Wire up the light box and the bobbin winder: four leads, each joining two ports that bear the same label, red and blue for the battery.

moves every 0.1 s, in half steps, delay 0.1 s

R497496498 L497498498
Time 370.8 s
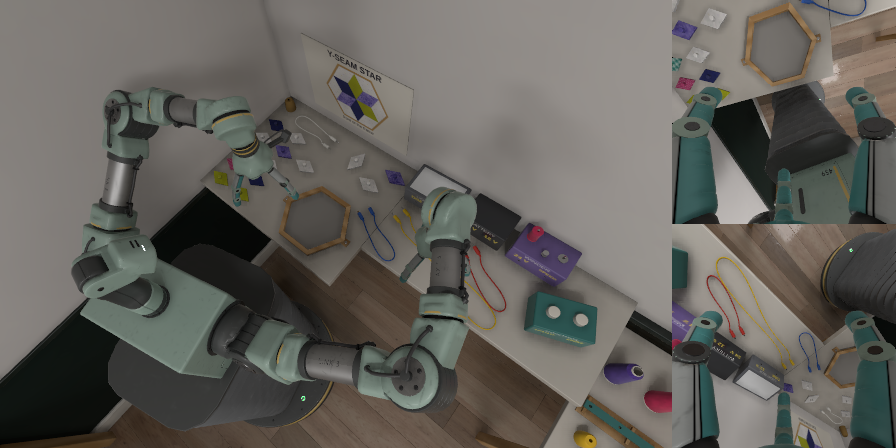C564 R534706323500600500410500544142t500418647i571541647m429541647e515653255 L436688370500600500590500456142t500582647i571459647m429459647e370643390

B499497500
B498488500
B495477500
B493466500
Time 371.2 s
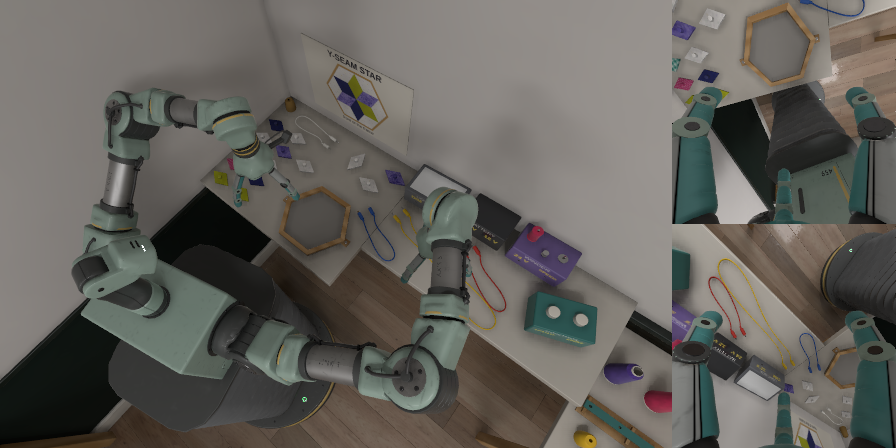C564 R535705322500600500410500544142t500418647i571541647m429541647e516653254 L438688369500600500590500456142t500582647i571459647m429459647e372643389

B491456500
B490449500
B489446500
L497498501 B489446500
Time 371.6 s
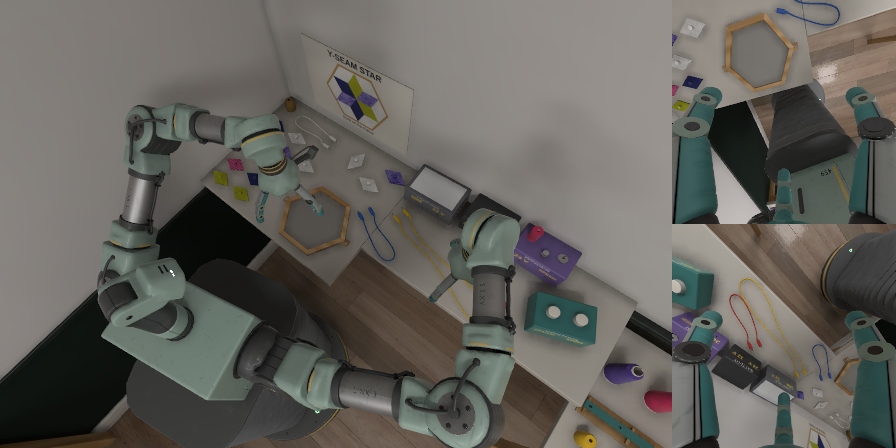C564 R552706309500600500410500544142t500418647i571541647m429541647e530654243 L454688355500600500590500456142t500582647i571459647m429459647e387643378

B490448500
R491494503 B491453500
B492460500
B494470500
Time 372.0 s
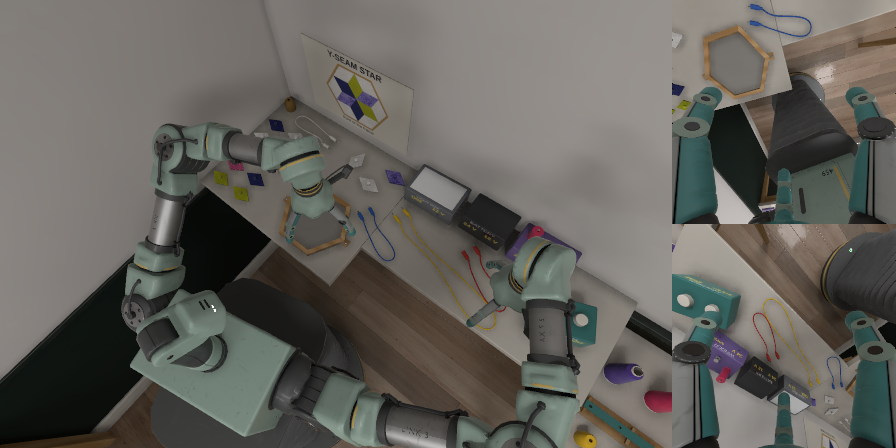C564 R570706296500600500410500544142t500418647i571541647m429541647e548653230 L472688343500600500590501456142t500582647i571459647m429459647e404643365

B496481500
hold
hold
hold
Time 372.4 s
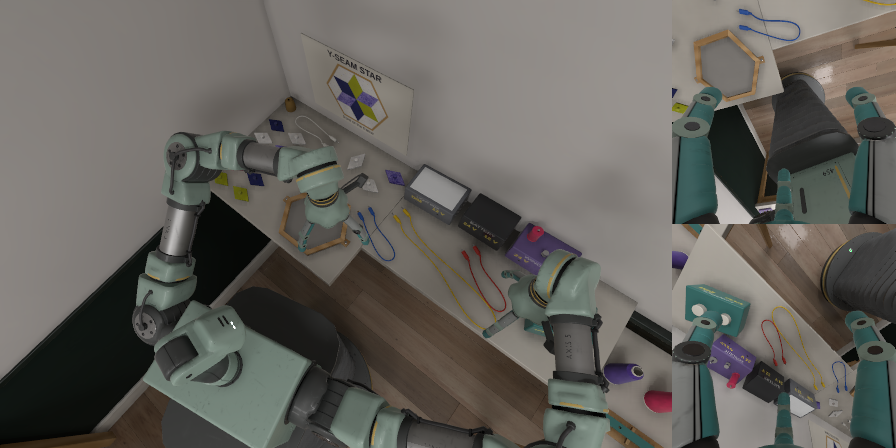C564 R575706292500600500410500544142t500418647i571541647m429541647e555653225 L477688338499600500590501456142t500582647i571459647m429459647e410644360

hold
hold
hold
hold
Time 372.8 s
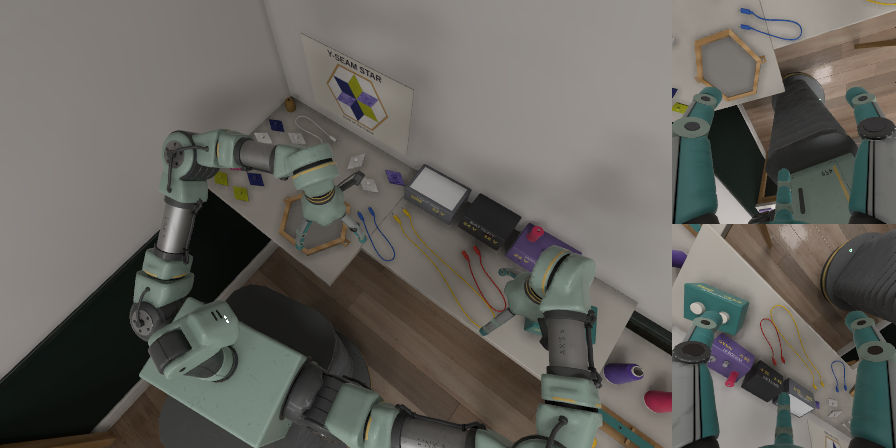C564 R574706293500600500410500544142t500418647i571541647m429541647e555653225 L477688339500600500590500456142t500582647i571459647m429459647e411643359

hold
hold
hold
hold
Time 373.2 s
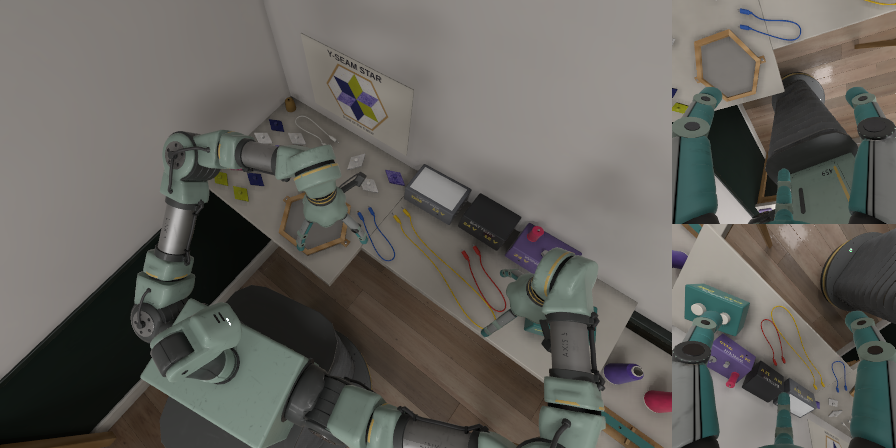C564 R574706292500600500410500544142t500418647i571541647m429541647e555653225 L477688339500600500590500456142t500582647i571459647m429459647e411643359

hold
hold
R496498499
R491498503503498502500
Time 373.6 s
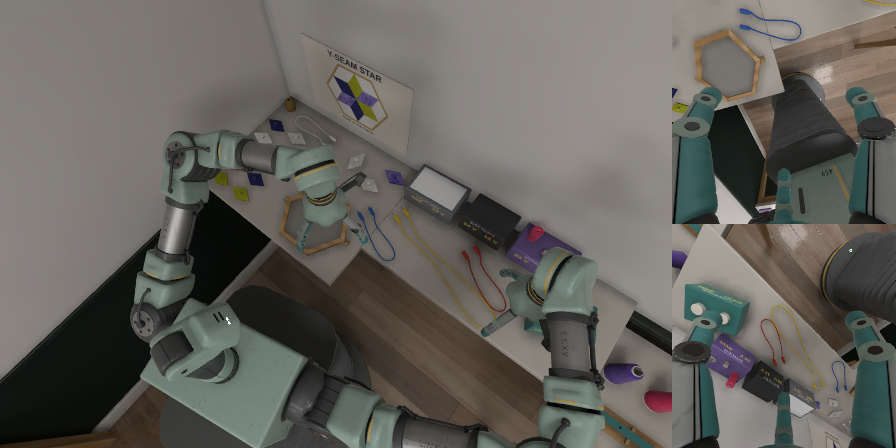C564 R575706292500600500410500544142t500418647i571541647m429541647e555653225 L477688339500600500590500456142t500582647i571459647m429459647e411643359

R484500509507496504500
R481504514509494508500e503506502
R475506519512492511500
R469508525516490515500e504508501
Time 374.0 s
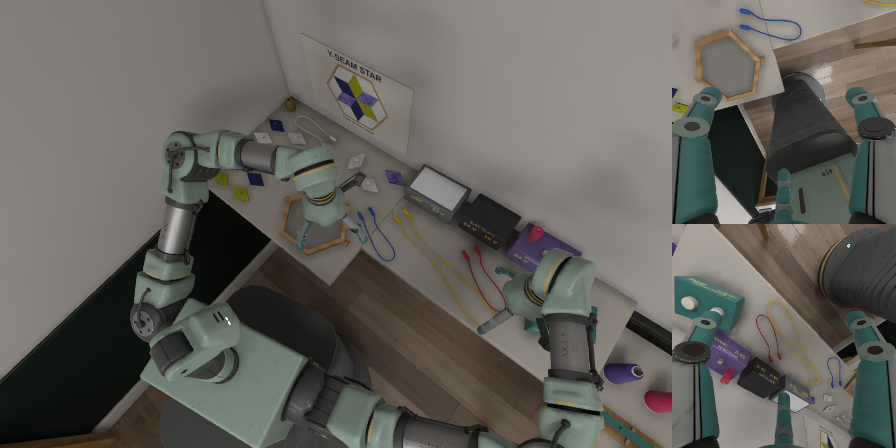C564 R572707294496600504409495542142t500418647i571541647m429541647e555655224 L477688339500600500590500456142t500582647i571459647m429459647e411643359

R461508529521490519500
R455506535524490521500e508516496
R449504541528490523500e508520496 L496498499
R445498547533490527500e508520496
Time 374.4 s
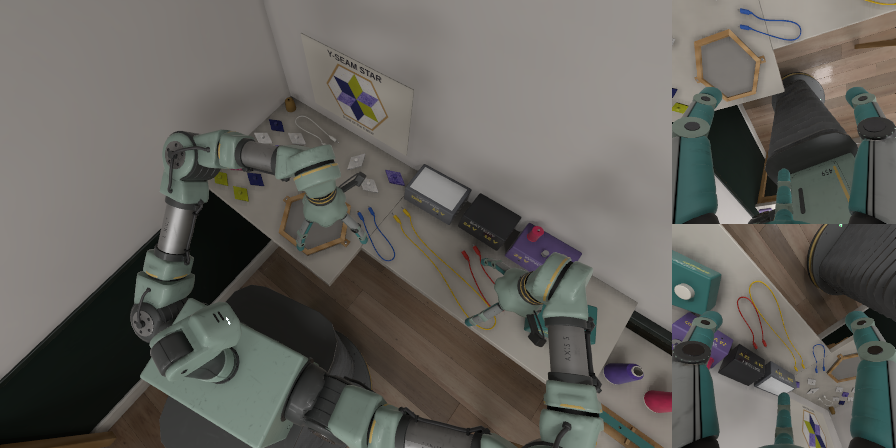C564 R566709300485598515408480534142t500418647i571541647m429541647e557657223 L477688339500600500590500456142t500582647i571459647m429459647e411643359

R438494550537490532500e511526495
R436486553540492534500e512530493
R435478555542496538500e513532492
R434468557544500539500e511536491
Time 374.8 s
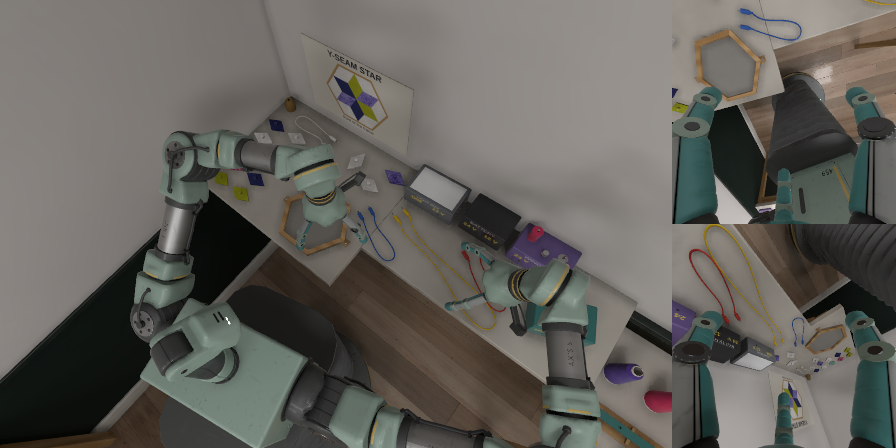C564 R555708310466587534412457522142t500418647i571541647m429541647e558661222 L477688339500600500590500456142t500582647i571459647m429459647e411643359

R435456558546504543500e511536491
R440444558547508545500e511540491
R448432557549512549500e511540488
R460426553548518551500
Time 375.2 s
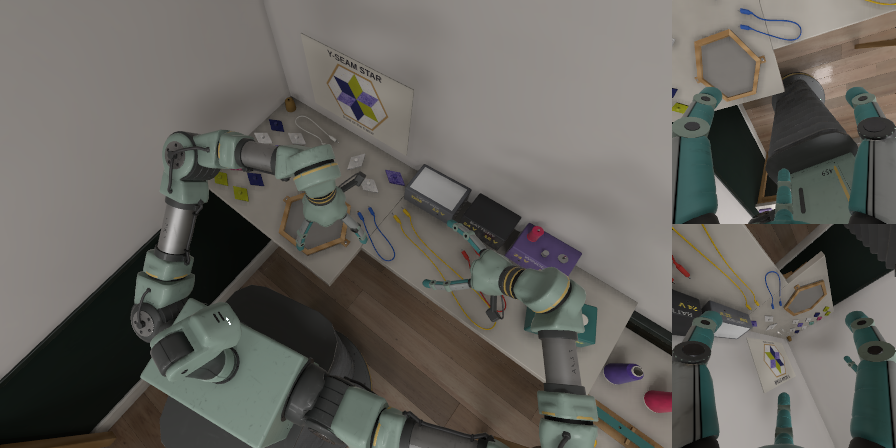C564 R544700322447564556427432509142t500418647i571541647m429541647e560667220 L477688339500600500590500456142t500582647i571459647m429459647e411644359

R475420548546522554500e509546487
R490418544542528556500
R507418540538532559500e506542487
R521424533532536560500
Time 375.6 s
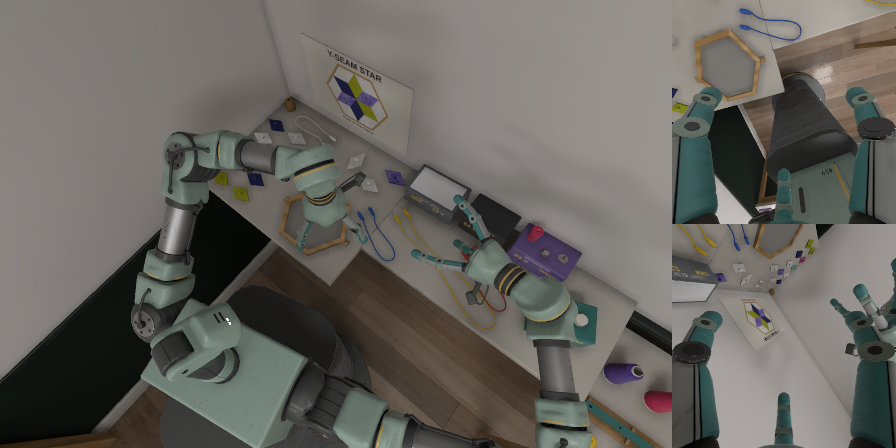C564 R540685331442527577454412496142t500418647i571541647m429541647e561674217 L477688339500600500590500456142t500582647i571459647m429459647e411644359

R537432527527538561500e506542487
R551446522521540562500
R564460516516542563500
R570478510508542563500
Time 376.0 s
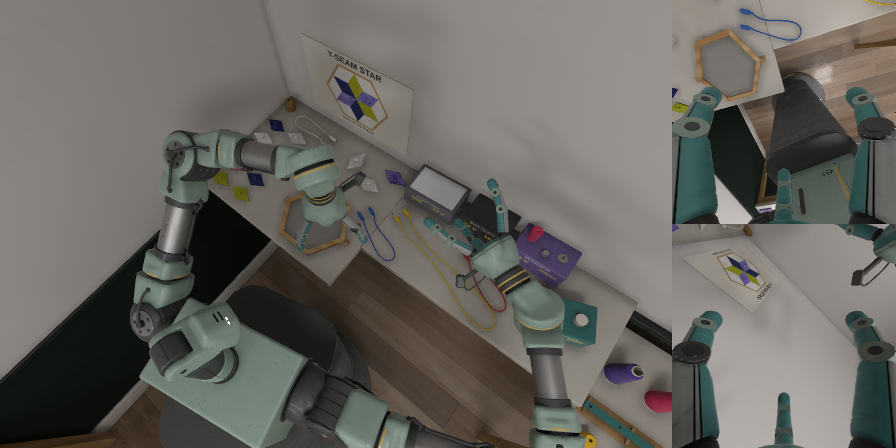C564 R548673337458495590487402488142t500418647i571541647m429541647e562682215 L477688339500600500590500456142t500582647i571459647m429459647e411643360

R573496505501540563500
R571514501495538562500
R567532497491534561500
R559548494485532559500
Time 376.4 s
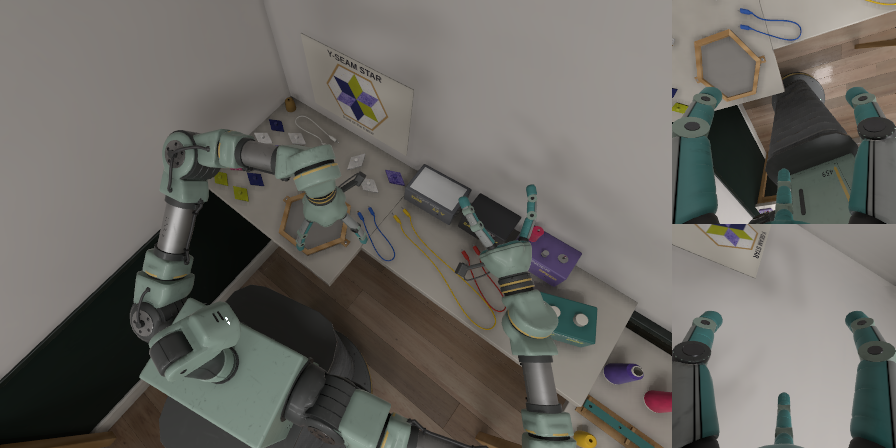C564 R562673339485483597522403487142t500418647i571541647m429541647e562690212 L477688339500600500590500456142t500582647i571459647m429459647e411643360

R552558491481528557500
R541568489477524552500e497536491
R530574487476520551500
R514580486473516547500
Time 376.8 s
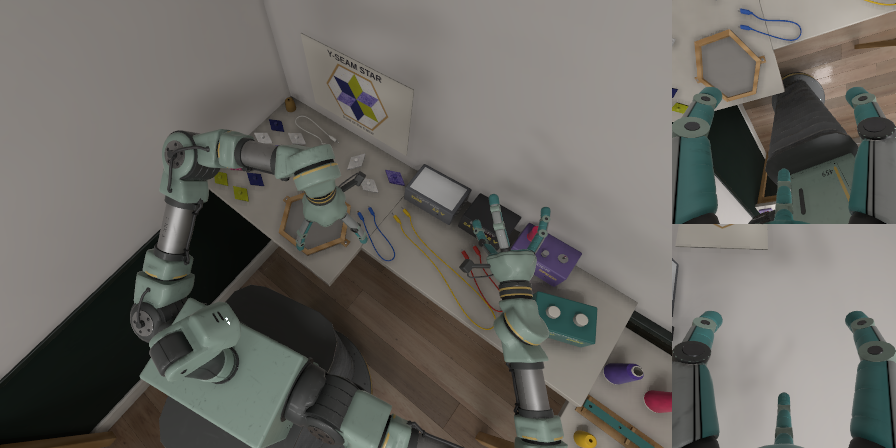C564 R572685338506493600552415491142t500418647i571541647m429541647e562697210 L477688339500600500590500456142t500582647i571459647m429459647e411643360

R506578484473512544500e494530494
R495576482473510540500
R487572484476506537500
R482570483475504534500e497520498
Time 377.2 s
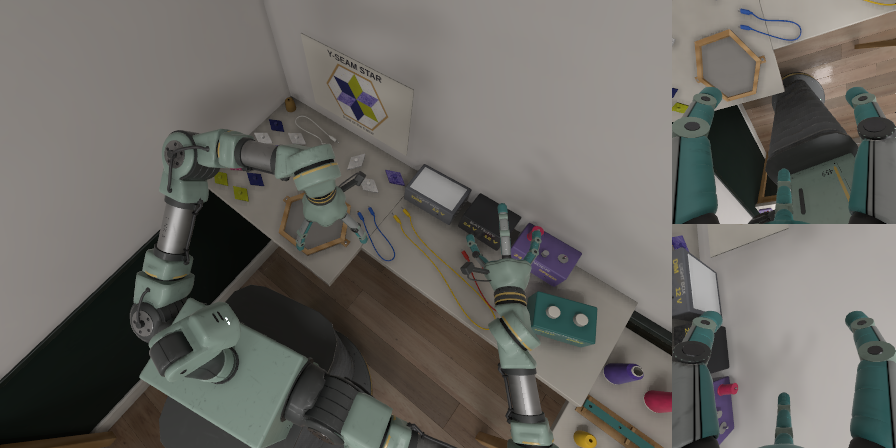C564 R574699335513512598572431499142t500418647i571541647m429541647e560704209 L477688339500600500590500456142t500582647i571459647m429459647e411643360

R479562484477500528500
R477550485479500524500
R477540485484498521500
R477532487486498517500e498508499
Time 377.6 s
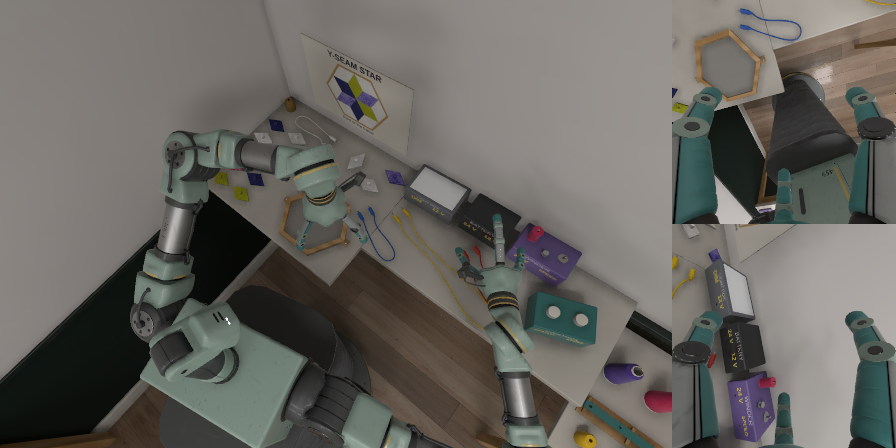C564 R571711333510527596583445506142t500418647i571541647m429541647e560708208 L477688339500600500590500456142t500582647i571459647m429459647e411643360

R481526490488498514500
R484518492492498509500
hold
R493502496
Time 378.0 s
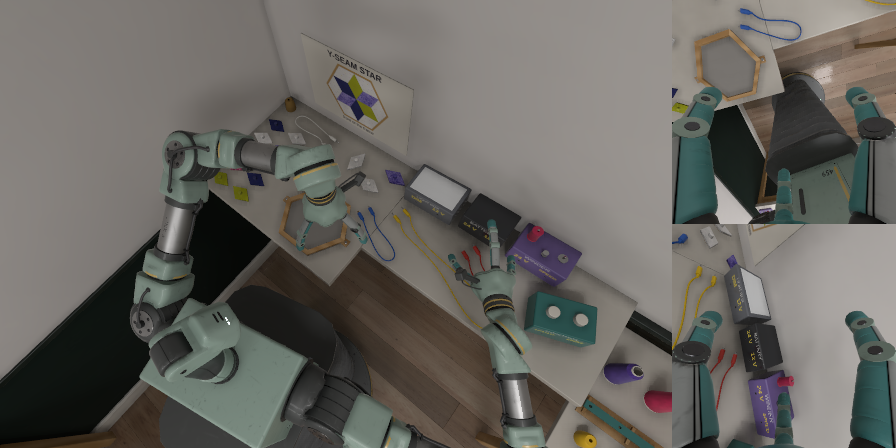C564 R568716331507534594587452511142t500418647i571541647m429541647e559710207 L477688339500600500590500456142t500582647i571459647m429459647e411643360

R495498497499500502500
hold
hold
hold
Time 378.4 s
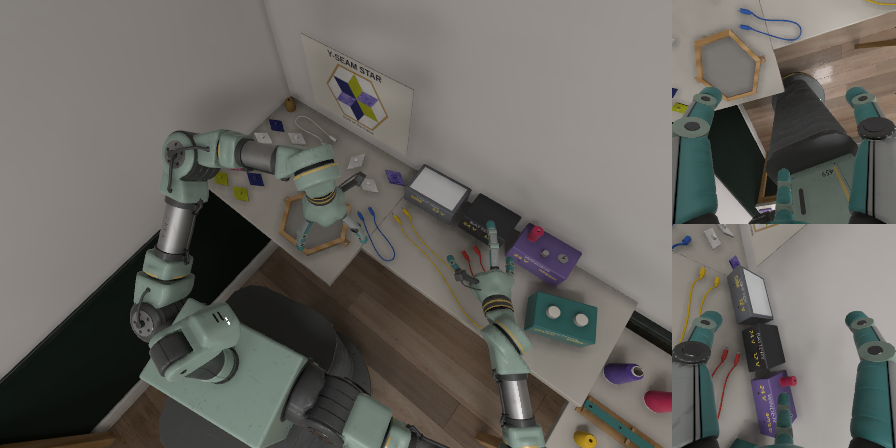C564 R567717331506534594588453511142t500418647i571541647m429541647e559710207 L477688339500600500590500456142t500582647i571459647m429459647e411643360

hold
hold
R494492498
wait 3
R502514497497494498500t500503500i497498500m503498500
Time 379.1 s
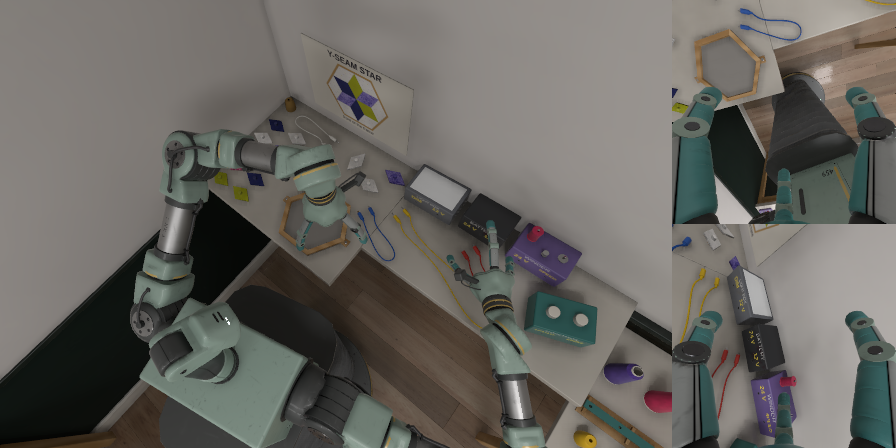C564 R567716331506534594588453511142t500418647i571541647m429541647e559710207 L477688339500600500590500456142t500582647i571459647m429459647e411643360

R509532497492488497500t500509500i492496500m508496500
R517554497487480498500t500512500i490494500m510494500
R520564499485476497500t500511500i491495500m509495500
R518562498487476498500t500508500i491495500m509495500
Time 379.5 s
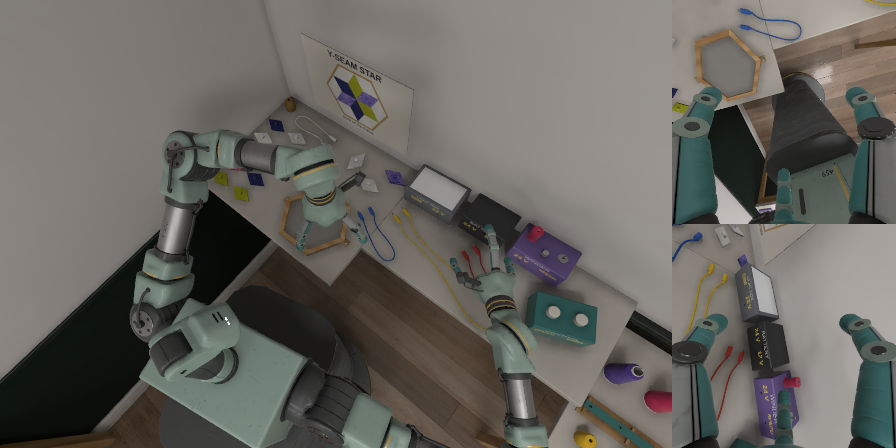C564 R569722331501538592586453518131t500426647i564537647m436537647e559709207 L477688339500600500590500456142t500582647i571459647m429459647e411643360

R514552497488480497500t500506500i491495500m509495500
R512544493489482498500t500505500i491495500m509495500e513428523
R513540492489484498500t500505500i491495500m509495500
R514542493489486498500t500506500i491494500m509494500
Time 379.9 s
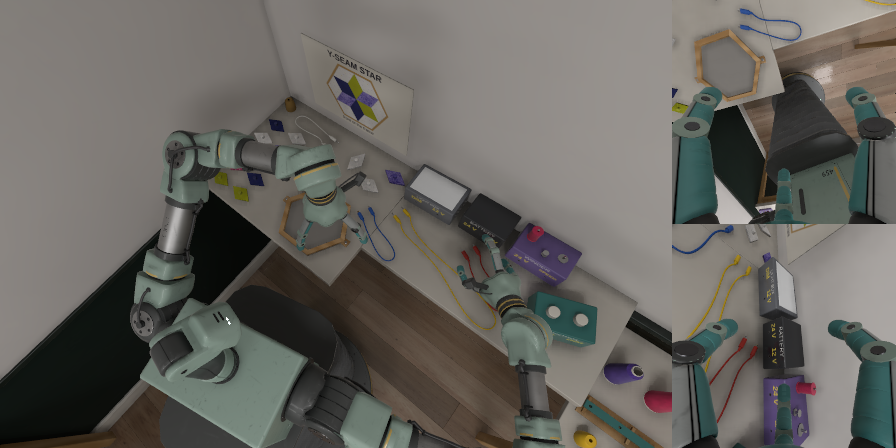C564 R572733331489545588582454534108t500436647i553531647m447531647e562700210 L477688339500600500590500456142t500582647i571459647m429459647e411643360

R511542498491486496500t500507500i490494500m510494500
R507544500492484497500t500508500i490494500m510494500
R509544501491482499500t500509500i490494500m510494500
R510544499489482498500t500508500i490494500m510494500
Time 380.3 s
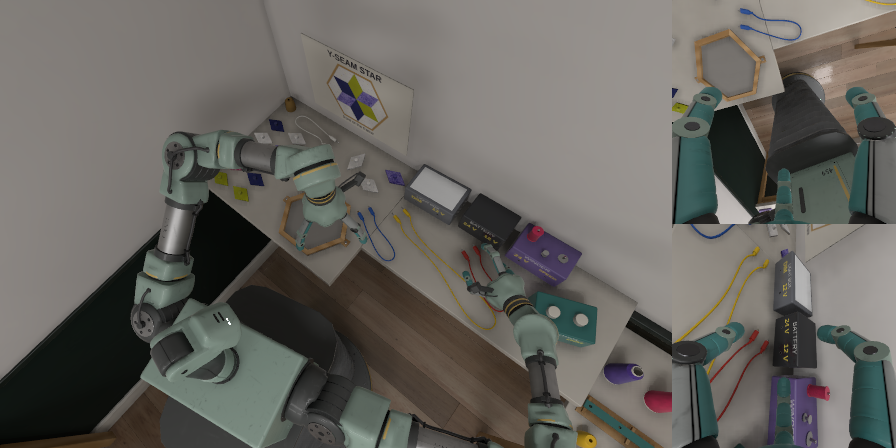C564 R575741330482551584578456543086t500444647i542524647m458524647e564690217 L477688339500600500590500456142t500582647i571459647m429459647e411644359

R511544502489482498500t500508500i489494500m511494500
R508542498488484497500t500511500i489494500m511494500
R504528498492488497500t500512500i489494500m511494500
R499512497494494498500t500512500i489494500m511494500
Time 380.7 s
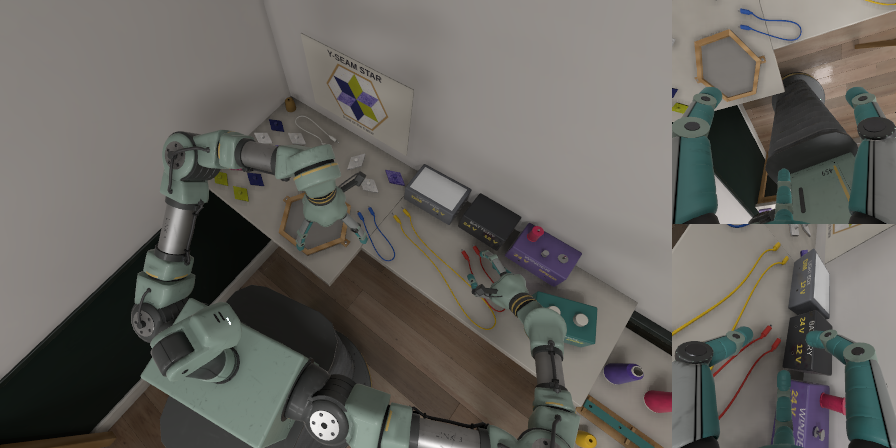C564 R577750331474556578573458555061t500454647i530517647m470517647e566691224 L477688339500600500590500456142t500582647i571459647m429459647e411644359

Rt500513499i495497499m505497499
Rt500513499i495497499m505497499
R497496498t500505499
Rt500506498i488493496m512493496
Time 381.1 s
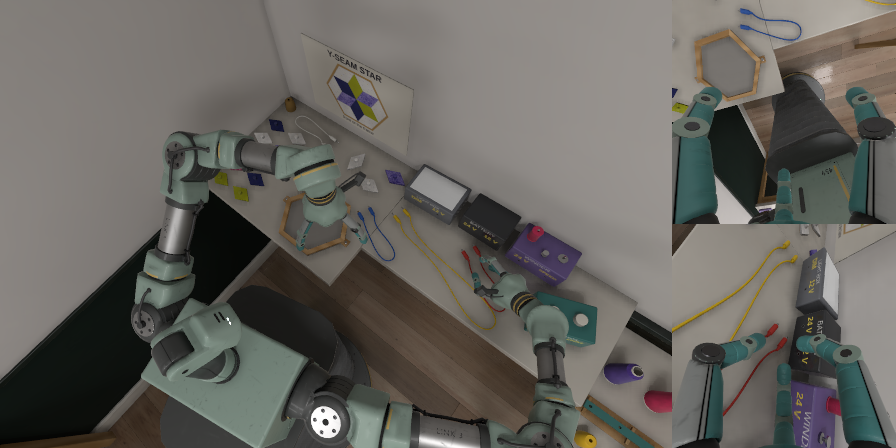C564 R577752331472558576571459558037t500470646i521512646m479512647e566692225 L477688339500600500590500456142t500582647i571459647m429459647e411644359

Rt500504500i499500500m501500500
Rt500503501
R497496498t500502501i505503502m495503502
Rt500503499i496497498m504497498
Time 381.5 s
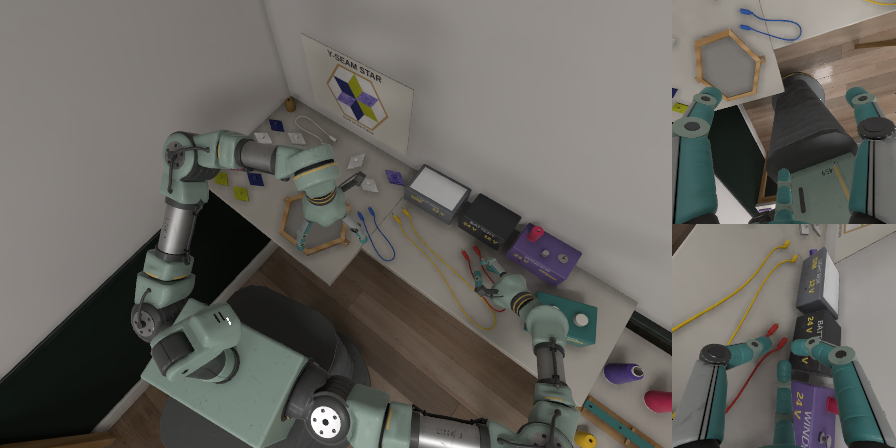C564 R577752331472558576571459558026t500476646i517510645m483510645e566692225 L477688339500600500590500456142t500582647i571459647m429459647e411644359

R499494494t500502500i501500500m499500500
R504490491501502498500
R510486485
R514484478501502496500i502501501m498501501
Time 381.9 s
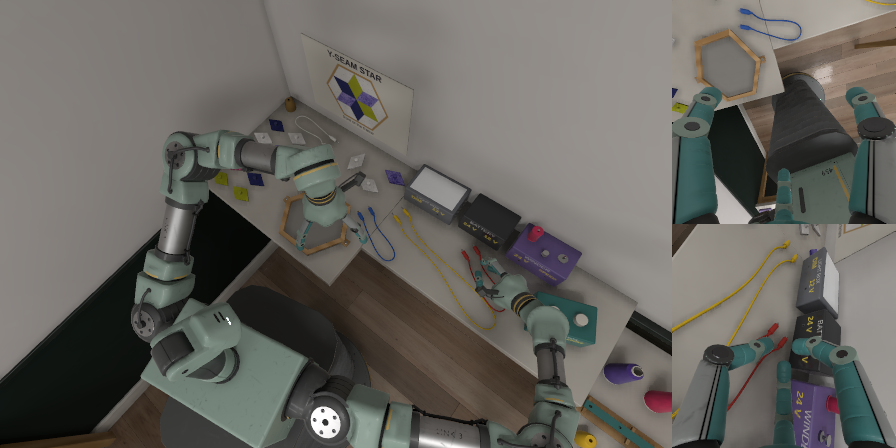C564 R578752330472558576571459557026t500478646i517510645m482510645e566692225 L477688339500600500590500456142t500582647i571459647m429459647e411644359

R518482473501502496500m499501501
R519480467501504496500
R522478464499506497500
R524478461499506497500e493506471
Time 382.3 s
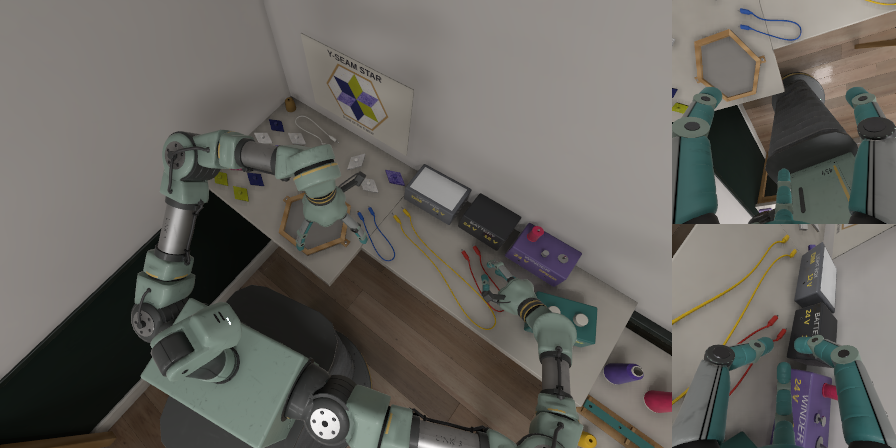C564 R581749326475559577571457556029t500478646i519511646m480511647e565693220 L477688339500600500590500456142t500582647i571459647m429459647e411644359

R523480458501506498500
R522484457501506498500
R519490457501506498500
R517494461500506500500e490528472
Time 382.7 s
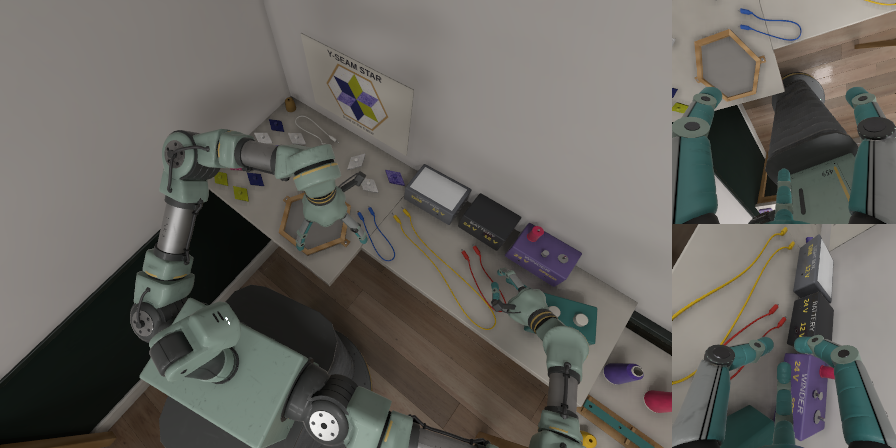C564 R586746319478559578573456553029t500478646i519511646m480512647e563695214 L477688339500600500590500456142t500582647i571459647m429459647e411643360

R513498463502506501500e489528476
R507504468501504503500e490544479 Le507504497
R503506478502504504500e490550486
R496512488e492560494
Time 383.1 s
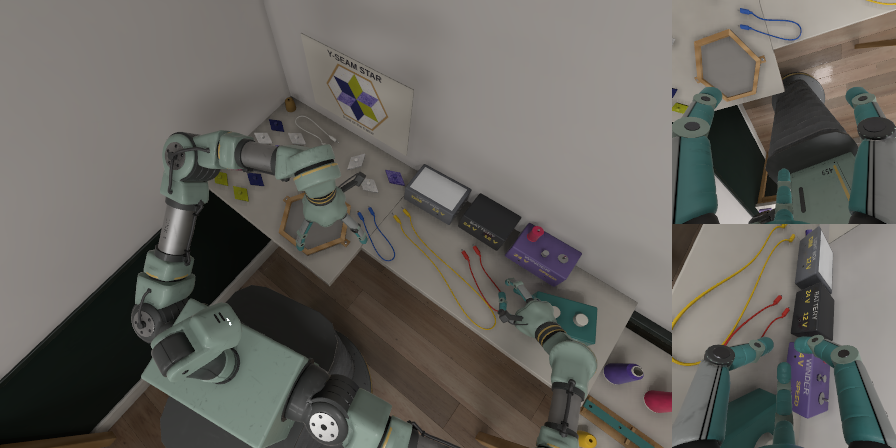C564 R589747312481558579575456550029t500478646i519511646m480512647e561701208 L477688339500600500590500456142t500582647i571459647m429459647e411644359

R488522497501500506500e492570502
R483524508503498507500e495570511
R480518516501496506500e497562519
R477516523501496506500e498558525
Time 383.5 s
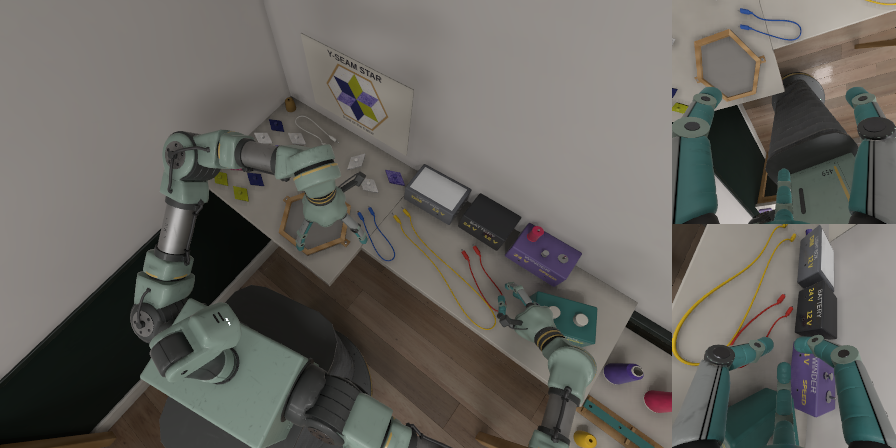C564 R589750312480557580576458549029t500478646i519511646m480512647e559712207 L477688339500600500590500456142t500582647i571459647m429459647e411644360

R473510533501494503500e500556533
R472510539501494503500
R471506543502492501500e502548544
R470502545502492501500
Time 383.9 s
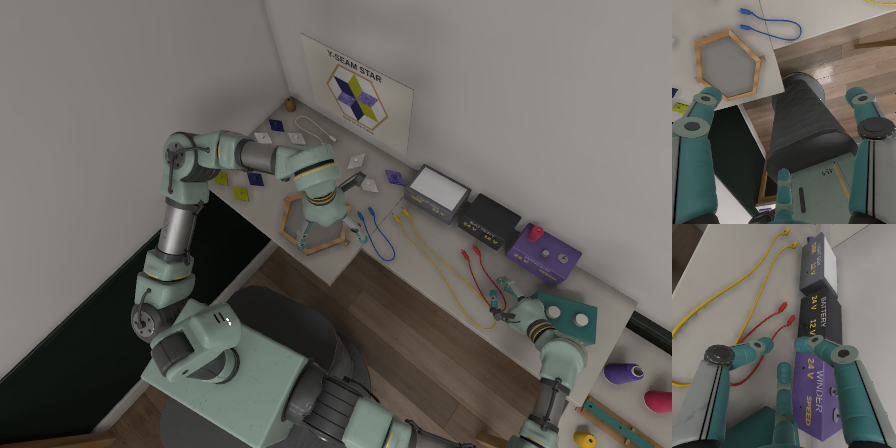C564 R585753317476556579576460552029t500478646i519511646m480512647e559721212 L477688339500600500590500456142t500582647i571459647m429459647e411644359

R471500548502492501500e500542550
R472496546501492498500
R474494543499494497500
R476492539499494497500
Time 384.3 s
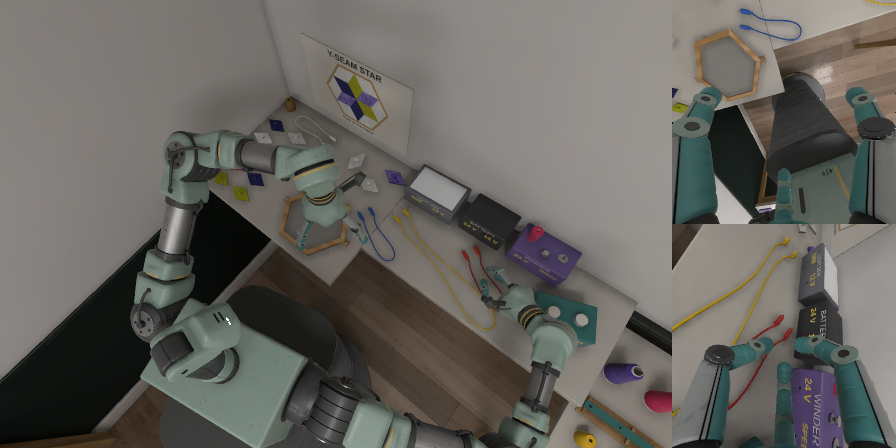C564 R580754325471555578573460555029t500478646i519511646m480512647e559727220 L477688339500600500590500456142t500582647i571459647m429459647e411644360

R478492533499494497500e502522540
R482492527
R487492520501496498500
R491492511
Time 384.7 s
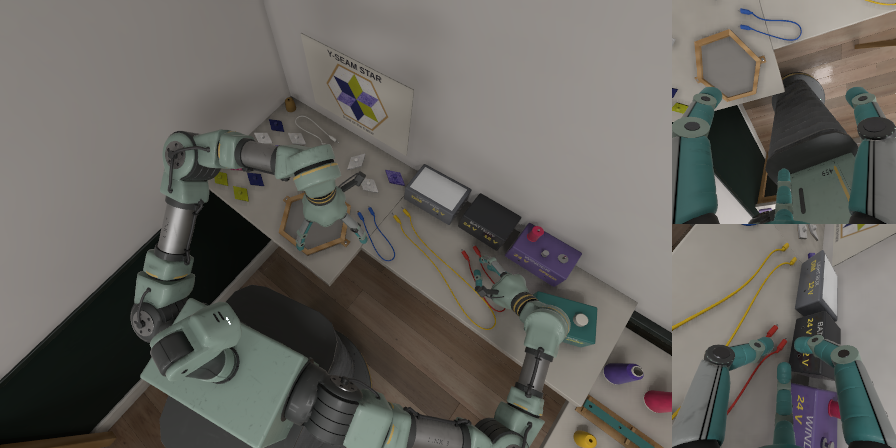C564 R577753332469556577570459558029t500478646i519511646m480512647e560730226 L477688339500600500590500456142t500582647i571459647m429459647e411644360

R495494504
hold
hold
R493506507
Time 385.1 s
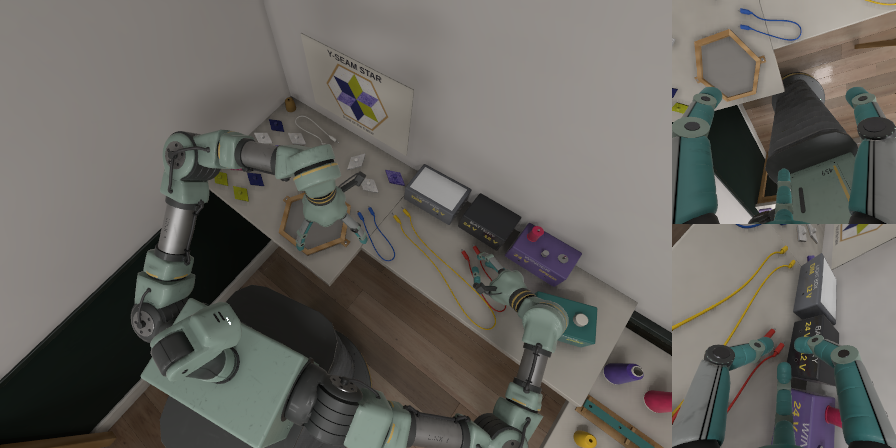C564 R576752334469556577570458558029t500478646i519511646m480512647e560731227 L477688339500600500590500456142t500582647i571459647m429459647e411644359

R489516517m501499500
R488528526t500504499i495497498m505497498
R487534530t500502500i498499500m502499500
R488538533502500501500t500503499i496498498m504497498
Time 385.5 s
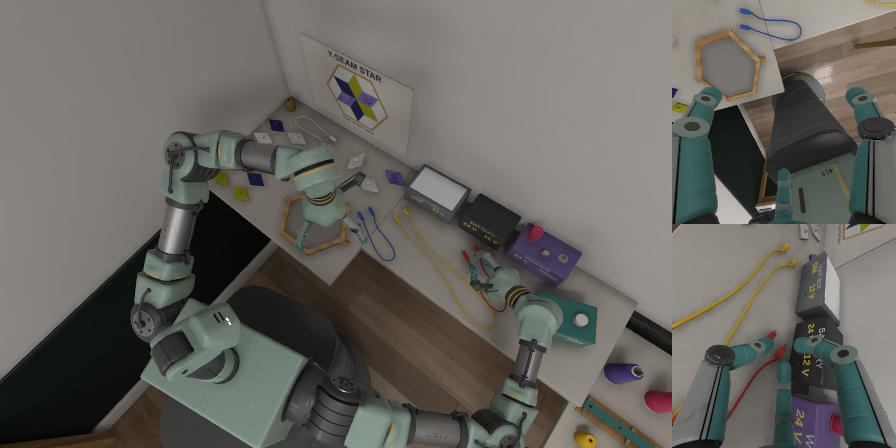C564 R575756337469556577570458559025t500479646i518510646m483510646e559733230 L477688339500600500590500456142t500582647i571459647m429459647e411644359

R487538534t500500501i500500501m500500501
R484538535t500502499i498499499m503498499
R484536535t500500501i501500501m499501501
R486532529
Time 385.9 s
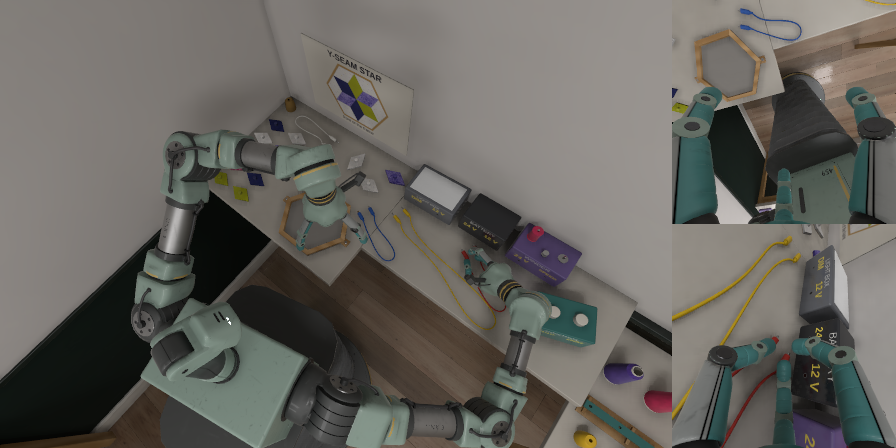C564 R573763343468555577570459558021t500481646i516509646m484509646e557739235 L477688339500600500590500456142t500582647i571459647m429459647e411644359

R490522522
R492510512503500499500
R495502504
hold
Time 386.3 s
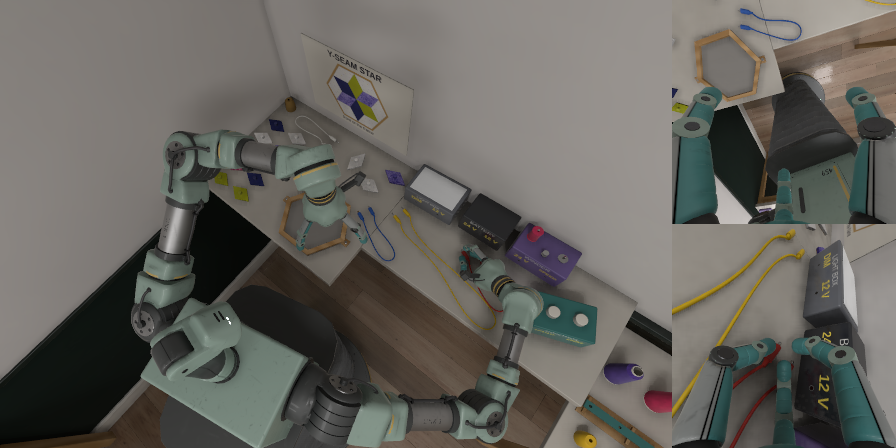C564 R571768347468555577570458558023t500480647i517509646m483510646e556742240 L477688339500600500590500456142t500582647i571459647m429459647e411644359

hold
hold
R498502499
R500506500
R499510502
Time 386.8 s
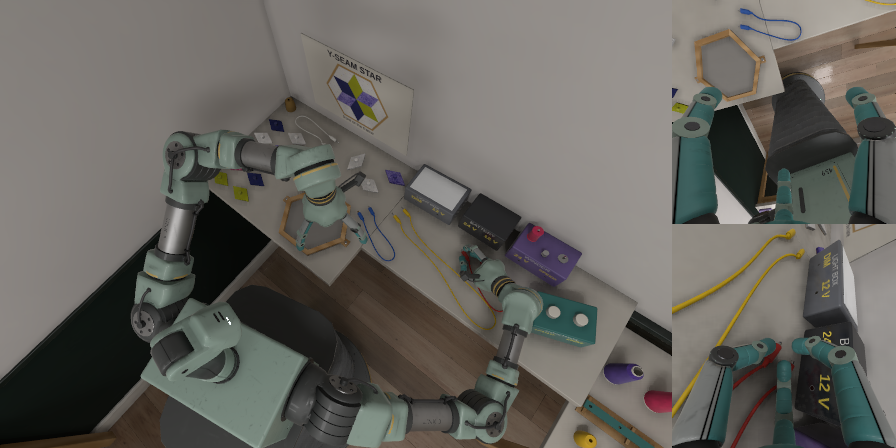C564 R572768347468554578570458558023t500480647i517509646m483510646e556743240 L477688339500600500590500456142t500582647i571459647m429459647e411644359

R499510502
R499510502
R499510502
R499506502
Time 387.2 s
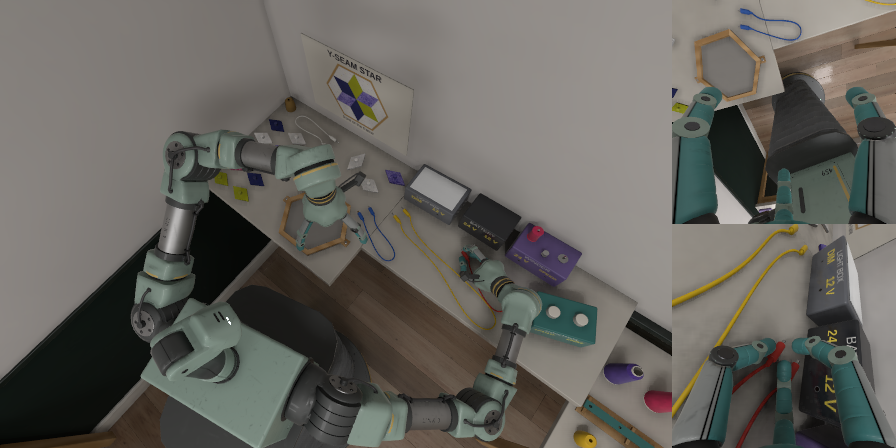C564 R572771347468554578570458558023t500480647i517509646m483510646e555744241 L477688339500600500590500456142t500582647i571459647m429459647e411644359

hold
hold
hold
Rm498499501
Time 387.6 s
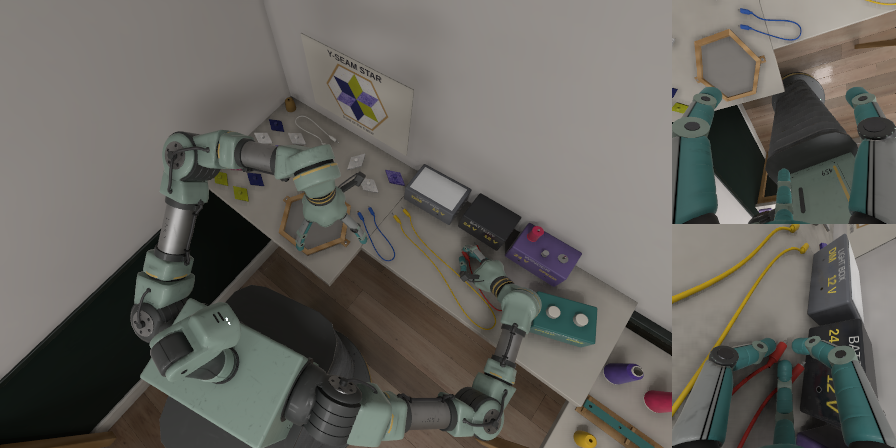C564 R572771348468554578570458558022t500481647i517509646m484510646e555744241 L477688339500600500590500456142t500582647i571459647m429459647e411644359

Rt500503499i498499499m501498499
Rt500506497i494497497m506496497
Rt500511495i487493494m512492493
Rt500515492i481489489m518488489
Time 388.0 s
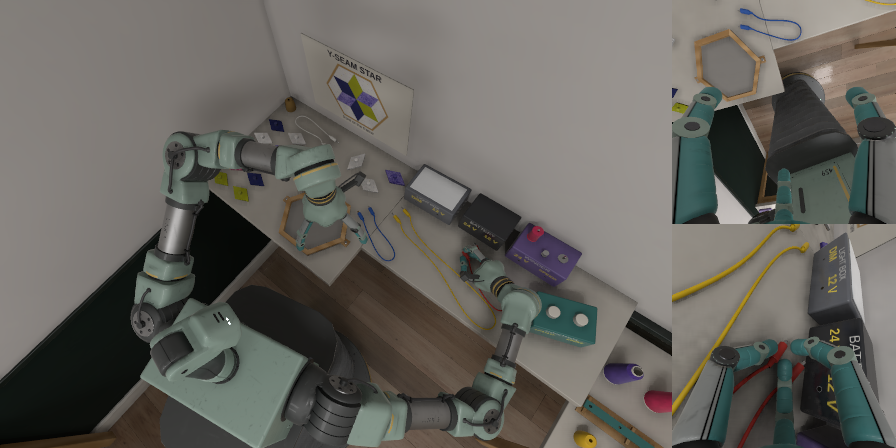C564 R572771348468554578570458558015t500485645i514508645m488508645e555744241 L477688339500600500590500456142t500582647i571459647m429459647e411644359

R497496498t500513493i484491490m516490490
Rt500508497i494497497m509492495
Rt500508497i493497497m510491494
Rt500506498i495499499m506493496
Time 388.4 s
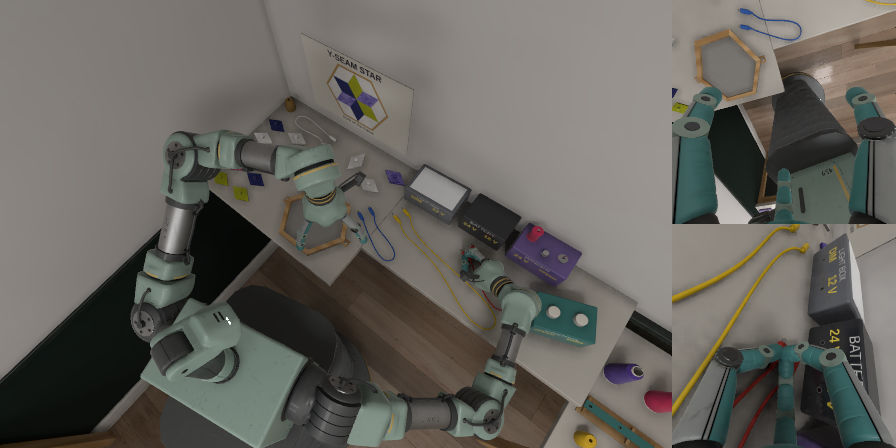C564 R572771348468554578570458558000t500491643i505501640m495506642e555744241 L477688339500600500590500456142t500582647i571459647m429459647e411644359

R498500499t500493503i507505506m494501504
R498500499t500502499i498500500m503495498
Rt500497503i505504505m495500504
Rt500503499i496499498m503495498
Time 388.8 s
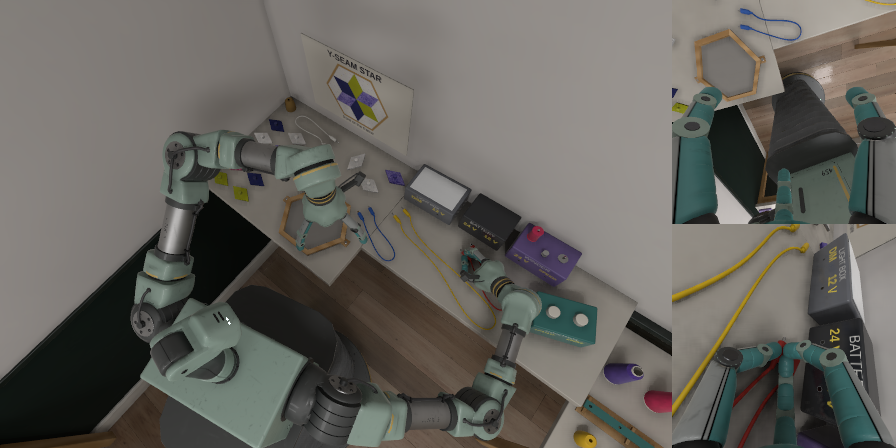C564 R572771347468554578570458558003t500489644i507503643m494507644e555744241 L477688339500600500590500456142t500582647i571459647m429459647e411644359

Rt500511494i486493491m513489490
Rt500518489i478488483m521485483
Rt500515492i483491488m518487486
Rt500513493i485494490m515487488
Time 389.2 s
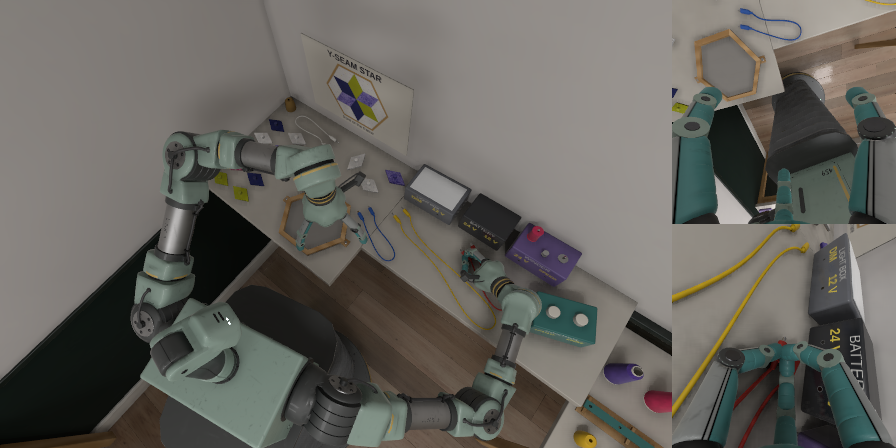C564 R572771347468554578570458558000t500491644i505500642m497506643e555744241 L477688339500600500590500456142t500582647i571459647m429459647e411644359

Rt500511494i486495491m512488490
Rt500497501i502504502m497497501
Rt500503499i495500499m504494498
Rt500508496i488496494m510490493
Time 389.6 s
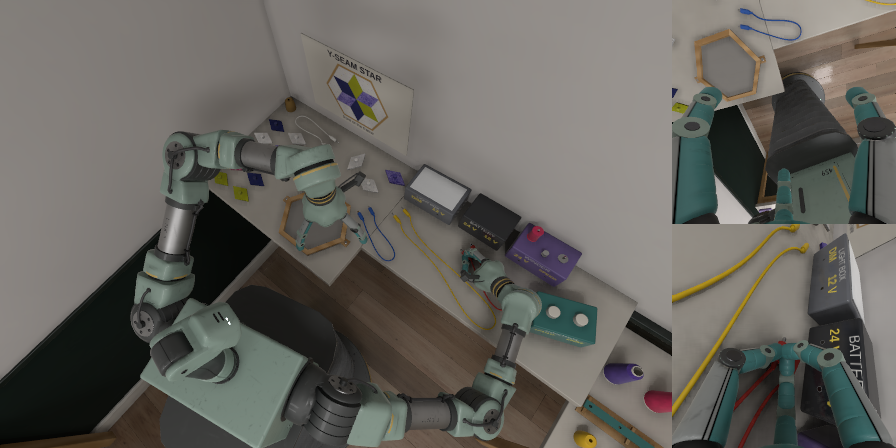C564 R572771347468554578570458558000t500490644i507501643m496507644e555744241 L477688339500600500590500456142t500582647i571459647m429459647e411644359

Ri488496493m510490492
Rt500496502i504505503m494499502
Rt500500501i499502500m499496499
Rt500499500i499503501m499497500
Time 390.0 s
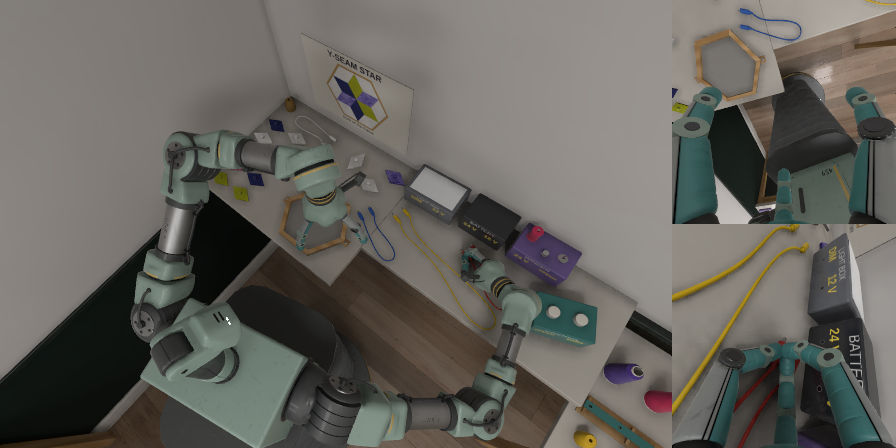C564 R572771347468554578570458558001t500490645i508502644m496507644e555744241 L477688339500600500590500456142t500582647i571459647m429459647e411644359

R496496499t500497500i502504501m495499501
Rt500492501i507507502m489502502
Rt500491501i509507502m488503502
Rt500494501m487503502
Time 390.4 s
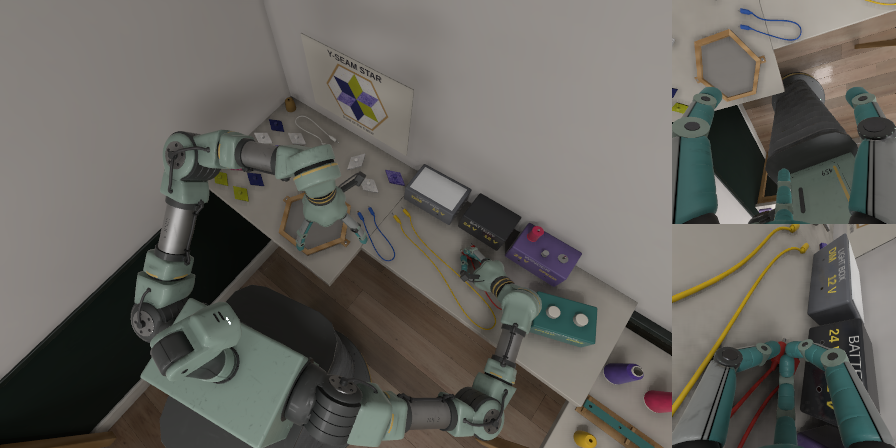C564 R572771348468554578570458558011t500484646i511506646m492509645e555744241 L477688339500600500590500456142t500582647i571459647m429459647e411644359

R498496499m489501502
Rm492501501
Rm494500501
hold
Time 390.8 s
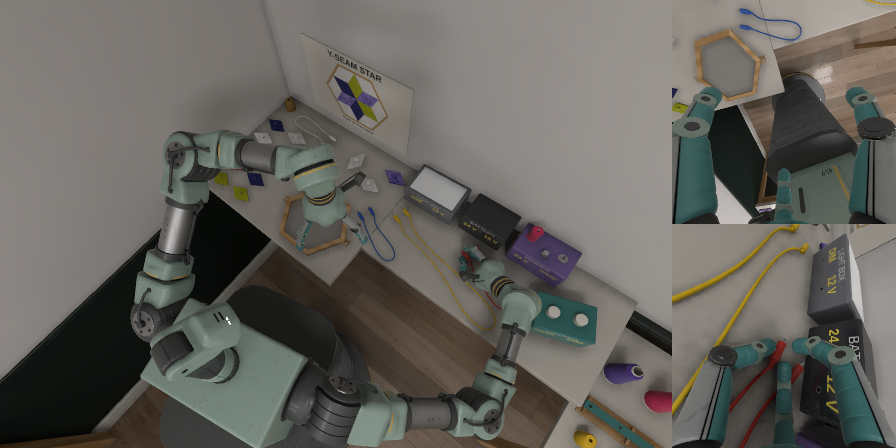C564 R572771348468554578570458558024t500480646i517510647m482511646e555744241 L477688339500600500590500456142t500582647i571459647m429459647e411644359

hold
hold
R498498499500494500500m497499501
R500498500500488500500
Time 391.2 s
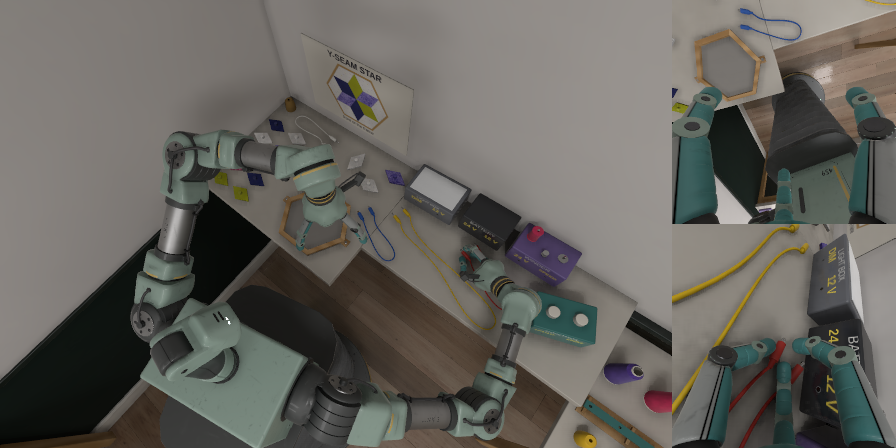C564 R572771348468554578570458558024t500480646i517510647m481511646e555744241 L477688339500600500590500456142t500582647i571459647m429459647e411644359

R499500502500482500500m498499501
R499500502499482502500t500504500i496498500m502499501
R496500502m504498500
R494500501500494500500t500504500i496498500m504498500
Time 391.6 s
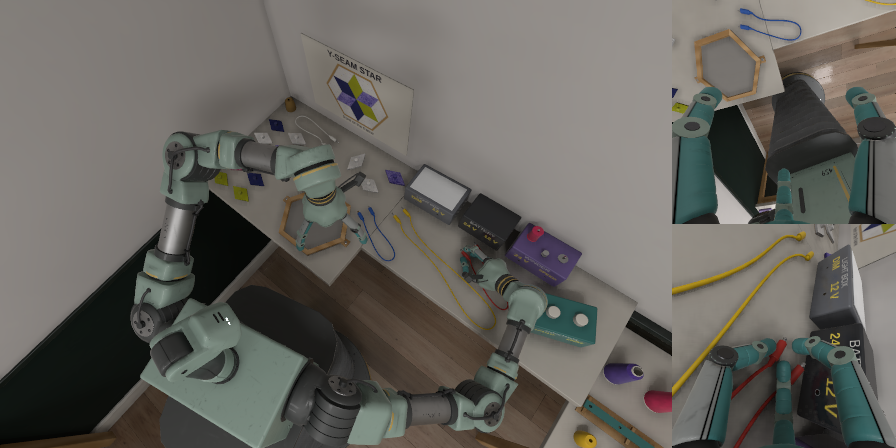C564 R573771347461555574564458565021t500482646i516509647m483510647e555743245 L477688339500600500590500456142t500582647i571459647m429459647e411644359

Ri497498499m503498499
Rt500505498i493496497m507496497
Rt500501499i498499499m502498499
Rt500504499i495497498m505496498
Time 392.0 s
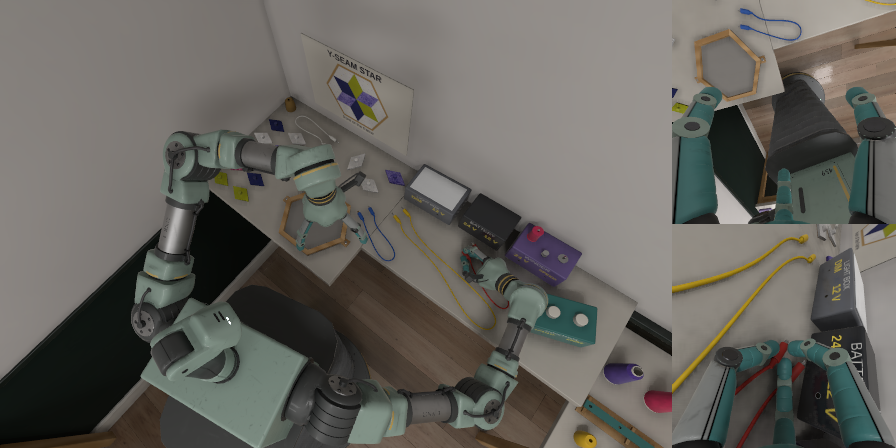C564 R572772348460555574563458566011t500486646i510506645m488508646e555743246 L477688339500600500590500456142t500582647i571459647m429459647e411644359

Rt500504498i496498498m505496497
hold
Rt500504498m504496498
Rt500503499i500499500m502497499
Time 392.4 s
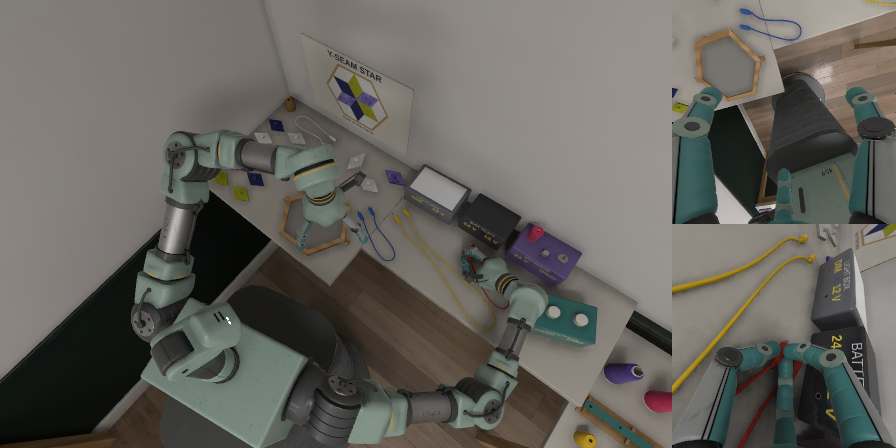C564 R572772348460555574563458565006t500487646i506504643m490508645e555743246 L477688339500600500590500456142t500582647i571459647m429459647e411644359

Rm502496499
hold
Ri501501501m501497499
R498494499t500502499
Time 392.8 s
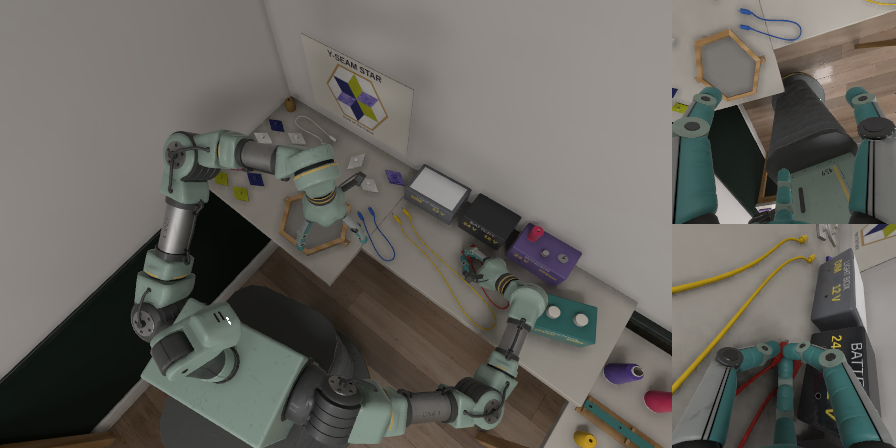C564 R572772348460554574563458565006t500486646i507503644m490508645e555743246 L477688339500600500590500456142t500582647i571459647m429459647e411644359

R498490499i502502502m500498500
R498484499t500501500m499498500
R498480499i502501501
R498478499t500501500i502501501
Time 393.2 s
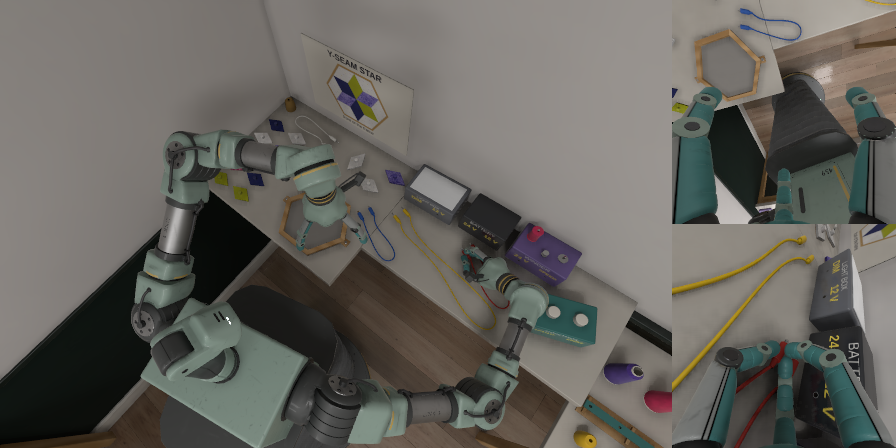C564 R572770348460555574563458565009t500486646i508505645m489508646e556743246 L477688339500600500590500456142t500582647i571459647m429459647e411644359

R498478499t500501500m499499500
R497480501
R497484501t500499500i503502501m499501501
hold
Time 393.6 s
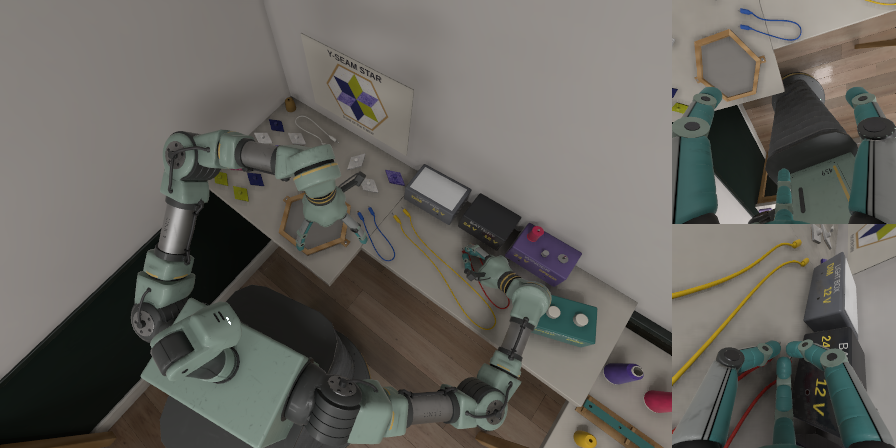C564 R573767348460554574563458565009t500487646i510506646m488507646e557741246 L477688339500600500590500456142t500582647i571459647m429459647e411644359

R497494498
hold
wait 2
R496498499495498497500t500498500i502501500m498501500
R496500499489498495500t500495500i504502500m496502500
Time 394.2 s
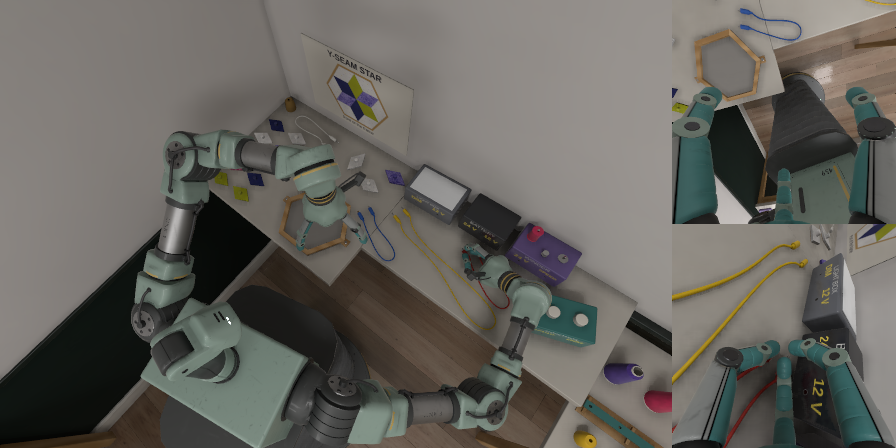C564 R573767348460554574563458565013t500486646i512507647m488508646e557741246 L477688339500600500590500456142t500582647i571459647m429459647e411644359

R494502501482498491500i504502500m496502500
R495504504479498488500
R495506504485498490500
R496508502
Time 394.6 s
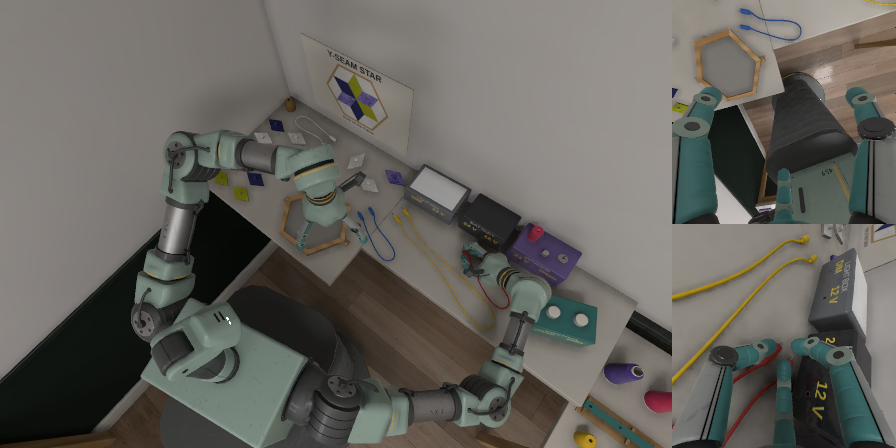C564 R572768348461562568560461570021t500481646i516509647m484509646e558738248 L477688339500600500590500456142t500582647i571459647m429459647e411644359

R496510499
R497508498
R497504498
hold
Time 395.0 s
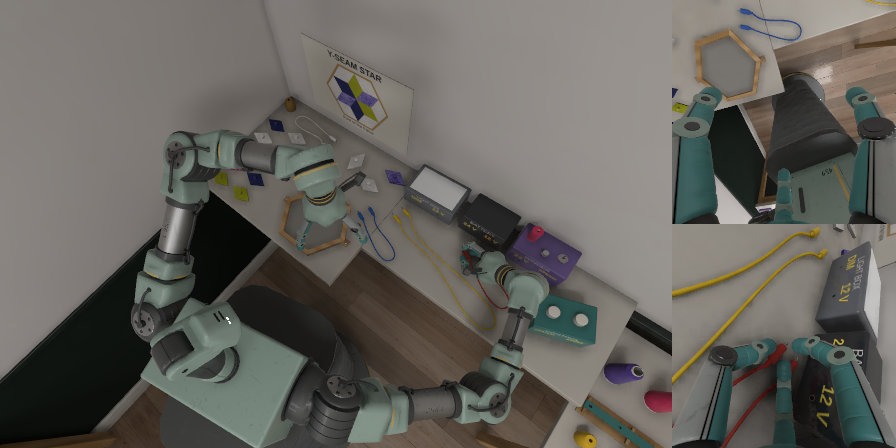C564 R572770348462566566559462572022t500481646i517509647m484510647e558738249 L477688339500600500590500456142t500582647i571459647m429459647e411644359

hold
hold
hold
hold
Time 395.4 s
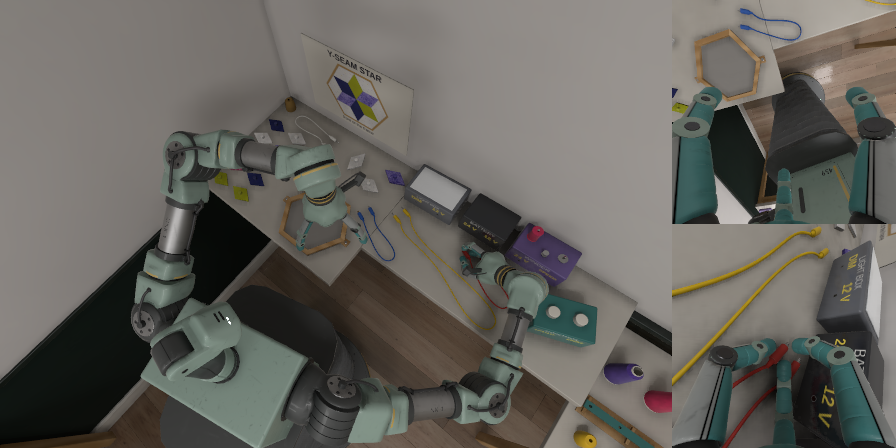C564 R572770348463565566559462571022t500481646i517510647m484510646e558738249 L477688339500600500590500456142t500582647i571459647m429459647e411644359

R497500501500502500500
R497502501
R496502502500504500500
R496502502500504500500
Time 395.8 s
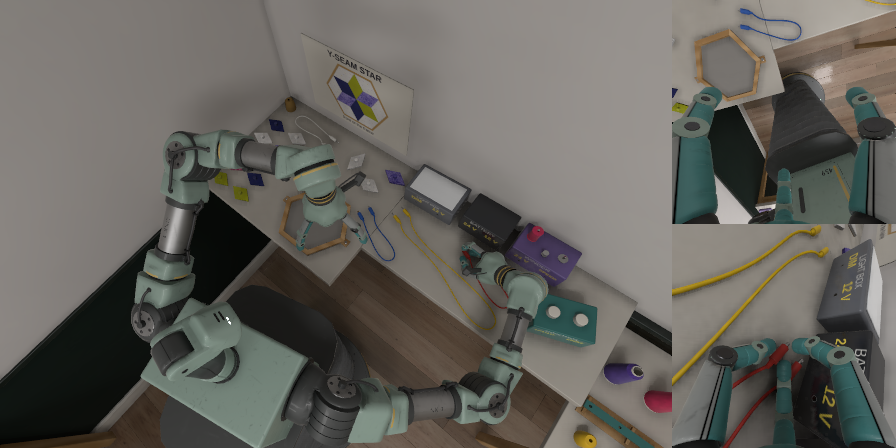C564 R572771349463565566559462571022t500481646i517509647m484510646e558739249 L477688339500600500590500456142t500582647i571459647m429459647e411644359

R498502503500504500500m499500500
R501502503500504500500
Rt500499501
hold
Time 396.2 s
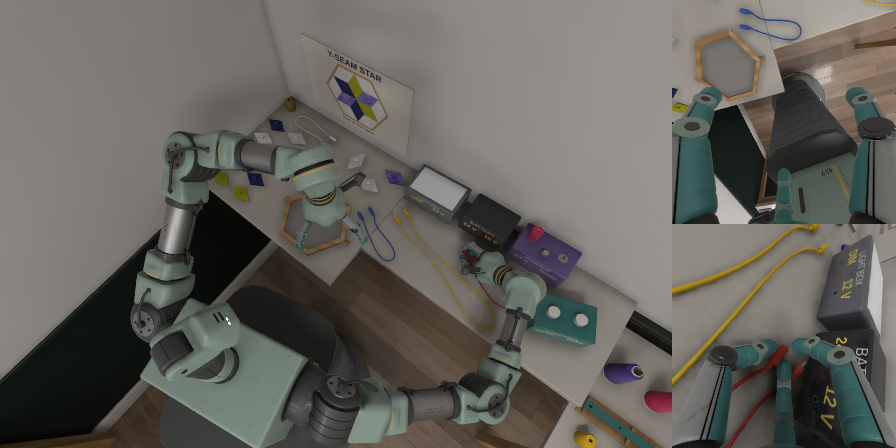C564 R572771349464565567561462570021t500481646i517509647m484509646e558739249 L476688339500600500590500456142t500582647i571459647m429459647e411644359

hold
Rt500498501
Rm499501501
Rt500503501i496498500m502499501
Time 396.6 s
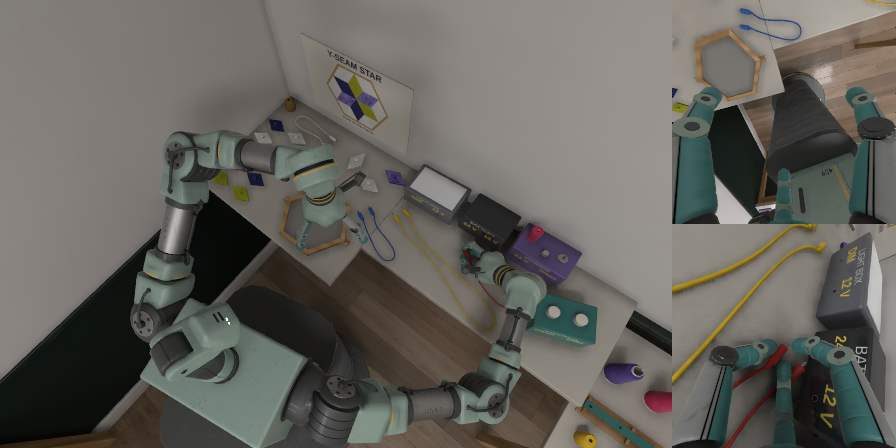C564 R572771349465565567561462569021t500482646i517509647m484509646e558739249 L477688339500600500590500456142t500582647i571459647m429459647e411644359

Rt500504501i495497500m504498501
Rt500505500m505497500
Rt500505500i495497500m505497500
Rt500501500i495497500m503498499
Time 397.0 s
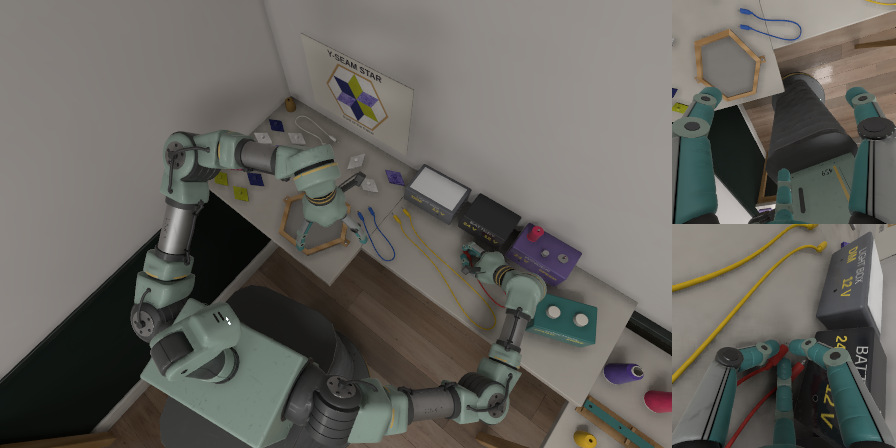C564 R572772349465565567561462569014t500486647i513507647m486508647e558739249 L477688339500600500590500456142t500582647i571459647m429459647e411644359

Ri495497500m501499499
Ri495497500
Rt500499500i495497500
Ri495497499
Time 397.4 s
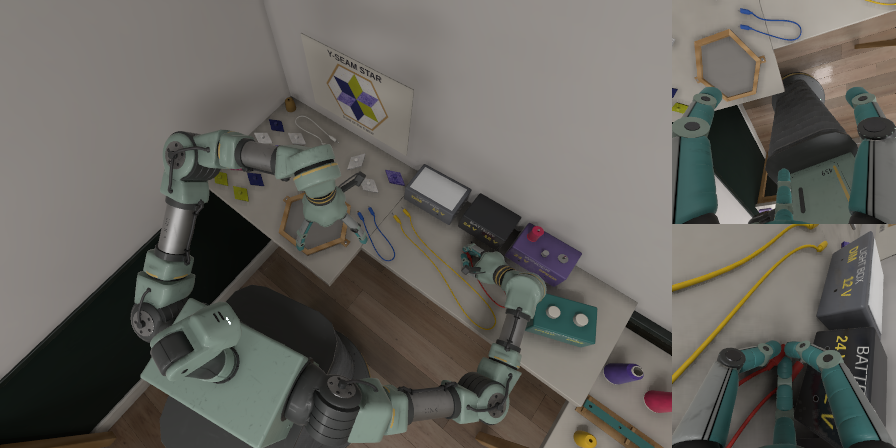C564 R572772349465565567561462569009t500487647i508504647m487509647e557739249 L477688339500600500590500456142t500582647i571459647m429459647e411644359

Ri496498499
Rt500504498i495497496m505496497
R497500498t500506497i492495494m508494495
Rm508494496
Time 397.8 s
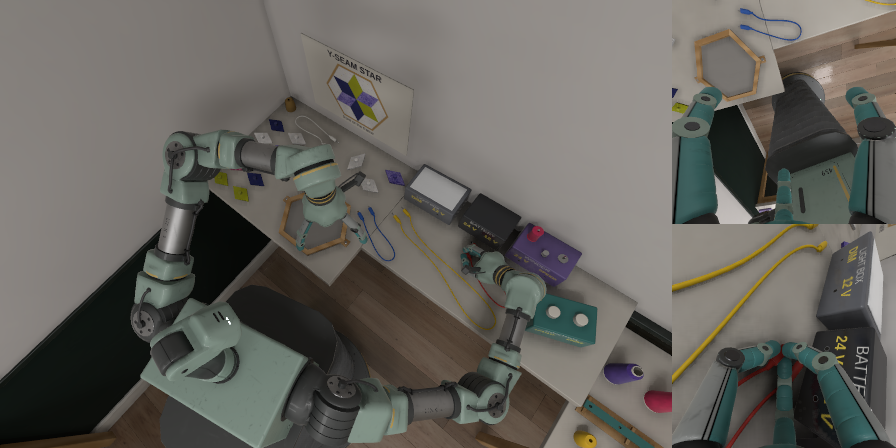C564 R572772349465565567561462569007t500487647i506503648m487508647e557739249 L477688339500600500590500456142t500582647i571459647m429459647e411644359

hold
Rt500505498
Ri493497496
hold
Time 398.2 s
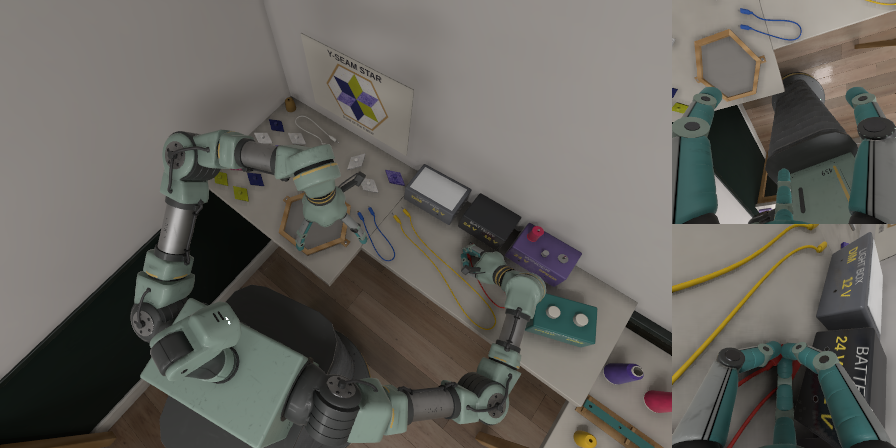C564 R572772349465565567561462569004t500488646i505502646m489508646e557739249 L477688339500600500590500456142t500582647i571459647m429459647e411644359

hold
hold
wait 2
R497496498
R497492498
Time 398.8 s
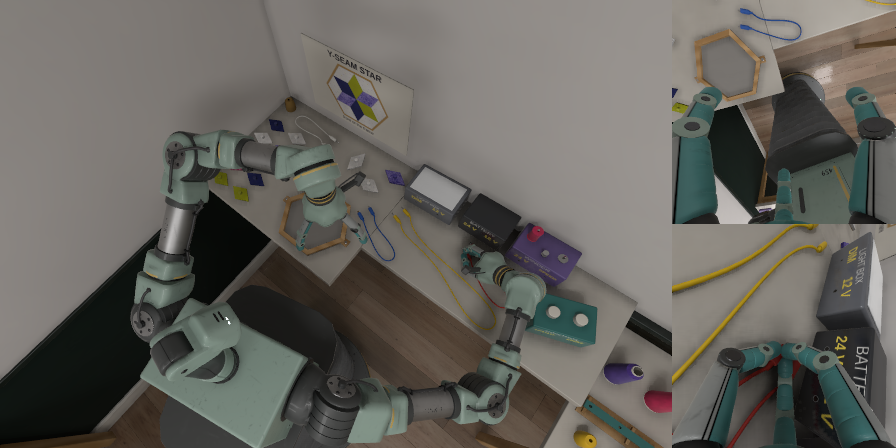C564 R572772349465565567561462569004t500488646i505502646m490508646e557739249 L477688339500600500590500456142t500582647i571459647m429459647e411644359

R498486499
R498478499
R497474498
R497472498t500502499i497498498m502498498
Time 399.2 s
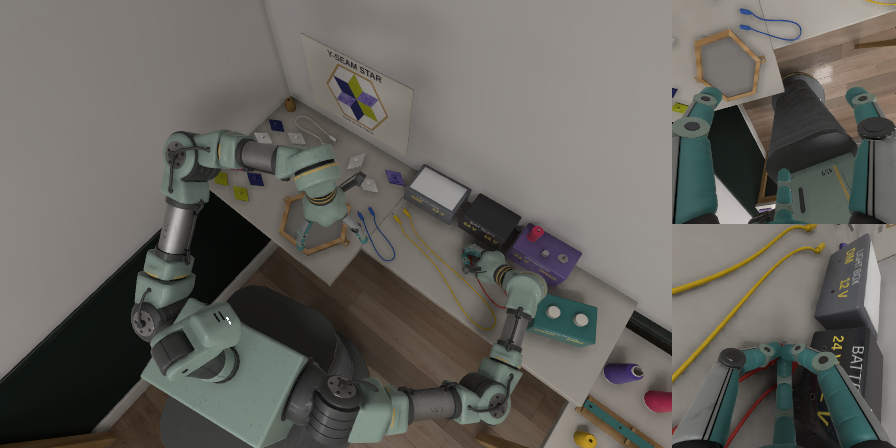C564 R572770349465566567561462569000t500489646i503501645m491506645e558738249 L477688339500600500590500456142t500582647i571459647m429459647e411644359

R497476498t500501501i500501501m501499501
R498482499t500503501m502499501
R497488501
Rt500505500m504497500
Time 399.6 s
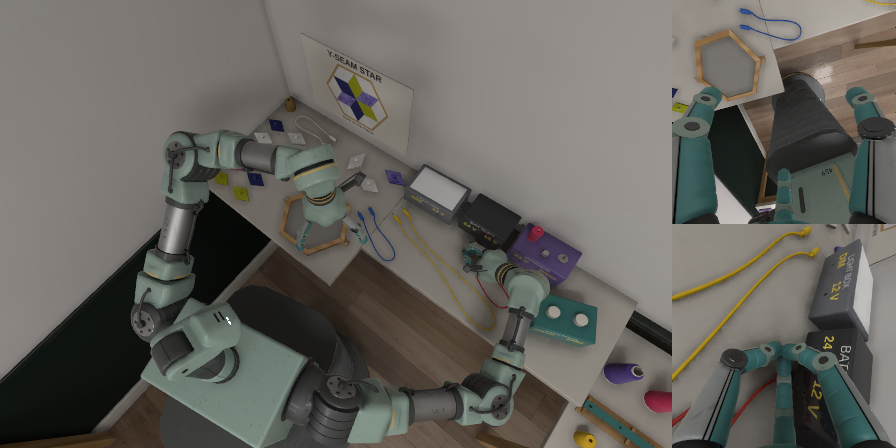C564 R572766349465566567561462569001t500490647i504503647m491506647e559737248 L477688339500600500590500456142t500582647i571459647m429459647e411644359

Rt500506500i499499500m505497500
Rt500502499m502499499
R497496498t500506497i494495496m507496496
Rt500508495i491494494m510495494
R497494498498500499500t500508496m510495495
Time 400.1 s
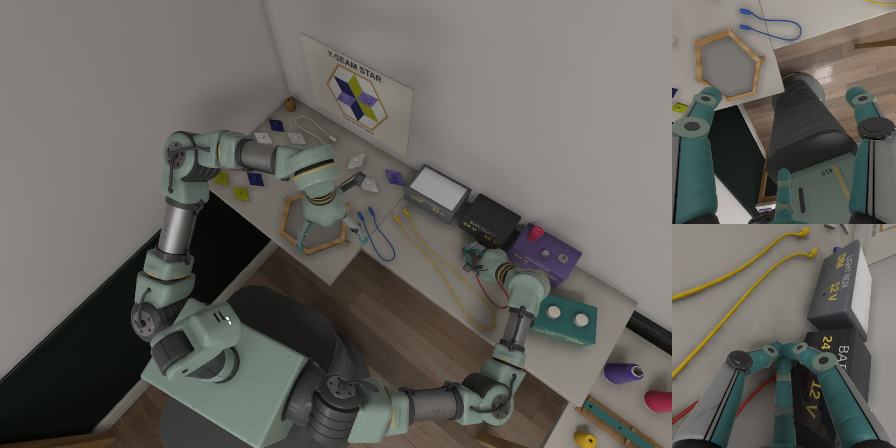C564 R572766349465565567561462569000t500492647i505504647m492504647e559737248 L477688339500600500590500456142t500582647i571459647m429459647e411644359

R496486495493500496500t500505497i495496496m507497496
R494476491486502493500t500500499i500499498m502499498
R490464486479502488500t500489500i511505500m492505500
R488456482473504487500t500497500i504502500m498502500
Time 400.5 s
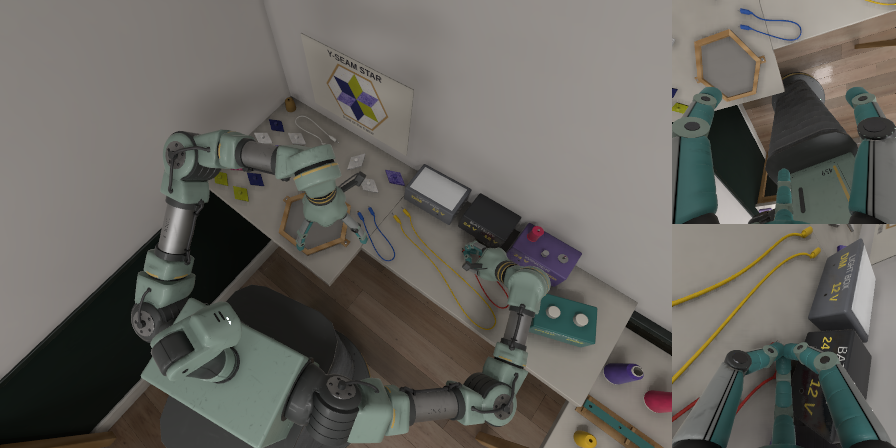C564 R572764348467570564561464571000t500492647i506504646m492504647e560735248 L477688339500600500590500456142t500582647i571459647m429459647e411644359

R486452481471502486500t500490500i510505500m492505500
R486452481469502485500t500498500i504502500m497502500
R488456485476502486500t500489500i510506500m490506500
R492466487481502490500t500484500i515509500m485509500
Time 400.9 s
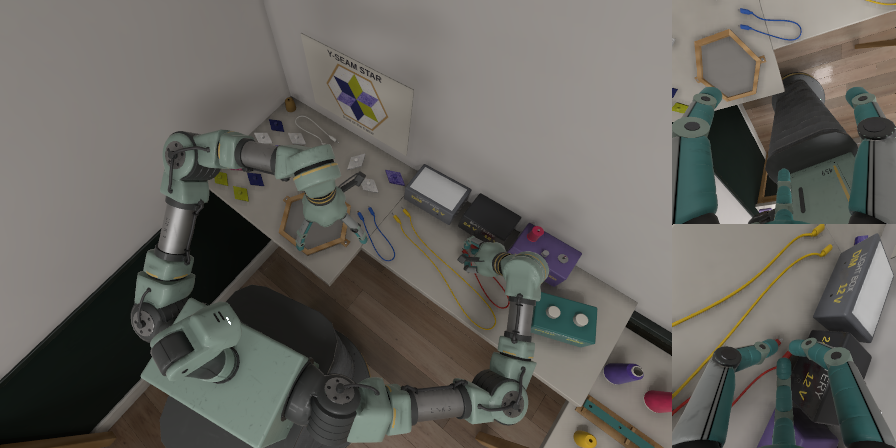C564 R570757345474582551559472576016t500483647i514508646m486508647e563726250 L477688339500600500590500456142t500582647i571459647m429459647e411644359

R494478491487502494500t500484500i515508500m486508500
Rm490506500
Ri505503500
hold
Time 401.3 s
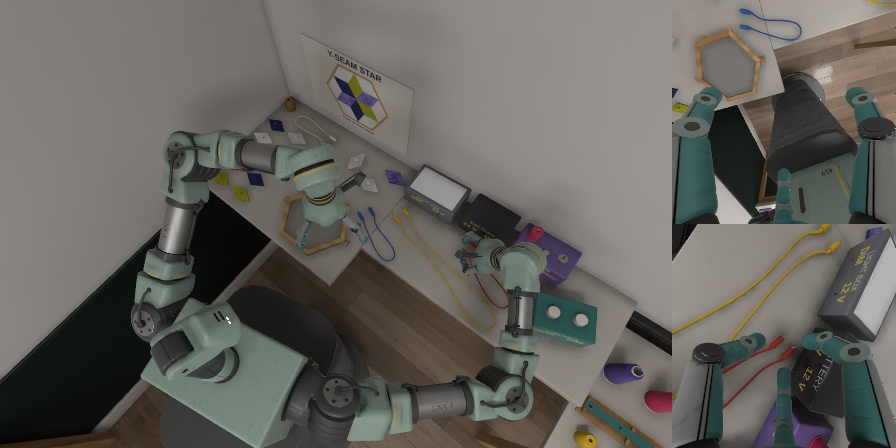C564 R570754344478587545559475577049t500467647i528516646m472516647e564722251 L477688339500600500590500456142t500582647i571459647m429459647e411644359

hold
Rt500499500
Rt500493502i506503502m494504502
Rt500477504i519511504m480511504
Rt500462502i529517503m467519502
Rt500460498i535520498m465520498
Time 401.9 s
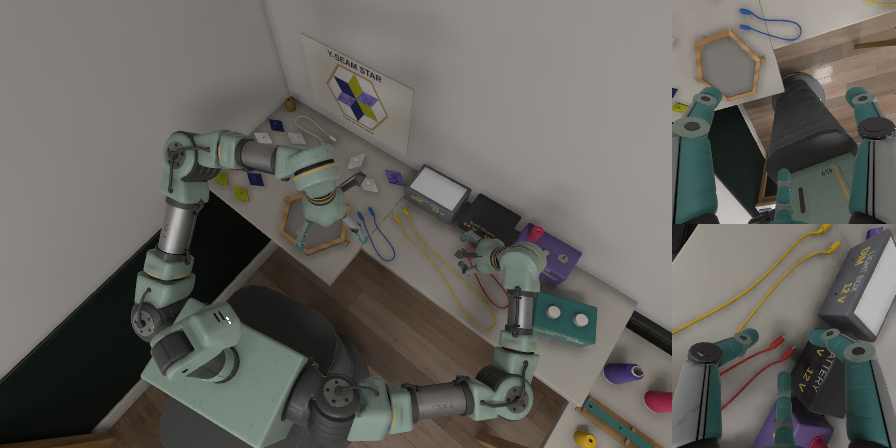C564 R570754344478587545559475577077t500453650i540523650m460523650e564722252 L477688339500600500590500456142t500582647i571459647m429459647e411644359

Rt500475497i526515496m475515496
Rt500486496
Rt500494498m495503498
hold
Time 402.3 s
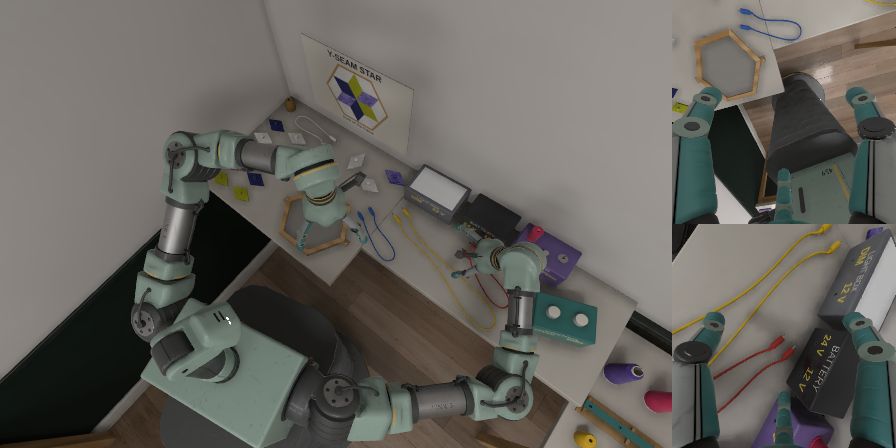C564 R570754344478587545559475577142t500419647i570540647m430541647e564722252 L477688339500600500590500456142t500582647i571459647m429459647e411644359

Rt500499500
Rt500507500i497498500m503498500
R497498498497500498500t500513500i490494500m510494500
R498500496493500496500t500512500i490494500m510494500
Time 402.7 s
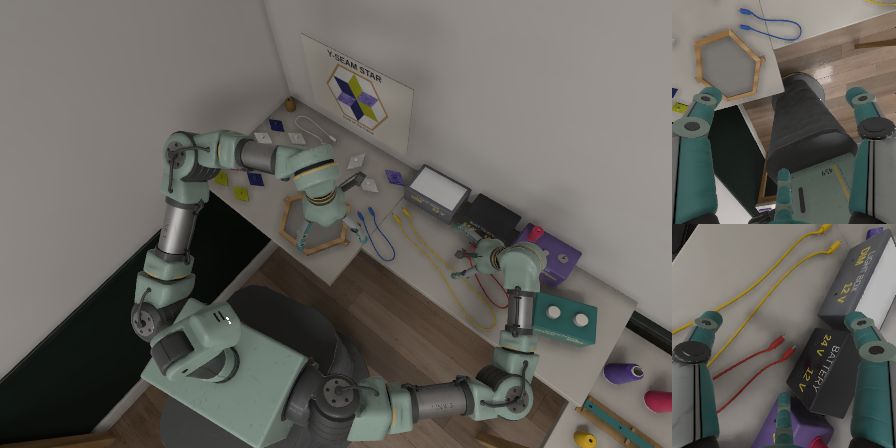C564 R570754344478587545559475577142t500421647i569540647m431540647e564722252 L477688339500600500590500456142t500582647i571459647m429459647e411644359

R497508501490500493500t500510500i491495500m509495500
R498516506488500492500t500507500i491495500m509495500
R501524510487500494500t500506500i490495500m509494500
R502528511489500495500t500505500i491495500m509495500
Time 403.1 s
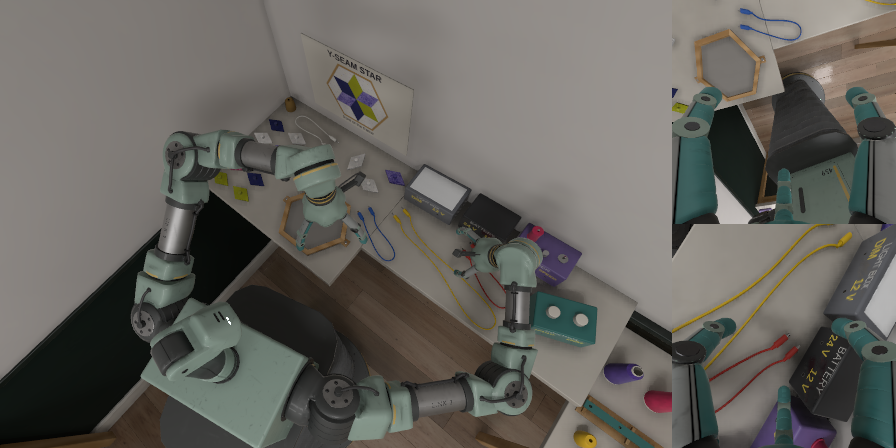C564 R570756344481590539558478578115t500434647i556533647m444533647e564721254 L477688339500600500590500456142t500582647i571459647m429459647e411644359

R503524509491500496500t500506500i491495500m509495500
R502518508493500496500t500507500i491494500m509495500
Rt500508500i491494500m509494500
Rt500508500i490494499m510494499
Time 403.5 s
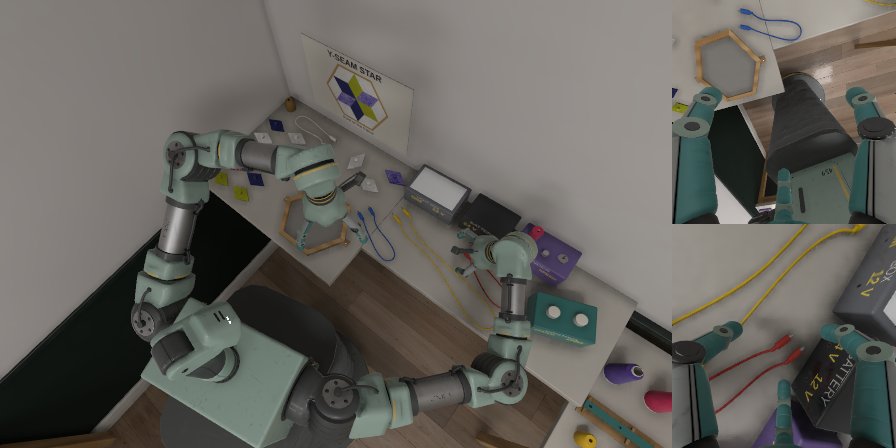C564 R571761346483592534558481580093t500441647i545526647m454527647e563722259 L477688339500600500590500456142t500582647i571459647m429459647e411644359

Rt500508500i490494494m510494495
Rt500508500i489494490m510494491
Rt500508500i489494487m511494487
Rt500511494i490495491m510495490
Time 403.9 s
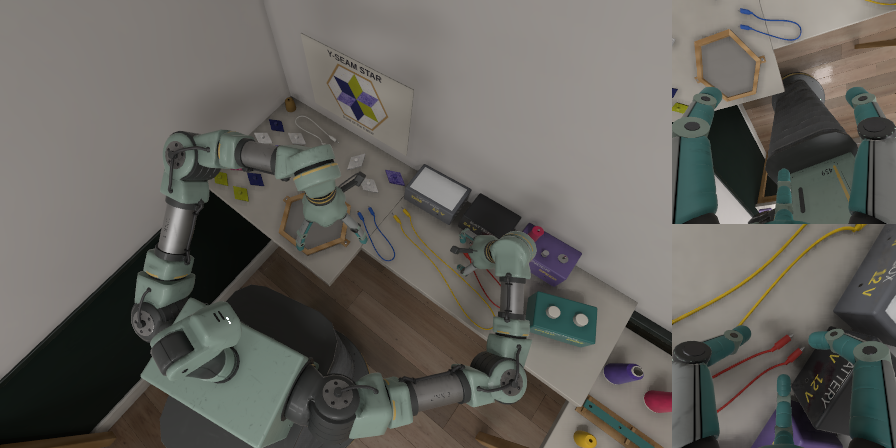C564 R571761346483593534558481580067t500451647i532518640m467519641e563722259 L477688339500600500590500456142t500582647i571459647m429459647e411644359

Rt500512490i491495495m510495494
Rt500512488i491495499m509495498
Rt500512490i495497499m505497499
Rt500509495i495497500m505497500
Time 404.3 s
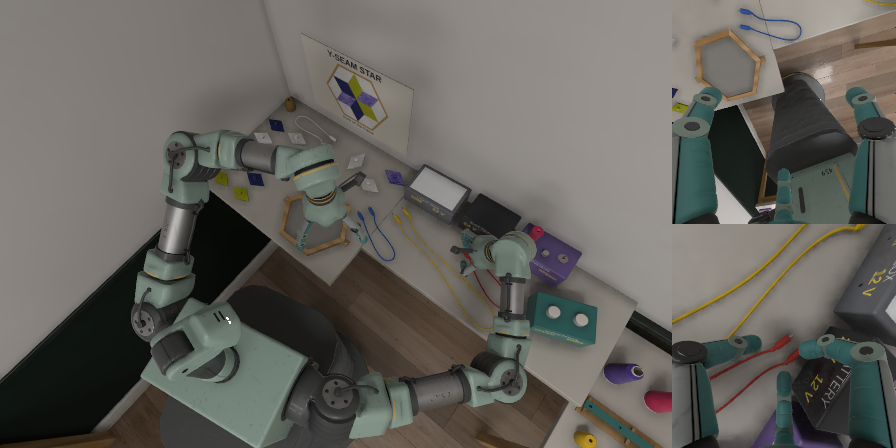C564 R571761346483593534558481580040t500466636i521513633m478513633e563722259 L477688339500600500590500456142t500582647i571459647m429459647e411644359

Rt500507498m504498500
Rt500505500i497498500m503498500
Rt500504500
Rt500504500
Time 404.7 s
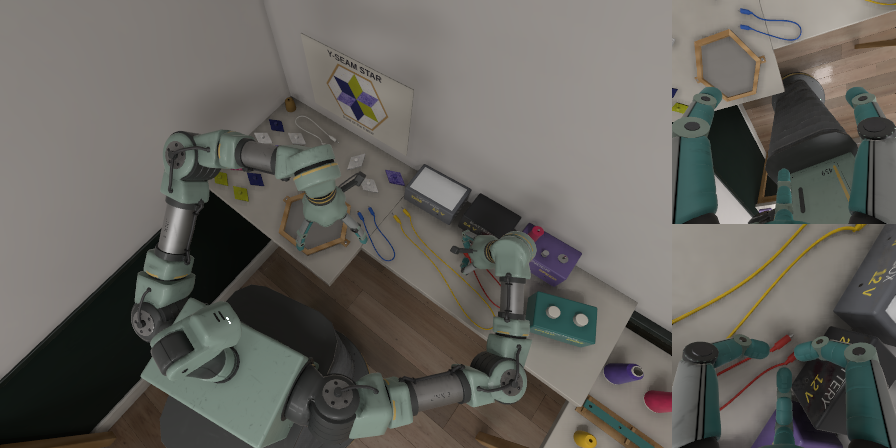C564 R571761346483593534558481580028t500475633i518510633m482511633e563722259 L477688339500600500590500456142t500582647i571459647m429459647e411644359

Rt500504499i498499499m502499499
Rt500504500i500500499m500499500
Rt500502499i498499499m503498499
Rt500501500i501500500m499500500
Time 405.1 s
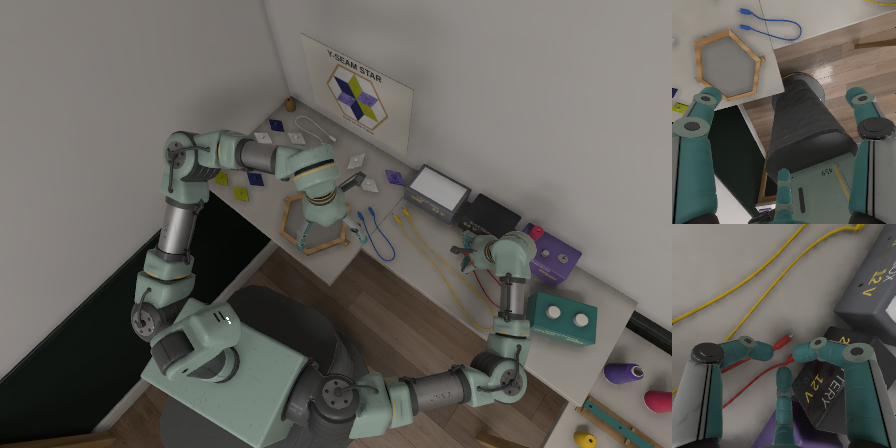C564 R571761346483593534558481580023t500479633i516510632m483510632e563722259 L477688339500600500590500456142t500582647i571459647m429459647e411644359

hold
R498498499498502499500
R497500501494506498500
R498504503489512498500t500499500i501501500m499501500
R498508506485520497500
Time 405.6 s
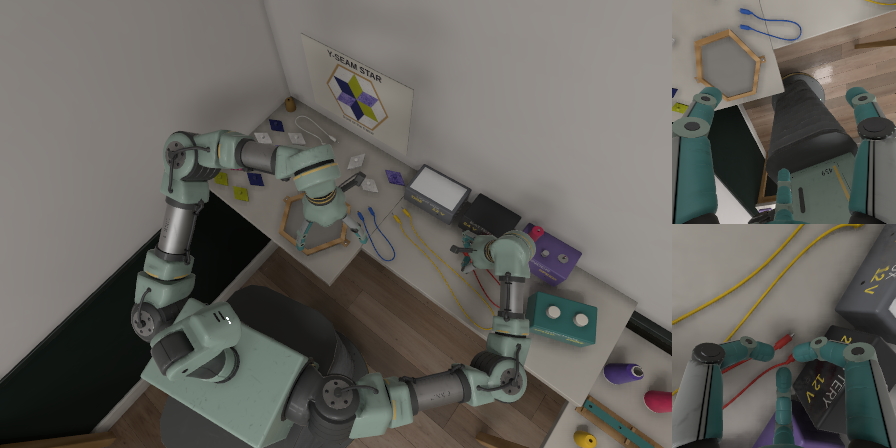C564 R571762346485593532559483579024t500480633i517510632m482510632e563722259 L477688339500600500590500456142t500582647i571459647m429459647e411644359

R500510507482524495500t500498500i502501500m499501500
R498510506479528496500t500499500
R498510506479528496500t500499500i502501500m499501500
R500510507479528496500t500499500
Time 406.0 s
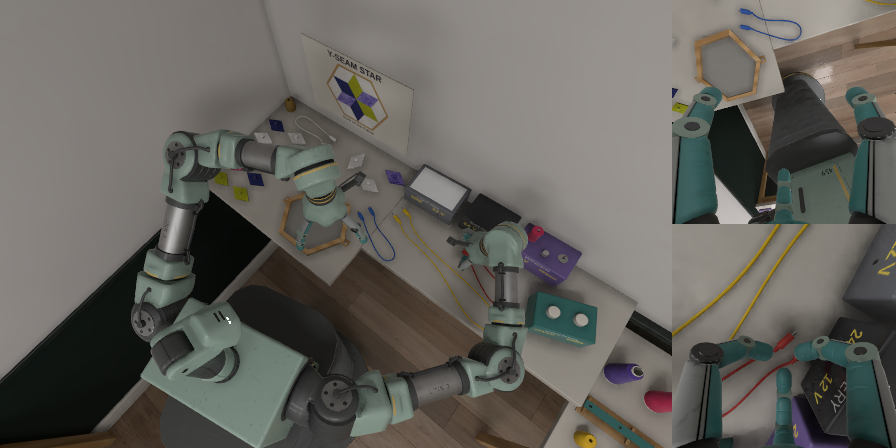C564 R572764347491597523570490571027t500478633i519511632m482511632e563721264 L477688339500600500590500456142t500582647i571459647m429459647e411644359

R502510508480528494500m498501500
R502510508480528494500t500499500
R502512508479528496500t500498500i501501500
R502510508479528496500
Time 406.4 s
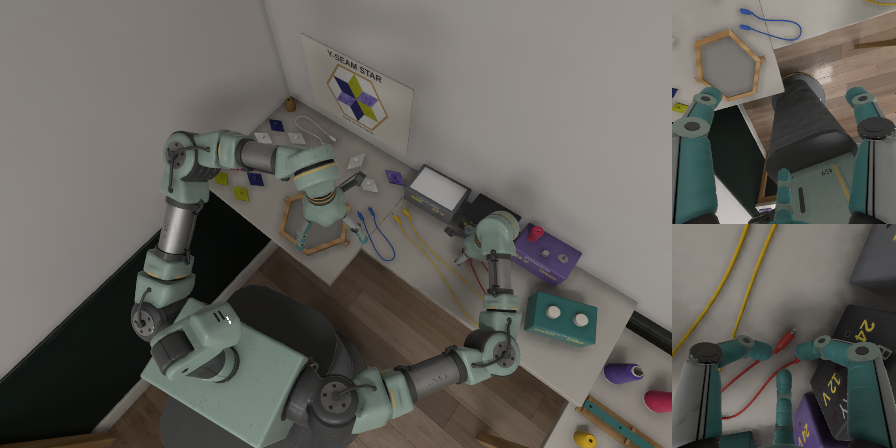C564 R573767348496599512581496559030t500477633i520511632m480512632e561719271 L477688339500600500590500456142t500582647i571459647m429459647e411644359

R502512508479526496500
R501514506484520494500
R501518503491514496500
R498520499
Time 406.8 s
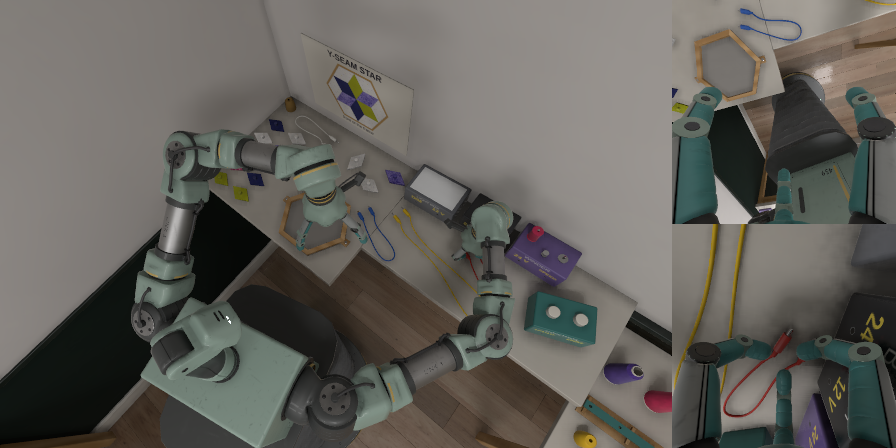C564 R573770349500600501589500546032t500476633i521512632m480512632e559717279 L477688339500600500590500456142t500582647i571459647m429459647e411644359

R497522498
R497518498
R498512499
hold
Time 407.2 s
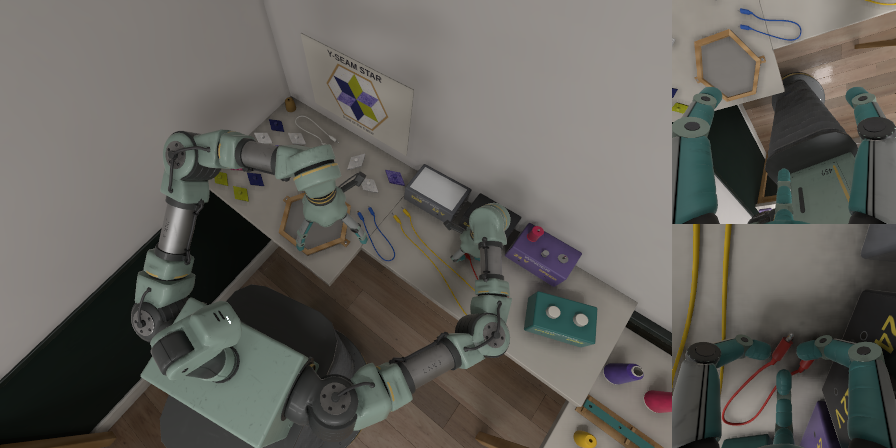C564 R574774349500600500590500545032t500476633i521512632m480512632e558719280 L477688339500600500590500456142t500582647i571459647m429459647e411644359

hold
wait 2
R497498498
R497500498
R497502498
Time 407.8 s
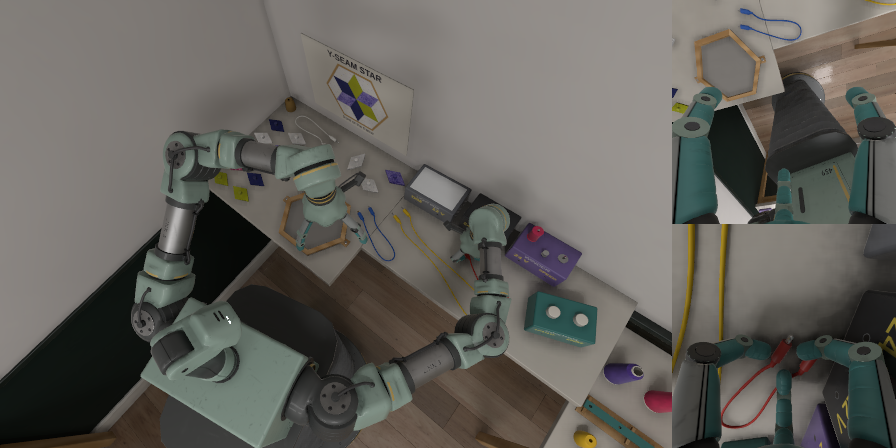C564 R574775349500600500589500545032t500476633i521512632m480512632e558719280 L477688339500600500590500456142t500582647i571459647m429459647e411644359

R497504498
R497504498
R497504498
hold
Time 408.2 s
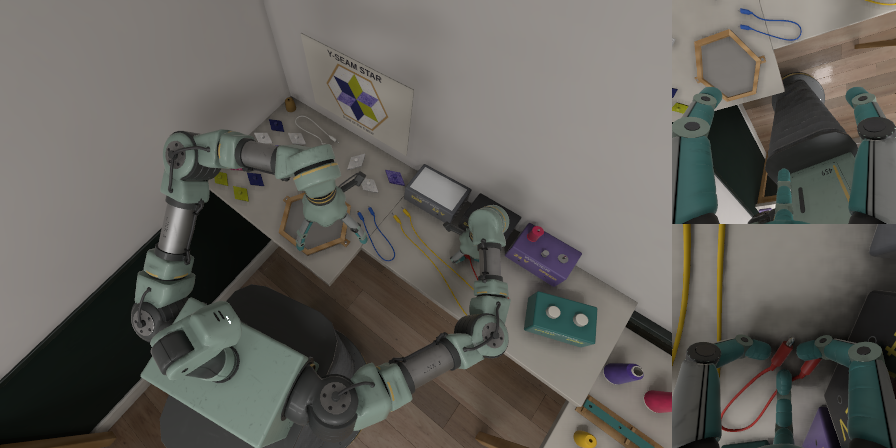C564 R574776349500600500589500545032t500476633i521512632m480512632e557720280 L477688339500600500590500456142t500582647i571459647m429459647e411644359

hold
hold
hold
hold
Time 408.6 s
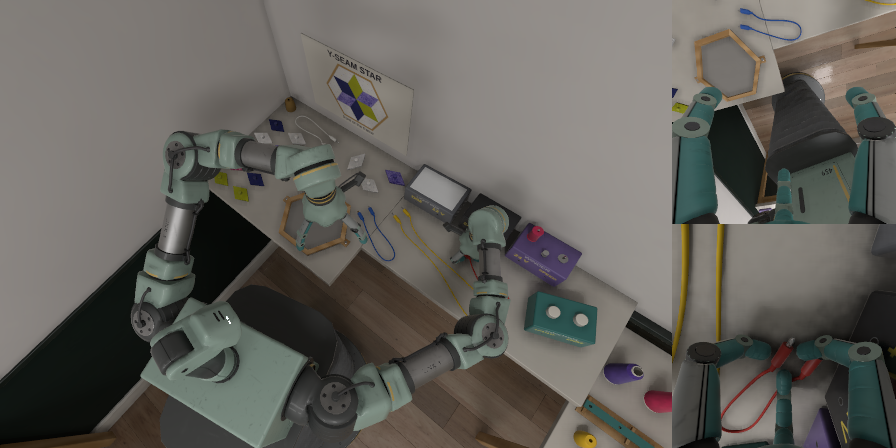C564 R574776349500600500589500545031t500476632i521512632m480512632e557720280 L477688339500600500590500456142t500582647i571459647m429459647e411644359

R497498501
R497500501m499501500
R497502501
Rm499501501
Rt500500501i501500501
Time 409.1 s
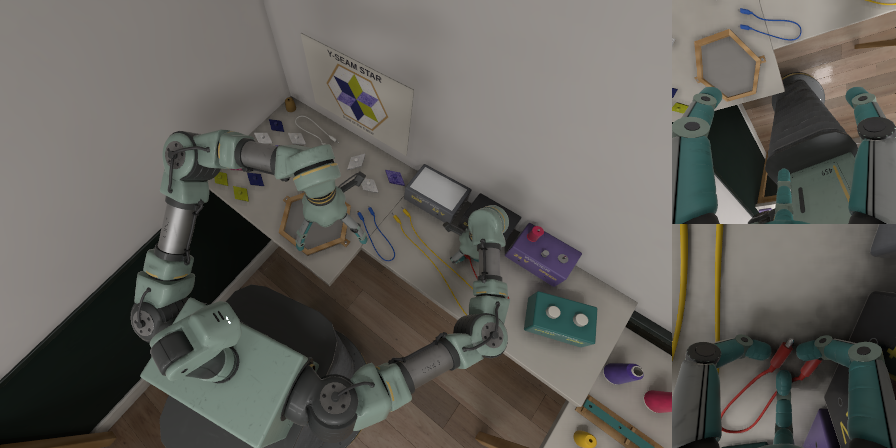C564 R574777349500600500589500545032t500476632i520512632m479512632e557720280 L477688339500600500590500456142t500582647i571459647m429459647e411644359

R498504499
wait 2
R498502499i501501501
Rt500504501i497498501m503499501
R498500499i496498501m504498501
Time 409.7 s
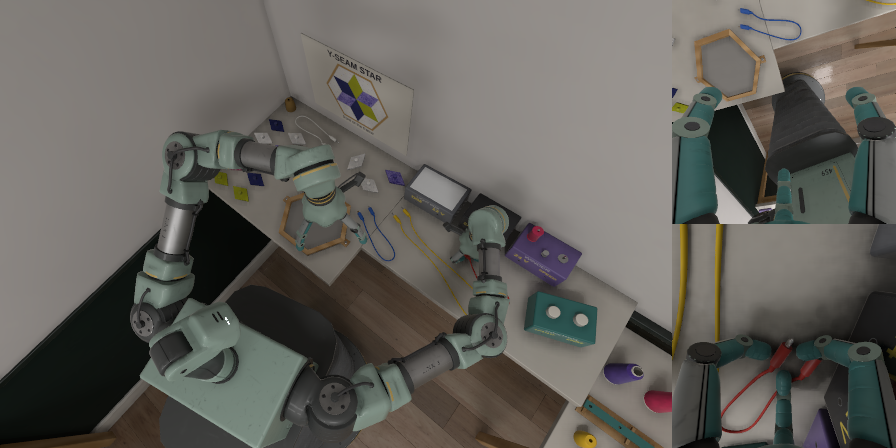C564 R574776349500600500589500545031t500476632i520512632m479512632e557721281 L476688339500600500590500456142t500582647i571459647m429459647e411644359

Rt500504500
Rt500504500i496498500m504498500
Ri496497500m504498500
R498494496t500503500i496498500m504498500
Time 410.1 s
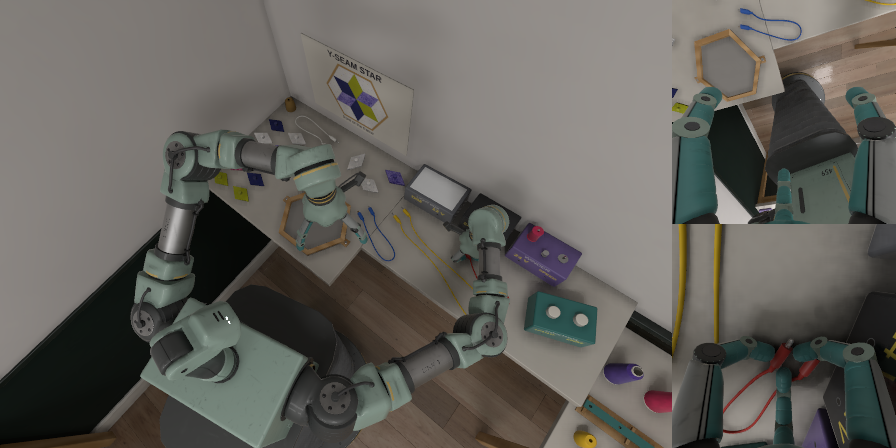C564 R574776350500600500589500545023t500480632i517510633m483510632e557720281 L477688339500600500590500456142t500582647i571459647m429459647e411644359

R498484496t500503500i496498500m504498500
R497478498t500499500i501500500m504498500
R497472498t500498500m504498500
R496474499t500501499i498499499m501499499
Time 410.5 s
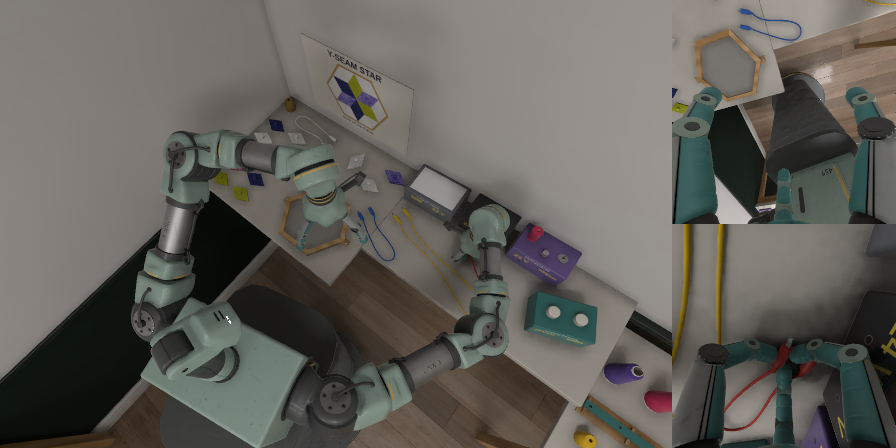C564 R574775350500600500589500545016t500483633i513508633m487508633e557720280 L477688339500600500590500456142t500582647i571459647m429459647e411644359

R498474499t500504498i495497497m503498497
R497476501t500505498i494497497
R498478499t500503501i498499501m502499501
R497484498t500503501i498499502m502499502
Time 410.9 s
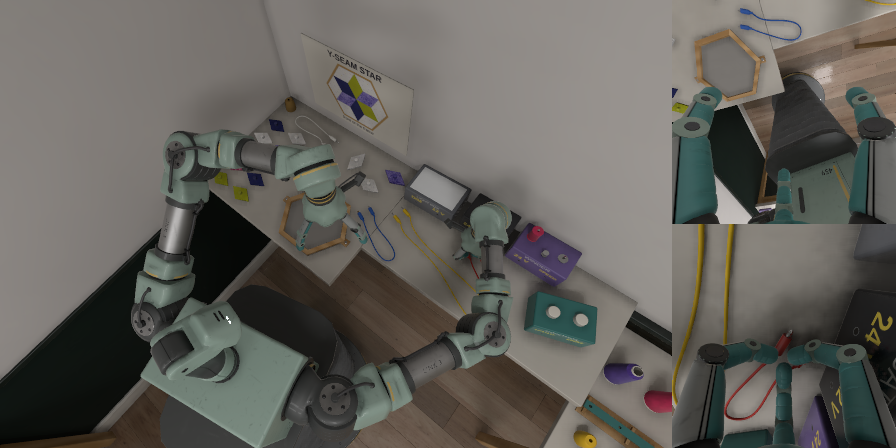C564 R574771350500600500589500545010t500485631i510506631m490506631e558717281 L477688339500600500590500456142t500582647i571459647m429459647e411644359

Rt500503501i498499502m502499502
Rt500504501i496498501m504498501
Rt500505500i496497500m504498500
Rt500505500i496497500m504497500
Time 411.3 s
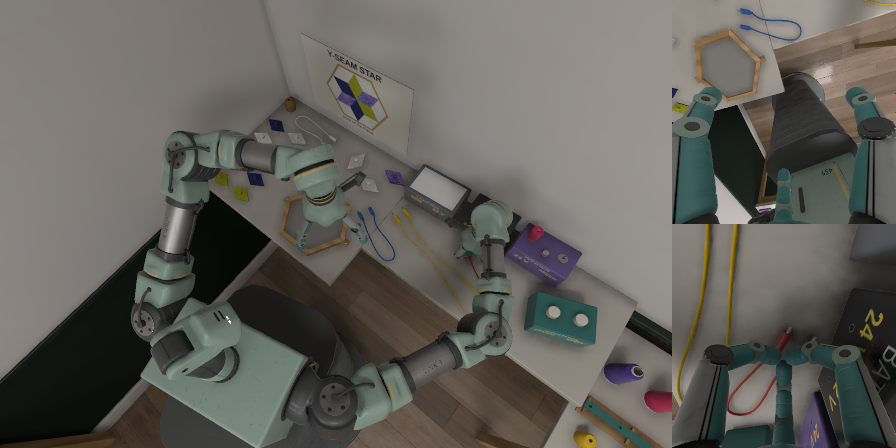C564 R574770350500600500589500545004t500489632i508505633m492505633e558717281 L477688339500600500590500456142t500582647i571459647m429459647e411644359

Rt500497500i504502500m496503500
R496498499500498500500i504503499m495503499
R496500499t500498500i502502499m497502499
R496502499500496500500t500492500i508505500m492505500
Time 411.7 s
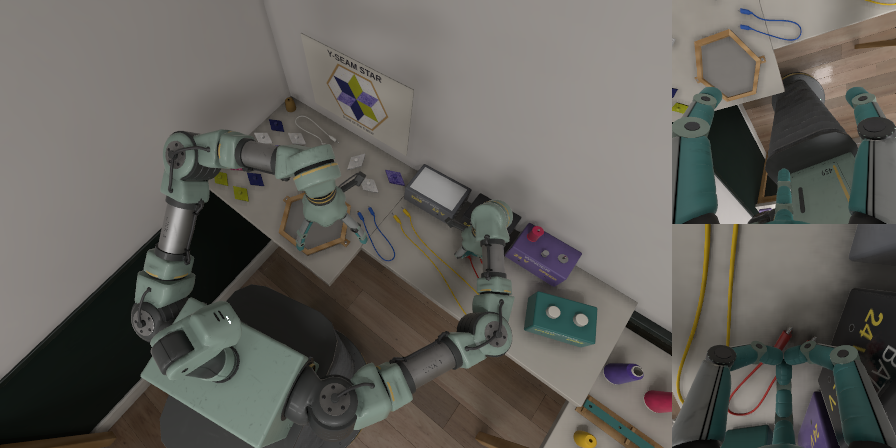C564 R574770350500600500589500545005t500489633i509505633m491505633e558717281 L477688339500600500590500456142t500582647i571459647m429459647e411644359

R497506498500494500500t500497500i503502500m497502500e492514509
R497508498t500490500i509505500m491505500
R495510497
R494508498
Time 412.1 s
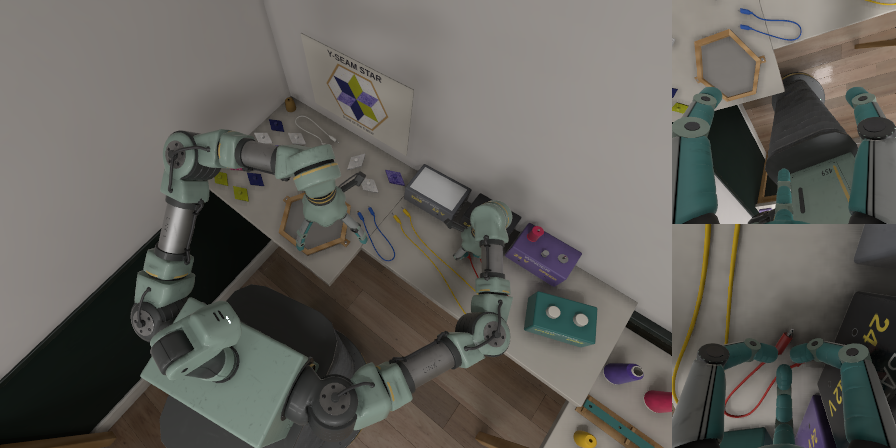C564 R574771350500600500588500548017t500483633i514508633m486509633e558718281 L477688339500600500590500456142t500582647i571459647m429459647e411643359

R494508498
R497506498
R498508499
R498508499
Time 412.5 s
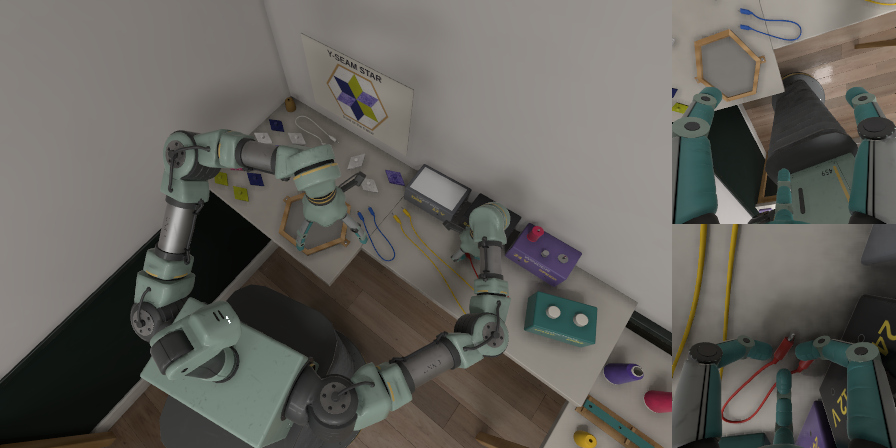C564 R573773350500600500588500548029t500477633i519511633m480511633e557719281 L477688339500600500590500456142t500582647i571459647m429459647e411643360

R497508501
R498508499
R498508499
R497506498
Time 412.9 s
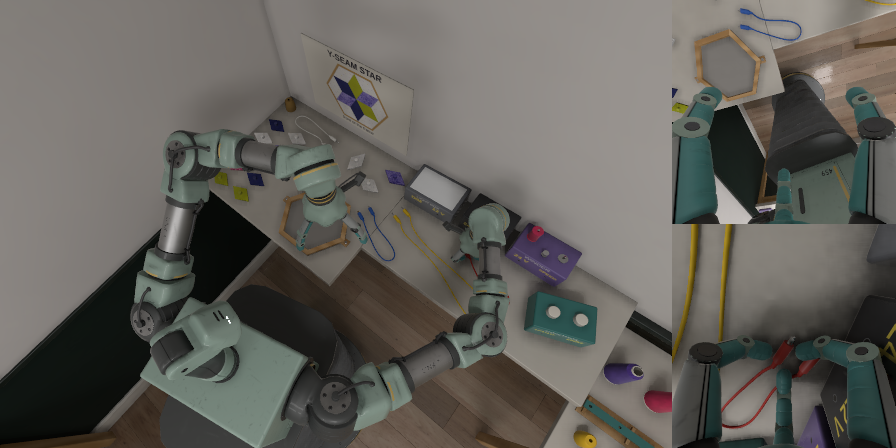C564 R574775350500600500588500548029t500477633i520511633m480511633e557720281 L477688339500600500590500456142t500582647i571459647m429459647e411643360

R497504498
hold
hold
hold
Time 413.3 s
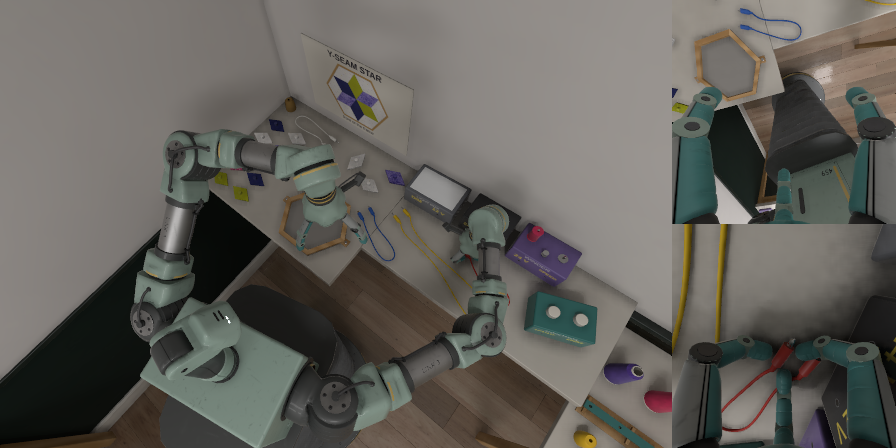C564 R574776350500600500588500548029t500477633i519511633m480511633e557721281 L477688339500600500590500456142t500582647i571459647m429459647e411643360

hold
Rt500506500i496497500m504497500
hold
Ri496497500m504498500
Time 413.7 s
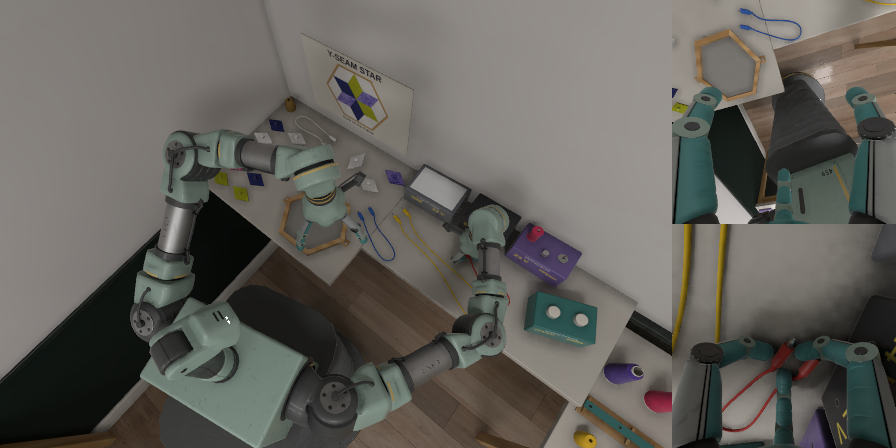C564 R574776350500600500588500548025t500480633i518510633m482510633e557721281 L477688339500600500590500456142t500582647i571459647m429459647e411643359

Rt500504500i496498500m504498500
Rt500501500i498499500m504498500
R497500498t500498500i500501500m504498500
Rm504497500
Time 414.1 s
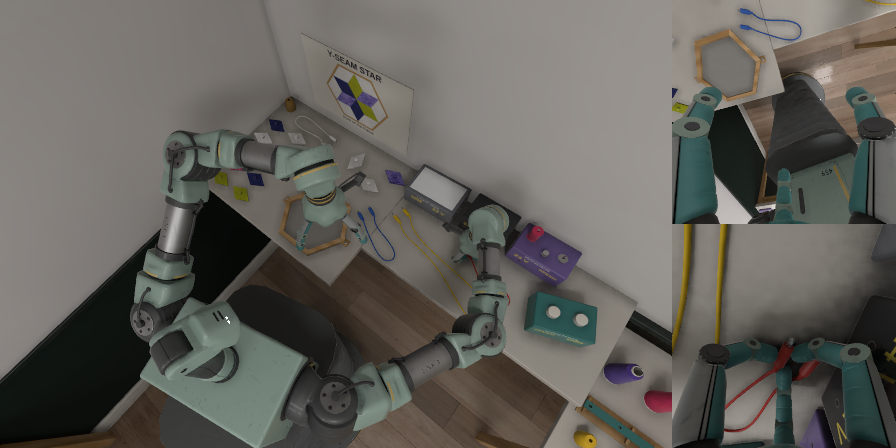C564 R574776350500600500588500548017t500484633i515509633m486508633e557721281 L477688339500600500590500456142t500582647i571459647m429459647e411644359

Rt500502499i497498499m502499499
Rt500505498i495497497m503498497
hold
Ri496497498
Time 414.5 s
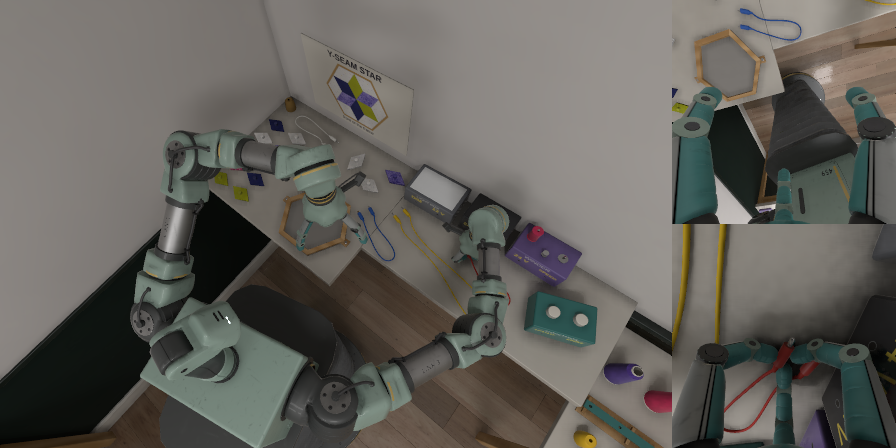C564 R574777350500600500588500548013t500484632i513508631m489507631e557721281 L477688339500600500590500456142t500582647i571459647m429459647e411644359

R498494499
R497488501
R497480501m502498499
R494474501
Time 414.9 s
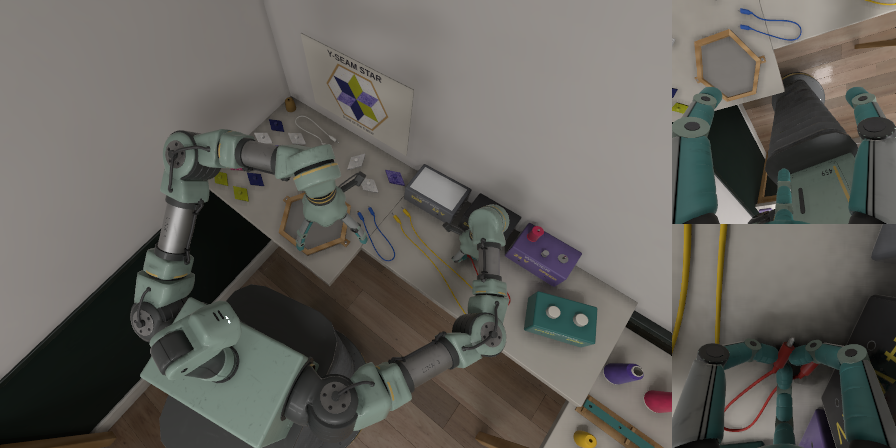C564 R574776350500600500588500548012t500484632i512508631m489507631e557721281 L477688339500600500590500456142t500582647i571459647m429459647e411644359

R496472499
R496472499
R497472498
R498474496
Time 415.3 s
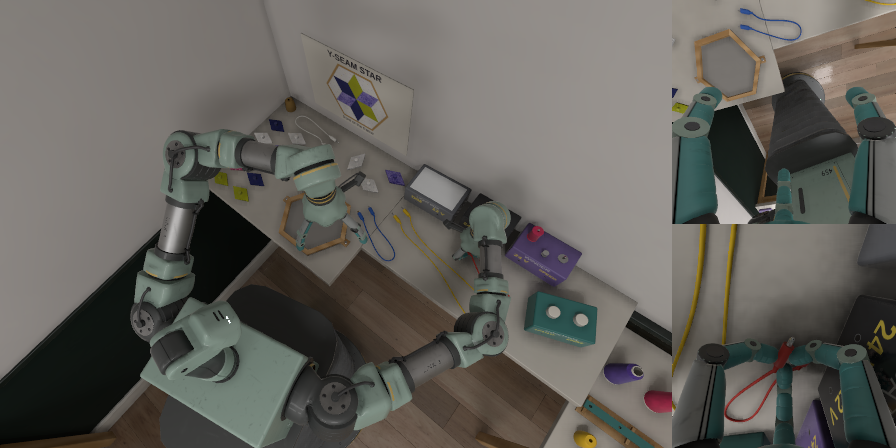C564 R573772350500600500588500548012t500484632i511508631m489507631e557719281 L477688339500600500590500456142t500582647i571459647m429459647e411643359

R499478497
R498484499
hold
hold
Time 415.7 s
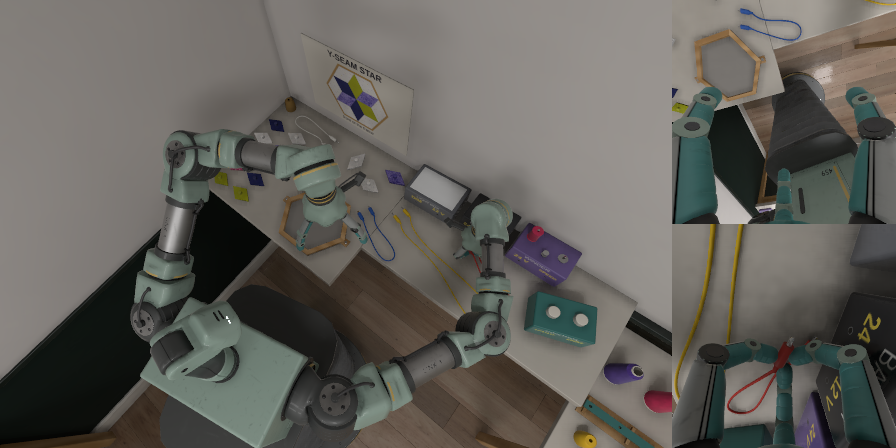C564 R574769350500600500588500548012t500484632i511508631m489507631e558717281 L477688339500600500590500456142t500582647i571459647m429459647e411643359

R497496498
hold
R494498498500502500500
R487500501500510500500
R479502503500518500500
R473506504500528500500
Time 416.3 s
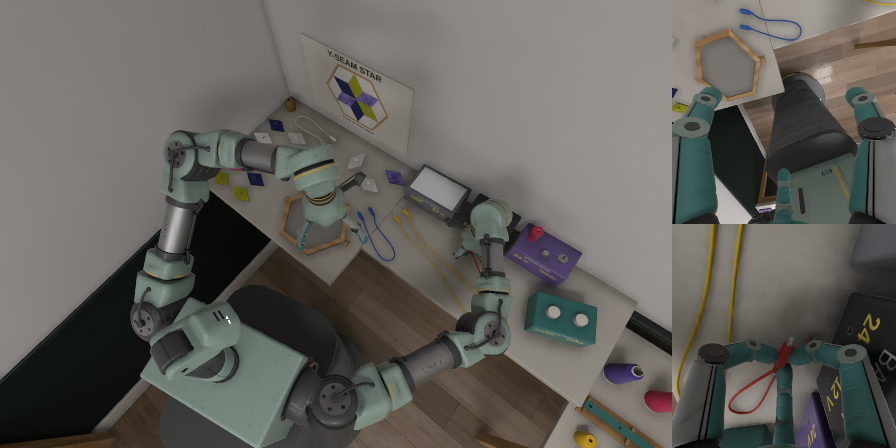C564 R573769350500600500589500546012t500484632i511508631m489507631e558717281 L477688339500600500590500456142t500582647i571459647m429459647e411643360

R472506506500534500500
R472506506500536500500
R471506507500536500500
R470506506500536500500
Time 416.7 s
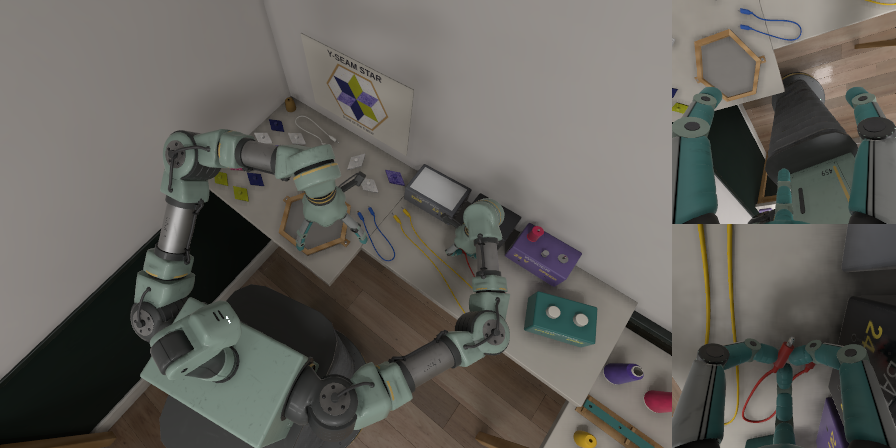C564 R569771351500600500596500529012t500484632i511508631m489507631e557717282 L477688339500600500590500456142t500582647i571459647m429459647e411643360

R472510506500532500500
R478516504500524500500
R484520502500514500500
R491518499
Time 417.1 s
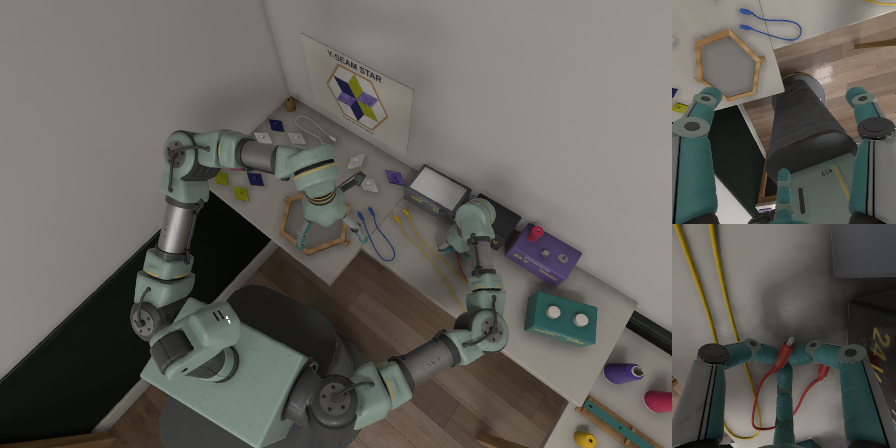C564 R565773352500600500600500509012t500484632i511508631m489507631e557718282 L477688339500600500590500456142t500582647i571459647m429459647e411643359

R494512498
hold
hold
hold
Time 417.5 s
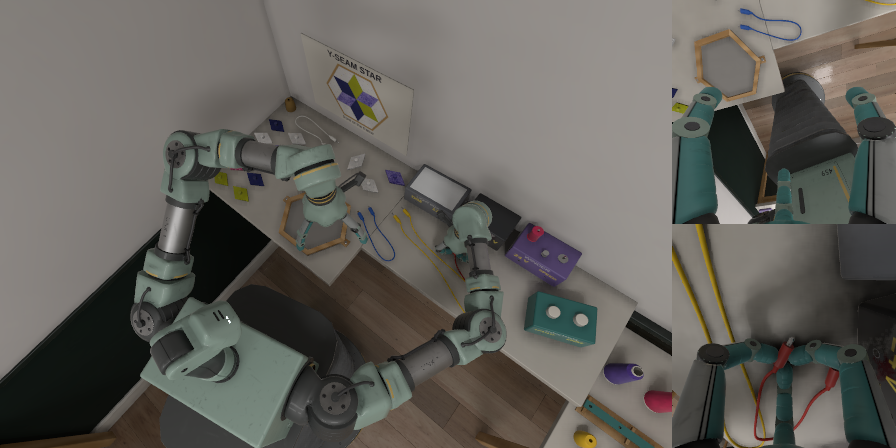C564 R564776353499600500600501507012t500484632i511508631m489507631e557720282 L477688339500600500590500456142t500582647i571459647m429459647e411643359

Rt500503499i498498499
Rt500501500i499499500m501499500
Rt500499500i501500500m499500500
Rt500498500i502501500m498501500
Rt500497500i503502500m497502500
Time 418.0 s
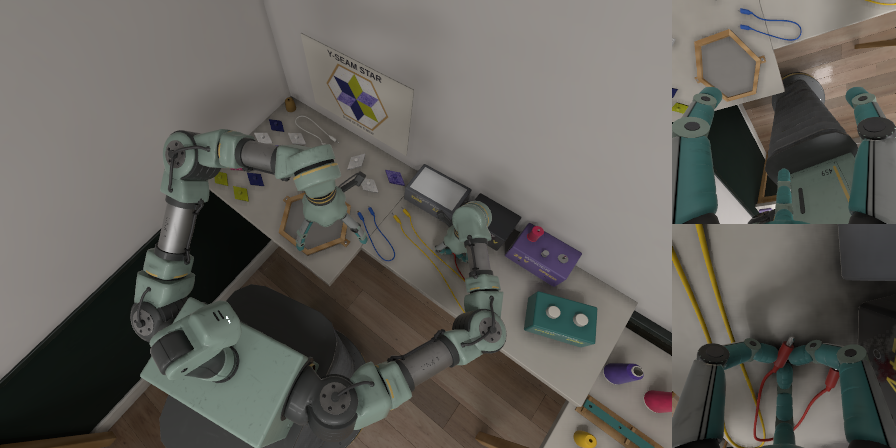C564 R564776353499600500600501507013t500484633i511508632m489507632e557720282 L477688339500600500590500456142t500582647i571459647m429459647e411643359

Rt500496500i504502500m496502500
Rt500493500i507504501m492504501
Rt500495500
Ri505502501m494503501
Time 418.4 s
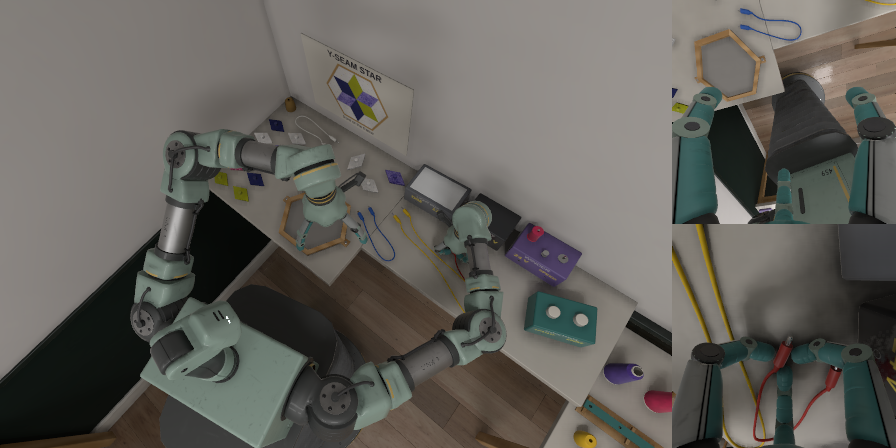C564 R564776353499600500600501507022t500479633i516510632m485509631e557720282 L477688339500600500590500456142t500582647i571459647m429459647e411643359

hold
Ri502500500
hold
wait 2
R497488498
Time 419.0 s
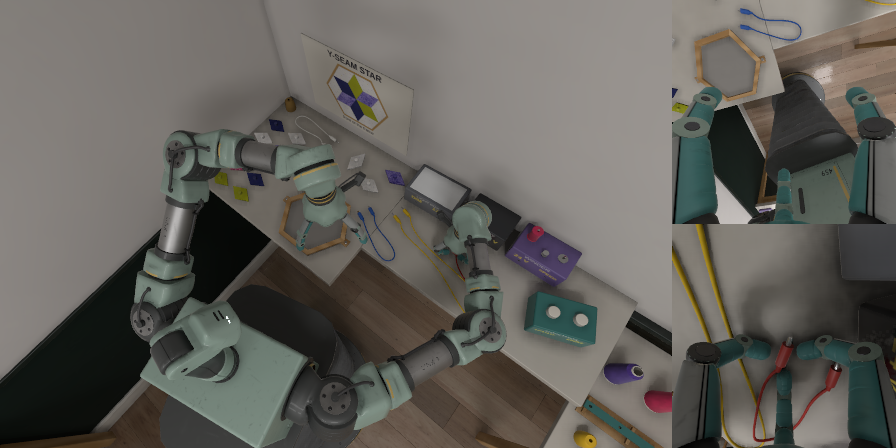C564 R564776353499600500600501507032t500476633i521512632m479512633e557720282 L477688339500600500590500456142t500582647i571459647m429459647e411643359

R498478496501498498500
R498472496501492498500
R498474496500484500500
R498482496500474500500
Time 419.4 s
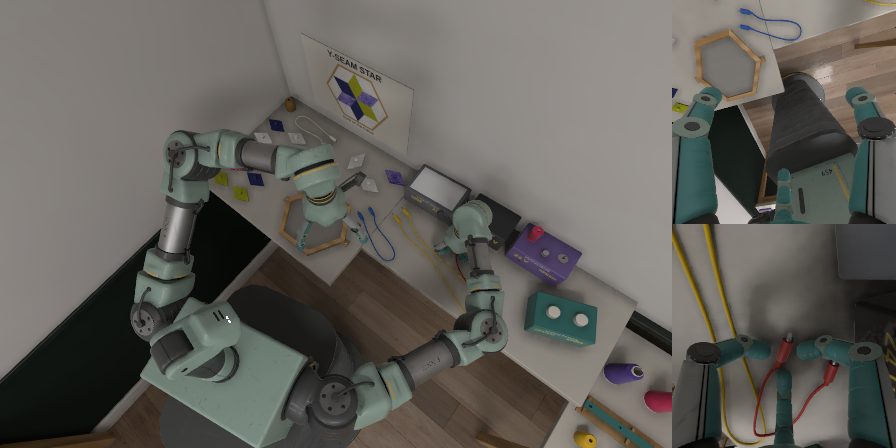C564 R564774352500600500600500509032t500476633i521512632m479512633e557718282 L477688339500600500590500456142t500582647i571459647m429459647e411643359

R498490496500464500500
R498494496500460500500
R498496496500458500500
R495494497500458500500
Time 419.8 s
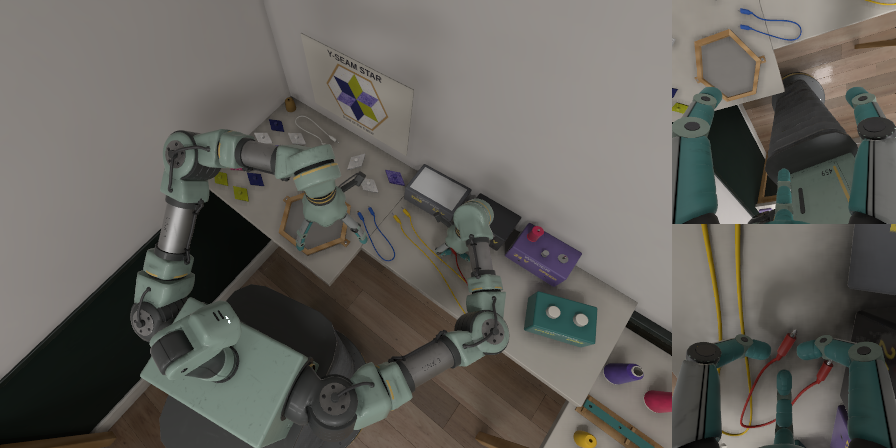C564 R564772352500600500596500527032t500476633i521512632m479512633e557718281 L477688339500600500590500456142t500582647i571459647m429459647e411643359

R493496496500458500500e494514506
R493496496500458500500
R496496495500458500500
R496496495500458500500
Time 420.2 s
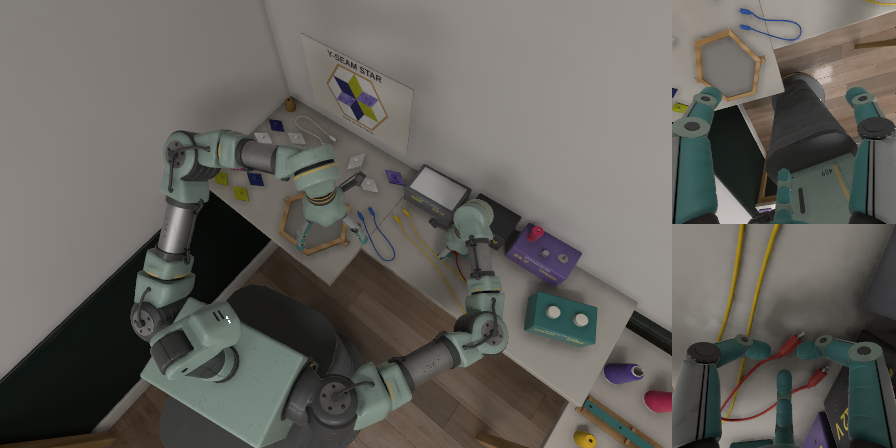C564 R563772351500600500586500551032t500476633i521512632m479512633e557720281 L477688339500600500590500456142t500582647i571459647m429459647e411644359

R496496495500458500500
R496494495501458498500
R496494495501458498500
R498494496500458500500
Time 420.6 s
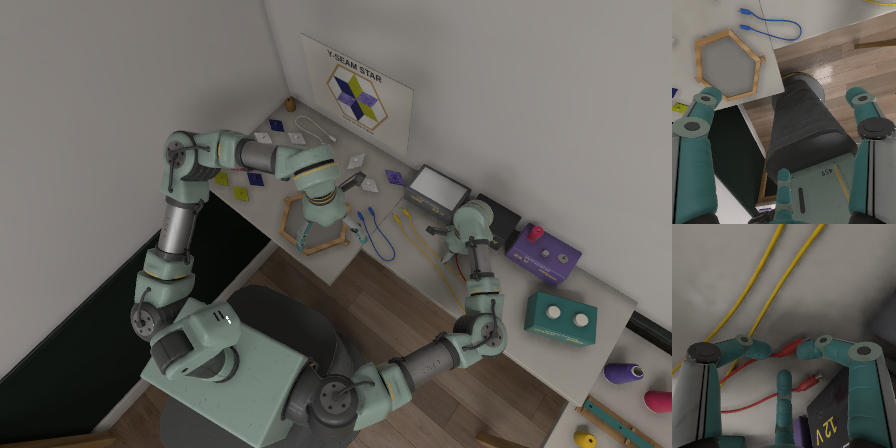C564 R563772351500600500570500572032t500476633i521512632m479512633e557721281 L477688339500600500590500456142t500582647i571459647m429459647e411644359

R497496498500458500500
R497496498500458500500
R495496497500458500500
R495496497500458500500
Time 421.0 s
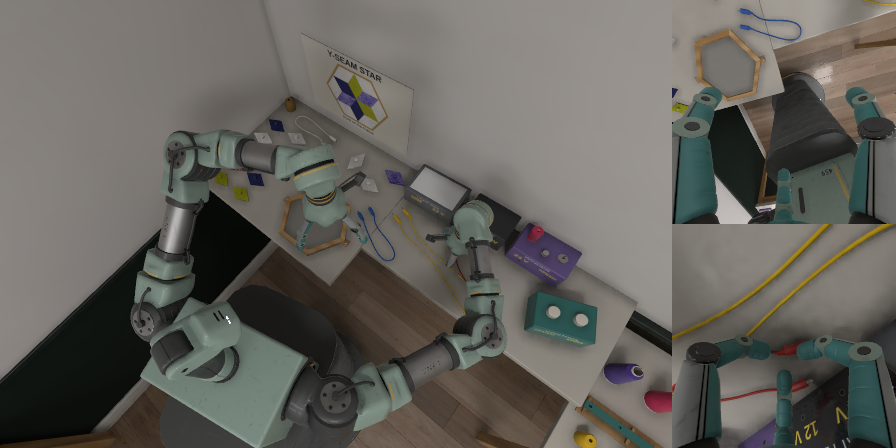C564 R563772350500600500549500587032t500476633i521512632m479512633e557721280 L477688339500600500590500456142t500582647i571459647m429459647e411644359

R495494497500458500500
R495494497500456500500
R498496496500456500500
R495496497500458500500e491514506
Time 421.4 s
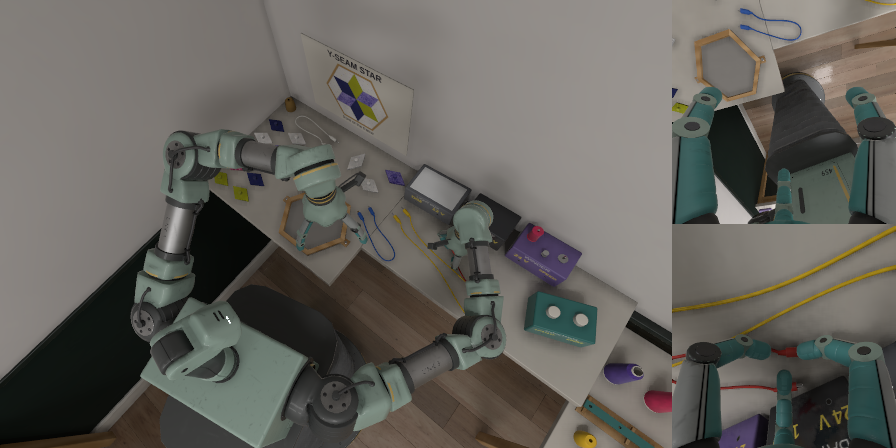C564 R563771350500600500525500597032t500476633i521512632m479512633e557722280 L477688339500600500590500456142t500582647i571459647m429459647e411644359

R495498497501460498500
R495496497501466498500
R497496498498474499500
R497496498498484499500
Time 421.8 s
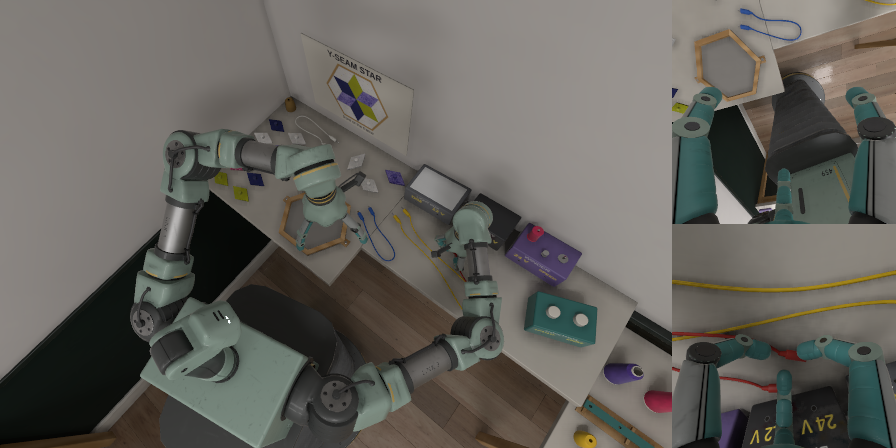C564 R563771350500600500500500600032t500476633i521512632m479512633e556724280 L477688339500600500590500456142t500582647i571459647m429459647e411643360

R497496498
hold
hold
R500498500500492500500
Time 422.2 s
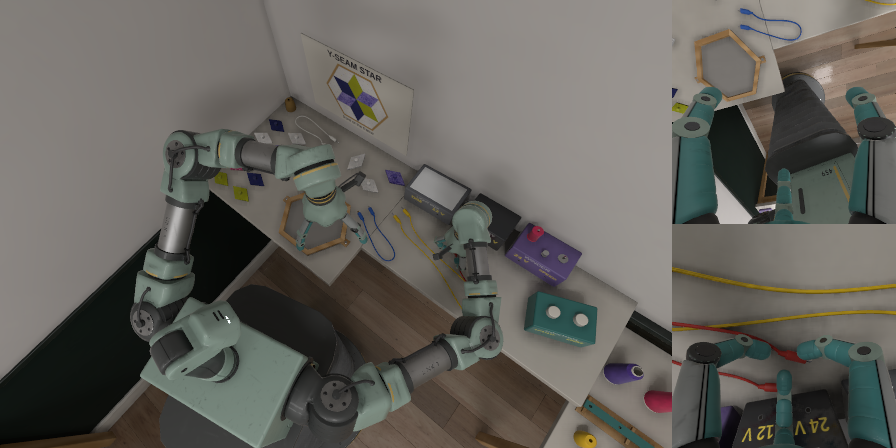C564 R563771350500600500493500600032t500476633i521512632m479512633e556724280 L477688339500600500590500456142t500582647i571459647m429459647e411643360

R502500501500484500500
R502504501500474500500
R503506499500468500500
R503508499500468500500
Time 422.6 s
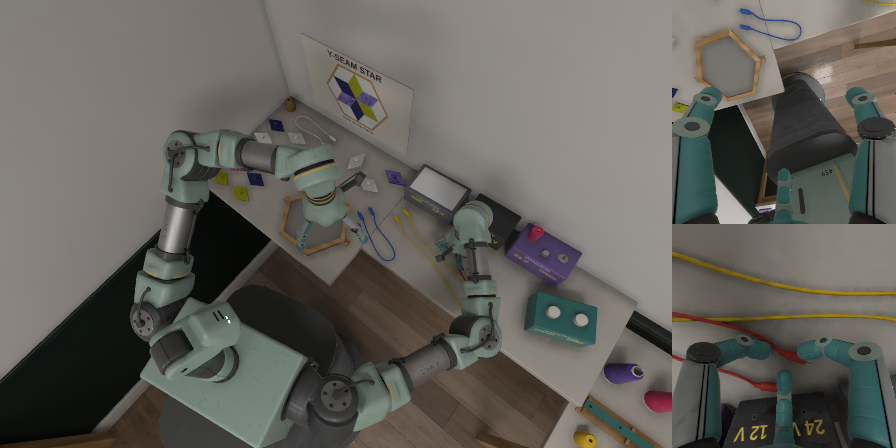C564 R563772350500600500482500598032t500476633i521512632m479512633e556725281 L477688339500600500590500456142t500582647i571459647m429459647e411643360

R503510502500472500500
R501512503501482498500
R501514503
R497512501
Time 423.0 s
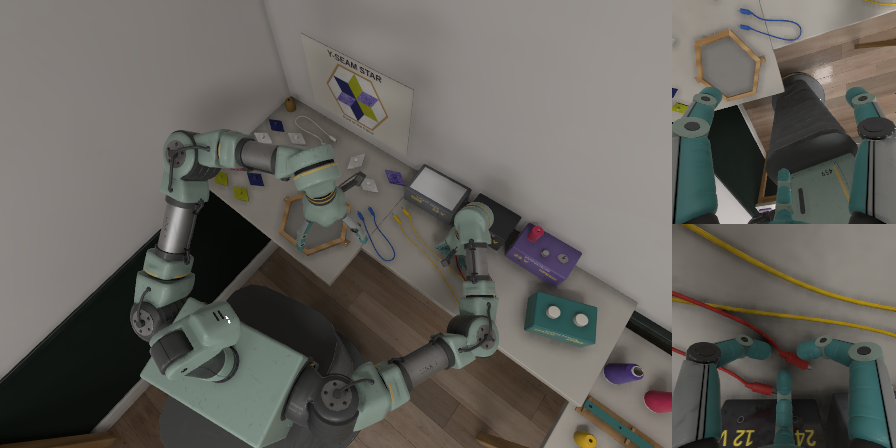C564 R564775350500600500467500595032t500476633i521512632m479512633e555727281 L477688339500600500590500456142t500582647i571459647m429459647e411643360

R497510498500500500500
hold
hold
hold
R497500498t500505500i497498500m503498500
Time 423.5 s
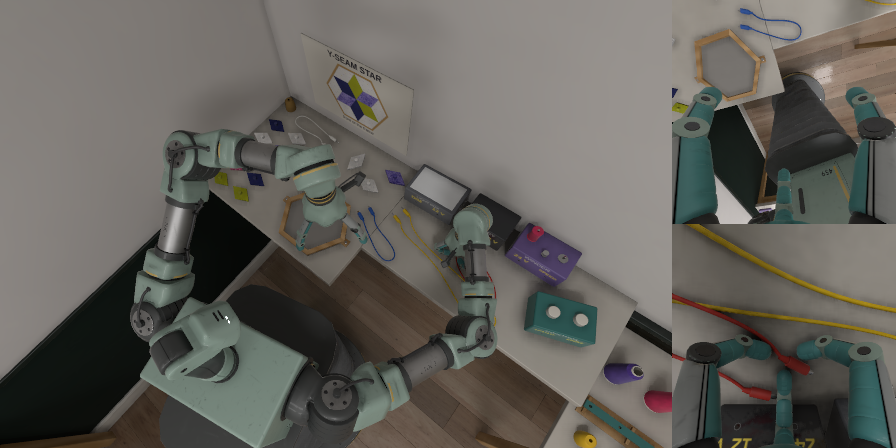C564 R564776350500600500467500594032t500476633i521512632m479512632e554728281 L477688339500600500590500456142t500582647i571459647m429459647e411643360

Ri496498500m504497500
Rt500505500
Rt500503500i496498500m504498500
Rt500503500i496498500m504498500
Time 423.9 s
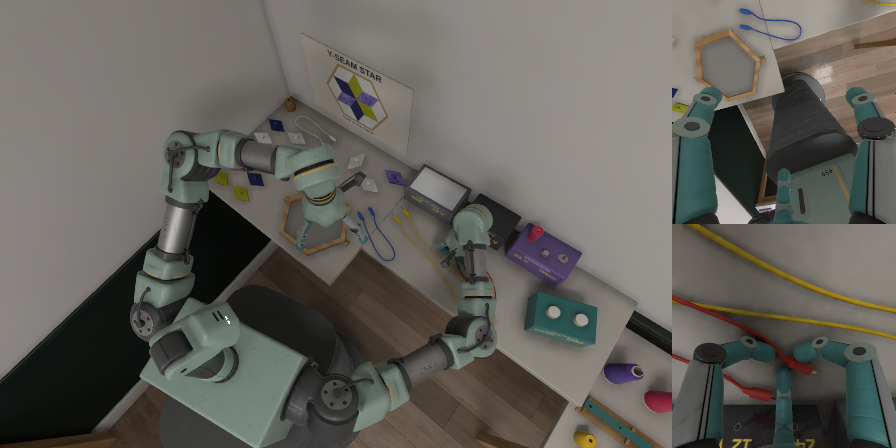C564 R564776350500600500467500594023t500481632i517510632m483510632e554728281 L477688339500600500590500456142t500582647i571459647m429459647e411643360

hold
Rt500503501i496498501m504498501
Rt500503501i496498501m503498501
Rt500503501i496498501m504498501
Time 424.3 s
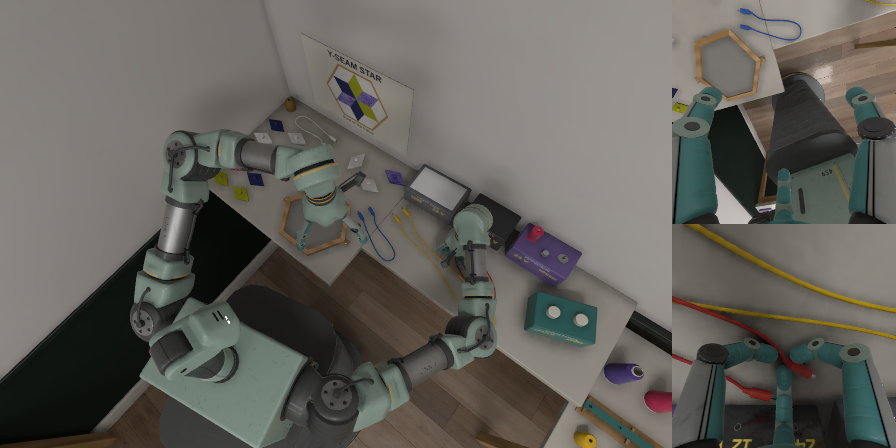C564 R564776350500600500467500594015t500484632i514508632m487508632e554728281 L477688339500600500590500456142t500582647i571459647m429459647e411643360

Rt500504500i501500500m500499500
Rt500505500i501500500
Rt500505500m499501500
Rt500505500
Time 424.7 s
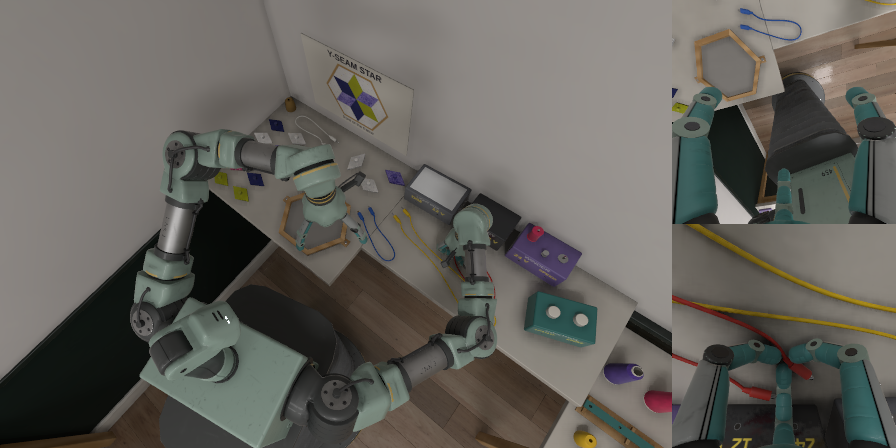C564 R564776350500600500467500594011t500489633i513507632m488507632e554728281 L477688339500600500590500456142t500582647i571459647m429459647e411643360

Rt500504500
Rt500505500
Rt500504500
Rt500505500
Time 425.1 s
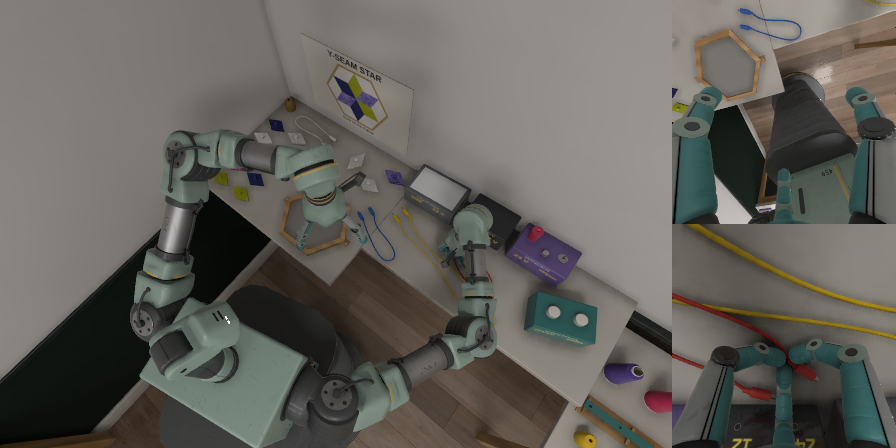C564 R564776350500600500467500594007t500494632i513508632m487507632e554728281 L477688339500600500590500456142t500582647i571459647m429459647e411643360

Rt500505500
Rt500501499i498499499m502499499
Rt500502498i495496497m505497497
Rt500502498i494496497m506496497
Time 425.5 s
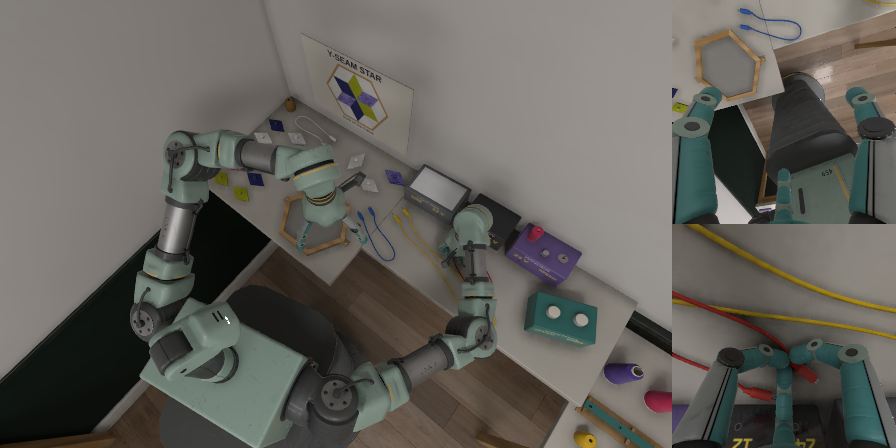C564 R564776350500600500467500594005t500497632i513508632m488507632e554728281 L477688339500600500590500456142t500582647i571459647m429459647e411643360

R497498498
R497496498
R497494498
R497492498
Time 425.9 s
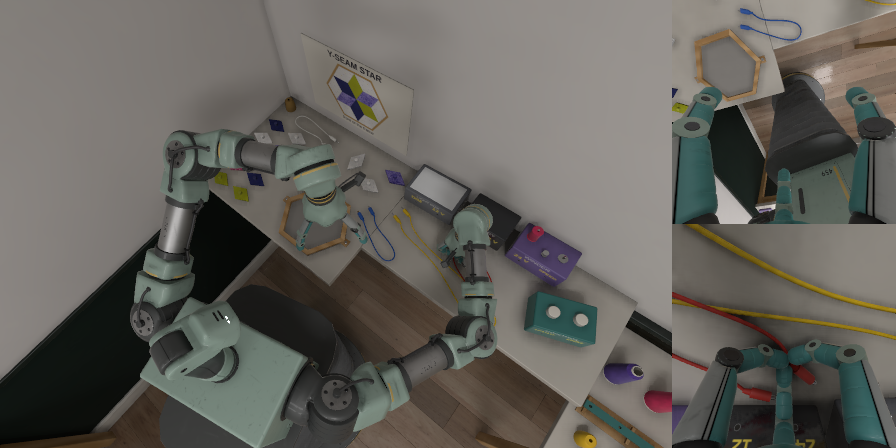C564 R564777350500600500467500594002t500497632i511507632m491506631e554728281 L477688339500600500590500456142t500582647i571459647m429459647e411643360

R498492496
R498490496t500503498
R498488496
R497484498
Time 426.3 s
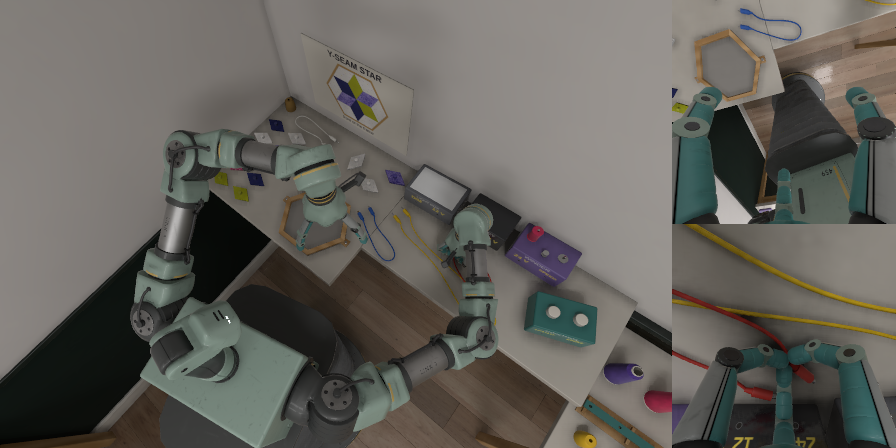C564 R564776350500600500467500594002t500497632i511507632m491506631e554728281 L477688339500600500590500456142t500582647i571459647m429459647e411643360

R496482499m502499499
R496482499t500502499i497498499m501499500
R496482499
R496482499
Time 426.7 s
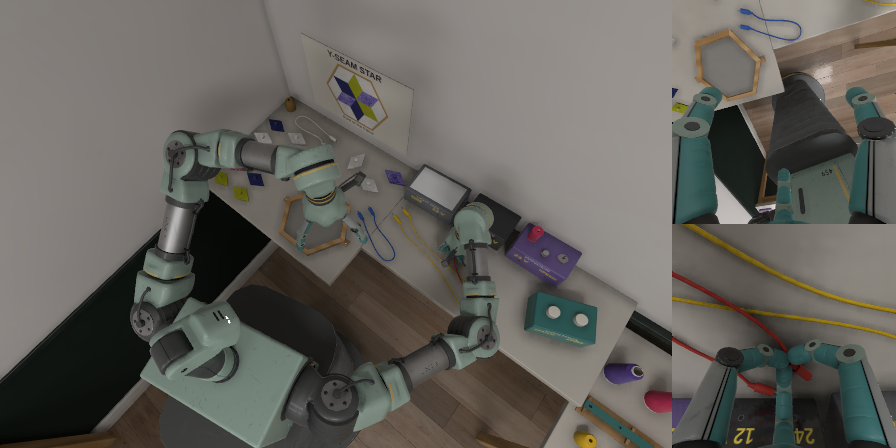C564 R564773350500600500467500594002t500497632i512507633m490506632e555726281 L477688339500600500590500456142t500582647i571459647m429459647e411643360

R497482501m502499499
R498484499
R498488499
hold
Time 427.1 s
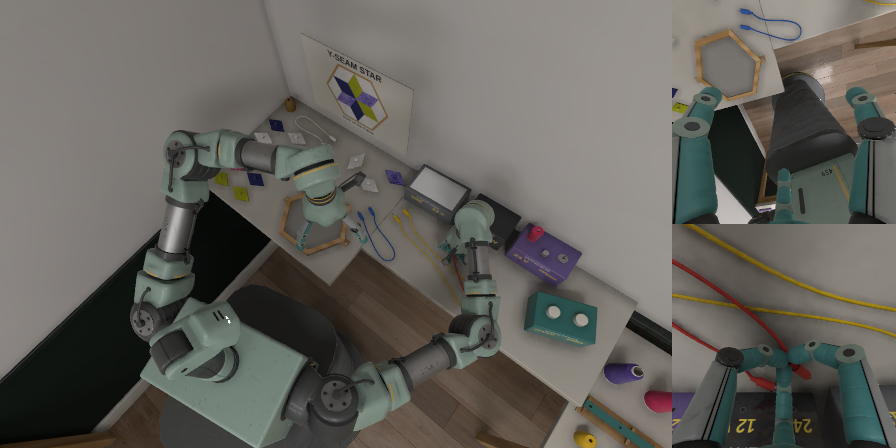C564 R564771350500600500467500594002t500497633i512507633m490506632e555725281 L477688339500600500590500456142t500582647i571459647m429459647e411643360

hold
hold
R496496499503506499500
R494496501504510498500
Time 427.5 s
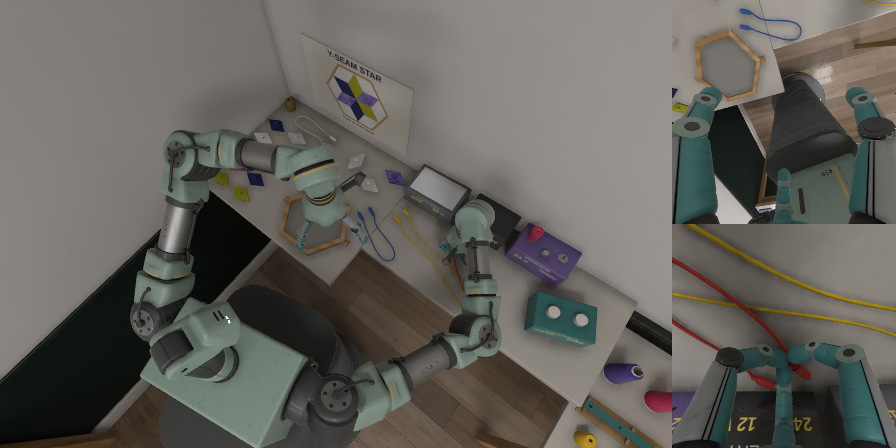C564 R564771350500600500467500594002t500497633i512507633m490506632e555724281 L477688339500600500590500456142t500582647i571459647m429459647e411643360

R496496502507516497500
R496496502507520497500
R499494502507524497500e498510496
R499494502507524497500
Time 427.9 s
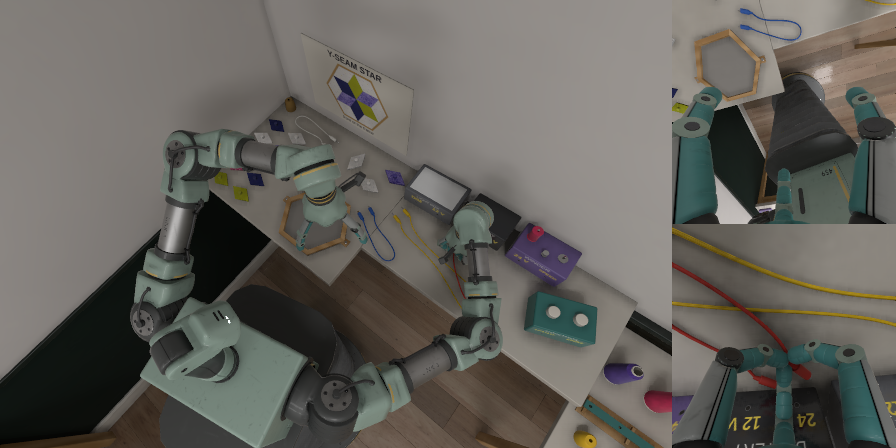C564 R564771351502600503477497597002t500497633i512507633m490506632e556725280 L477688339500600500590500456142t500582647i571459647m429459647e411643360

R498496503508524498500
R499496504509524497500
R498496506509524497500
R498496506508524496500
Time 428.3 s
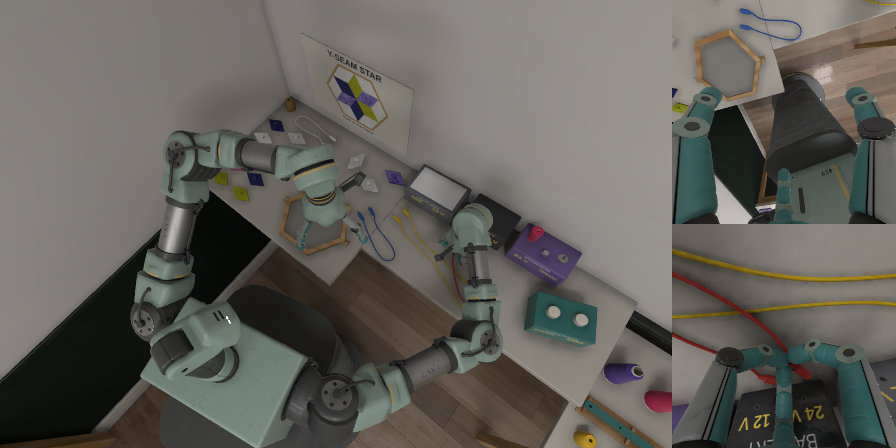C564 R564771352504600508491493599002t500497633i512507633m490506632e556726279 L477688339500600500590500456142t500582647i571459647m429459647e411644359

R497496505507524497500
R497496505507524497500
R497496505509524497500
R498496503509524497500
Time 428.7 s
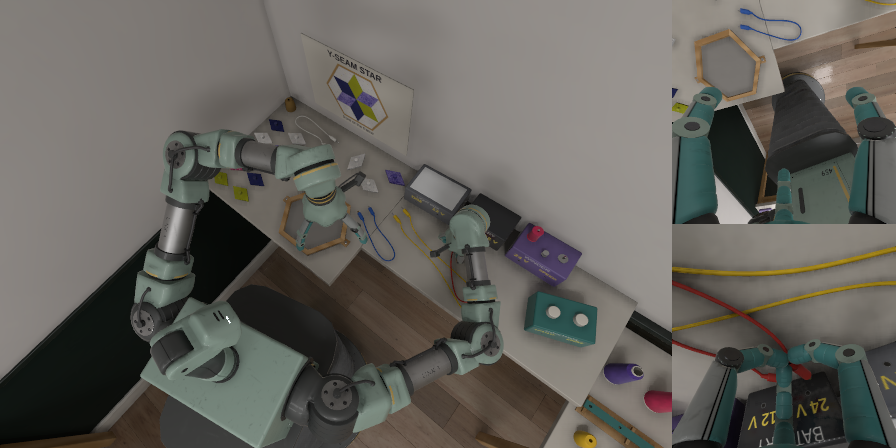C564 R564770353507599511506488599002t500497633i512507633m490506632e556727278 L477688339500600500590500456142t500582647i571459647m429459647e411644359

R499494504509526497500
R498494506507524497500
R498494506507524497500
R496494507507524497500
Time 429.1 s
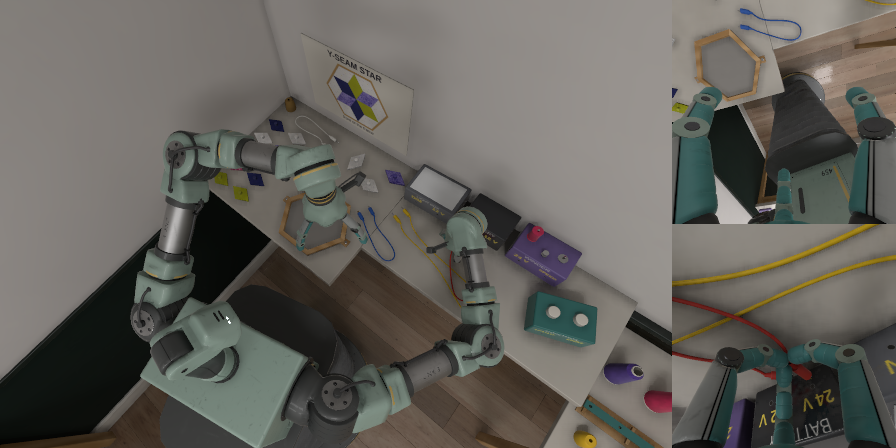C564 R565770354511598515521483596002t500497633i512507633m490506632e557727277 L477688339500600500590500456142t500582647i571459647m429459647e411644359

R498496503507520497500
R496496502507516497500
hold
hold
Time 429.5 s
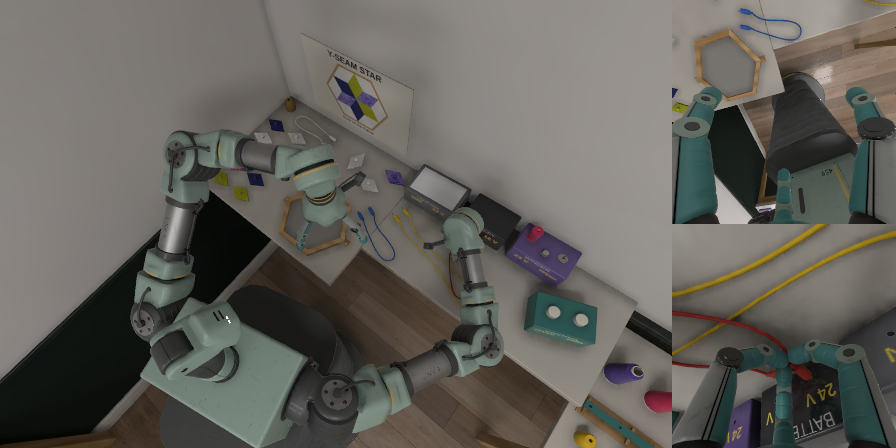C564 R565770355515597517532479593002t500497633i512507633m490506632e557727276 L477688339500600500590500456142t500582647i571459647m429459647e411644359

hold
R499498502496500495500
R502498504493500493500
R504498505491500489500
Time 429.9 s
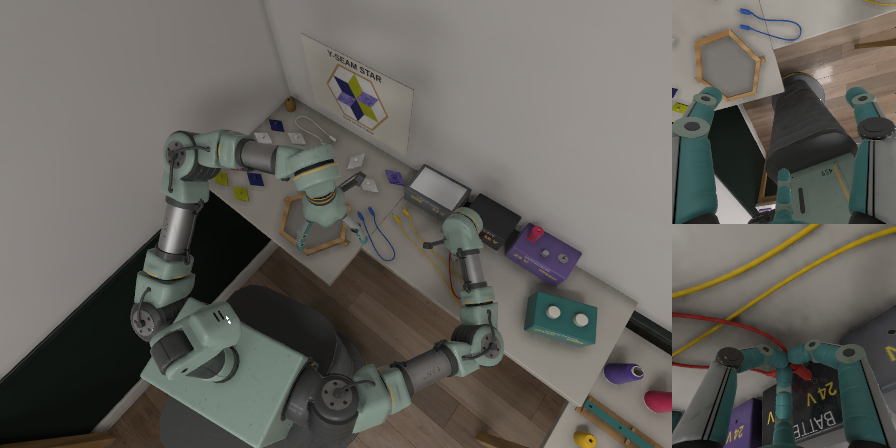C564 R565770356516597516532479592002t500497633i512507633m490506632e556727276 L477688339500600500590500456142t500582647i571459647m429459647e411644359

R506496506489500488500
R504498505489500488500
R501498506491500489500
hold
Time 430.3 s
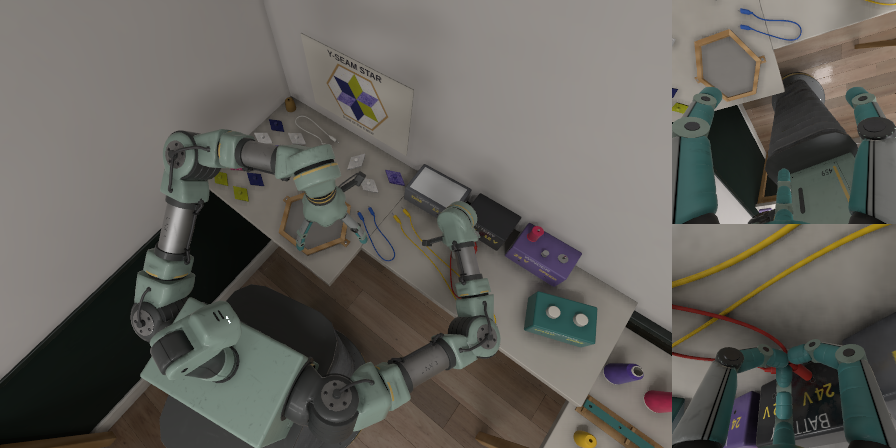C564 R567771357522597510531483594002t500497633i512507633m490506632e555726281 L477688339500600500590500456142t500582647i571459647m429459647e411644359

R497496501496500495500
R498496499
hold
hold
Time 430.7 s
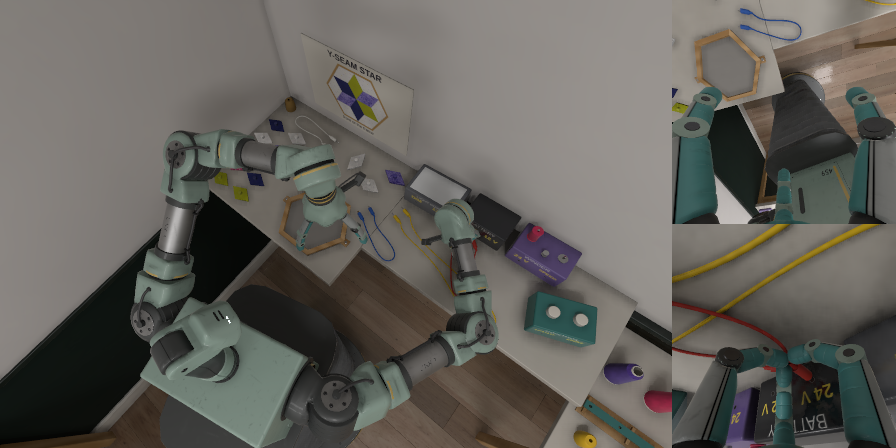C564 R567771357525596508530485594002t500497633i512507633m490506632e554726283 L477688339500600500590500456142t500582647i571459647m429459647e411644359

hold
R497496501
R499496502
R501496503
R502496504
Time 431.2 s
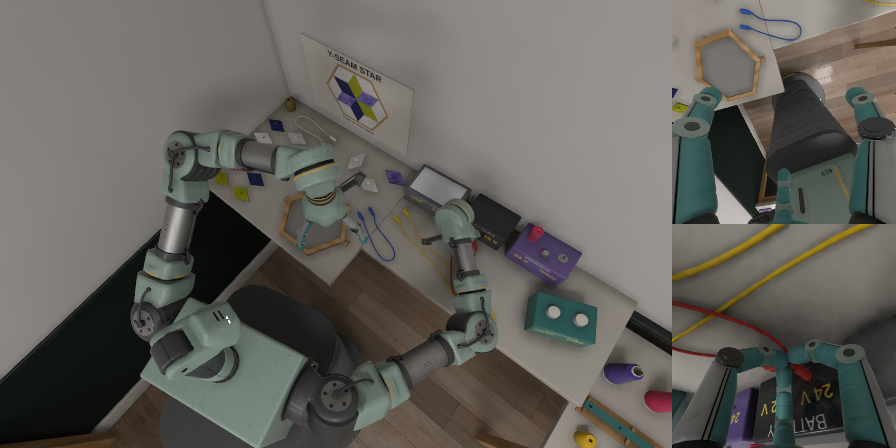C564 R567771357525596507530485594002t500497633i512507633m490506632e554726283 L477688339500600500590500456142t500582647i571459647m429459647e411644359

R501496506
R501496506
R501496503
R502496501
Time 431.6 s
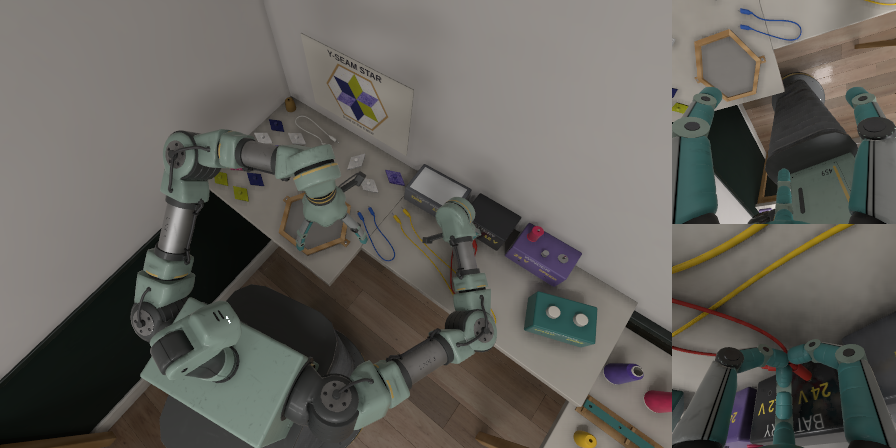C564 R568771358525597507530485594002t500497633i512507633m490506632e554726284 L477688339500600500590500456142t500582647i571459647m429459647e411644359

hold
hold
hold
R497496501
R499494502
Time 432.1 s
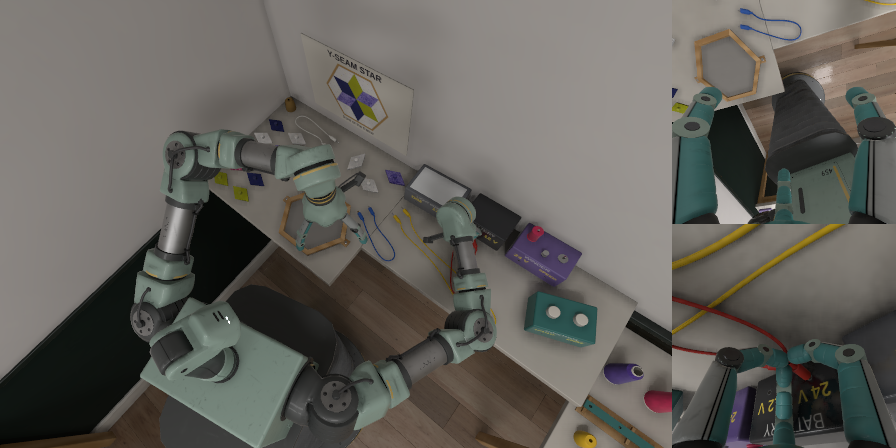C564 R568771358525596508530485594002t500497633i512507633m490506632e554726284 L477688339500600500590500456142t500582647i571459647m429459647e411644359

R501494503
R502494504t500503498i496498497
R502496504m503498498
R502496504i495498497
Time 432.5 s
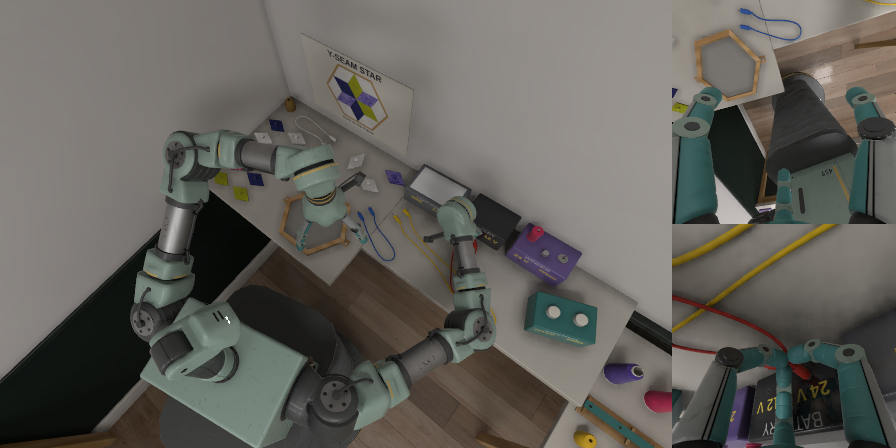C564 R569771359525596508530485594002t500497633i512506633m490506632e553725285 L477688339500600500590500456142t500582647i571459647m429459647e411644359

Rt500504497m504498497
R499496504
Ri495498497
hold
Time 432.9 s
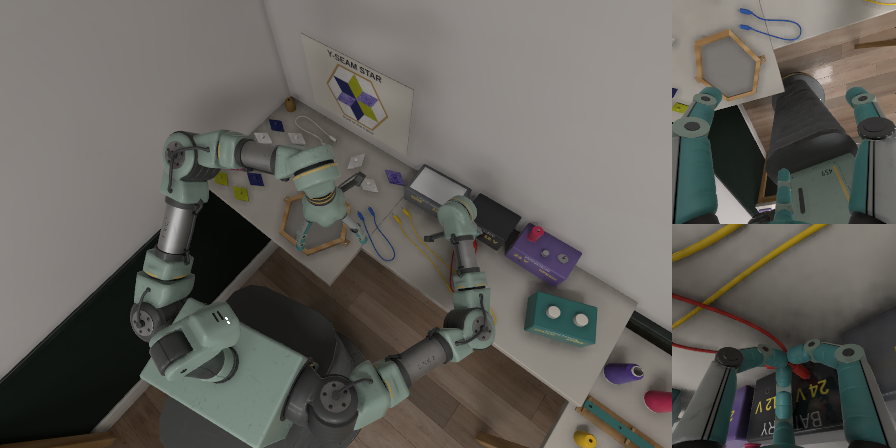C564 R569771359525596508530485594002t500496633i512506633m491505632e553725285 L477688339500600500590500456142t500582647i571459647m429459647e411644359

hold
hold
R502496501504500498500
R501494503505500496500
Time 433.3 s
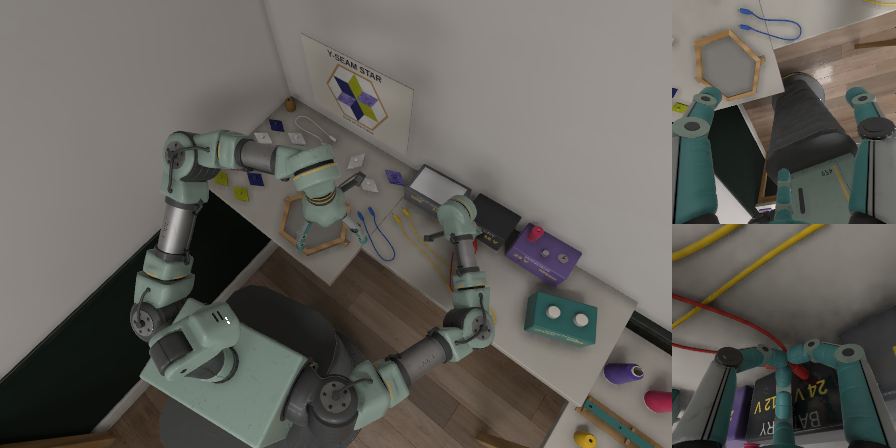C564 R569771360525596508530485594002t500496633i512506633m491505632e553725286 L477688339500600500590500456142t500582647i571459647m429459647e411644359

R502496504506500494500
R502496504507502493500
R502498504509502494500
R501496503509500494500
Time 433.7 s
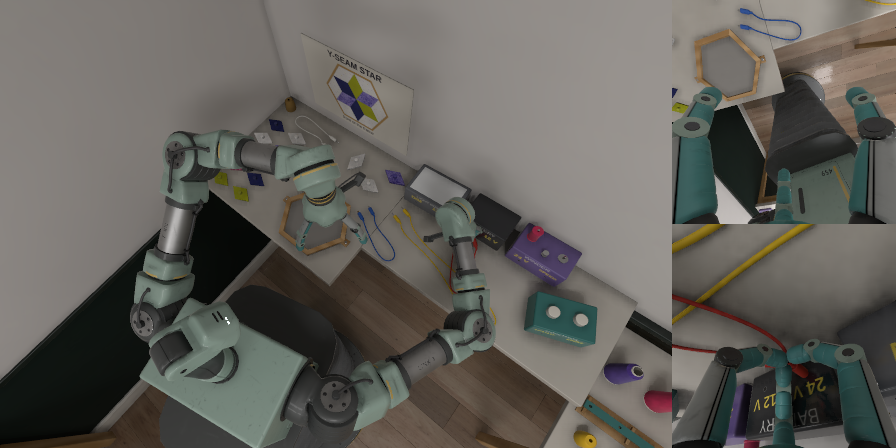C564 R569770360528595511530480593002t500496633i512506633m491505631e553726284 L477688339500600500590500456142t500582647i571459647m429459647e411644359

R501496503505500496500
hold
hold
hold
R502498501
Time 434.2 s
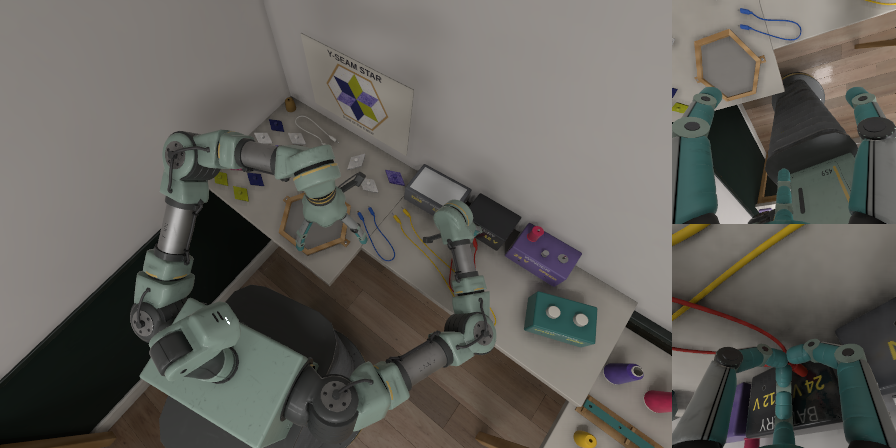C564 R570770361530594514529477593002t500496633i511506633m491505631e554727283 L477688339500600500590500456142t500582647i571459647m429459647e411644359

R503498499
hold
R503496499
hold
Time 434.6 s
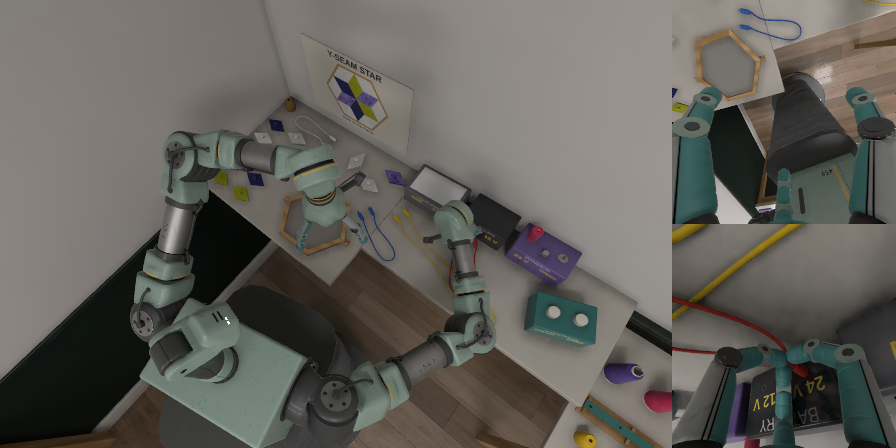C564 R570771361530594514529477593002t500496633i511506633m491505631e554727283 L477688339500600500590500456142t500582647i571459647m429459647e411644359

hold
R500496500
R498496499
R499496497
R498496496
R499496494
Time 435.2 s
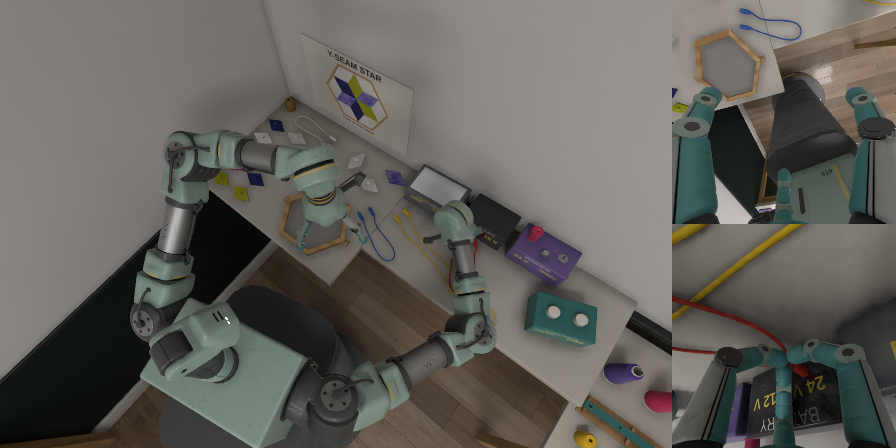C564 R570770361530594514529477593002t500496633i511506632m491505631e554727283 L477688339500600500590500456142t500582647i571459647m429459647e411644359

R496496495
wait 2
Rt500504498m502499499
Rt500503498i497499498m501499499
hold
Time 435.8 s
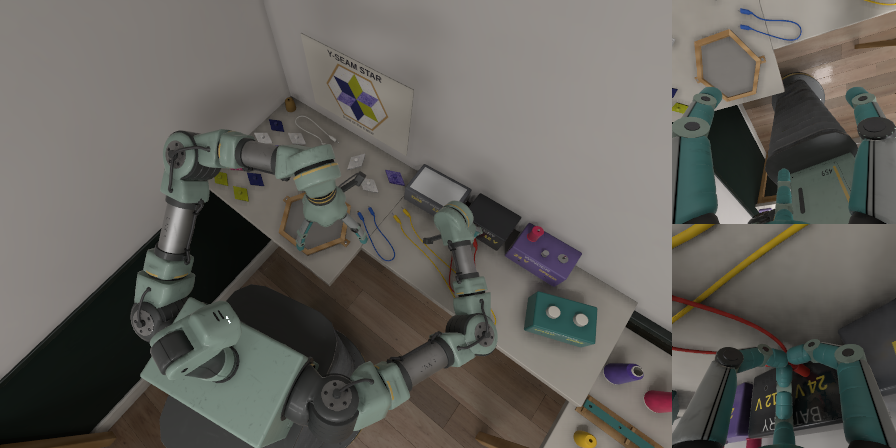C564 R570770360530594514529477593002t500497633i511506633m491506632e554727282 L477688339500600500590500456142t500582647i571459647m429459647e411644359

Rm501499499
Rt500498499i499499499m500500499
R497498498t500491500i502501500m496502501
Rt500486500i504503500m494503501
Rt500486500i504503500
Rt500492500
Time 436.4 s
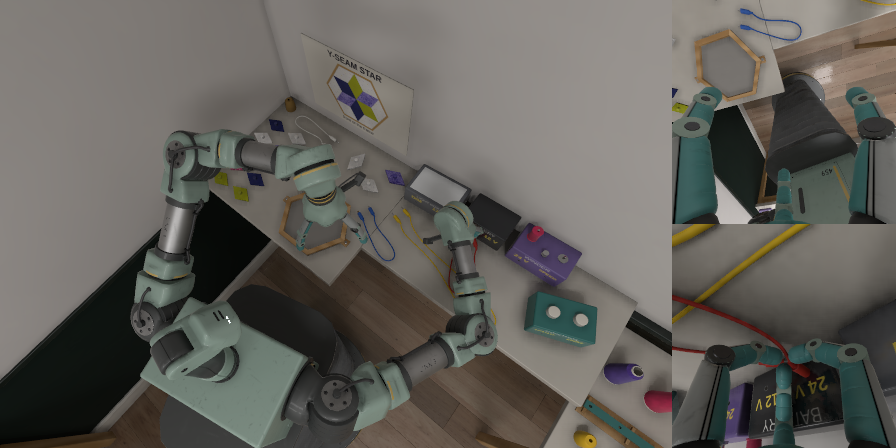C564 R570771360530594514529477593013t500487633i514508632m487508632e554727282 L477688339500600500590500456142t500582647i571459647m429459647e411644359

Rm498501500
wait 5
R495490497
R494484494
R494476494
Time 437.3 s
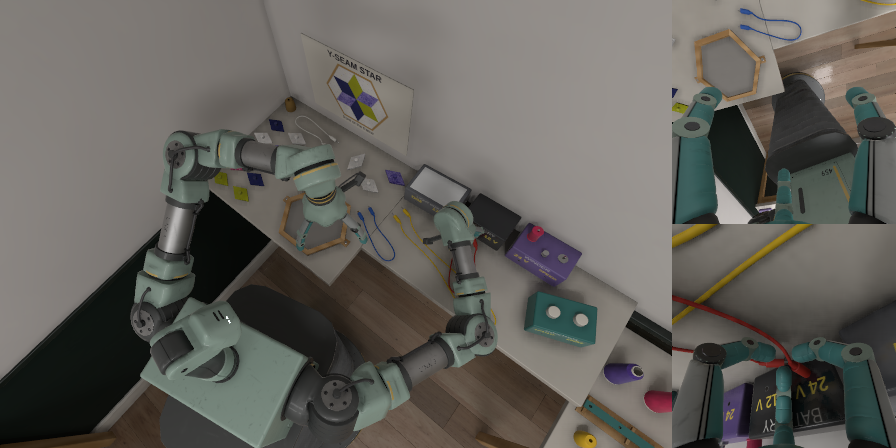C564 R570771360530594514529477593021t500481633i516509632m484509633e554727282 L477688339500600500590500456142t500582647i571459647m429459647e411644359

R493472493
R490470493
R489472491
R489476491e501498503
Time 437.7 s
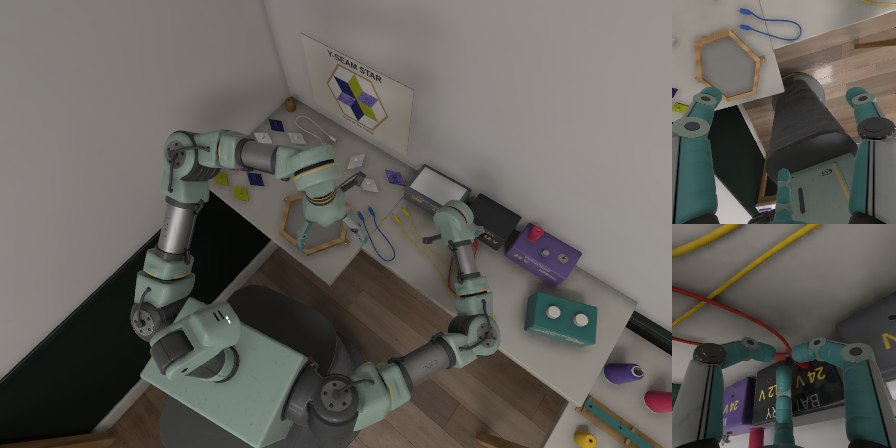C564 R569767359530594514529477593021t500481633i516509632m484509633e555725281 L477688339500600500590500456142t500582647i571459647m429459647e411644359

R492482490
hold
hold
hold
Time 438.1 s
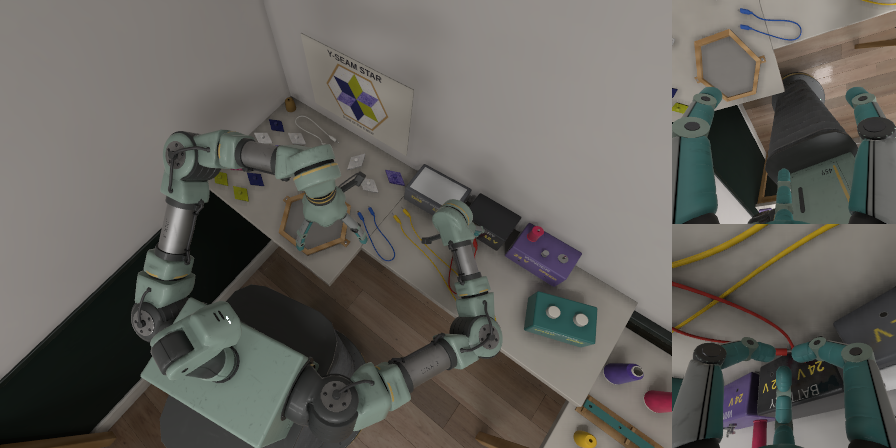C564 R568764357530594514529477593021t500481633i516509632m484509633e556725281 L477688339500600500590500456142t500582647i571459647m429459647e411644359

hold
R501494491498500503500
R508492481496500509500
R515492469492500516500
R517492461491498521500i501501500m499501500
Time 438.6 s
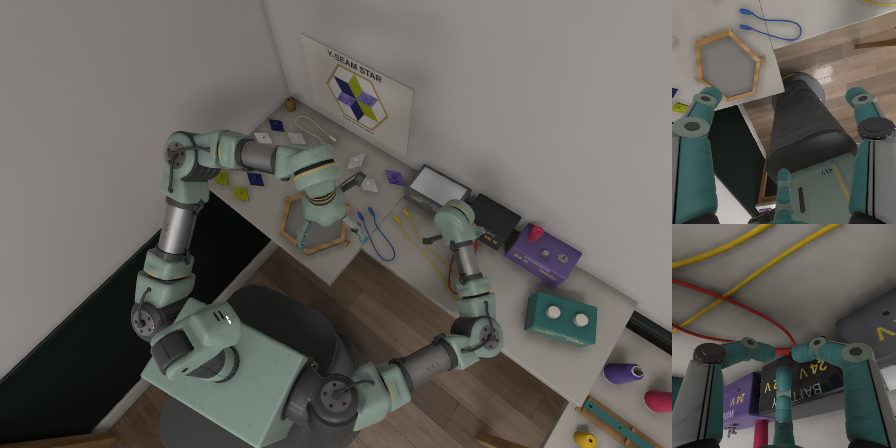C564 R568764356528595513530478593021t500481633i516509632m484509633e556724280 L477688339500600500590500456142t500582647i571459647m429459647e411644359

R519494457490498522500
R520498456489498524500t500499500
R522504457488498526500
R523508458488498526500
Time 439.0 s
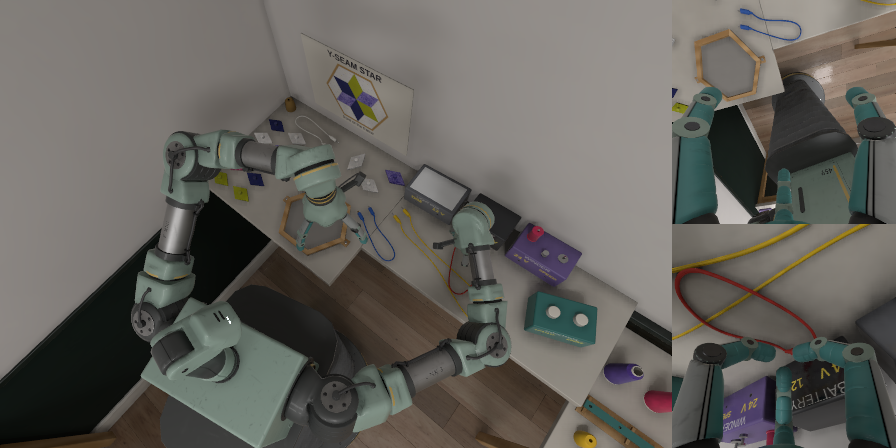C564 R572763349515599508531488594022t500481633i517510632m483510633e559721276 L477688339500600500590500456142t500582647i571459647m429459647e411644359

R520508466488498521500
R516506472492498516500
R508502484
hold
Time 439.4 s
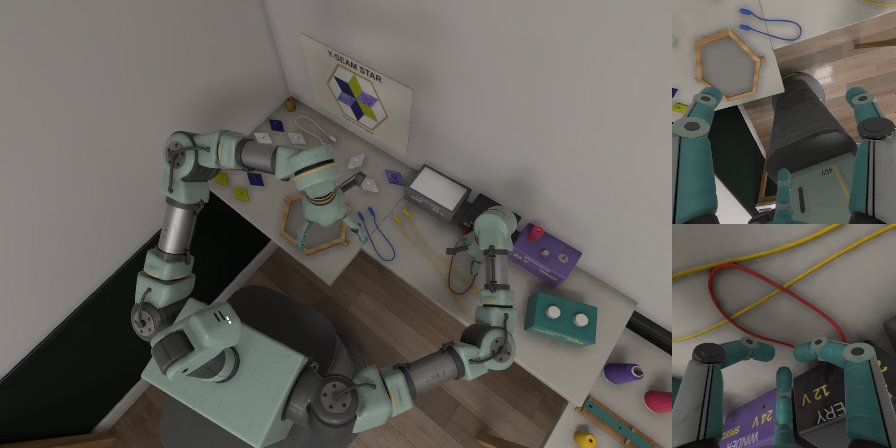C564 R575765343502600501531499595023t500480633i517510633m483510633e560720274 L477688339500600500590500456142t500582647i571459647m429459647e411644359

hold
hold
R497502501500508500500
R496508502500516500500
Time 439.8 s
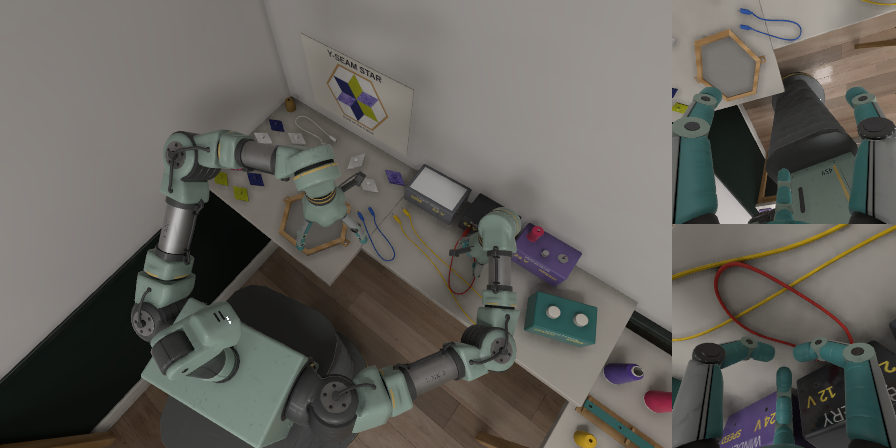C564 R576766342500600500531500595023t500480633i517510633m483510633e560720274 L477688339500600500590500456142t500582647i571459647m429459647e411644359

R496516502500524500500
R496522502500530500500t500499500i501500500m499500500
R499524502498532499500
R499526502500532500500
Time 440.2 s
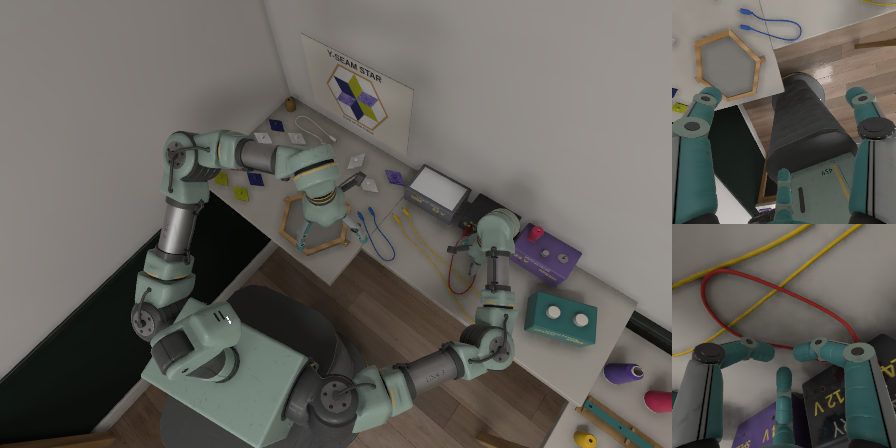C564 R576769343500600500545500590024t500480633i517510633m483510633e560721274 L477688339500600500590500456142t500582647i571459647m429459647e411644359

R499526502500522500500
R497526501501512498500
R497520501
R497514498501502498500
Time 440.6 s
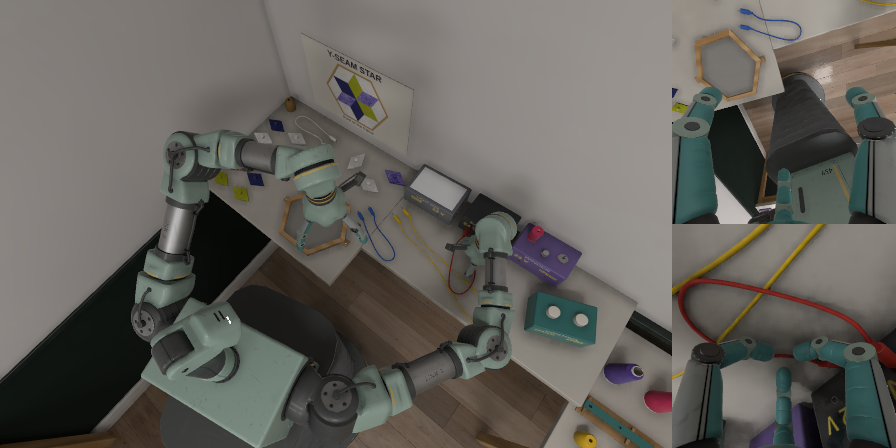C564 R576775343500600500556500583025t500479633i518510633m482510633e559723275 L477688339500600500590500456142t500582647i571459647m429459647e411644359

R497508498
hold
hold
hold
Rt500505500i496498500m505498500
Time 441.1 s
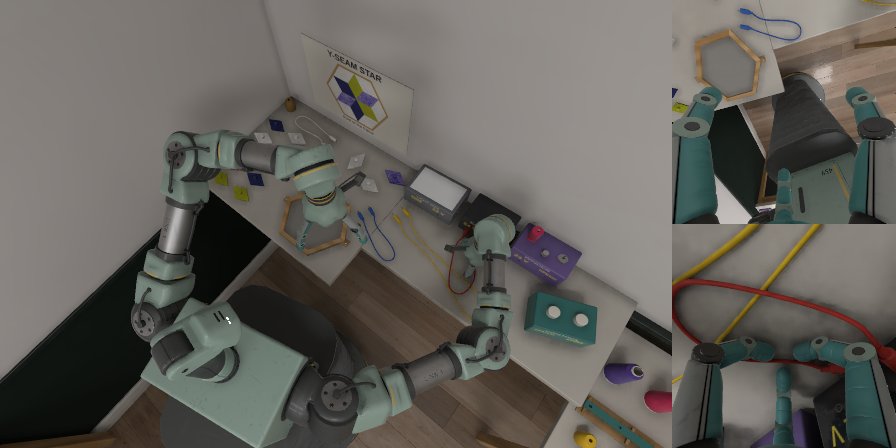C564 R576776343500600500556500583025t500479633i518510633m482510633e559724274 L477688339500600500590500456142t500582647i571459647m429459647e411644359

hold
Rt500505500i496498500
Rt500504500i496498500m504497500
Rt500504500i496498500m504497500
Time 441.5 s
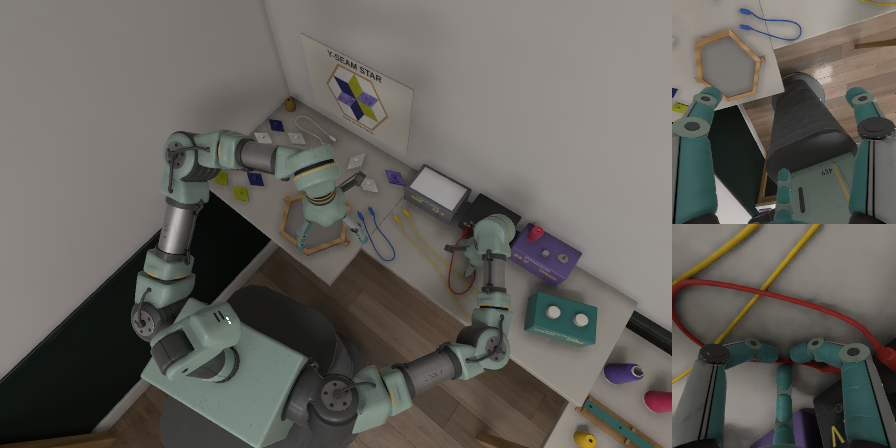C564 R576776343500600500556500583015t500485632i514508632m487508633e558724274 L477688339500600500590500456142t500582647i571459647m429459647e411644359

Rt500504500i496498500m504497500
Rt500504500i496498500m504498500
Rt500504500i496498500m504498500
Rt500504500i496498500m504498500
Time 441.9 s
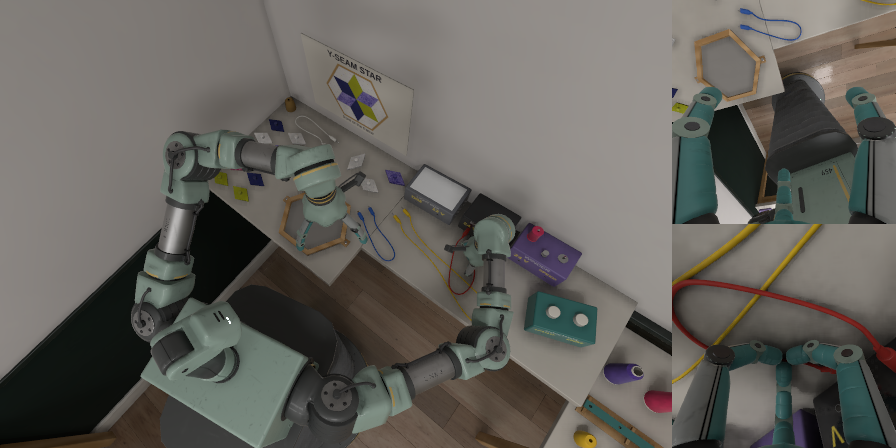C564 R576776343500600500556500583005t500489632i510506632m491505633e558724275 L477688339500600500590500456142t500582647i571459647m429459647e411644359

Rt500505500i496497500m504498500
Rt500505500i495497500m505497500
Rt500501499i495497499m505497499
Ri498499499m506496499
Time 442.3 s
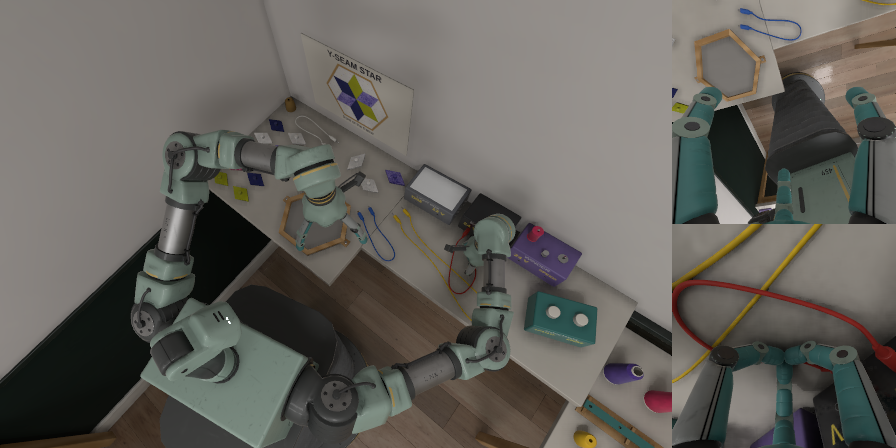C564 R576776343500600500556499583001t500492634i508504634m493505634e559724274 L477688339500600500590500456142t500582647i571459647m429459647e411644359

Rt500504497i495497496m505497496
Rt500507496i493497494m507496494
hold
hold
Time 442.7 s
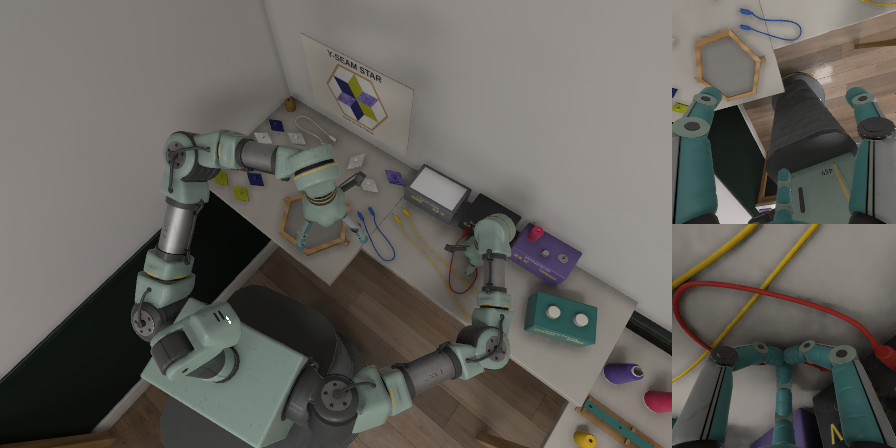C564 R576776343500600500556500583001t500492634i508504634m493504634e559724275 L477688339500600500590500456142t500582647i571459647m429459647e411644359

hold
R497498493
R497498486499502502500
R499498480500504500500
R501498477500506500500
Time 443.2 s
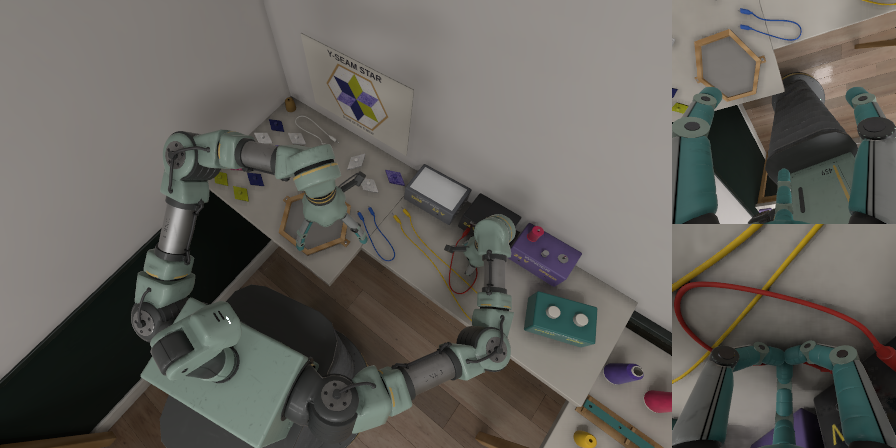C564 R576776342500600500556500583000t500492634i508504634m493504634e559724274 L477688339500600500590500456142t500582647i571459647m429459647e411644359

R503498473500508500500
R504498472500508500500
R504498472500508500500
R504498472500508500500
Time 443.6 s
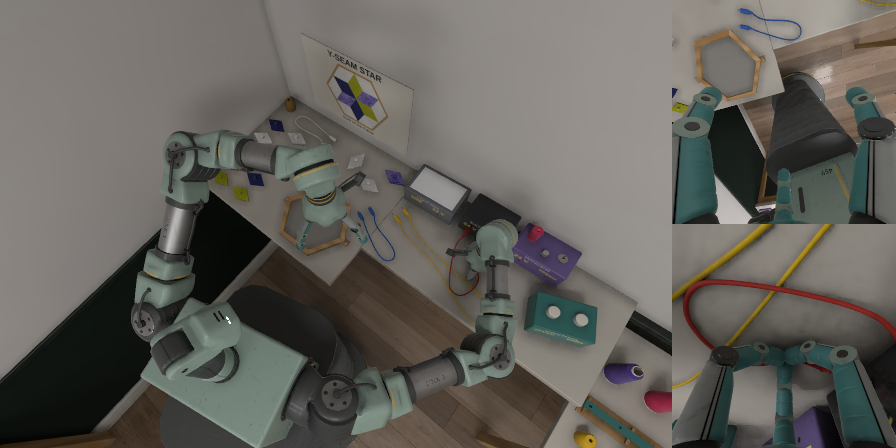C564 R577776338500600500560500580000t500492634i508504634m493504634e560724270 L477688339500600500590500456142t500582647i571459647m429459647e411644359

R505498474500510500500
R509498475500510500500
R509498475500512500500
R509498475500512500500
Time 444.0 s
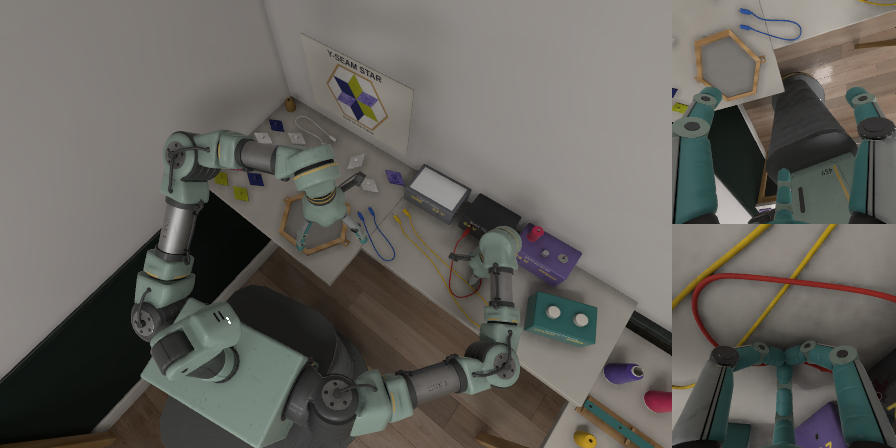C564 R578776334500600500564500577000t500492634i508504634m494504634e562723265 L477688339500600500590500456142t500582647i571459647m429459647e411644359

R509498475500512500500
R509498475500512500500
R510500473498512499500
R509500475500512500500
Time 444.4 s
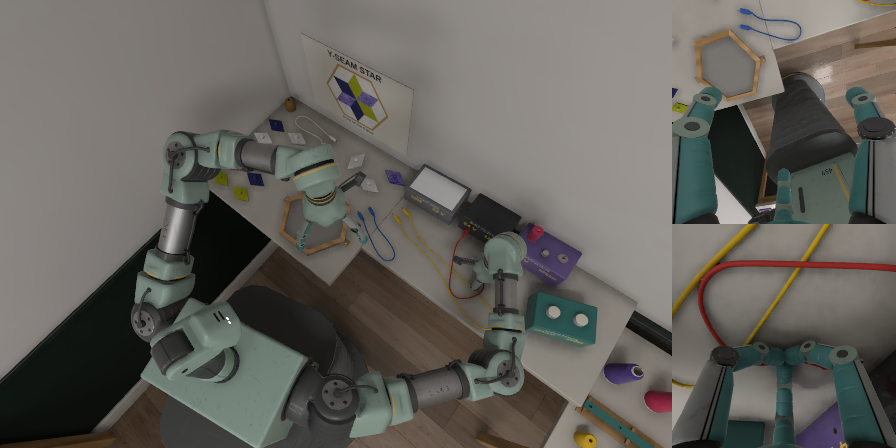C564 R580776330500600500569500572000t500492634i508504634m494504634e563723261 L477688339500600500590500456142t500582647i571459647m429459647e411644359

R507500478500510500500
R505498482500508500500e497508493
hold
hold
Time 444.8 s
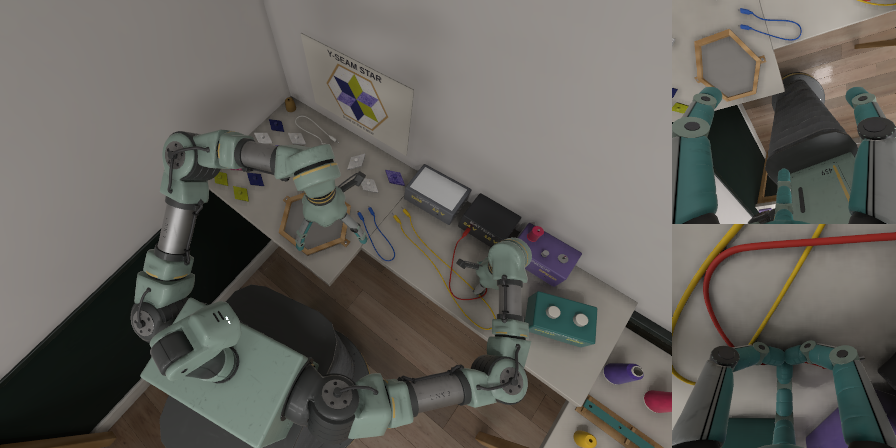C564 R582776326500600500574500567000t500492634i508504634m494504634e563722258 L476688339500600500590500456142t500582647i571459647m429459647e411644359

hold
hold
hold
R498494499500498500500i493496495
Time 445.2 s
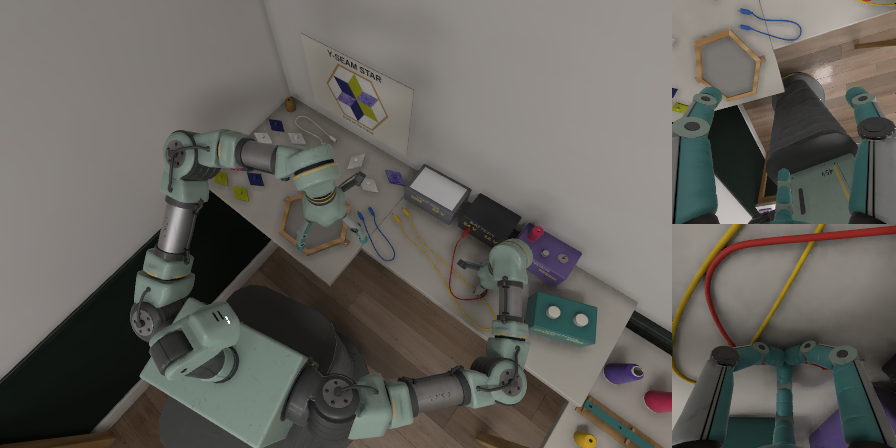C564 R582776326500600500574500567000t500492634i508504634m493505634e563723258 L477688339500600500590500456142t500582647i571459647m429459647e411643360

R499490502500496500500t500503497i495497496m504497496
R499482504500490500500t500494499i503502498m495502498
R498478506500484500500t500497499i501501499m498501499
R500476507500478500500t500488499i509506499m490506499
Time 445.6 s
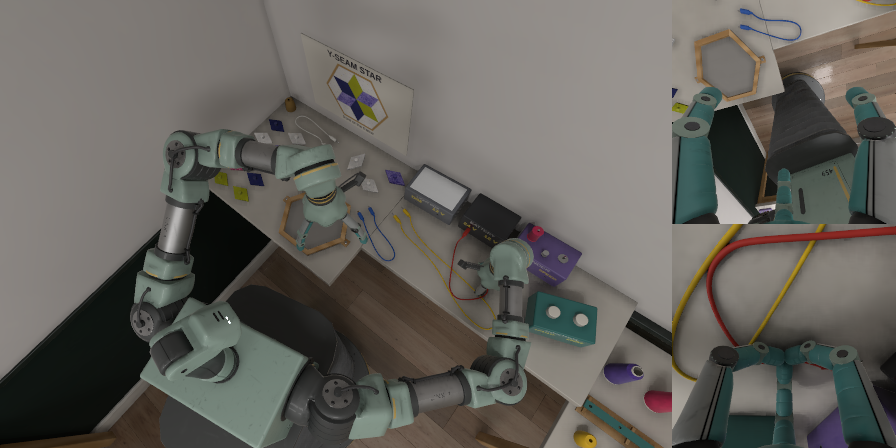C564 R583775326500600500573500569001t500492633i508504633m493504633e563723258 L477688339500600500590500456142t500582647i571459647m429459647e411643360

R502480508500474500500t500490500i509506500m490505500
R505484511500470500500i508505500m492504500
R507490512500466500500
R508492513501464498500
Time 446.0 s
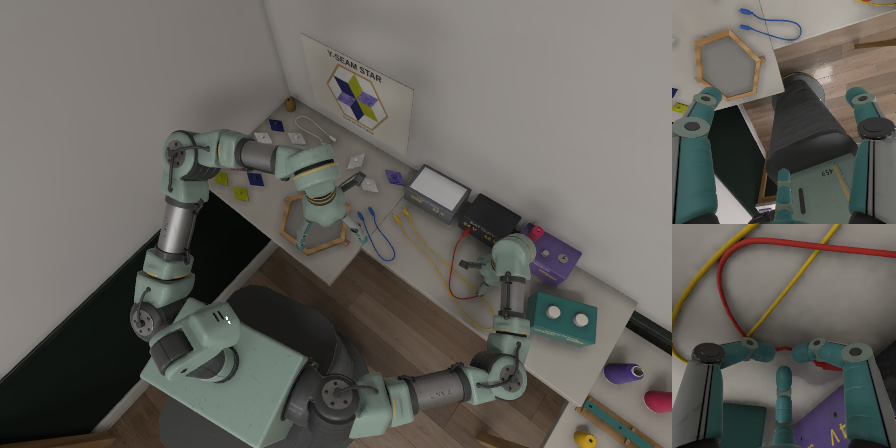C564 R583772328500600500562500579022t500480632i516510632m483509632e563721260 L477688339500600500590500456142t500582647i571459647m429459647e411643360

R507494514501464498500
R507492512501464498500
R505492511500466500500
R505492511500466500500
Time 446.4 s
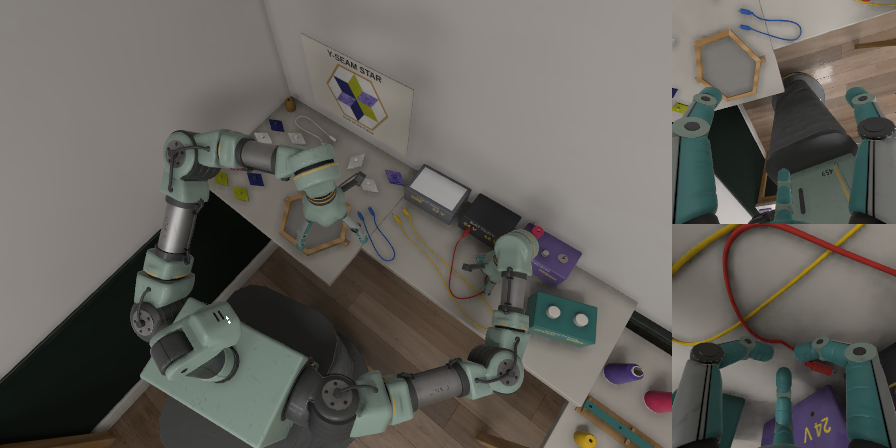C564 R585772330500600500543500590025t500479632i518511632m482510632e562722264 L477688339500600500590500456142t500582647i571459647m429459647e411643360

R507492512500464500500
R507492512500464500500
R505492511500466500500
R503492507501470498500
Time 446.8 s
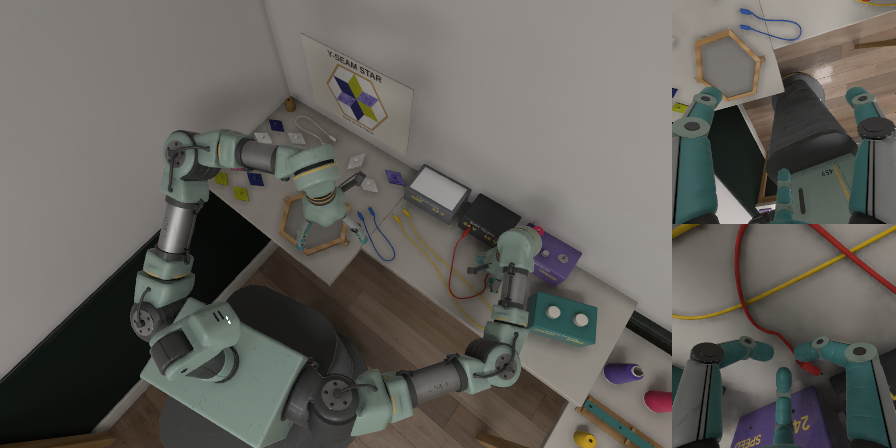C564 R587771332500600500522500597025t500479632i518511632m482510632e561722267 L477688339500600500590500456142t500582647i571459647m429459647e411643360

R502494504501478498500
R500494500501486498500
hold
hold
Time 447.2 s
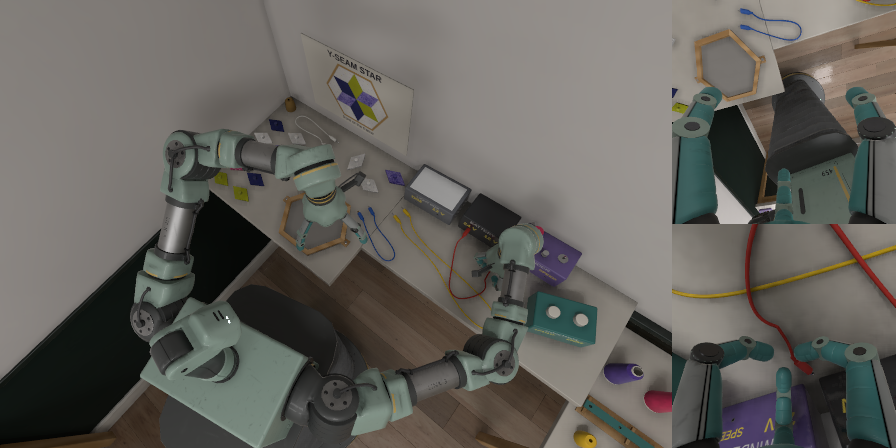C564 R588770333500600500507500600025t500479632i518511632m482510632e561722268 L477688339500600500590500456142t500582647i571459647m429459647e411643360

hold
R498500503500506500500t500501500
R498502506500514500500
R502504508500522500500t500503499i497498498m503498498
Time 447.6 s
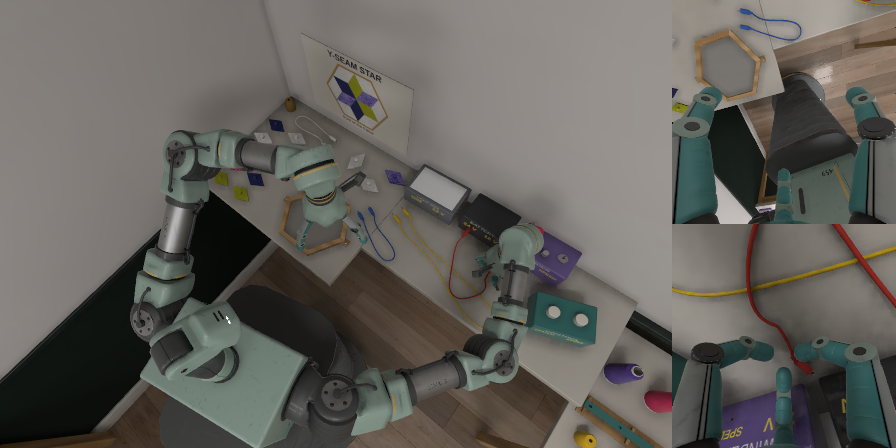C564 R588771334500600500508500600025t500479632i518511632m482510632e561722268 L477688339500600500590500456142t500582647i571459647m429459647e411643360

R502504508500526500500t500501500i498499500m501500500
R503504509500530500500t500502499i498498499m502499499
R501504510500530500500t500500501i500500501m500500501
R501506510500526500500t500501499i499499499m502499499
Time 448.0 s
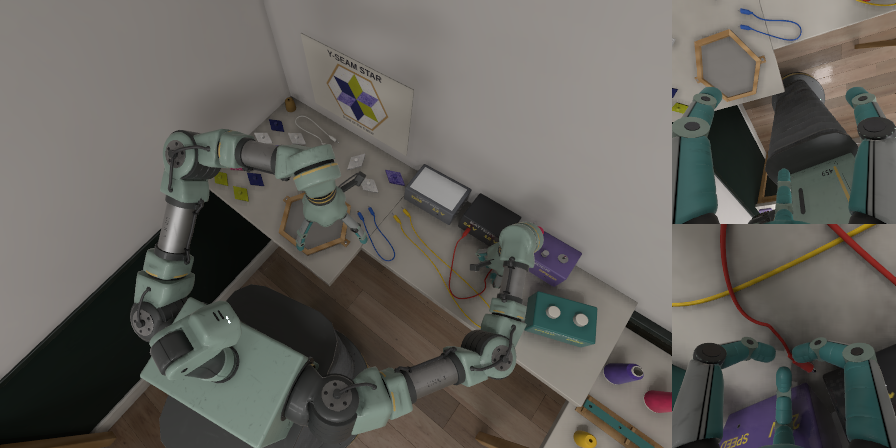C564 R589772336500600500524500597021t500481632i516509632m484509632e560722271 L477688339500600500590500456142t500582647i571459647m429459647e411643360

R499510509500518500500t500503499i496498498m504498498
R499514504498510499500t500500501i500500501m500500501
R497516501t500499501
R497514498501502498500
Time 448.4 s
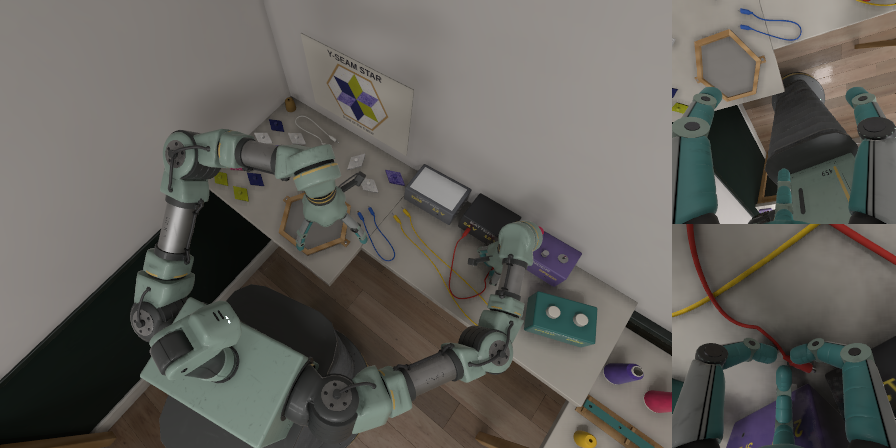C564 R589775337500600500534501594017t500483632i515508631m486508631e559723273 L477688339500600500590500456142t500582647i571459647m429459647e411643360

R496508499
hold
R496500499500500500500
hold
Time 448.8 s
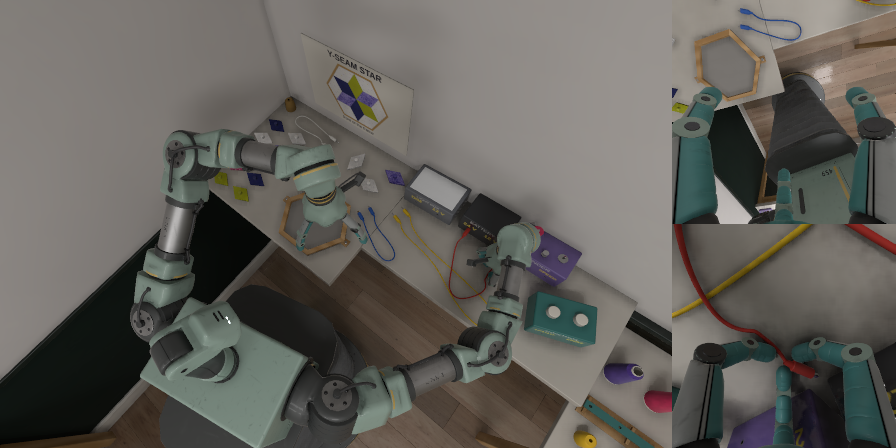C564 R589776337500600500535500594020t500481632i516509633m484509633e559724273 L477688339500600500590500456142t500582647i571459647m429459647e411643360

Rm499501500
hold
Rt500504500i497498500m503498500
Rt500505500i496498500m504498500
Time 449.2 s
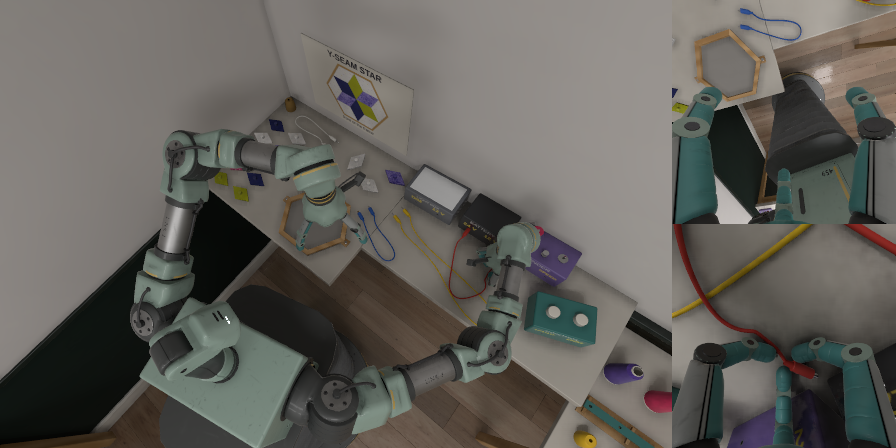C564 R589776337500600500535500594020t500481632i516509632m484509632e559724273 L477688339500600500590500456142t500582647i571459647m429459647e411643360

hold
Rt500504500i496498500m504498500
Rt500504501i496498501m504498501
R497498498
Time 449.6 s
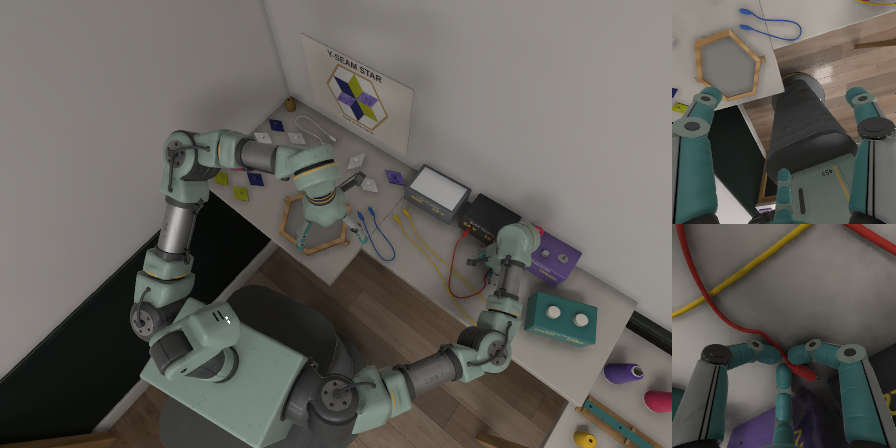C564 R589776337500600500535500594010t500487632i511507632m488507632e559724273 L477688339500600500590500456142t500582647i571459647m429459647e411643360

Rt500504500i496498500m504498500
Rt500505500i495497500m499501500
Rt500505500
Rt500505499i499500499
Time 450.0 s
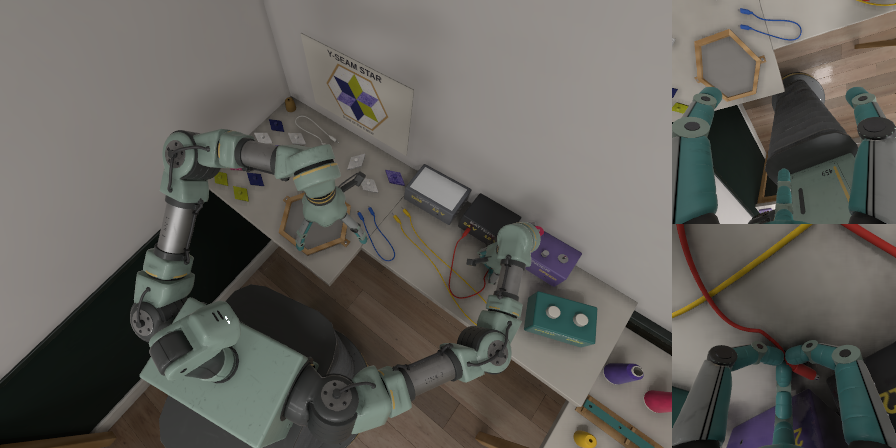C564 R589776337500600500535500594005t500491633i509505633m489506633e559724273 L477688339500600500590500456142t500582647i571459647m429459647e411643360

Rt500501499i498499499m502499499
Rt500503497i495497496m505497497
Rt500504497i494495496m507496496
hold
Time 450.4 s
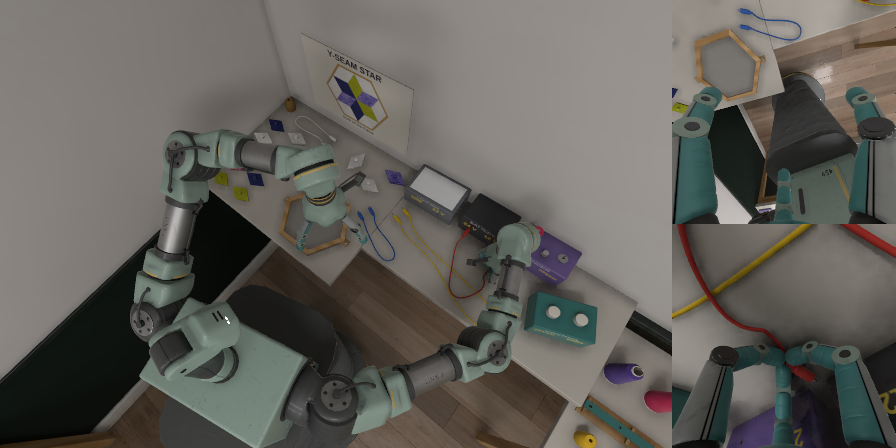C564 R589776337500600500535500594004t500493633i508506633m489506633e559724273 L477688339500600500590500456142t500582647i571459647m429459647e411643360

hold
hold
hold
R498496496
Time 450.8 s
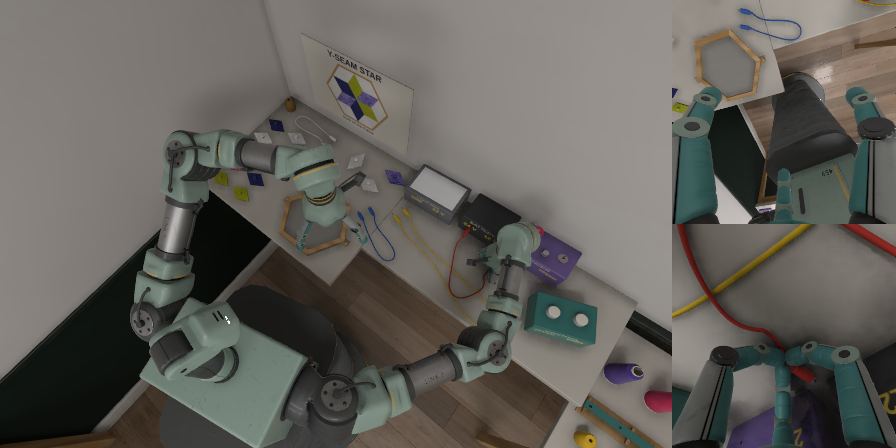C564 R589776337500600500535500594003t500493633i508506633m490505632e559724273 L477688339500600500590500456142t500582647i571459647m429459647e411643360

R498492496
R498486496
R497482498t500503498i496497497m504499498
R495478497t500502498
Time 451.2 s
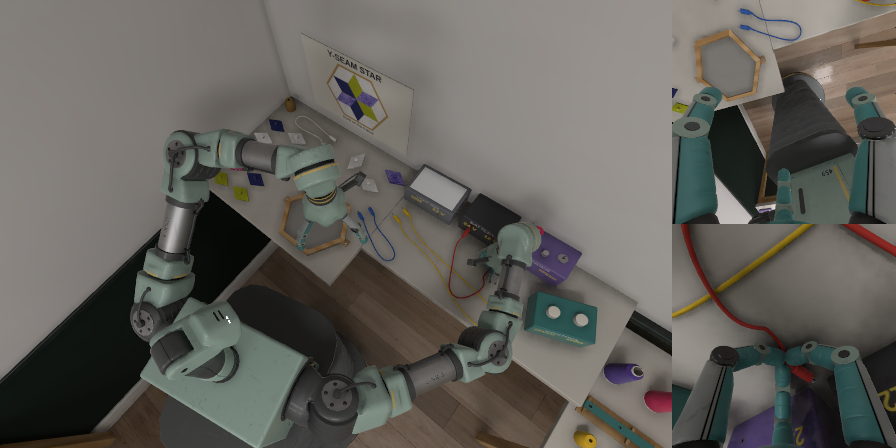C564 R589776337500600500535500594003t500493633i508506633m490504632e559723273 L477688339500600500590500456142t500582647i571459647m429459647e411643360

R494478494
R494478491
R496480492
R496482492
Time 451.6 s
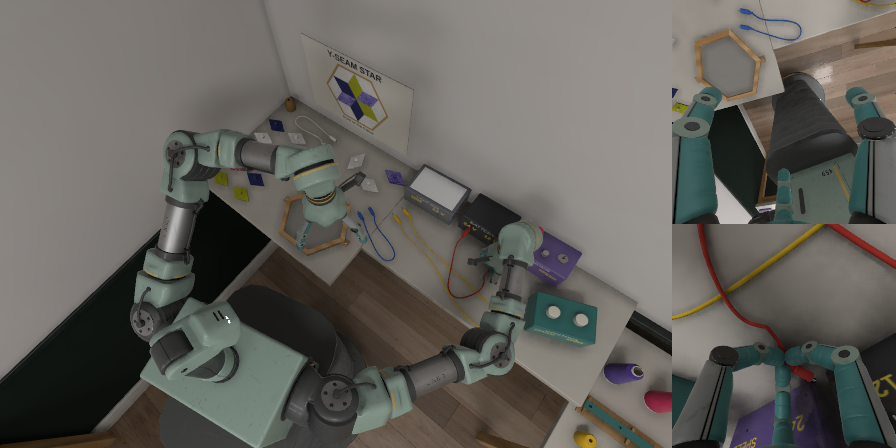C564 R589772336500600500535500594003t500492633i508505633m490505632e560722272 L477688339500600500590500456142t500582647i571459647m429459647e411643360

R496484495
hold
hold
R497496498
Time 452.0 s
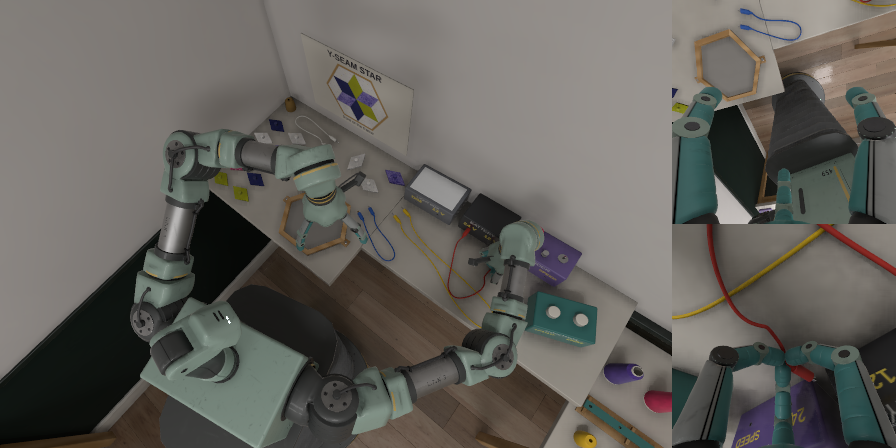C564 R589771336500600500535500594003t500492633i508505633m490505632e560721271 L477688339500600500590500456142t500582647i571459647m429459647e411643360

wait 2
R502496494501504498500
R507496490504510498500
R512496486505516496500
R515496484505520496500
R517496485506522494500
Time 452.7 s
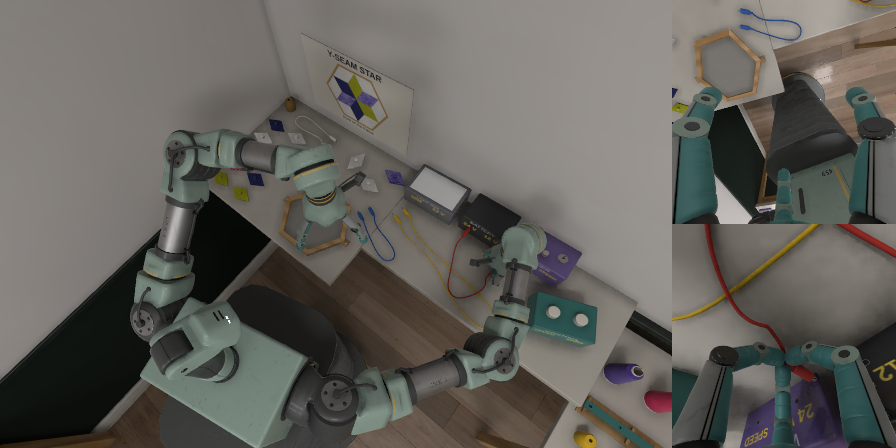C564 R591771334501600502541498591003t500492633i508505633m490505632e561721269 L477688339500600500590500456142t500582647i571459647m429459647e411643360

R522496486506522494500
R522498488506520494500
R523498491505518496500
R520498492505516496500
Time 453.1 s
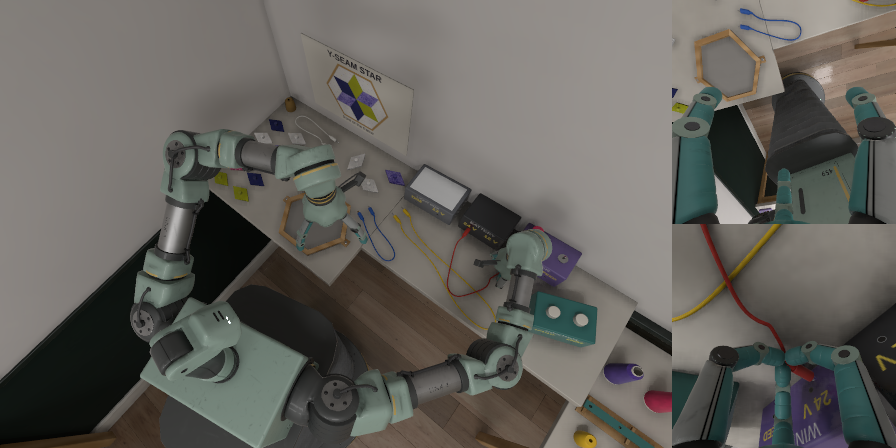C564 R595771332505600505552493585003t500492633i508505633m490505632e562721266 L477688339500600500590500456142t500582647i571459647m429459647e411643360

R514498493504512498500
hold
hold
R498496499
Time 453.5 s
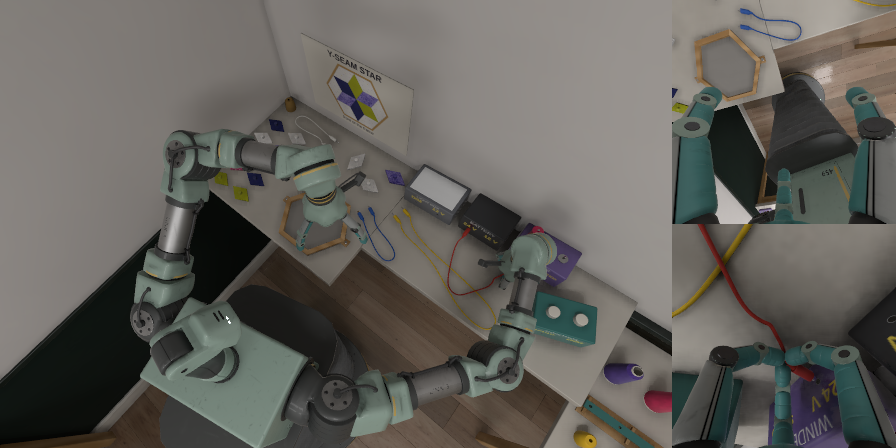C564 R598771331506600506557491581003t500492633i508505633m490505632e562721265 L477688339500600500590500456142t500582647i571459647m429459647e411643360

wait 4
R497496501
R501496503
R502496504
R502496504
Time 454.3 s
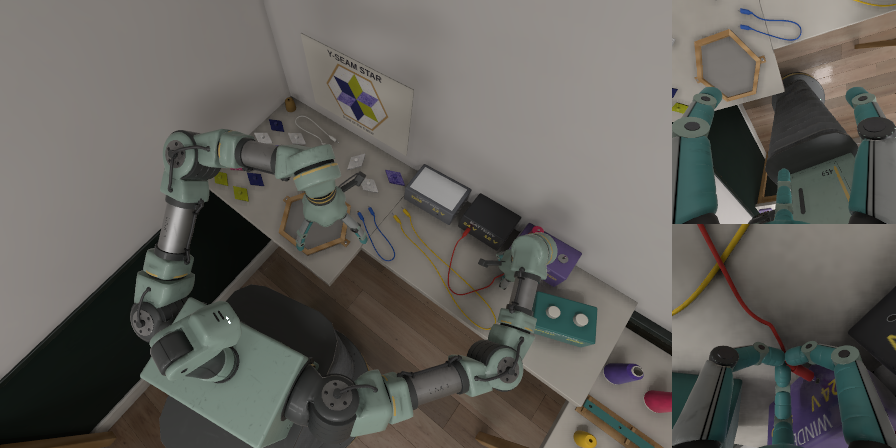C564 R598771332506600506557491581003t500492633i508505633m490505632e562721265 L477688339500600500590500456142t500582647i571459647m429459647e411643360

R501496503
R499496504
R499496504
R499496504
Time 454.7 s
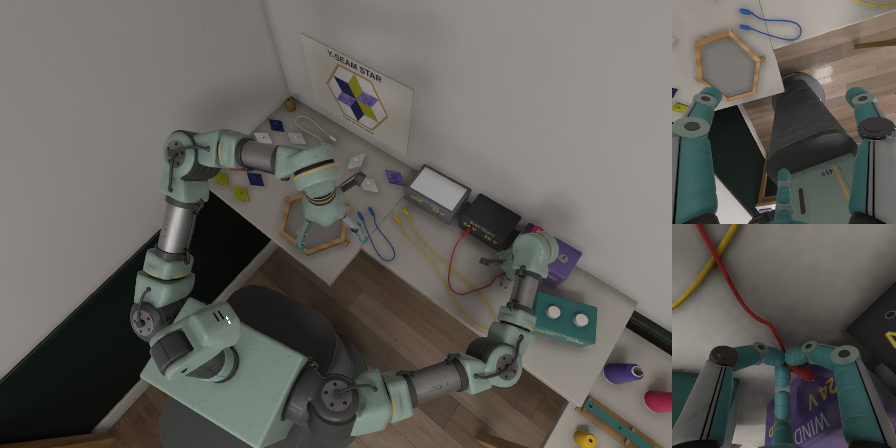C564 R599771332506600506557491581003t500492633i508505633m490504632e562721267 L477688339500600500590500456142t500582647i571459647m429459647e411643360

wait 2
Rt500504498
Ri495497497
Rt500504497m505500497
Rt500505497i494497496m505499497
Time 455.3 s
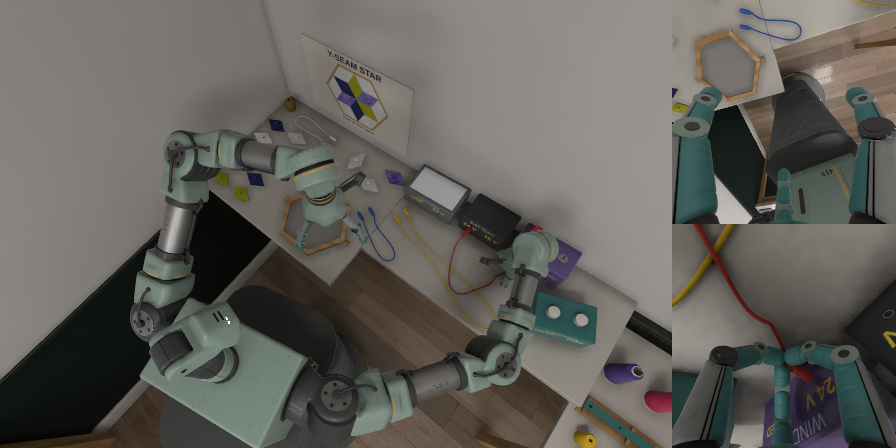C564 R599771333506600506557491581003t500492633i508505633m490504632e562721268 L477688339500600500590500456142t500582647i571459647m429459647e411643360

hold
R498494499
R498494496
hold
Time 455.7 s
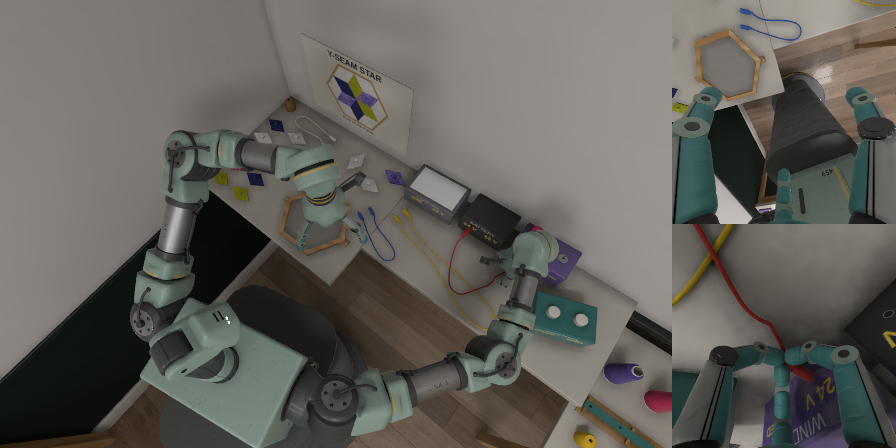C564 R599771333506600506557491581003t500492633i508505633m490503632e562721268 L477688339500600500590500456142t500582647i571459647m429459647e411643360

R498494496
Rt500504497i495497496m504500498
Rt500503498i496497498m503500499
hold
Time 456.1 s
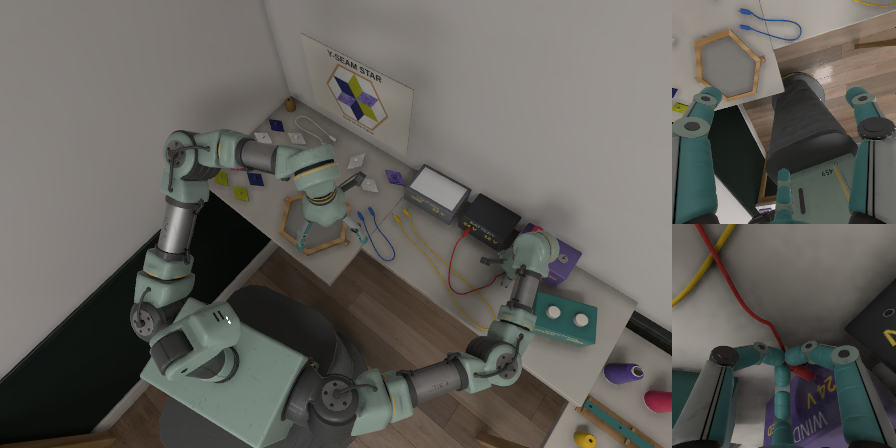C564 R599771333506600506557491581003t500492633i508505633m490504632e562721267 L477688339500600500590500456142t500582647i571459647m429459647e411643360

hold
Ri496497497
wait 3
R498496499501500498500
R499496502
R501496503504500498500
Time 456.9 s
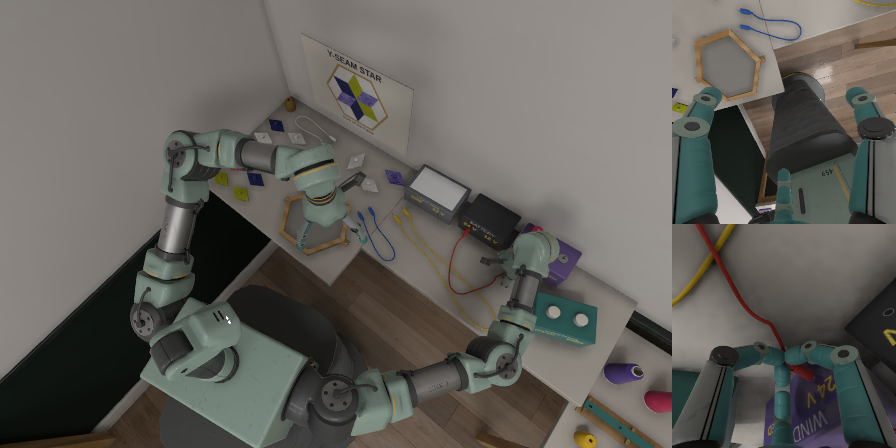C564 R600771333507600507557491581003t500492634i508505633m490504632e562721267 L477688339500600500590500456142t500582647i571459647m429459647e411643360

R499496504504500498500
R501496503504500498500
R501496503502500497500t500504497i495498497m504500498
hold
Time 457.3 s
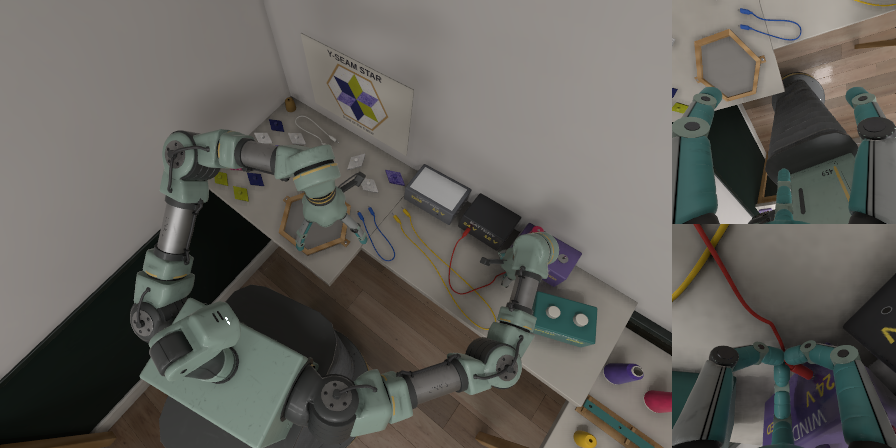C564 R600771333508599508557489581003t500492634i508504633m490503632e562721266 L477688339500600500590500456142t500582647i571459647m429459647e411643360

Ri494497496
R499496502t500505497m505500498
hold
hold
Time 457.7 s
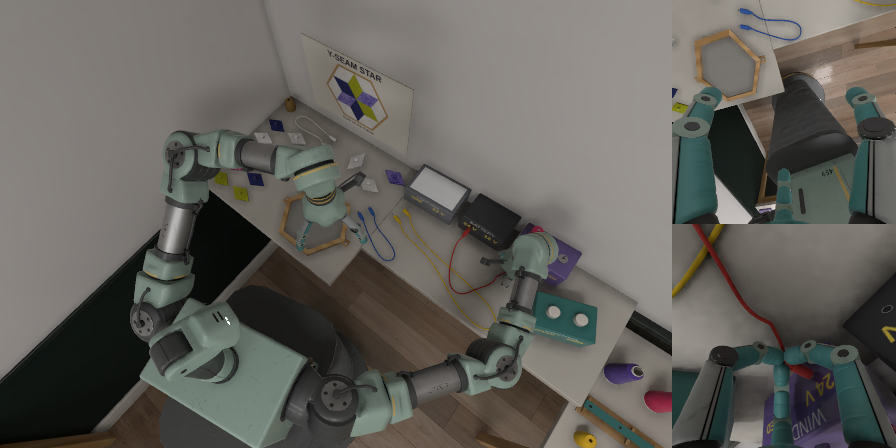C564 R600771333509599509557488581003t500491634i509504633m490503632e562721266 L477688339500600500590500456142t500582647i571459647m429459647e411643360

Rt500505496
hold
R499494504503500499500
R499494504504500498500
R501496506
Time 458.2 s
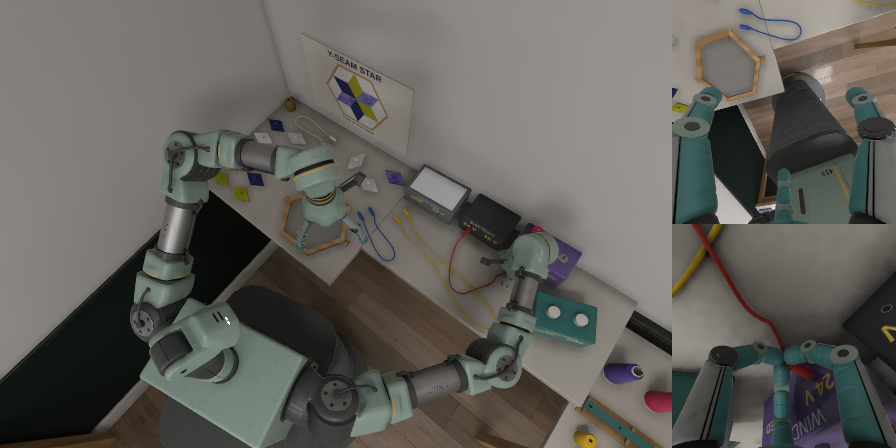C564 R600771333509599509557487581003t500491634i509504633m490502632e562721266 L477688339500600500590500456142t500582647i571459647m429459647e411643360

R502496504504500498500
R502496504504500498500
R502496504505500496500t500506496m505501498
R502494504
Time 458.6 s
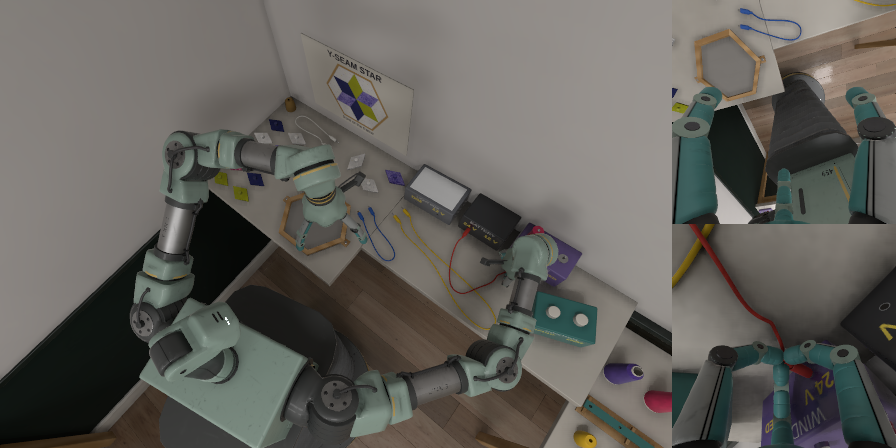C564 R601771334510599511557485581003t500491634i509504633m491502632e562722265 L477688339500600500590500456142t500582647i571459647m429459647e411643360

hold
hold
hold
R501496503501500498500
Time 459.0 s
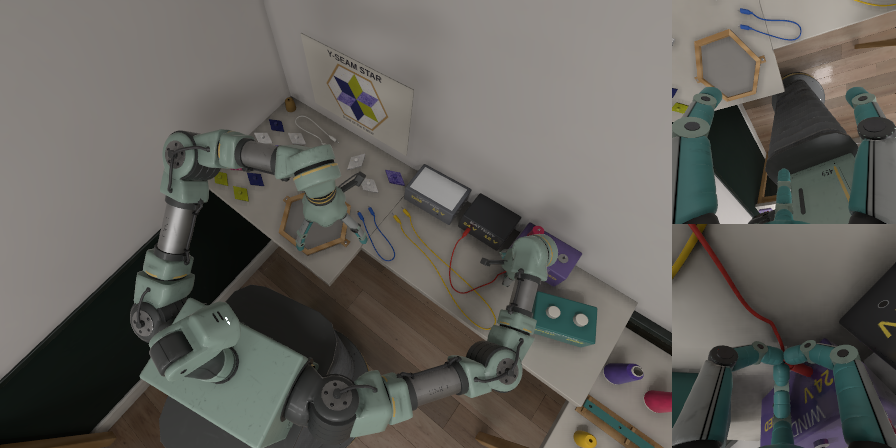C564 R601771334511599512557483581002t500491634i509504633m491502632e562722265 L477688339500600500590500456142t500582647i571459647m429459647e411643360

R501496503504500498500
R502496504505500496500
R502496504
R502496504502502497500
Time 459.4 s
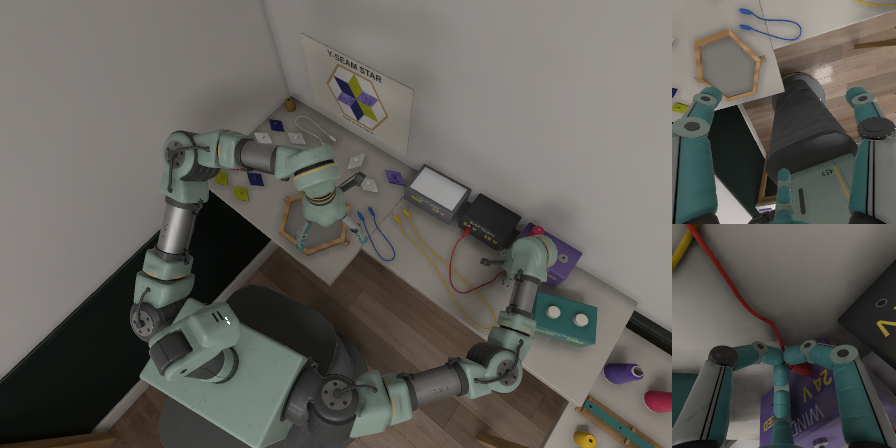C564 R602771335513598514556481580002t500491634i509504633m491502632e562722264 L477688339500600500590500456142t500582647i571459647m429459647e411643360

R502496504504502498500
R501496506504500498500
hold
hold
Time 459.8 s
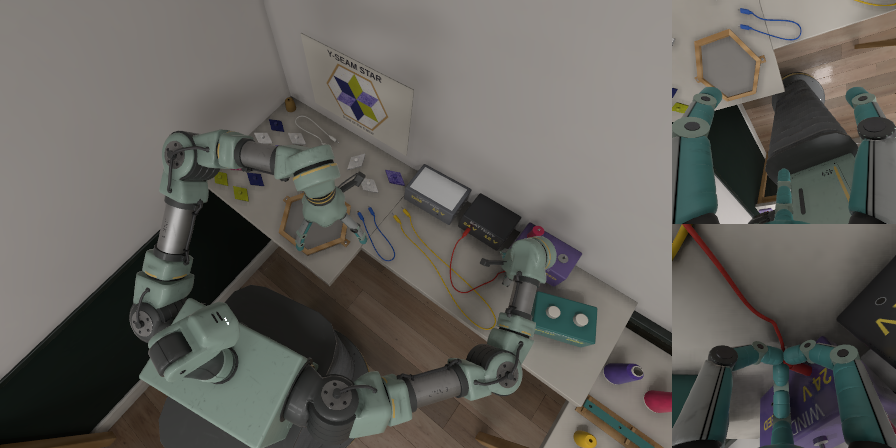C564 R602771335514598516557479580002t500491634i509504633m491501631e562723263 L476688339500600500590500456142t500582647i571459647m429459647e411643360

hold
R502496504
R504496505
hold
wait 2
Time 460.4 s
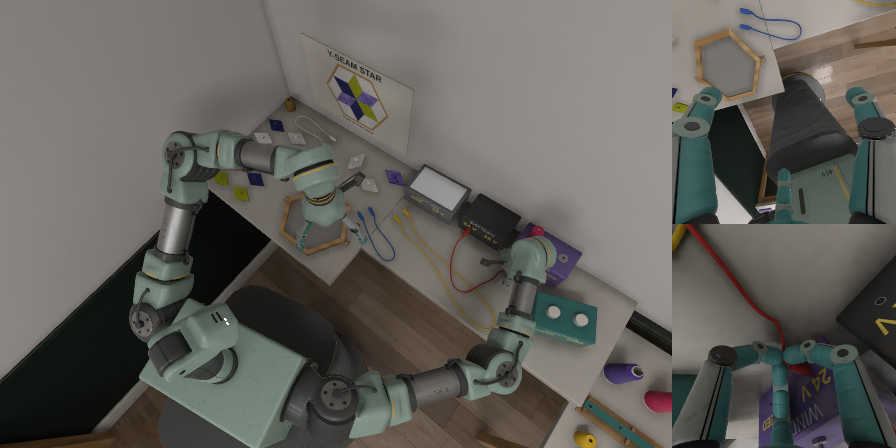C564 R602771335514598516556479580002t500491634i509503633m491500631e562723264 L476688339500600500590500456142t500582647i571459647m429459647e411644360

R499496502
R497496498
R495496497
R493496496
R492494494e499508502
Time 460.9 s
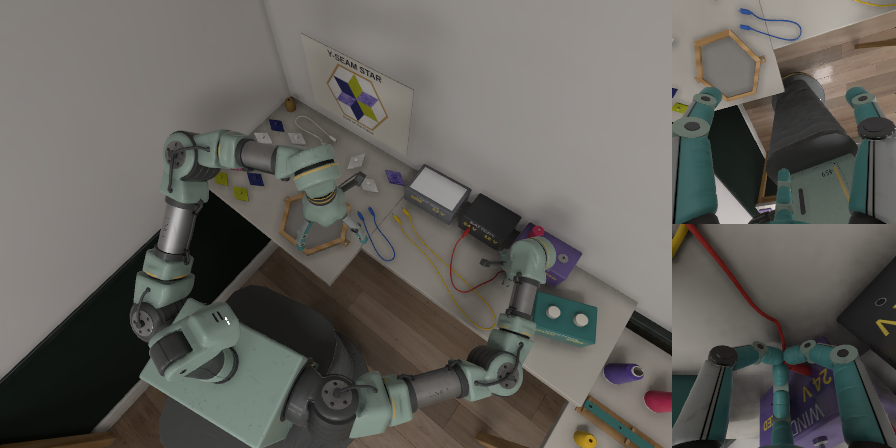C564 R602771335514598516556479580002t500491634i509504633m491501631e562723263 L477688339500600500590500456142t500582647i571459647m429459647e411644360

R493494493
hold
Rt500504497i495497497m503501499
R495496497i495497497
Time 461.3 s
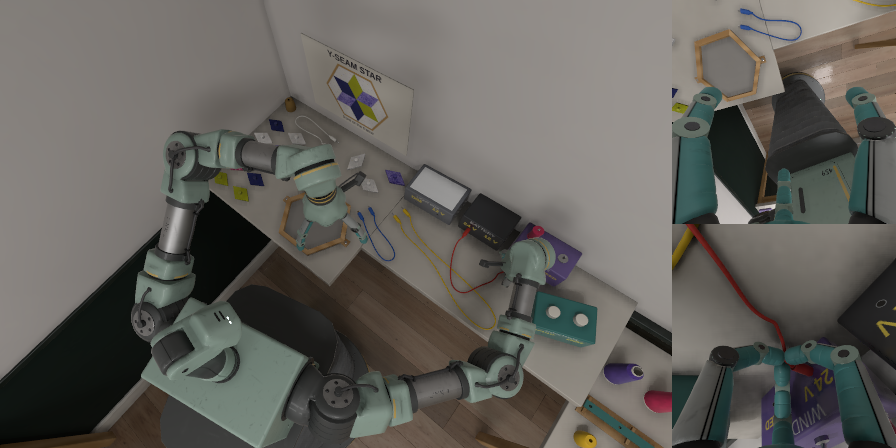C564 R601771334514598516556479580002t500492634i509505633m491503632e562724262 L477688339500600500590500456142t500582647i571459647m429459647e411644359

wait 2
R495496497i495497497
R493496496
hold
R493496496
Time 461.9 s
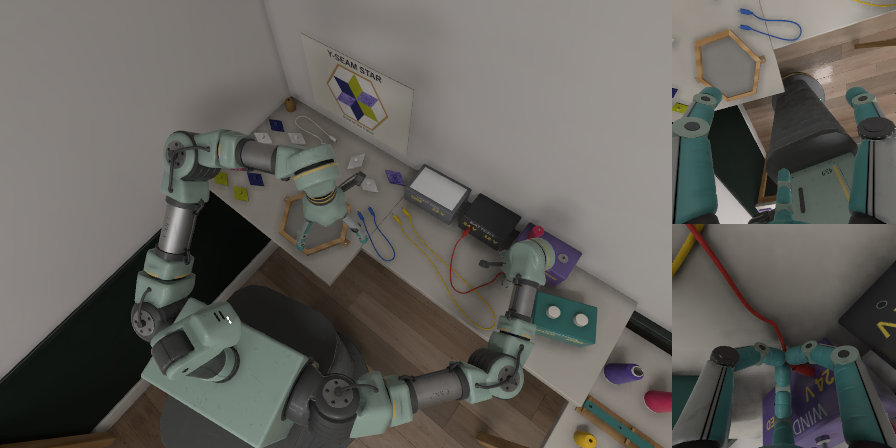C564 R601771334514598516556479580002t500493633i509506634m490504632e562724261 L477688339500600500590500456142t500582647i571459647m429459647e411644359

hold
Ri495496496
Rt500503498i494496496m504498498
Rm504498497
R497498498t500499498i497497496m502500498
Rt500493500i503500498m497503500
Rt500488500i507503498m494505500
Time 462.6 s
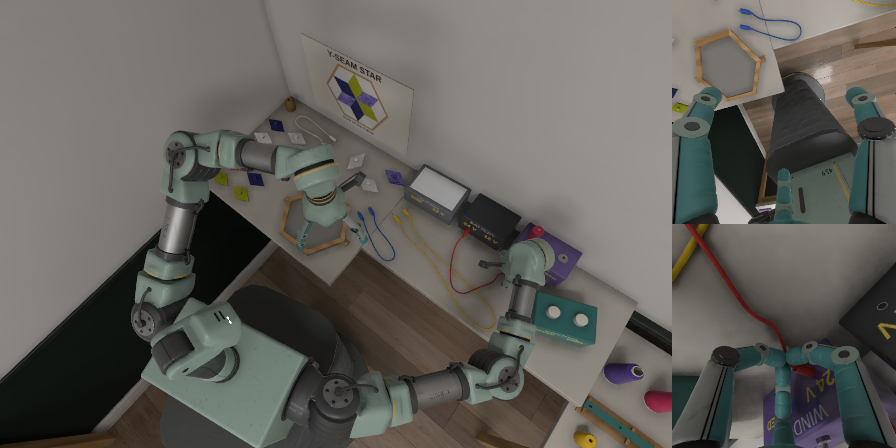C564 R601771334514598516556479580002t500493632i508506634m490504632e562724261 L477688339500600500590500456142t500582647i571459647m429459647e411644359

Ri508503499m494505501
Rm495504501
Rm498501500
Ri501500500m499500500
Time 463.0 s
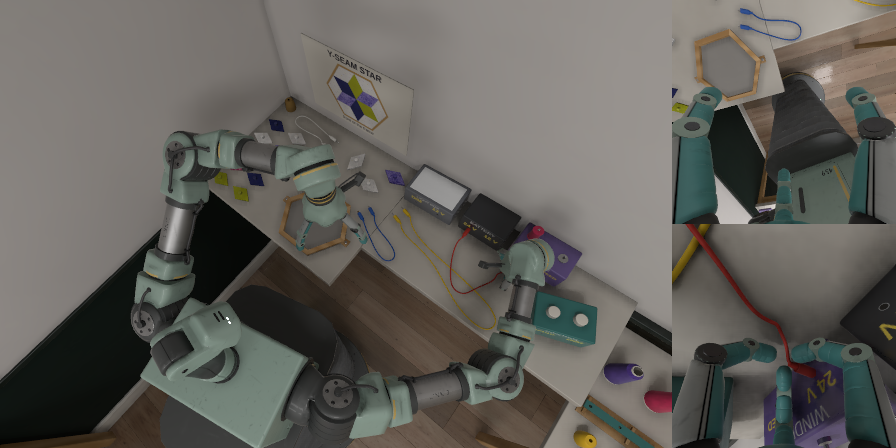C564 R601771333514598516556479580020t500482632i516509632m484509633e562724261 L477688339500600500590500456142t500582647i571459647m429459647e411644359

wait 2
R496490499
R497484498
R493476496
R493470493
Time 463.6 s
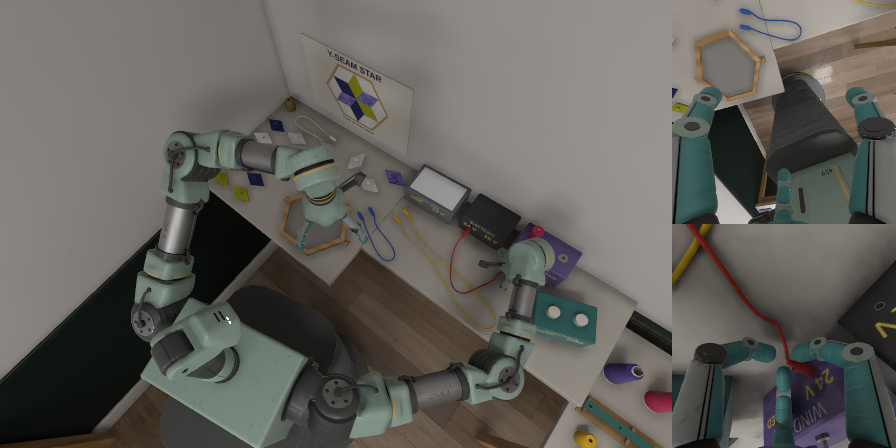C564 R601770334514598516556479580021t500482632i517509632m484509632e563724261 L477688339500600500590500456142t500582647i571459647m429459647e411644359

R489468491
R489468491
R491474492
R493478493
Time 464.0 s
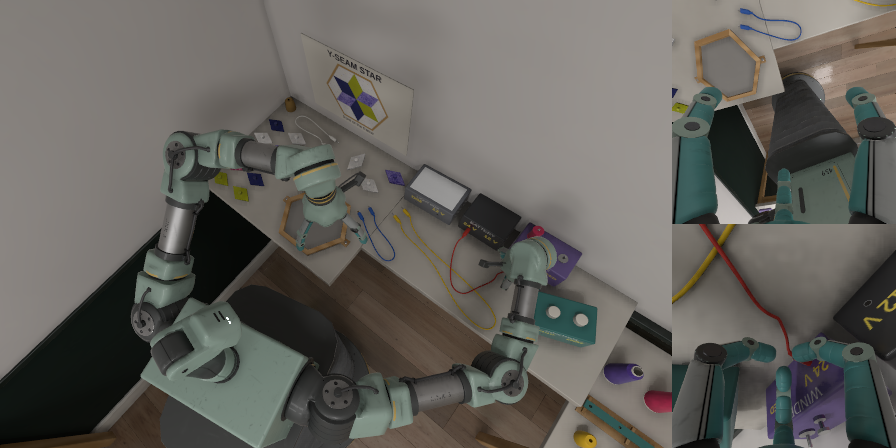C564 R599765332514598516556479580021t500482632i517509632m484509632e563721259 L477688339500600500590500456142t500582647i571459647m429459647e411644359

R494484494
hold
hold
hold
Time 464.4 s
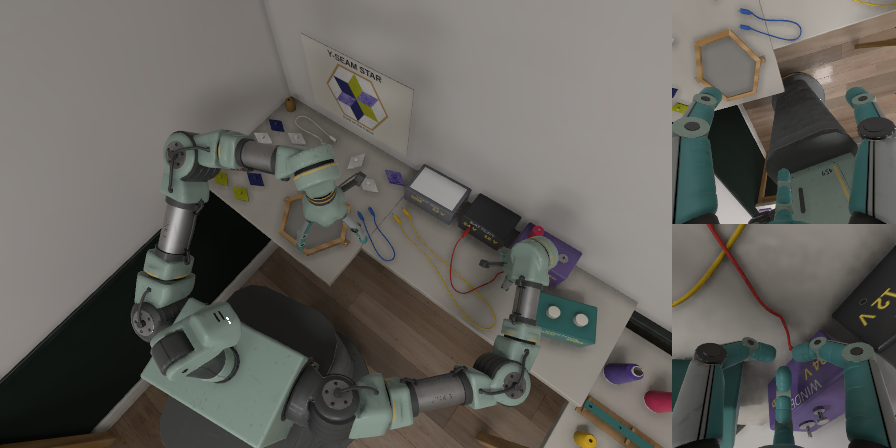C564 R599763331514598516556479580021t500482632i517509632m484509632e564720258 L477688339500600500590500456142t500582647i571459647m429459647e411644359

R479492506497498501500
R460488514496496502500t500499500
R437482526495492504500
R426482532492490504500i500501500m499501500
R420482538492488504500
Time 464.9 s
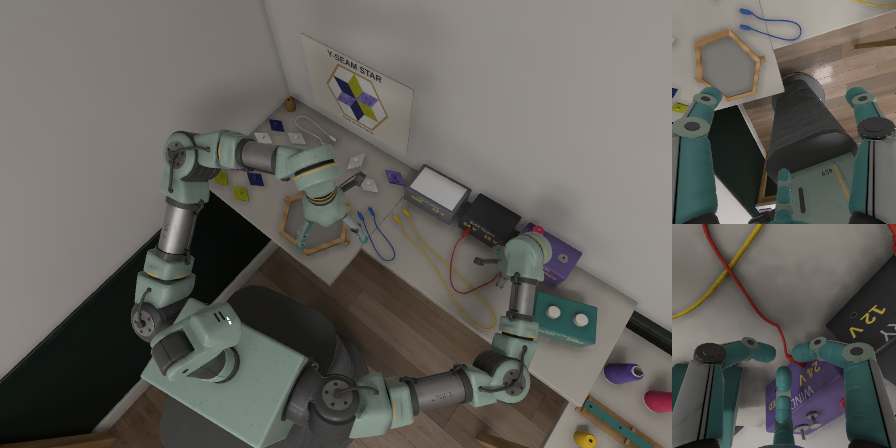C564 R594762334513598514555481581021t500481632i517509632m484509632e564720260 L477688339500600500590500456142t500582647i571459647m429459647e411644359

R417488541492488504500t500499500i501501500
R416492543491488506500
R414496543491488506500t500499500
R414496543491490506500m499500500
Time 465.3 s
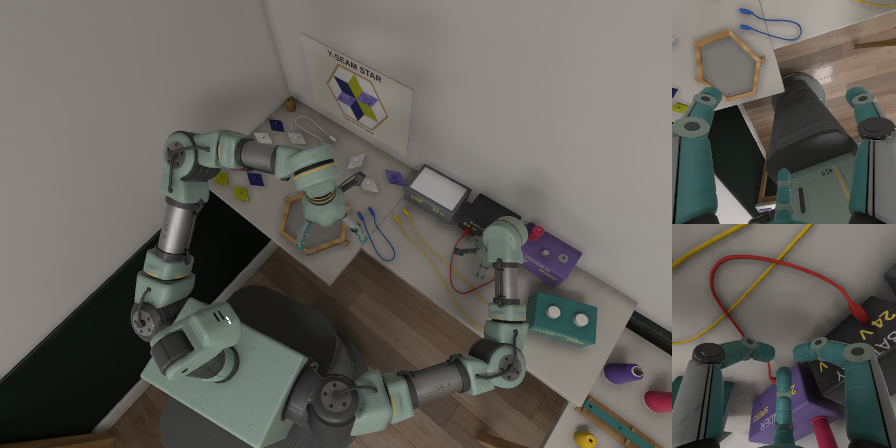C564 R580760341509599510549487586023t500480632i517510632m483510632e563718267 L477688339500600500590500456142t500582647i571459647m429459647e411644359

R412496545494490506500
R416496547494490506500e474502564
R421496551494490506500
R422502552492490504500
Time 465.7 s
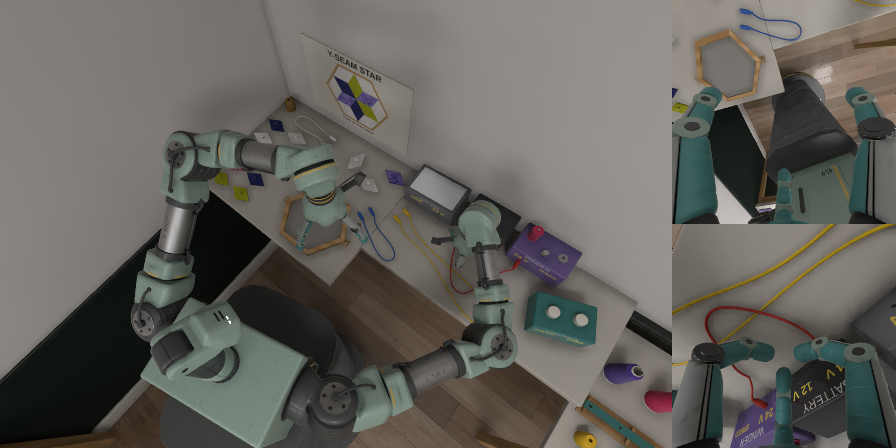C564 R565760349505600506544492589024t500480632i517510632m482510632e560718276 L477688339500600500590500456142t500582647i571459647m429459647e411644359

R421506551493492503500
R421506551495492504500
R424504550495492504500
R436502542495494504500e461506558
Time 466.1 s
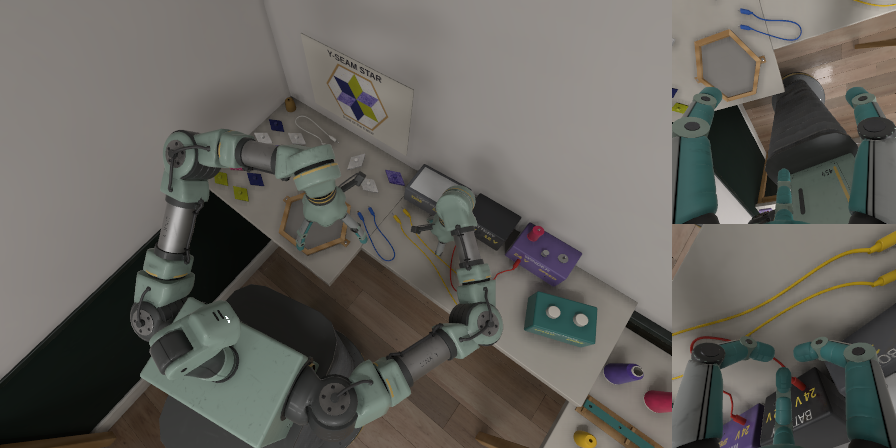C564 R551761358502600502539497592024t500480632i517510632m482510632e554717288 L477688339500600500590500456142t500582647i571459647m429459647e411643360

R450500532496494502500
R472500517
R486498507
hold
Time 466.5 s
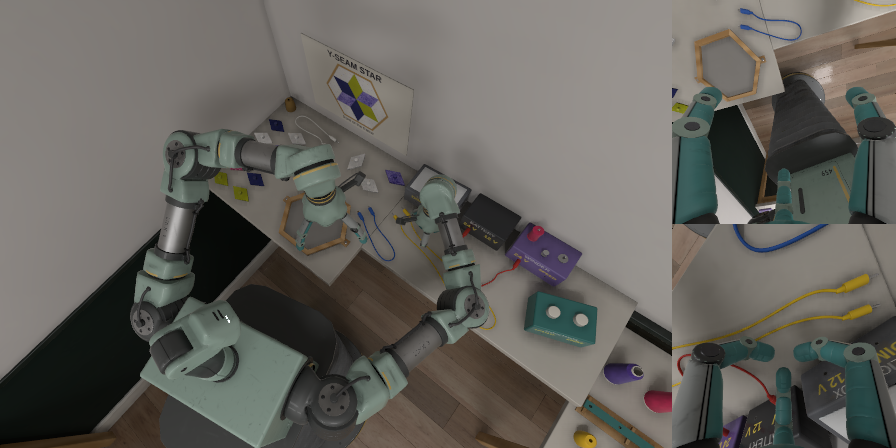C564 R542762365500600500536500593024t500480632i517510632m482510632e549718296 L477688339500600500590500456142t500582647i571459647m429459647e411643359

hold
hold
R494498501500492500500
R491500503500484500500
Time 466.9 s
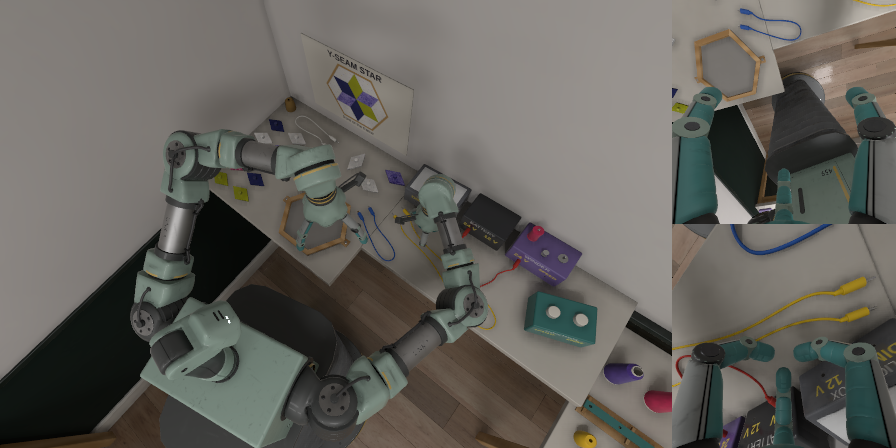C564 R542762365500600500536500593024t500480632i517510632m482510632e549718296 L477688339500600500590500456142t500582647i571459647m429459647e411643359

R486500507500474500500
R483500511500468500500
R481500511501464498500
R479500510501464498500
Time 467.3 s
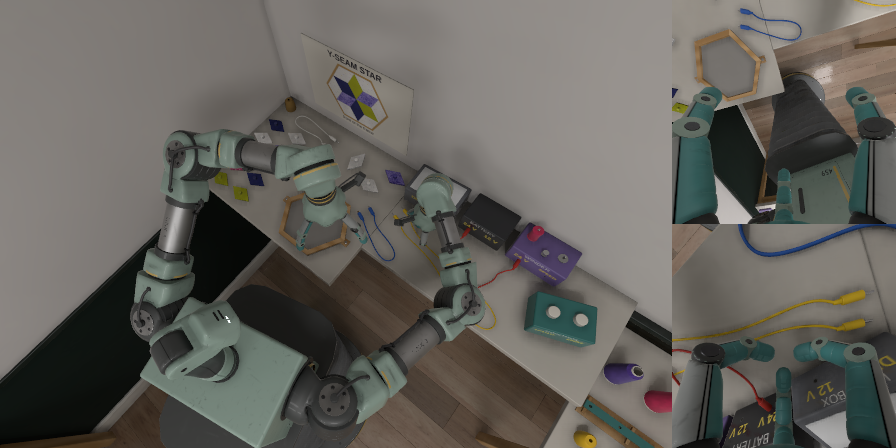C564 R540763366500600500523501597024t500480632i517510632m482510632e547719298 L477688339500600500590500456142t500582647i571459647m429459647e411643359

R480500508500464500500
R479498510500462500500t500501500i499500500m501500500
R479500510500462500500
R478500512500462500500
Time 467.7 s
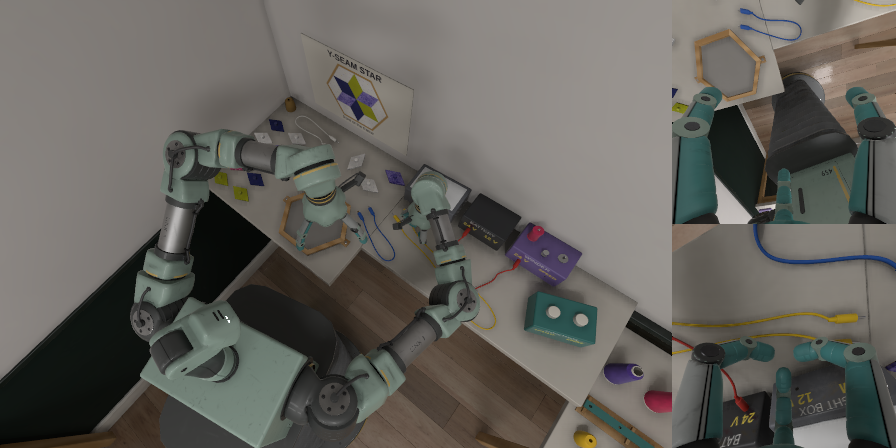C564 R537764368500600500501500600024t500480632i517510632m482510632e545720300 L477688339500600500590500456142t500582647i571459647m429459647e411643359

R481502511500464500500e477518521
R480502513500464500500i500499500
R481502511500464500500
R481500511500462500500
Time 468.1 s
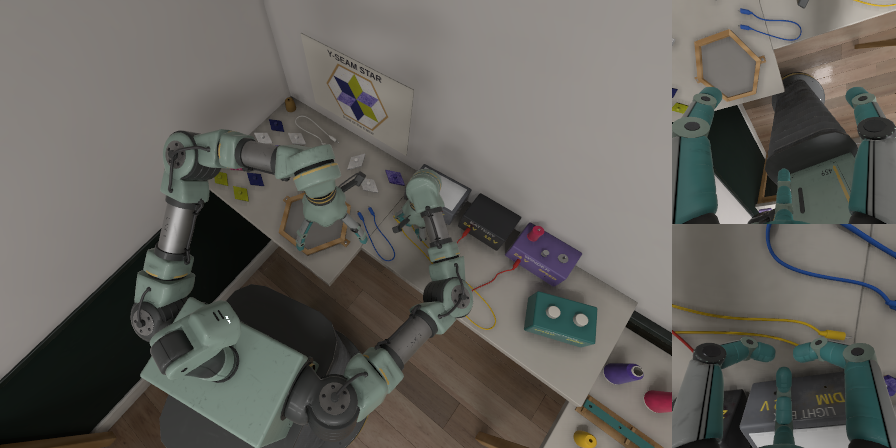C564 R534764371500600500478500598023t500481632i517510632m483510632e542722303 L477688339500600500590500456142t500582647i571459647m429459647e411644359

R481500511501462498500
R481500511501462498500
R481504511500464500500
R483508511500464500500
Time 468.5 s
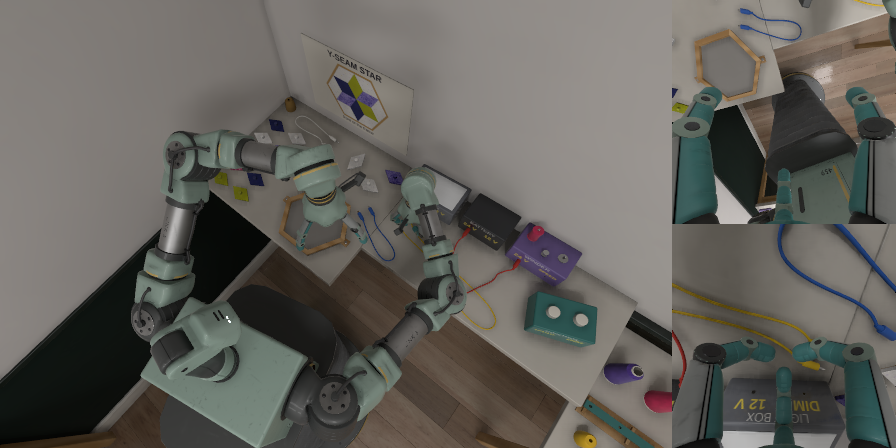C564 R531765373500600500456500590022t500481632i517509632m483510632e539724305 L477688339500600500590500456142t500582647i571459647m429459647e411644359

R483510511500464500500
R483512511500462500500
R485512512500462500500t500502499i497498498m503498498e470520516
R486512510500464500500t500499500i500501500m501500500
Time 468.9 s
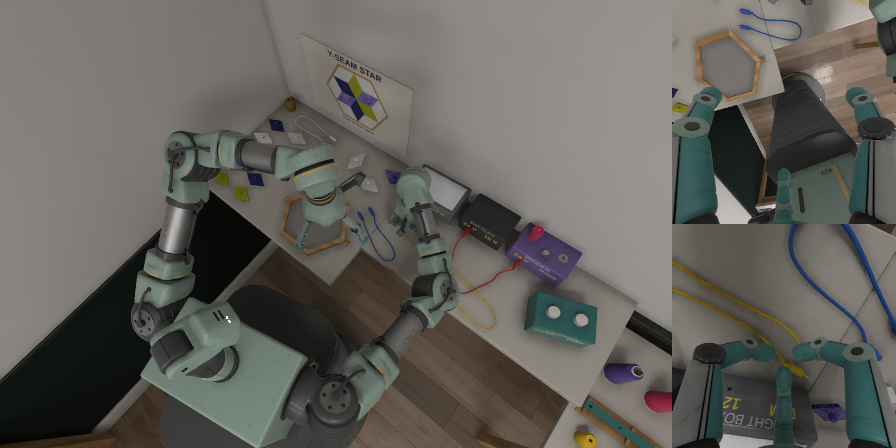C564 R529767375500600500437500578022t500481632i517509632m483510632e536726307 L477688339500600500590500456142t500582647i571459647m429459647e411644359

R484510509502464501500t500502499i497499499m503499499
R484510509501464498500t500500501i501501501m499500501
R486506507501468498500
R489506505501476498500
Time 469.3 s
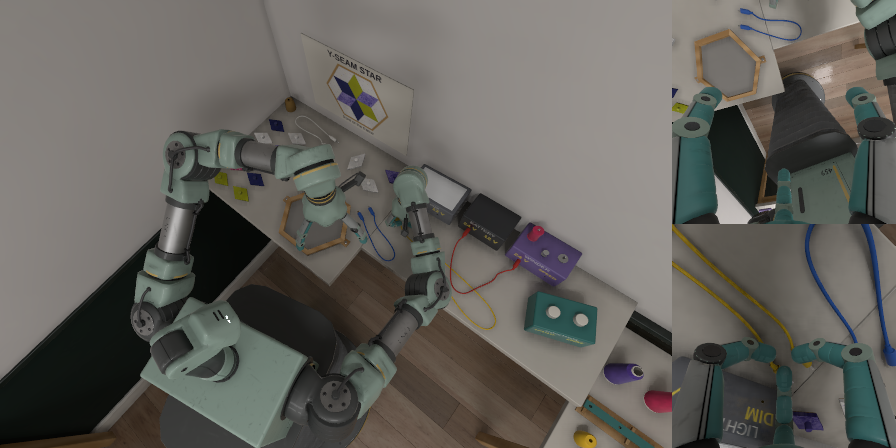C564 R526770377500600500421500561019t500482632i515509632m485509632e532729309 L477688339500600500590500456142t500582647i571459647m429459647e411644359

R493502503
R496500499500494500500
hold
hold
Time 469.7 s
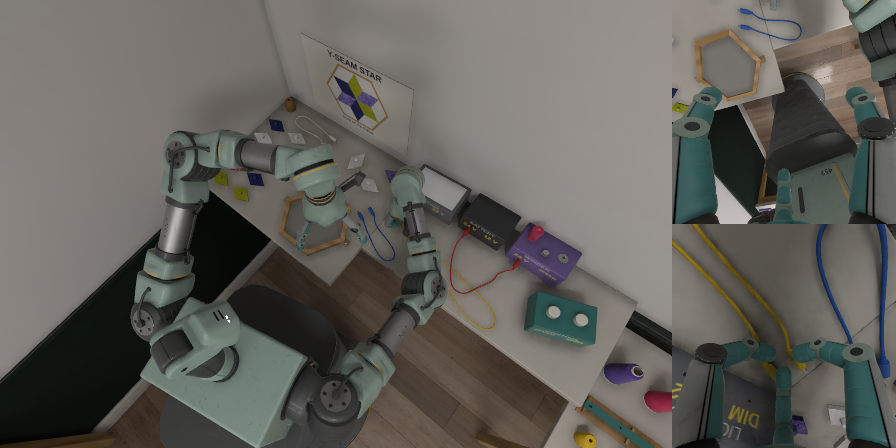C564 R525771378500600500415500552021t500482633i516510632m484509632e530730310 L477688339500600500590500456142t500582647i571459647m429459647e411644359

hold
R497500498
R497504498t500501500m501500500
R495510497i500499500
R495514497500498500500
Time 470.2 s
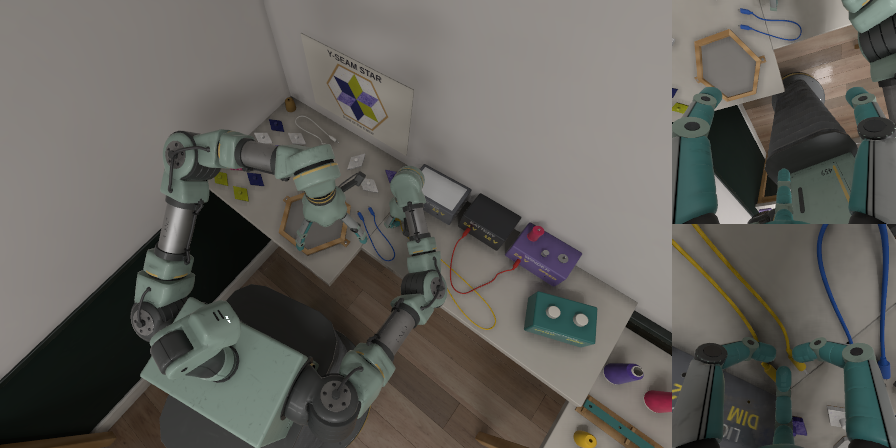C564 R525772378500600500415500552021t500482633i516510632m484509632e530730310 L477688339500600500590500456142t500582647i571459647m429459647e411644359

R496518495
R498518496
R498514496
R498508499
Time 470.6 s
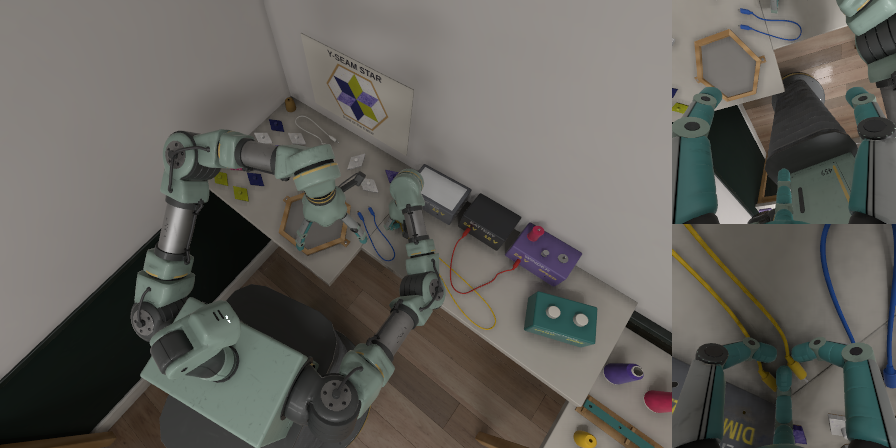C564 R525775378500600500414500551019t500483633i516509632m485509632e530733310 L477688339500600500590500456142t500582647i571459647m429459647e411644359

R498502499t500499500
hold
hold
Rt500504500i497499500m503498500
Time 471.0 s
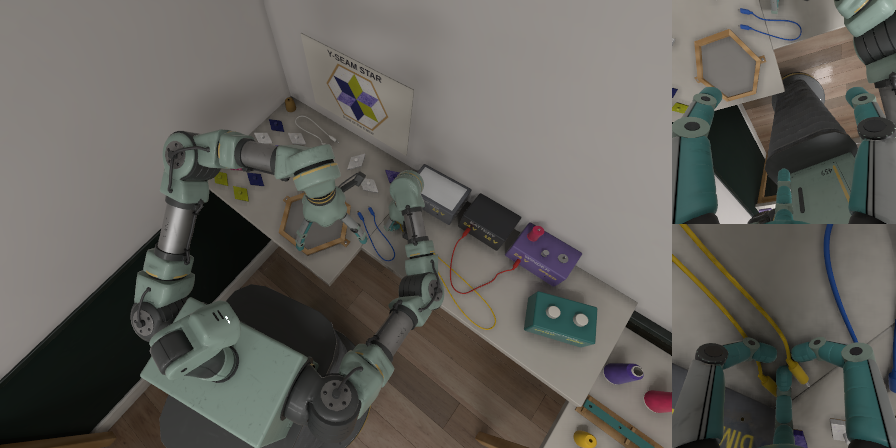C564 R525776378500600500414500551019t500483632i516509632m485509632e529733310 L476688339500600500590500456142t500582647i571459647m429459647e411644359

Ri496498500m504498500
Rt500504500
Rt500504500i496498500m504498500
Rt500504501i496498501m504498501
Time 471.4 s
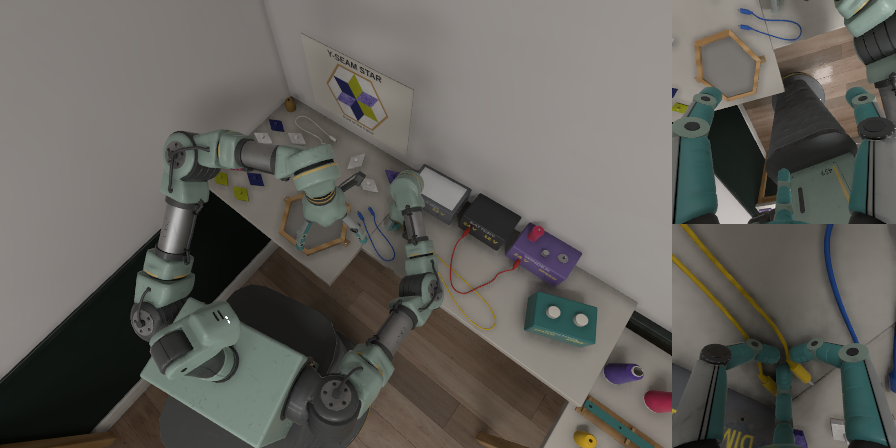C564 R525776378500600500414500551013t500486632i513507632m488507632e529733310 L477688339500600500590500456142t500582647i571459647m429459647e411644359

hold
Rt500504500i496498500m504498500
Rt500505500i499500500m500500499
Rt500505500
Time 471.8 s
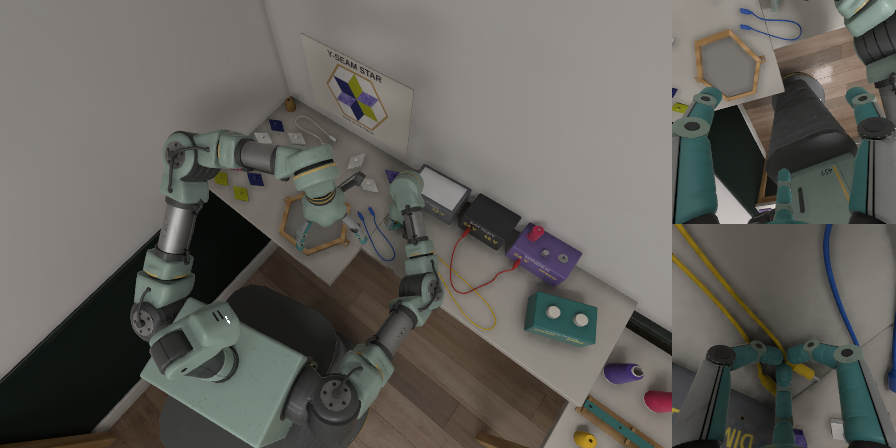C564 R525776378500600500414500551006t500490633i511506633m491505633e529733310 L476688339500600500590500456142t500582647i571459647m429459647e411644359

Rt500505500m500501500
Rt500505500
Rt500506499
Rt500501499i498498499m502499499
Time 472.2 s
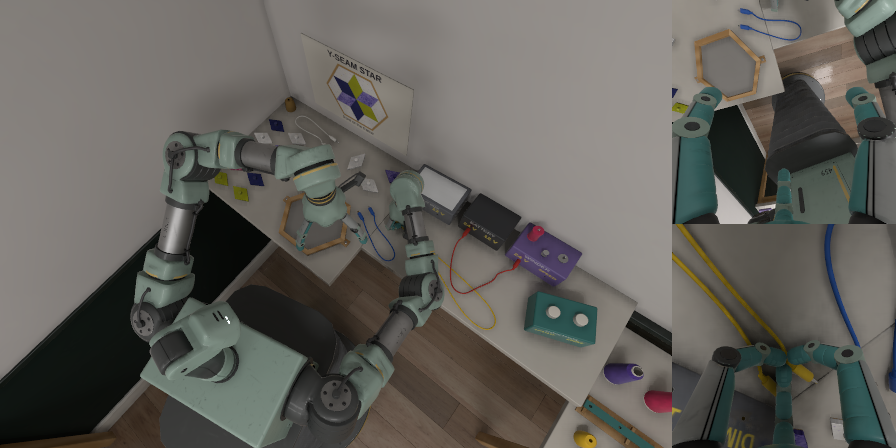C564 R525776378500600500414500551004t500494633i510507633m490506633e529733310 L477688339500600500590500456142t500582647i571459647m429459647e411644359

Rt500503497i495495497m505497497
Rt500504497i494494496m506496496
hold
hold
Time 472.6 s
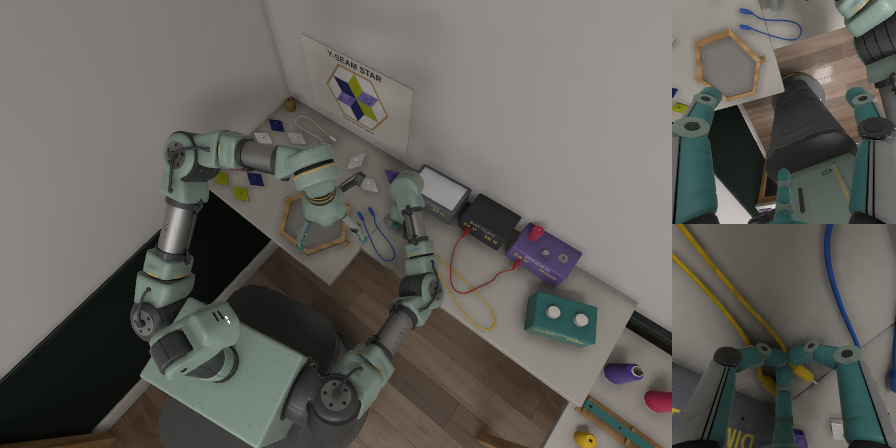C564 R525776378500600500414500551002t500495633i510507633m491505632e529733310 L477688339500600500590500456142t500582647i571459647m429459647e411644359

hold
hold
hold
hold
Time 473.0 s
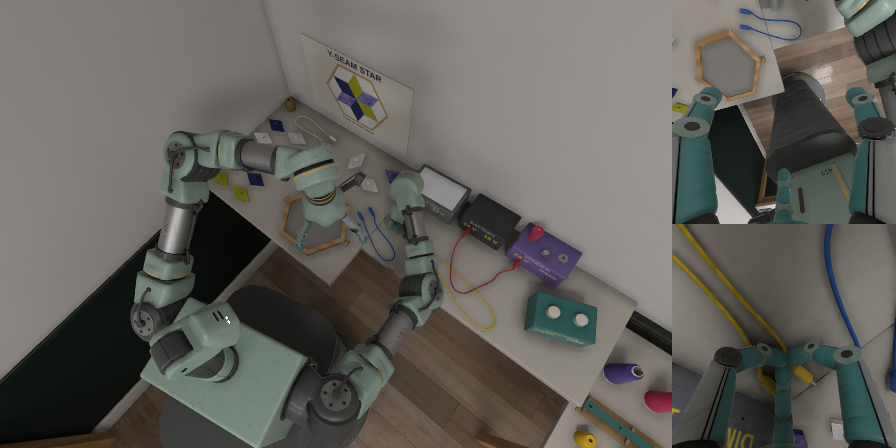C564 R525776378500600500414500551001t500496633i509507633m492504632e529733310 L477688339500600500590500456142t500582647i571459647m429459647e411644359

hold
hold
hold
hold
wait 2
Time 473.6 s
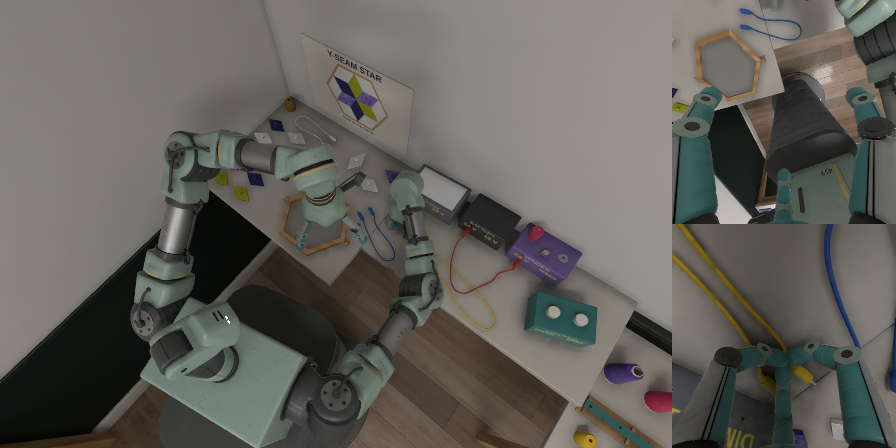C564 R525776378500600500414500551001t500496633i509507633m492504632e529733310 L477688339500600500590500456142t500582647i571459647m429459647e411644359

hold
hold
hold
hold
hold
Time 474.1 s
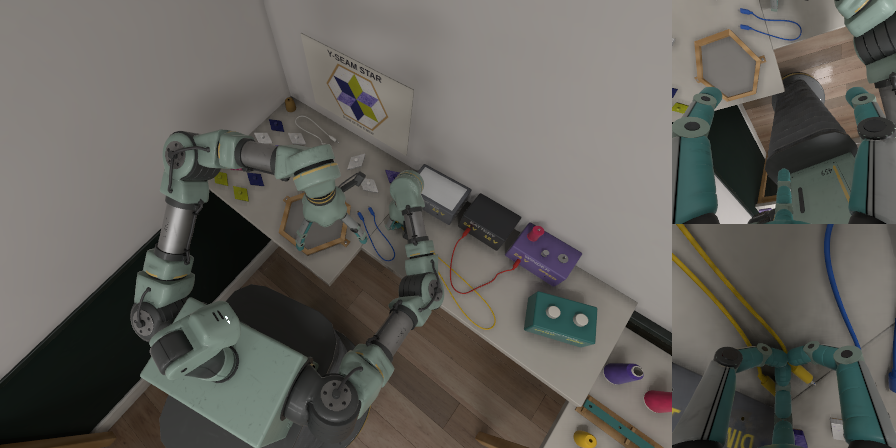C564 R525776378500600500414500551001t500496633i509507633m492504632e529733310 L477688339500600500590500456142t500582647i571459647m429459647e411644359

hold
hold
hold
hold
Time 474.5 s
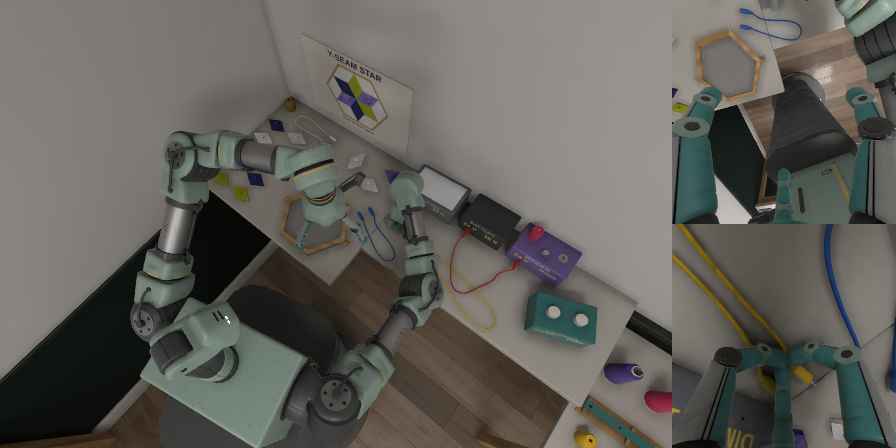C564 R525776378500600500414500551001t500496633i509507633m492504632e529733310 L477688339500600500590500456142t500582647i571459647m429459647e411644359

hold
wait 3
R497494498
R496490499
R497484501
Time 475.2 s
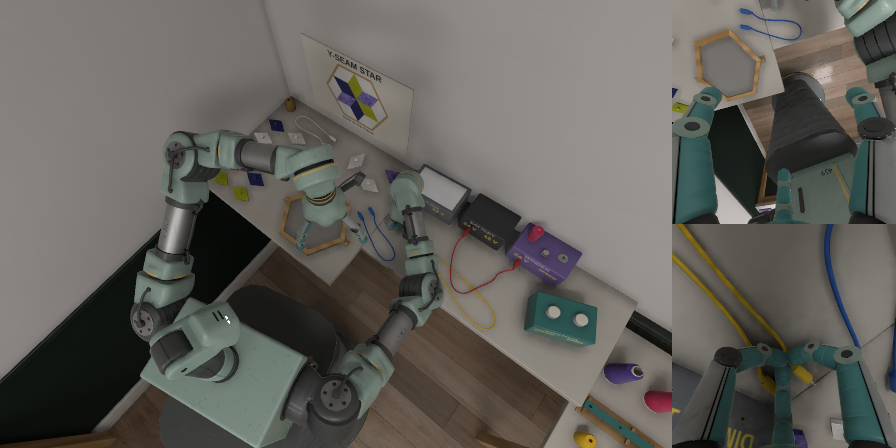C564 R525776378500600500414500551001t500496633i509507633m492503632e529733310 L477688339500600500590500456142t500582647i571459647m429459647e411644359

R498478499e494494508
R498476496
R497476493
R497478491
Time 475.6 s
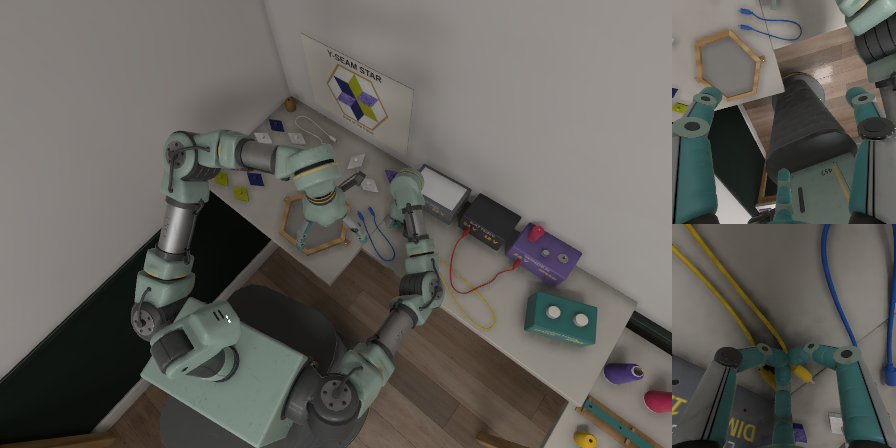C564 R525774379500600500414500551001t500496633i509507633m492503632e529732310 L477688339500600500590500456142t500582647i571459647m429459647e411644359

R497478491
R497478491
R497478491
R497482491e511482498
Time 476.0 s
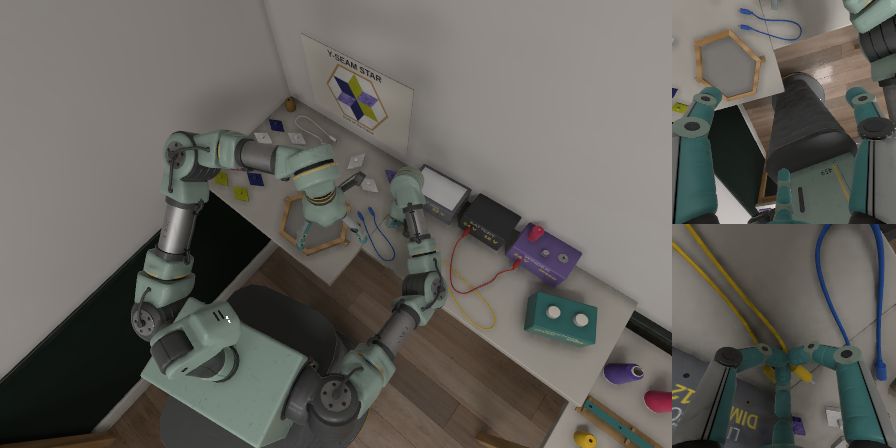C564 R525770377500600500414500551001t500496633i509507633m492503632e531731310 L477688339500600500590500456142t500582647i571459647m429459647e411644359

R497486493
R499490494
hold
hold
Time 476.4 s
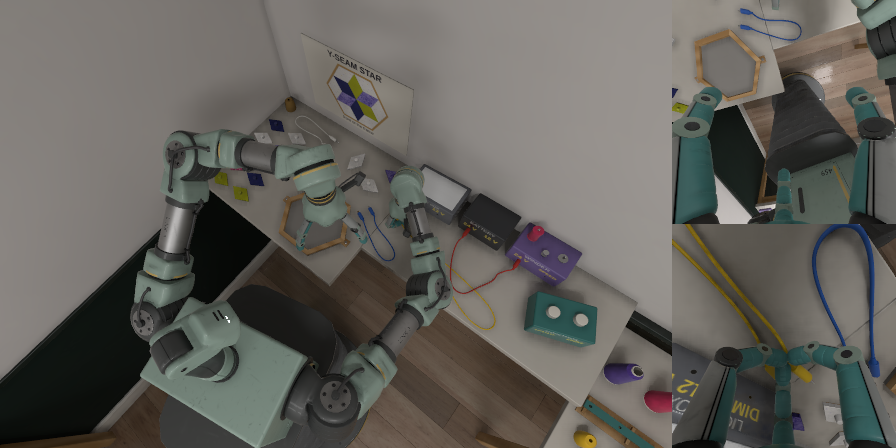C564 R525768376500600500414500551001t500496633i509507633m492503632e533728309 L477688339500600500590500456142t500582647i571459647m429459647e411643359

hold
R499486487500506500500
R501476477500514500500
R504462462500522500500
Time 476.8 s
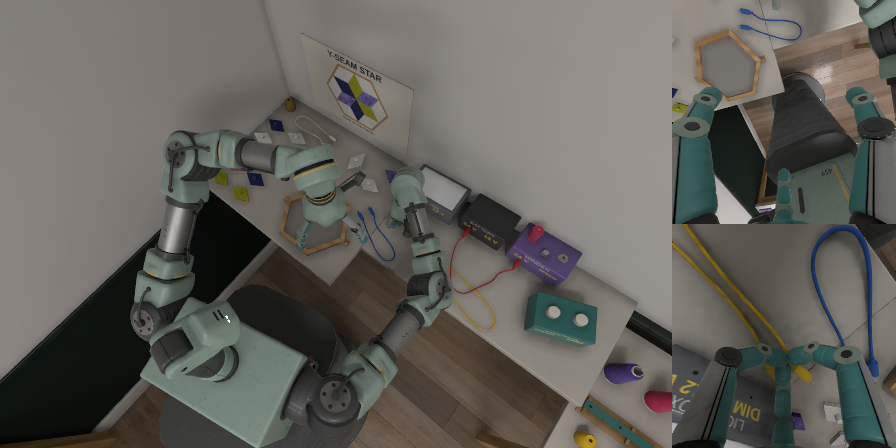C564 R525768375500600500415500553001t500496633i509507633m492503632e534728309 L477688339500600500590500456142t500582647i571459647m429459647e411644359

R505456448500526500500
R510454442500528500500
R513456441500528500500
R519468438499526502500
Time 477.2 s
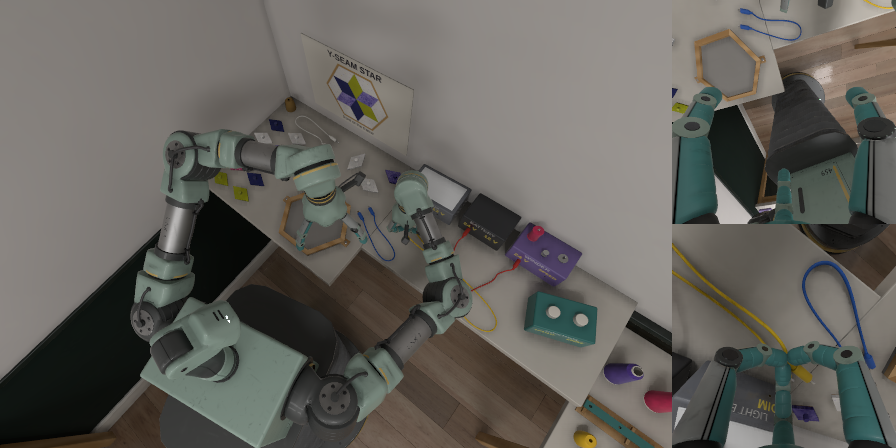C564 R527761367500600500424500565001t500496633i509507633m492503632e542722302 L477688339500600500590500456142t500582647i571459647m429459647e411644359

R526480436499524502500
R533488433499522502500
R535490432500522500500
R536490435500522500500
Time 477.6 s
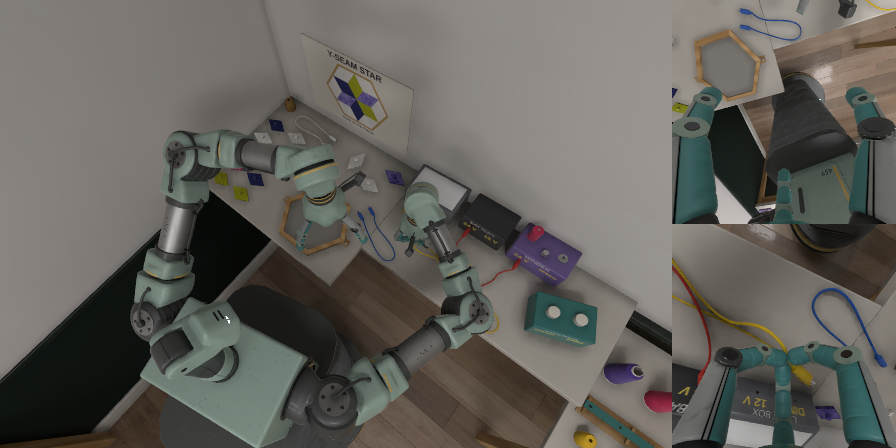C564 R532757356500600500435500576001t500496633i509507633m492503632e551718293 L477688339500600500590500456142t500582647i571459647m429459647e411644359

R535490437500520500500
R534490438497520501500
R534490438498520499500e526494443
R535492437500522500500
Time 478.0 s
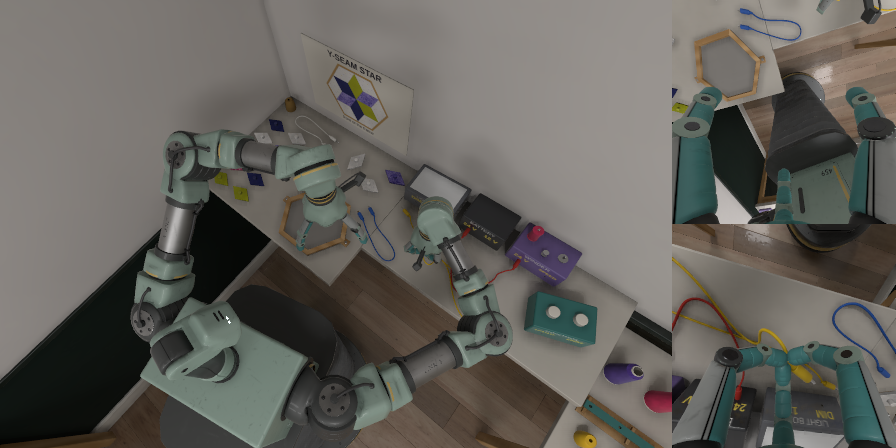C564 R539756345500600500445500584001t500496633i509507633m492503632e558715281 L477688339500600500590500456142t500582647i571459647m429459647e411644359

R535492437500522500500
R534494434500522500500
R533494433499520502500
R535494432499520502500
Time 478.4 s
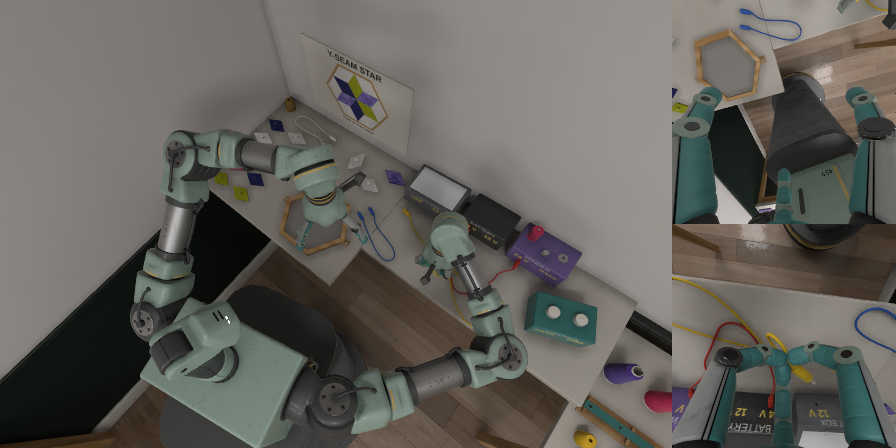C564 R545755334500600501457500590001t500496633i509507633m492503632e563714269 L477688339500600500590500456142t500582647i571459647m429459647e411643360

R538492436500518500500t500503498i496496497m503500499
R540494436498516499500m502500499
R542496437498514499500
R544500441498514499500e507500440
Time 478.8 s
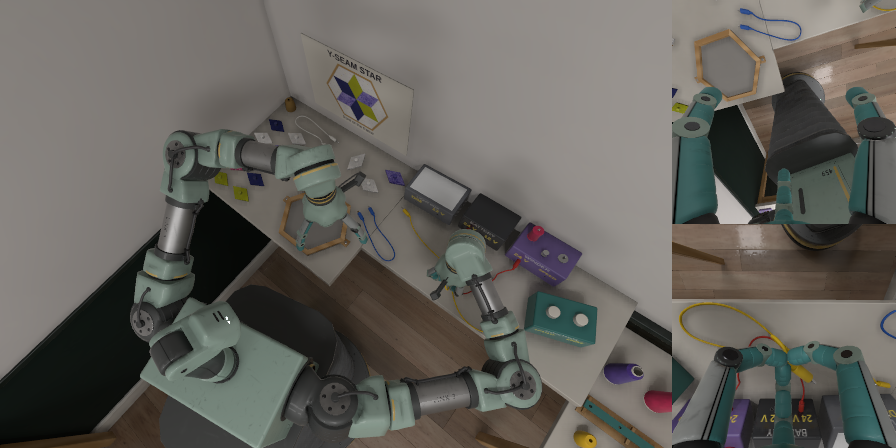C564 R552755322500600500467500594001t500496633i510507633m492504632e566711256 L477688339500600500590500456142t500582647i571459647m429459647e411643360

R545502443500514500500
R544502441500514500500
R544500438500514500500
R544498438498514499500
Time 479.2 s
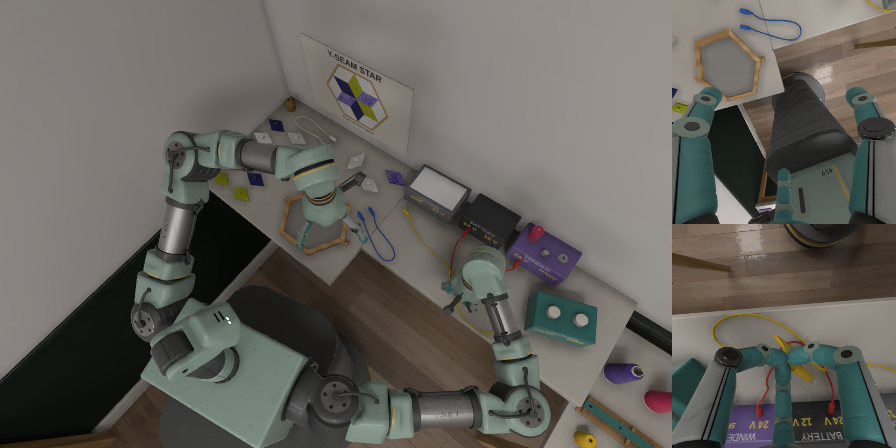C564 R560756312500600500475500597001t500496633i510507633m492504632e567711244 L477688339500600500590500456142t500582647i571459647m429459647e411644359

R544498441500514500500
R544496441500514500500
R544496438500514500500
R541498438500514500500
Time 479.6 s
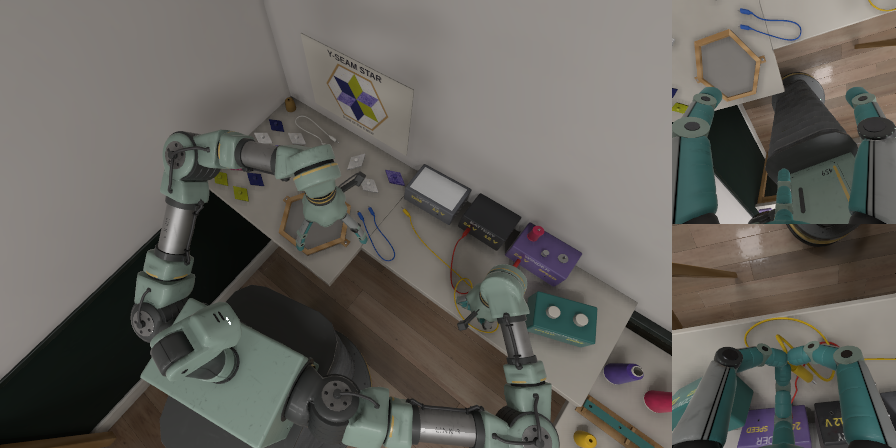C564 R569756301500600500483500599001t500496633i510507633m492504632e567708233 L477688339500600500590500456142t500582647i571459647m429459647e411644359

R540500443501514498500
R535500451501512498500
R525498462498508499500
R514496476498506499500
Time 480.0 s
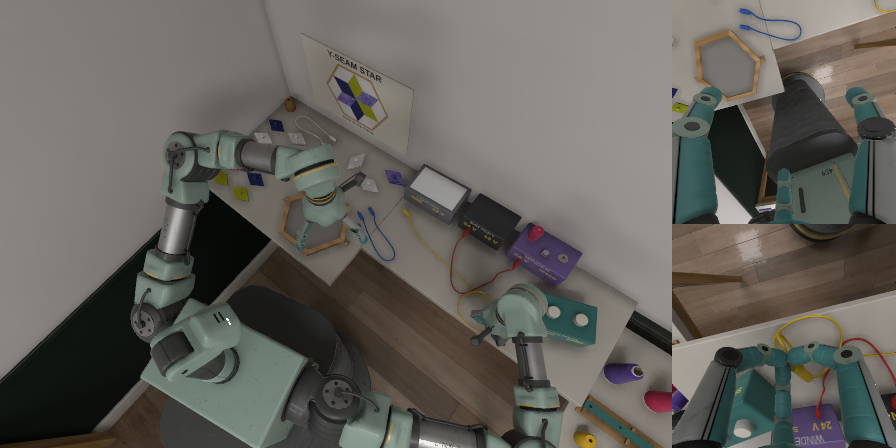C564 R576756291500600500491500600001t500496633i510507633m492504632e565704223 L477688339500600500590500456142t500582647i571459647m429459647e411644360

hold
hold
hold
R507498493
R519498486
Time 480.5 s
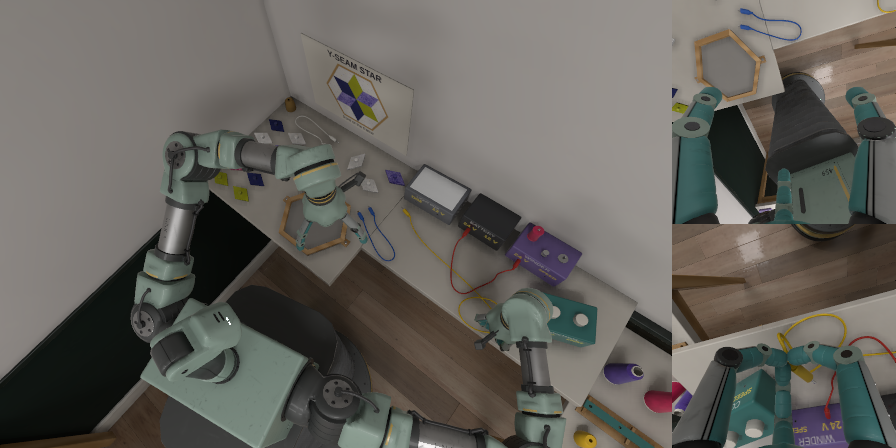C564 R577756289500600500493500600001t500496633i510507633m492504632e565702220 L477688339500600500590500456142t500582647i571459647m429459647e411644360

R531500475503502499500
R537502467503504499500
R539504463503504499500
R539504463503504499500
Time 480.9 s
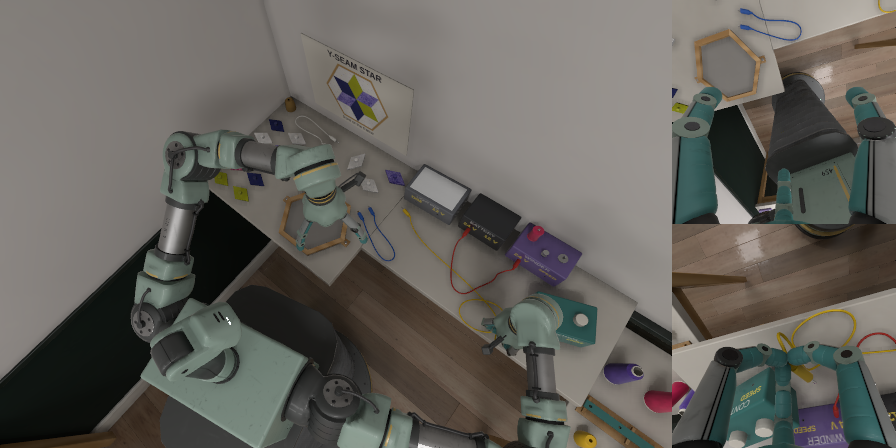C564 R582757286500600501494499600001t500496633i510507633m492504632e564701217 L477688339500600500590500456142t500582647i571459647m429459647e411644360

R539502466503504499500
R539500466501504498500
R540502464501504498500
R542504463502504497500
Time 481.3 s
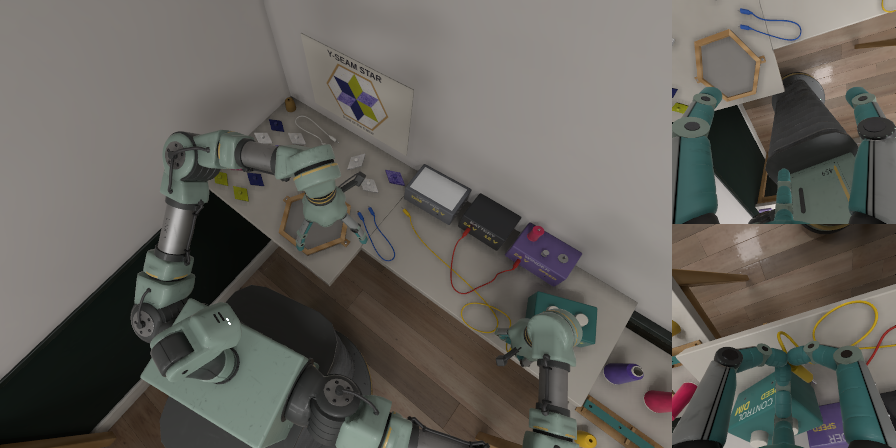C564 R590758280500600502497498600001t500496633i510507633m492504632e563698213 L477688339500600500590500456142t500582647i571459647m429459647e411644360

R543506461504504498500
R543506461
R543508468503504499500
R545510475
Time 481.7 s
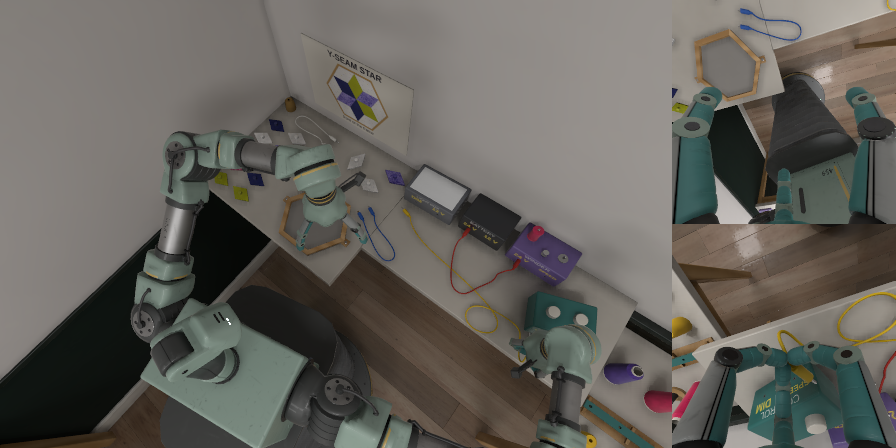C564 R597760273501600503499497600001t500496633i510507633m492504632e562696210 L477688339500600500590500456142t500582647i571459647m429459647e411644360

R547514480501504498500
R545518482501504498500
R544518481501504498500
R542518480501504498500
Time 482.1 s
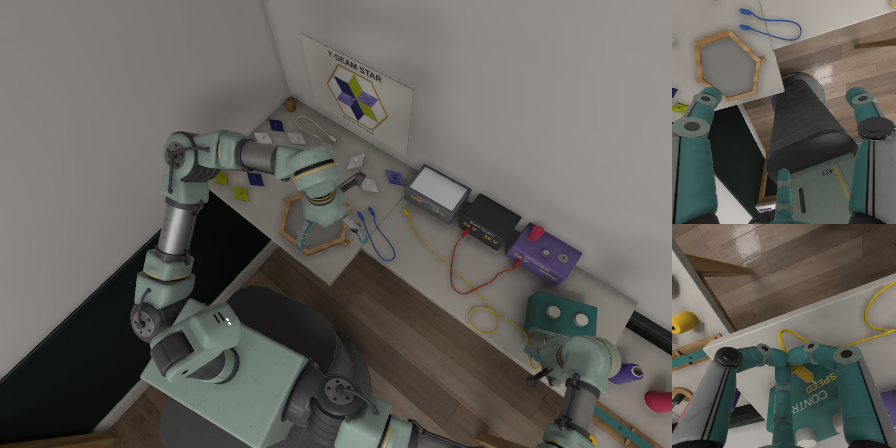C564 R606762270501600504501496600001t500496633i510507633m492504632e562697211 L477688339500600500590500456142t500582647i571459647m429459647e411644360

R544516481
R543516483501504498500
R544518488
R542518494501502498500
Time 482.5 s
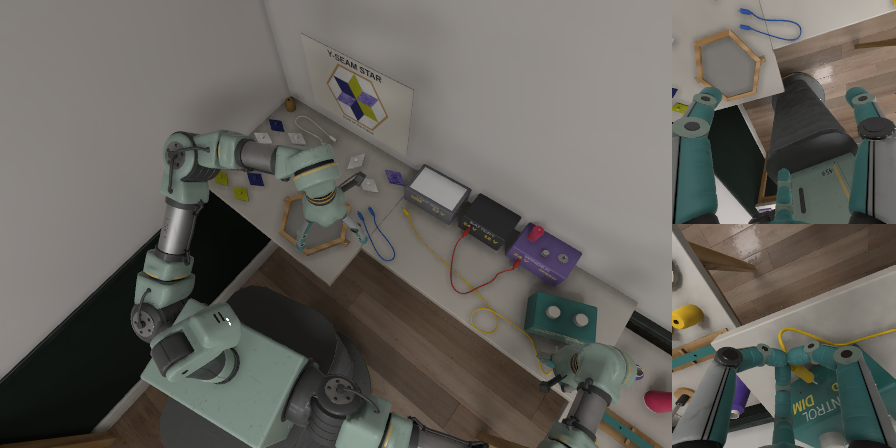C564 R614766266502600505503495600001t500496633i510507633m492504632e563700214 L477688339500600500590500456142t500582647i571459647m429459647e411644360

R536518500
R526512500501500498500
R514506500
hold
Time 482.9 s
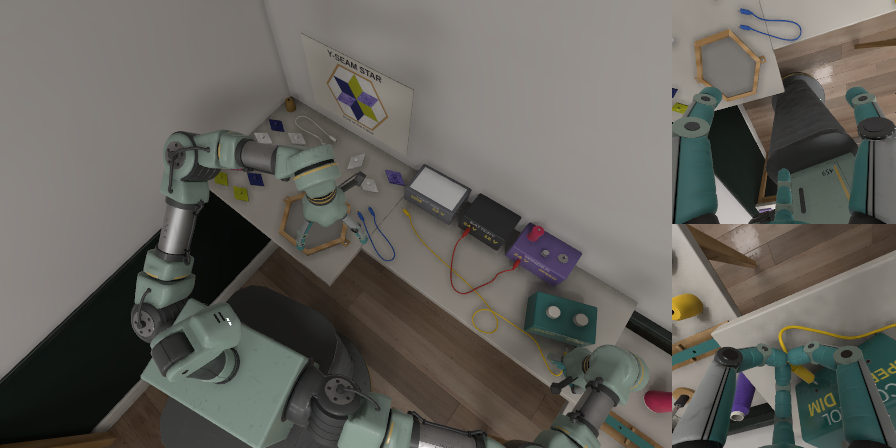C564 R621770266502600505504495600001t500496633i510507633m492504632e564704219 L477688339500600500590500456142t500582647i571459647m429459647e411644360

hold
hold
hold
R498498503500502500500
R499498504500504500500
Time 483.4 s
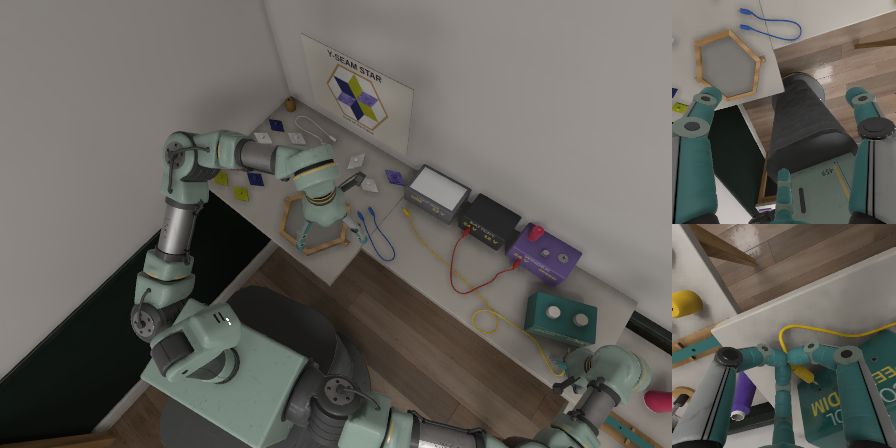C564 R622770266502600506504494600001t500496633i510507633m492504632e564705220 L477688339500600500590500456142t500582647i571459647m429459647e411644360

R501498510497506501500
R502498511497508501500
R501498513497508501500
R502498511497510501500
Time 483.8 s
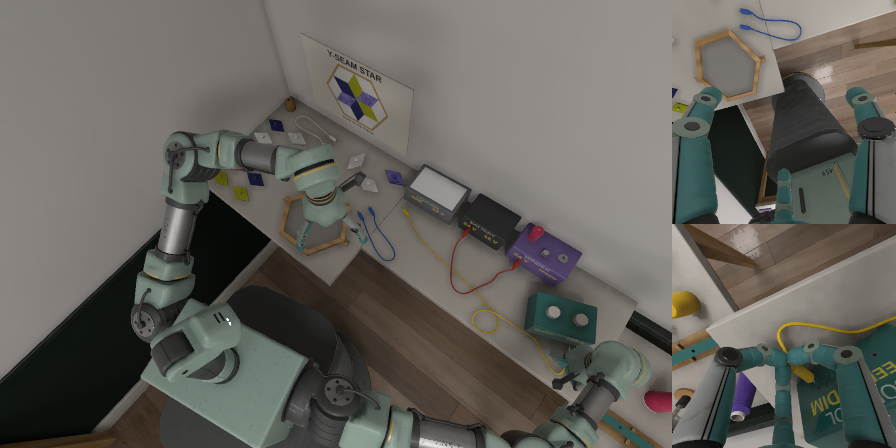C564 R623771268502600504508495600001t500496633i510507633m492504632e565706223 L477688339500600500590500456142t500582647i571459647m429459647e411644360

R502496508497508501500
R500498507497506501500
hold
hold
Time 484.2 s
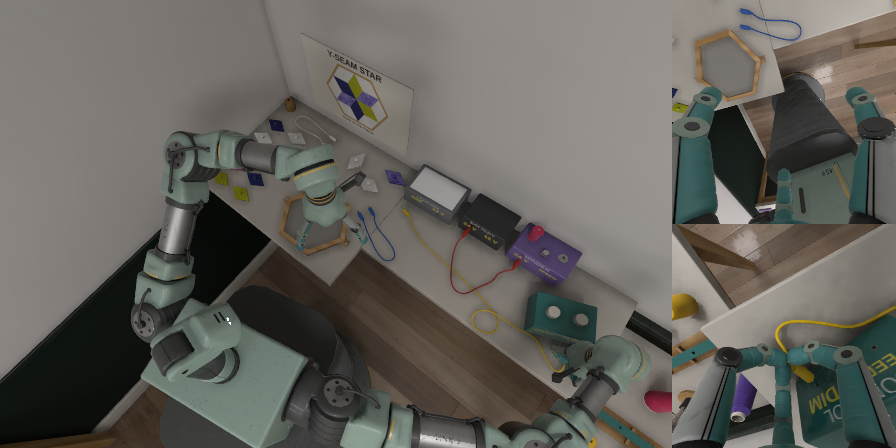C564 R624771269501600503512497599001t500496633i510507633m492504632e566708226 L477688339500600500590500456142t500582647i571459647m429459647e411644360

hold
R498494499
hold
R499494497
R498494499
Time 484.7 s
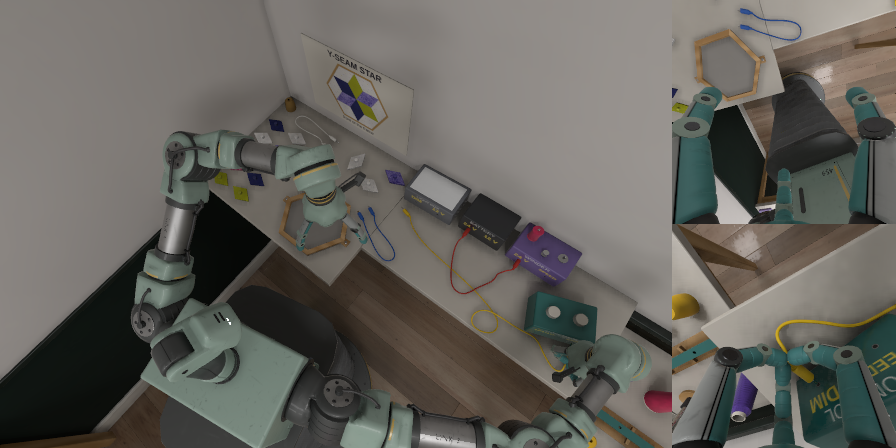C564 R624771269501600502513497599001t500496633i510507633m492504632e566708227 L477688339500600500590500456142t500582647i571459647m429459647e411644360

R499494502
hold
R498496503
R498498503
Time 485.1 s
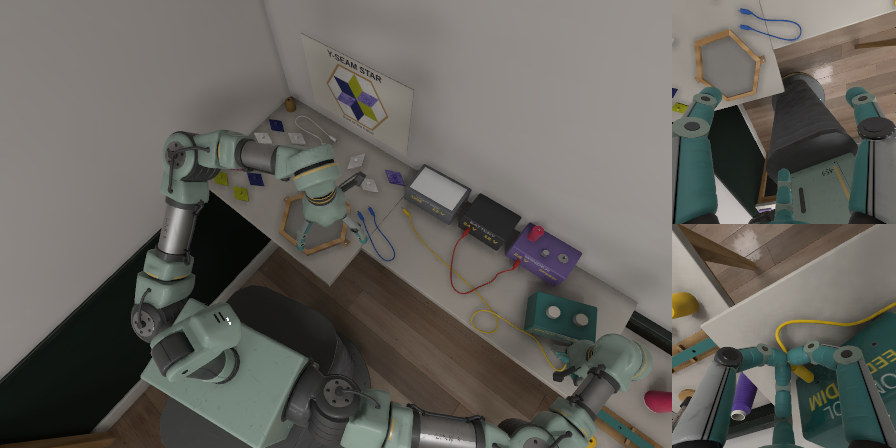C564 R625770270501600503513497599001t500496633i510507633m492504632e566708227 L477688339500600500590500456142t500582647i571459647m429459647e411644360

R498498503
R498496503
hold
hold
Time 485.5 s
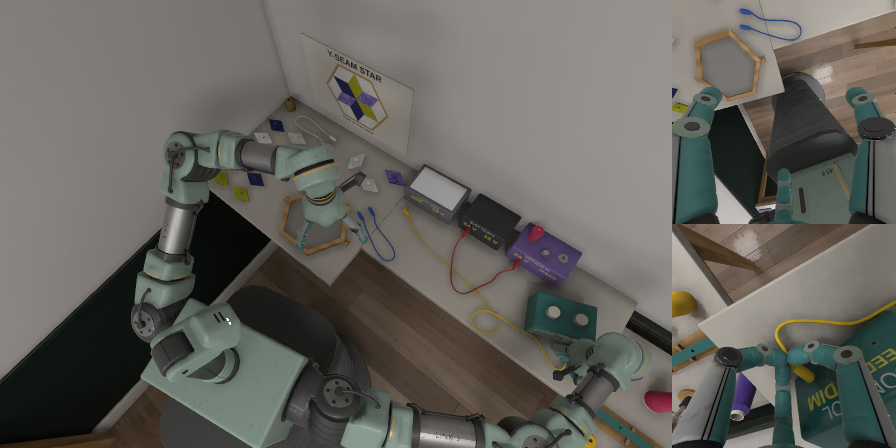C564 R625771270501600502513498599001t500496633i510507633m492504632e566708228 L477688339500600500590500456142t500582647i571459647m429459647e411644360

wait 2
R497498501503500499500
R498498503
R498496503504500498500
R498496506504500498500
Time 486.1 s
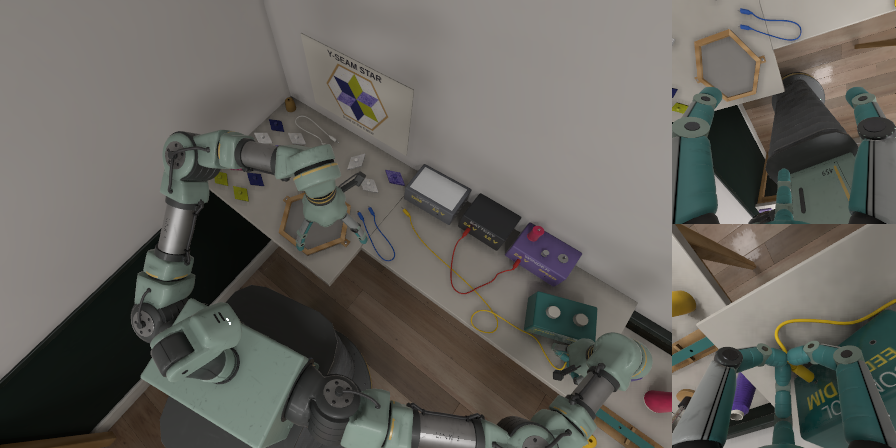C564 R625771271501600503513497599001t500496633i510507633m492504632e566708228 L477688339500600500590500456142t500582647i571459647m429459647e411644360

R498496506506500499500
R500496507506500499500m503500499
R498496506
R499496504504500498500t500504497m503499498
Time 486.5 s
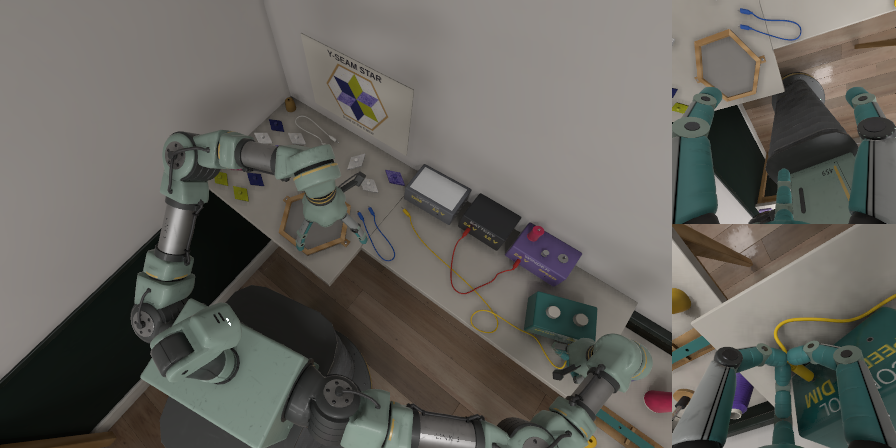C564 R625771272502600506513494599001t500495633i510507633m492503632e566708228 L477688339500600500590500456142t500582647i571459647m429459647e411644360

Ri495496496m504499498
R499496504i494496496
hold
Rt500505497
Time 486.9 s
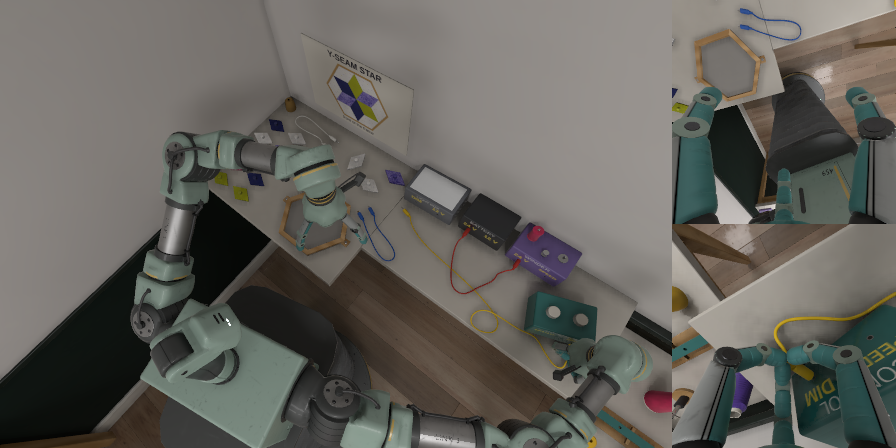C564 R626771272503600507512492599001t500495633i510506633m492503632e566708227 L477688339500600500590500456142t500582647i571459647m429459647e411644360

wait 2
R497496505503502499500
R497496505504502498500
R497496505507504497500
R497496508509506497500
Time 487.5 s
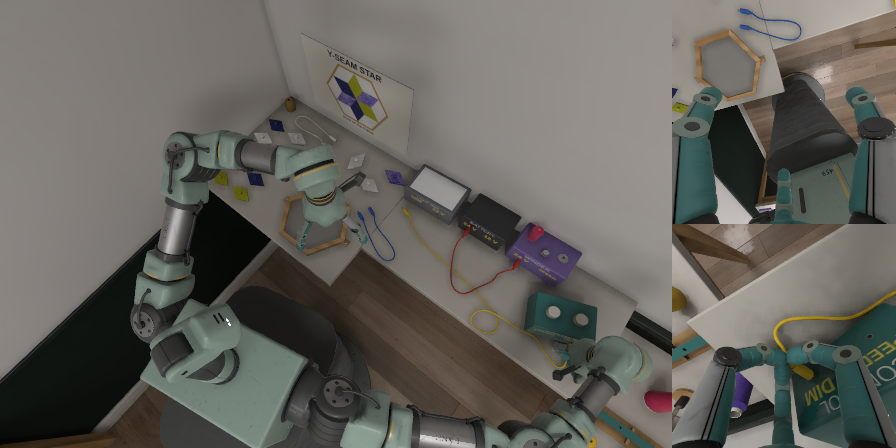C564 R626771272503600508513491599001t500495633i510506634m492503632e566708227 L477688339500600500590500456142t500582647i571459647m429459647e411644360

R497496508509506497500
R499496509509506497500
R499498509509504497500
R499496509507504497500
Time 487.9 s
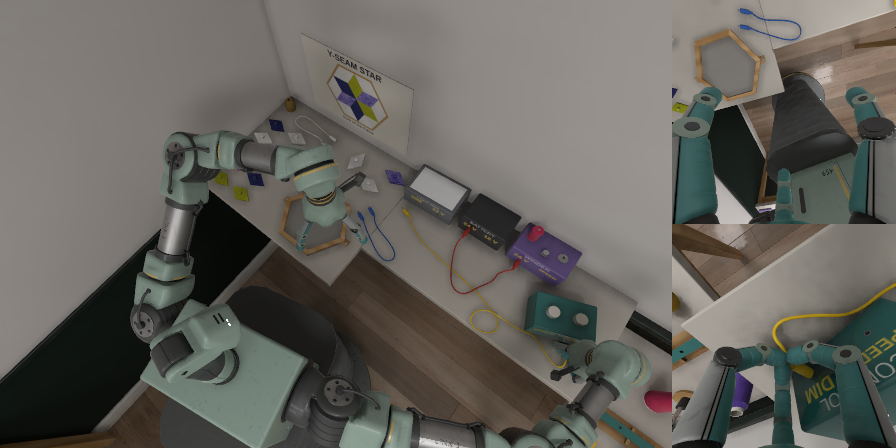C564 R626771272506599513516486598001t500495633i510506634m492503632e565707224 L477688339500600500590500456142t500582647i571459647m429459647e411644360

hold
hold
hold
hold
hold
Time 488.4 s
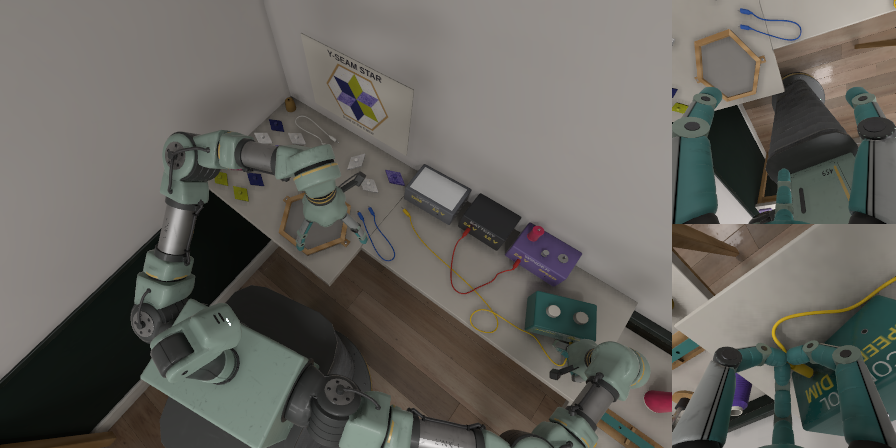C564 R626771273507599515517484597001t500495633i509506634m492503632e565707223 L477688339500600500590500456142t500582647i571459647m429459647e411644360

hold
hold
hold
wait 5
Rt500504498i496496497m503500499
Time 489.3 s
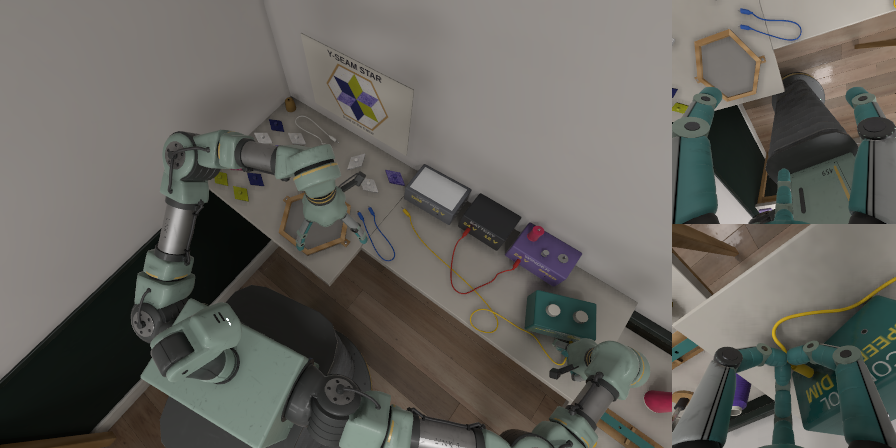C564 R626771274507599515517484597001t500495633i509507634m492503632e565707223 L477688339500600500590500456142t500582647i571459647m429459647e411644360

Rm502500499
hold
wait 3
Rm503500499
hold
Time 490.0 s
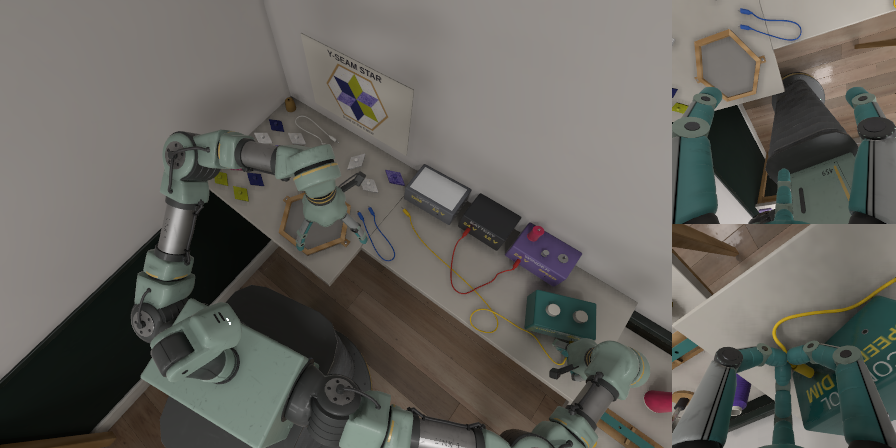C564 R626771274507599515517484597001t500495634i510507634m492503632e565707223 L477688339500600500590500456142t500582647i571459647m429459647e411644360

hold
hold
hold
hold
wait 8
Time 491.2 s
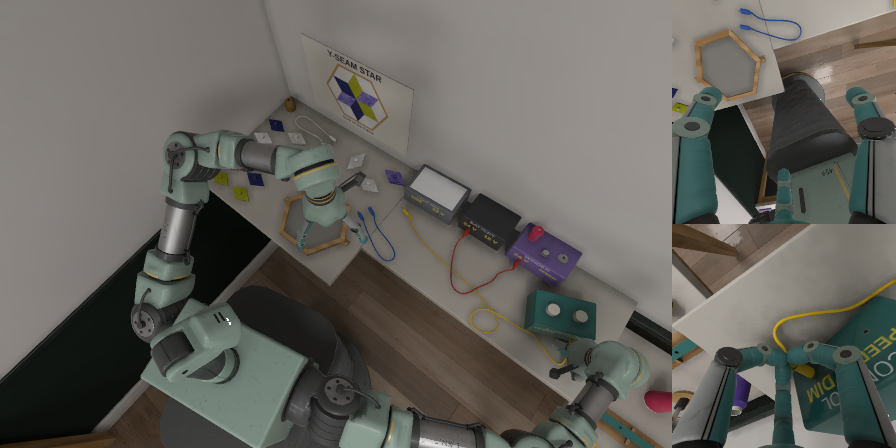C564 R626771274507599515518484597001t500496634i510507634m492503632e565707223 L477688339500600500590500456142t500582647i571459647m429459647e411644360

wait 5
R497498498
R495498497t500499498i499498497m500501499
Rt500491500i503500498m495504500
Rt500487499i506502499m492505501
R498496496t500487500i506502499m492506501
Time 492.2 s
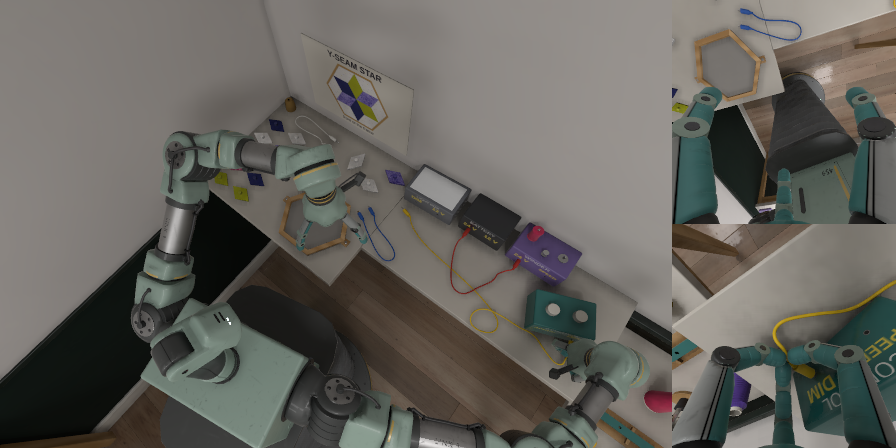C564 R626771274507599515518484597006t500491633i511507633m490505632e565707223 L477688339500600500590500456142t500582647i571459647m429459647e411644360

Ri505502500
Rt500497500i502501500m498502500
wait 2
R496490499
R497482498
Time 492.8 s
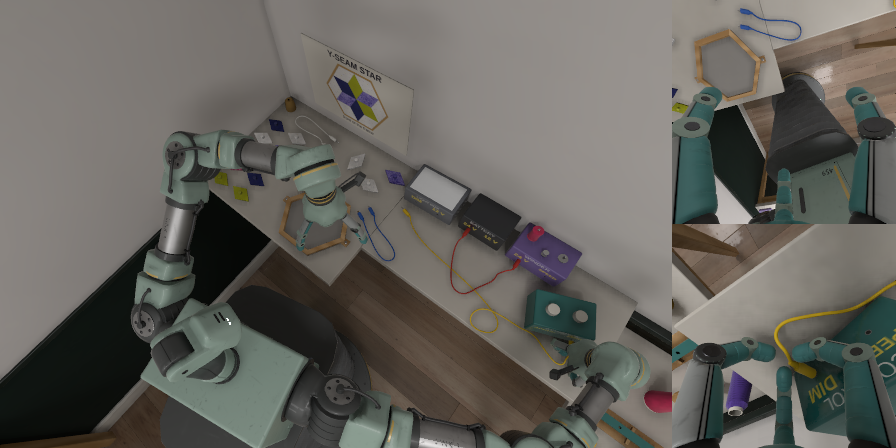C564 R626771273507599515518484597021t500481633i516509632m484510633e565707222 L477688339500600500590500456142t500582647i571459647m429459647e411644360

R496472495
R496468492
R494466491
R492468490
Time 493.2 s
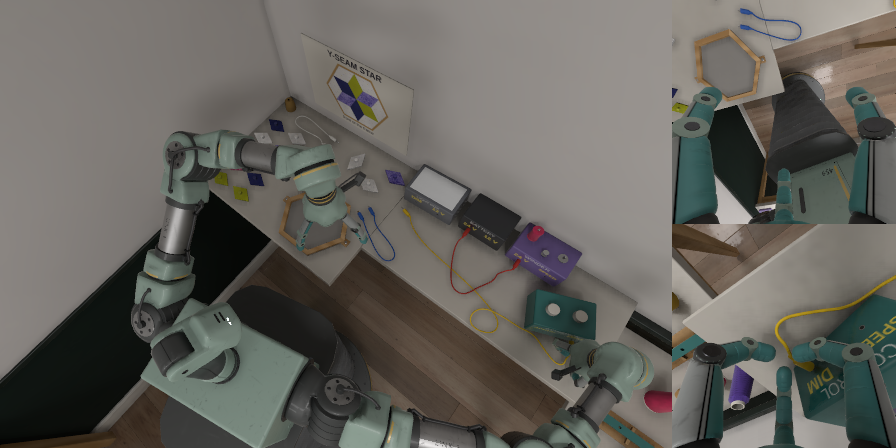C564 R626767273507599515518484597021t500481633i516509632m484510633e565706222 L477688339500600500590500456142t500582647i571459647m429459647e411644360

R492472490
R494478491
R494484494
hold
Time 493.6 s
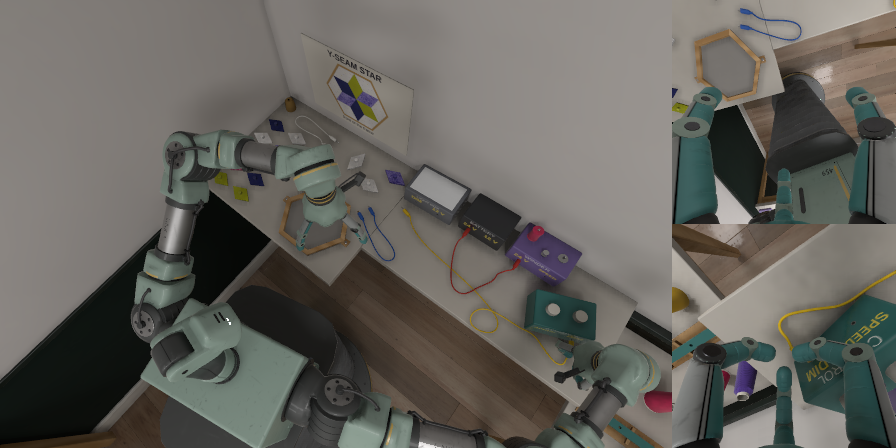C564 R625763271507599515518484597021t500481633i516509632m484510633e564703219 L477688339500600500590500456142t500582647i571459647m429459647e411644360

hold
hold
R481492504
R459486511
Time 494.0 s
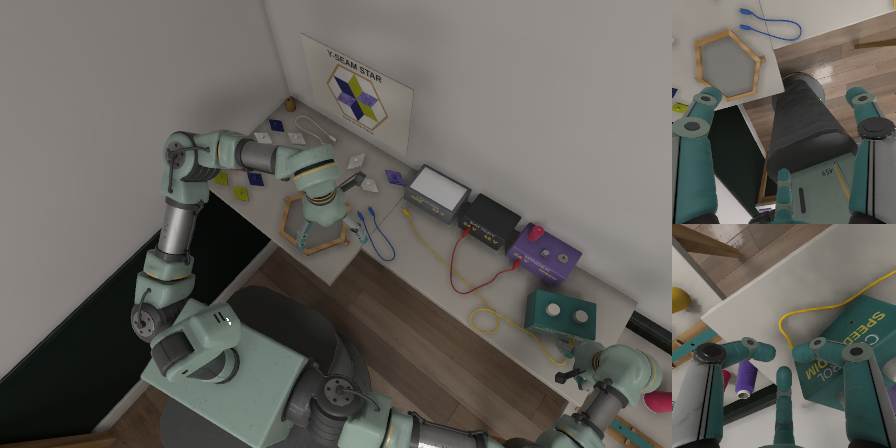C564 R625762271507599515518484597021t500481633i516509632m484510633e564703219 L477688339500600500590500456142t500582647i571459647m429459647e411644360

R435482519499500502500
R418480522496502502500
R410478524
R409480526496502502500i501500500
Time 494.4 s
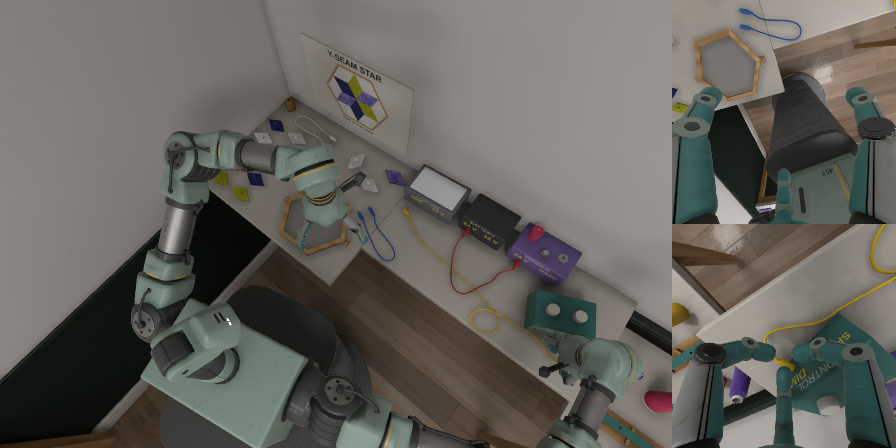C564 R614760275506599514518485597021t500481633i516509632m484510633e563700214 L477688339500600500590500456142t500582647i571459647m429459647e411644360

R415482537496502502500
R422486549
R427490560496500502500
R429492561495500504500t500499500m499500500
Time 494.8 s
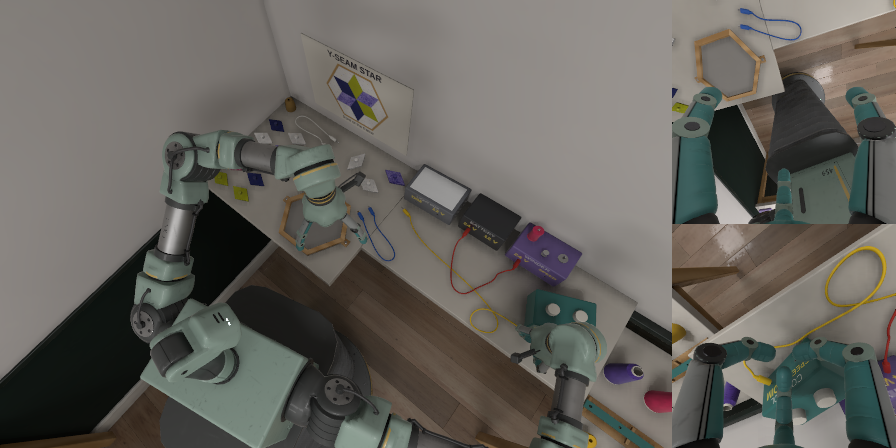C564 R600757282506599512519487597022t500481633i517509632m484510633e562698212 L477688339500600500590500456142t500582647i571459647m429459647e411644360

R429490563
R429488563496502502500
R431490565496502502500
R435494565496502502500
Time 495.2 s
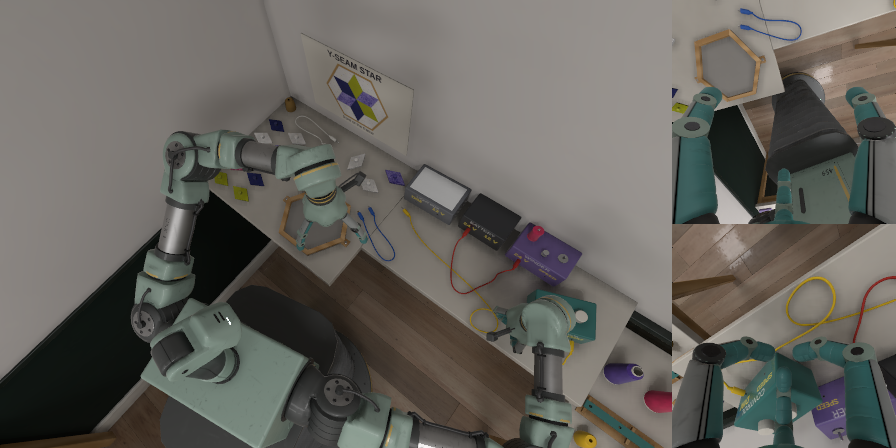C564 R588756293504600509520490597023t500480633i517509632m483510633e564702219 L477688339500600500590500456142t500582647i571459647m429459647e411644360

R437498569
R440500573497502501500i500501500
R443500575497502501500
R445498576
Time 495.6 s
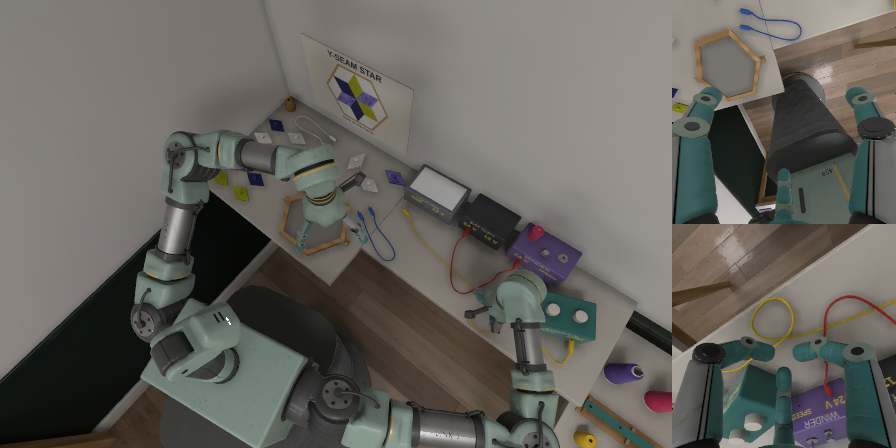C564 R577756305504600507521493597023t500480633i517510632m483510633e566708230 L477688339500600500590500456142t500582647i571459647m429459647e411644360

R445498579498500503500
R444498581498500503500
R442502579496502502500
R442504577t500499500i501500500
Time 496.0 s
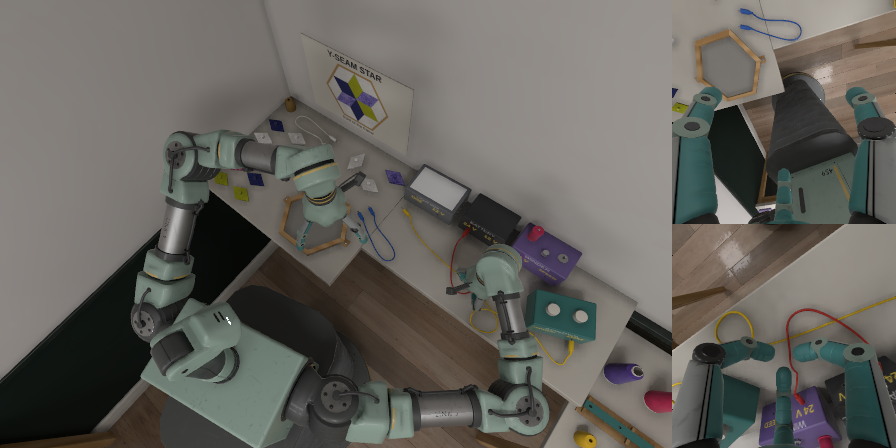C564 R568757319502600505522495597023t500480633i517510633m483510633e567711245 L477688339500600500590500456142t500582647i571459647m429459647e411644359

R443504575497502501500
R446502577
R449504577497500501500
R450508575497500501500
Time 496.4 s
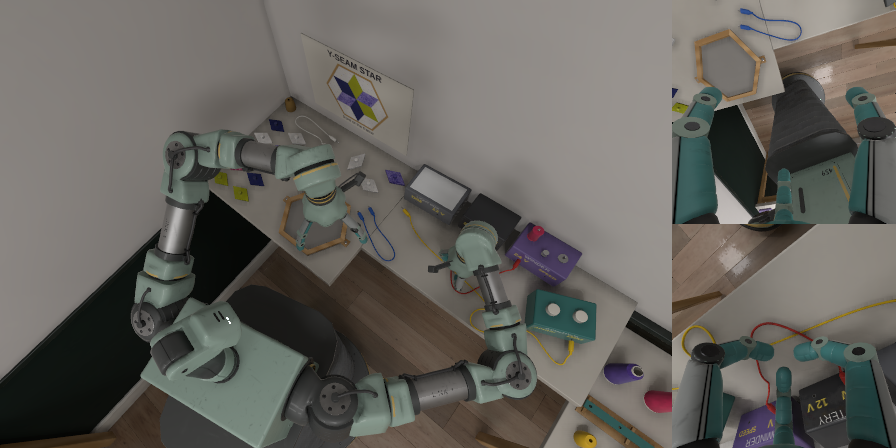C564 R559758333501600503523497597024t500479633i518510633m483510633e565713261 L477688339500600500590500456142t500582647i571459647m429459647e411644359

R454510577
R454512580
R454514580499502502500
R452516579
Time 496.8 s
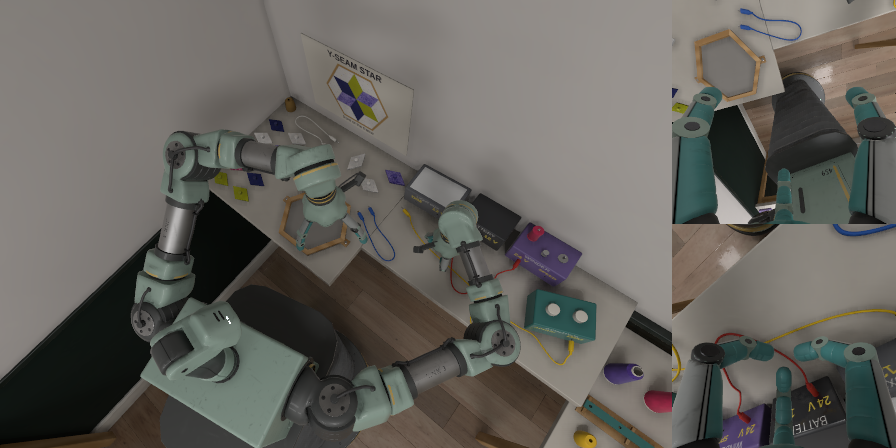C564 R551760347501600502523498597024t500479633i518510633m483510633e561714276 L477688339500600500590500456142t500582647i571459647m429459647e411644359

R452514579
R454512577498500499500
R460510564e452514572
R468510548
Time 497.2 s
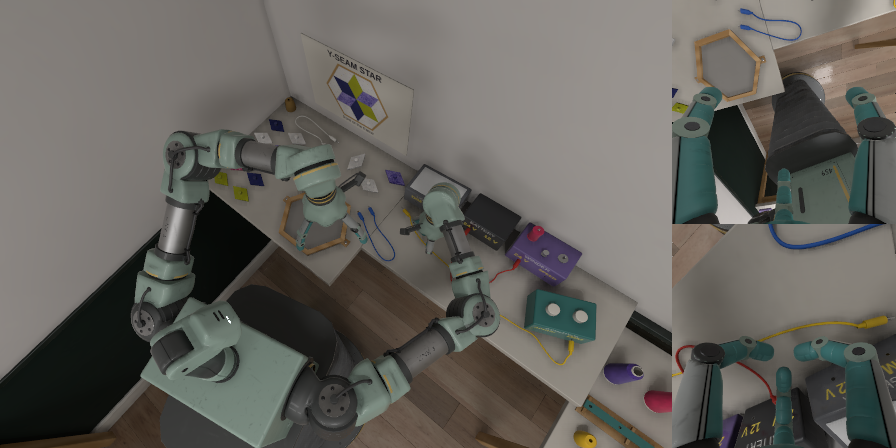C564 R543763361500600500524500597024t500479633i518510633m483510633e553715290 L477688339500600500590500456142t500582647i571459647m429459647e411644359

R479506524
R489500509
hold
hold
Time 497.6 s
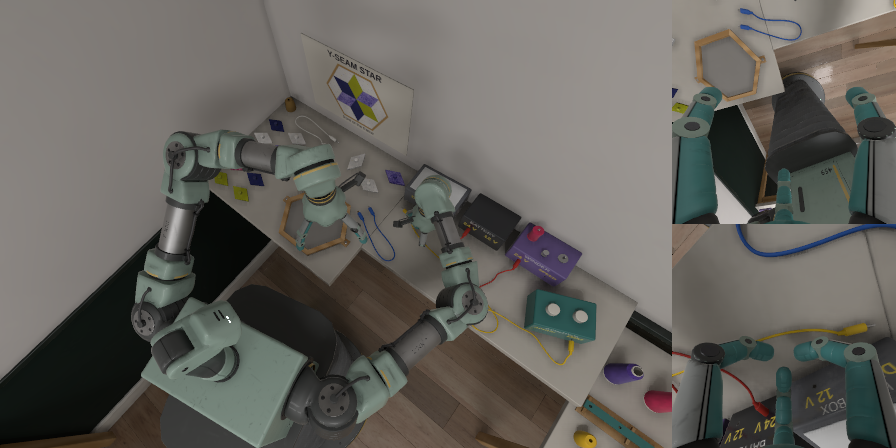C564 R540765366500600500524500597024t500479633i518510633m483510633e549717297 L477688339500600500590500456142t500582647i571459647m429459647e411644359

hold
R492500504
R489504509
R482510517
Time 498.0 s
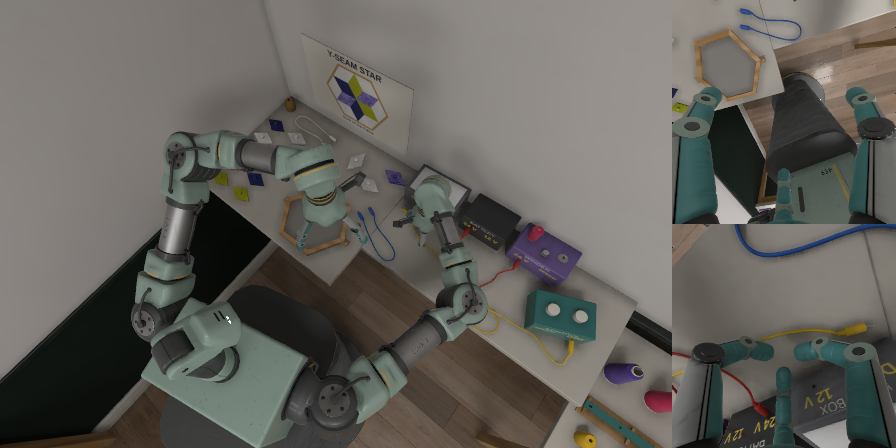C564 R540765367500600500524500597024t500479633i518510633m483510633e549717297 L477688339500600500590500456142t500582647i571459647m429459647e411644359

R480514520t500501500
R476516522
R474518521
R474518521
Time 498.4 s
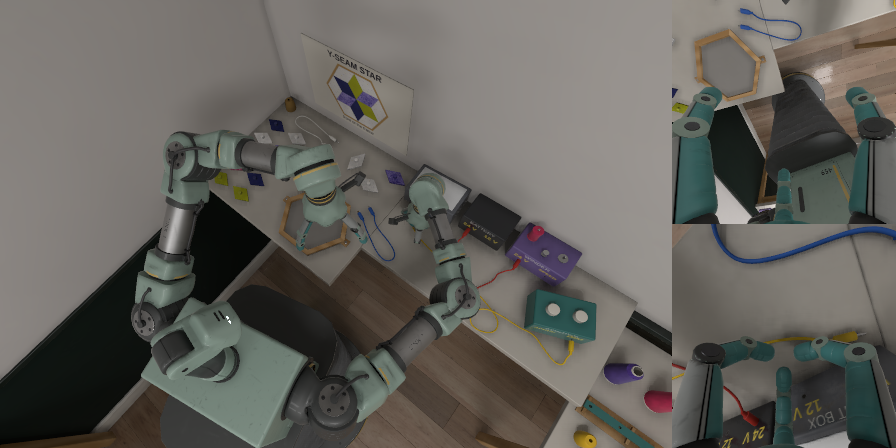C564 R536768370500600500524500597024t500480633i518510633m483510633e546719300 L477688339500600500590500456142t500582647i571459647m429459647e411644359

R478518519
R482522517
R488526511
R491526506
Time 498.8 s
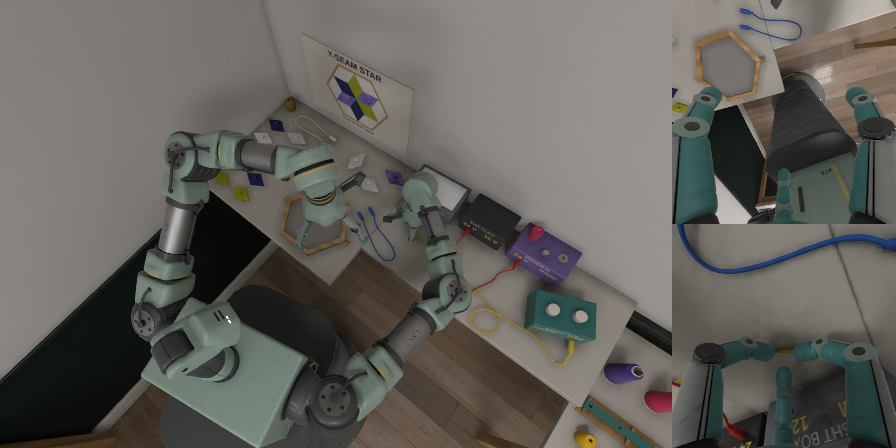C564 R533772374500600500524500597024t500480633i518510633m483510633e542721304 L477688339500600500590500456142t500582647i571459647m429459647e411644359

R496522502
R497512501
hold
hold
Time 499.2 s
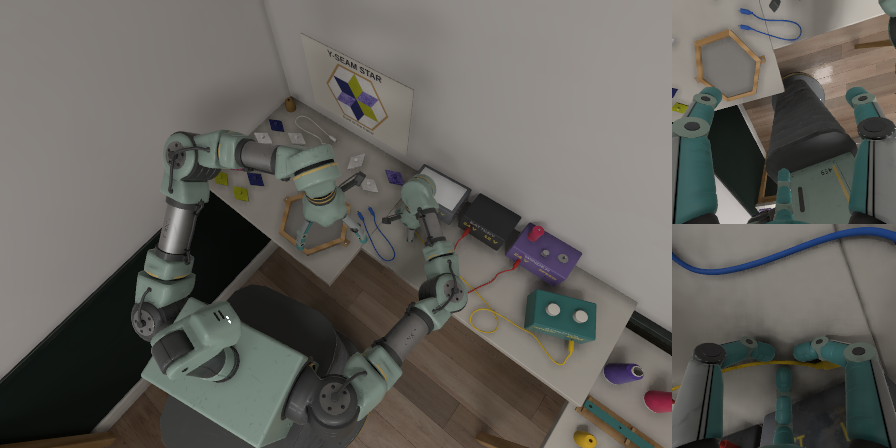C564 R533776375500600500524500597024t500480633i518510633m483510633e540723305 L477688339500600500590500456142t500582647i571459647m429459647e411644359

R497498498t500504500i496498500m504498500
Rt500505500
Ri496498500m504498500
Rt500504500i496498500m504498500
Rt500504500i496498500m504498500
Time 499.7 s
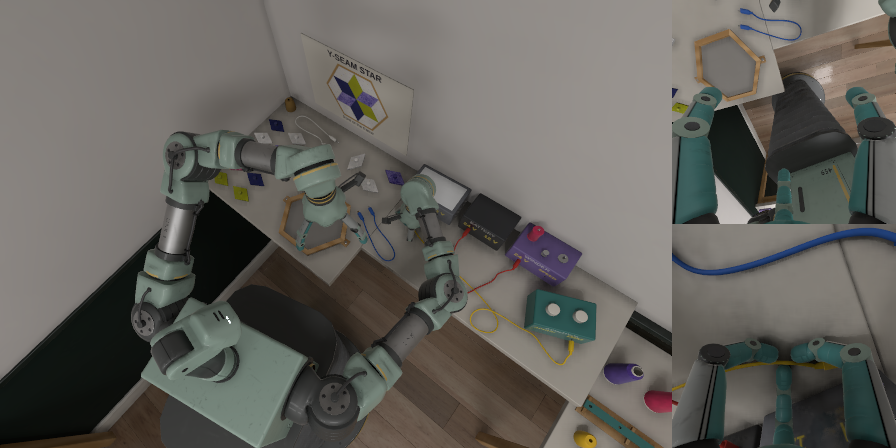C564 R533776375500600500524500597016t500485633i514508632m486508633e540723305 L477688339500600500590500456142t500582647i571459647m429459647e411644359

Rt500504500i496498500m504498500
Rt500504500i496497500m504498500
Rt500504500i496497500m504498500
Rt500505500i496497500m504497500
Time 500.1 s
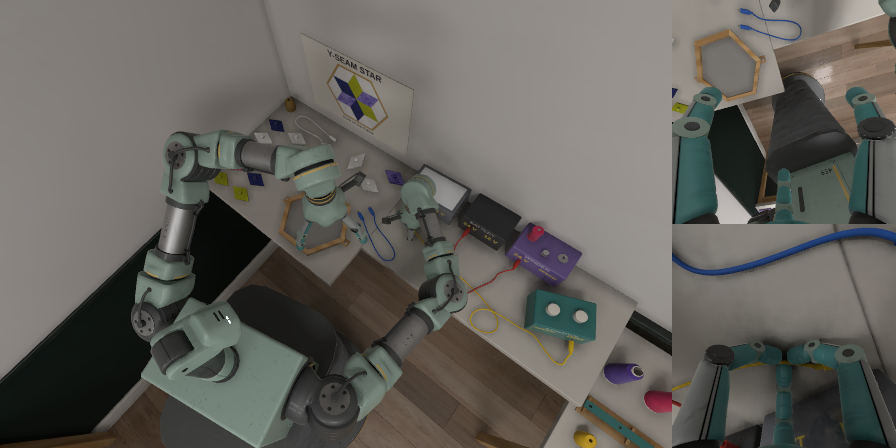C564 R533776375500600500524500597007t500489633i511506633m490506633e540723305 L477688339500600500590500456142t500582647i571459647m429459647e411644359

Rt500505500i495497500m505497500
Rt500506499i495497499m505497499
Rt500502498i498499498m502499498
Rt500505497i495497496m506497496
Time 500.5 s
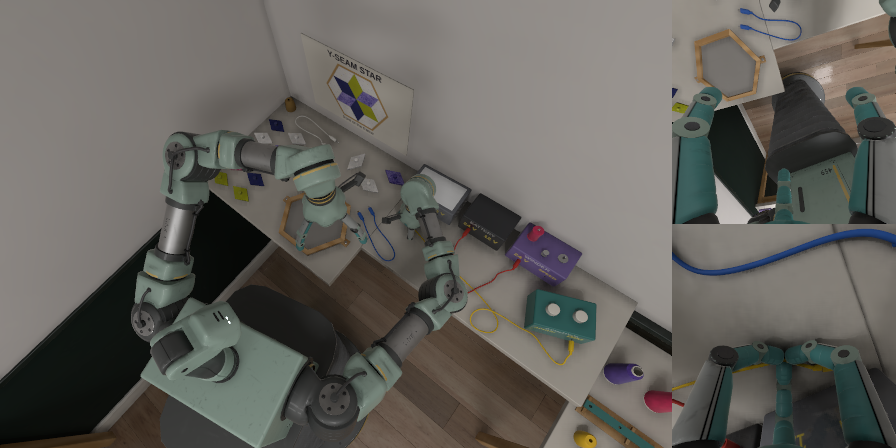C564 R533776375500600500524500597003t500491634i509505634m492505634e540723305 L477688339500600500590500456142t500582647i571459647m429459647e411644359

Rt500506496i493496495m507495495
hold
hold
hold
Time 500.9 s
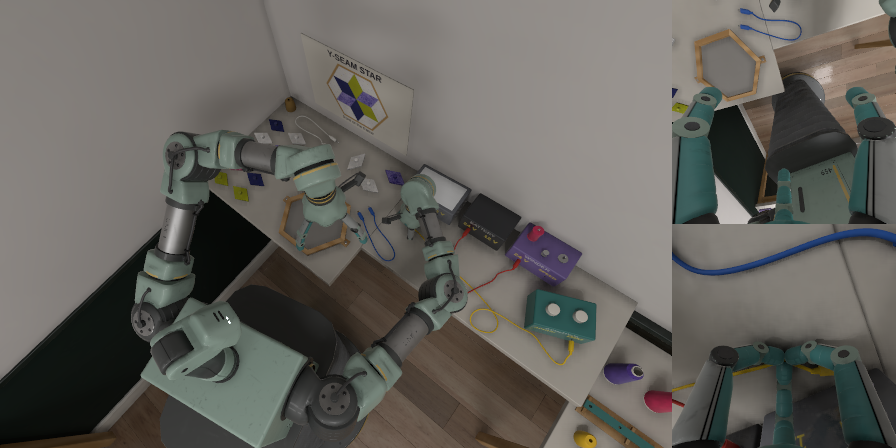C564 R533776375500600500524500597002t500492634i508505634m492505634e540723305 L477688339500600500590500456142t500582647i571459647m429459647e411644359

hold
R496500492500504500500
R493498486500510500500
R489498481500516500500
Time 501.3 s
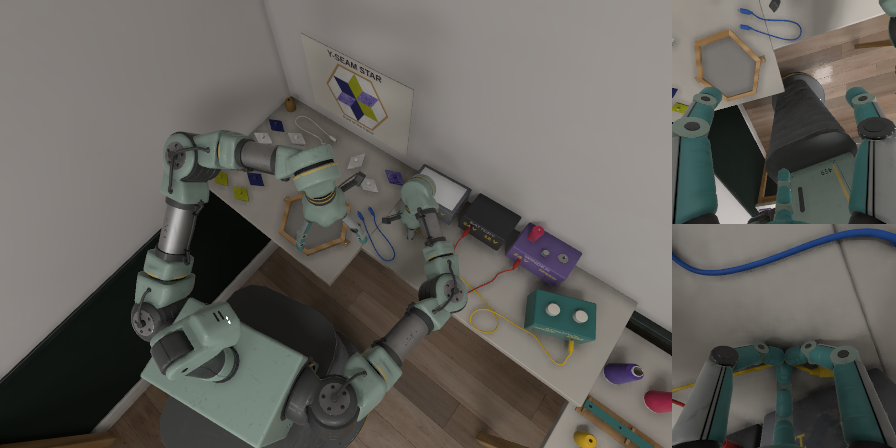C564 R533776375500600500524500597002t500492634i508505634m492505634e540723305 L477688339500600500590500456142t500582647i571459647m429459647e411644359

R489498476500520500500
R488498475500522500500
R488498475500524500500
R487498477500524500500
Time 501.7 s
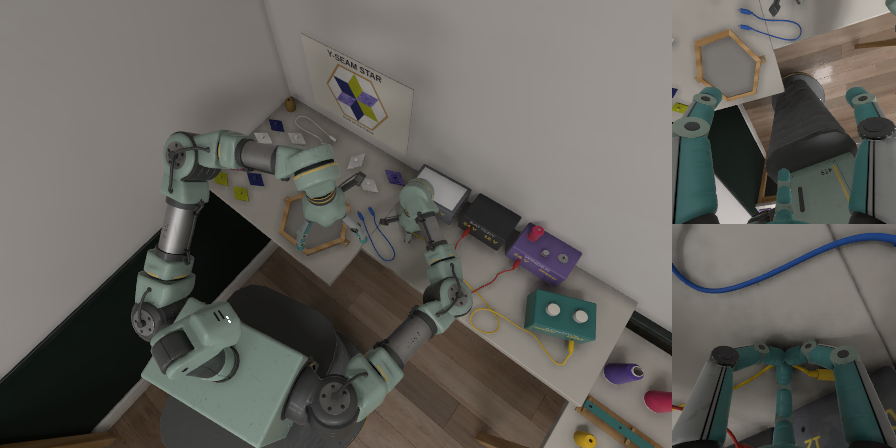C564 R531776371500600500535500594001t500492634i508505634m492505634e543723302 L477688339500600500590500456142t500582647i571459647m429459647e411644359

R484498480500526500500
R483500482500526500500
R482500483500526500500e501506496
R486498486499522502500
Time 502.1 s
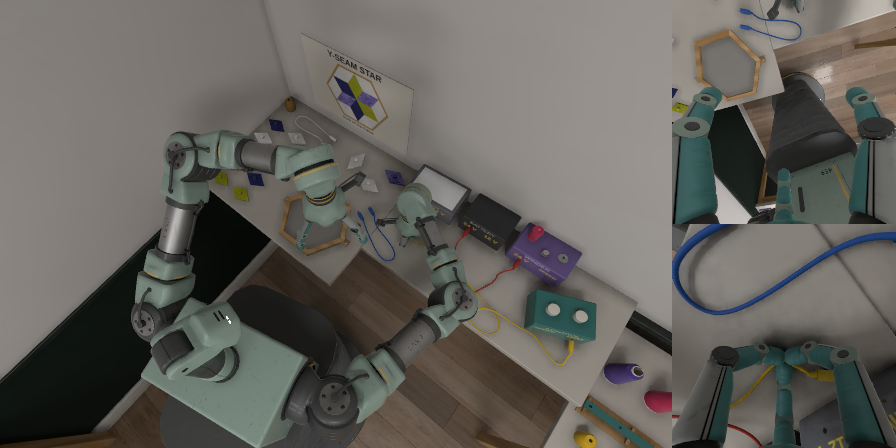C564 R529776368500600500549499587001t500492634i508505633m492505634e545723299 L477688339500600500590500456142t500582647i571459647m429459647e411644359

R488498489499516502500
R492498494500510500500
hold
hold
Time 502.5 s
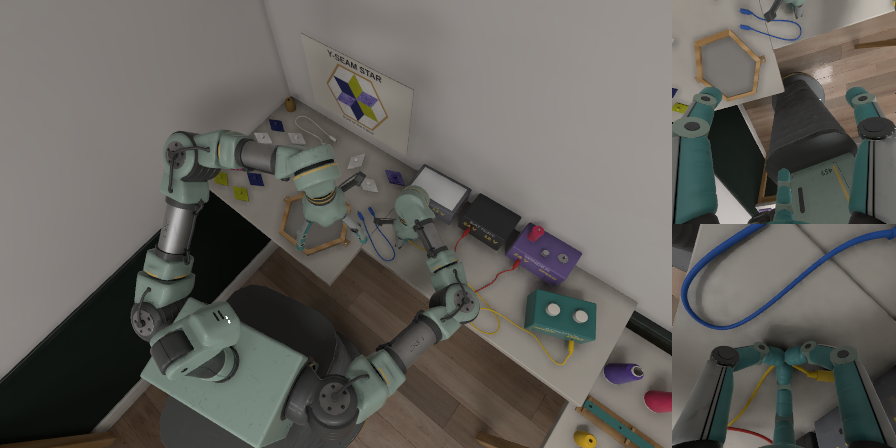C564 R527776366500600500558500581001t500492634i508505633m492505634e546723298 L477688339500600500590500456142t500582647i571459647m429459647e411644359

R497498498
hold
Rm506496496
R498494499500498500500t500501498i497498497m503498497
R497488501500494500500t500499498i499499498m501499498
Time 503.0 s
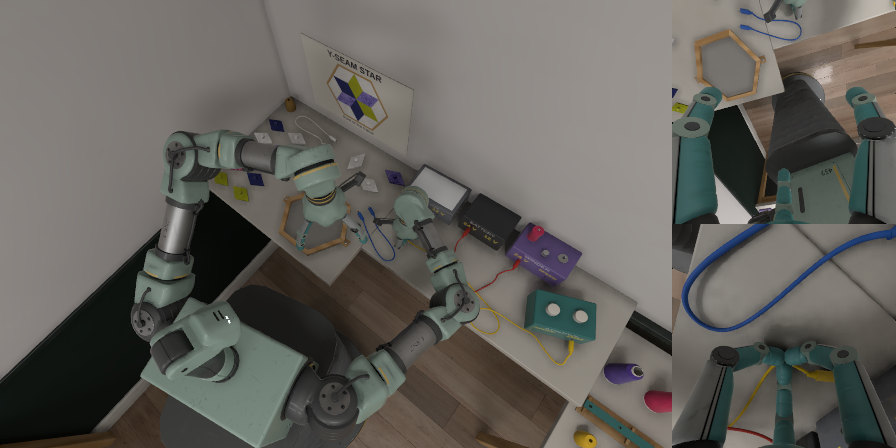C564 R527776366500600500559500581001t500492634i508505633m492505634e546723298 L477688339500600500590500456142t500582647i571459647m429459647e411644359

R501480503500488500500t500490500i508504499m492504499
R500474507500482500500t500497499i502501499m498501499
R502476508500476500500t500490500i509505500m491505500
R501482510500470500500t500495499i505503500m495503500
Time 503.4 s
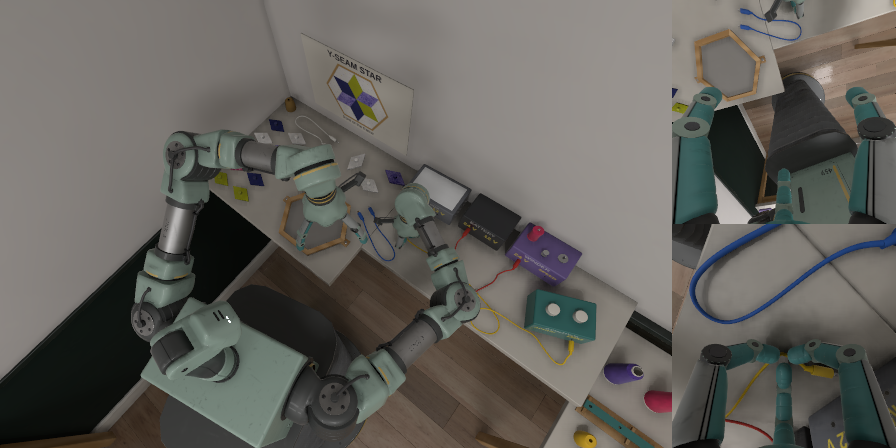C564 R528773367500600500552500585011t500486633i512507632m488507632e546722299 L477688339500600500590500456142t500582647i571459647m429459647e411644359

R501488513500466500500t500495500
R502490516500462500500
R503492517501462498500
R503492517501460498500
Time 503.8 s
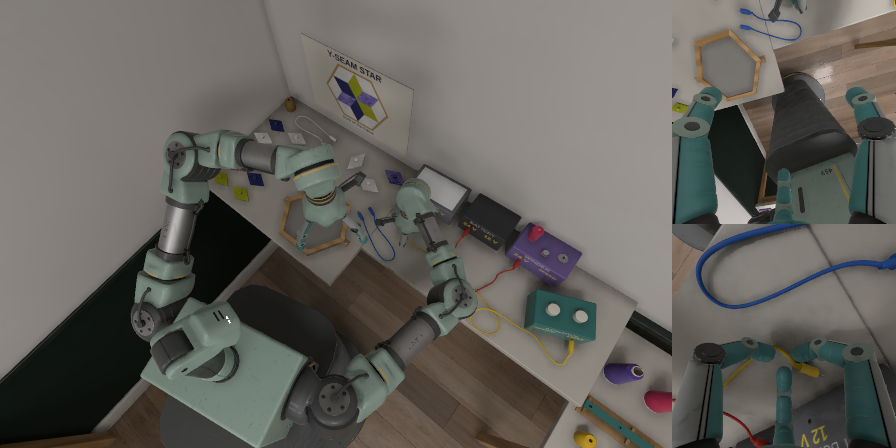C564 R528772369500600500533500594022t500481633i517509632m484510632e544721301 L477688339500600500590500456142t500582647i571459647m429459647e411644359

R502492516501460498500
R500490514500462500500
R501490513500468500500
R501492510500476500500
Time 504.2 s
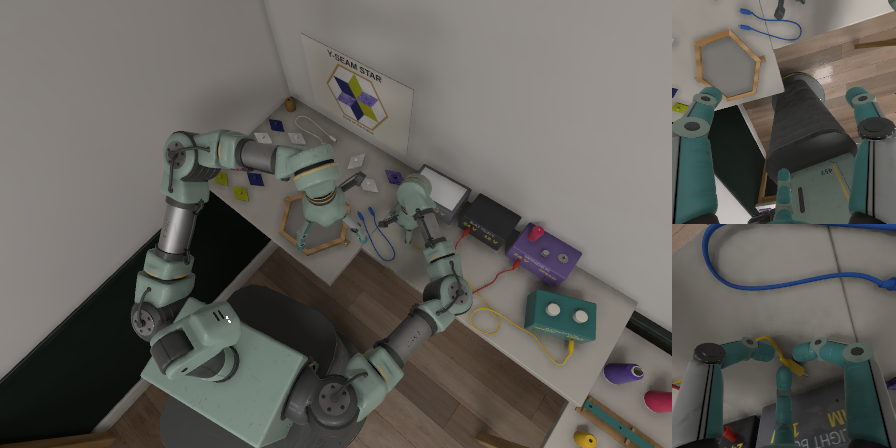C564 R529771372500600500510500599022t500481633i517510632m483510632e542721303 L477688339500600500590500456142t500582647i571459647m429459647e411644359

R499494504500486500500
hold
R498496499
hold
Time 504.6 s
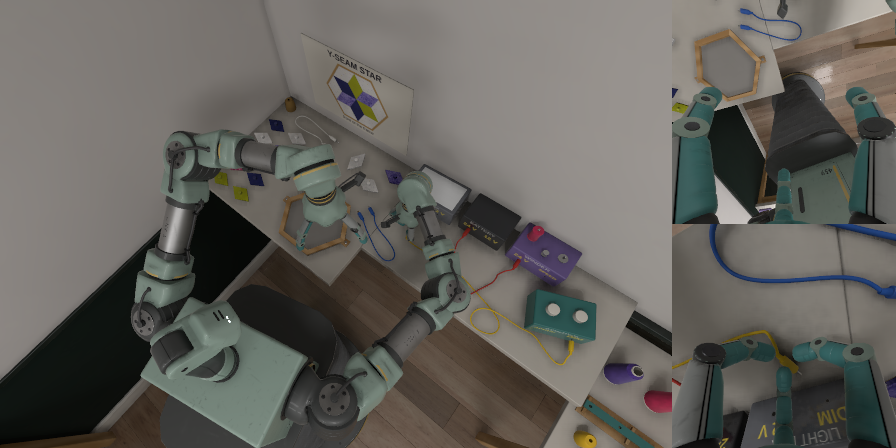C564 R530770373500600500502500600022t500481633i517510632m483510632e541721304 L477688339500600500590500456142t500582647i571459647m429459647e411644359

hold
R501500498501506498500
R505502496501514498500t500501500i499500500
R509508494500522500500e497512498
R510510492500526500500
R510512492500528500500
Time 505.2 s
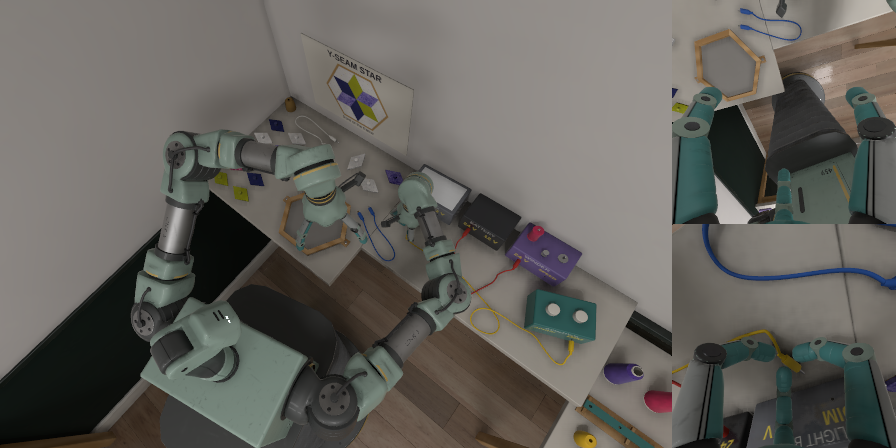C564 R531771373500600500508500600022t500481633i516510632m483510632e542722304 L477688339500600500590500456142t500582647i571459647m429459647e411644359

R508514491500524500500
R504516493500516500500
R501516496
R498514499
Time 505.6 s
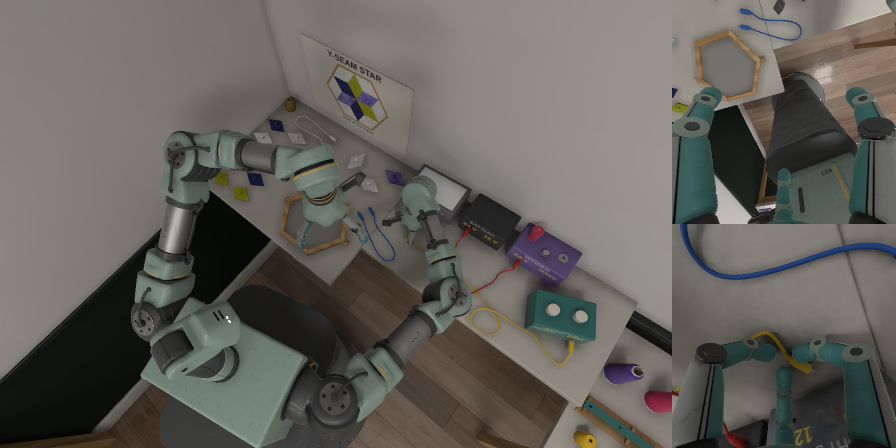C564 R533774372500600500523500597021t500482633i516510632m483510632e542723302 L477688339500600500590500456142t500582647i571459647m429459647e411644359

R496510499
hold
R497500498
hold
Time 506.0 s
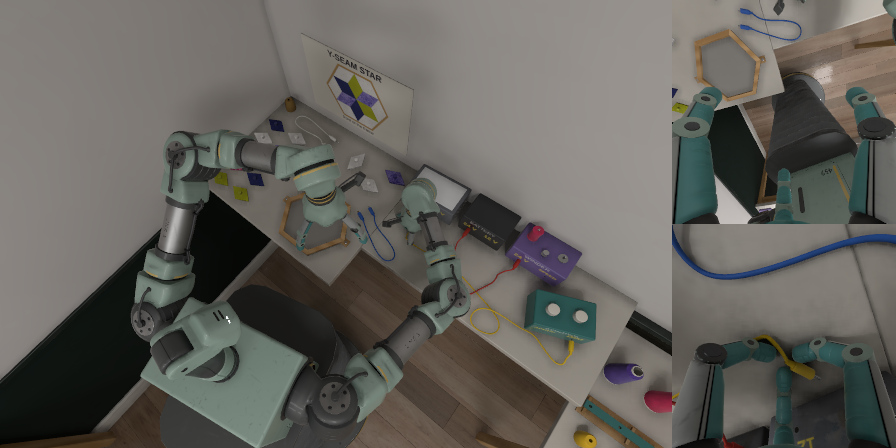C564 R533776372500600500524500597021t500482632i516510632m483510632e542725302 L477688339500600500590500456142t500582647i571459647m429459647e411644359

Rm501500500
Rt500499500
Rt500503500i497498500m503498500
Rt500504500i496497500m504498500
hold
Rt500504500i496498500m504498500
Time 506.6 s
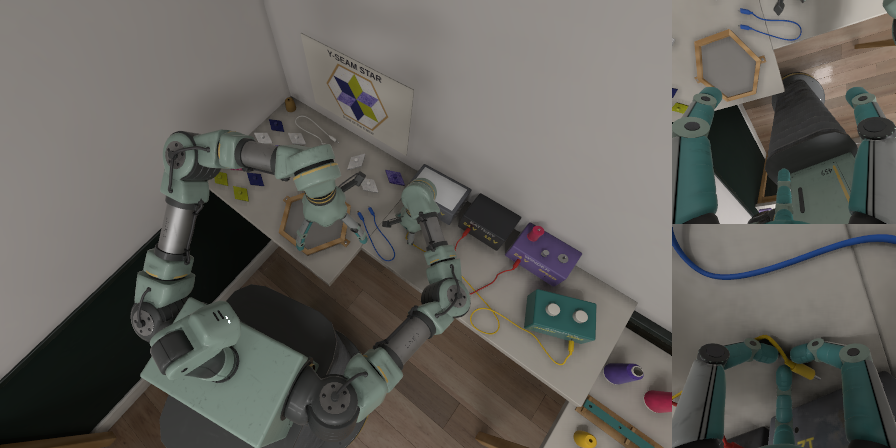C564 R533776372500600500524500597015t500485632i513508632m486508632e542725302 L477688339500600500590500456142t500582647i571459647m429459647e411644359

Rt500504501i496498501m504498501
Rm503498501
Rt500504500i496498500m504498500
Rt500505500i500500499m499500500
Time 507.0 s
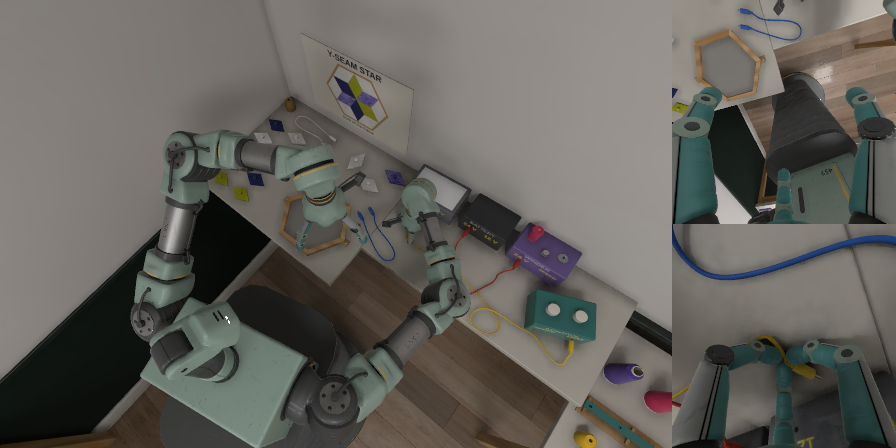C564 R533776372500600500524500597007t500489633i510506633m490506633e542725302 L477688339500600500590500456142t500582647i571459647m429459647e411644359

Rt500505500m499500500
Rt500505500i501500500
Rt500505500i500499500
Rt500505500
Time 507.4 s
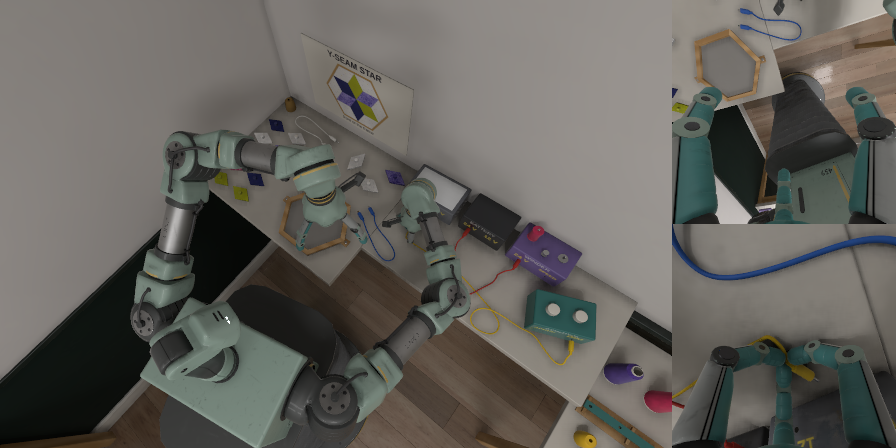C564 R533776372500600500524500597005t500493633i510507633m489506633e542725302 L477688339500600500590500456142t500582647i571459647m429459647e411644359

Rt500505500
Rt500502499i498497499m502499499
Rt500503497i495495496m506497496
Rt500504497
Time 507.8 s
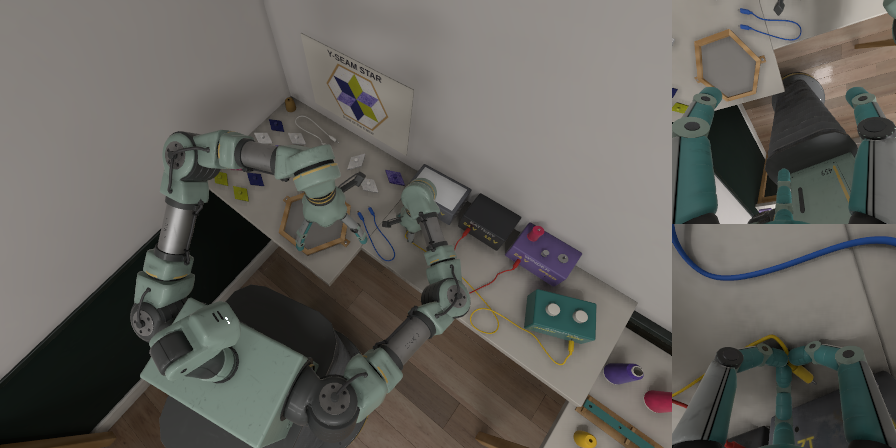C564 R533776372500600500524500597004t500496633i510508633m489506633e542725302 L477688339500600500590500456142t500582647i571459647m429459647e411644359

Rt500504497
Ri495495497m504498498
hold
hold
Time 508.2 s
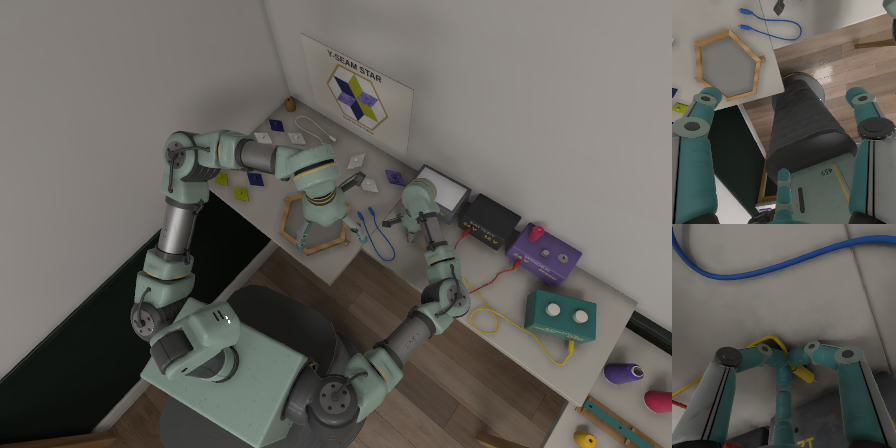C564 R533776372500600500524500597001t500496632i509508632m491505631e542725302 L477688339500600500590500456142t500582647i571459647m429459647e411644359

hold
hold
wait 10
R497494498
R497490498
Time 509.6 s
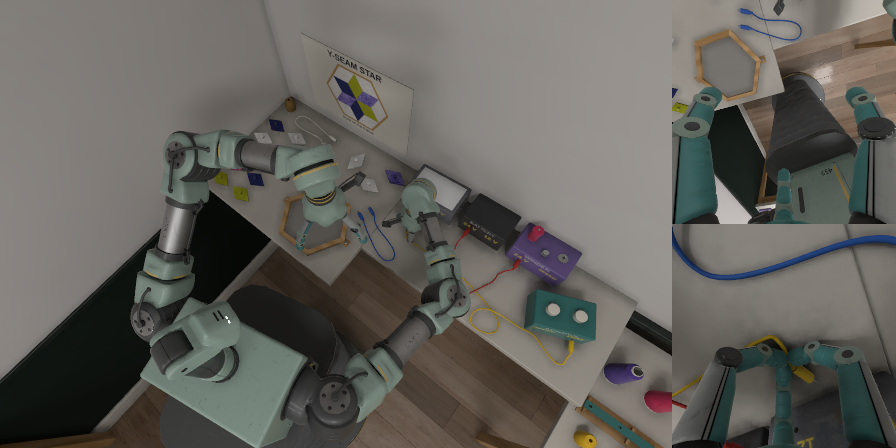C564 R533776372500600500524500597001t500496632i509508632m491504632e542725302 L477688339500600500590500456142t500582647i571459647m429459647e411644359

R498482496
R498478496501502498500t500502499i497496498m503499499
R493478503501506498500m502500499
R489482509501508498500
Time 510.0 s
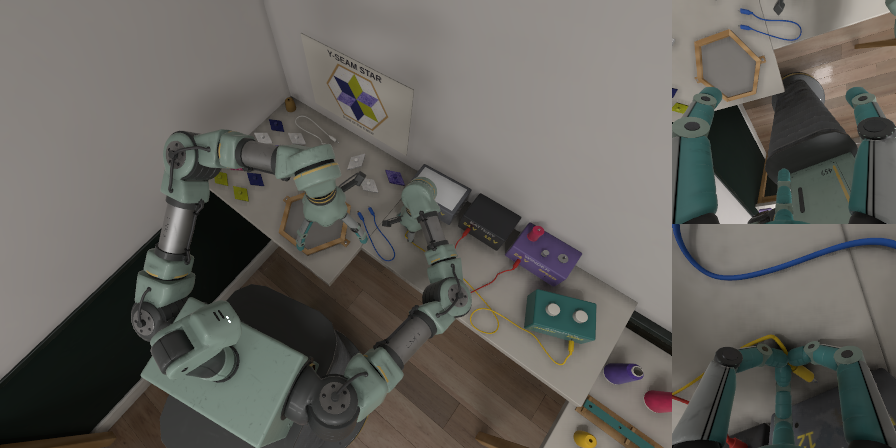C564 R533775372500600500524500597001t500496633i509508633m491504632e542724302 L477688339500600500590500456142t500582647i571459647m429459647e411644359

R486486514501510498500
R485490516504512498500
R485492516504512498500
R483490515504512498500
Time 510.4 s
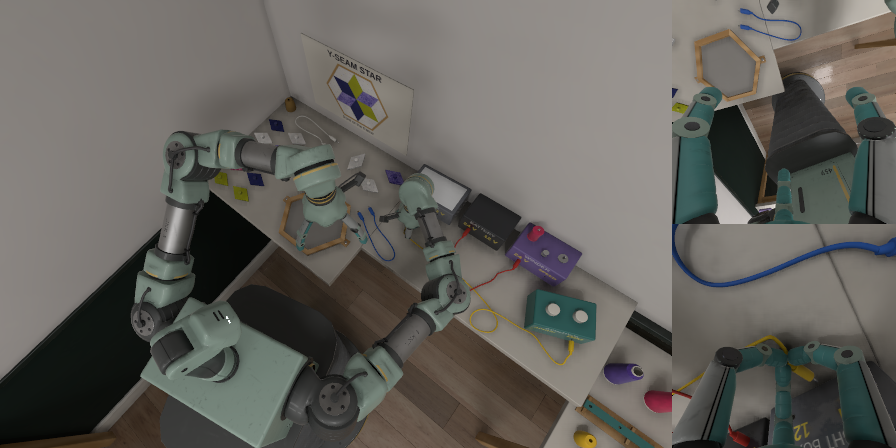C564 R531773374501600501530499596002t500496633i510508633m491504632e541722304 L477688339500600500590500456142t500582647i571459647m429459647e411644359

R484490513504512498500
R485490516504512498500
R487490516504512498500
R489490517501512498500
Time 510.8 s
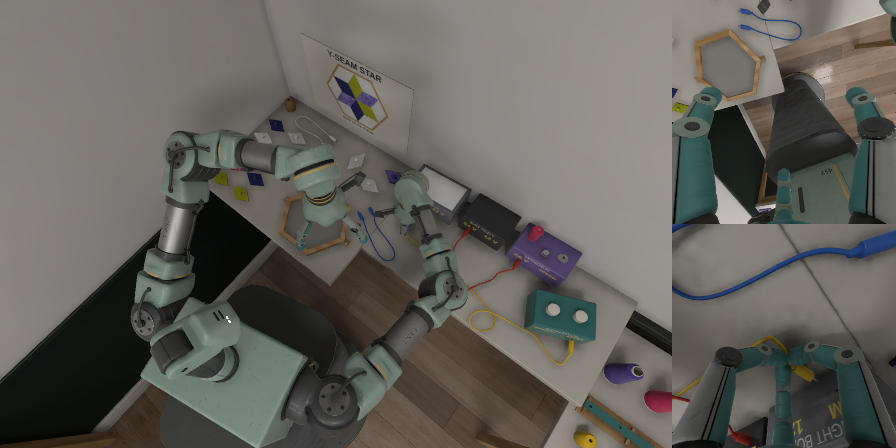C564 R529772377502600503537496593002t500496633i510508633m491504632e540721306 L477688339500600500590500456142t500582647i571459647m429459647e411644359

R493492517501512498500
R497494519503510499500
R498494518504508498500
R500494514503506499500
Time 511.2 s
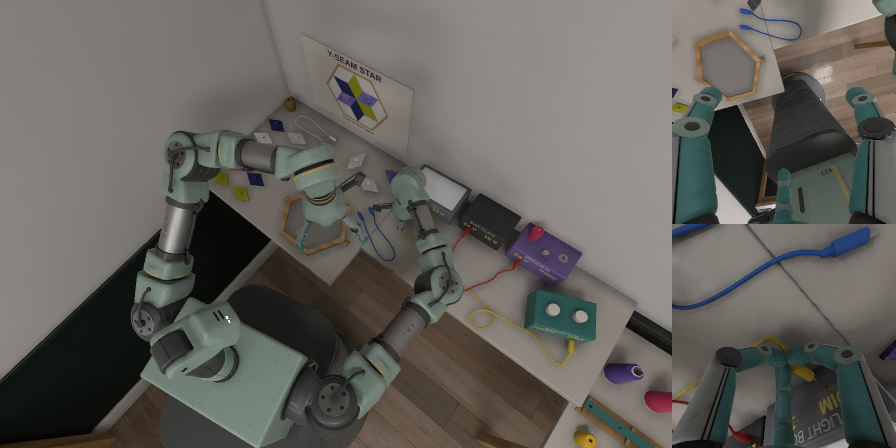C564 R528771381503600504543495590002t500496633i510508633m491504632e537720309 L477688339500600500590500456142t500582647i571459647m429459647e411644359

R500494507501504498500
R499496502
hold
hold
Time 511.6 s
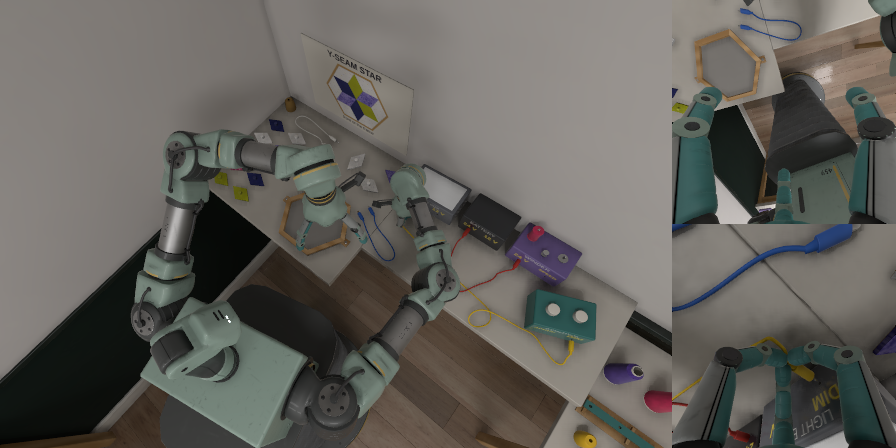C564 R528770383504600505546494589002t500496633i510508633m491504632e536719310 L477688339500600500590500456142t500582647i571459647m429459647e411644359

R498496499500502500500
R500496500500504500500
R502498501500506500500
R501498503
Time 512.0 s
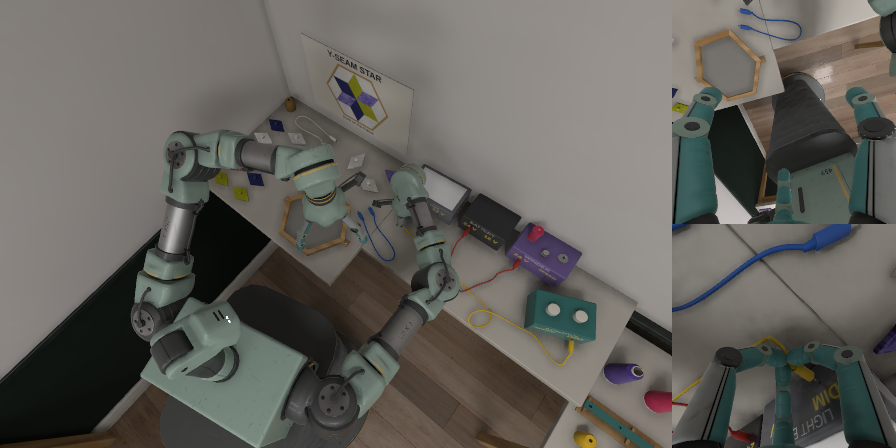C564 R528770383504600505547494588002t500496633i510508633m491504632e536719310 L477688339500600500590500456142t500582647i571459647m429459647e411644359

R501498503
R501496503
R503496502
hold
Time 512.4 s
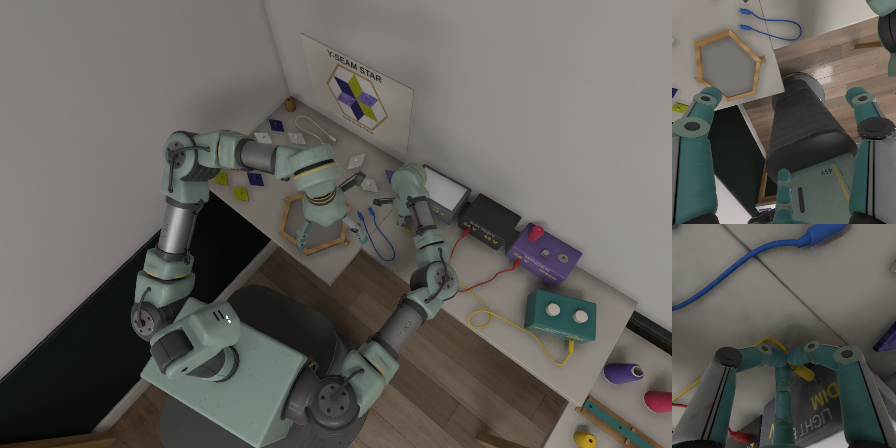C564 R529771384504600505548494588002t500496633i510508633m491504632e535719311 L477688339500600500590500456142t500582647i571459647m429459647e411644359

R501496503
hold
hold
hold
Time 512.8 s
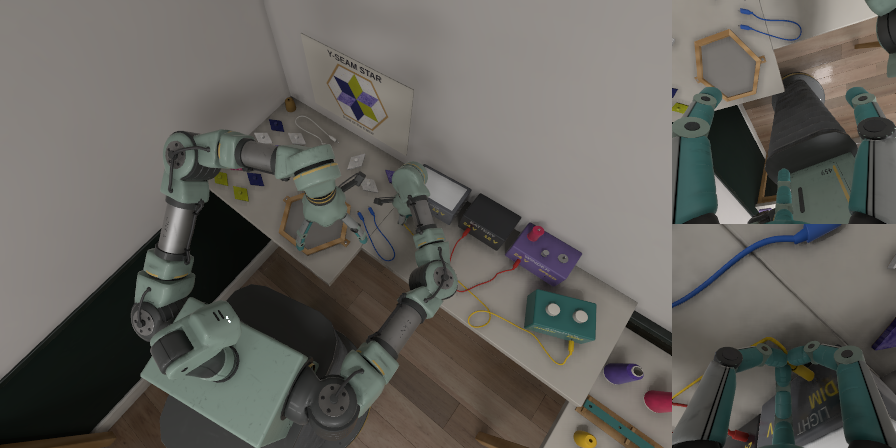C564 R530771384504600505548494588002t500496633i510507633m491504632e535719312 L477688339500600500590500456142t500582647i571459647m429459647e411644359

R498498499
R500498500501500498500
R502498501
R502498501
R503498502503500499500t500503498
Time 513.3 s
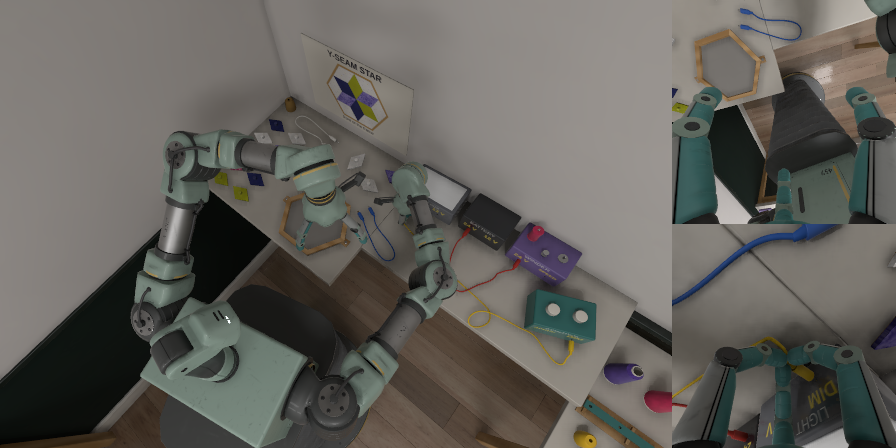C564 R530771385505600505548493588002t500495633i510507633m491504632e534719312 L477688339500600500590500456142t500582647i571459647m429459647e411644359

R503498502504500498500
R503496502m503500499
R502496501i496496497
Rt500504497m504499498
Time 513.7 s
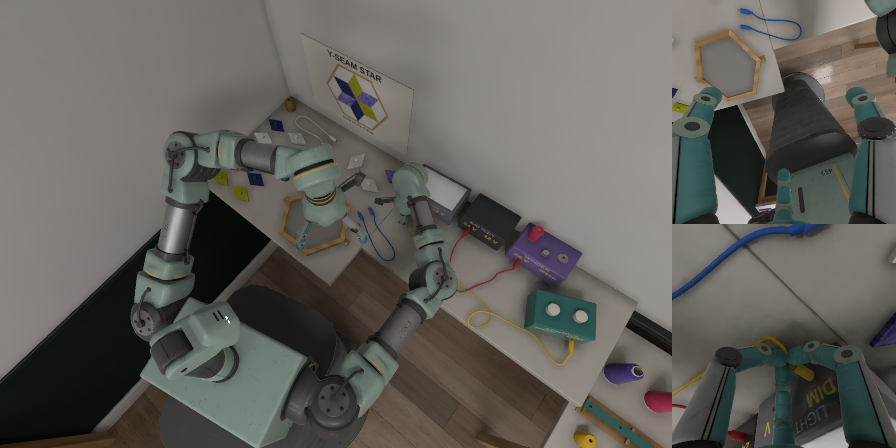C564 R531771385505600507548492587001t500495633i510507633m491504632e535719311 L477688339500600500590500456142t500582647i571459647m429459647e411644359

Ri495496496
hold
hold
R500496500501502498500
R502496501504502498500
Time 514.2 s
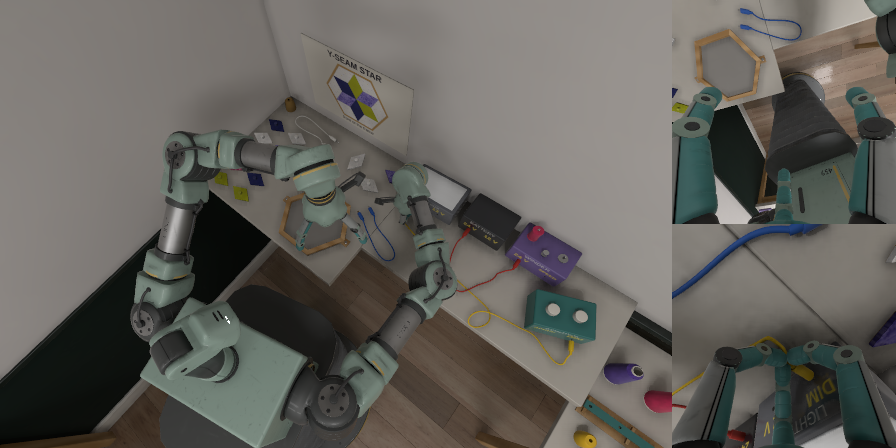C564 R531771386506600507548491587001t500495633i510507633m491504632e534719311 L476688339500600500590500456142t500582647i571459647m429459647e411644359

R503496502506500494500
R503496502506500494500
R503496502507500493500
R503496502506502494500
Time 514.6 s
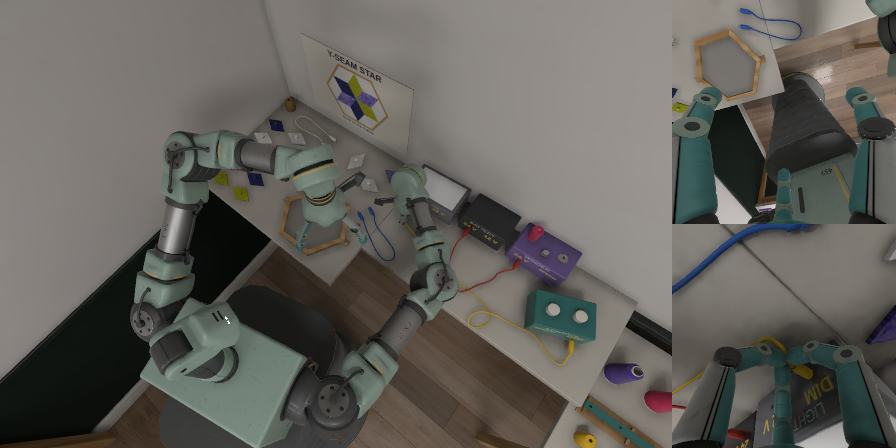C564 R531771386508599510548487587001t500495633i510506633m491503632e535720311 L476688339500600500590500456142t500582647i571459647m429459647e411644359

R503496502506500494500t500505497
R503496502505500496500m504500498
hold
hold
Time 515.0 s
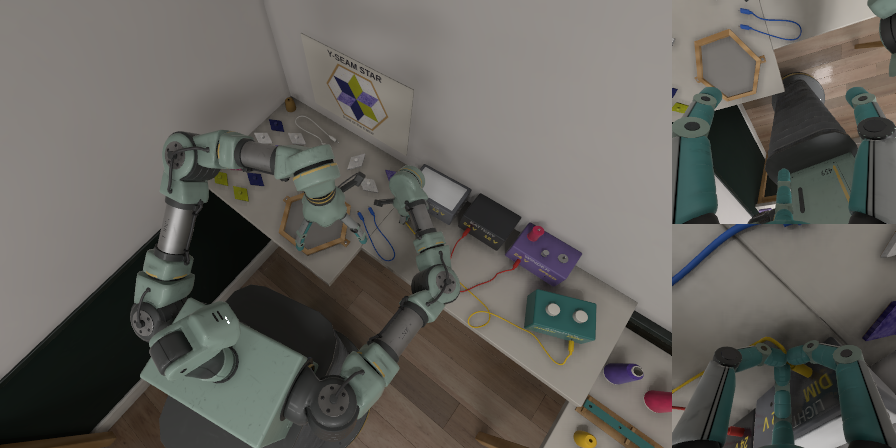C564 R531771387511599513547483587001t500495633i510506633m492503631e536721310 L476688339500600500590500456142t500582647i571459647m429459647e411644359

hold
R502498501501500498500
hold
R503498502504500498500
R506498502505502496500
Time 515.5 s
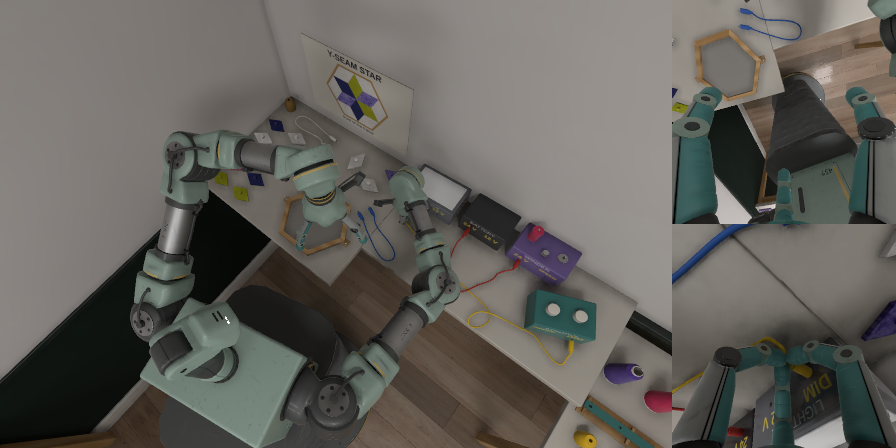C564 R531771387511598514547482586001t500495633i510506633m492503631e536721309 L476688339500600500590500456142t500582647i571459647m429459647e411644359

R506496502
R505496503503502495500
R507496504
R504496505504500498500
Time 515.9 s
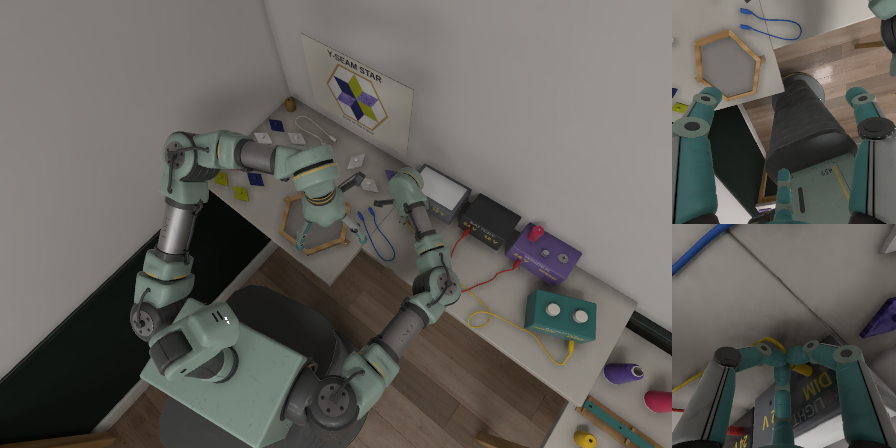C564 R532771387514598516547479586001t500495633i510506633m492503631e537721309 L476688339500600500590500456142t500582647i571459647m429459647e411644359

hold
hold
hold
R504496501
R505496503
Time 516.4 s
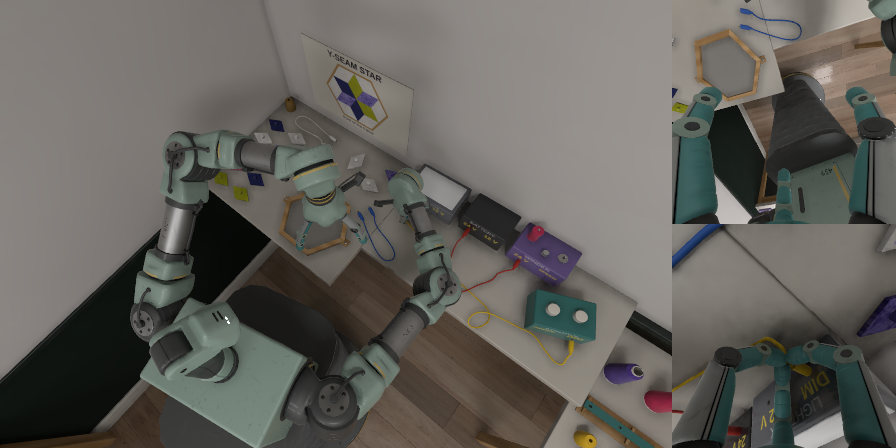C564 R532771388514597518547478586001t500495633i510506633m492503631e537722308 L476688339500600500590500456142t500582647i571459647m429459647e411644359

hold
hold
R504496501
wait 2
R504496498
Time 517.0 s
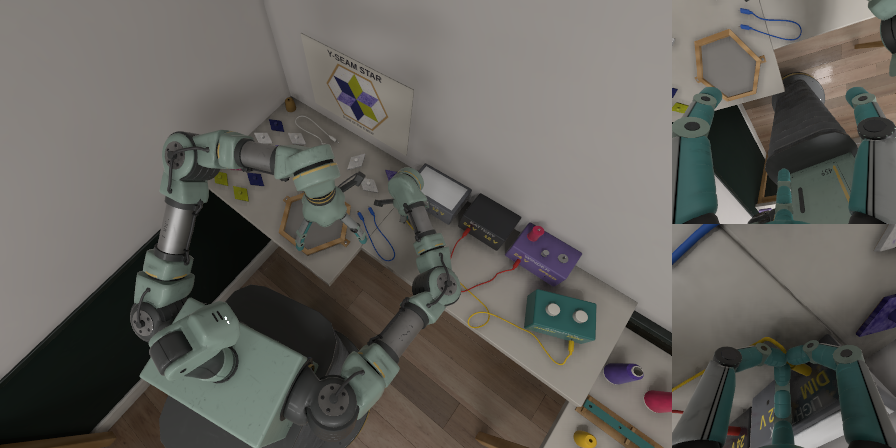C564 R532771388514597518547478586001t500495633i510506633m492503631e537722309 L476688339500600500590500456142t500582647i571459647m429459647e411644359

R501496496
R500496493
R498496492
R496496492
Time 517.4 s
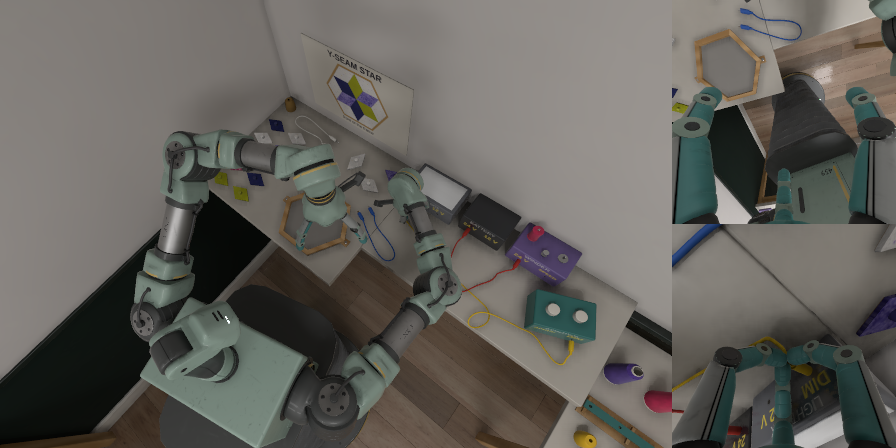C564 R532770388514597518547478586001t500495633i510507633m492503631e537722308 L477688339500600500590500456142t500582647i571459647m429459647e411644359

R494496491
R494496491
R494498491
hold
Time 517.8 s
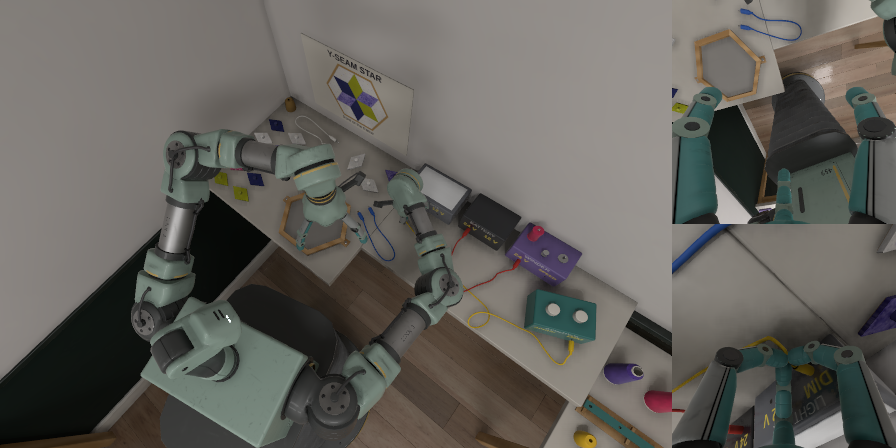C564 R532770387514597518547478585001t500496633i510508633m492504632e538722308 L477688339500600500590500456142t500582647i571459647m429459647e411644359

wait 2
Rt500502498m502499498
R497498498t500495500i500497498m498501500
Rt500488500i504500499m494504501
Rt500486501i506501499m492505501
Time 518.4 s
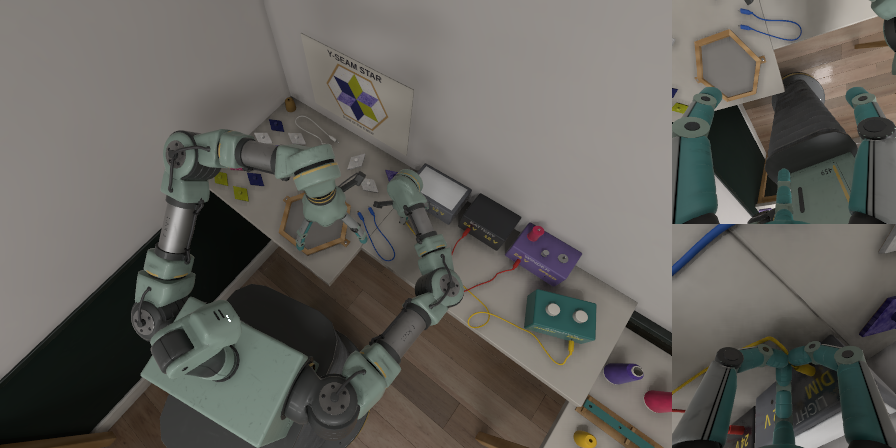C564 R532771387514597518547478585001t500496632i510508633m492504631e538722307 L477688339500600500590500456142t500582647i571459647m429459647e411644359

R495496497t500488500i506501499
Rt500494500
Ri502500500
hold
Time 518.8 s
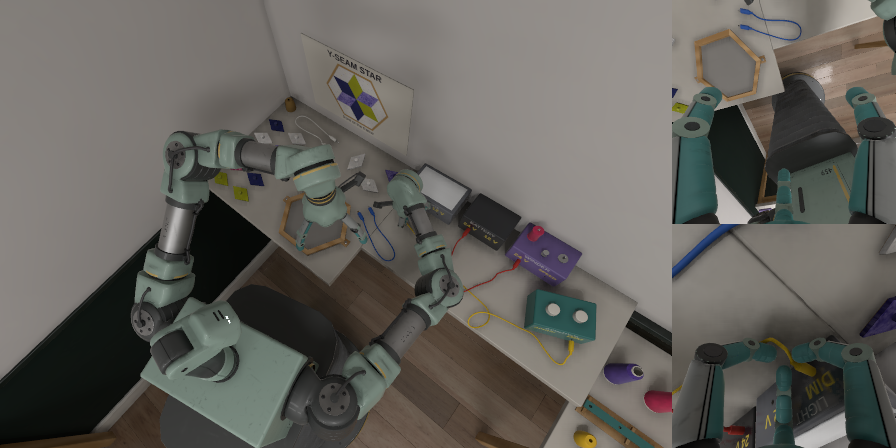C564 R532771387514597518547478585020t500482633i516509632m485509632e538722307 L477688339500600500590500456142t500582647i571459647m429459647e411644359

Ri499500500
hold
R497492498
R496486495
R494478491
R492472490t500501500
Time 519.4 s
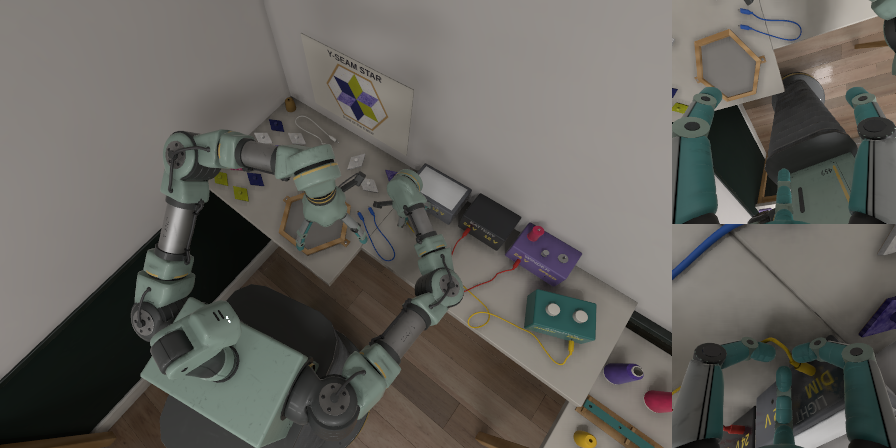C564 R532770386514597518547478585021t500481633i516510632m484509632e538722307 L477688339500600500590500456142t500582647i571459647m429459647e411644359

R491472489
R491474489
R491478489
R491482492
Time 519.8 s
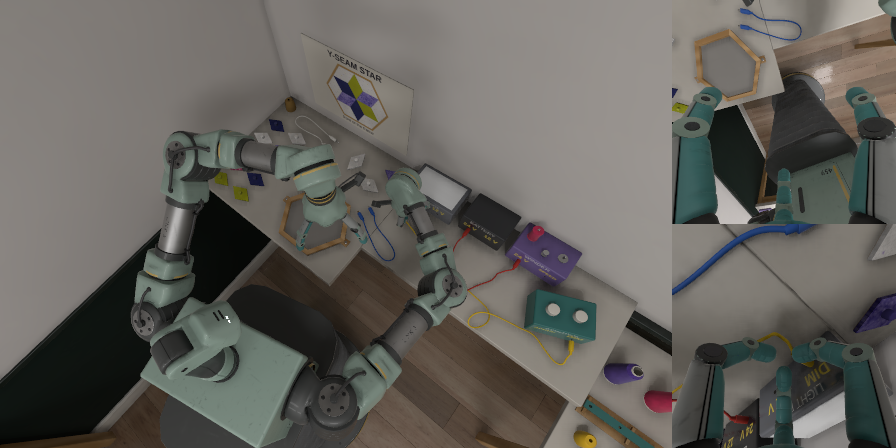C564 R530766385514597518547477585020t500482633i516509632m484509632e540719307 L477688339500600500590500456142t500582647i571459647m429459647e411644359

hold
R495494497
hold
hold
R492496497498492499500
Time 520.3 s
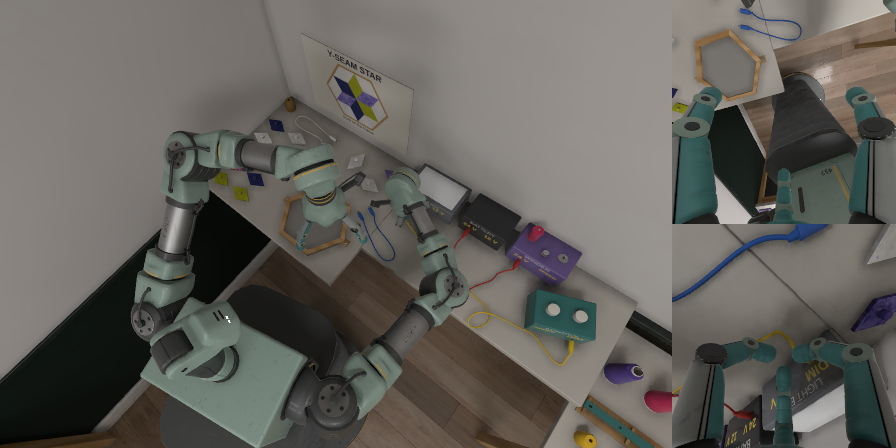C564 R530764384514597518547478585020t500482633i516509632m484509632e540718306 L477688339500600500590500456142t500582647i571459647m429459647e411644359

R485494497497484498500
R476492496496474499500e487508508
R469492496496468499500
R464494496493464500500
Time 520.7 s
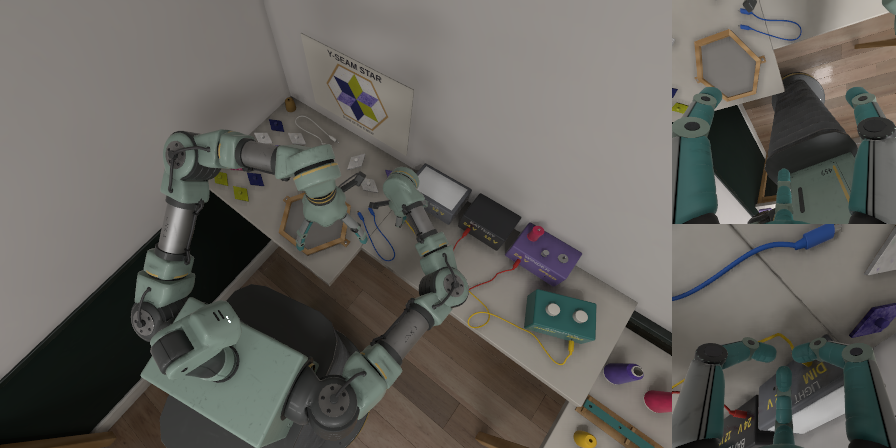C564 R528764384513598517540479589020t500482633i516510632m484509632e540718307 L477688339500600500590500456142t500582647i571459647m429459647e411644359

R463496495493464500500
R464496496493464500500
R464496496493464500500
R463496497493462500500
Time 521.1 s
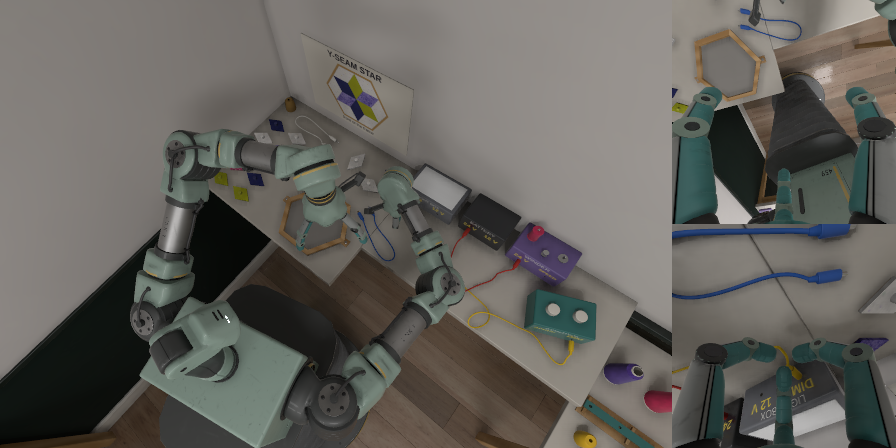C564 R522763383509598516519483597020t500482633i516510632m484509632e538719308 L477688339500600500590500456142t500582647i571459647m429459647e411643359

R463496497493462500500
R463498497493464500500
R463500495493464500500
R462502496494464498500
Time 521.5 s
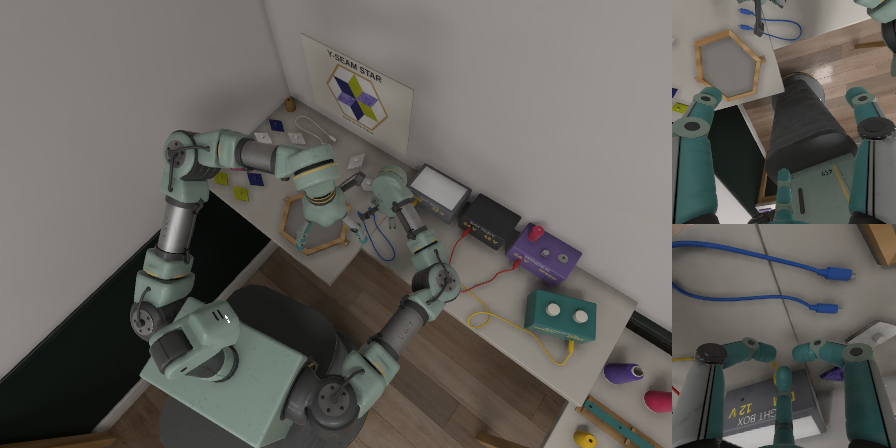C564 R516763383506599513497487599020t500482633i516510632m484509632e536719310 L477688339500600500590500456142t500582647i571459647m429459647e411643359

R463502497496462499500
R464504496494464501500
R464504496493464500500
R463504495493464500500
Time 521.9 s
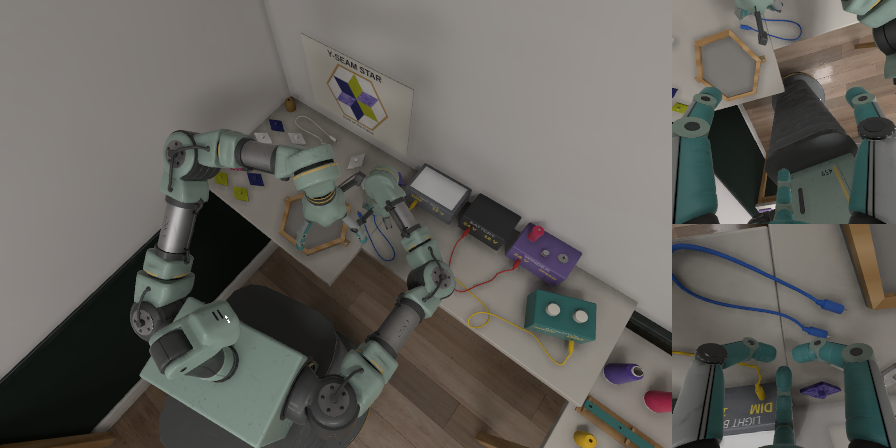C564 R510764383503599511474490596020t500482633i516510632m484509632e533720312 L477688339500600500590500456142t500582647i571459647m429459647e411643359

R463504495493462500500
R463504495493462500500e473514516
R462506496493464500500
R465510498494464498500
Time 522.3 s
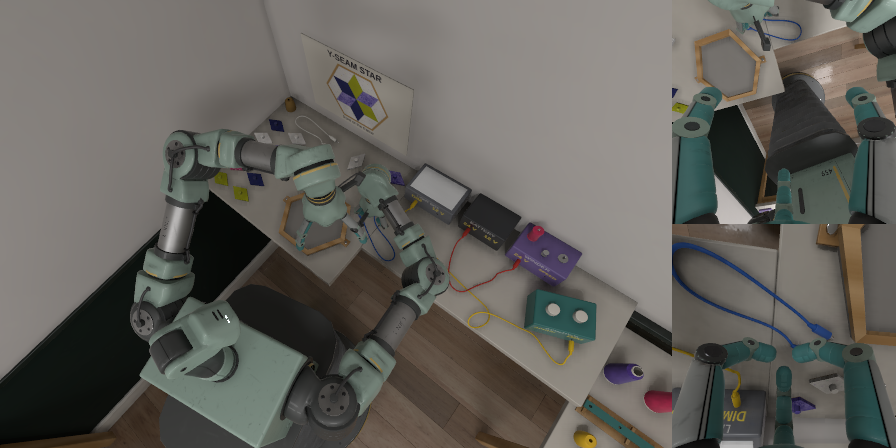C564 R503766382501600507453495588020t500482633i516510632m484509632e530721315 L477688339500600500590500456142t500582647i571459647m429459647e411643359

R466512501494464498500
R470514502493464500500
R473514501494464501500
R478512500494470501500
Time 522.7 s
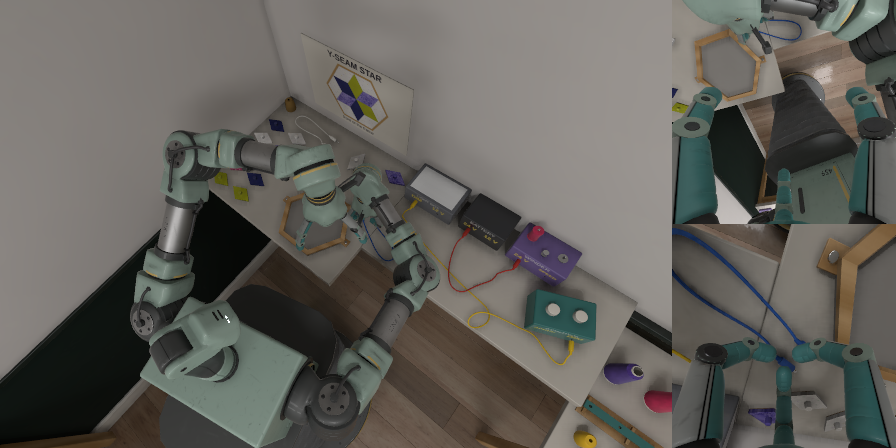C564 R497768382501600503435498576020t500482633i516510632m484509632e525723317 L476688339500600500590500456142t500582647i571459647m429459647e411643359

R484508499497476501500
R489504498498486499500
hold
hold
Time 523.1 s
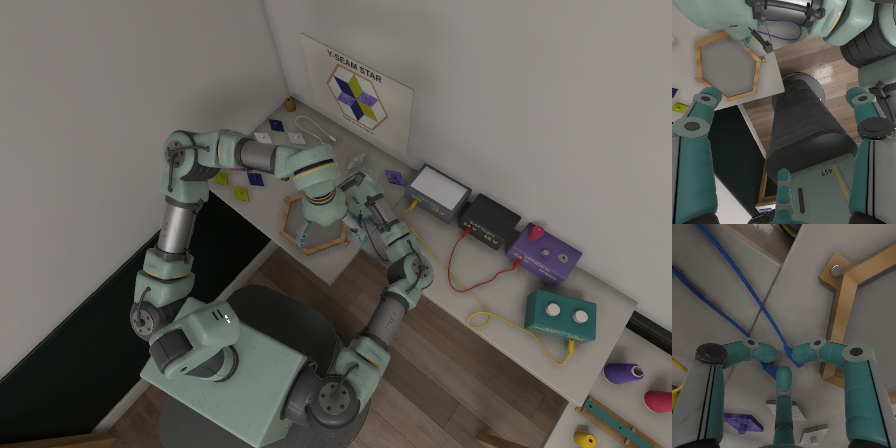C564 R494770382500600500424500565020t500482633i516510632m484509632e522724319 L476688339500600500590500456142t500582647i571459647m429459647e411643359

R499496497500500500500
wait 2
R501500498500498500500
R501506498500496500500
R502514497500494500500
R502518497500494500500
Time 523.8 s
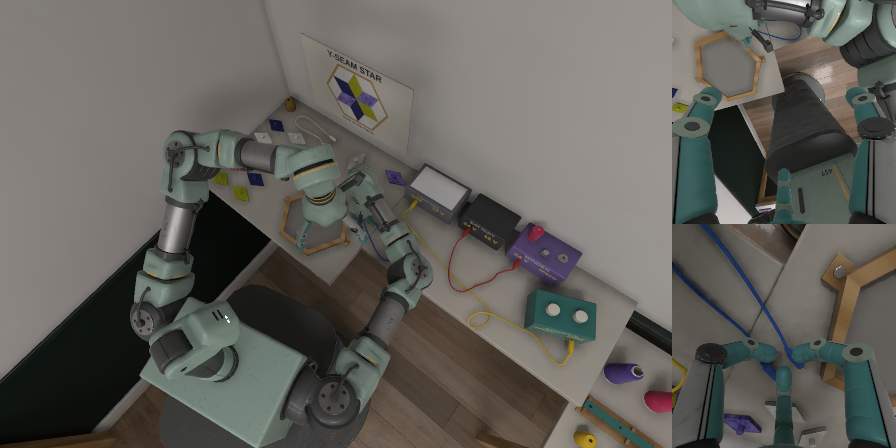C564 R495771382500600500423500563020t500482633i516510632m484509632e522725319 L476688339500600500590500456142t500582647i571459647m429459647e411643359

R501520498
R498518499
R497516498
R497510498
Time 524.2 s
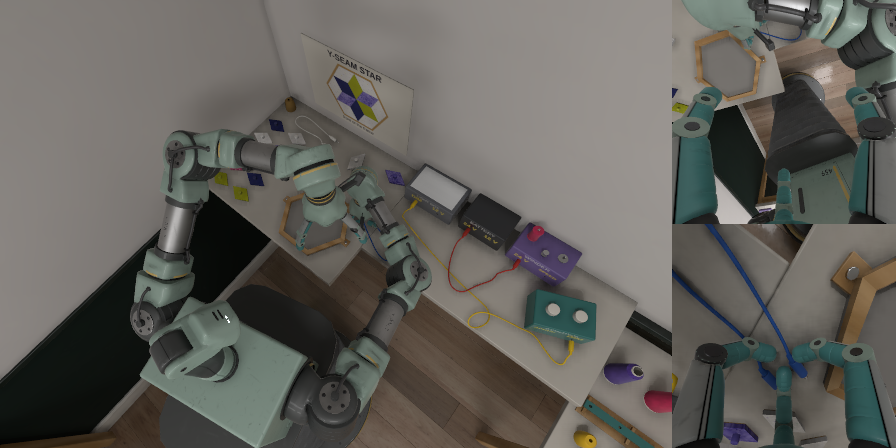C564 R495775382500600500421500561020t500482633i516510632m484509632e521727318 L476688339500600500590500456142t500582647i571459647m429459647e411643359

hold
R498500499
hold
hold
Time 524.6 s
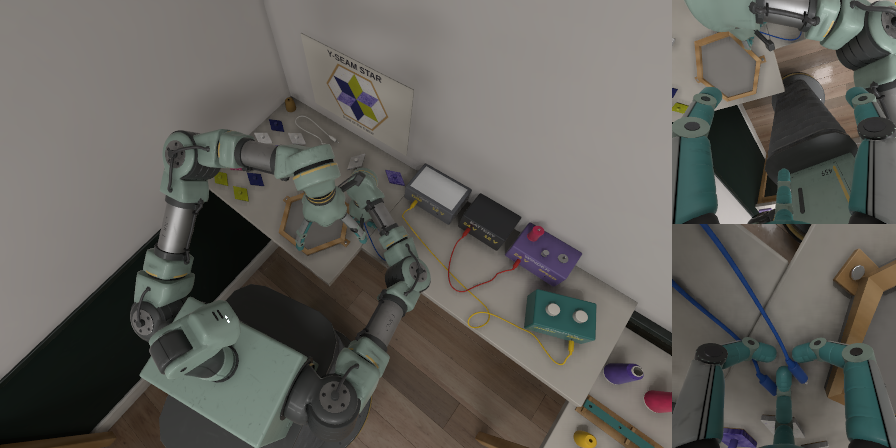C564 R495776382500600500421500561020t500482633i516510632m484509632e521729318 L476688339500600500590500456142t500582647i571459647m429459647e411643359

hold
Rt500504500i497498500m503498500
Rm504498500
Rt500504500i496497500
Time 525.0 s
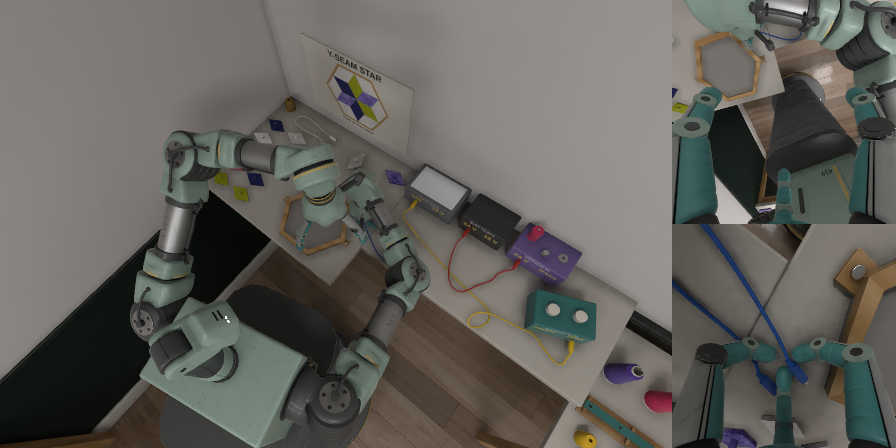C564 R495776382500600500421500561019t500483632i515509632m485509632e521729318 L476688339500600500590500456142t500582647i571459647m429459647e411643359

Rt500504500i496498500m504498500
Rt500504500i496498500m504498500
Rt500504500i501501500m499500500
Rt500504500m499501500
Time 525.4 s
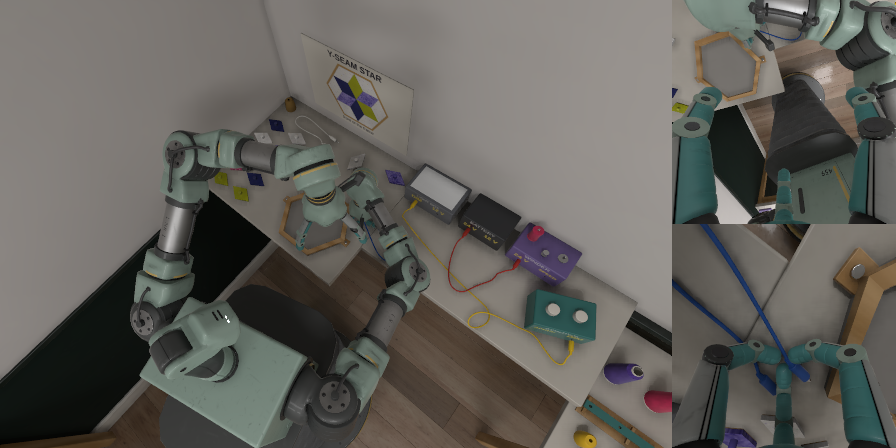C564 R495776383500600500421500561010t500488632i512507633m488507632e521729318 L476688339500600500590500456142t500582647i571459647m429459647e411643359

Rt500504500
Rt500504500
Rt500504501
Rt500504501
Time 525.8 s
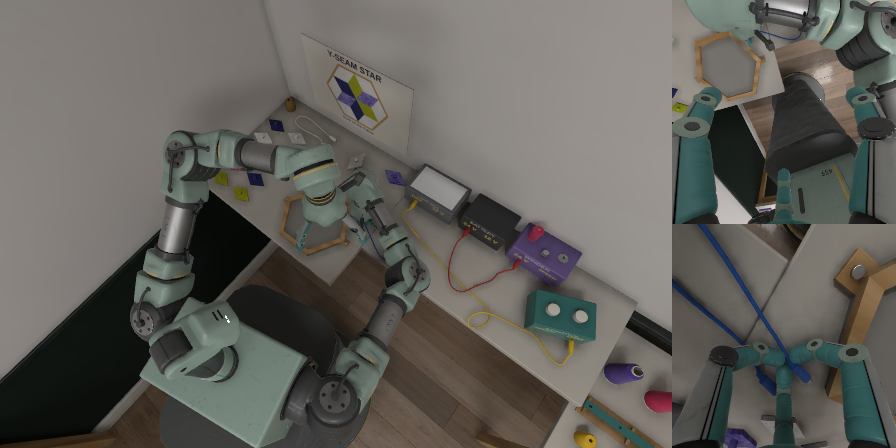C564 R495776382500600500421500561008t500493632i513508632m488507632e521729318 L476688339500600500590500456142t500582647i571459647m429459647e411643359

Rt500504500
hold
Rt500502498i497497498m503498498
Rt500502497i495496497m505497497
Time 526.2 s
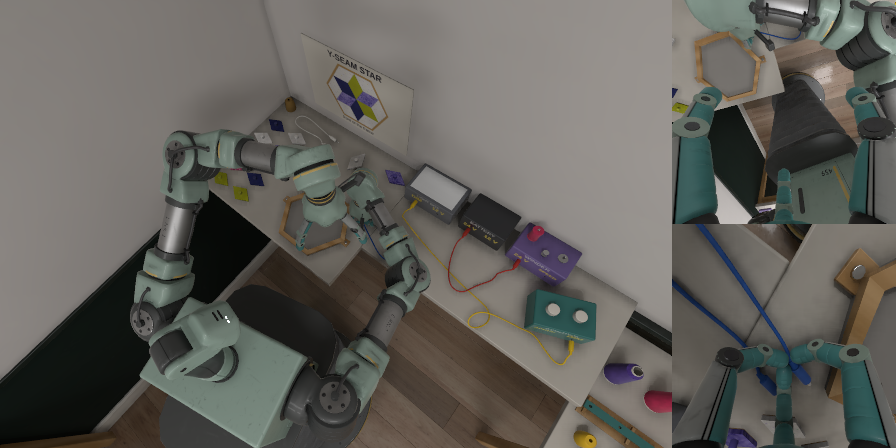C564 R495776382500600500421500561006t500497632i513509632m487507632e521729318 L476688339500600500590500456142t500582647i571459647m429459647e411643359

Rt500502498
Ri497497499m503498499
R499492497t500501499i499498499m501500500
R499488497
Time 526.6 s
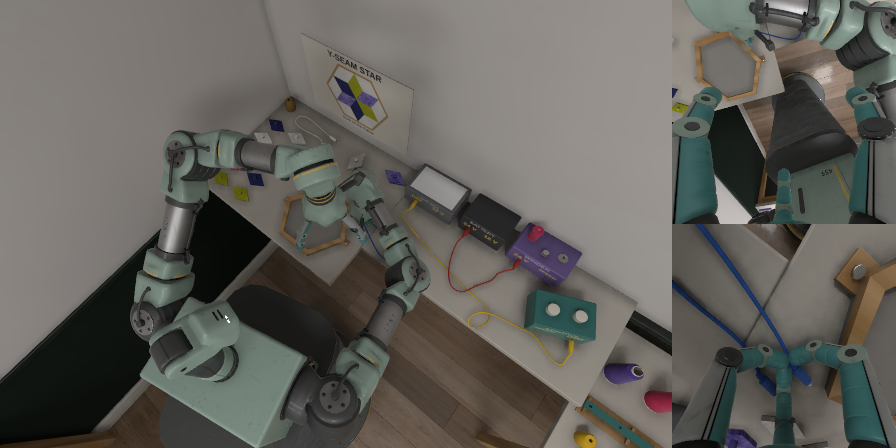C564 R495777382500600500421500561003t500497632i512508631m490506631e521729318 L476688339500600500590500456142t500582647i571459647m429459647e411643359

R499482497t500501499i498498499
R498478496
R499474494
R502474494
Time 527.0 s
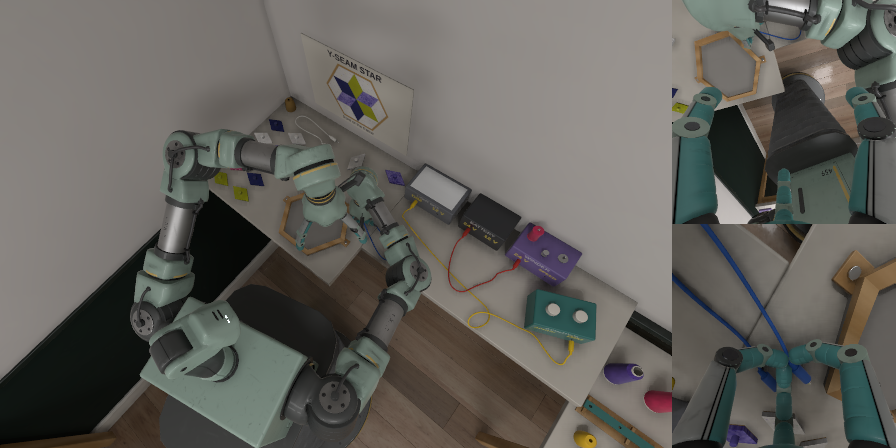C564 R495775382500600500421500561003t500496632i512507632m490506631e521727318 L476688339500600500590500456142t500582647i571459647m429459647e411643359

R502474494
R503476495
R503478495
R503484495
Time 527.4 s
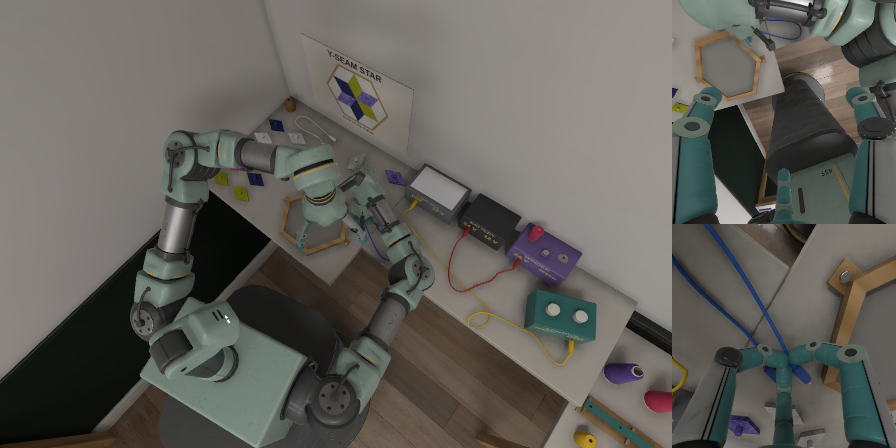C564 R496771382500600500421500561003t500496632i512507632m490506631e523725318 L476688339500600500590500456142t500582647i571459647m429459647e411643359

R501490496e494504501
hold
hold
hold
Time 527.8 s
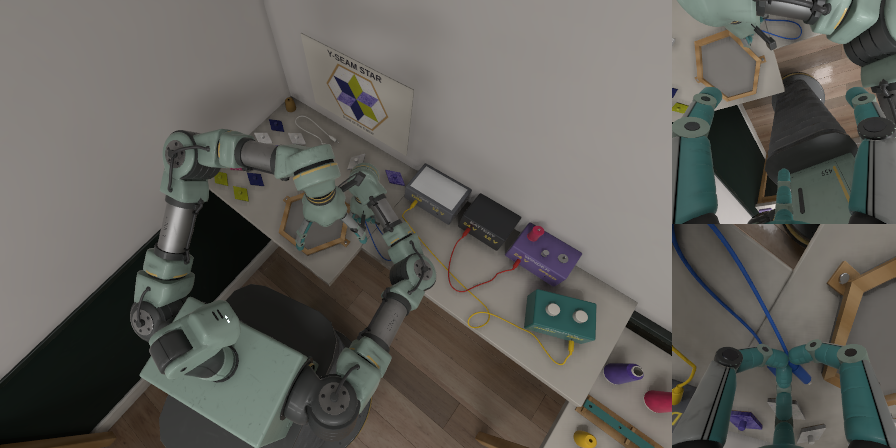C564 R496769381500600500421500561003t500496632i512507632m490506631e523724318 L476688339500600500590500456142t500582647i571459647m429459647e411643359

hold
R505494496501506498500
R512490493501512498500
R518484491502520497500
R522480488503526495500
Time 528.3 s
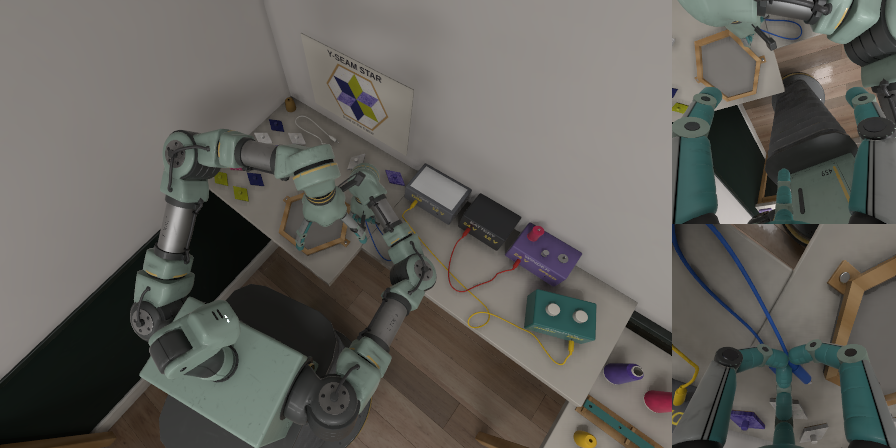C564 R497769381500600500423500564003t500496632i512507632m490506631e524724317 L476688339500600500590500456142t500582647i571459647m429459647e411643359

R523478487503530495500
R525478488503530495500
R527480489503530495500
R528482487503530495500
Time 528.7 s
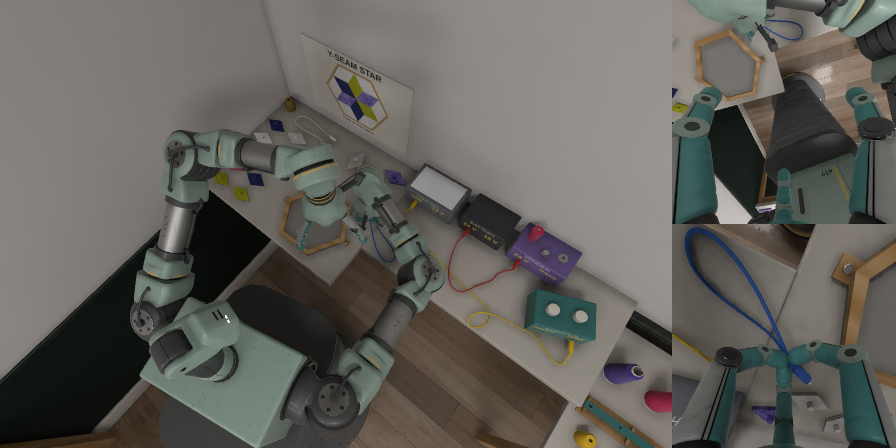C564 R501766379503600502434501576003t500496632i512507632m490506631e528720316 L476688339500600500590500456142t500582647i571459647m429459647e411643359

R530486487502530497500
R532490485501530496500
R534494484501530496500
R535496483502530494500
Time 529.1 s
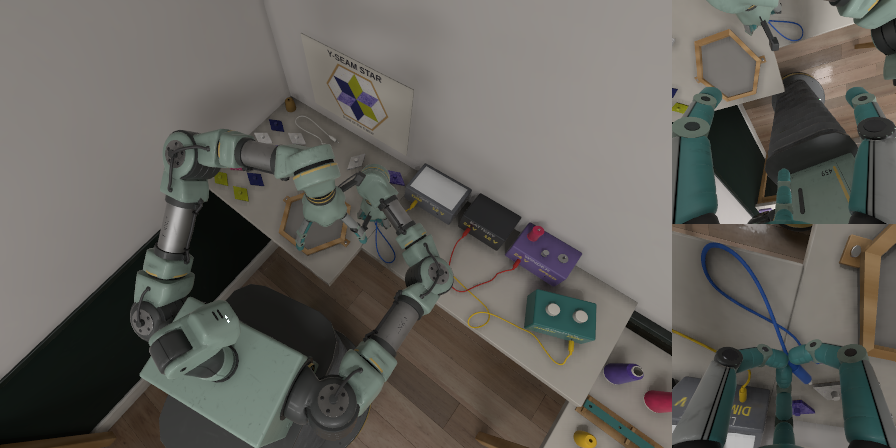C564 R507763377506600502449501586003t500496632i512507632m490506631e533717313 L476688339500600500590500456142t500582647i571459647m429459647e411643359

R534496484503530495500
R533496486503530495500
R532496485503530495500e515500488
R533494483503530495500
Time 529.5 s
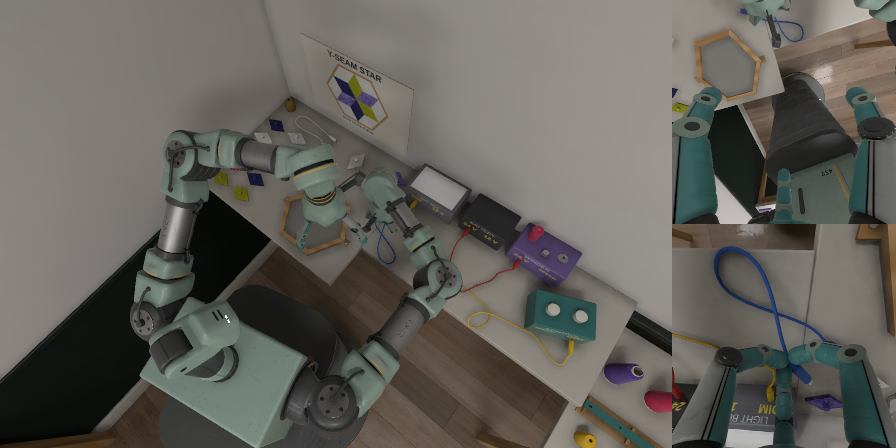C564 R514763375510599502466501594003t500496632i512507632m490506631e537715310 L477688339500600500590500456142t500582647i571459647m429459647e411643359

R533496483503530495500
R533494483503530495500
R536498485502530494500
R537502488502528494500
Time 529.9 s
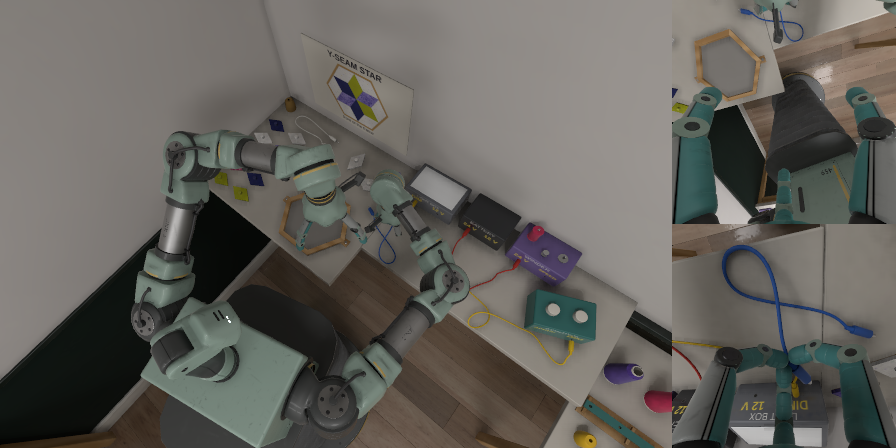C564 R520763372513599502484500599003t500496632i512507632m490506631e541714307 L477688339500600500590500456142t500582647i571459647m429459647e411644359

R540508493503528495500
R540512493503526495500
R540514493503526495500
R539512492502526497500
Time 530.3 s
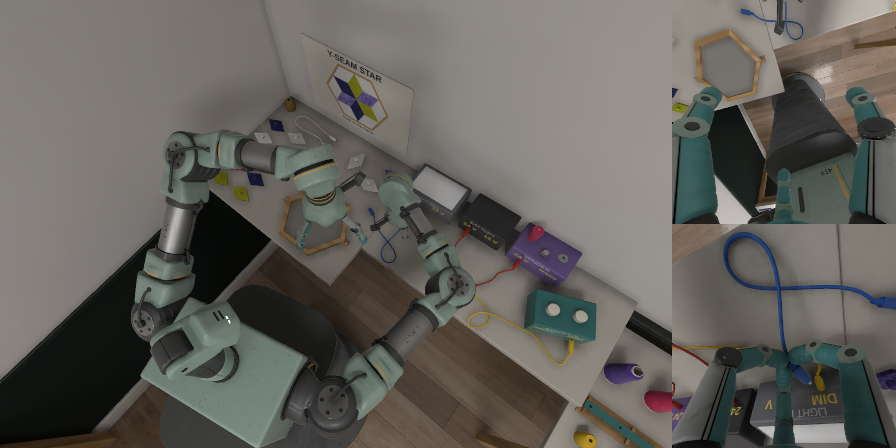C564 R527765371517599501502499600003t500496632i512507632m490506631e543714305 L477688339500600500590500456142t500582647i571459647m429459647e411644359

R540510493502526497500
R539510495503526495500
R539512495503526495500
R539514495503526495500
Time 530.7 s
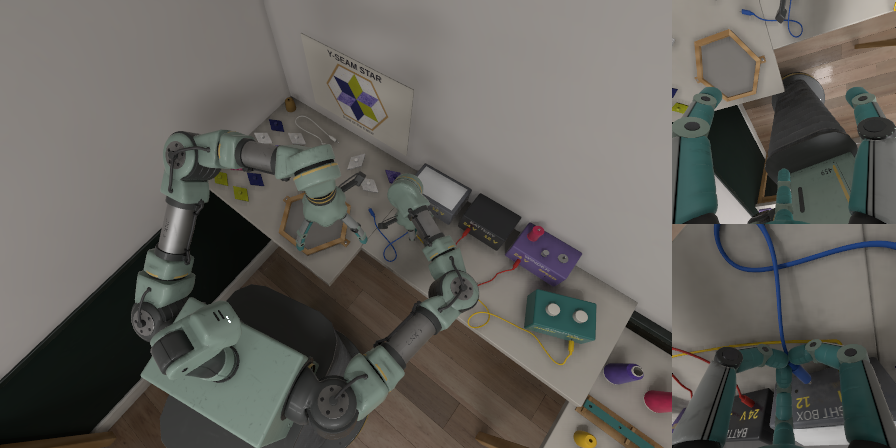C564 R535767370519598499517497598003t500496632i512507632m490506631e545714303 L477688339500600500590500456142t500582647i571459647m429459647e411644359

R538514501501522496500
R535512509501520496500e484516509
R528510512502514497500
R521506509502510497500
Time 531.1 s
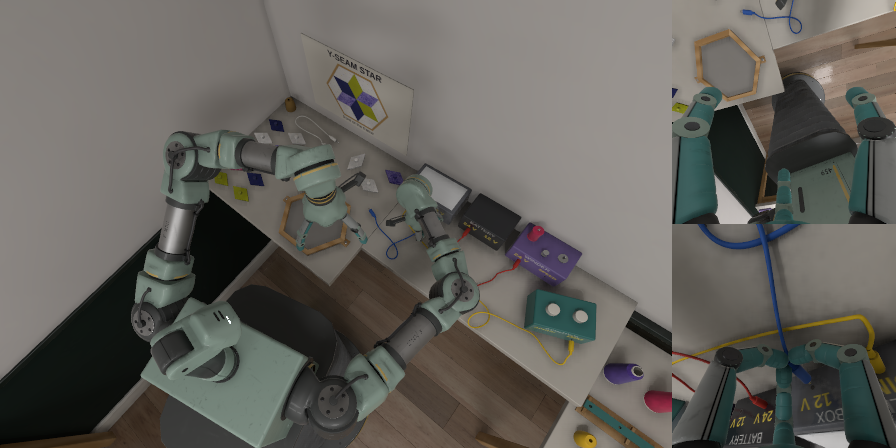C564 R542770370521598497531496595003t500496632i512507632m490506631e544716303 L477688339500600500590500456142t500582647i571459647m429459647e411644359

R511502505
hold
hold
hold
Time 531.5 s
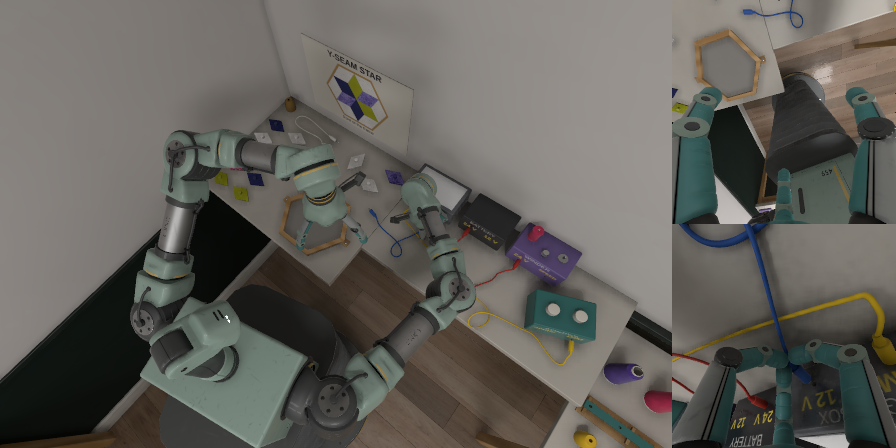C564 R545771372522597497535495593003t500496632i512507632m490506631e543717303 L477688339500600500590500456142t500582647i571459647m429459647e411643359

R496496499501502498500
R496498502
R497498505504504498500
R497498505504504498500
R498498503505506496500
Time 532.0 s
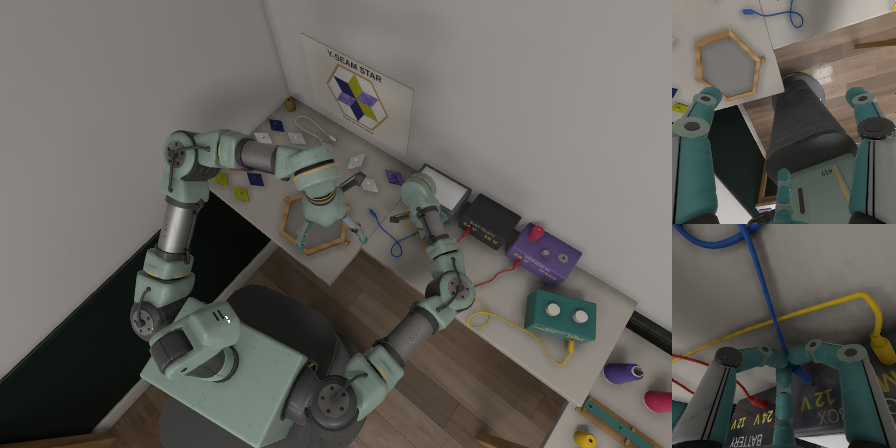C564 R545772372523597498537494593003t500496632i512507632m490506631e543717304 L477688339500600500590500456142t500582647i571459647m429459647e411643359

R496498502
R498498503504504498500
R499498504
R501498506
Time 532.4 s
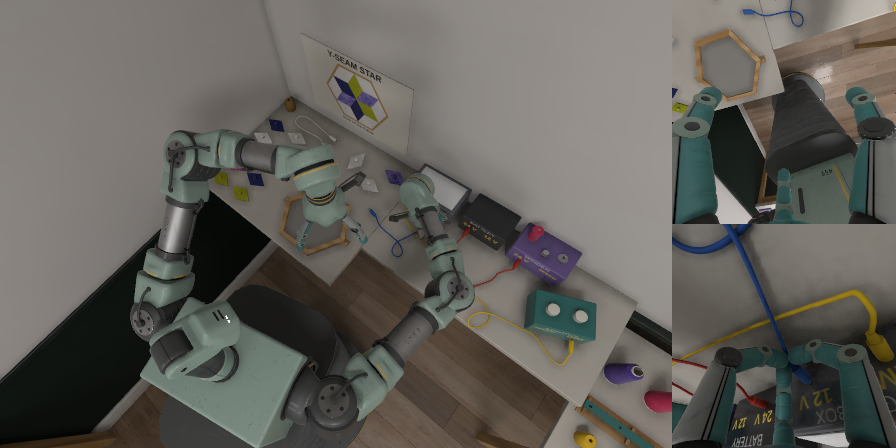C564 R545772373524597499539491592003t500496632i512507632m490506631e543717304 L477688339500600500590500456142t500582647i571459647m429459647e411643359

R502498504t500502499
R501496503
R501496503
hold
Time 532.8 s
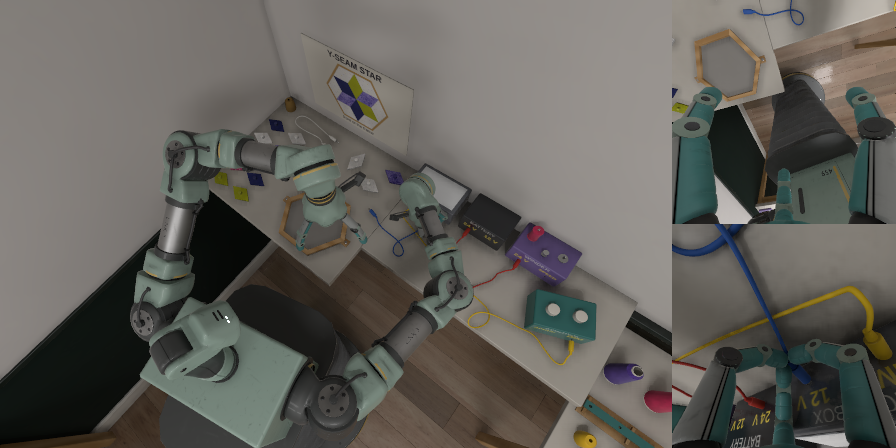C564 R546772374524597500540490591004t500496632i512507632m490506631e542718304 L477688339500600500590500456142t500582647i571459647m429459647e411643359

Rt500503498m502499499
Ri496498498
Rt500504498m503499499
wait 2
R501494498
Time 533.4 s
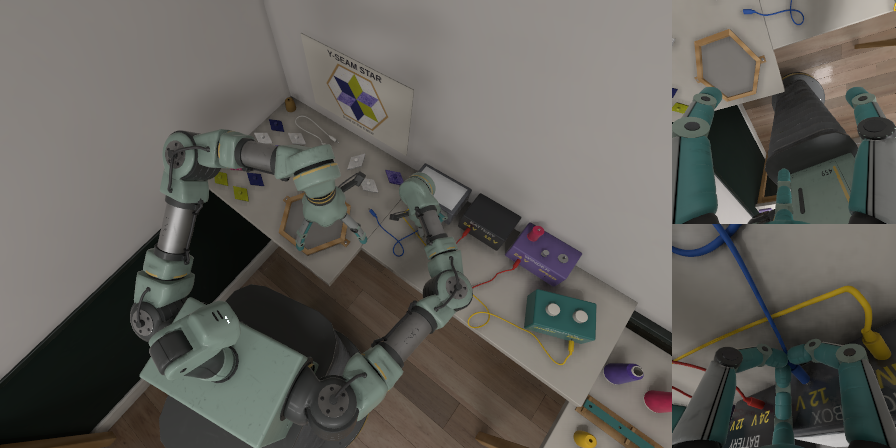C564 R546772374524597500540490591003t500496633i512506632m490505631e542718305 L477688339500600500590500456142t500582647i571459647m429459647e411643359

R502492497501502498500i496498497m503499498
R502492497502502497500
R502490497503502495500
R504492498503502495500
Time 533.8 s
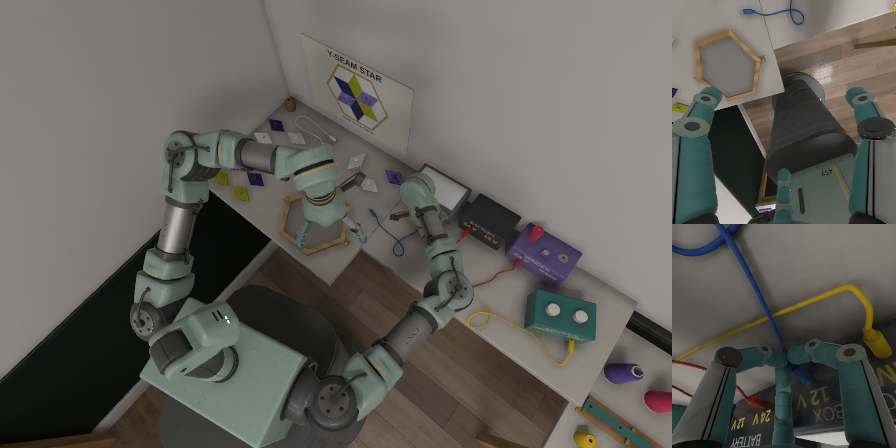C564 R546772374525597500540489591003t500496633i512506632m490505631e542718304 L477688339500600500590500456142t500582647i571459647m429459647e411643359

R504492498505504496500
R504492498505504496500
R505492496505504496500
hold
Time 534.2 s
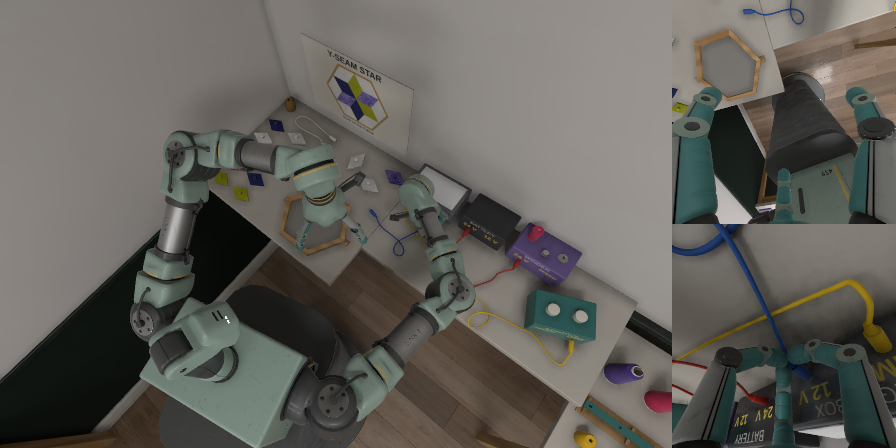C564 R547771374527596502541486590003t500496633i512506632m491505631e543718303 L477688339500600500590500456142t500582647i571459647m429459647e411643359

R502494497502502497500
hold
R500494500
hold
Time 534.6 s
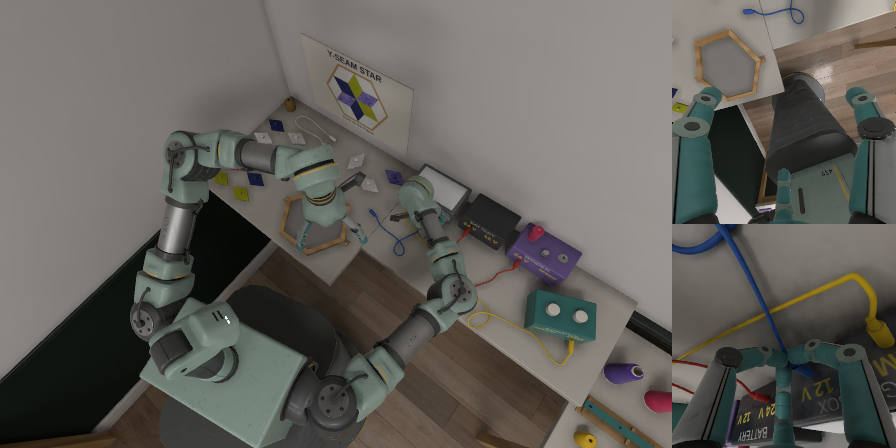C564 R547771374529596503542484589002t500496633i512506632m491505631e544718302 L477688339500600500590500456142t500582647i571459647m429459647e411643359

hold
R500494500501502498500
R500494500504502498500
R501494503506504494500
R501496503506504494500
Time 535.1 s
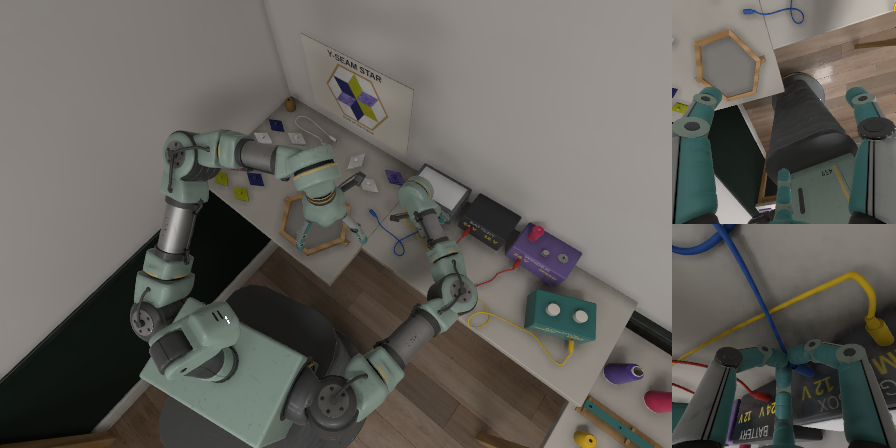C564 R547771374530595504543483589002t500496633i512506632m491505631e544718302 L477688339500600500590500456142t500582647i571459647m429459647e411643359

R502496504507506493500
R503496507507506493500
R503496507506506494500
R504496505505504496500
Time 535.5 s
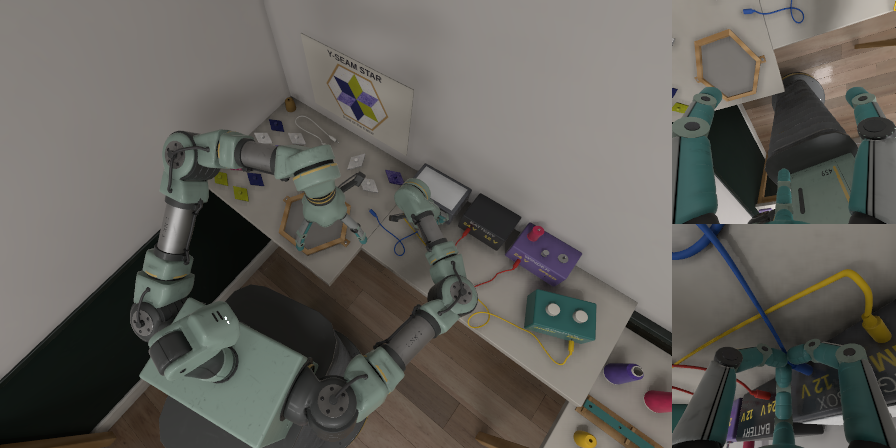C564 R547771374533594507544478587003t500496633i512506632m491505631e544718302 L476688339500600500590500456142t500582647i571459647m429459647e411643359

hold
hold
R502494501
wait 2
R503494502
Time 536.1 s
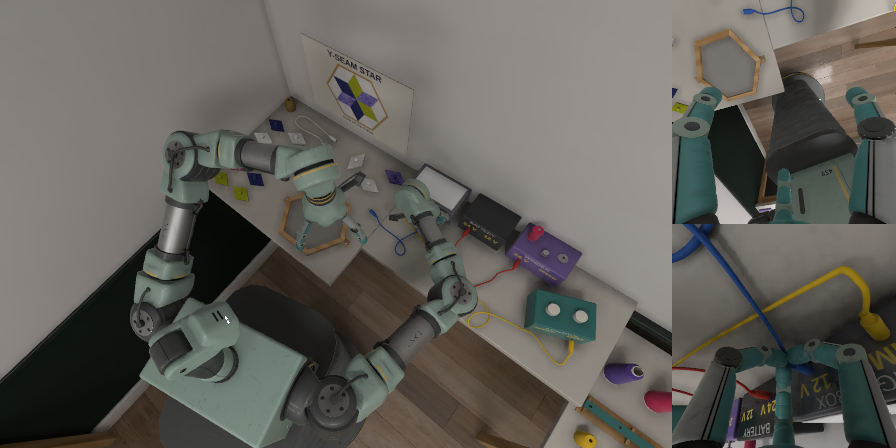C564 R548771375534594508545476586003t500496633i512506632m491505631e544719302 L477688339500600500590500456142t500582647i571459647m429459647e411644359

hold
R505492503
R505492503
hold
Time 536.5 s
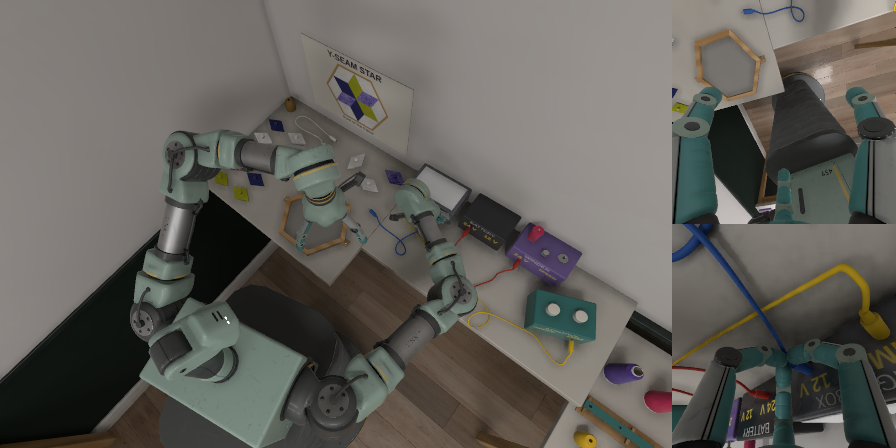C564 R548771375534594508545476586003t500496633i512506632m491505631e544718302 L476688339500600500590500456142t500582647i571459647m429459647e411643359

Rt500505497
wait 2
R502496501
R498496499
R497496498
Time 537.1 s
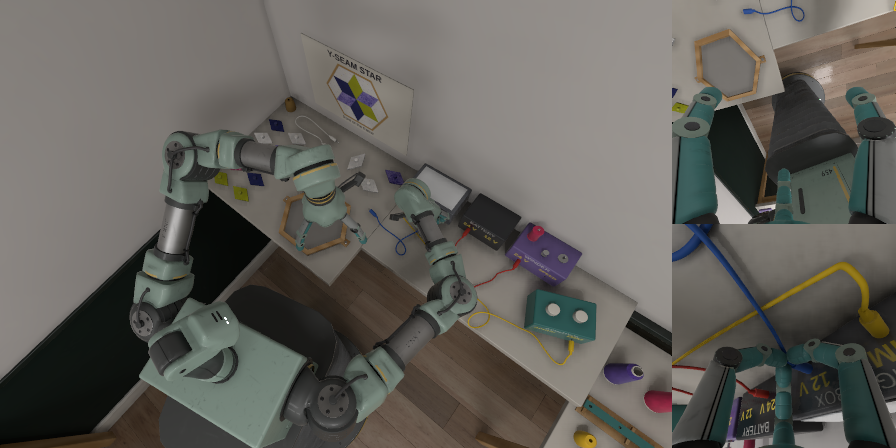C564 R548771375534594508545476586003t500495633i512506632m491505631e544718302 L476688339500600500590500456142t500582647i571459647m429459647e411644359

R495496497
R493496496
R493494493
hold
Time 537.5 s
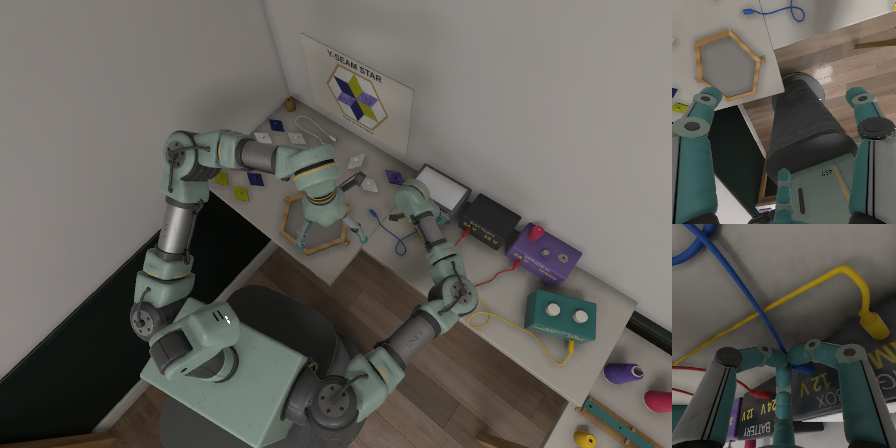C564 R548771375535593508545476586002t500496632i512506632m491505631e545718301 L477688339500600500590500456142t500582647i571459647m429459647e411644359

Rt500503499i497498499m501500500
Rt500502499i498498499
hold
hold
Rt500501499m501499499
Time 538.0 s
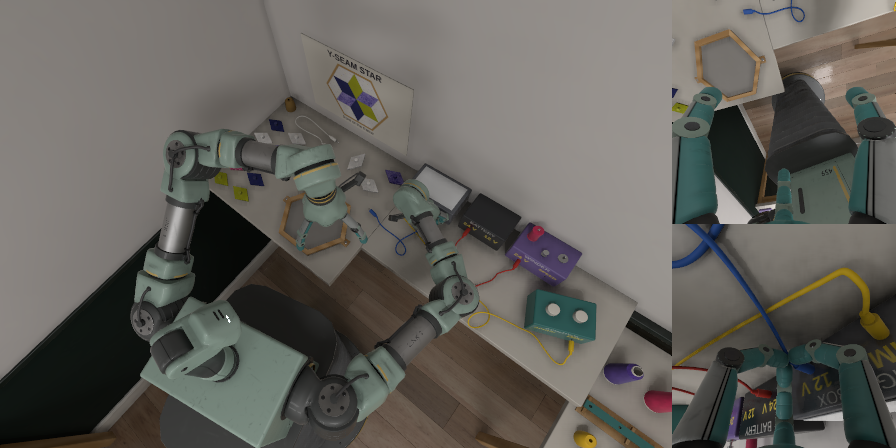C564 R547770374535593508545476586002t500497633i512507632m491506632e545718301 L477688339500600500590500456142t500582647i571459647m429459647e411643359

R497498498t500494500i501500500m498501500
Rt500487500i504501500m494503500
Rt500486501i504502500m493503501
Rt500488500i504502500
R498496499
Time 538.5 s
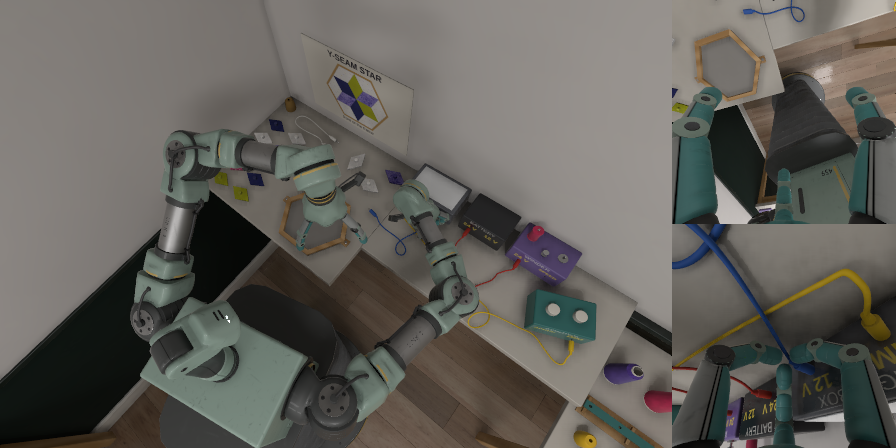C564 R547771374534594508545476586014t500487633i514508632m486508632e545718301 L477688339500600500590500456142t500582647i571459647m429459647e411643359

Rt500498499m499501500
hold
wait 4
R495490497
R493484496
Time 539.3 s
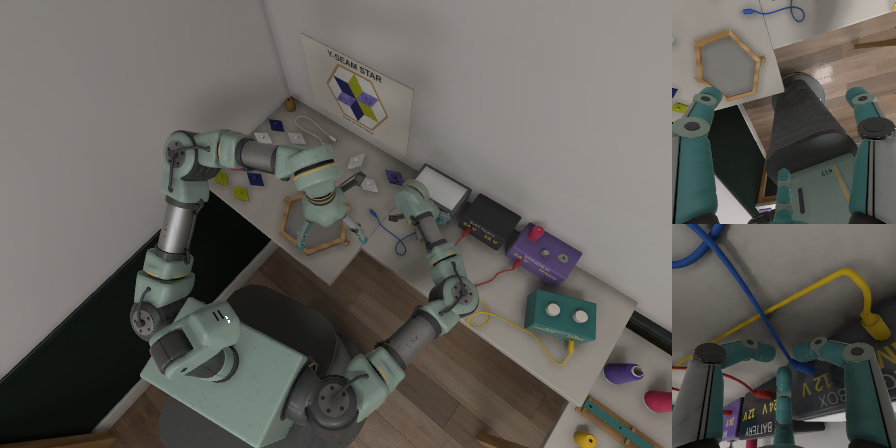C564 R547771374535594508545476586022t500481632i517510633m484510632e545718301 L477688339500600500590500456142t500582647i571459647m429459647e411643359

R493476493
R491474492
R489472488
R490472486
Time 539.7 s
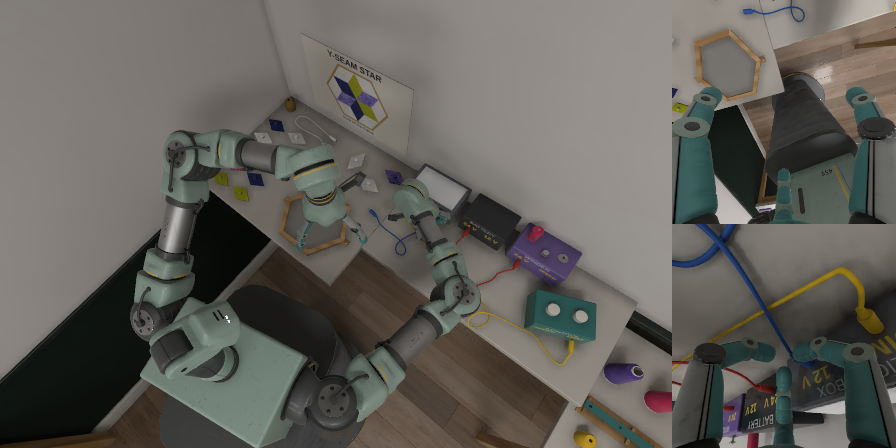C564 R547768373535593508545476586022t500481632i517510633m484510632e546717301 L477688339500600500590500456142t500582647i571459647m429459647e411643359

R491474489
R491480492
hold
hold
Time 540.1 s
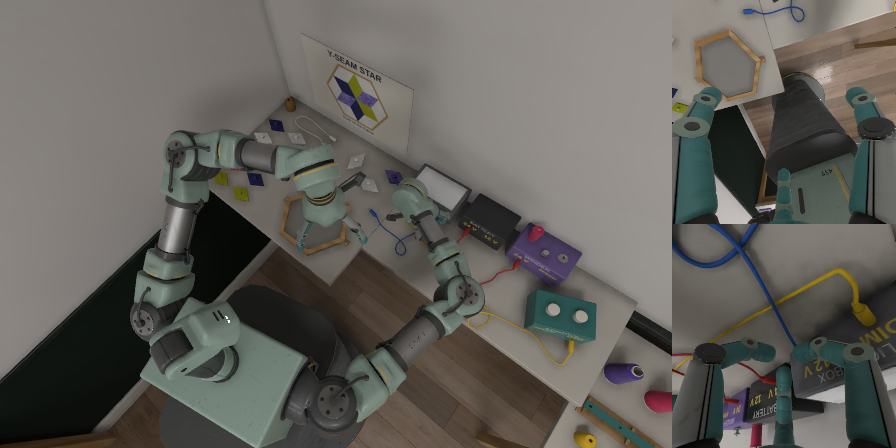C564 R546764372535593508545476586022t500481632i517510633m484510632e547714300 L477688339500600500590500456142t500582647i571459647m429459647e411643359

hold
R488494499499494502500
R477492502497488505500
R465492503493478510500
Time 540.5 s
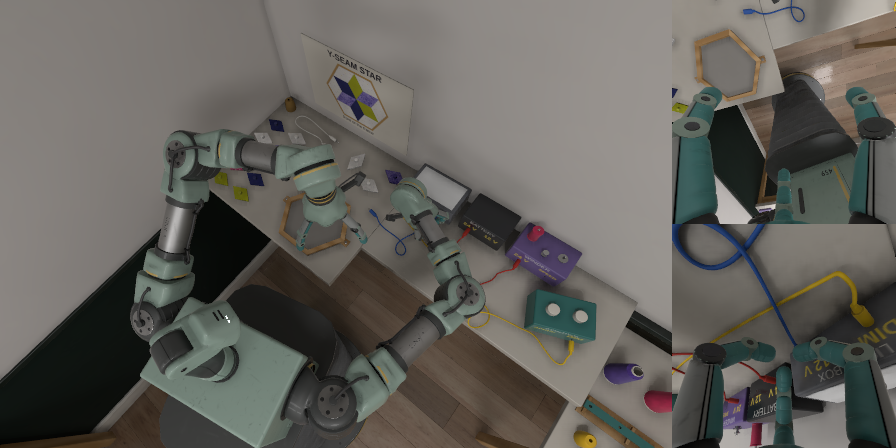C564 R545763372534594508544476587022t500481632i517510633m484510632e547714300 L477688339500600500590500456142t500582647i571459647m429459647e411643359

R459492504491474513500
R457492503491470513500
R456494502491470513500
R457492500491470513500
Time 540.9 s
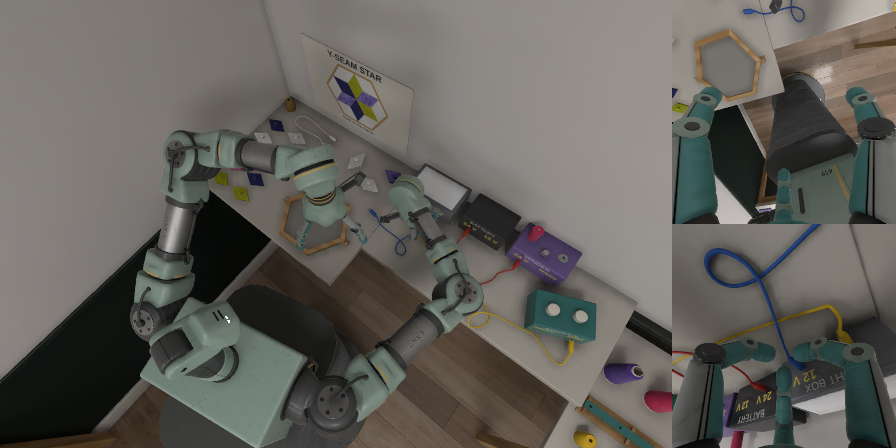C564 R538763372526596508531484594022t500481632i517510633m484510632e546713301 L477688339500600500590500456142t500582647i571459647m429459647e411643359

R457492500490470515500
R456494505490470515500
R454498508490468515500
R452502511491468513500
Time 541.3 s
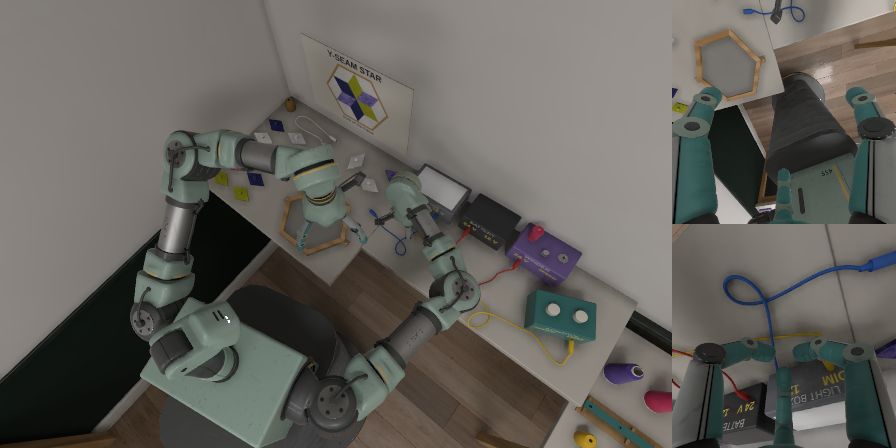C564 R530762373515599506514491599022t500481632i517510633m484510632e545713303 L477688339500600500590500456142t500582647i571459647m429459647e411643359

R452502511491468513500
R451502508493470514500
R452502507493470514500
R458502506492476512500
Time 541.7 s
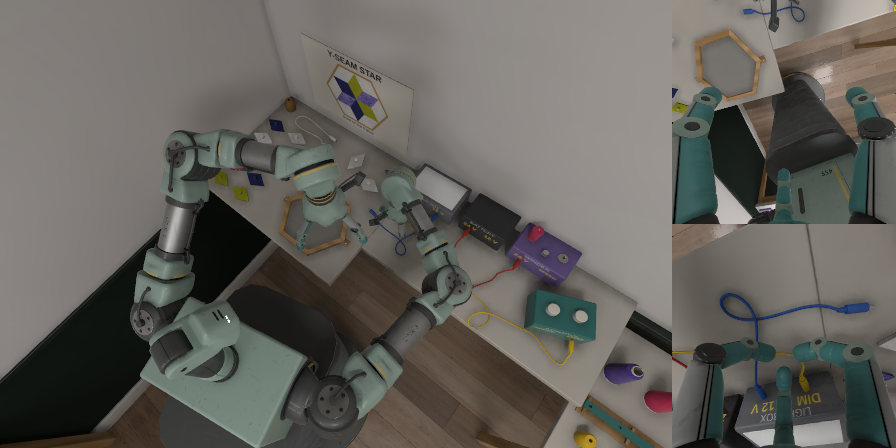C564 R522763375506600503495497600022t500481632i517510633m484510632e541714307 L477688339500600500590500456142t500582647i571459647m429459647e411643359

R468500505493480510500
R479498503
R490496501
Re491510506
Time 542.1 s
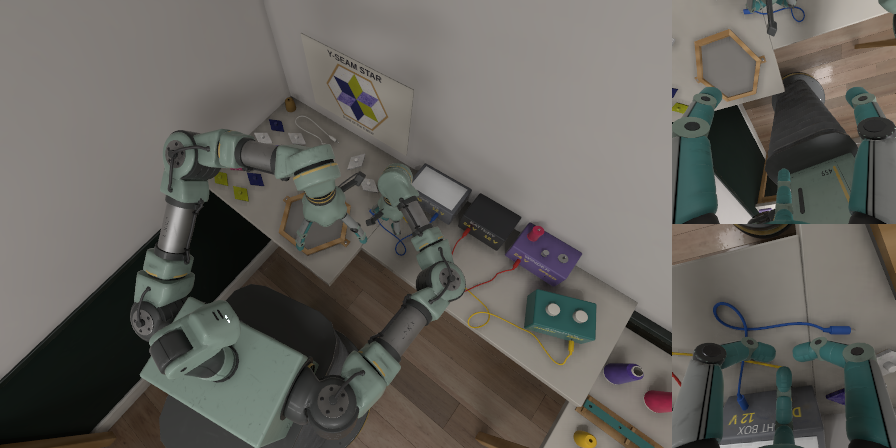C564 R517764376500600500484500599022t500481632i517510633m484510632e538715309 L477688339500600500590500456142t500582647i571459647m429459647e411643359

hold
hold
hold
R492498502500492500500
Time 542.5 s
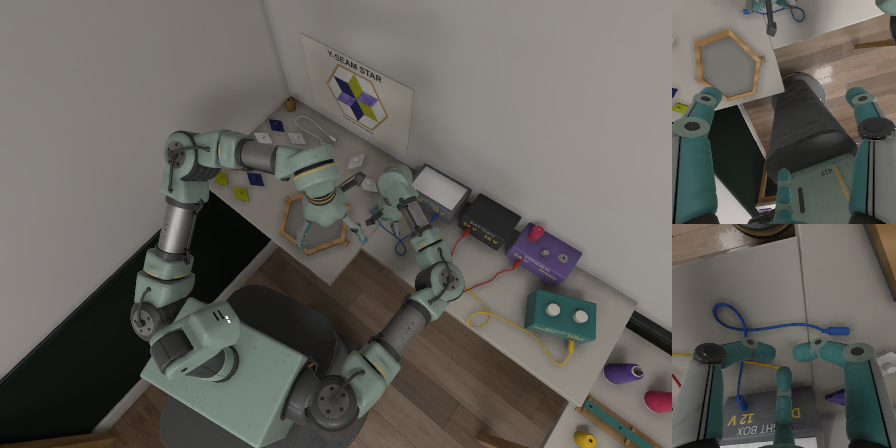C564 R517764376500600500484500599022t500481632i517510633m484510632e538716310 L477688339500600500590500456142t500582647i571459647m429459647e411644359

R484502506500484500500
R478508512500476500500
R475512517501470498500i499500500
R473514518501466498500
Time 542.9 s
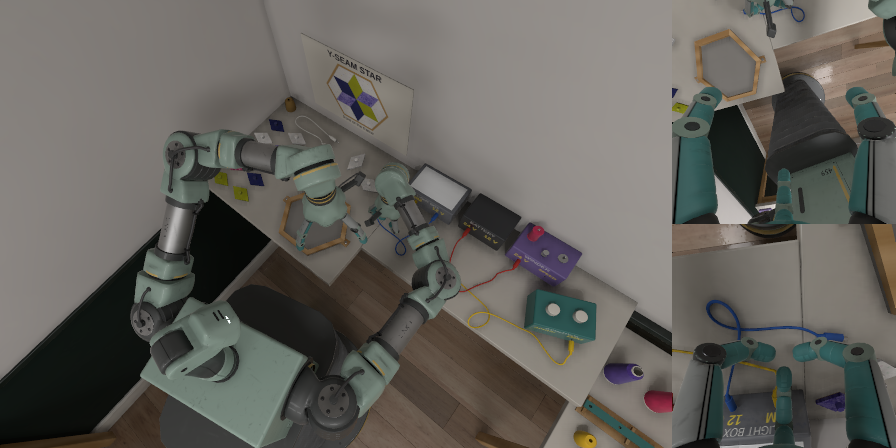C564 R514765378500600500475500597022t500481632i517510633m484510632e536717311 L477688339500600500590500456142t500582647i571459647m429459647e411644359

R473514518500466500500
R472512517500466500500
R473512518500466500500
R473516518501466498500
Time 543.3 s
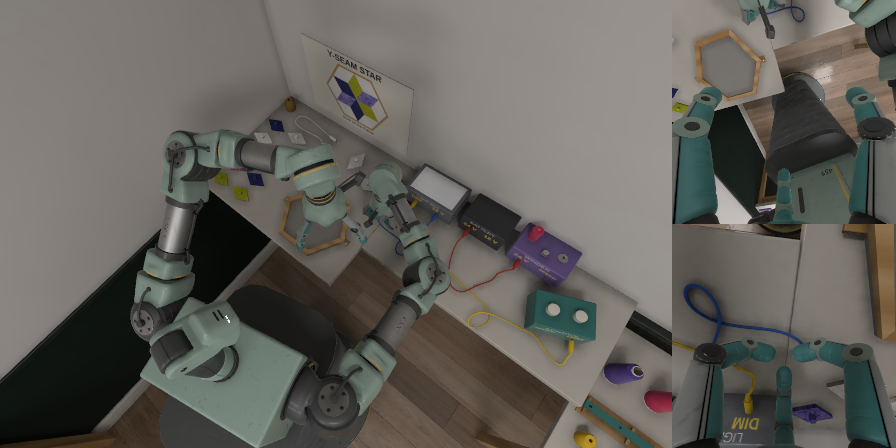C564 R510768381500600500455500589022t500481632i516510632m484510632e531720314 L477688339500600500590500456142t500582647i571459647m429459647e411644359

R477520516500470500500
R480520513500478500500
R486516507500484500500
R491508503
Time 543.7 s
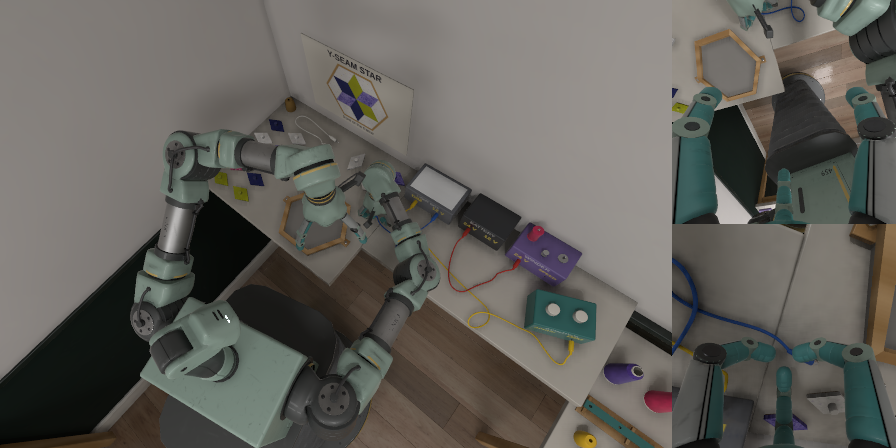C564 R506772384500600500440500580022t500481632i516510632m484510632e526722317 L476688339500600500590500456142t500582647i571459647m429459647e411644359

hold
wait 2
R499502497
R501508496500498500500
R501512496
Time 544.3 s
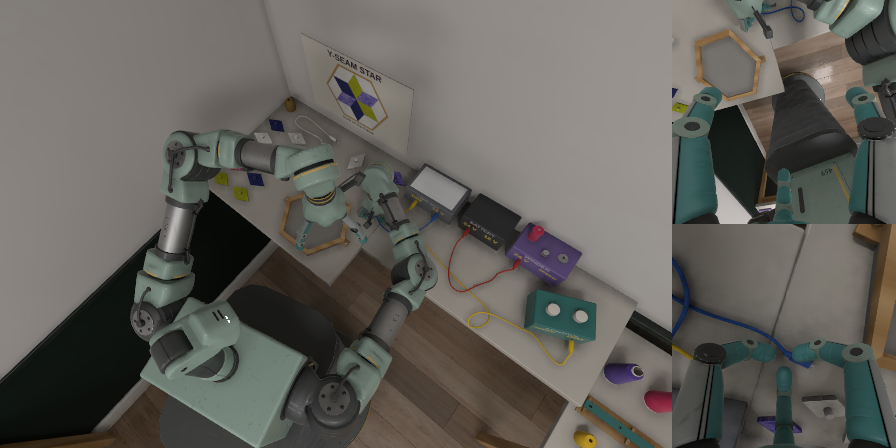C564 R506773385500600500438500579022t500481632i516510632m484510632e524723318 L476688339500600500590500456142t500582647i571459647m429459647e411644359

R501512496
R499512497
R498512496
hold
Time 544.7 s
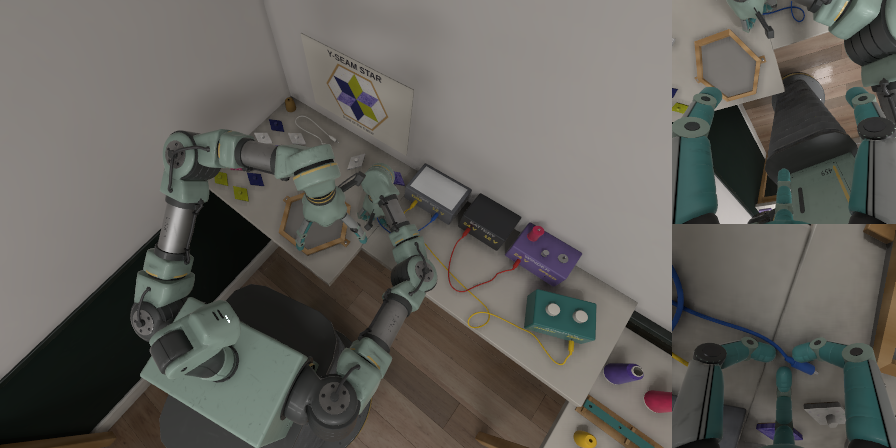C564 R506775385500600500438500578022t500481632i516510632m484510632e524725317 L476688339500600500590500456142t500582647i571459647m429459647e411644359

hold
hold
hold
Ri500499500
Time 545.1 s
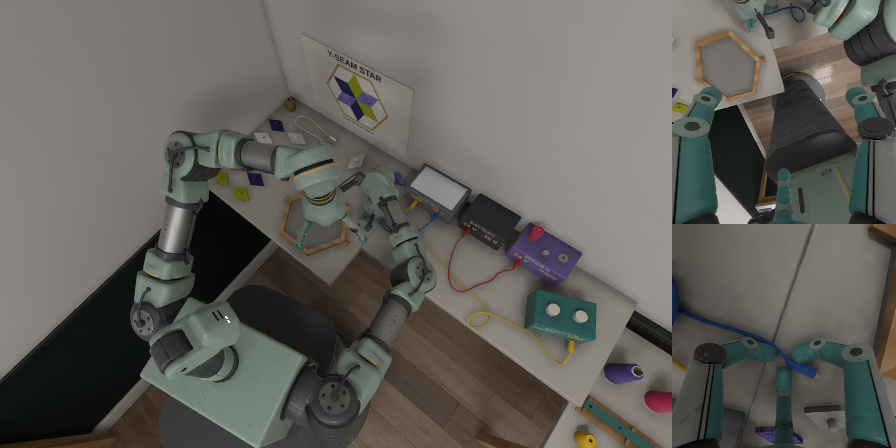C564 R506776385500600500438500578021t500481632i516510632m484510632e524726317 L476688339500600500590500456142t500582647i571459647m429459647e411644359

Rt500505500i496497500m504498500
hold
hold
Rt500504500i496498500m504498500
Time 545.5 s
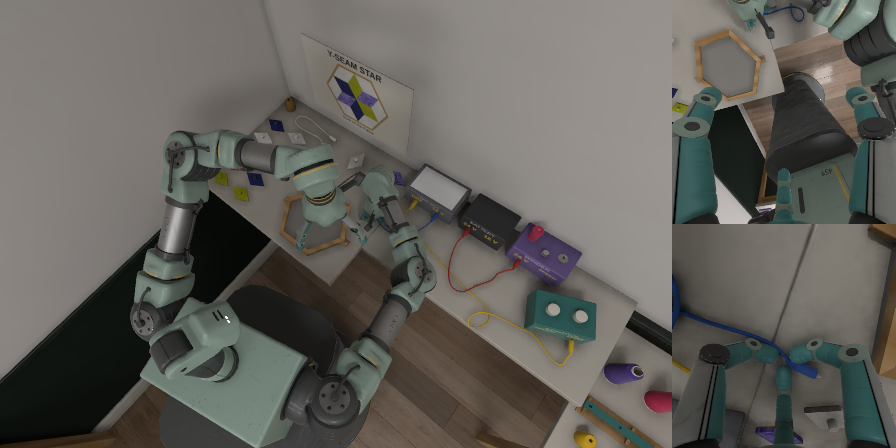C564 R506776385500600500438500578014t500485632i513507632m486508632e524726317 L476688339500600500590500456142t500582647i571459647m429459647e411644359

Rt500504500i496498500m504498500
hold
Rt500504500i496498500m504498500
Rt500504500i496497500m499500500
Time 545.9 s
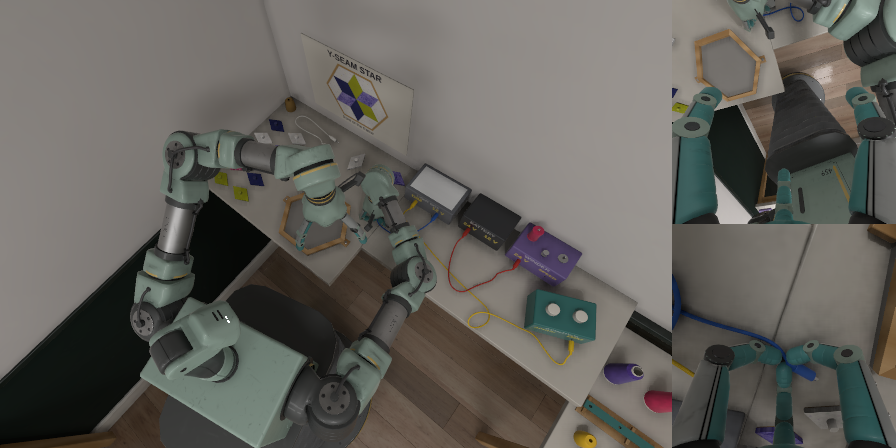C564 R506776384500600500438500578007t500489632i510506633m490506632e524726317 L476688339500600500590500456142t500582647i571459647m429459647e411644359

Rt500505500i500499500
Rt500505500
Rt500505500
Rt500501499i497498499m502499499
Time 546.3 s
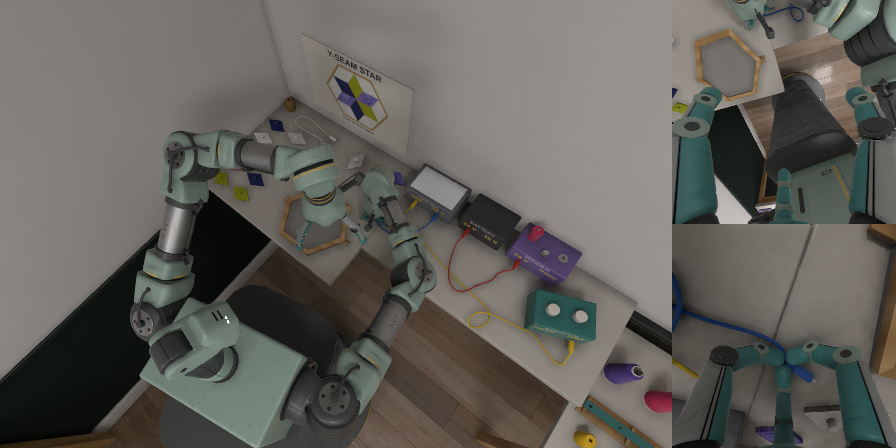C564 R506776384500600500438500578005t500493633i510506633m488506633e524726317 L476688339500600500590500456142t500582647i571459647m429459647e411644359

R498500499t500502497i494496496m506497497
Rt500503497
Ri494496496
Ri494496497
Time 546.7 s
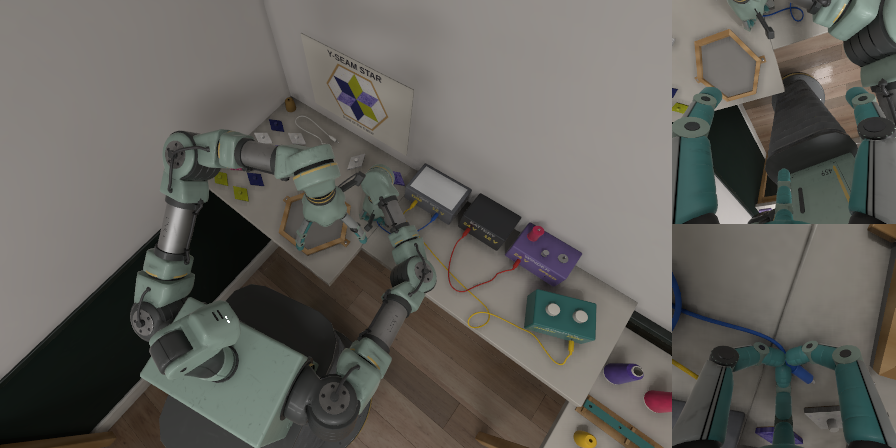C564 R506776385500600500438500578003t500493632i509506632m490505632e524726317 L476688339500600500590500456142t500582647i571459647m429459647e411644359

hold
R498494499t500503498
R498490499
R498484499i495497497m504499498
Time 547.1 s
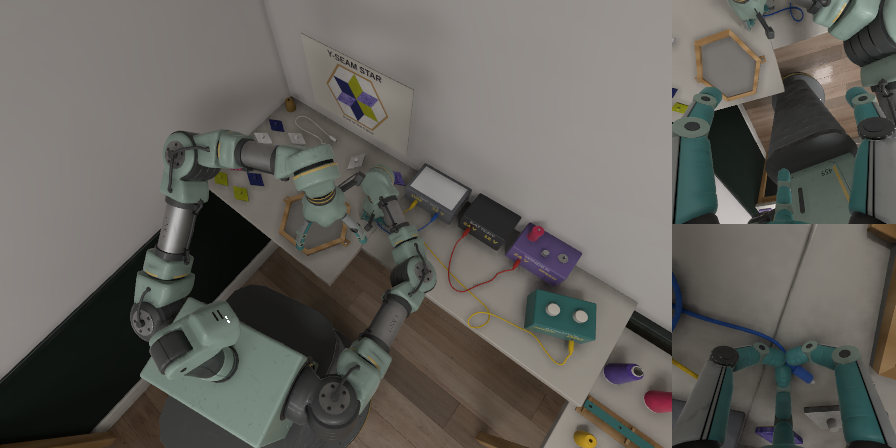C564 R506776385500600500438500578003t500493632i509505633m490505632e524726317 L476688339500600500590500456142t500582647i571459647m429459647e411644359

R499480497t500502499i496498498m503500499
R503478495
R506478492
R506478492m503499498
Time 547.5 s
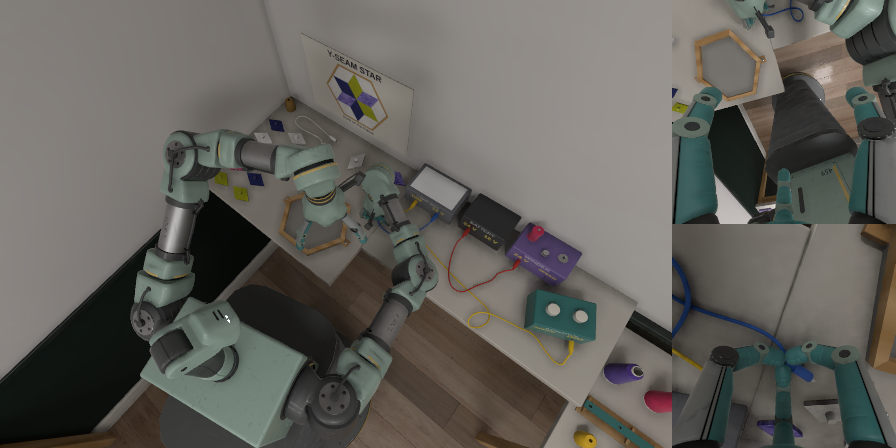C564 R506774384500600500438500578003t500493633i509505633m489505632e525724317 L476688339500600500590500456142t500582647i571459647m429459647e411644359

R504480491
R504480491
R502480489
R501480491
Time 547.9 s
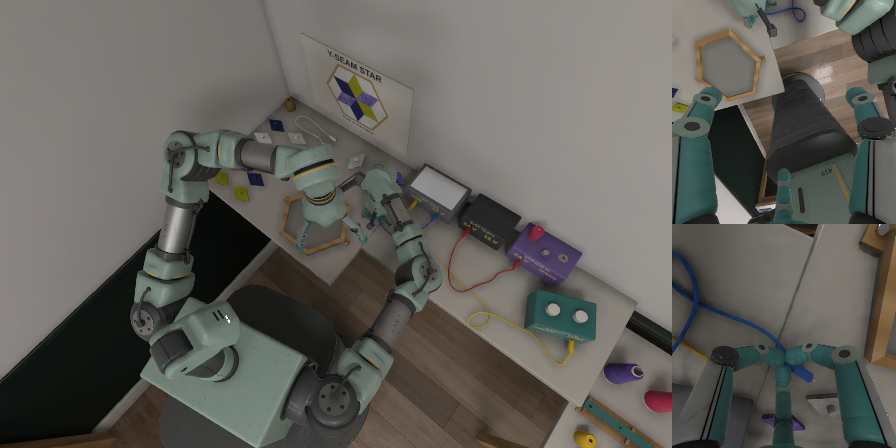C564 R507771383500600500438500578003t500493633i509505633m489505632e527722316 L477688339500600500590500456142t500582647i571459647m429459647e411644359

R500484493
hold
R498494496
hold
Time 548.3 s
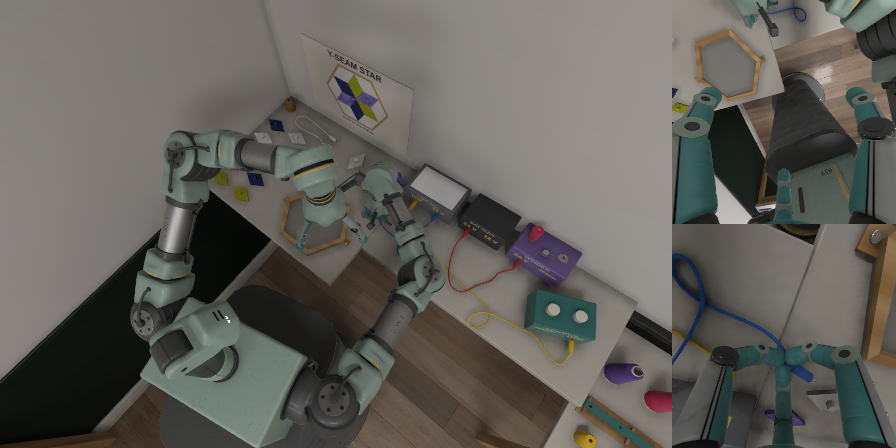C564 R508769382500600500438500578003t500493633i509505633m489505632e528721316 L477688339500600500590500456142t500582647i571459647m429459647e411644359

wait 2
R504492491500506500500
R511486483502512501500
R519480474502520501500e525498481
R524476468502524501500
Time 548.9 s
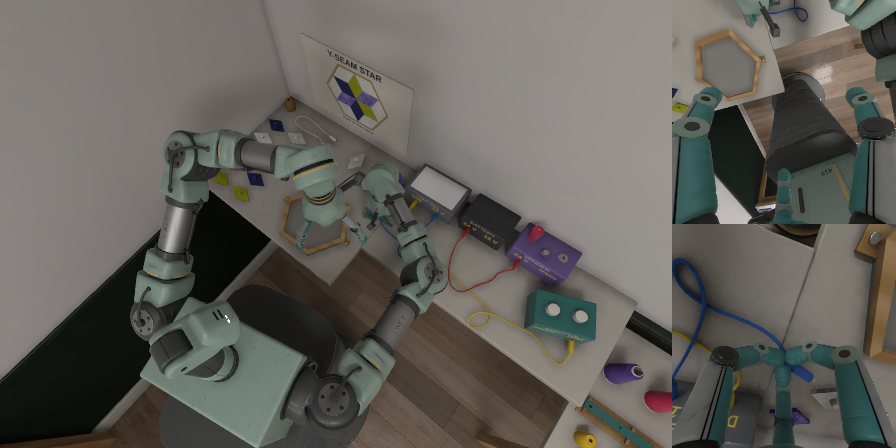C564 R509767381500600500441500581003t500493633i509505633m489505632e530720315 L476688339500600500590500456142t500582647i571459647m429459647e411644359

R527474463502526501500
R530474462502528501500
R529474464503528502500
R528472466503528502500
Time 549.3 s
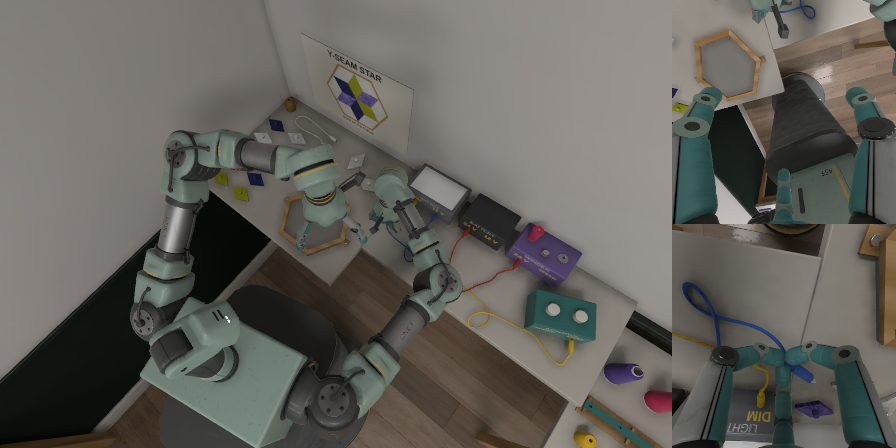C564 R514764375499600502455498589003t500493633i509505633m489505632e537719309 L477688339500600500590500456142t500582647i571459647m429459647e411643359

R528474466502526501500
R528478466501526503500
R531486468501526503500
R535490468501524503500
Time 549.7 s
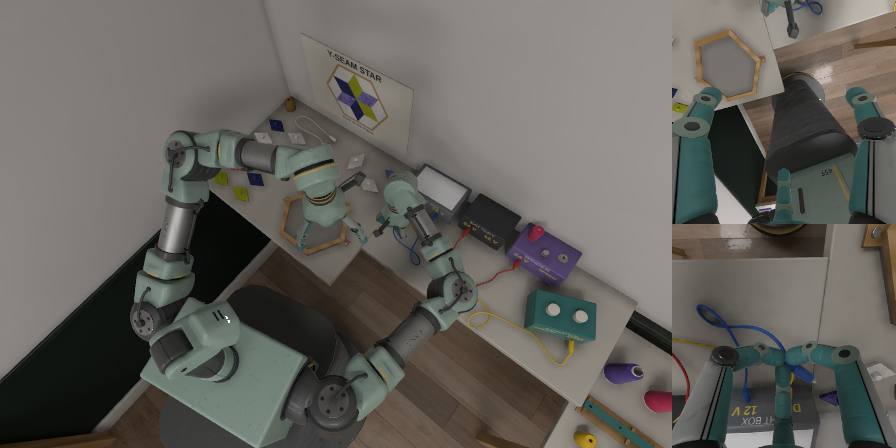C564 R519760369498600503470496595003t500493633i509505633m489505632e544715303 L477688339500600500590500456142t500582647i571459647m429459647e411643359

R539492471502524501500
R539492471502524501500e524502468
R537492469502524501500
R535492468502524501500
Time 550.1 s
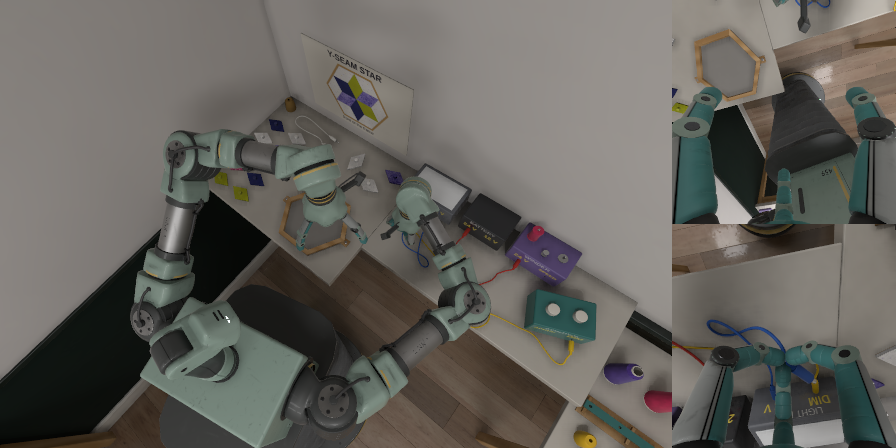C564 R527759364498600505485495599003t500493633i509505633m489505632e550714297 L477688339500600500590500456142t500582647i571459647m429459647e411643359

R535494468502524501500
R535494468502524501500
R535494468502522501500
R537492469501522503500
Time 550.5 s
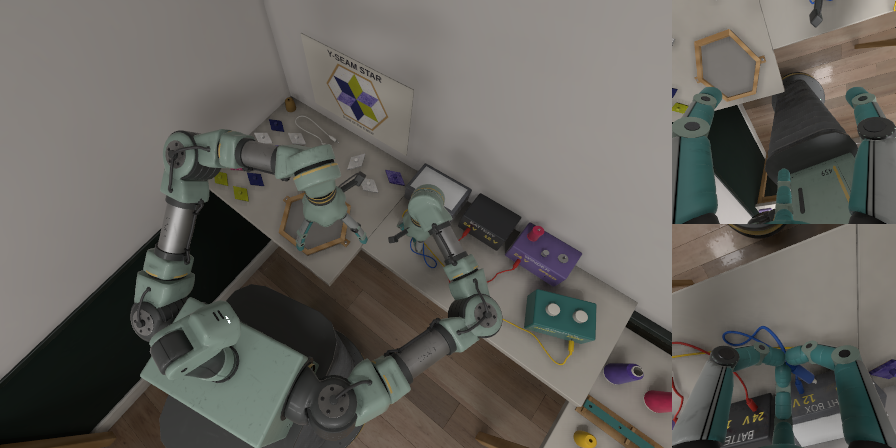C564 R533758359497600506500494600003t500493633i509505633m490505632e554714290 L477688339500600500590500456142t500582647i571459647m429459647e411643359

R540494472502522501500
R544496474502522501500
R545502475502522501500
R545504475502520501500
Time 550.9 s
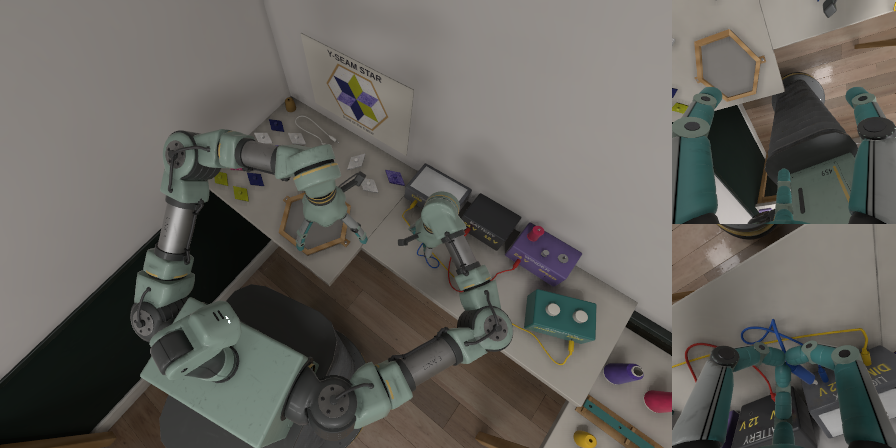C564 R541758354497600508513493599003t500493633i509505633m490505632e558713283 L477688339500600500590500456142t500582647i571459647m429459647e411643359

R544506477502520501500e509512472
R543504478500518500500
R542502480500518500500
R542500480502518501500
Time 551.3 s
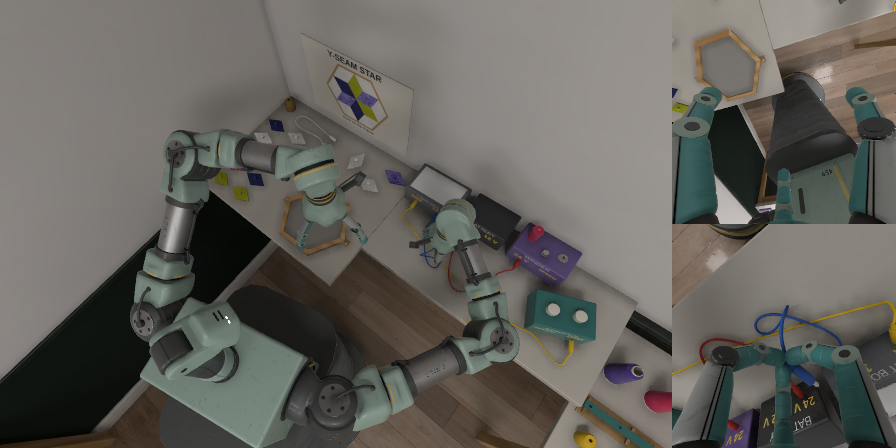C564 R549759350497600508525493597003t500493633i509505633m490505632e560714277 L477688339500600500590500456142t500582647i571459647m429459647e411643360

R542500480502520501500
R542502480502520501500
R535502483502516501500
R526504486500512500500
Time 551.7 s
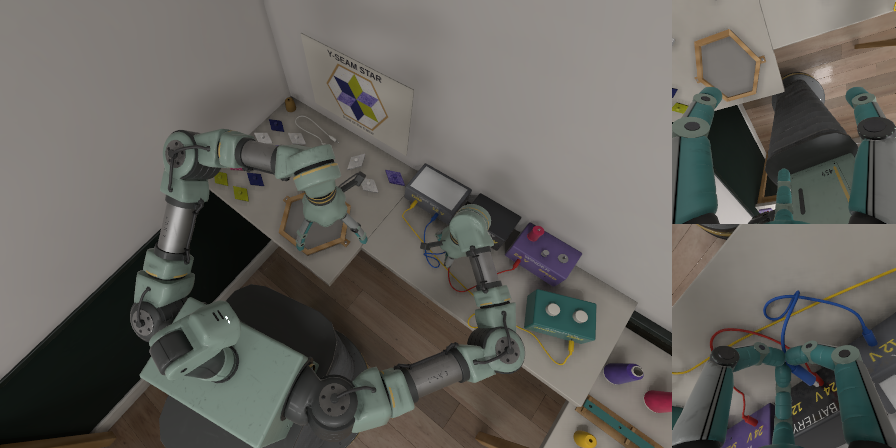C564 R557760347497600509536492593003t500493633i509505633m490505632e562713272 L477688339500600500590500456142t500582647i571459647m429459647e411643360

R516500491
hold
hold
R497496498501500498500
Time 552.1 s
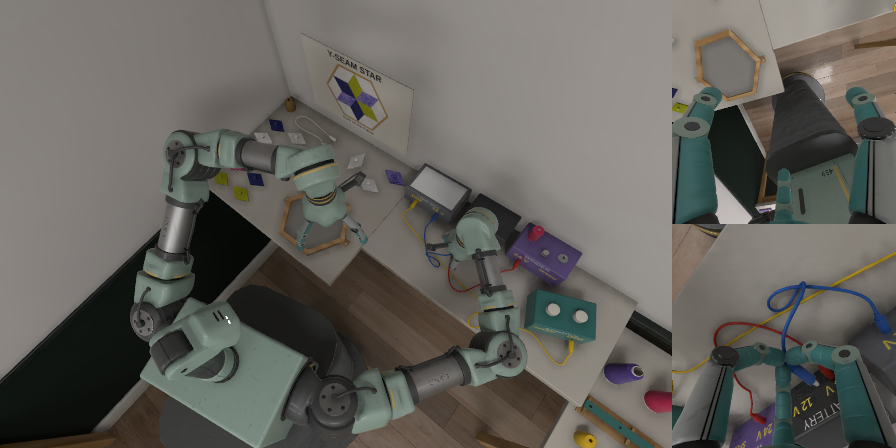C564 R560761345498600509540492591003t500493633i509505633m490505632e563714270 L477688339500600500590500456142t500582647i571459647m429459647e411643360

hold
hold
hold
R503500499500502500500
R510504499499504502500
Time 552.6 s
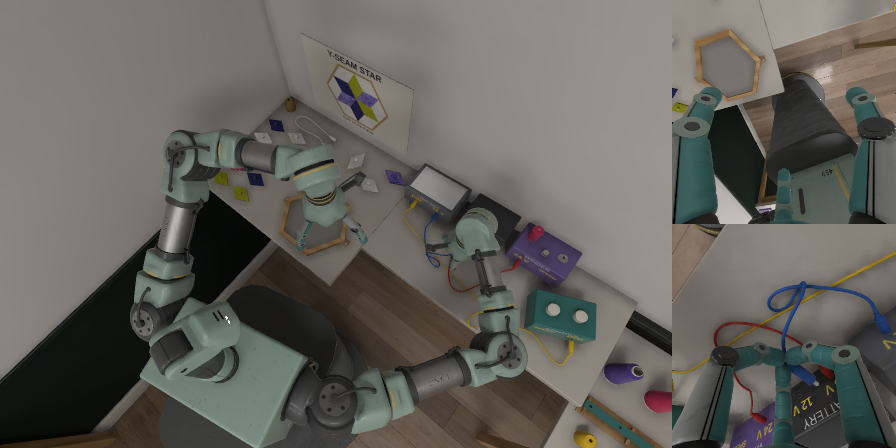C564 R560761345498600510540492591003t500493633i509505633m490505632e563714270 L477688339500600500590500456142t500582647i571459647m429459647e411643360

R520508499499506502500
R524510499499506502500
R527510499499508502500
R527512496499508502500
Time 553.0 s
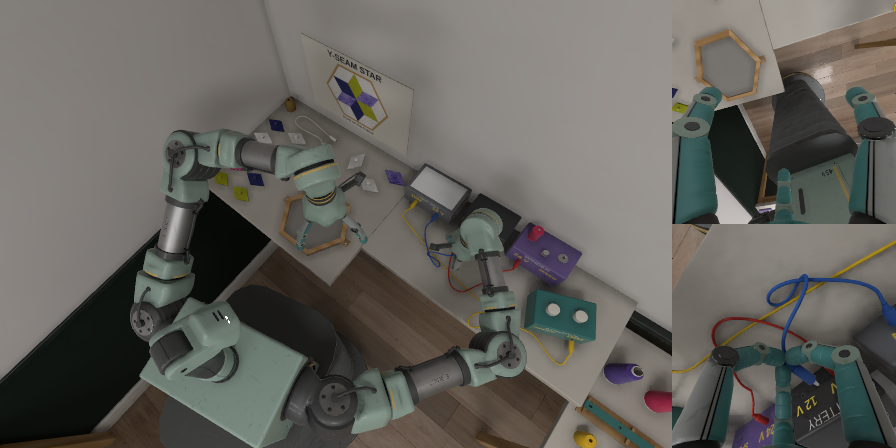C564 R564763345498600509542493590003t500493633i509505633m490505632e563714270 L477688339500600500590500456142t500582647i571459647m429459647e411643360

R527512496499508502500
R527512496500508500500
R526510498500508500500
R524510499500506500500
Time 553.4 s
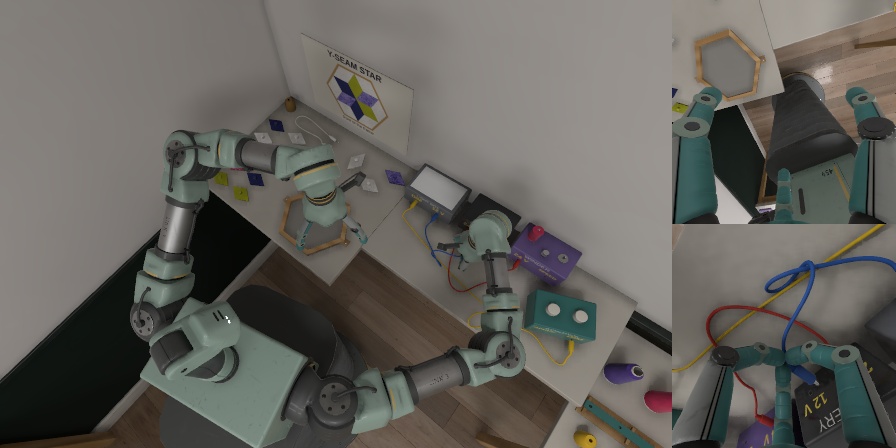C564 R569765345497600509547494588003t500493633i509505633m490505632e562715270 L477688339500600500590500456142t500582647i571459647m429459647e411643360

R524510499499506502500
R526510498
R526512498500504500500
R524512499
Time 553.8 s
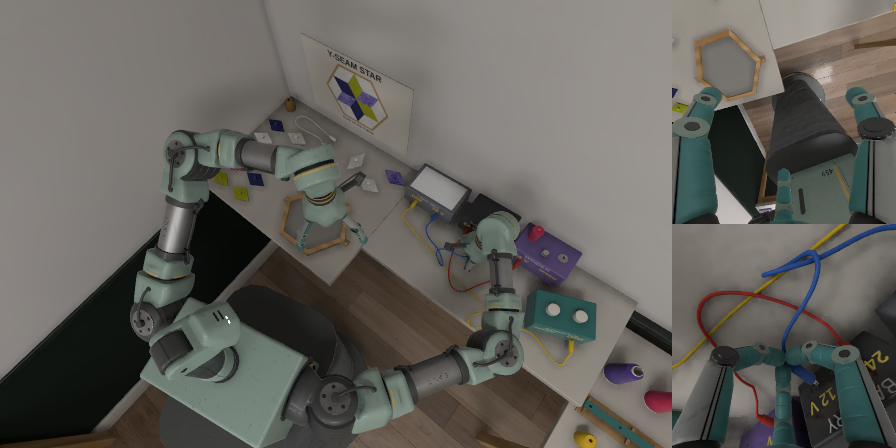C564 R574768345496600508550495586003t500493633i509505633m490505632e562716271 L477688339500600500590500456142t500582647i571459647m429459647e411643360

R518510502
R512506503
hold
R500498500
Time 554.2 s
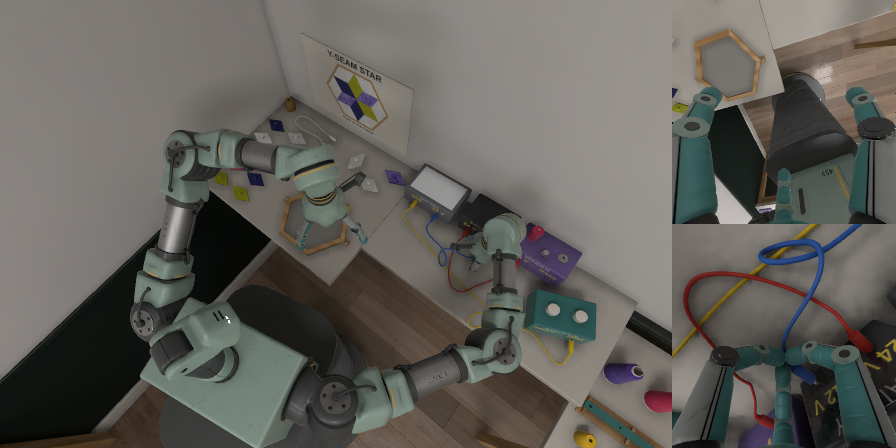C564 R578770345496600508551495586003t500493633i509505633m490505632e561717272 L477688339500600500590500456142t500582647i571459647m429459647e411643360

hold
hold
R502496501500502500500
R502498504499506502500
R504500508499508502500
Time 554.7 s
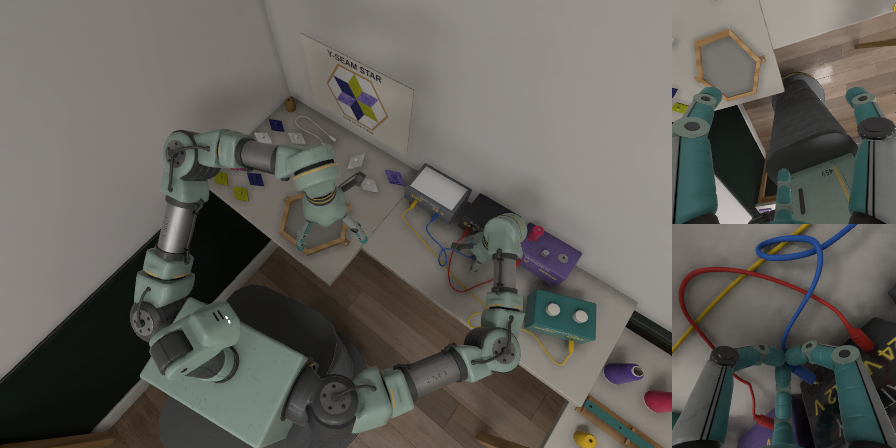C564 R578771346496600508552495586003t500493633i509505633m490505632e561717272 L477688339500600500590500456142t500582647i571459647m429459647e411643360

R504502508499508502500
R504502508498508499500
R501500506498508499500
hold
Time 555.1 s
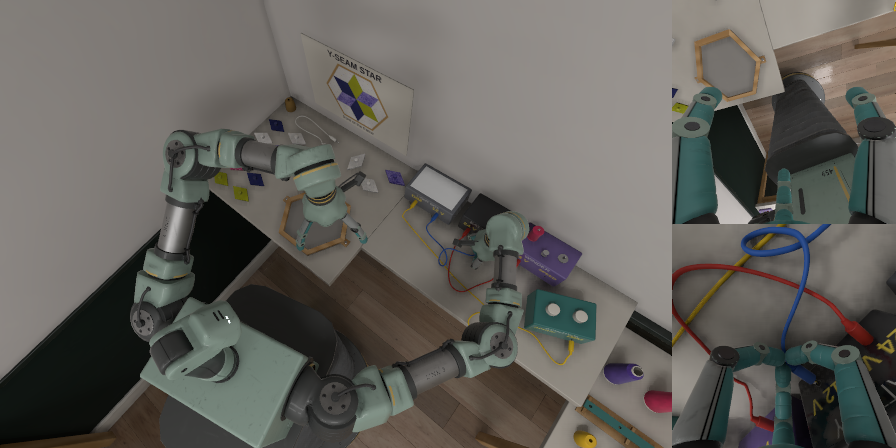C564 R580772347496600508556496583003t500493633i509505633m490505632e560717275 L477688339500600500590500456142t500582647i571459647m429459647e411643360

hold
R498496499
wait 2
R498496499
R500498500
R502500501
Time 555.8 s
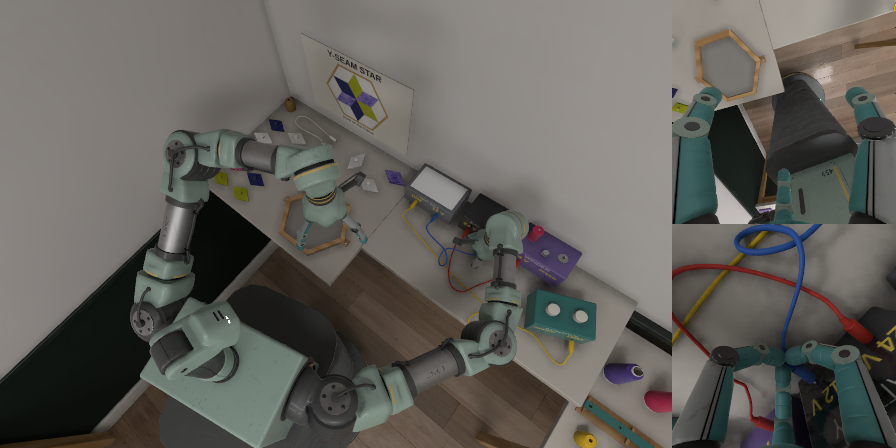C564 R580772348496600507557496582003t500493633i509505633m490505632e560717276 L477688339500600500590500456142t500582647i571459647m429459647e411643360

R502500501
R502498501
R501496503
hold
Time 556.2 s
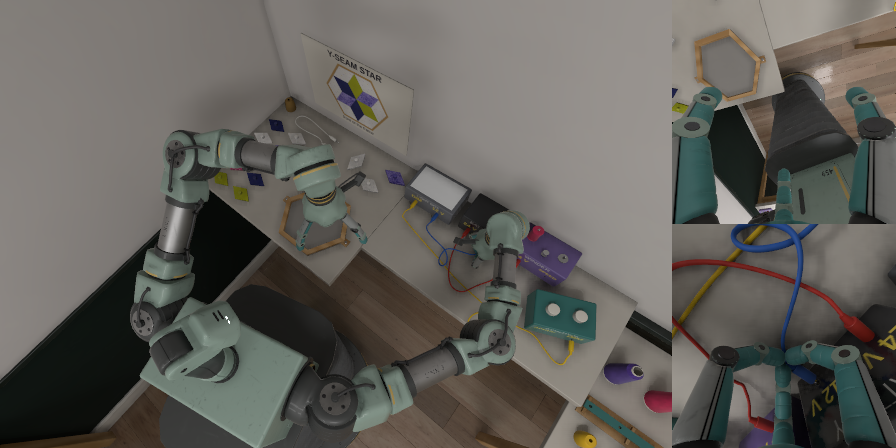C564 R581772348496600507557496582003t500493633i509505633m490505632e559717277 L477688339500600500590500456142t500582647i571459647m429459647e411643360

hold
Rt500503498i496498497
Ri495497497m504500498
Rm504499498
Rt500504497i494497496m505499497
R497494501
R499492502503500499500
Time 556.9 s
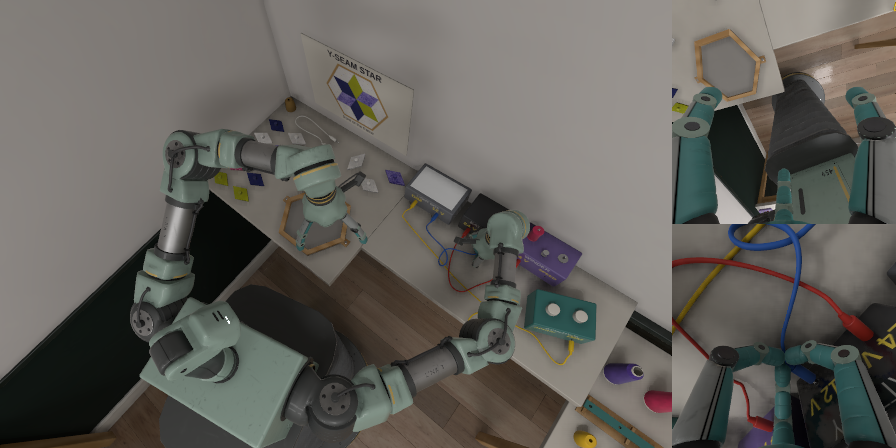C564 R581772348496600507557496582003t500492633i509505633m490504632e559717277 L477688339500600500590500456142t500582647i571459647m429459647e411643360

R499490502504500498500
R499490502
R499490502505500496500
R501490503
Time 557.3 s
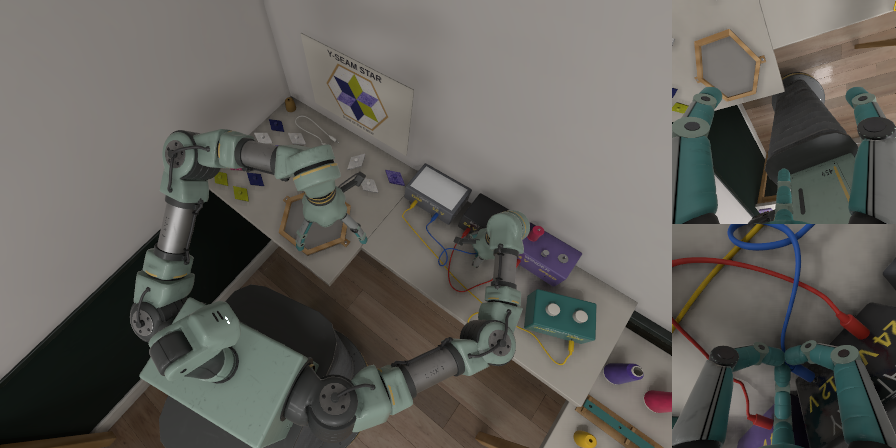C564 R581771348497600509557495582002t500492633i509505633m490504632e560717277 L477688339500600500590500456142t500582647i571459647m429459647e411643360

R501492503505502496500
hold
hold
hold
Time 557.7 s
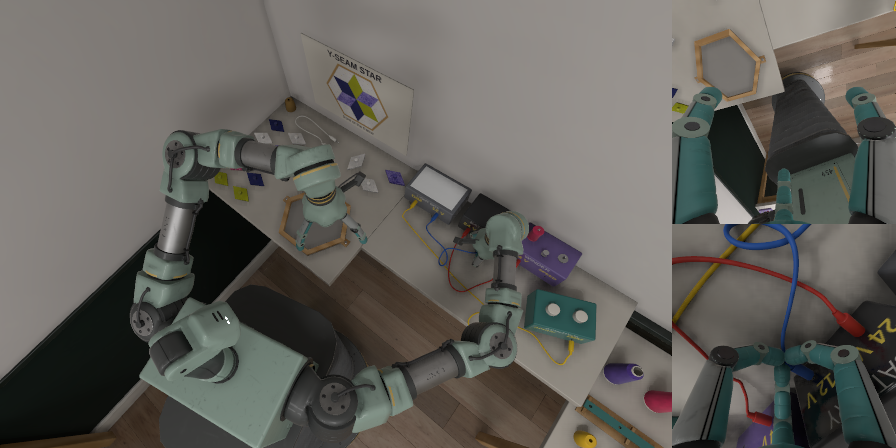C564 R581771349499599511557492581002t500492633i509504633m490503632e560717275 L477688339500600500590500456142t500582647i571459647m429459647e411643360

R500494500501500498500
R502494501504500498500
R502494501505500496500
R502494504506500494500
R503494507506500494500m504500498
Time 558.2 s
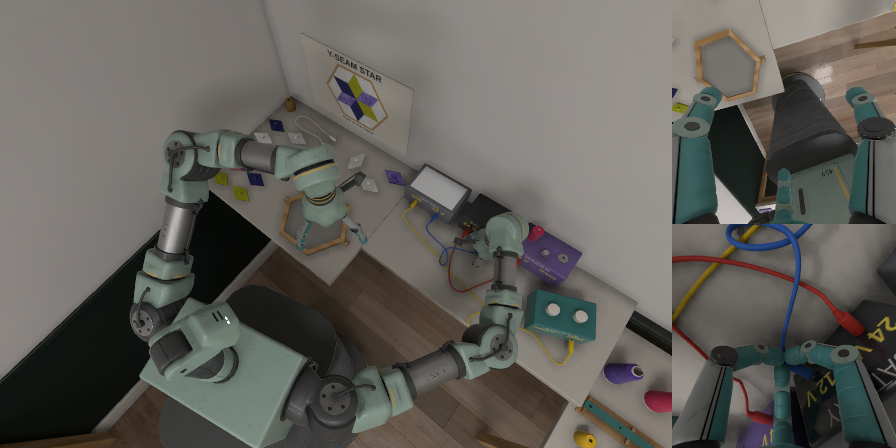C564 R582771349500599513557490581002t500492633i509504633m490503631e560718274 L477688339500600500590500456142t500582647i571459647m429459647e411643360

R503494507506500494500
R503494507507500493500
R504496505507500493500
hold
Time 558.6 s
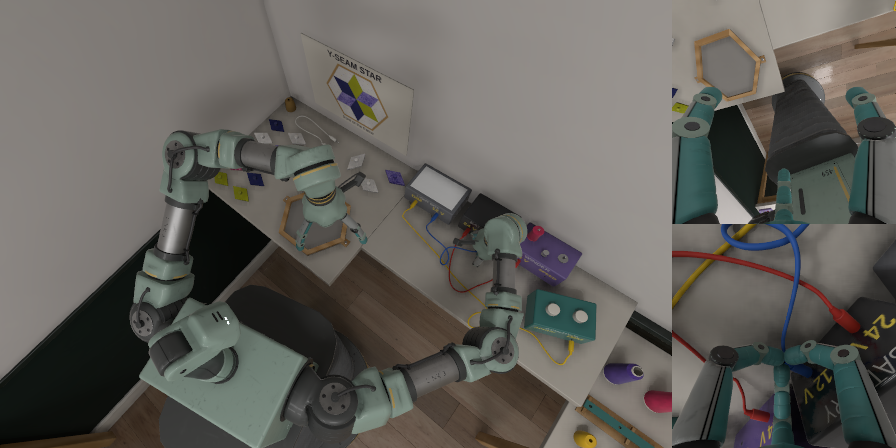C564 R582771350503599516557485581002t500492633i509504633m490503631e561718273 L477688339500600500590500456142t500582647i571459647m429459647e411643360

R503496502505500496500
hold
hold
hold
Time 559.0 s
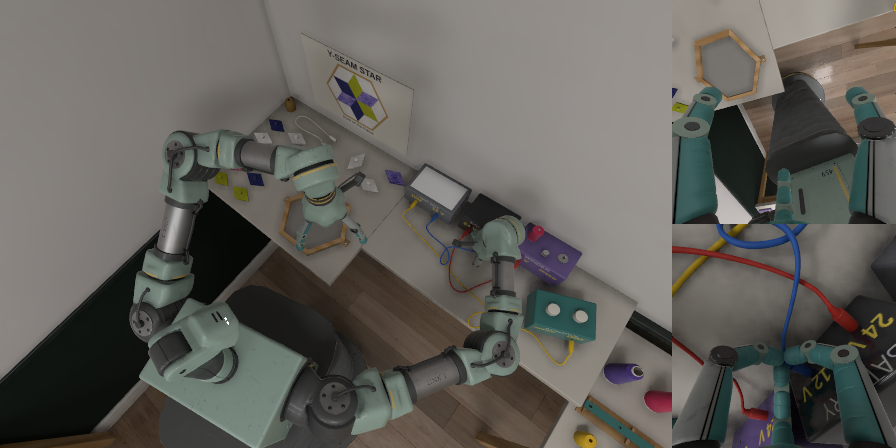C564 R583771350506598519556481581002t500492633i509504633m490502631e561719271 L476688339500600500590500456142t500582647i571459647m429459647e411643360

R502496504
R504494505
hold
R504496505
hold
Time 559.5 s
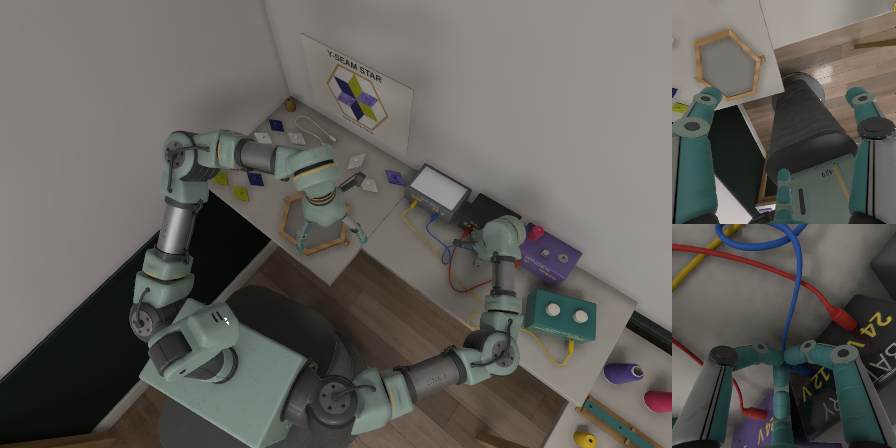C564 R583770350506598519556481581002t500492633i509504633m490502631e561719271 L477688339500600500590500456142t500582647i571459647m429459647e411643360

hold
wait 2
R497498501
R497498498
R495498497
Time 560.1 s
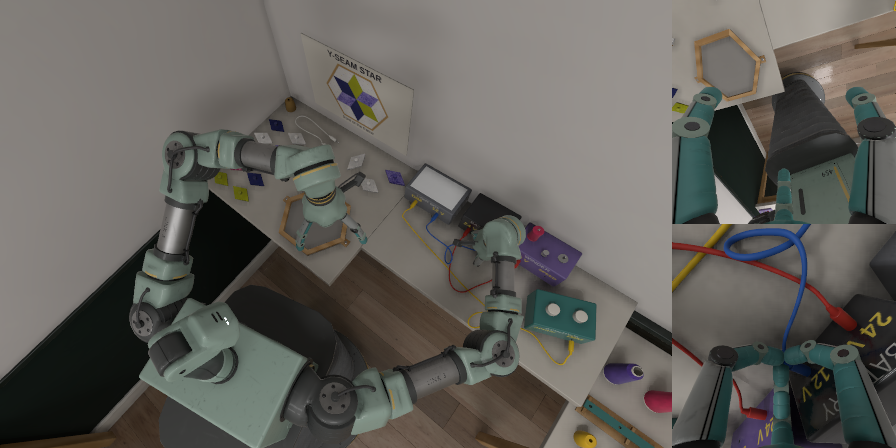C564 R583771351506598519556481581002t500492633i509504633m490502631e561719272 L477688339500600500590500456142t500582647i571459647m429459647e411643360

R493496496
R492496494
R492496494
R492494494
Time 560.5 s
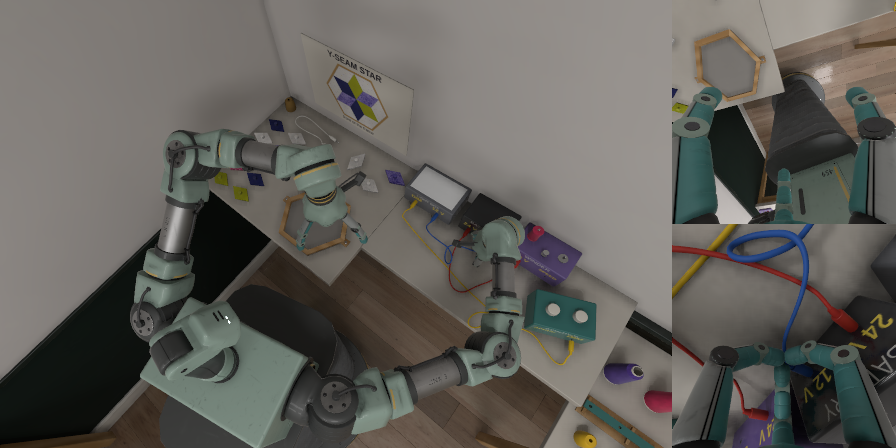C564 R583771350506598519556481581002t500493633i508505633m490504631e561719270 L477688339500600500590500456142t500582647i571459647m429459647e411643360

Rt500502499i496498498m502501500
hold
R495496497
Rt500502499i496497497m503499499
hold
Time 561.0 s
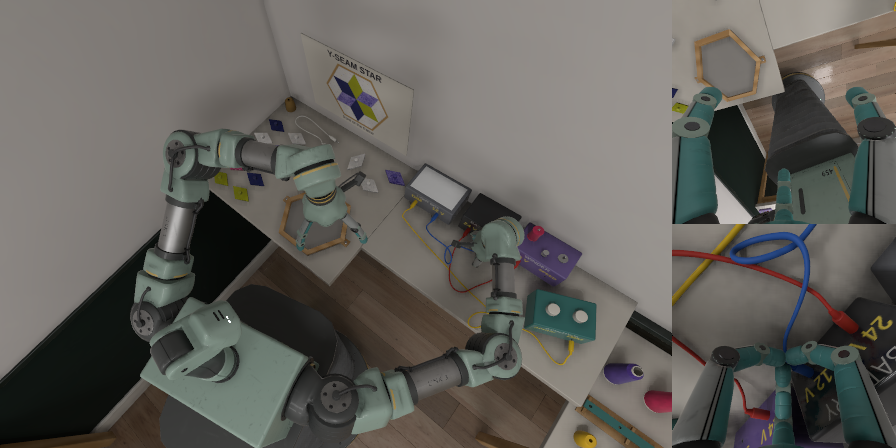C564 R582770350506598519556481581002t500494633i508506634m490505632e562719270 L477688339500600500590500456142t500582647i571459647m429459647e411643360

hold
Rt500498499i499498498m501501499
R497496501t500492500i504501499m497503500
Rt500488500i508503499m494505500
Ri508504499m494505500
Rt500494500m495503501
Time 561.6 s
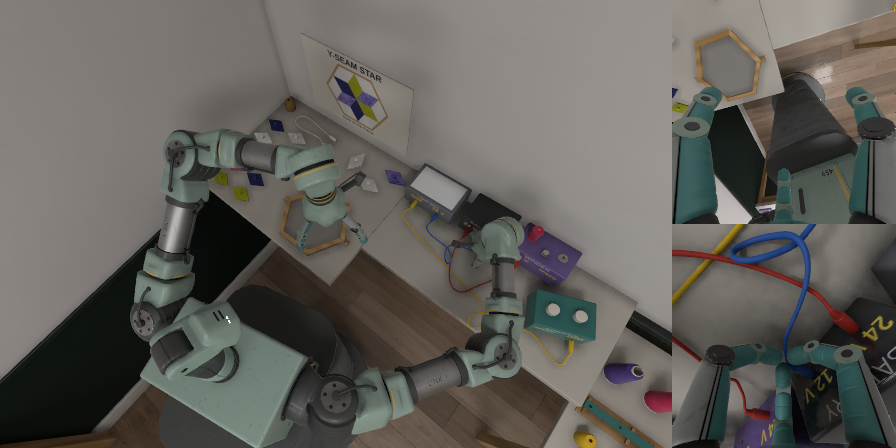C564 R582770350506598519556481581011t500487633i511507633m488507632e561719270 L477688339500600500590500456142t500582647i571459647m429459647e411643360

Ri503502500
Ri501500500m499500500
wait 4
R497492498
R496486495
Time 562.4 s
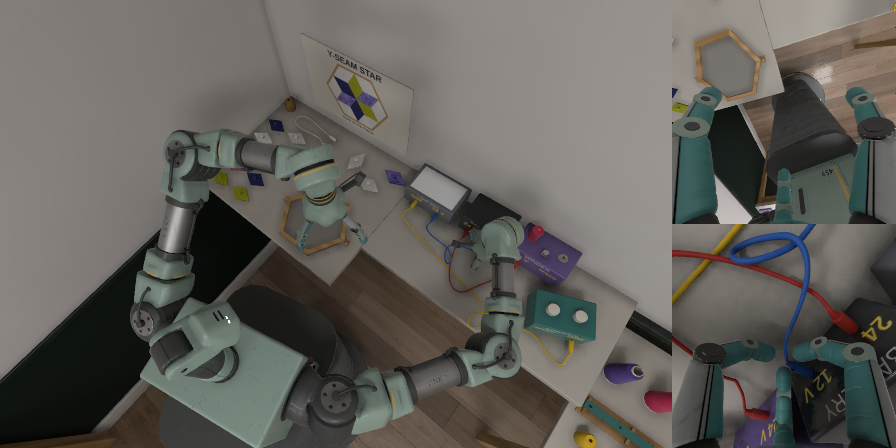C564 R582770350506598519556481581022t500481633i517509633m483509632e561719270 L477688339500600500590500456142t500582647i571459647m429459647e411643360

R493478493
R491472492
R488468489
R486470488
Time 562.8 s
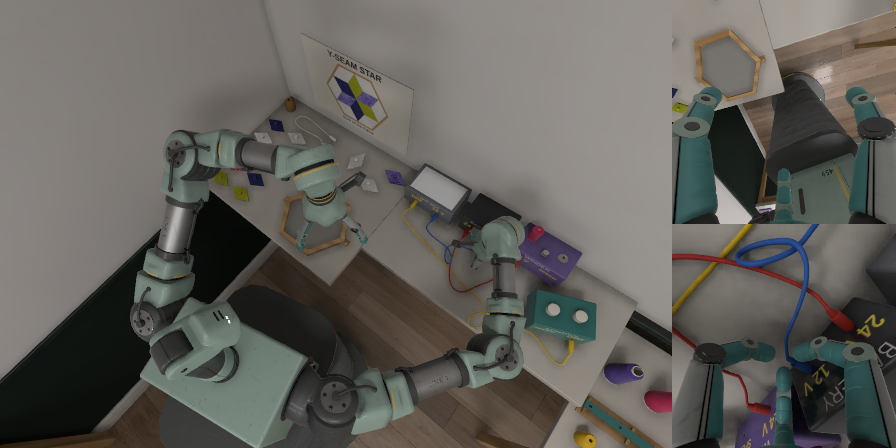C564 R582768349506598519556481580022t500481633i517509633m483509632e562717269 L477688339500600500590500456142t500582647i571459647m429459647e411643360

R488474489
R490480493
R493486496
hold
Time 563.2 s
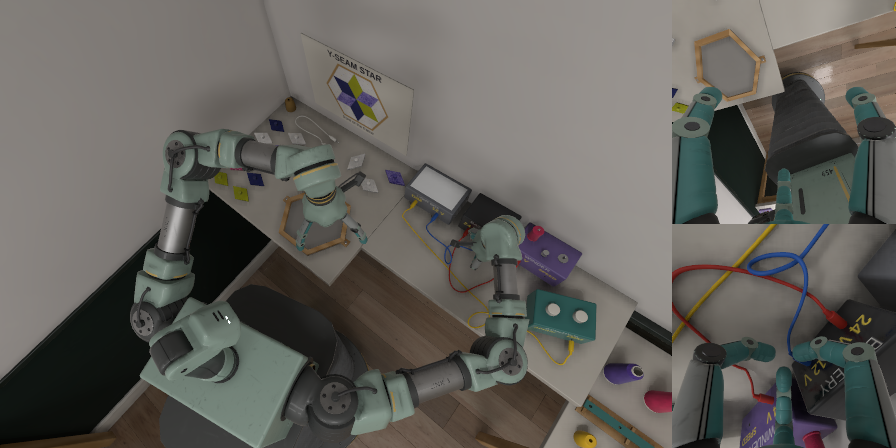C564 R580764347506598519556481581022t500481633i517509633m483509632e563715267 L477688339500600500590500456142t500582647i571459647m429459647e411643360

hold
hold
R496488492499508502500
R494480484498516503500
R492472473497528505500
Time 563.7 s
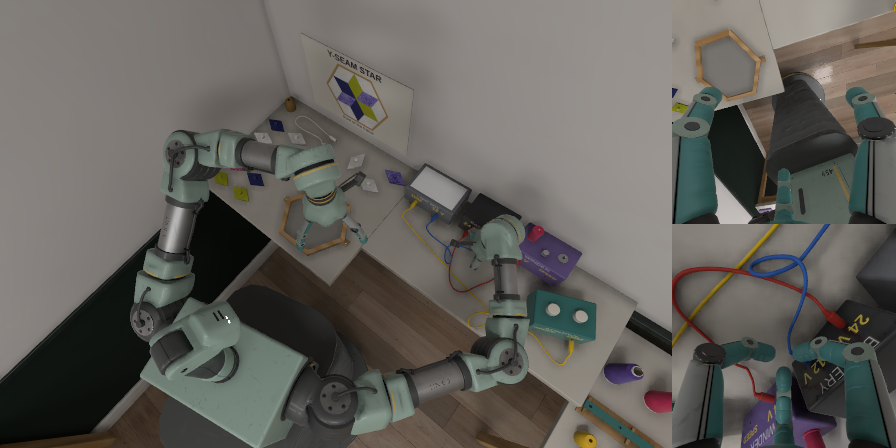C564 R580763347506598519557481580022t500481633i517509633m483509632e563715267 L477688339500600500590500456142t500582647i571459647m429459647e411643360

R489470466495534504500
R490464465495538504500
R493462464494538506500e506482487
R494462462494538506500
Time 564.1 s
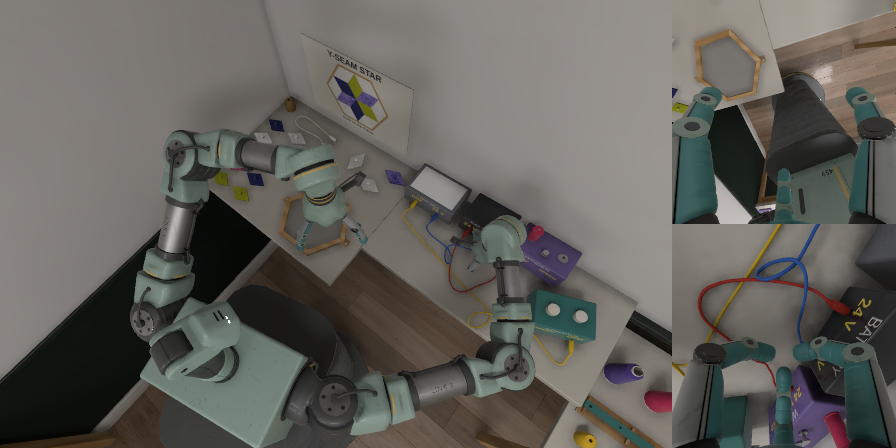C564 R578758342507599515571484568022t500481633i517509633m483509632e565711264 L477688339500600500590500456142t500582647i571459647m429459647e411643360

R492466461494538506500
R494466462494538506500
R497468462496538507500
R498468463496538507500
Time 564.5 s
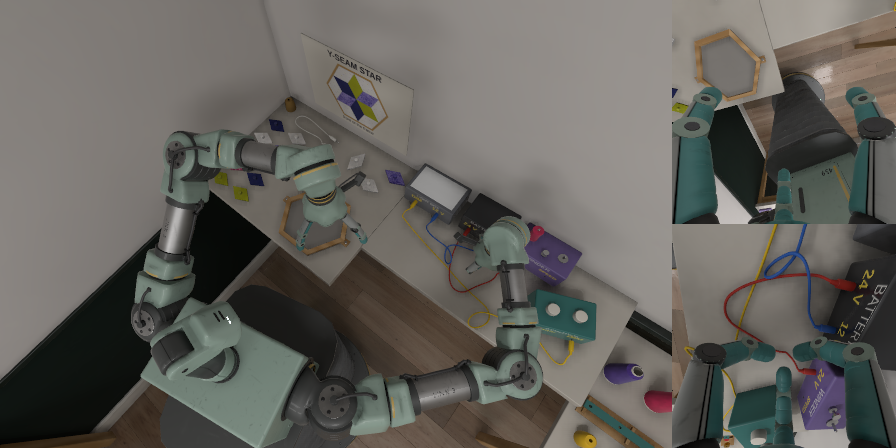C564 R578753335506599511586489550022t500481633i517509633m483509632e566707260 L477688339500600500590500456142t500582647i571459647m429459647e411644359

R498470463494538506500
R497468465494538506500
R497468465494538506500
R497466465494538506500
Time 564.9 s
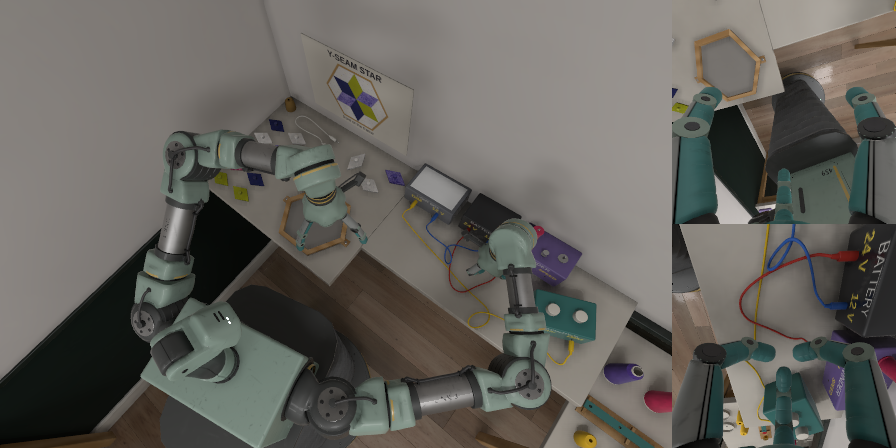C564 R578748329505600506595494529022t500481633i517509633m483509632e567702256 L477688339500600500590500456142t500582647i571459647m429459647e411644359

R495466463494536506500
R495466463495538504500
R495468463495536504500
R494472470497532505500
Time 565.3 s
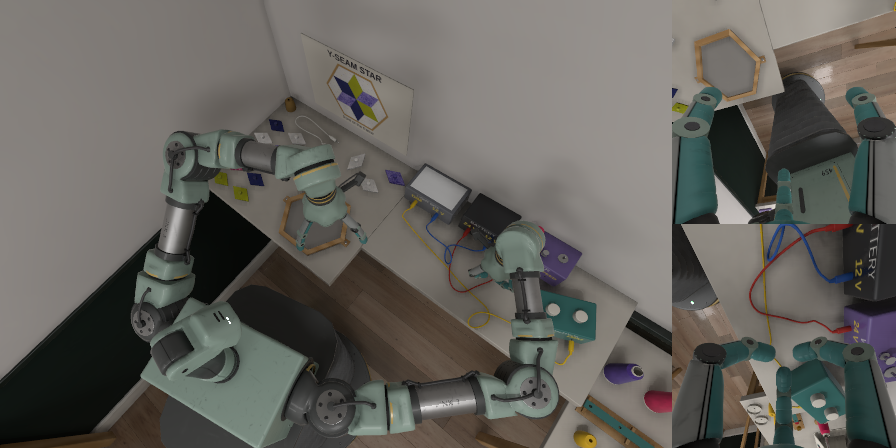C564 R578742322502600502600497506022t500481633i517509633m483509632e568697252 L477688339500600500590500456142t500582647i571459647m429459647e411644359

R497476476497524505500
R497484486498514503500
R497490493
hold
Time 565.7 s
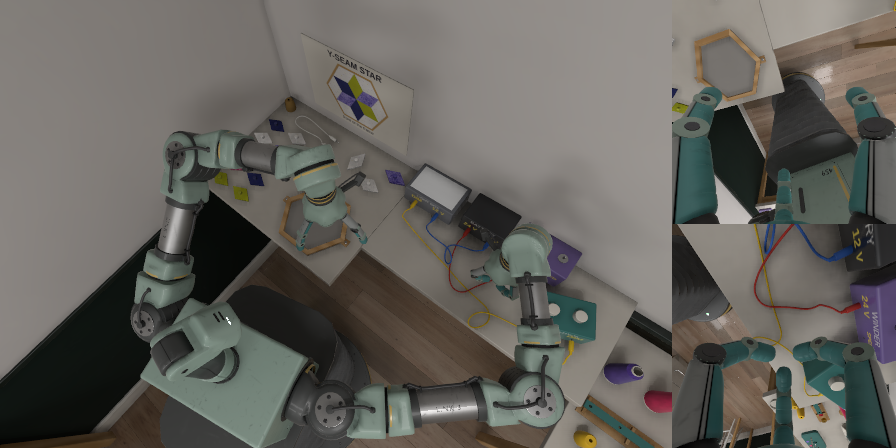C564 R577738318500600500600500490022t500481633i517509633m483509632e568694250 L477688339500600500590500456142t500582647i571459647m429459647e411644359

hold
B500500501
B501502508
B504504520
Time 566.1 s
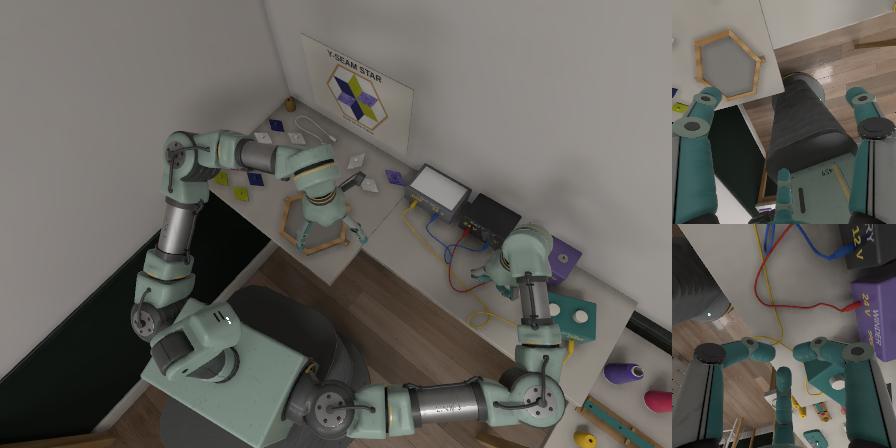C564 R577738318500600500599500490022t500481633i517509633m483509632e568694250 L476688339500600500590500456142t500582647i571459647m429459647e411644359

B507508535
B510511548
B512513559
B513515567
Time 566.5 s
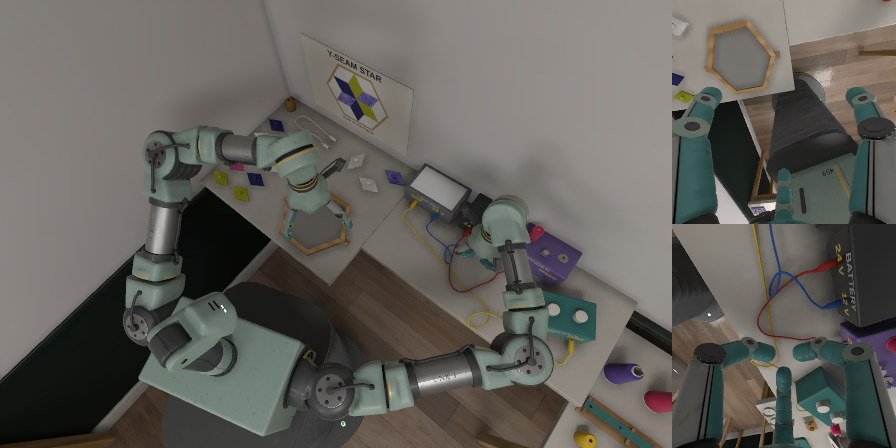C564 R568738340500600500600500501022t500481633i517509633m483509632e567694267 L465688349500600500594500467142t500582647i571459647m429459647e399644362

B514517573
B514517575
B514517574
B513516570
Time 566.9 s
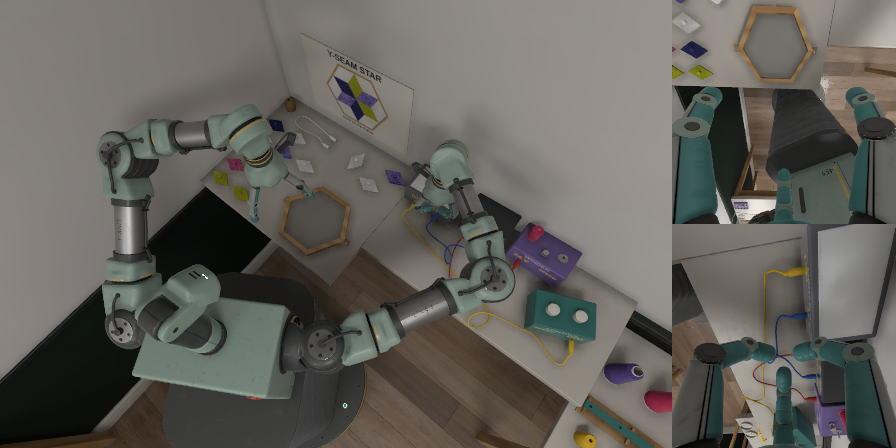C564 R543738377500600500597500523022t500481633i517509633m483509632e558694304 L441688364500600500599500488142t500582647i571459647m429459647e375644362

B512514562
B510512552
B508509540
B505506526
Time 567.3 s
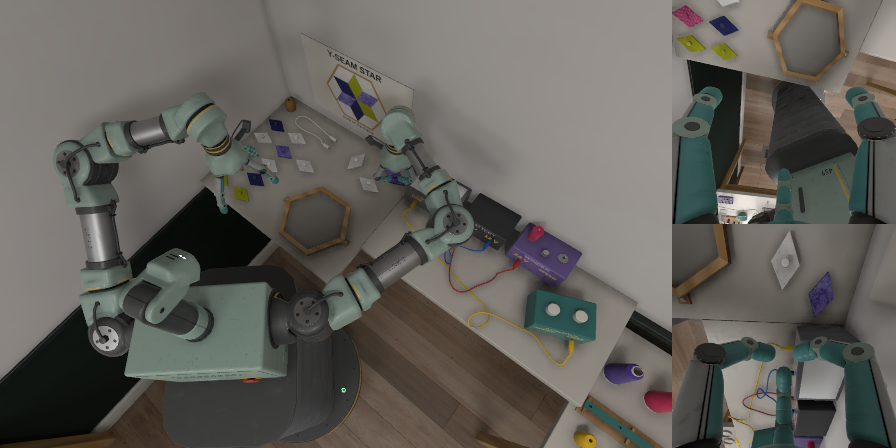C564 R517738402500600499592500539022t500481633i517509633m483509632e544694335 L419688372500600500600500505142t500582647i571459647m429459647e354644359

hold
hold
hold
hold
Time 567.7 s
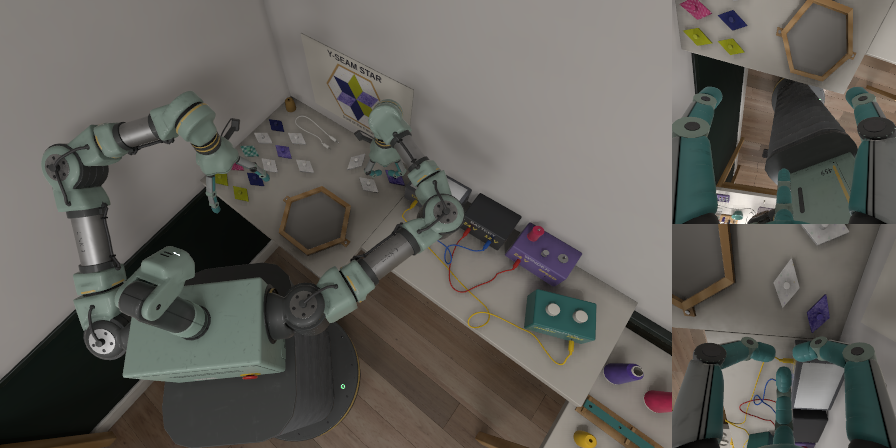C564 R513738406500600500591500542022t500481633i517509633m483509632e540694342 L416688373500600500600500508142t500582647i571459647m429459647e348644357

hold
hold
hold
hold
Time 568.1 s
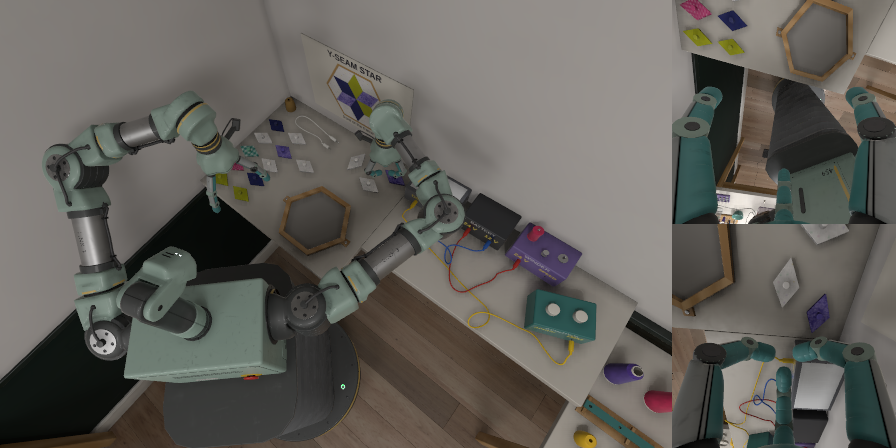C564 R513738406500600500591500542022t500481633i517509633m483509632e540694343 L415688373500600500600500508142t500582647i571459647m429459647e348644357

hold
B500500501
L497498498 B502501508
B506503522
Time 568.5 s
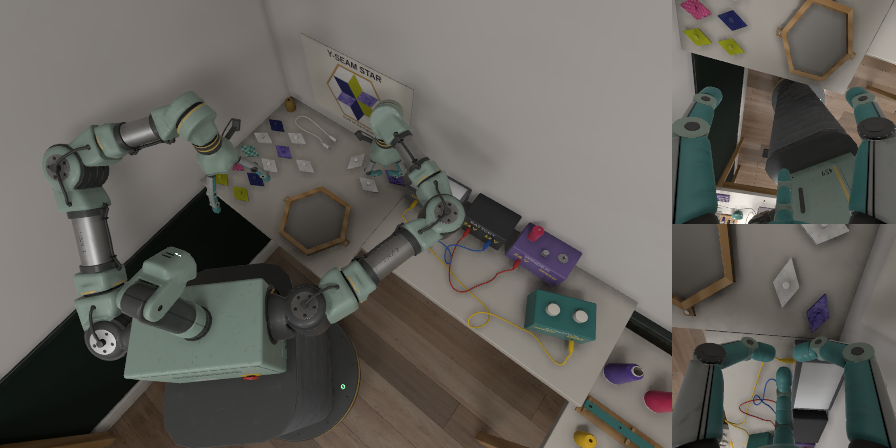C564 R513738406500600500591500542022t500481633i517509633m483509632e540694343 L415688373500600500600500508142t500582647i571459647m429459647e348644357

B511506538
B514509551
B517511562
B519511569
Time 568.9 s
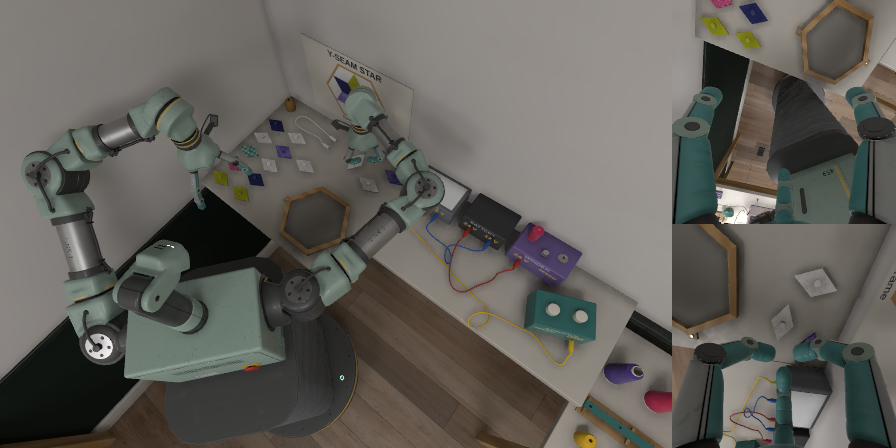C564 R493739422500600500585500553022t500481633i517509633m483509632e529694359 L400689378500600500598500520142t500582647i571459647m429459647e337644354

B520512573
B519512573
B518511568
B516510560
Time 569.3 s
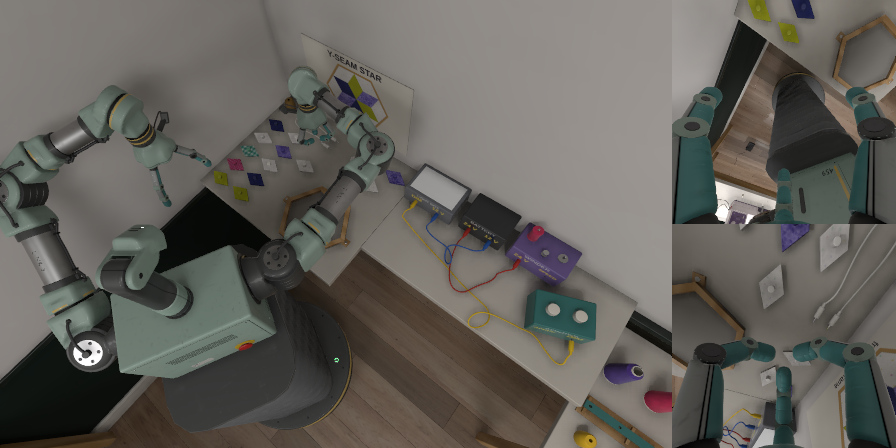C564 R454738444500600500572500569022t500481633i517509633m483509632e504694389 L373689381500600500591500541142t500582647i571459647m429459647e317644345

B514508549
B510506536
B505503520
hold
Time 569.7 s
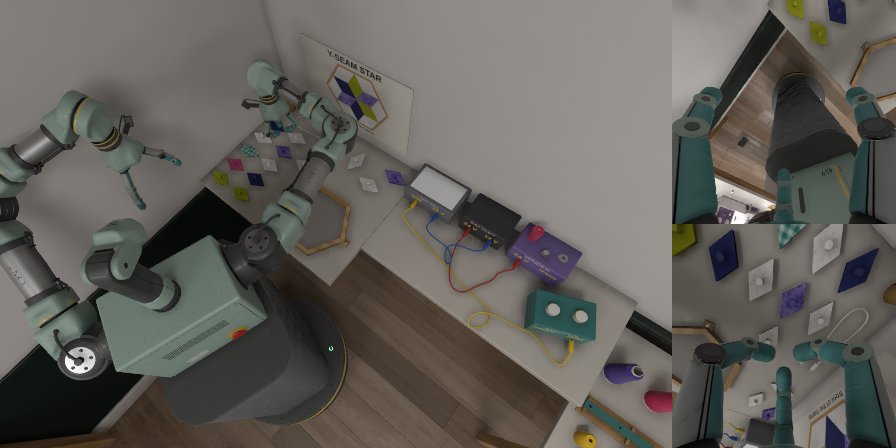C564 R428738453500600500562500578022t500481633i517509633m483509632e483694407 L356689380500600500585500552142t500582647i571459647m429459647e304644336

hold
hold
hold
hold
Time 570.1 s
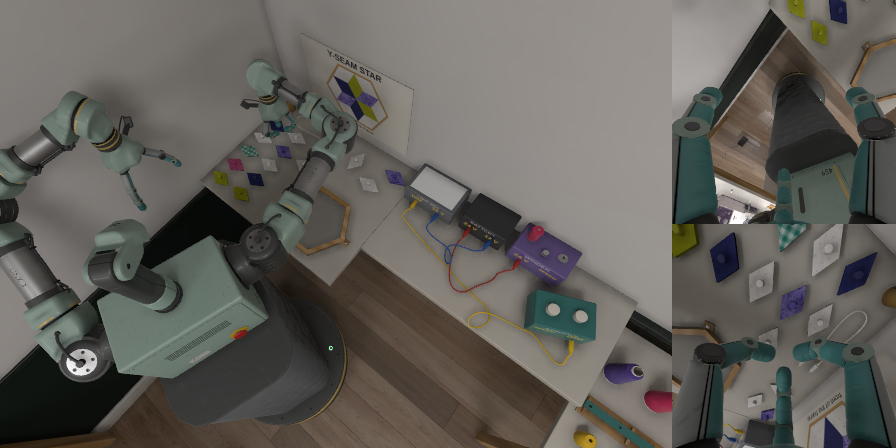C564 R429738453500600500562500578022t500481633i517509633m483509632e481694408 L357688379499600500585501552142t500582647i571459647m429459647e304644335

hold
hold
hold
hold
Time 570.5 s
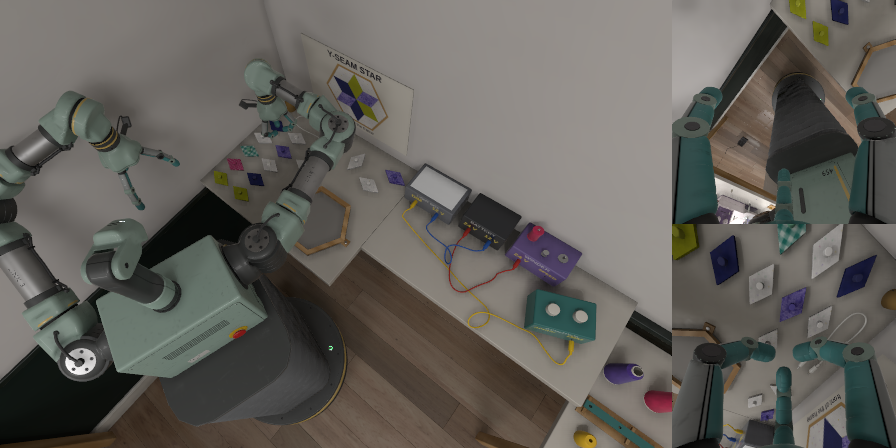C564 R428738453500600500562500578022t500481633i517509633m483509632e481694409 L356688380500600500585500552142t500582647i571459647m429459647e303644335

R512504501500502500500
R522514507500504500500 L497498498
R537524513500508500500
R549530516500510500500t500501500i499500500m501500500
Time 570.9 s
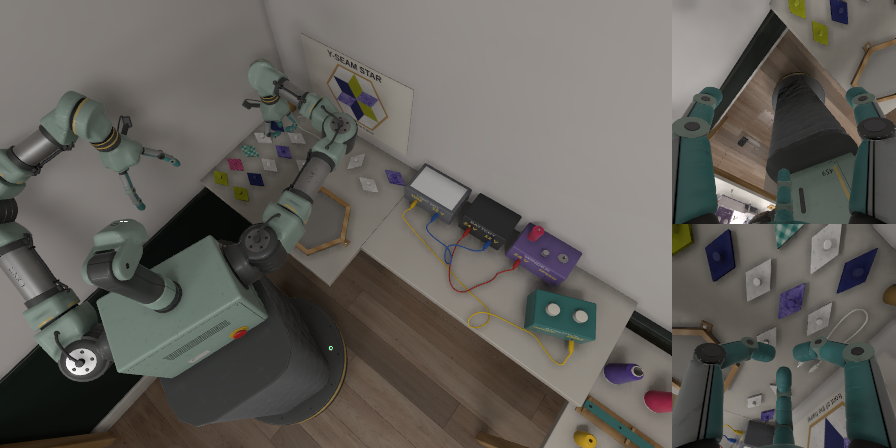C564 R430740454500600500563500578022t500481633i517509633m483509632e482695408 L356688380500600500585500552142t500582647i571459647m429459647e303644335

R558530517500510500500 L501498496
R561530516500510500500
R559530515500510500500
R558532517501510498500
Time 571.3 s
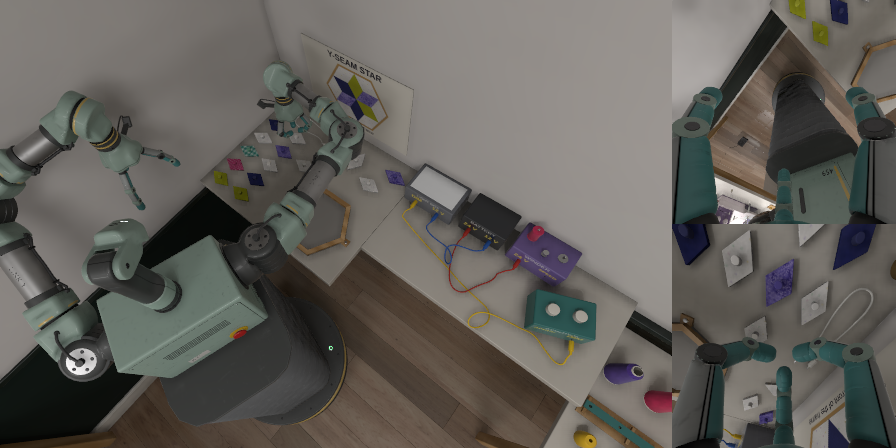C564 R441746458500600499568501573021t500482633i516509632m484509632e486697406 L356688380500600500585500552142t500582647i571459647m429459647e303644335

R557532519503510499500t500499500
R554534519503510499500
R552542515500512500500
R544552513500510500500
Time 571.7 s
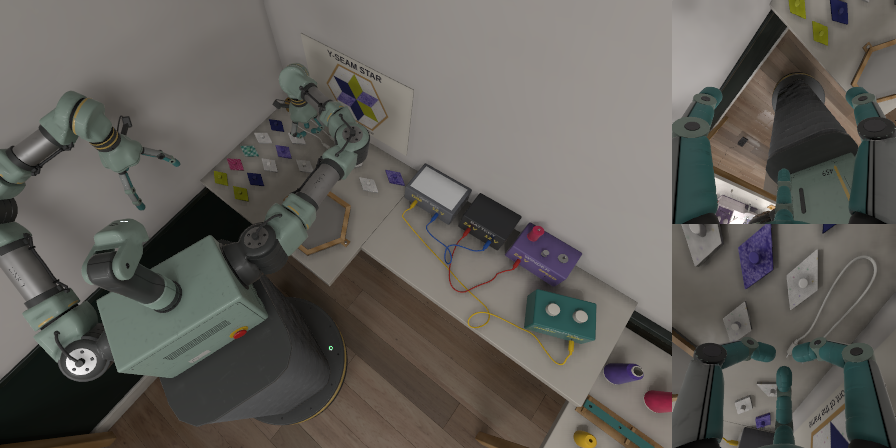C564 R451753461500600500572500569021t500481633i516509632m484509632e490700403 L356688380500600500585500552142t500582647i571459647m429459647e303644335

R539558509500510500500
R535556509503508499500
R530548505503508499500
R524536504
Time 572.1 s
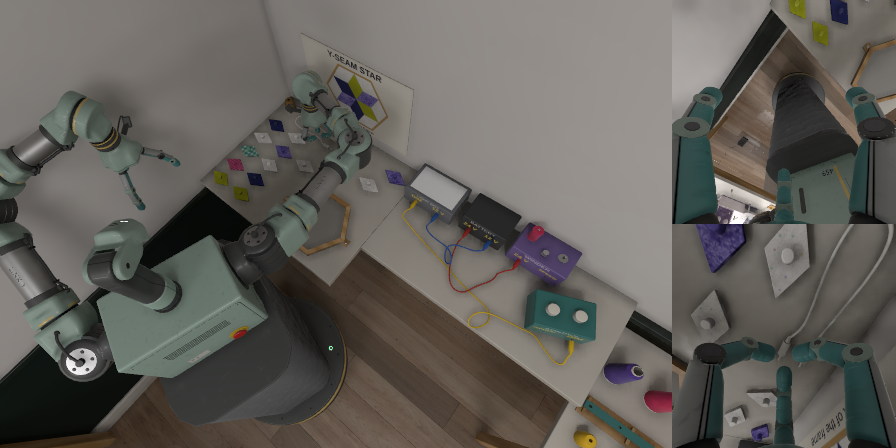C564 R458763464500600499576500564021t500481633i516509632m484509632e491703402 L356688380500600500585500552142t500582647i571459647m429459647e303644335

R514520500500504500500
hold
hold
hold
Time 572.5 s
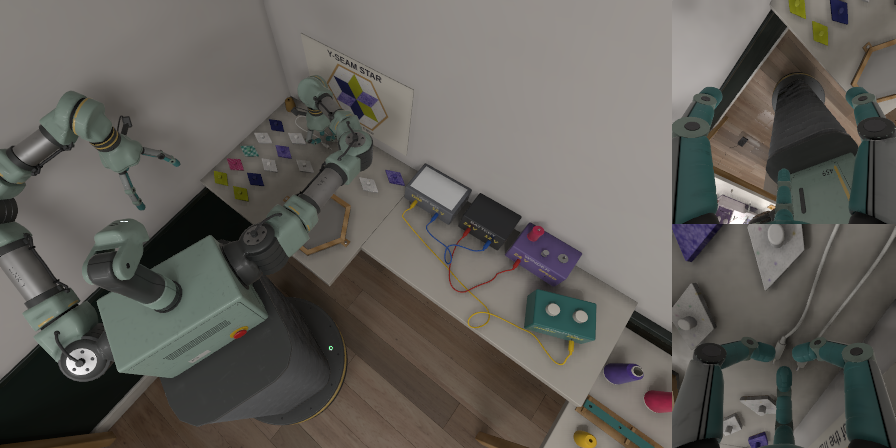C564 R460767464500600499578500563021t500481633i516509632m484509632e492704401 L356688380500600500585500552142t500582647i571459647m429459647e303644335

R499496497
hold
R498498499500496500500
R496500499500488500500
R496504499500478500500
R496506499500470500500
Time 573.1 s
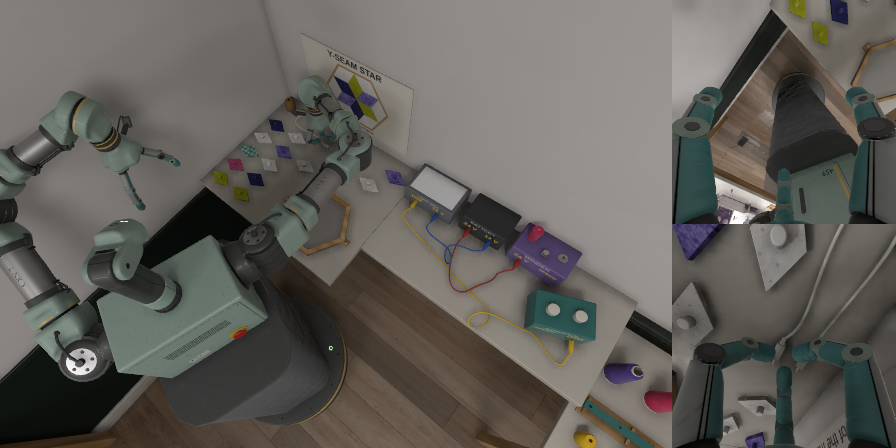C564 R460768465500600499575500566021t500481633i516509632m484509632e491705401 L356688380500600500585500552142t500582647i571459647m429459647e303644335

R494506501500464500500
R494506501502462501500
R494506501502462501500
R494508501500462500500
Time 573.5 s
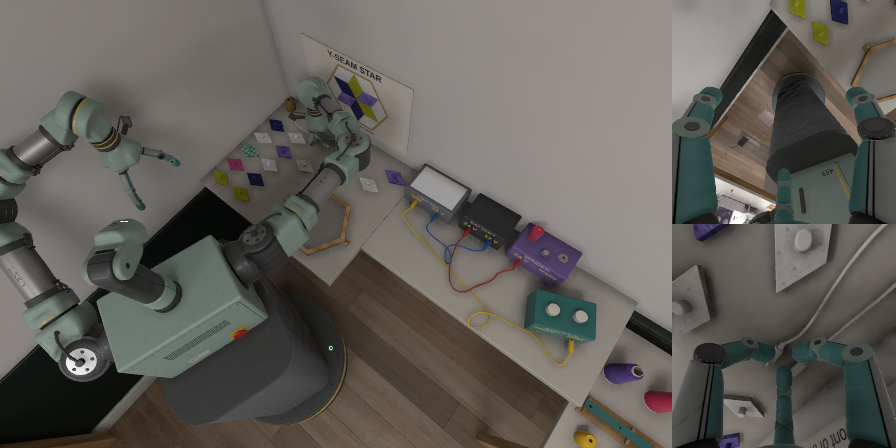C564 R459769465500600500559501580021t500481633i516509632m484509632e490706402 L356688380500600500585500552142t500582647i571459647m429459647e303644335

R493508500501462498500
R493508500501462498500
R493506500500466500500
R496504499500472500500
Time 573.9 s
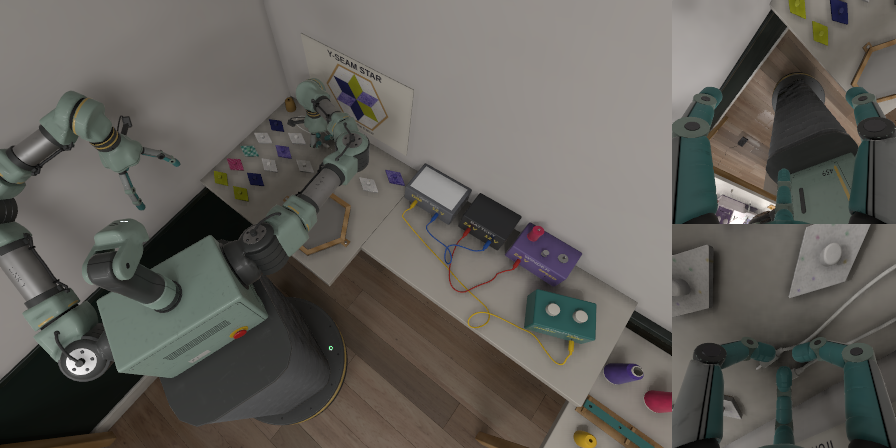C564 R458771466500600500539500592021t500481633i516509632m484509632e489707402 L356688380500600500585500552142t500582647i571459647m429459647e303644335

R497502498500480500500
hold
hold
hold
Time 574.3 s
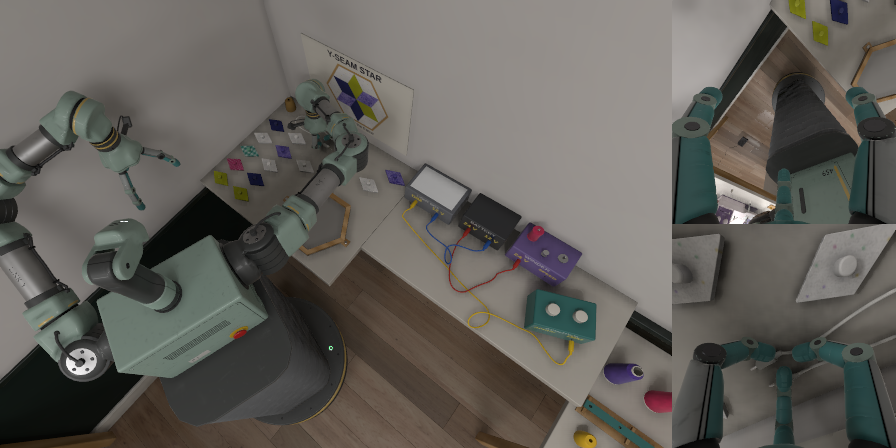C564 R458772466500600500529500596021t500481633i516509632m484509632e489708403 L356688380500600500585500552142t500582647i571459647m429459647e303644335

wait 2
R501502496
R499510494
R499514494
R498514496
R498514496
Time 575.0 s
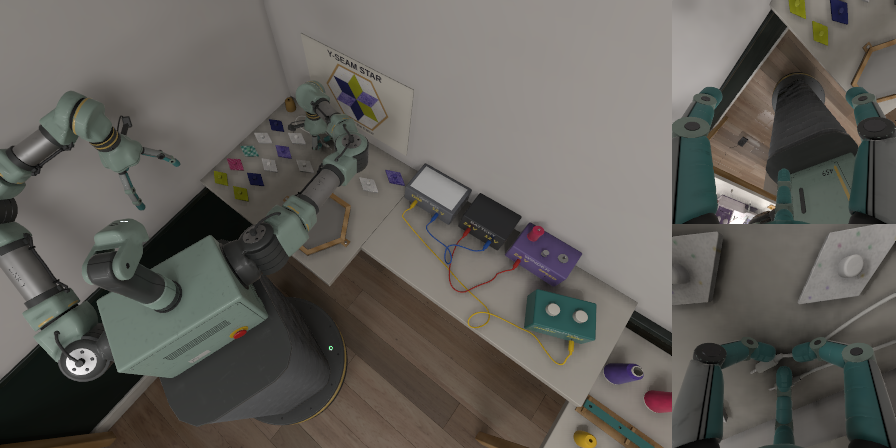C564 R458774466500600500529500596021t500481633i516509632m484509632e489709403 L356688380500600500585500552142t500582647i571459647m429459647e303644335

R499512494
R499508494
hold
Rm499500501
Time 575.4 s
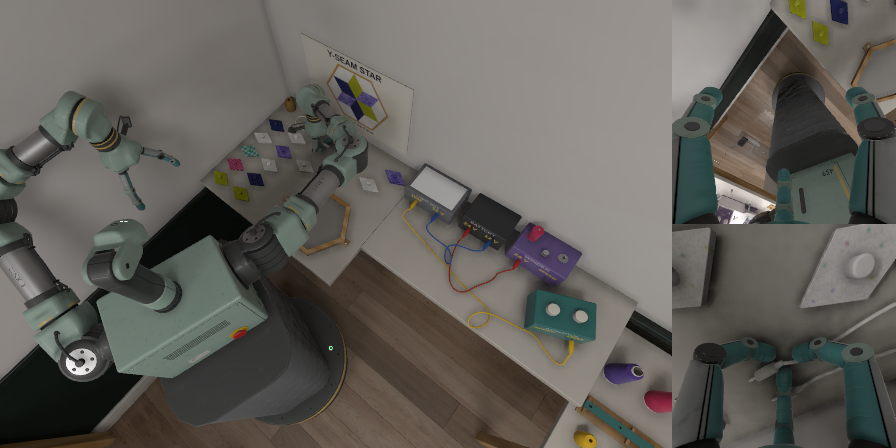C564 R457776466500600500529500596021t500481632i516510632m484509632e489709402 L356688380500600500585500552142t500582647i571459647m429459647e303644335

Rt500500501
hold
Rt500504501i497498501m503498501
hold
Rt500504500i496497500m504497500
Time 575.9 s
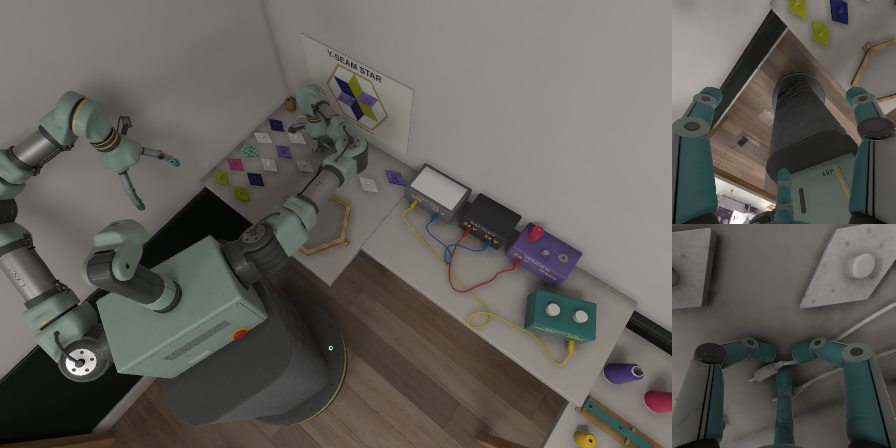C564 R457776466500600500529500596020t500482632i516509632m485509632e489709402 L356688379500600500585500552142t500582647i571459647m429459647e303644335

Rt500504500i496497500m504497500
Rt500504500i496497500m504497500
Rt500504500i496498500m504498500
Rt500504500i496498500m504498500
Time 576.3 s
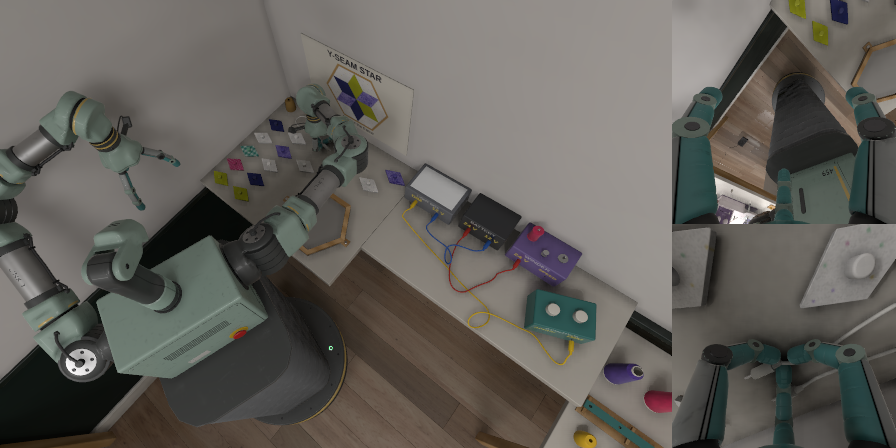C564 R457776466500600500529500596009t500488632i511506632m489506632e489709402 L356688380500600500585500552142t500582647i571459647m429459647e303644335

Rt500498500i496498500m500500501
Rt500498500i496498500
Ri495498500
Ri495498500
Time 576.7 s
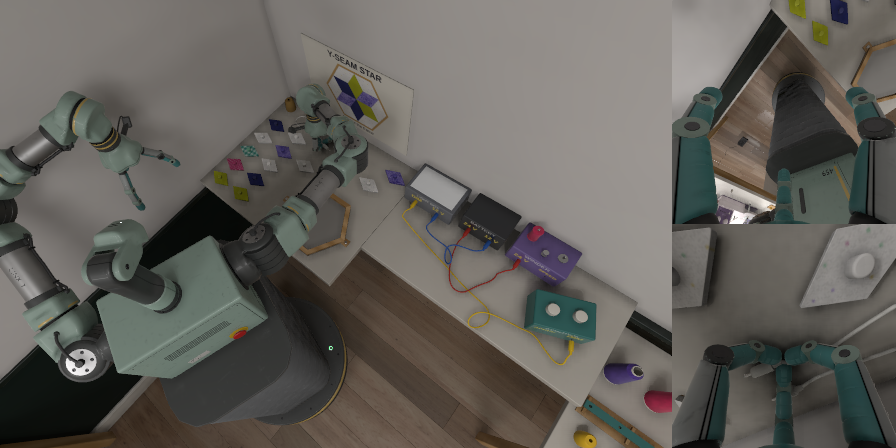C564 R457776466500600500529500596006t500487632i508505633m490506633e489709403 L356688379500600500585500552142t500582647i571459647m429459647e303644335

Ri495498500m500501500
Ri495497500
hold
Rt500502499i498498498m503499498
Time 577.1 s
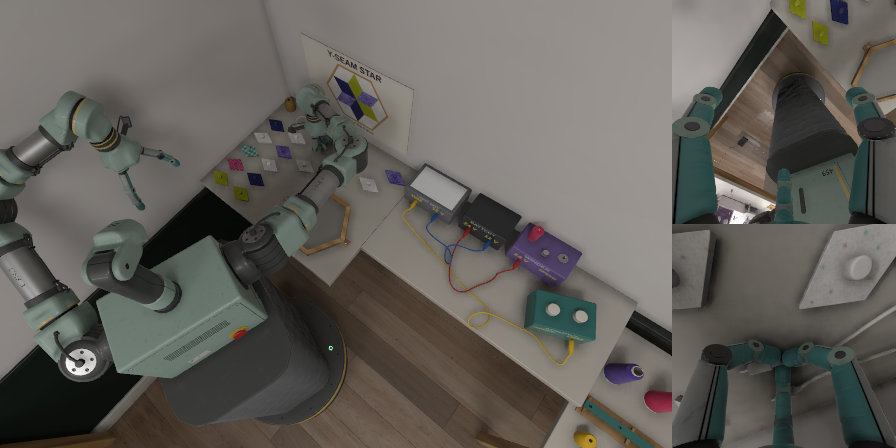C564 R457776466500600500529500596005t500487633i505504633m488505633e489709403 L356688380500600500585500552142t500582647i571459647m429459647e303644335

R501498496t500504498i496497496m506498497
R501492496
R501484496m506498497
R499476497t500502499m505499498
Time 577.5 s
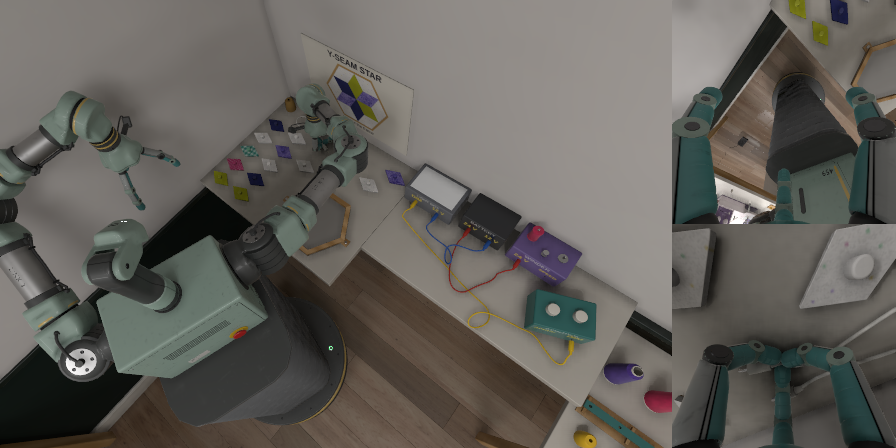C564 R457776466500600500529500596003t500488632i504503632m489505632e489709403 L356688380500600500585500552142t500582647i571459647m429459647e303644335

R499472497t500501499i498498498m504500498
R497472498
R499472497
R499472497
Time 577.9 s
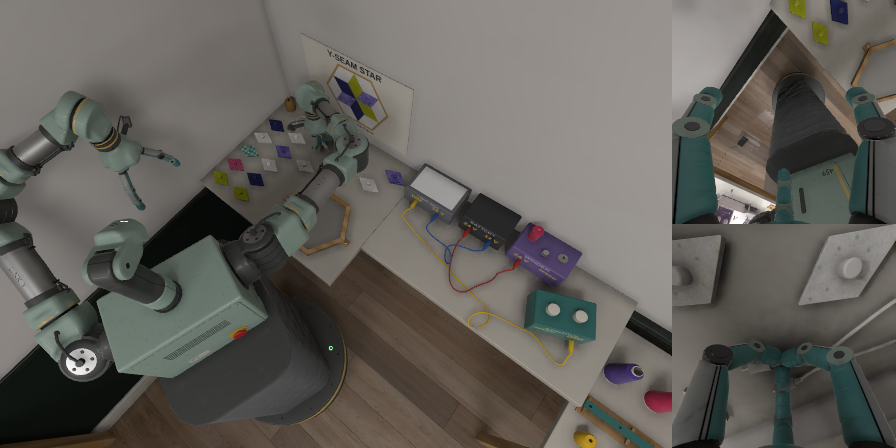C564 R457773466500600500529500596003t500488632i505503632m489504632e489708402 L356688380500600500585500552142t500582647i571459647m429459647e303644335

R501472496
R498474496
R499476497
R498482499
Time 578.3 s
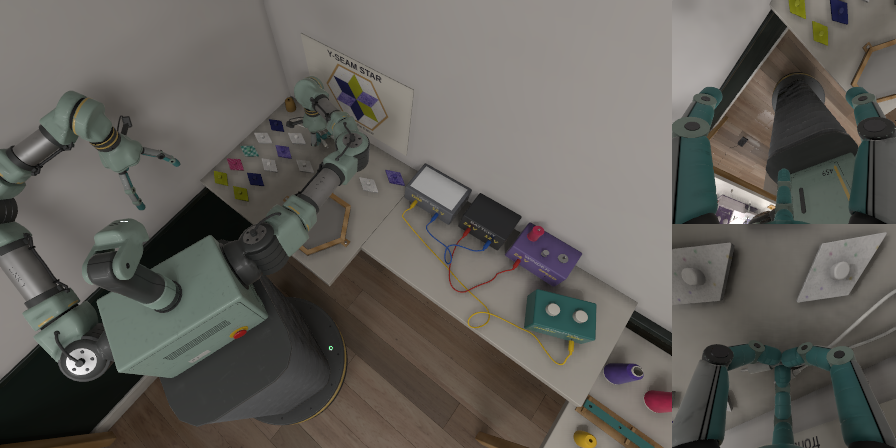C564 R457769465500600500529500596003t500488632i505503632m489504632e489707402 L356688380500600500585500552142t500582647i571459647m429459647e303644335

hold
R499494497
hold
hold
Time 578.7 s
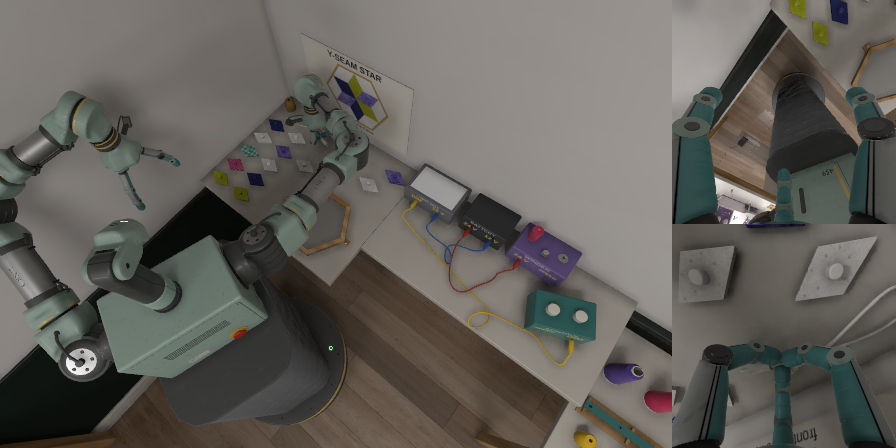C564 R457767466500600500529500596003t500488632i505503632m489504632e489706403 L356688380500600500585500552142t500582647i571459647m429459647e303644335

R499478497
R499460497503500499500
R499440497504500501500
R499430497506500499500
R502424497506500499500
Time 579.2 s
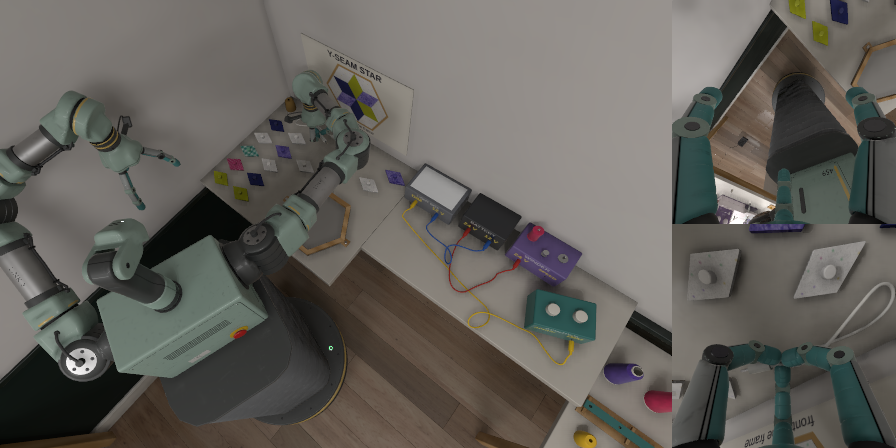C564 R457762466500600501529499596003t500488632i505503632m489504632e490704402 L356688380500600500585500552142t500582647i571459647m429459647e303644335

R504420498506500499500
R506416499506500499500
R504414501
R506414499504500498500
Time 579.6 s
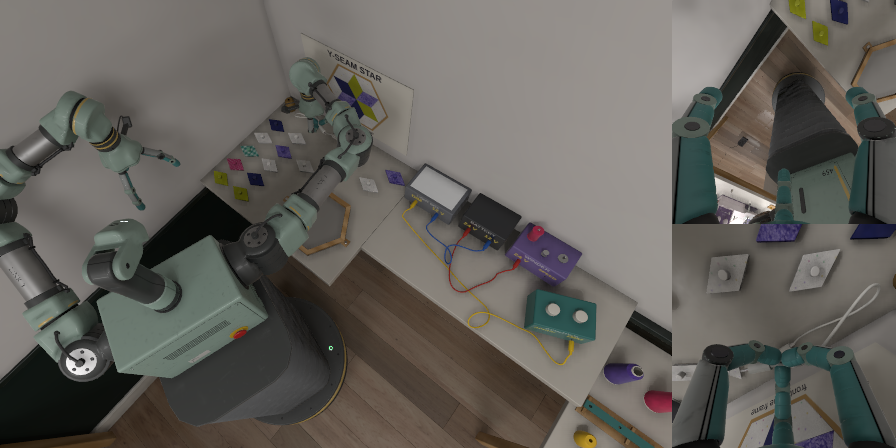C564 R458748466501600504529496596003t500488632i505503632m489504632e491700402 L356688380500600500585500552142t500582647i571459647m429459647e303644335

R506416499504500498500
R504418498506500499500
R503420499506500499500
R503422499506500499500
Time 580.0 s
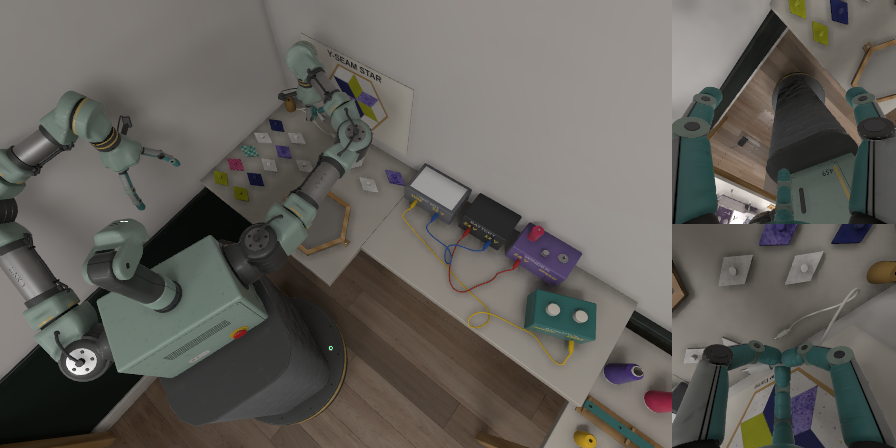C564 R459734467501600507528493596003t500488632i505503632m489504632e490695403 L356688380500600500585500552142t500582647i571459647m429459647e303644335

R504422498506500499500
R503420495509494497500
R505420496512490493500
R508422496514486493500
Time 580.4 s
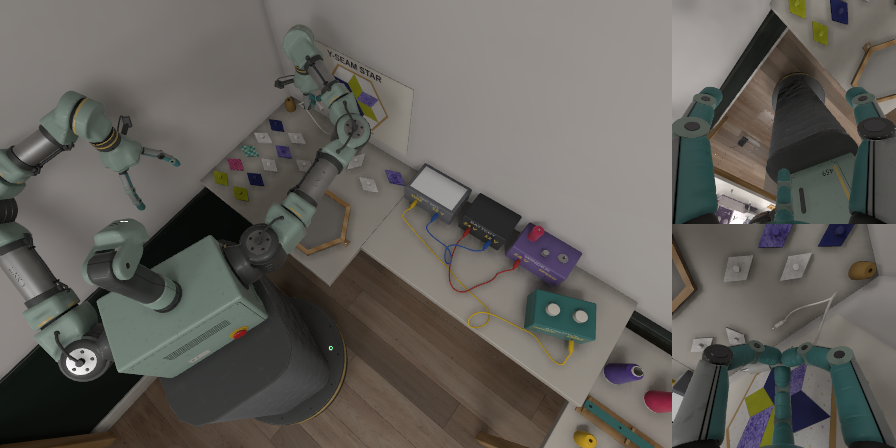C564 R460721467502599511528489595003t500488632i505503632m489504632e489690403 L356688380500600500585500552142t500582647i571459647m429459647e303644335

R508422496514486493500
R508420496516484494500e499464494
R508418496514484493500
R508418496516484491500e499454490
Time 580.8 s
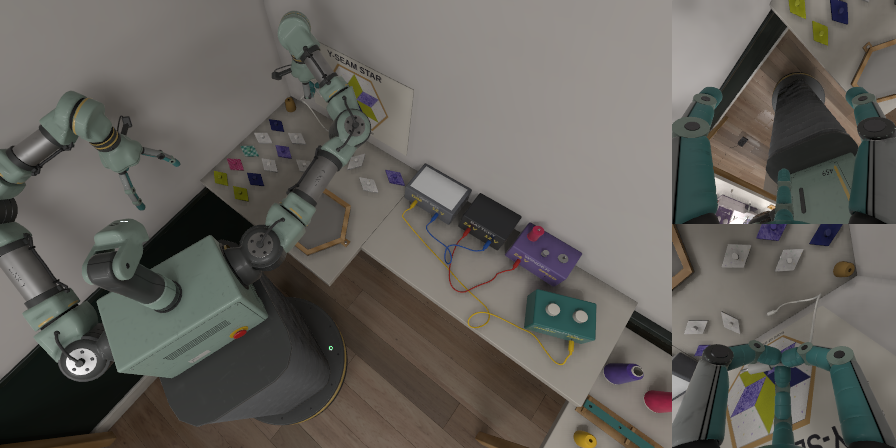C564 R461707467505598520519480596003t500488632i505503632m489504632e489684402 L356688380500600500585500552142t500582647i571459647m429459647e303644335

R503418495516484491500
R502418494517484492500e498456492
R503424495516486494500
R505434496513488494500e497464491
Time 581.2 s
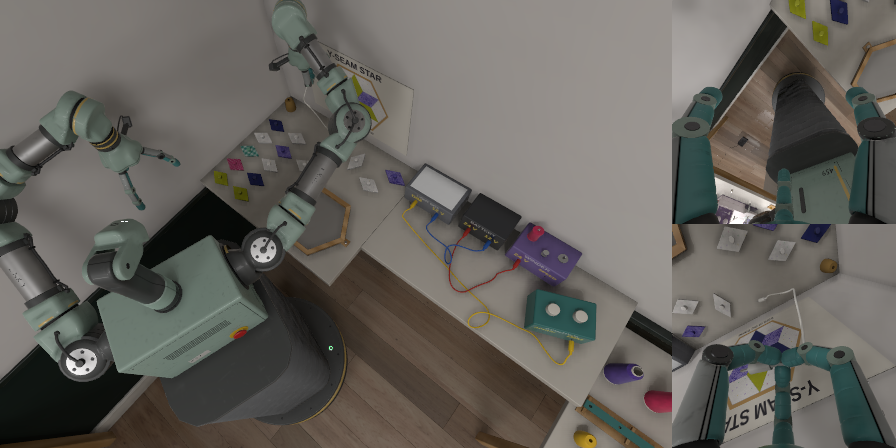C564 R462693467507595530508470595003t500488632i505503632m489504632e490676400 L356688380500600500585500552142t500582647i571459647m429459647e303644335

R504450498511490495500
R502468497
R501482496
hold
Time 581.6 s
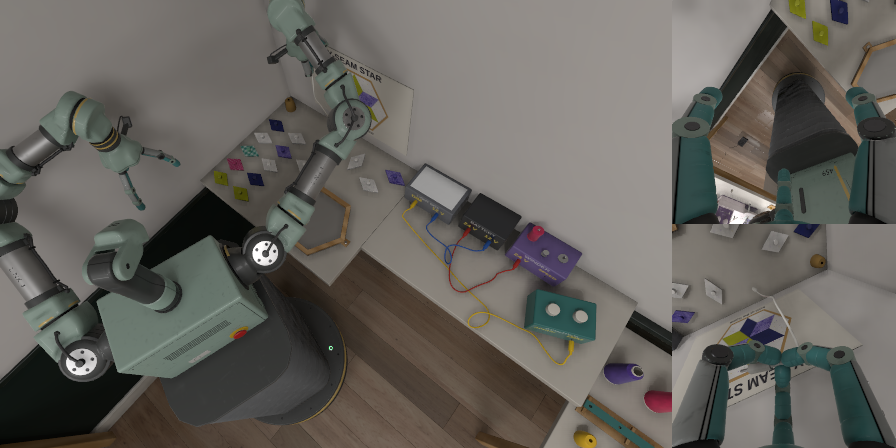C564 R463684468508593537501463593003t500488632i505502632m489504632e490671399 L356688380500600500585500552142t500582647i571459647m429459647e303644335

hold
hold
hold
hold
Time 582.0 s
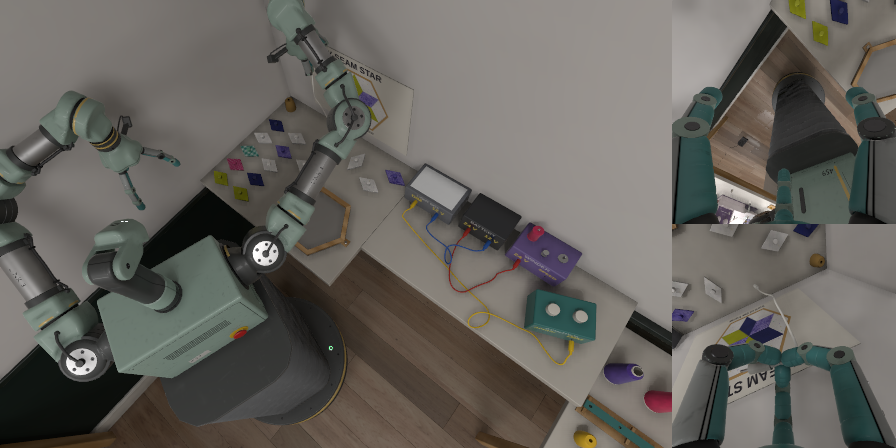C564 R463684468508593537501463593003t500488632i505502632m489504632e489671399 L356688380500600500585500552142t500582647i571459647m429459647e303644335

R496496495
hold
hold
hold
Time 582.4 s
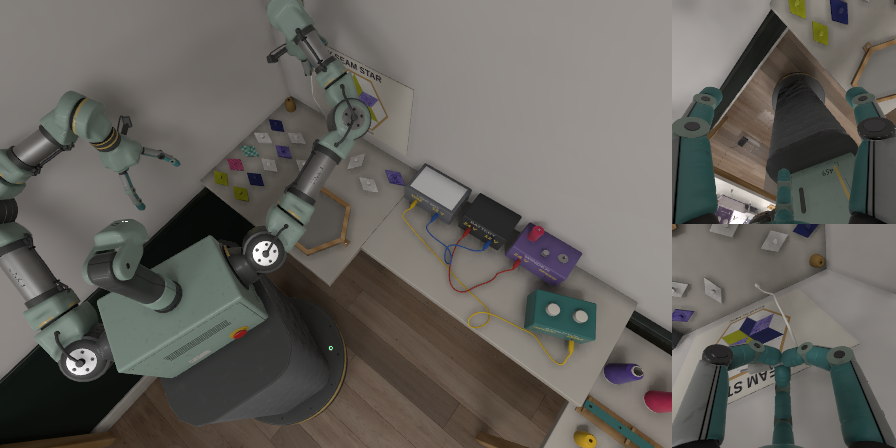C564 R463684468508593537501463593003t500488632i505502632m489504632e489671399 L356688380500600500585500552142t500582647i571459647m429459647e303644335

hold
hold
R499486494502494497500
R500476493503486492500e497486498
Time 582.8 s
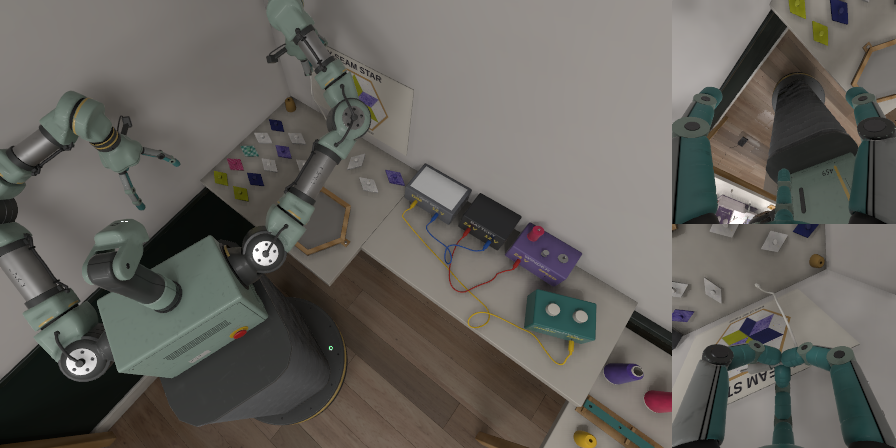C564 R463684468508593537501463593003t500488632i505502632m489504632e489671399 L356688380500600500585500552142t500582647i571459647m429459647e303644335

R497464493506476487500
R496456492507472486500
R493454493507468483500i497499498e492478497
R493454493508468481500
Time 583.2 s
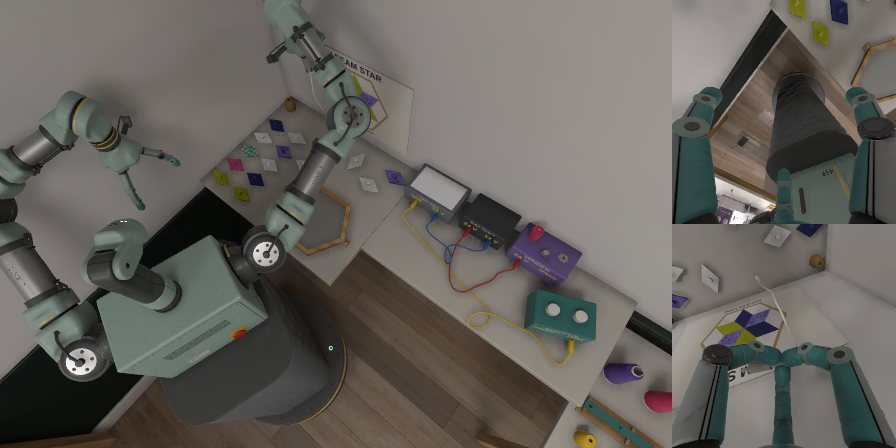C564 R463679467509591540487461591003t500488632i505502632m489504632e489669398 L356688380500600500585500552142t500582647i571459647m429459647e303644335

R491452492508468481500
R491452492509468482500
R492454490508468484500e493482496
R495458489508468481500
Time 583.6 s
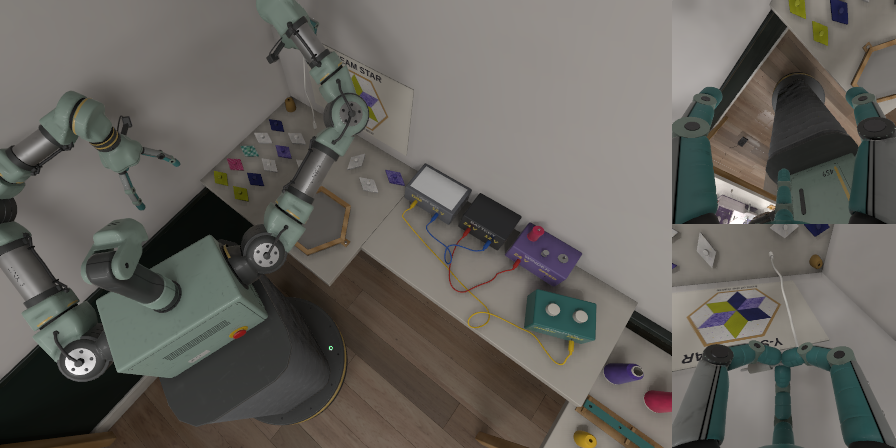C564 R461671467510588546465460585003t500488632i505503632m489505632e488665397 L356688380500600500585500552142t500582647i571459647m429459647e303644335

R493460488508468481500
R489464491506466480500
R487470491503468481500e491486499
R485476490502468479500
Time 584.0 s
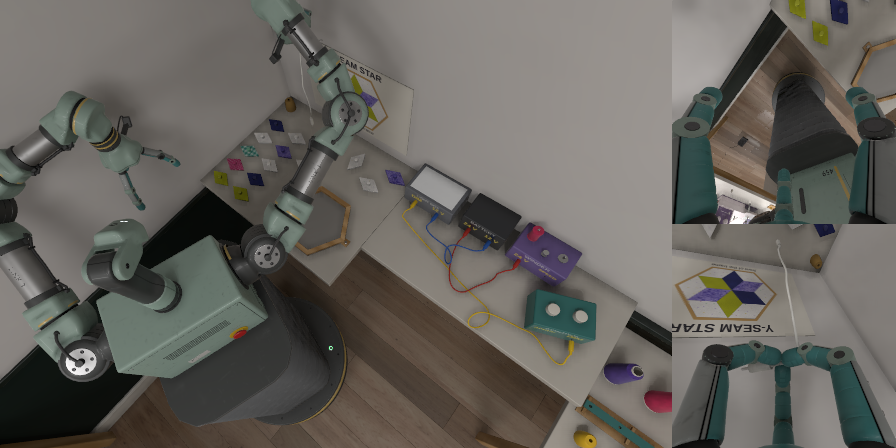C564 R460664466510585552445461574003t500488632i505503632m489505632e488662396 L356688380500600500585500552142t500582647i571459647m429459647e303644335

R484480487502470479500
R483482486503468478500
R483484486503470478500e497490498
R483484486500470478500
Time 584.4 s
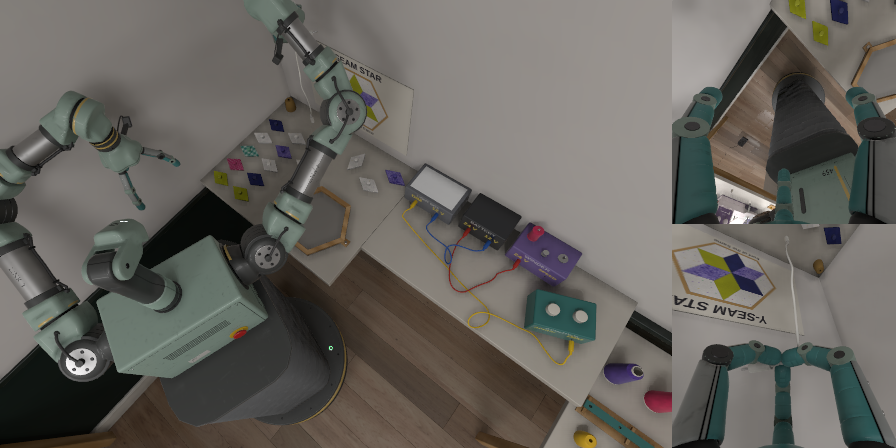C564 R458661465510583555427469561003t500488632i505503632m489505632e487660396 L356688380500600500585500552142t500582647i571459647m429459647e303644335

R483482486500470478500
R481482485500468478500
R480482487502468479500e494492498
R482482488502468479500
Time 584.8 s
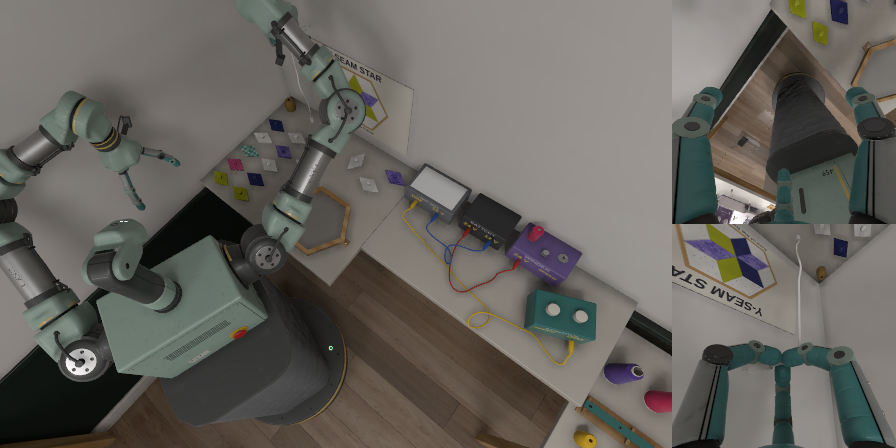C564 R455659463511581557414479546003t500488632i505503632m489505632e486658395 L356688380500600500585500552142t500582647i571459647m429459647e303644335

R483482486502470479500
R483482486502470479500
R483484486503468478500
R482484488503468478500
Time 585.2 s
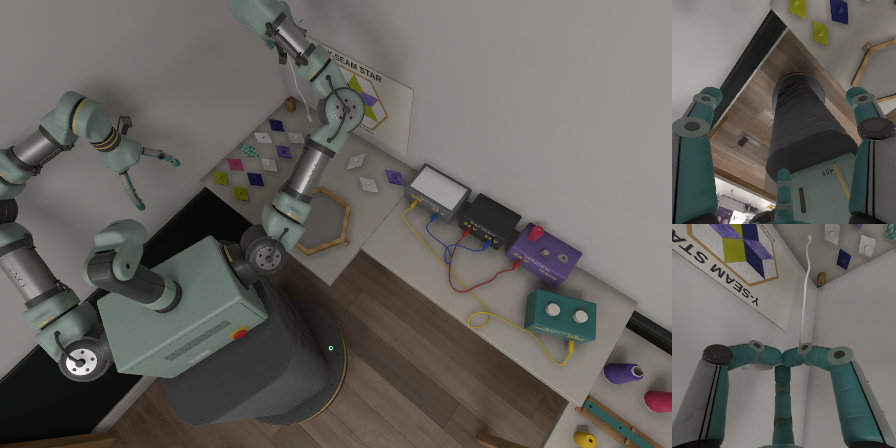C564 R452656462510580560405491528003t500488632i505503632m489505632e486657395 L356688380500600500585500552142t500582647i571459647m429459647e303644335

R483484489500468478500e496492499
R483482489500470478500
R483482489502470479500
R484482487502470479500
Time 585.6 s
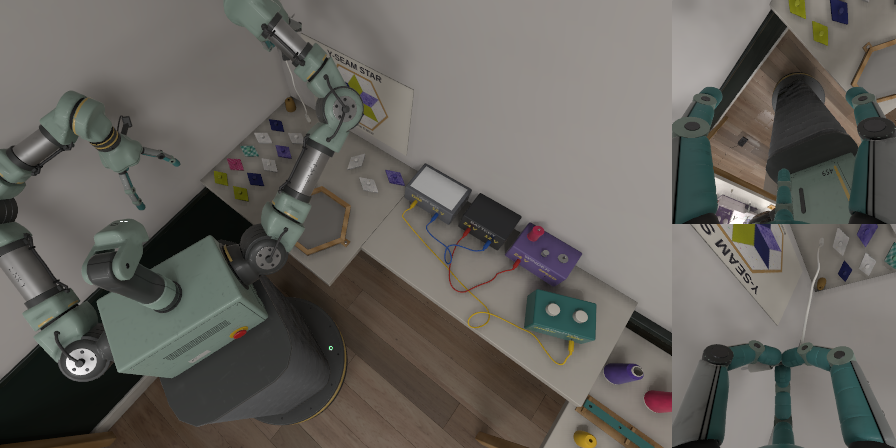C564 R449654461508578562400504509003t500488632i505503632m489505632e485656394 L356688380500600500585500552142t500582647i571459647m429459647e303644335

R488484489502474482500
R491486489500480486500
R494492491501488491500
hold
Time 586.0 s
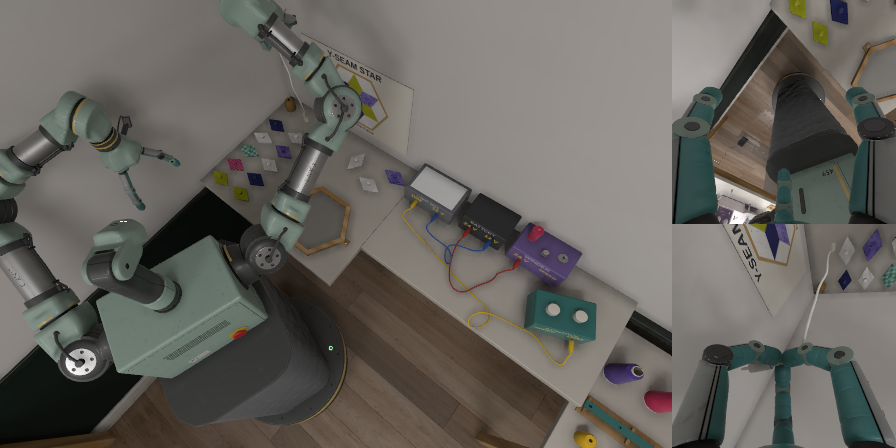C564 R447652460507577564401515493003t500488632i505503632m489505632e484655395 L356688380500600500585500552142t500582647i571459647m429459647e303644335

hold
hold
hold
hold
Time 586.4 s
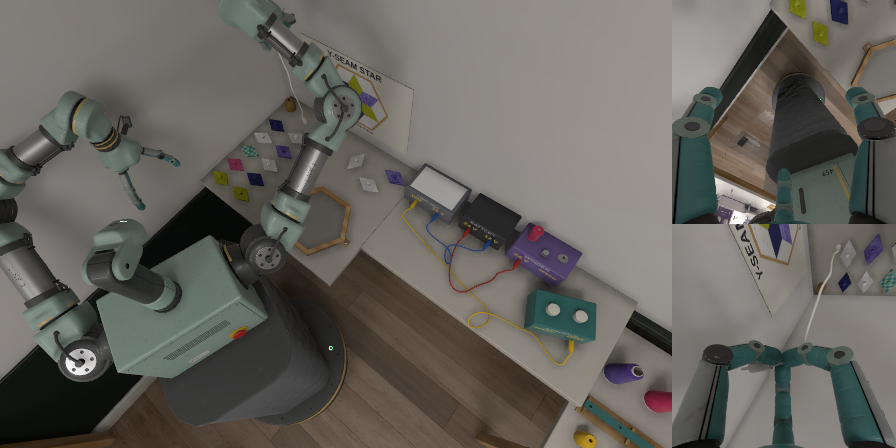C564 R446651459507576564402517490003t500488632i505503632m489505632e484655395 L356688380500600500585500552142t500582647i571459647m429459647e303644335

hold
hold
hold
hold
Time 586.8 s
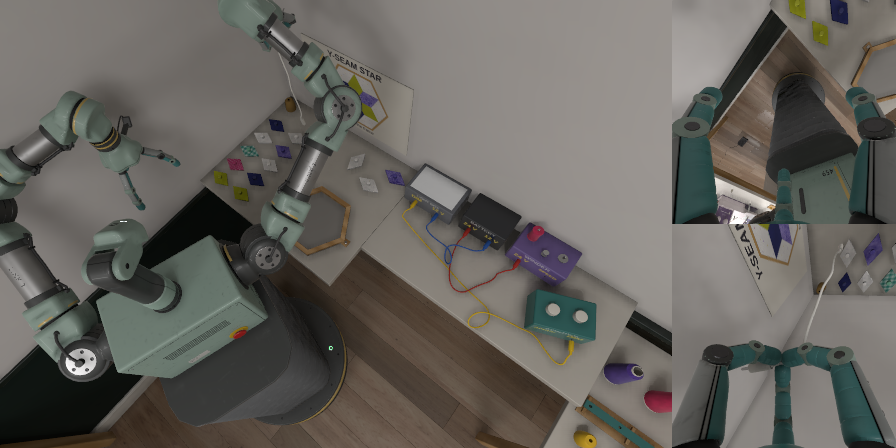C564 R446651459507576564402517491003t500488632i505503632m489505632e484655395 L356688380500600500585500552142t500582647i571459647m429459647e303644335

hold
hold
hold
hold
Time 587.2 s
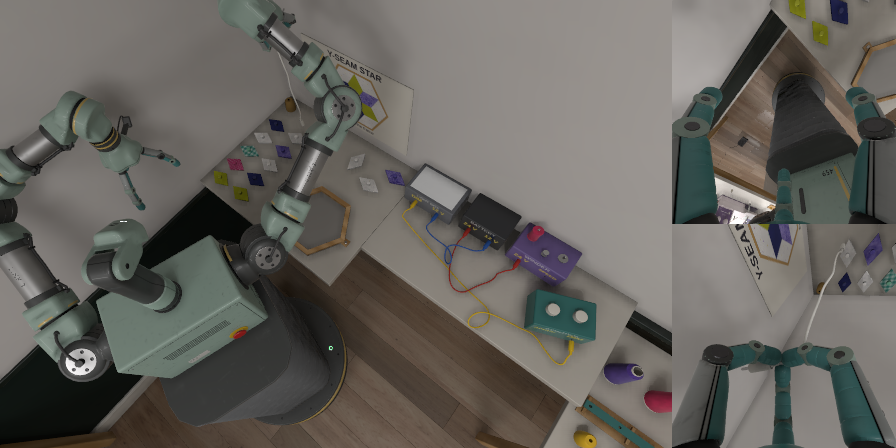C564 R446651459507576564402517491003t500488632i505503632m489505632e484655395 L356688380500600500585500552142t500582647i571459647m429459647e303644335

hold
hold
hold
hold
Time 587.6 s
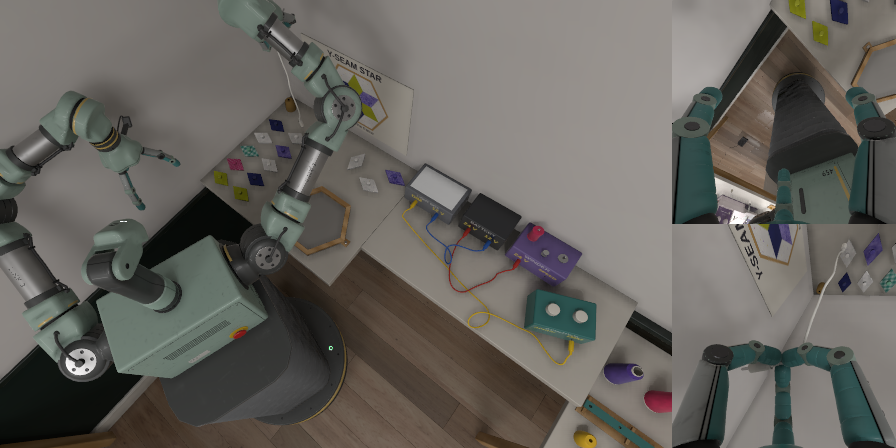C564 R446651459507576564402517491003t500488632i505503632m489505632e484655395 L356688380500600500585500552142t500582647i571459647m429459647e303644335

hold
hold
hold
hold
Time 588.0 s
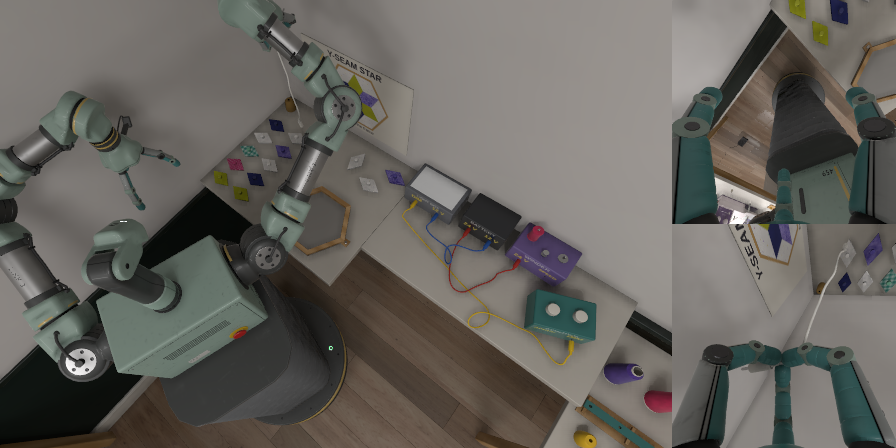C564 R446651459507576564402517491003t500488632i505503632m489505632e484655395 L356688380500600500585500552142t500582647i571459647m429459647e303644335

hold
hold
hold
hold
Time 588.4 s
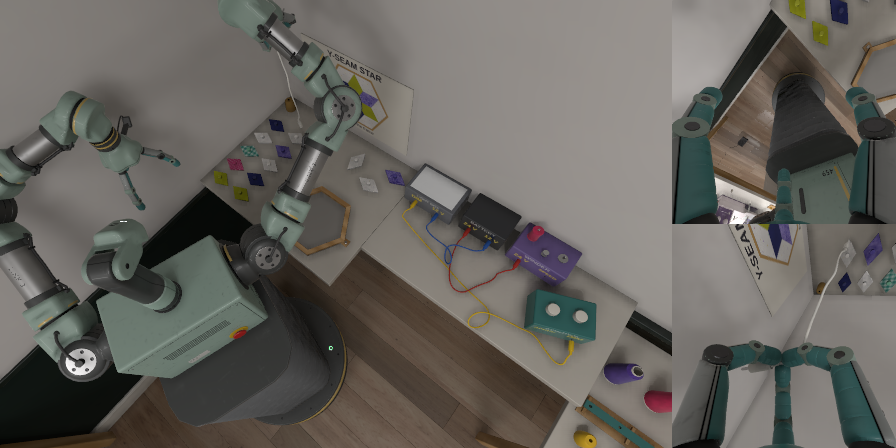C564 R446651459507576564402517491003t500488632i505503632m489505632e484655395 L356688380500600500585500552142t500582647i571459647m429459647e303644335

hold
hold
B500500499
B498499493
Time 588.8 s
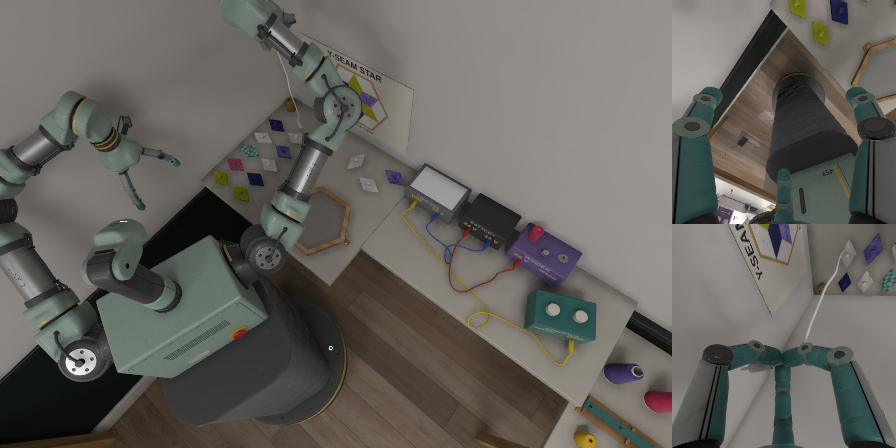C564 R446651459507576564402517491003t500488632i505503632m489505632e484655395 L356688380500600500585500552142t500582647i571459647m429459647e303644335

B494497483
B491494472
B488492462
B484491452
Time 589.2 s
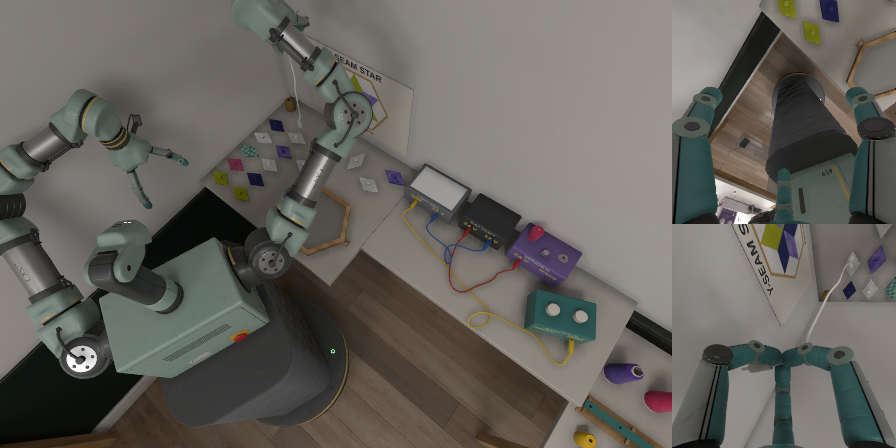C564 R458651455511576564402517497003t500488632i505503632m489505632e491655389 L363688380500600500588500547142t500582647i571459647m429459647e308644338

B481489443
B479488435
B477487429
B475486424
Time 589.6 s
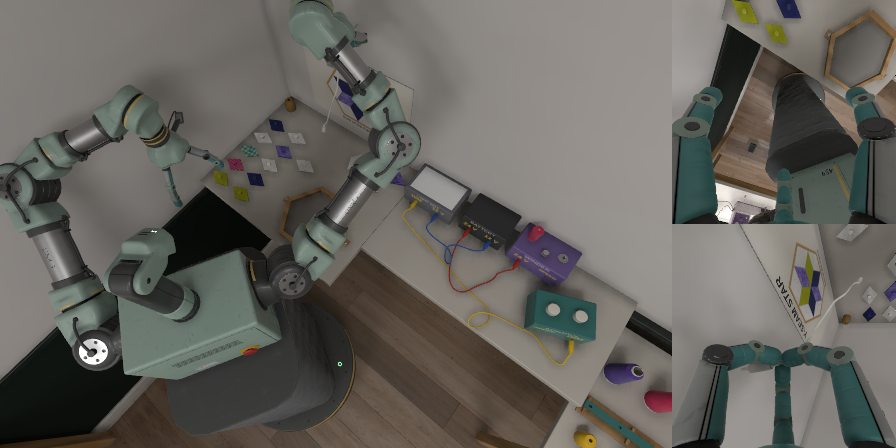C564 R495651436522576561402517514003t500488632i505503632m489505632e514655368 L388688380500600500595500531142t500582647i571459647m429459647e324644347

B474486421
B473486419
B473485418
B473485420
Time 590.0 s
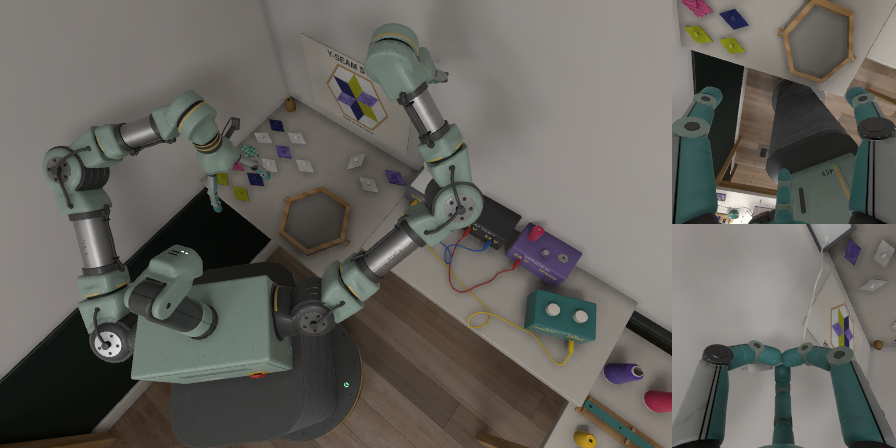C564 R536652402535576554408517536003t500488632i505503632m489505632e538655332 L420688372500600500600500508142t500582647i571459647m429459647e349644355

B474486423
B476487427
B478488433
B480489440
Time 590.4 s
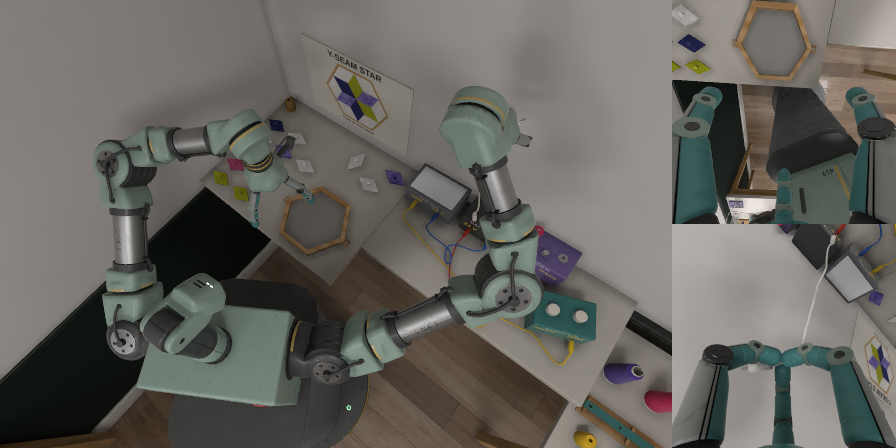C564 R568651361546576545418516556003t500488632i505503632m489505632e554655292 L447688358499600500599501486142t500582647i571459647m429459647e375644358

B483490448
R496496499 B486492457
B490494468
B493496478
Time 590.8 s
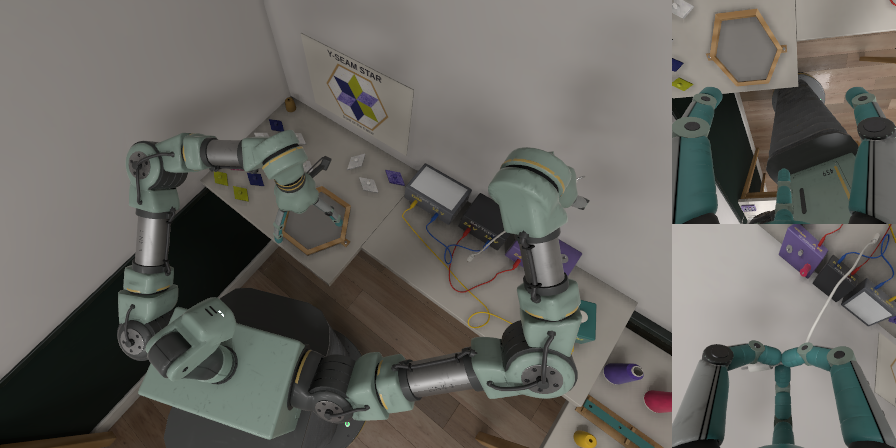C564 R582651332552576538427517567003t500488632i505503632m489505632e559655263 L463688346500600500596500472142t500582647i571459647m429459647e393644356

B497498489
hold
hold
hold
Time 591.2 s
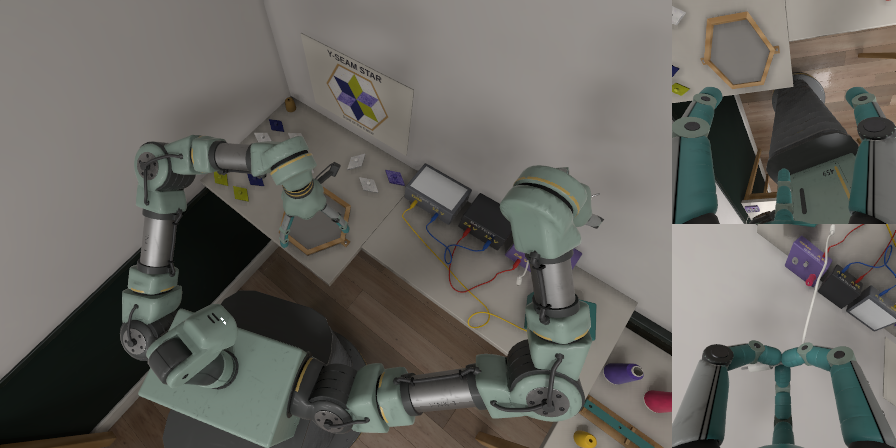C564 R585651326553576536429517569003t500488632i505503632m489505632e560655256 L465688344500600500595500469142t500582647i571459647m429459647e397644355

hold
hold
R496496495
L496498499
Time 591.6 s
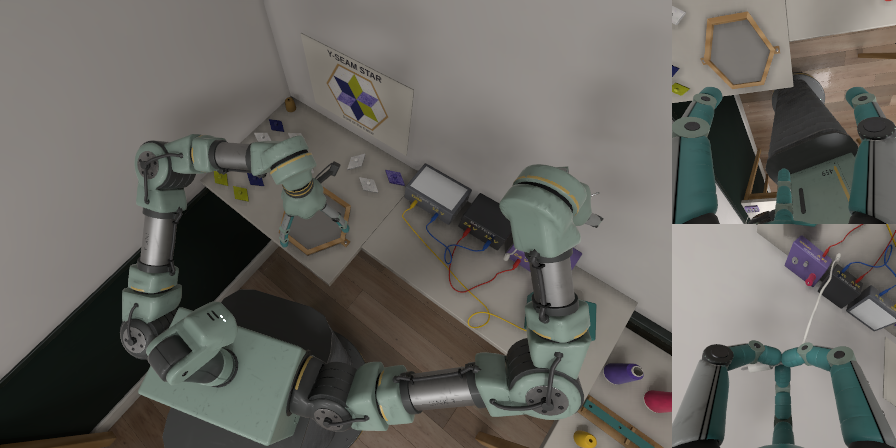C564 R585651326553576536429517569003t500488632i505503632m489505632e560655255 L466688343500600500595500469142t500582647i571459647m429459647e398644355

hold
hold
hold
hold
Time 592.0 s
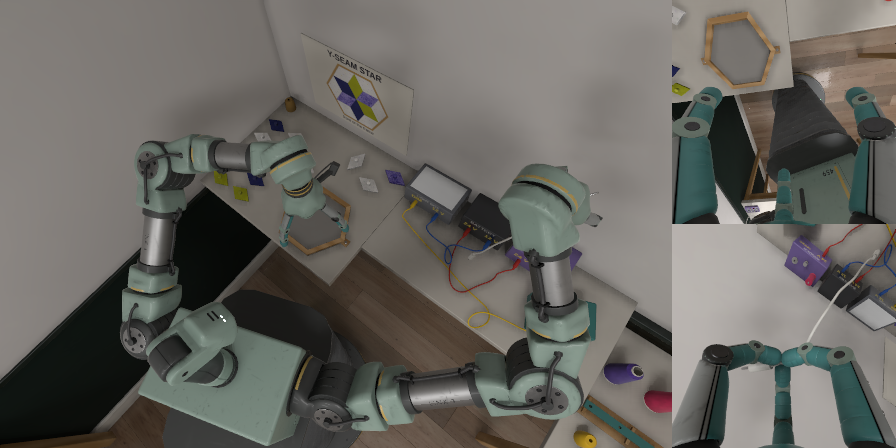C564 R584651327553576536429517569003t500488632i505503632m489505632e560655256 L465688344500600500595500469142t500582647i571459647m429459647e397644355

hold
hold
hold
hold
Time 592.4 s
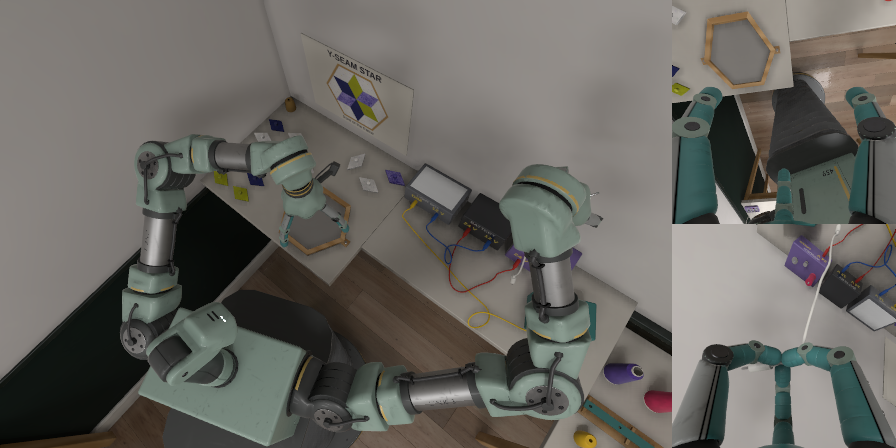C564 R585651326553576536429517569003t500488632i505503632m489505632e560655255 L465688344500600500595500469142t500582647i571459647m429459647e397644355

hold
hold
hold
hold
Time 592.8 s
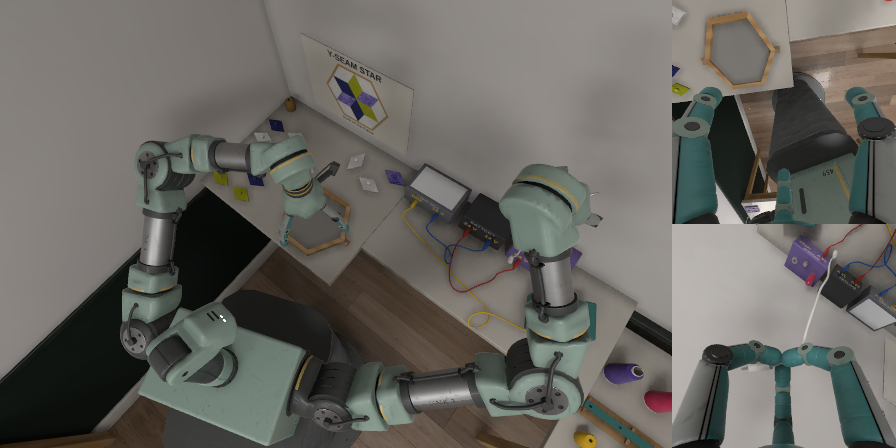C564 R585651327553576536429517569003t500488632i505503632m489505632e560655256 L465688344500600500595500469142t500582647i571459647m429459647e397644355

hold
hold
hold
hold
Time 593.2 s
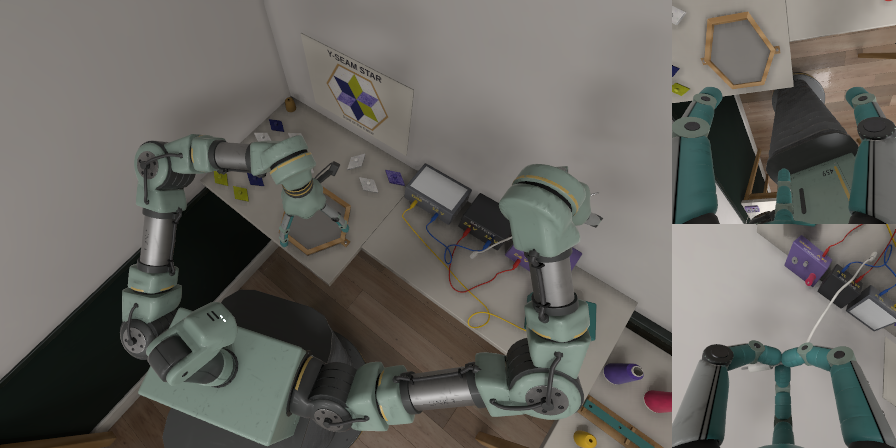C564 R585651327553576536429517569003t500488632i505503632m489505632e560655256 L465688344500600500595500469142t500582647i571459647m429459647e397644355

hold
hold
hold
hold
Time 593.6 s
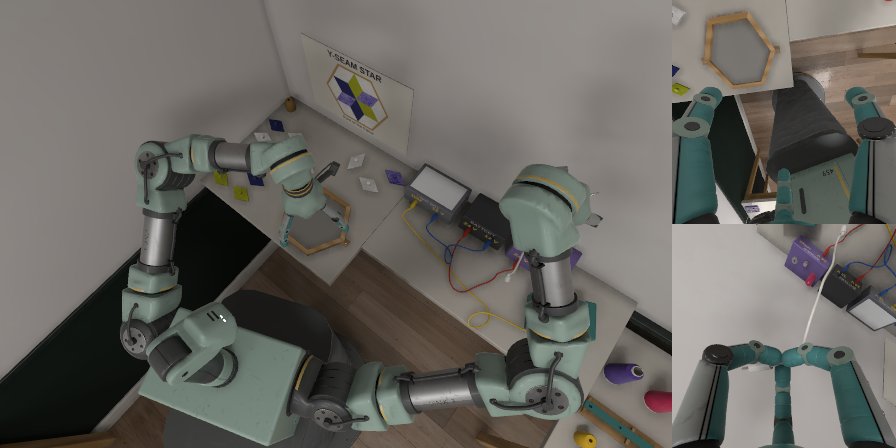C564 R585651327553576536429517569003t500488632i505503632m489505632e560655256 L465688344500600500595500469142t500582647i571459647m429459647e397644355

hold
hold
hold
hold
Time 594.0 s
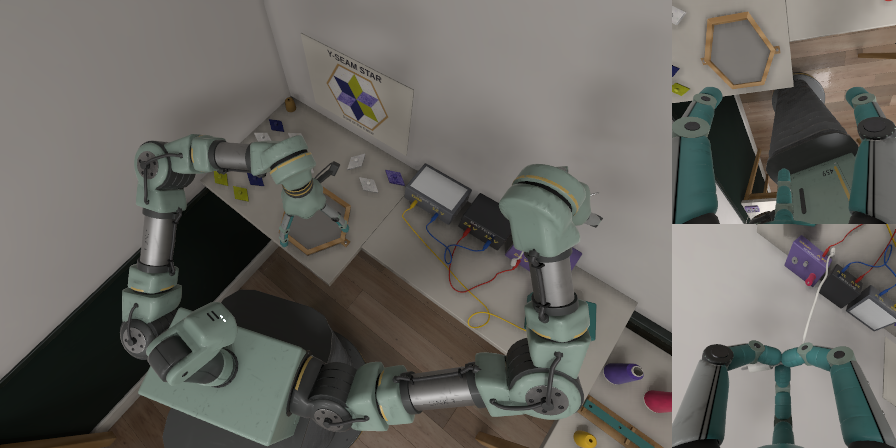C564 R585651327553576536429517569003t500488632i505503632m489505632e560655256 L465688344500600500595500469142t500582647i571459647m429459647e397644355

hold
hold
hold
hold
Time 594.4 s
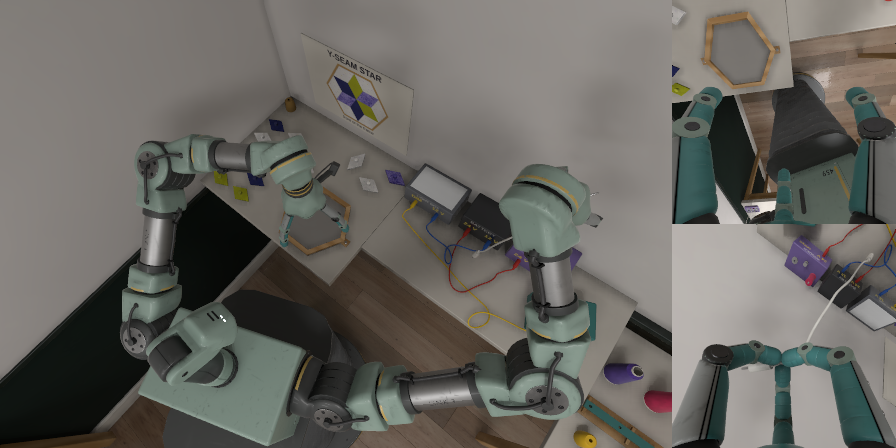C564 R585651327553576536429517569003t500488632i505503632m489505632e560655256 L465688344500600500595500469142t500582647i571459647m429459647e397644355

hold
hold
hold
hold
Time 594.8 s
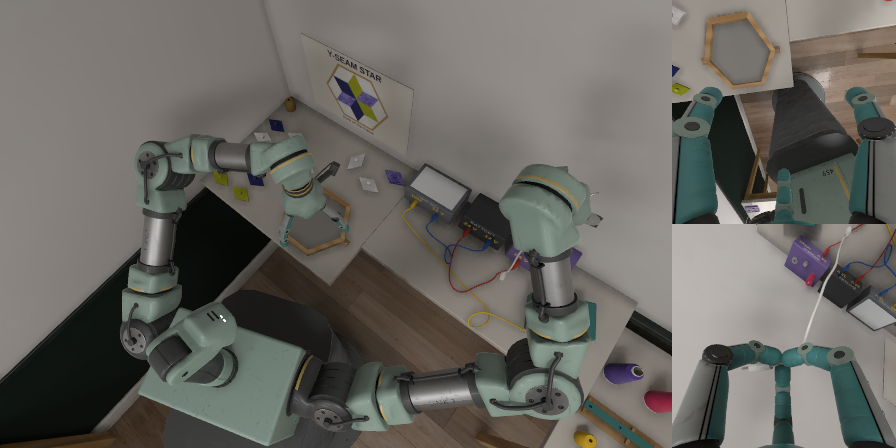C564 R585651327553576536429517569003t500488632i505503632m489505632e560655256 L465688344500600500595500469142t500582647i571459647m429459647e397644355

hold
hold
hold
hold
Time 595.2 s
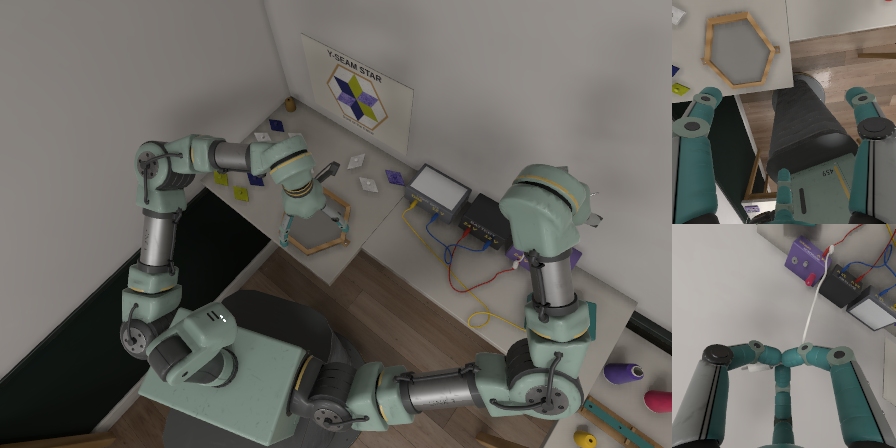C564 R585651327553576536429517569003t500488632i505503632m489505632e560655256 L465688344500600500595500469142t500582647i571459647m429459647e397644355

hold
hold
hold
hold
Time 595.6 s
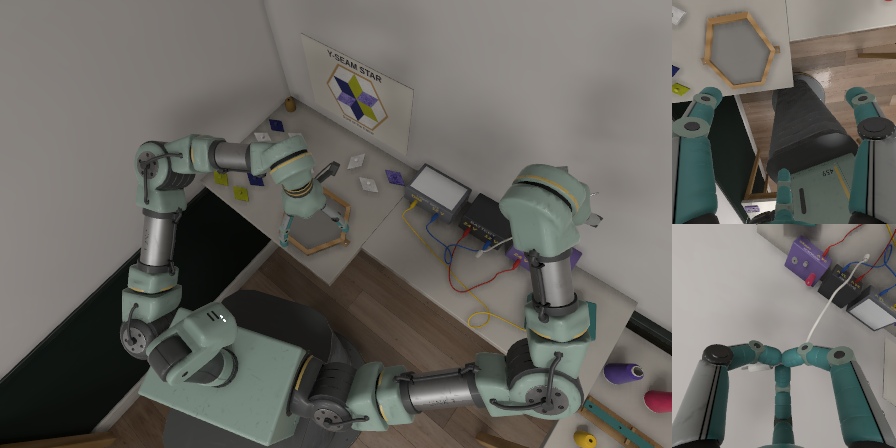C564 R585651327553576536429517569003t500488632i505503632m489505632e560655256 L465688344500600500595500469142t500582647i571459647m429459647e397644355

hold
hold
hold
hold
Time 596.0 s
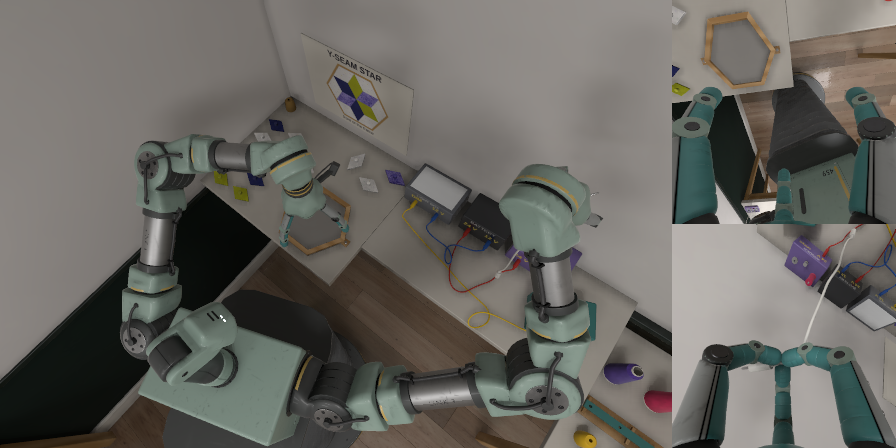C564 R585651327553576536429517569003t500488632i505503632m489505632e560655256 L465688344500600500595500469142t500582647i571459647m429459647e397644355

hold
hold
hold
hold
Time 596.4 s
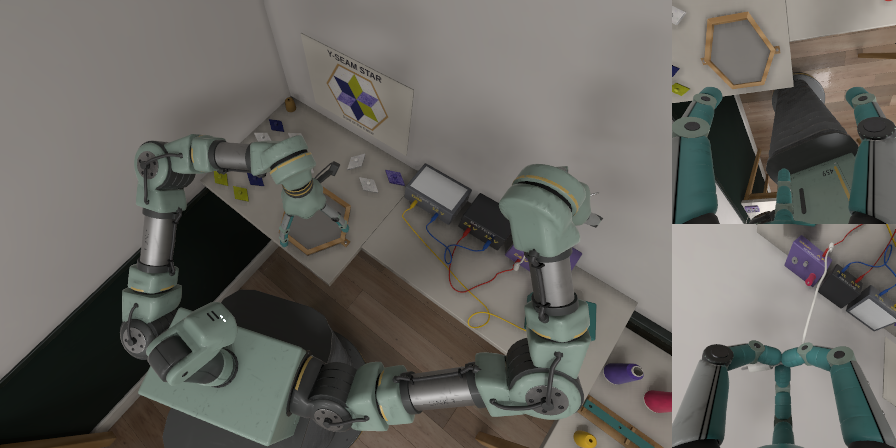C564 R585651327553576536429517569003t500488632i505503632m489505632e560655256 L465688344500600500595500469142t500582647i571459647m429459647e397644355

hold
hold
hold
hold
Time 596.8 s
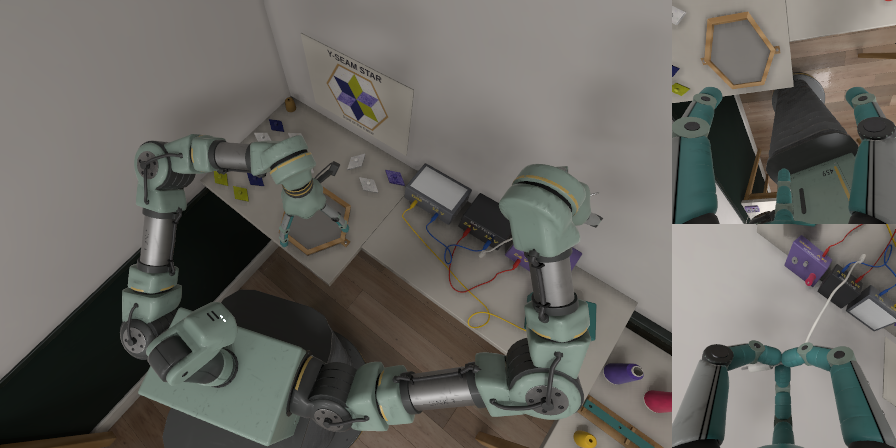C564 R585651327553576536429517569003t500488632i505503632m489505632e560655256 L465688344500600500595500469142t500582647i571459647m429459647e397644355

hold
hold
hold
hold
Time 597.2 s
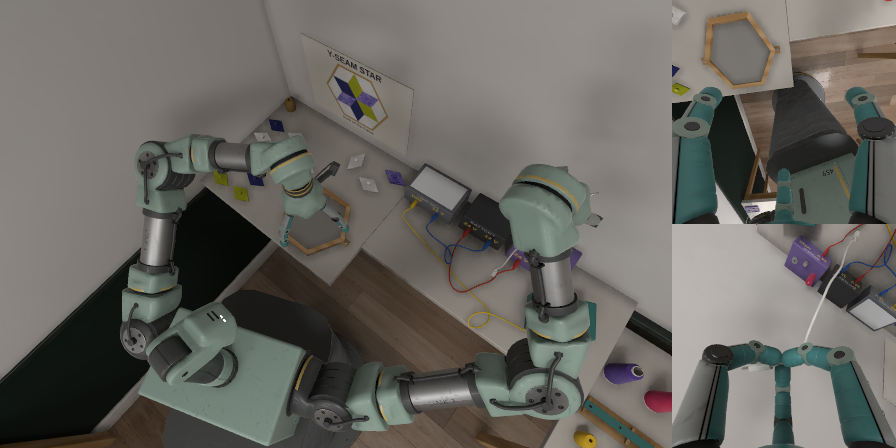C564 R585651327553576536429517569003t500488632i505503632m489505632e560655256 L465688344500600500595500469142t500582647i571459647m429459647e397644355

hold
hold
hold
hold
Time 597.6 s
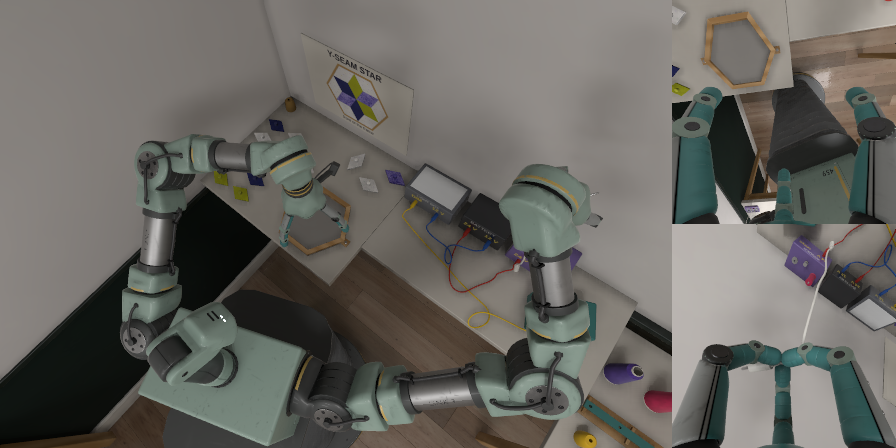C564 R585651327553576536429517569003t500488632i505503632m489505632e560655256 L465688344500600500595500469142t500582647i571459647m429459647e397644355

hold
hold
hold
hold
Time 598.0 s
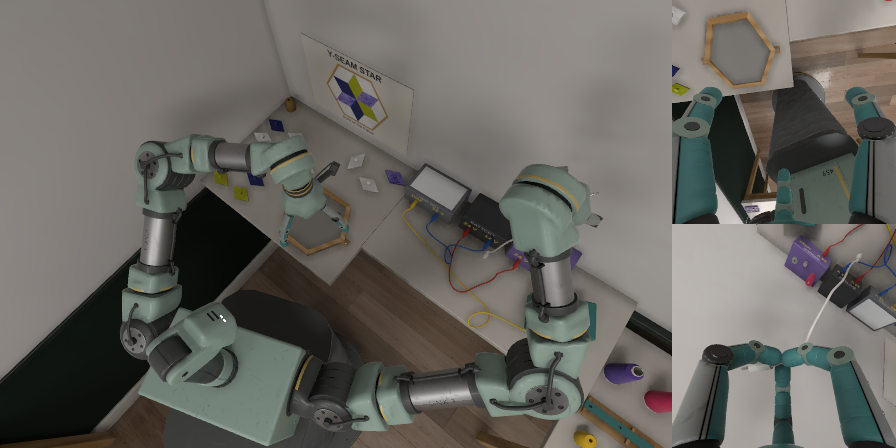C564 R585651327553576536429517569003t500488632i505503632m489505632e560655256 L465688344500600500595500469142t500582647i571459647m429459647e397644355

hold
hold
hold
hold
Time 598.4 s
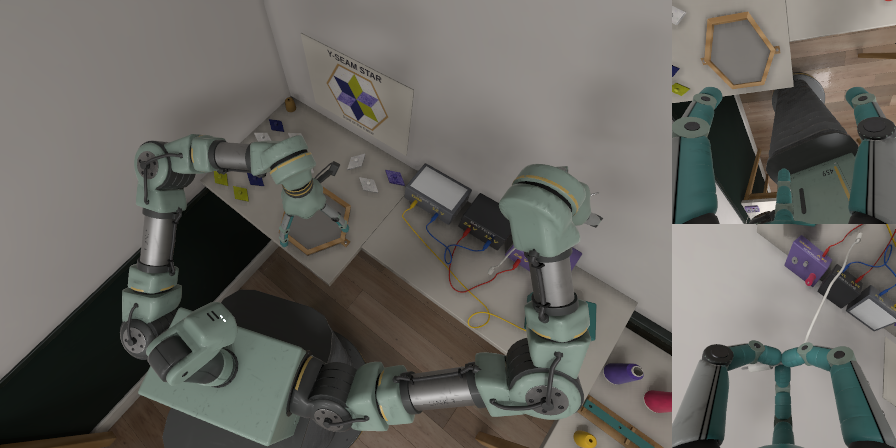C564 R585651327553576536429517569003t500488632i505503632m489505632e560655256 L465688344500600500595500469142t500582647i571459647m429459647e397644355

hold
hold
hold
hold
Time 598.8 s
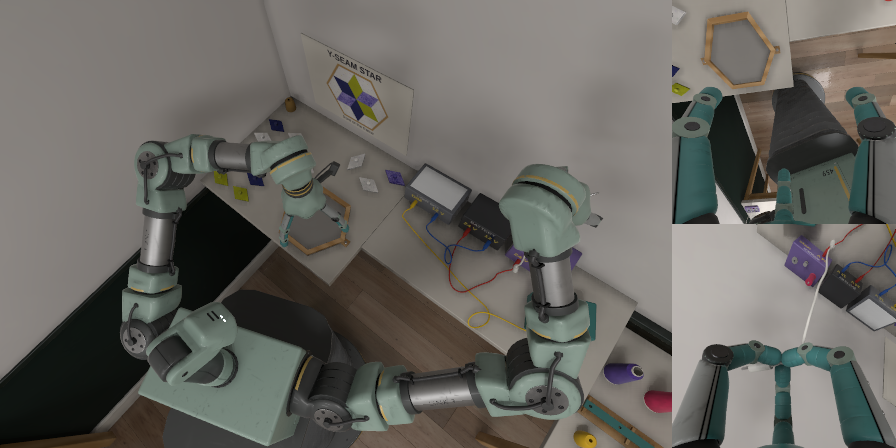C564 R585651327553576536429517569003t500488632i505503632m489505632e560655256 L465688344500600500595500469142t500582647i571459647m429459647e397644355

hold
hold
hold
hold
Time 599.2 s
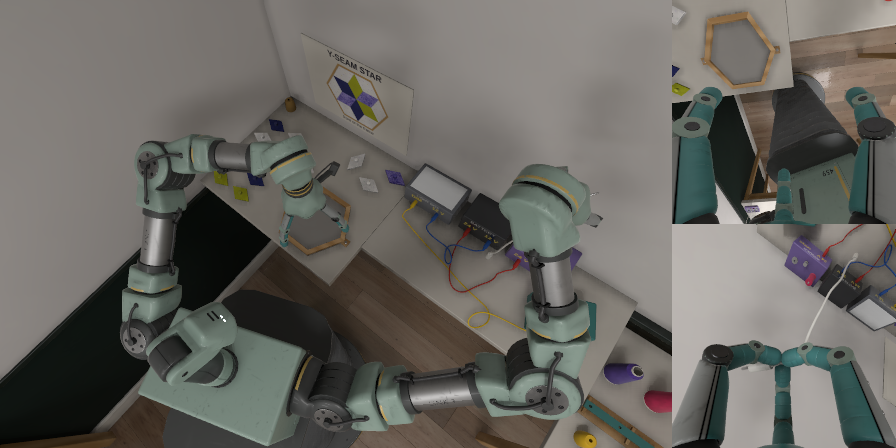C564 R585651327553576536429517569003t500488632i505503632m489505632e560655256 L465688344500600500595500469142t500582647i571459647m429459647e397644355

hold
hold
hold
hold
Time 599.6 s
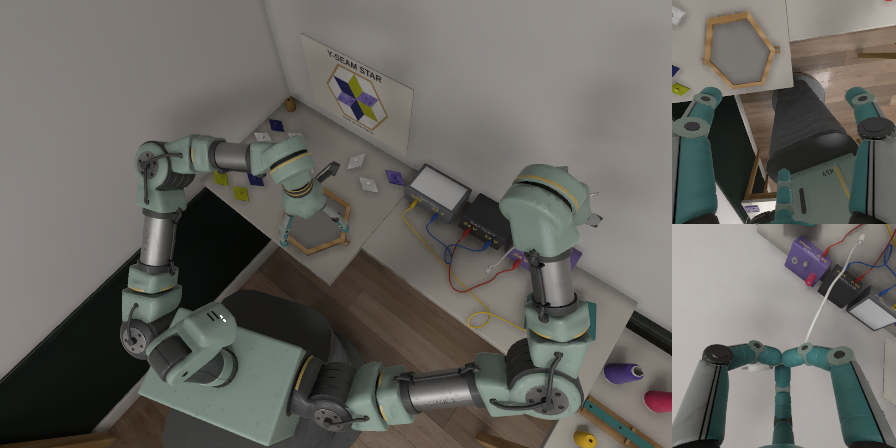C564 R585651327553576536429517569003t500488632i505503632m489505632e560655256 L465688344500600500595500469142t500582647i571459647m429459647e397644355

hold
hold
hold
hold
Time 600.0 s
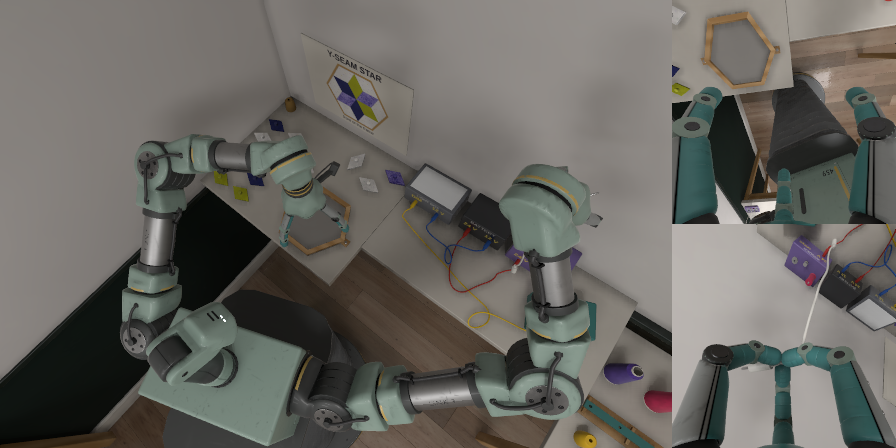C564 R585651327553576536429517569003t500488632i505503632m489505632e560655256 L465688344500600500595500469142t500582647i571459647m429459647e397644355

hold
hold
hold
hold
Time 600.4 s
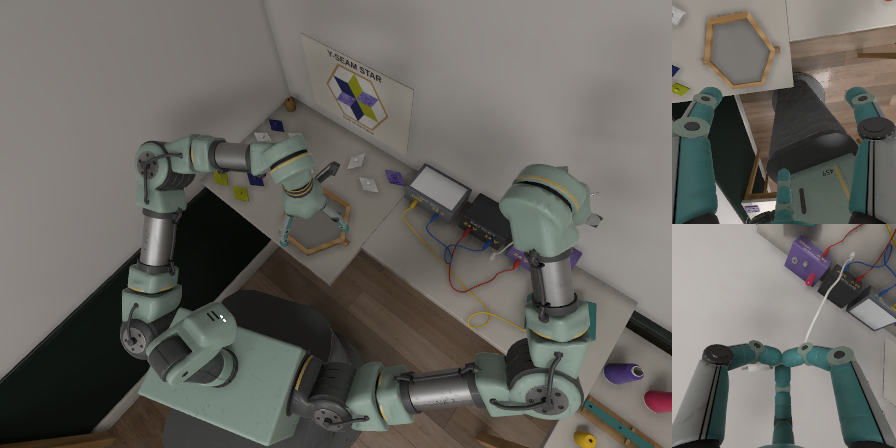C564 R585651327553576536429517569003t500488632i505503632m489505632e560655256 L465688344500600500595500469142t500582647i571459647m429459647e397644355

hold
hold
hold
hold
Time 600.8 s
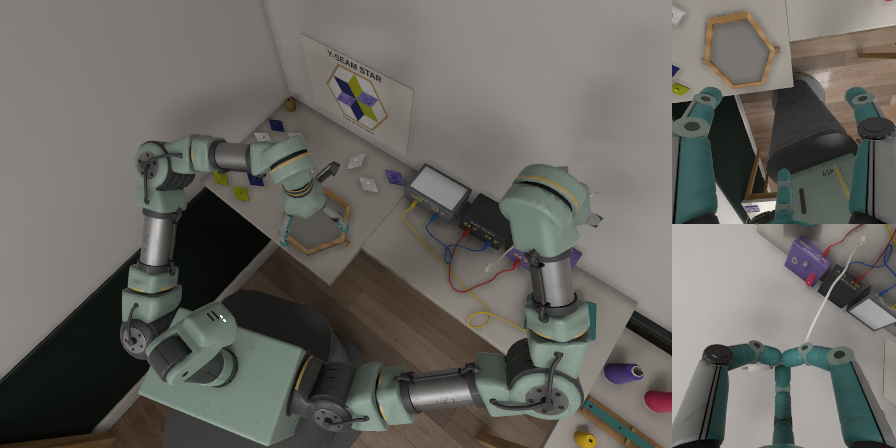C564 R585651327553576536429517569003t500488632i505503632m489505632e560655256 L465688344500600500595500469142t500582647i571459647m429459647e397644355

hold
hold
hold
hold
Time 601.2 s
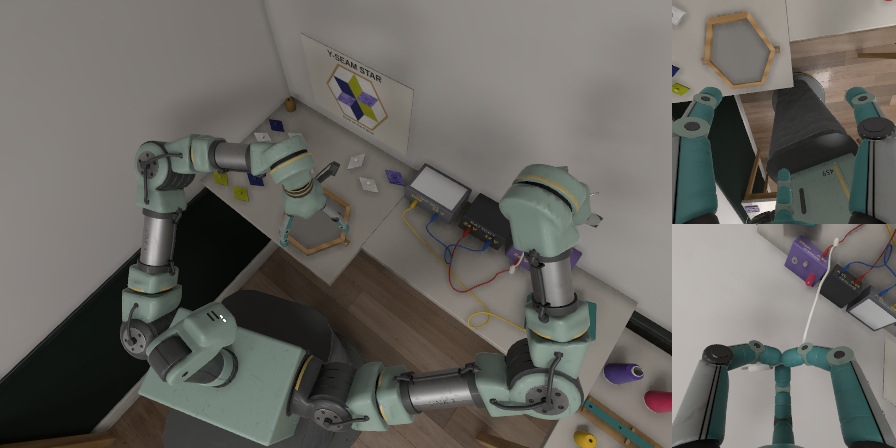C564 R585651327553576536429517569003t500488632i505503632m489505632e560655256 L465688344500600500595500469142t500582647i571459647m429459647e397644355

hold
hold
hold
hold
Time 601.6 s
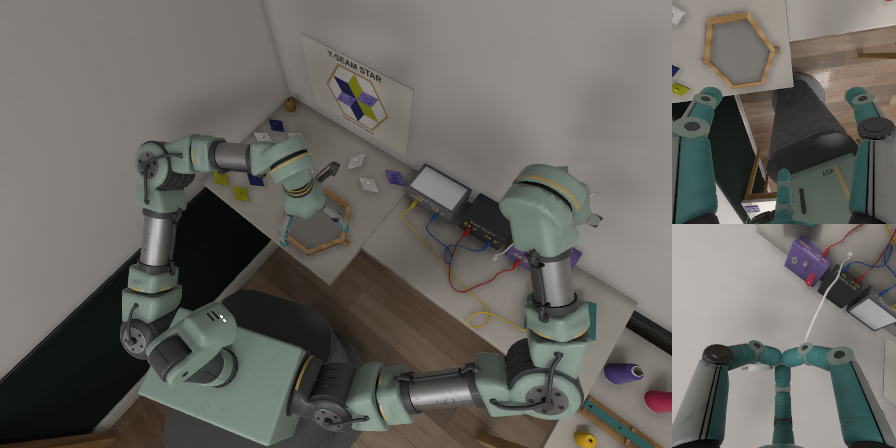C564 R585651327553576536429517569003t500488632i505503632m489505632e560655256 L465688344500600500595500469142t500582647i571459647m429459647e397644355

hold
hold
hold
hold
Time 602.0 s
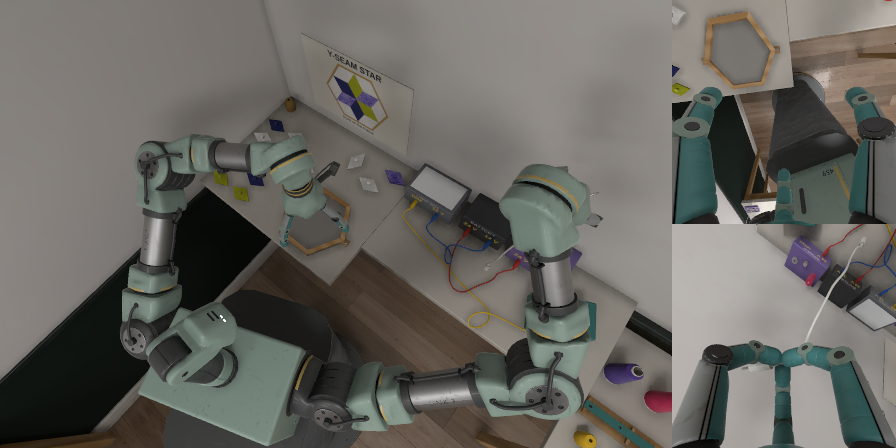C564 R585651327553576536429517569003t500488632i505503632m489505632e560655256 L465688344500600500595500469142t500582647i571459647m429459647e397644355

hold
hold
hold
hold
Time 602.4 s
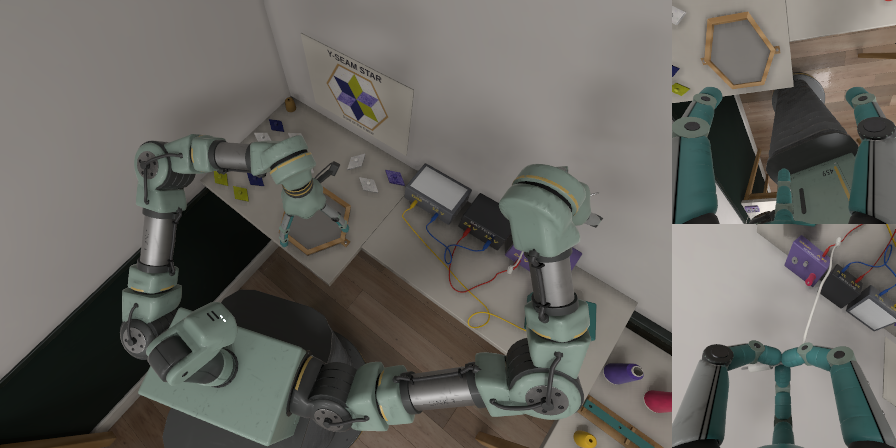C564 R585651327553576536429517569003t500488632i505503632m489505632e560655256 L465688344500600500595500469142t500582647i571459647m429459647e397644355

hold
hold
hold
hold
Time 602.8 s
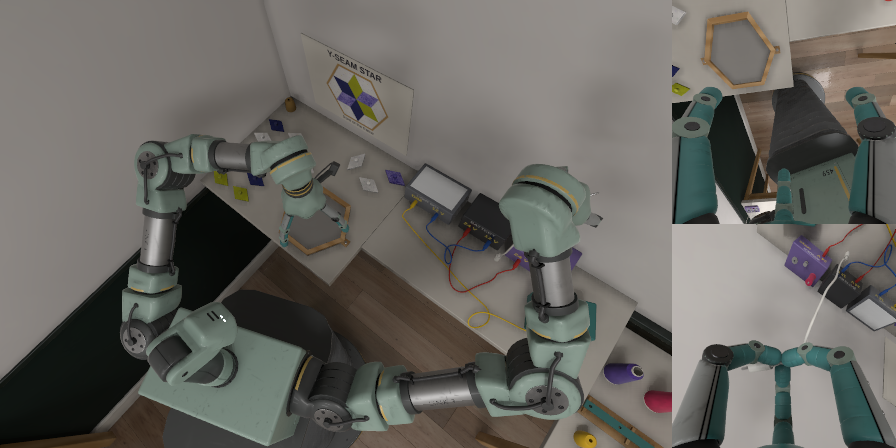C564 R585651327553576536429517569003t500488632i505503632m489505632e560655256 L465688344500600500595500469142t500582647i571459647m429459647e397644355

hold
hold
hold
hold
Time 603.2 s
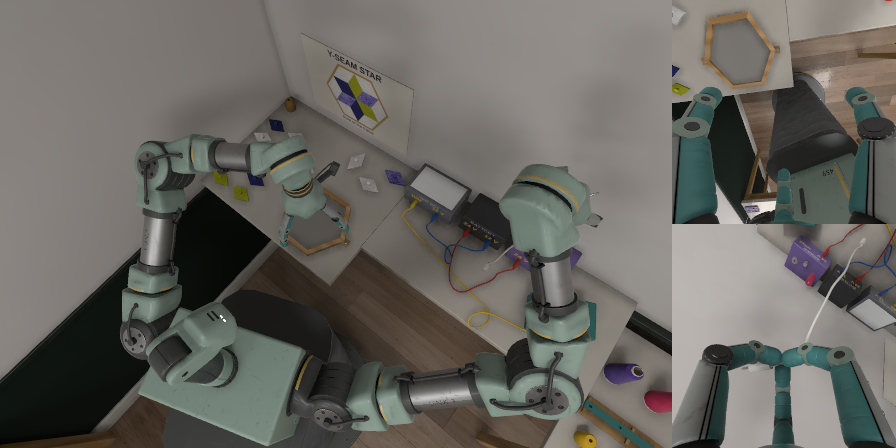C564 R585651327553576536429517569003t500488632i505503632m489505632e560655256 L465688344500600500595500469142t500582647i571459647m429459647e397644355

hold
hold
hold
hold
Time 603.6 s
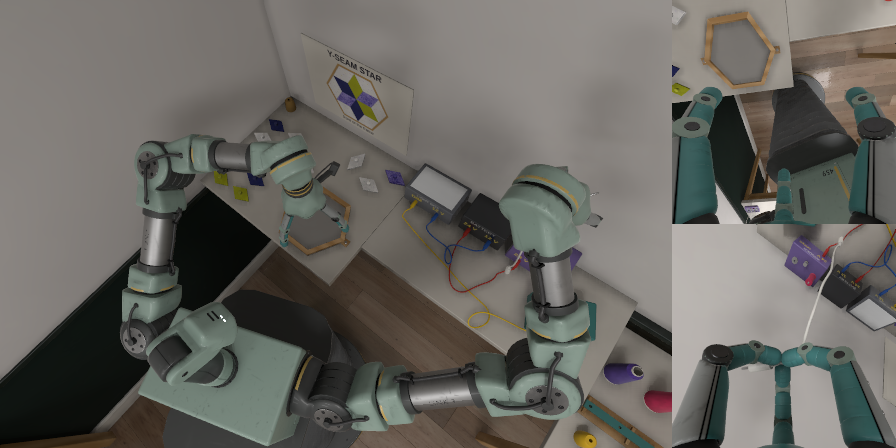C564 R585651327553576536429517569003t500488632i505503632m489505632e560655256 L465688344500600500595500469142t500582647i571459647m429459647e397644355

hold
hold
hold
hold
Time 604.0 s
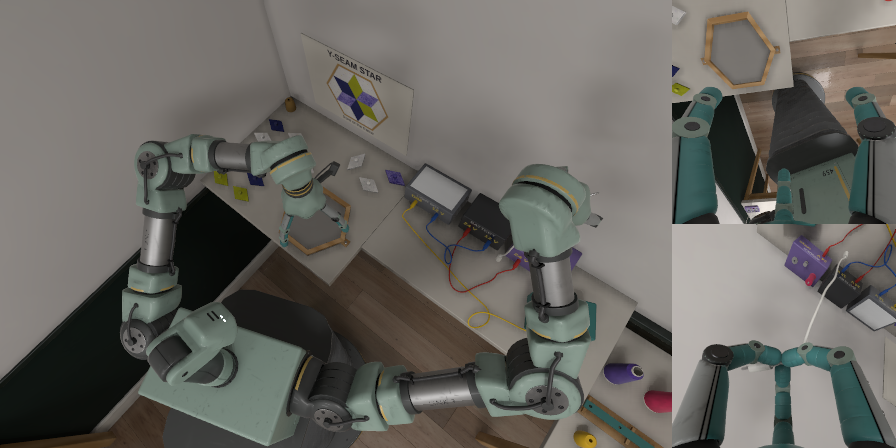C564 R585651327553576536429517569003t500488632i505503632m489505632e560655256 L465688344500600500595500469142t500582647i571459647m429459647e397644355

hold
hold
hold
hold
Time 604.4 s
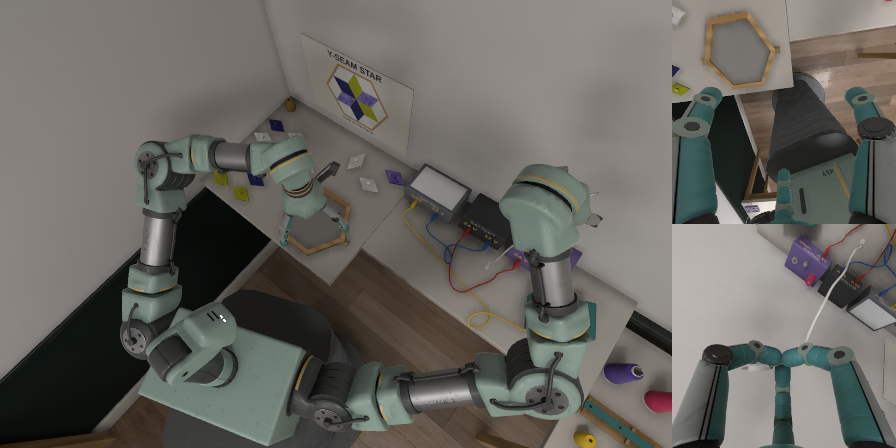C564 R585651327553576536429517569003t500488632i505503632m489505632e560655256 L465688344500600500595500469142t500582647i571459647m429459647e397644355

hold
hold
hold
hold
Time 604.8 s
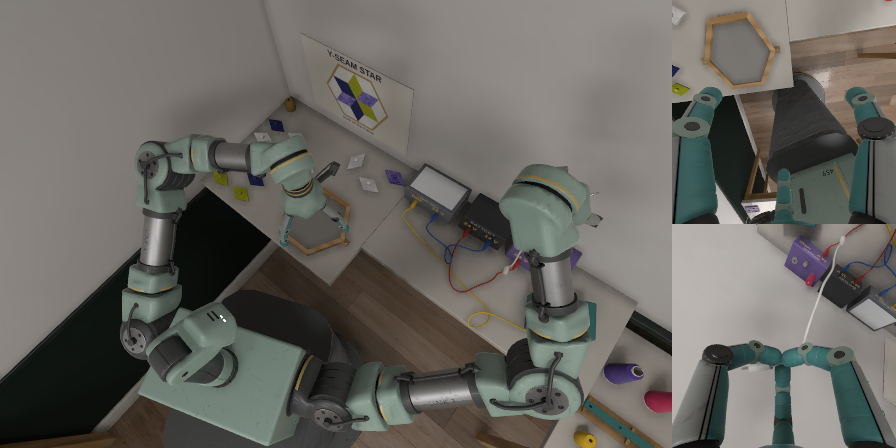C564 R585651327553576536429517569003t500488632i505503632m489505632e560655256 L465688344500600500595500469142t500582647i571459647m429459647e397644355

hold
hold
hold
hold
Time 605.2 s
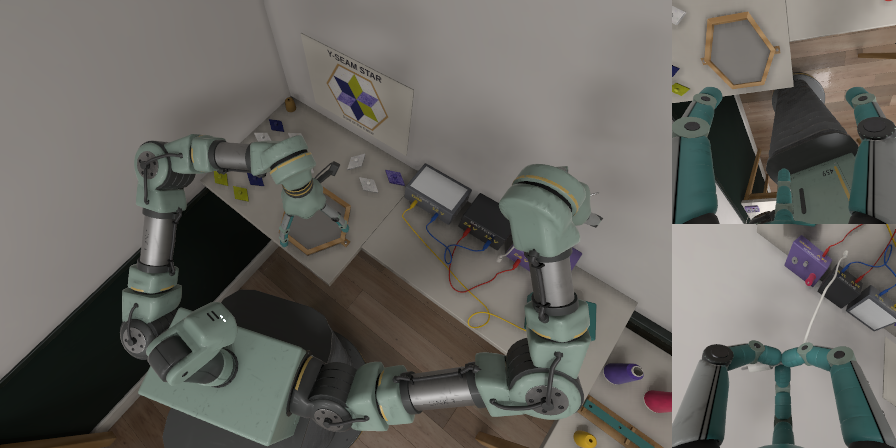C564 R585651327553576536429517569003t500488632i505503632m489505632e560655256 L465688344500600500595500469142t500582647i571459647m429459647e397644355

hold
hold
hold
hold
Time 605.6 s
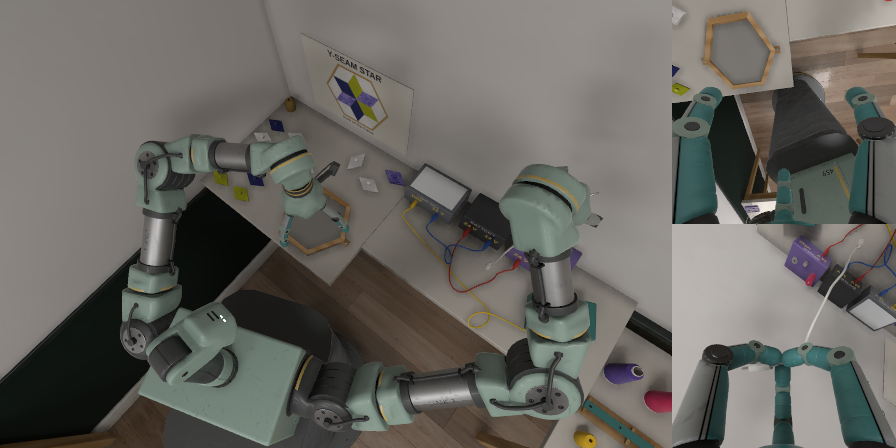C564 R585651327553576536429517569003t500488632i505503632m489505632e560655256 L465688344500600500595500469142t500582647i571459647m429459647e397644355

hold
hold
hold
hold
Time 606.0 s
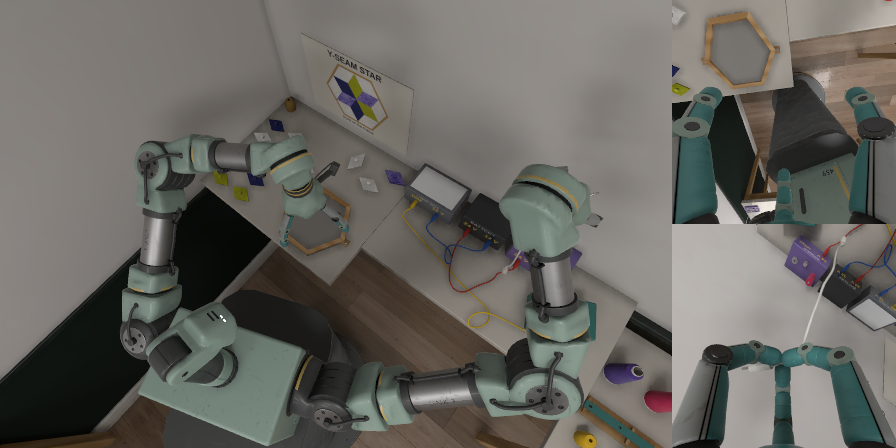C564 R585651327553576536429517569003t500488632i505503632m489505632e560655256 L465688344500600500595500469142t500582647i571459647m429459647e397644355

hold
hold
hold
hold
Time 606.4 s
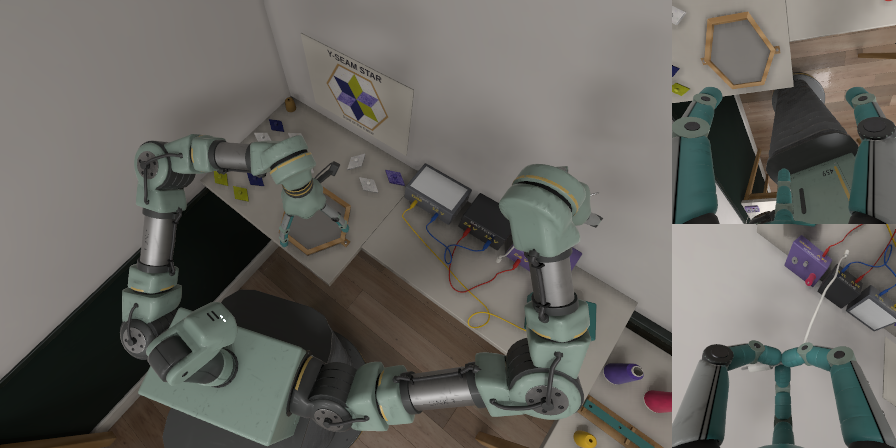C564 R585651327553576536429517569003t500488632i505503632m489505632e560655256 L465688344500600500595500469142t500582647i571459647m429459647e397644355

hold
hold
hold
hold
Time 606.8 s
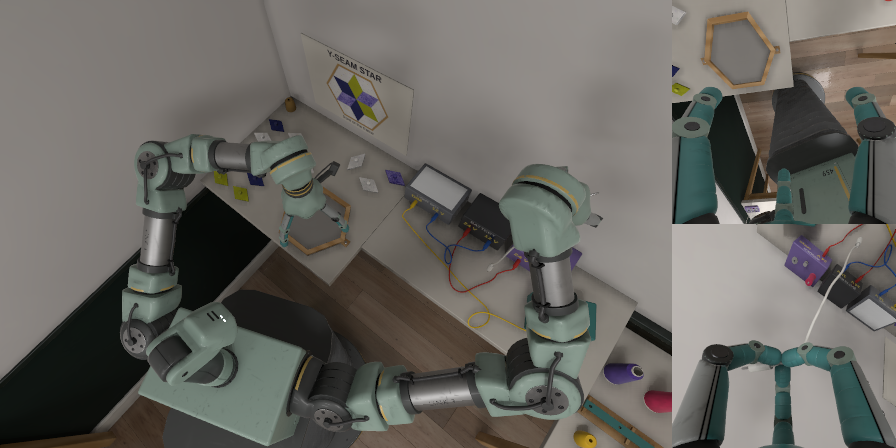C564 R585651327553576536429517569003t500488632i505503632m489505632e560655256 L465688344500600500595500469142t500582647i571459647m429459647e397644355

hold
hold
hold
hold
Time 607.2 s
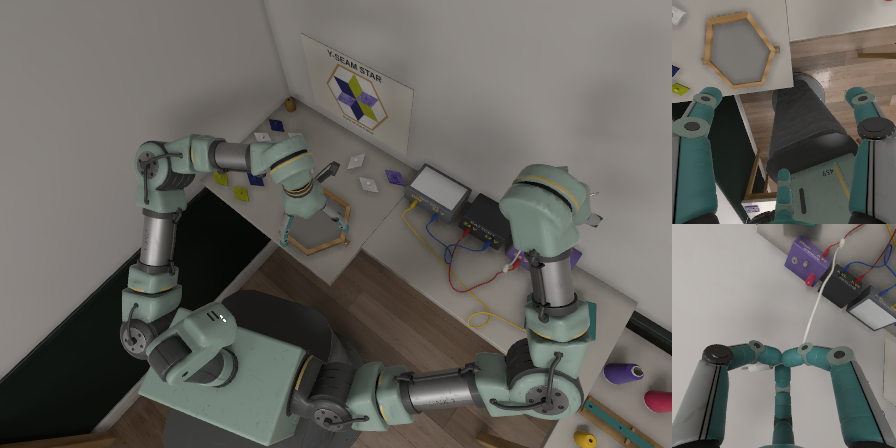C564 R585651327553576536429517569003t500488632i505503632m489505632e560655256 L465688344500600500595500469142t500582647i571459647m429459647e397644355

hold
hold
hold
hold
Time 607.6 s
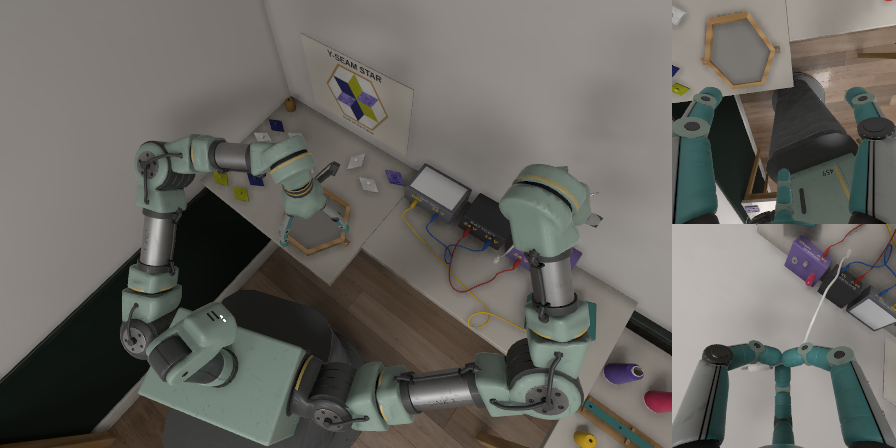C564 R585651327553576536429517569003t500488632i505503632m489505632e560655256 L465688344500600500595500469142t500582647i571459647m429459647e397644355

hold
hold
hold
hold
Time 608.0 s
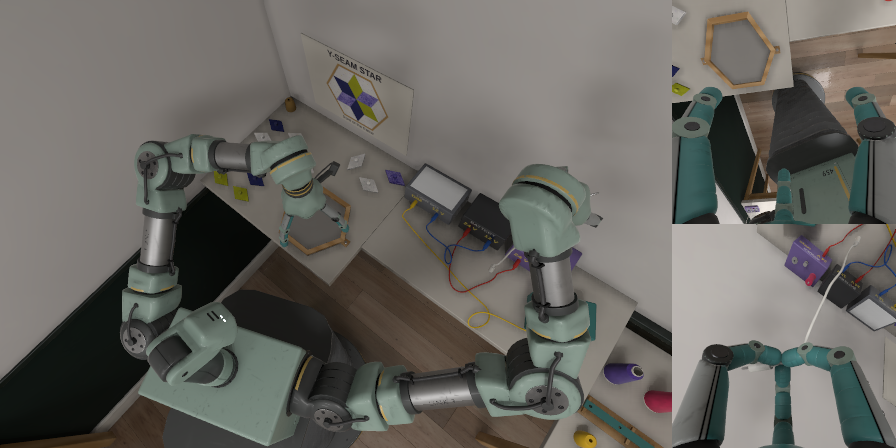C564 R585651327553576536429517569003t500488632i505503632m489505632e560655256 L465688344500600500595500469142t500582647i571459647m429459647e397644355

hold
hold
hold
hold
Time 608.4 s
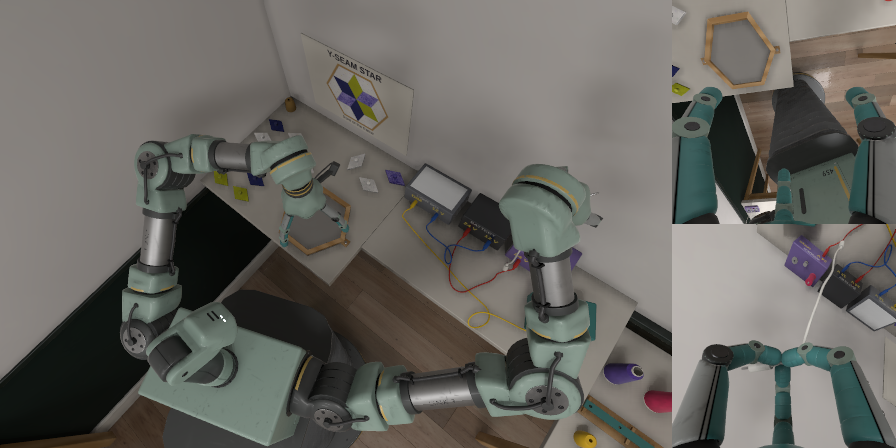C564 R585651327553576536429517569003t500488632i505503632m489505632e560655256 L465688344500600500595500469142t500582647i571459647m429459647e397644355

hold
hold
hold
hold
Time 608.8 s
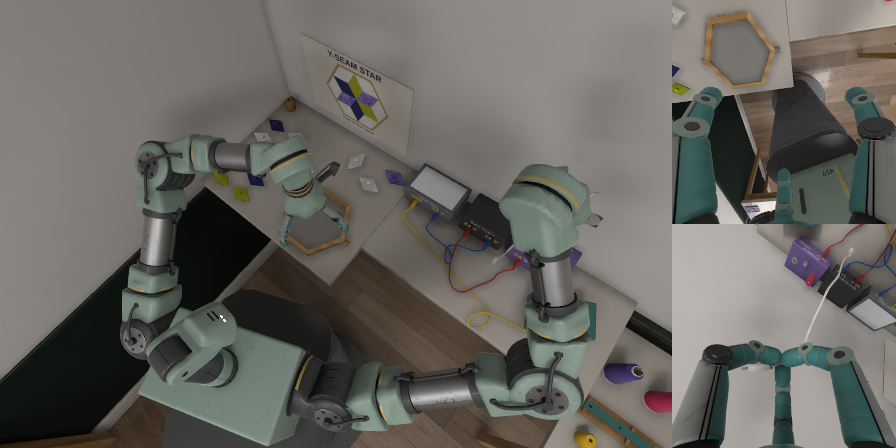C564 R585651327553576536429517569003t500488632i505503632m489505632e560655256 L465688344500600500595500469142t500582647i571459647m429459647e397644355

hold
hold
hold
hold
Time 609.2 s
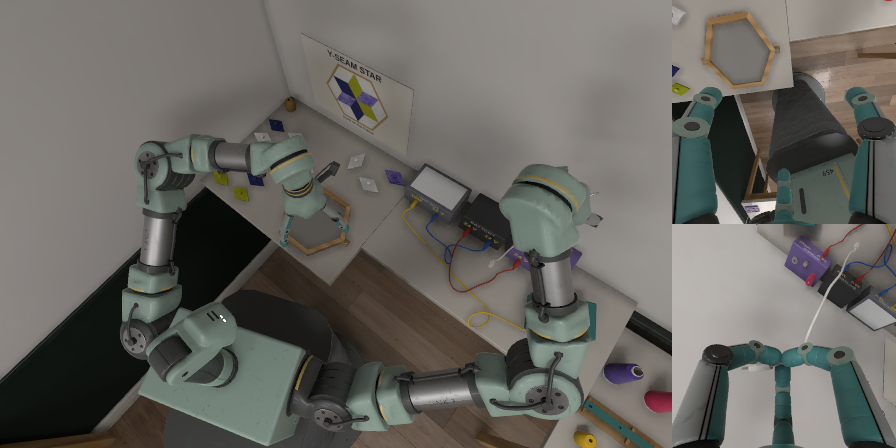C564 R585651327553576536429517569003t500488632i505503632m489505632e560655256 L465688344500600500595500469142t500582647i571459647m429459647e397644355

hold
hold
hold
hold
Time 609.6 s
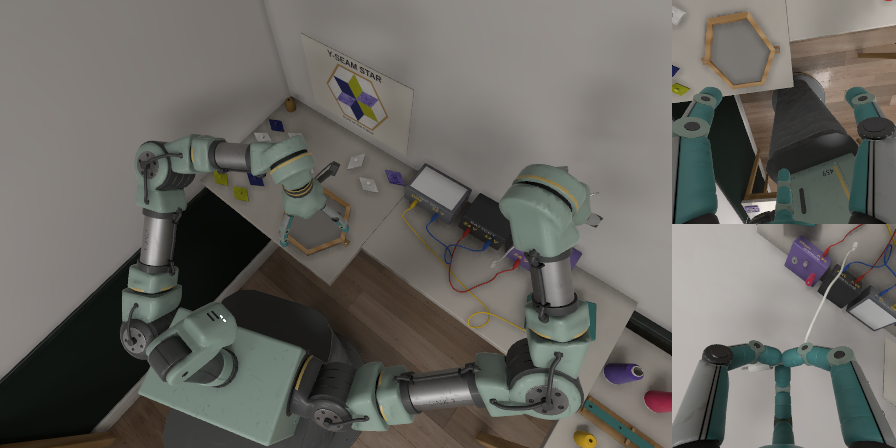C564 R585651327553576536429517569003t500488632i505503632m489505632e560655256 L465688344500600500595500469142t500582647i571459647m429459647e397644355

hold
hold
hold
hold
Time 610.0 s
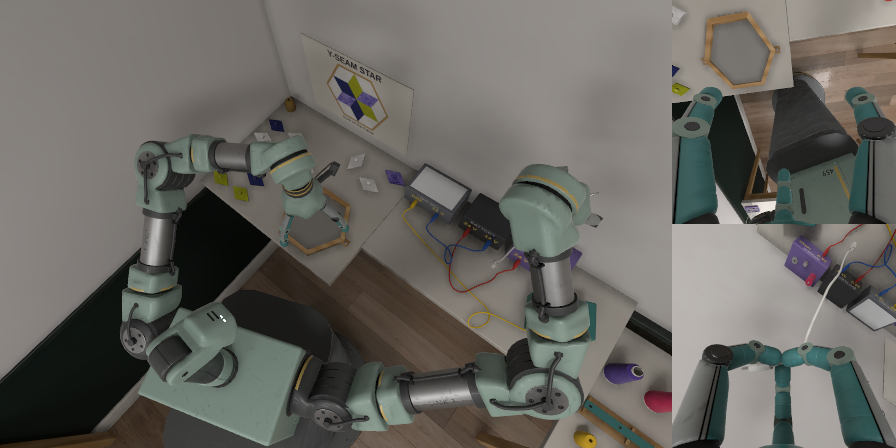C564 R585651327553576536429517569003t500488632i505503632m489505632e560655256 L465688344500600500595500469142t500582647i571459647m429459647e397644355

hold
hold
hold
hold
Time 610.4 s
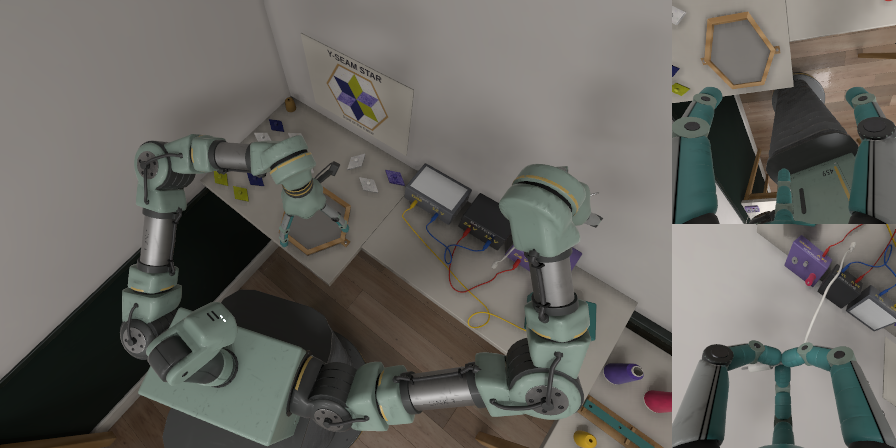C564 R585651327553576536429517569003t500488632i505503632m489505632e560655256 L465688344500600500595500469142t500582647i571459647m429459647e397644355

hold
hold
hold
L497498498500498500500t500499500i499501500m501500500
R499500497498496499500 L490504501500492500500t500497501i496502502m504502502
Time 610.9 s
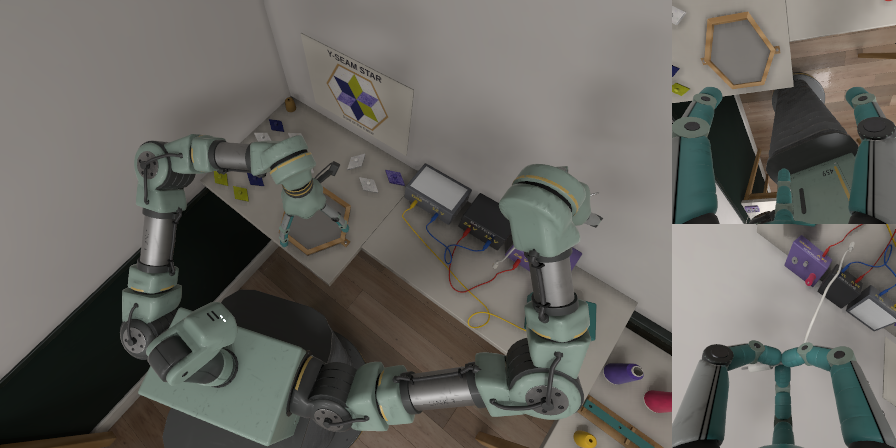C564 R585651327553576536429517569003t500488632i505503632m489505632e560655256 L465688344500600500595500469142t500582647i571459647m429459647e397644355

R501502498496492499500 L483510503499486497500t500492503i490506504m510506504
R506506499494488498500 L474520507499478497500t500497501i497502501m503502501
R508508498491486499500 L467524510499470497500t500491502i488507503m512507503
R508510498489486498500 L462526511499466497500t500502498i503498497m497498497
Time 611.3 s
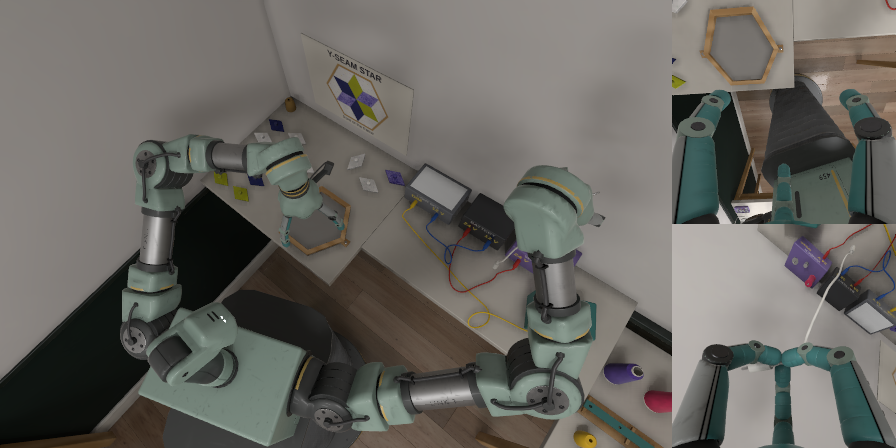C564 R586652327552577537426519565003t500488632i505503632m489505632e560656256 L463691345501600500598499478134t500576648i565463649m435463649e395645357

R508510496489484498500 L462526511498466496500t500500498i502499497m499499497
R508508496489484498500 L463526512498466496500t500501498i503498497m497498497
R508508496489484498500 L464526515498466499500t500496499i499501499m501501499
R508510498489484498500 L464524515498466499500t500495500i497502500m503502500
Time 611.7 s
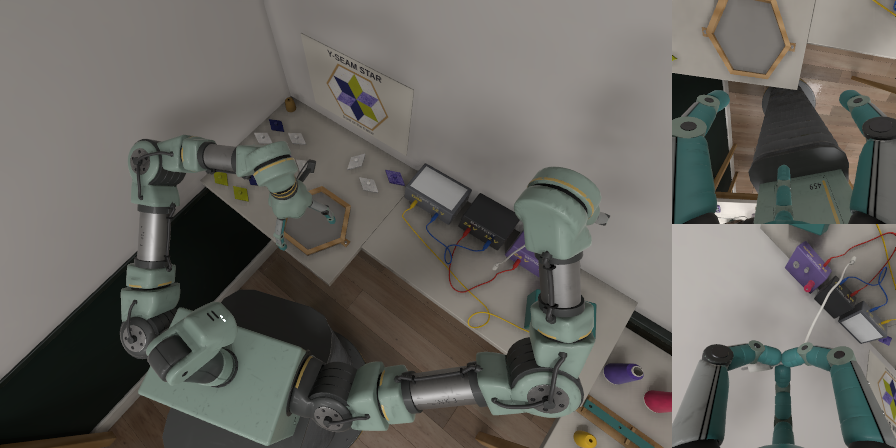C564 R588655326549579537421524556003t500488632i505503632m489505632e561658256 L457696347503600499600497499133t500575647i564463647m436463647e388650361

R510510499489484498500 L463522512499466497500t500494500i496502500m504502500
R511510498489484498500 L463524509499466497500i496502500m504502500
R509508497491484496500 L463524509499466497500i496502500m503502500
R508508496491484496500 L465526510499466497500i496502500m503502500
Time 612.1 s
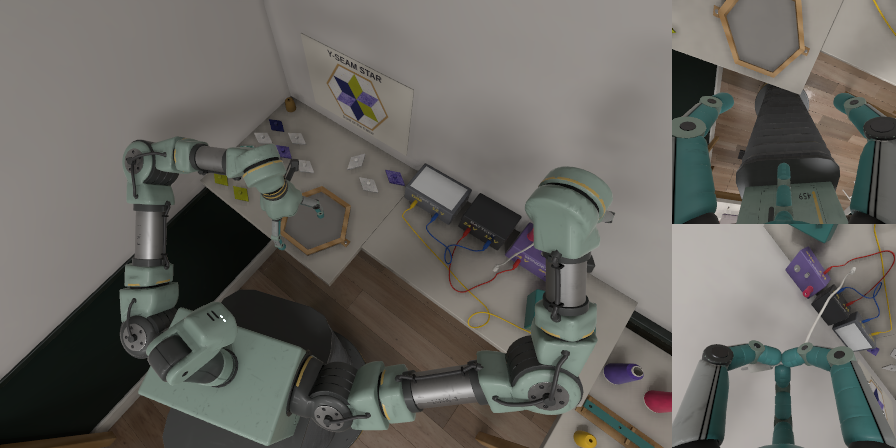C564 R590657327546581536416528546003t500488632i505503632m489505632e562660257 L451701349504600499598496520122t500568647i560465647m440465647e382654364

R508510498489484498500 L463524512498466496500t500495500i496502500m504502500
R508510498491484499500 L463524512498466496500t500498500i496502500m504502500
R510510499491484499500 L462524511497466498500t500494500i496502500m504502500
R509510497489484498500 L463526509498466499500t500493500i496502500m504502500
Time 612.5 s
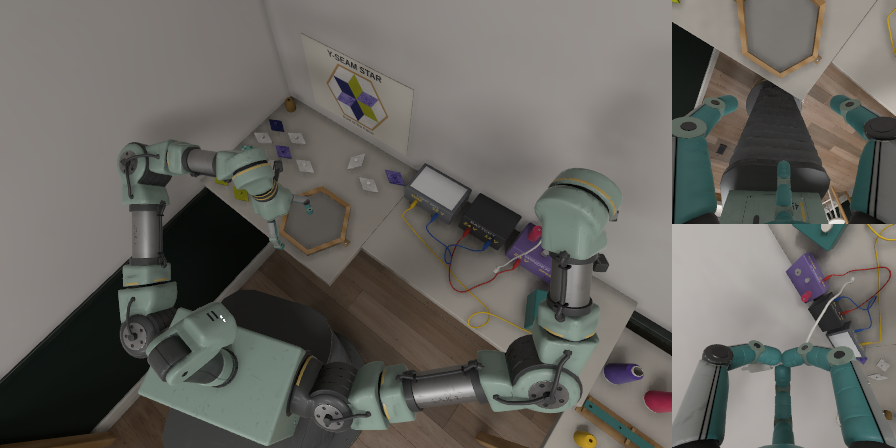C564 R592660326544583536412531536003t500488632i505503632m489505632e563662257 L445705352506600499591494540113t500565647i556468647m444467647e375659367

R509508497489484498500 L465528510499466497500t500494500i496502500m504502500
R509508497489484498500 L465526513499466497500t500493500i496502500m504502500
R509508497489484498500 L464526515499466497500t500496500i496502500m504503500
R509510497489484498500e501502506 L462524513499466497500t500494500i496503500m504503500
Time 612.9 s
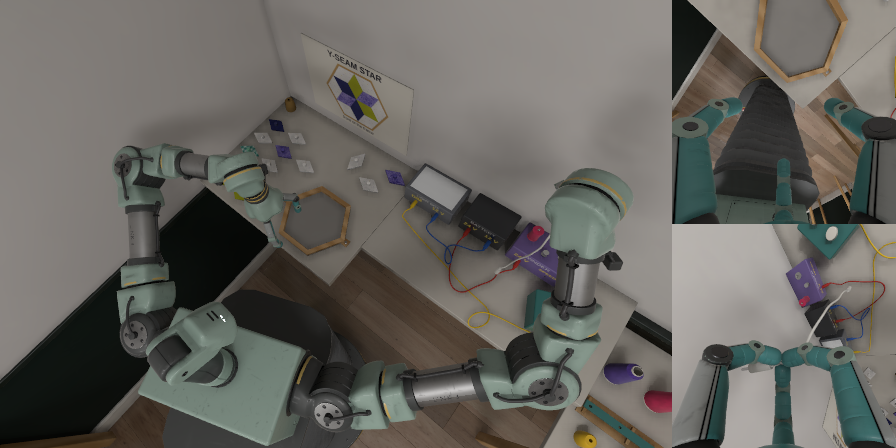C564 R595662326541584535409534525003t500488632i505503632m489505632e563663258 L439710354508600500581494559101t500557647i551470647m448470647e368664369

R509510497489484498500 L463524512499466497500t500497500i496503500m504503500
R509510497491484496500 L463524509499466497500t500495500i496503500m504502500
R508508498491484496500 L465526510498466499500i496502500m504502500
R510508499489484498500 L466528508498466499500t500494500i496502500m504502500
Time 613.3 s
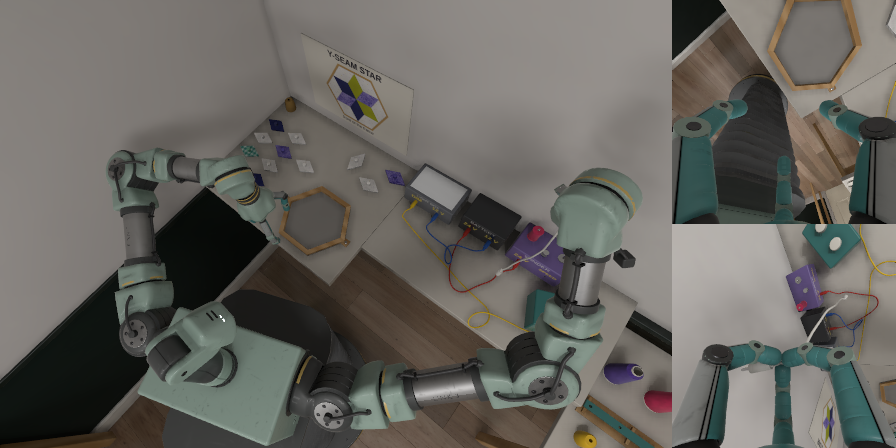C564 R597664326539586533408537513003t500488632i505503632m489505632e564664259 L433715356509600501567493574091t500552647i547473647m453473647e361669369

R510506499489484498500 L465528510498466496500t500493500i496502500m504503500
R508506498491484499500 L465526510499466497500t500496500i496502500m504503500
R508508496491484499500e497500508 L463524512499466497500t500496500i496503500m504503500
R509508497489484498500 L463526512499466497500t500496500i496503500m504502500
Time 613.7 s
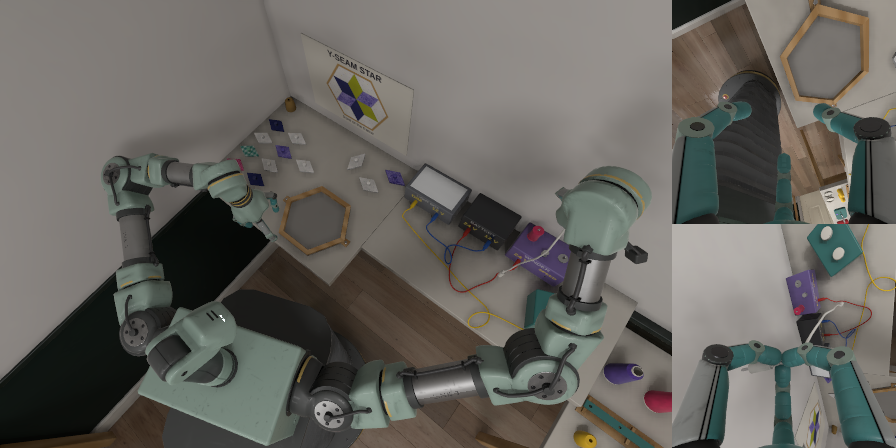C564 R599666326536588531407538502003t500488632i505503632m489505632e564664260 L428720359511599502550493587080t500546647i542475647m457476647e354674369

R509510497491484496500 L463528512499466497500t500495500i496503500m504502500
R508510498491484496500 L465528513498466496500t500495500i496502500m505502500
R508510498489484498500 L465526513498464496500t500495500i495502500m508504500
R511510498489486498500 L465526513499466497500t500495500i495502500m504502500
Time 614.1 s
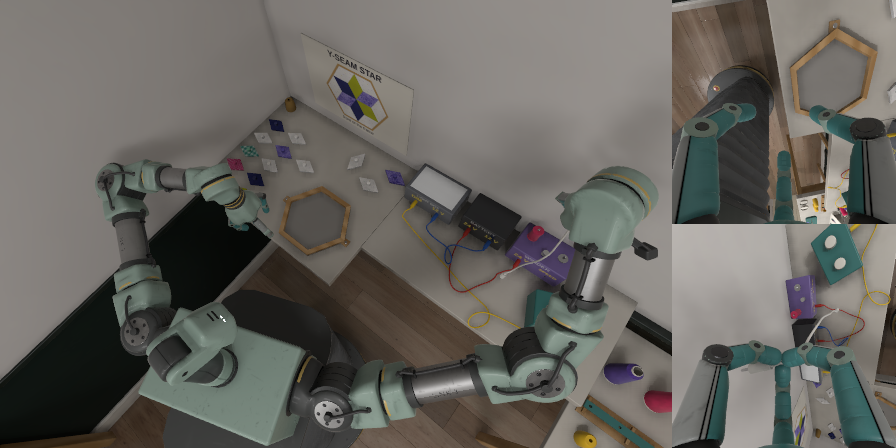C564 R601669326535589530408539490003t500488632i505503632m489505632e564665261 L422726361512599504530493595069t500540647i538478647m462478647e347679368

R511508498489486498500 L465522513499466497500t500495500i495503500m504503500
R509506497492488497500 L470520509498472499500i495503500m505503500
R504504498494490498500 L478514504498478499500i495503500
L486508503t500494498i494504498m506504498
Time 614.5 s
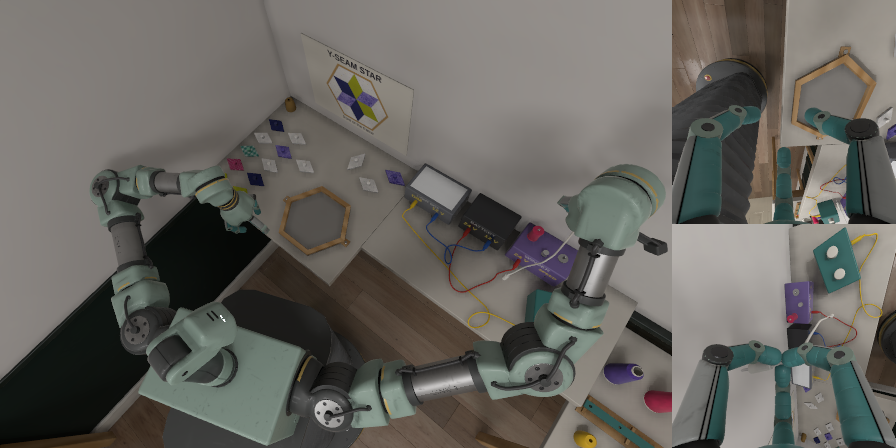C564 R604671326533590527410539480003t500488632i505503632m489505632e563666263 L417730363512599505511493599057t500535647i533481647m468481647e341683367

L493502500500494500500t500500499i498501500m501501500
R497498498500498500500 Lt500501500
hold
hold
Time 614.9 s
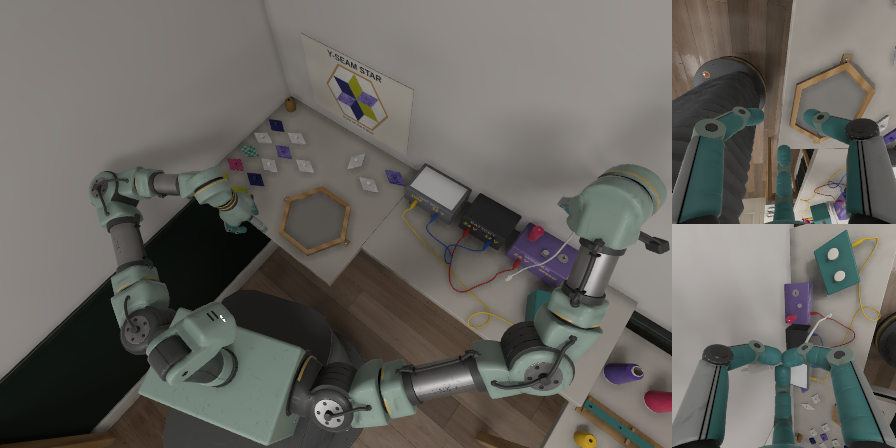C564 R604671326533591527411539478003t500488632i505503632m489505632e563666263 L416731364512599506507494600053t500534646i530483647m470483647e339684366

hold
hold
hold
L495496497
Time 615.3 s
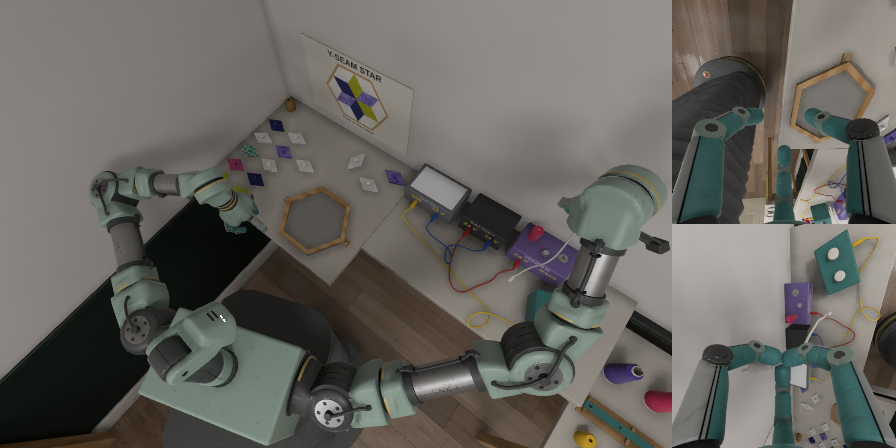C564 R604671326533591527411539478003t500488632i505503632m489505632e564666263 L416731364512599506507494600053t500535647i530483647m470483647e339684367

hold
hold
hold
hold
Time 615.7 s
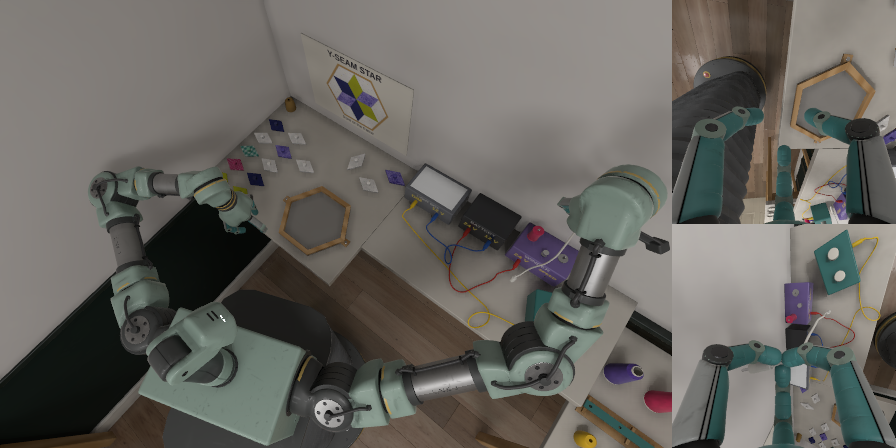C564 R604671326533591527411539478003t500488632i505503632m489505632e564666263 L415730364512599506507494600053t500535647i530483647m470483647e339684366

hold
hold
hold
hold
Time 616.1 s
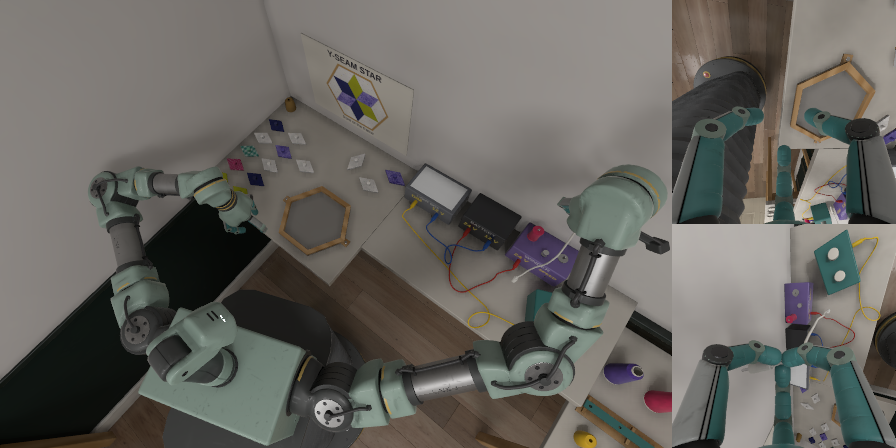C564 R604671326533591527411539478003t500488632i505503632m489505632e564666263 L415730364512599506507494600053t500535647i530483647m470483647e339684366

hold
hold
hold
hold
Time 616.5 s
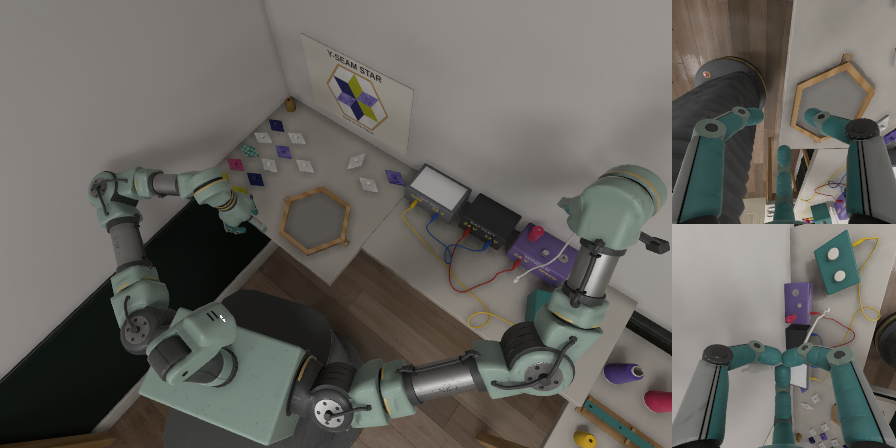C564 R604671326533591527411539478003t500488632i505503632m489505632e564666263 L415730364512599506507494600053t500535647i530483647m470483647e339684366

hold
hold
hold
hold
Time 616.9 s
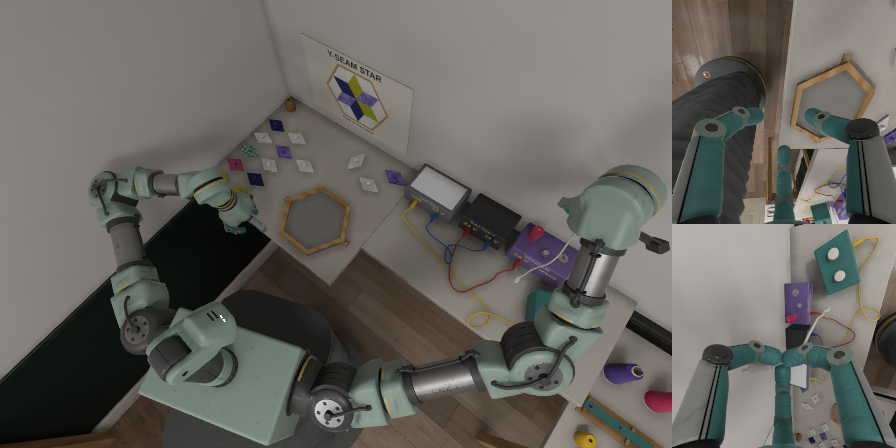C564 R604671326533591527411539478003t500488632i505503632m489505632e564666263 L415730364512599506507494600053t500535647i530483647m470483647e339684366

hold
hold
hold
hold
R499506497
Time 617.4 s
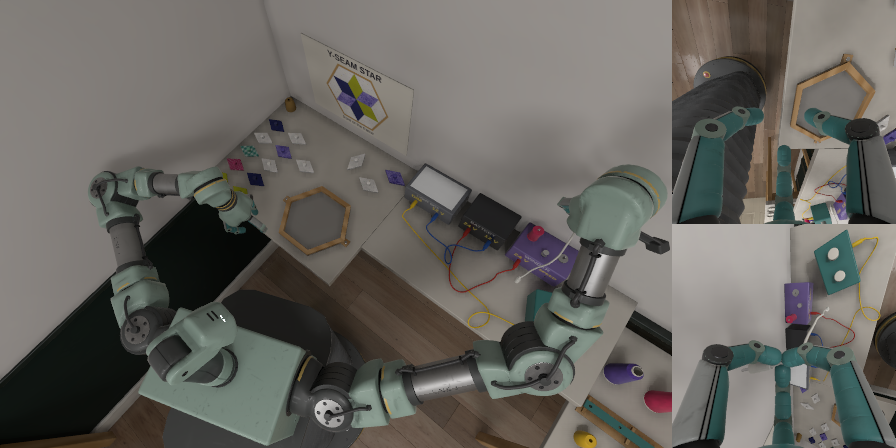C564 R604671326533591527411539478003t500488632i505503632m489505632e564666263 L415730364512599506507494600053t500535647i530483647m470483647e339684366

R502518497497500501500
R507534497496498502500
R505542496495498504500 L498498499
R500540486
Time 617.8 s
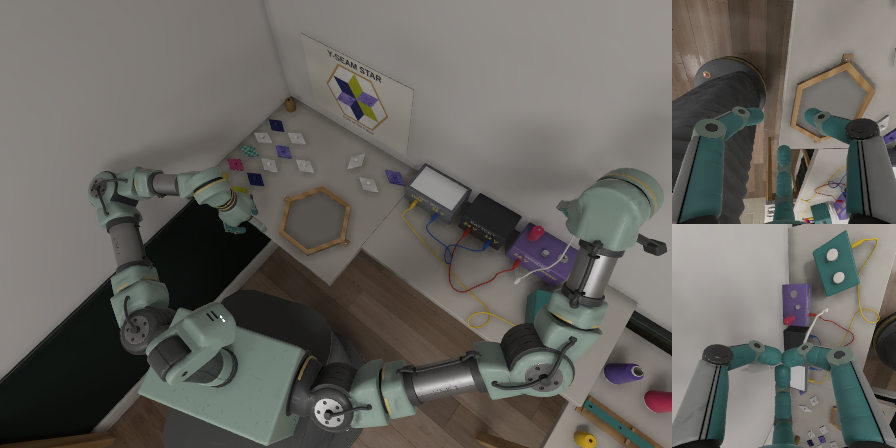C564 R605676326532591526410538477003t500488632i505503632m489505632e564668263 L415730364512599506507494600053t500535647i530483647m470483647e339684366

R493532474498498503500
R488526463499498502500
R485522457499498502500
R482520455
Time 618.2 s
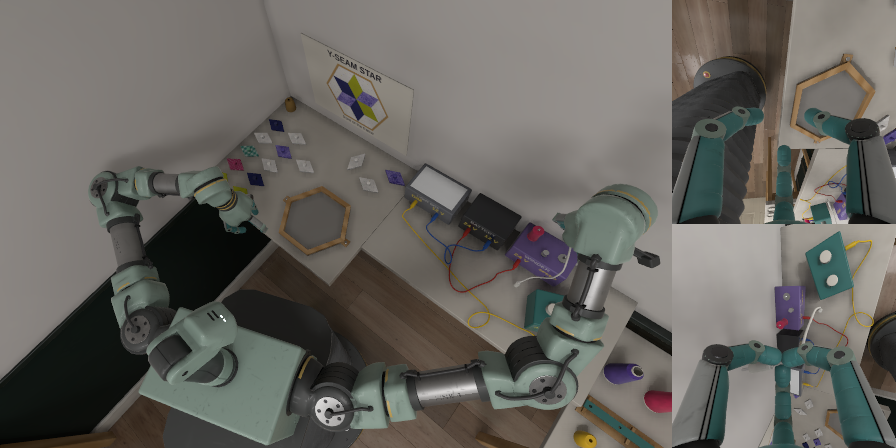C564 R605682322530592525410536475003t500488632i505503632m489505632e566672258 L415730364512599505507494600053t500535647i530483647m470483647e339684366

R480520453497498501500
R480520453
R482522455
R484524456498498503500
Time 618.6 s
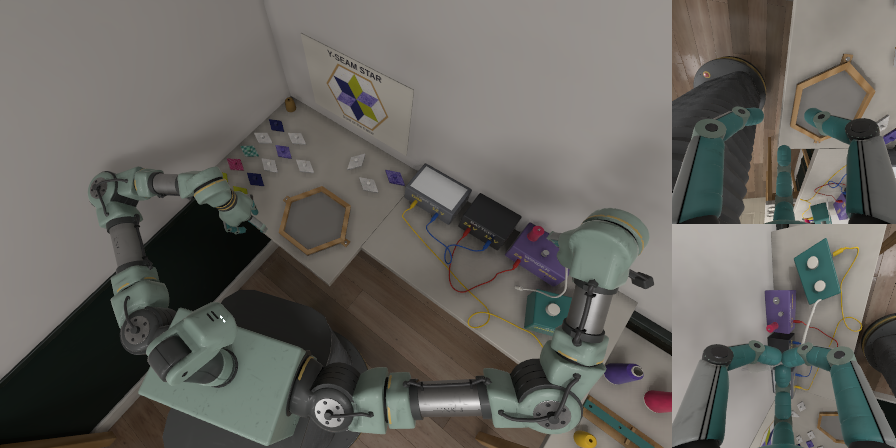C564 R602686314530592524410536474003t500488632i505503632m489505632e568677249 L415730364512599506507494600053t500535647i530483647m470483647e339684366

R486528460497498505500
R488528461497498505500
R487530462495498504500
R485532461495498504500
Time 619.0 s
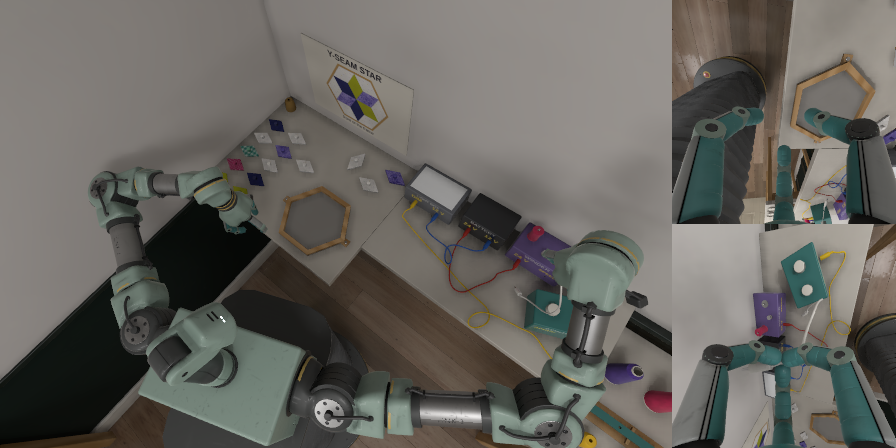C564 R600692307528593523410533472003t500488632i505503632m489505632e568681242 L415730364512599505507494600053t500535647i530483647m470483647e339684366

R485534461495498504500
R485534461497498505500
R483534460497498505500
R482536462495498504500
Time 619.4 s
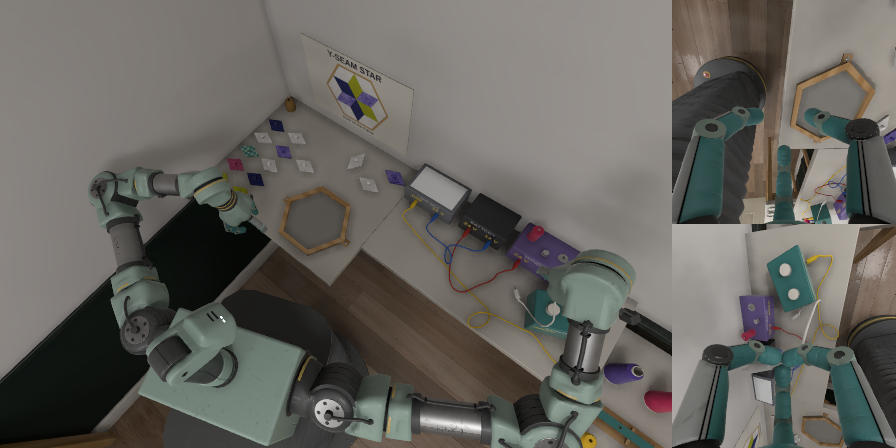C564 R598699300525595521409530470003t500488632i505503632m489505632e568686236 L415730364512599505507494600053t500535647i530483647m470483647e339684366

R482536462495498504500
R485536464495498504500
R489536466494498506500
R492538468493496507500
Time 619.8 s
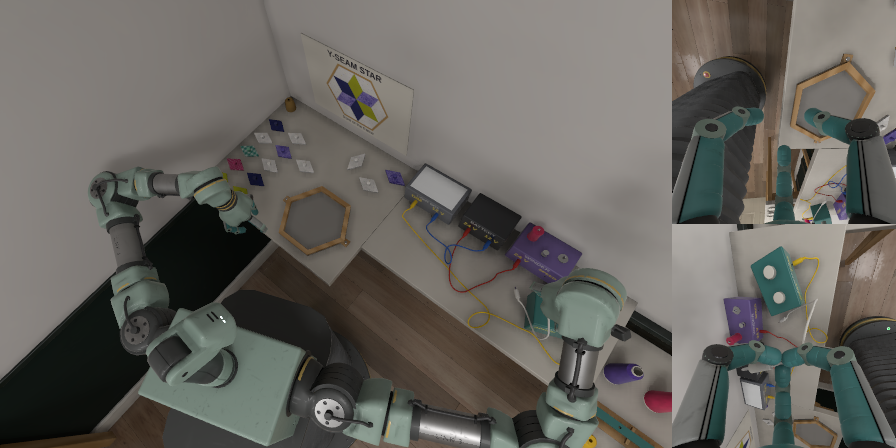C564 R595706294523596518409527469003t500488632i505503632m489505632e568691229 L415730364512599505507494600053t500535647i530483647m470483647e339684366

R494540470493496507500
R494540470493496507500
R495540468493498507500
R494540470493498507500
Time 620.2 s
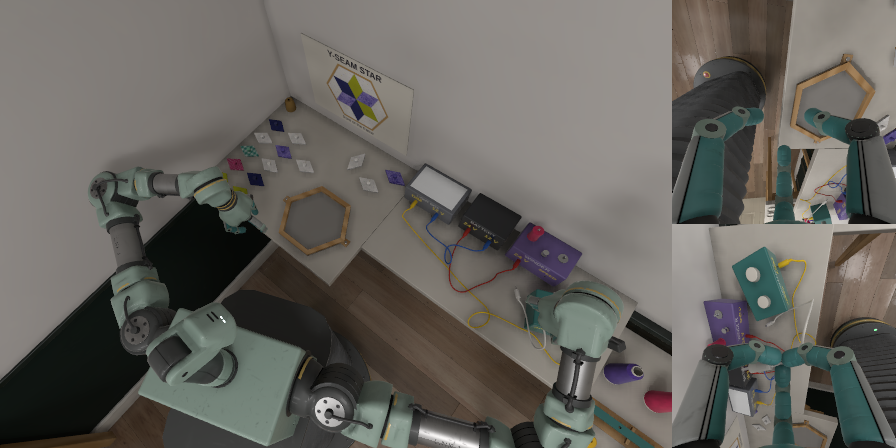C564 R595714288518597514409522465003t500488632i505503632m489505632e566694224 L415730364512599505507494600053t500535647i530483647m470483647e339684366

R494540470493498507500
R494540470493498507500
R494540470493498507500
R493540471493498507500
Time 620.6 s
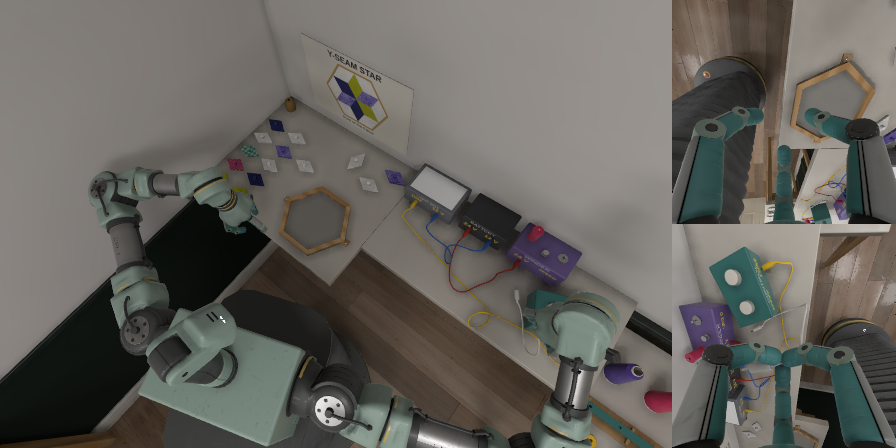C564 R594721283513599510408516464003t500488632i505503632m489505632e565697220 L415730364512599506507494600053t500535647i530483647m470483647e339684366

R493540471493496507500
R498540474493496507500
R504540476496498507500
R510540481496498507500
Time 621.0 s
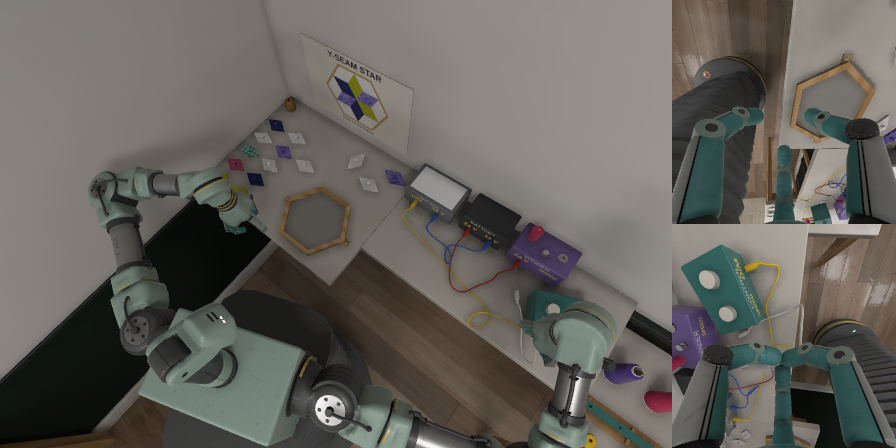C564 R594729278509599506408510461003t500488632i505503632m489505632e564700216 L415730364512599506507494600053t500535647i530483647m470483647e339684366

R517542482496498507500
R517542485496496507500
R517544485496498507500
R517544485496498507500
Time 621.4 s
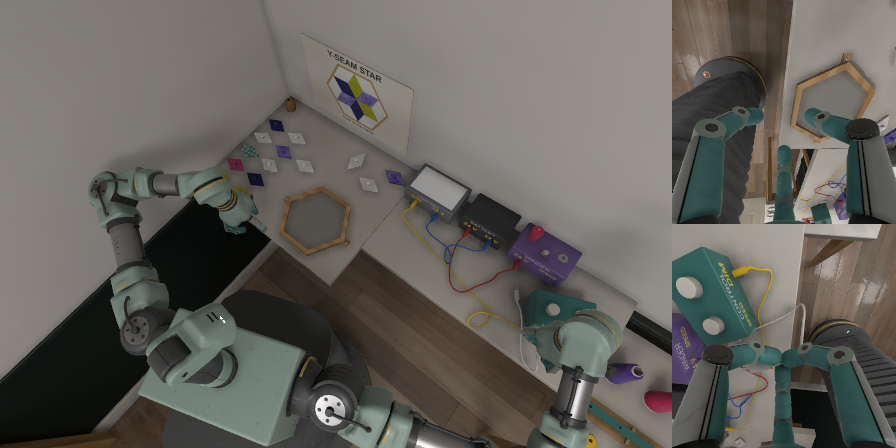C564 R596737276504600503409505459003t500488632i505503632m489505632e563701215 L415730364512599506507494600053t500535647i530483647m470483647e339684366

R517542485495498504500e501510506
R513536487497498505500
R510526492498498503500
R506514494
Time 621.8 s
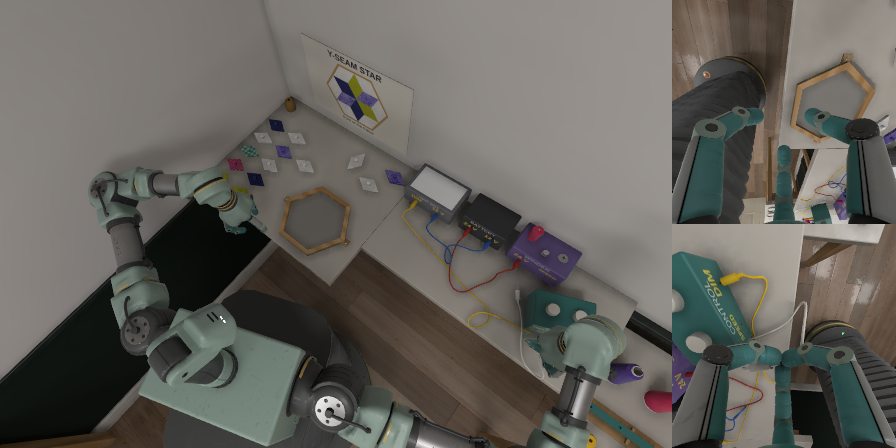C564 R600745273500600501409500458003t500488632i505503632m489505632e563703215 L415730364512599505507494600053t500535647i530483647m470483647e339684366

hold
hold
hold
hold
hold
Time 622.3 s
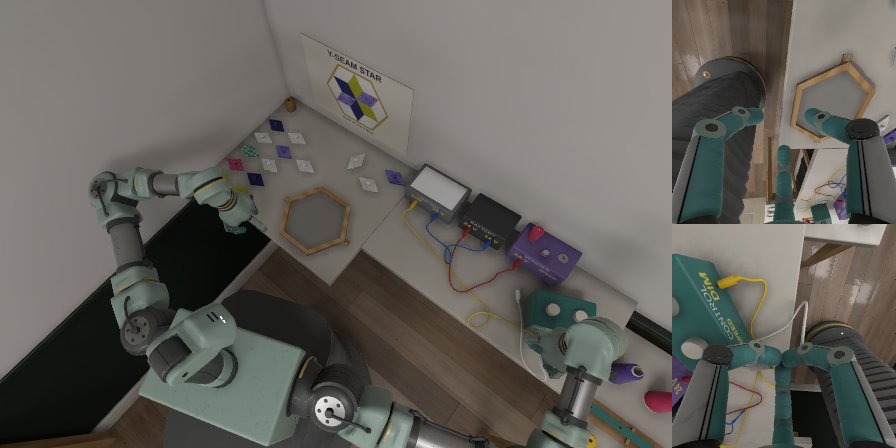C564 R600747273500600500409500458003t500488632i505503632m489505632e563703215 L415730364512599506507494600053t500535647i530483647m470483647e339684366

R498496499
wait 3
R496496499 B500499499
R493496503
R492496504500498500500 B501498498
R491496506 B501497497
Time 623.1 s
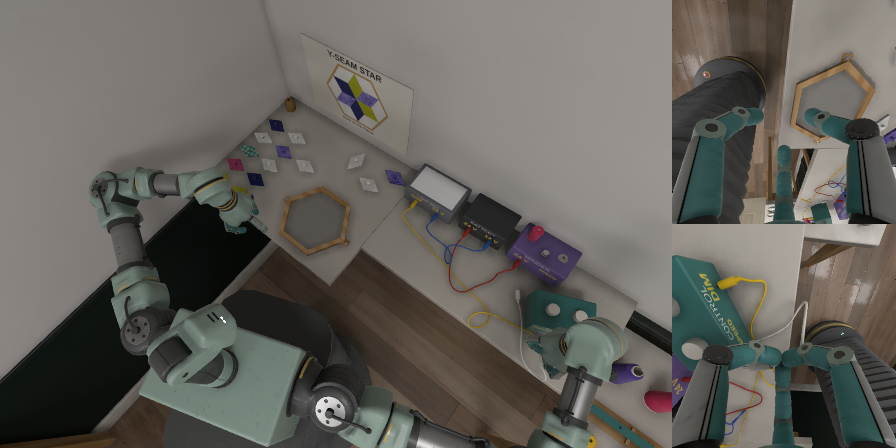C564 R600747273500600500409500458003t500488632i505503632m489505632e563703215 L416730364512599505507494600053t500535647i530483647m470483647e340684366

R489496509 B502497496
R488498511500498500500 B502496496
R484496513 B502495495
R483496515500496500500 B502495494
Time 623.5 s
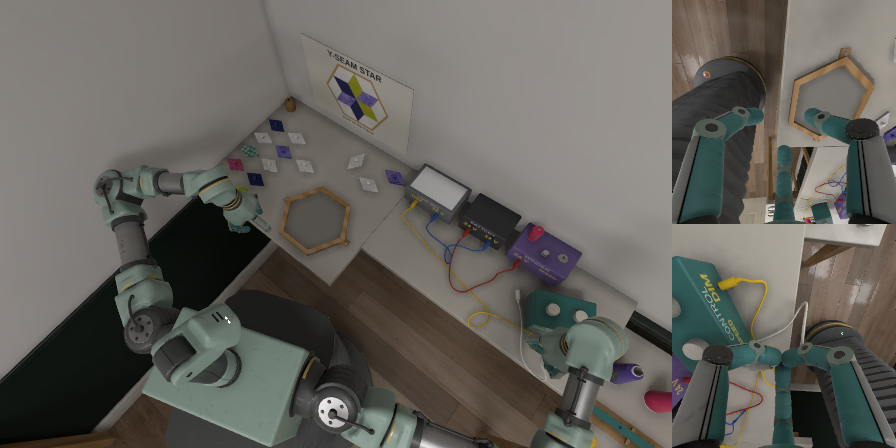C564 R601746273500600500409500458003t500488632i505503632m489505632e565703214 L419730364512599505508494599053t500535647i530483647m470483647e342684368

R482496517 B502495493
R478496519500496500500 B502494493
R477496521500496500500 B502493492
R476498522500496500500 B503492491
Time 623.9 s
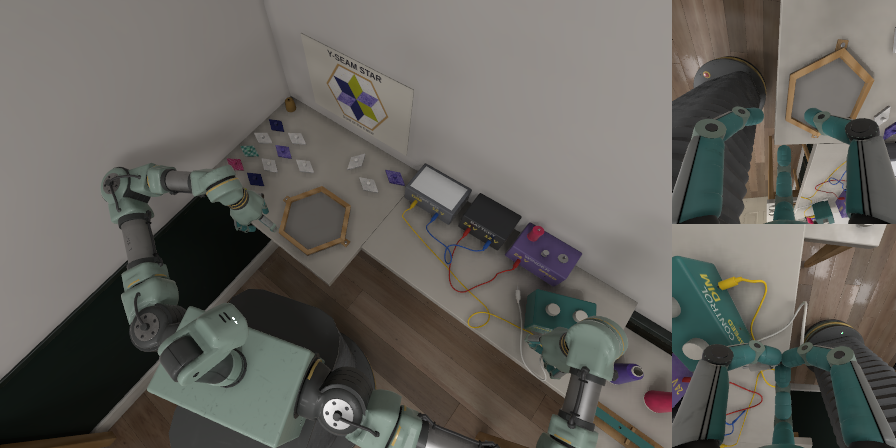C564 R601746273500600500409500458003t500488632i505503632m489505632e567702213 L423730364512599505510494599053t500535647i530483647m470483647e347684369

R475498524500496500500 B504491490
R472498527500496500500 B504491490
R471496529500494500500 B503491490
R468494529502494501500 B503490489
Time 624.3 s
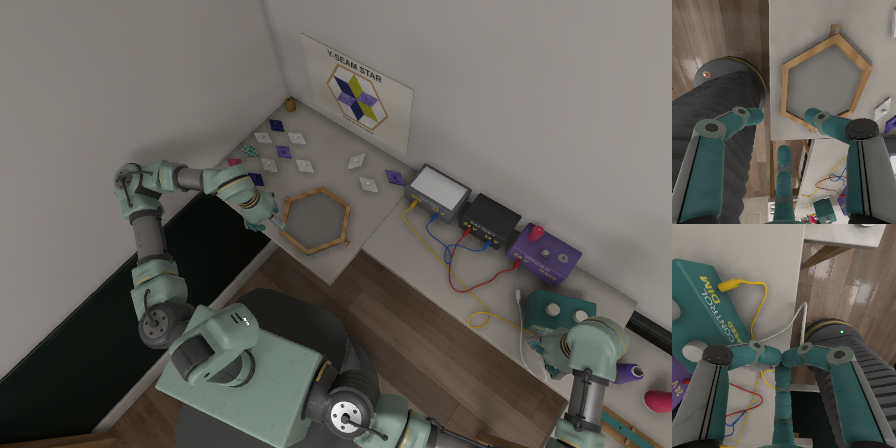C564 R601747273500600500409500458003t500488632i505503632m489505632e570701211 L431730364512599505513494599053t500535647i530483647m470483647e354684372

R466494530502494501500 B504489488
R467496531502494501500 B505489488
R467498536500494500500 B505489487
R465498539500494500500 B504488486
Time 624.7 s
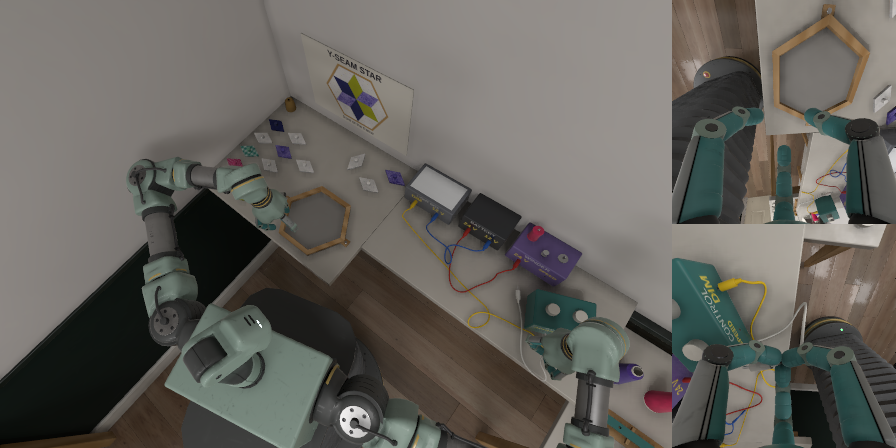C564 R601746273499600500409500458003t500488632i505503632m489505632e574699209 L439730364513599504517494598053t500535647i530483647m470483647e362684374

R460496538500494500500 B504488486
R460496538500492500500 B505487486
R457496539500492500500 B505487485
R460496543500492500500 B505486484
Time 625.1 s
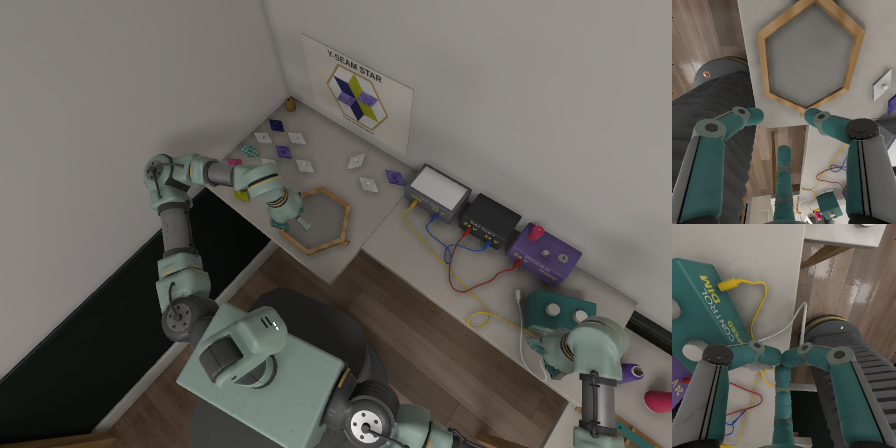C564 R601746273500600500409500458003t500488632i505503632m489505632e579697206 L449730363513599504521494598053t500535647i530483647m470483647e373684377

R457496543500492500500 B506486484
R457496543502492501500e512478532 B506485484
R456496545502492501500 Le503506502 B506485484
R453496546503492499500 B506485483
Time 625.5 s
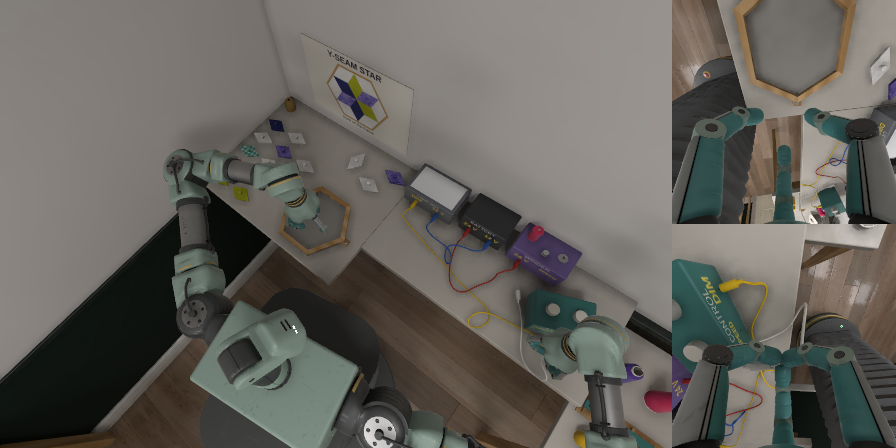C564 R602747273499600500409499458003t500488632i505503632m489505632e586695204 L461730363513599503525494597053t500535647i530483647m470483647e385684379

R452498547501492498500e515482543 B506485482
R452496547500492500500 B505485482
R451496549500492500500e514470548 B506484482
R451496549500490500500 B506484482
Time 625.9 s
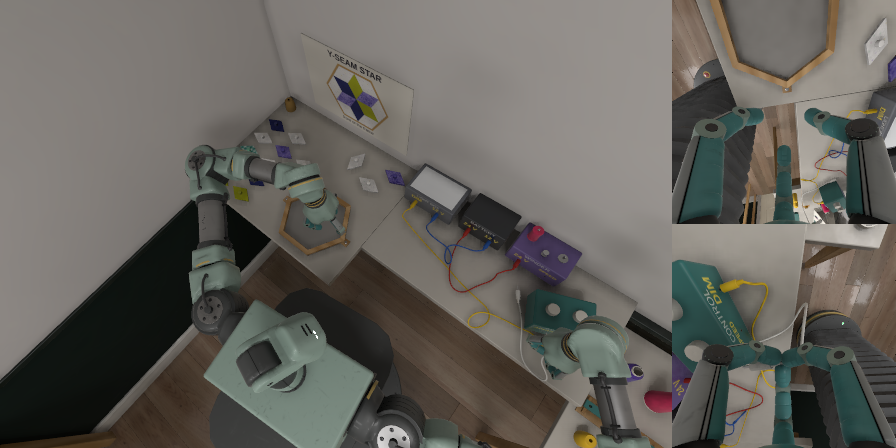C564 R602746273500600500409500458003t500488632i505503632m489505632e592691203 L473730361513599502530494595053t500535647i530483647m470483647e398685382

R452496550500490500500 B506483482
R452496550500490500500 B506483482
R448498549502492501500 B507483481
R448498549502492501500 B506484481
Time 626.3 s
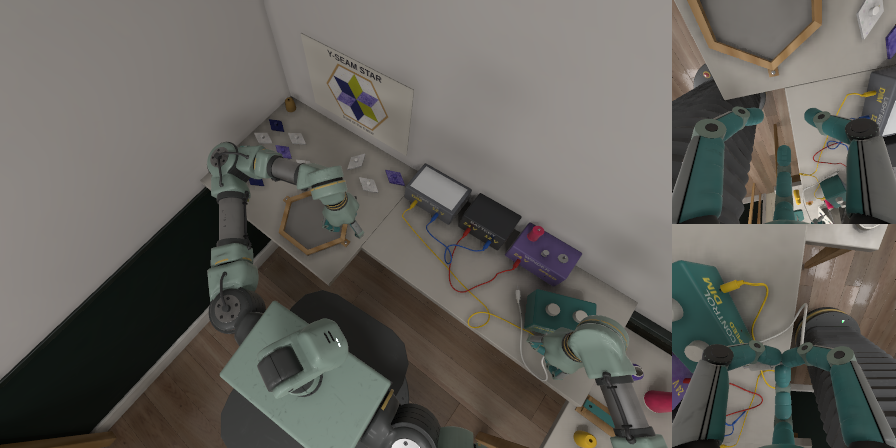C564 R602747272500600500409500457003t500488632i505503632m489505632e599687202 L486730358513599502535494593053t500535647i530483647m470483647e413685383

R449496552500492500500 B506484481
R447496551500490500500 B506483481
R447496554500490500500 B507483481
R449496552502490501500 B507483481
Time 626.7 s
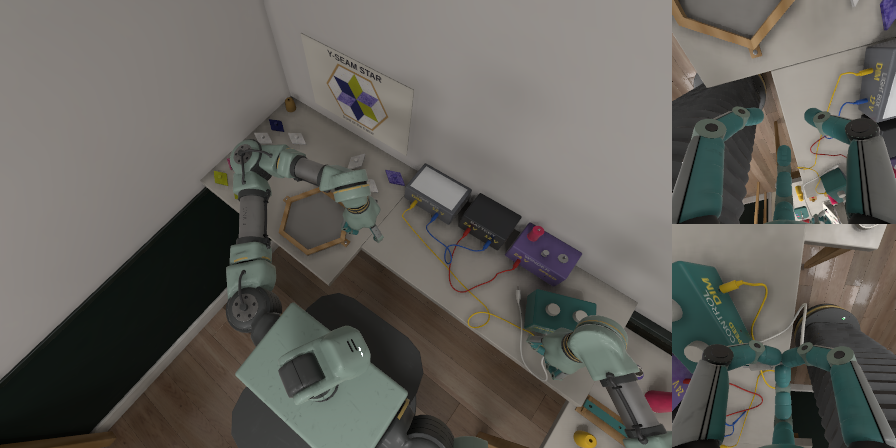C564 R602746272500600500409500458003t500488632i505503632m489505632e606684202 L499730355513599501541494591053t500535647i530483647m470483647e427685384

R449496552500490500500e510476569 B506483481
R449498552500490500500 B506483481
R448496549500492500500 B506483481
R448496549502492501500 B507483481
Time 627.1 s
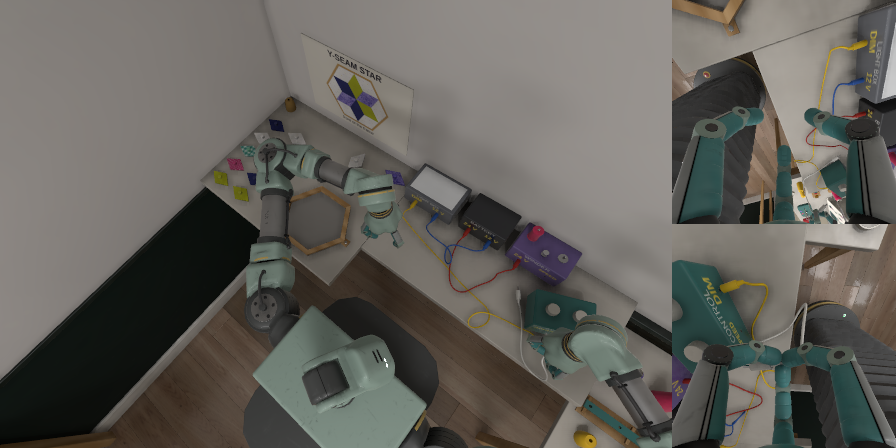C564 R602747273500600500410500457003t500488632i505503632m489505632e613680204 L513731351513599500546494589053t500535647i530483647m470483647e442685383

R450496551502492501500 B506484482
R451498552500490500500 B506484482
R450498551500490500500 B506484482
R451496549500490500500 B506484482
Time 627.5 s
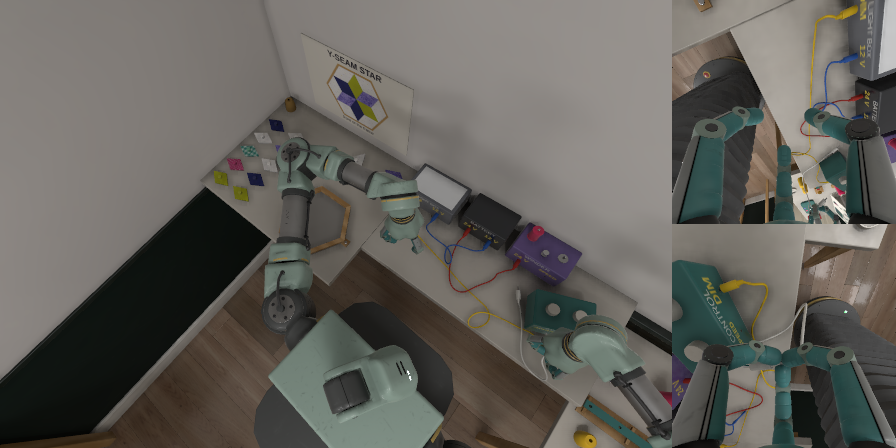C564 R602746273500600500409500458003t500488632i505503632m489505632e619677205 L525730346513599500551494586053t500535647i530483647m470483647e456685382

R452498547502492501500 B506484482
R452498547502492501500 B506484482
R453498546502492501500 B506485482
R455498547500492500500 B506485483
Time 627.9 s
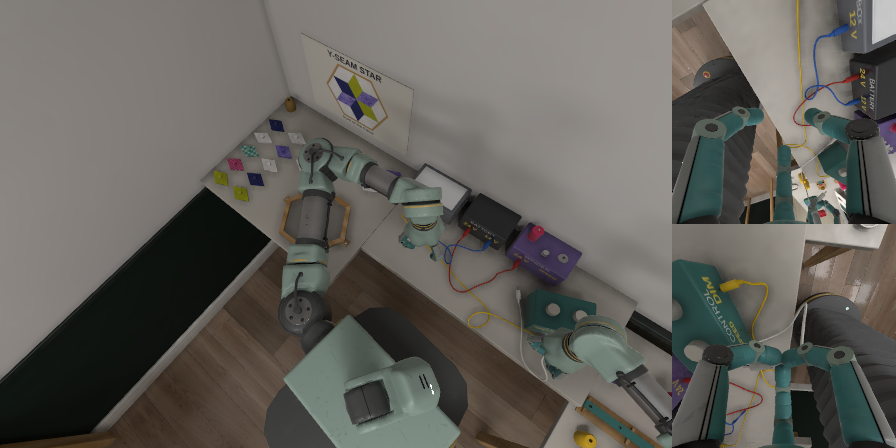C564 R602747273499600500409499457003t500488632i505503632m489505632e624675207 L537730341513599499555494583053t500535647i530483647m470483647e470685381

R455496547501492498500 B506485484
R456496545501492498500 B505485484
R458496542500492500500 B505486484
R457498539500492500500 B505487485
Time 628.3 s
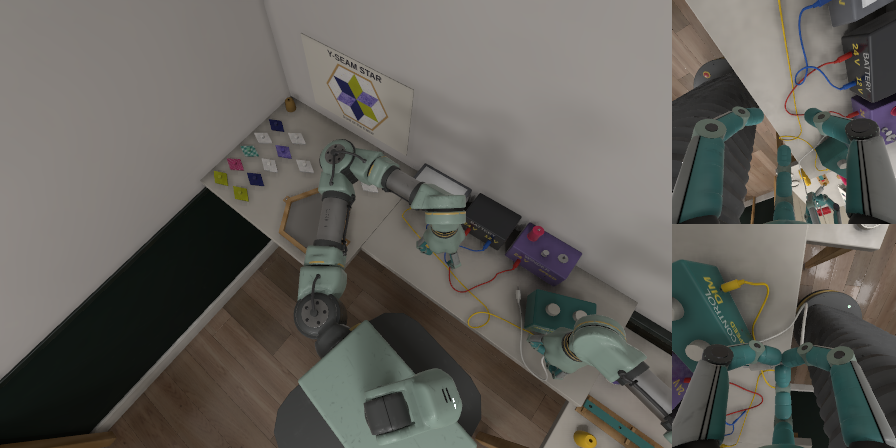C564 R602746273500600500410500457003t500488632i505503632m489505632e628673209 L547731335513599498559494580053t500535647i530483647m470483647e483685379

R459498540500492500500e491490561 B505487485
R462498539500492500500 B505487486
R463498538502494501500 B505488486
R462498535502494501500 B505488487
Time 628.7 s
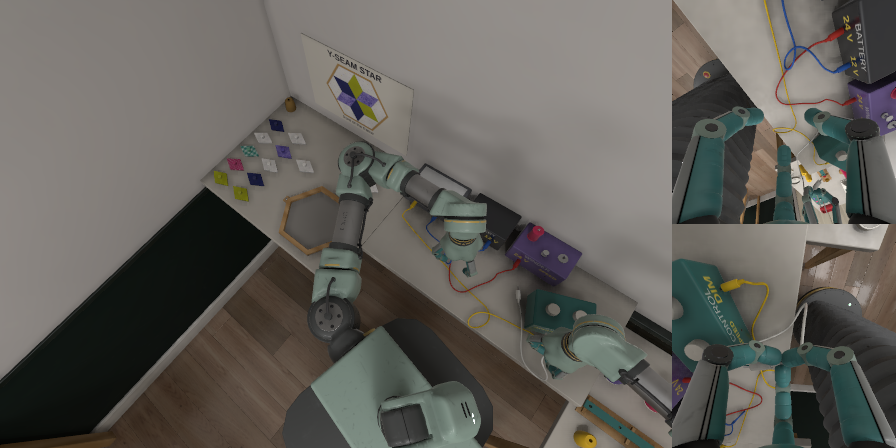C564 R602746273500600500410500457003t500488632i505503632m489505632e630671211 L556731330513599498562494578053t500535647i530483647m470483647e495685376

R463498533502494501500 B504489487
R467496531500494500500 B504489488
R468496529500494500500 B504490488
R468498529500494500500 B504490489
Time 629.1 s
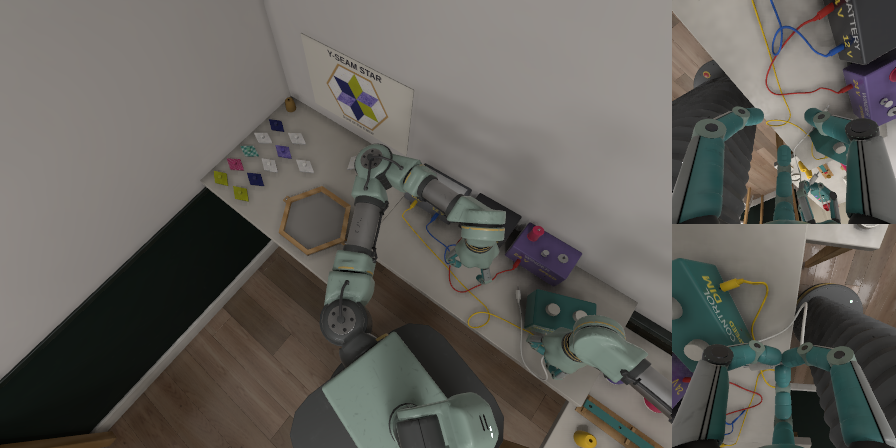C564 R602746273500600500410500457003t500488632i505503632m489505632e632670212 L564730326513599497565494575053t500535647i530483647m470483647e504685374

R471498529 B503491490
R473498526500496500500 B503491490
R475498524501496498500 B503492491
R477498521501496498500 B503493492
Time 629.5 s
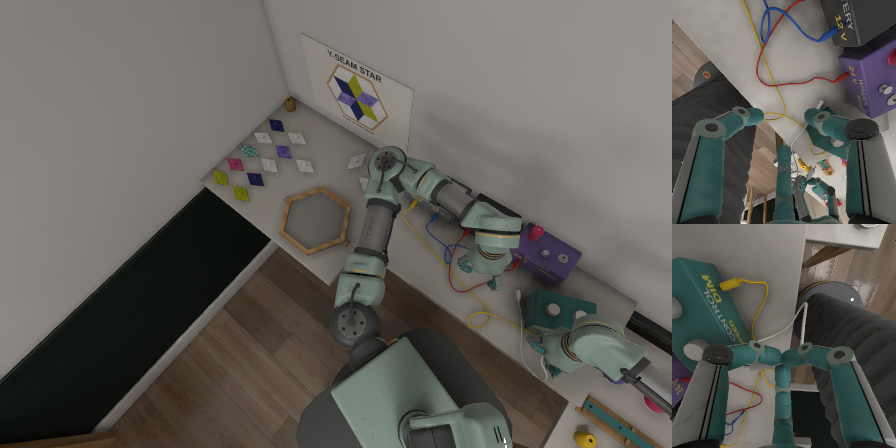C564 R602746273500600500410500457003t500488632i505503632m489505632e633670213 L570730321513599497568494573053t500535647i530483647m470483647e512685371

R480498520500496500500 B503493492
R481496518500496500500 B503494493
R482498517 B502494494
R484498513502496501500 B502495494
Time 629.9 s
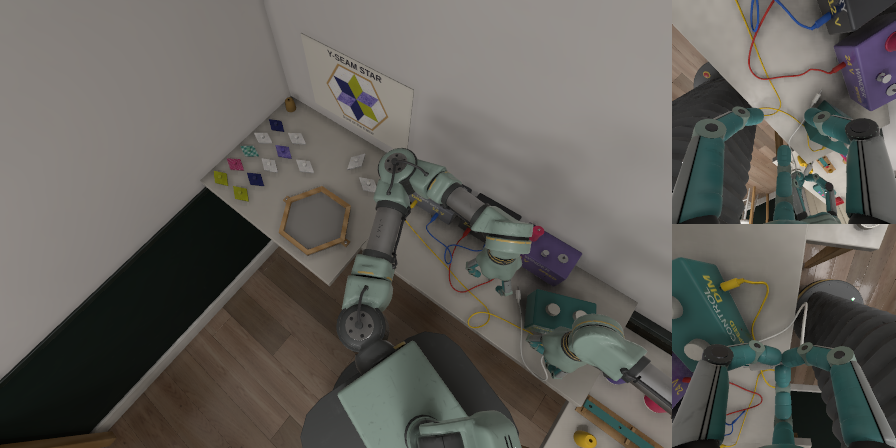C564 R602746273500600500410500457003t500488632i505503632m489505632e634669214 L575730318513599496569494572053t500535647i530483647m470483647e518685369

R485498512 B502496495
R487496508 B501497496
R489498509500498500500 B501497497
R491496506 B501497497
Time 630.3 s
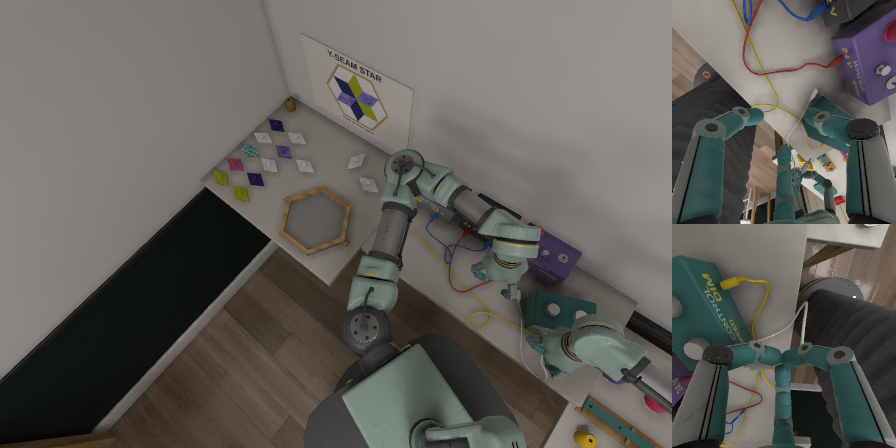C564 R601746273499600500410499457003t500488632i505503632m489505632e635669214 L577731316513599496570494571053t500535647i530483647m470483647e522685368

R493498503
R497498501
R496498499
hold
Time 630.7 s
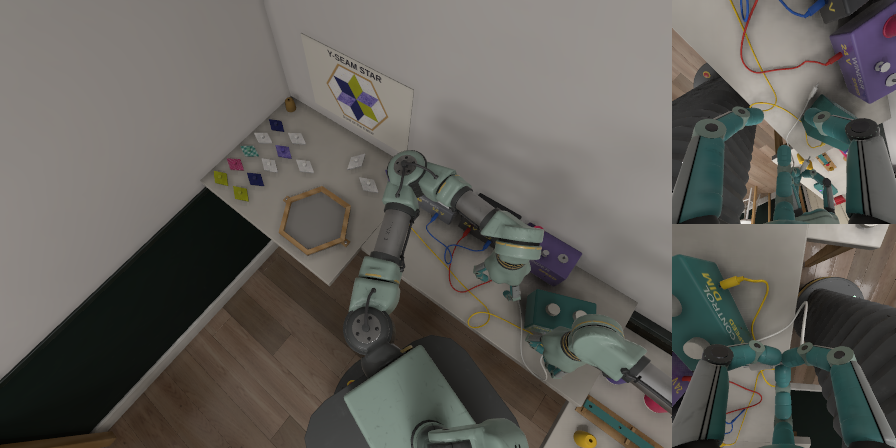C564 R601746273499600500410499457003t500488632i505503632m489505632e635669214 L578730316513599496570494571053t500535647i530483647m470483647e523685367

hold
hold
L501500496
L506508494499500497500
L513520492499502494500
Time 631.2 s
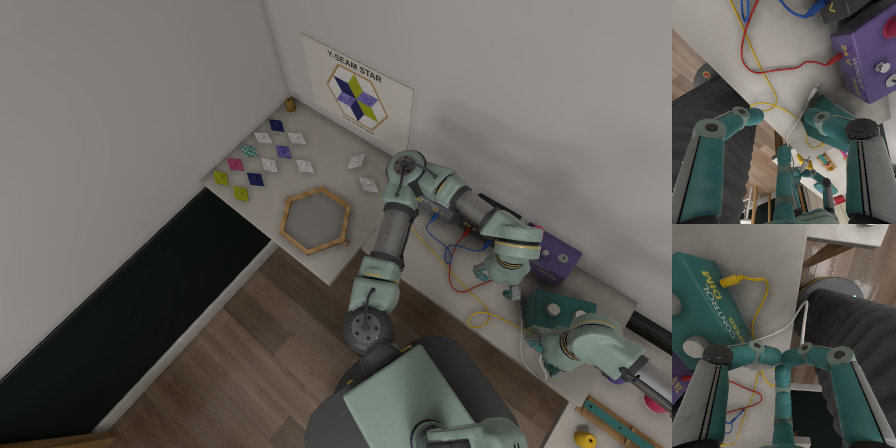C564 R601746274499600500410500457003t500488632i505503632m489505632e634669214 L578731316513599496570494571053t500535647i530483647m470483647e523685367

L522532488498502492500
L528542483498502492500
L533548479497502491500
L534550477498502489500
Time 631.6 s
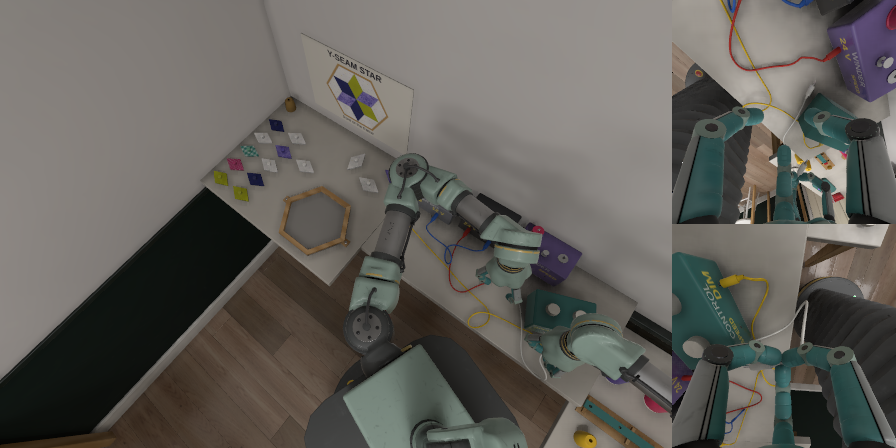C564 R601746274499600500410500457003t500488632i505503632m489505632e634669214 L582736314517598495571492570053t500535647i530483647m470483647e525689367

L533548479498502489500
L533546479498502489500
L535544480498502489500
L537544481498502489500
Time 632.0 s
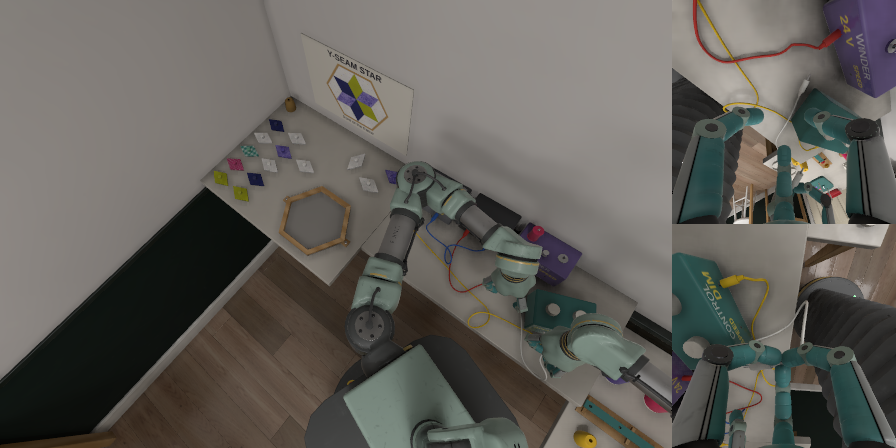C564 R601746274499600500410500457003t500488632i505503632m489505632e634669214 L588745311522597493571489569053t500535647i530483647m470483647e528697366

L533548483498502492500
L526554486499502494500
L521556490
L519554493
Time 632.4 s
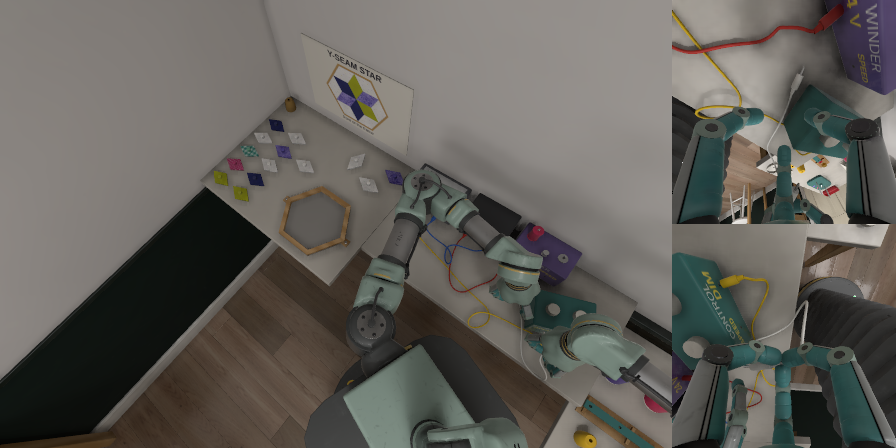C564 R601746274499600500410500457003t500488632i505503632m489505632e634669214 L594754308527596491571486569053t500535647i530483647m470483647e532704365

L514546493
L511536495
L505520496
hold
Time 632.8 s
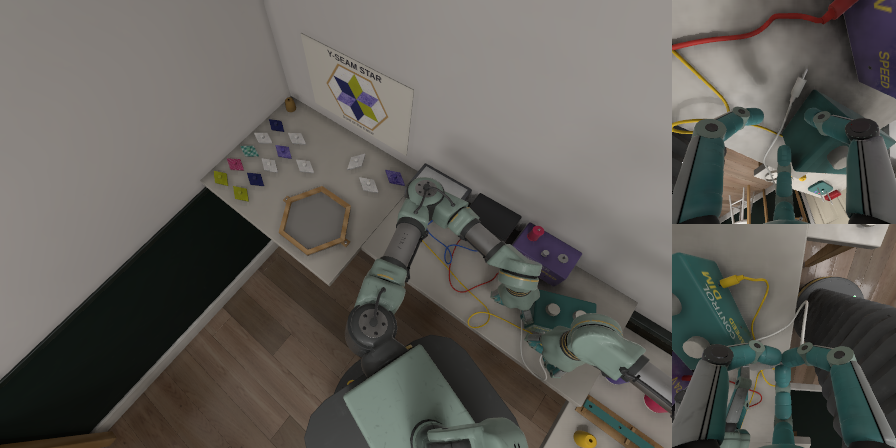C564 R601746274499600500410500457003t500488632i505503632m489505632e634669214 L597763307528596491572486568053t500535647i530483647m470483647e533710363

hold
hold
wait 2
L501496496
hold
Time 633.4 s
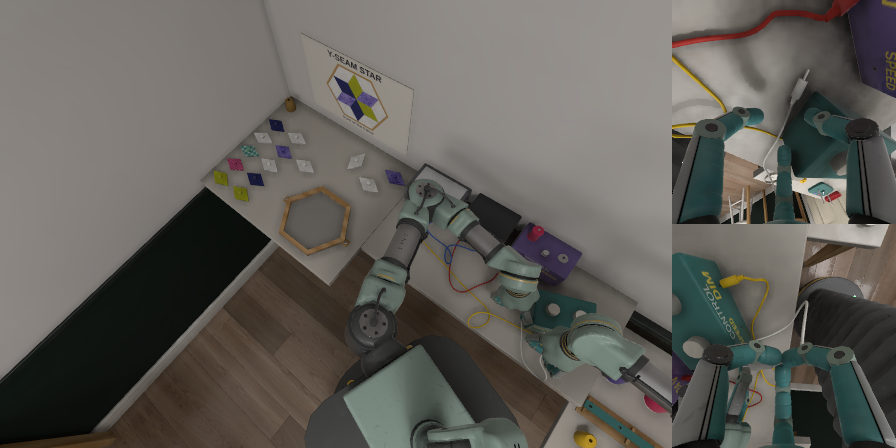C564 R601746274499600500410500457003t500488632i505503632m489505632e634669214 L598764307528596491572485568053t500535647i530483647m470483647e533711363

L502496497
hold
hold
hold
L501498496
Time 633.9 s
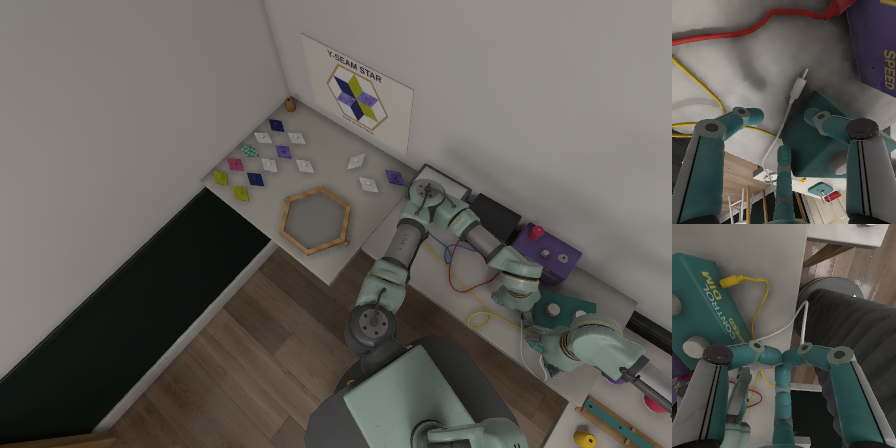C564 R601746274499600500410500457003t500488632i505503632m489505632e634669214 L598764307528596491571485568053t500535647i530483647m470483647e534710363

L504500493
L509500494
L512502493
L513500494
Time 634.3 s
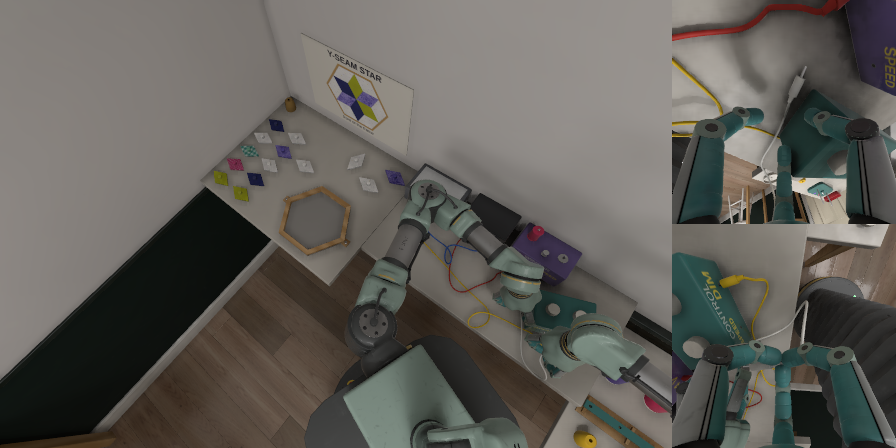C564 R601746274499600500410500457003t500488632i505503632m489505632e634669214 L599764307528596491571486568053t500535647i530483647m470483647e535711363

L514500493
L517498492
L520498492m497502500
L520498492m496503500
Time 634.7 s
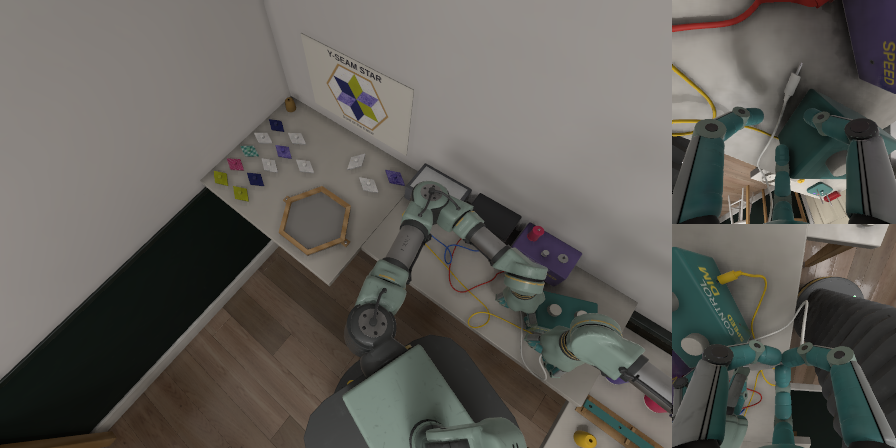C564 R601746274499600500410500457003t500488632i505503632m489505632e634669214 L601764306528596491572486568052t500534646i530483647m472481647e536711362

L517496492
L514496493
L516496494m497502500
L517496492m497502500
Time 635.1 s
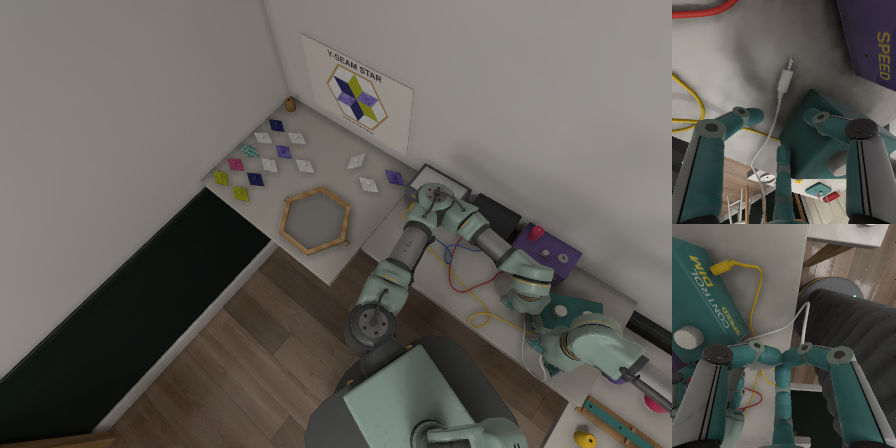C564 R601746274499600500410499457003t500488632i505503632m489505632e634669214 L604765305527596491572486568053t500534646i530483647m471482646e539711360

L517496492
L517496492m497502500
L517496492
L514496493
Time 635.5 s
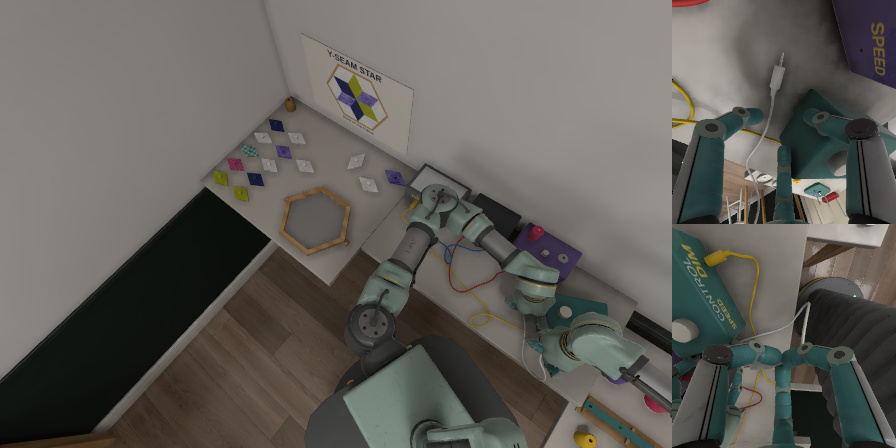C564 R601746274499600500410500457003t500488632i505503632m489505632e634669214 L607765304527596491572486568053t500534646i530483647m470483646e541711359

L512496493t500502501
hold
hold
Lt500502500
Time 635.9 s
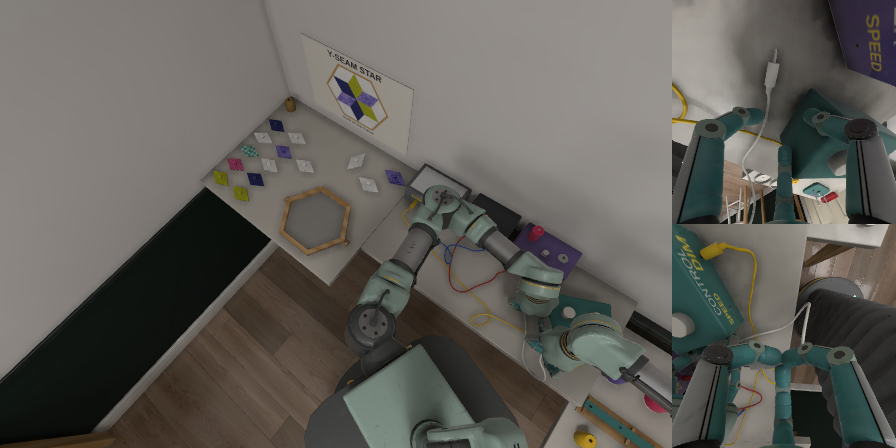C564 R601746274499600500410500457003t500488632i505503632m489505632e634669214 L608764303527596491571486568053t500534647i530483647m469484646e543711358

Lm498500501
Lm499500501
hold
Lm499500500
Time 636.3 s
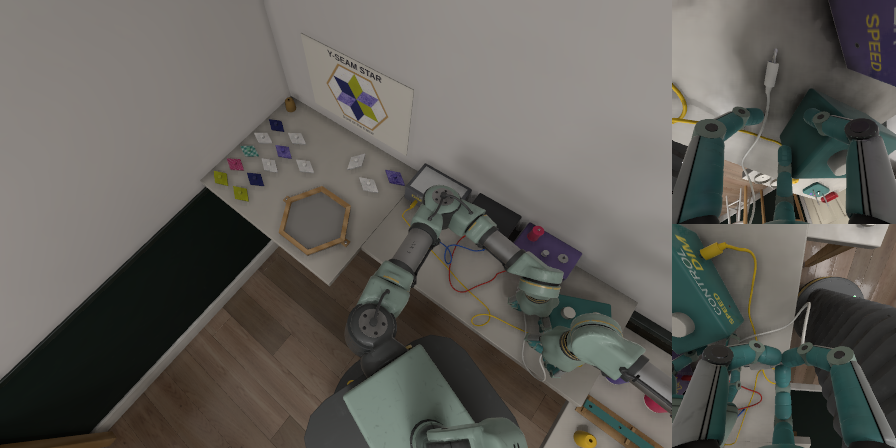C564 R601746274499600500410500457003t500488632i505503632m489505632e634669214 L608764303528596491571486568053t500534647i530483647m469483647e543711358

L501494496t500503501i501500500
L497484498502498501500m499500500
L491472499501494503500t500504501i501499500m498499500
L484460502501492506500t500504500i501499500m498499500
L482454505500490507500i502499500m498498500
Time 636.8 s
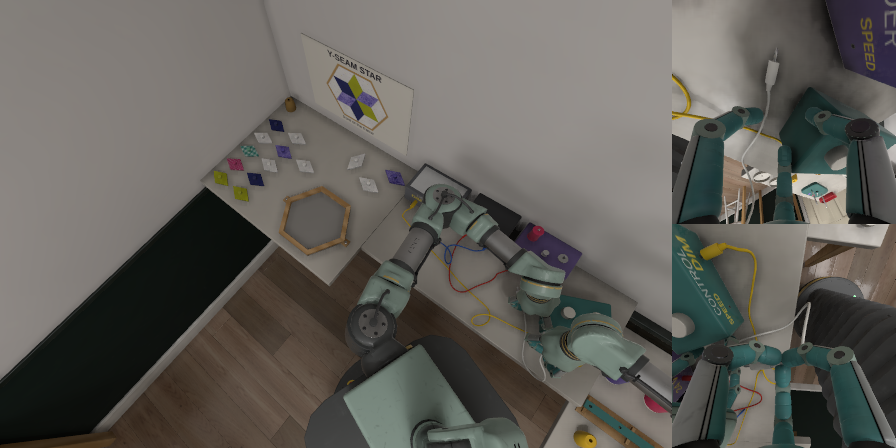C564 R601746274499600500410499457003t500488632i505503632m489505632e635669214 L608762303527596492570486570056t500537647i531482647m468483647e543710358

L489448512501490510500t500500499m499499500
L499446519501490510500t500500499i502499500m499499500
L506446523501490510500
L508448524501490510500t500501500i502499500m499499500
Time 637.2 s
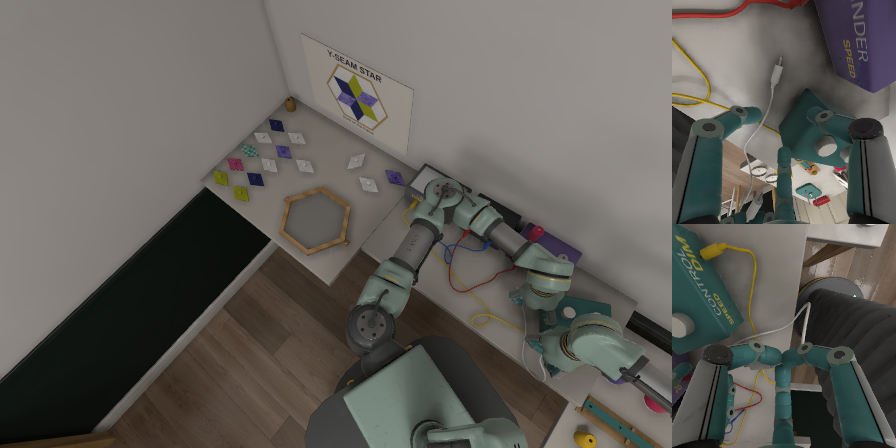C564 R601746273499600500410500457003t500488632i505503632m489505632e634669214 L606753306522597494566490574060t500538646i533481647m467481647e544703359

L513454520501488510500
L519464518502488508500m499499500
L534478513503486507500
L546490511504486505500t500501500i501499500m499499500
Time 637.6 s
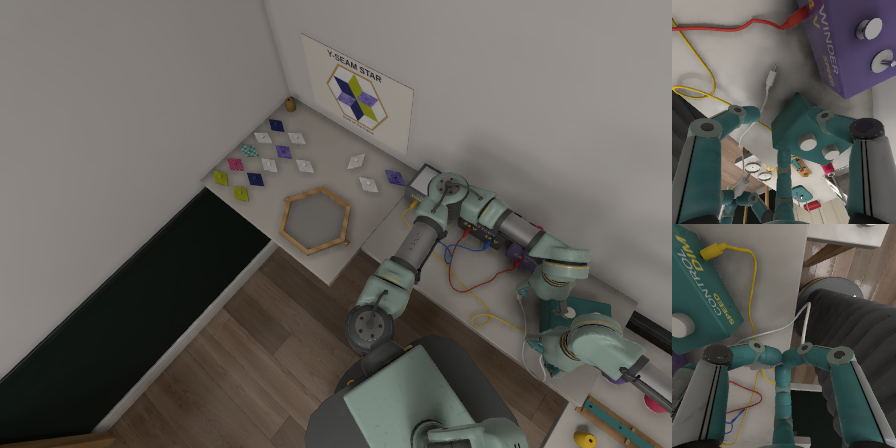C564 R601746274499600500410500457003t500488632i505503632m489505632e634669214 L609746310517598496561493579062t500539646i534481647m466481647e545697358

L554496509504484505500
L554498509504484505500t500502500i501499500m499499500
L554496509505484503500
L553496511505484503500t500502500i501499500m498499500
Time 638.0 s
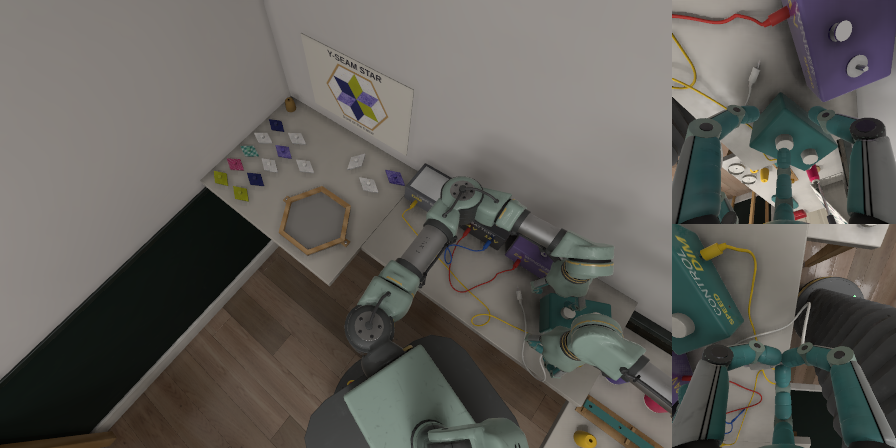C564 R601746273499600500410500457003t500488632i505503632m489505632e634669214 L618746312513599499554494584064t500540646i535480647m465480647e552694353

L554496509503484502500
L554496509503484502500i502499500
L553496507503482502500
L550496507505482503500t500501500m499499500
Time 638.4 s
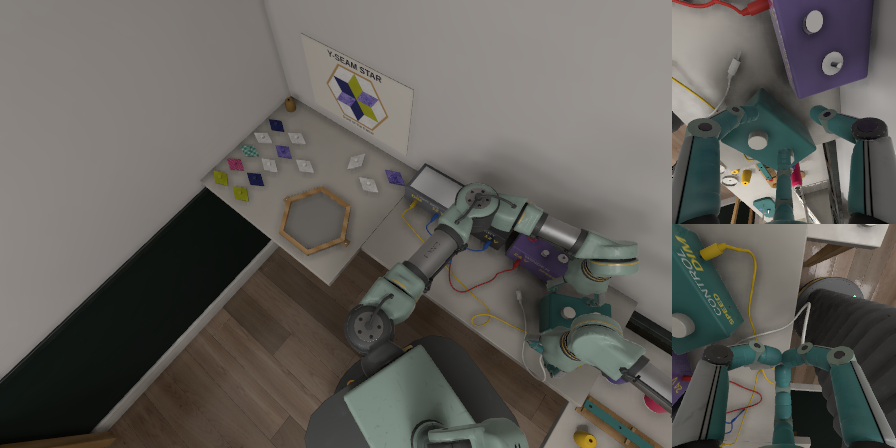C564 R601746273499600500410500457003t500488632i505503632m489505632e634669214 L628746315511599502546493589067t500542646i536479647m464479647e559692347

L552498508505484503500
L550504512503486502500
L540516512501488503500
L527528510501490503500
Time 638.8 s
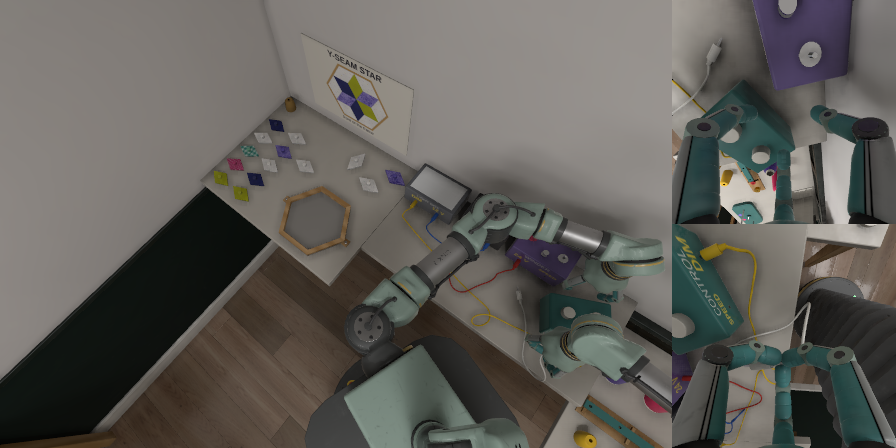C564 R601746273499600500410500457003t500488632i505503632m489505632e634669214 L638746316508600505537492593069t500542646i537479647m463479647e566691339

L516530508499492502500
L508522506
L502512504500498500500
hold
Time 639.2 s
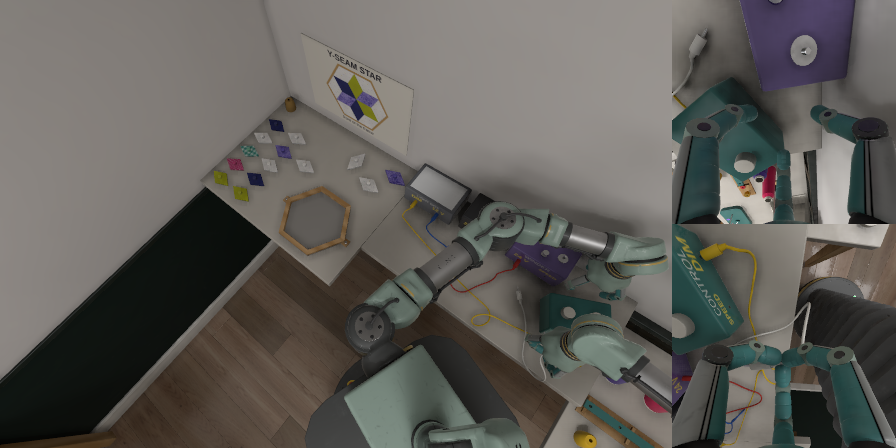C564 R601746273499600500410500457003t500488632i505503632m489505632e634669214 L641751318507600505533493594069t500542646i537479647m463479647e569694335

hold
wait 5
L497502501
L497506501
L497512501
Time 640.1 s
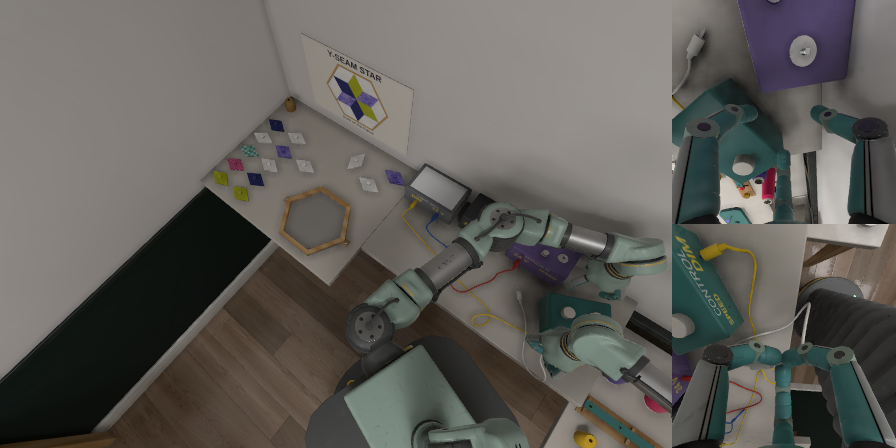C564 R601746273499600500410500457003t500488632i505503632m489505632e634669214 L641752318507600505533493594069t500542646i537479647m463479647e569694335

L497514501
L497516501
L497516501
L498518499
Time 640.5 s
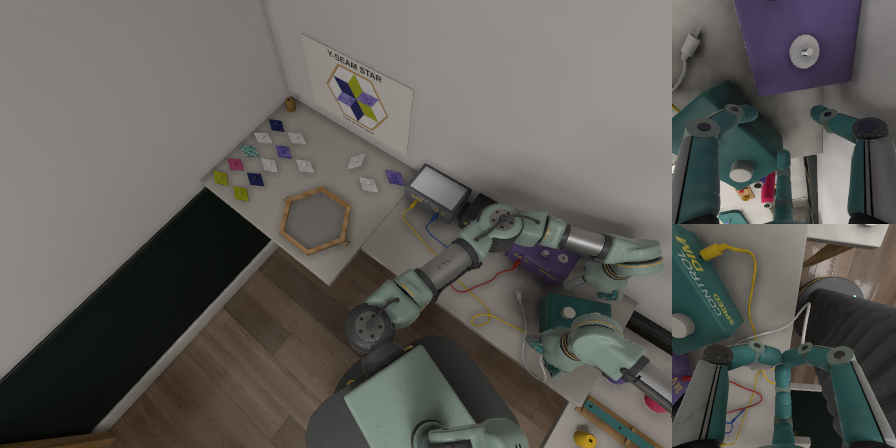C564 R601746273499600500410500457003t500488632i505503632m489505632e634669214 L641754319507600505533493594069t500542646i537479647m463479647e569696335

L498518499
L498518499
L498516499
L497514498
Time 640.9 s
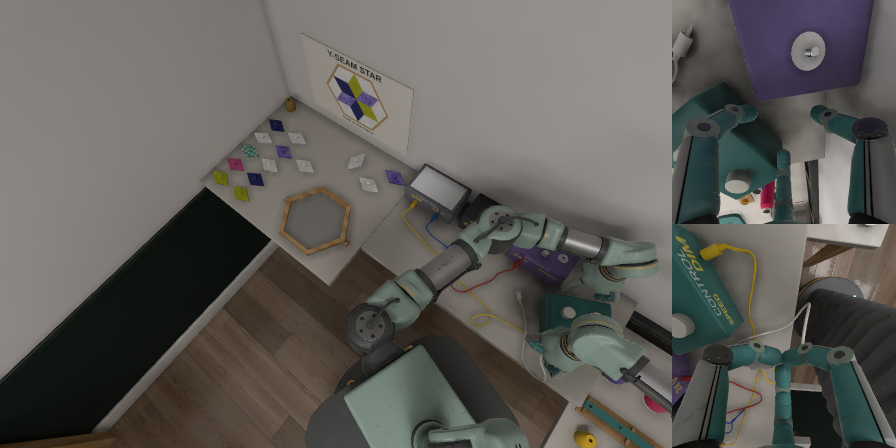C564 R601746273499600500410500457003t500488632i505503632m489505632e634669214 L641758319507600505533493594069t500542646i537479647m463479647e569698335

L496510495
L493504488
L493500481
L491498477
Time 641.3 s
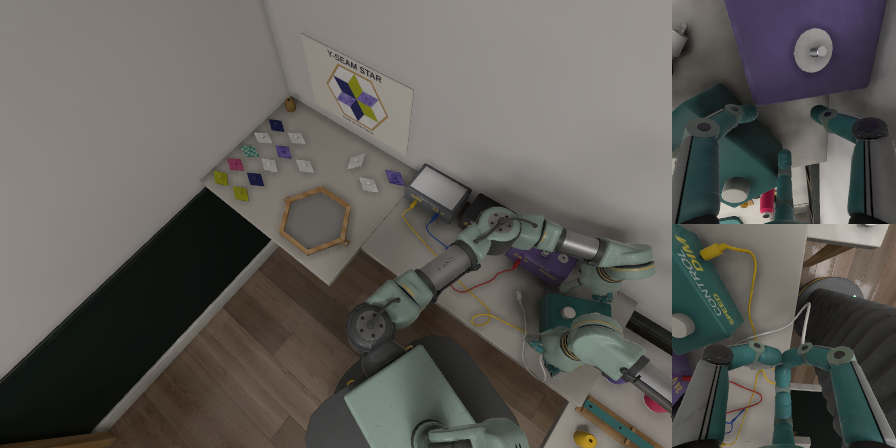C564 R601746273499600500410500457003t500488632i505503632m489505632e634669214 L641760318507600505533493594068t500542646i537479647m463481647e569700335

L491498475m500496500
L491498477m500495500
L492498480m500494500
Lm500493499
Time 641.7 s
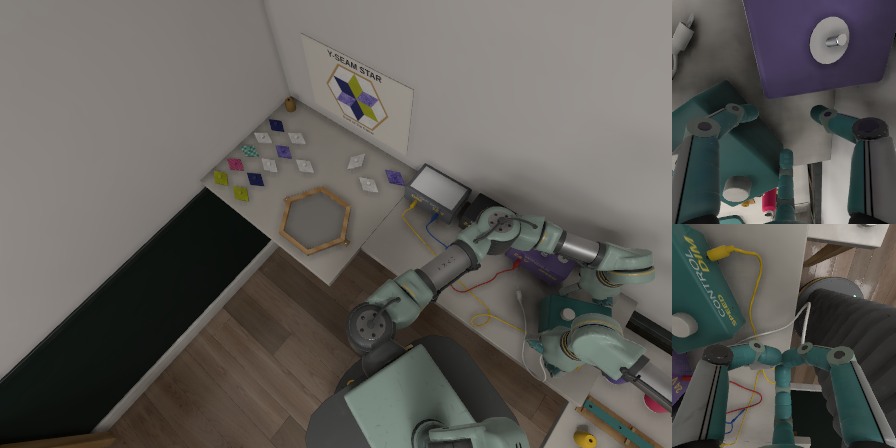C564 R601746274499600500410499457003t500488632i505503632m489505632e634669214 L640760316507600505532493594067t500542646i537480647m463482647e569700335

hold
Li501497499m501493499
Li501497500
Lm500495500
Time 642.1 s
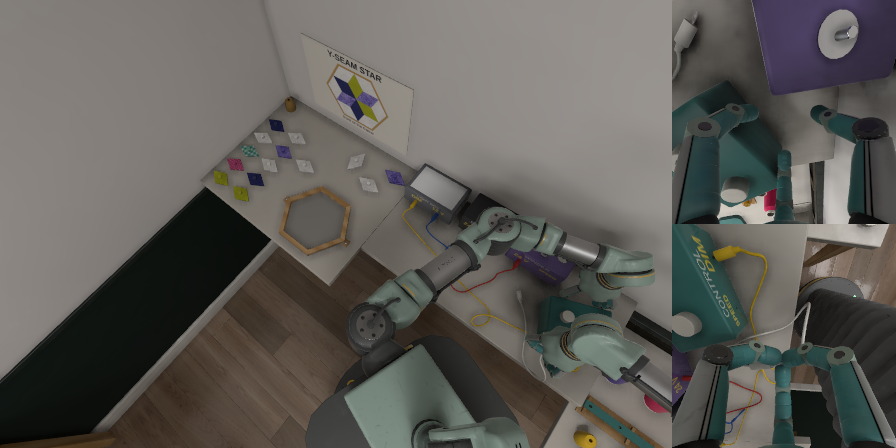C564 R601746273499600500410500457003t500488632i505503632m489505632e634669214 L640761314507600505532493594068t500542646i536480647m463479646e569700335

Li501497500m500496501
R498498499
R502506497503500499500
R508514496504502498500
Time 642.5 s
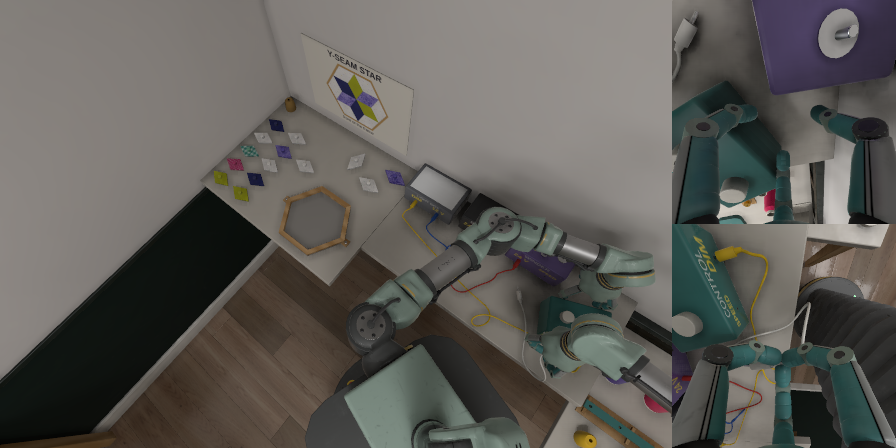C564 R601746274499600500410500457003t500488632i505503632m489505632e634669214 L640761314507600505532493594069t500542646i537479646m463477646e569700335

R516524491507502497500 Lm501497500
R519530489509502497500 Lm501498500
R522534488511502498500
R524534489512502496500
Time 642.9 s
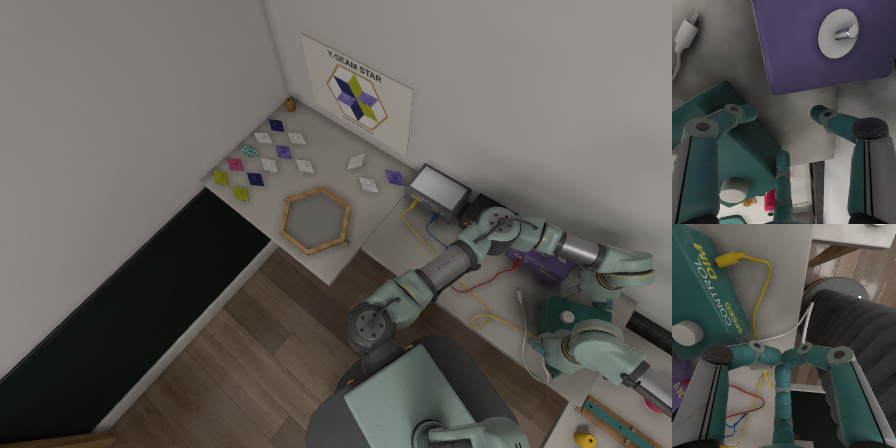C564 R603750273501600504410502457003t500488632i505503632m489505632e636673212 L640761314507600505533493594070t500542646i537479646m462477647e569700335

R525534491511502495500 Lm501498500
R524534492511502495500 Lm501499500
R525534491511502495500 Li501497501
R525536491511502495500
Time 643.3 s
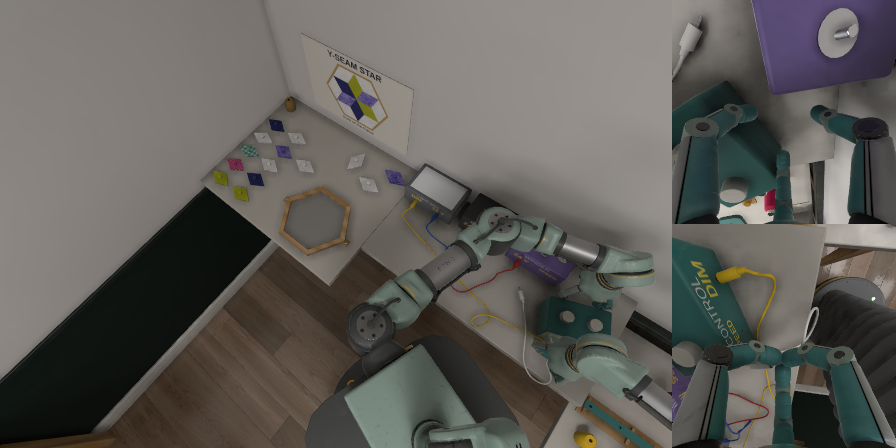C564 R608757271503599510409507459003t500488632i505503632m489505632e639679207 L640761314507600505533493594069t500542646i537479646m463477647e569700335

R524536489509504497500 Lm501499500
R520538492509502497500
R519538493508502498500
R515538496507502497500 Lm501499500
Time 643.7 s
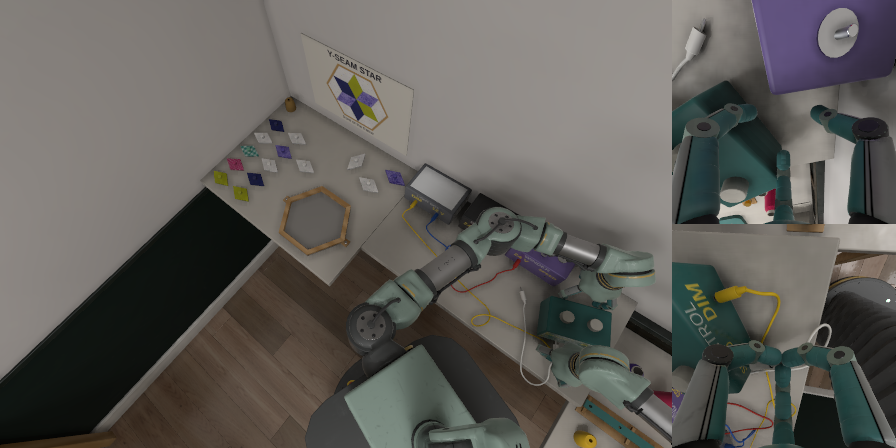C564 R613764270505599516409511461003t500488632i505503632m489505632e641687201 L640760314507600505533493594070t500542646i538479647m463478647e569700335

R511532498
R507524500
R503514502 Li500498499m501499500
R502504501501500498500
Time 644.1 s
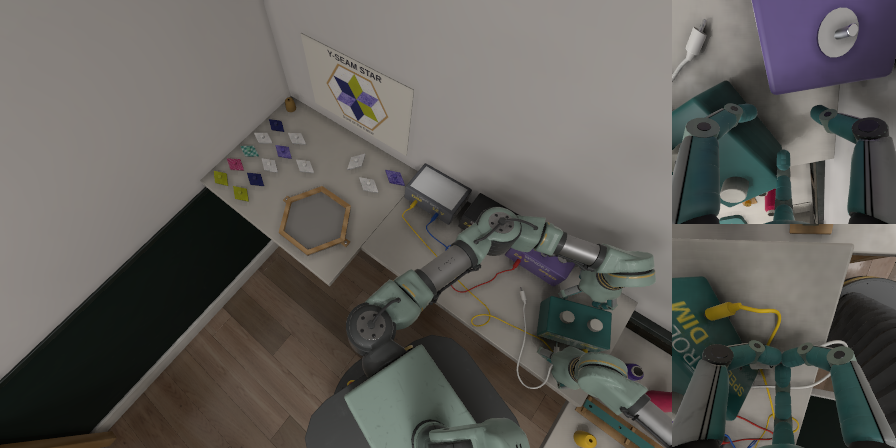C564 R616770270506598518408513462003t500488632i505503632m489505632e642693199 L640760314507600505533493594069t500542646i538479647m463478647e569700335

hold
Lm501500500
Li501497500
hold
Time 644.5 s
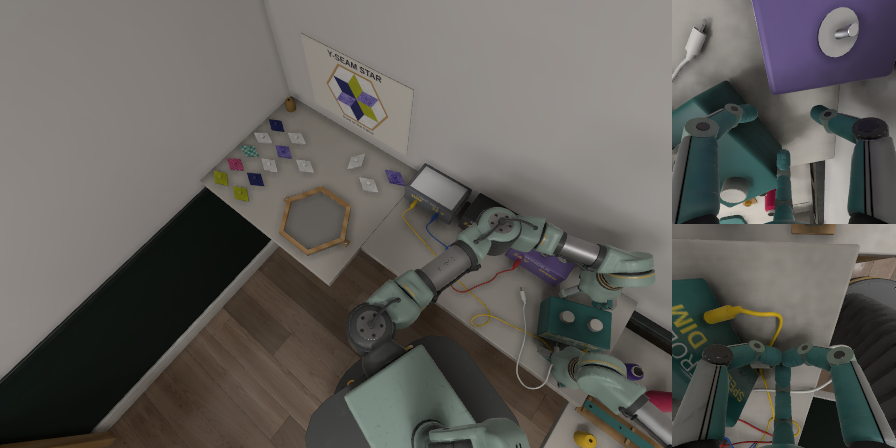C564 R616771270507598519408514462003t500488632i505503632m489505632e642693199 L640761314507600505533493594068t500542646i537479646m464479647e569700335

hold
R497498498 Li501496500m500499499
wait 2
R494498501503500499500 Lm499499500
R493498503506500499500
R489498505508500498500 Li501496501m498499501
R489498505507500497500
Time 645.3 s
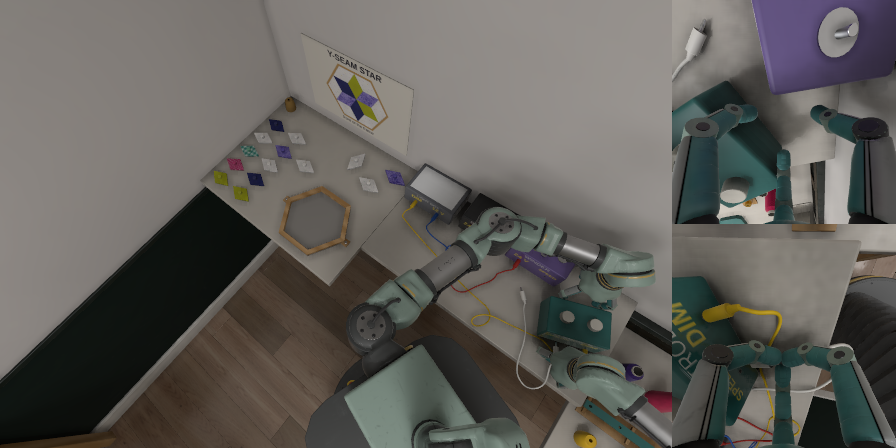C564 R616771271507598521408515463003t500488632i505503632m489505632e642694199 L640761314506600505533493594068t500542646i537479646m464479646e569700335

R489498505507500497500
R491498506507500497500 Lm499499500
Li501496500
R494496501
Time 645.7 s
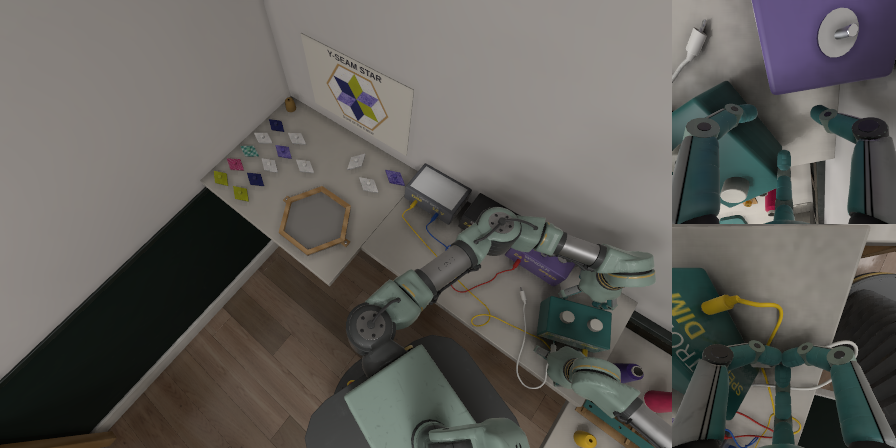C564 R614771272509596525409518463003t500488632i505503632m489505632e642695198 L640761314506600505533493594069t500542646i537479647m463479647e569700335

hold
hold
hold
R497498498497500501500 Lm500499500
R493498496492500502500
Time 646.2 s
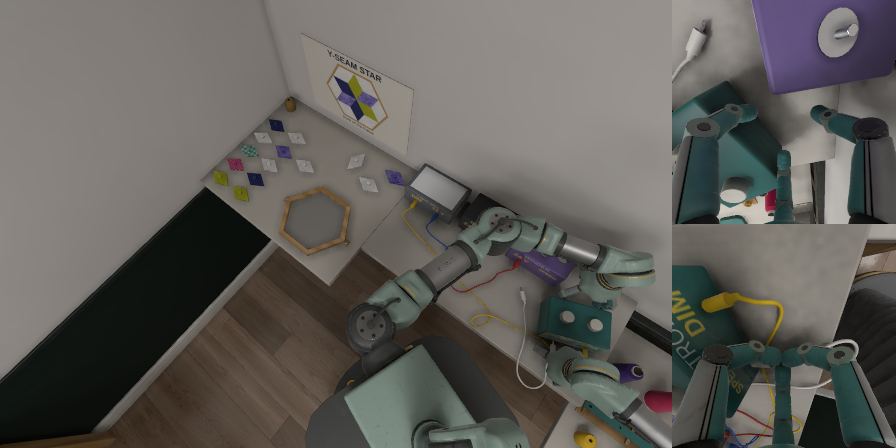C564 R614771272509596525409518463003t500488632i505503632m489505632e642695198 L640761314506600505533493594069t500542646i537479647m463479647e569700335

R489498495485500504500
R486496496481500507500 Li500496499
R484498494480500508500
R483498493478500507500
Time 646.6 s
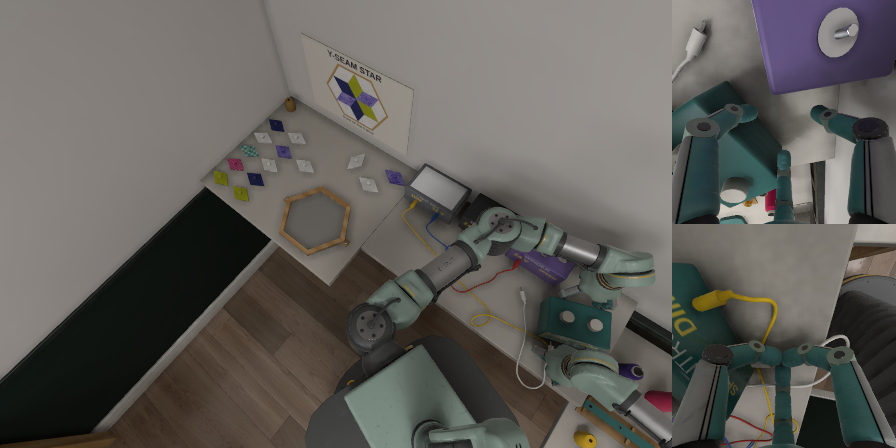C564 R612771271506598517408512462003t500488632i505503632m489505632e642693202 L640761314506600505533493594069t500542646i537479647m463479647e569700335

R486502496481500507500 Li501496500
R489504498482502505500
R492510497485502504500
R494512498487500506500 Lm501499500
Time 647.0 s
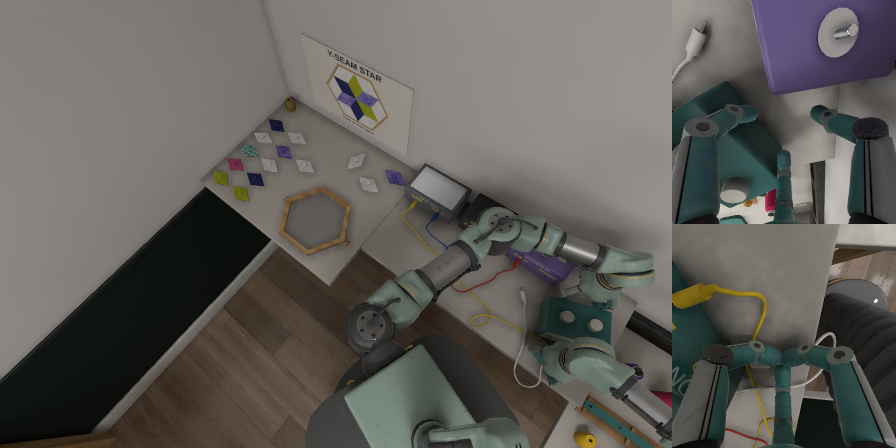C564 R610772270502600505408504462003t500488632i505503632m489505632e640691208 L640761314507600505533493594069t500542646i537479646m463479647e569700335

R495514497487500506500
R497514498488500504500
R497510498489500502500
R497508498492500502500
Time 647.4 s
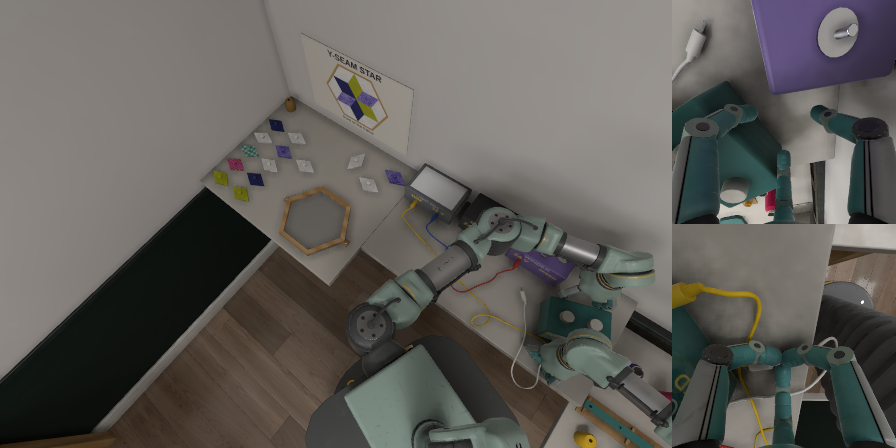C564 R610775270499600497408498462003t500488631i505503632m489505632e640691212 L640761314507600505533493594069t500542646i537479646m463478647e569700335

hold
hold
hold
R497494498503500499500 Li502496501
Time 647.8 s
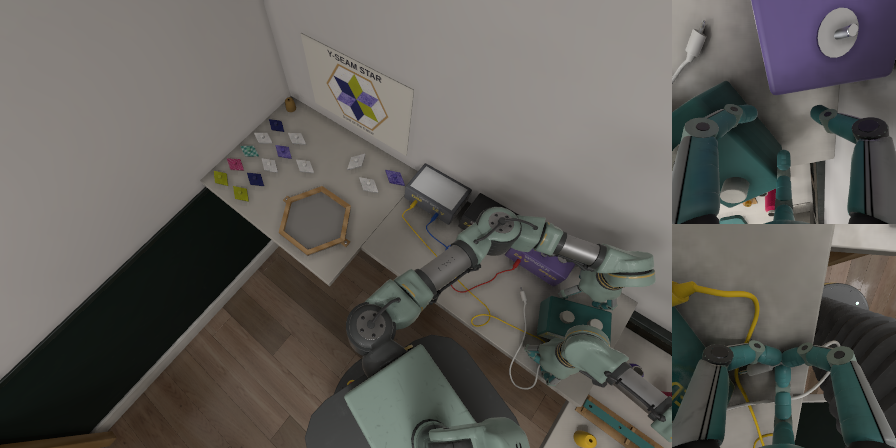C564 R610776270498600494408496462003t500488631i505503632m489505632e639692214 L640761314507600505533493594069t500542646i537479646m463478647e569700335

R497488498506502499500
R498482496508502498500
R499480497509502497500
R504482501509502497500
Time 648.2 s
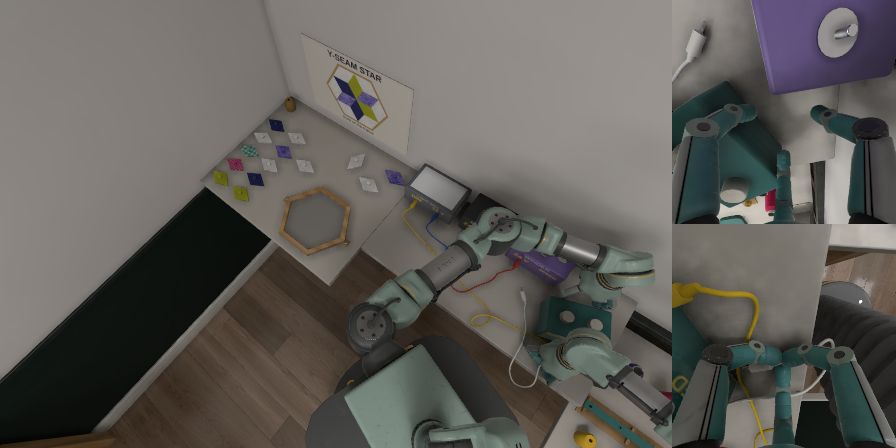C564 R610774269499600498407498462003t500488631i505503632m489505632e639691212 L640761314506600505533493594070t500542646i538478647m463478647e569700335

R509486504509502497500
R514490507509502497500
R514492507511500495500 Li500497499
R513494506509500497500
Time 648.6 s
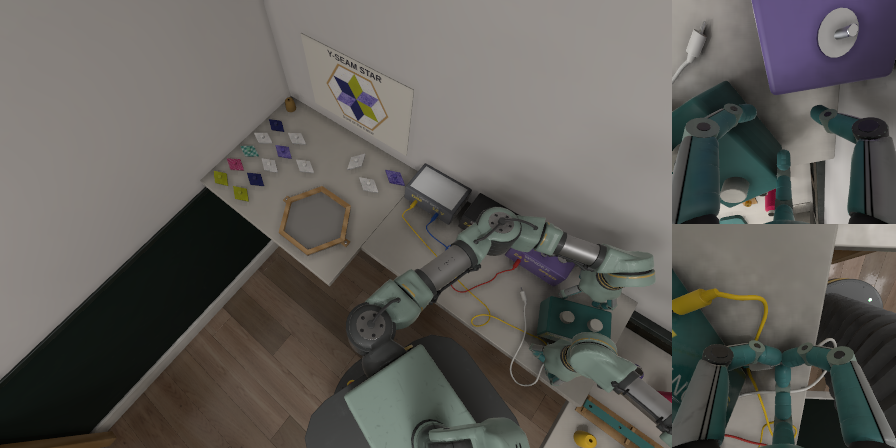C564 R612772271501600503407502463003t500488631i505503632m489505632e640690209 L640761314507600505533493594070t500542646i538478647m463478647e569700335

R508494503507500497500
R503494502
hold
hold
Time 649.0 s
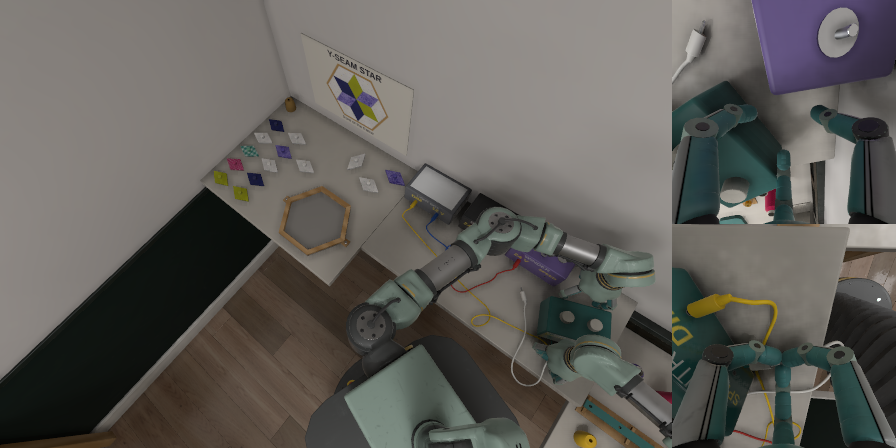C564 R614772272502600507407505463003t500488631i505503632m489505632e641691207 L640761314507600505533493594069t500542646i537479646m463478647e569700335

Lm499500500
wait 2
R498496499
R500494500 Li501497501
R500490500
R500490500 Lm500499500
R500488500
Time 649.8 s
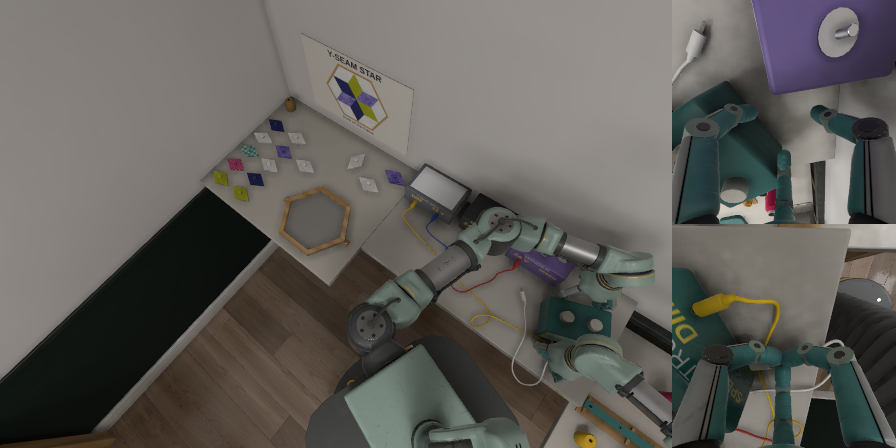C564 R614771272502600507407505463003t500488631i505503632m489505632e641690207 L640761314506600505533493594069t500542646i537478647m463479647e569700335

R500490500
hold
R498494499
hold
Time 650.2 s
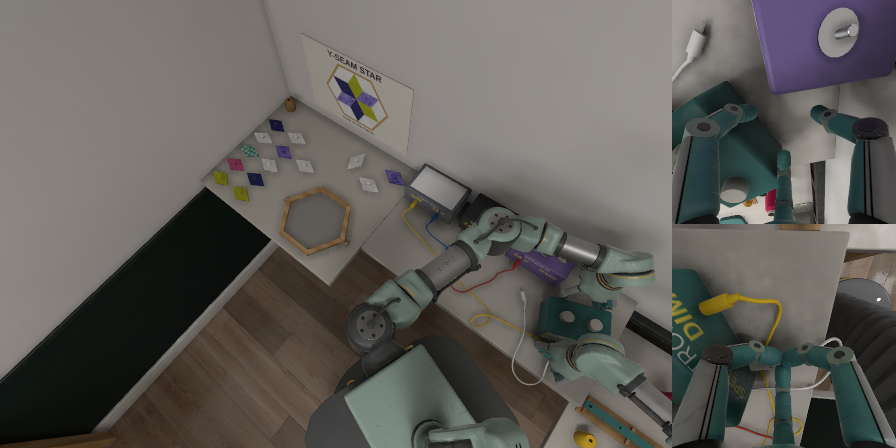C564 R614770272502600507407505463003t500488631i505503632m489505632e641689207 L640761314506600505533493594069t500542646i537478647m463479647e569700335

hold
Li500497499
R497498501
hold
R498498503 Li500497500
R499498504
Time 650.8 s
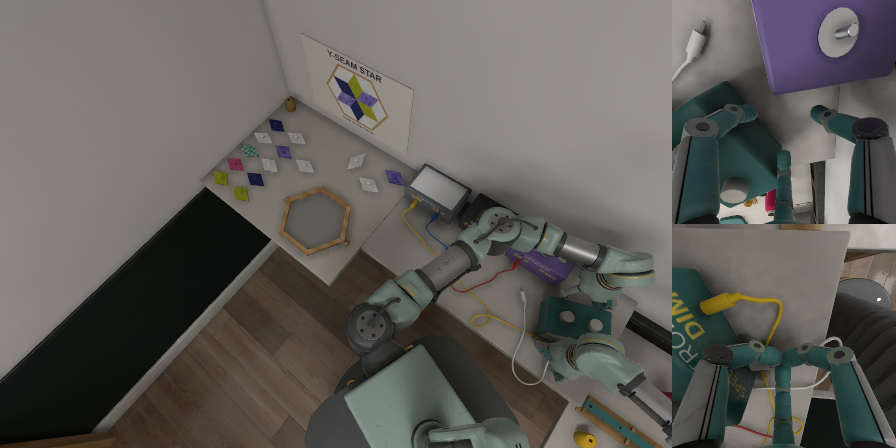C564 R614769272502600507407505463003t500488631i505503632m489505632e640689207 L640761314507600505533493594069t500542646i537479646m463479647e569700335

R499496504
R501496506
R501496506t500501500
R501496506m504499498
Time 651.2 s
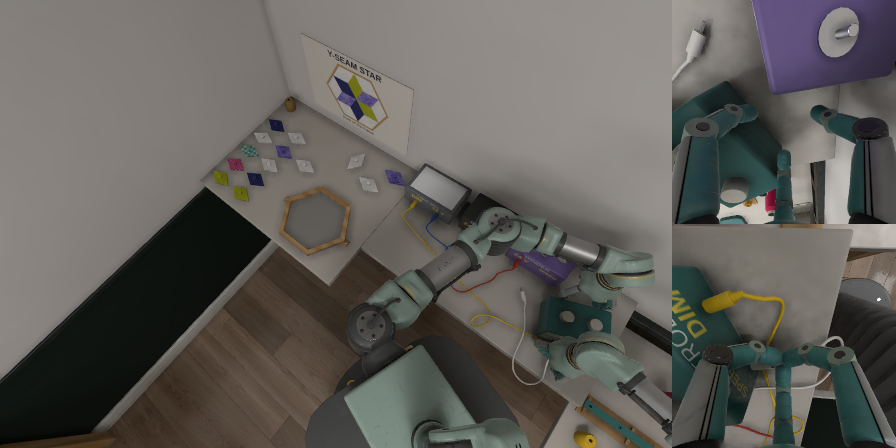C564 R614769273502600507407505463003t500489631i505503632m490505632e640689208 L640761314507600505533493594069t500542646i537479646m463479647e569700335

R499496504t500501500i496497498m504498498
R499496504i495497497
Rt500502499m505497497
Ri494496496 Lm501498500
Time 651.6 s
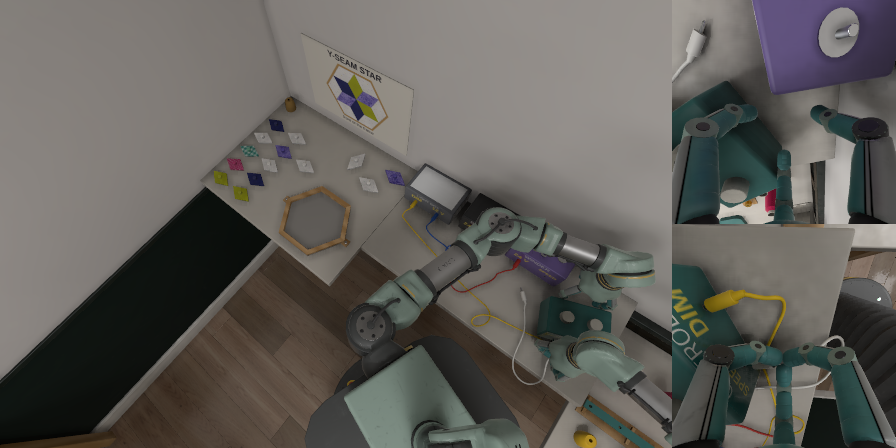C564 R614769273502600507407505463003t500489631i506504633m490506633e640689208 L640761314507600505533493594069t500542646i537479646m463479647e569700335

hold
hold
R500498500
R499498497
R499498494
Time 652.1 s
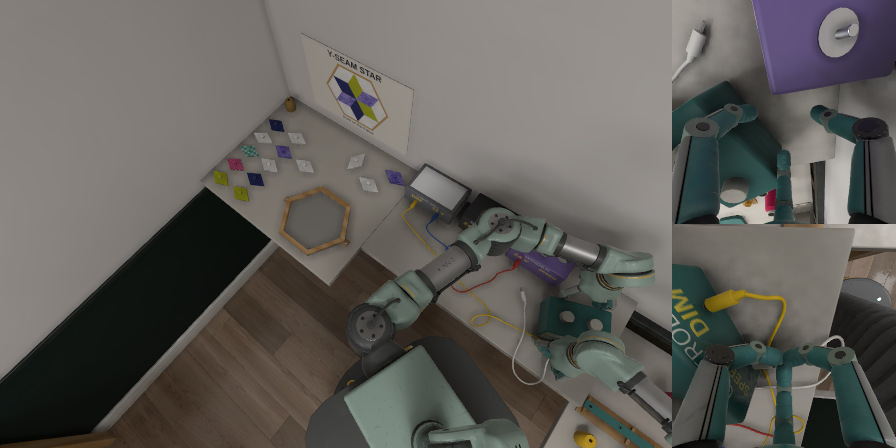C564 R614769273502600507407505463003t500490631i505504633m490506633e640689208 L640761314507600505533493594069t500542646i537479646m463479647e569700335

R497496493 Li501496501
R496494492
R498494492t500501500i496498498m504499498 Lm500499500
R498494492i497498498 Li500497500
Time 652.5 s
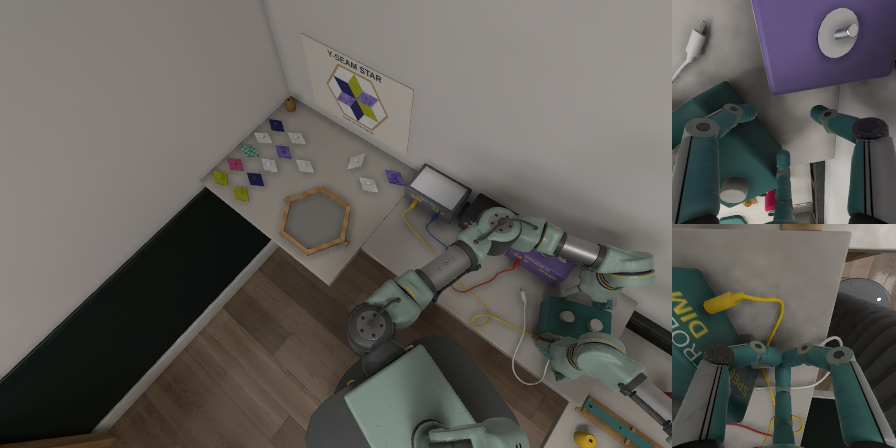C564 R614769272502600507407505463002t500489631i505503633m490505633e640689207 L640761314506600505533493594070t500542646i538478647m463478647e569700335

R499494494m504499498
hold
hold
Li499498499
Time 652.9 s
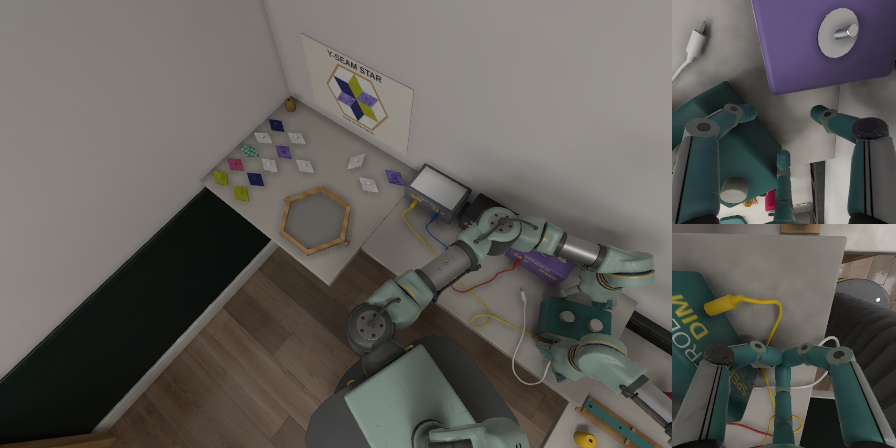C564 R615768272502600507407505463002t500489632i505503633m490505633e641688207 L640761314506600505533493594070t500542646i537478647m463478647e569700335

hold
hold
hold
Lm500499500
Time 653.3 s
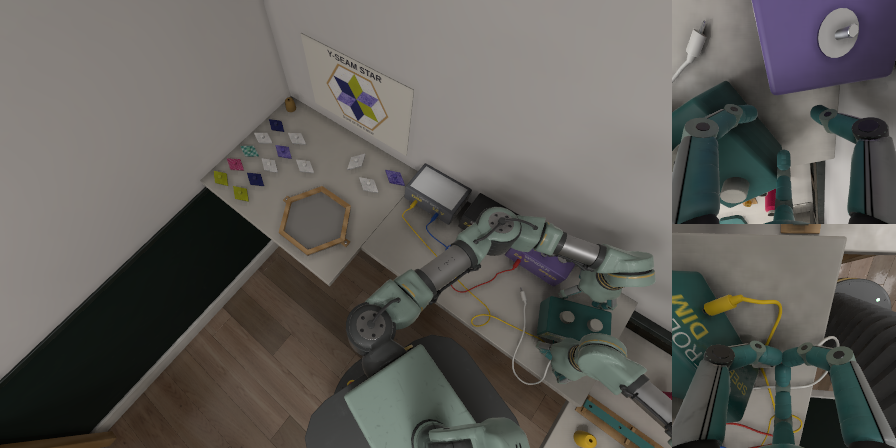C564 R615768272502600507407505463002t500489632i505503633m490505633e641688207 L640761314507600505533493594069t500542646i537479646m463478647e569700335

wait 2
R495500497500502500500
R491504496 Li501497501
R487506494497502501500
R484508494496502502500
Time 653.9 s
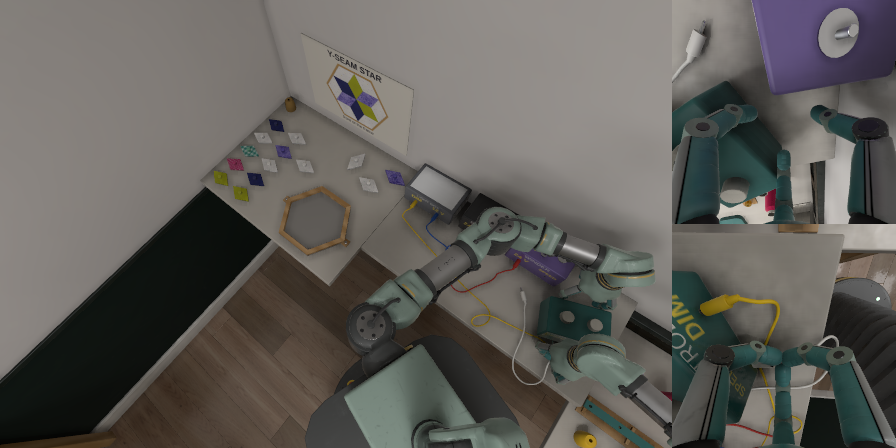C564 R614769271502600507407505464002t500489632i505503633m490505633e641688207 L640761314507600505533493594069t500542646i537479647m463479647e569700335

R483508493494502501500
R483508493494502501500
R483508493494502501500
R487510494496502502500
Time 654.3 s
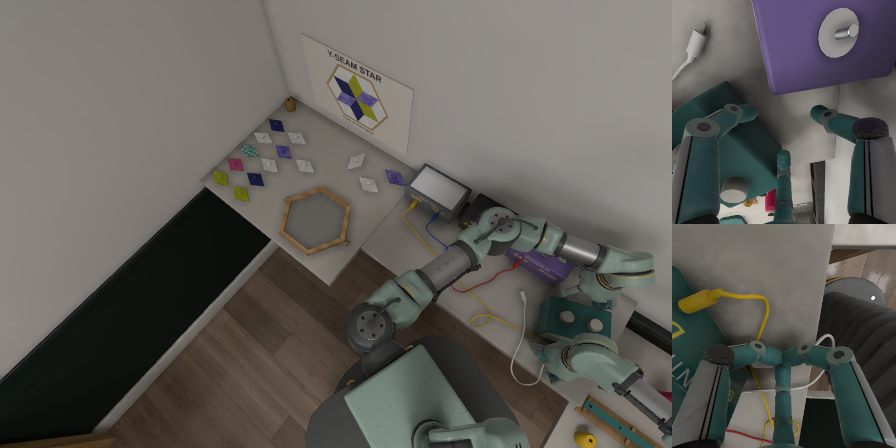C564 R611771270501600504406503465002t500489632i505503633m490505633e640689209 L640761314506600505533493594069t500542646i537478647m463479647e569700335

R489514495
R492516497497502501500
R494516498 Li500498499m499500500
R494514498497502501500
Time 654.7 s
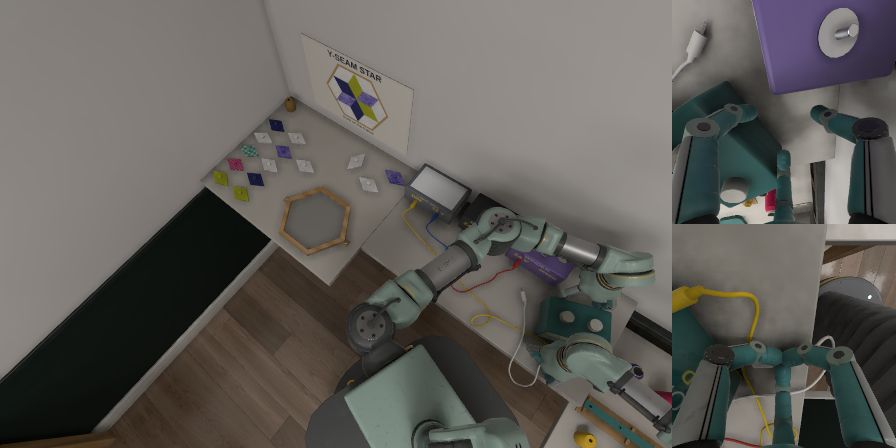C564 R610774270501600502406501466002t500489632i505503633m490505633e640690210 L640761314506600505533493594069t500542646i537478647m463479647e569700335

R497512498
R498508496
R499504497 Lm500499500
hold
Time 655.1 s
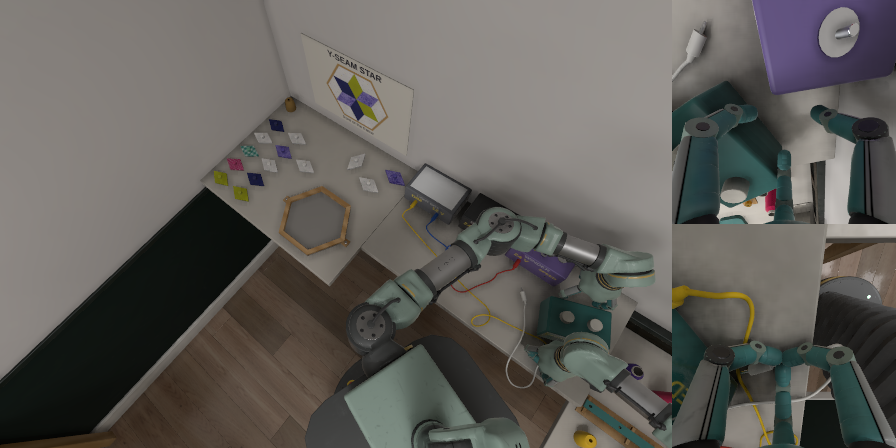C564 R609776270500600501406500467002t500489632i505503633m489505633e640692211 L640761314507600505533493594069t500542646i537479646m463479647e569700335

hold
hold
Rt500500499i499499498m503500498 Li501497501
Rt500496500i504503499m499502499
Rt500493501i510506500m496504500 Lm500498500
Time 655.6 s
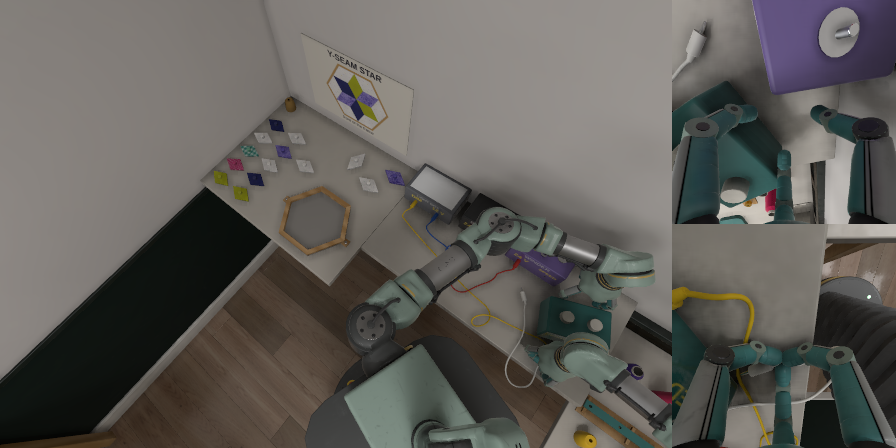C564 R609776270500600501406500467002t500489632i505503633m489505633e640692211 L640761314507600505533493594069t500542646i537479646m463479647e569700335

Rt500493501i510506500m495504500 Li500497500
Ri509505501m495503501
Ri504503500m497502500 Li500497500
Ri501501500
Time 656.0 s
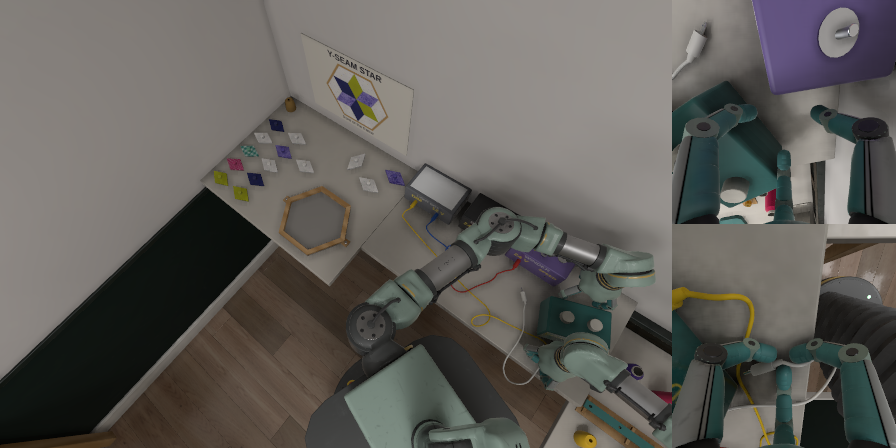C564 R609776270500600501406500467018t500482632i515508632m485508633e640692211 L640761314506600505533493594069t500542646i537479647m463479647e569700335

hold
hold
hold
hold
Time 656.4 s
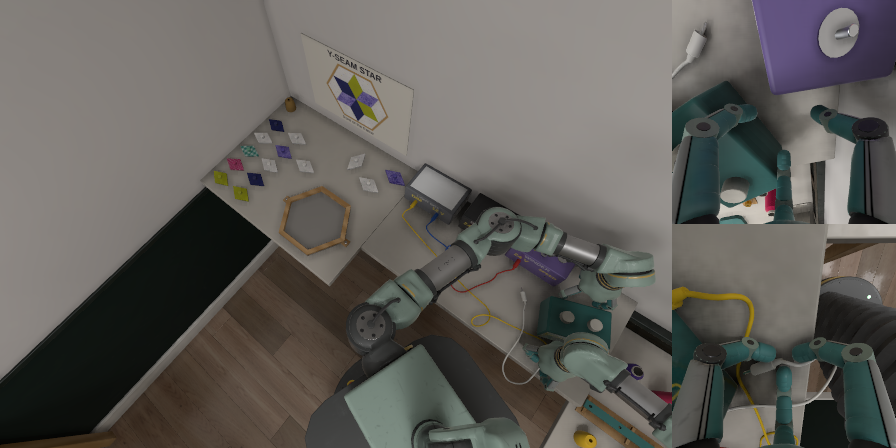C564 R609776270500600501406500467021t500481632i516509632m484509633e640692211 L640761314506600505533493594069t500542646i537479647m463479647e569700335

hold
hold
R498492499
R498486499
R498480499
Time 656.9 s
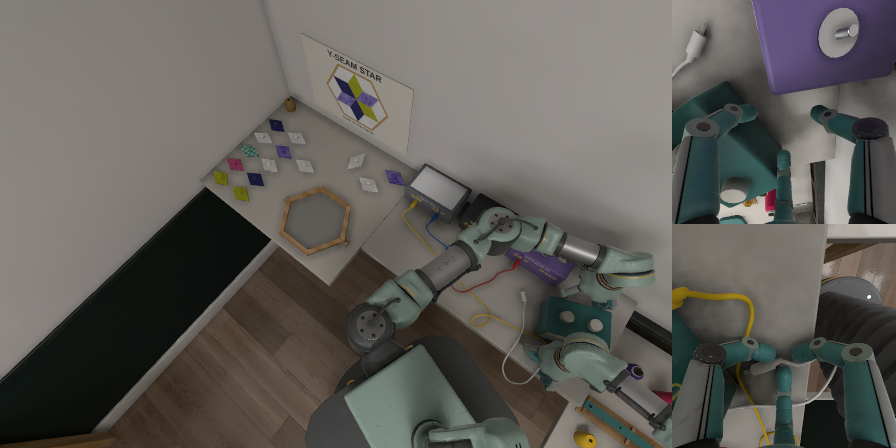C564 R609776270500600501406500467021t500481632i516509632m484509633e640692211 L640761314506600505533493594069t500542646i537479647m463479647e569700335

R498478499
R497478498500508500500
R496480495500516500500
R496486495500526500500 Li499497499m501499500
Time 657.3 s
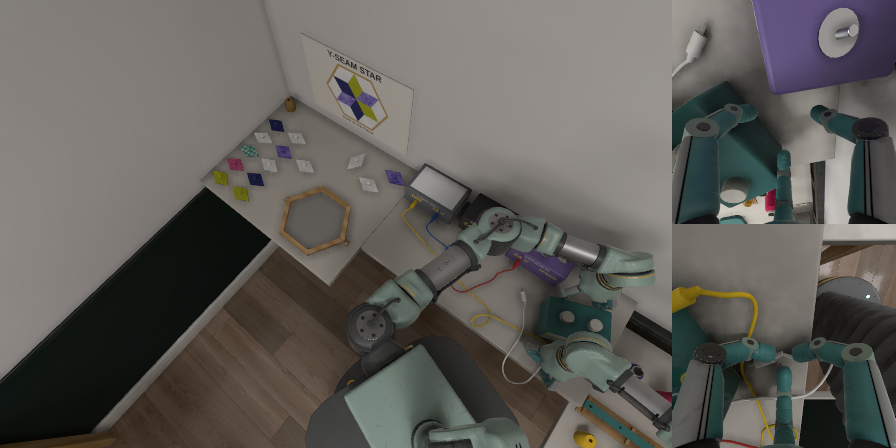C564 R609773270500600501405500468021t500481632i516509632m484509633e640690211 L640761314506600505533493594069t500542646i537479647m463479647e569700335

R497490493500530500500
R497494493500534500500
R497494493500536500500
R497494493500538500500 Li500497500
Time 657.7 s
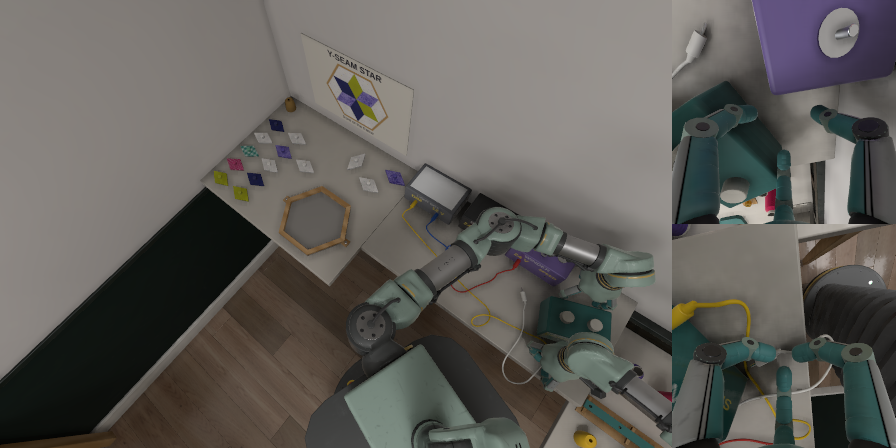C564 R609771269500600501401500484021t500481632i516509632m484509633e639687211 L640761314507600505533493594069t500542646i536479646m463479647e569700335

R496492495500538500500
R496494495500536500500 Li501497501
R496494495500536500500
R498496496500536500500 Lm500499500
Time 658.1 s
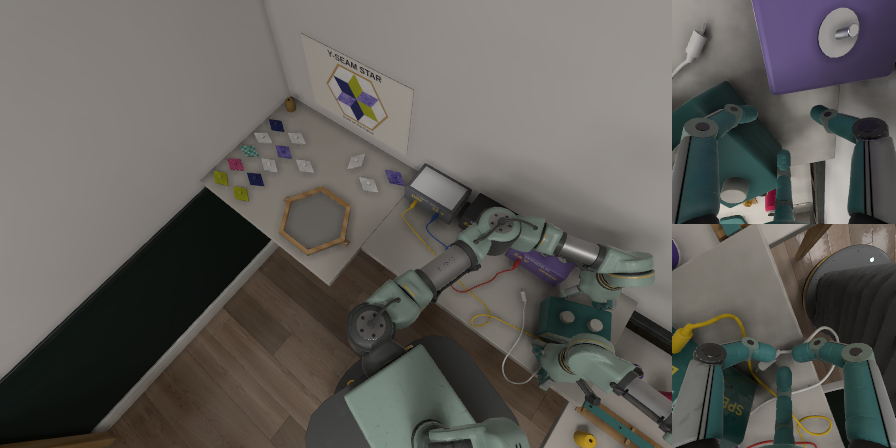C564 R609770268500600501400500507021t500481632i516509632m484510633e639684211 L640761314507600505533493594069t500542646i537479646m463479647e569700335

R498496499500536500500 Li500497500
R498498499500536500500 Li500497500
R498500499500536500500
R498500499500536500500
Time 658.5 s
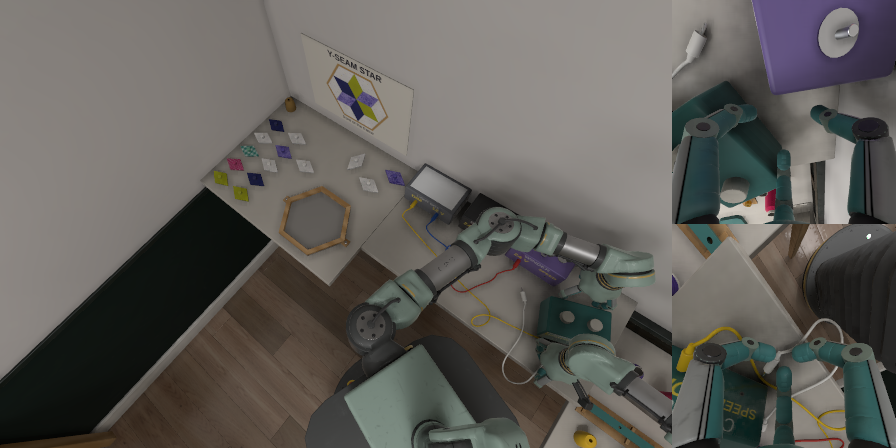C564 R609770268500600500404500529021t500481632i516509632m484510633e639682211 L640761314506600505533493594069t500542646i537479647m463479647e569700335

R497498498500536500500
R497498501500536500500
R496498499500536500500
R497498501500538500500
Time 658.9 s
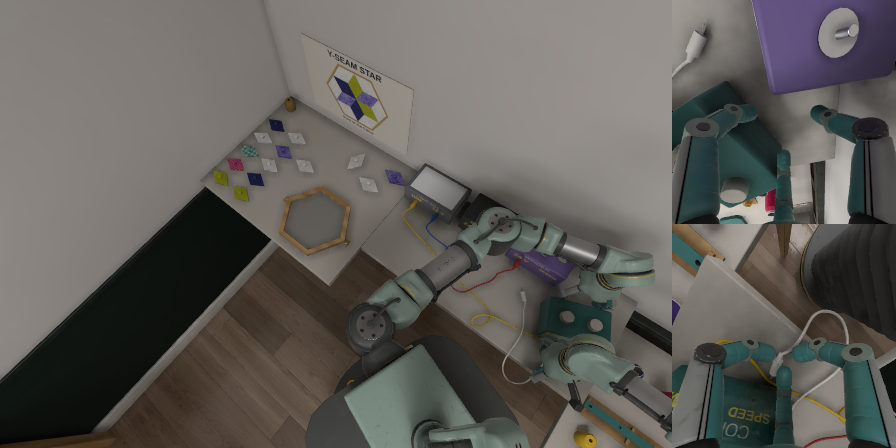C564 R609770268500600500413500550021t500481632i516509632m484510633e638681212 L640761314506600505533493594069t500542646i537479647m463479647e569700335

R498496499500538500500
R498496499500536500500
R499498497500536500500
R499498497500536500500
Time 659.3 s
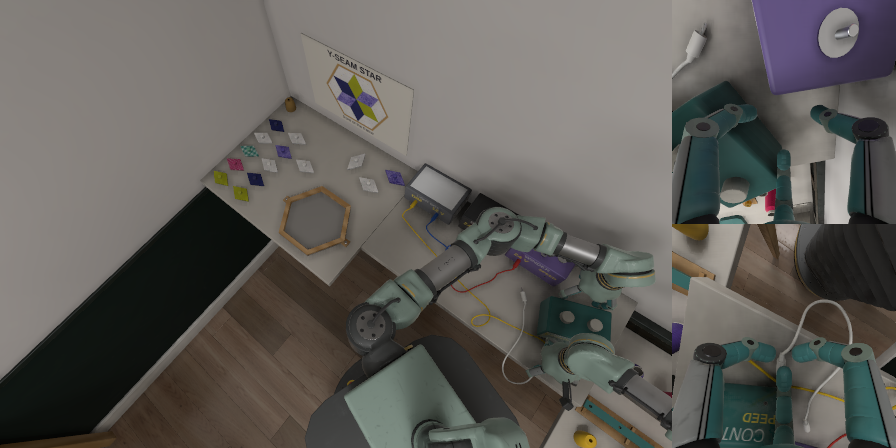C564 R609770268500600500427500568021t500481632i516509632m484510633e638679213 L640761314506600505533493594069t500542646i537479647m463479647e569700335

R498498499500536500500
R497496498500536500500 Lm499499500
R497498498500536500500
R497496498500536500500
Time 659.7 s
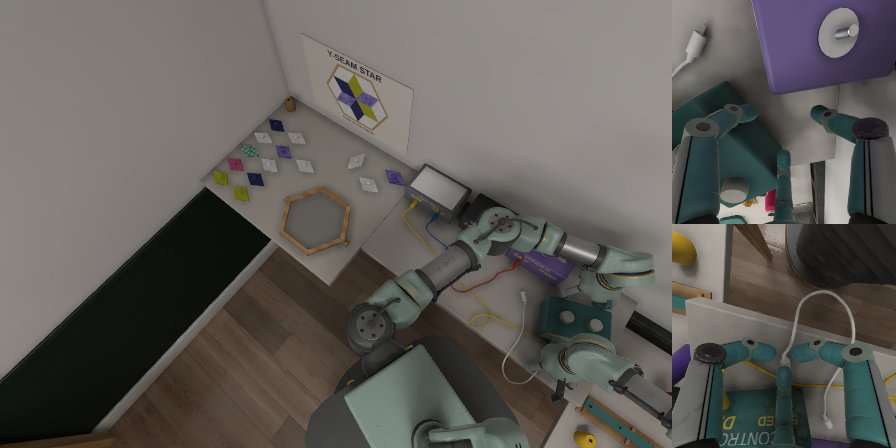C564 R609771268500600500444500583021t500481632i516509632m484510633e637677213 L640761314506600505533493594069t500542646i537479647m463479647e569700335

R498498499500536500500
R498496499500538500500
R500498500500538500500
R500500500500536500500
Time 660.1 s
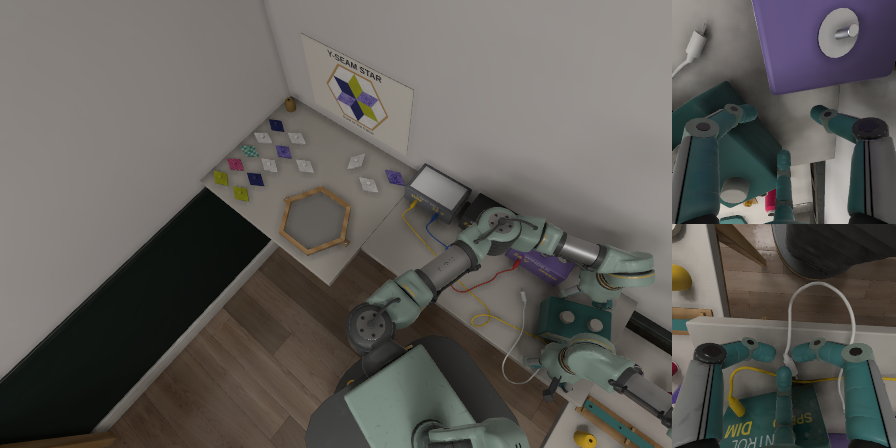C564 R609770268500600500464500593021t500481632i516509632m484510633e636675214 L640761314506600505533493594069t500542646i537479647m463479647e569700335

R500502500500536500500
R500502500500536500500
R499500502501536498500
R497500501501536498500
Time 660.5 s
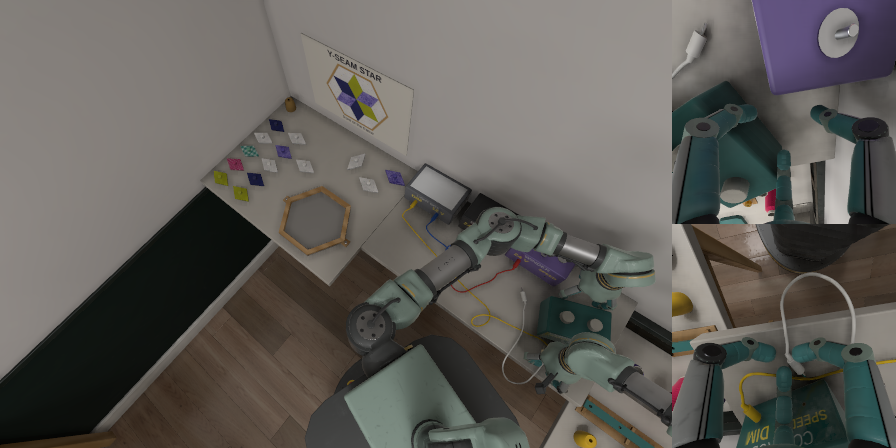C564 R609771268500600500485500599021t500481632i516509632m484510633e636674215 L640761314506600505533493594069t500542646i537479647m463479647e569700335

R497500501500536500500
R497502501500536500500
R499500502500536500500
R499500502500530500500
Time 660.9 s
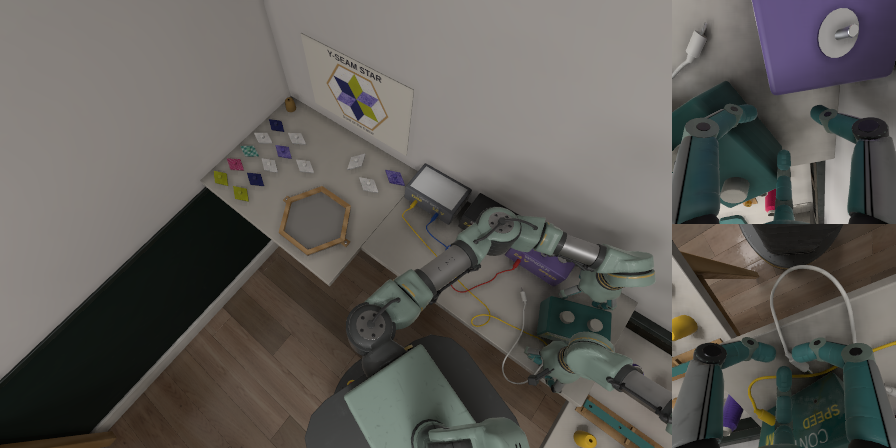C564 R609772269500600500508500600021t500481632i516509632m484510633e635672217 L640761314506600505533493594069t500542646i537478647m463479647e569700335

R500500500500524500500
R498500499500514500500
R498498499
hold
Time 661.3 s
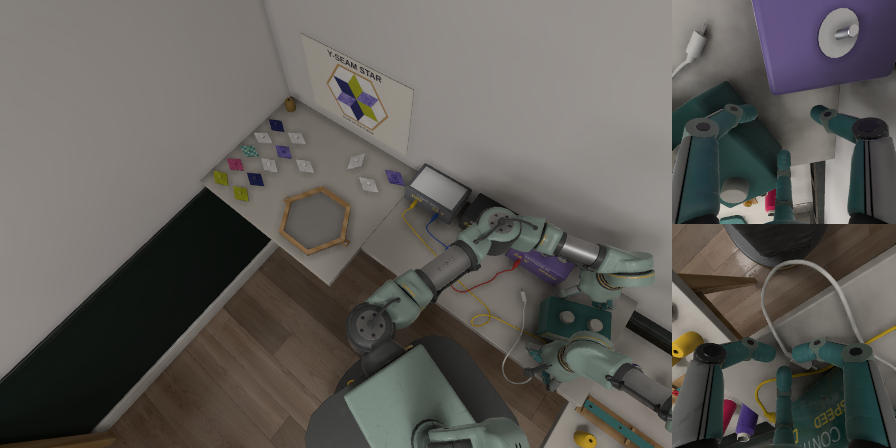C564 R610772269500600500524500597021t500481632i516509632m484510633e634672218 L640761314506600505533493594069t500542646i537478647m463479647e569700335

hold
R498500499500494500500 Li500498500
R500502500500486500500
R503504499500476500500
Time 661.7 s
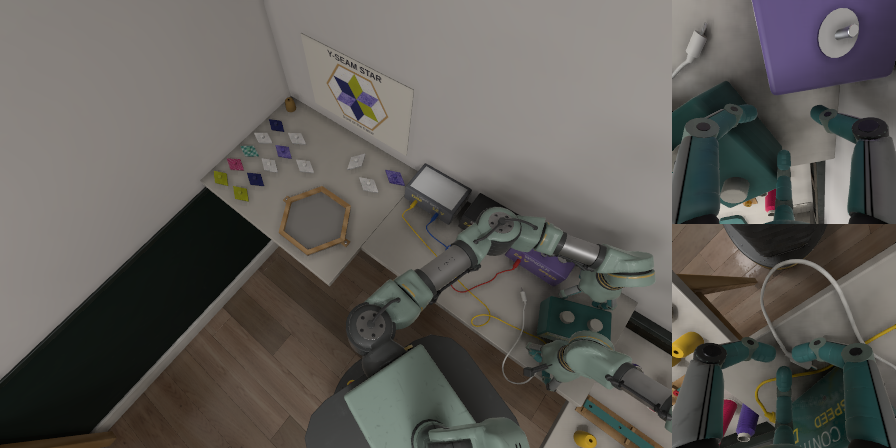C564 R610772269500600500522500597021t500481632i516509632m484510633e634672218 L640761314506600505533493594069t500542646i537479647m463479647e569700335

R503506499500472500500
R503508499500476500500
R503510499500482500500
R503510499501490498500
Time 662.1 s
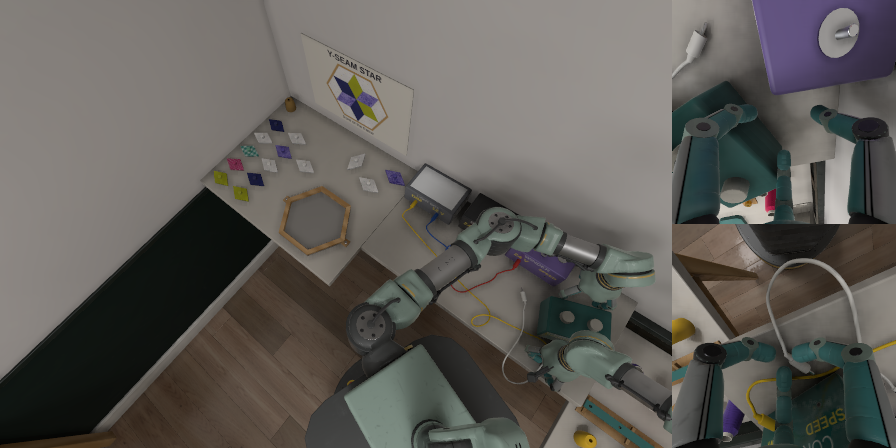C564 R610774270500600499508501600021t500481632i516509632m484510633e635674218 L640761314506600505533493594069t500542646i537479647m463479647e569700335

R501512498 Lm500499500
R499512497
R497510498
hold
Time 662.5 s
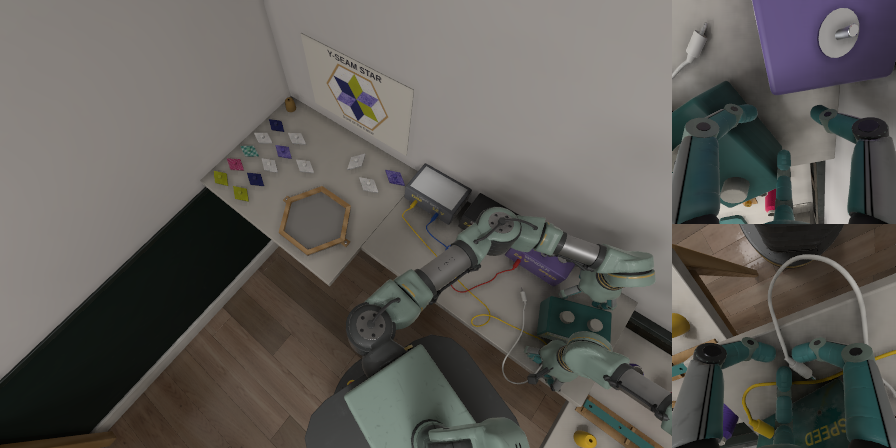C564 R611776270500600500504500600021t500481632i516509632m484510633e635676218 L640761314506600505533493594069t500542646i537479647m463479647e569700335

Li501497500
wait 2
Rt500505500i496498500m504498500
Lm500498500
hold
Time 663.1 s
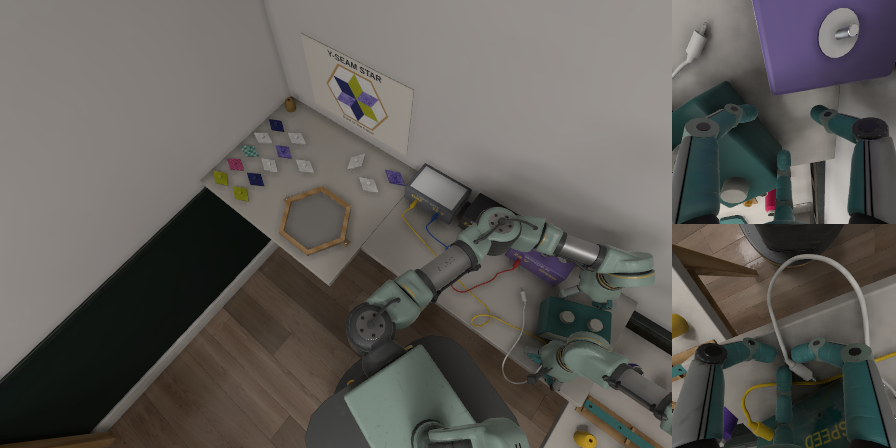C564 R611776270501600500504500600017t500484632i514508632m485509632e636677218 L640761314506600505533493594069t500542646i537479647m463479647e569700335

Rt500504500i496498500m504498500
Rt500504500i496498500m504498500
Ri500500501m499500500 Lm500499500
Rt500504500m499501500
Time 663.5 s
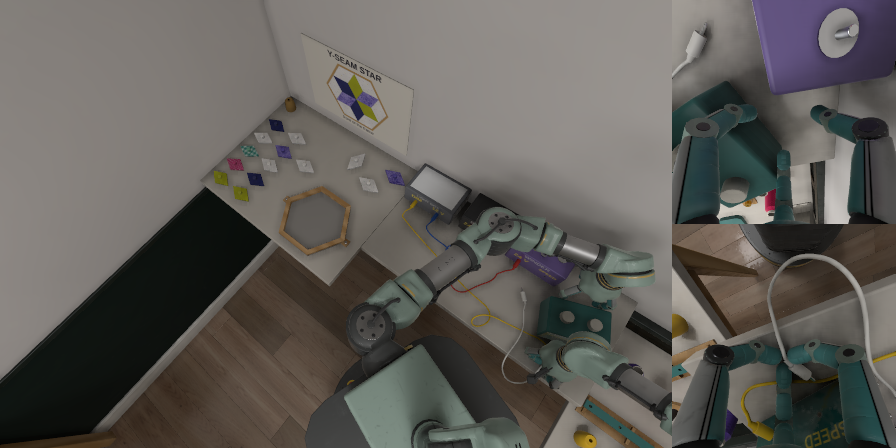C564 R611776270501600500504500600009t500489632i511506633m488507633e635677218 L640761314506600505533493594069t500542646i537479647m463478647e569700335

Rt500504501i501501500m499501500
Rt500504500
Rt500505500
Rt500505500
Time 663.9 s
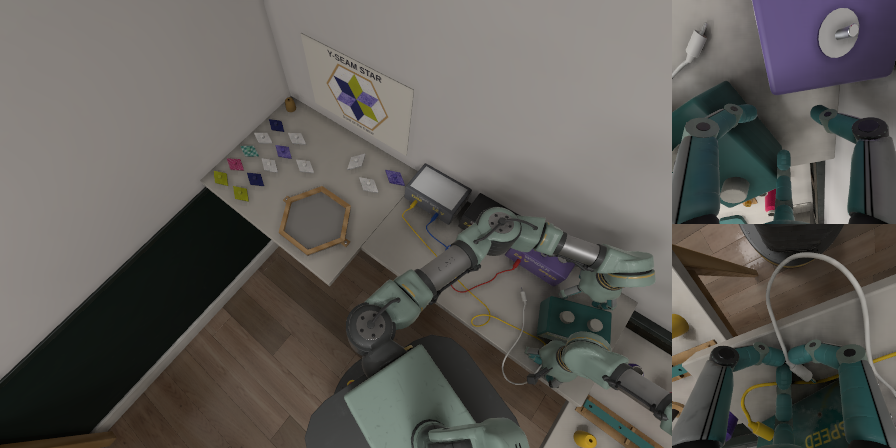C564 R611776270501600500504500600008t500493633i512507632m487507633e636677218 L640761314506600505533493594069t500542646i537479647m463478647e569700335

Rt500505500
Rt500505500
Rt500502499i498497499m503498499
Rt500503497i495495497m506497497
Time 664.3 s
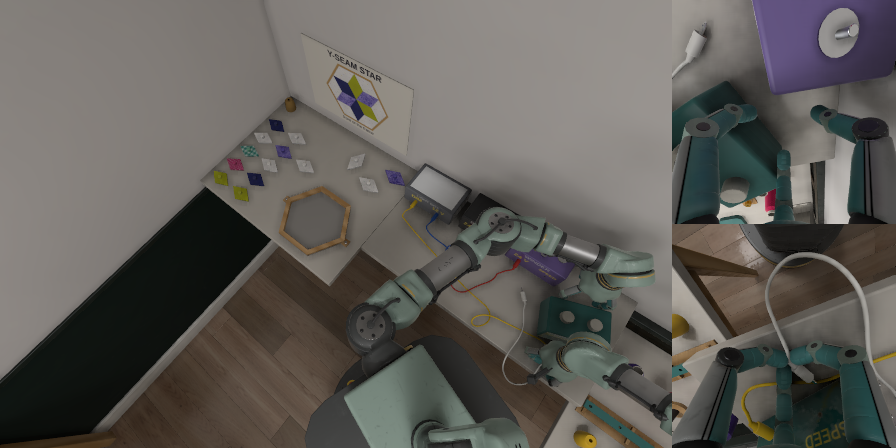C564 R611776270501600500504500600006t500497633i511509633m487508633e636677218 L640761314507600505533493594069t500542646i537479647m463479647e569700335

Ri495494497
Li500498499
Rm503498498
R498496499
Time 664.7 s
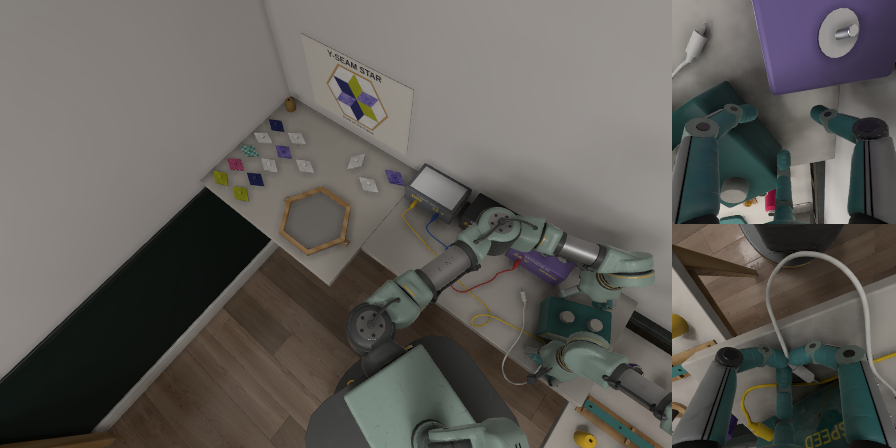C564 R611776270500600500504500600002t500497632i510508632m490506631e636677218 L640761314506600505533493594069t500542646i537479646m463479647e569700335

R498492499 Li501497500
R498486499500502500500
R498482499503504499500t500503498i497496498m502499499 Li501497501
R501480498i497497498m501500499 Li501497501
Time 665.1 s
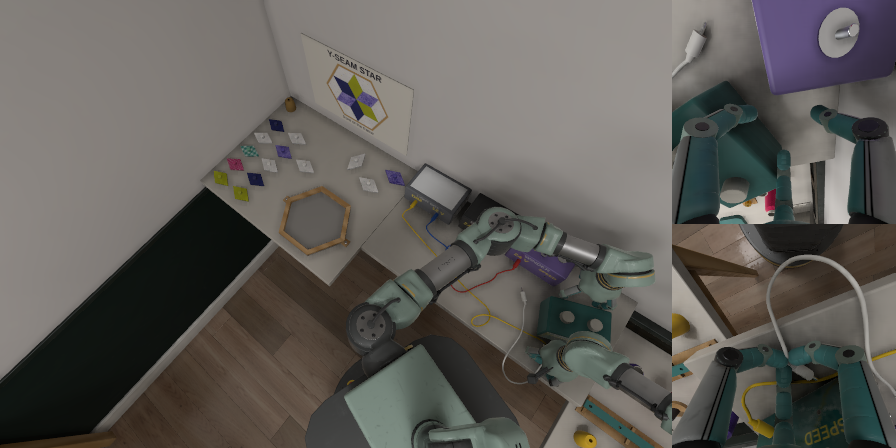C564 R611775270501600500505500600002t500497632i510508632m491505631e635676218 L640761314507600505533493594069t500542646i537479646m463478647e569700335

R504482498503506499500t500503499
R507482500503506499500
R511484502503508499500
R512486503503508499500i497496498
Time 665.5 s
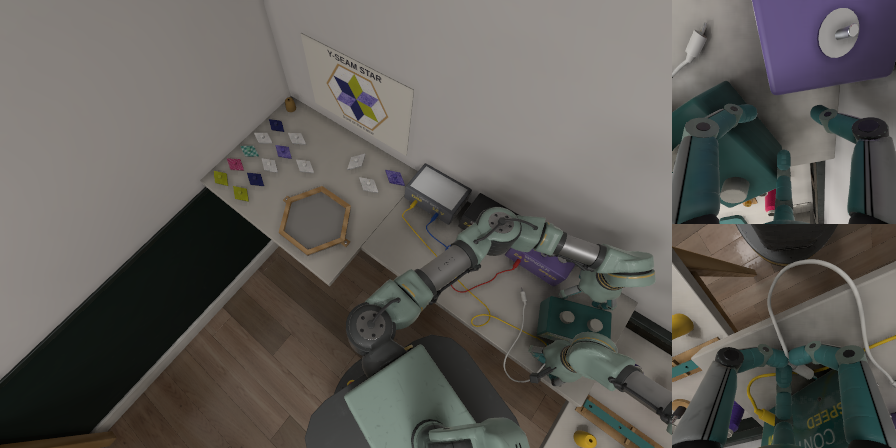C564 R612773270501600502508498600002t500497633i510508633m491505631e635674216 L640761314506600505533493594069t500542646i537479647m463479647e569700335

R509490504503506499500
R506492502503504499500
Rm501500500
hold
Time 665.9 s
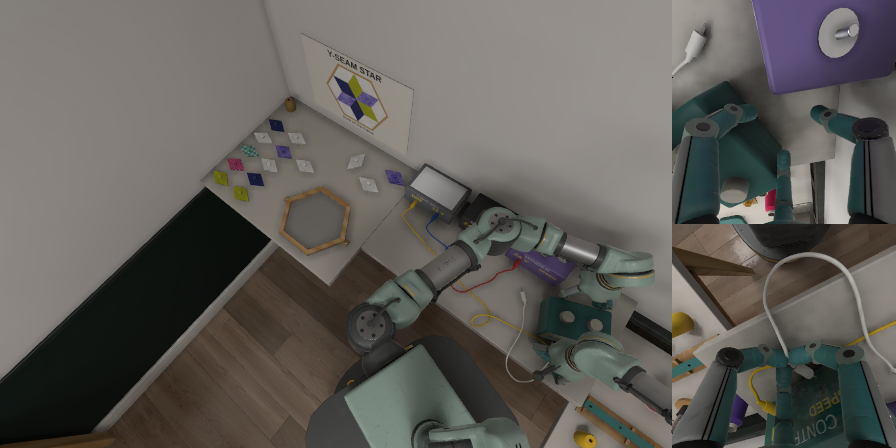C564 R614771271501600503512497599002t500497633i511508633m491505631e636673215 L640761314506600505533493594069t500542646i537479647m463479647e569700335

R497498498
hold
Rt500503498m501499500
hold
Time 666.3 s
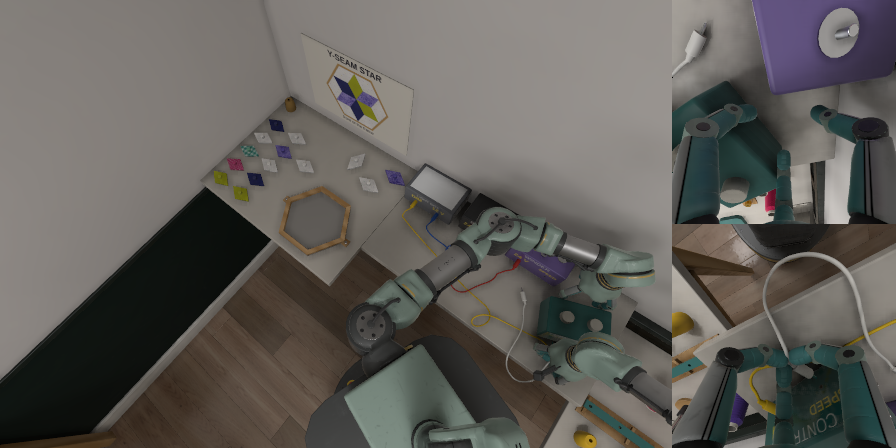C564 R614771271501600503512497599002t500497633i511508633m491505631e636673214 L640761314506600505533493594069t500542646i537479647m463479647e569700335

hold
hold
hold
Ri496496497
hold
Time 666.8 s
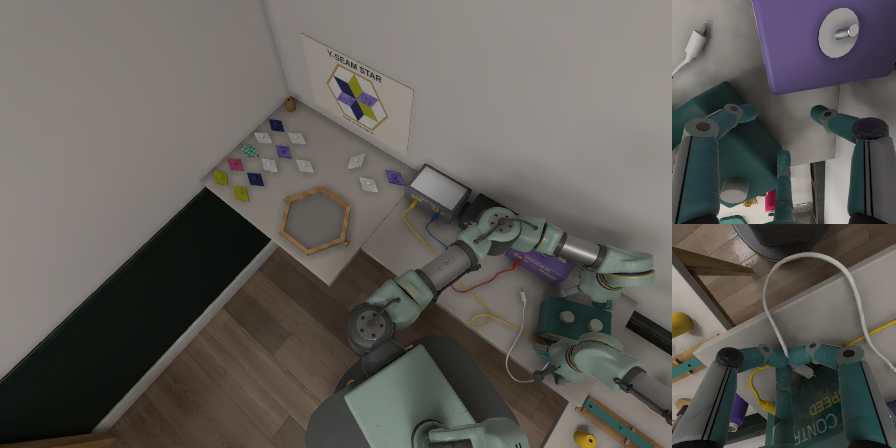C564 R614771271501600503512497599002t500497633i511508633m491505631e636673214 L640761314506600505533493594069t500542646i537479647m463479647e569700335

Li500498500
hold
hold
hold
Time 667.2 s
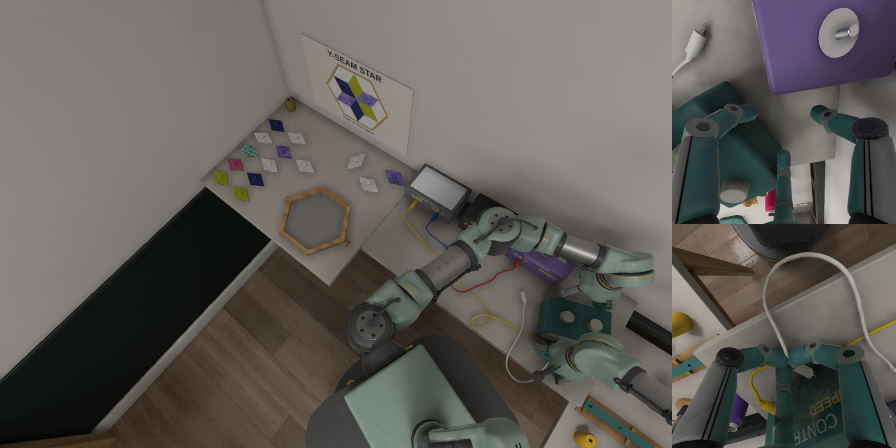C564 R614771271501600503512497599002t500497633i511508633m491505631e636673214 L640761314506600505533493594069t500542646i537479647m463479647e569700335

hold
hold
hold
Lm499500500
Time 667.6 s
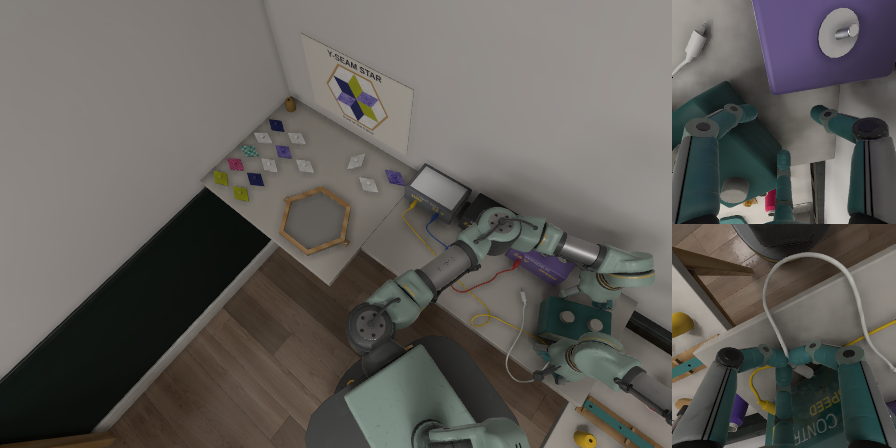C564 R614771271501600503512497599002t500497633i511508633m491505631e636673214 L640761314506600505533493594069t500542646i537479647m463479647e569700335

hold
hold
Lm500499500
hold
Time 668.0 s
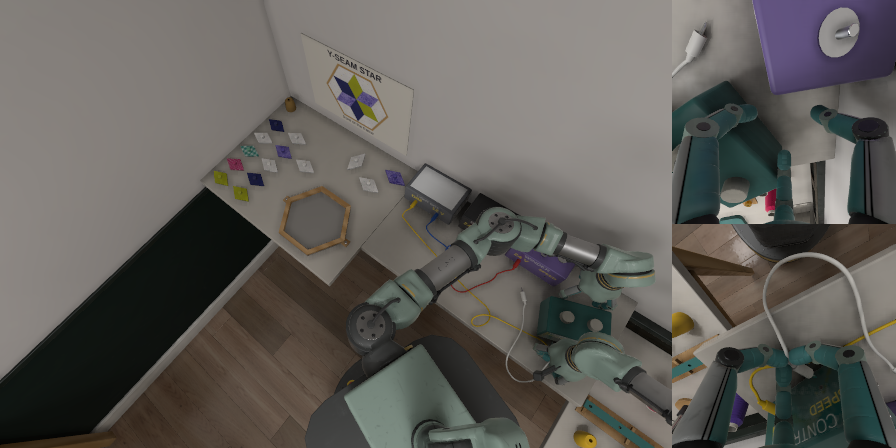C564 R614771271501600503512497599002t500497633i511508633m491505631e636673214 L640761314506600505533493594069t500542646i537479647m463479647e569700335

hold
hold
hold
hold
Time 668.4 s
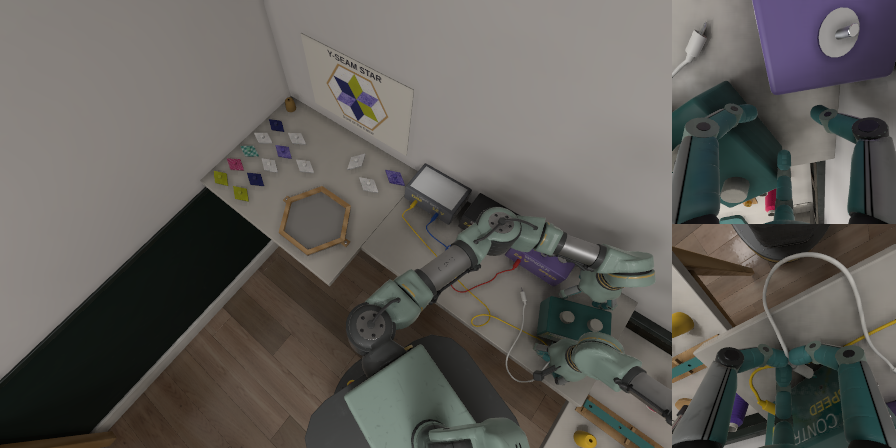C564 R614771271501600503512497599002t500497633i511508633m491505631e636673214 L640761314506600505533493594069t500542646i537479647m463479647e569700335

hold
hold
Rm501500499
hold
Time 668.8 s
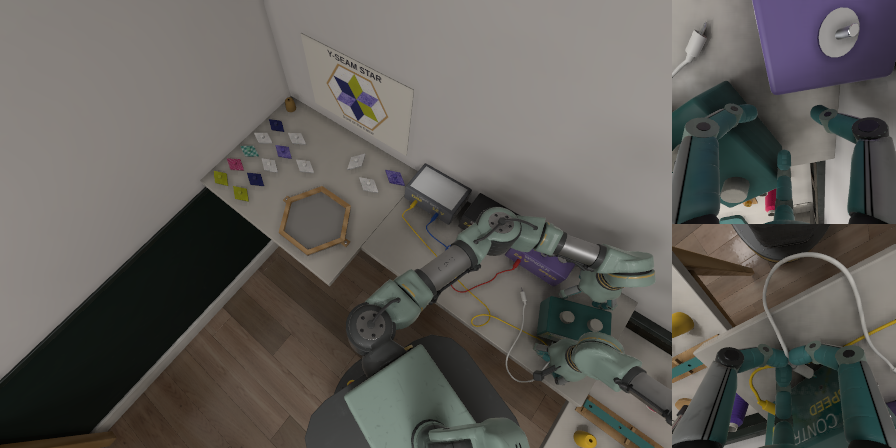C564 R614771271501600503512497599002t500497633i511508633m491505631e636673214 L640761314506600505533493594069t500542646i537479647m463479647e569700335

hold
hold
hold
Li500497499
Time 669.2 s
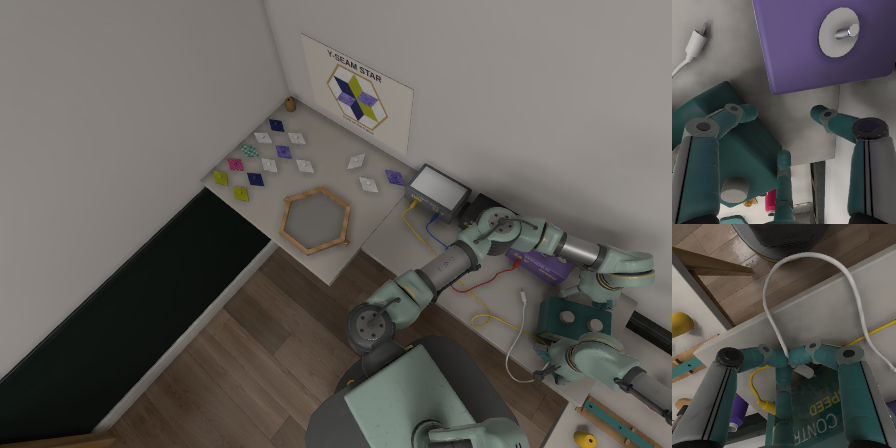C564 R614771271501600503512497599002t500497633i511508633m491505631e636673214 L640761314506600505533493594069t500542646i537479647m463479647e569700335

Lm501498500
hold
hold
hold
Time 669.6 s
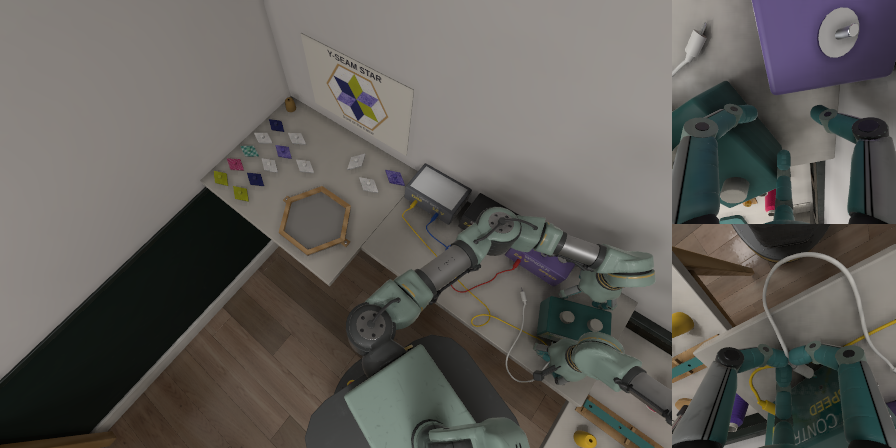C564 R614771271501600503512497599002t500497633i511508633m491505631e636673214 L640761314507600505533493594069t500542646i537479646m463478647e569700335

Li500497501
hold
Li501497501
hold
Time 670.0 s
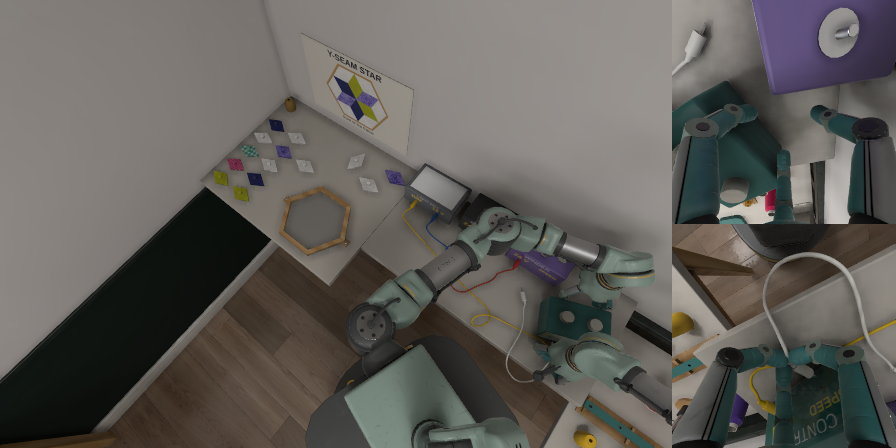C564 R614771271501600503512497599002t500497633i511508633m491505631e636673214 L640761314507600505533493594069t500542646i537479647m463478647e569700335

Li500497500m500499500
hold
hold
hold
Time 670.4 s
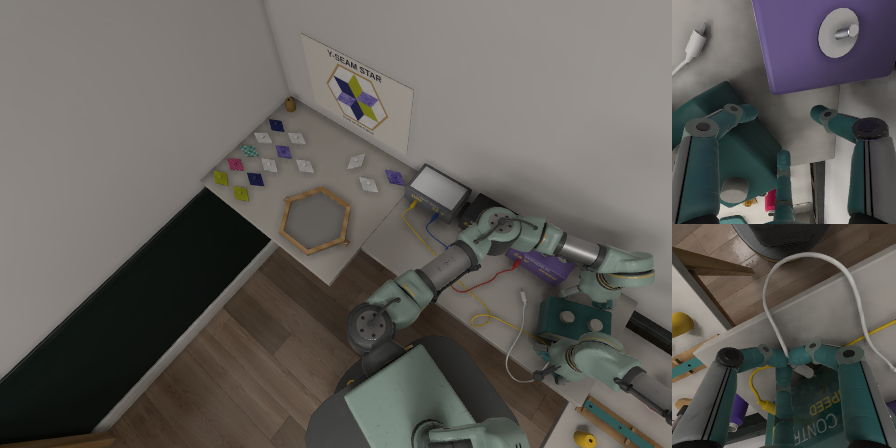C564 R614771271501600503512497599002t500497633i511508633m491505631e636673214 L640761314506600505533493594069t500542646i537478647m463478647e569700335

hold
hold
hold
hold
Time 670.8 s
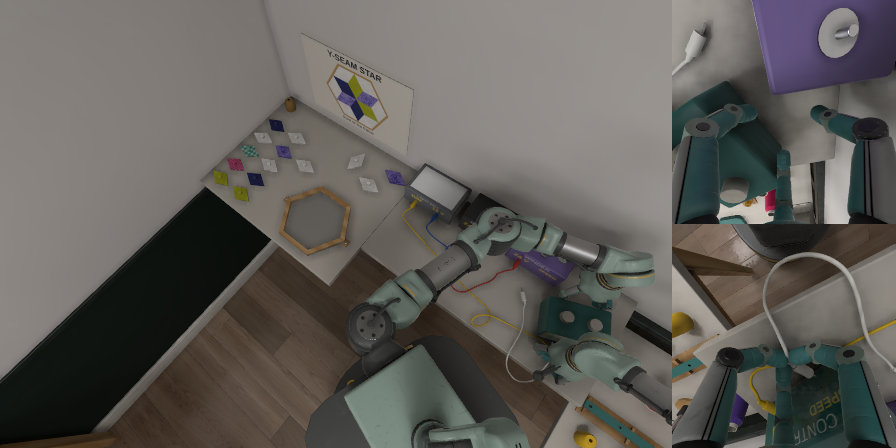C564 R614771271501600503512497599002t500497633i511508633m491505631e636673214 L640761314507600505533493594069t500542646i537478647m463478647e569700335

hold
hold
hold
hold
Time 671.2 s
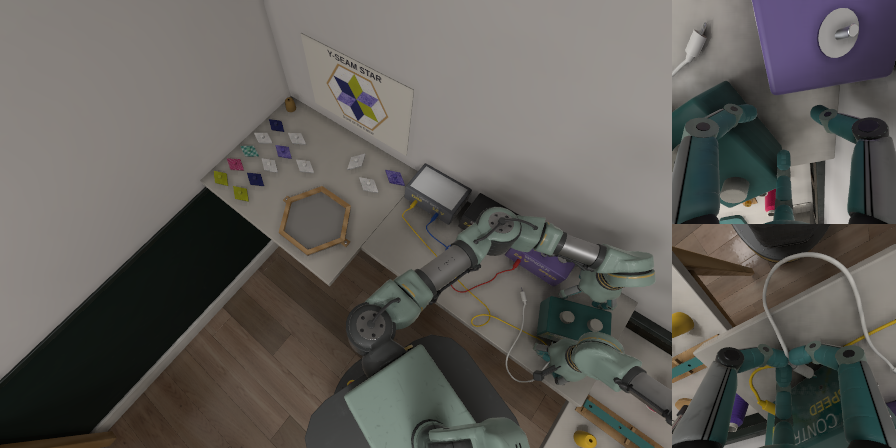C564 R614771271501600503512497599002t500497633i511508633m491505631e636673214 L640761314507600505533493594069t500542646i537478647m463478647e569700335

hold
Li500498500
hold
hold
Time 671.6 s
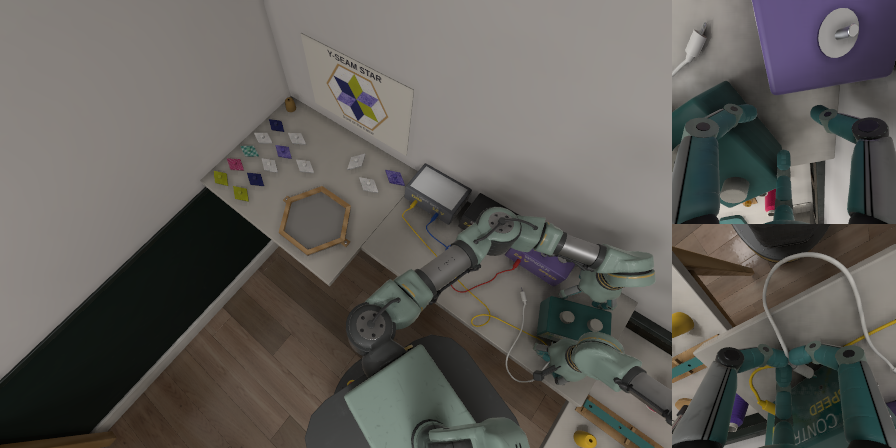C564 R614771271501600503512497599002t500497633i511508633m491505631e636673214 L640761314507600505533493594069t500542646i537478647m463478647e569700335

hold
hold
Lm500499500
hold
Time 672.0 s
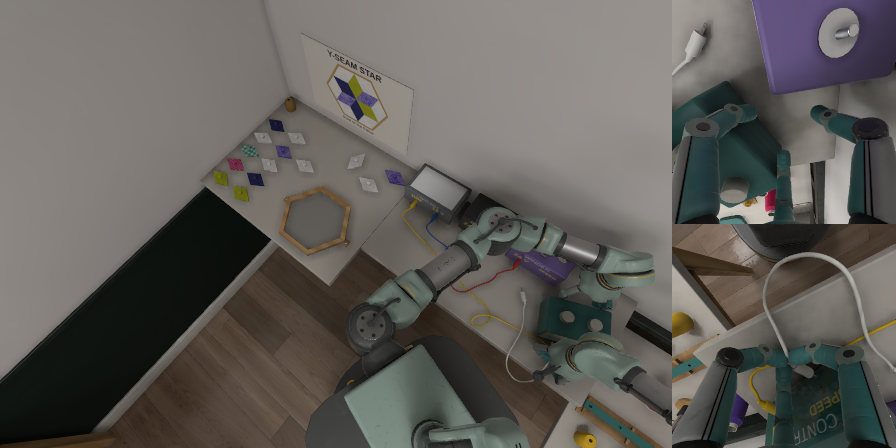C564 R614771271501600503512497599002t500497633i511508633m491505631e636673214 L640761314506600505533493594069t500542646i537479647m463478647e569700335

R498498499504502498500
R500498500507502497500 Lm500499500
R500498500509504497500 Lm500499500
R500498500512504496500 Lm500499500
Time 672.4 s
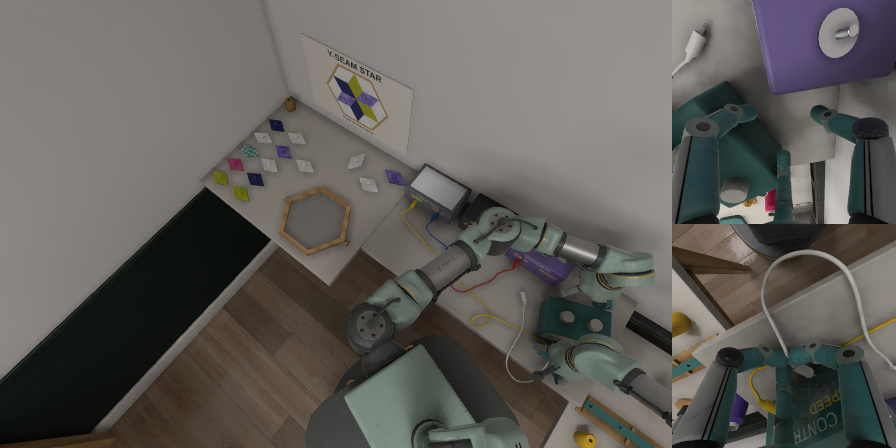C564 R614771271502600506513494599002t500497633i511508633m491505631e636673214 L640761314506600505533493594069t500542646i537479647m463478647e569700335

R500496500512504496500 Lm500499500
R500496500512502496500 Lm500500499
R499494502511502495500 Lm500500499
R497496501509502497500 Lm500499500
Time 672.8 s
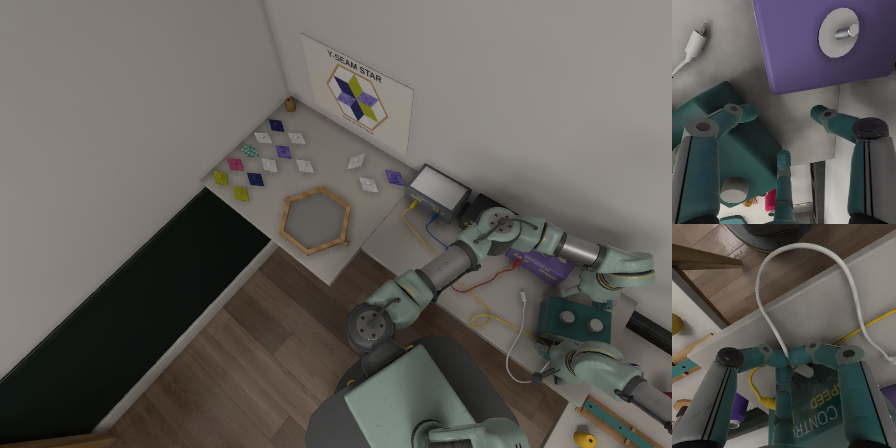C564 R615771271505599513515487598002t500497633i511508633m491505631e637673211 L640761314506600505533493594069t500542646i537479647m463479646e569700335

R497496501 Lm499499501
hold
hold
Li499497500
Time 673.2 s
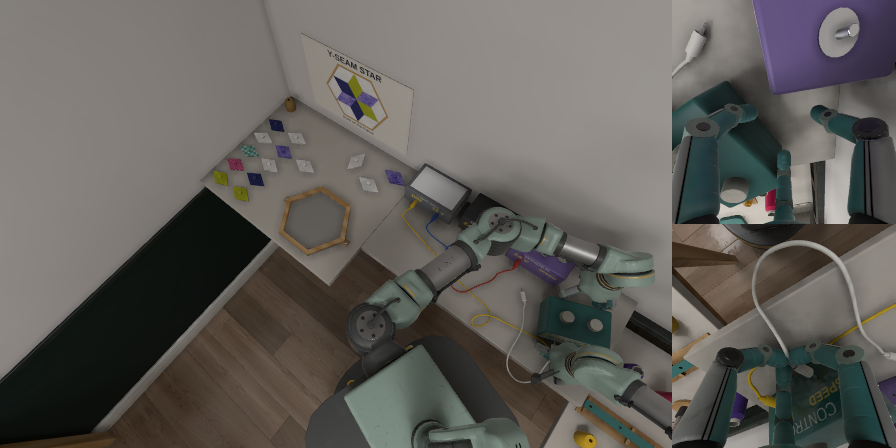C564 R615771272506599516515484597002t500497633i511508633m491505631e637674210 L640761314506600505533493594069t500542646i537479647m463479647e569700335

hold
hold
hold
hold
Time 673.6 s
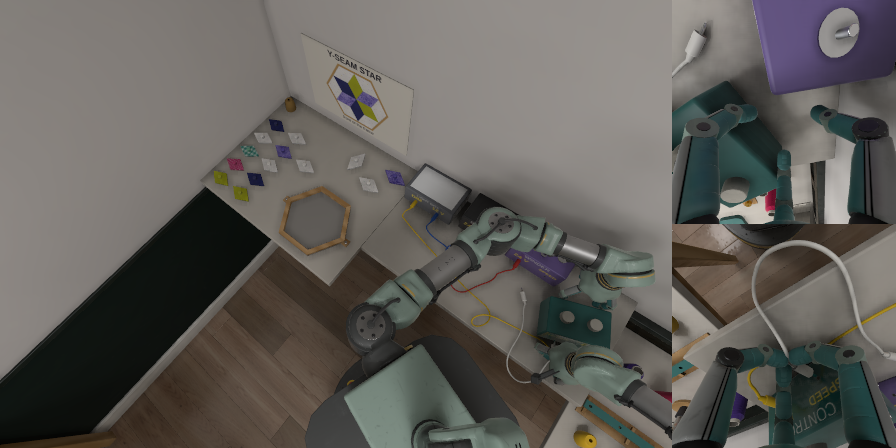C564 R615771272506599516515484597002t500497633i511508633m491505631e637674210 L640761314507600505533493594069t500542646i537479647m463479647e569700335

hold
hold
Li500497500
Lm501499500
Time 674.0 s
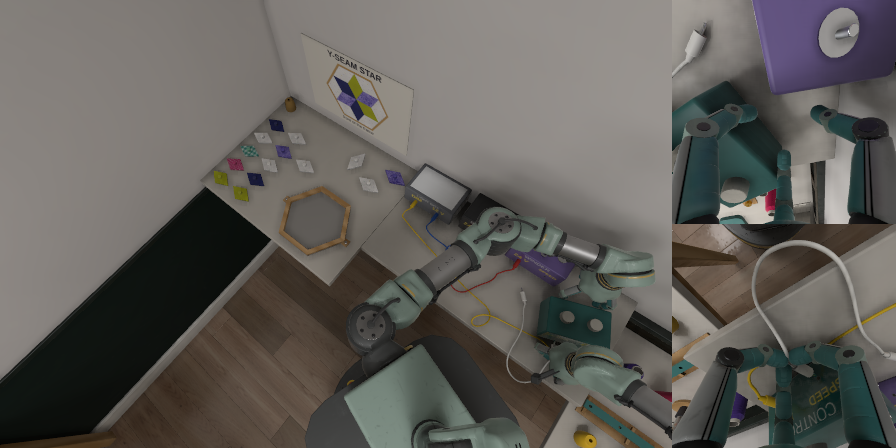C564 R615771272506599516515484597002t500497633i511508633m491505631e637674210 L640761314507600505533493594069t500542646i537479647m463479647e569700335

hold
hold
hold
Lm501499499
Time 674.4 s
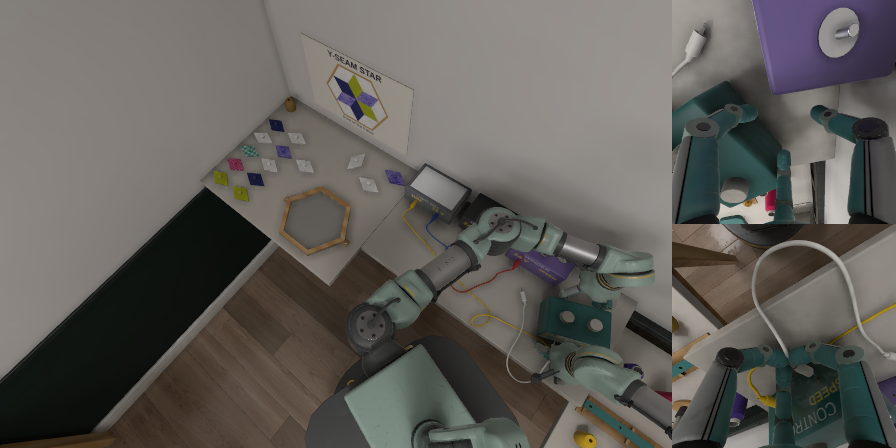C564 R615771272506599516515484597002t500497633i511508633m491505631e637674210 L640761314507600505533493594069t500542646i537479647m463479647e569700335

hold
hold
Lm500499500
hold
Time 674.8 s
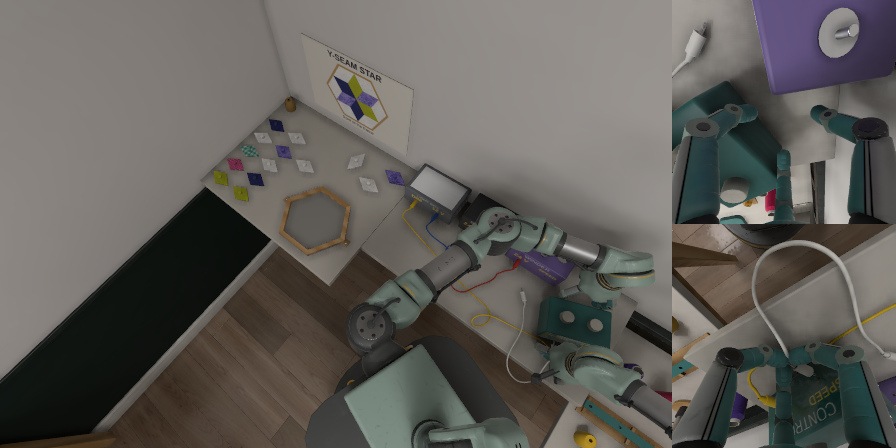C564 R615771272506599516515484597001t500497633i511508633m491505631e637674210 L640761314506600505533493594068t500542646i537479647m464479646e569700335

Lm499499500
hold
hold
hold
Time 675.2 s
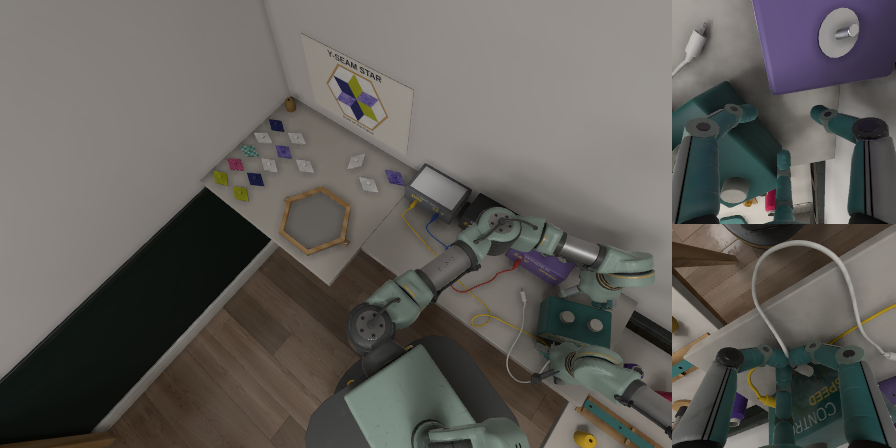C564 R615771272506599516515484597001t500497633i511508633m491505631e637674210 L640761314506600505533493594069t500542646i537479647m464479646e569700335

Lm499498501
hold
hold
hold
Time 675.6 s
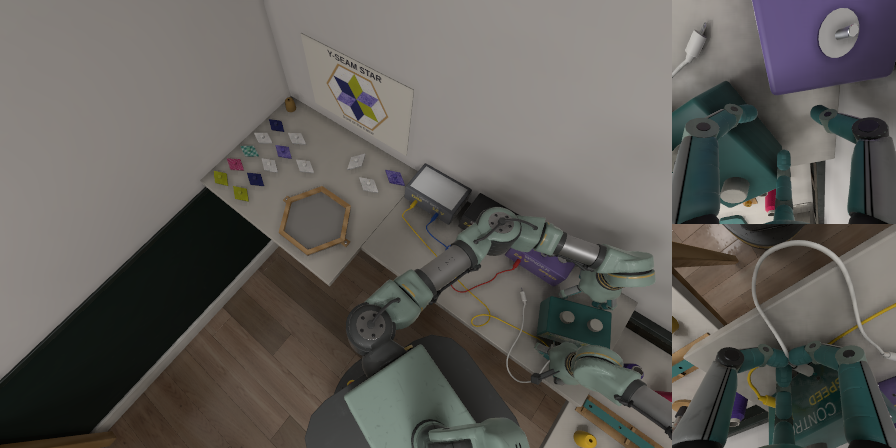C564 R615771272506599516515484597001t500497633i511508633m491505631e637674210 L640761314506600505533493594069t500542646i537479647m463478647e569700335

Ri497496498
hold
hold
hold
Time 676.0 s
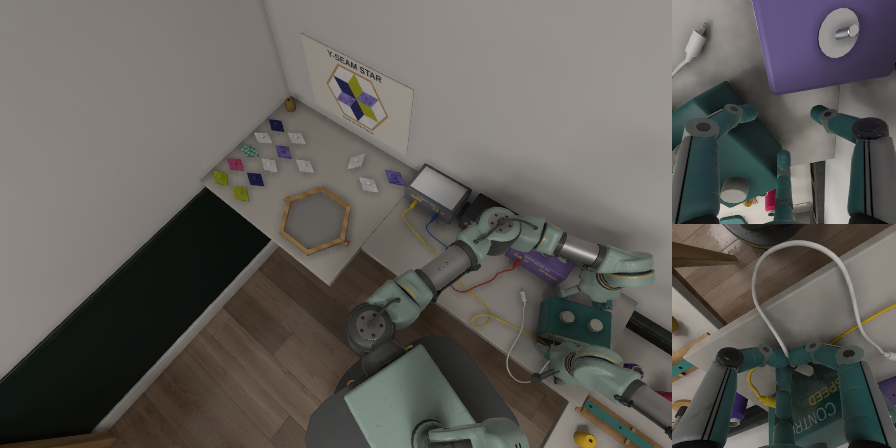C564 R615771272506599516515484597002t500497633i511508633m491505631e637674210 L640761314507600505533493594069t500542646i537479647m463478647e569700335

R498496499
R500496500
hold
R503496499 Li500498499m500499500
R503494499
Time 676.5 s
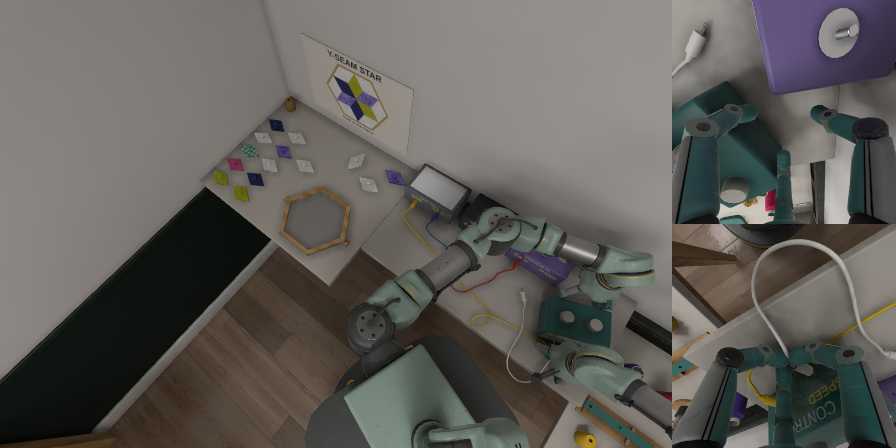C564 R615771272506599516515484597002t500497633i511508633m491505631e637674210 L640761314507600505533493594069t500542646i537479647m463478647e569700335

R503494502
Li501497500
hold
hold
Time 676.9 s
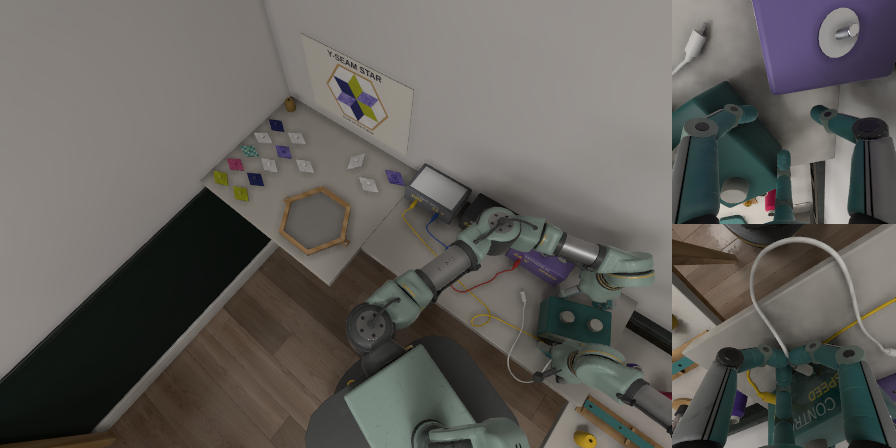C564 R616770272506599516515484597002t500497633i511508633m491505631e637673210 L640761314507600505533493594069t500542646i536479646m463478647e569700335

hold
Li501497501m500499499
hold
Li501497501
hold
R496496499
hold
Lm499499501
hold
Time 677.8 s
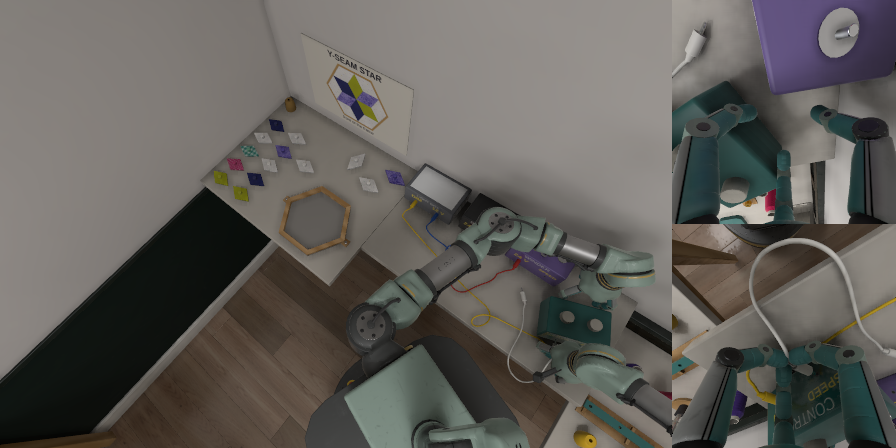C564 R616770272506599516515484597002t500497633i511508633m491505631e637673210 L640761314506600505533493594069t500542646i537478647m463479646e569700335

R497498498
hold
hold
R497498501
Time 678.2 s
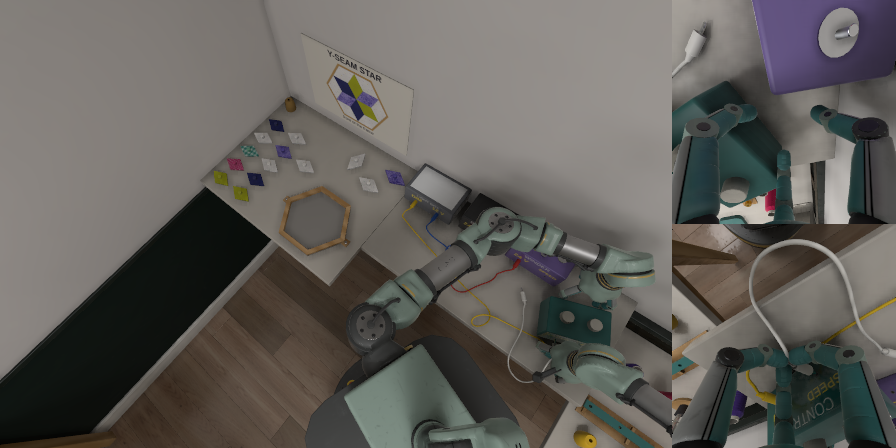C564 R615770272506599516515484597002t500497633i511508633m491505631e637673210 L640761314507600505533493594069t500542646i537478647m463479647e569700335

R499500502
hold
R499500502
R499500502
R499500502
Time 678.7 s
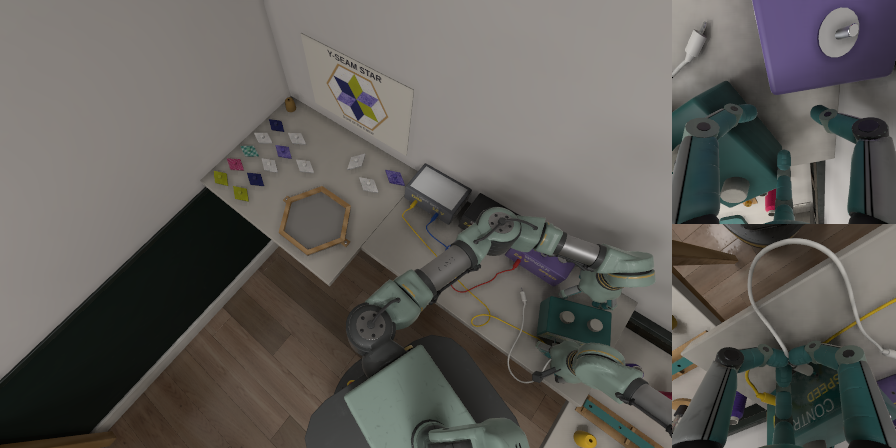C564 R615770273506599516515484597001t500497633i511508633m491505631e637674210 L640761314507600505533493594069t500542646i537479647m463479647e569700335

R499500502 Li500498499
hold
R497498501
hold
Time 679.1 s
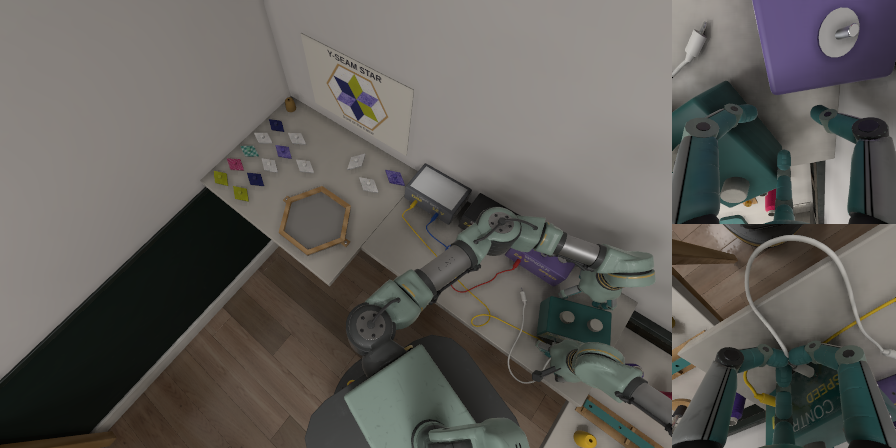C564 R616771273506599516515484597001t500497633i511508633m491505631e637674211 L640761314507600505533493594069t500542646i537479646m463479647e569700335

hold
R497498501500502500500
R498498503501504498500 Lm500499499
R499498504501506498500 Li501497500
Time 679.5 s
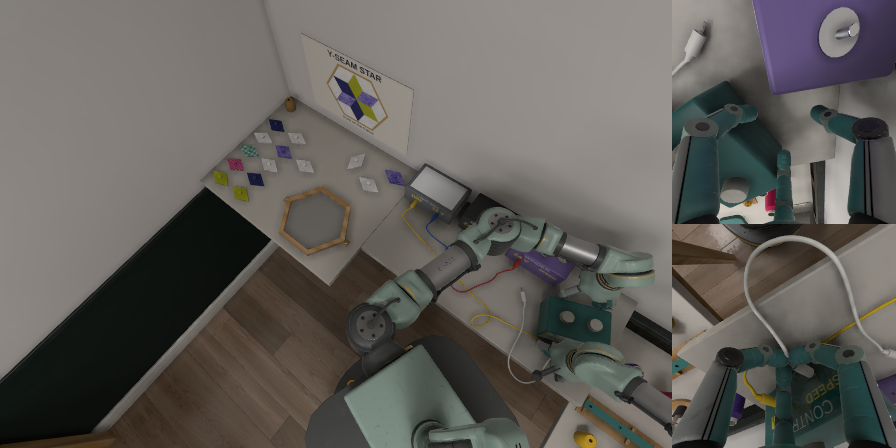C564 R615771273506599516516484597001t500497633i511508633m491505631e637674211 L640761314507600505533493594069t500542646i537479646m463479647e569700335

R498498506501506498500 Li501497501
R498496506501506498500i496496497m502499499
R498496506503506499500t500504497i495496497
hold
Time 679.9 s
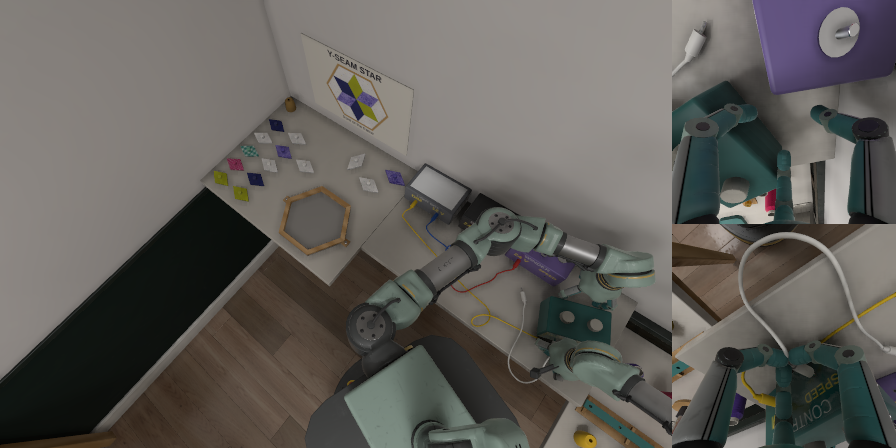C564 R615771274507598516519483597001t500497633i510508633m491505631e637674212 L640761314507600505533493594069t500542646i537479647m463479646e569700335

Li500497500m500498500
Ri495496496 Lm500498501
Rt500505497
hold
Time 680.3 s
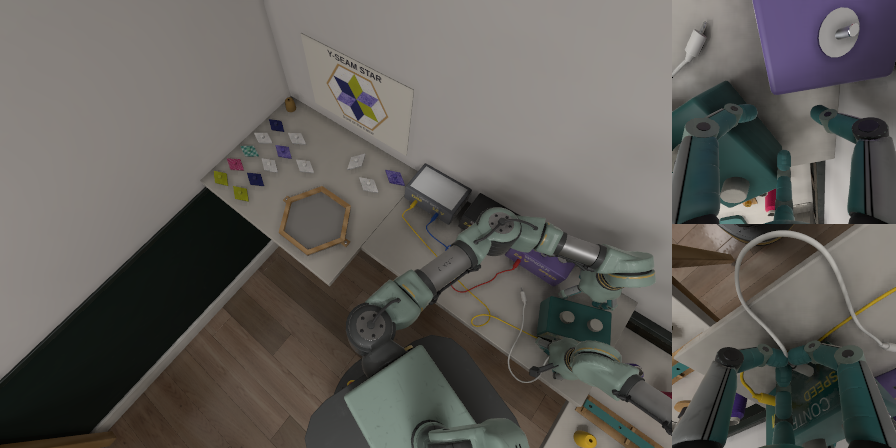C564 R616771275507598517520482596001t500497633i510507633m491505631e637674212 L640761314506600505533493594069t500542646i537479647m463479646e569700335

hold
Lm500498500
hold
hold
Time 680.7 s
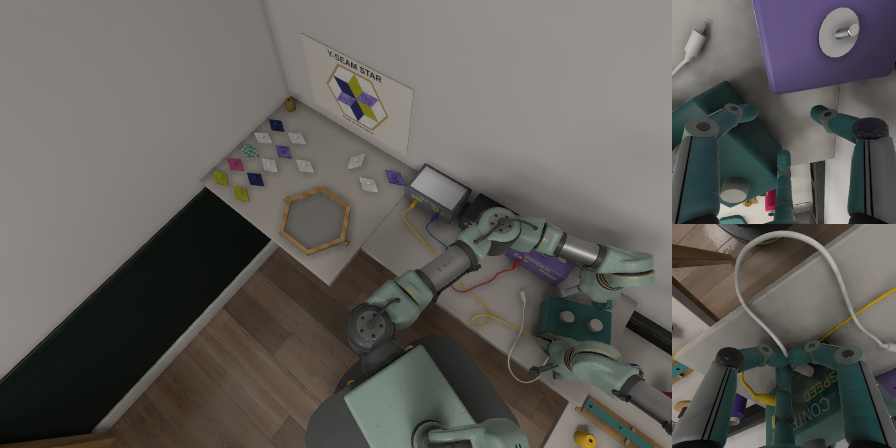C564 R616771275507598517520482596001t500497633i510507633m491505631e637674212 L640761314507600505533493594069t500542646i537479647m463479647e569700335

R499498502501502498500
hold
R499498504503504499500 Li499497500
R499498504503504499500
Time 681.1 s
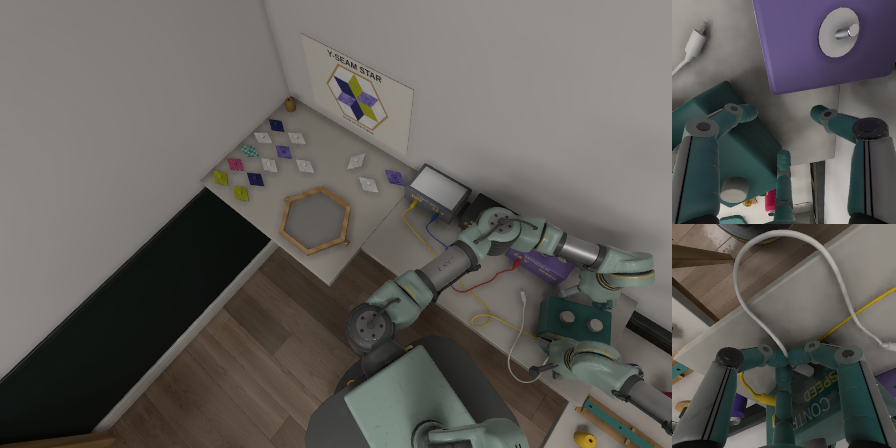C564 R616771275508598517521482596001t500497633i510507633m491505631e637674212 L640761314507600505533493594069t500542646i537479647m463479647e569700335

R500498507504504498500
hold
R498498506503502499500 Li499496500
hold
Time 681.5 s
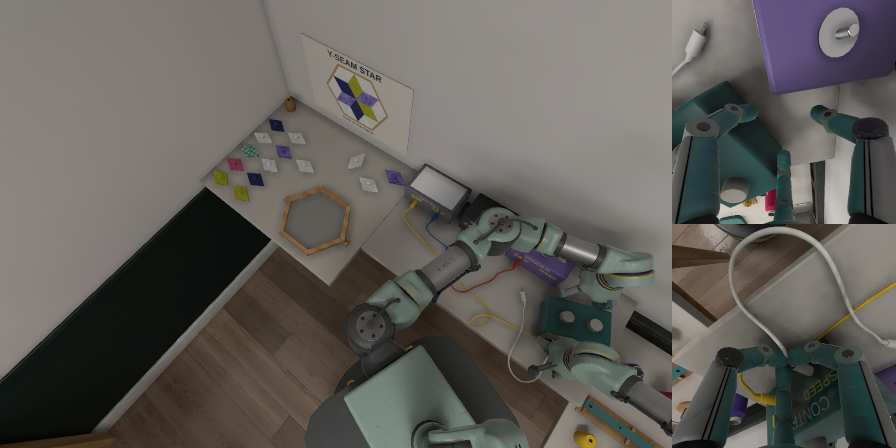C564 R616771275509598519523480595001t500497633i510507633m491504631e637674212 L640761314507600505533493594069t500542646i537479647m463479647e569700335

hold
hold
R500496507
Lm501499500
R502496508
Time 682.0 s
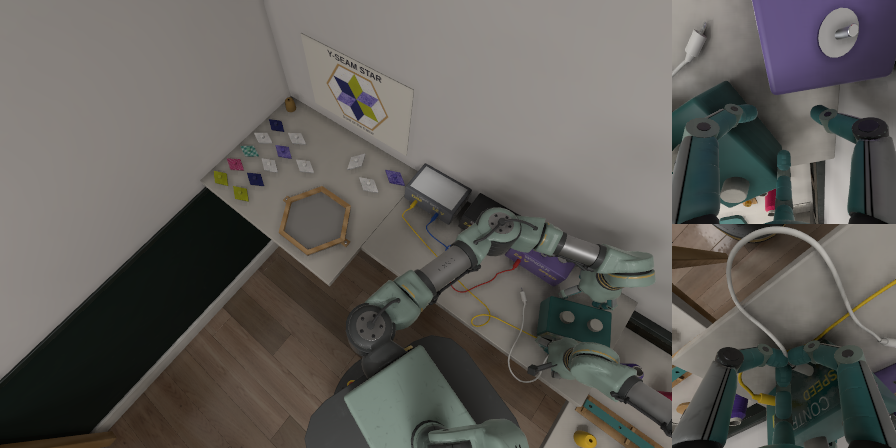C564 R616771276509598519524479595001t500496633i510507633m491504631e637674212 L640761314507600505533493594069t500542646i537479647m463478647e569700335

R503496509 Li500496499
R503496509
R503496509
R503496507501500498500
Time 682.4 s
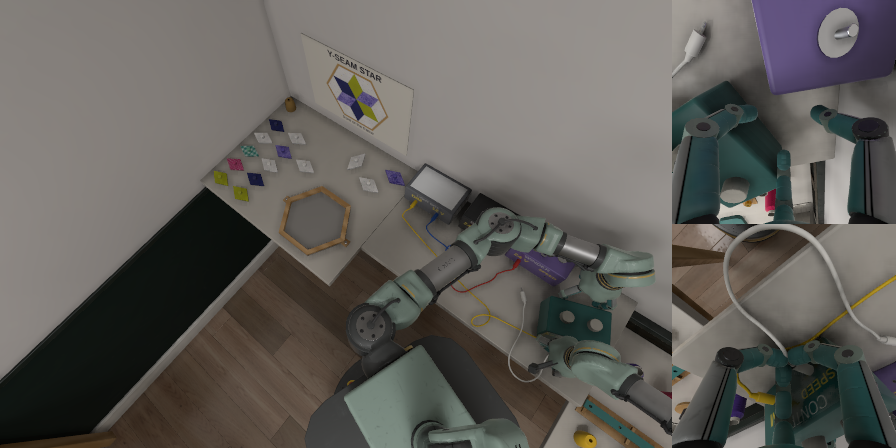C564 R616771277509598519524479595001t500496633i510507633m491504631e637674212 L640761314507600505533493594069t500542646i536479646m463478647e569700335

R503496507
hold
Li501495501
hold
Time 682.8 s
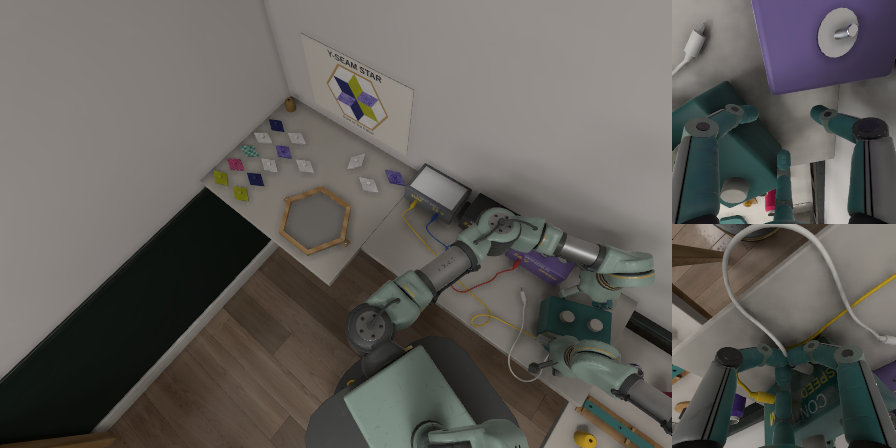C564 R616771277509598519523479595001t500496633i510507633m491504631e637674213 L640761314507600505533493594069t500542646i536479647m463478647e569700335

hold
Li501495500
R502498508
hold
Li502494500m500499499
R500496507
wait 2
Li502493500
hold
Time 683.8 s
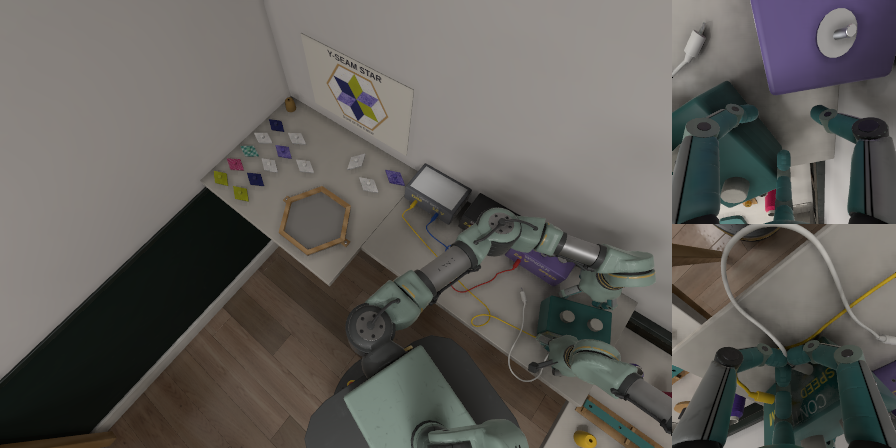C564 R616771277509598519523479595001t500496633i510506633m491504631e636674213 L640761314507600505533493594068t500542646i536479647m464479646e569700335

Li503493500m499499500
R499498504 Lm499499501
hold
R499496502 Li503492500
R497496498
R496498495
R496498495
R496500492
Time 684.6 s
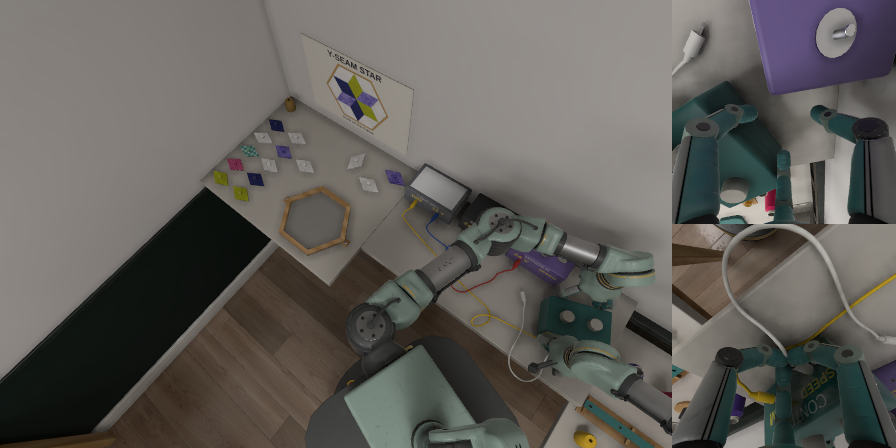C564 R616771277509598520523479595001t500496633i510507633m491504631e637674212 L640761315507600505533493594069t500542646i537479647m463478647e569700335

R496498492m503499498
R496498492t500504497i496496497m502499498 Li502494501m500501500
R497498493t500503498i497496498m501500499
hold
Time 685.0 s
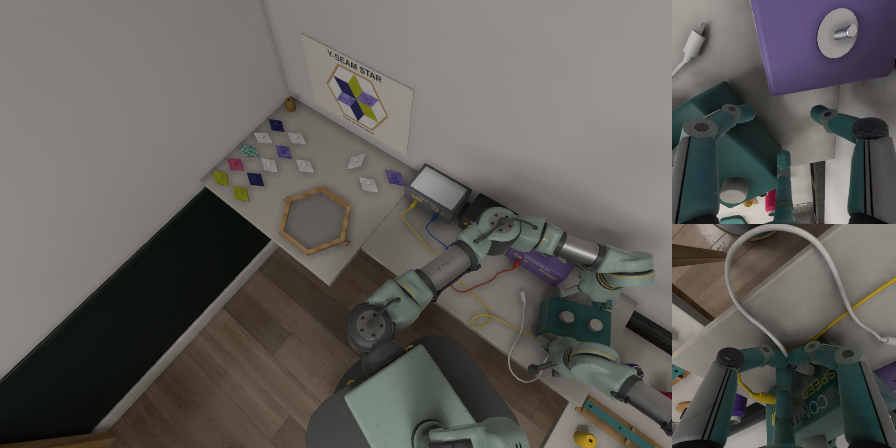C564 R616771276509598520523479595001t500497633i510508633m491505631e637674212 L640761314507600505533493594071t500542646i538476647m463478647e569700335

Li500497500
Li499498499
hold
Li498499499
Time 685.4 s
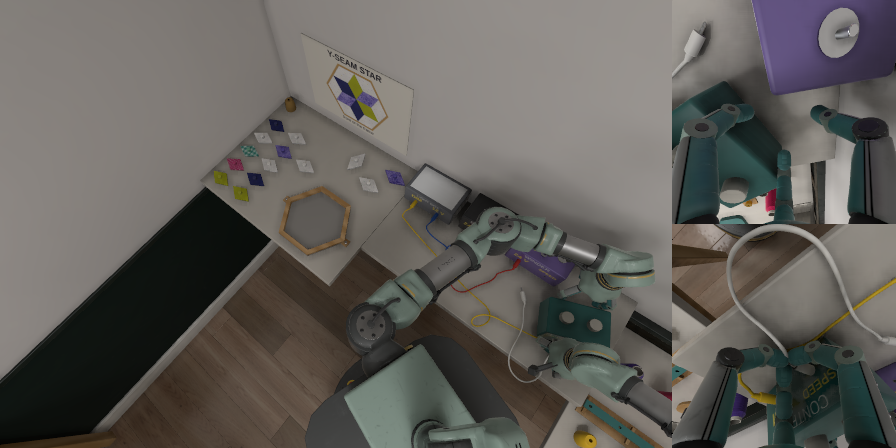C564 R616771276509598520523479595001t500497633i510508633m491505631e637674212 L640761314506600505533493594071t500542646i539476647m463479647e569700335

Rt500501498i498497498
Rt500494499i501499499m497502500 Li498499500
Rt500486501i505501500m494504501 Li498500500
Rt500485500i506502500m492504501 Lm501499500
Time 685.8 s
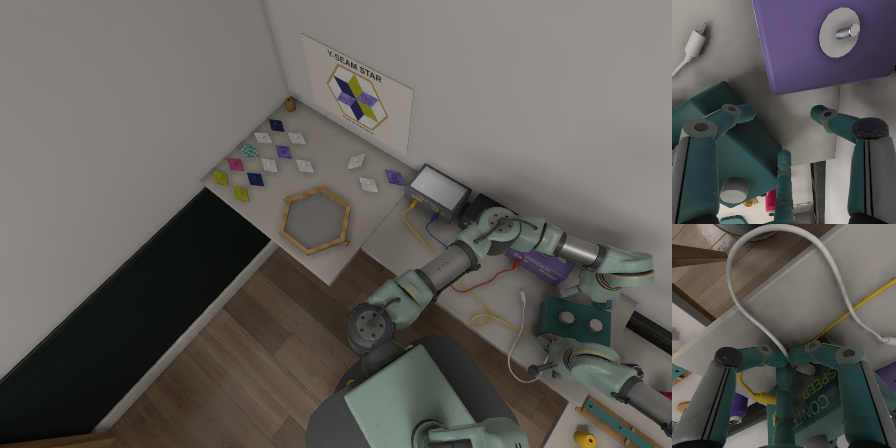C564 R616771276509598519523479595004t500494633i511508632m490506631e637674212 L640761314507600505533493594070t500542646i538477647m463479647e569700335

Rt500488500i506502500m494503501 L498496496
Rt500495499i503501500 Li499500500
hold
Li499500500
Lm500498500
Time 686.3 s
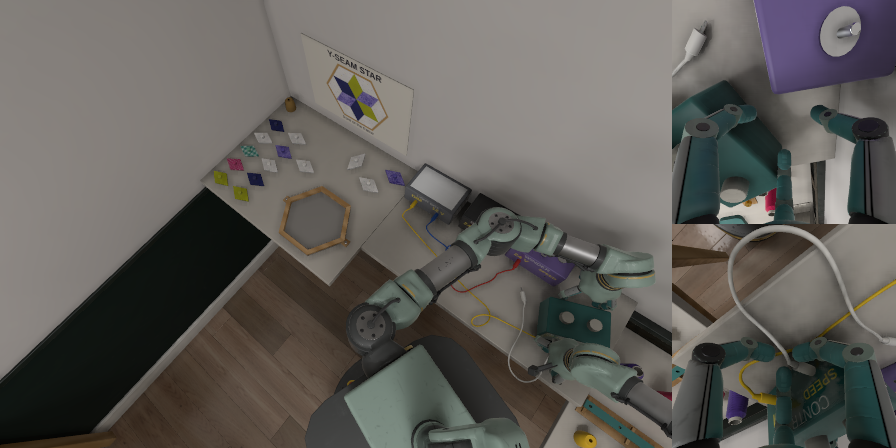C564 R616771275509598519523479595022t500481632i517510632m483509632e637674211 L640761314506600505533493594068t500542646i537478647m463480647e569700335

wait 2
R497492498 Lm499497499
R498484496
R496476495
R496470495 Lm499497500
R499472494
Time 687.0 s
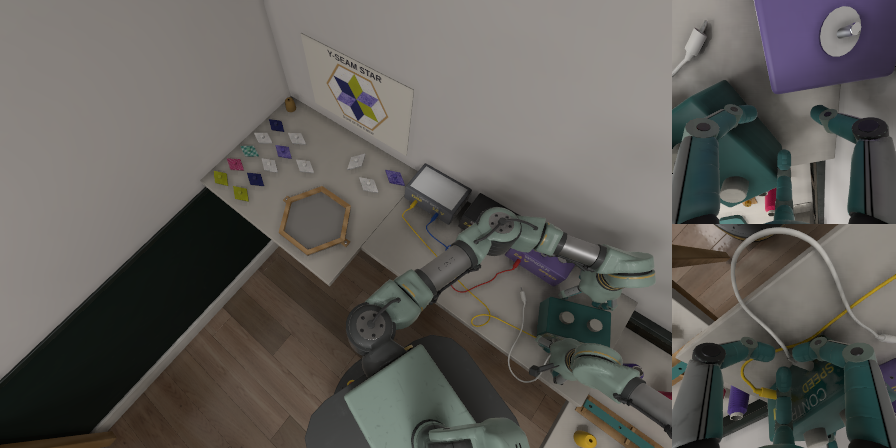C564 R616768275509598520523479595022t500481632i517510632m483509632e637673211 L640761314506600505533493594068t500542646i537478647m464480646e569700335

R504476493 Li500501500m499496501
R512486489499500502500
R520492487 Lm499496501
R528498487
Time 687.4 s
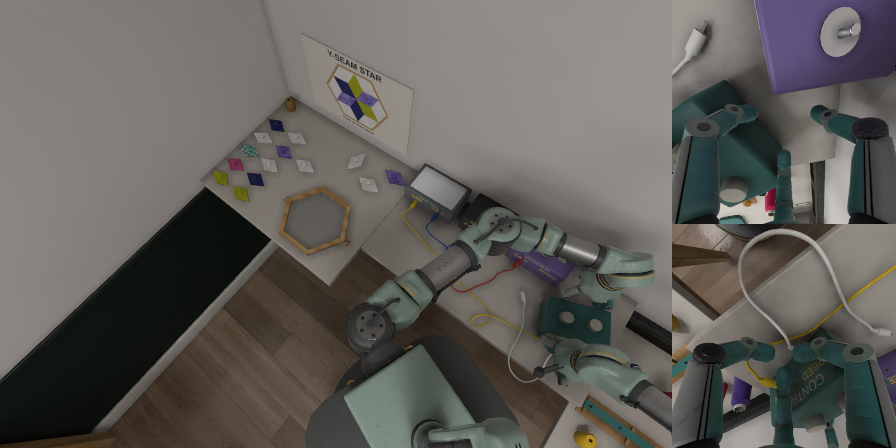C564 R617765274509598519523479595022t500481632i517510632m483509632e636670209 L640760314507600505533493594069t500542646i537479647m463479647e569700335

R528500487499500502500
R528500487
R528498487
R527496489497498501500
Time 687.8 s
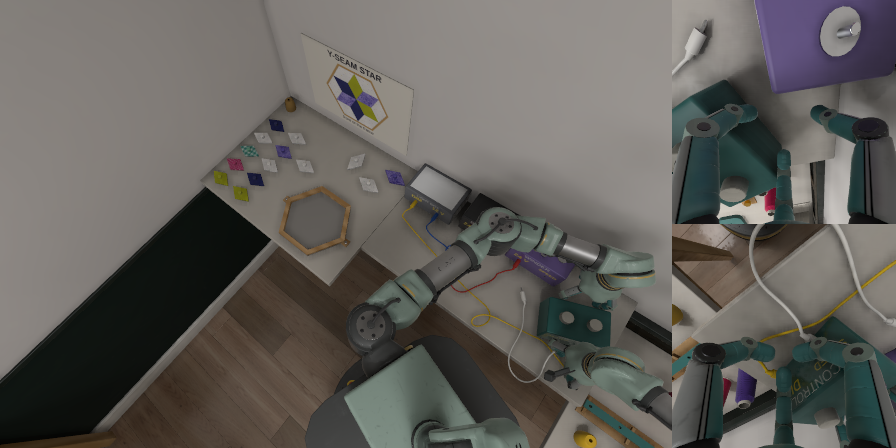C564 R623765272508598519524480595022t500481632i517510632m483509632e637671204 L640760314507600505532493594069t500542646i537479647m463479647e569700335

R527496489
R525498488 Lm498496500
R526500486
R526502486499500502500
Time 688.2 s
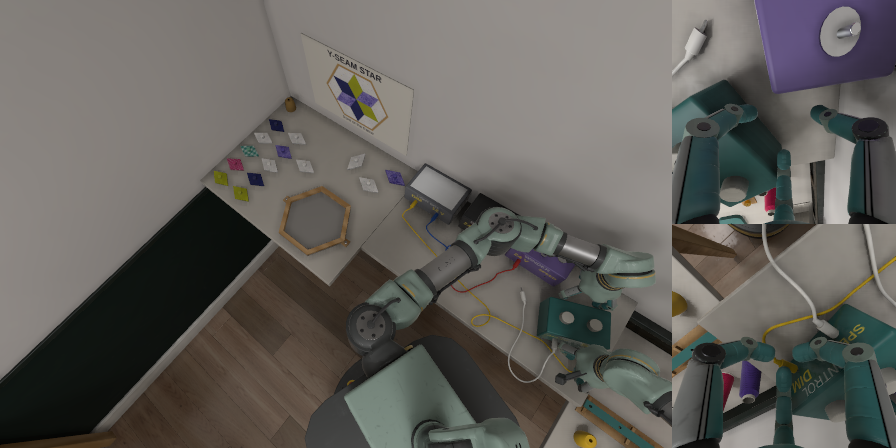C564 R628765270507598518523481596022t500481632i517510632m483509632e638671201 L640760314507600505532493594069t500542646i537479647m463479647e569700335

R528500487
R523500491
R515498496
R507498497 Lm498496499
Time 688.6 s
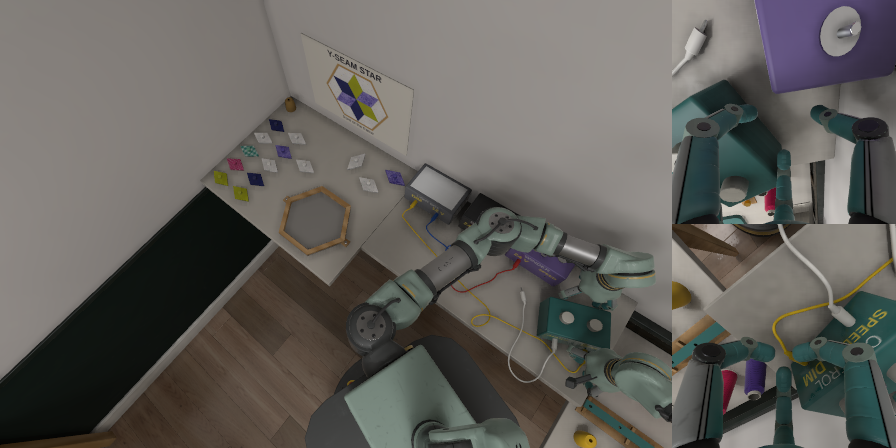C564 R632766268506598517523482596022t500481632i517510632m483509632e639673197 L640760314507600505532493594069t500542646i537479647m463479647e569700335

hold
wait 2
R498500499
R497502501
R496508499 Lm499496501
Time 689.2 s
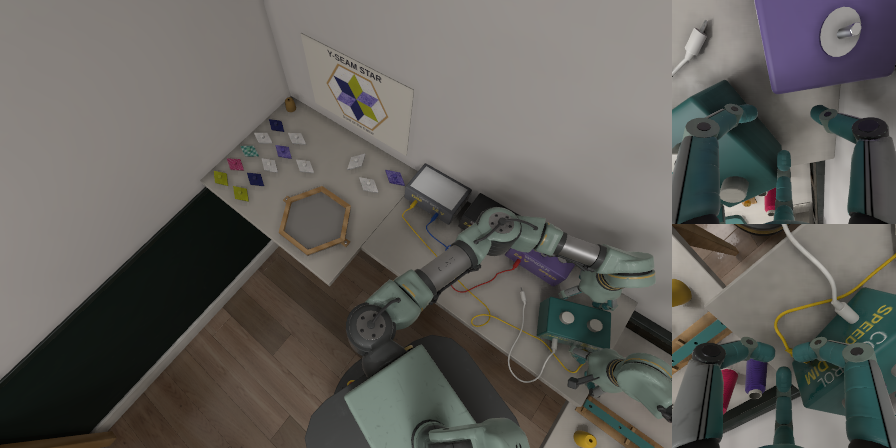C564 R633766268506598517523482596022t500481632i517510632m483509632e639673197 L640761314506600505532493594069t500542646i537479647m463479646e569700335

R494510501
R496512499
R497512501
R497512501
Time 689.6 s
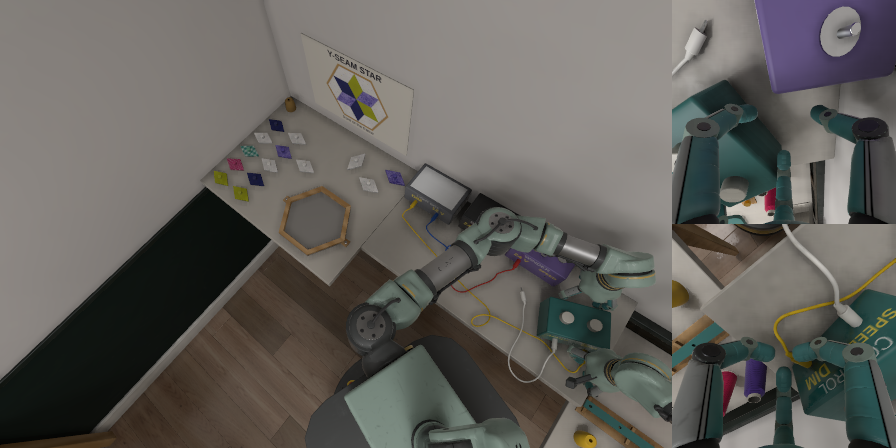C564 R633768268507598517523482596022t500481632i517510632m483509632e640674197 L640760314507600505532493594069t500542646i537479647m462478647e569700335

R499512502
R500510500
R500506500
Lm500497500
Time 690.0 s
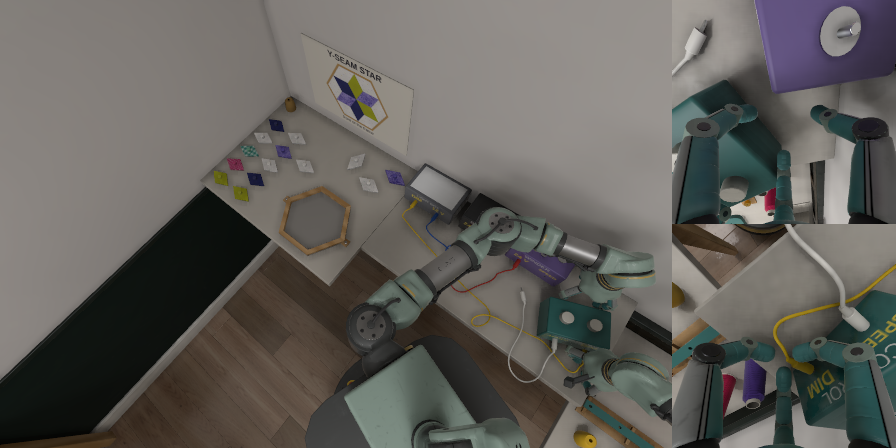C564 R633770268506598517523482596022t500481632i517510632m483509632e640676198 L640760314507600505532493594069t500542646i537479647m463478647e569700335

R498500499
hold
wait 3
R496496499
R493496500t500503499i497498499m503499499
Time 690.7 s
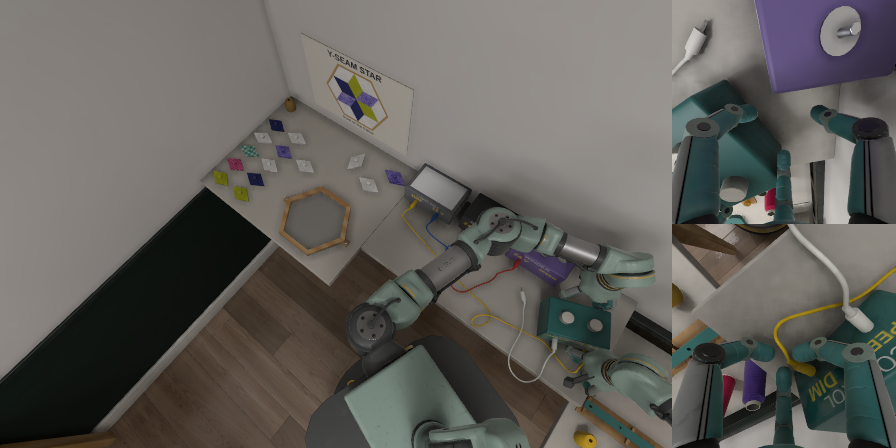C564 R633771268506598517523482596022t500481632i517510632m483509632e640677198 L640760314507600505532493594069t500542646i537479647m463478647e569700335

Rt500504500i497498500m503499500
Rt500505500i496498500m504498500
Rt500504501i496498501m503498501
Rt500504500i496498500m504498500 Lm500497499
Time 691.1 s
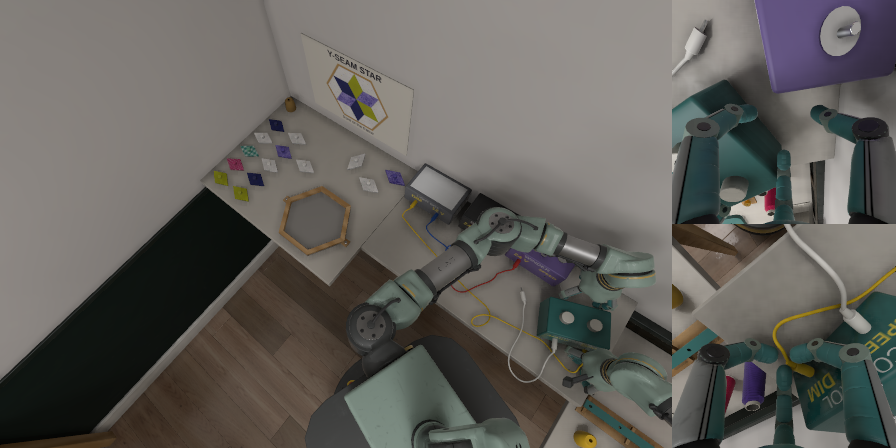C564 R633771268507598517523482596015t500485632i513508632m486508632e640677199 L640760314507600505532493594069t500542646i537479647m463478647e569700335

R498498499t500504500i496498500m504497500
Rt500504500i495497500m504497500
Rt500504500m504497500
Rt500504500i495497500m500501500
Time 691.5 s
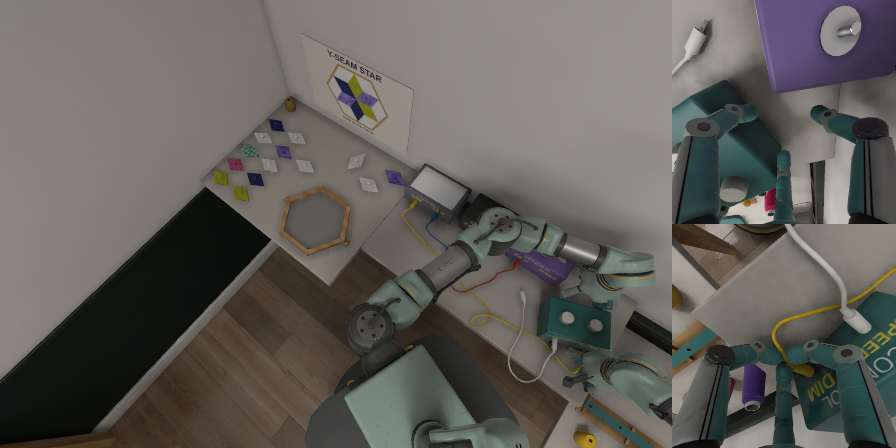C564 R633771269507598517523482596006t500489633i510506633m490506633e640677199 L640761314507600505532493594069t500542646i537479647m463479646e569700335

Rt500505500i494497499
Rt500506500i498499499 Lm500497501
Rt500506499i499499498
Rt500503497i495496496m504498497
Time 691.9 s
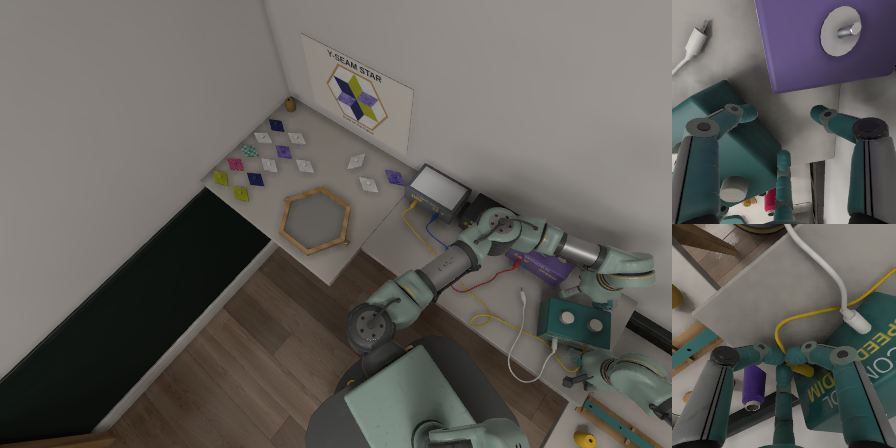C564 R633771268506598517523482596005t500492634i508506635m488507634e640677198 L640760314507600505532493594069t500542646i537479647m463479646e569700335

Rt500504496i492494494m507496496 Lm500497500
Rt500504496
Ri493495495
hold
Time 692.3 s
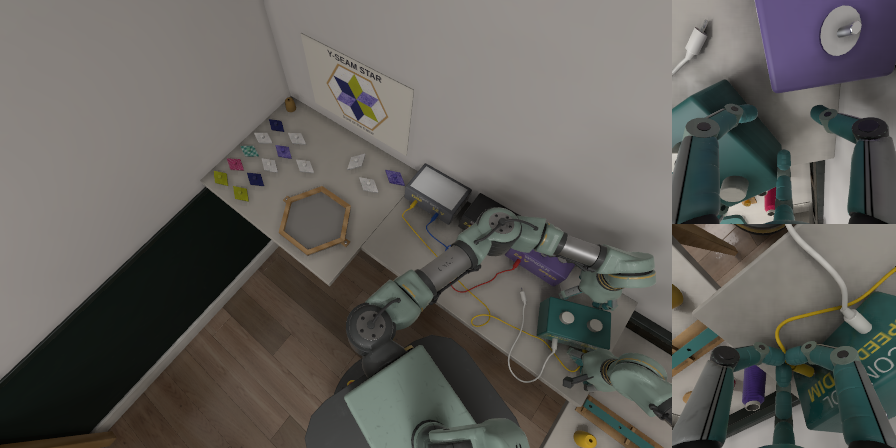C564 R633771268506598517523482596003t500493633i508506634m490505633e640677198 L640760314507600505532493594069t500542646i537479647m463479647e569700335

hold
R497498501
R496498502 Lm499496500
R497498505503502499500
R497498505503504499500i494495496m505498498
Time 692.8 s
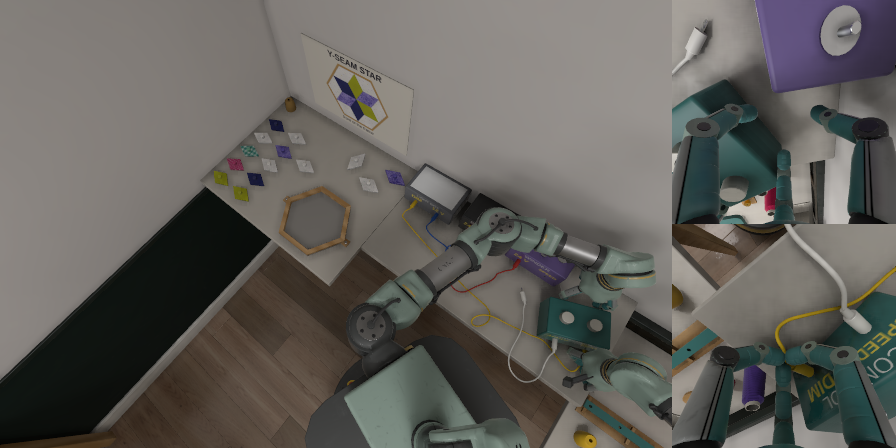C564 R633771269507598517523482596003t500493633i508505634m490505633e640677199 L640760314507600505532493594069t500542646i537479647m463479647e569700335

R498498506504504498500i493495495m505498497
R500496507504504498500
R500498507i492495495m506498497
R500498507503502499500
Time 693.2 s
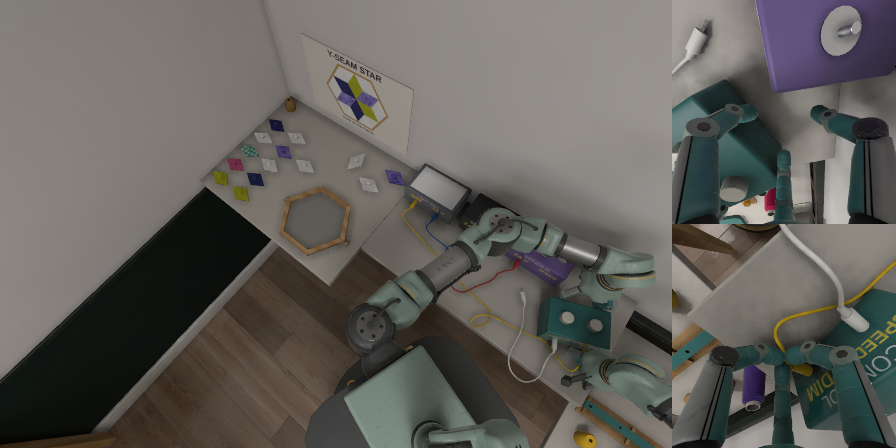C564 R633771269508598519525479595003t500492634i508504634m490504633e640677199 L640760314507600505532493594069t500542646i537479647m463479647e569700335

R500498507
hold
hold
R500498507 Li500499500
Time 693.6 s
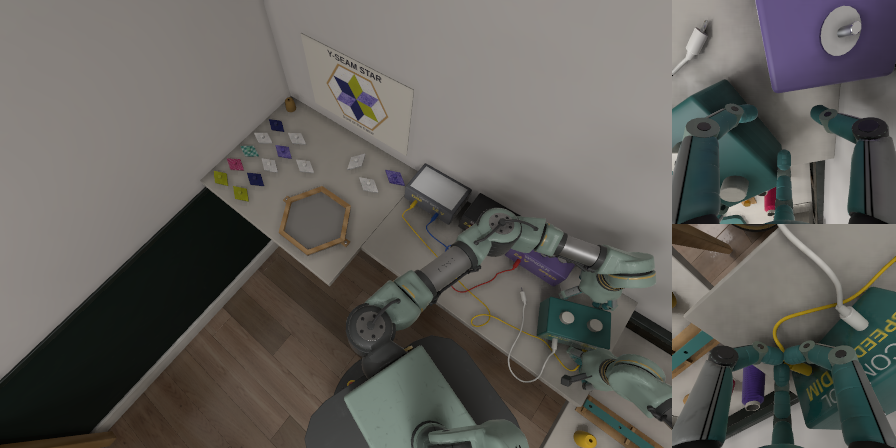C564 R633771269508598520526479594003t500491634i508504634m490503633e640677198 L640760314507600505532493594069t500542646i537479647m463479647e569700335

R502498508
hold
R502496508
hold
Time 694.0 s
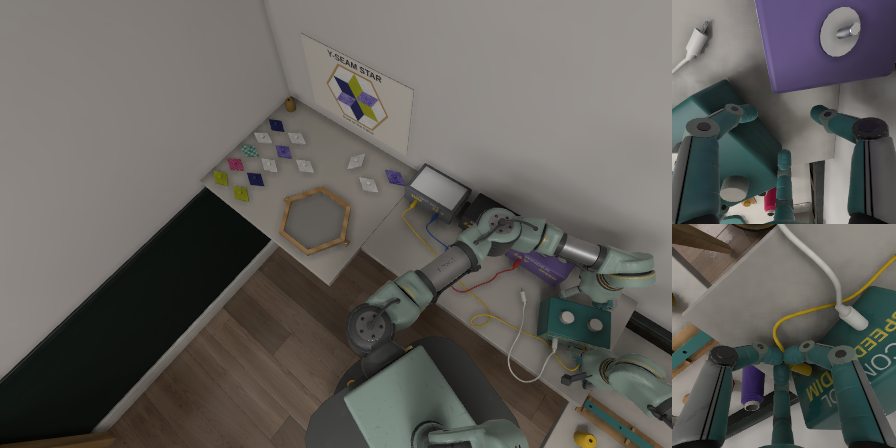C564 R633771270508598520526479594003t500491634i508503634m490503632e640677199 L640760314507600505532493594068t500542646i537479647m463480647e569700335

R502494508 Lm499494500
Li501499500
hold
hold
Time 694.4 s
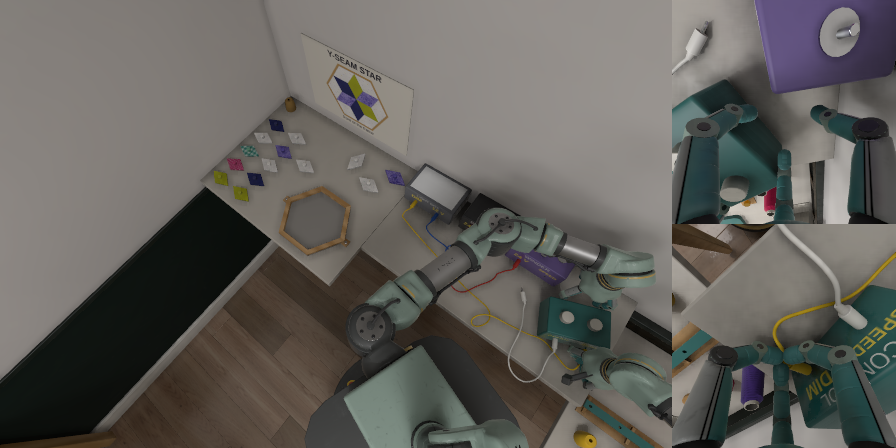C564 R633771270508598520526479594002t500491634i508503634m490502632e640677199 L640760314507600505532493594068t500542646i537479647m463480647e569700335

hold
Lm499493501
R502496508
hold
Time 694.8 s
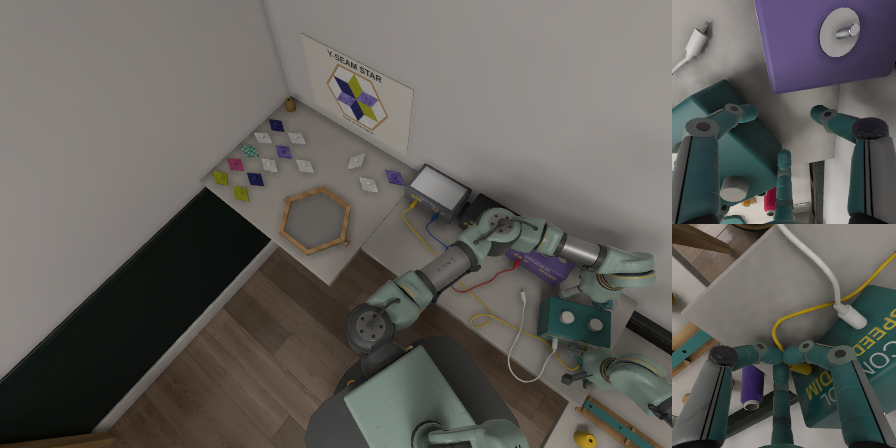C564 R633771270508598520526479594002t500491634i507503634m490502632e640677199 L640760314507600505532493594069t500542646i537479647m463479647e569700335

R502496511 Lm499493500
hold
hold
hold
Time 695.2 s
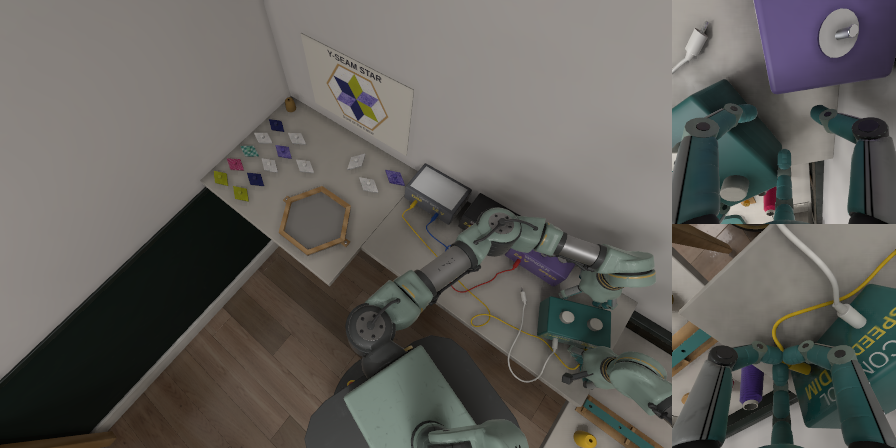C564 R634771270508598520526479594002t500490634i507503634m490501632e640677199 L640760314507600505532493595069t500542646i537479647m463480647e569700335

R502496511 Li500499500m499492499
hold
R502496511
R501496510
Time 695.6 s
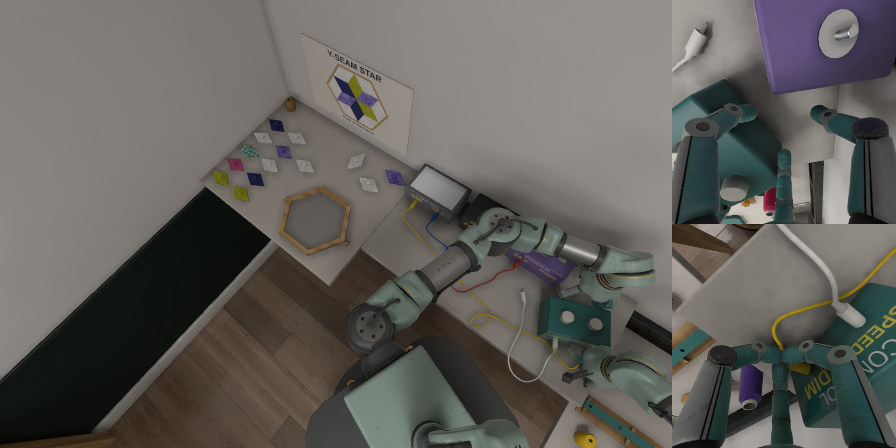C564 R634771271508598520526479594003t500490635i508503634m490501632e640677199 L640760314507600505532493595068t500542646i537479647m464480647e569700335

R501496513 Lm498491500
hold
Lm497490500
hold
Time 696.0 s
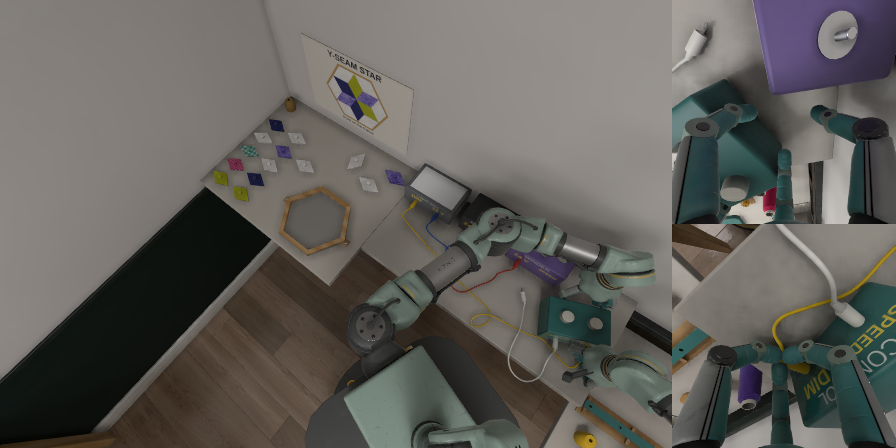C564 R634771271508598520526479594003t500489635i508502634m490500632e640677200 L640760315507600505532493595068t500542646i537479647m464480646e569700335

hold
R501496510 Li499499500m497489500
R501494510
hold
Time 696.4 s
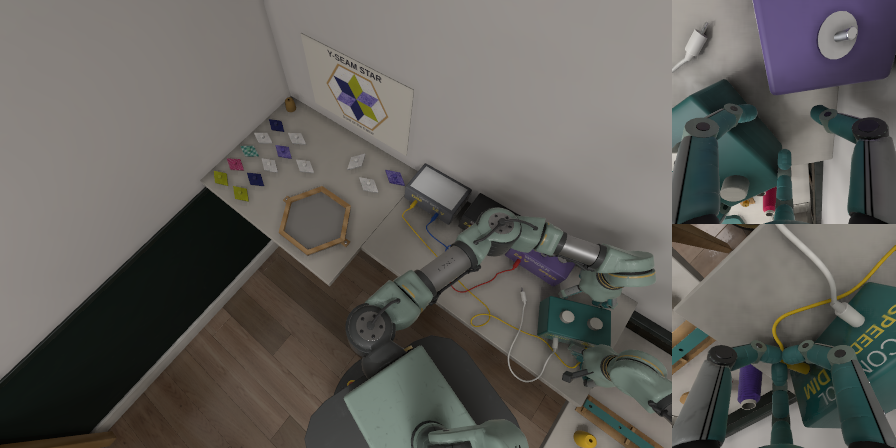C564 R634771271508598520526479594003t500489635i508502634m490500632e640677200 L640760315507600505531493595068t500542646i537479647m464480647e569700335

Lm497488500
R501494510
hold
Lm497488500
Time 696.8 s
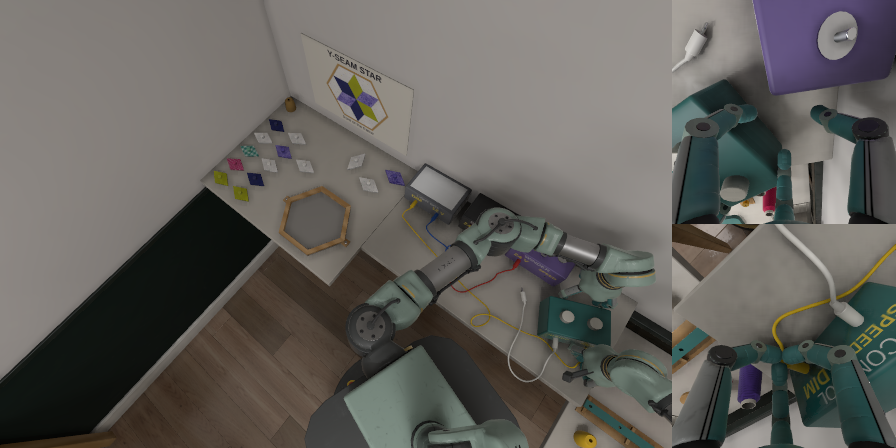C564 R634771271508598520526479594003t500489635i508502634m490500632e640677200 L640760315507600505531493595068t500542646i537478647m463480647e569700335

R501494510
hold
Lm497488499
hold
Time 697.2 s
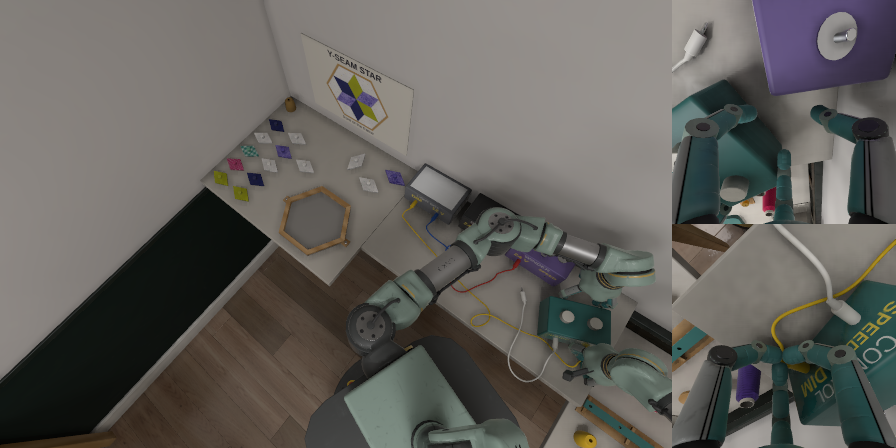C564 R634770272508598520526479594003t500489635i508503634m490501632e640677200 L640760315507600505531493595069t500542646i537478647m463479647e569700335

Lm497488499
R499496504 Li500501500
hold
R500496507
hold
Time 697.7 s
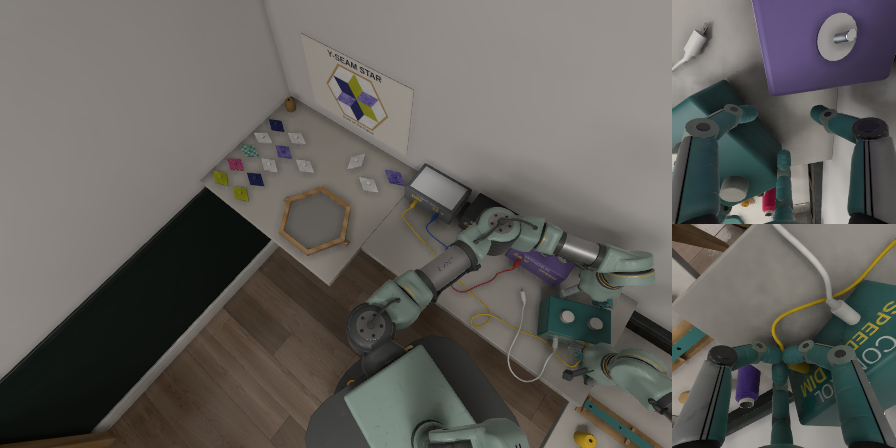C564 R634770272508598520526479594003t500490635i508503634m490500632e640677200 L640760315507600505531493595069t500542646i537478647m463479646e569700335

hold
R500498507
hold
R502498508
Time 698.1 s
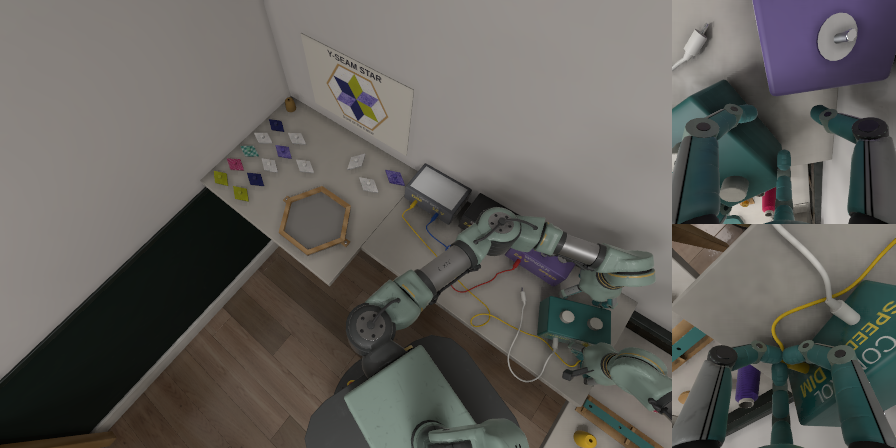C564 R634770272508598520526479594003t500490635i508503634m490500632e640677200 L640760315507600505531493595069t500542646i537479647m463479646e569700335

hold
hold
Lm496487500
hold
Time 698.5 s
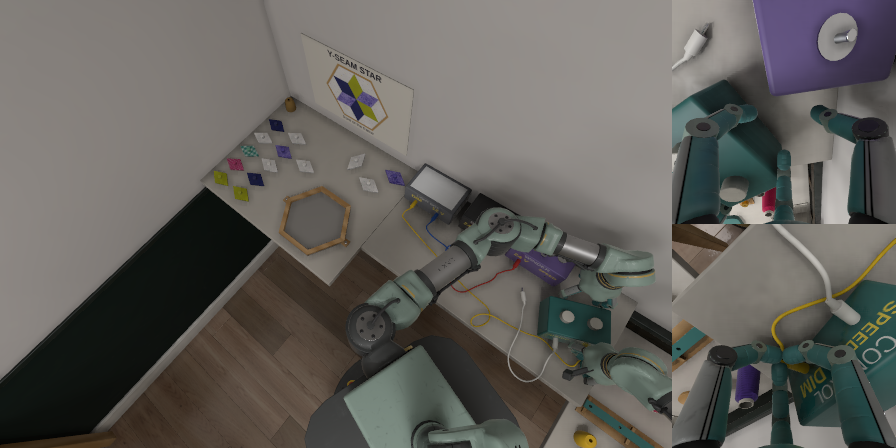C564 R634770272508598520526479594003t500490635i508503634m490500632e640677201 L640760315507600505531493595069t500542646i537479647m463479646e569700335

R499496504
hold
R499496502 Lm497488500
R497496498
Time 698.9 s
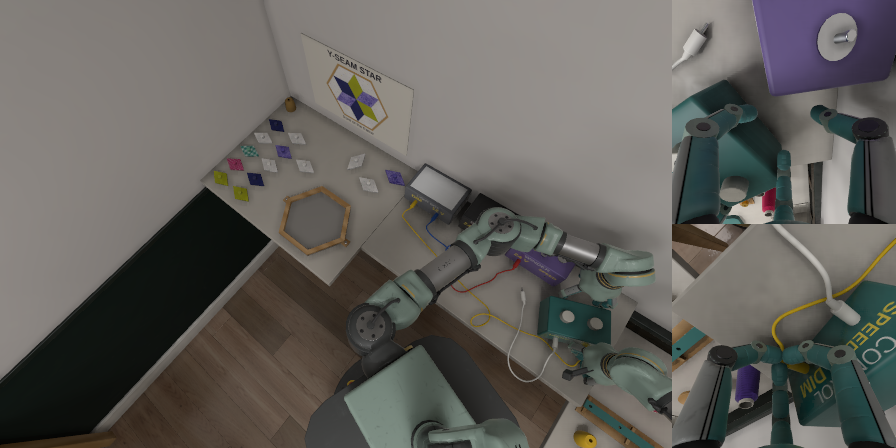C564 R634770272508598520526479594003t500490635i507502634m490500632e640677200 L640760315507600505531493595069t500542646i537479647m462478647e569700335

R495496497
R495498497 Lm498488499
R496498495 Lm499489499
R497498493 Lm500490499
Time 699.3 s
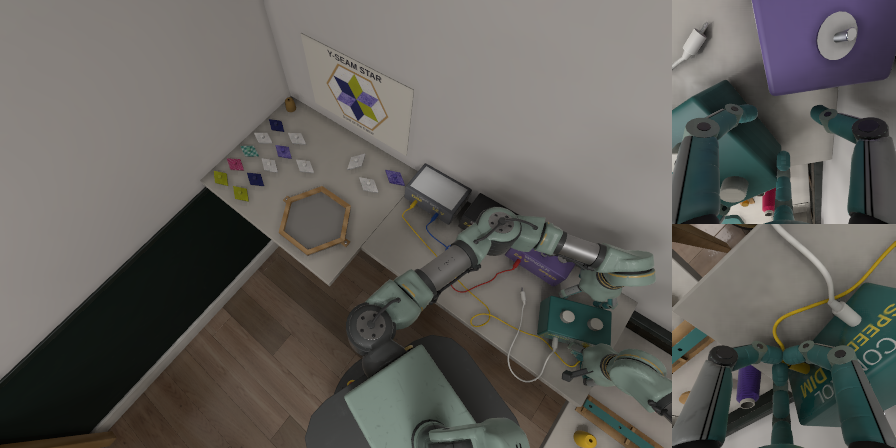C564 R634770272508598520526479594002t500490635i507503634m490501632e640677200 L640760315507600505531493595071t500542646i537479647m461477647e569700335

R497496491 Lm501491499
R497496491 Li501499500m501492499
R497498491 Lm502494499
hold
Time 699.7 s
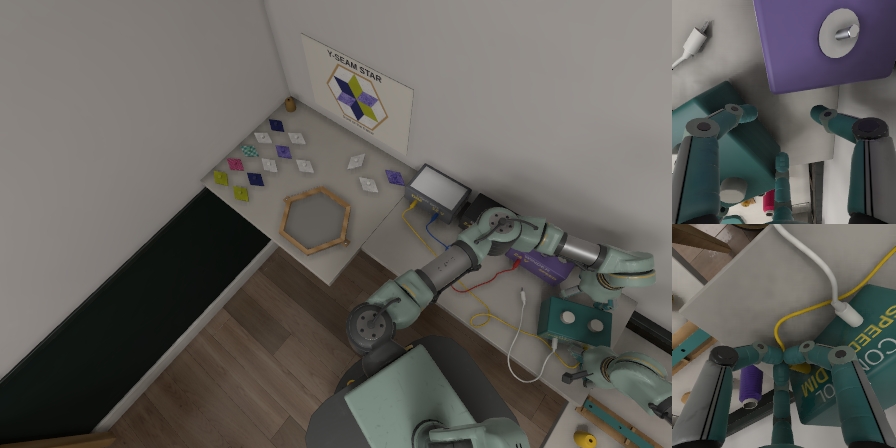C564 R633770271508598520526479594002t500491635i507504634m490502632e640677199 L640761314506600505532493595072t500542646i537479647m460474647e569700335

Lm503496500
Lm503497500
R498498496 Lm503498500
Lm503498500
Lm503499500
Lm503499500
Li499500500m503500500
Rt500502496i497498496m503501498 Lm502500500
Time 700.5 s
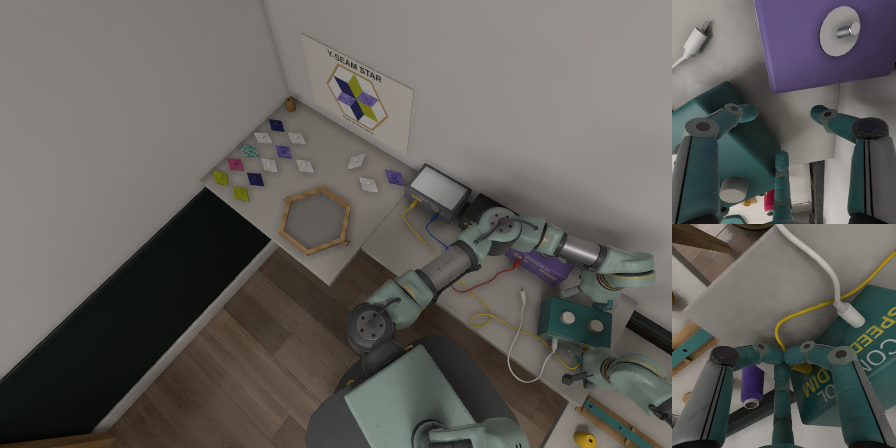C564 R633770270508598520526479594002t500492635i507504634m490503632e640677198 L640760314507600505532493594069t500542646i537479647m464476647e569700335

Rt500495498i504502498m497504500
Rt500490498i508505498m494506500 Li500499500m501500500
Rt500489500i509505499m493506501 Lm500500501
Rt500493500i508505499 Li500498500m499500500
Ri504502500
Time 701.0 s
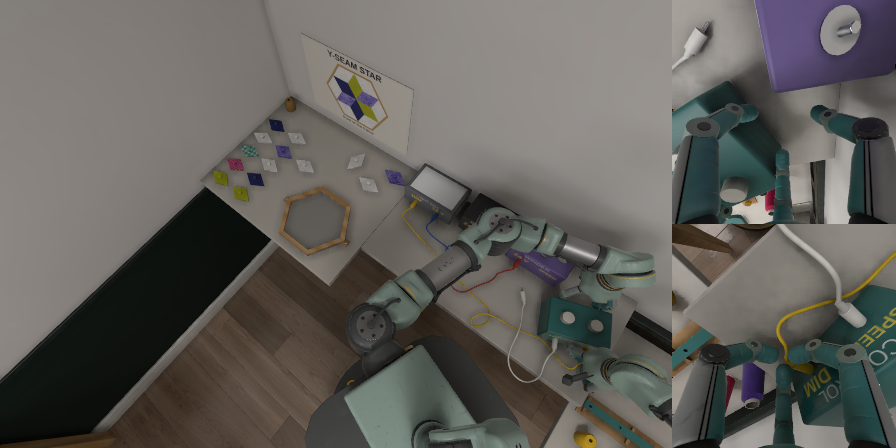C564 R633770270508598520526479594016t500483633i514508632m486508632e640677198 L640760314507600505533493594068t500542646i537480647m465477647e569700335

Ri501500500m499500500
Li500497500m499500500
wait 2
R497490498 L499488504m499501500
R496480495 L502478511
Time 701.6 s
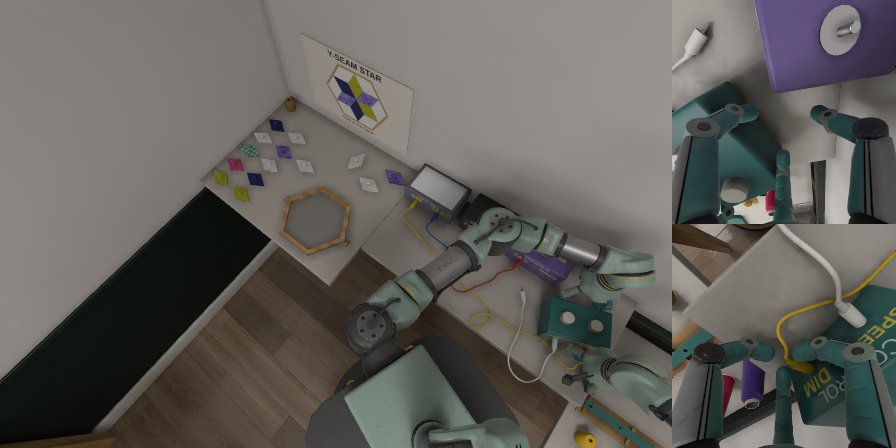C564 R633770270508598520526479594023t500480633i517509632m483509633e640677198 L640760314506600505533493594068t500542646i537479647m464478647e569700335

R496468492 L501460513i501497500
R494462491 L499448509i501500500
R484464494 L494440506i500501500
R475468498 L491438503499498502500i500502500
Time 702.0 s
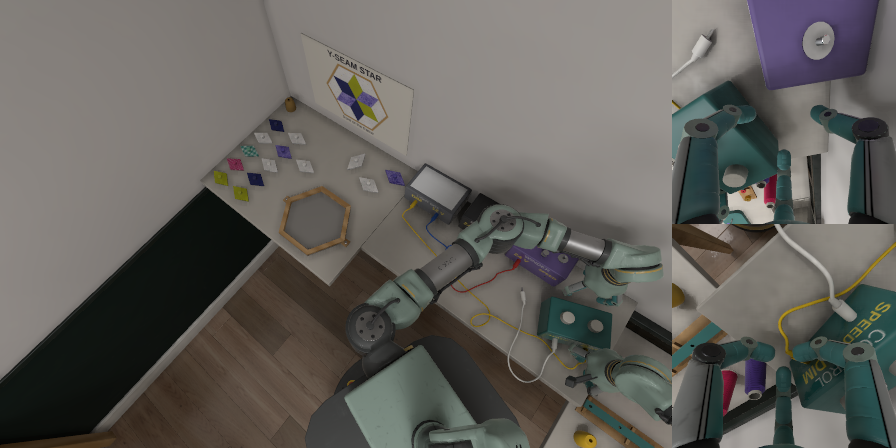C564 R633765268508598520526478594023t500480633i517509632m483509633e640674196 L641754316507600505533493594070t500542646i537477647m463479647e569696335

R467470502 L479440503498498503500
R466472504 L469444503497498505500
R464478507498498499500 L461446505494498506500
R465486510496494499500 L458446508493498507500
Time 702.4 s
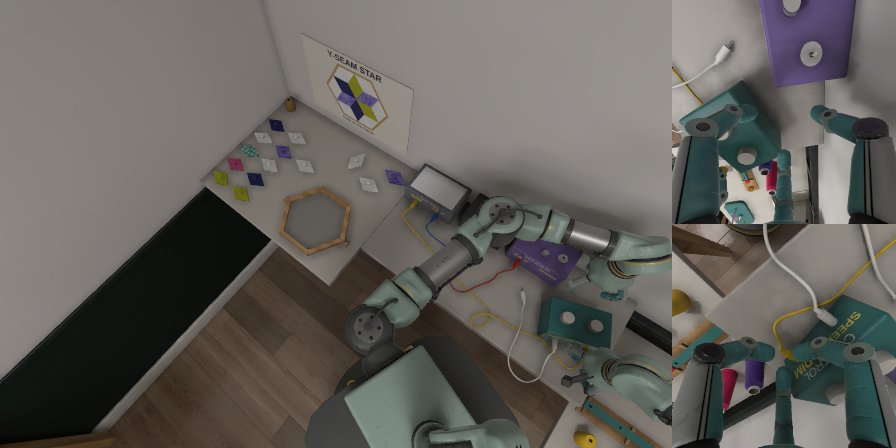C564 R628760269508598520526478594023t500480633i517509632m483509633e638669197 L637744316504600504532495595069t500542646i537478647m463479647e568689337

R462492513496490499500 L459448511493498507500
R462494513494490501500 L458454513496500507500
R462494513494490501500 L452468518
R461492515494490501500 L448480523
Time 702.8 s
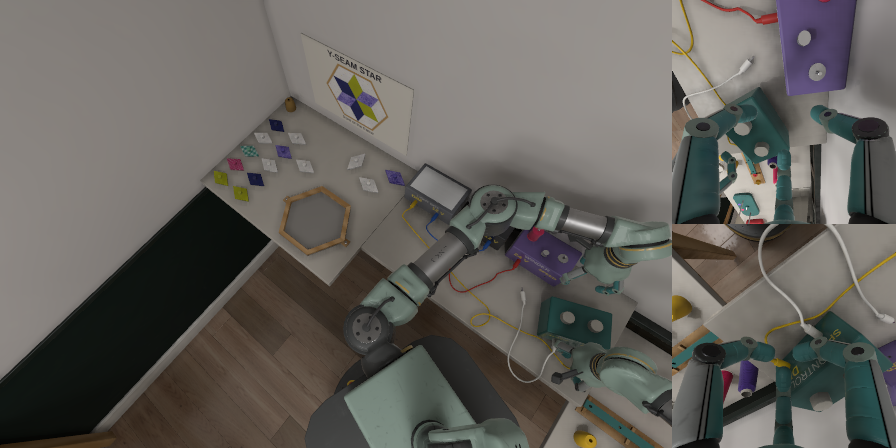C564 R622759271507598518521481596023t500480633i517509632m483509633e637667201 L630736318501600500531499595069t500542646i537478647m463479647e564684341

R461492515496490499500 L445488528499498502500
R460492517496490499500 L444492530
R461492515496488499500 L441494531
R461492515494488501500 L440496532
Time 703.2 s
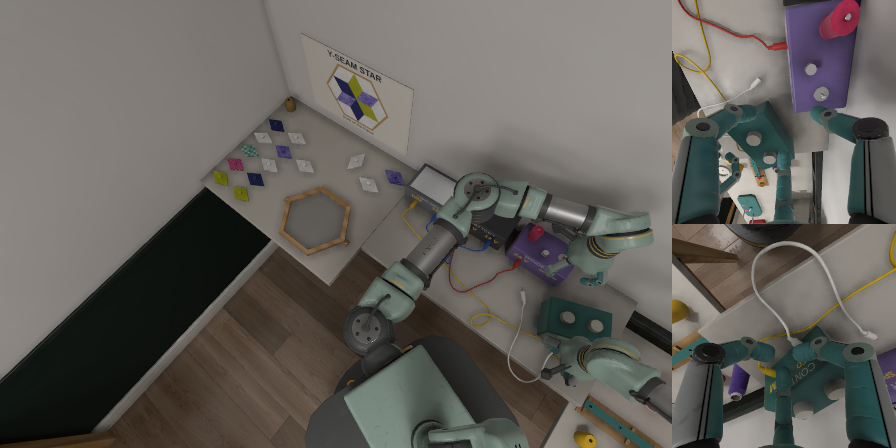C564 R615758274506599515515484598023t500480633i517509632m483509633e635665208 L621734323500600500531500595069t500542646i537478647m463479647e556682348

R462494513494488501500 L441496531
R464494515494490501500 L442496529
R465496517494490501500 L442496529
R468496519496490499500t500501500m501500499 L442496529
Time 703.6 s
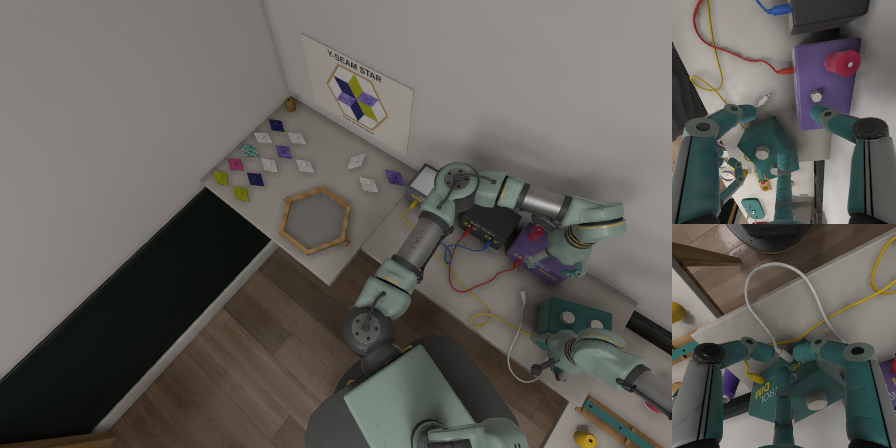C564 R609758277504599512508488599023t500480633i517509632m483509633e633664214 L611733329500600500531500595069t500542646i537478647m463479647e547682355

R468498522496490499500i499500500m501500500 L442494529
R467498524494490501500 L442494529e452508528
R467498524494490501500 L442492529
R469498525494490501500 L444492530
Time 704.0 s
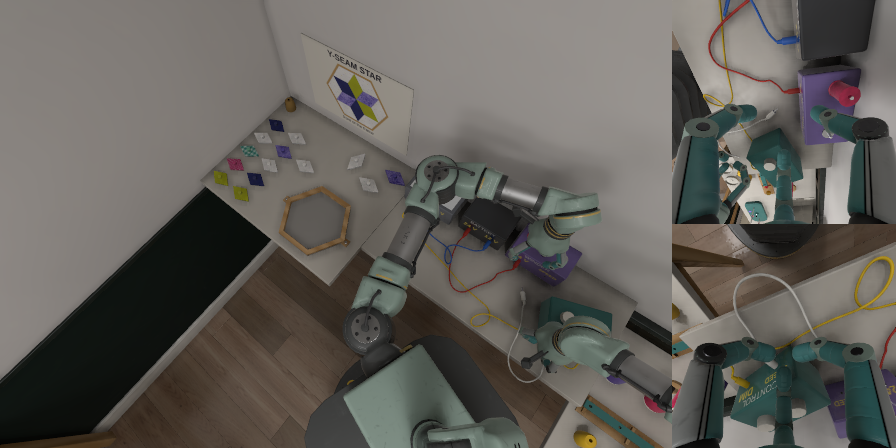C564 R603758281504600509502491600021t500481633i516509632m484509633e630663221 L601733335500600500531500595069t500542646i537478647m463479647e538683361

R475498527494490501500 L445490528
R481498528494490501500 L446490527
R488500533494488501500 L445492526
R493502536494488501500 L445494526
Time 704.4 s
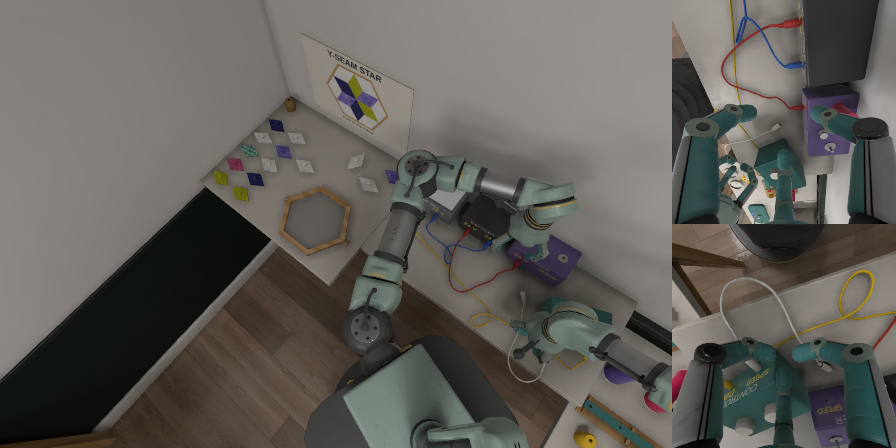C564 R599758286503600505496495600021t500481633i516509632m484509633e627664228 L591732340500600500531500595069t500542646i537478647m463479647e528683366

R496502538493488503500 L446494527
R495502537493490503500 L449494526
R496502531494490501500 L456494523
R499502523497492501500 L465496517
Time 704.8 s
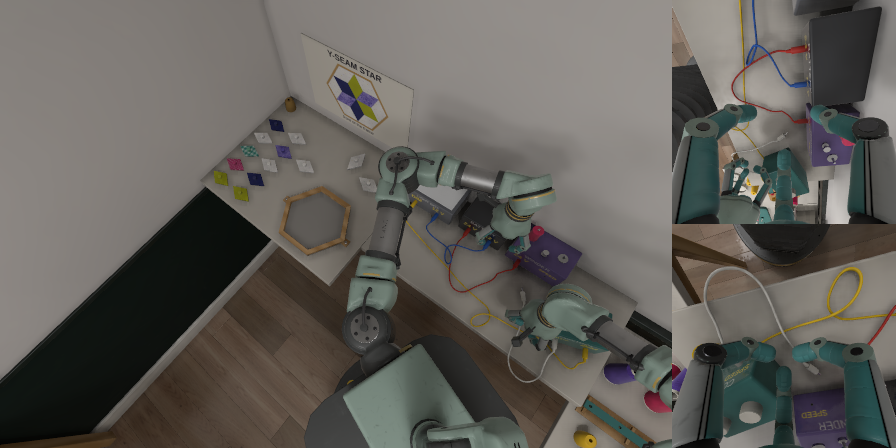C564 R598759293501600501489499599021t500481633i516509632m484509633e625667234 L582731345500600500531500595069t500542646i537478647m463479647e518683369

R499500512 L477496509
hold
R501498498500500500500
hold
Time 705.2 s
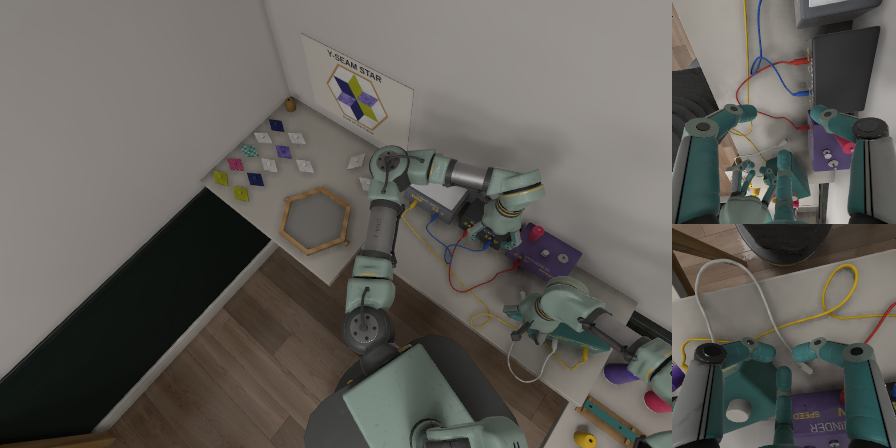C564 R598759296500600500486500599021t500481633i516509632m484509633e623669237 L578731348500600500531500595069t500542646i537478647m463479647e513683370

R499498497
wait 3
R501498496 L501496496
hold
hold
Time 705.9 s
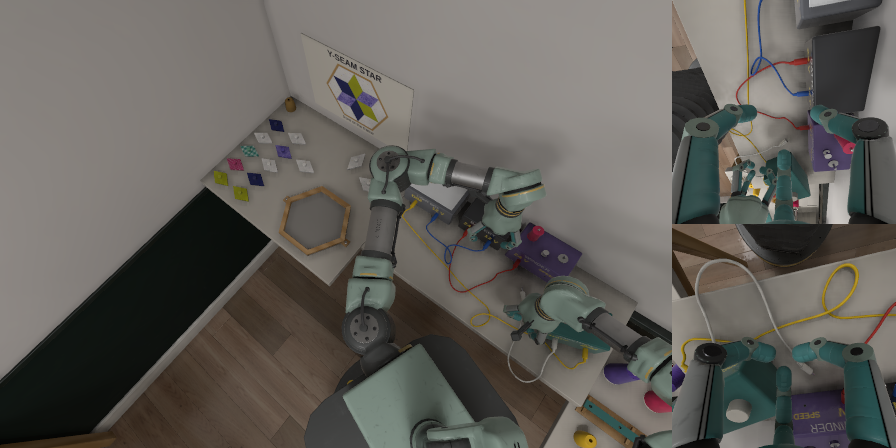C564 R598759296500600500486500599021t500481633i516509632m484509633e623669237 L578731348500600500531500595069t500542646i537478647m463479647e513683370

hold
hold
R503502509500502500500
R509510525500506500500
R517520543500508500500
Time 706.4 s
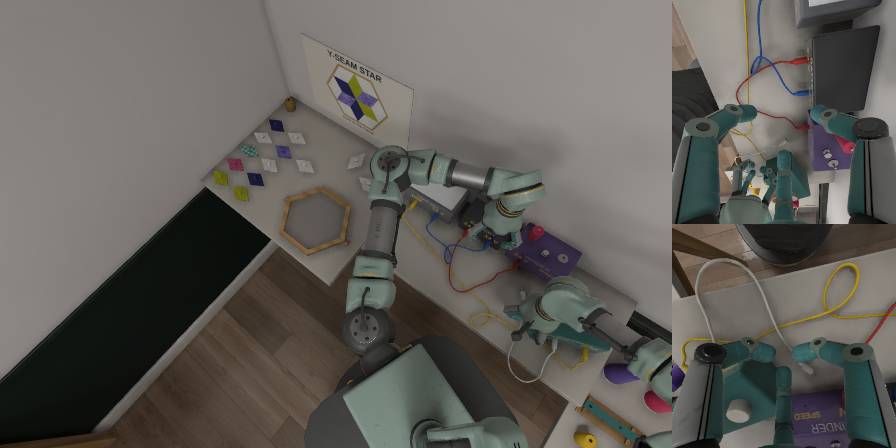C564 R599759296500600500486500599021t500481633i516509632m484509633e623669238 L579731347500600500531500595069t500542646i537478647m463479647e513683370

R524530554500510500500
R526542551500510500500
R525550543501510498500
R520546528501510498500
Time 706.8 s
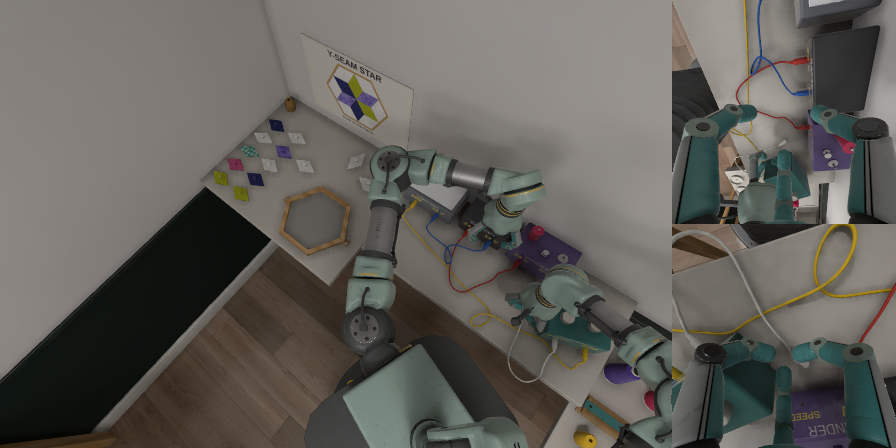C564 R603764305500600499492501600021t500481633i516509632m484509633e621676244 L579731348500600500531500595069t500542646i537478647m463479647e513683370

R515534517
R509518508
hold
hold
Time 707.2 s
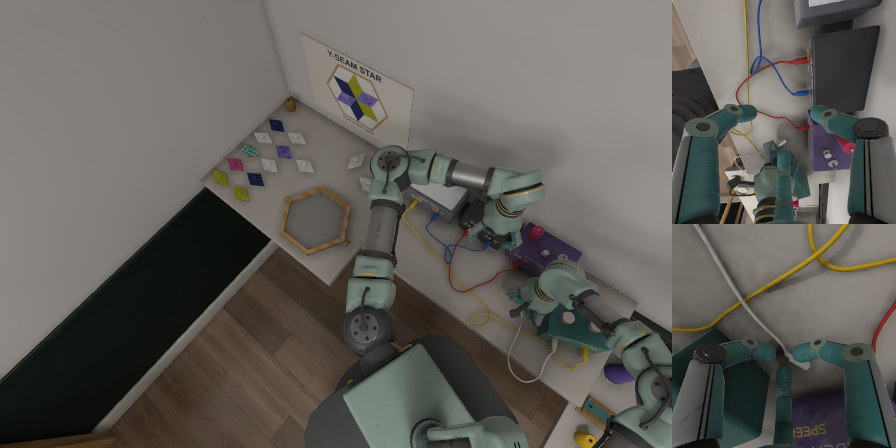C564 R606772309501600499496501600021t500481633i516509632m484509633e620682247 L579731348500600500531500595069t500542646i537478647m463479647e513683370

hold
R499500497502502501500
R501504498
R504510498500502500500
R504512498500502500500
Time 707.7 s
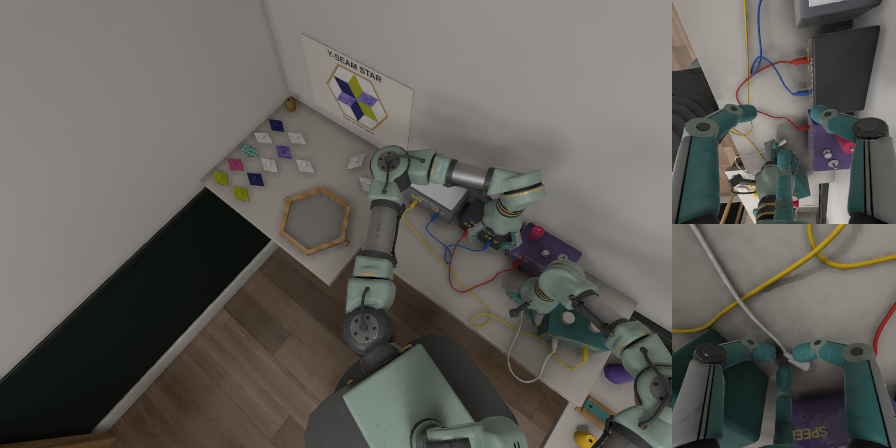C564 R606772309500600500497500600021t500481633i516509632m484509633e620683247 L579731347500600500531500595069t500542646i537478647m463479647e513683370

R502514497
R501512498
R499510497
R499508497
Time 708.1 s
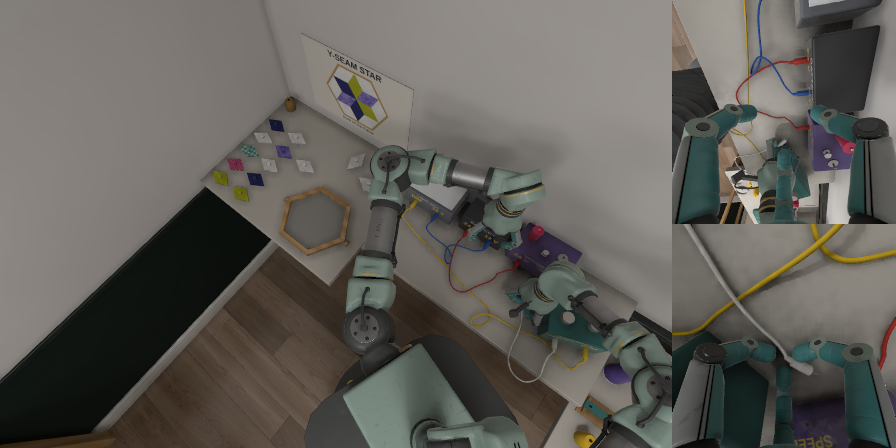C564 R607775310500600500498500600021t500481633i516509632m484509633e620685247 L579731348500600500531500595069t500542646i537478647m463479647e513683370

hold
hold
hold
Rt500504500i497498500m504498500
Rt500505500i496498500
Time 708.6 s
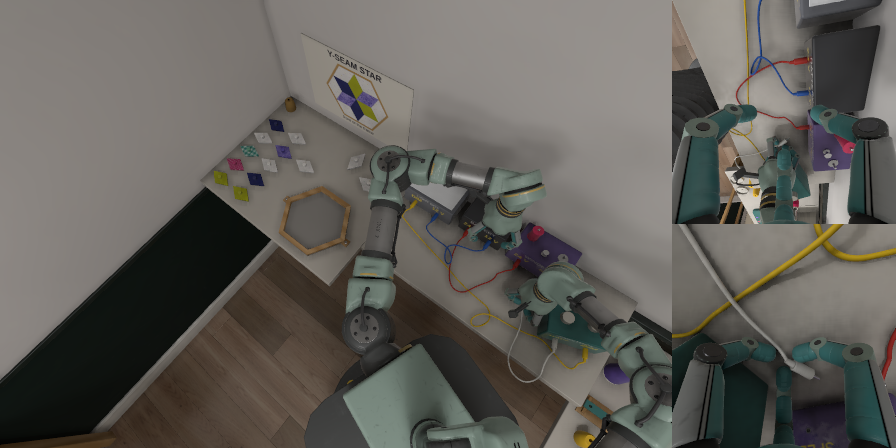C564 R607776310500600500498500600021t500481633i516509632m484509633e620686247 L579731347500600500531500595069t500542646i537478647m463479647e513683370

Ri496498500m504498500
Rt500504500i496498500m504497500
Rt500504500i496498500m504497500
Rt500504500i496498500m504498500
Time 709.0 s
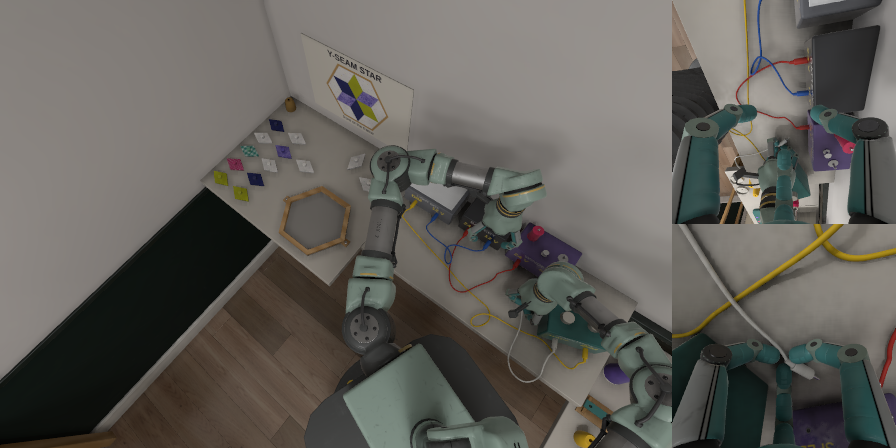C564 R607776310500600500498500600012t500486632i512507632m488507633e620686247 L579731348500600500531500595069t500542646i537478647m463479647e513683370

Rt500504500i496497500m505498500
Rt500505500i501500500m500501500
Rt500505500i501500500
Rt500505499m500501499
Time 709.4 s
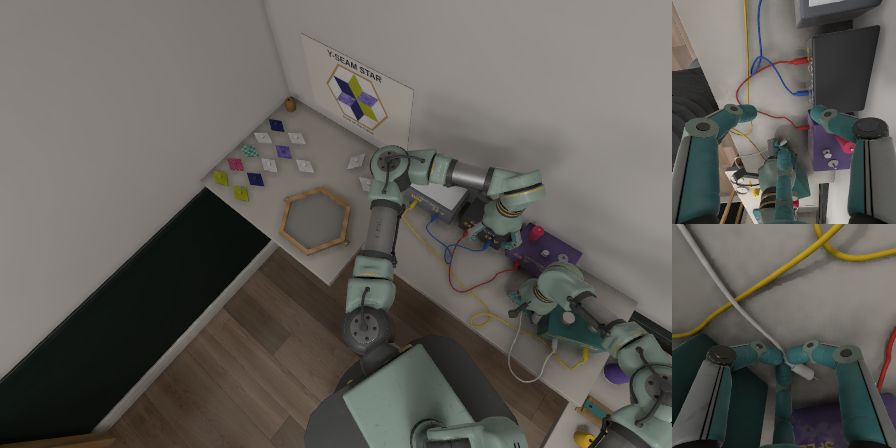C564 R607776310500600500498500600005t500491633i510506633m491505633e620686247 L579731347500600500531500595069t500542646i537478647m463479647e513683370

Rt500506500
Rt500506500
Rt500504499i499499499
Rt500502498i495497498m504497498
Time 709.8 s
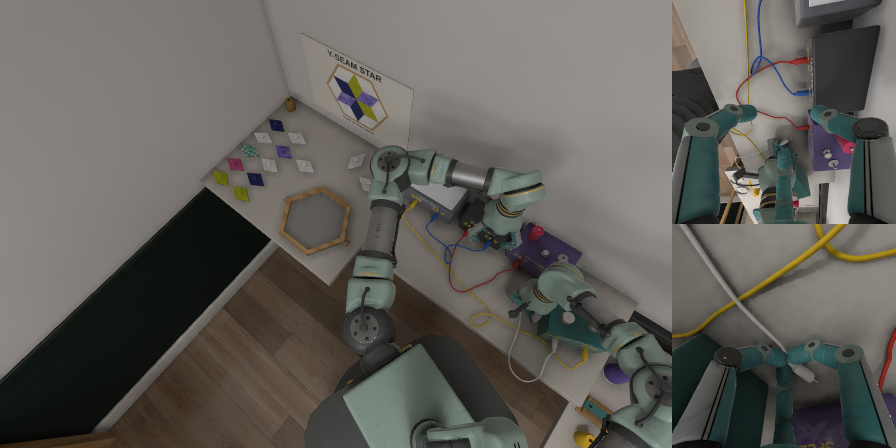C564 R607776310500600500498500600003t500496633i511507633m490506633e620686247 L579731347500600500531500595069t500542646i537478647m463479647e513683370

Rt500503496i493495496m506495496
hold
Rt500504497m505497497
hold
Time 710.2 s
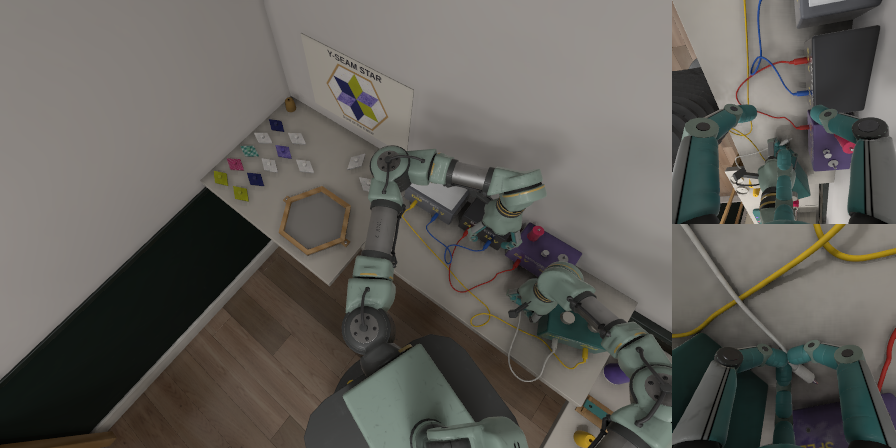C564 R607776310500600500498500600001t500496633i511507633m492504632e620686247 L579731348500600500531500595069t500542646i537478647m463479647e513683370

Rt500504498i495496497m504498498
Rt500503498i495497497
R499496497m503499498
R501494498m504498498
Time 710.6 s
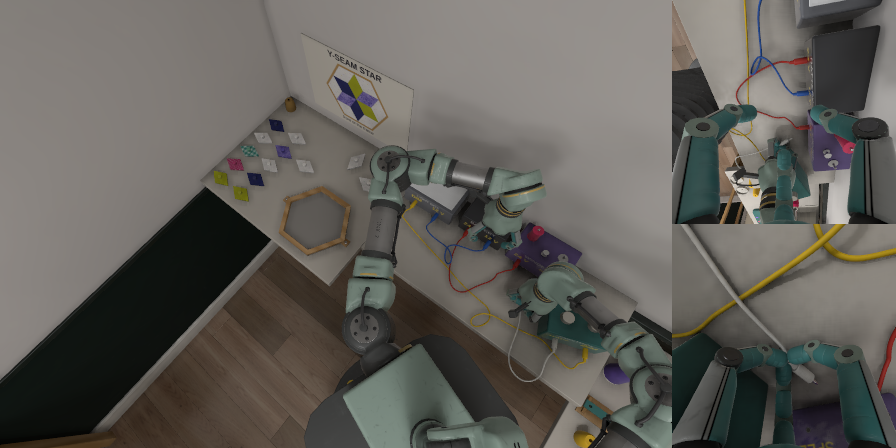C564 R607776310500600500498500600001t500496633i511507633m492504632e620686247 L579731347500600500531500595069t500542646i537478647m463479647e513683370

R500488500501502498500m503499498
R499480502i496497498
R499478502503506499500
R501482503503510499500
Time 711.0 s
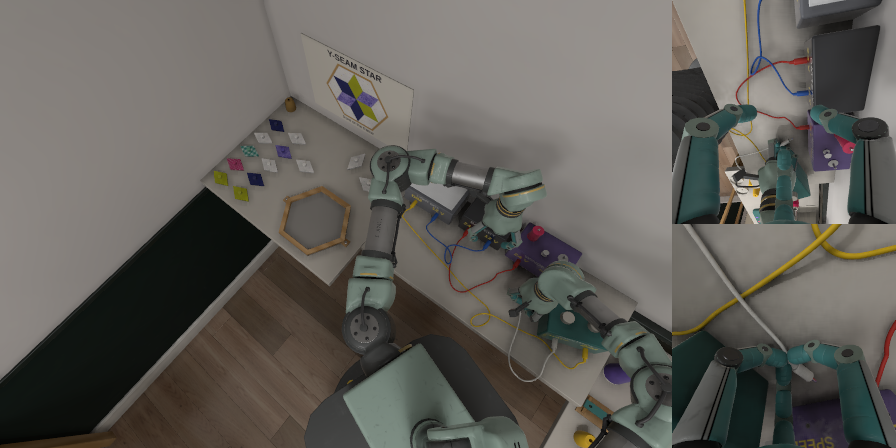C564 R607775310501600500498500600001t500496633i511507633m492504632e620685247 L579731348500600500531500595069t500542646i537478647m463479647e513683370

R503486507504514498500
R503488509504516498500
R503488509504516498500
R503488509506516499500
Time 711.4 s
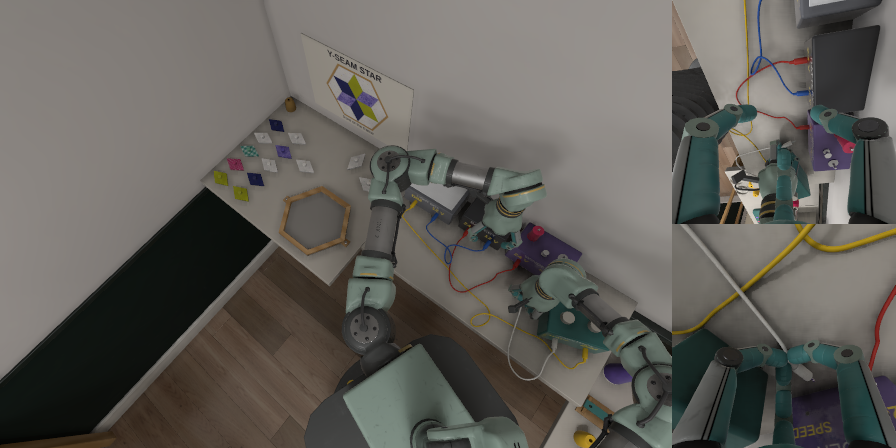C564 R607772312501600502506498600001t500496633i511507634m492504632e620683248 L579731347500600500531500595069t500542646i537478647m463479647e513683370

R503488507507516497500
R503490507507518497500
R504492505505518496500
R507496504504518498500
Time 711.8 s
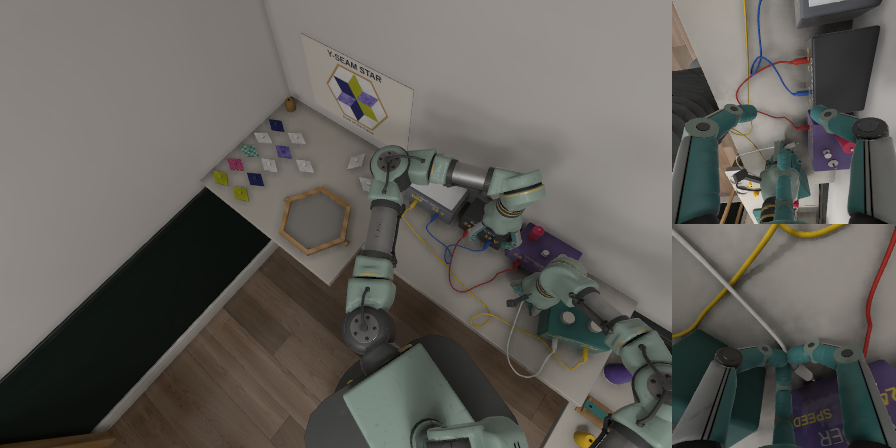C564 R608771314503600505516495599001t500496633i511507634m492504632e619681248 L579731348500600500531500595069t500542646i537478647m463479647e513683370

R507496504505516496500
R506498502507516497500
R506496502507516497500
R506498502506518499500
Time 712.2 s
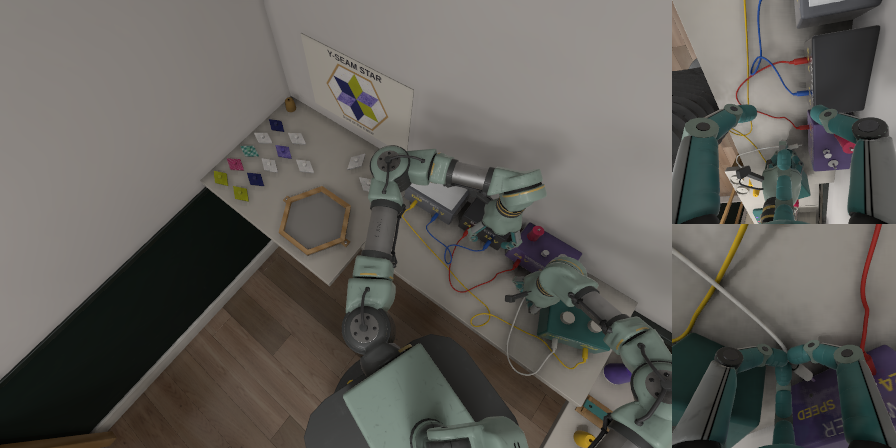C564 R609771315506600507526492596001t500496633i511507634m492504632e618680248 L579731348500600500531500595069t500542646i537478647m463479647e513683370

R506498502504518498500
R506498502504518498500e490494508
R506496502505516496500
R507496500507516497500
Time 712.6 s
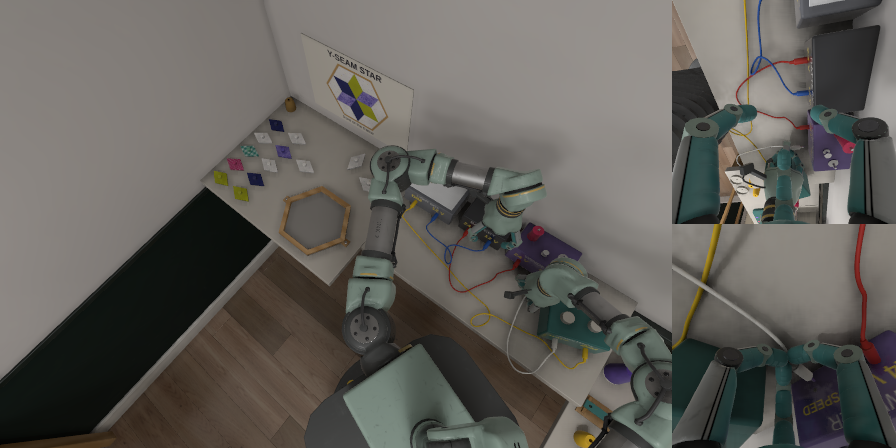C564 R611771316508599509536489593001t500496633i511507634m492504632e618679249 L579731347500600500531500595069t500542646i537478647m463479647e513683370

R508496498506516499500
R509498497504514498500
hold
hold
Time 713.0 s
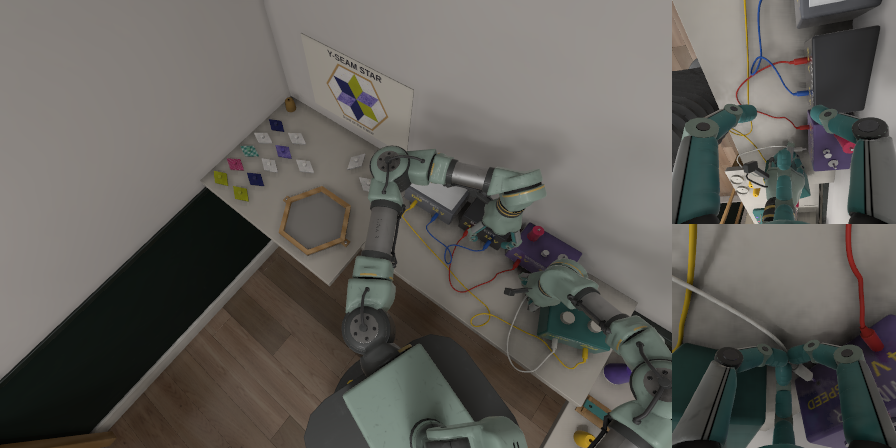C564 R612771316510599511545486588001t500496633i511507634m492504632e617677249 L579731347500600500531500595069t500542646i537478647m463479647e513683370

hold
R499496497503500502500
R500496500506500506500
R502498501508500510500
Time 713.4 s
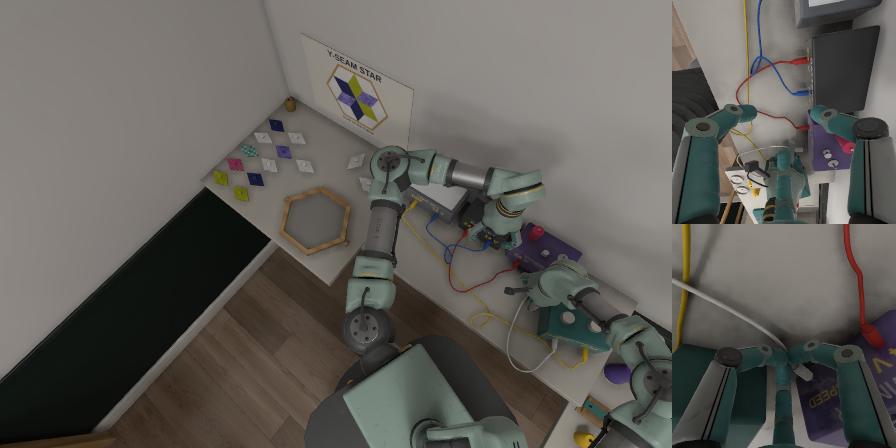C564 R613771316510599512546485588001t500496633i511507634m492504632e617677249 L579731348500600500531500595069t500542646i537478647m463479647e513683370

R502500501508500510500
R502500501509500508500
R502498501507500507500
hold
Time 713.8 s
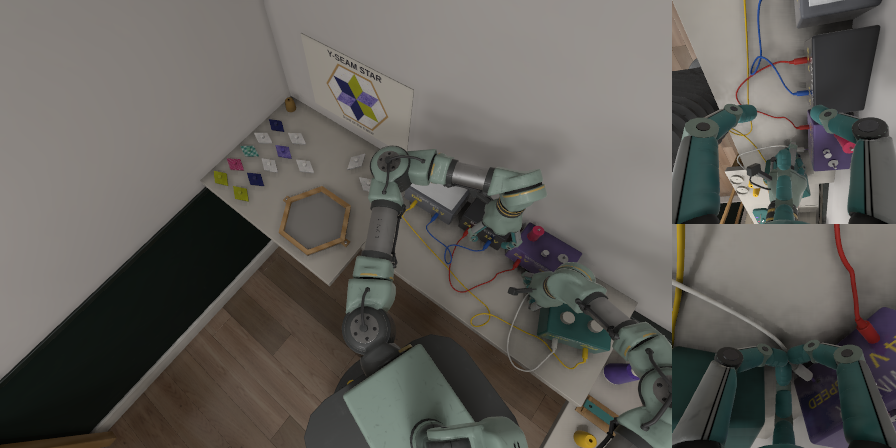C564 R613771317505598517547483587001t500496633i511507634m492504632e620679246 L579731347500600500531500595069t500542646i537478647m463479647e513683370

R498496499
R498498496502500501500
R498498496
hold
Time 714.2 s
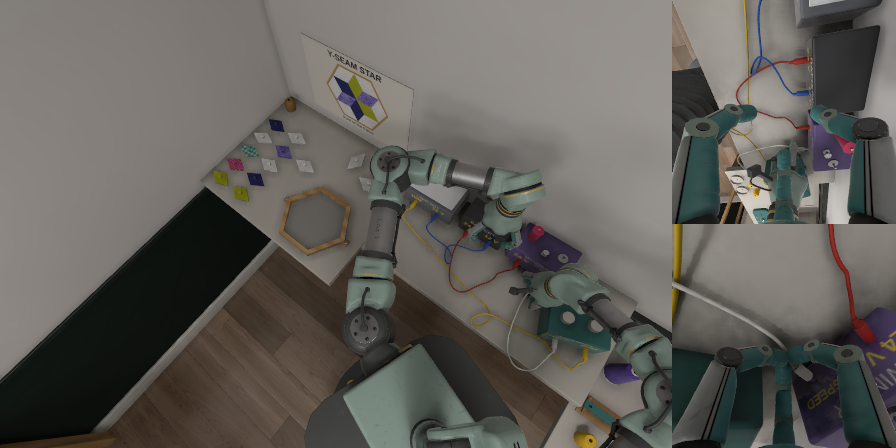C564 R613771318503598518547483587001t500496633i511507634m492504632e621680245 L579731348500600500531500595069t500542646i537478647m463479647e513683370

R499496497
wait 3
R498496499
hold
R499496502
R502498501
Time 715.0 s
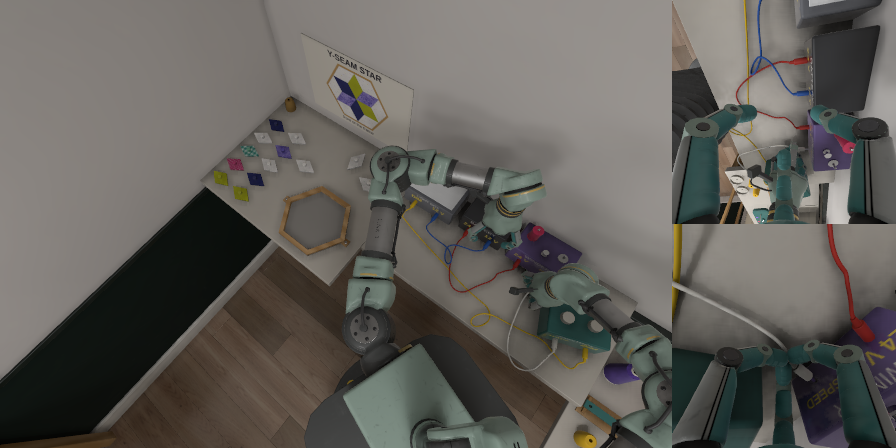C564 R613771318503598518547483587001t500496633i511507634m492504632e621680245 L579731347500600500531500595069t500542646i537478647m463479647e513683370

R502498501
R502498501
hold
hold
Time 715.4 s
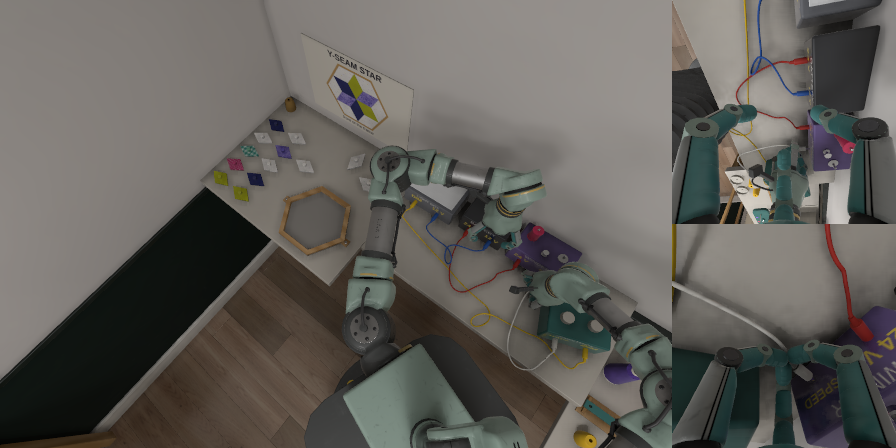C564 R613771319503598518547483587001t500496633i511507634m492504632e621680245 L579731348500600500531500595069t500542646i537478647m463479647e513683370

hold
hold
hold
hold
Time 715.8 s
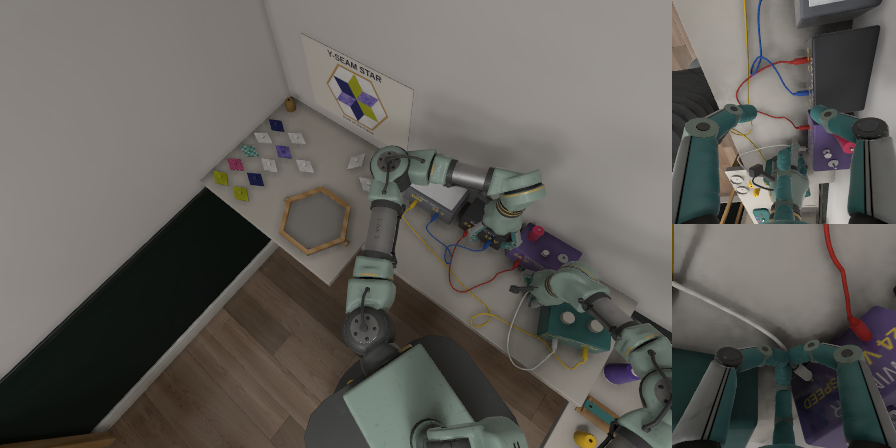C564 R613771319503598518547483587001t500496633i511507634m492504632e621680245 L579731347500600500531500595069t500542646i537478647m463479647e513683370

hold
R501496496
R502496497
R504496498502500501500
R504496501502500504500
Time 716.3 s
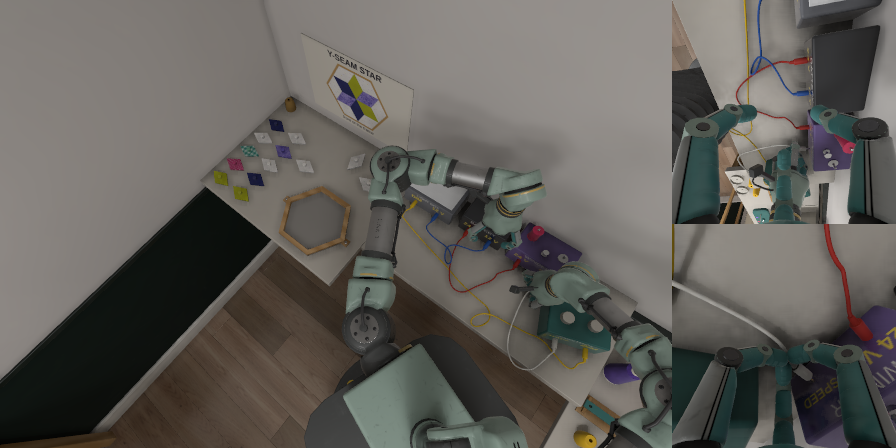C564 R614771319503598518547483587001t500496633i511507634m492504632e621680245 L579731347500600500531500595069t500542646i537478647m463479647e513683370

R504496501
R506496499503500502500
R504496498503500502500
R504496498
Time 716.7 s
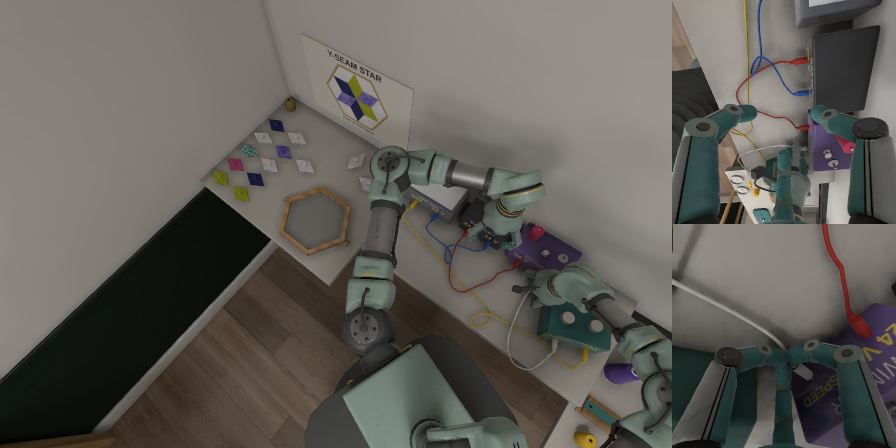C564 R614771319501598519547483586001t500496633i511506634m492504632e622681244 L579731347500600500531500595069t500542646i537478647m463479647e513683370

Ri495497497
Rt500504497i495497496
Ri494497496m504499498
Ri494496496
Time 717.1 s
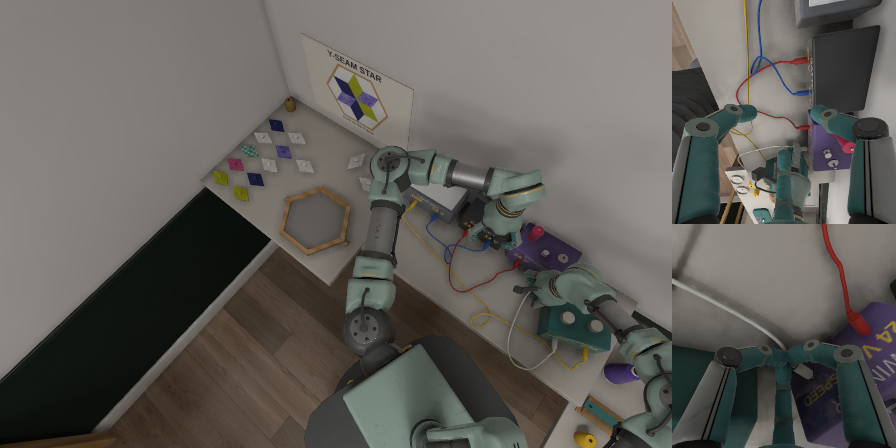C564 R615771319500598520547482586001t500496633i511506634m492504632e622682244 L579731347500600500531500595069t500542646i537478647m463479647e513683370

hold
Rm504498497
Ri494497496m504499498
hold
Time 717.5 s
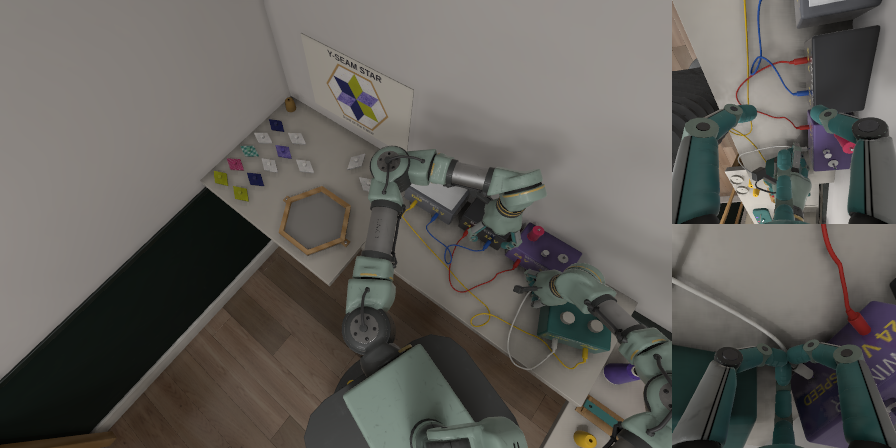C564 R615771319500598520547482586001t500496633i511506633m492504632e622682244 L579731347500600500531500595069t500542646i537478647m463479647e513683370

hold
R501498498502502501500t500503498i496497497m502500499
hold
R501498498503504499500
R502498501503504499500
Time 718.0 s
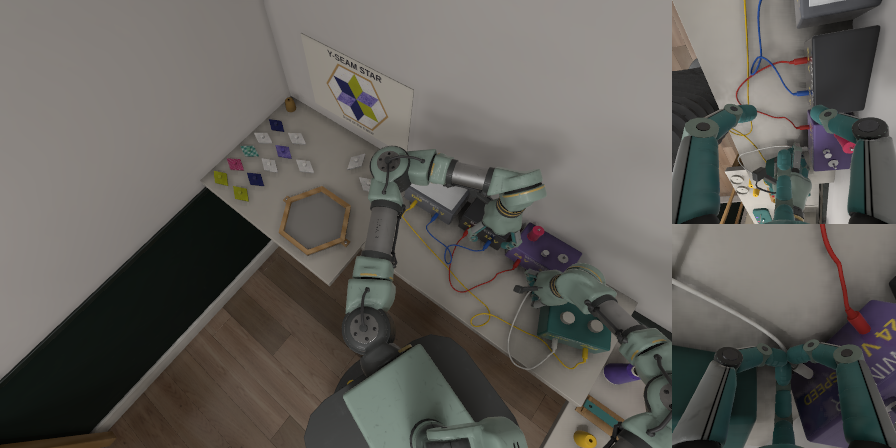C564 R615771319500598521548482586001t500496633i511506633m492504632e623682243 L579731347500600500531500595069t500542646i537478647m463479647e513683370

R502498501504504501500
R503498502504504501500
R504496501504504501500t500504497i495497497m503499498
R504496501503504499500
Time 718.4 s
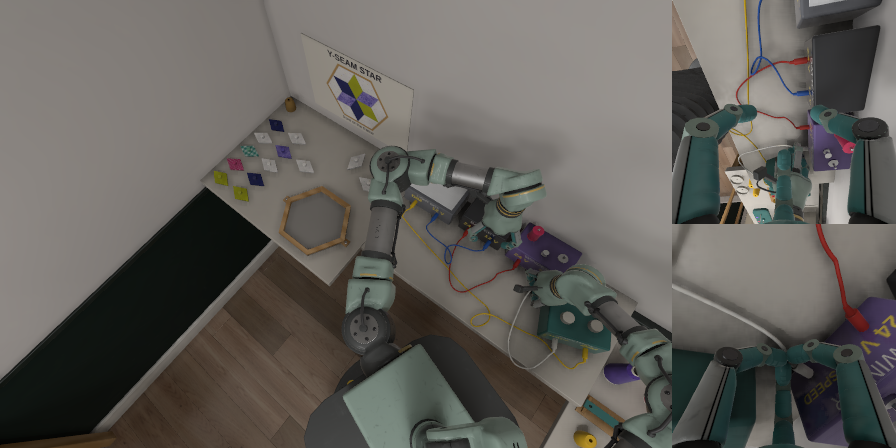C564 R615771320500597523550480584001t500495634i511506633m492504632e623682243 L579731347500600500531500595069t500542646i537478647m463479647e513683370

R503496499t500505497i494497496m504499498 L499498497
Rm504499497
hold
hold
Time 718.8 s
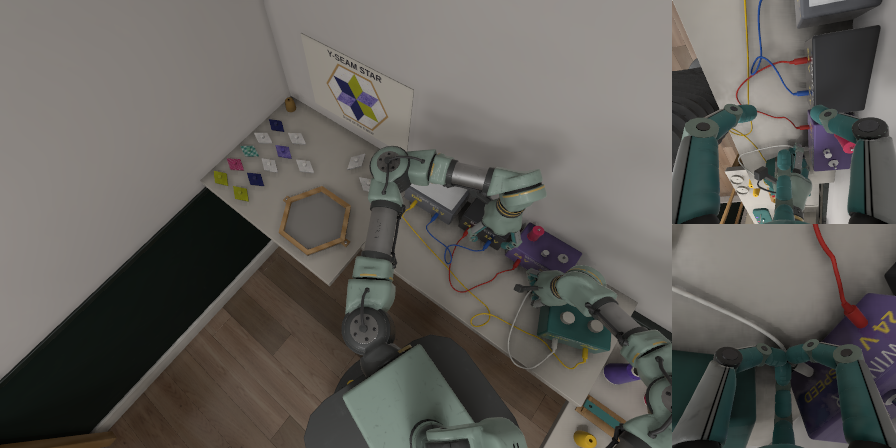C564 R616771320501597524551479583001t500495634i511506634m492503632e623682243 L579731347500600500531500595069t500542646i537478647m463479647e513683370

R502498501
R503498502
R505498503
R505496503
R505496503500502500500
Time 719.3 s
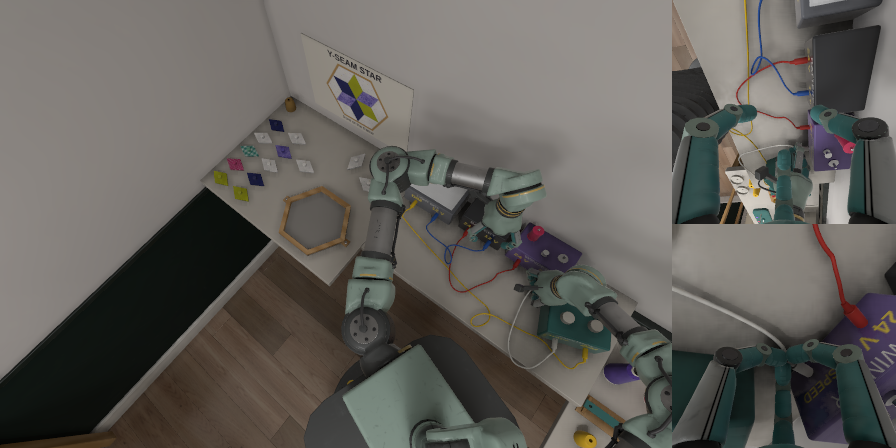C564 R616771320501597524551479583001t500495634i511505634m492503632e623682243 L578731347500600500531500595069t500542646i537478647m463479647e513683370

R505496503
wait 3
R504496501
R505496503
R507496504
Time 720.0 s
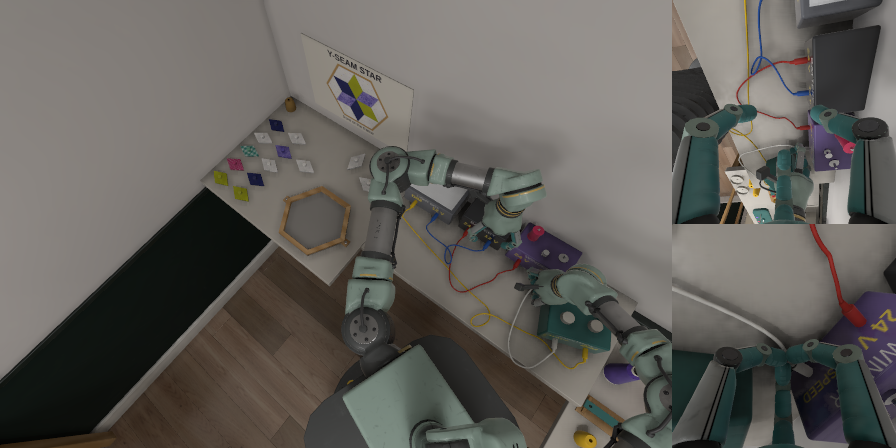C564 R616771320501597523552480583001t500495634i511505634m492503632e623682243 L578731347500600500531500595069t500542646i537478647m463479647e513683370

R507496504
R506496502
hold
hold
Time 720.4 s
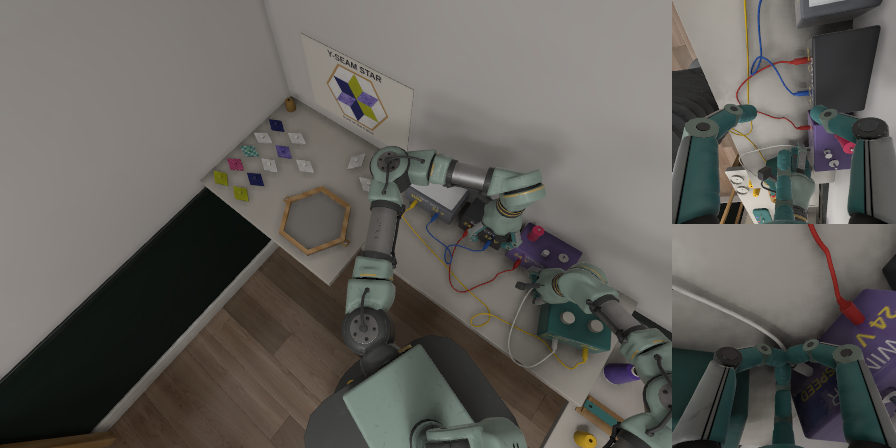C564 R617771321501597523552480583001t500495634i511505634m492503632e623683244 L579731347500600500531500595069t500542646i537478647m463479647e513683370

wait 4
R504498501
R506498502
hold
hold
R504498501
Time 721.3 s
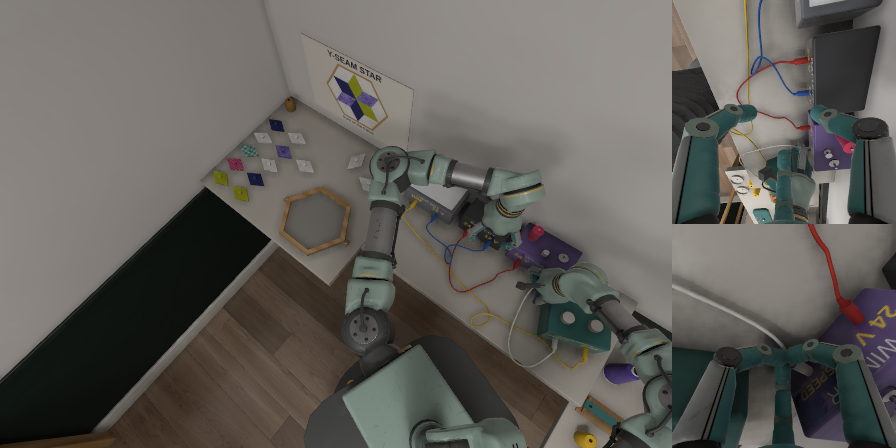C564 R617770321501597523552480583001t500495633i511505634m492503632e623683244 L578731347500600500531500595069t500542646i537478647m463479647e513683370

R503498499
R502498497
R501498496
R499498494
R496498492
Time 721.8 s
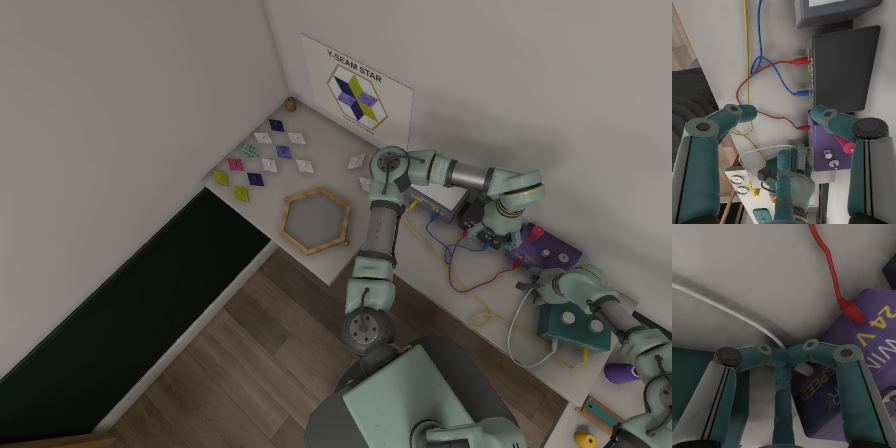C564 R617770321501597524552479583001t500495633i511506634m492503632e623683243 L579731347500600500531500595069t500542646i537478647m463479647e513683370

R497498491
R495498489
R495500489
R494500491t500504497
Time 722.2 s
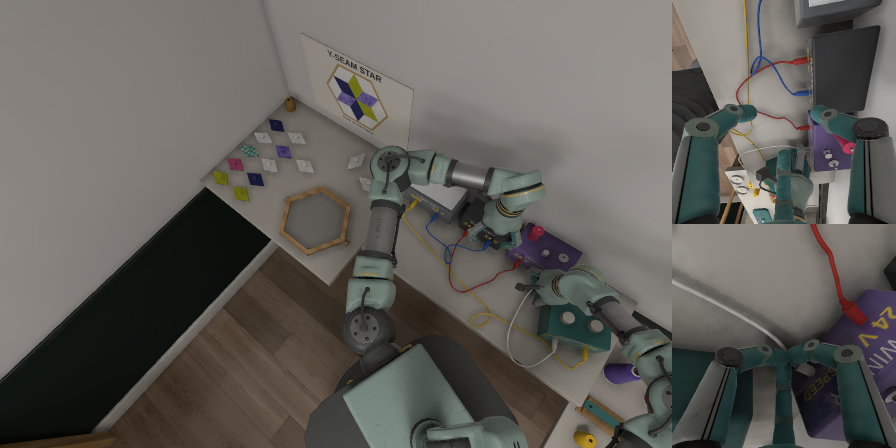C564 R617771320501597524552479583001t500496633i511507634m493504632e623682243 L579731348500600500531500595069t500542646i537478647m463479647e513683370

Ri493496496
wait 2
Rt500502498i495496496m503498498
Rt500495499i499498497m498501499
Rt500487500i504501499m493504500
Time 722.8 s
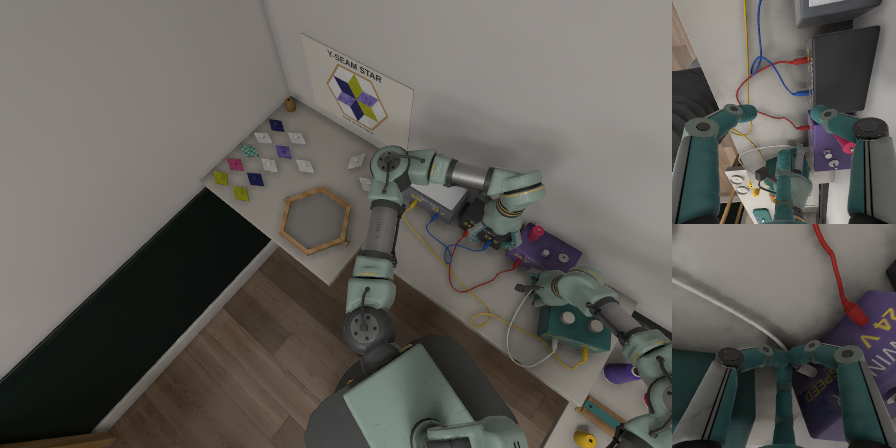C564 R616771320501597524552479583000t500497633i510508634m493504632e623682243 L579731348500600500531500595069t500542646i537478647m463479647e513683370

Rt500486501i506501499m492505501
Rt500489500i506502500m493504501
R498498496t500495500m496502501
Ri501501500
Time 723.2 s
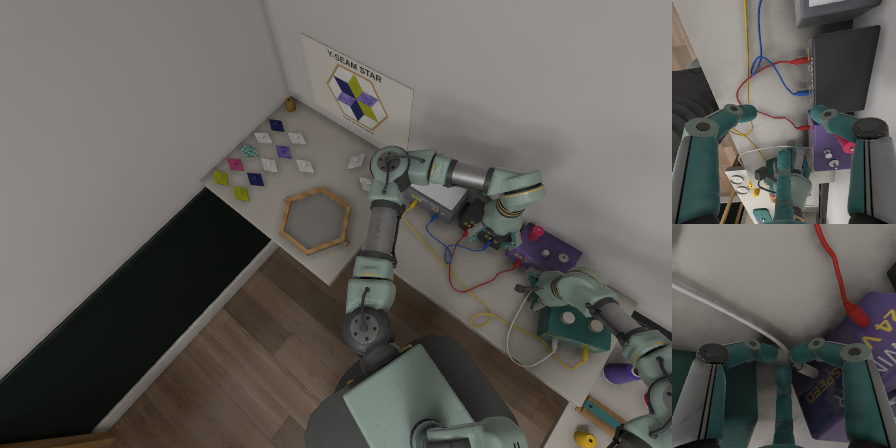C564 R616771319501597523552480583019t500483633i516509632m485509632e623682242 L579731347500600500531500595069t500542646i537478647m463479647e513683370

hold
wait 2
R497486498
R494472498
R494456498500498500500
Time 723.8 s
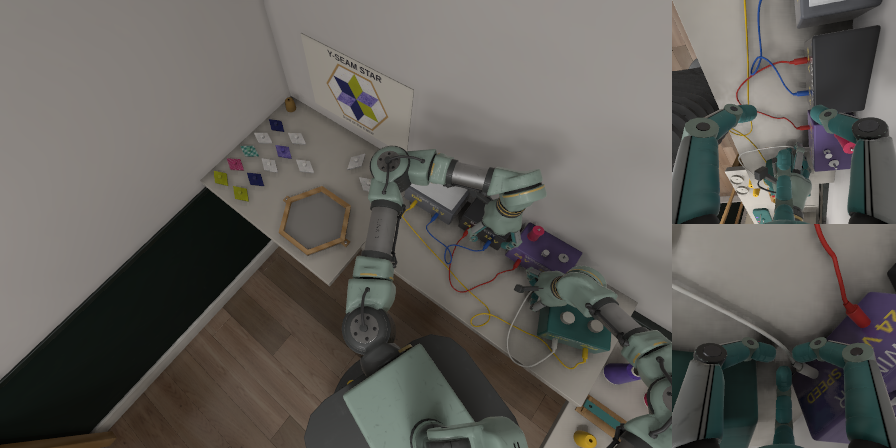C564 R616771319501597523552480583021t500482633i516510632m484509632e623681242 L579731347500600500531500595069t500542646i537478647m463479647e513683370

R493448496497496501500t500499500i501500500m499501500
R492442494493494500500
R488440492488492499500t500498500i502501500m498501500
R486440493487490498500
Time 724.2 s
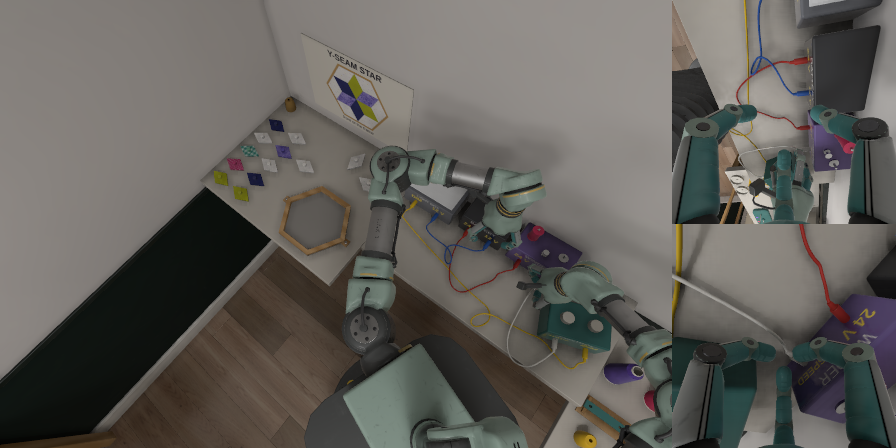C564 R615763319500598522551481584022t500481633i517510632m484509632e623677242 L579731347500600500531500595069t500542646i537478647m463479647e513683370

R487442491487490498500t500496500i503502500m496502500
R482446488487490498500i503502500
R479448481488492499500t500496500m497502500e481466507
R474456473491494499500t500494500i505503500m495503500
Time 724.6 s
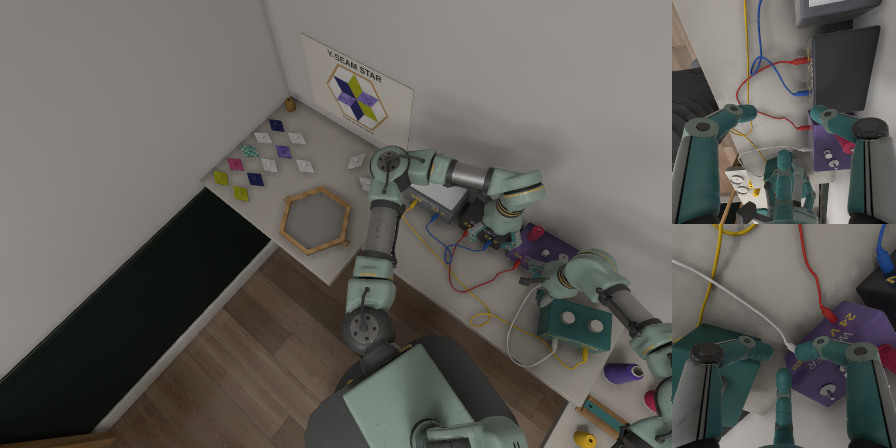C564 R613753318500599514545487588028t500478633i519511632m481511632e620671243 L579731348500600500531500595069t500542646i537478647m463479647e513683370

R474460466493494500500t500497500i503502500m497502500
R475462462493494500500t500492501i508504501m493504501
R478460461493496500500t500498500i503501500m497502500
R478460461493496500500t500493503i509505506m491505506
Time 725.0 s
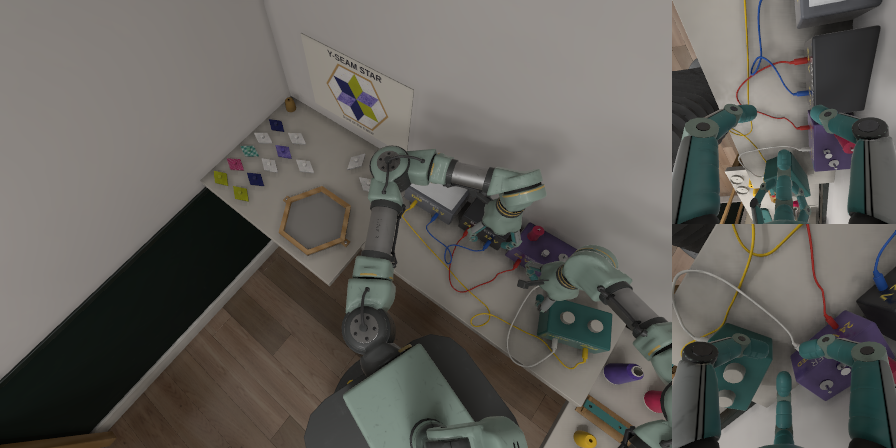C564 R608746313500600509542492590039t500472633i524514633m476514633e618663241 L578731347500600500531500595069t500542646i537478647m463479647e513683370

R478460461493496500500t500496502i504503503m495503503
R478460461493494500500t500492507i509506510m490506510
R477460463493494500500i503502503m497502503
R475462462493494500500t500489510i509505509m491505509
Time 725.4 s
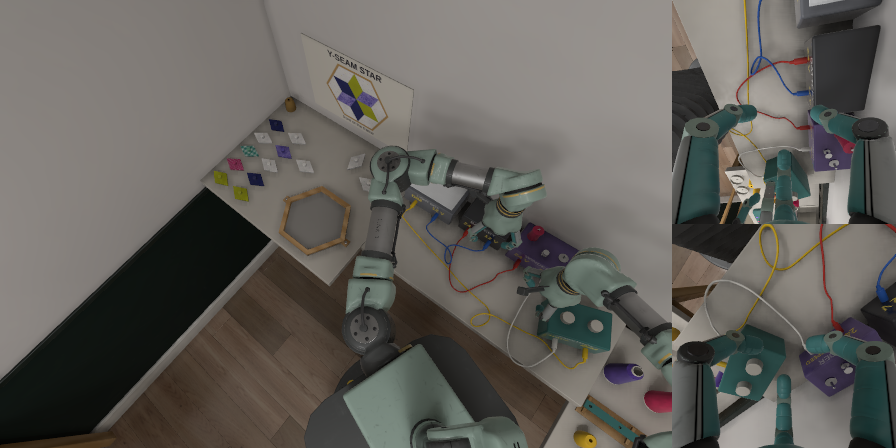C564 R604739307500600505539496592055t500465636i531518638m469518638e617657238 L579731347500600500531500595069t500542646i537478647m463479647e513683370

R475464462493496500500t500497503i501500501m500500501
R479468467494496498500t500492505i507504505m493504505
R483476475t500494502i505503502
R489484483497498501500
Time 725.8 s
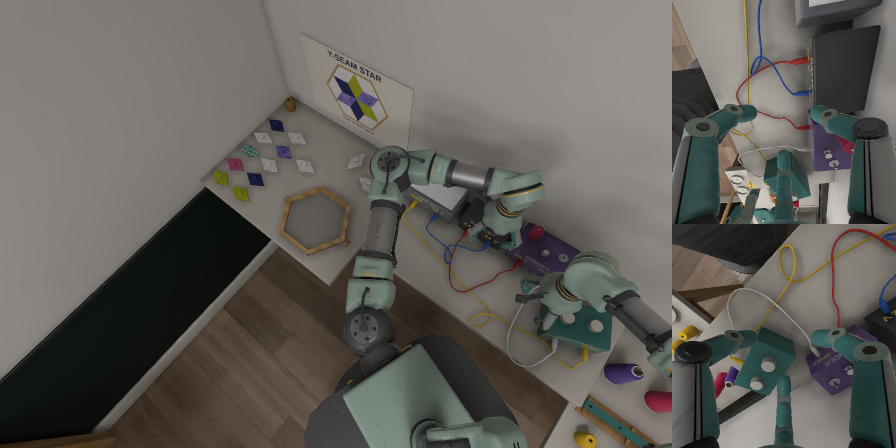C564 R600733301500600501536499593069t500458644i537521644m463521644e616651235 L579731347500600500531500595069t500542646i537478647m463479647e513683370

hold
hold
R499498497
hold
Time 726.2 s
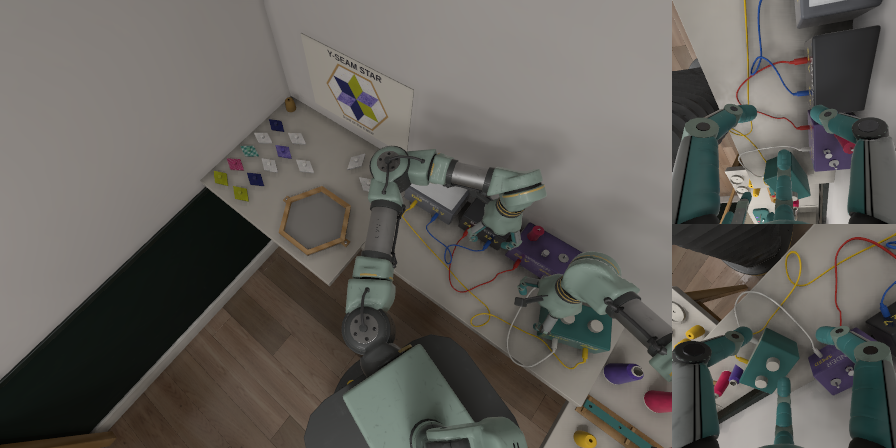C564 R599731299500600500536500593081t500452646i542524646m458524647e615650234 L579731347500600500531500595069t500542646i537478647m463479647e513683370

L495496497t500501500m500499500
L478494500
L457490503t500502500i501499500m499499500
L433490506
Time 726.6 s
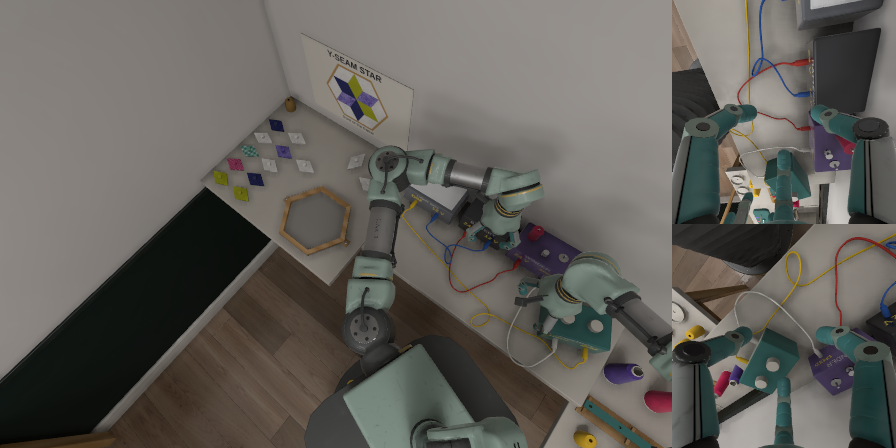C564 R599731299500600499536500593081t500452646i542524646m458524647e615650234 L577731348500600500531500595070t500543646i537478647m463478647e512683370

L417490510t500502500i502499500m498499500
L410490512
L412488514t500502500i502499500m498499500
L412488514
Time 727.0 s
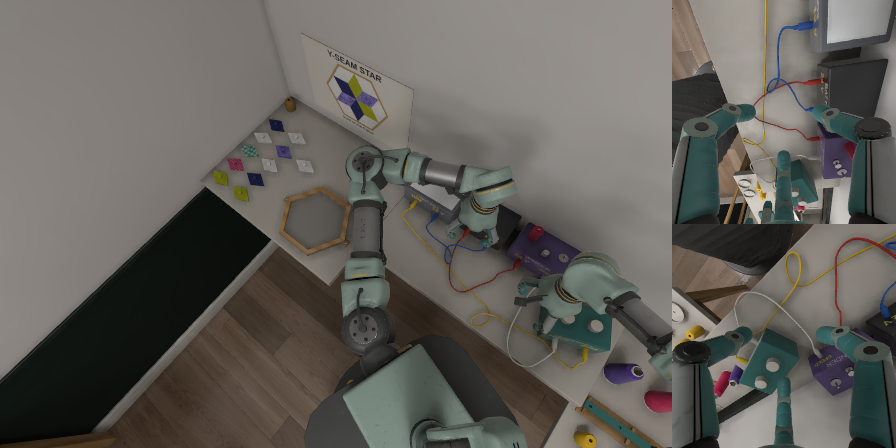C564 R599731299500600499536500593081t500452646i542524646m458524647e615650234 L563730350500600500531500595073t500545646i539478647m462478647e499684371

L410490512m498499500
L407488513
L407486513t500502500i502499500m498499500
L408484516
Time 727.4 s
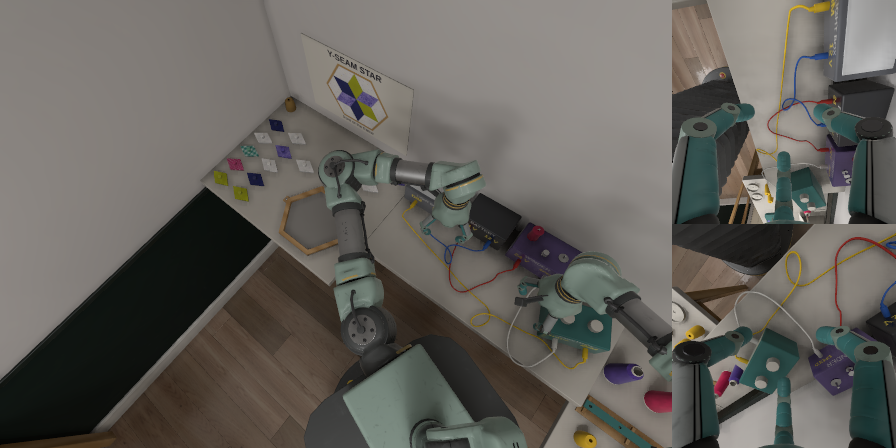C564 R599731299500600499536500593081t500452646i542524646m458524647e615650234 L547728353500600500531500595076t500546646i540477647m460477647e483685371

L411484515i502499500
L411484515
L415486513t500501500m499499500
L427488512
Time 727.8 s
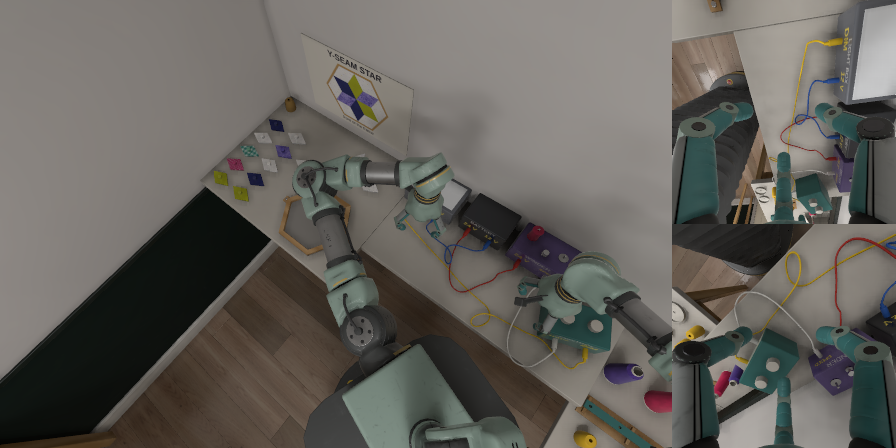C564 R599731299500600499536500593081t500452646i542524646m458524647e615650234 L531726356500600500531500595079t500548646i541476647m459476647e467688367

L444490508
L468492505m499500500
hold
hold
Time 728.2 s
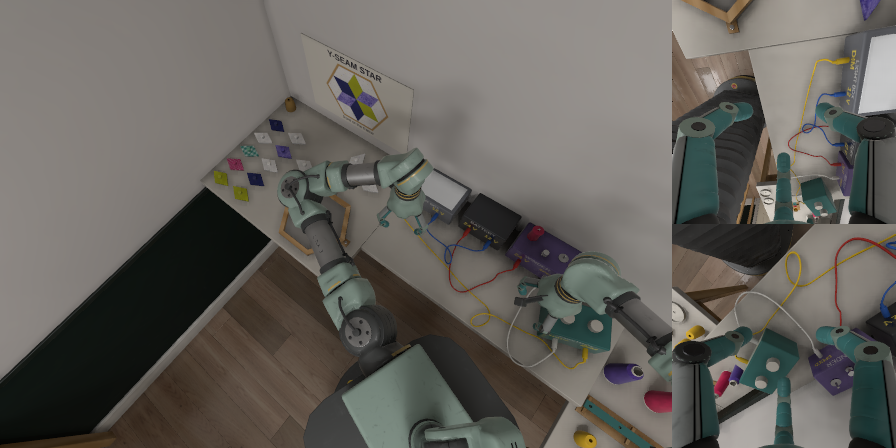C564 R599731299500600499536500593081t500452646i542524646m458524647e615650234 L522725358500600500531500595080t500548646i541476647m458476647e457692364

hold
hold
hold
hold
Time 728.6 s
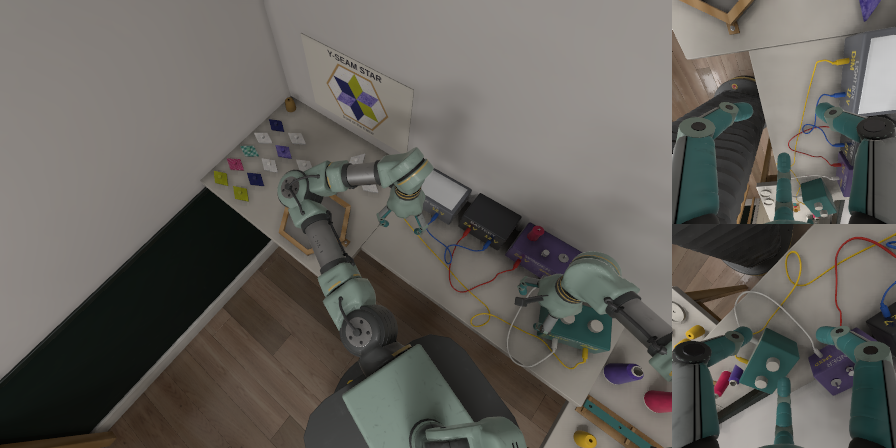C564 R599731299500600499536501593081t500452646i542524646m458524647e615650234 L522724358500600500531500595080t500548646i541476647m458476647e457692364

hold
hold
hold
hold
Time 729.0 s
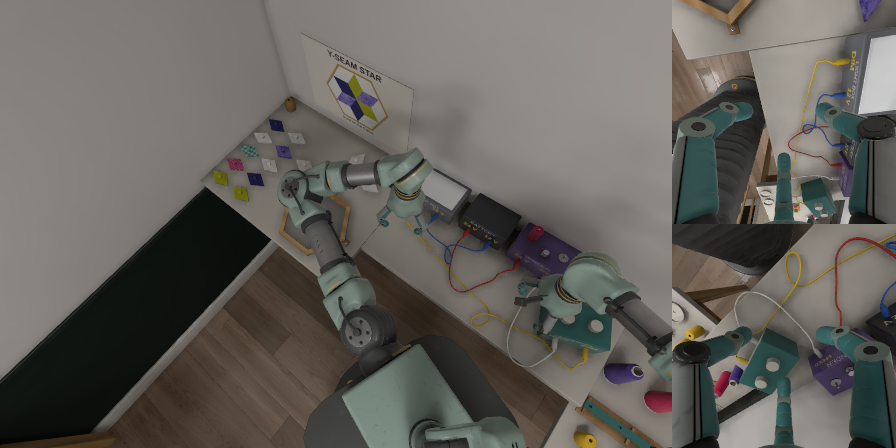C564 R599731299500600499536500593081t500452646i542524646m458524647e615650234 L522724358500600500531500595080t500548646i541476647m458476647e457692364

hold
hold
hold
hold
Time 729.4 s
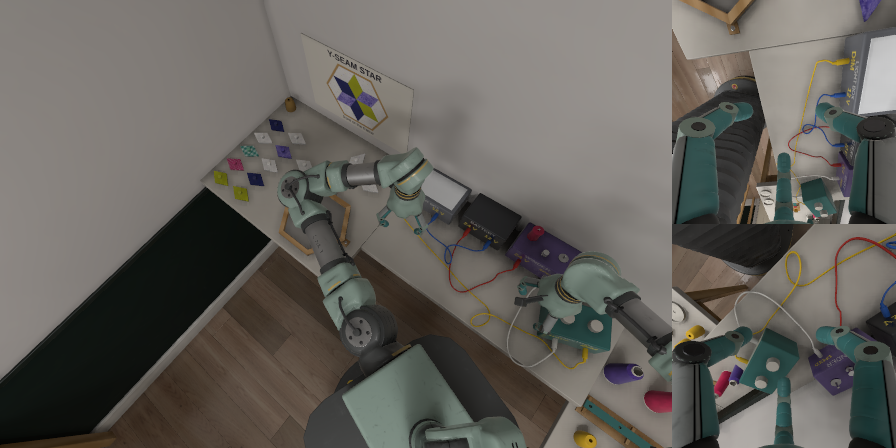C564 R599731299500600499536500593081t500452646i542524646m458524647e615650234 L522724358500600500531500595080t500548646i541476647m458476647e457692364

done
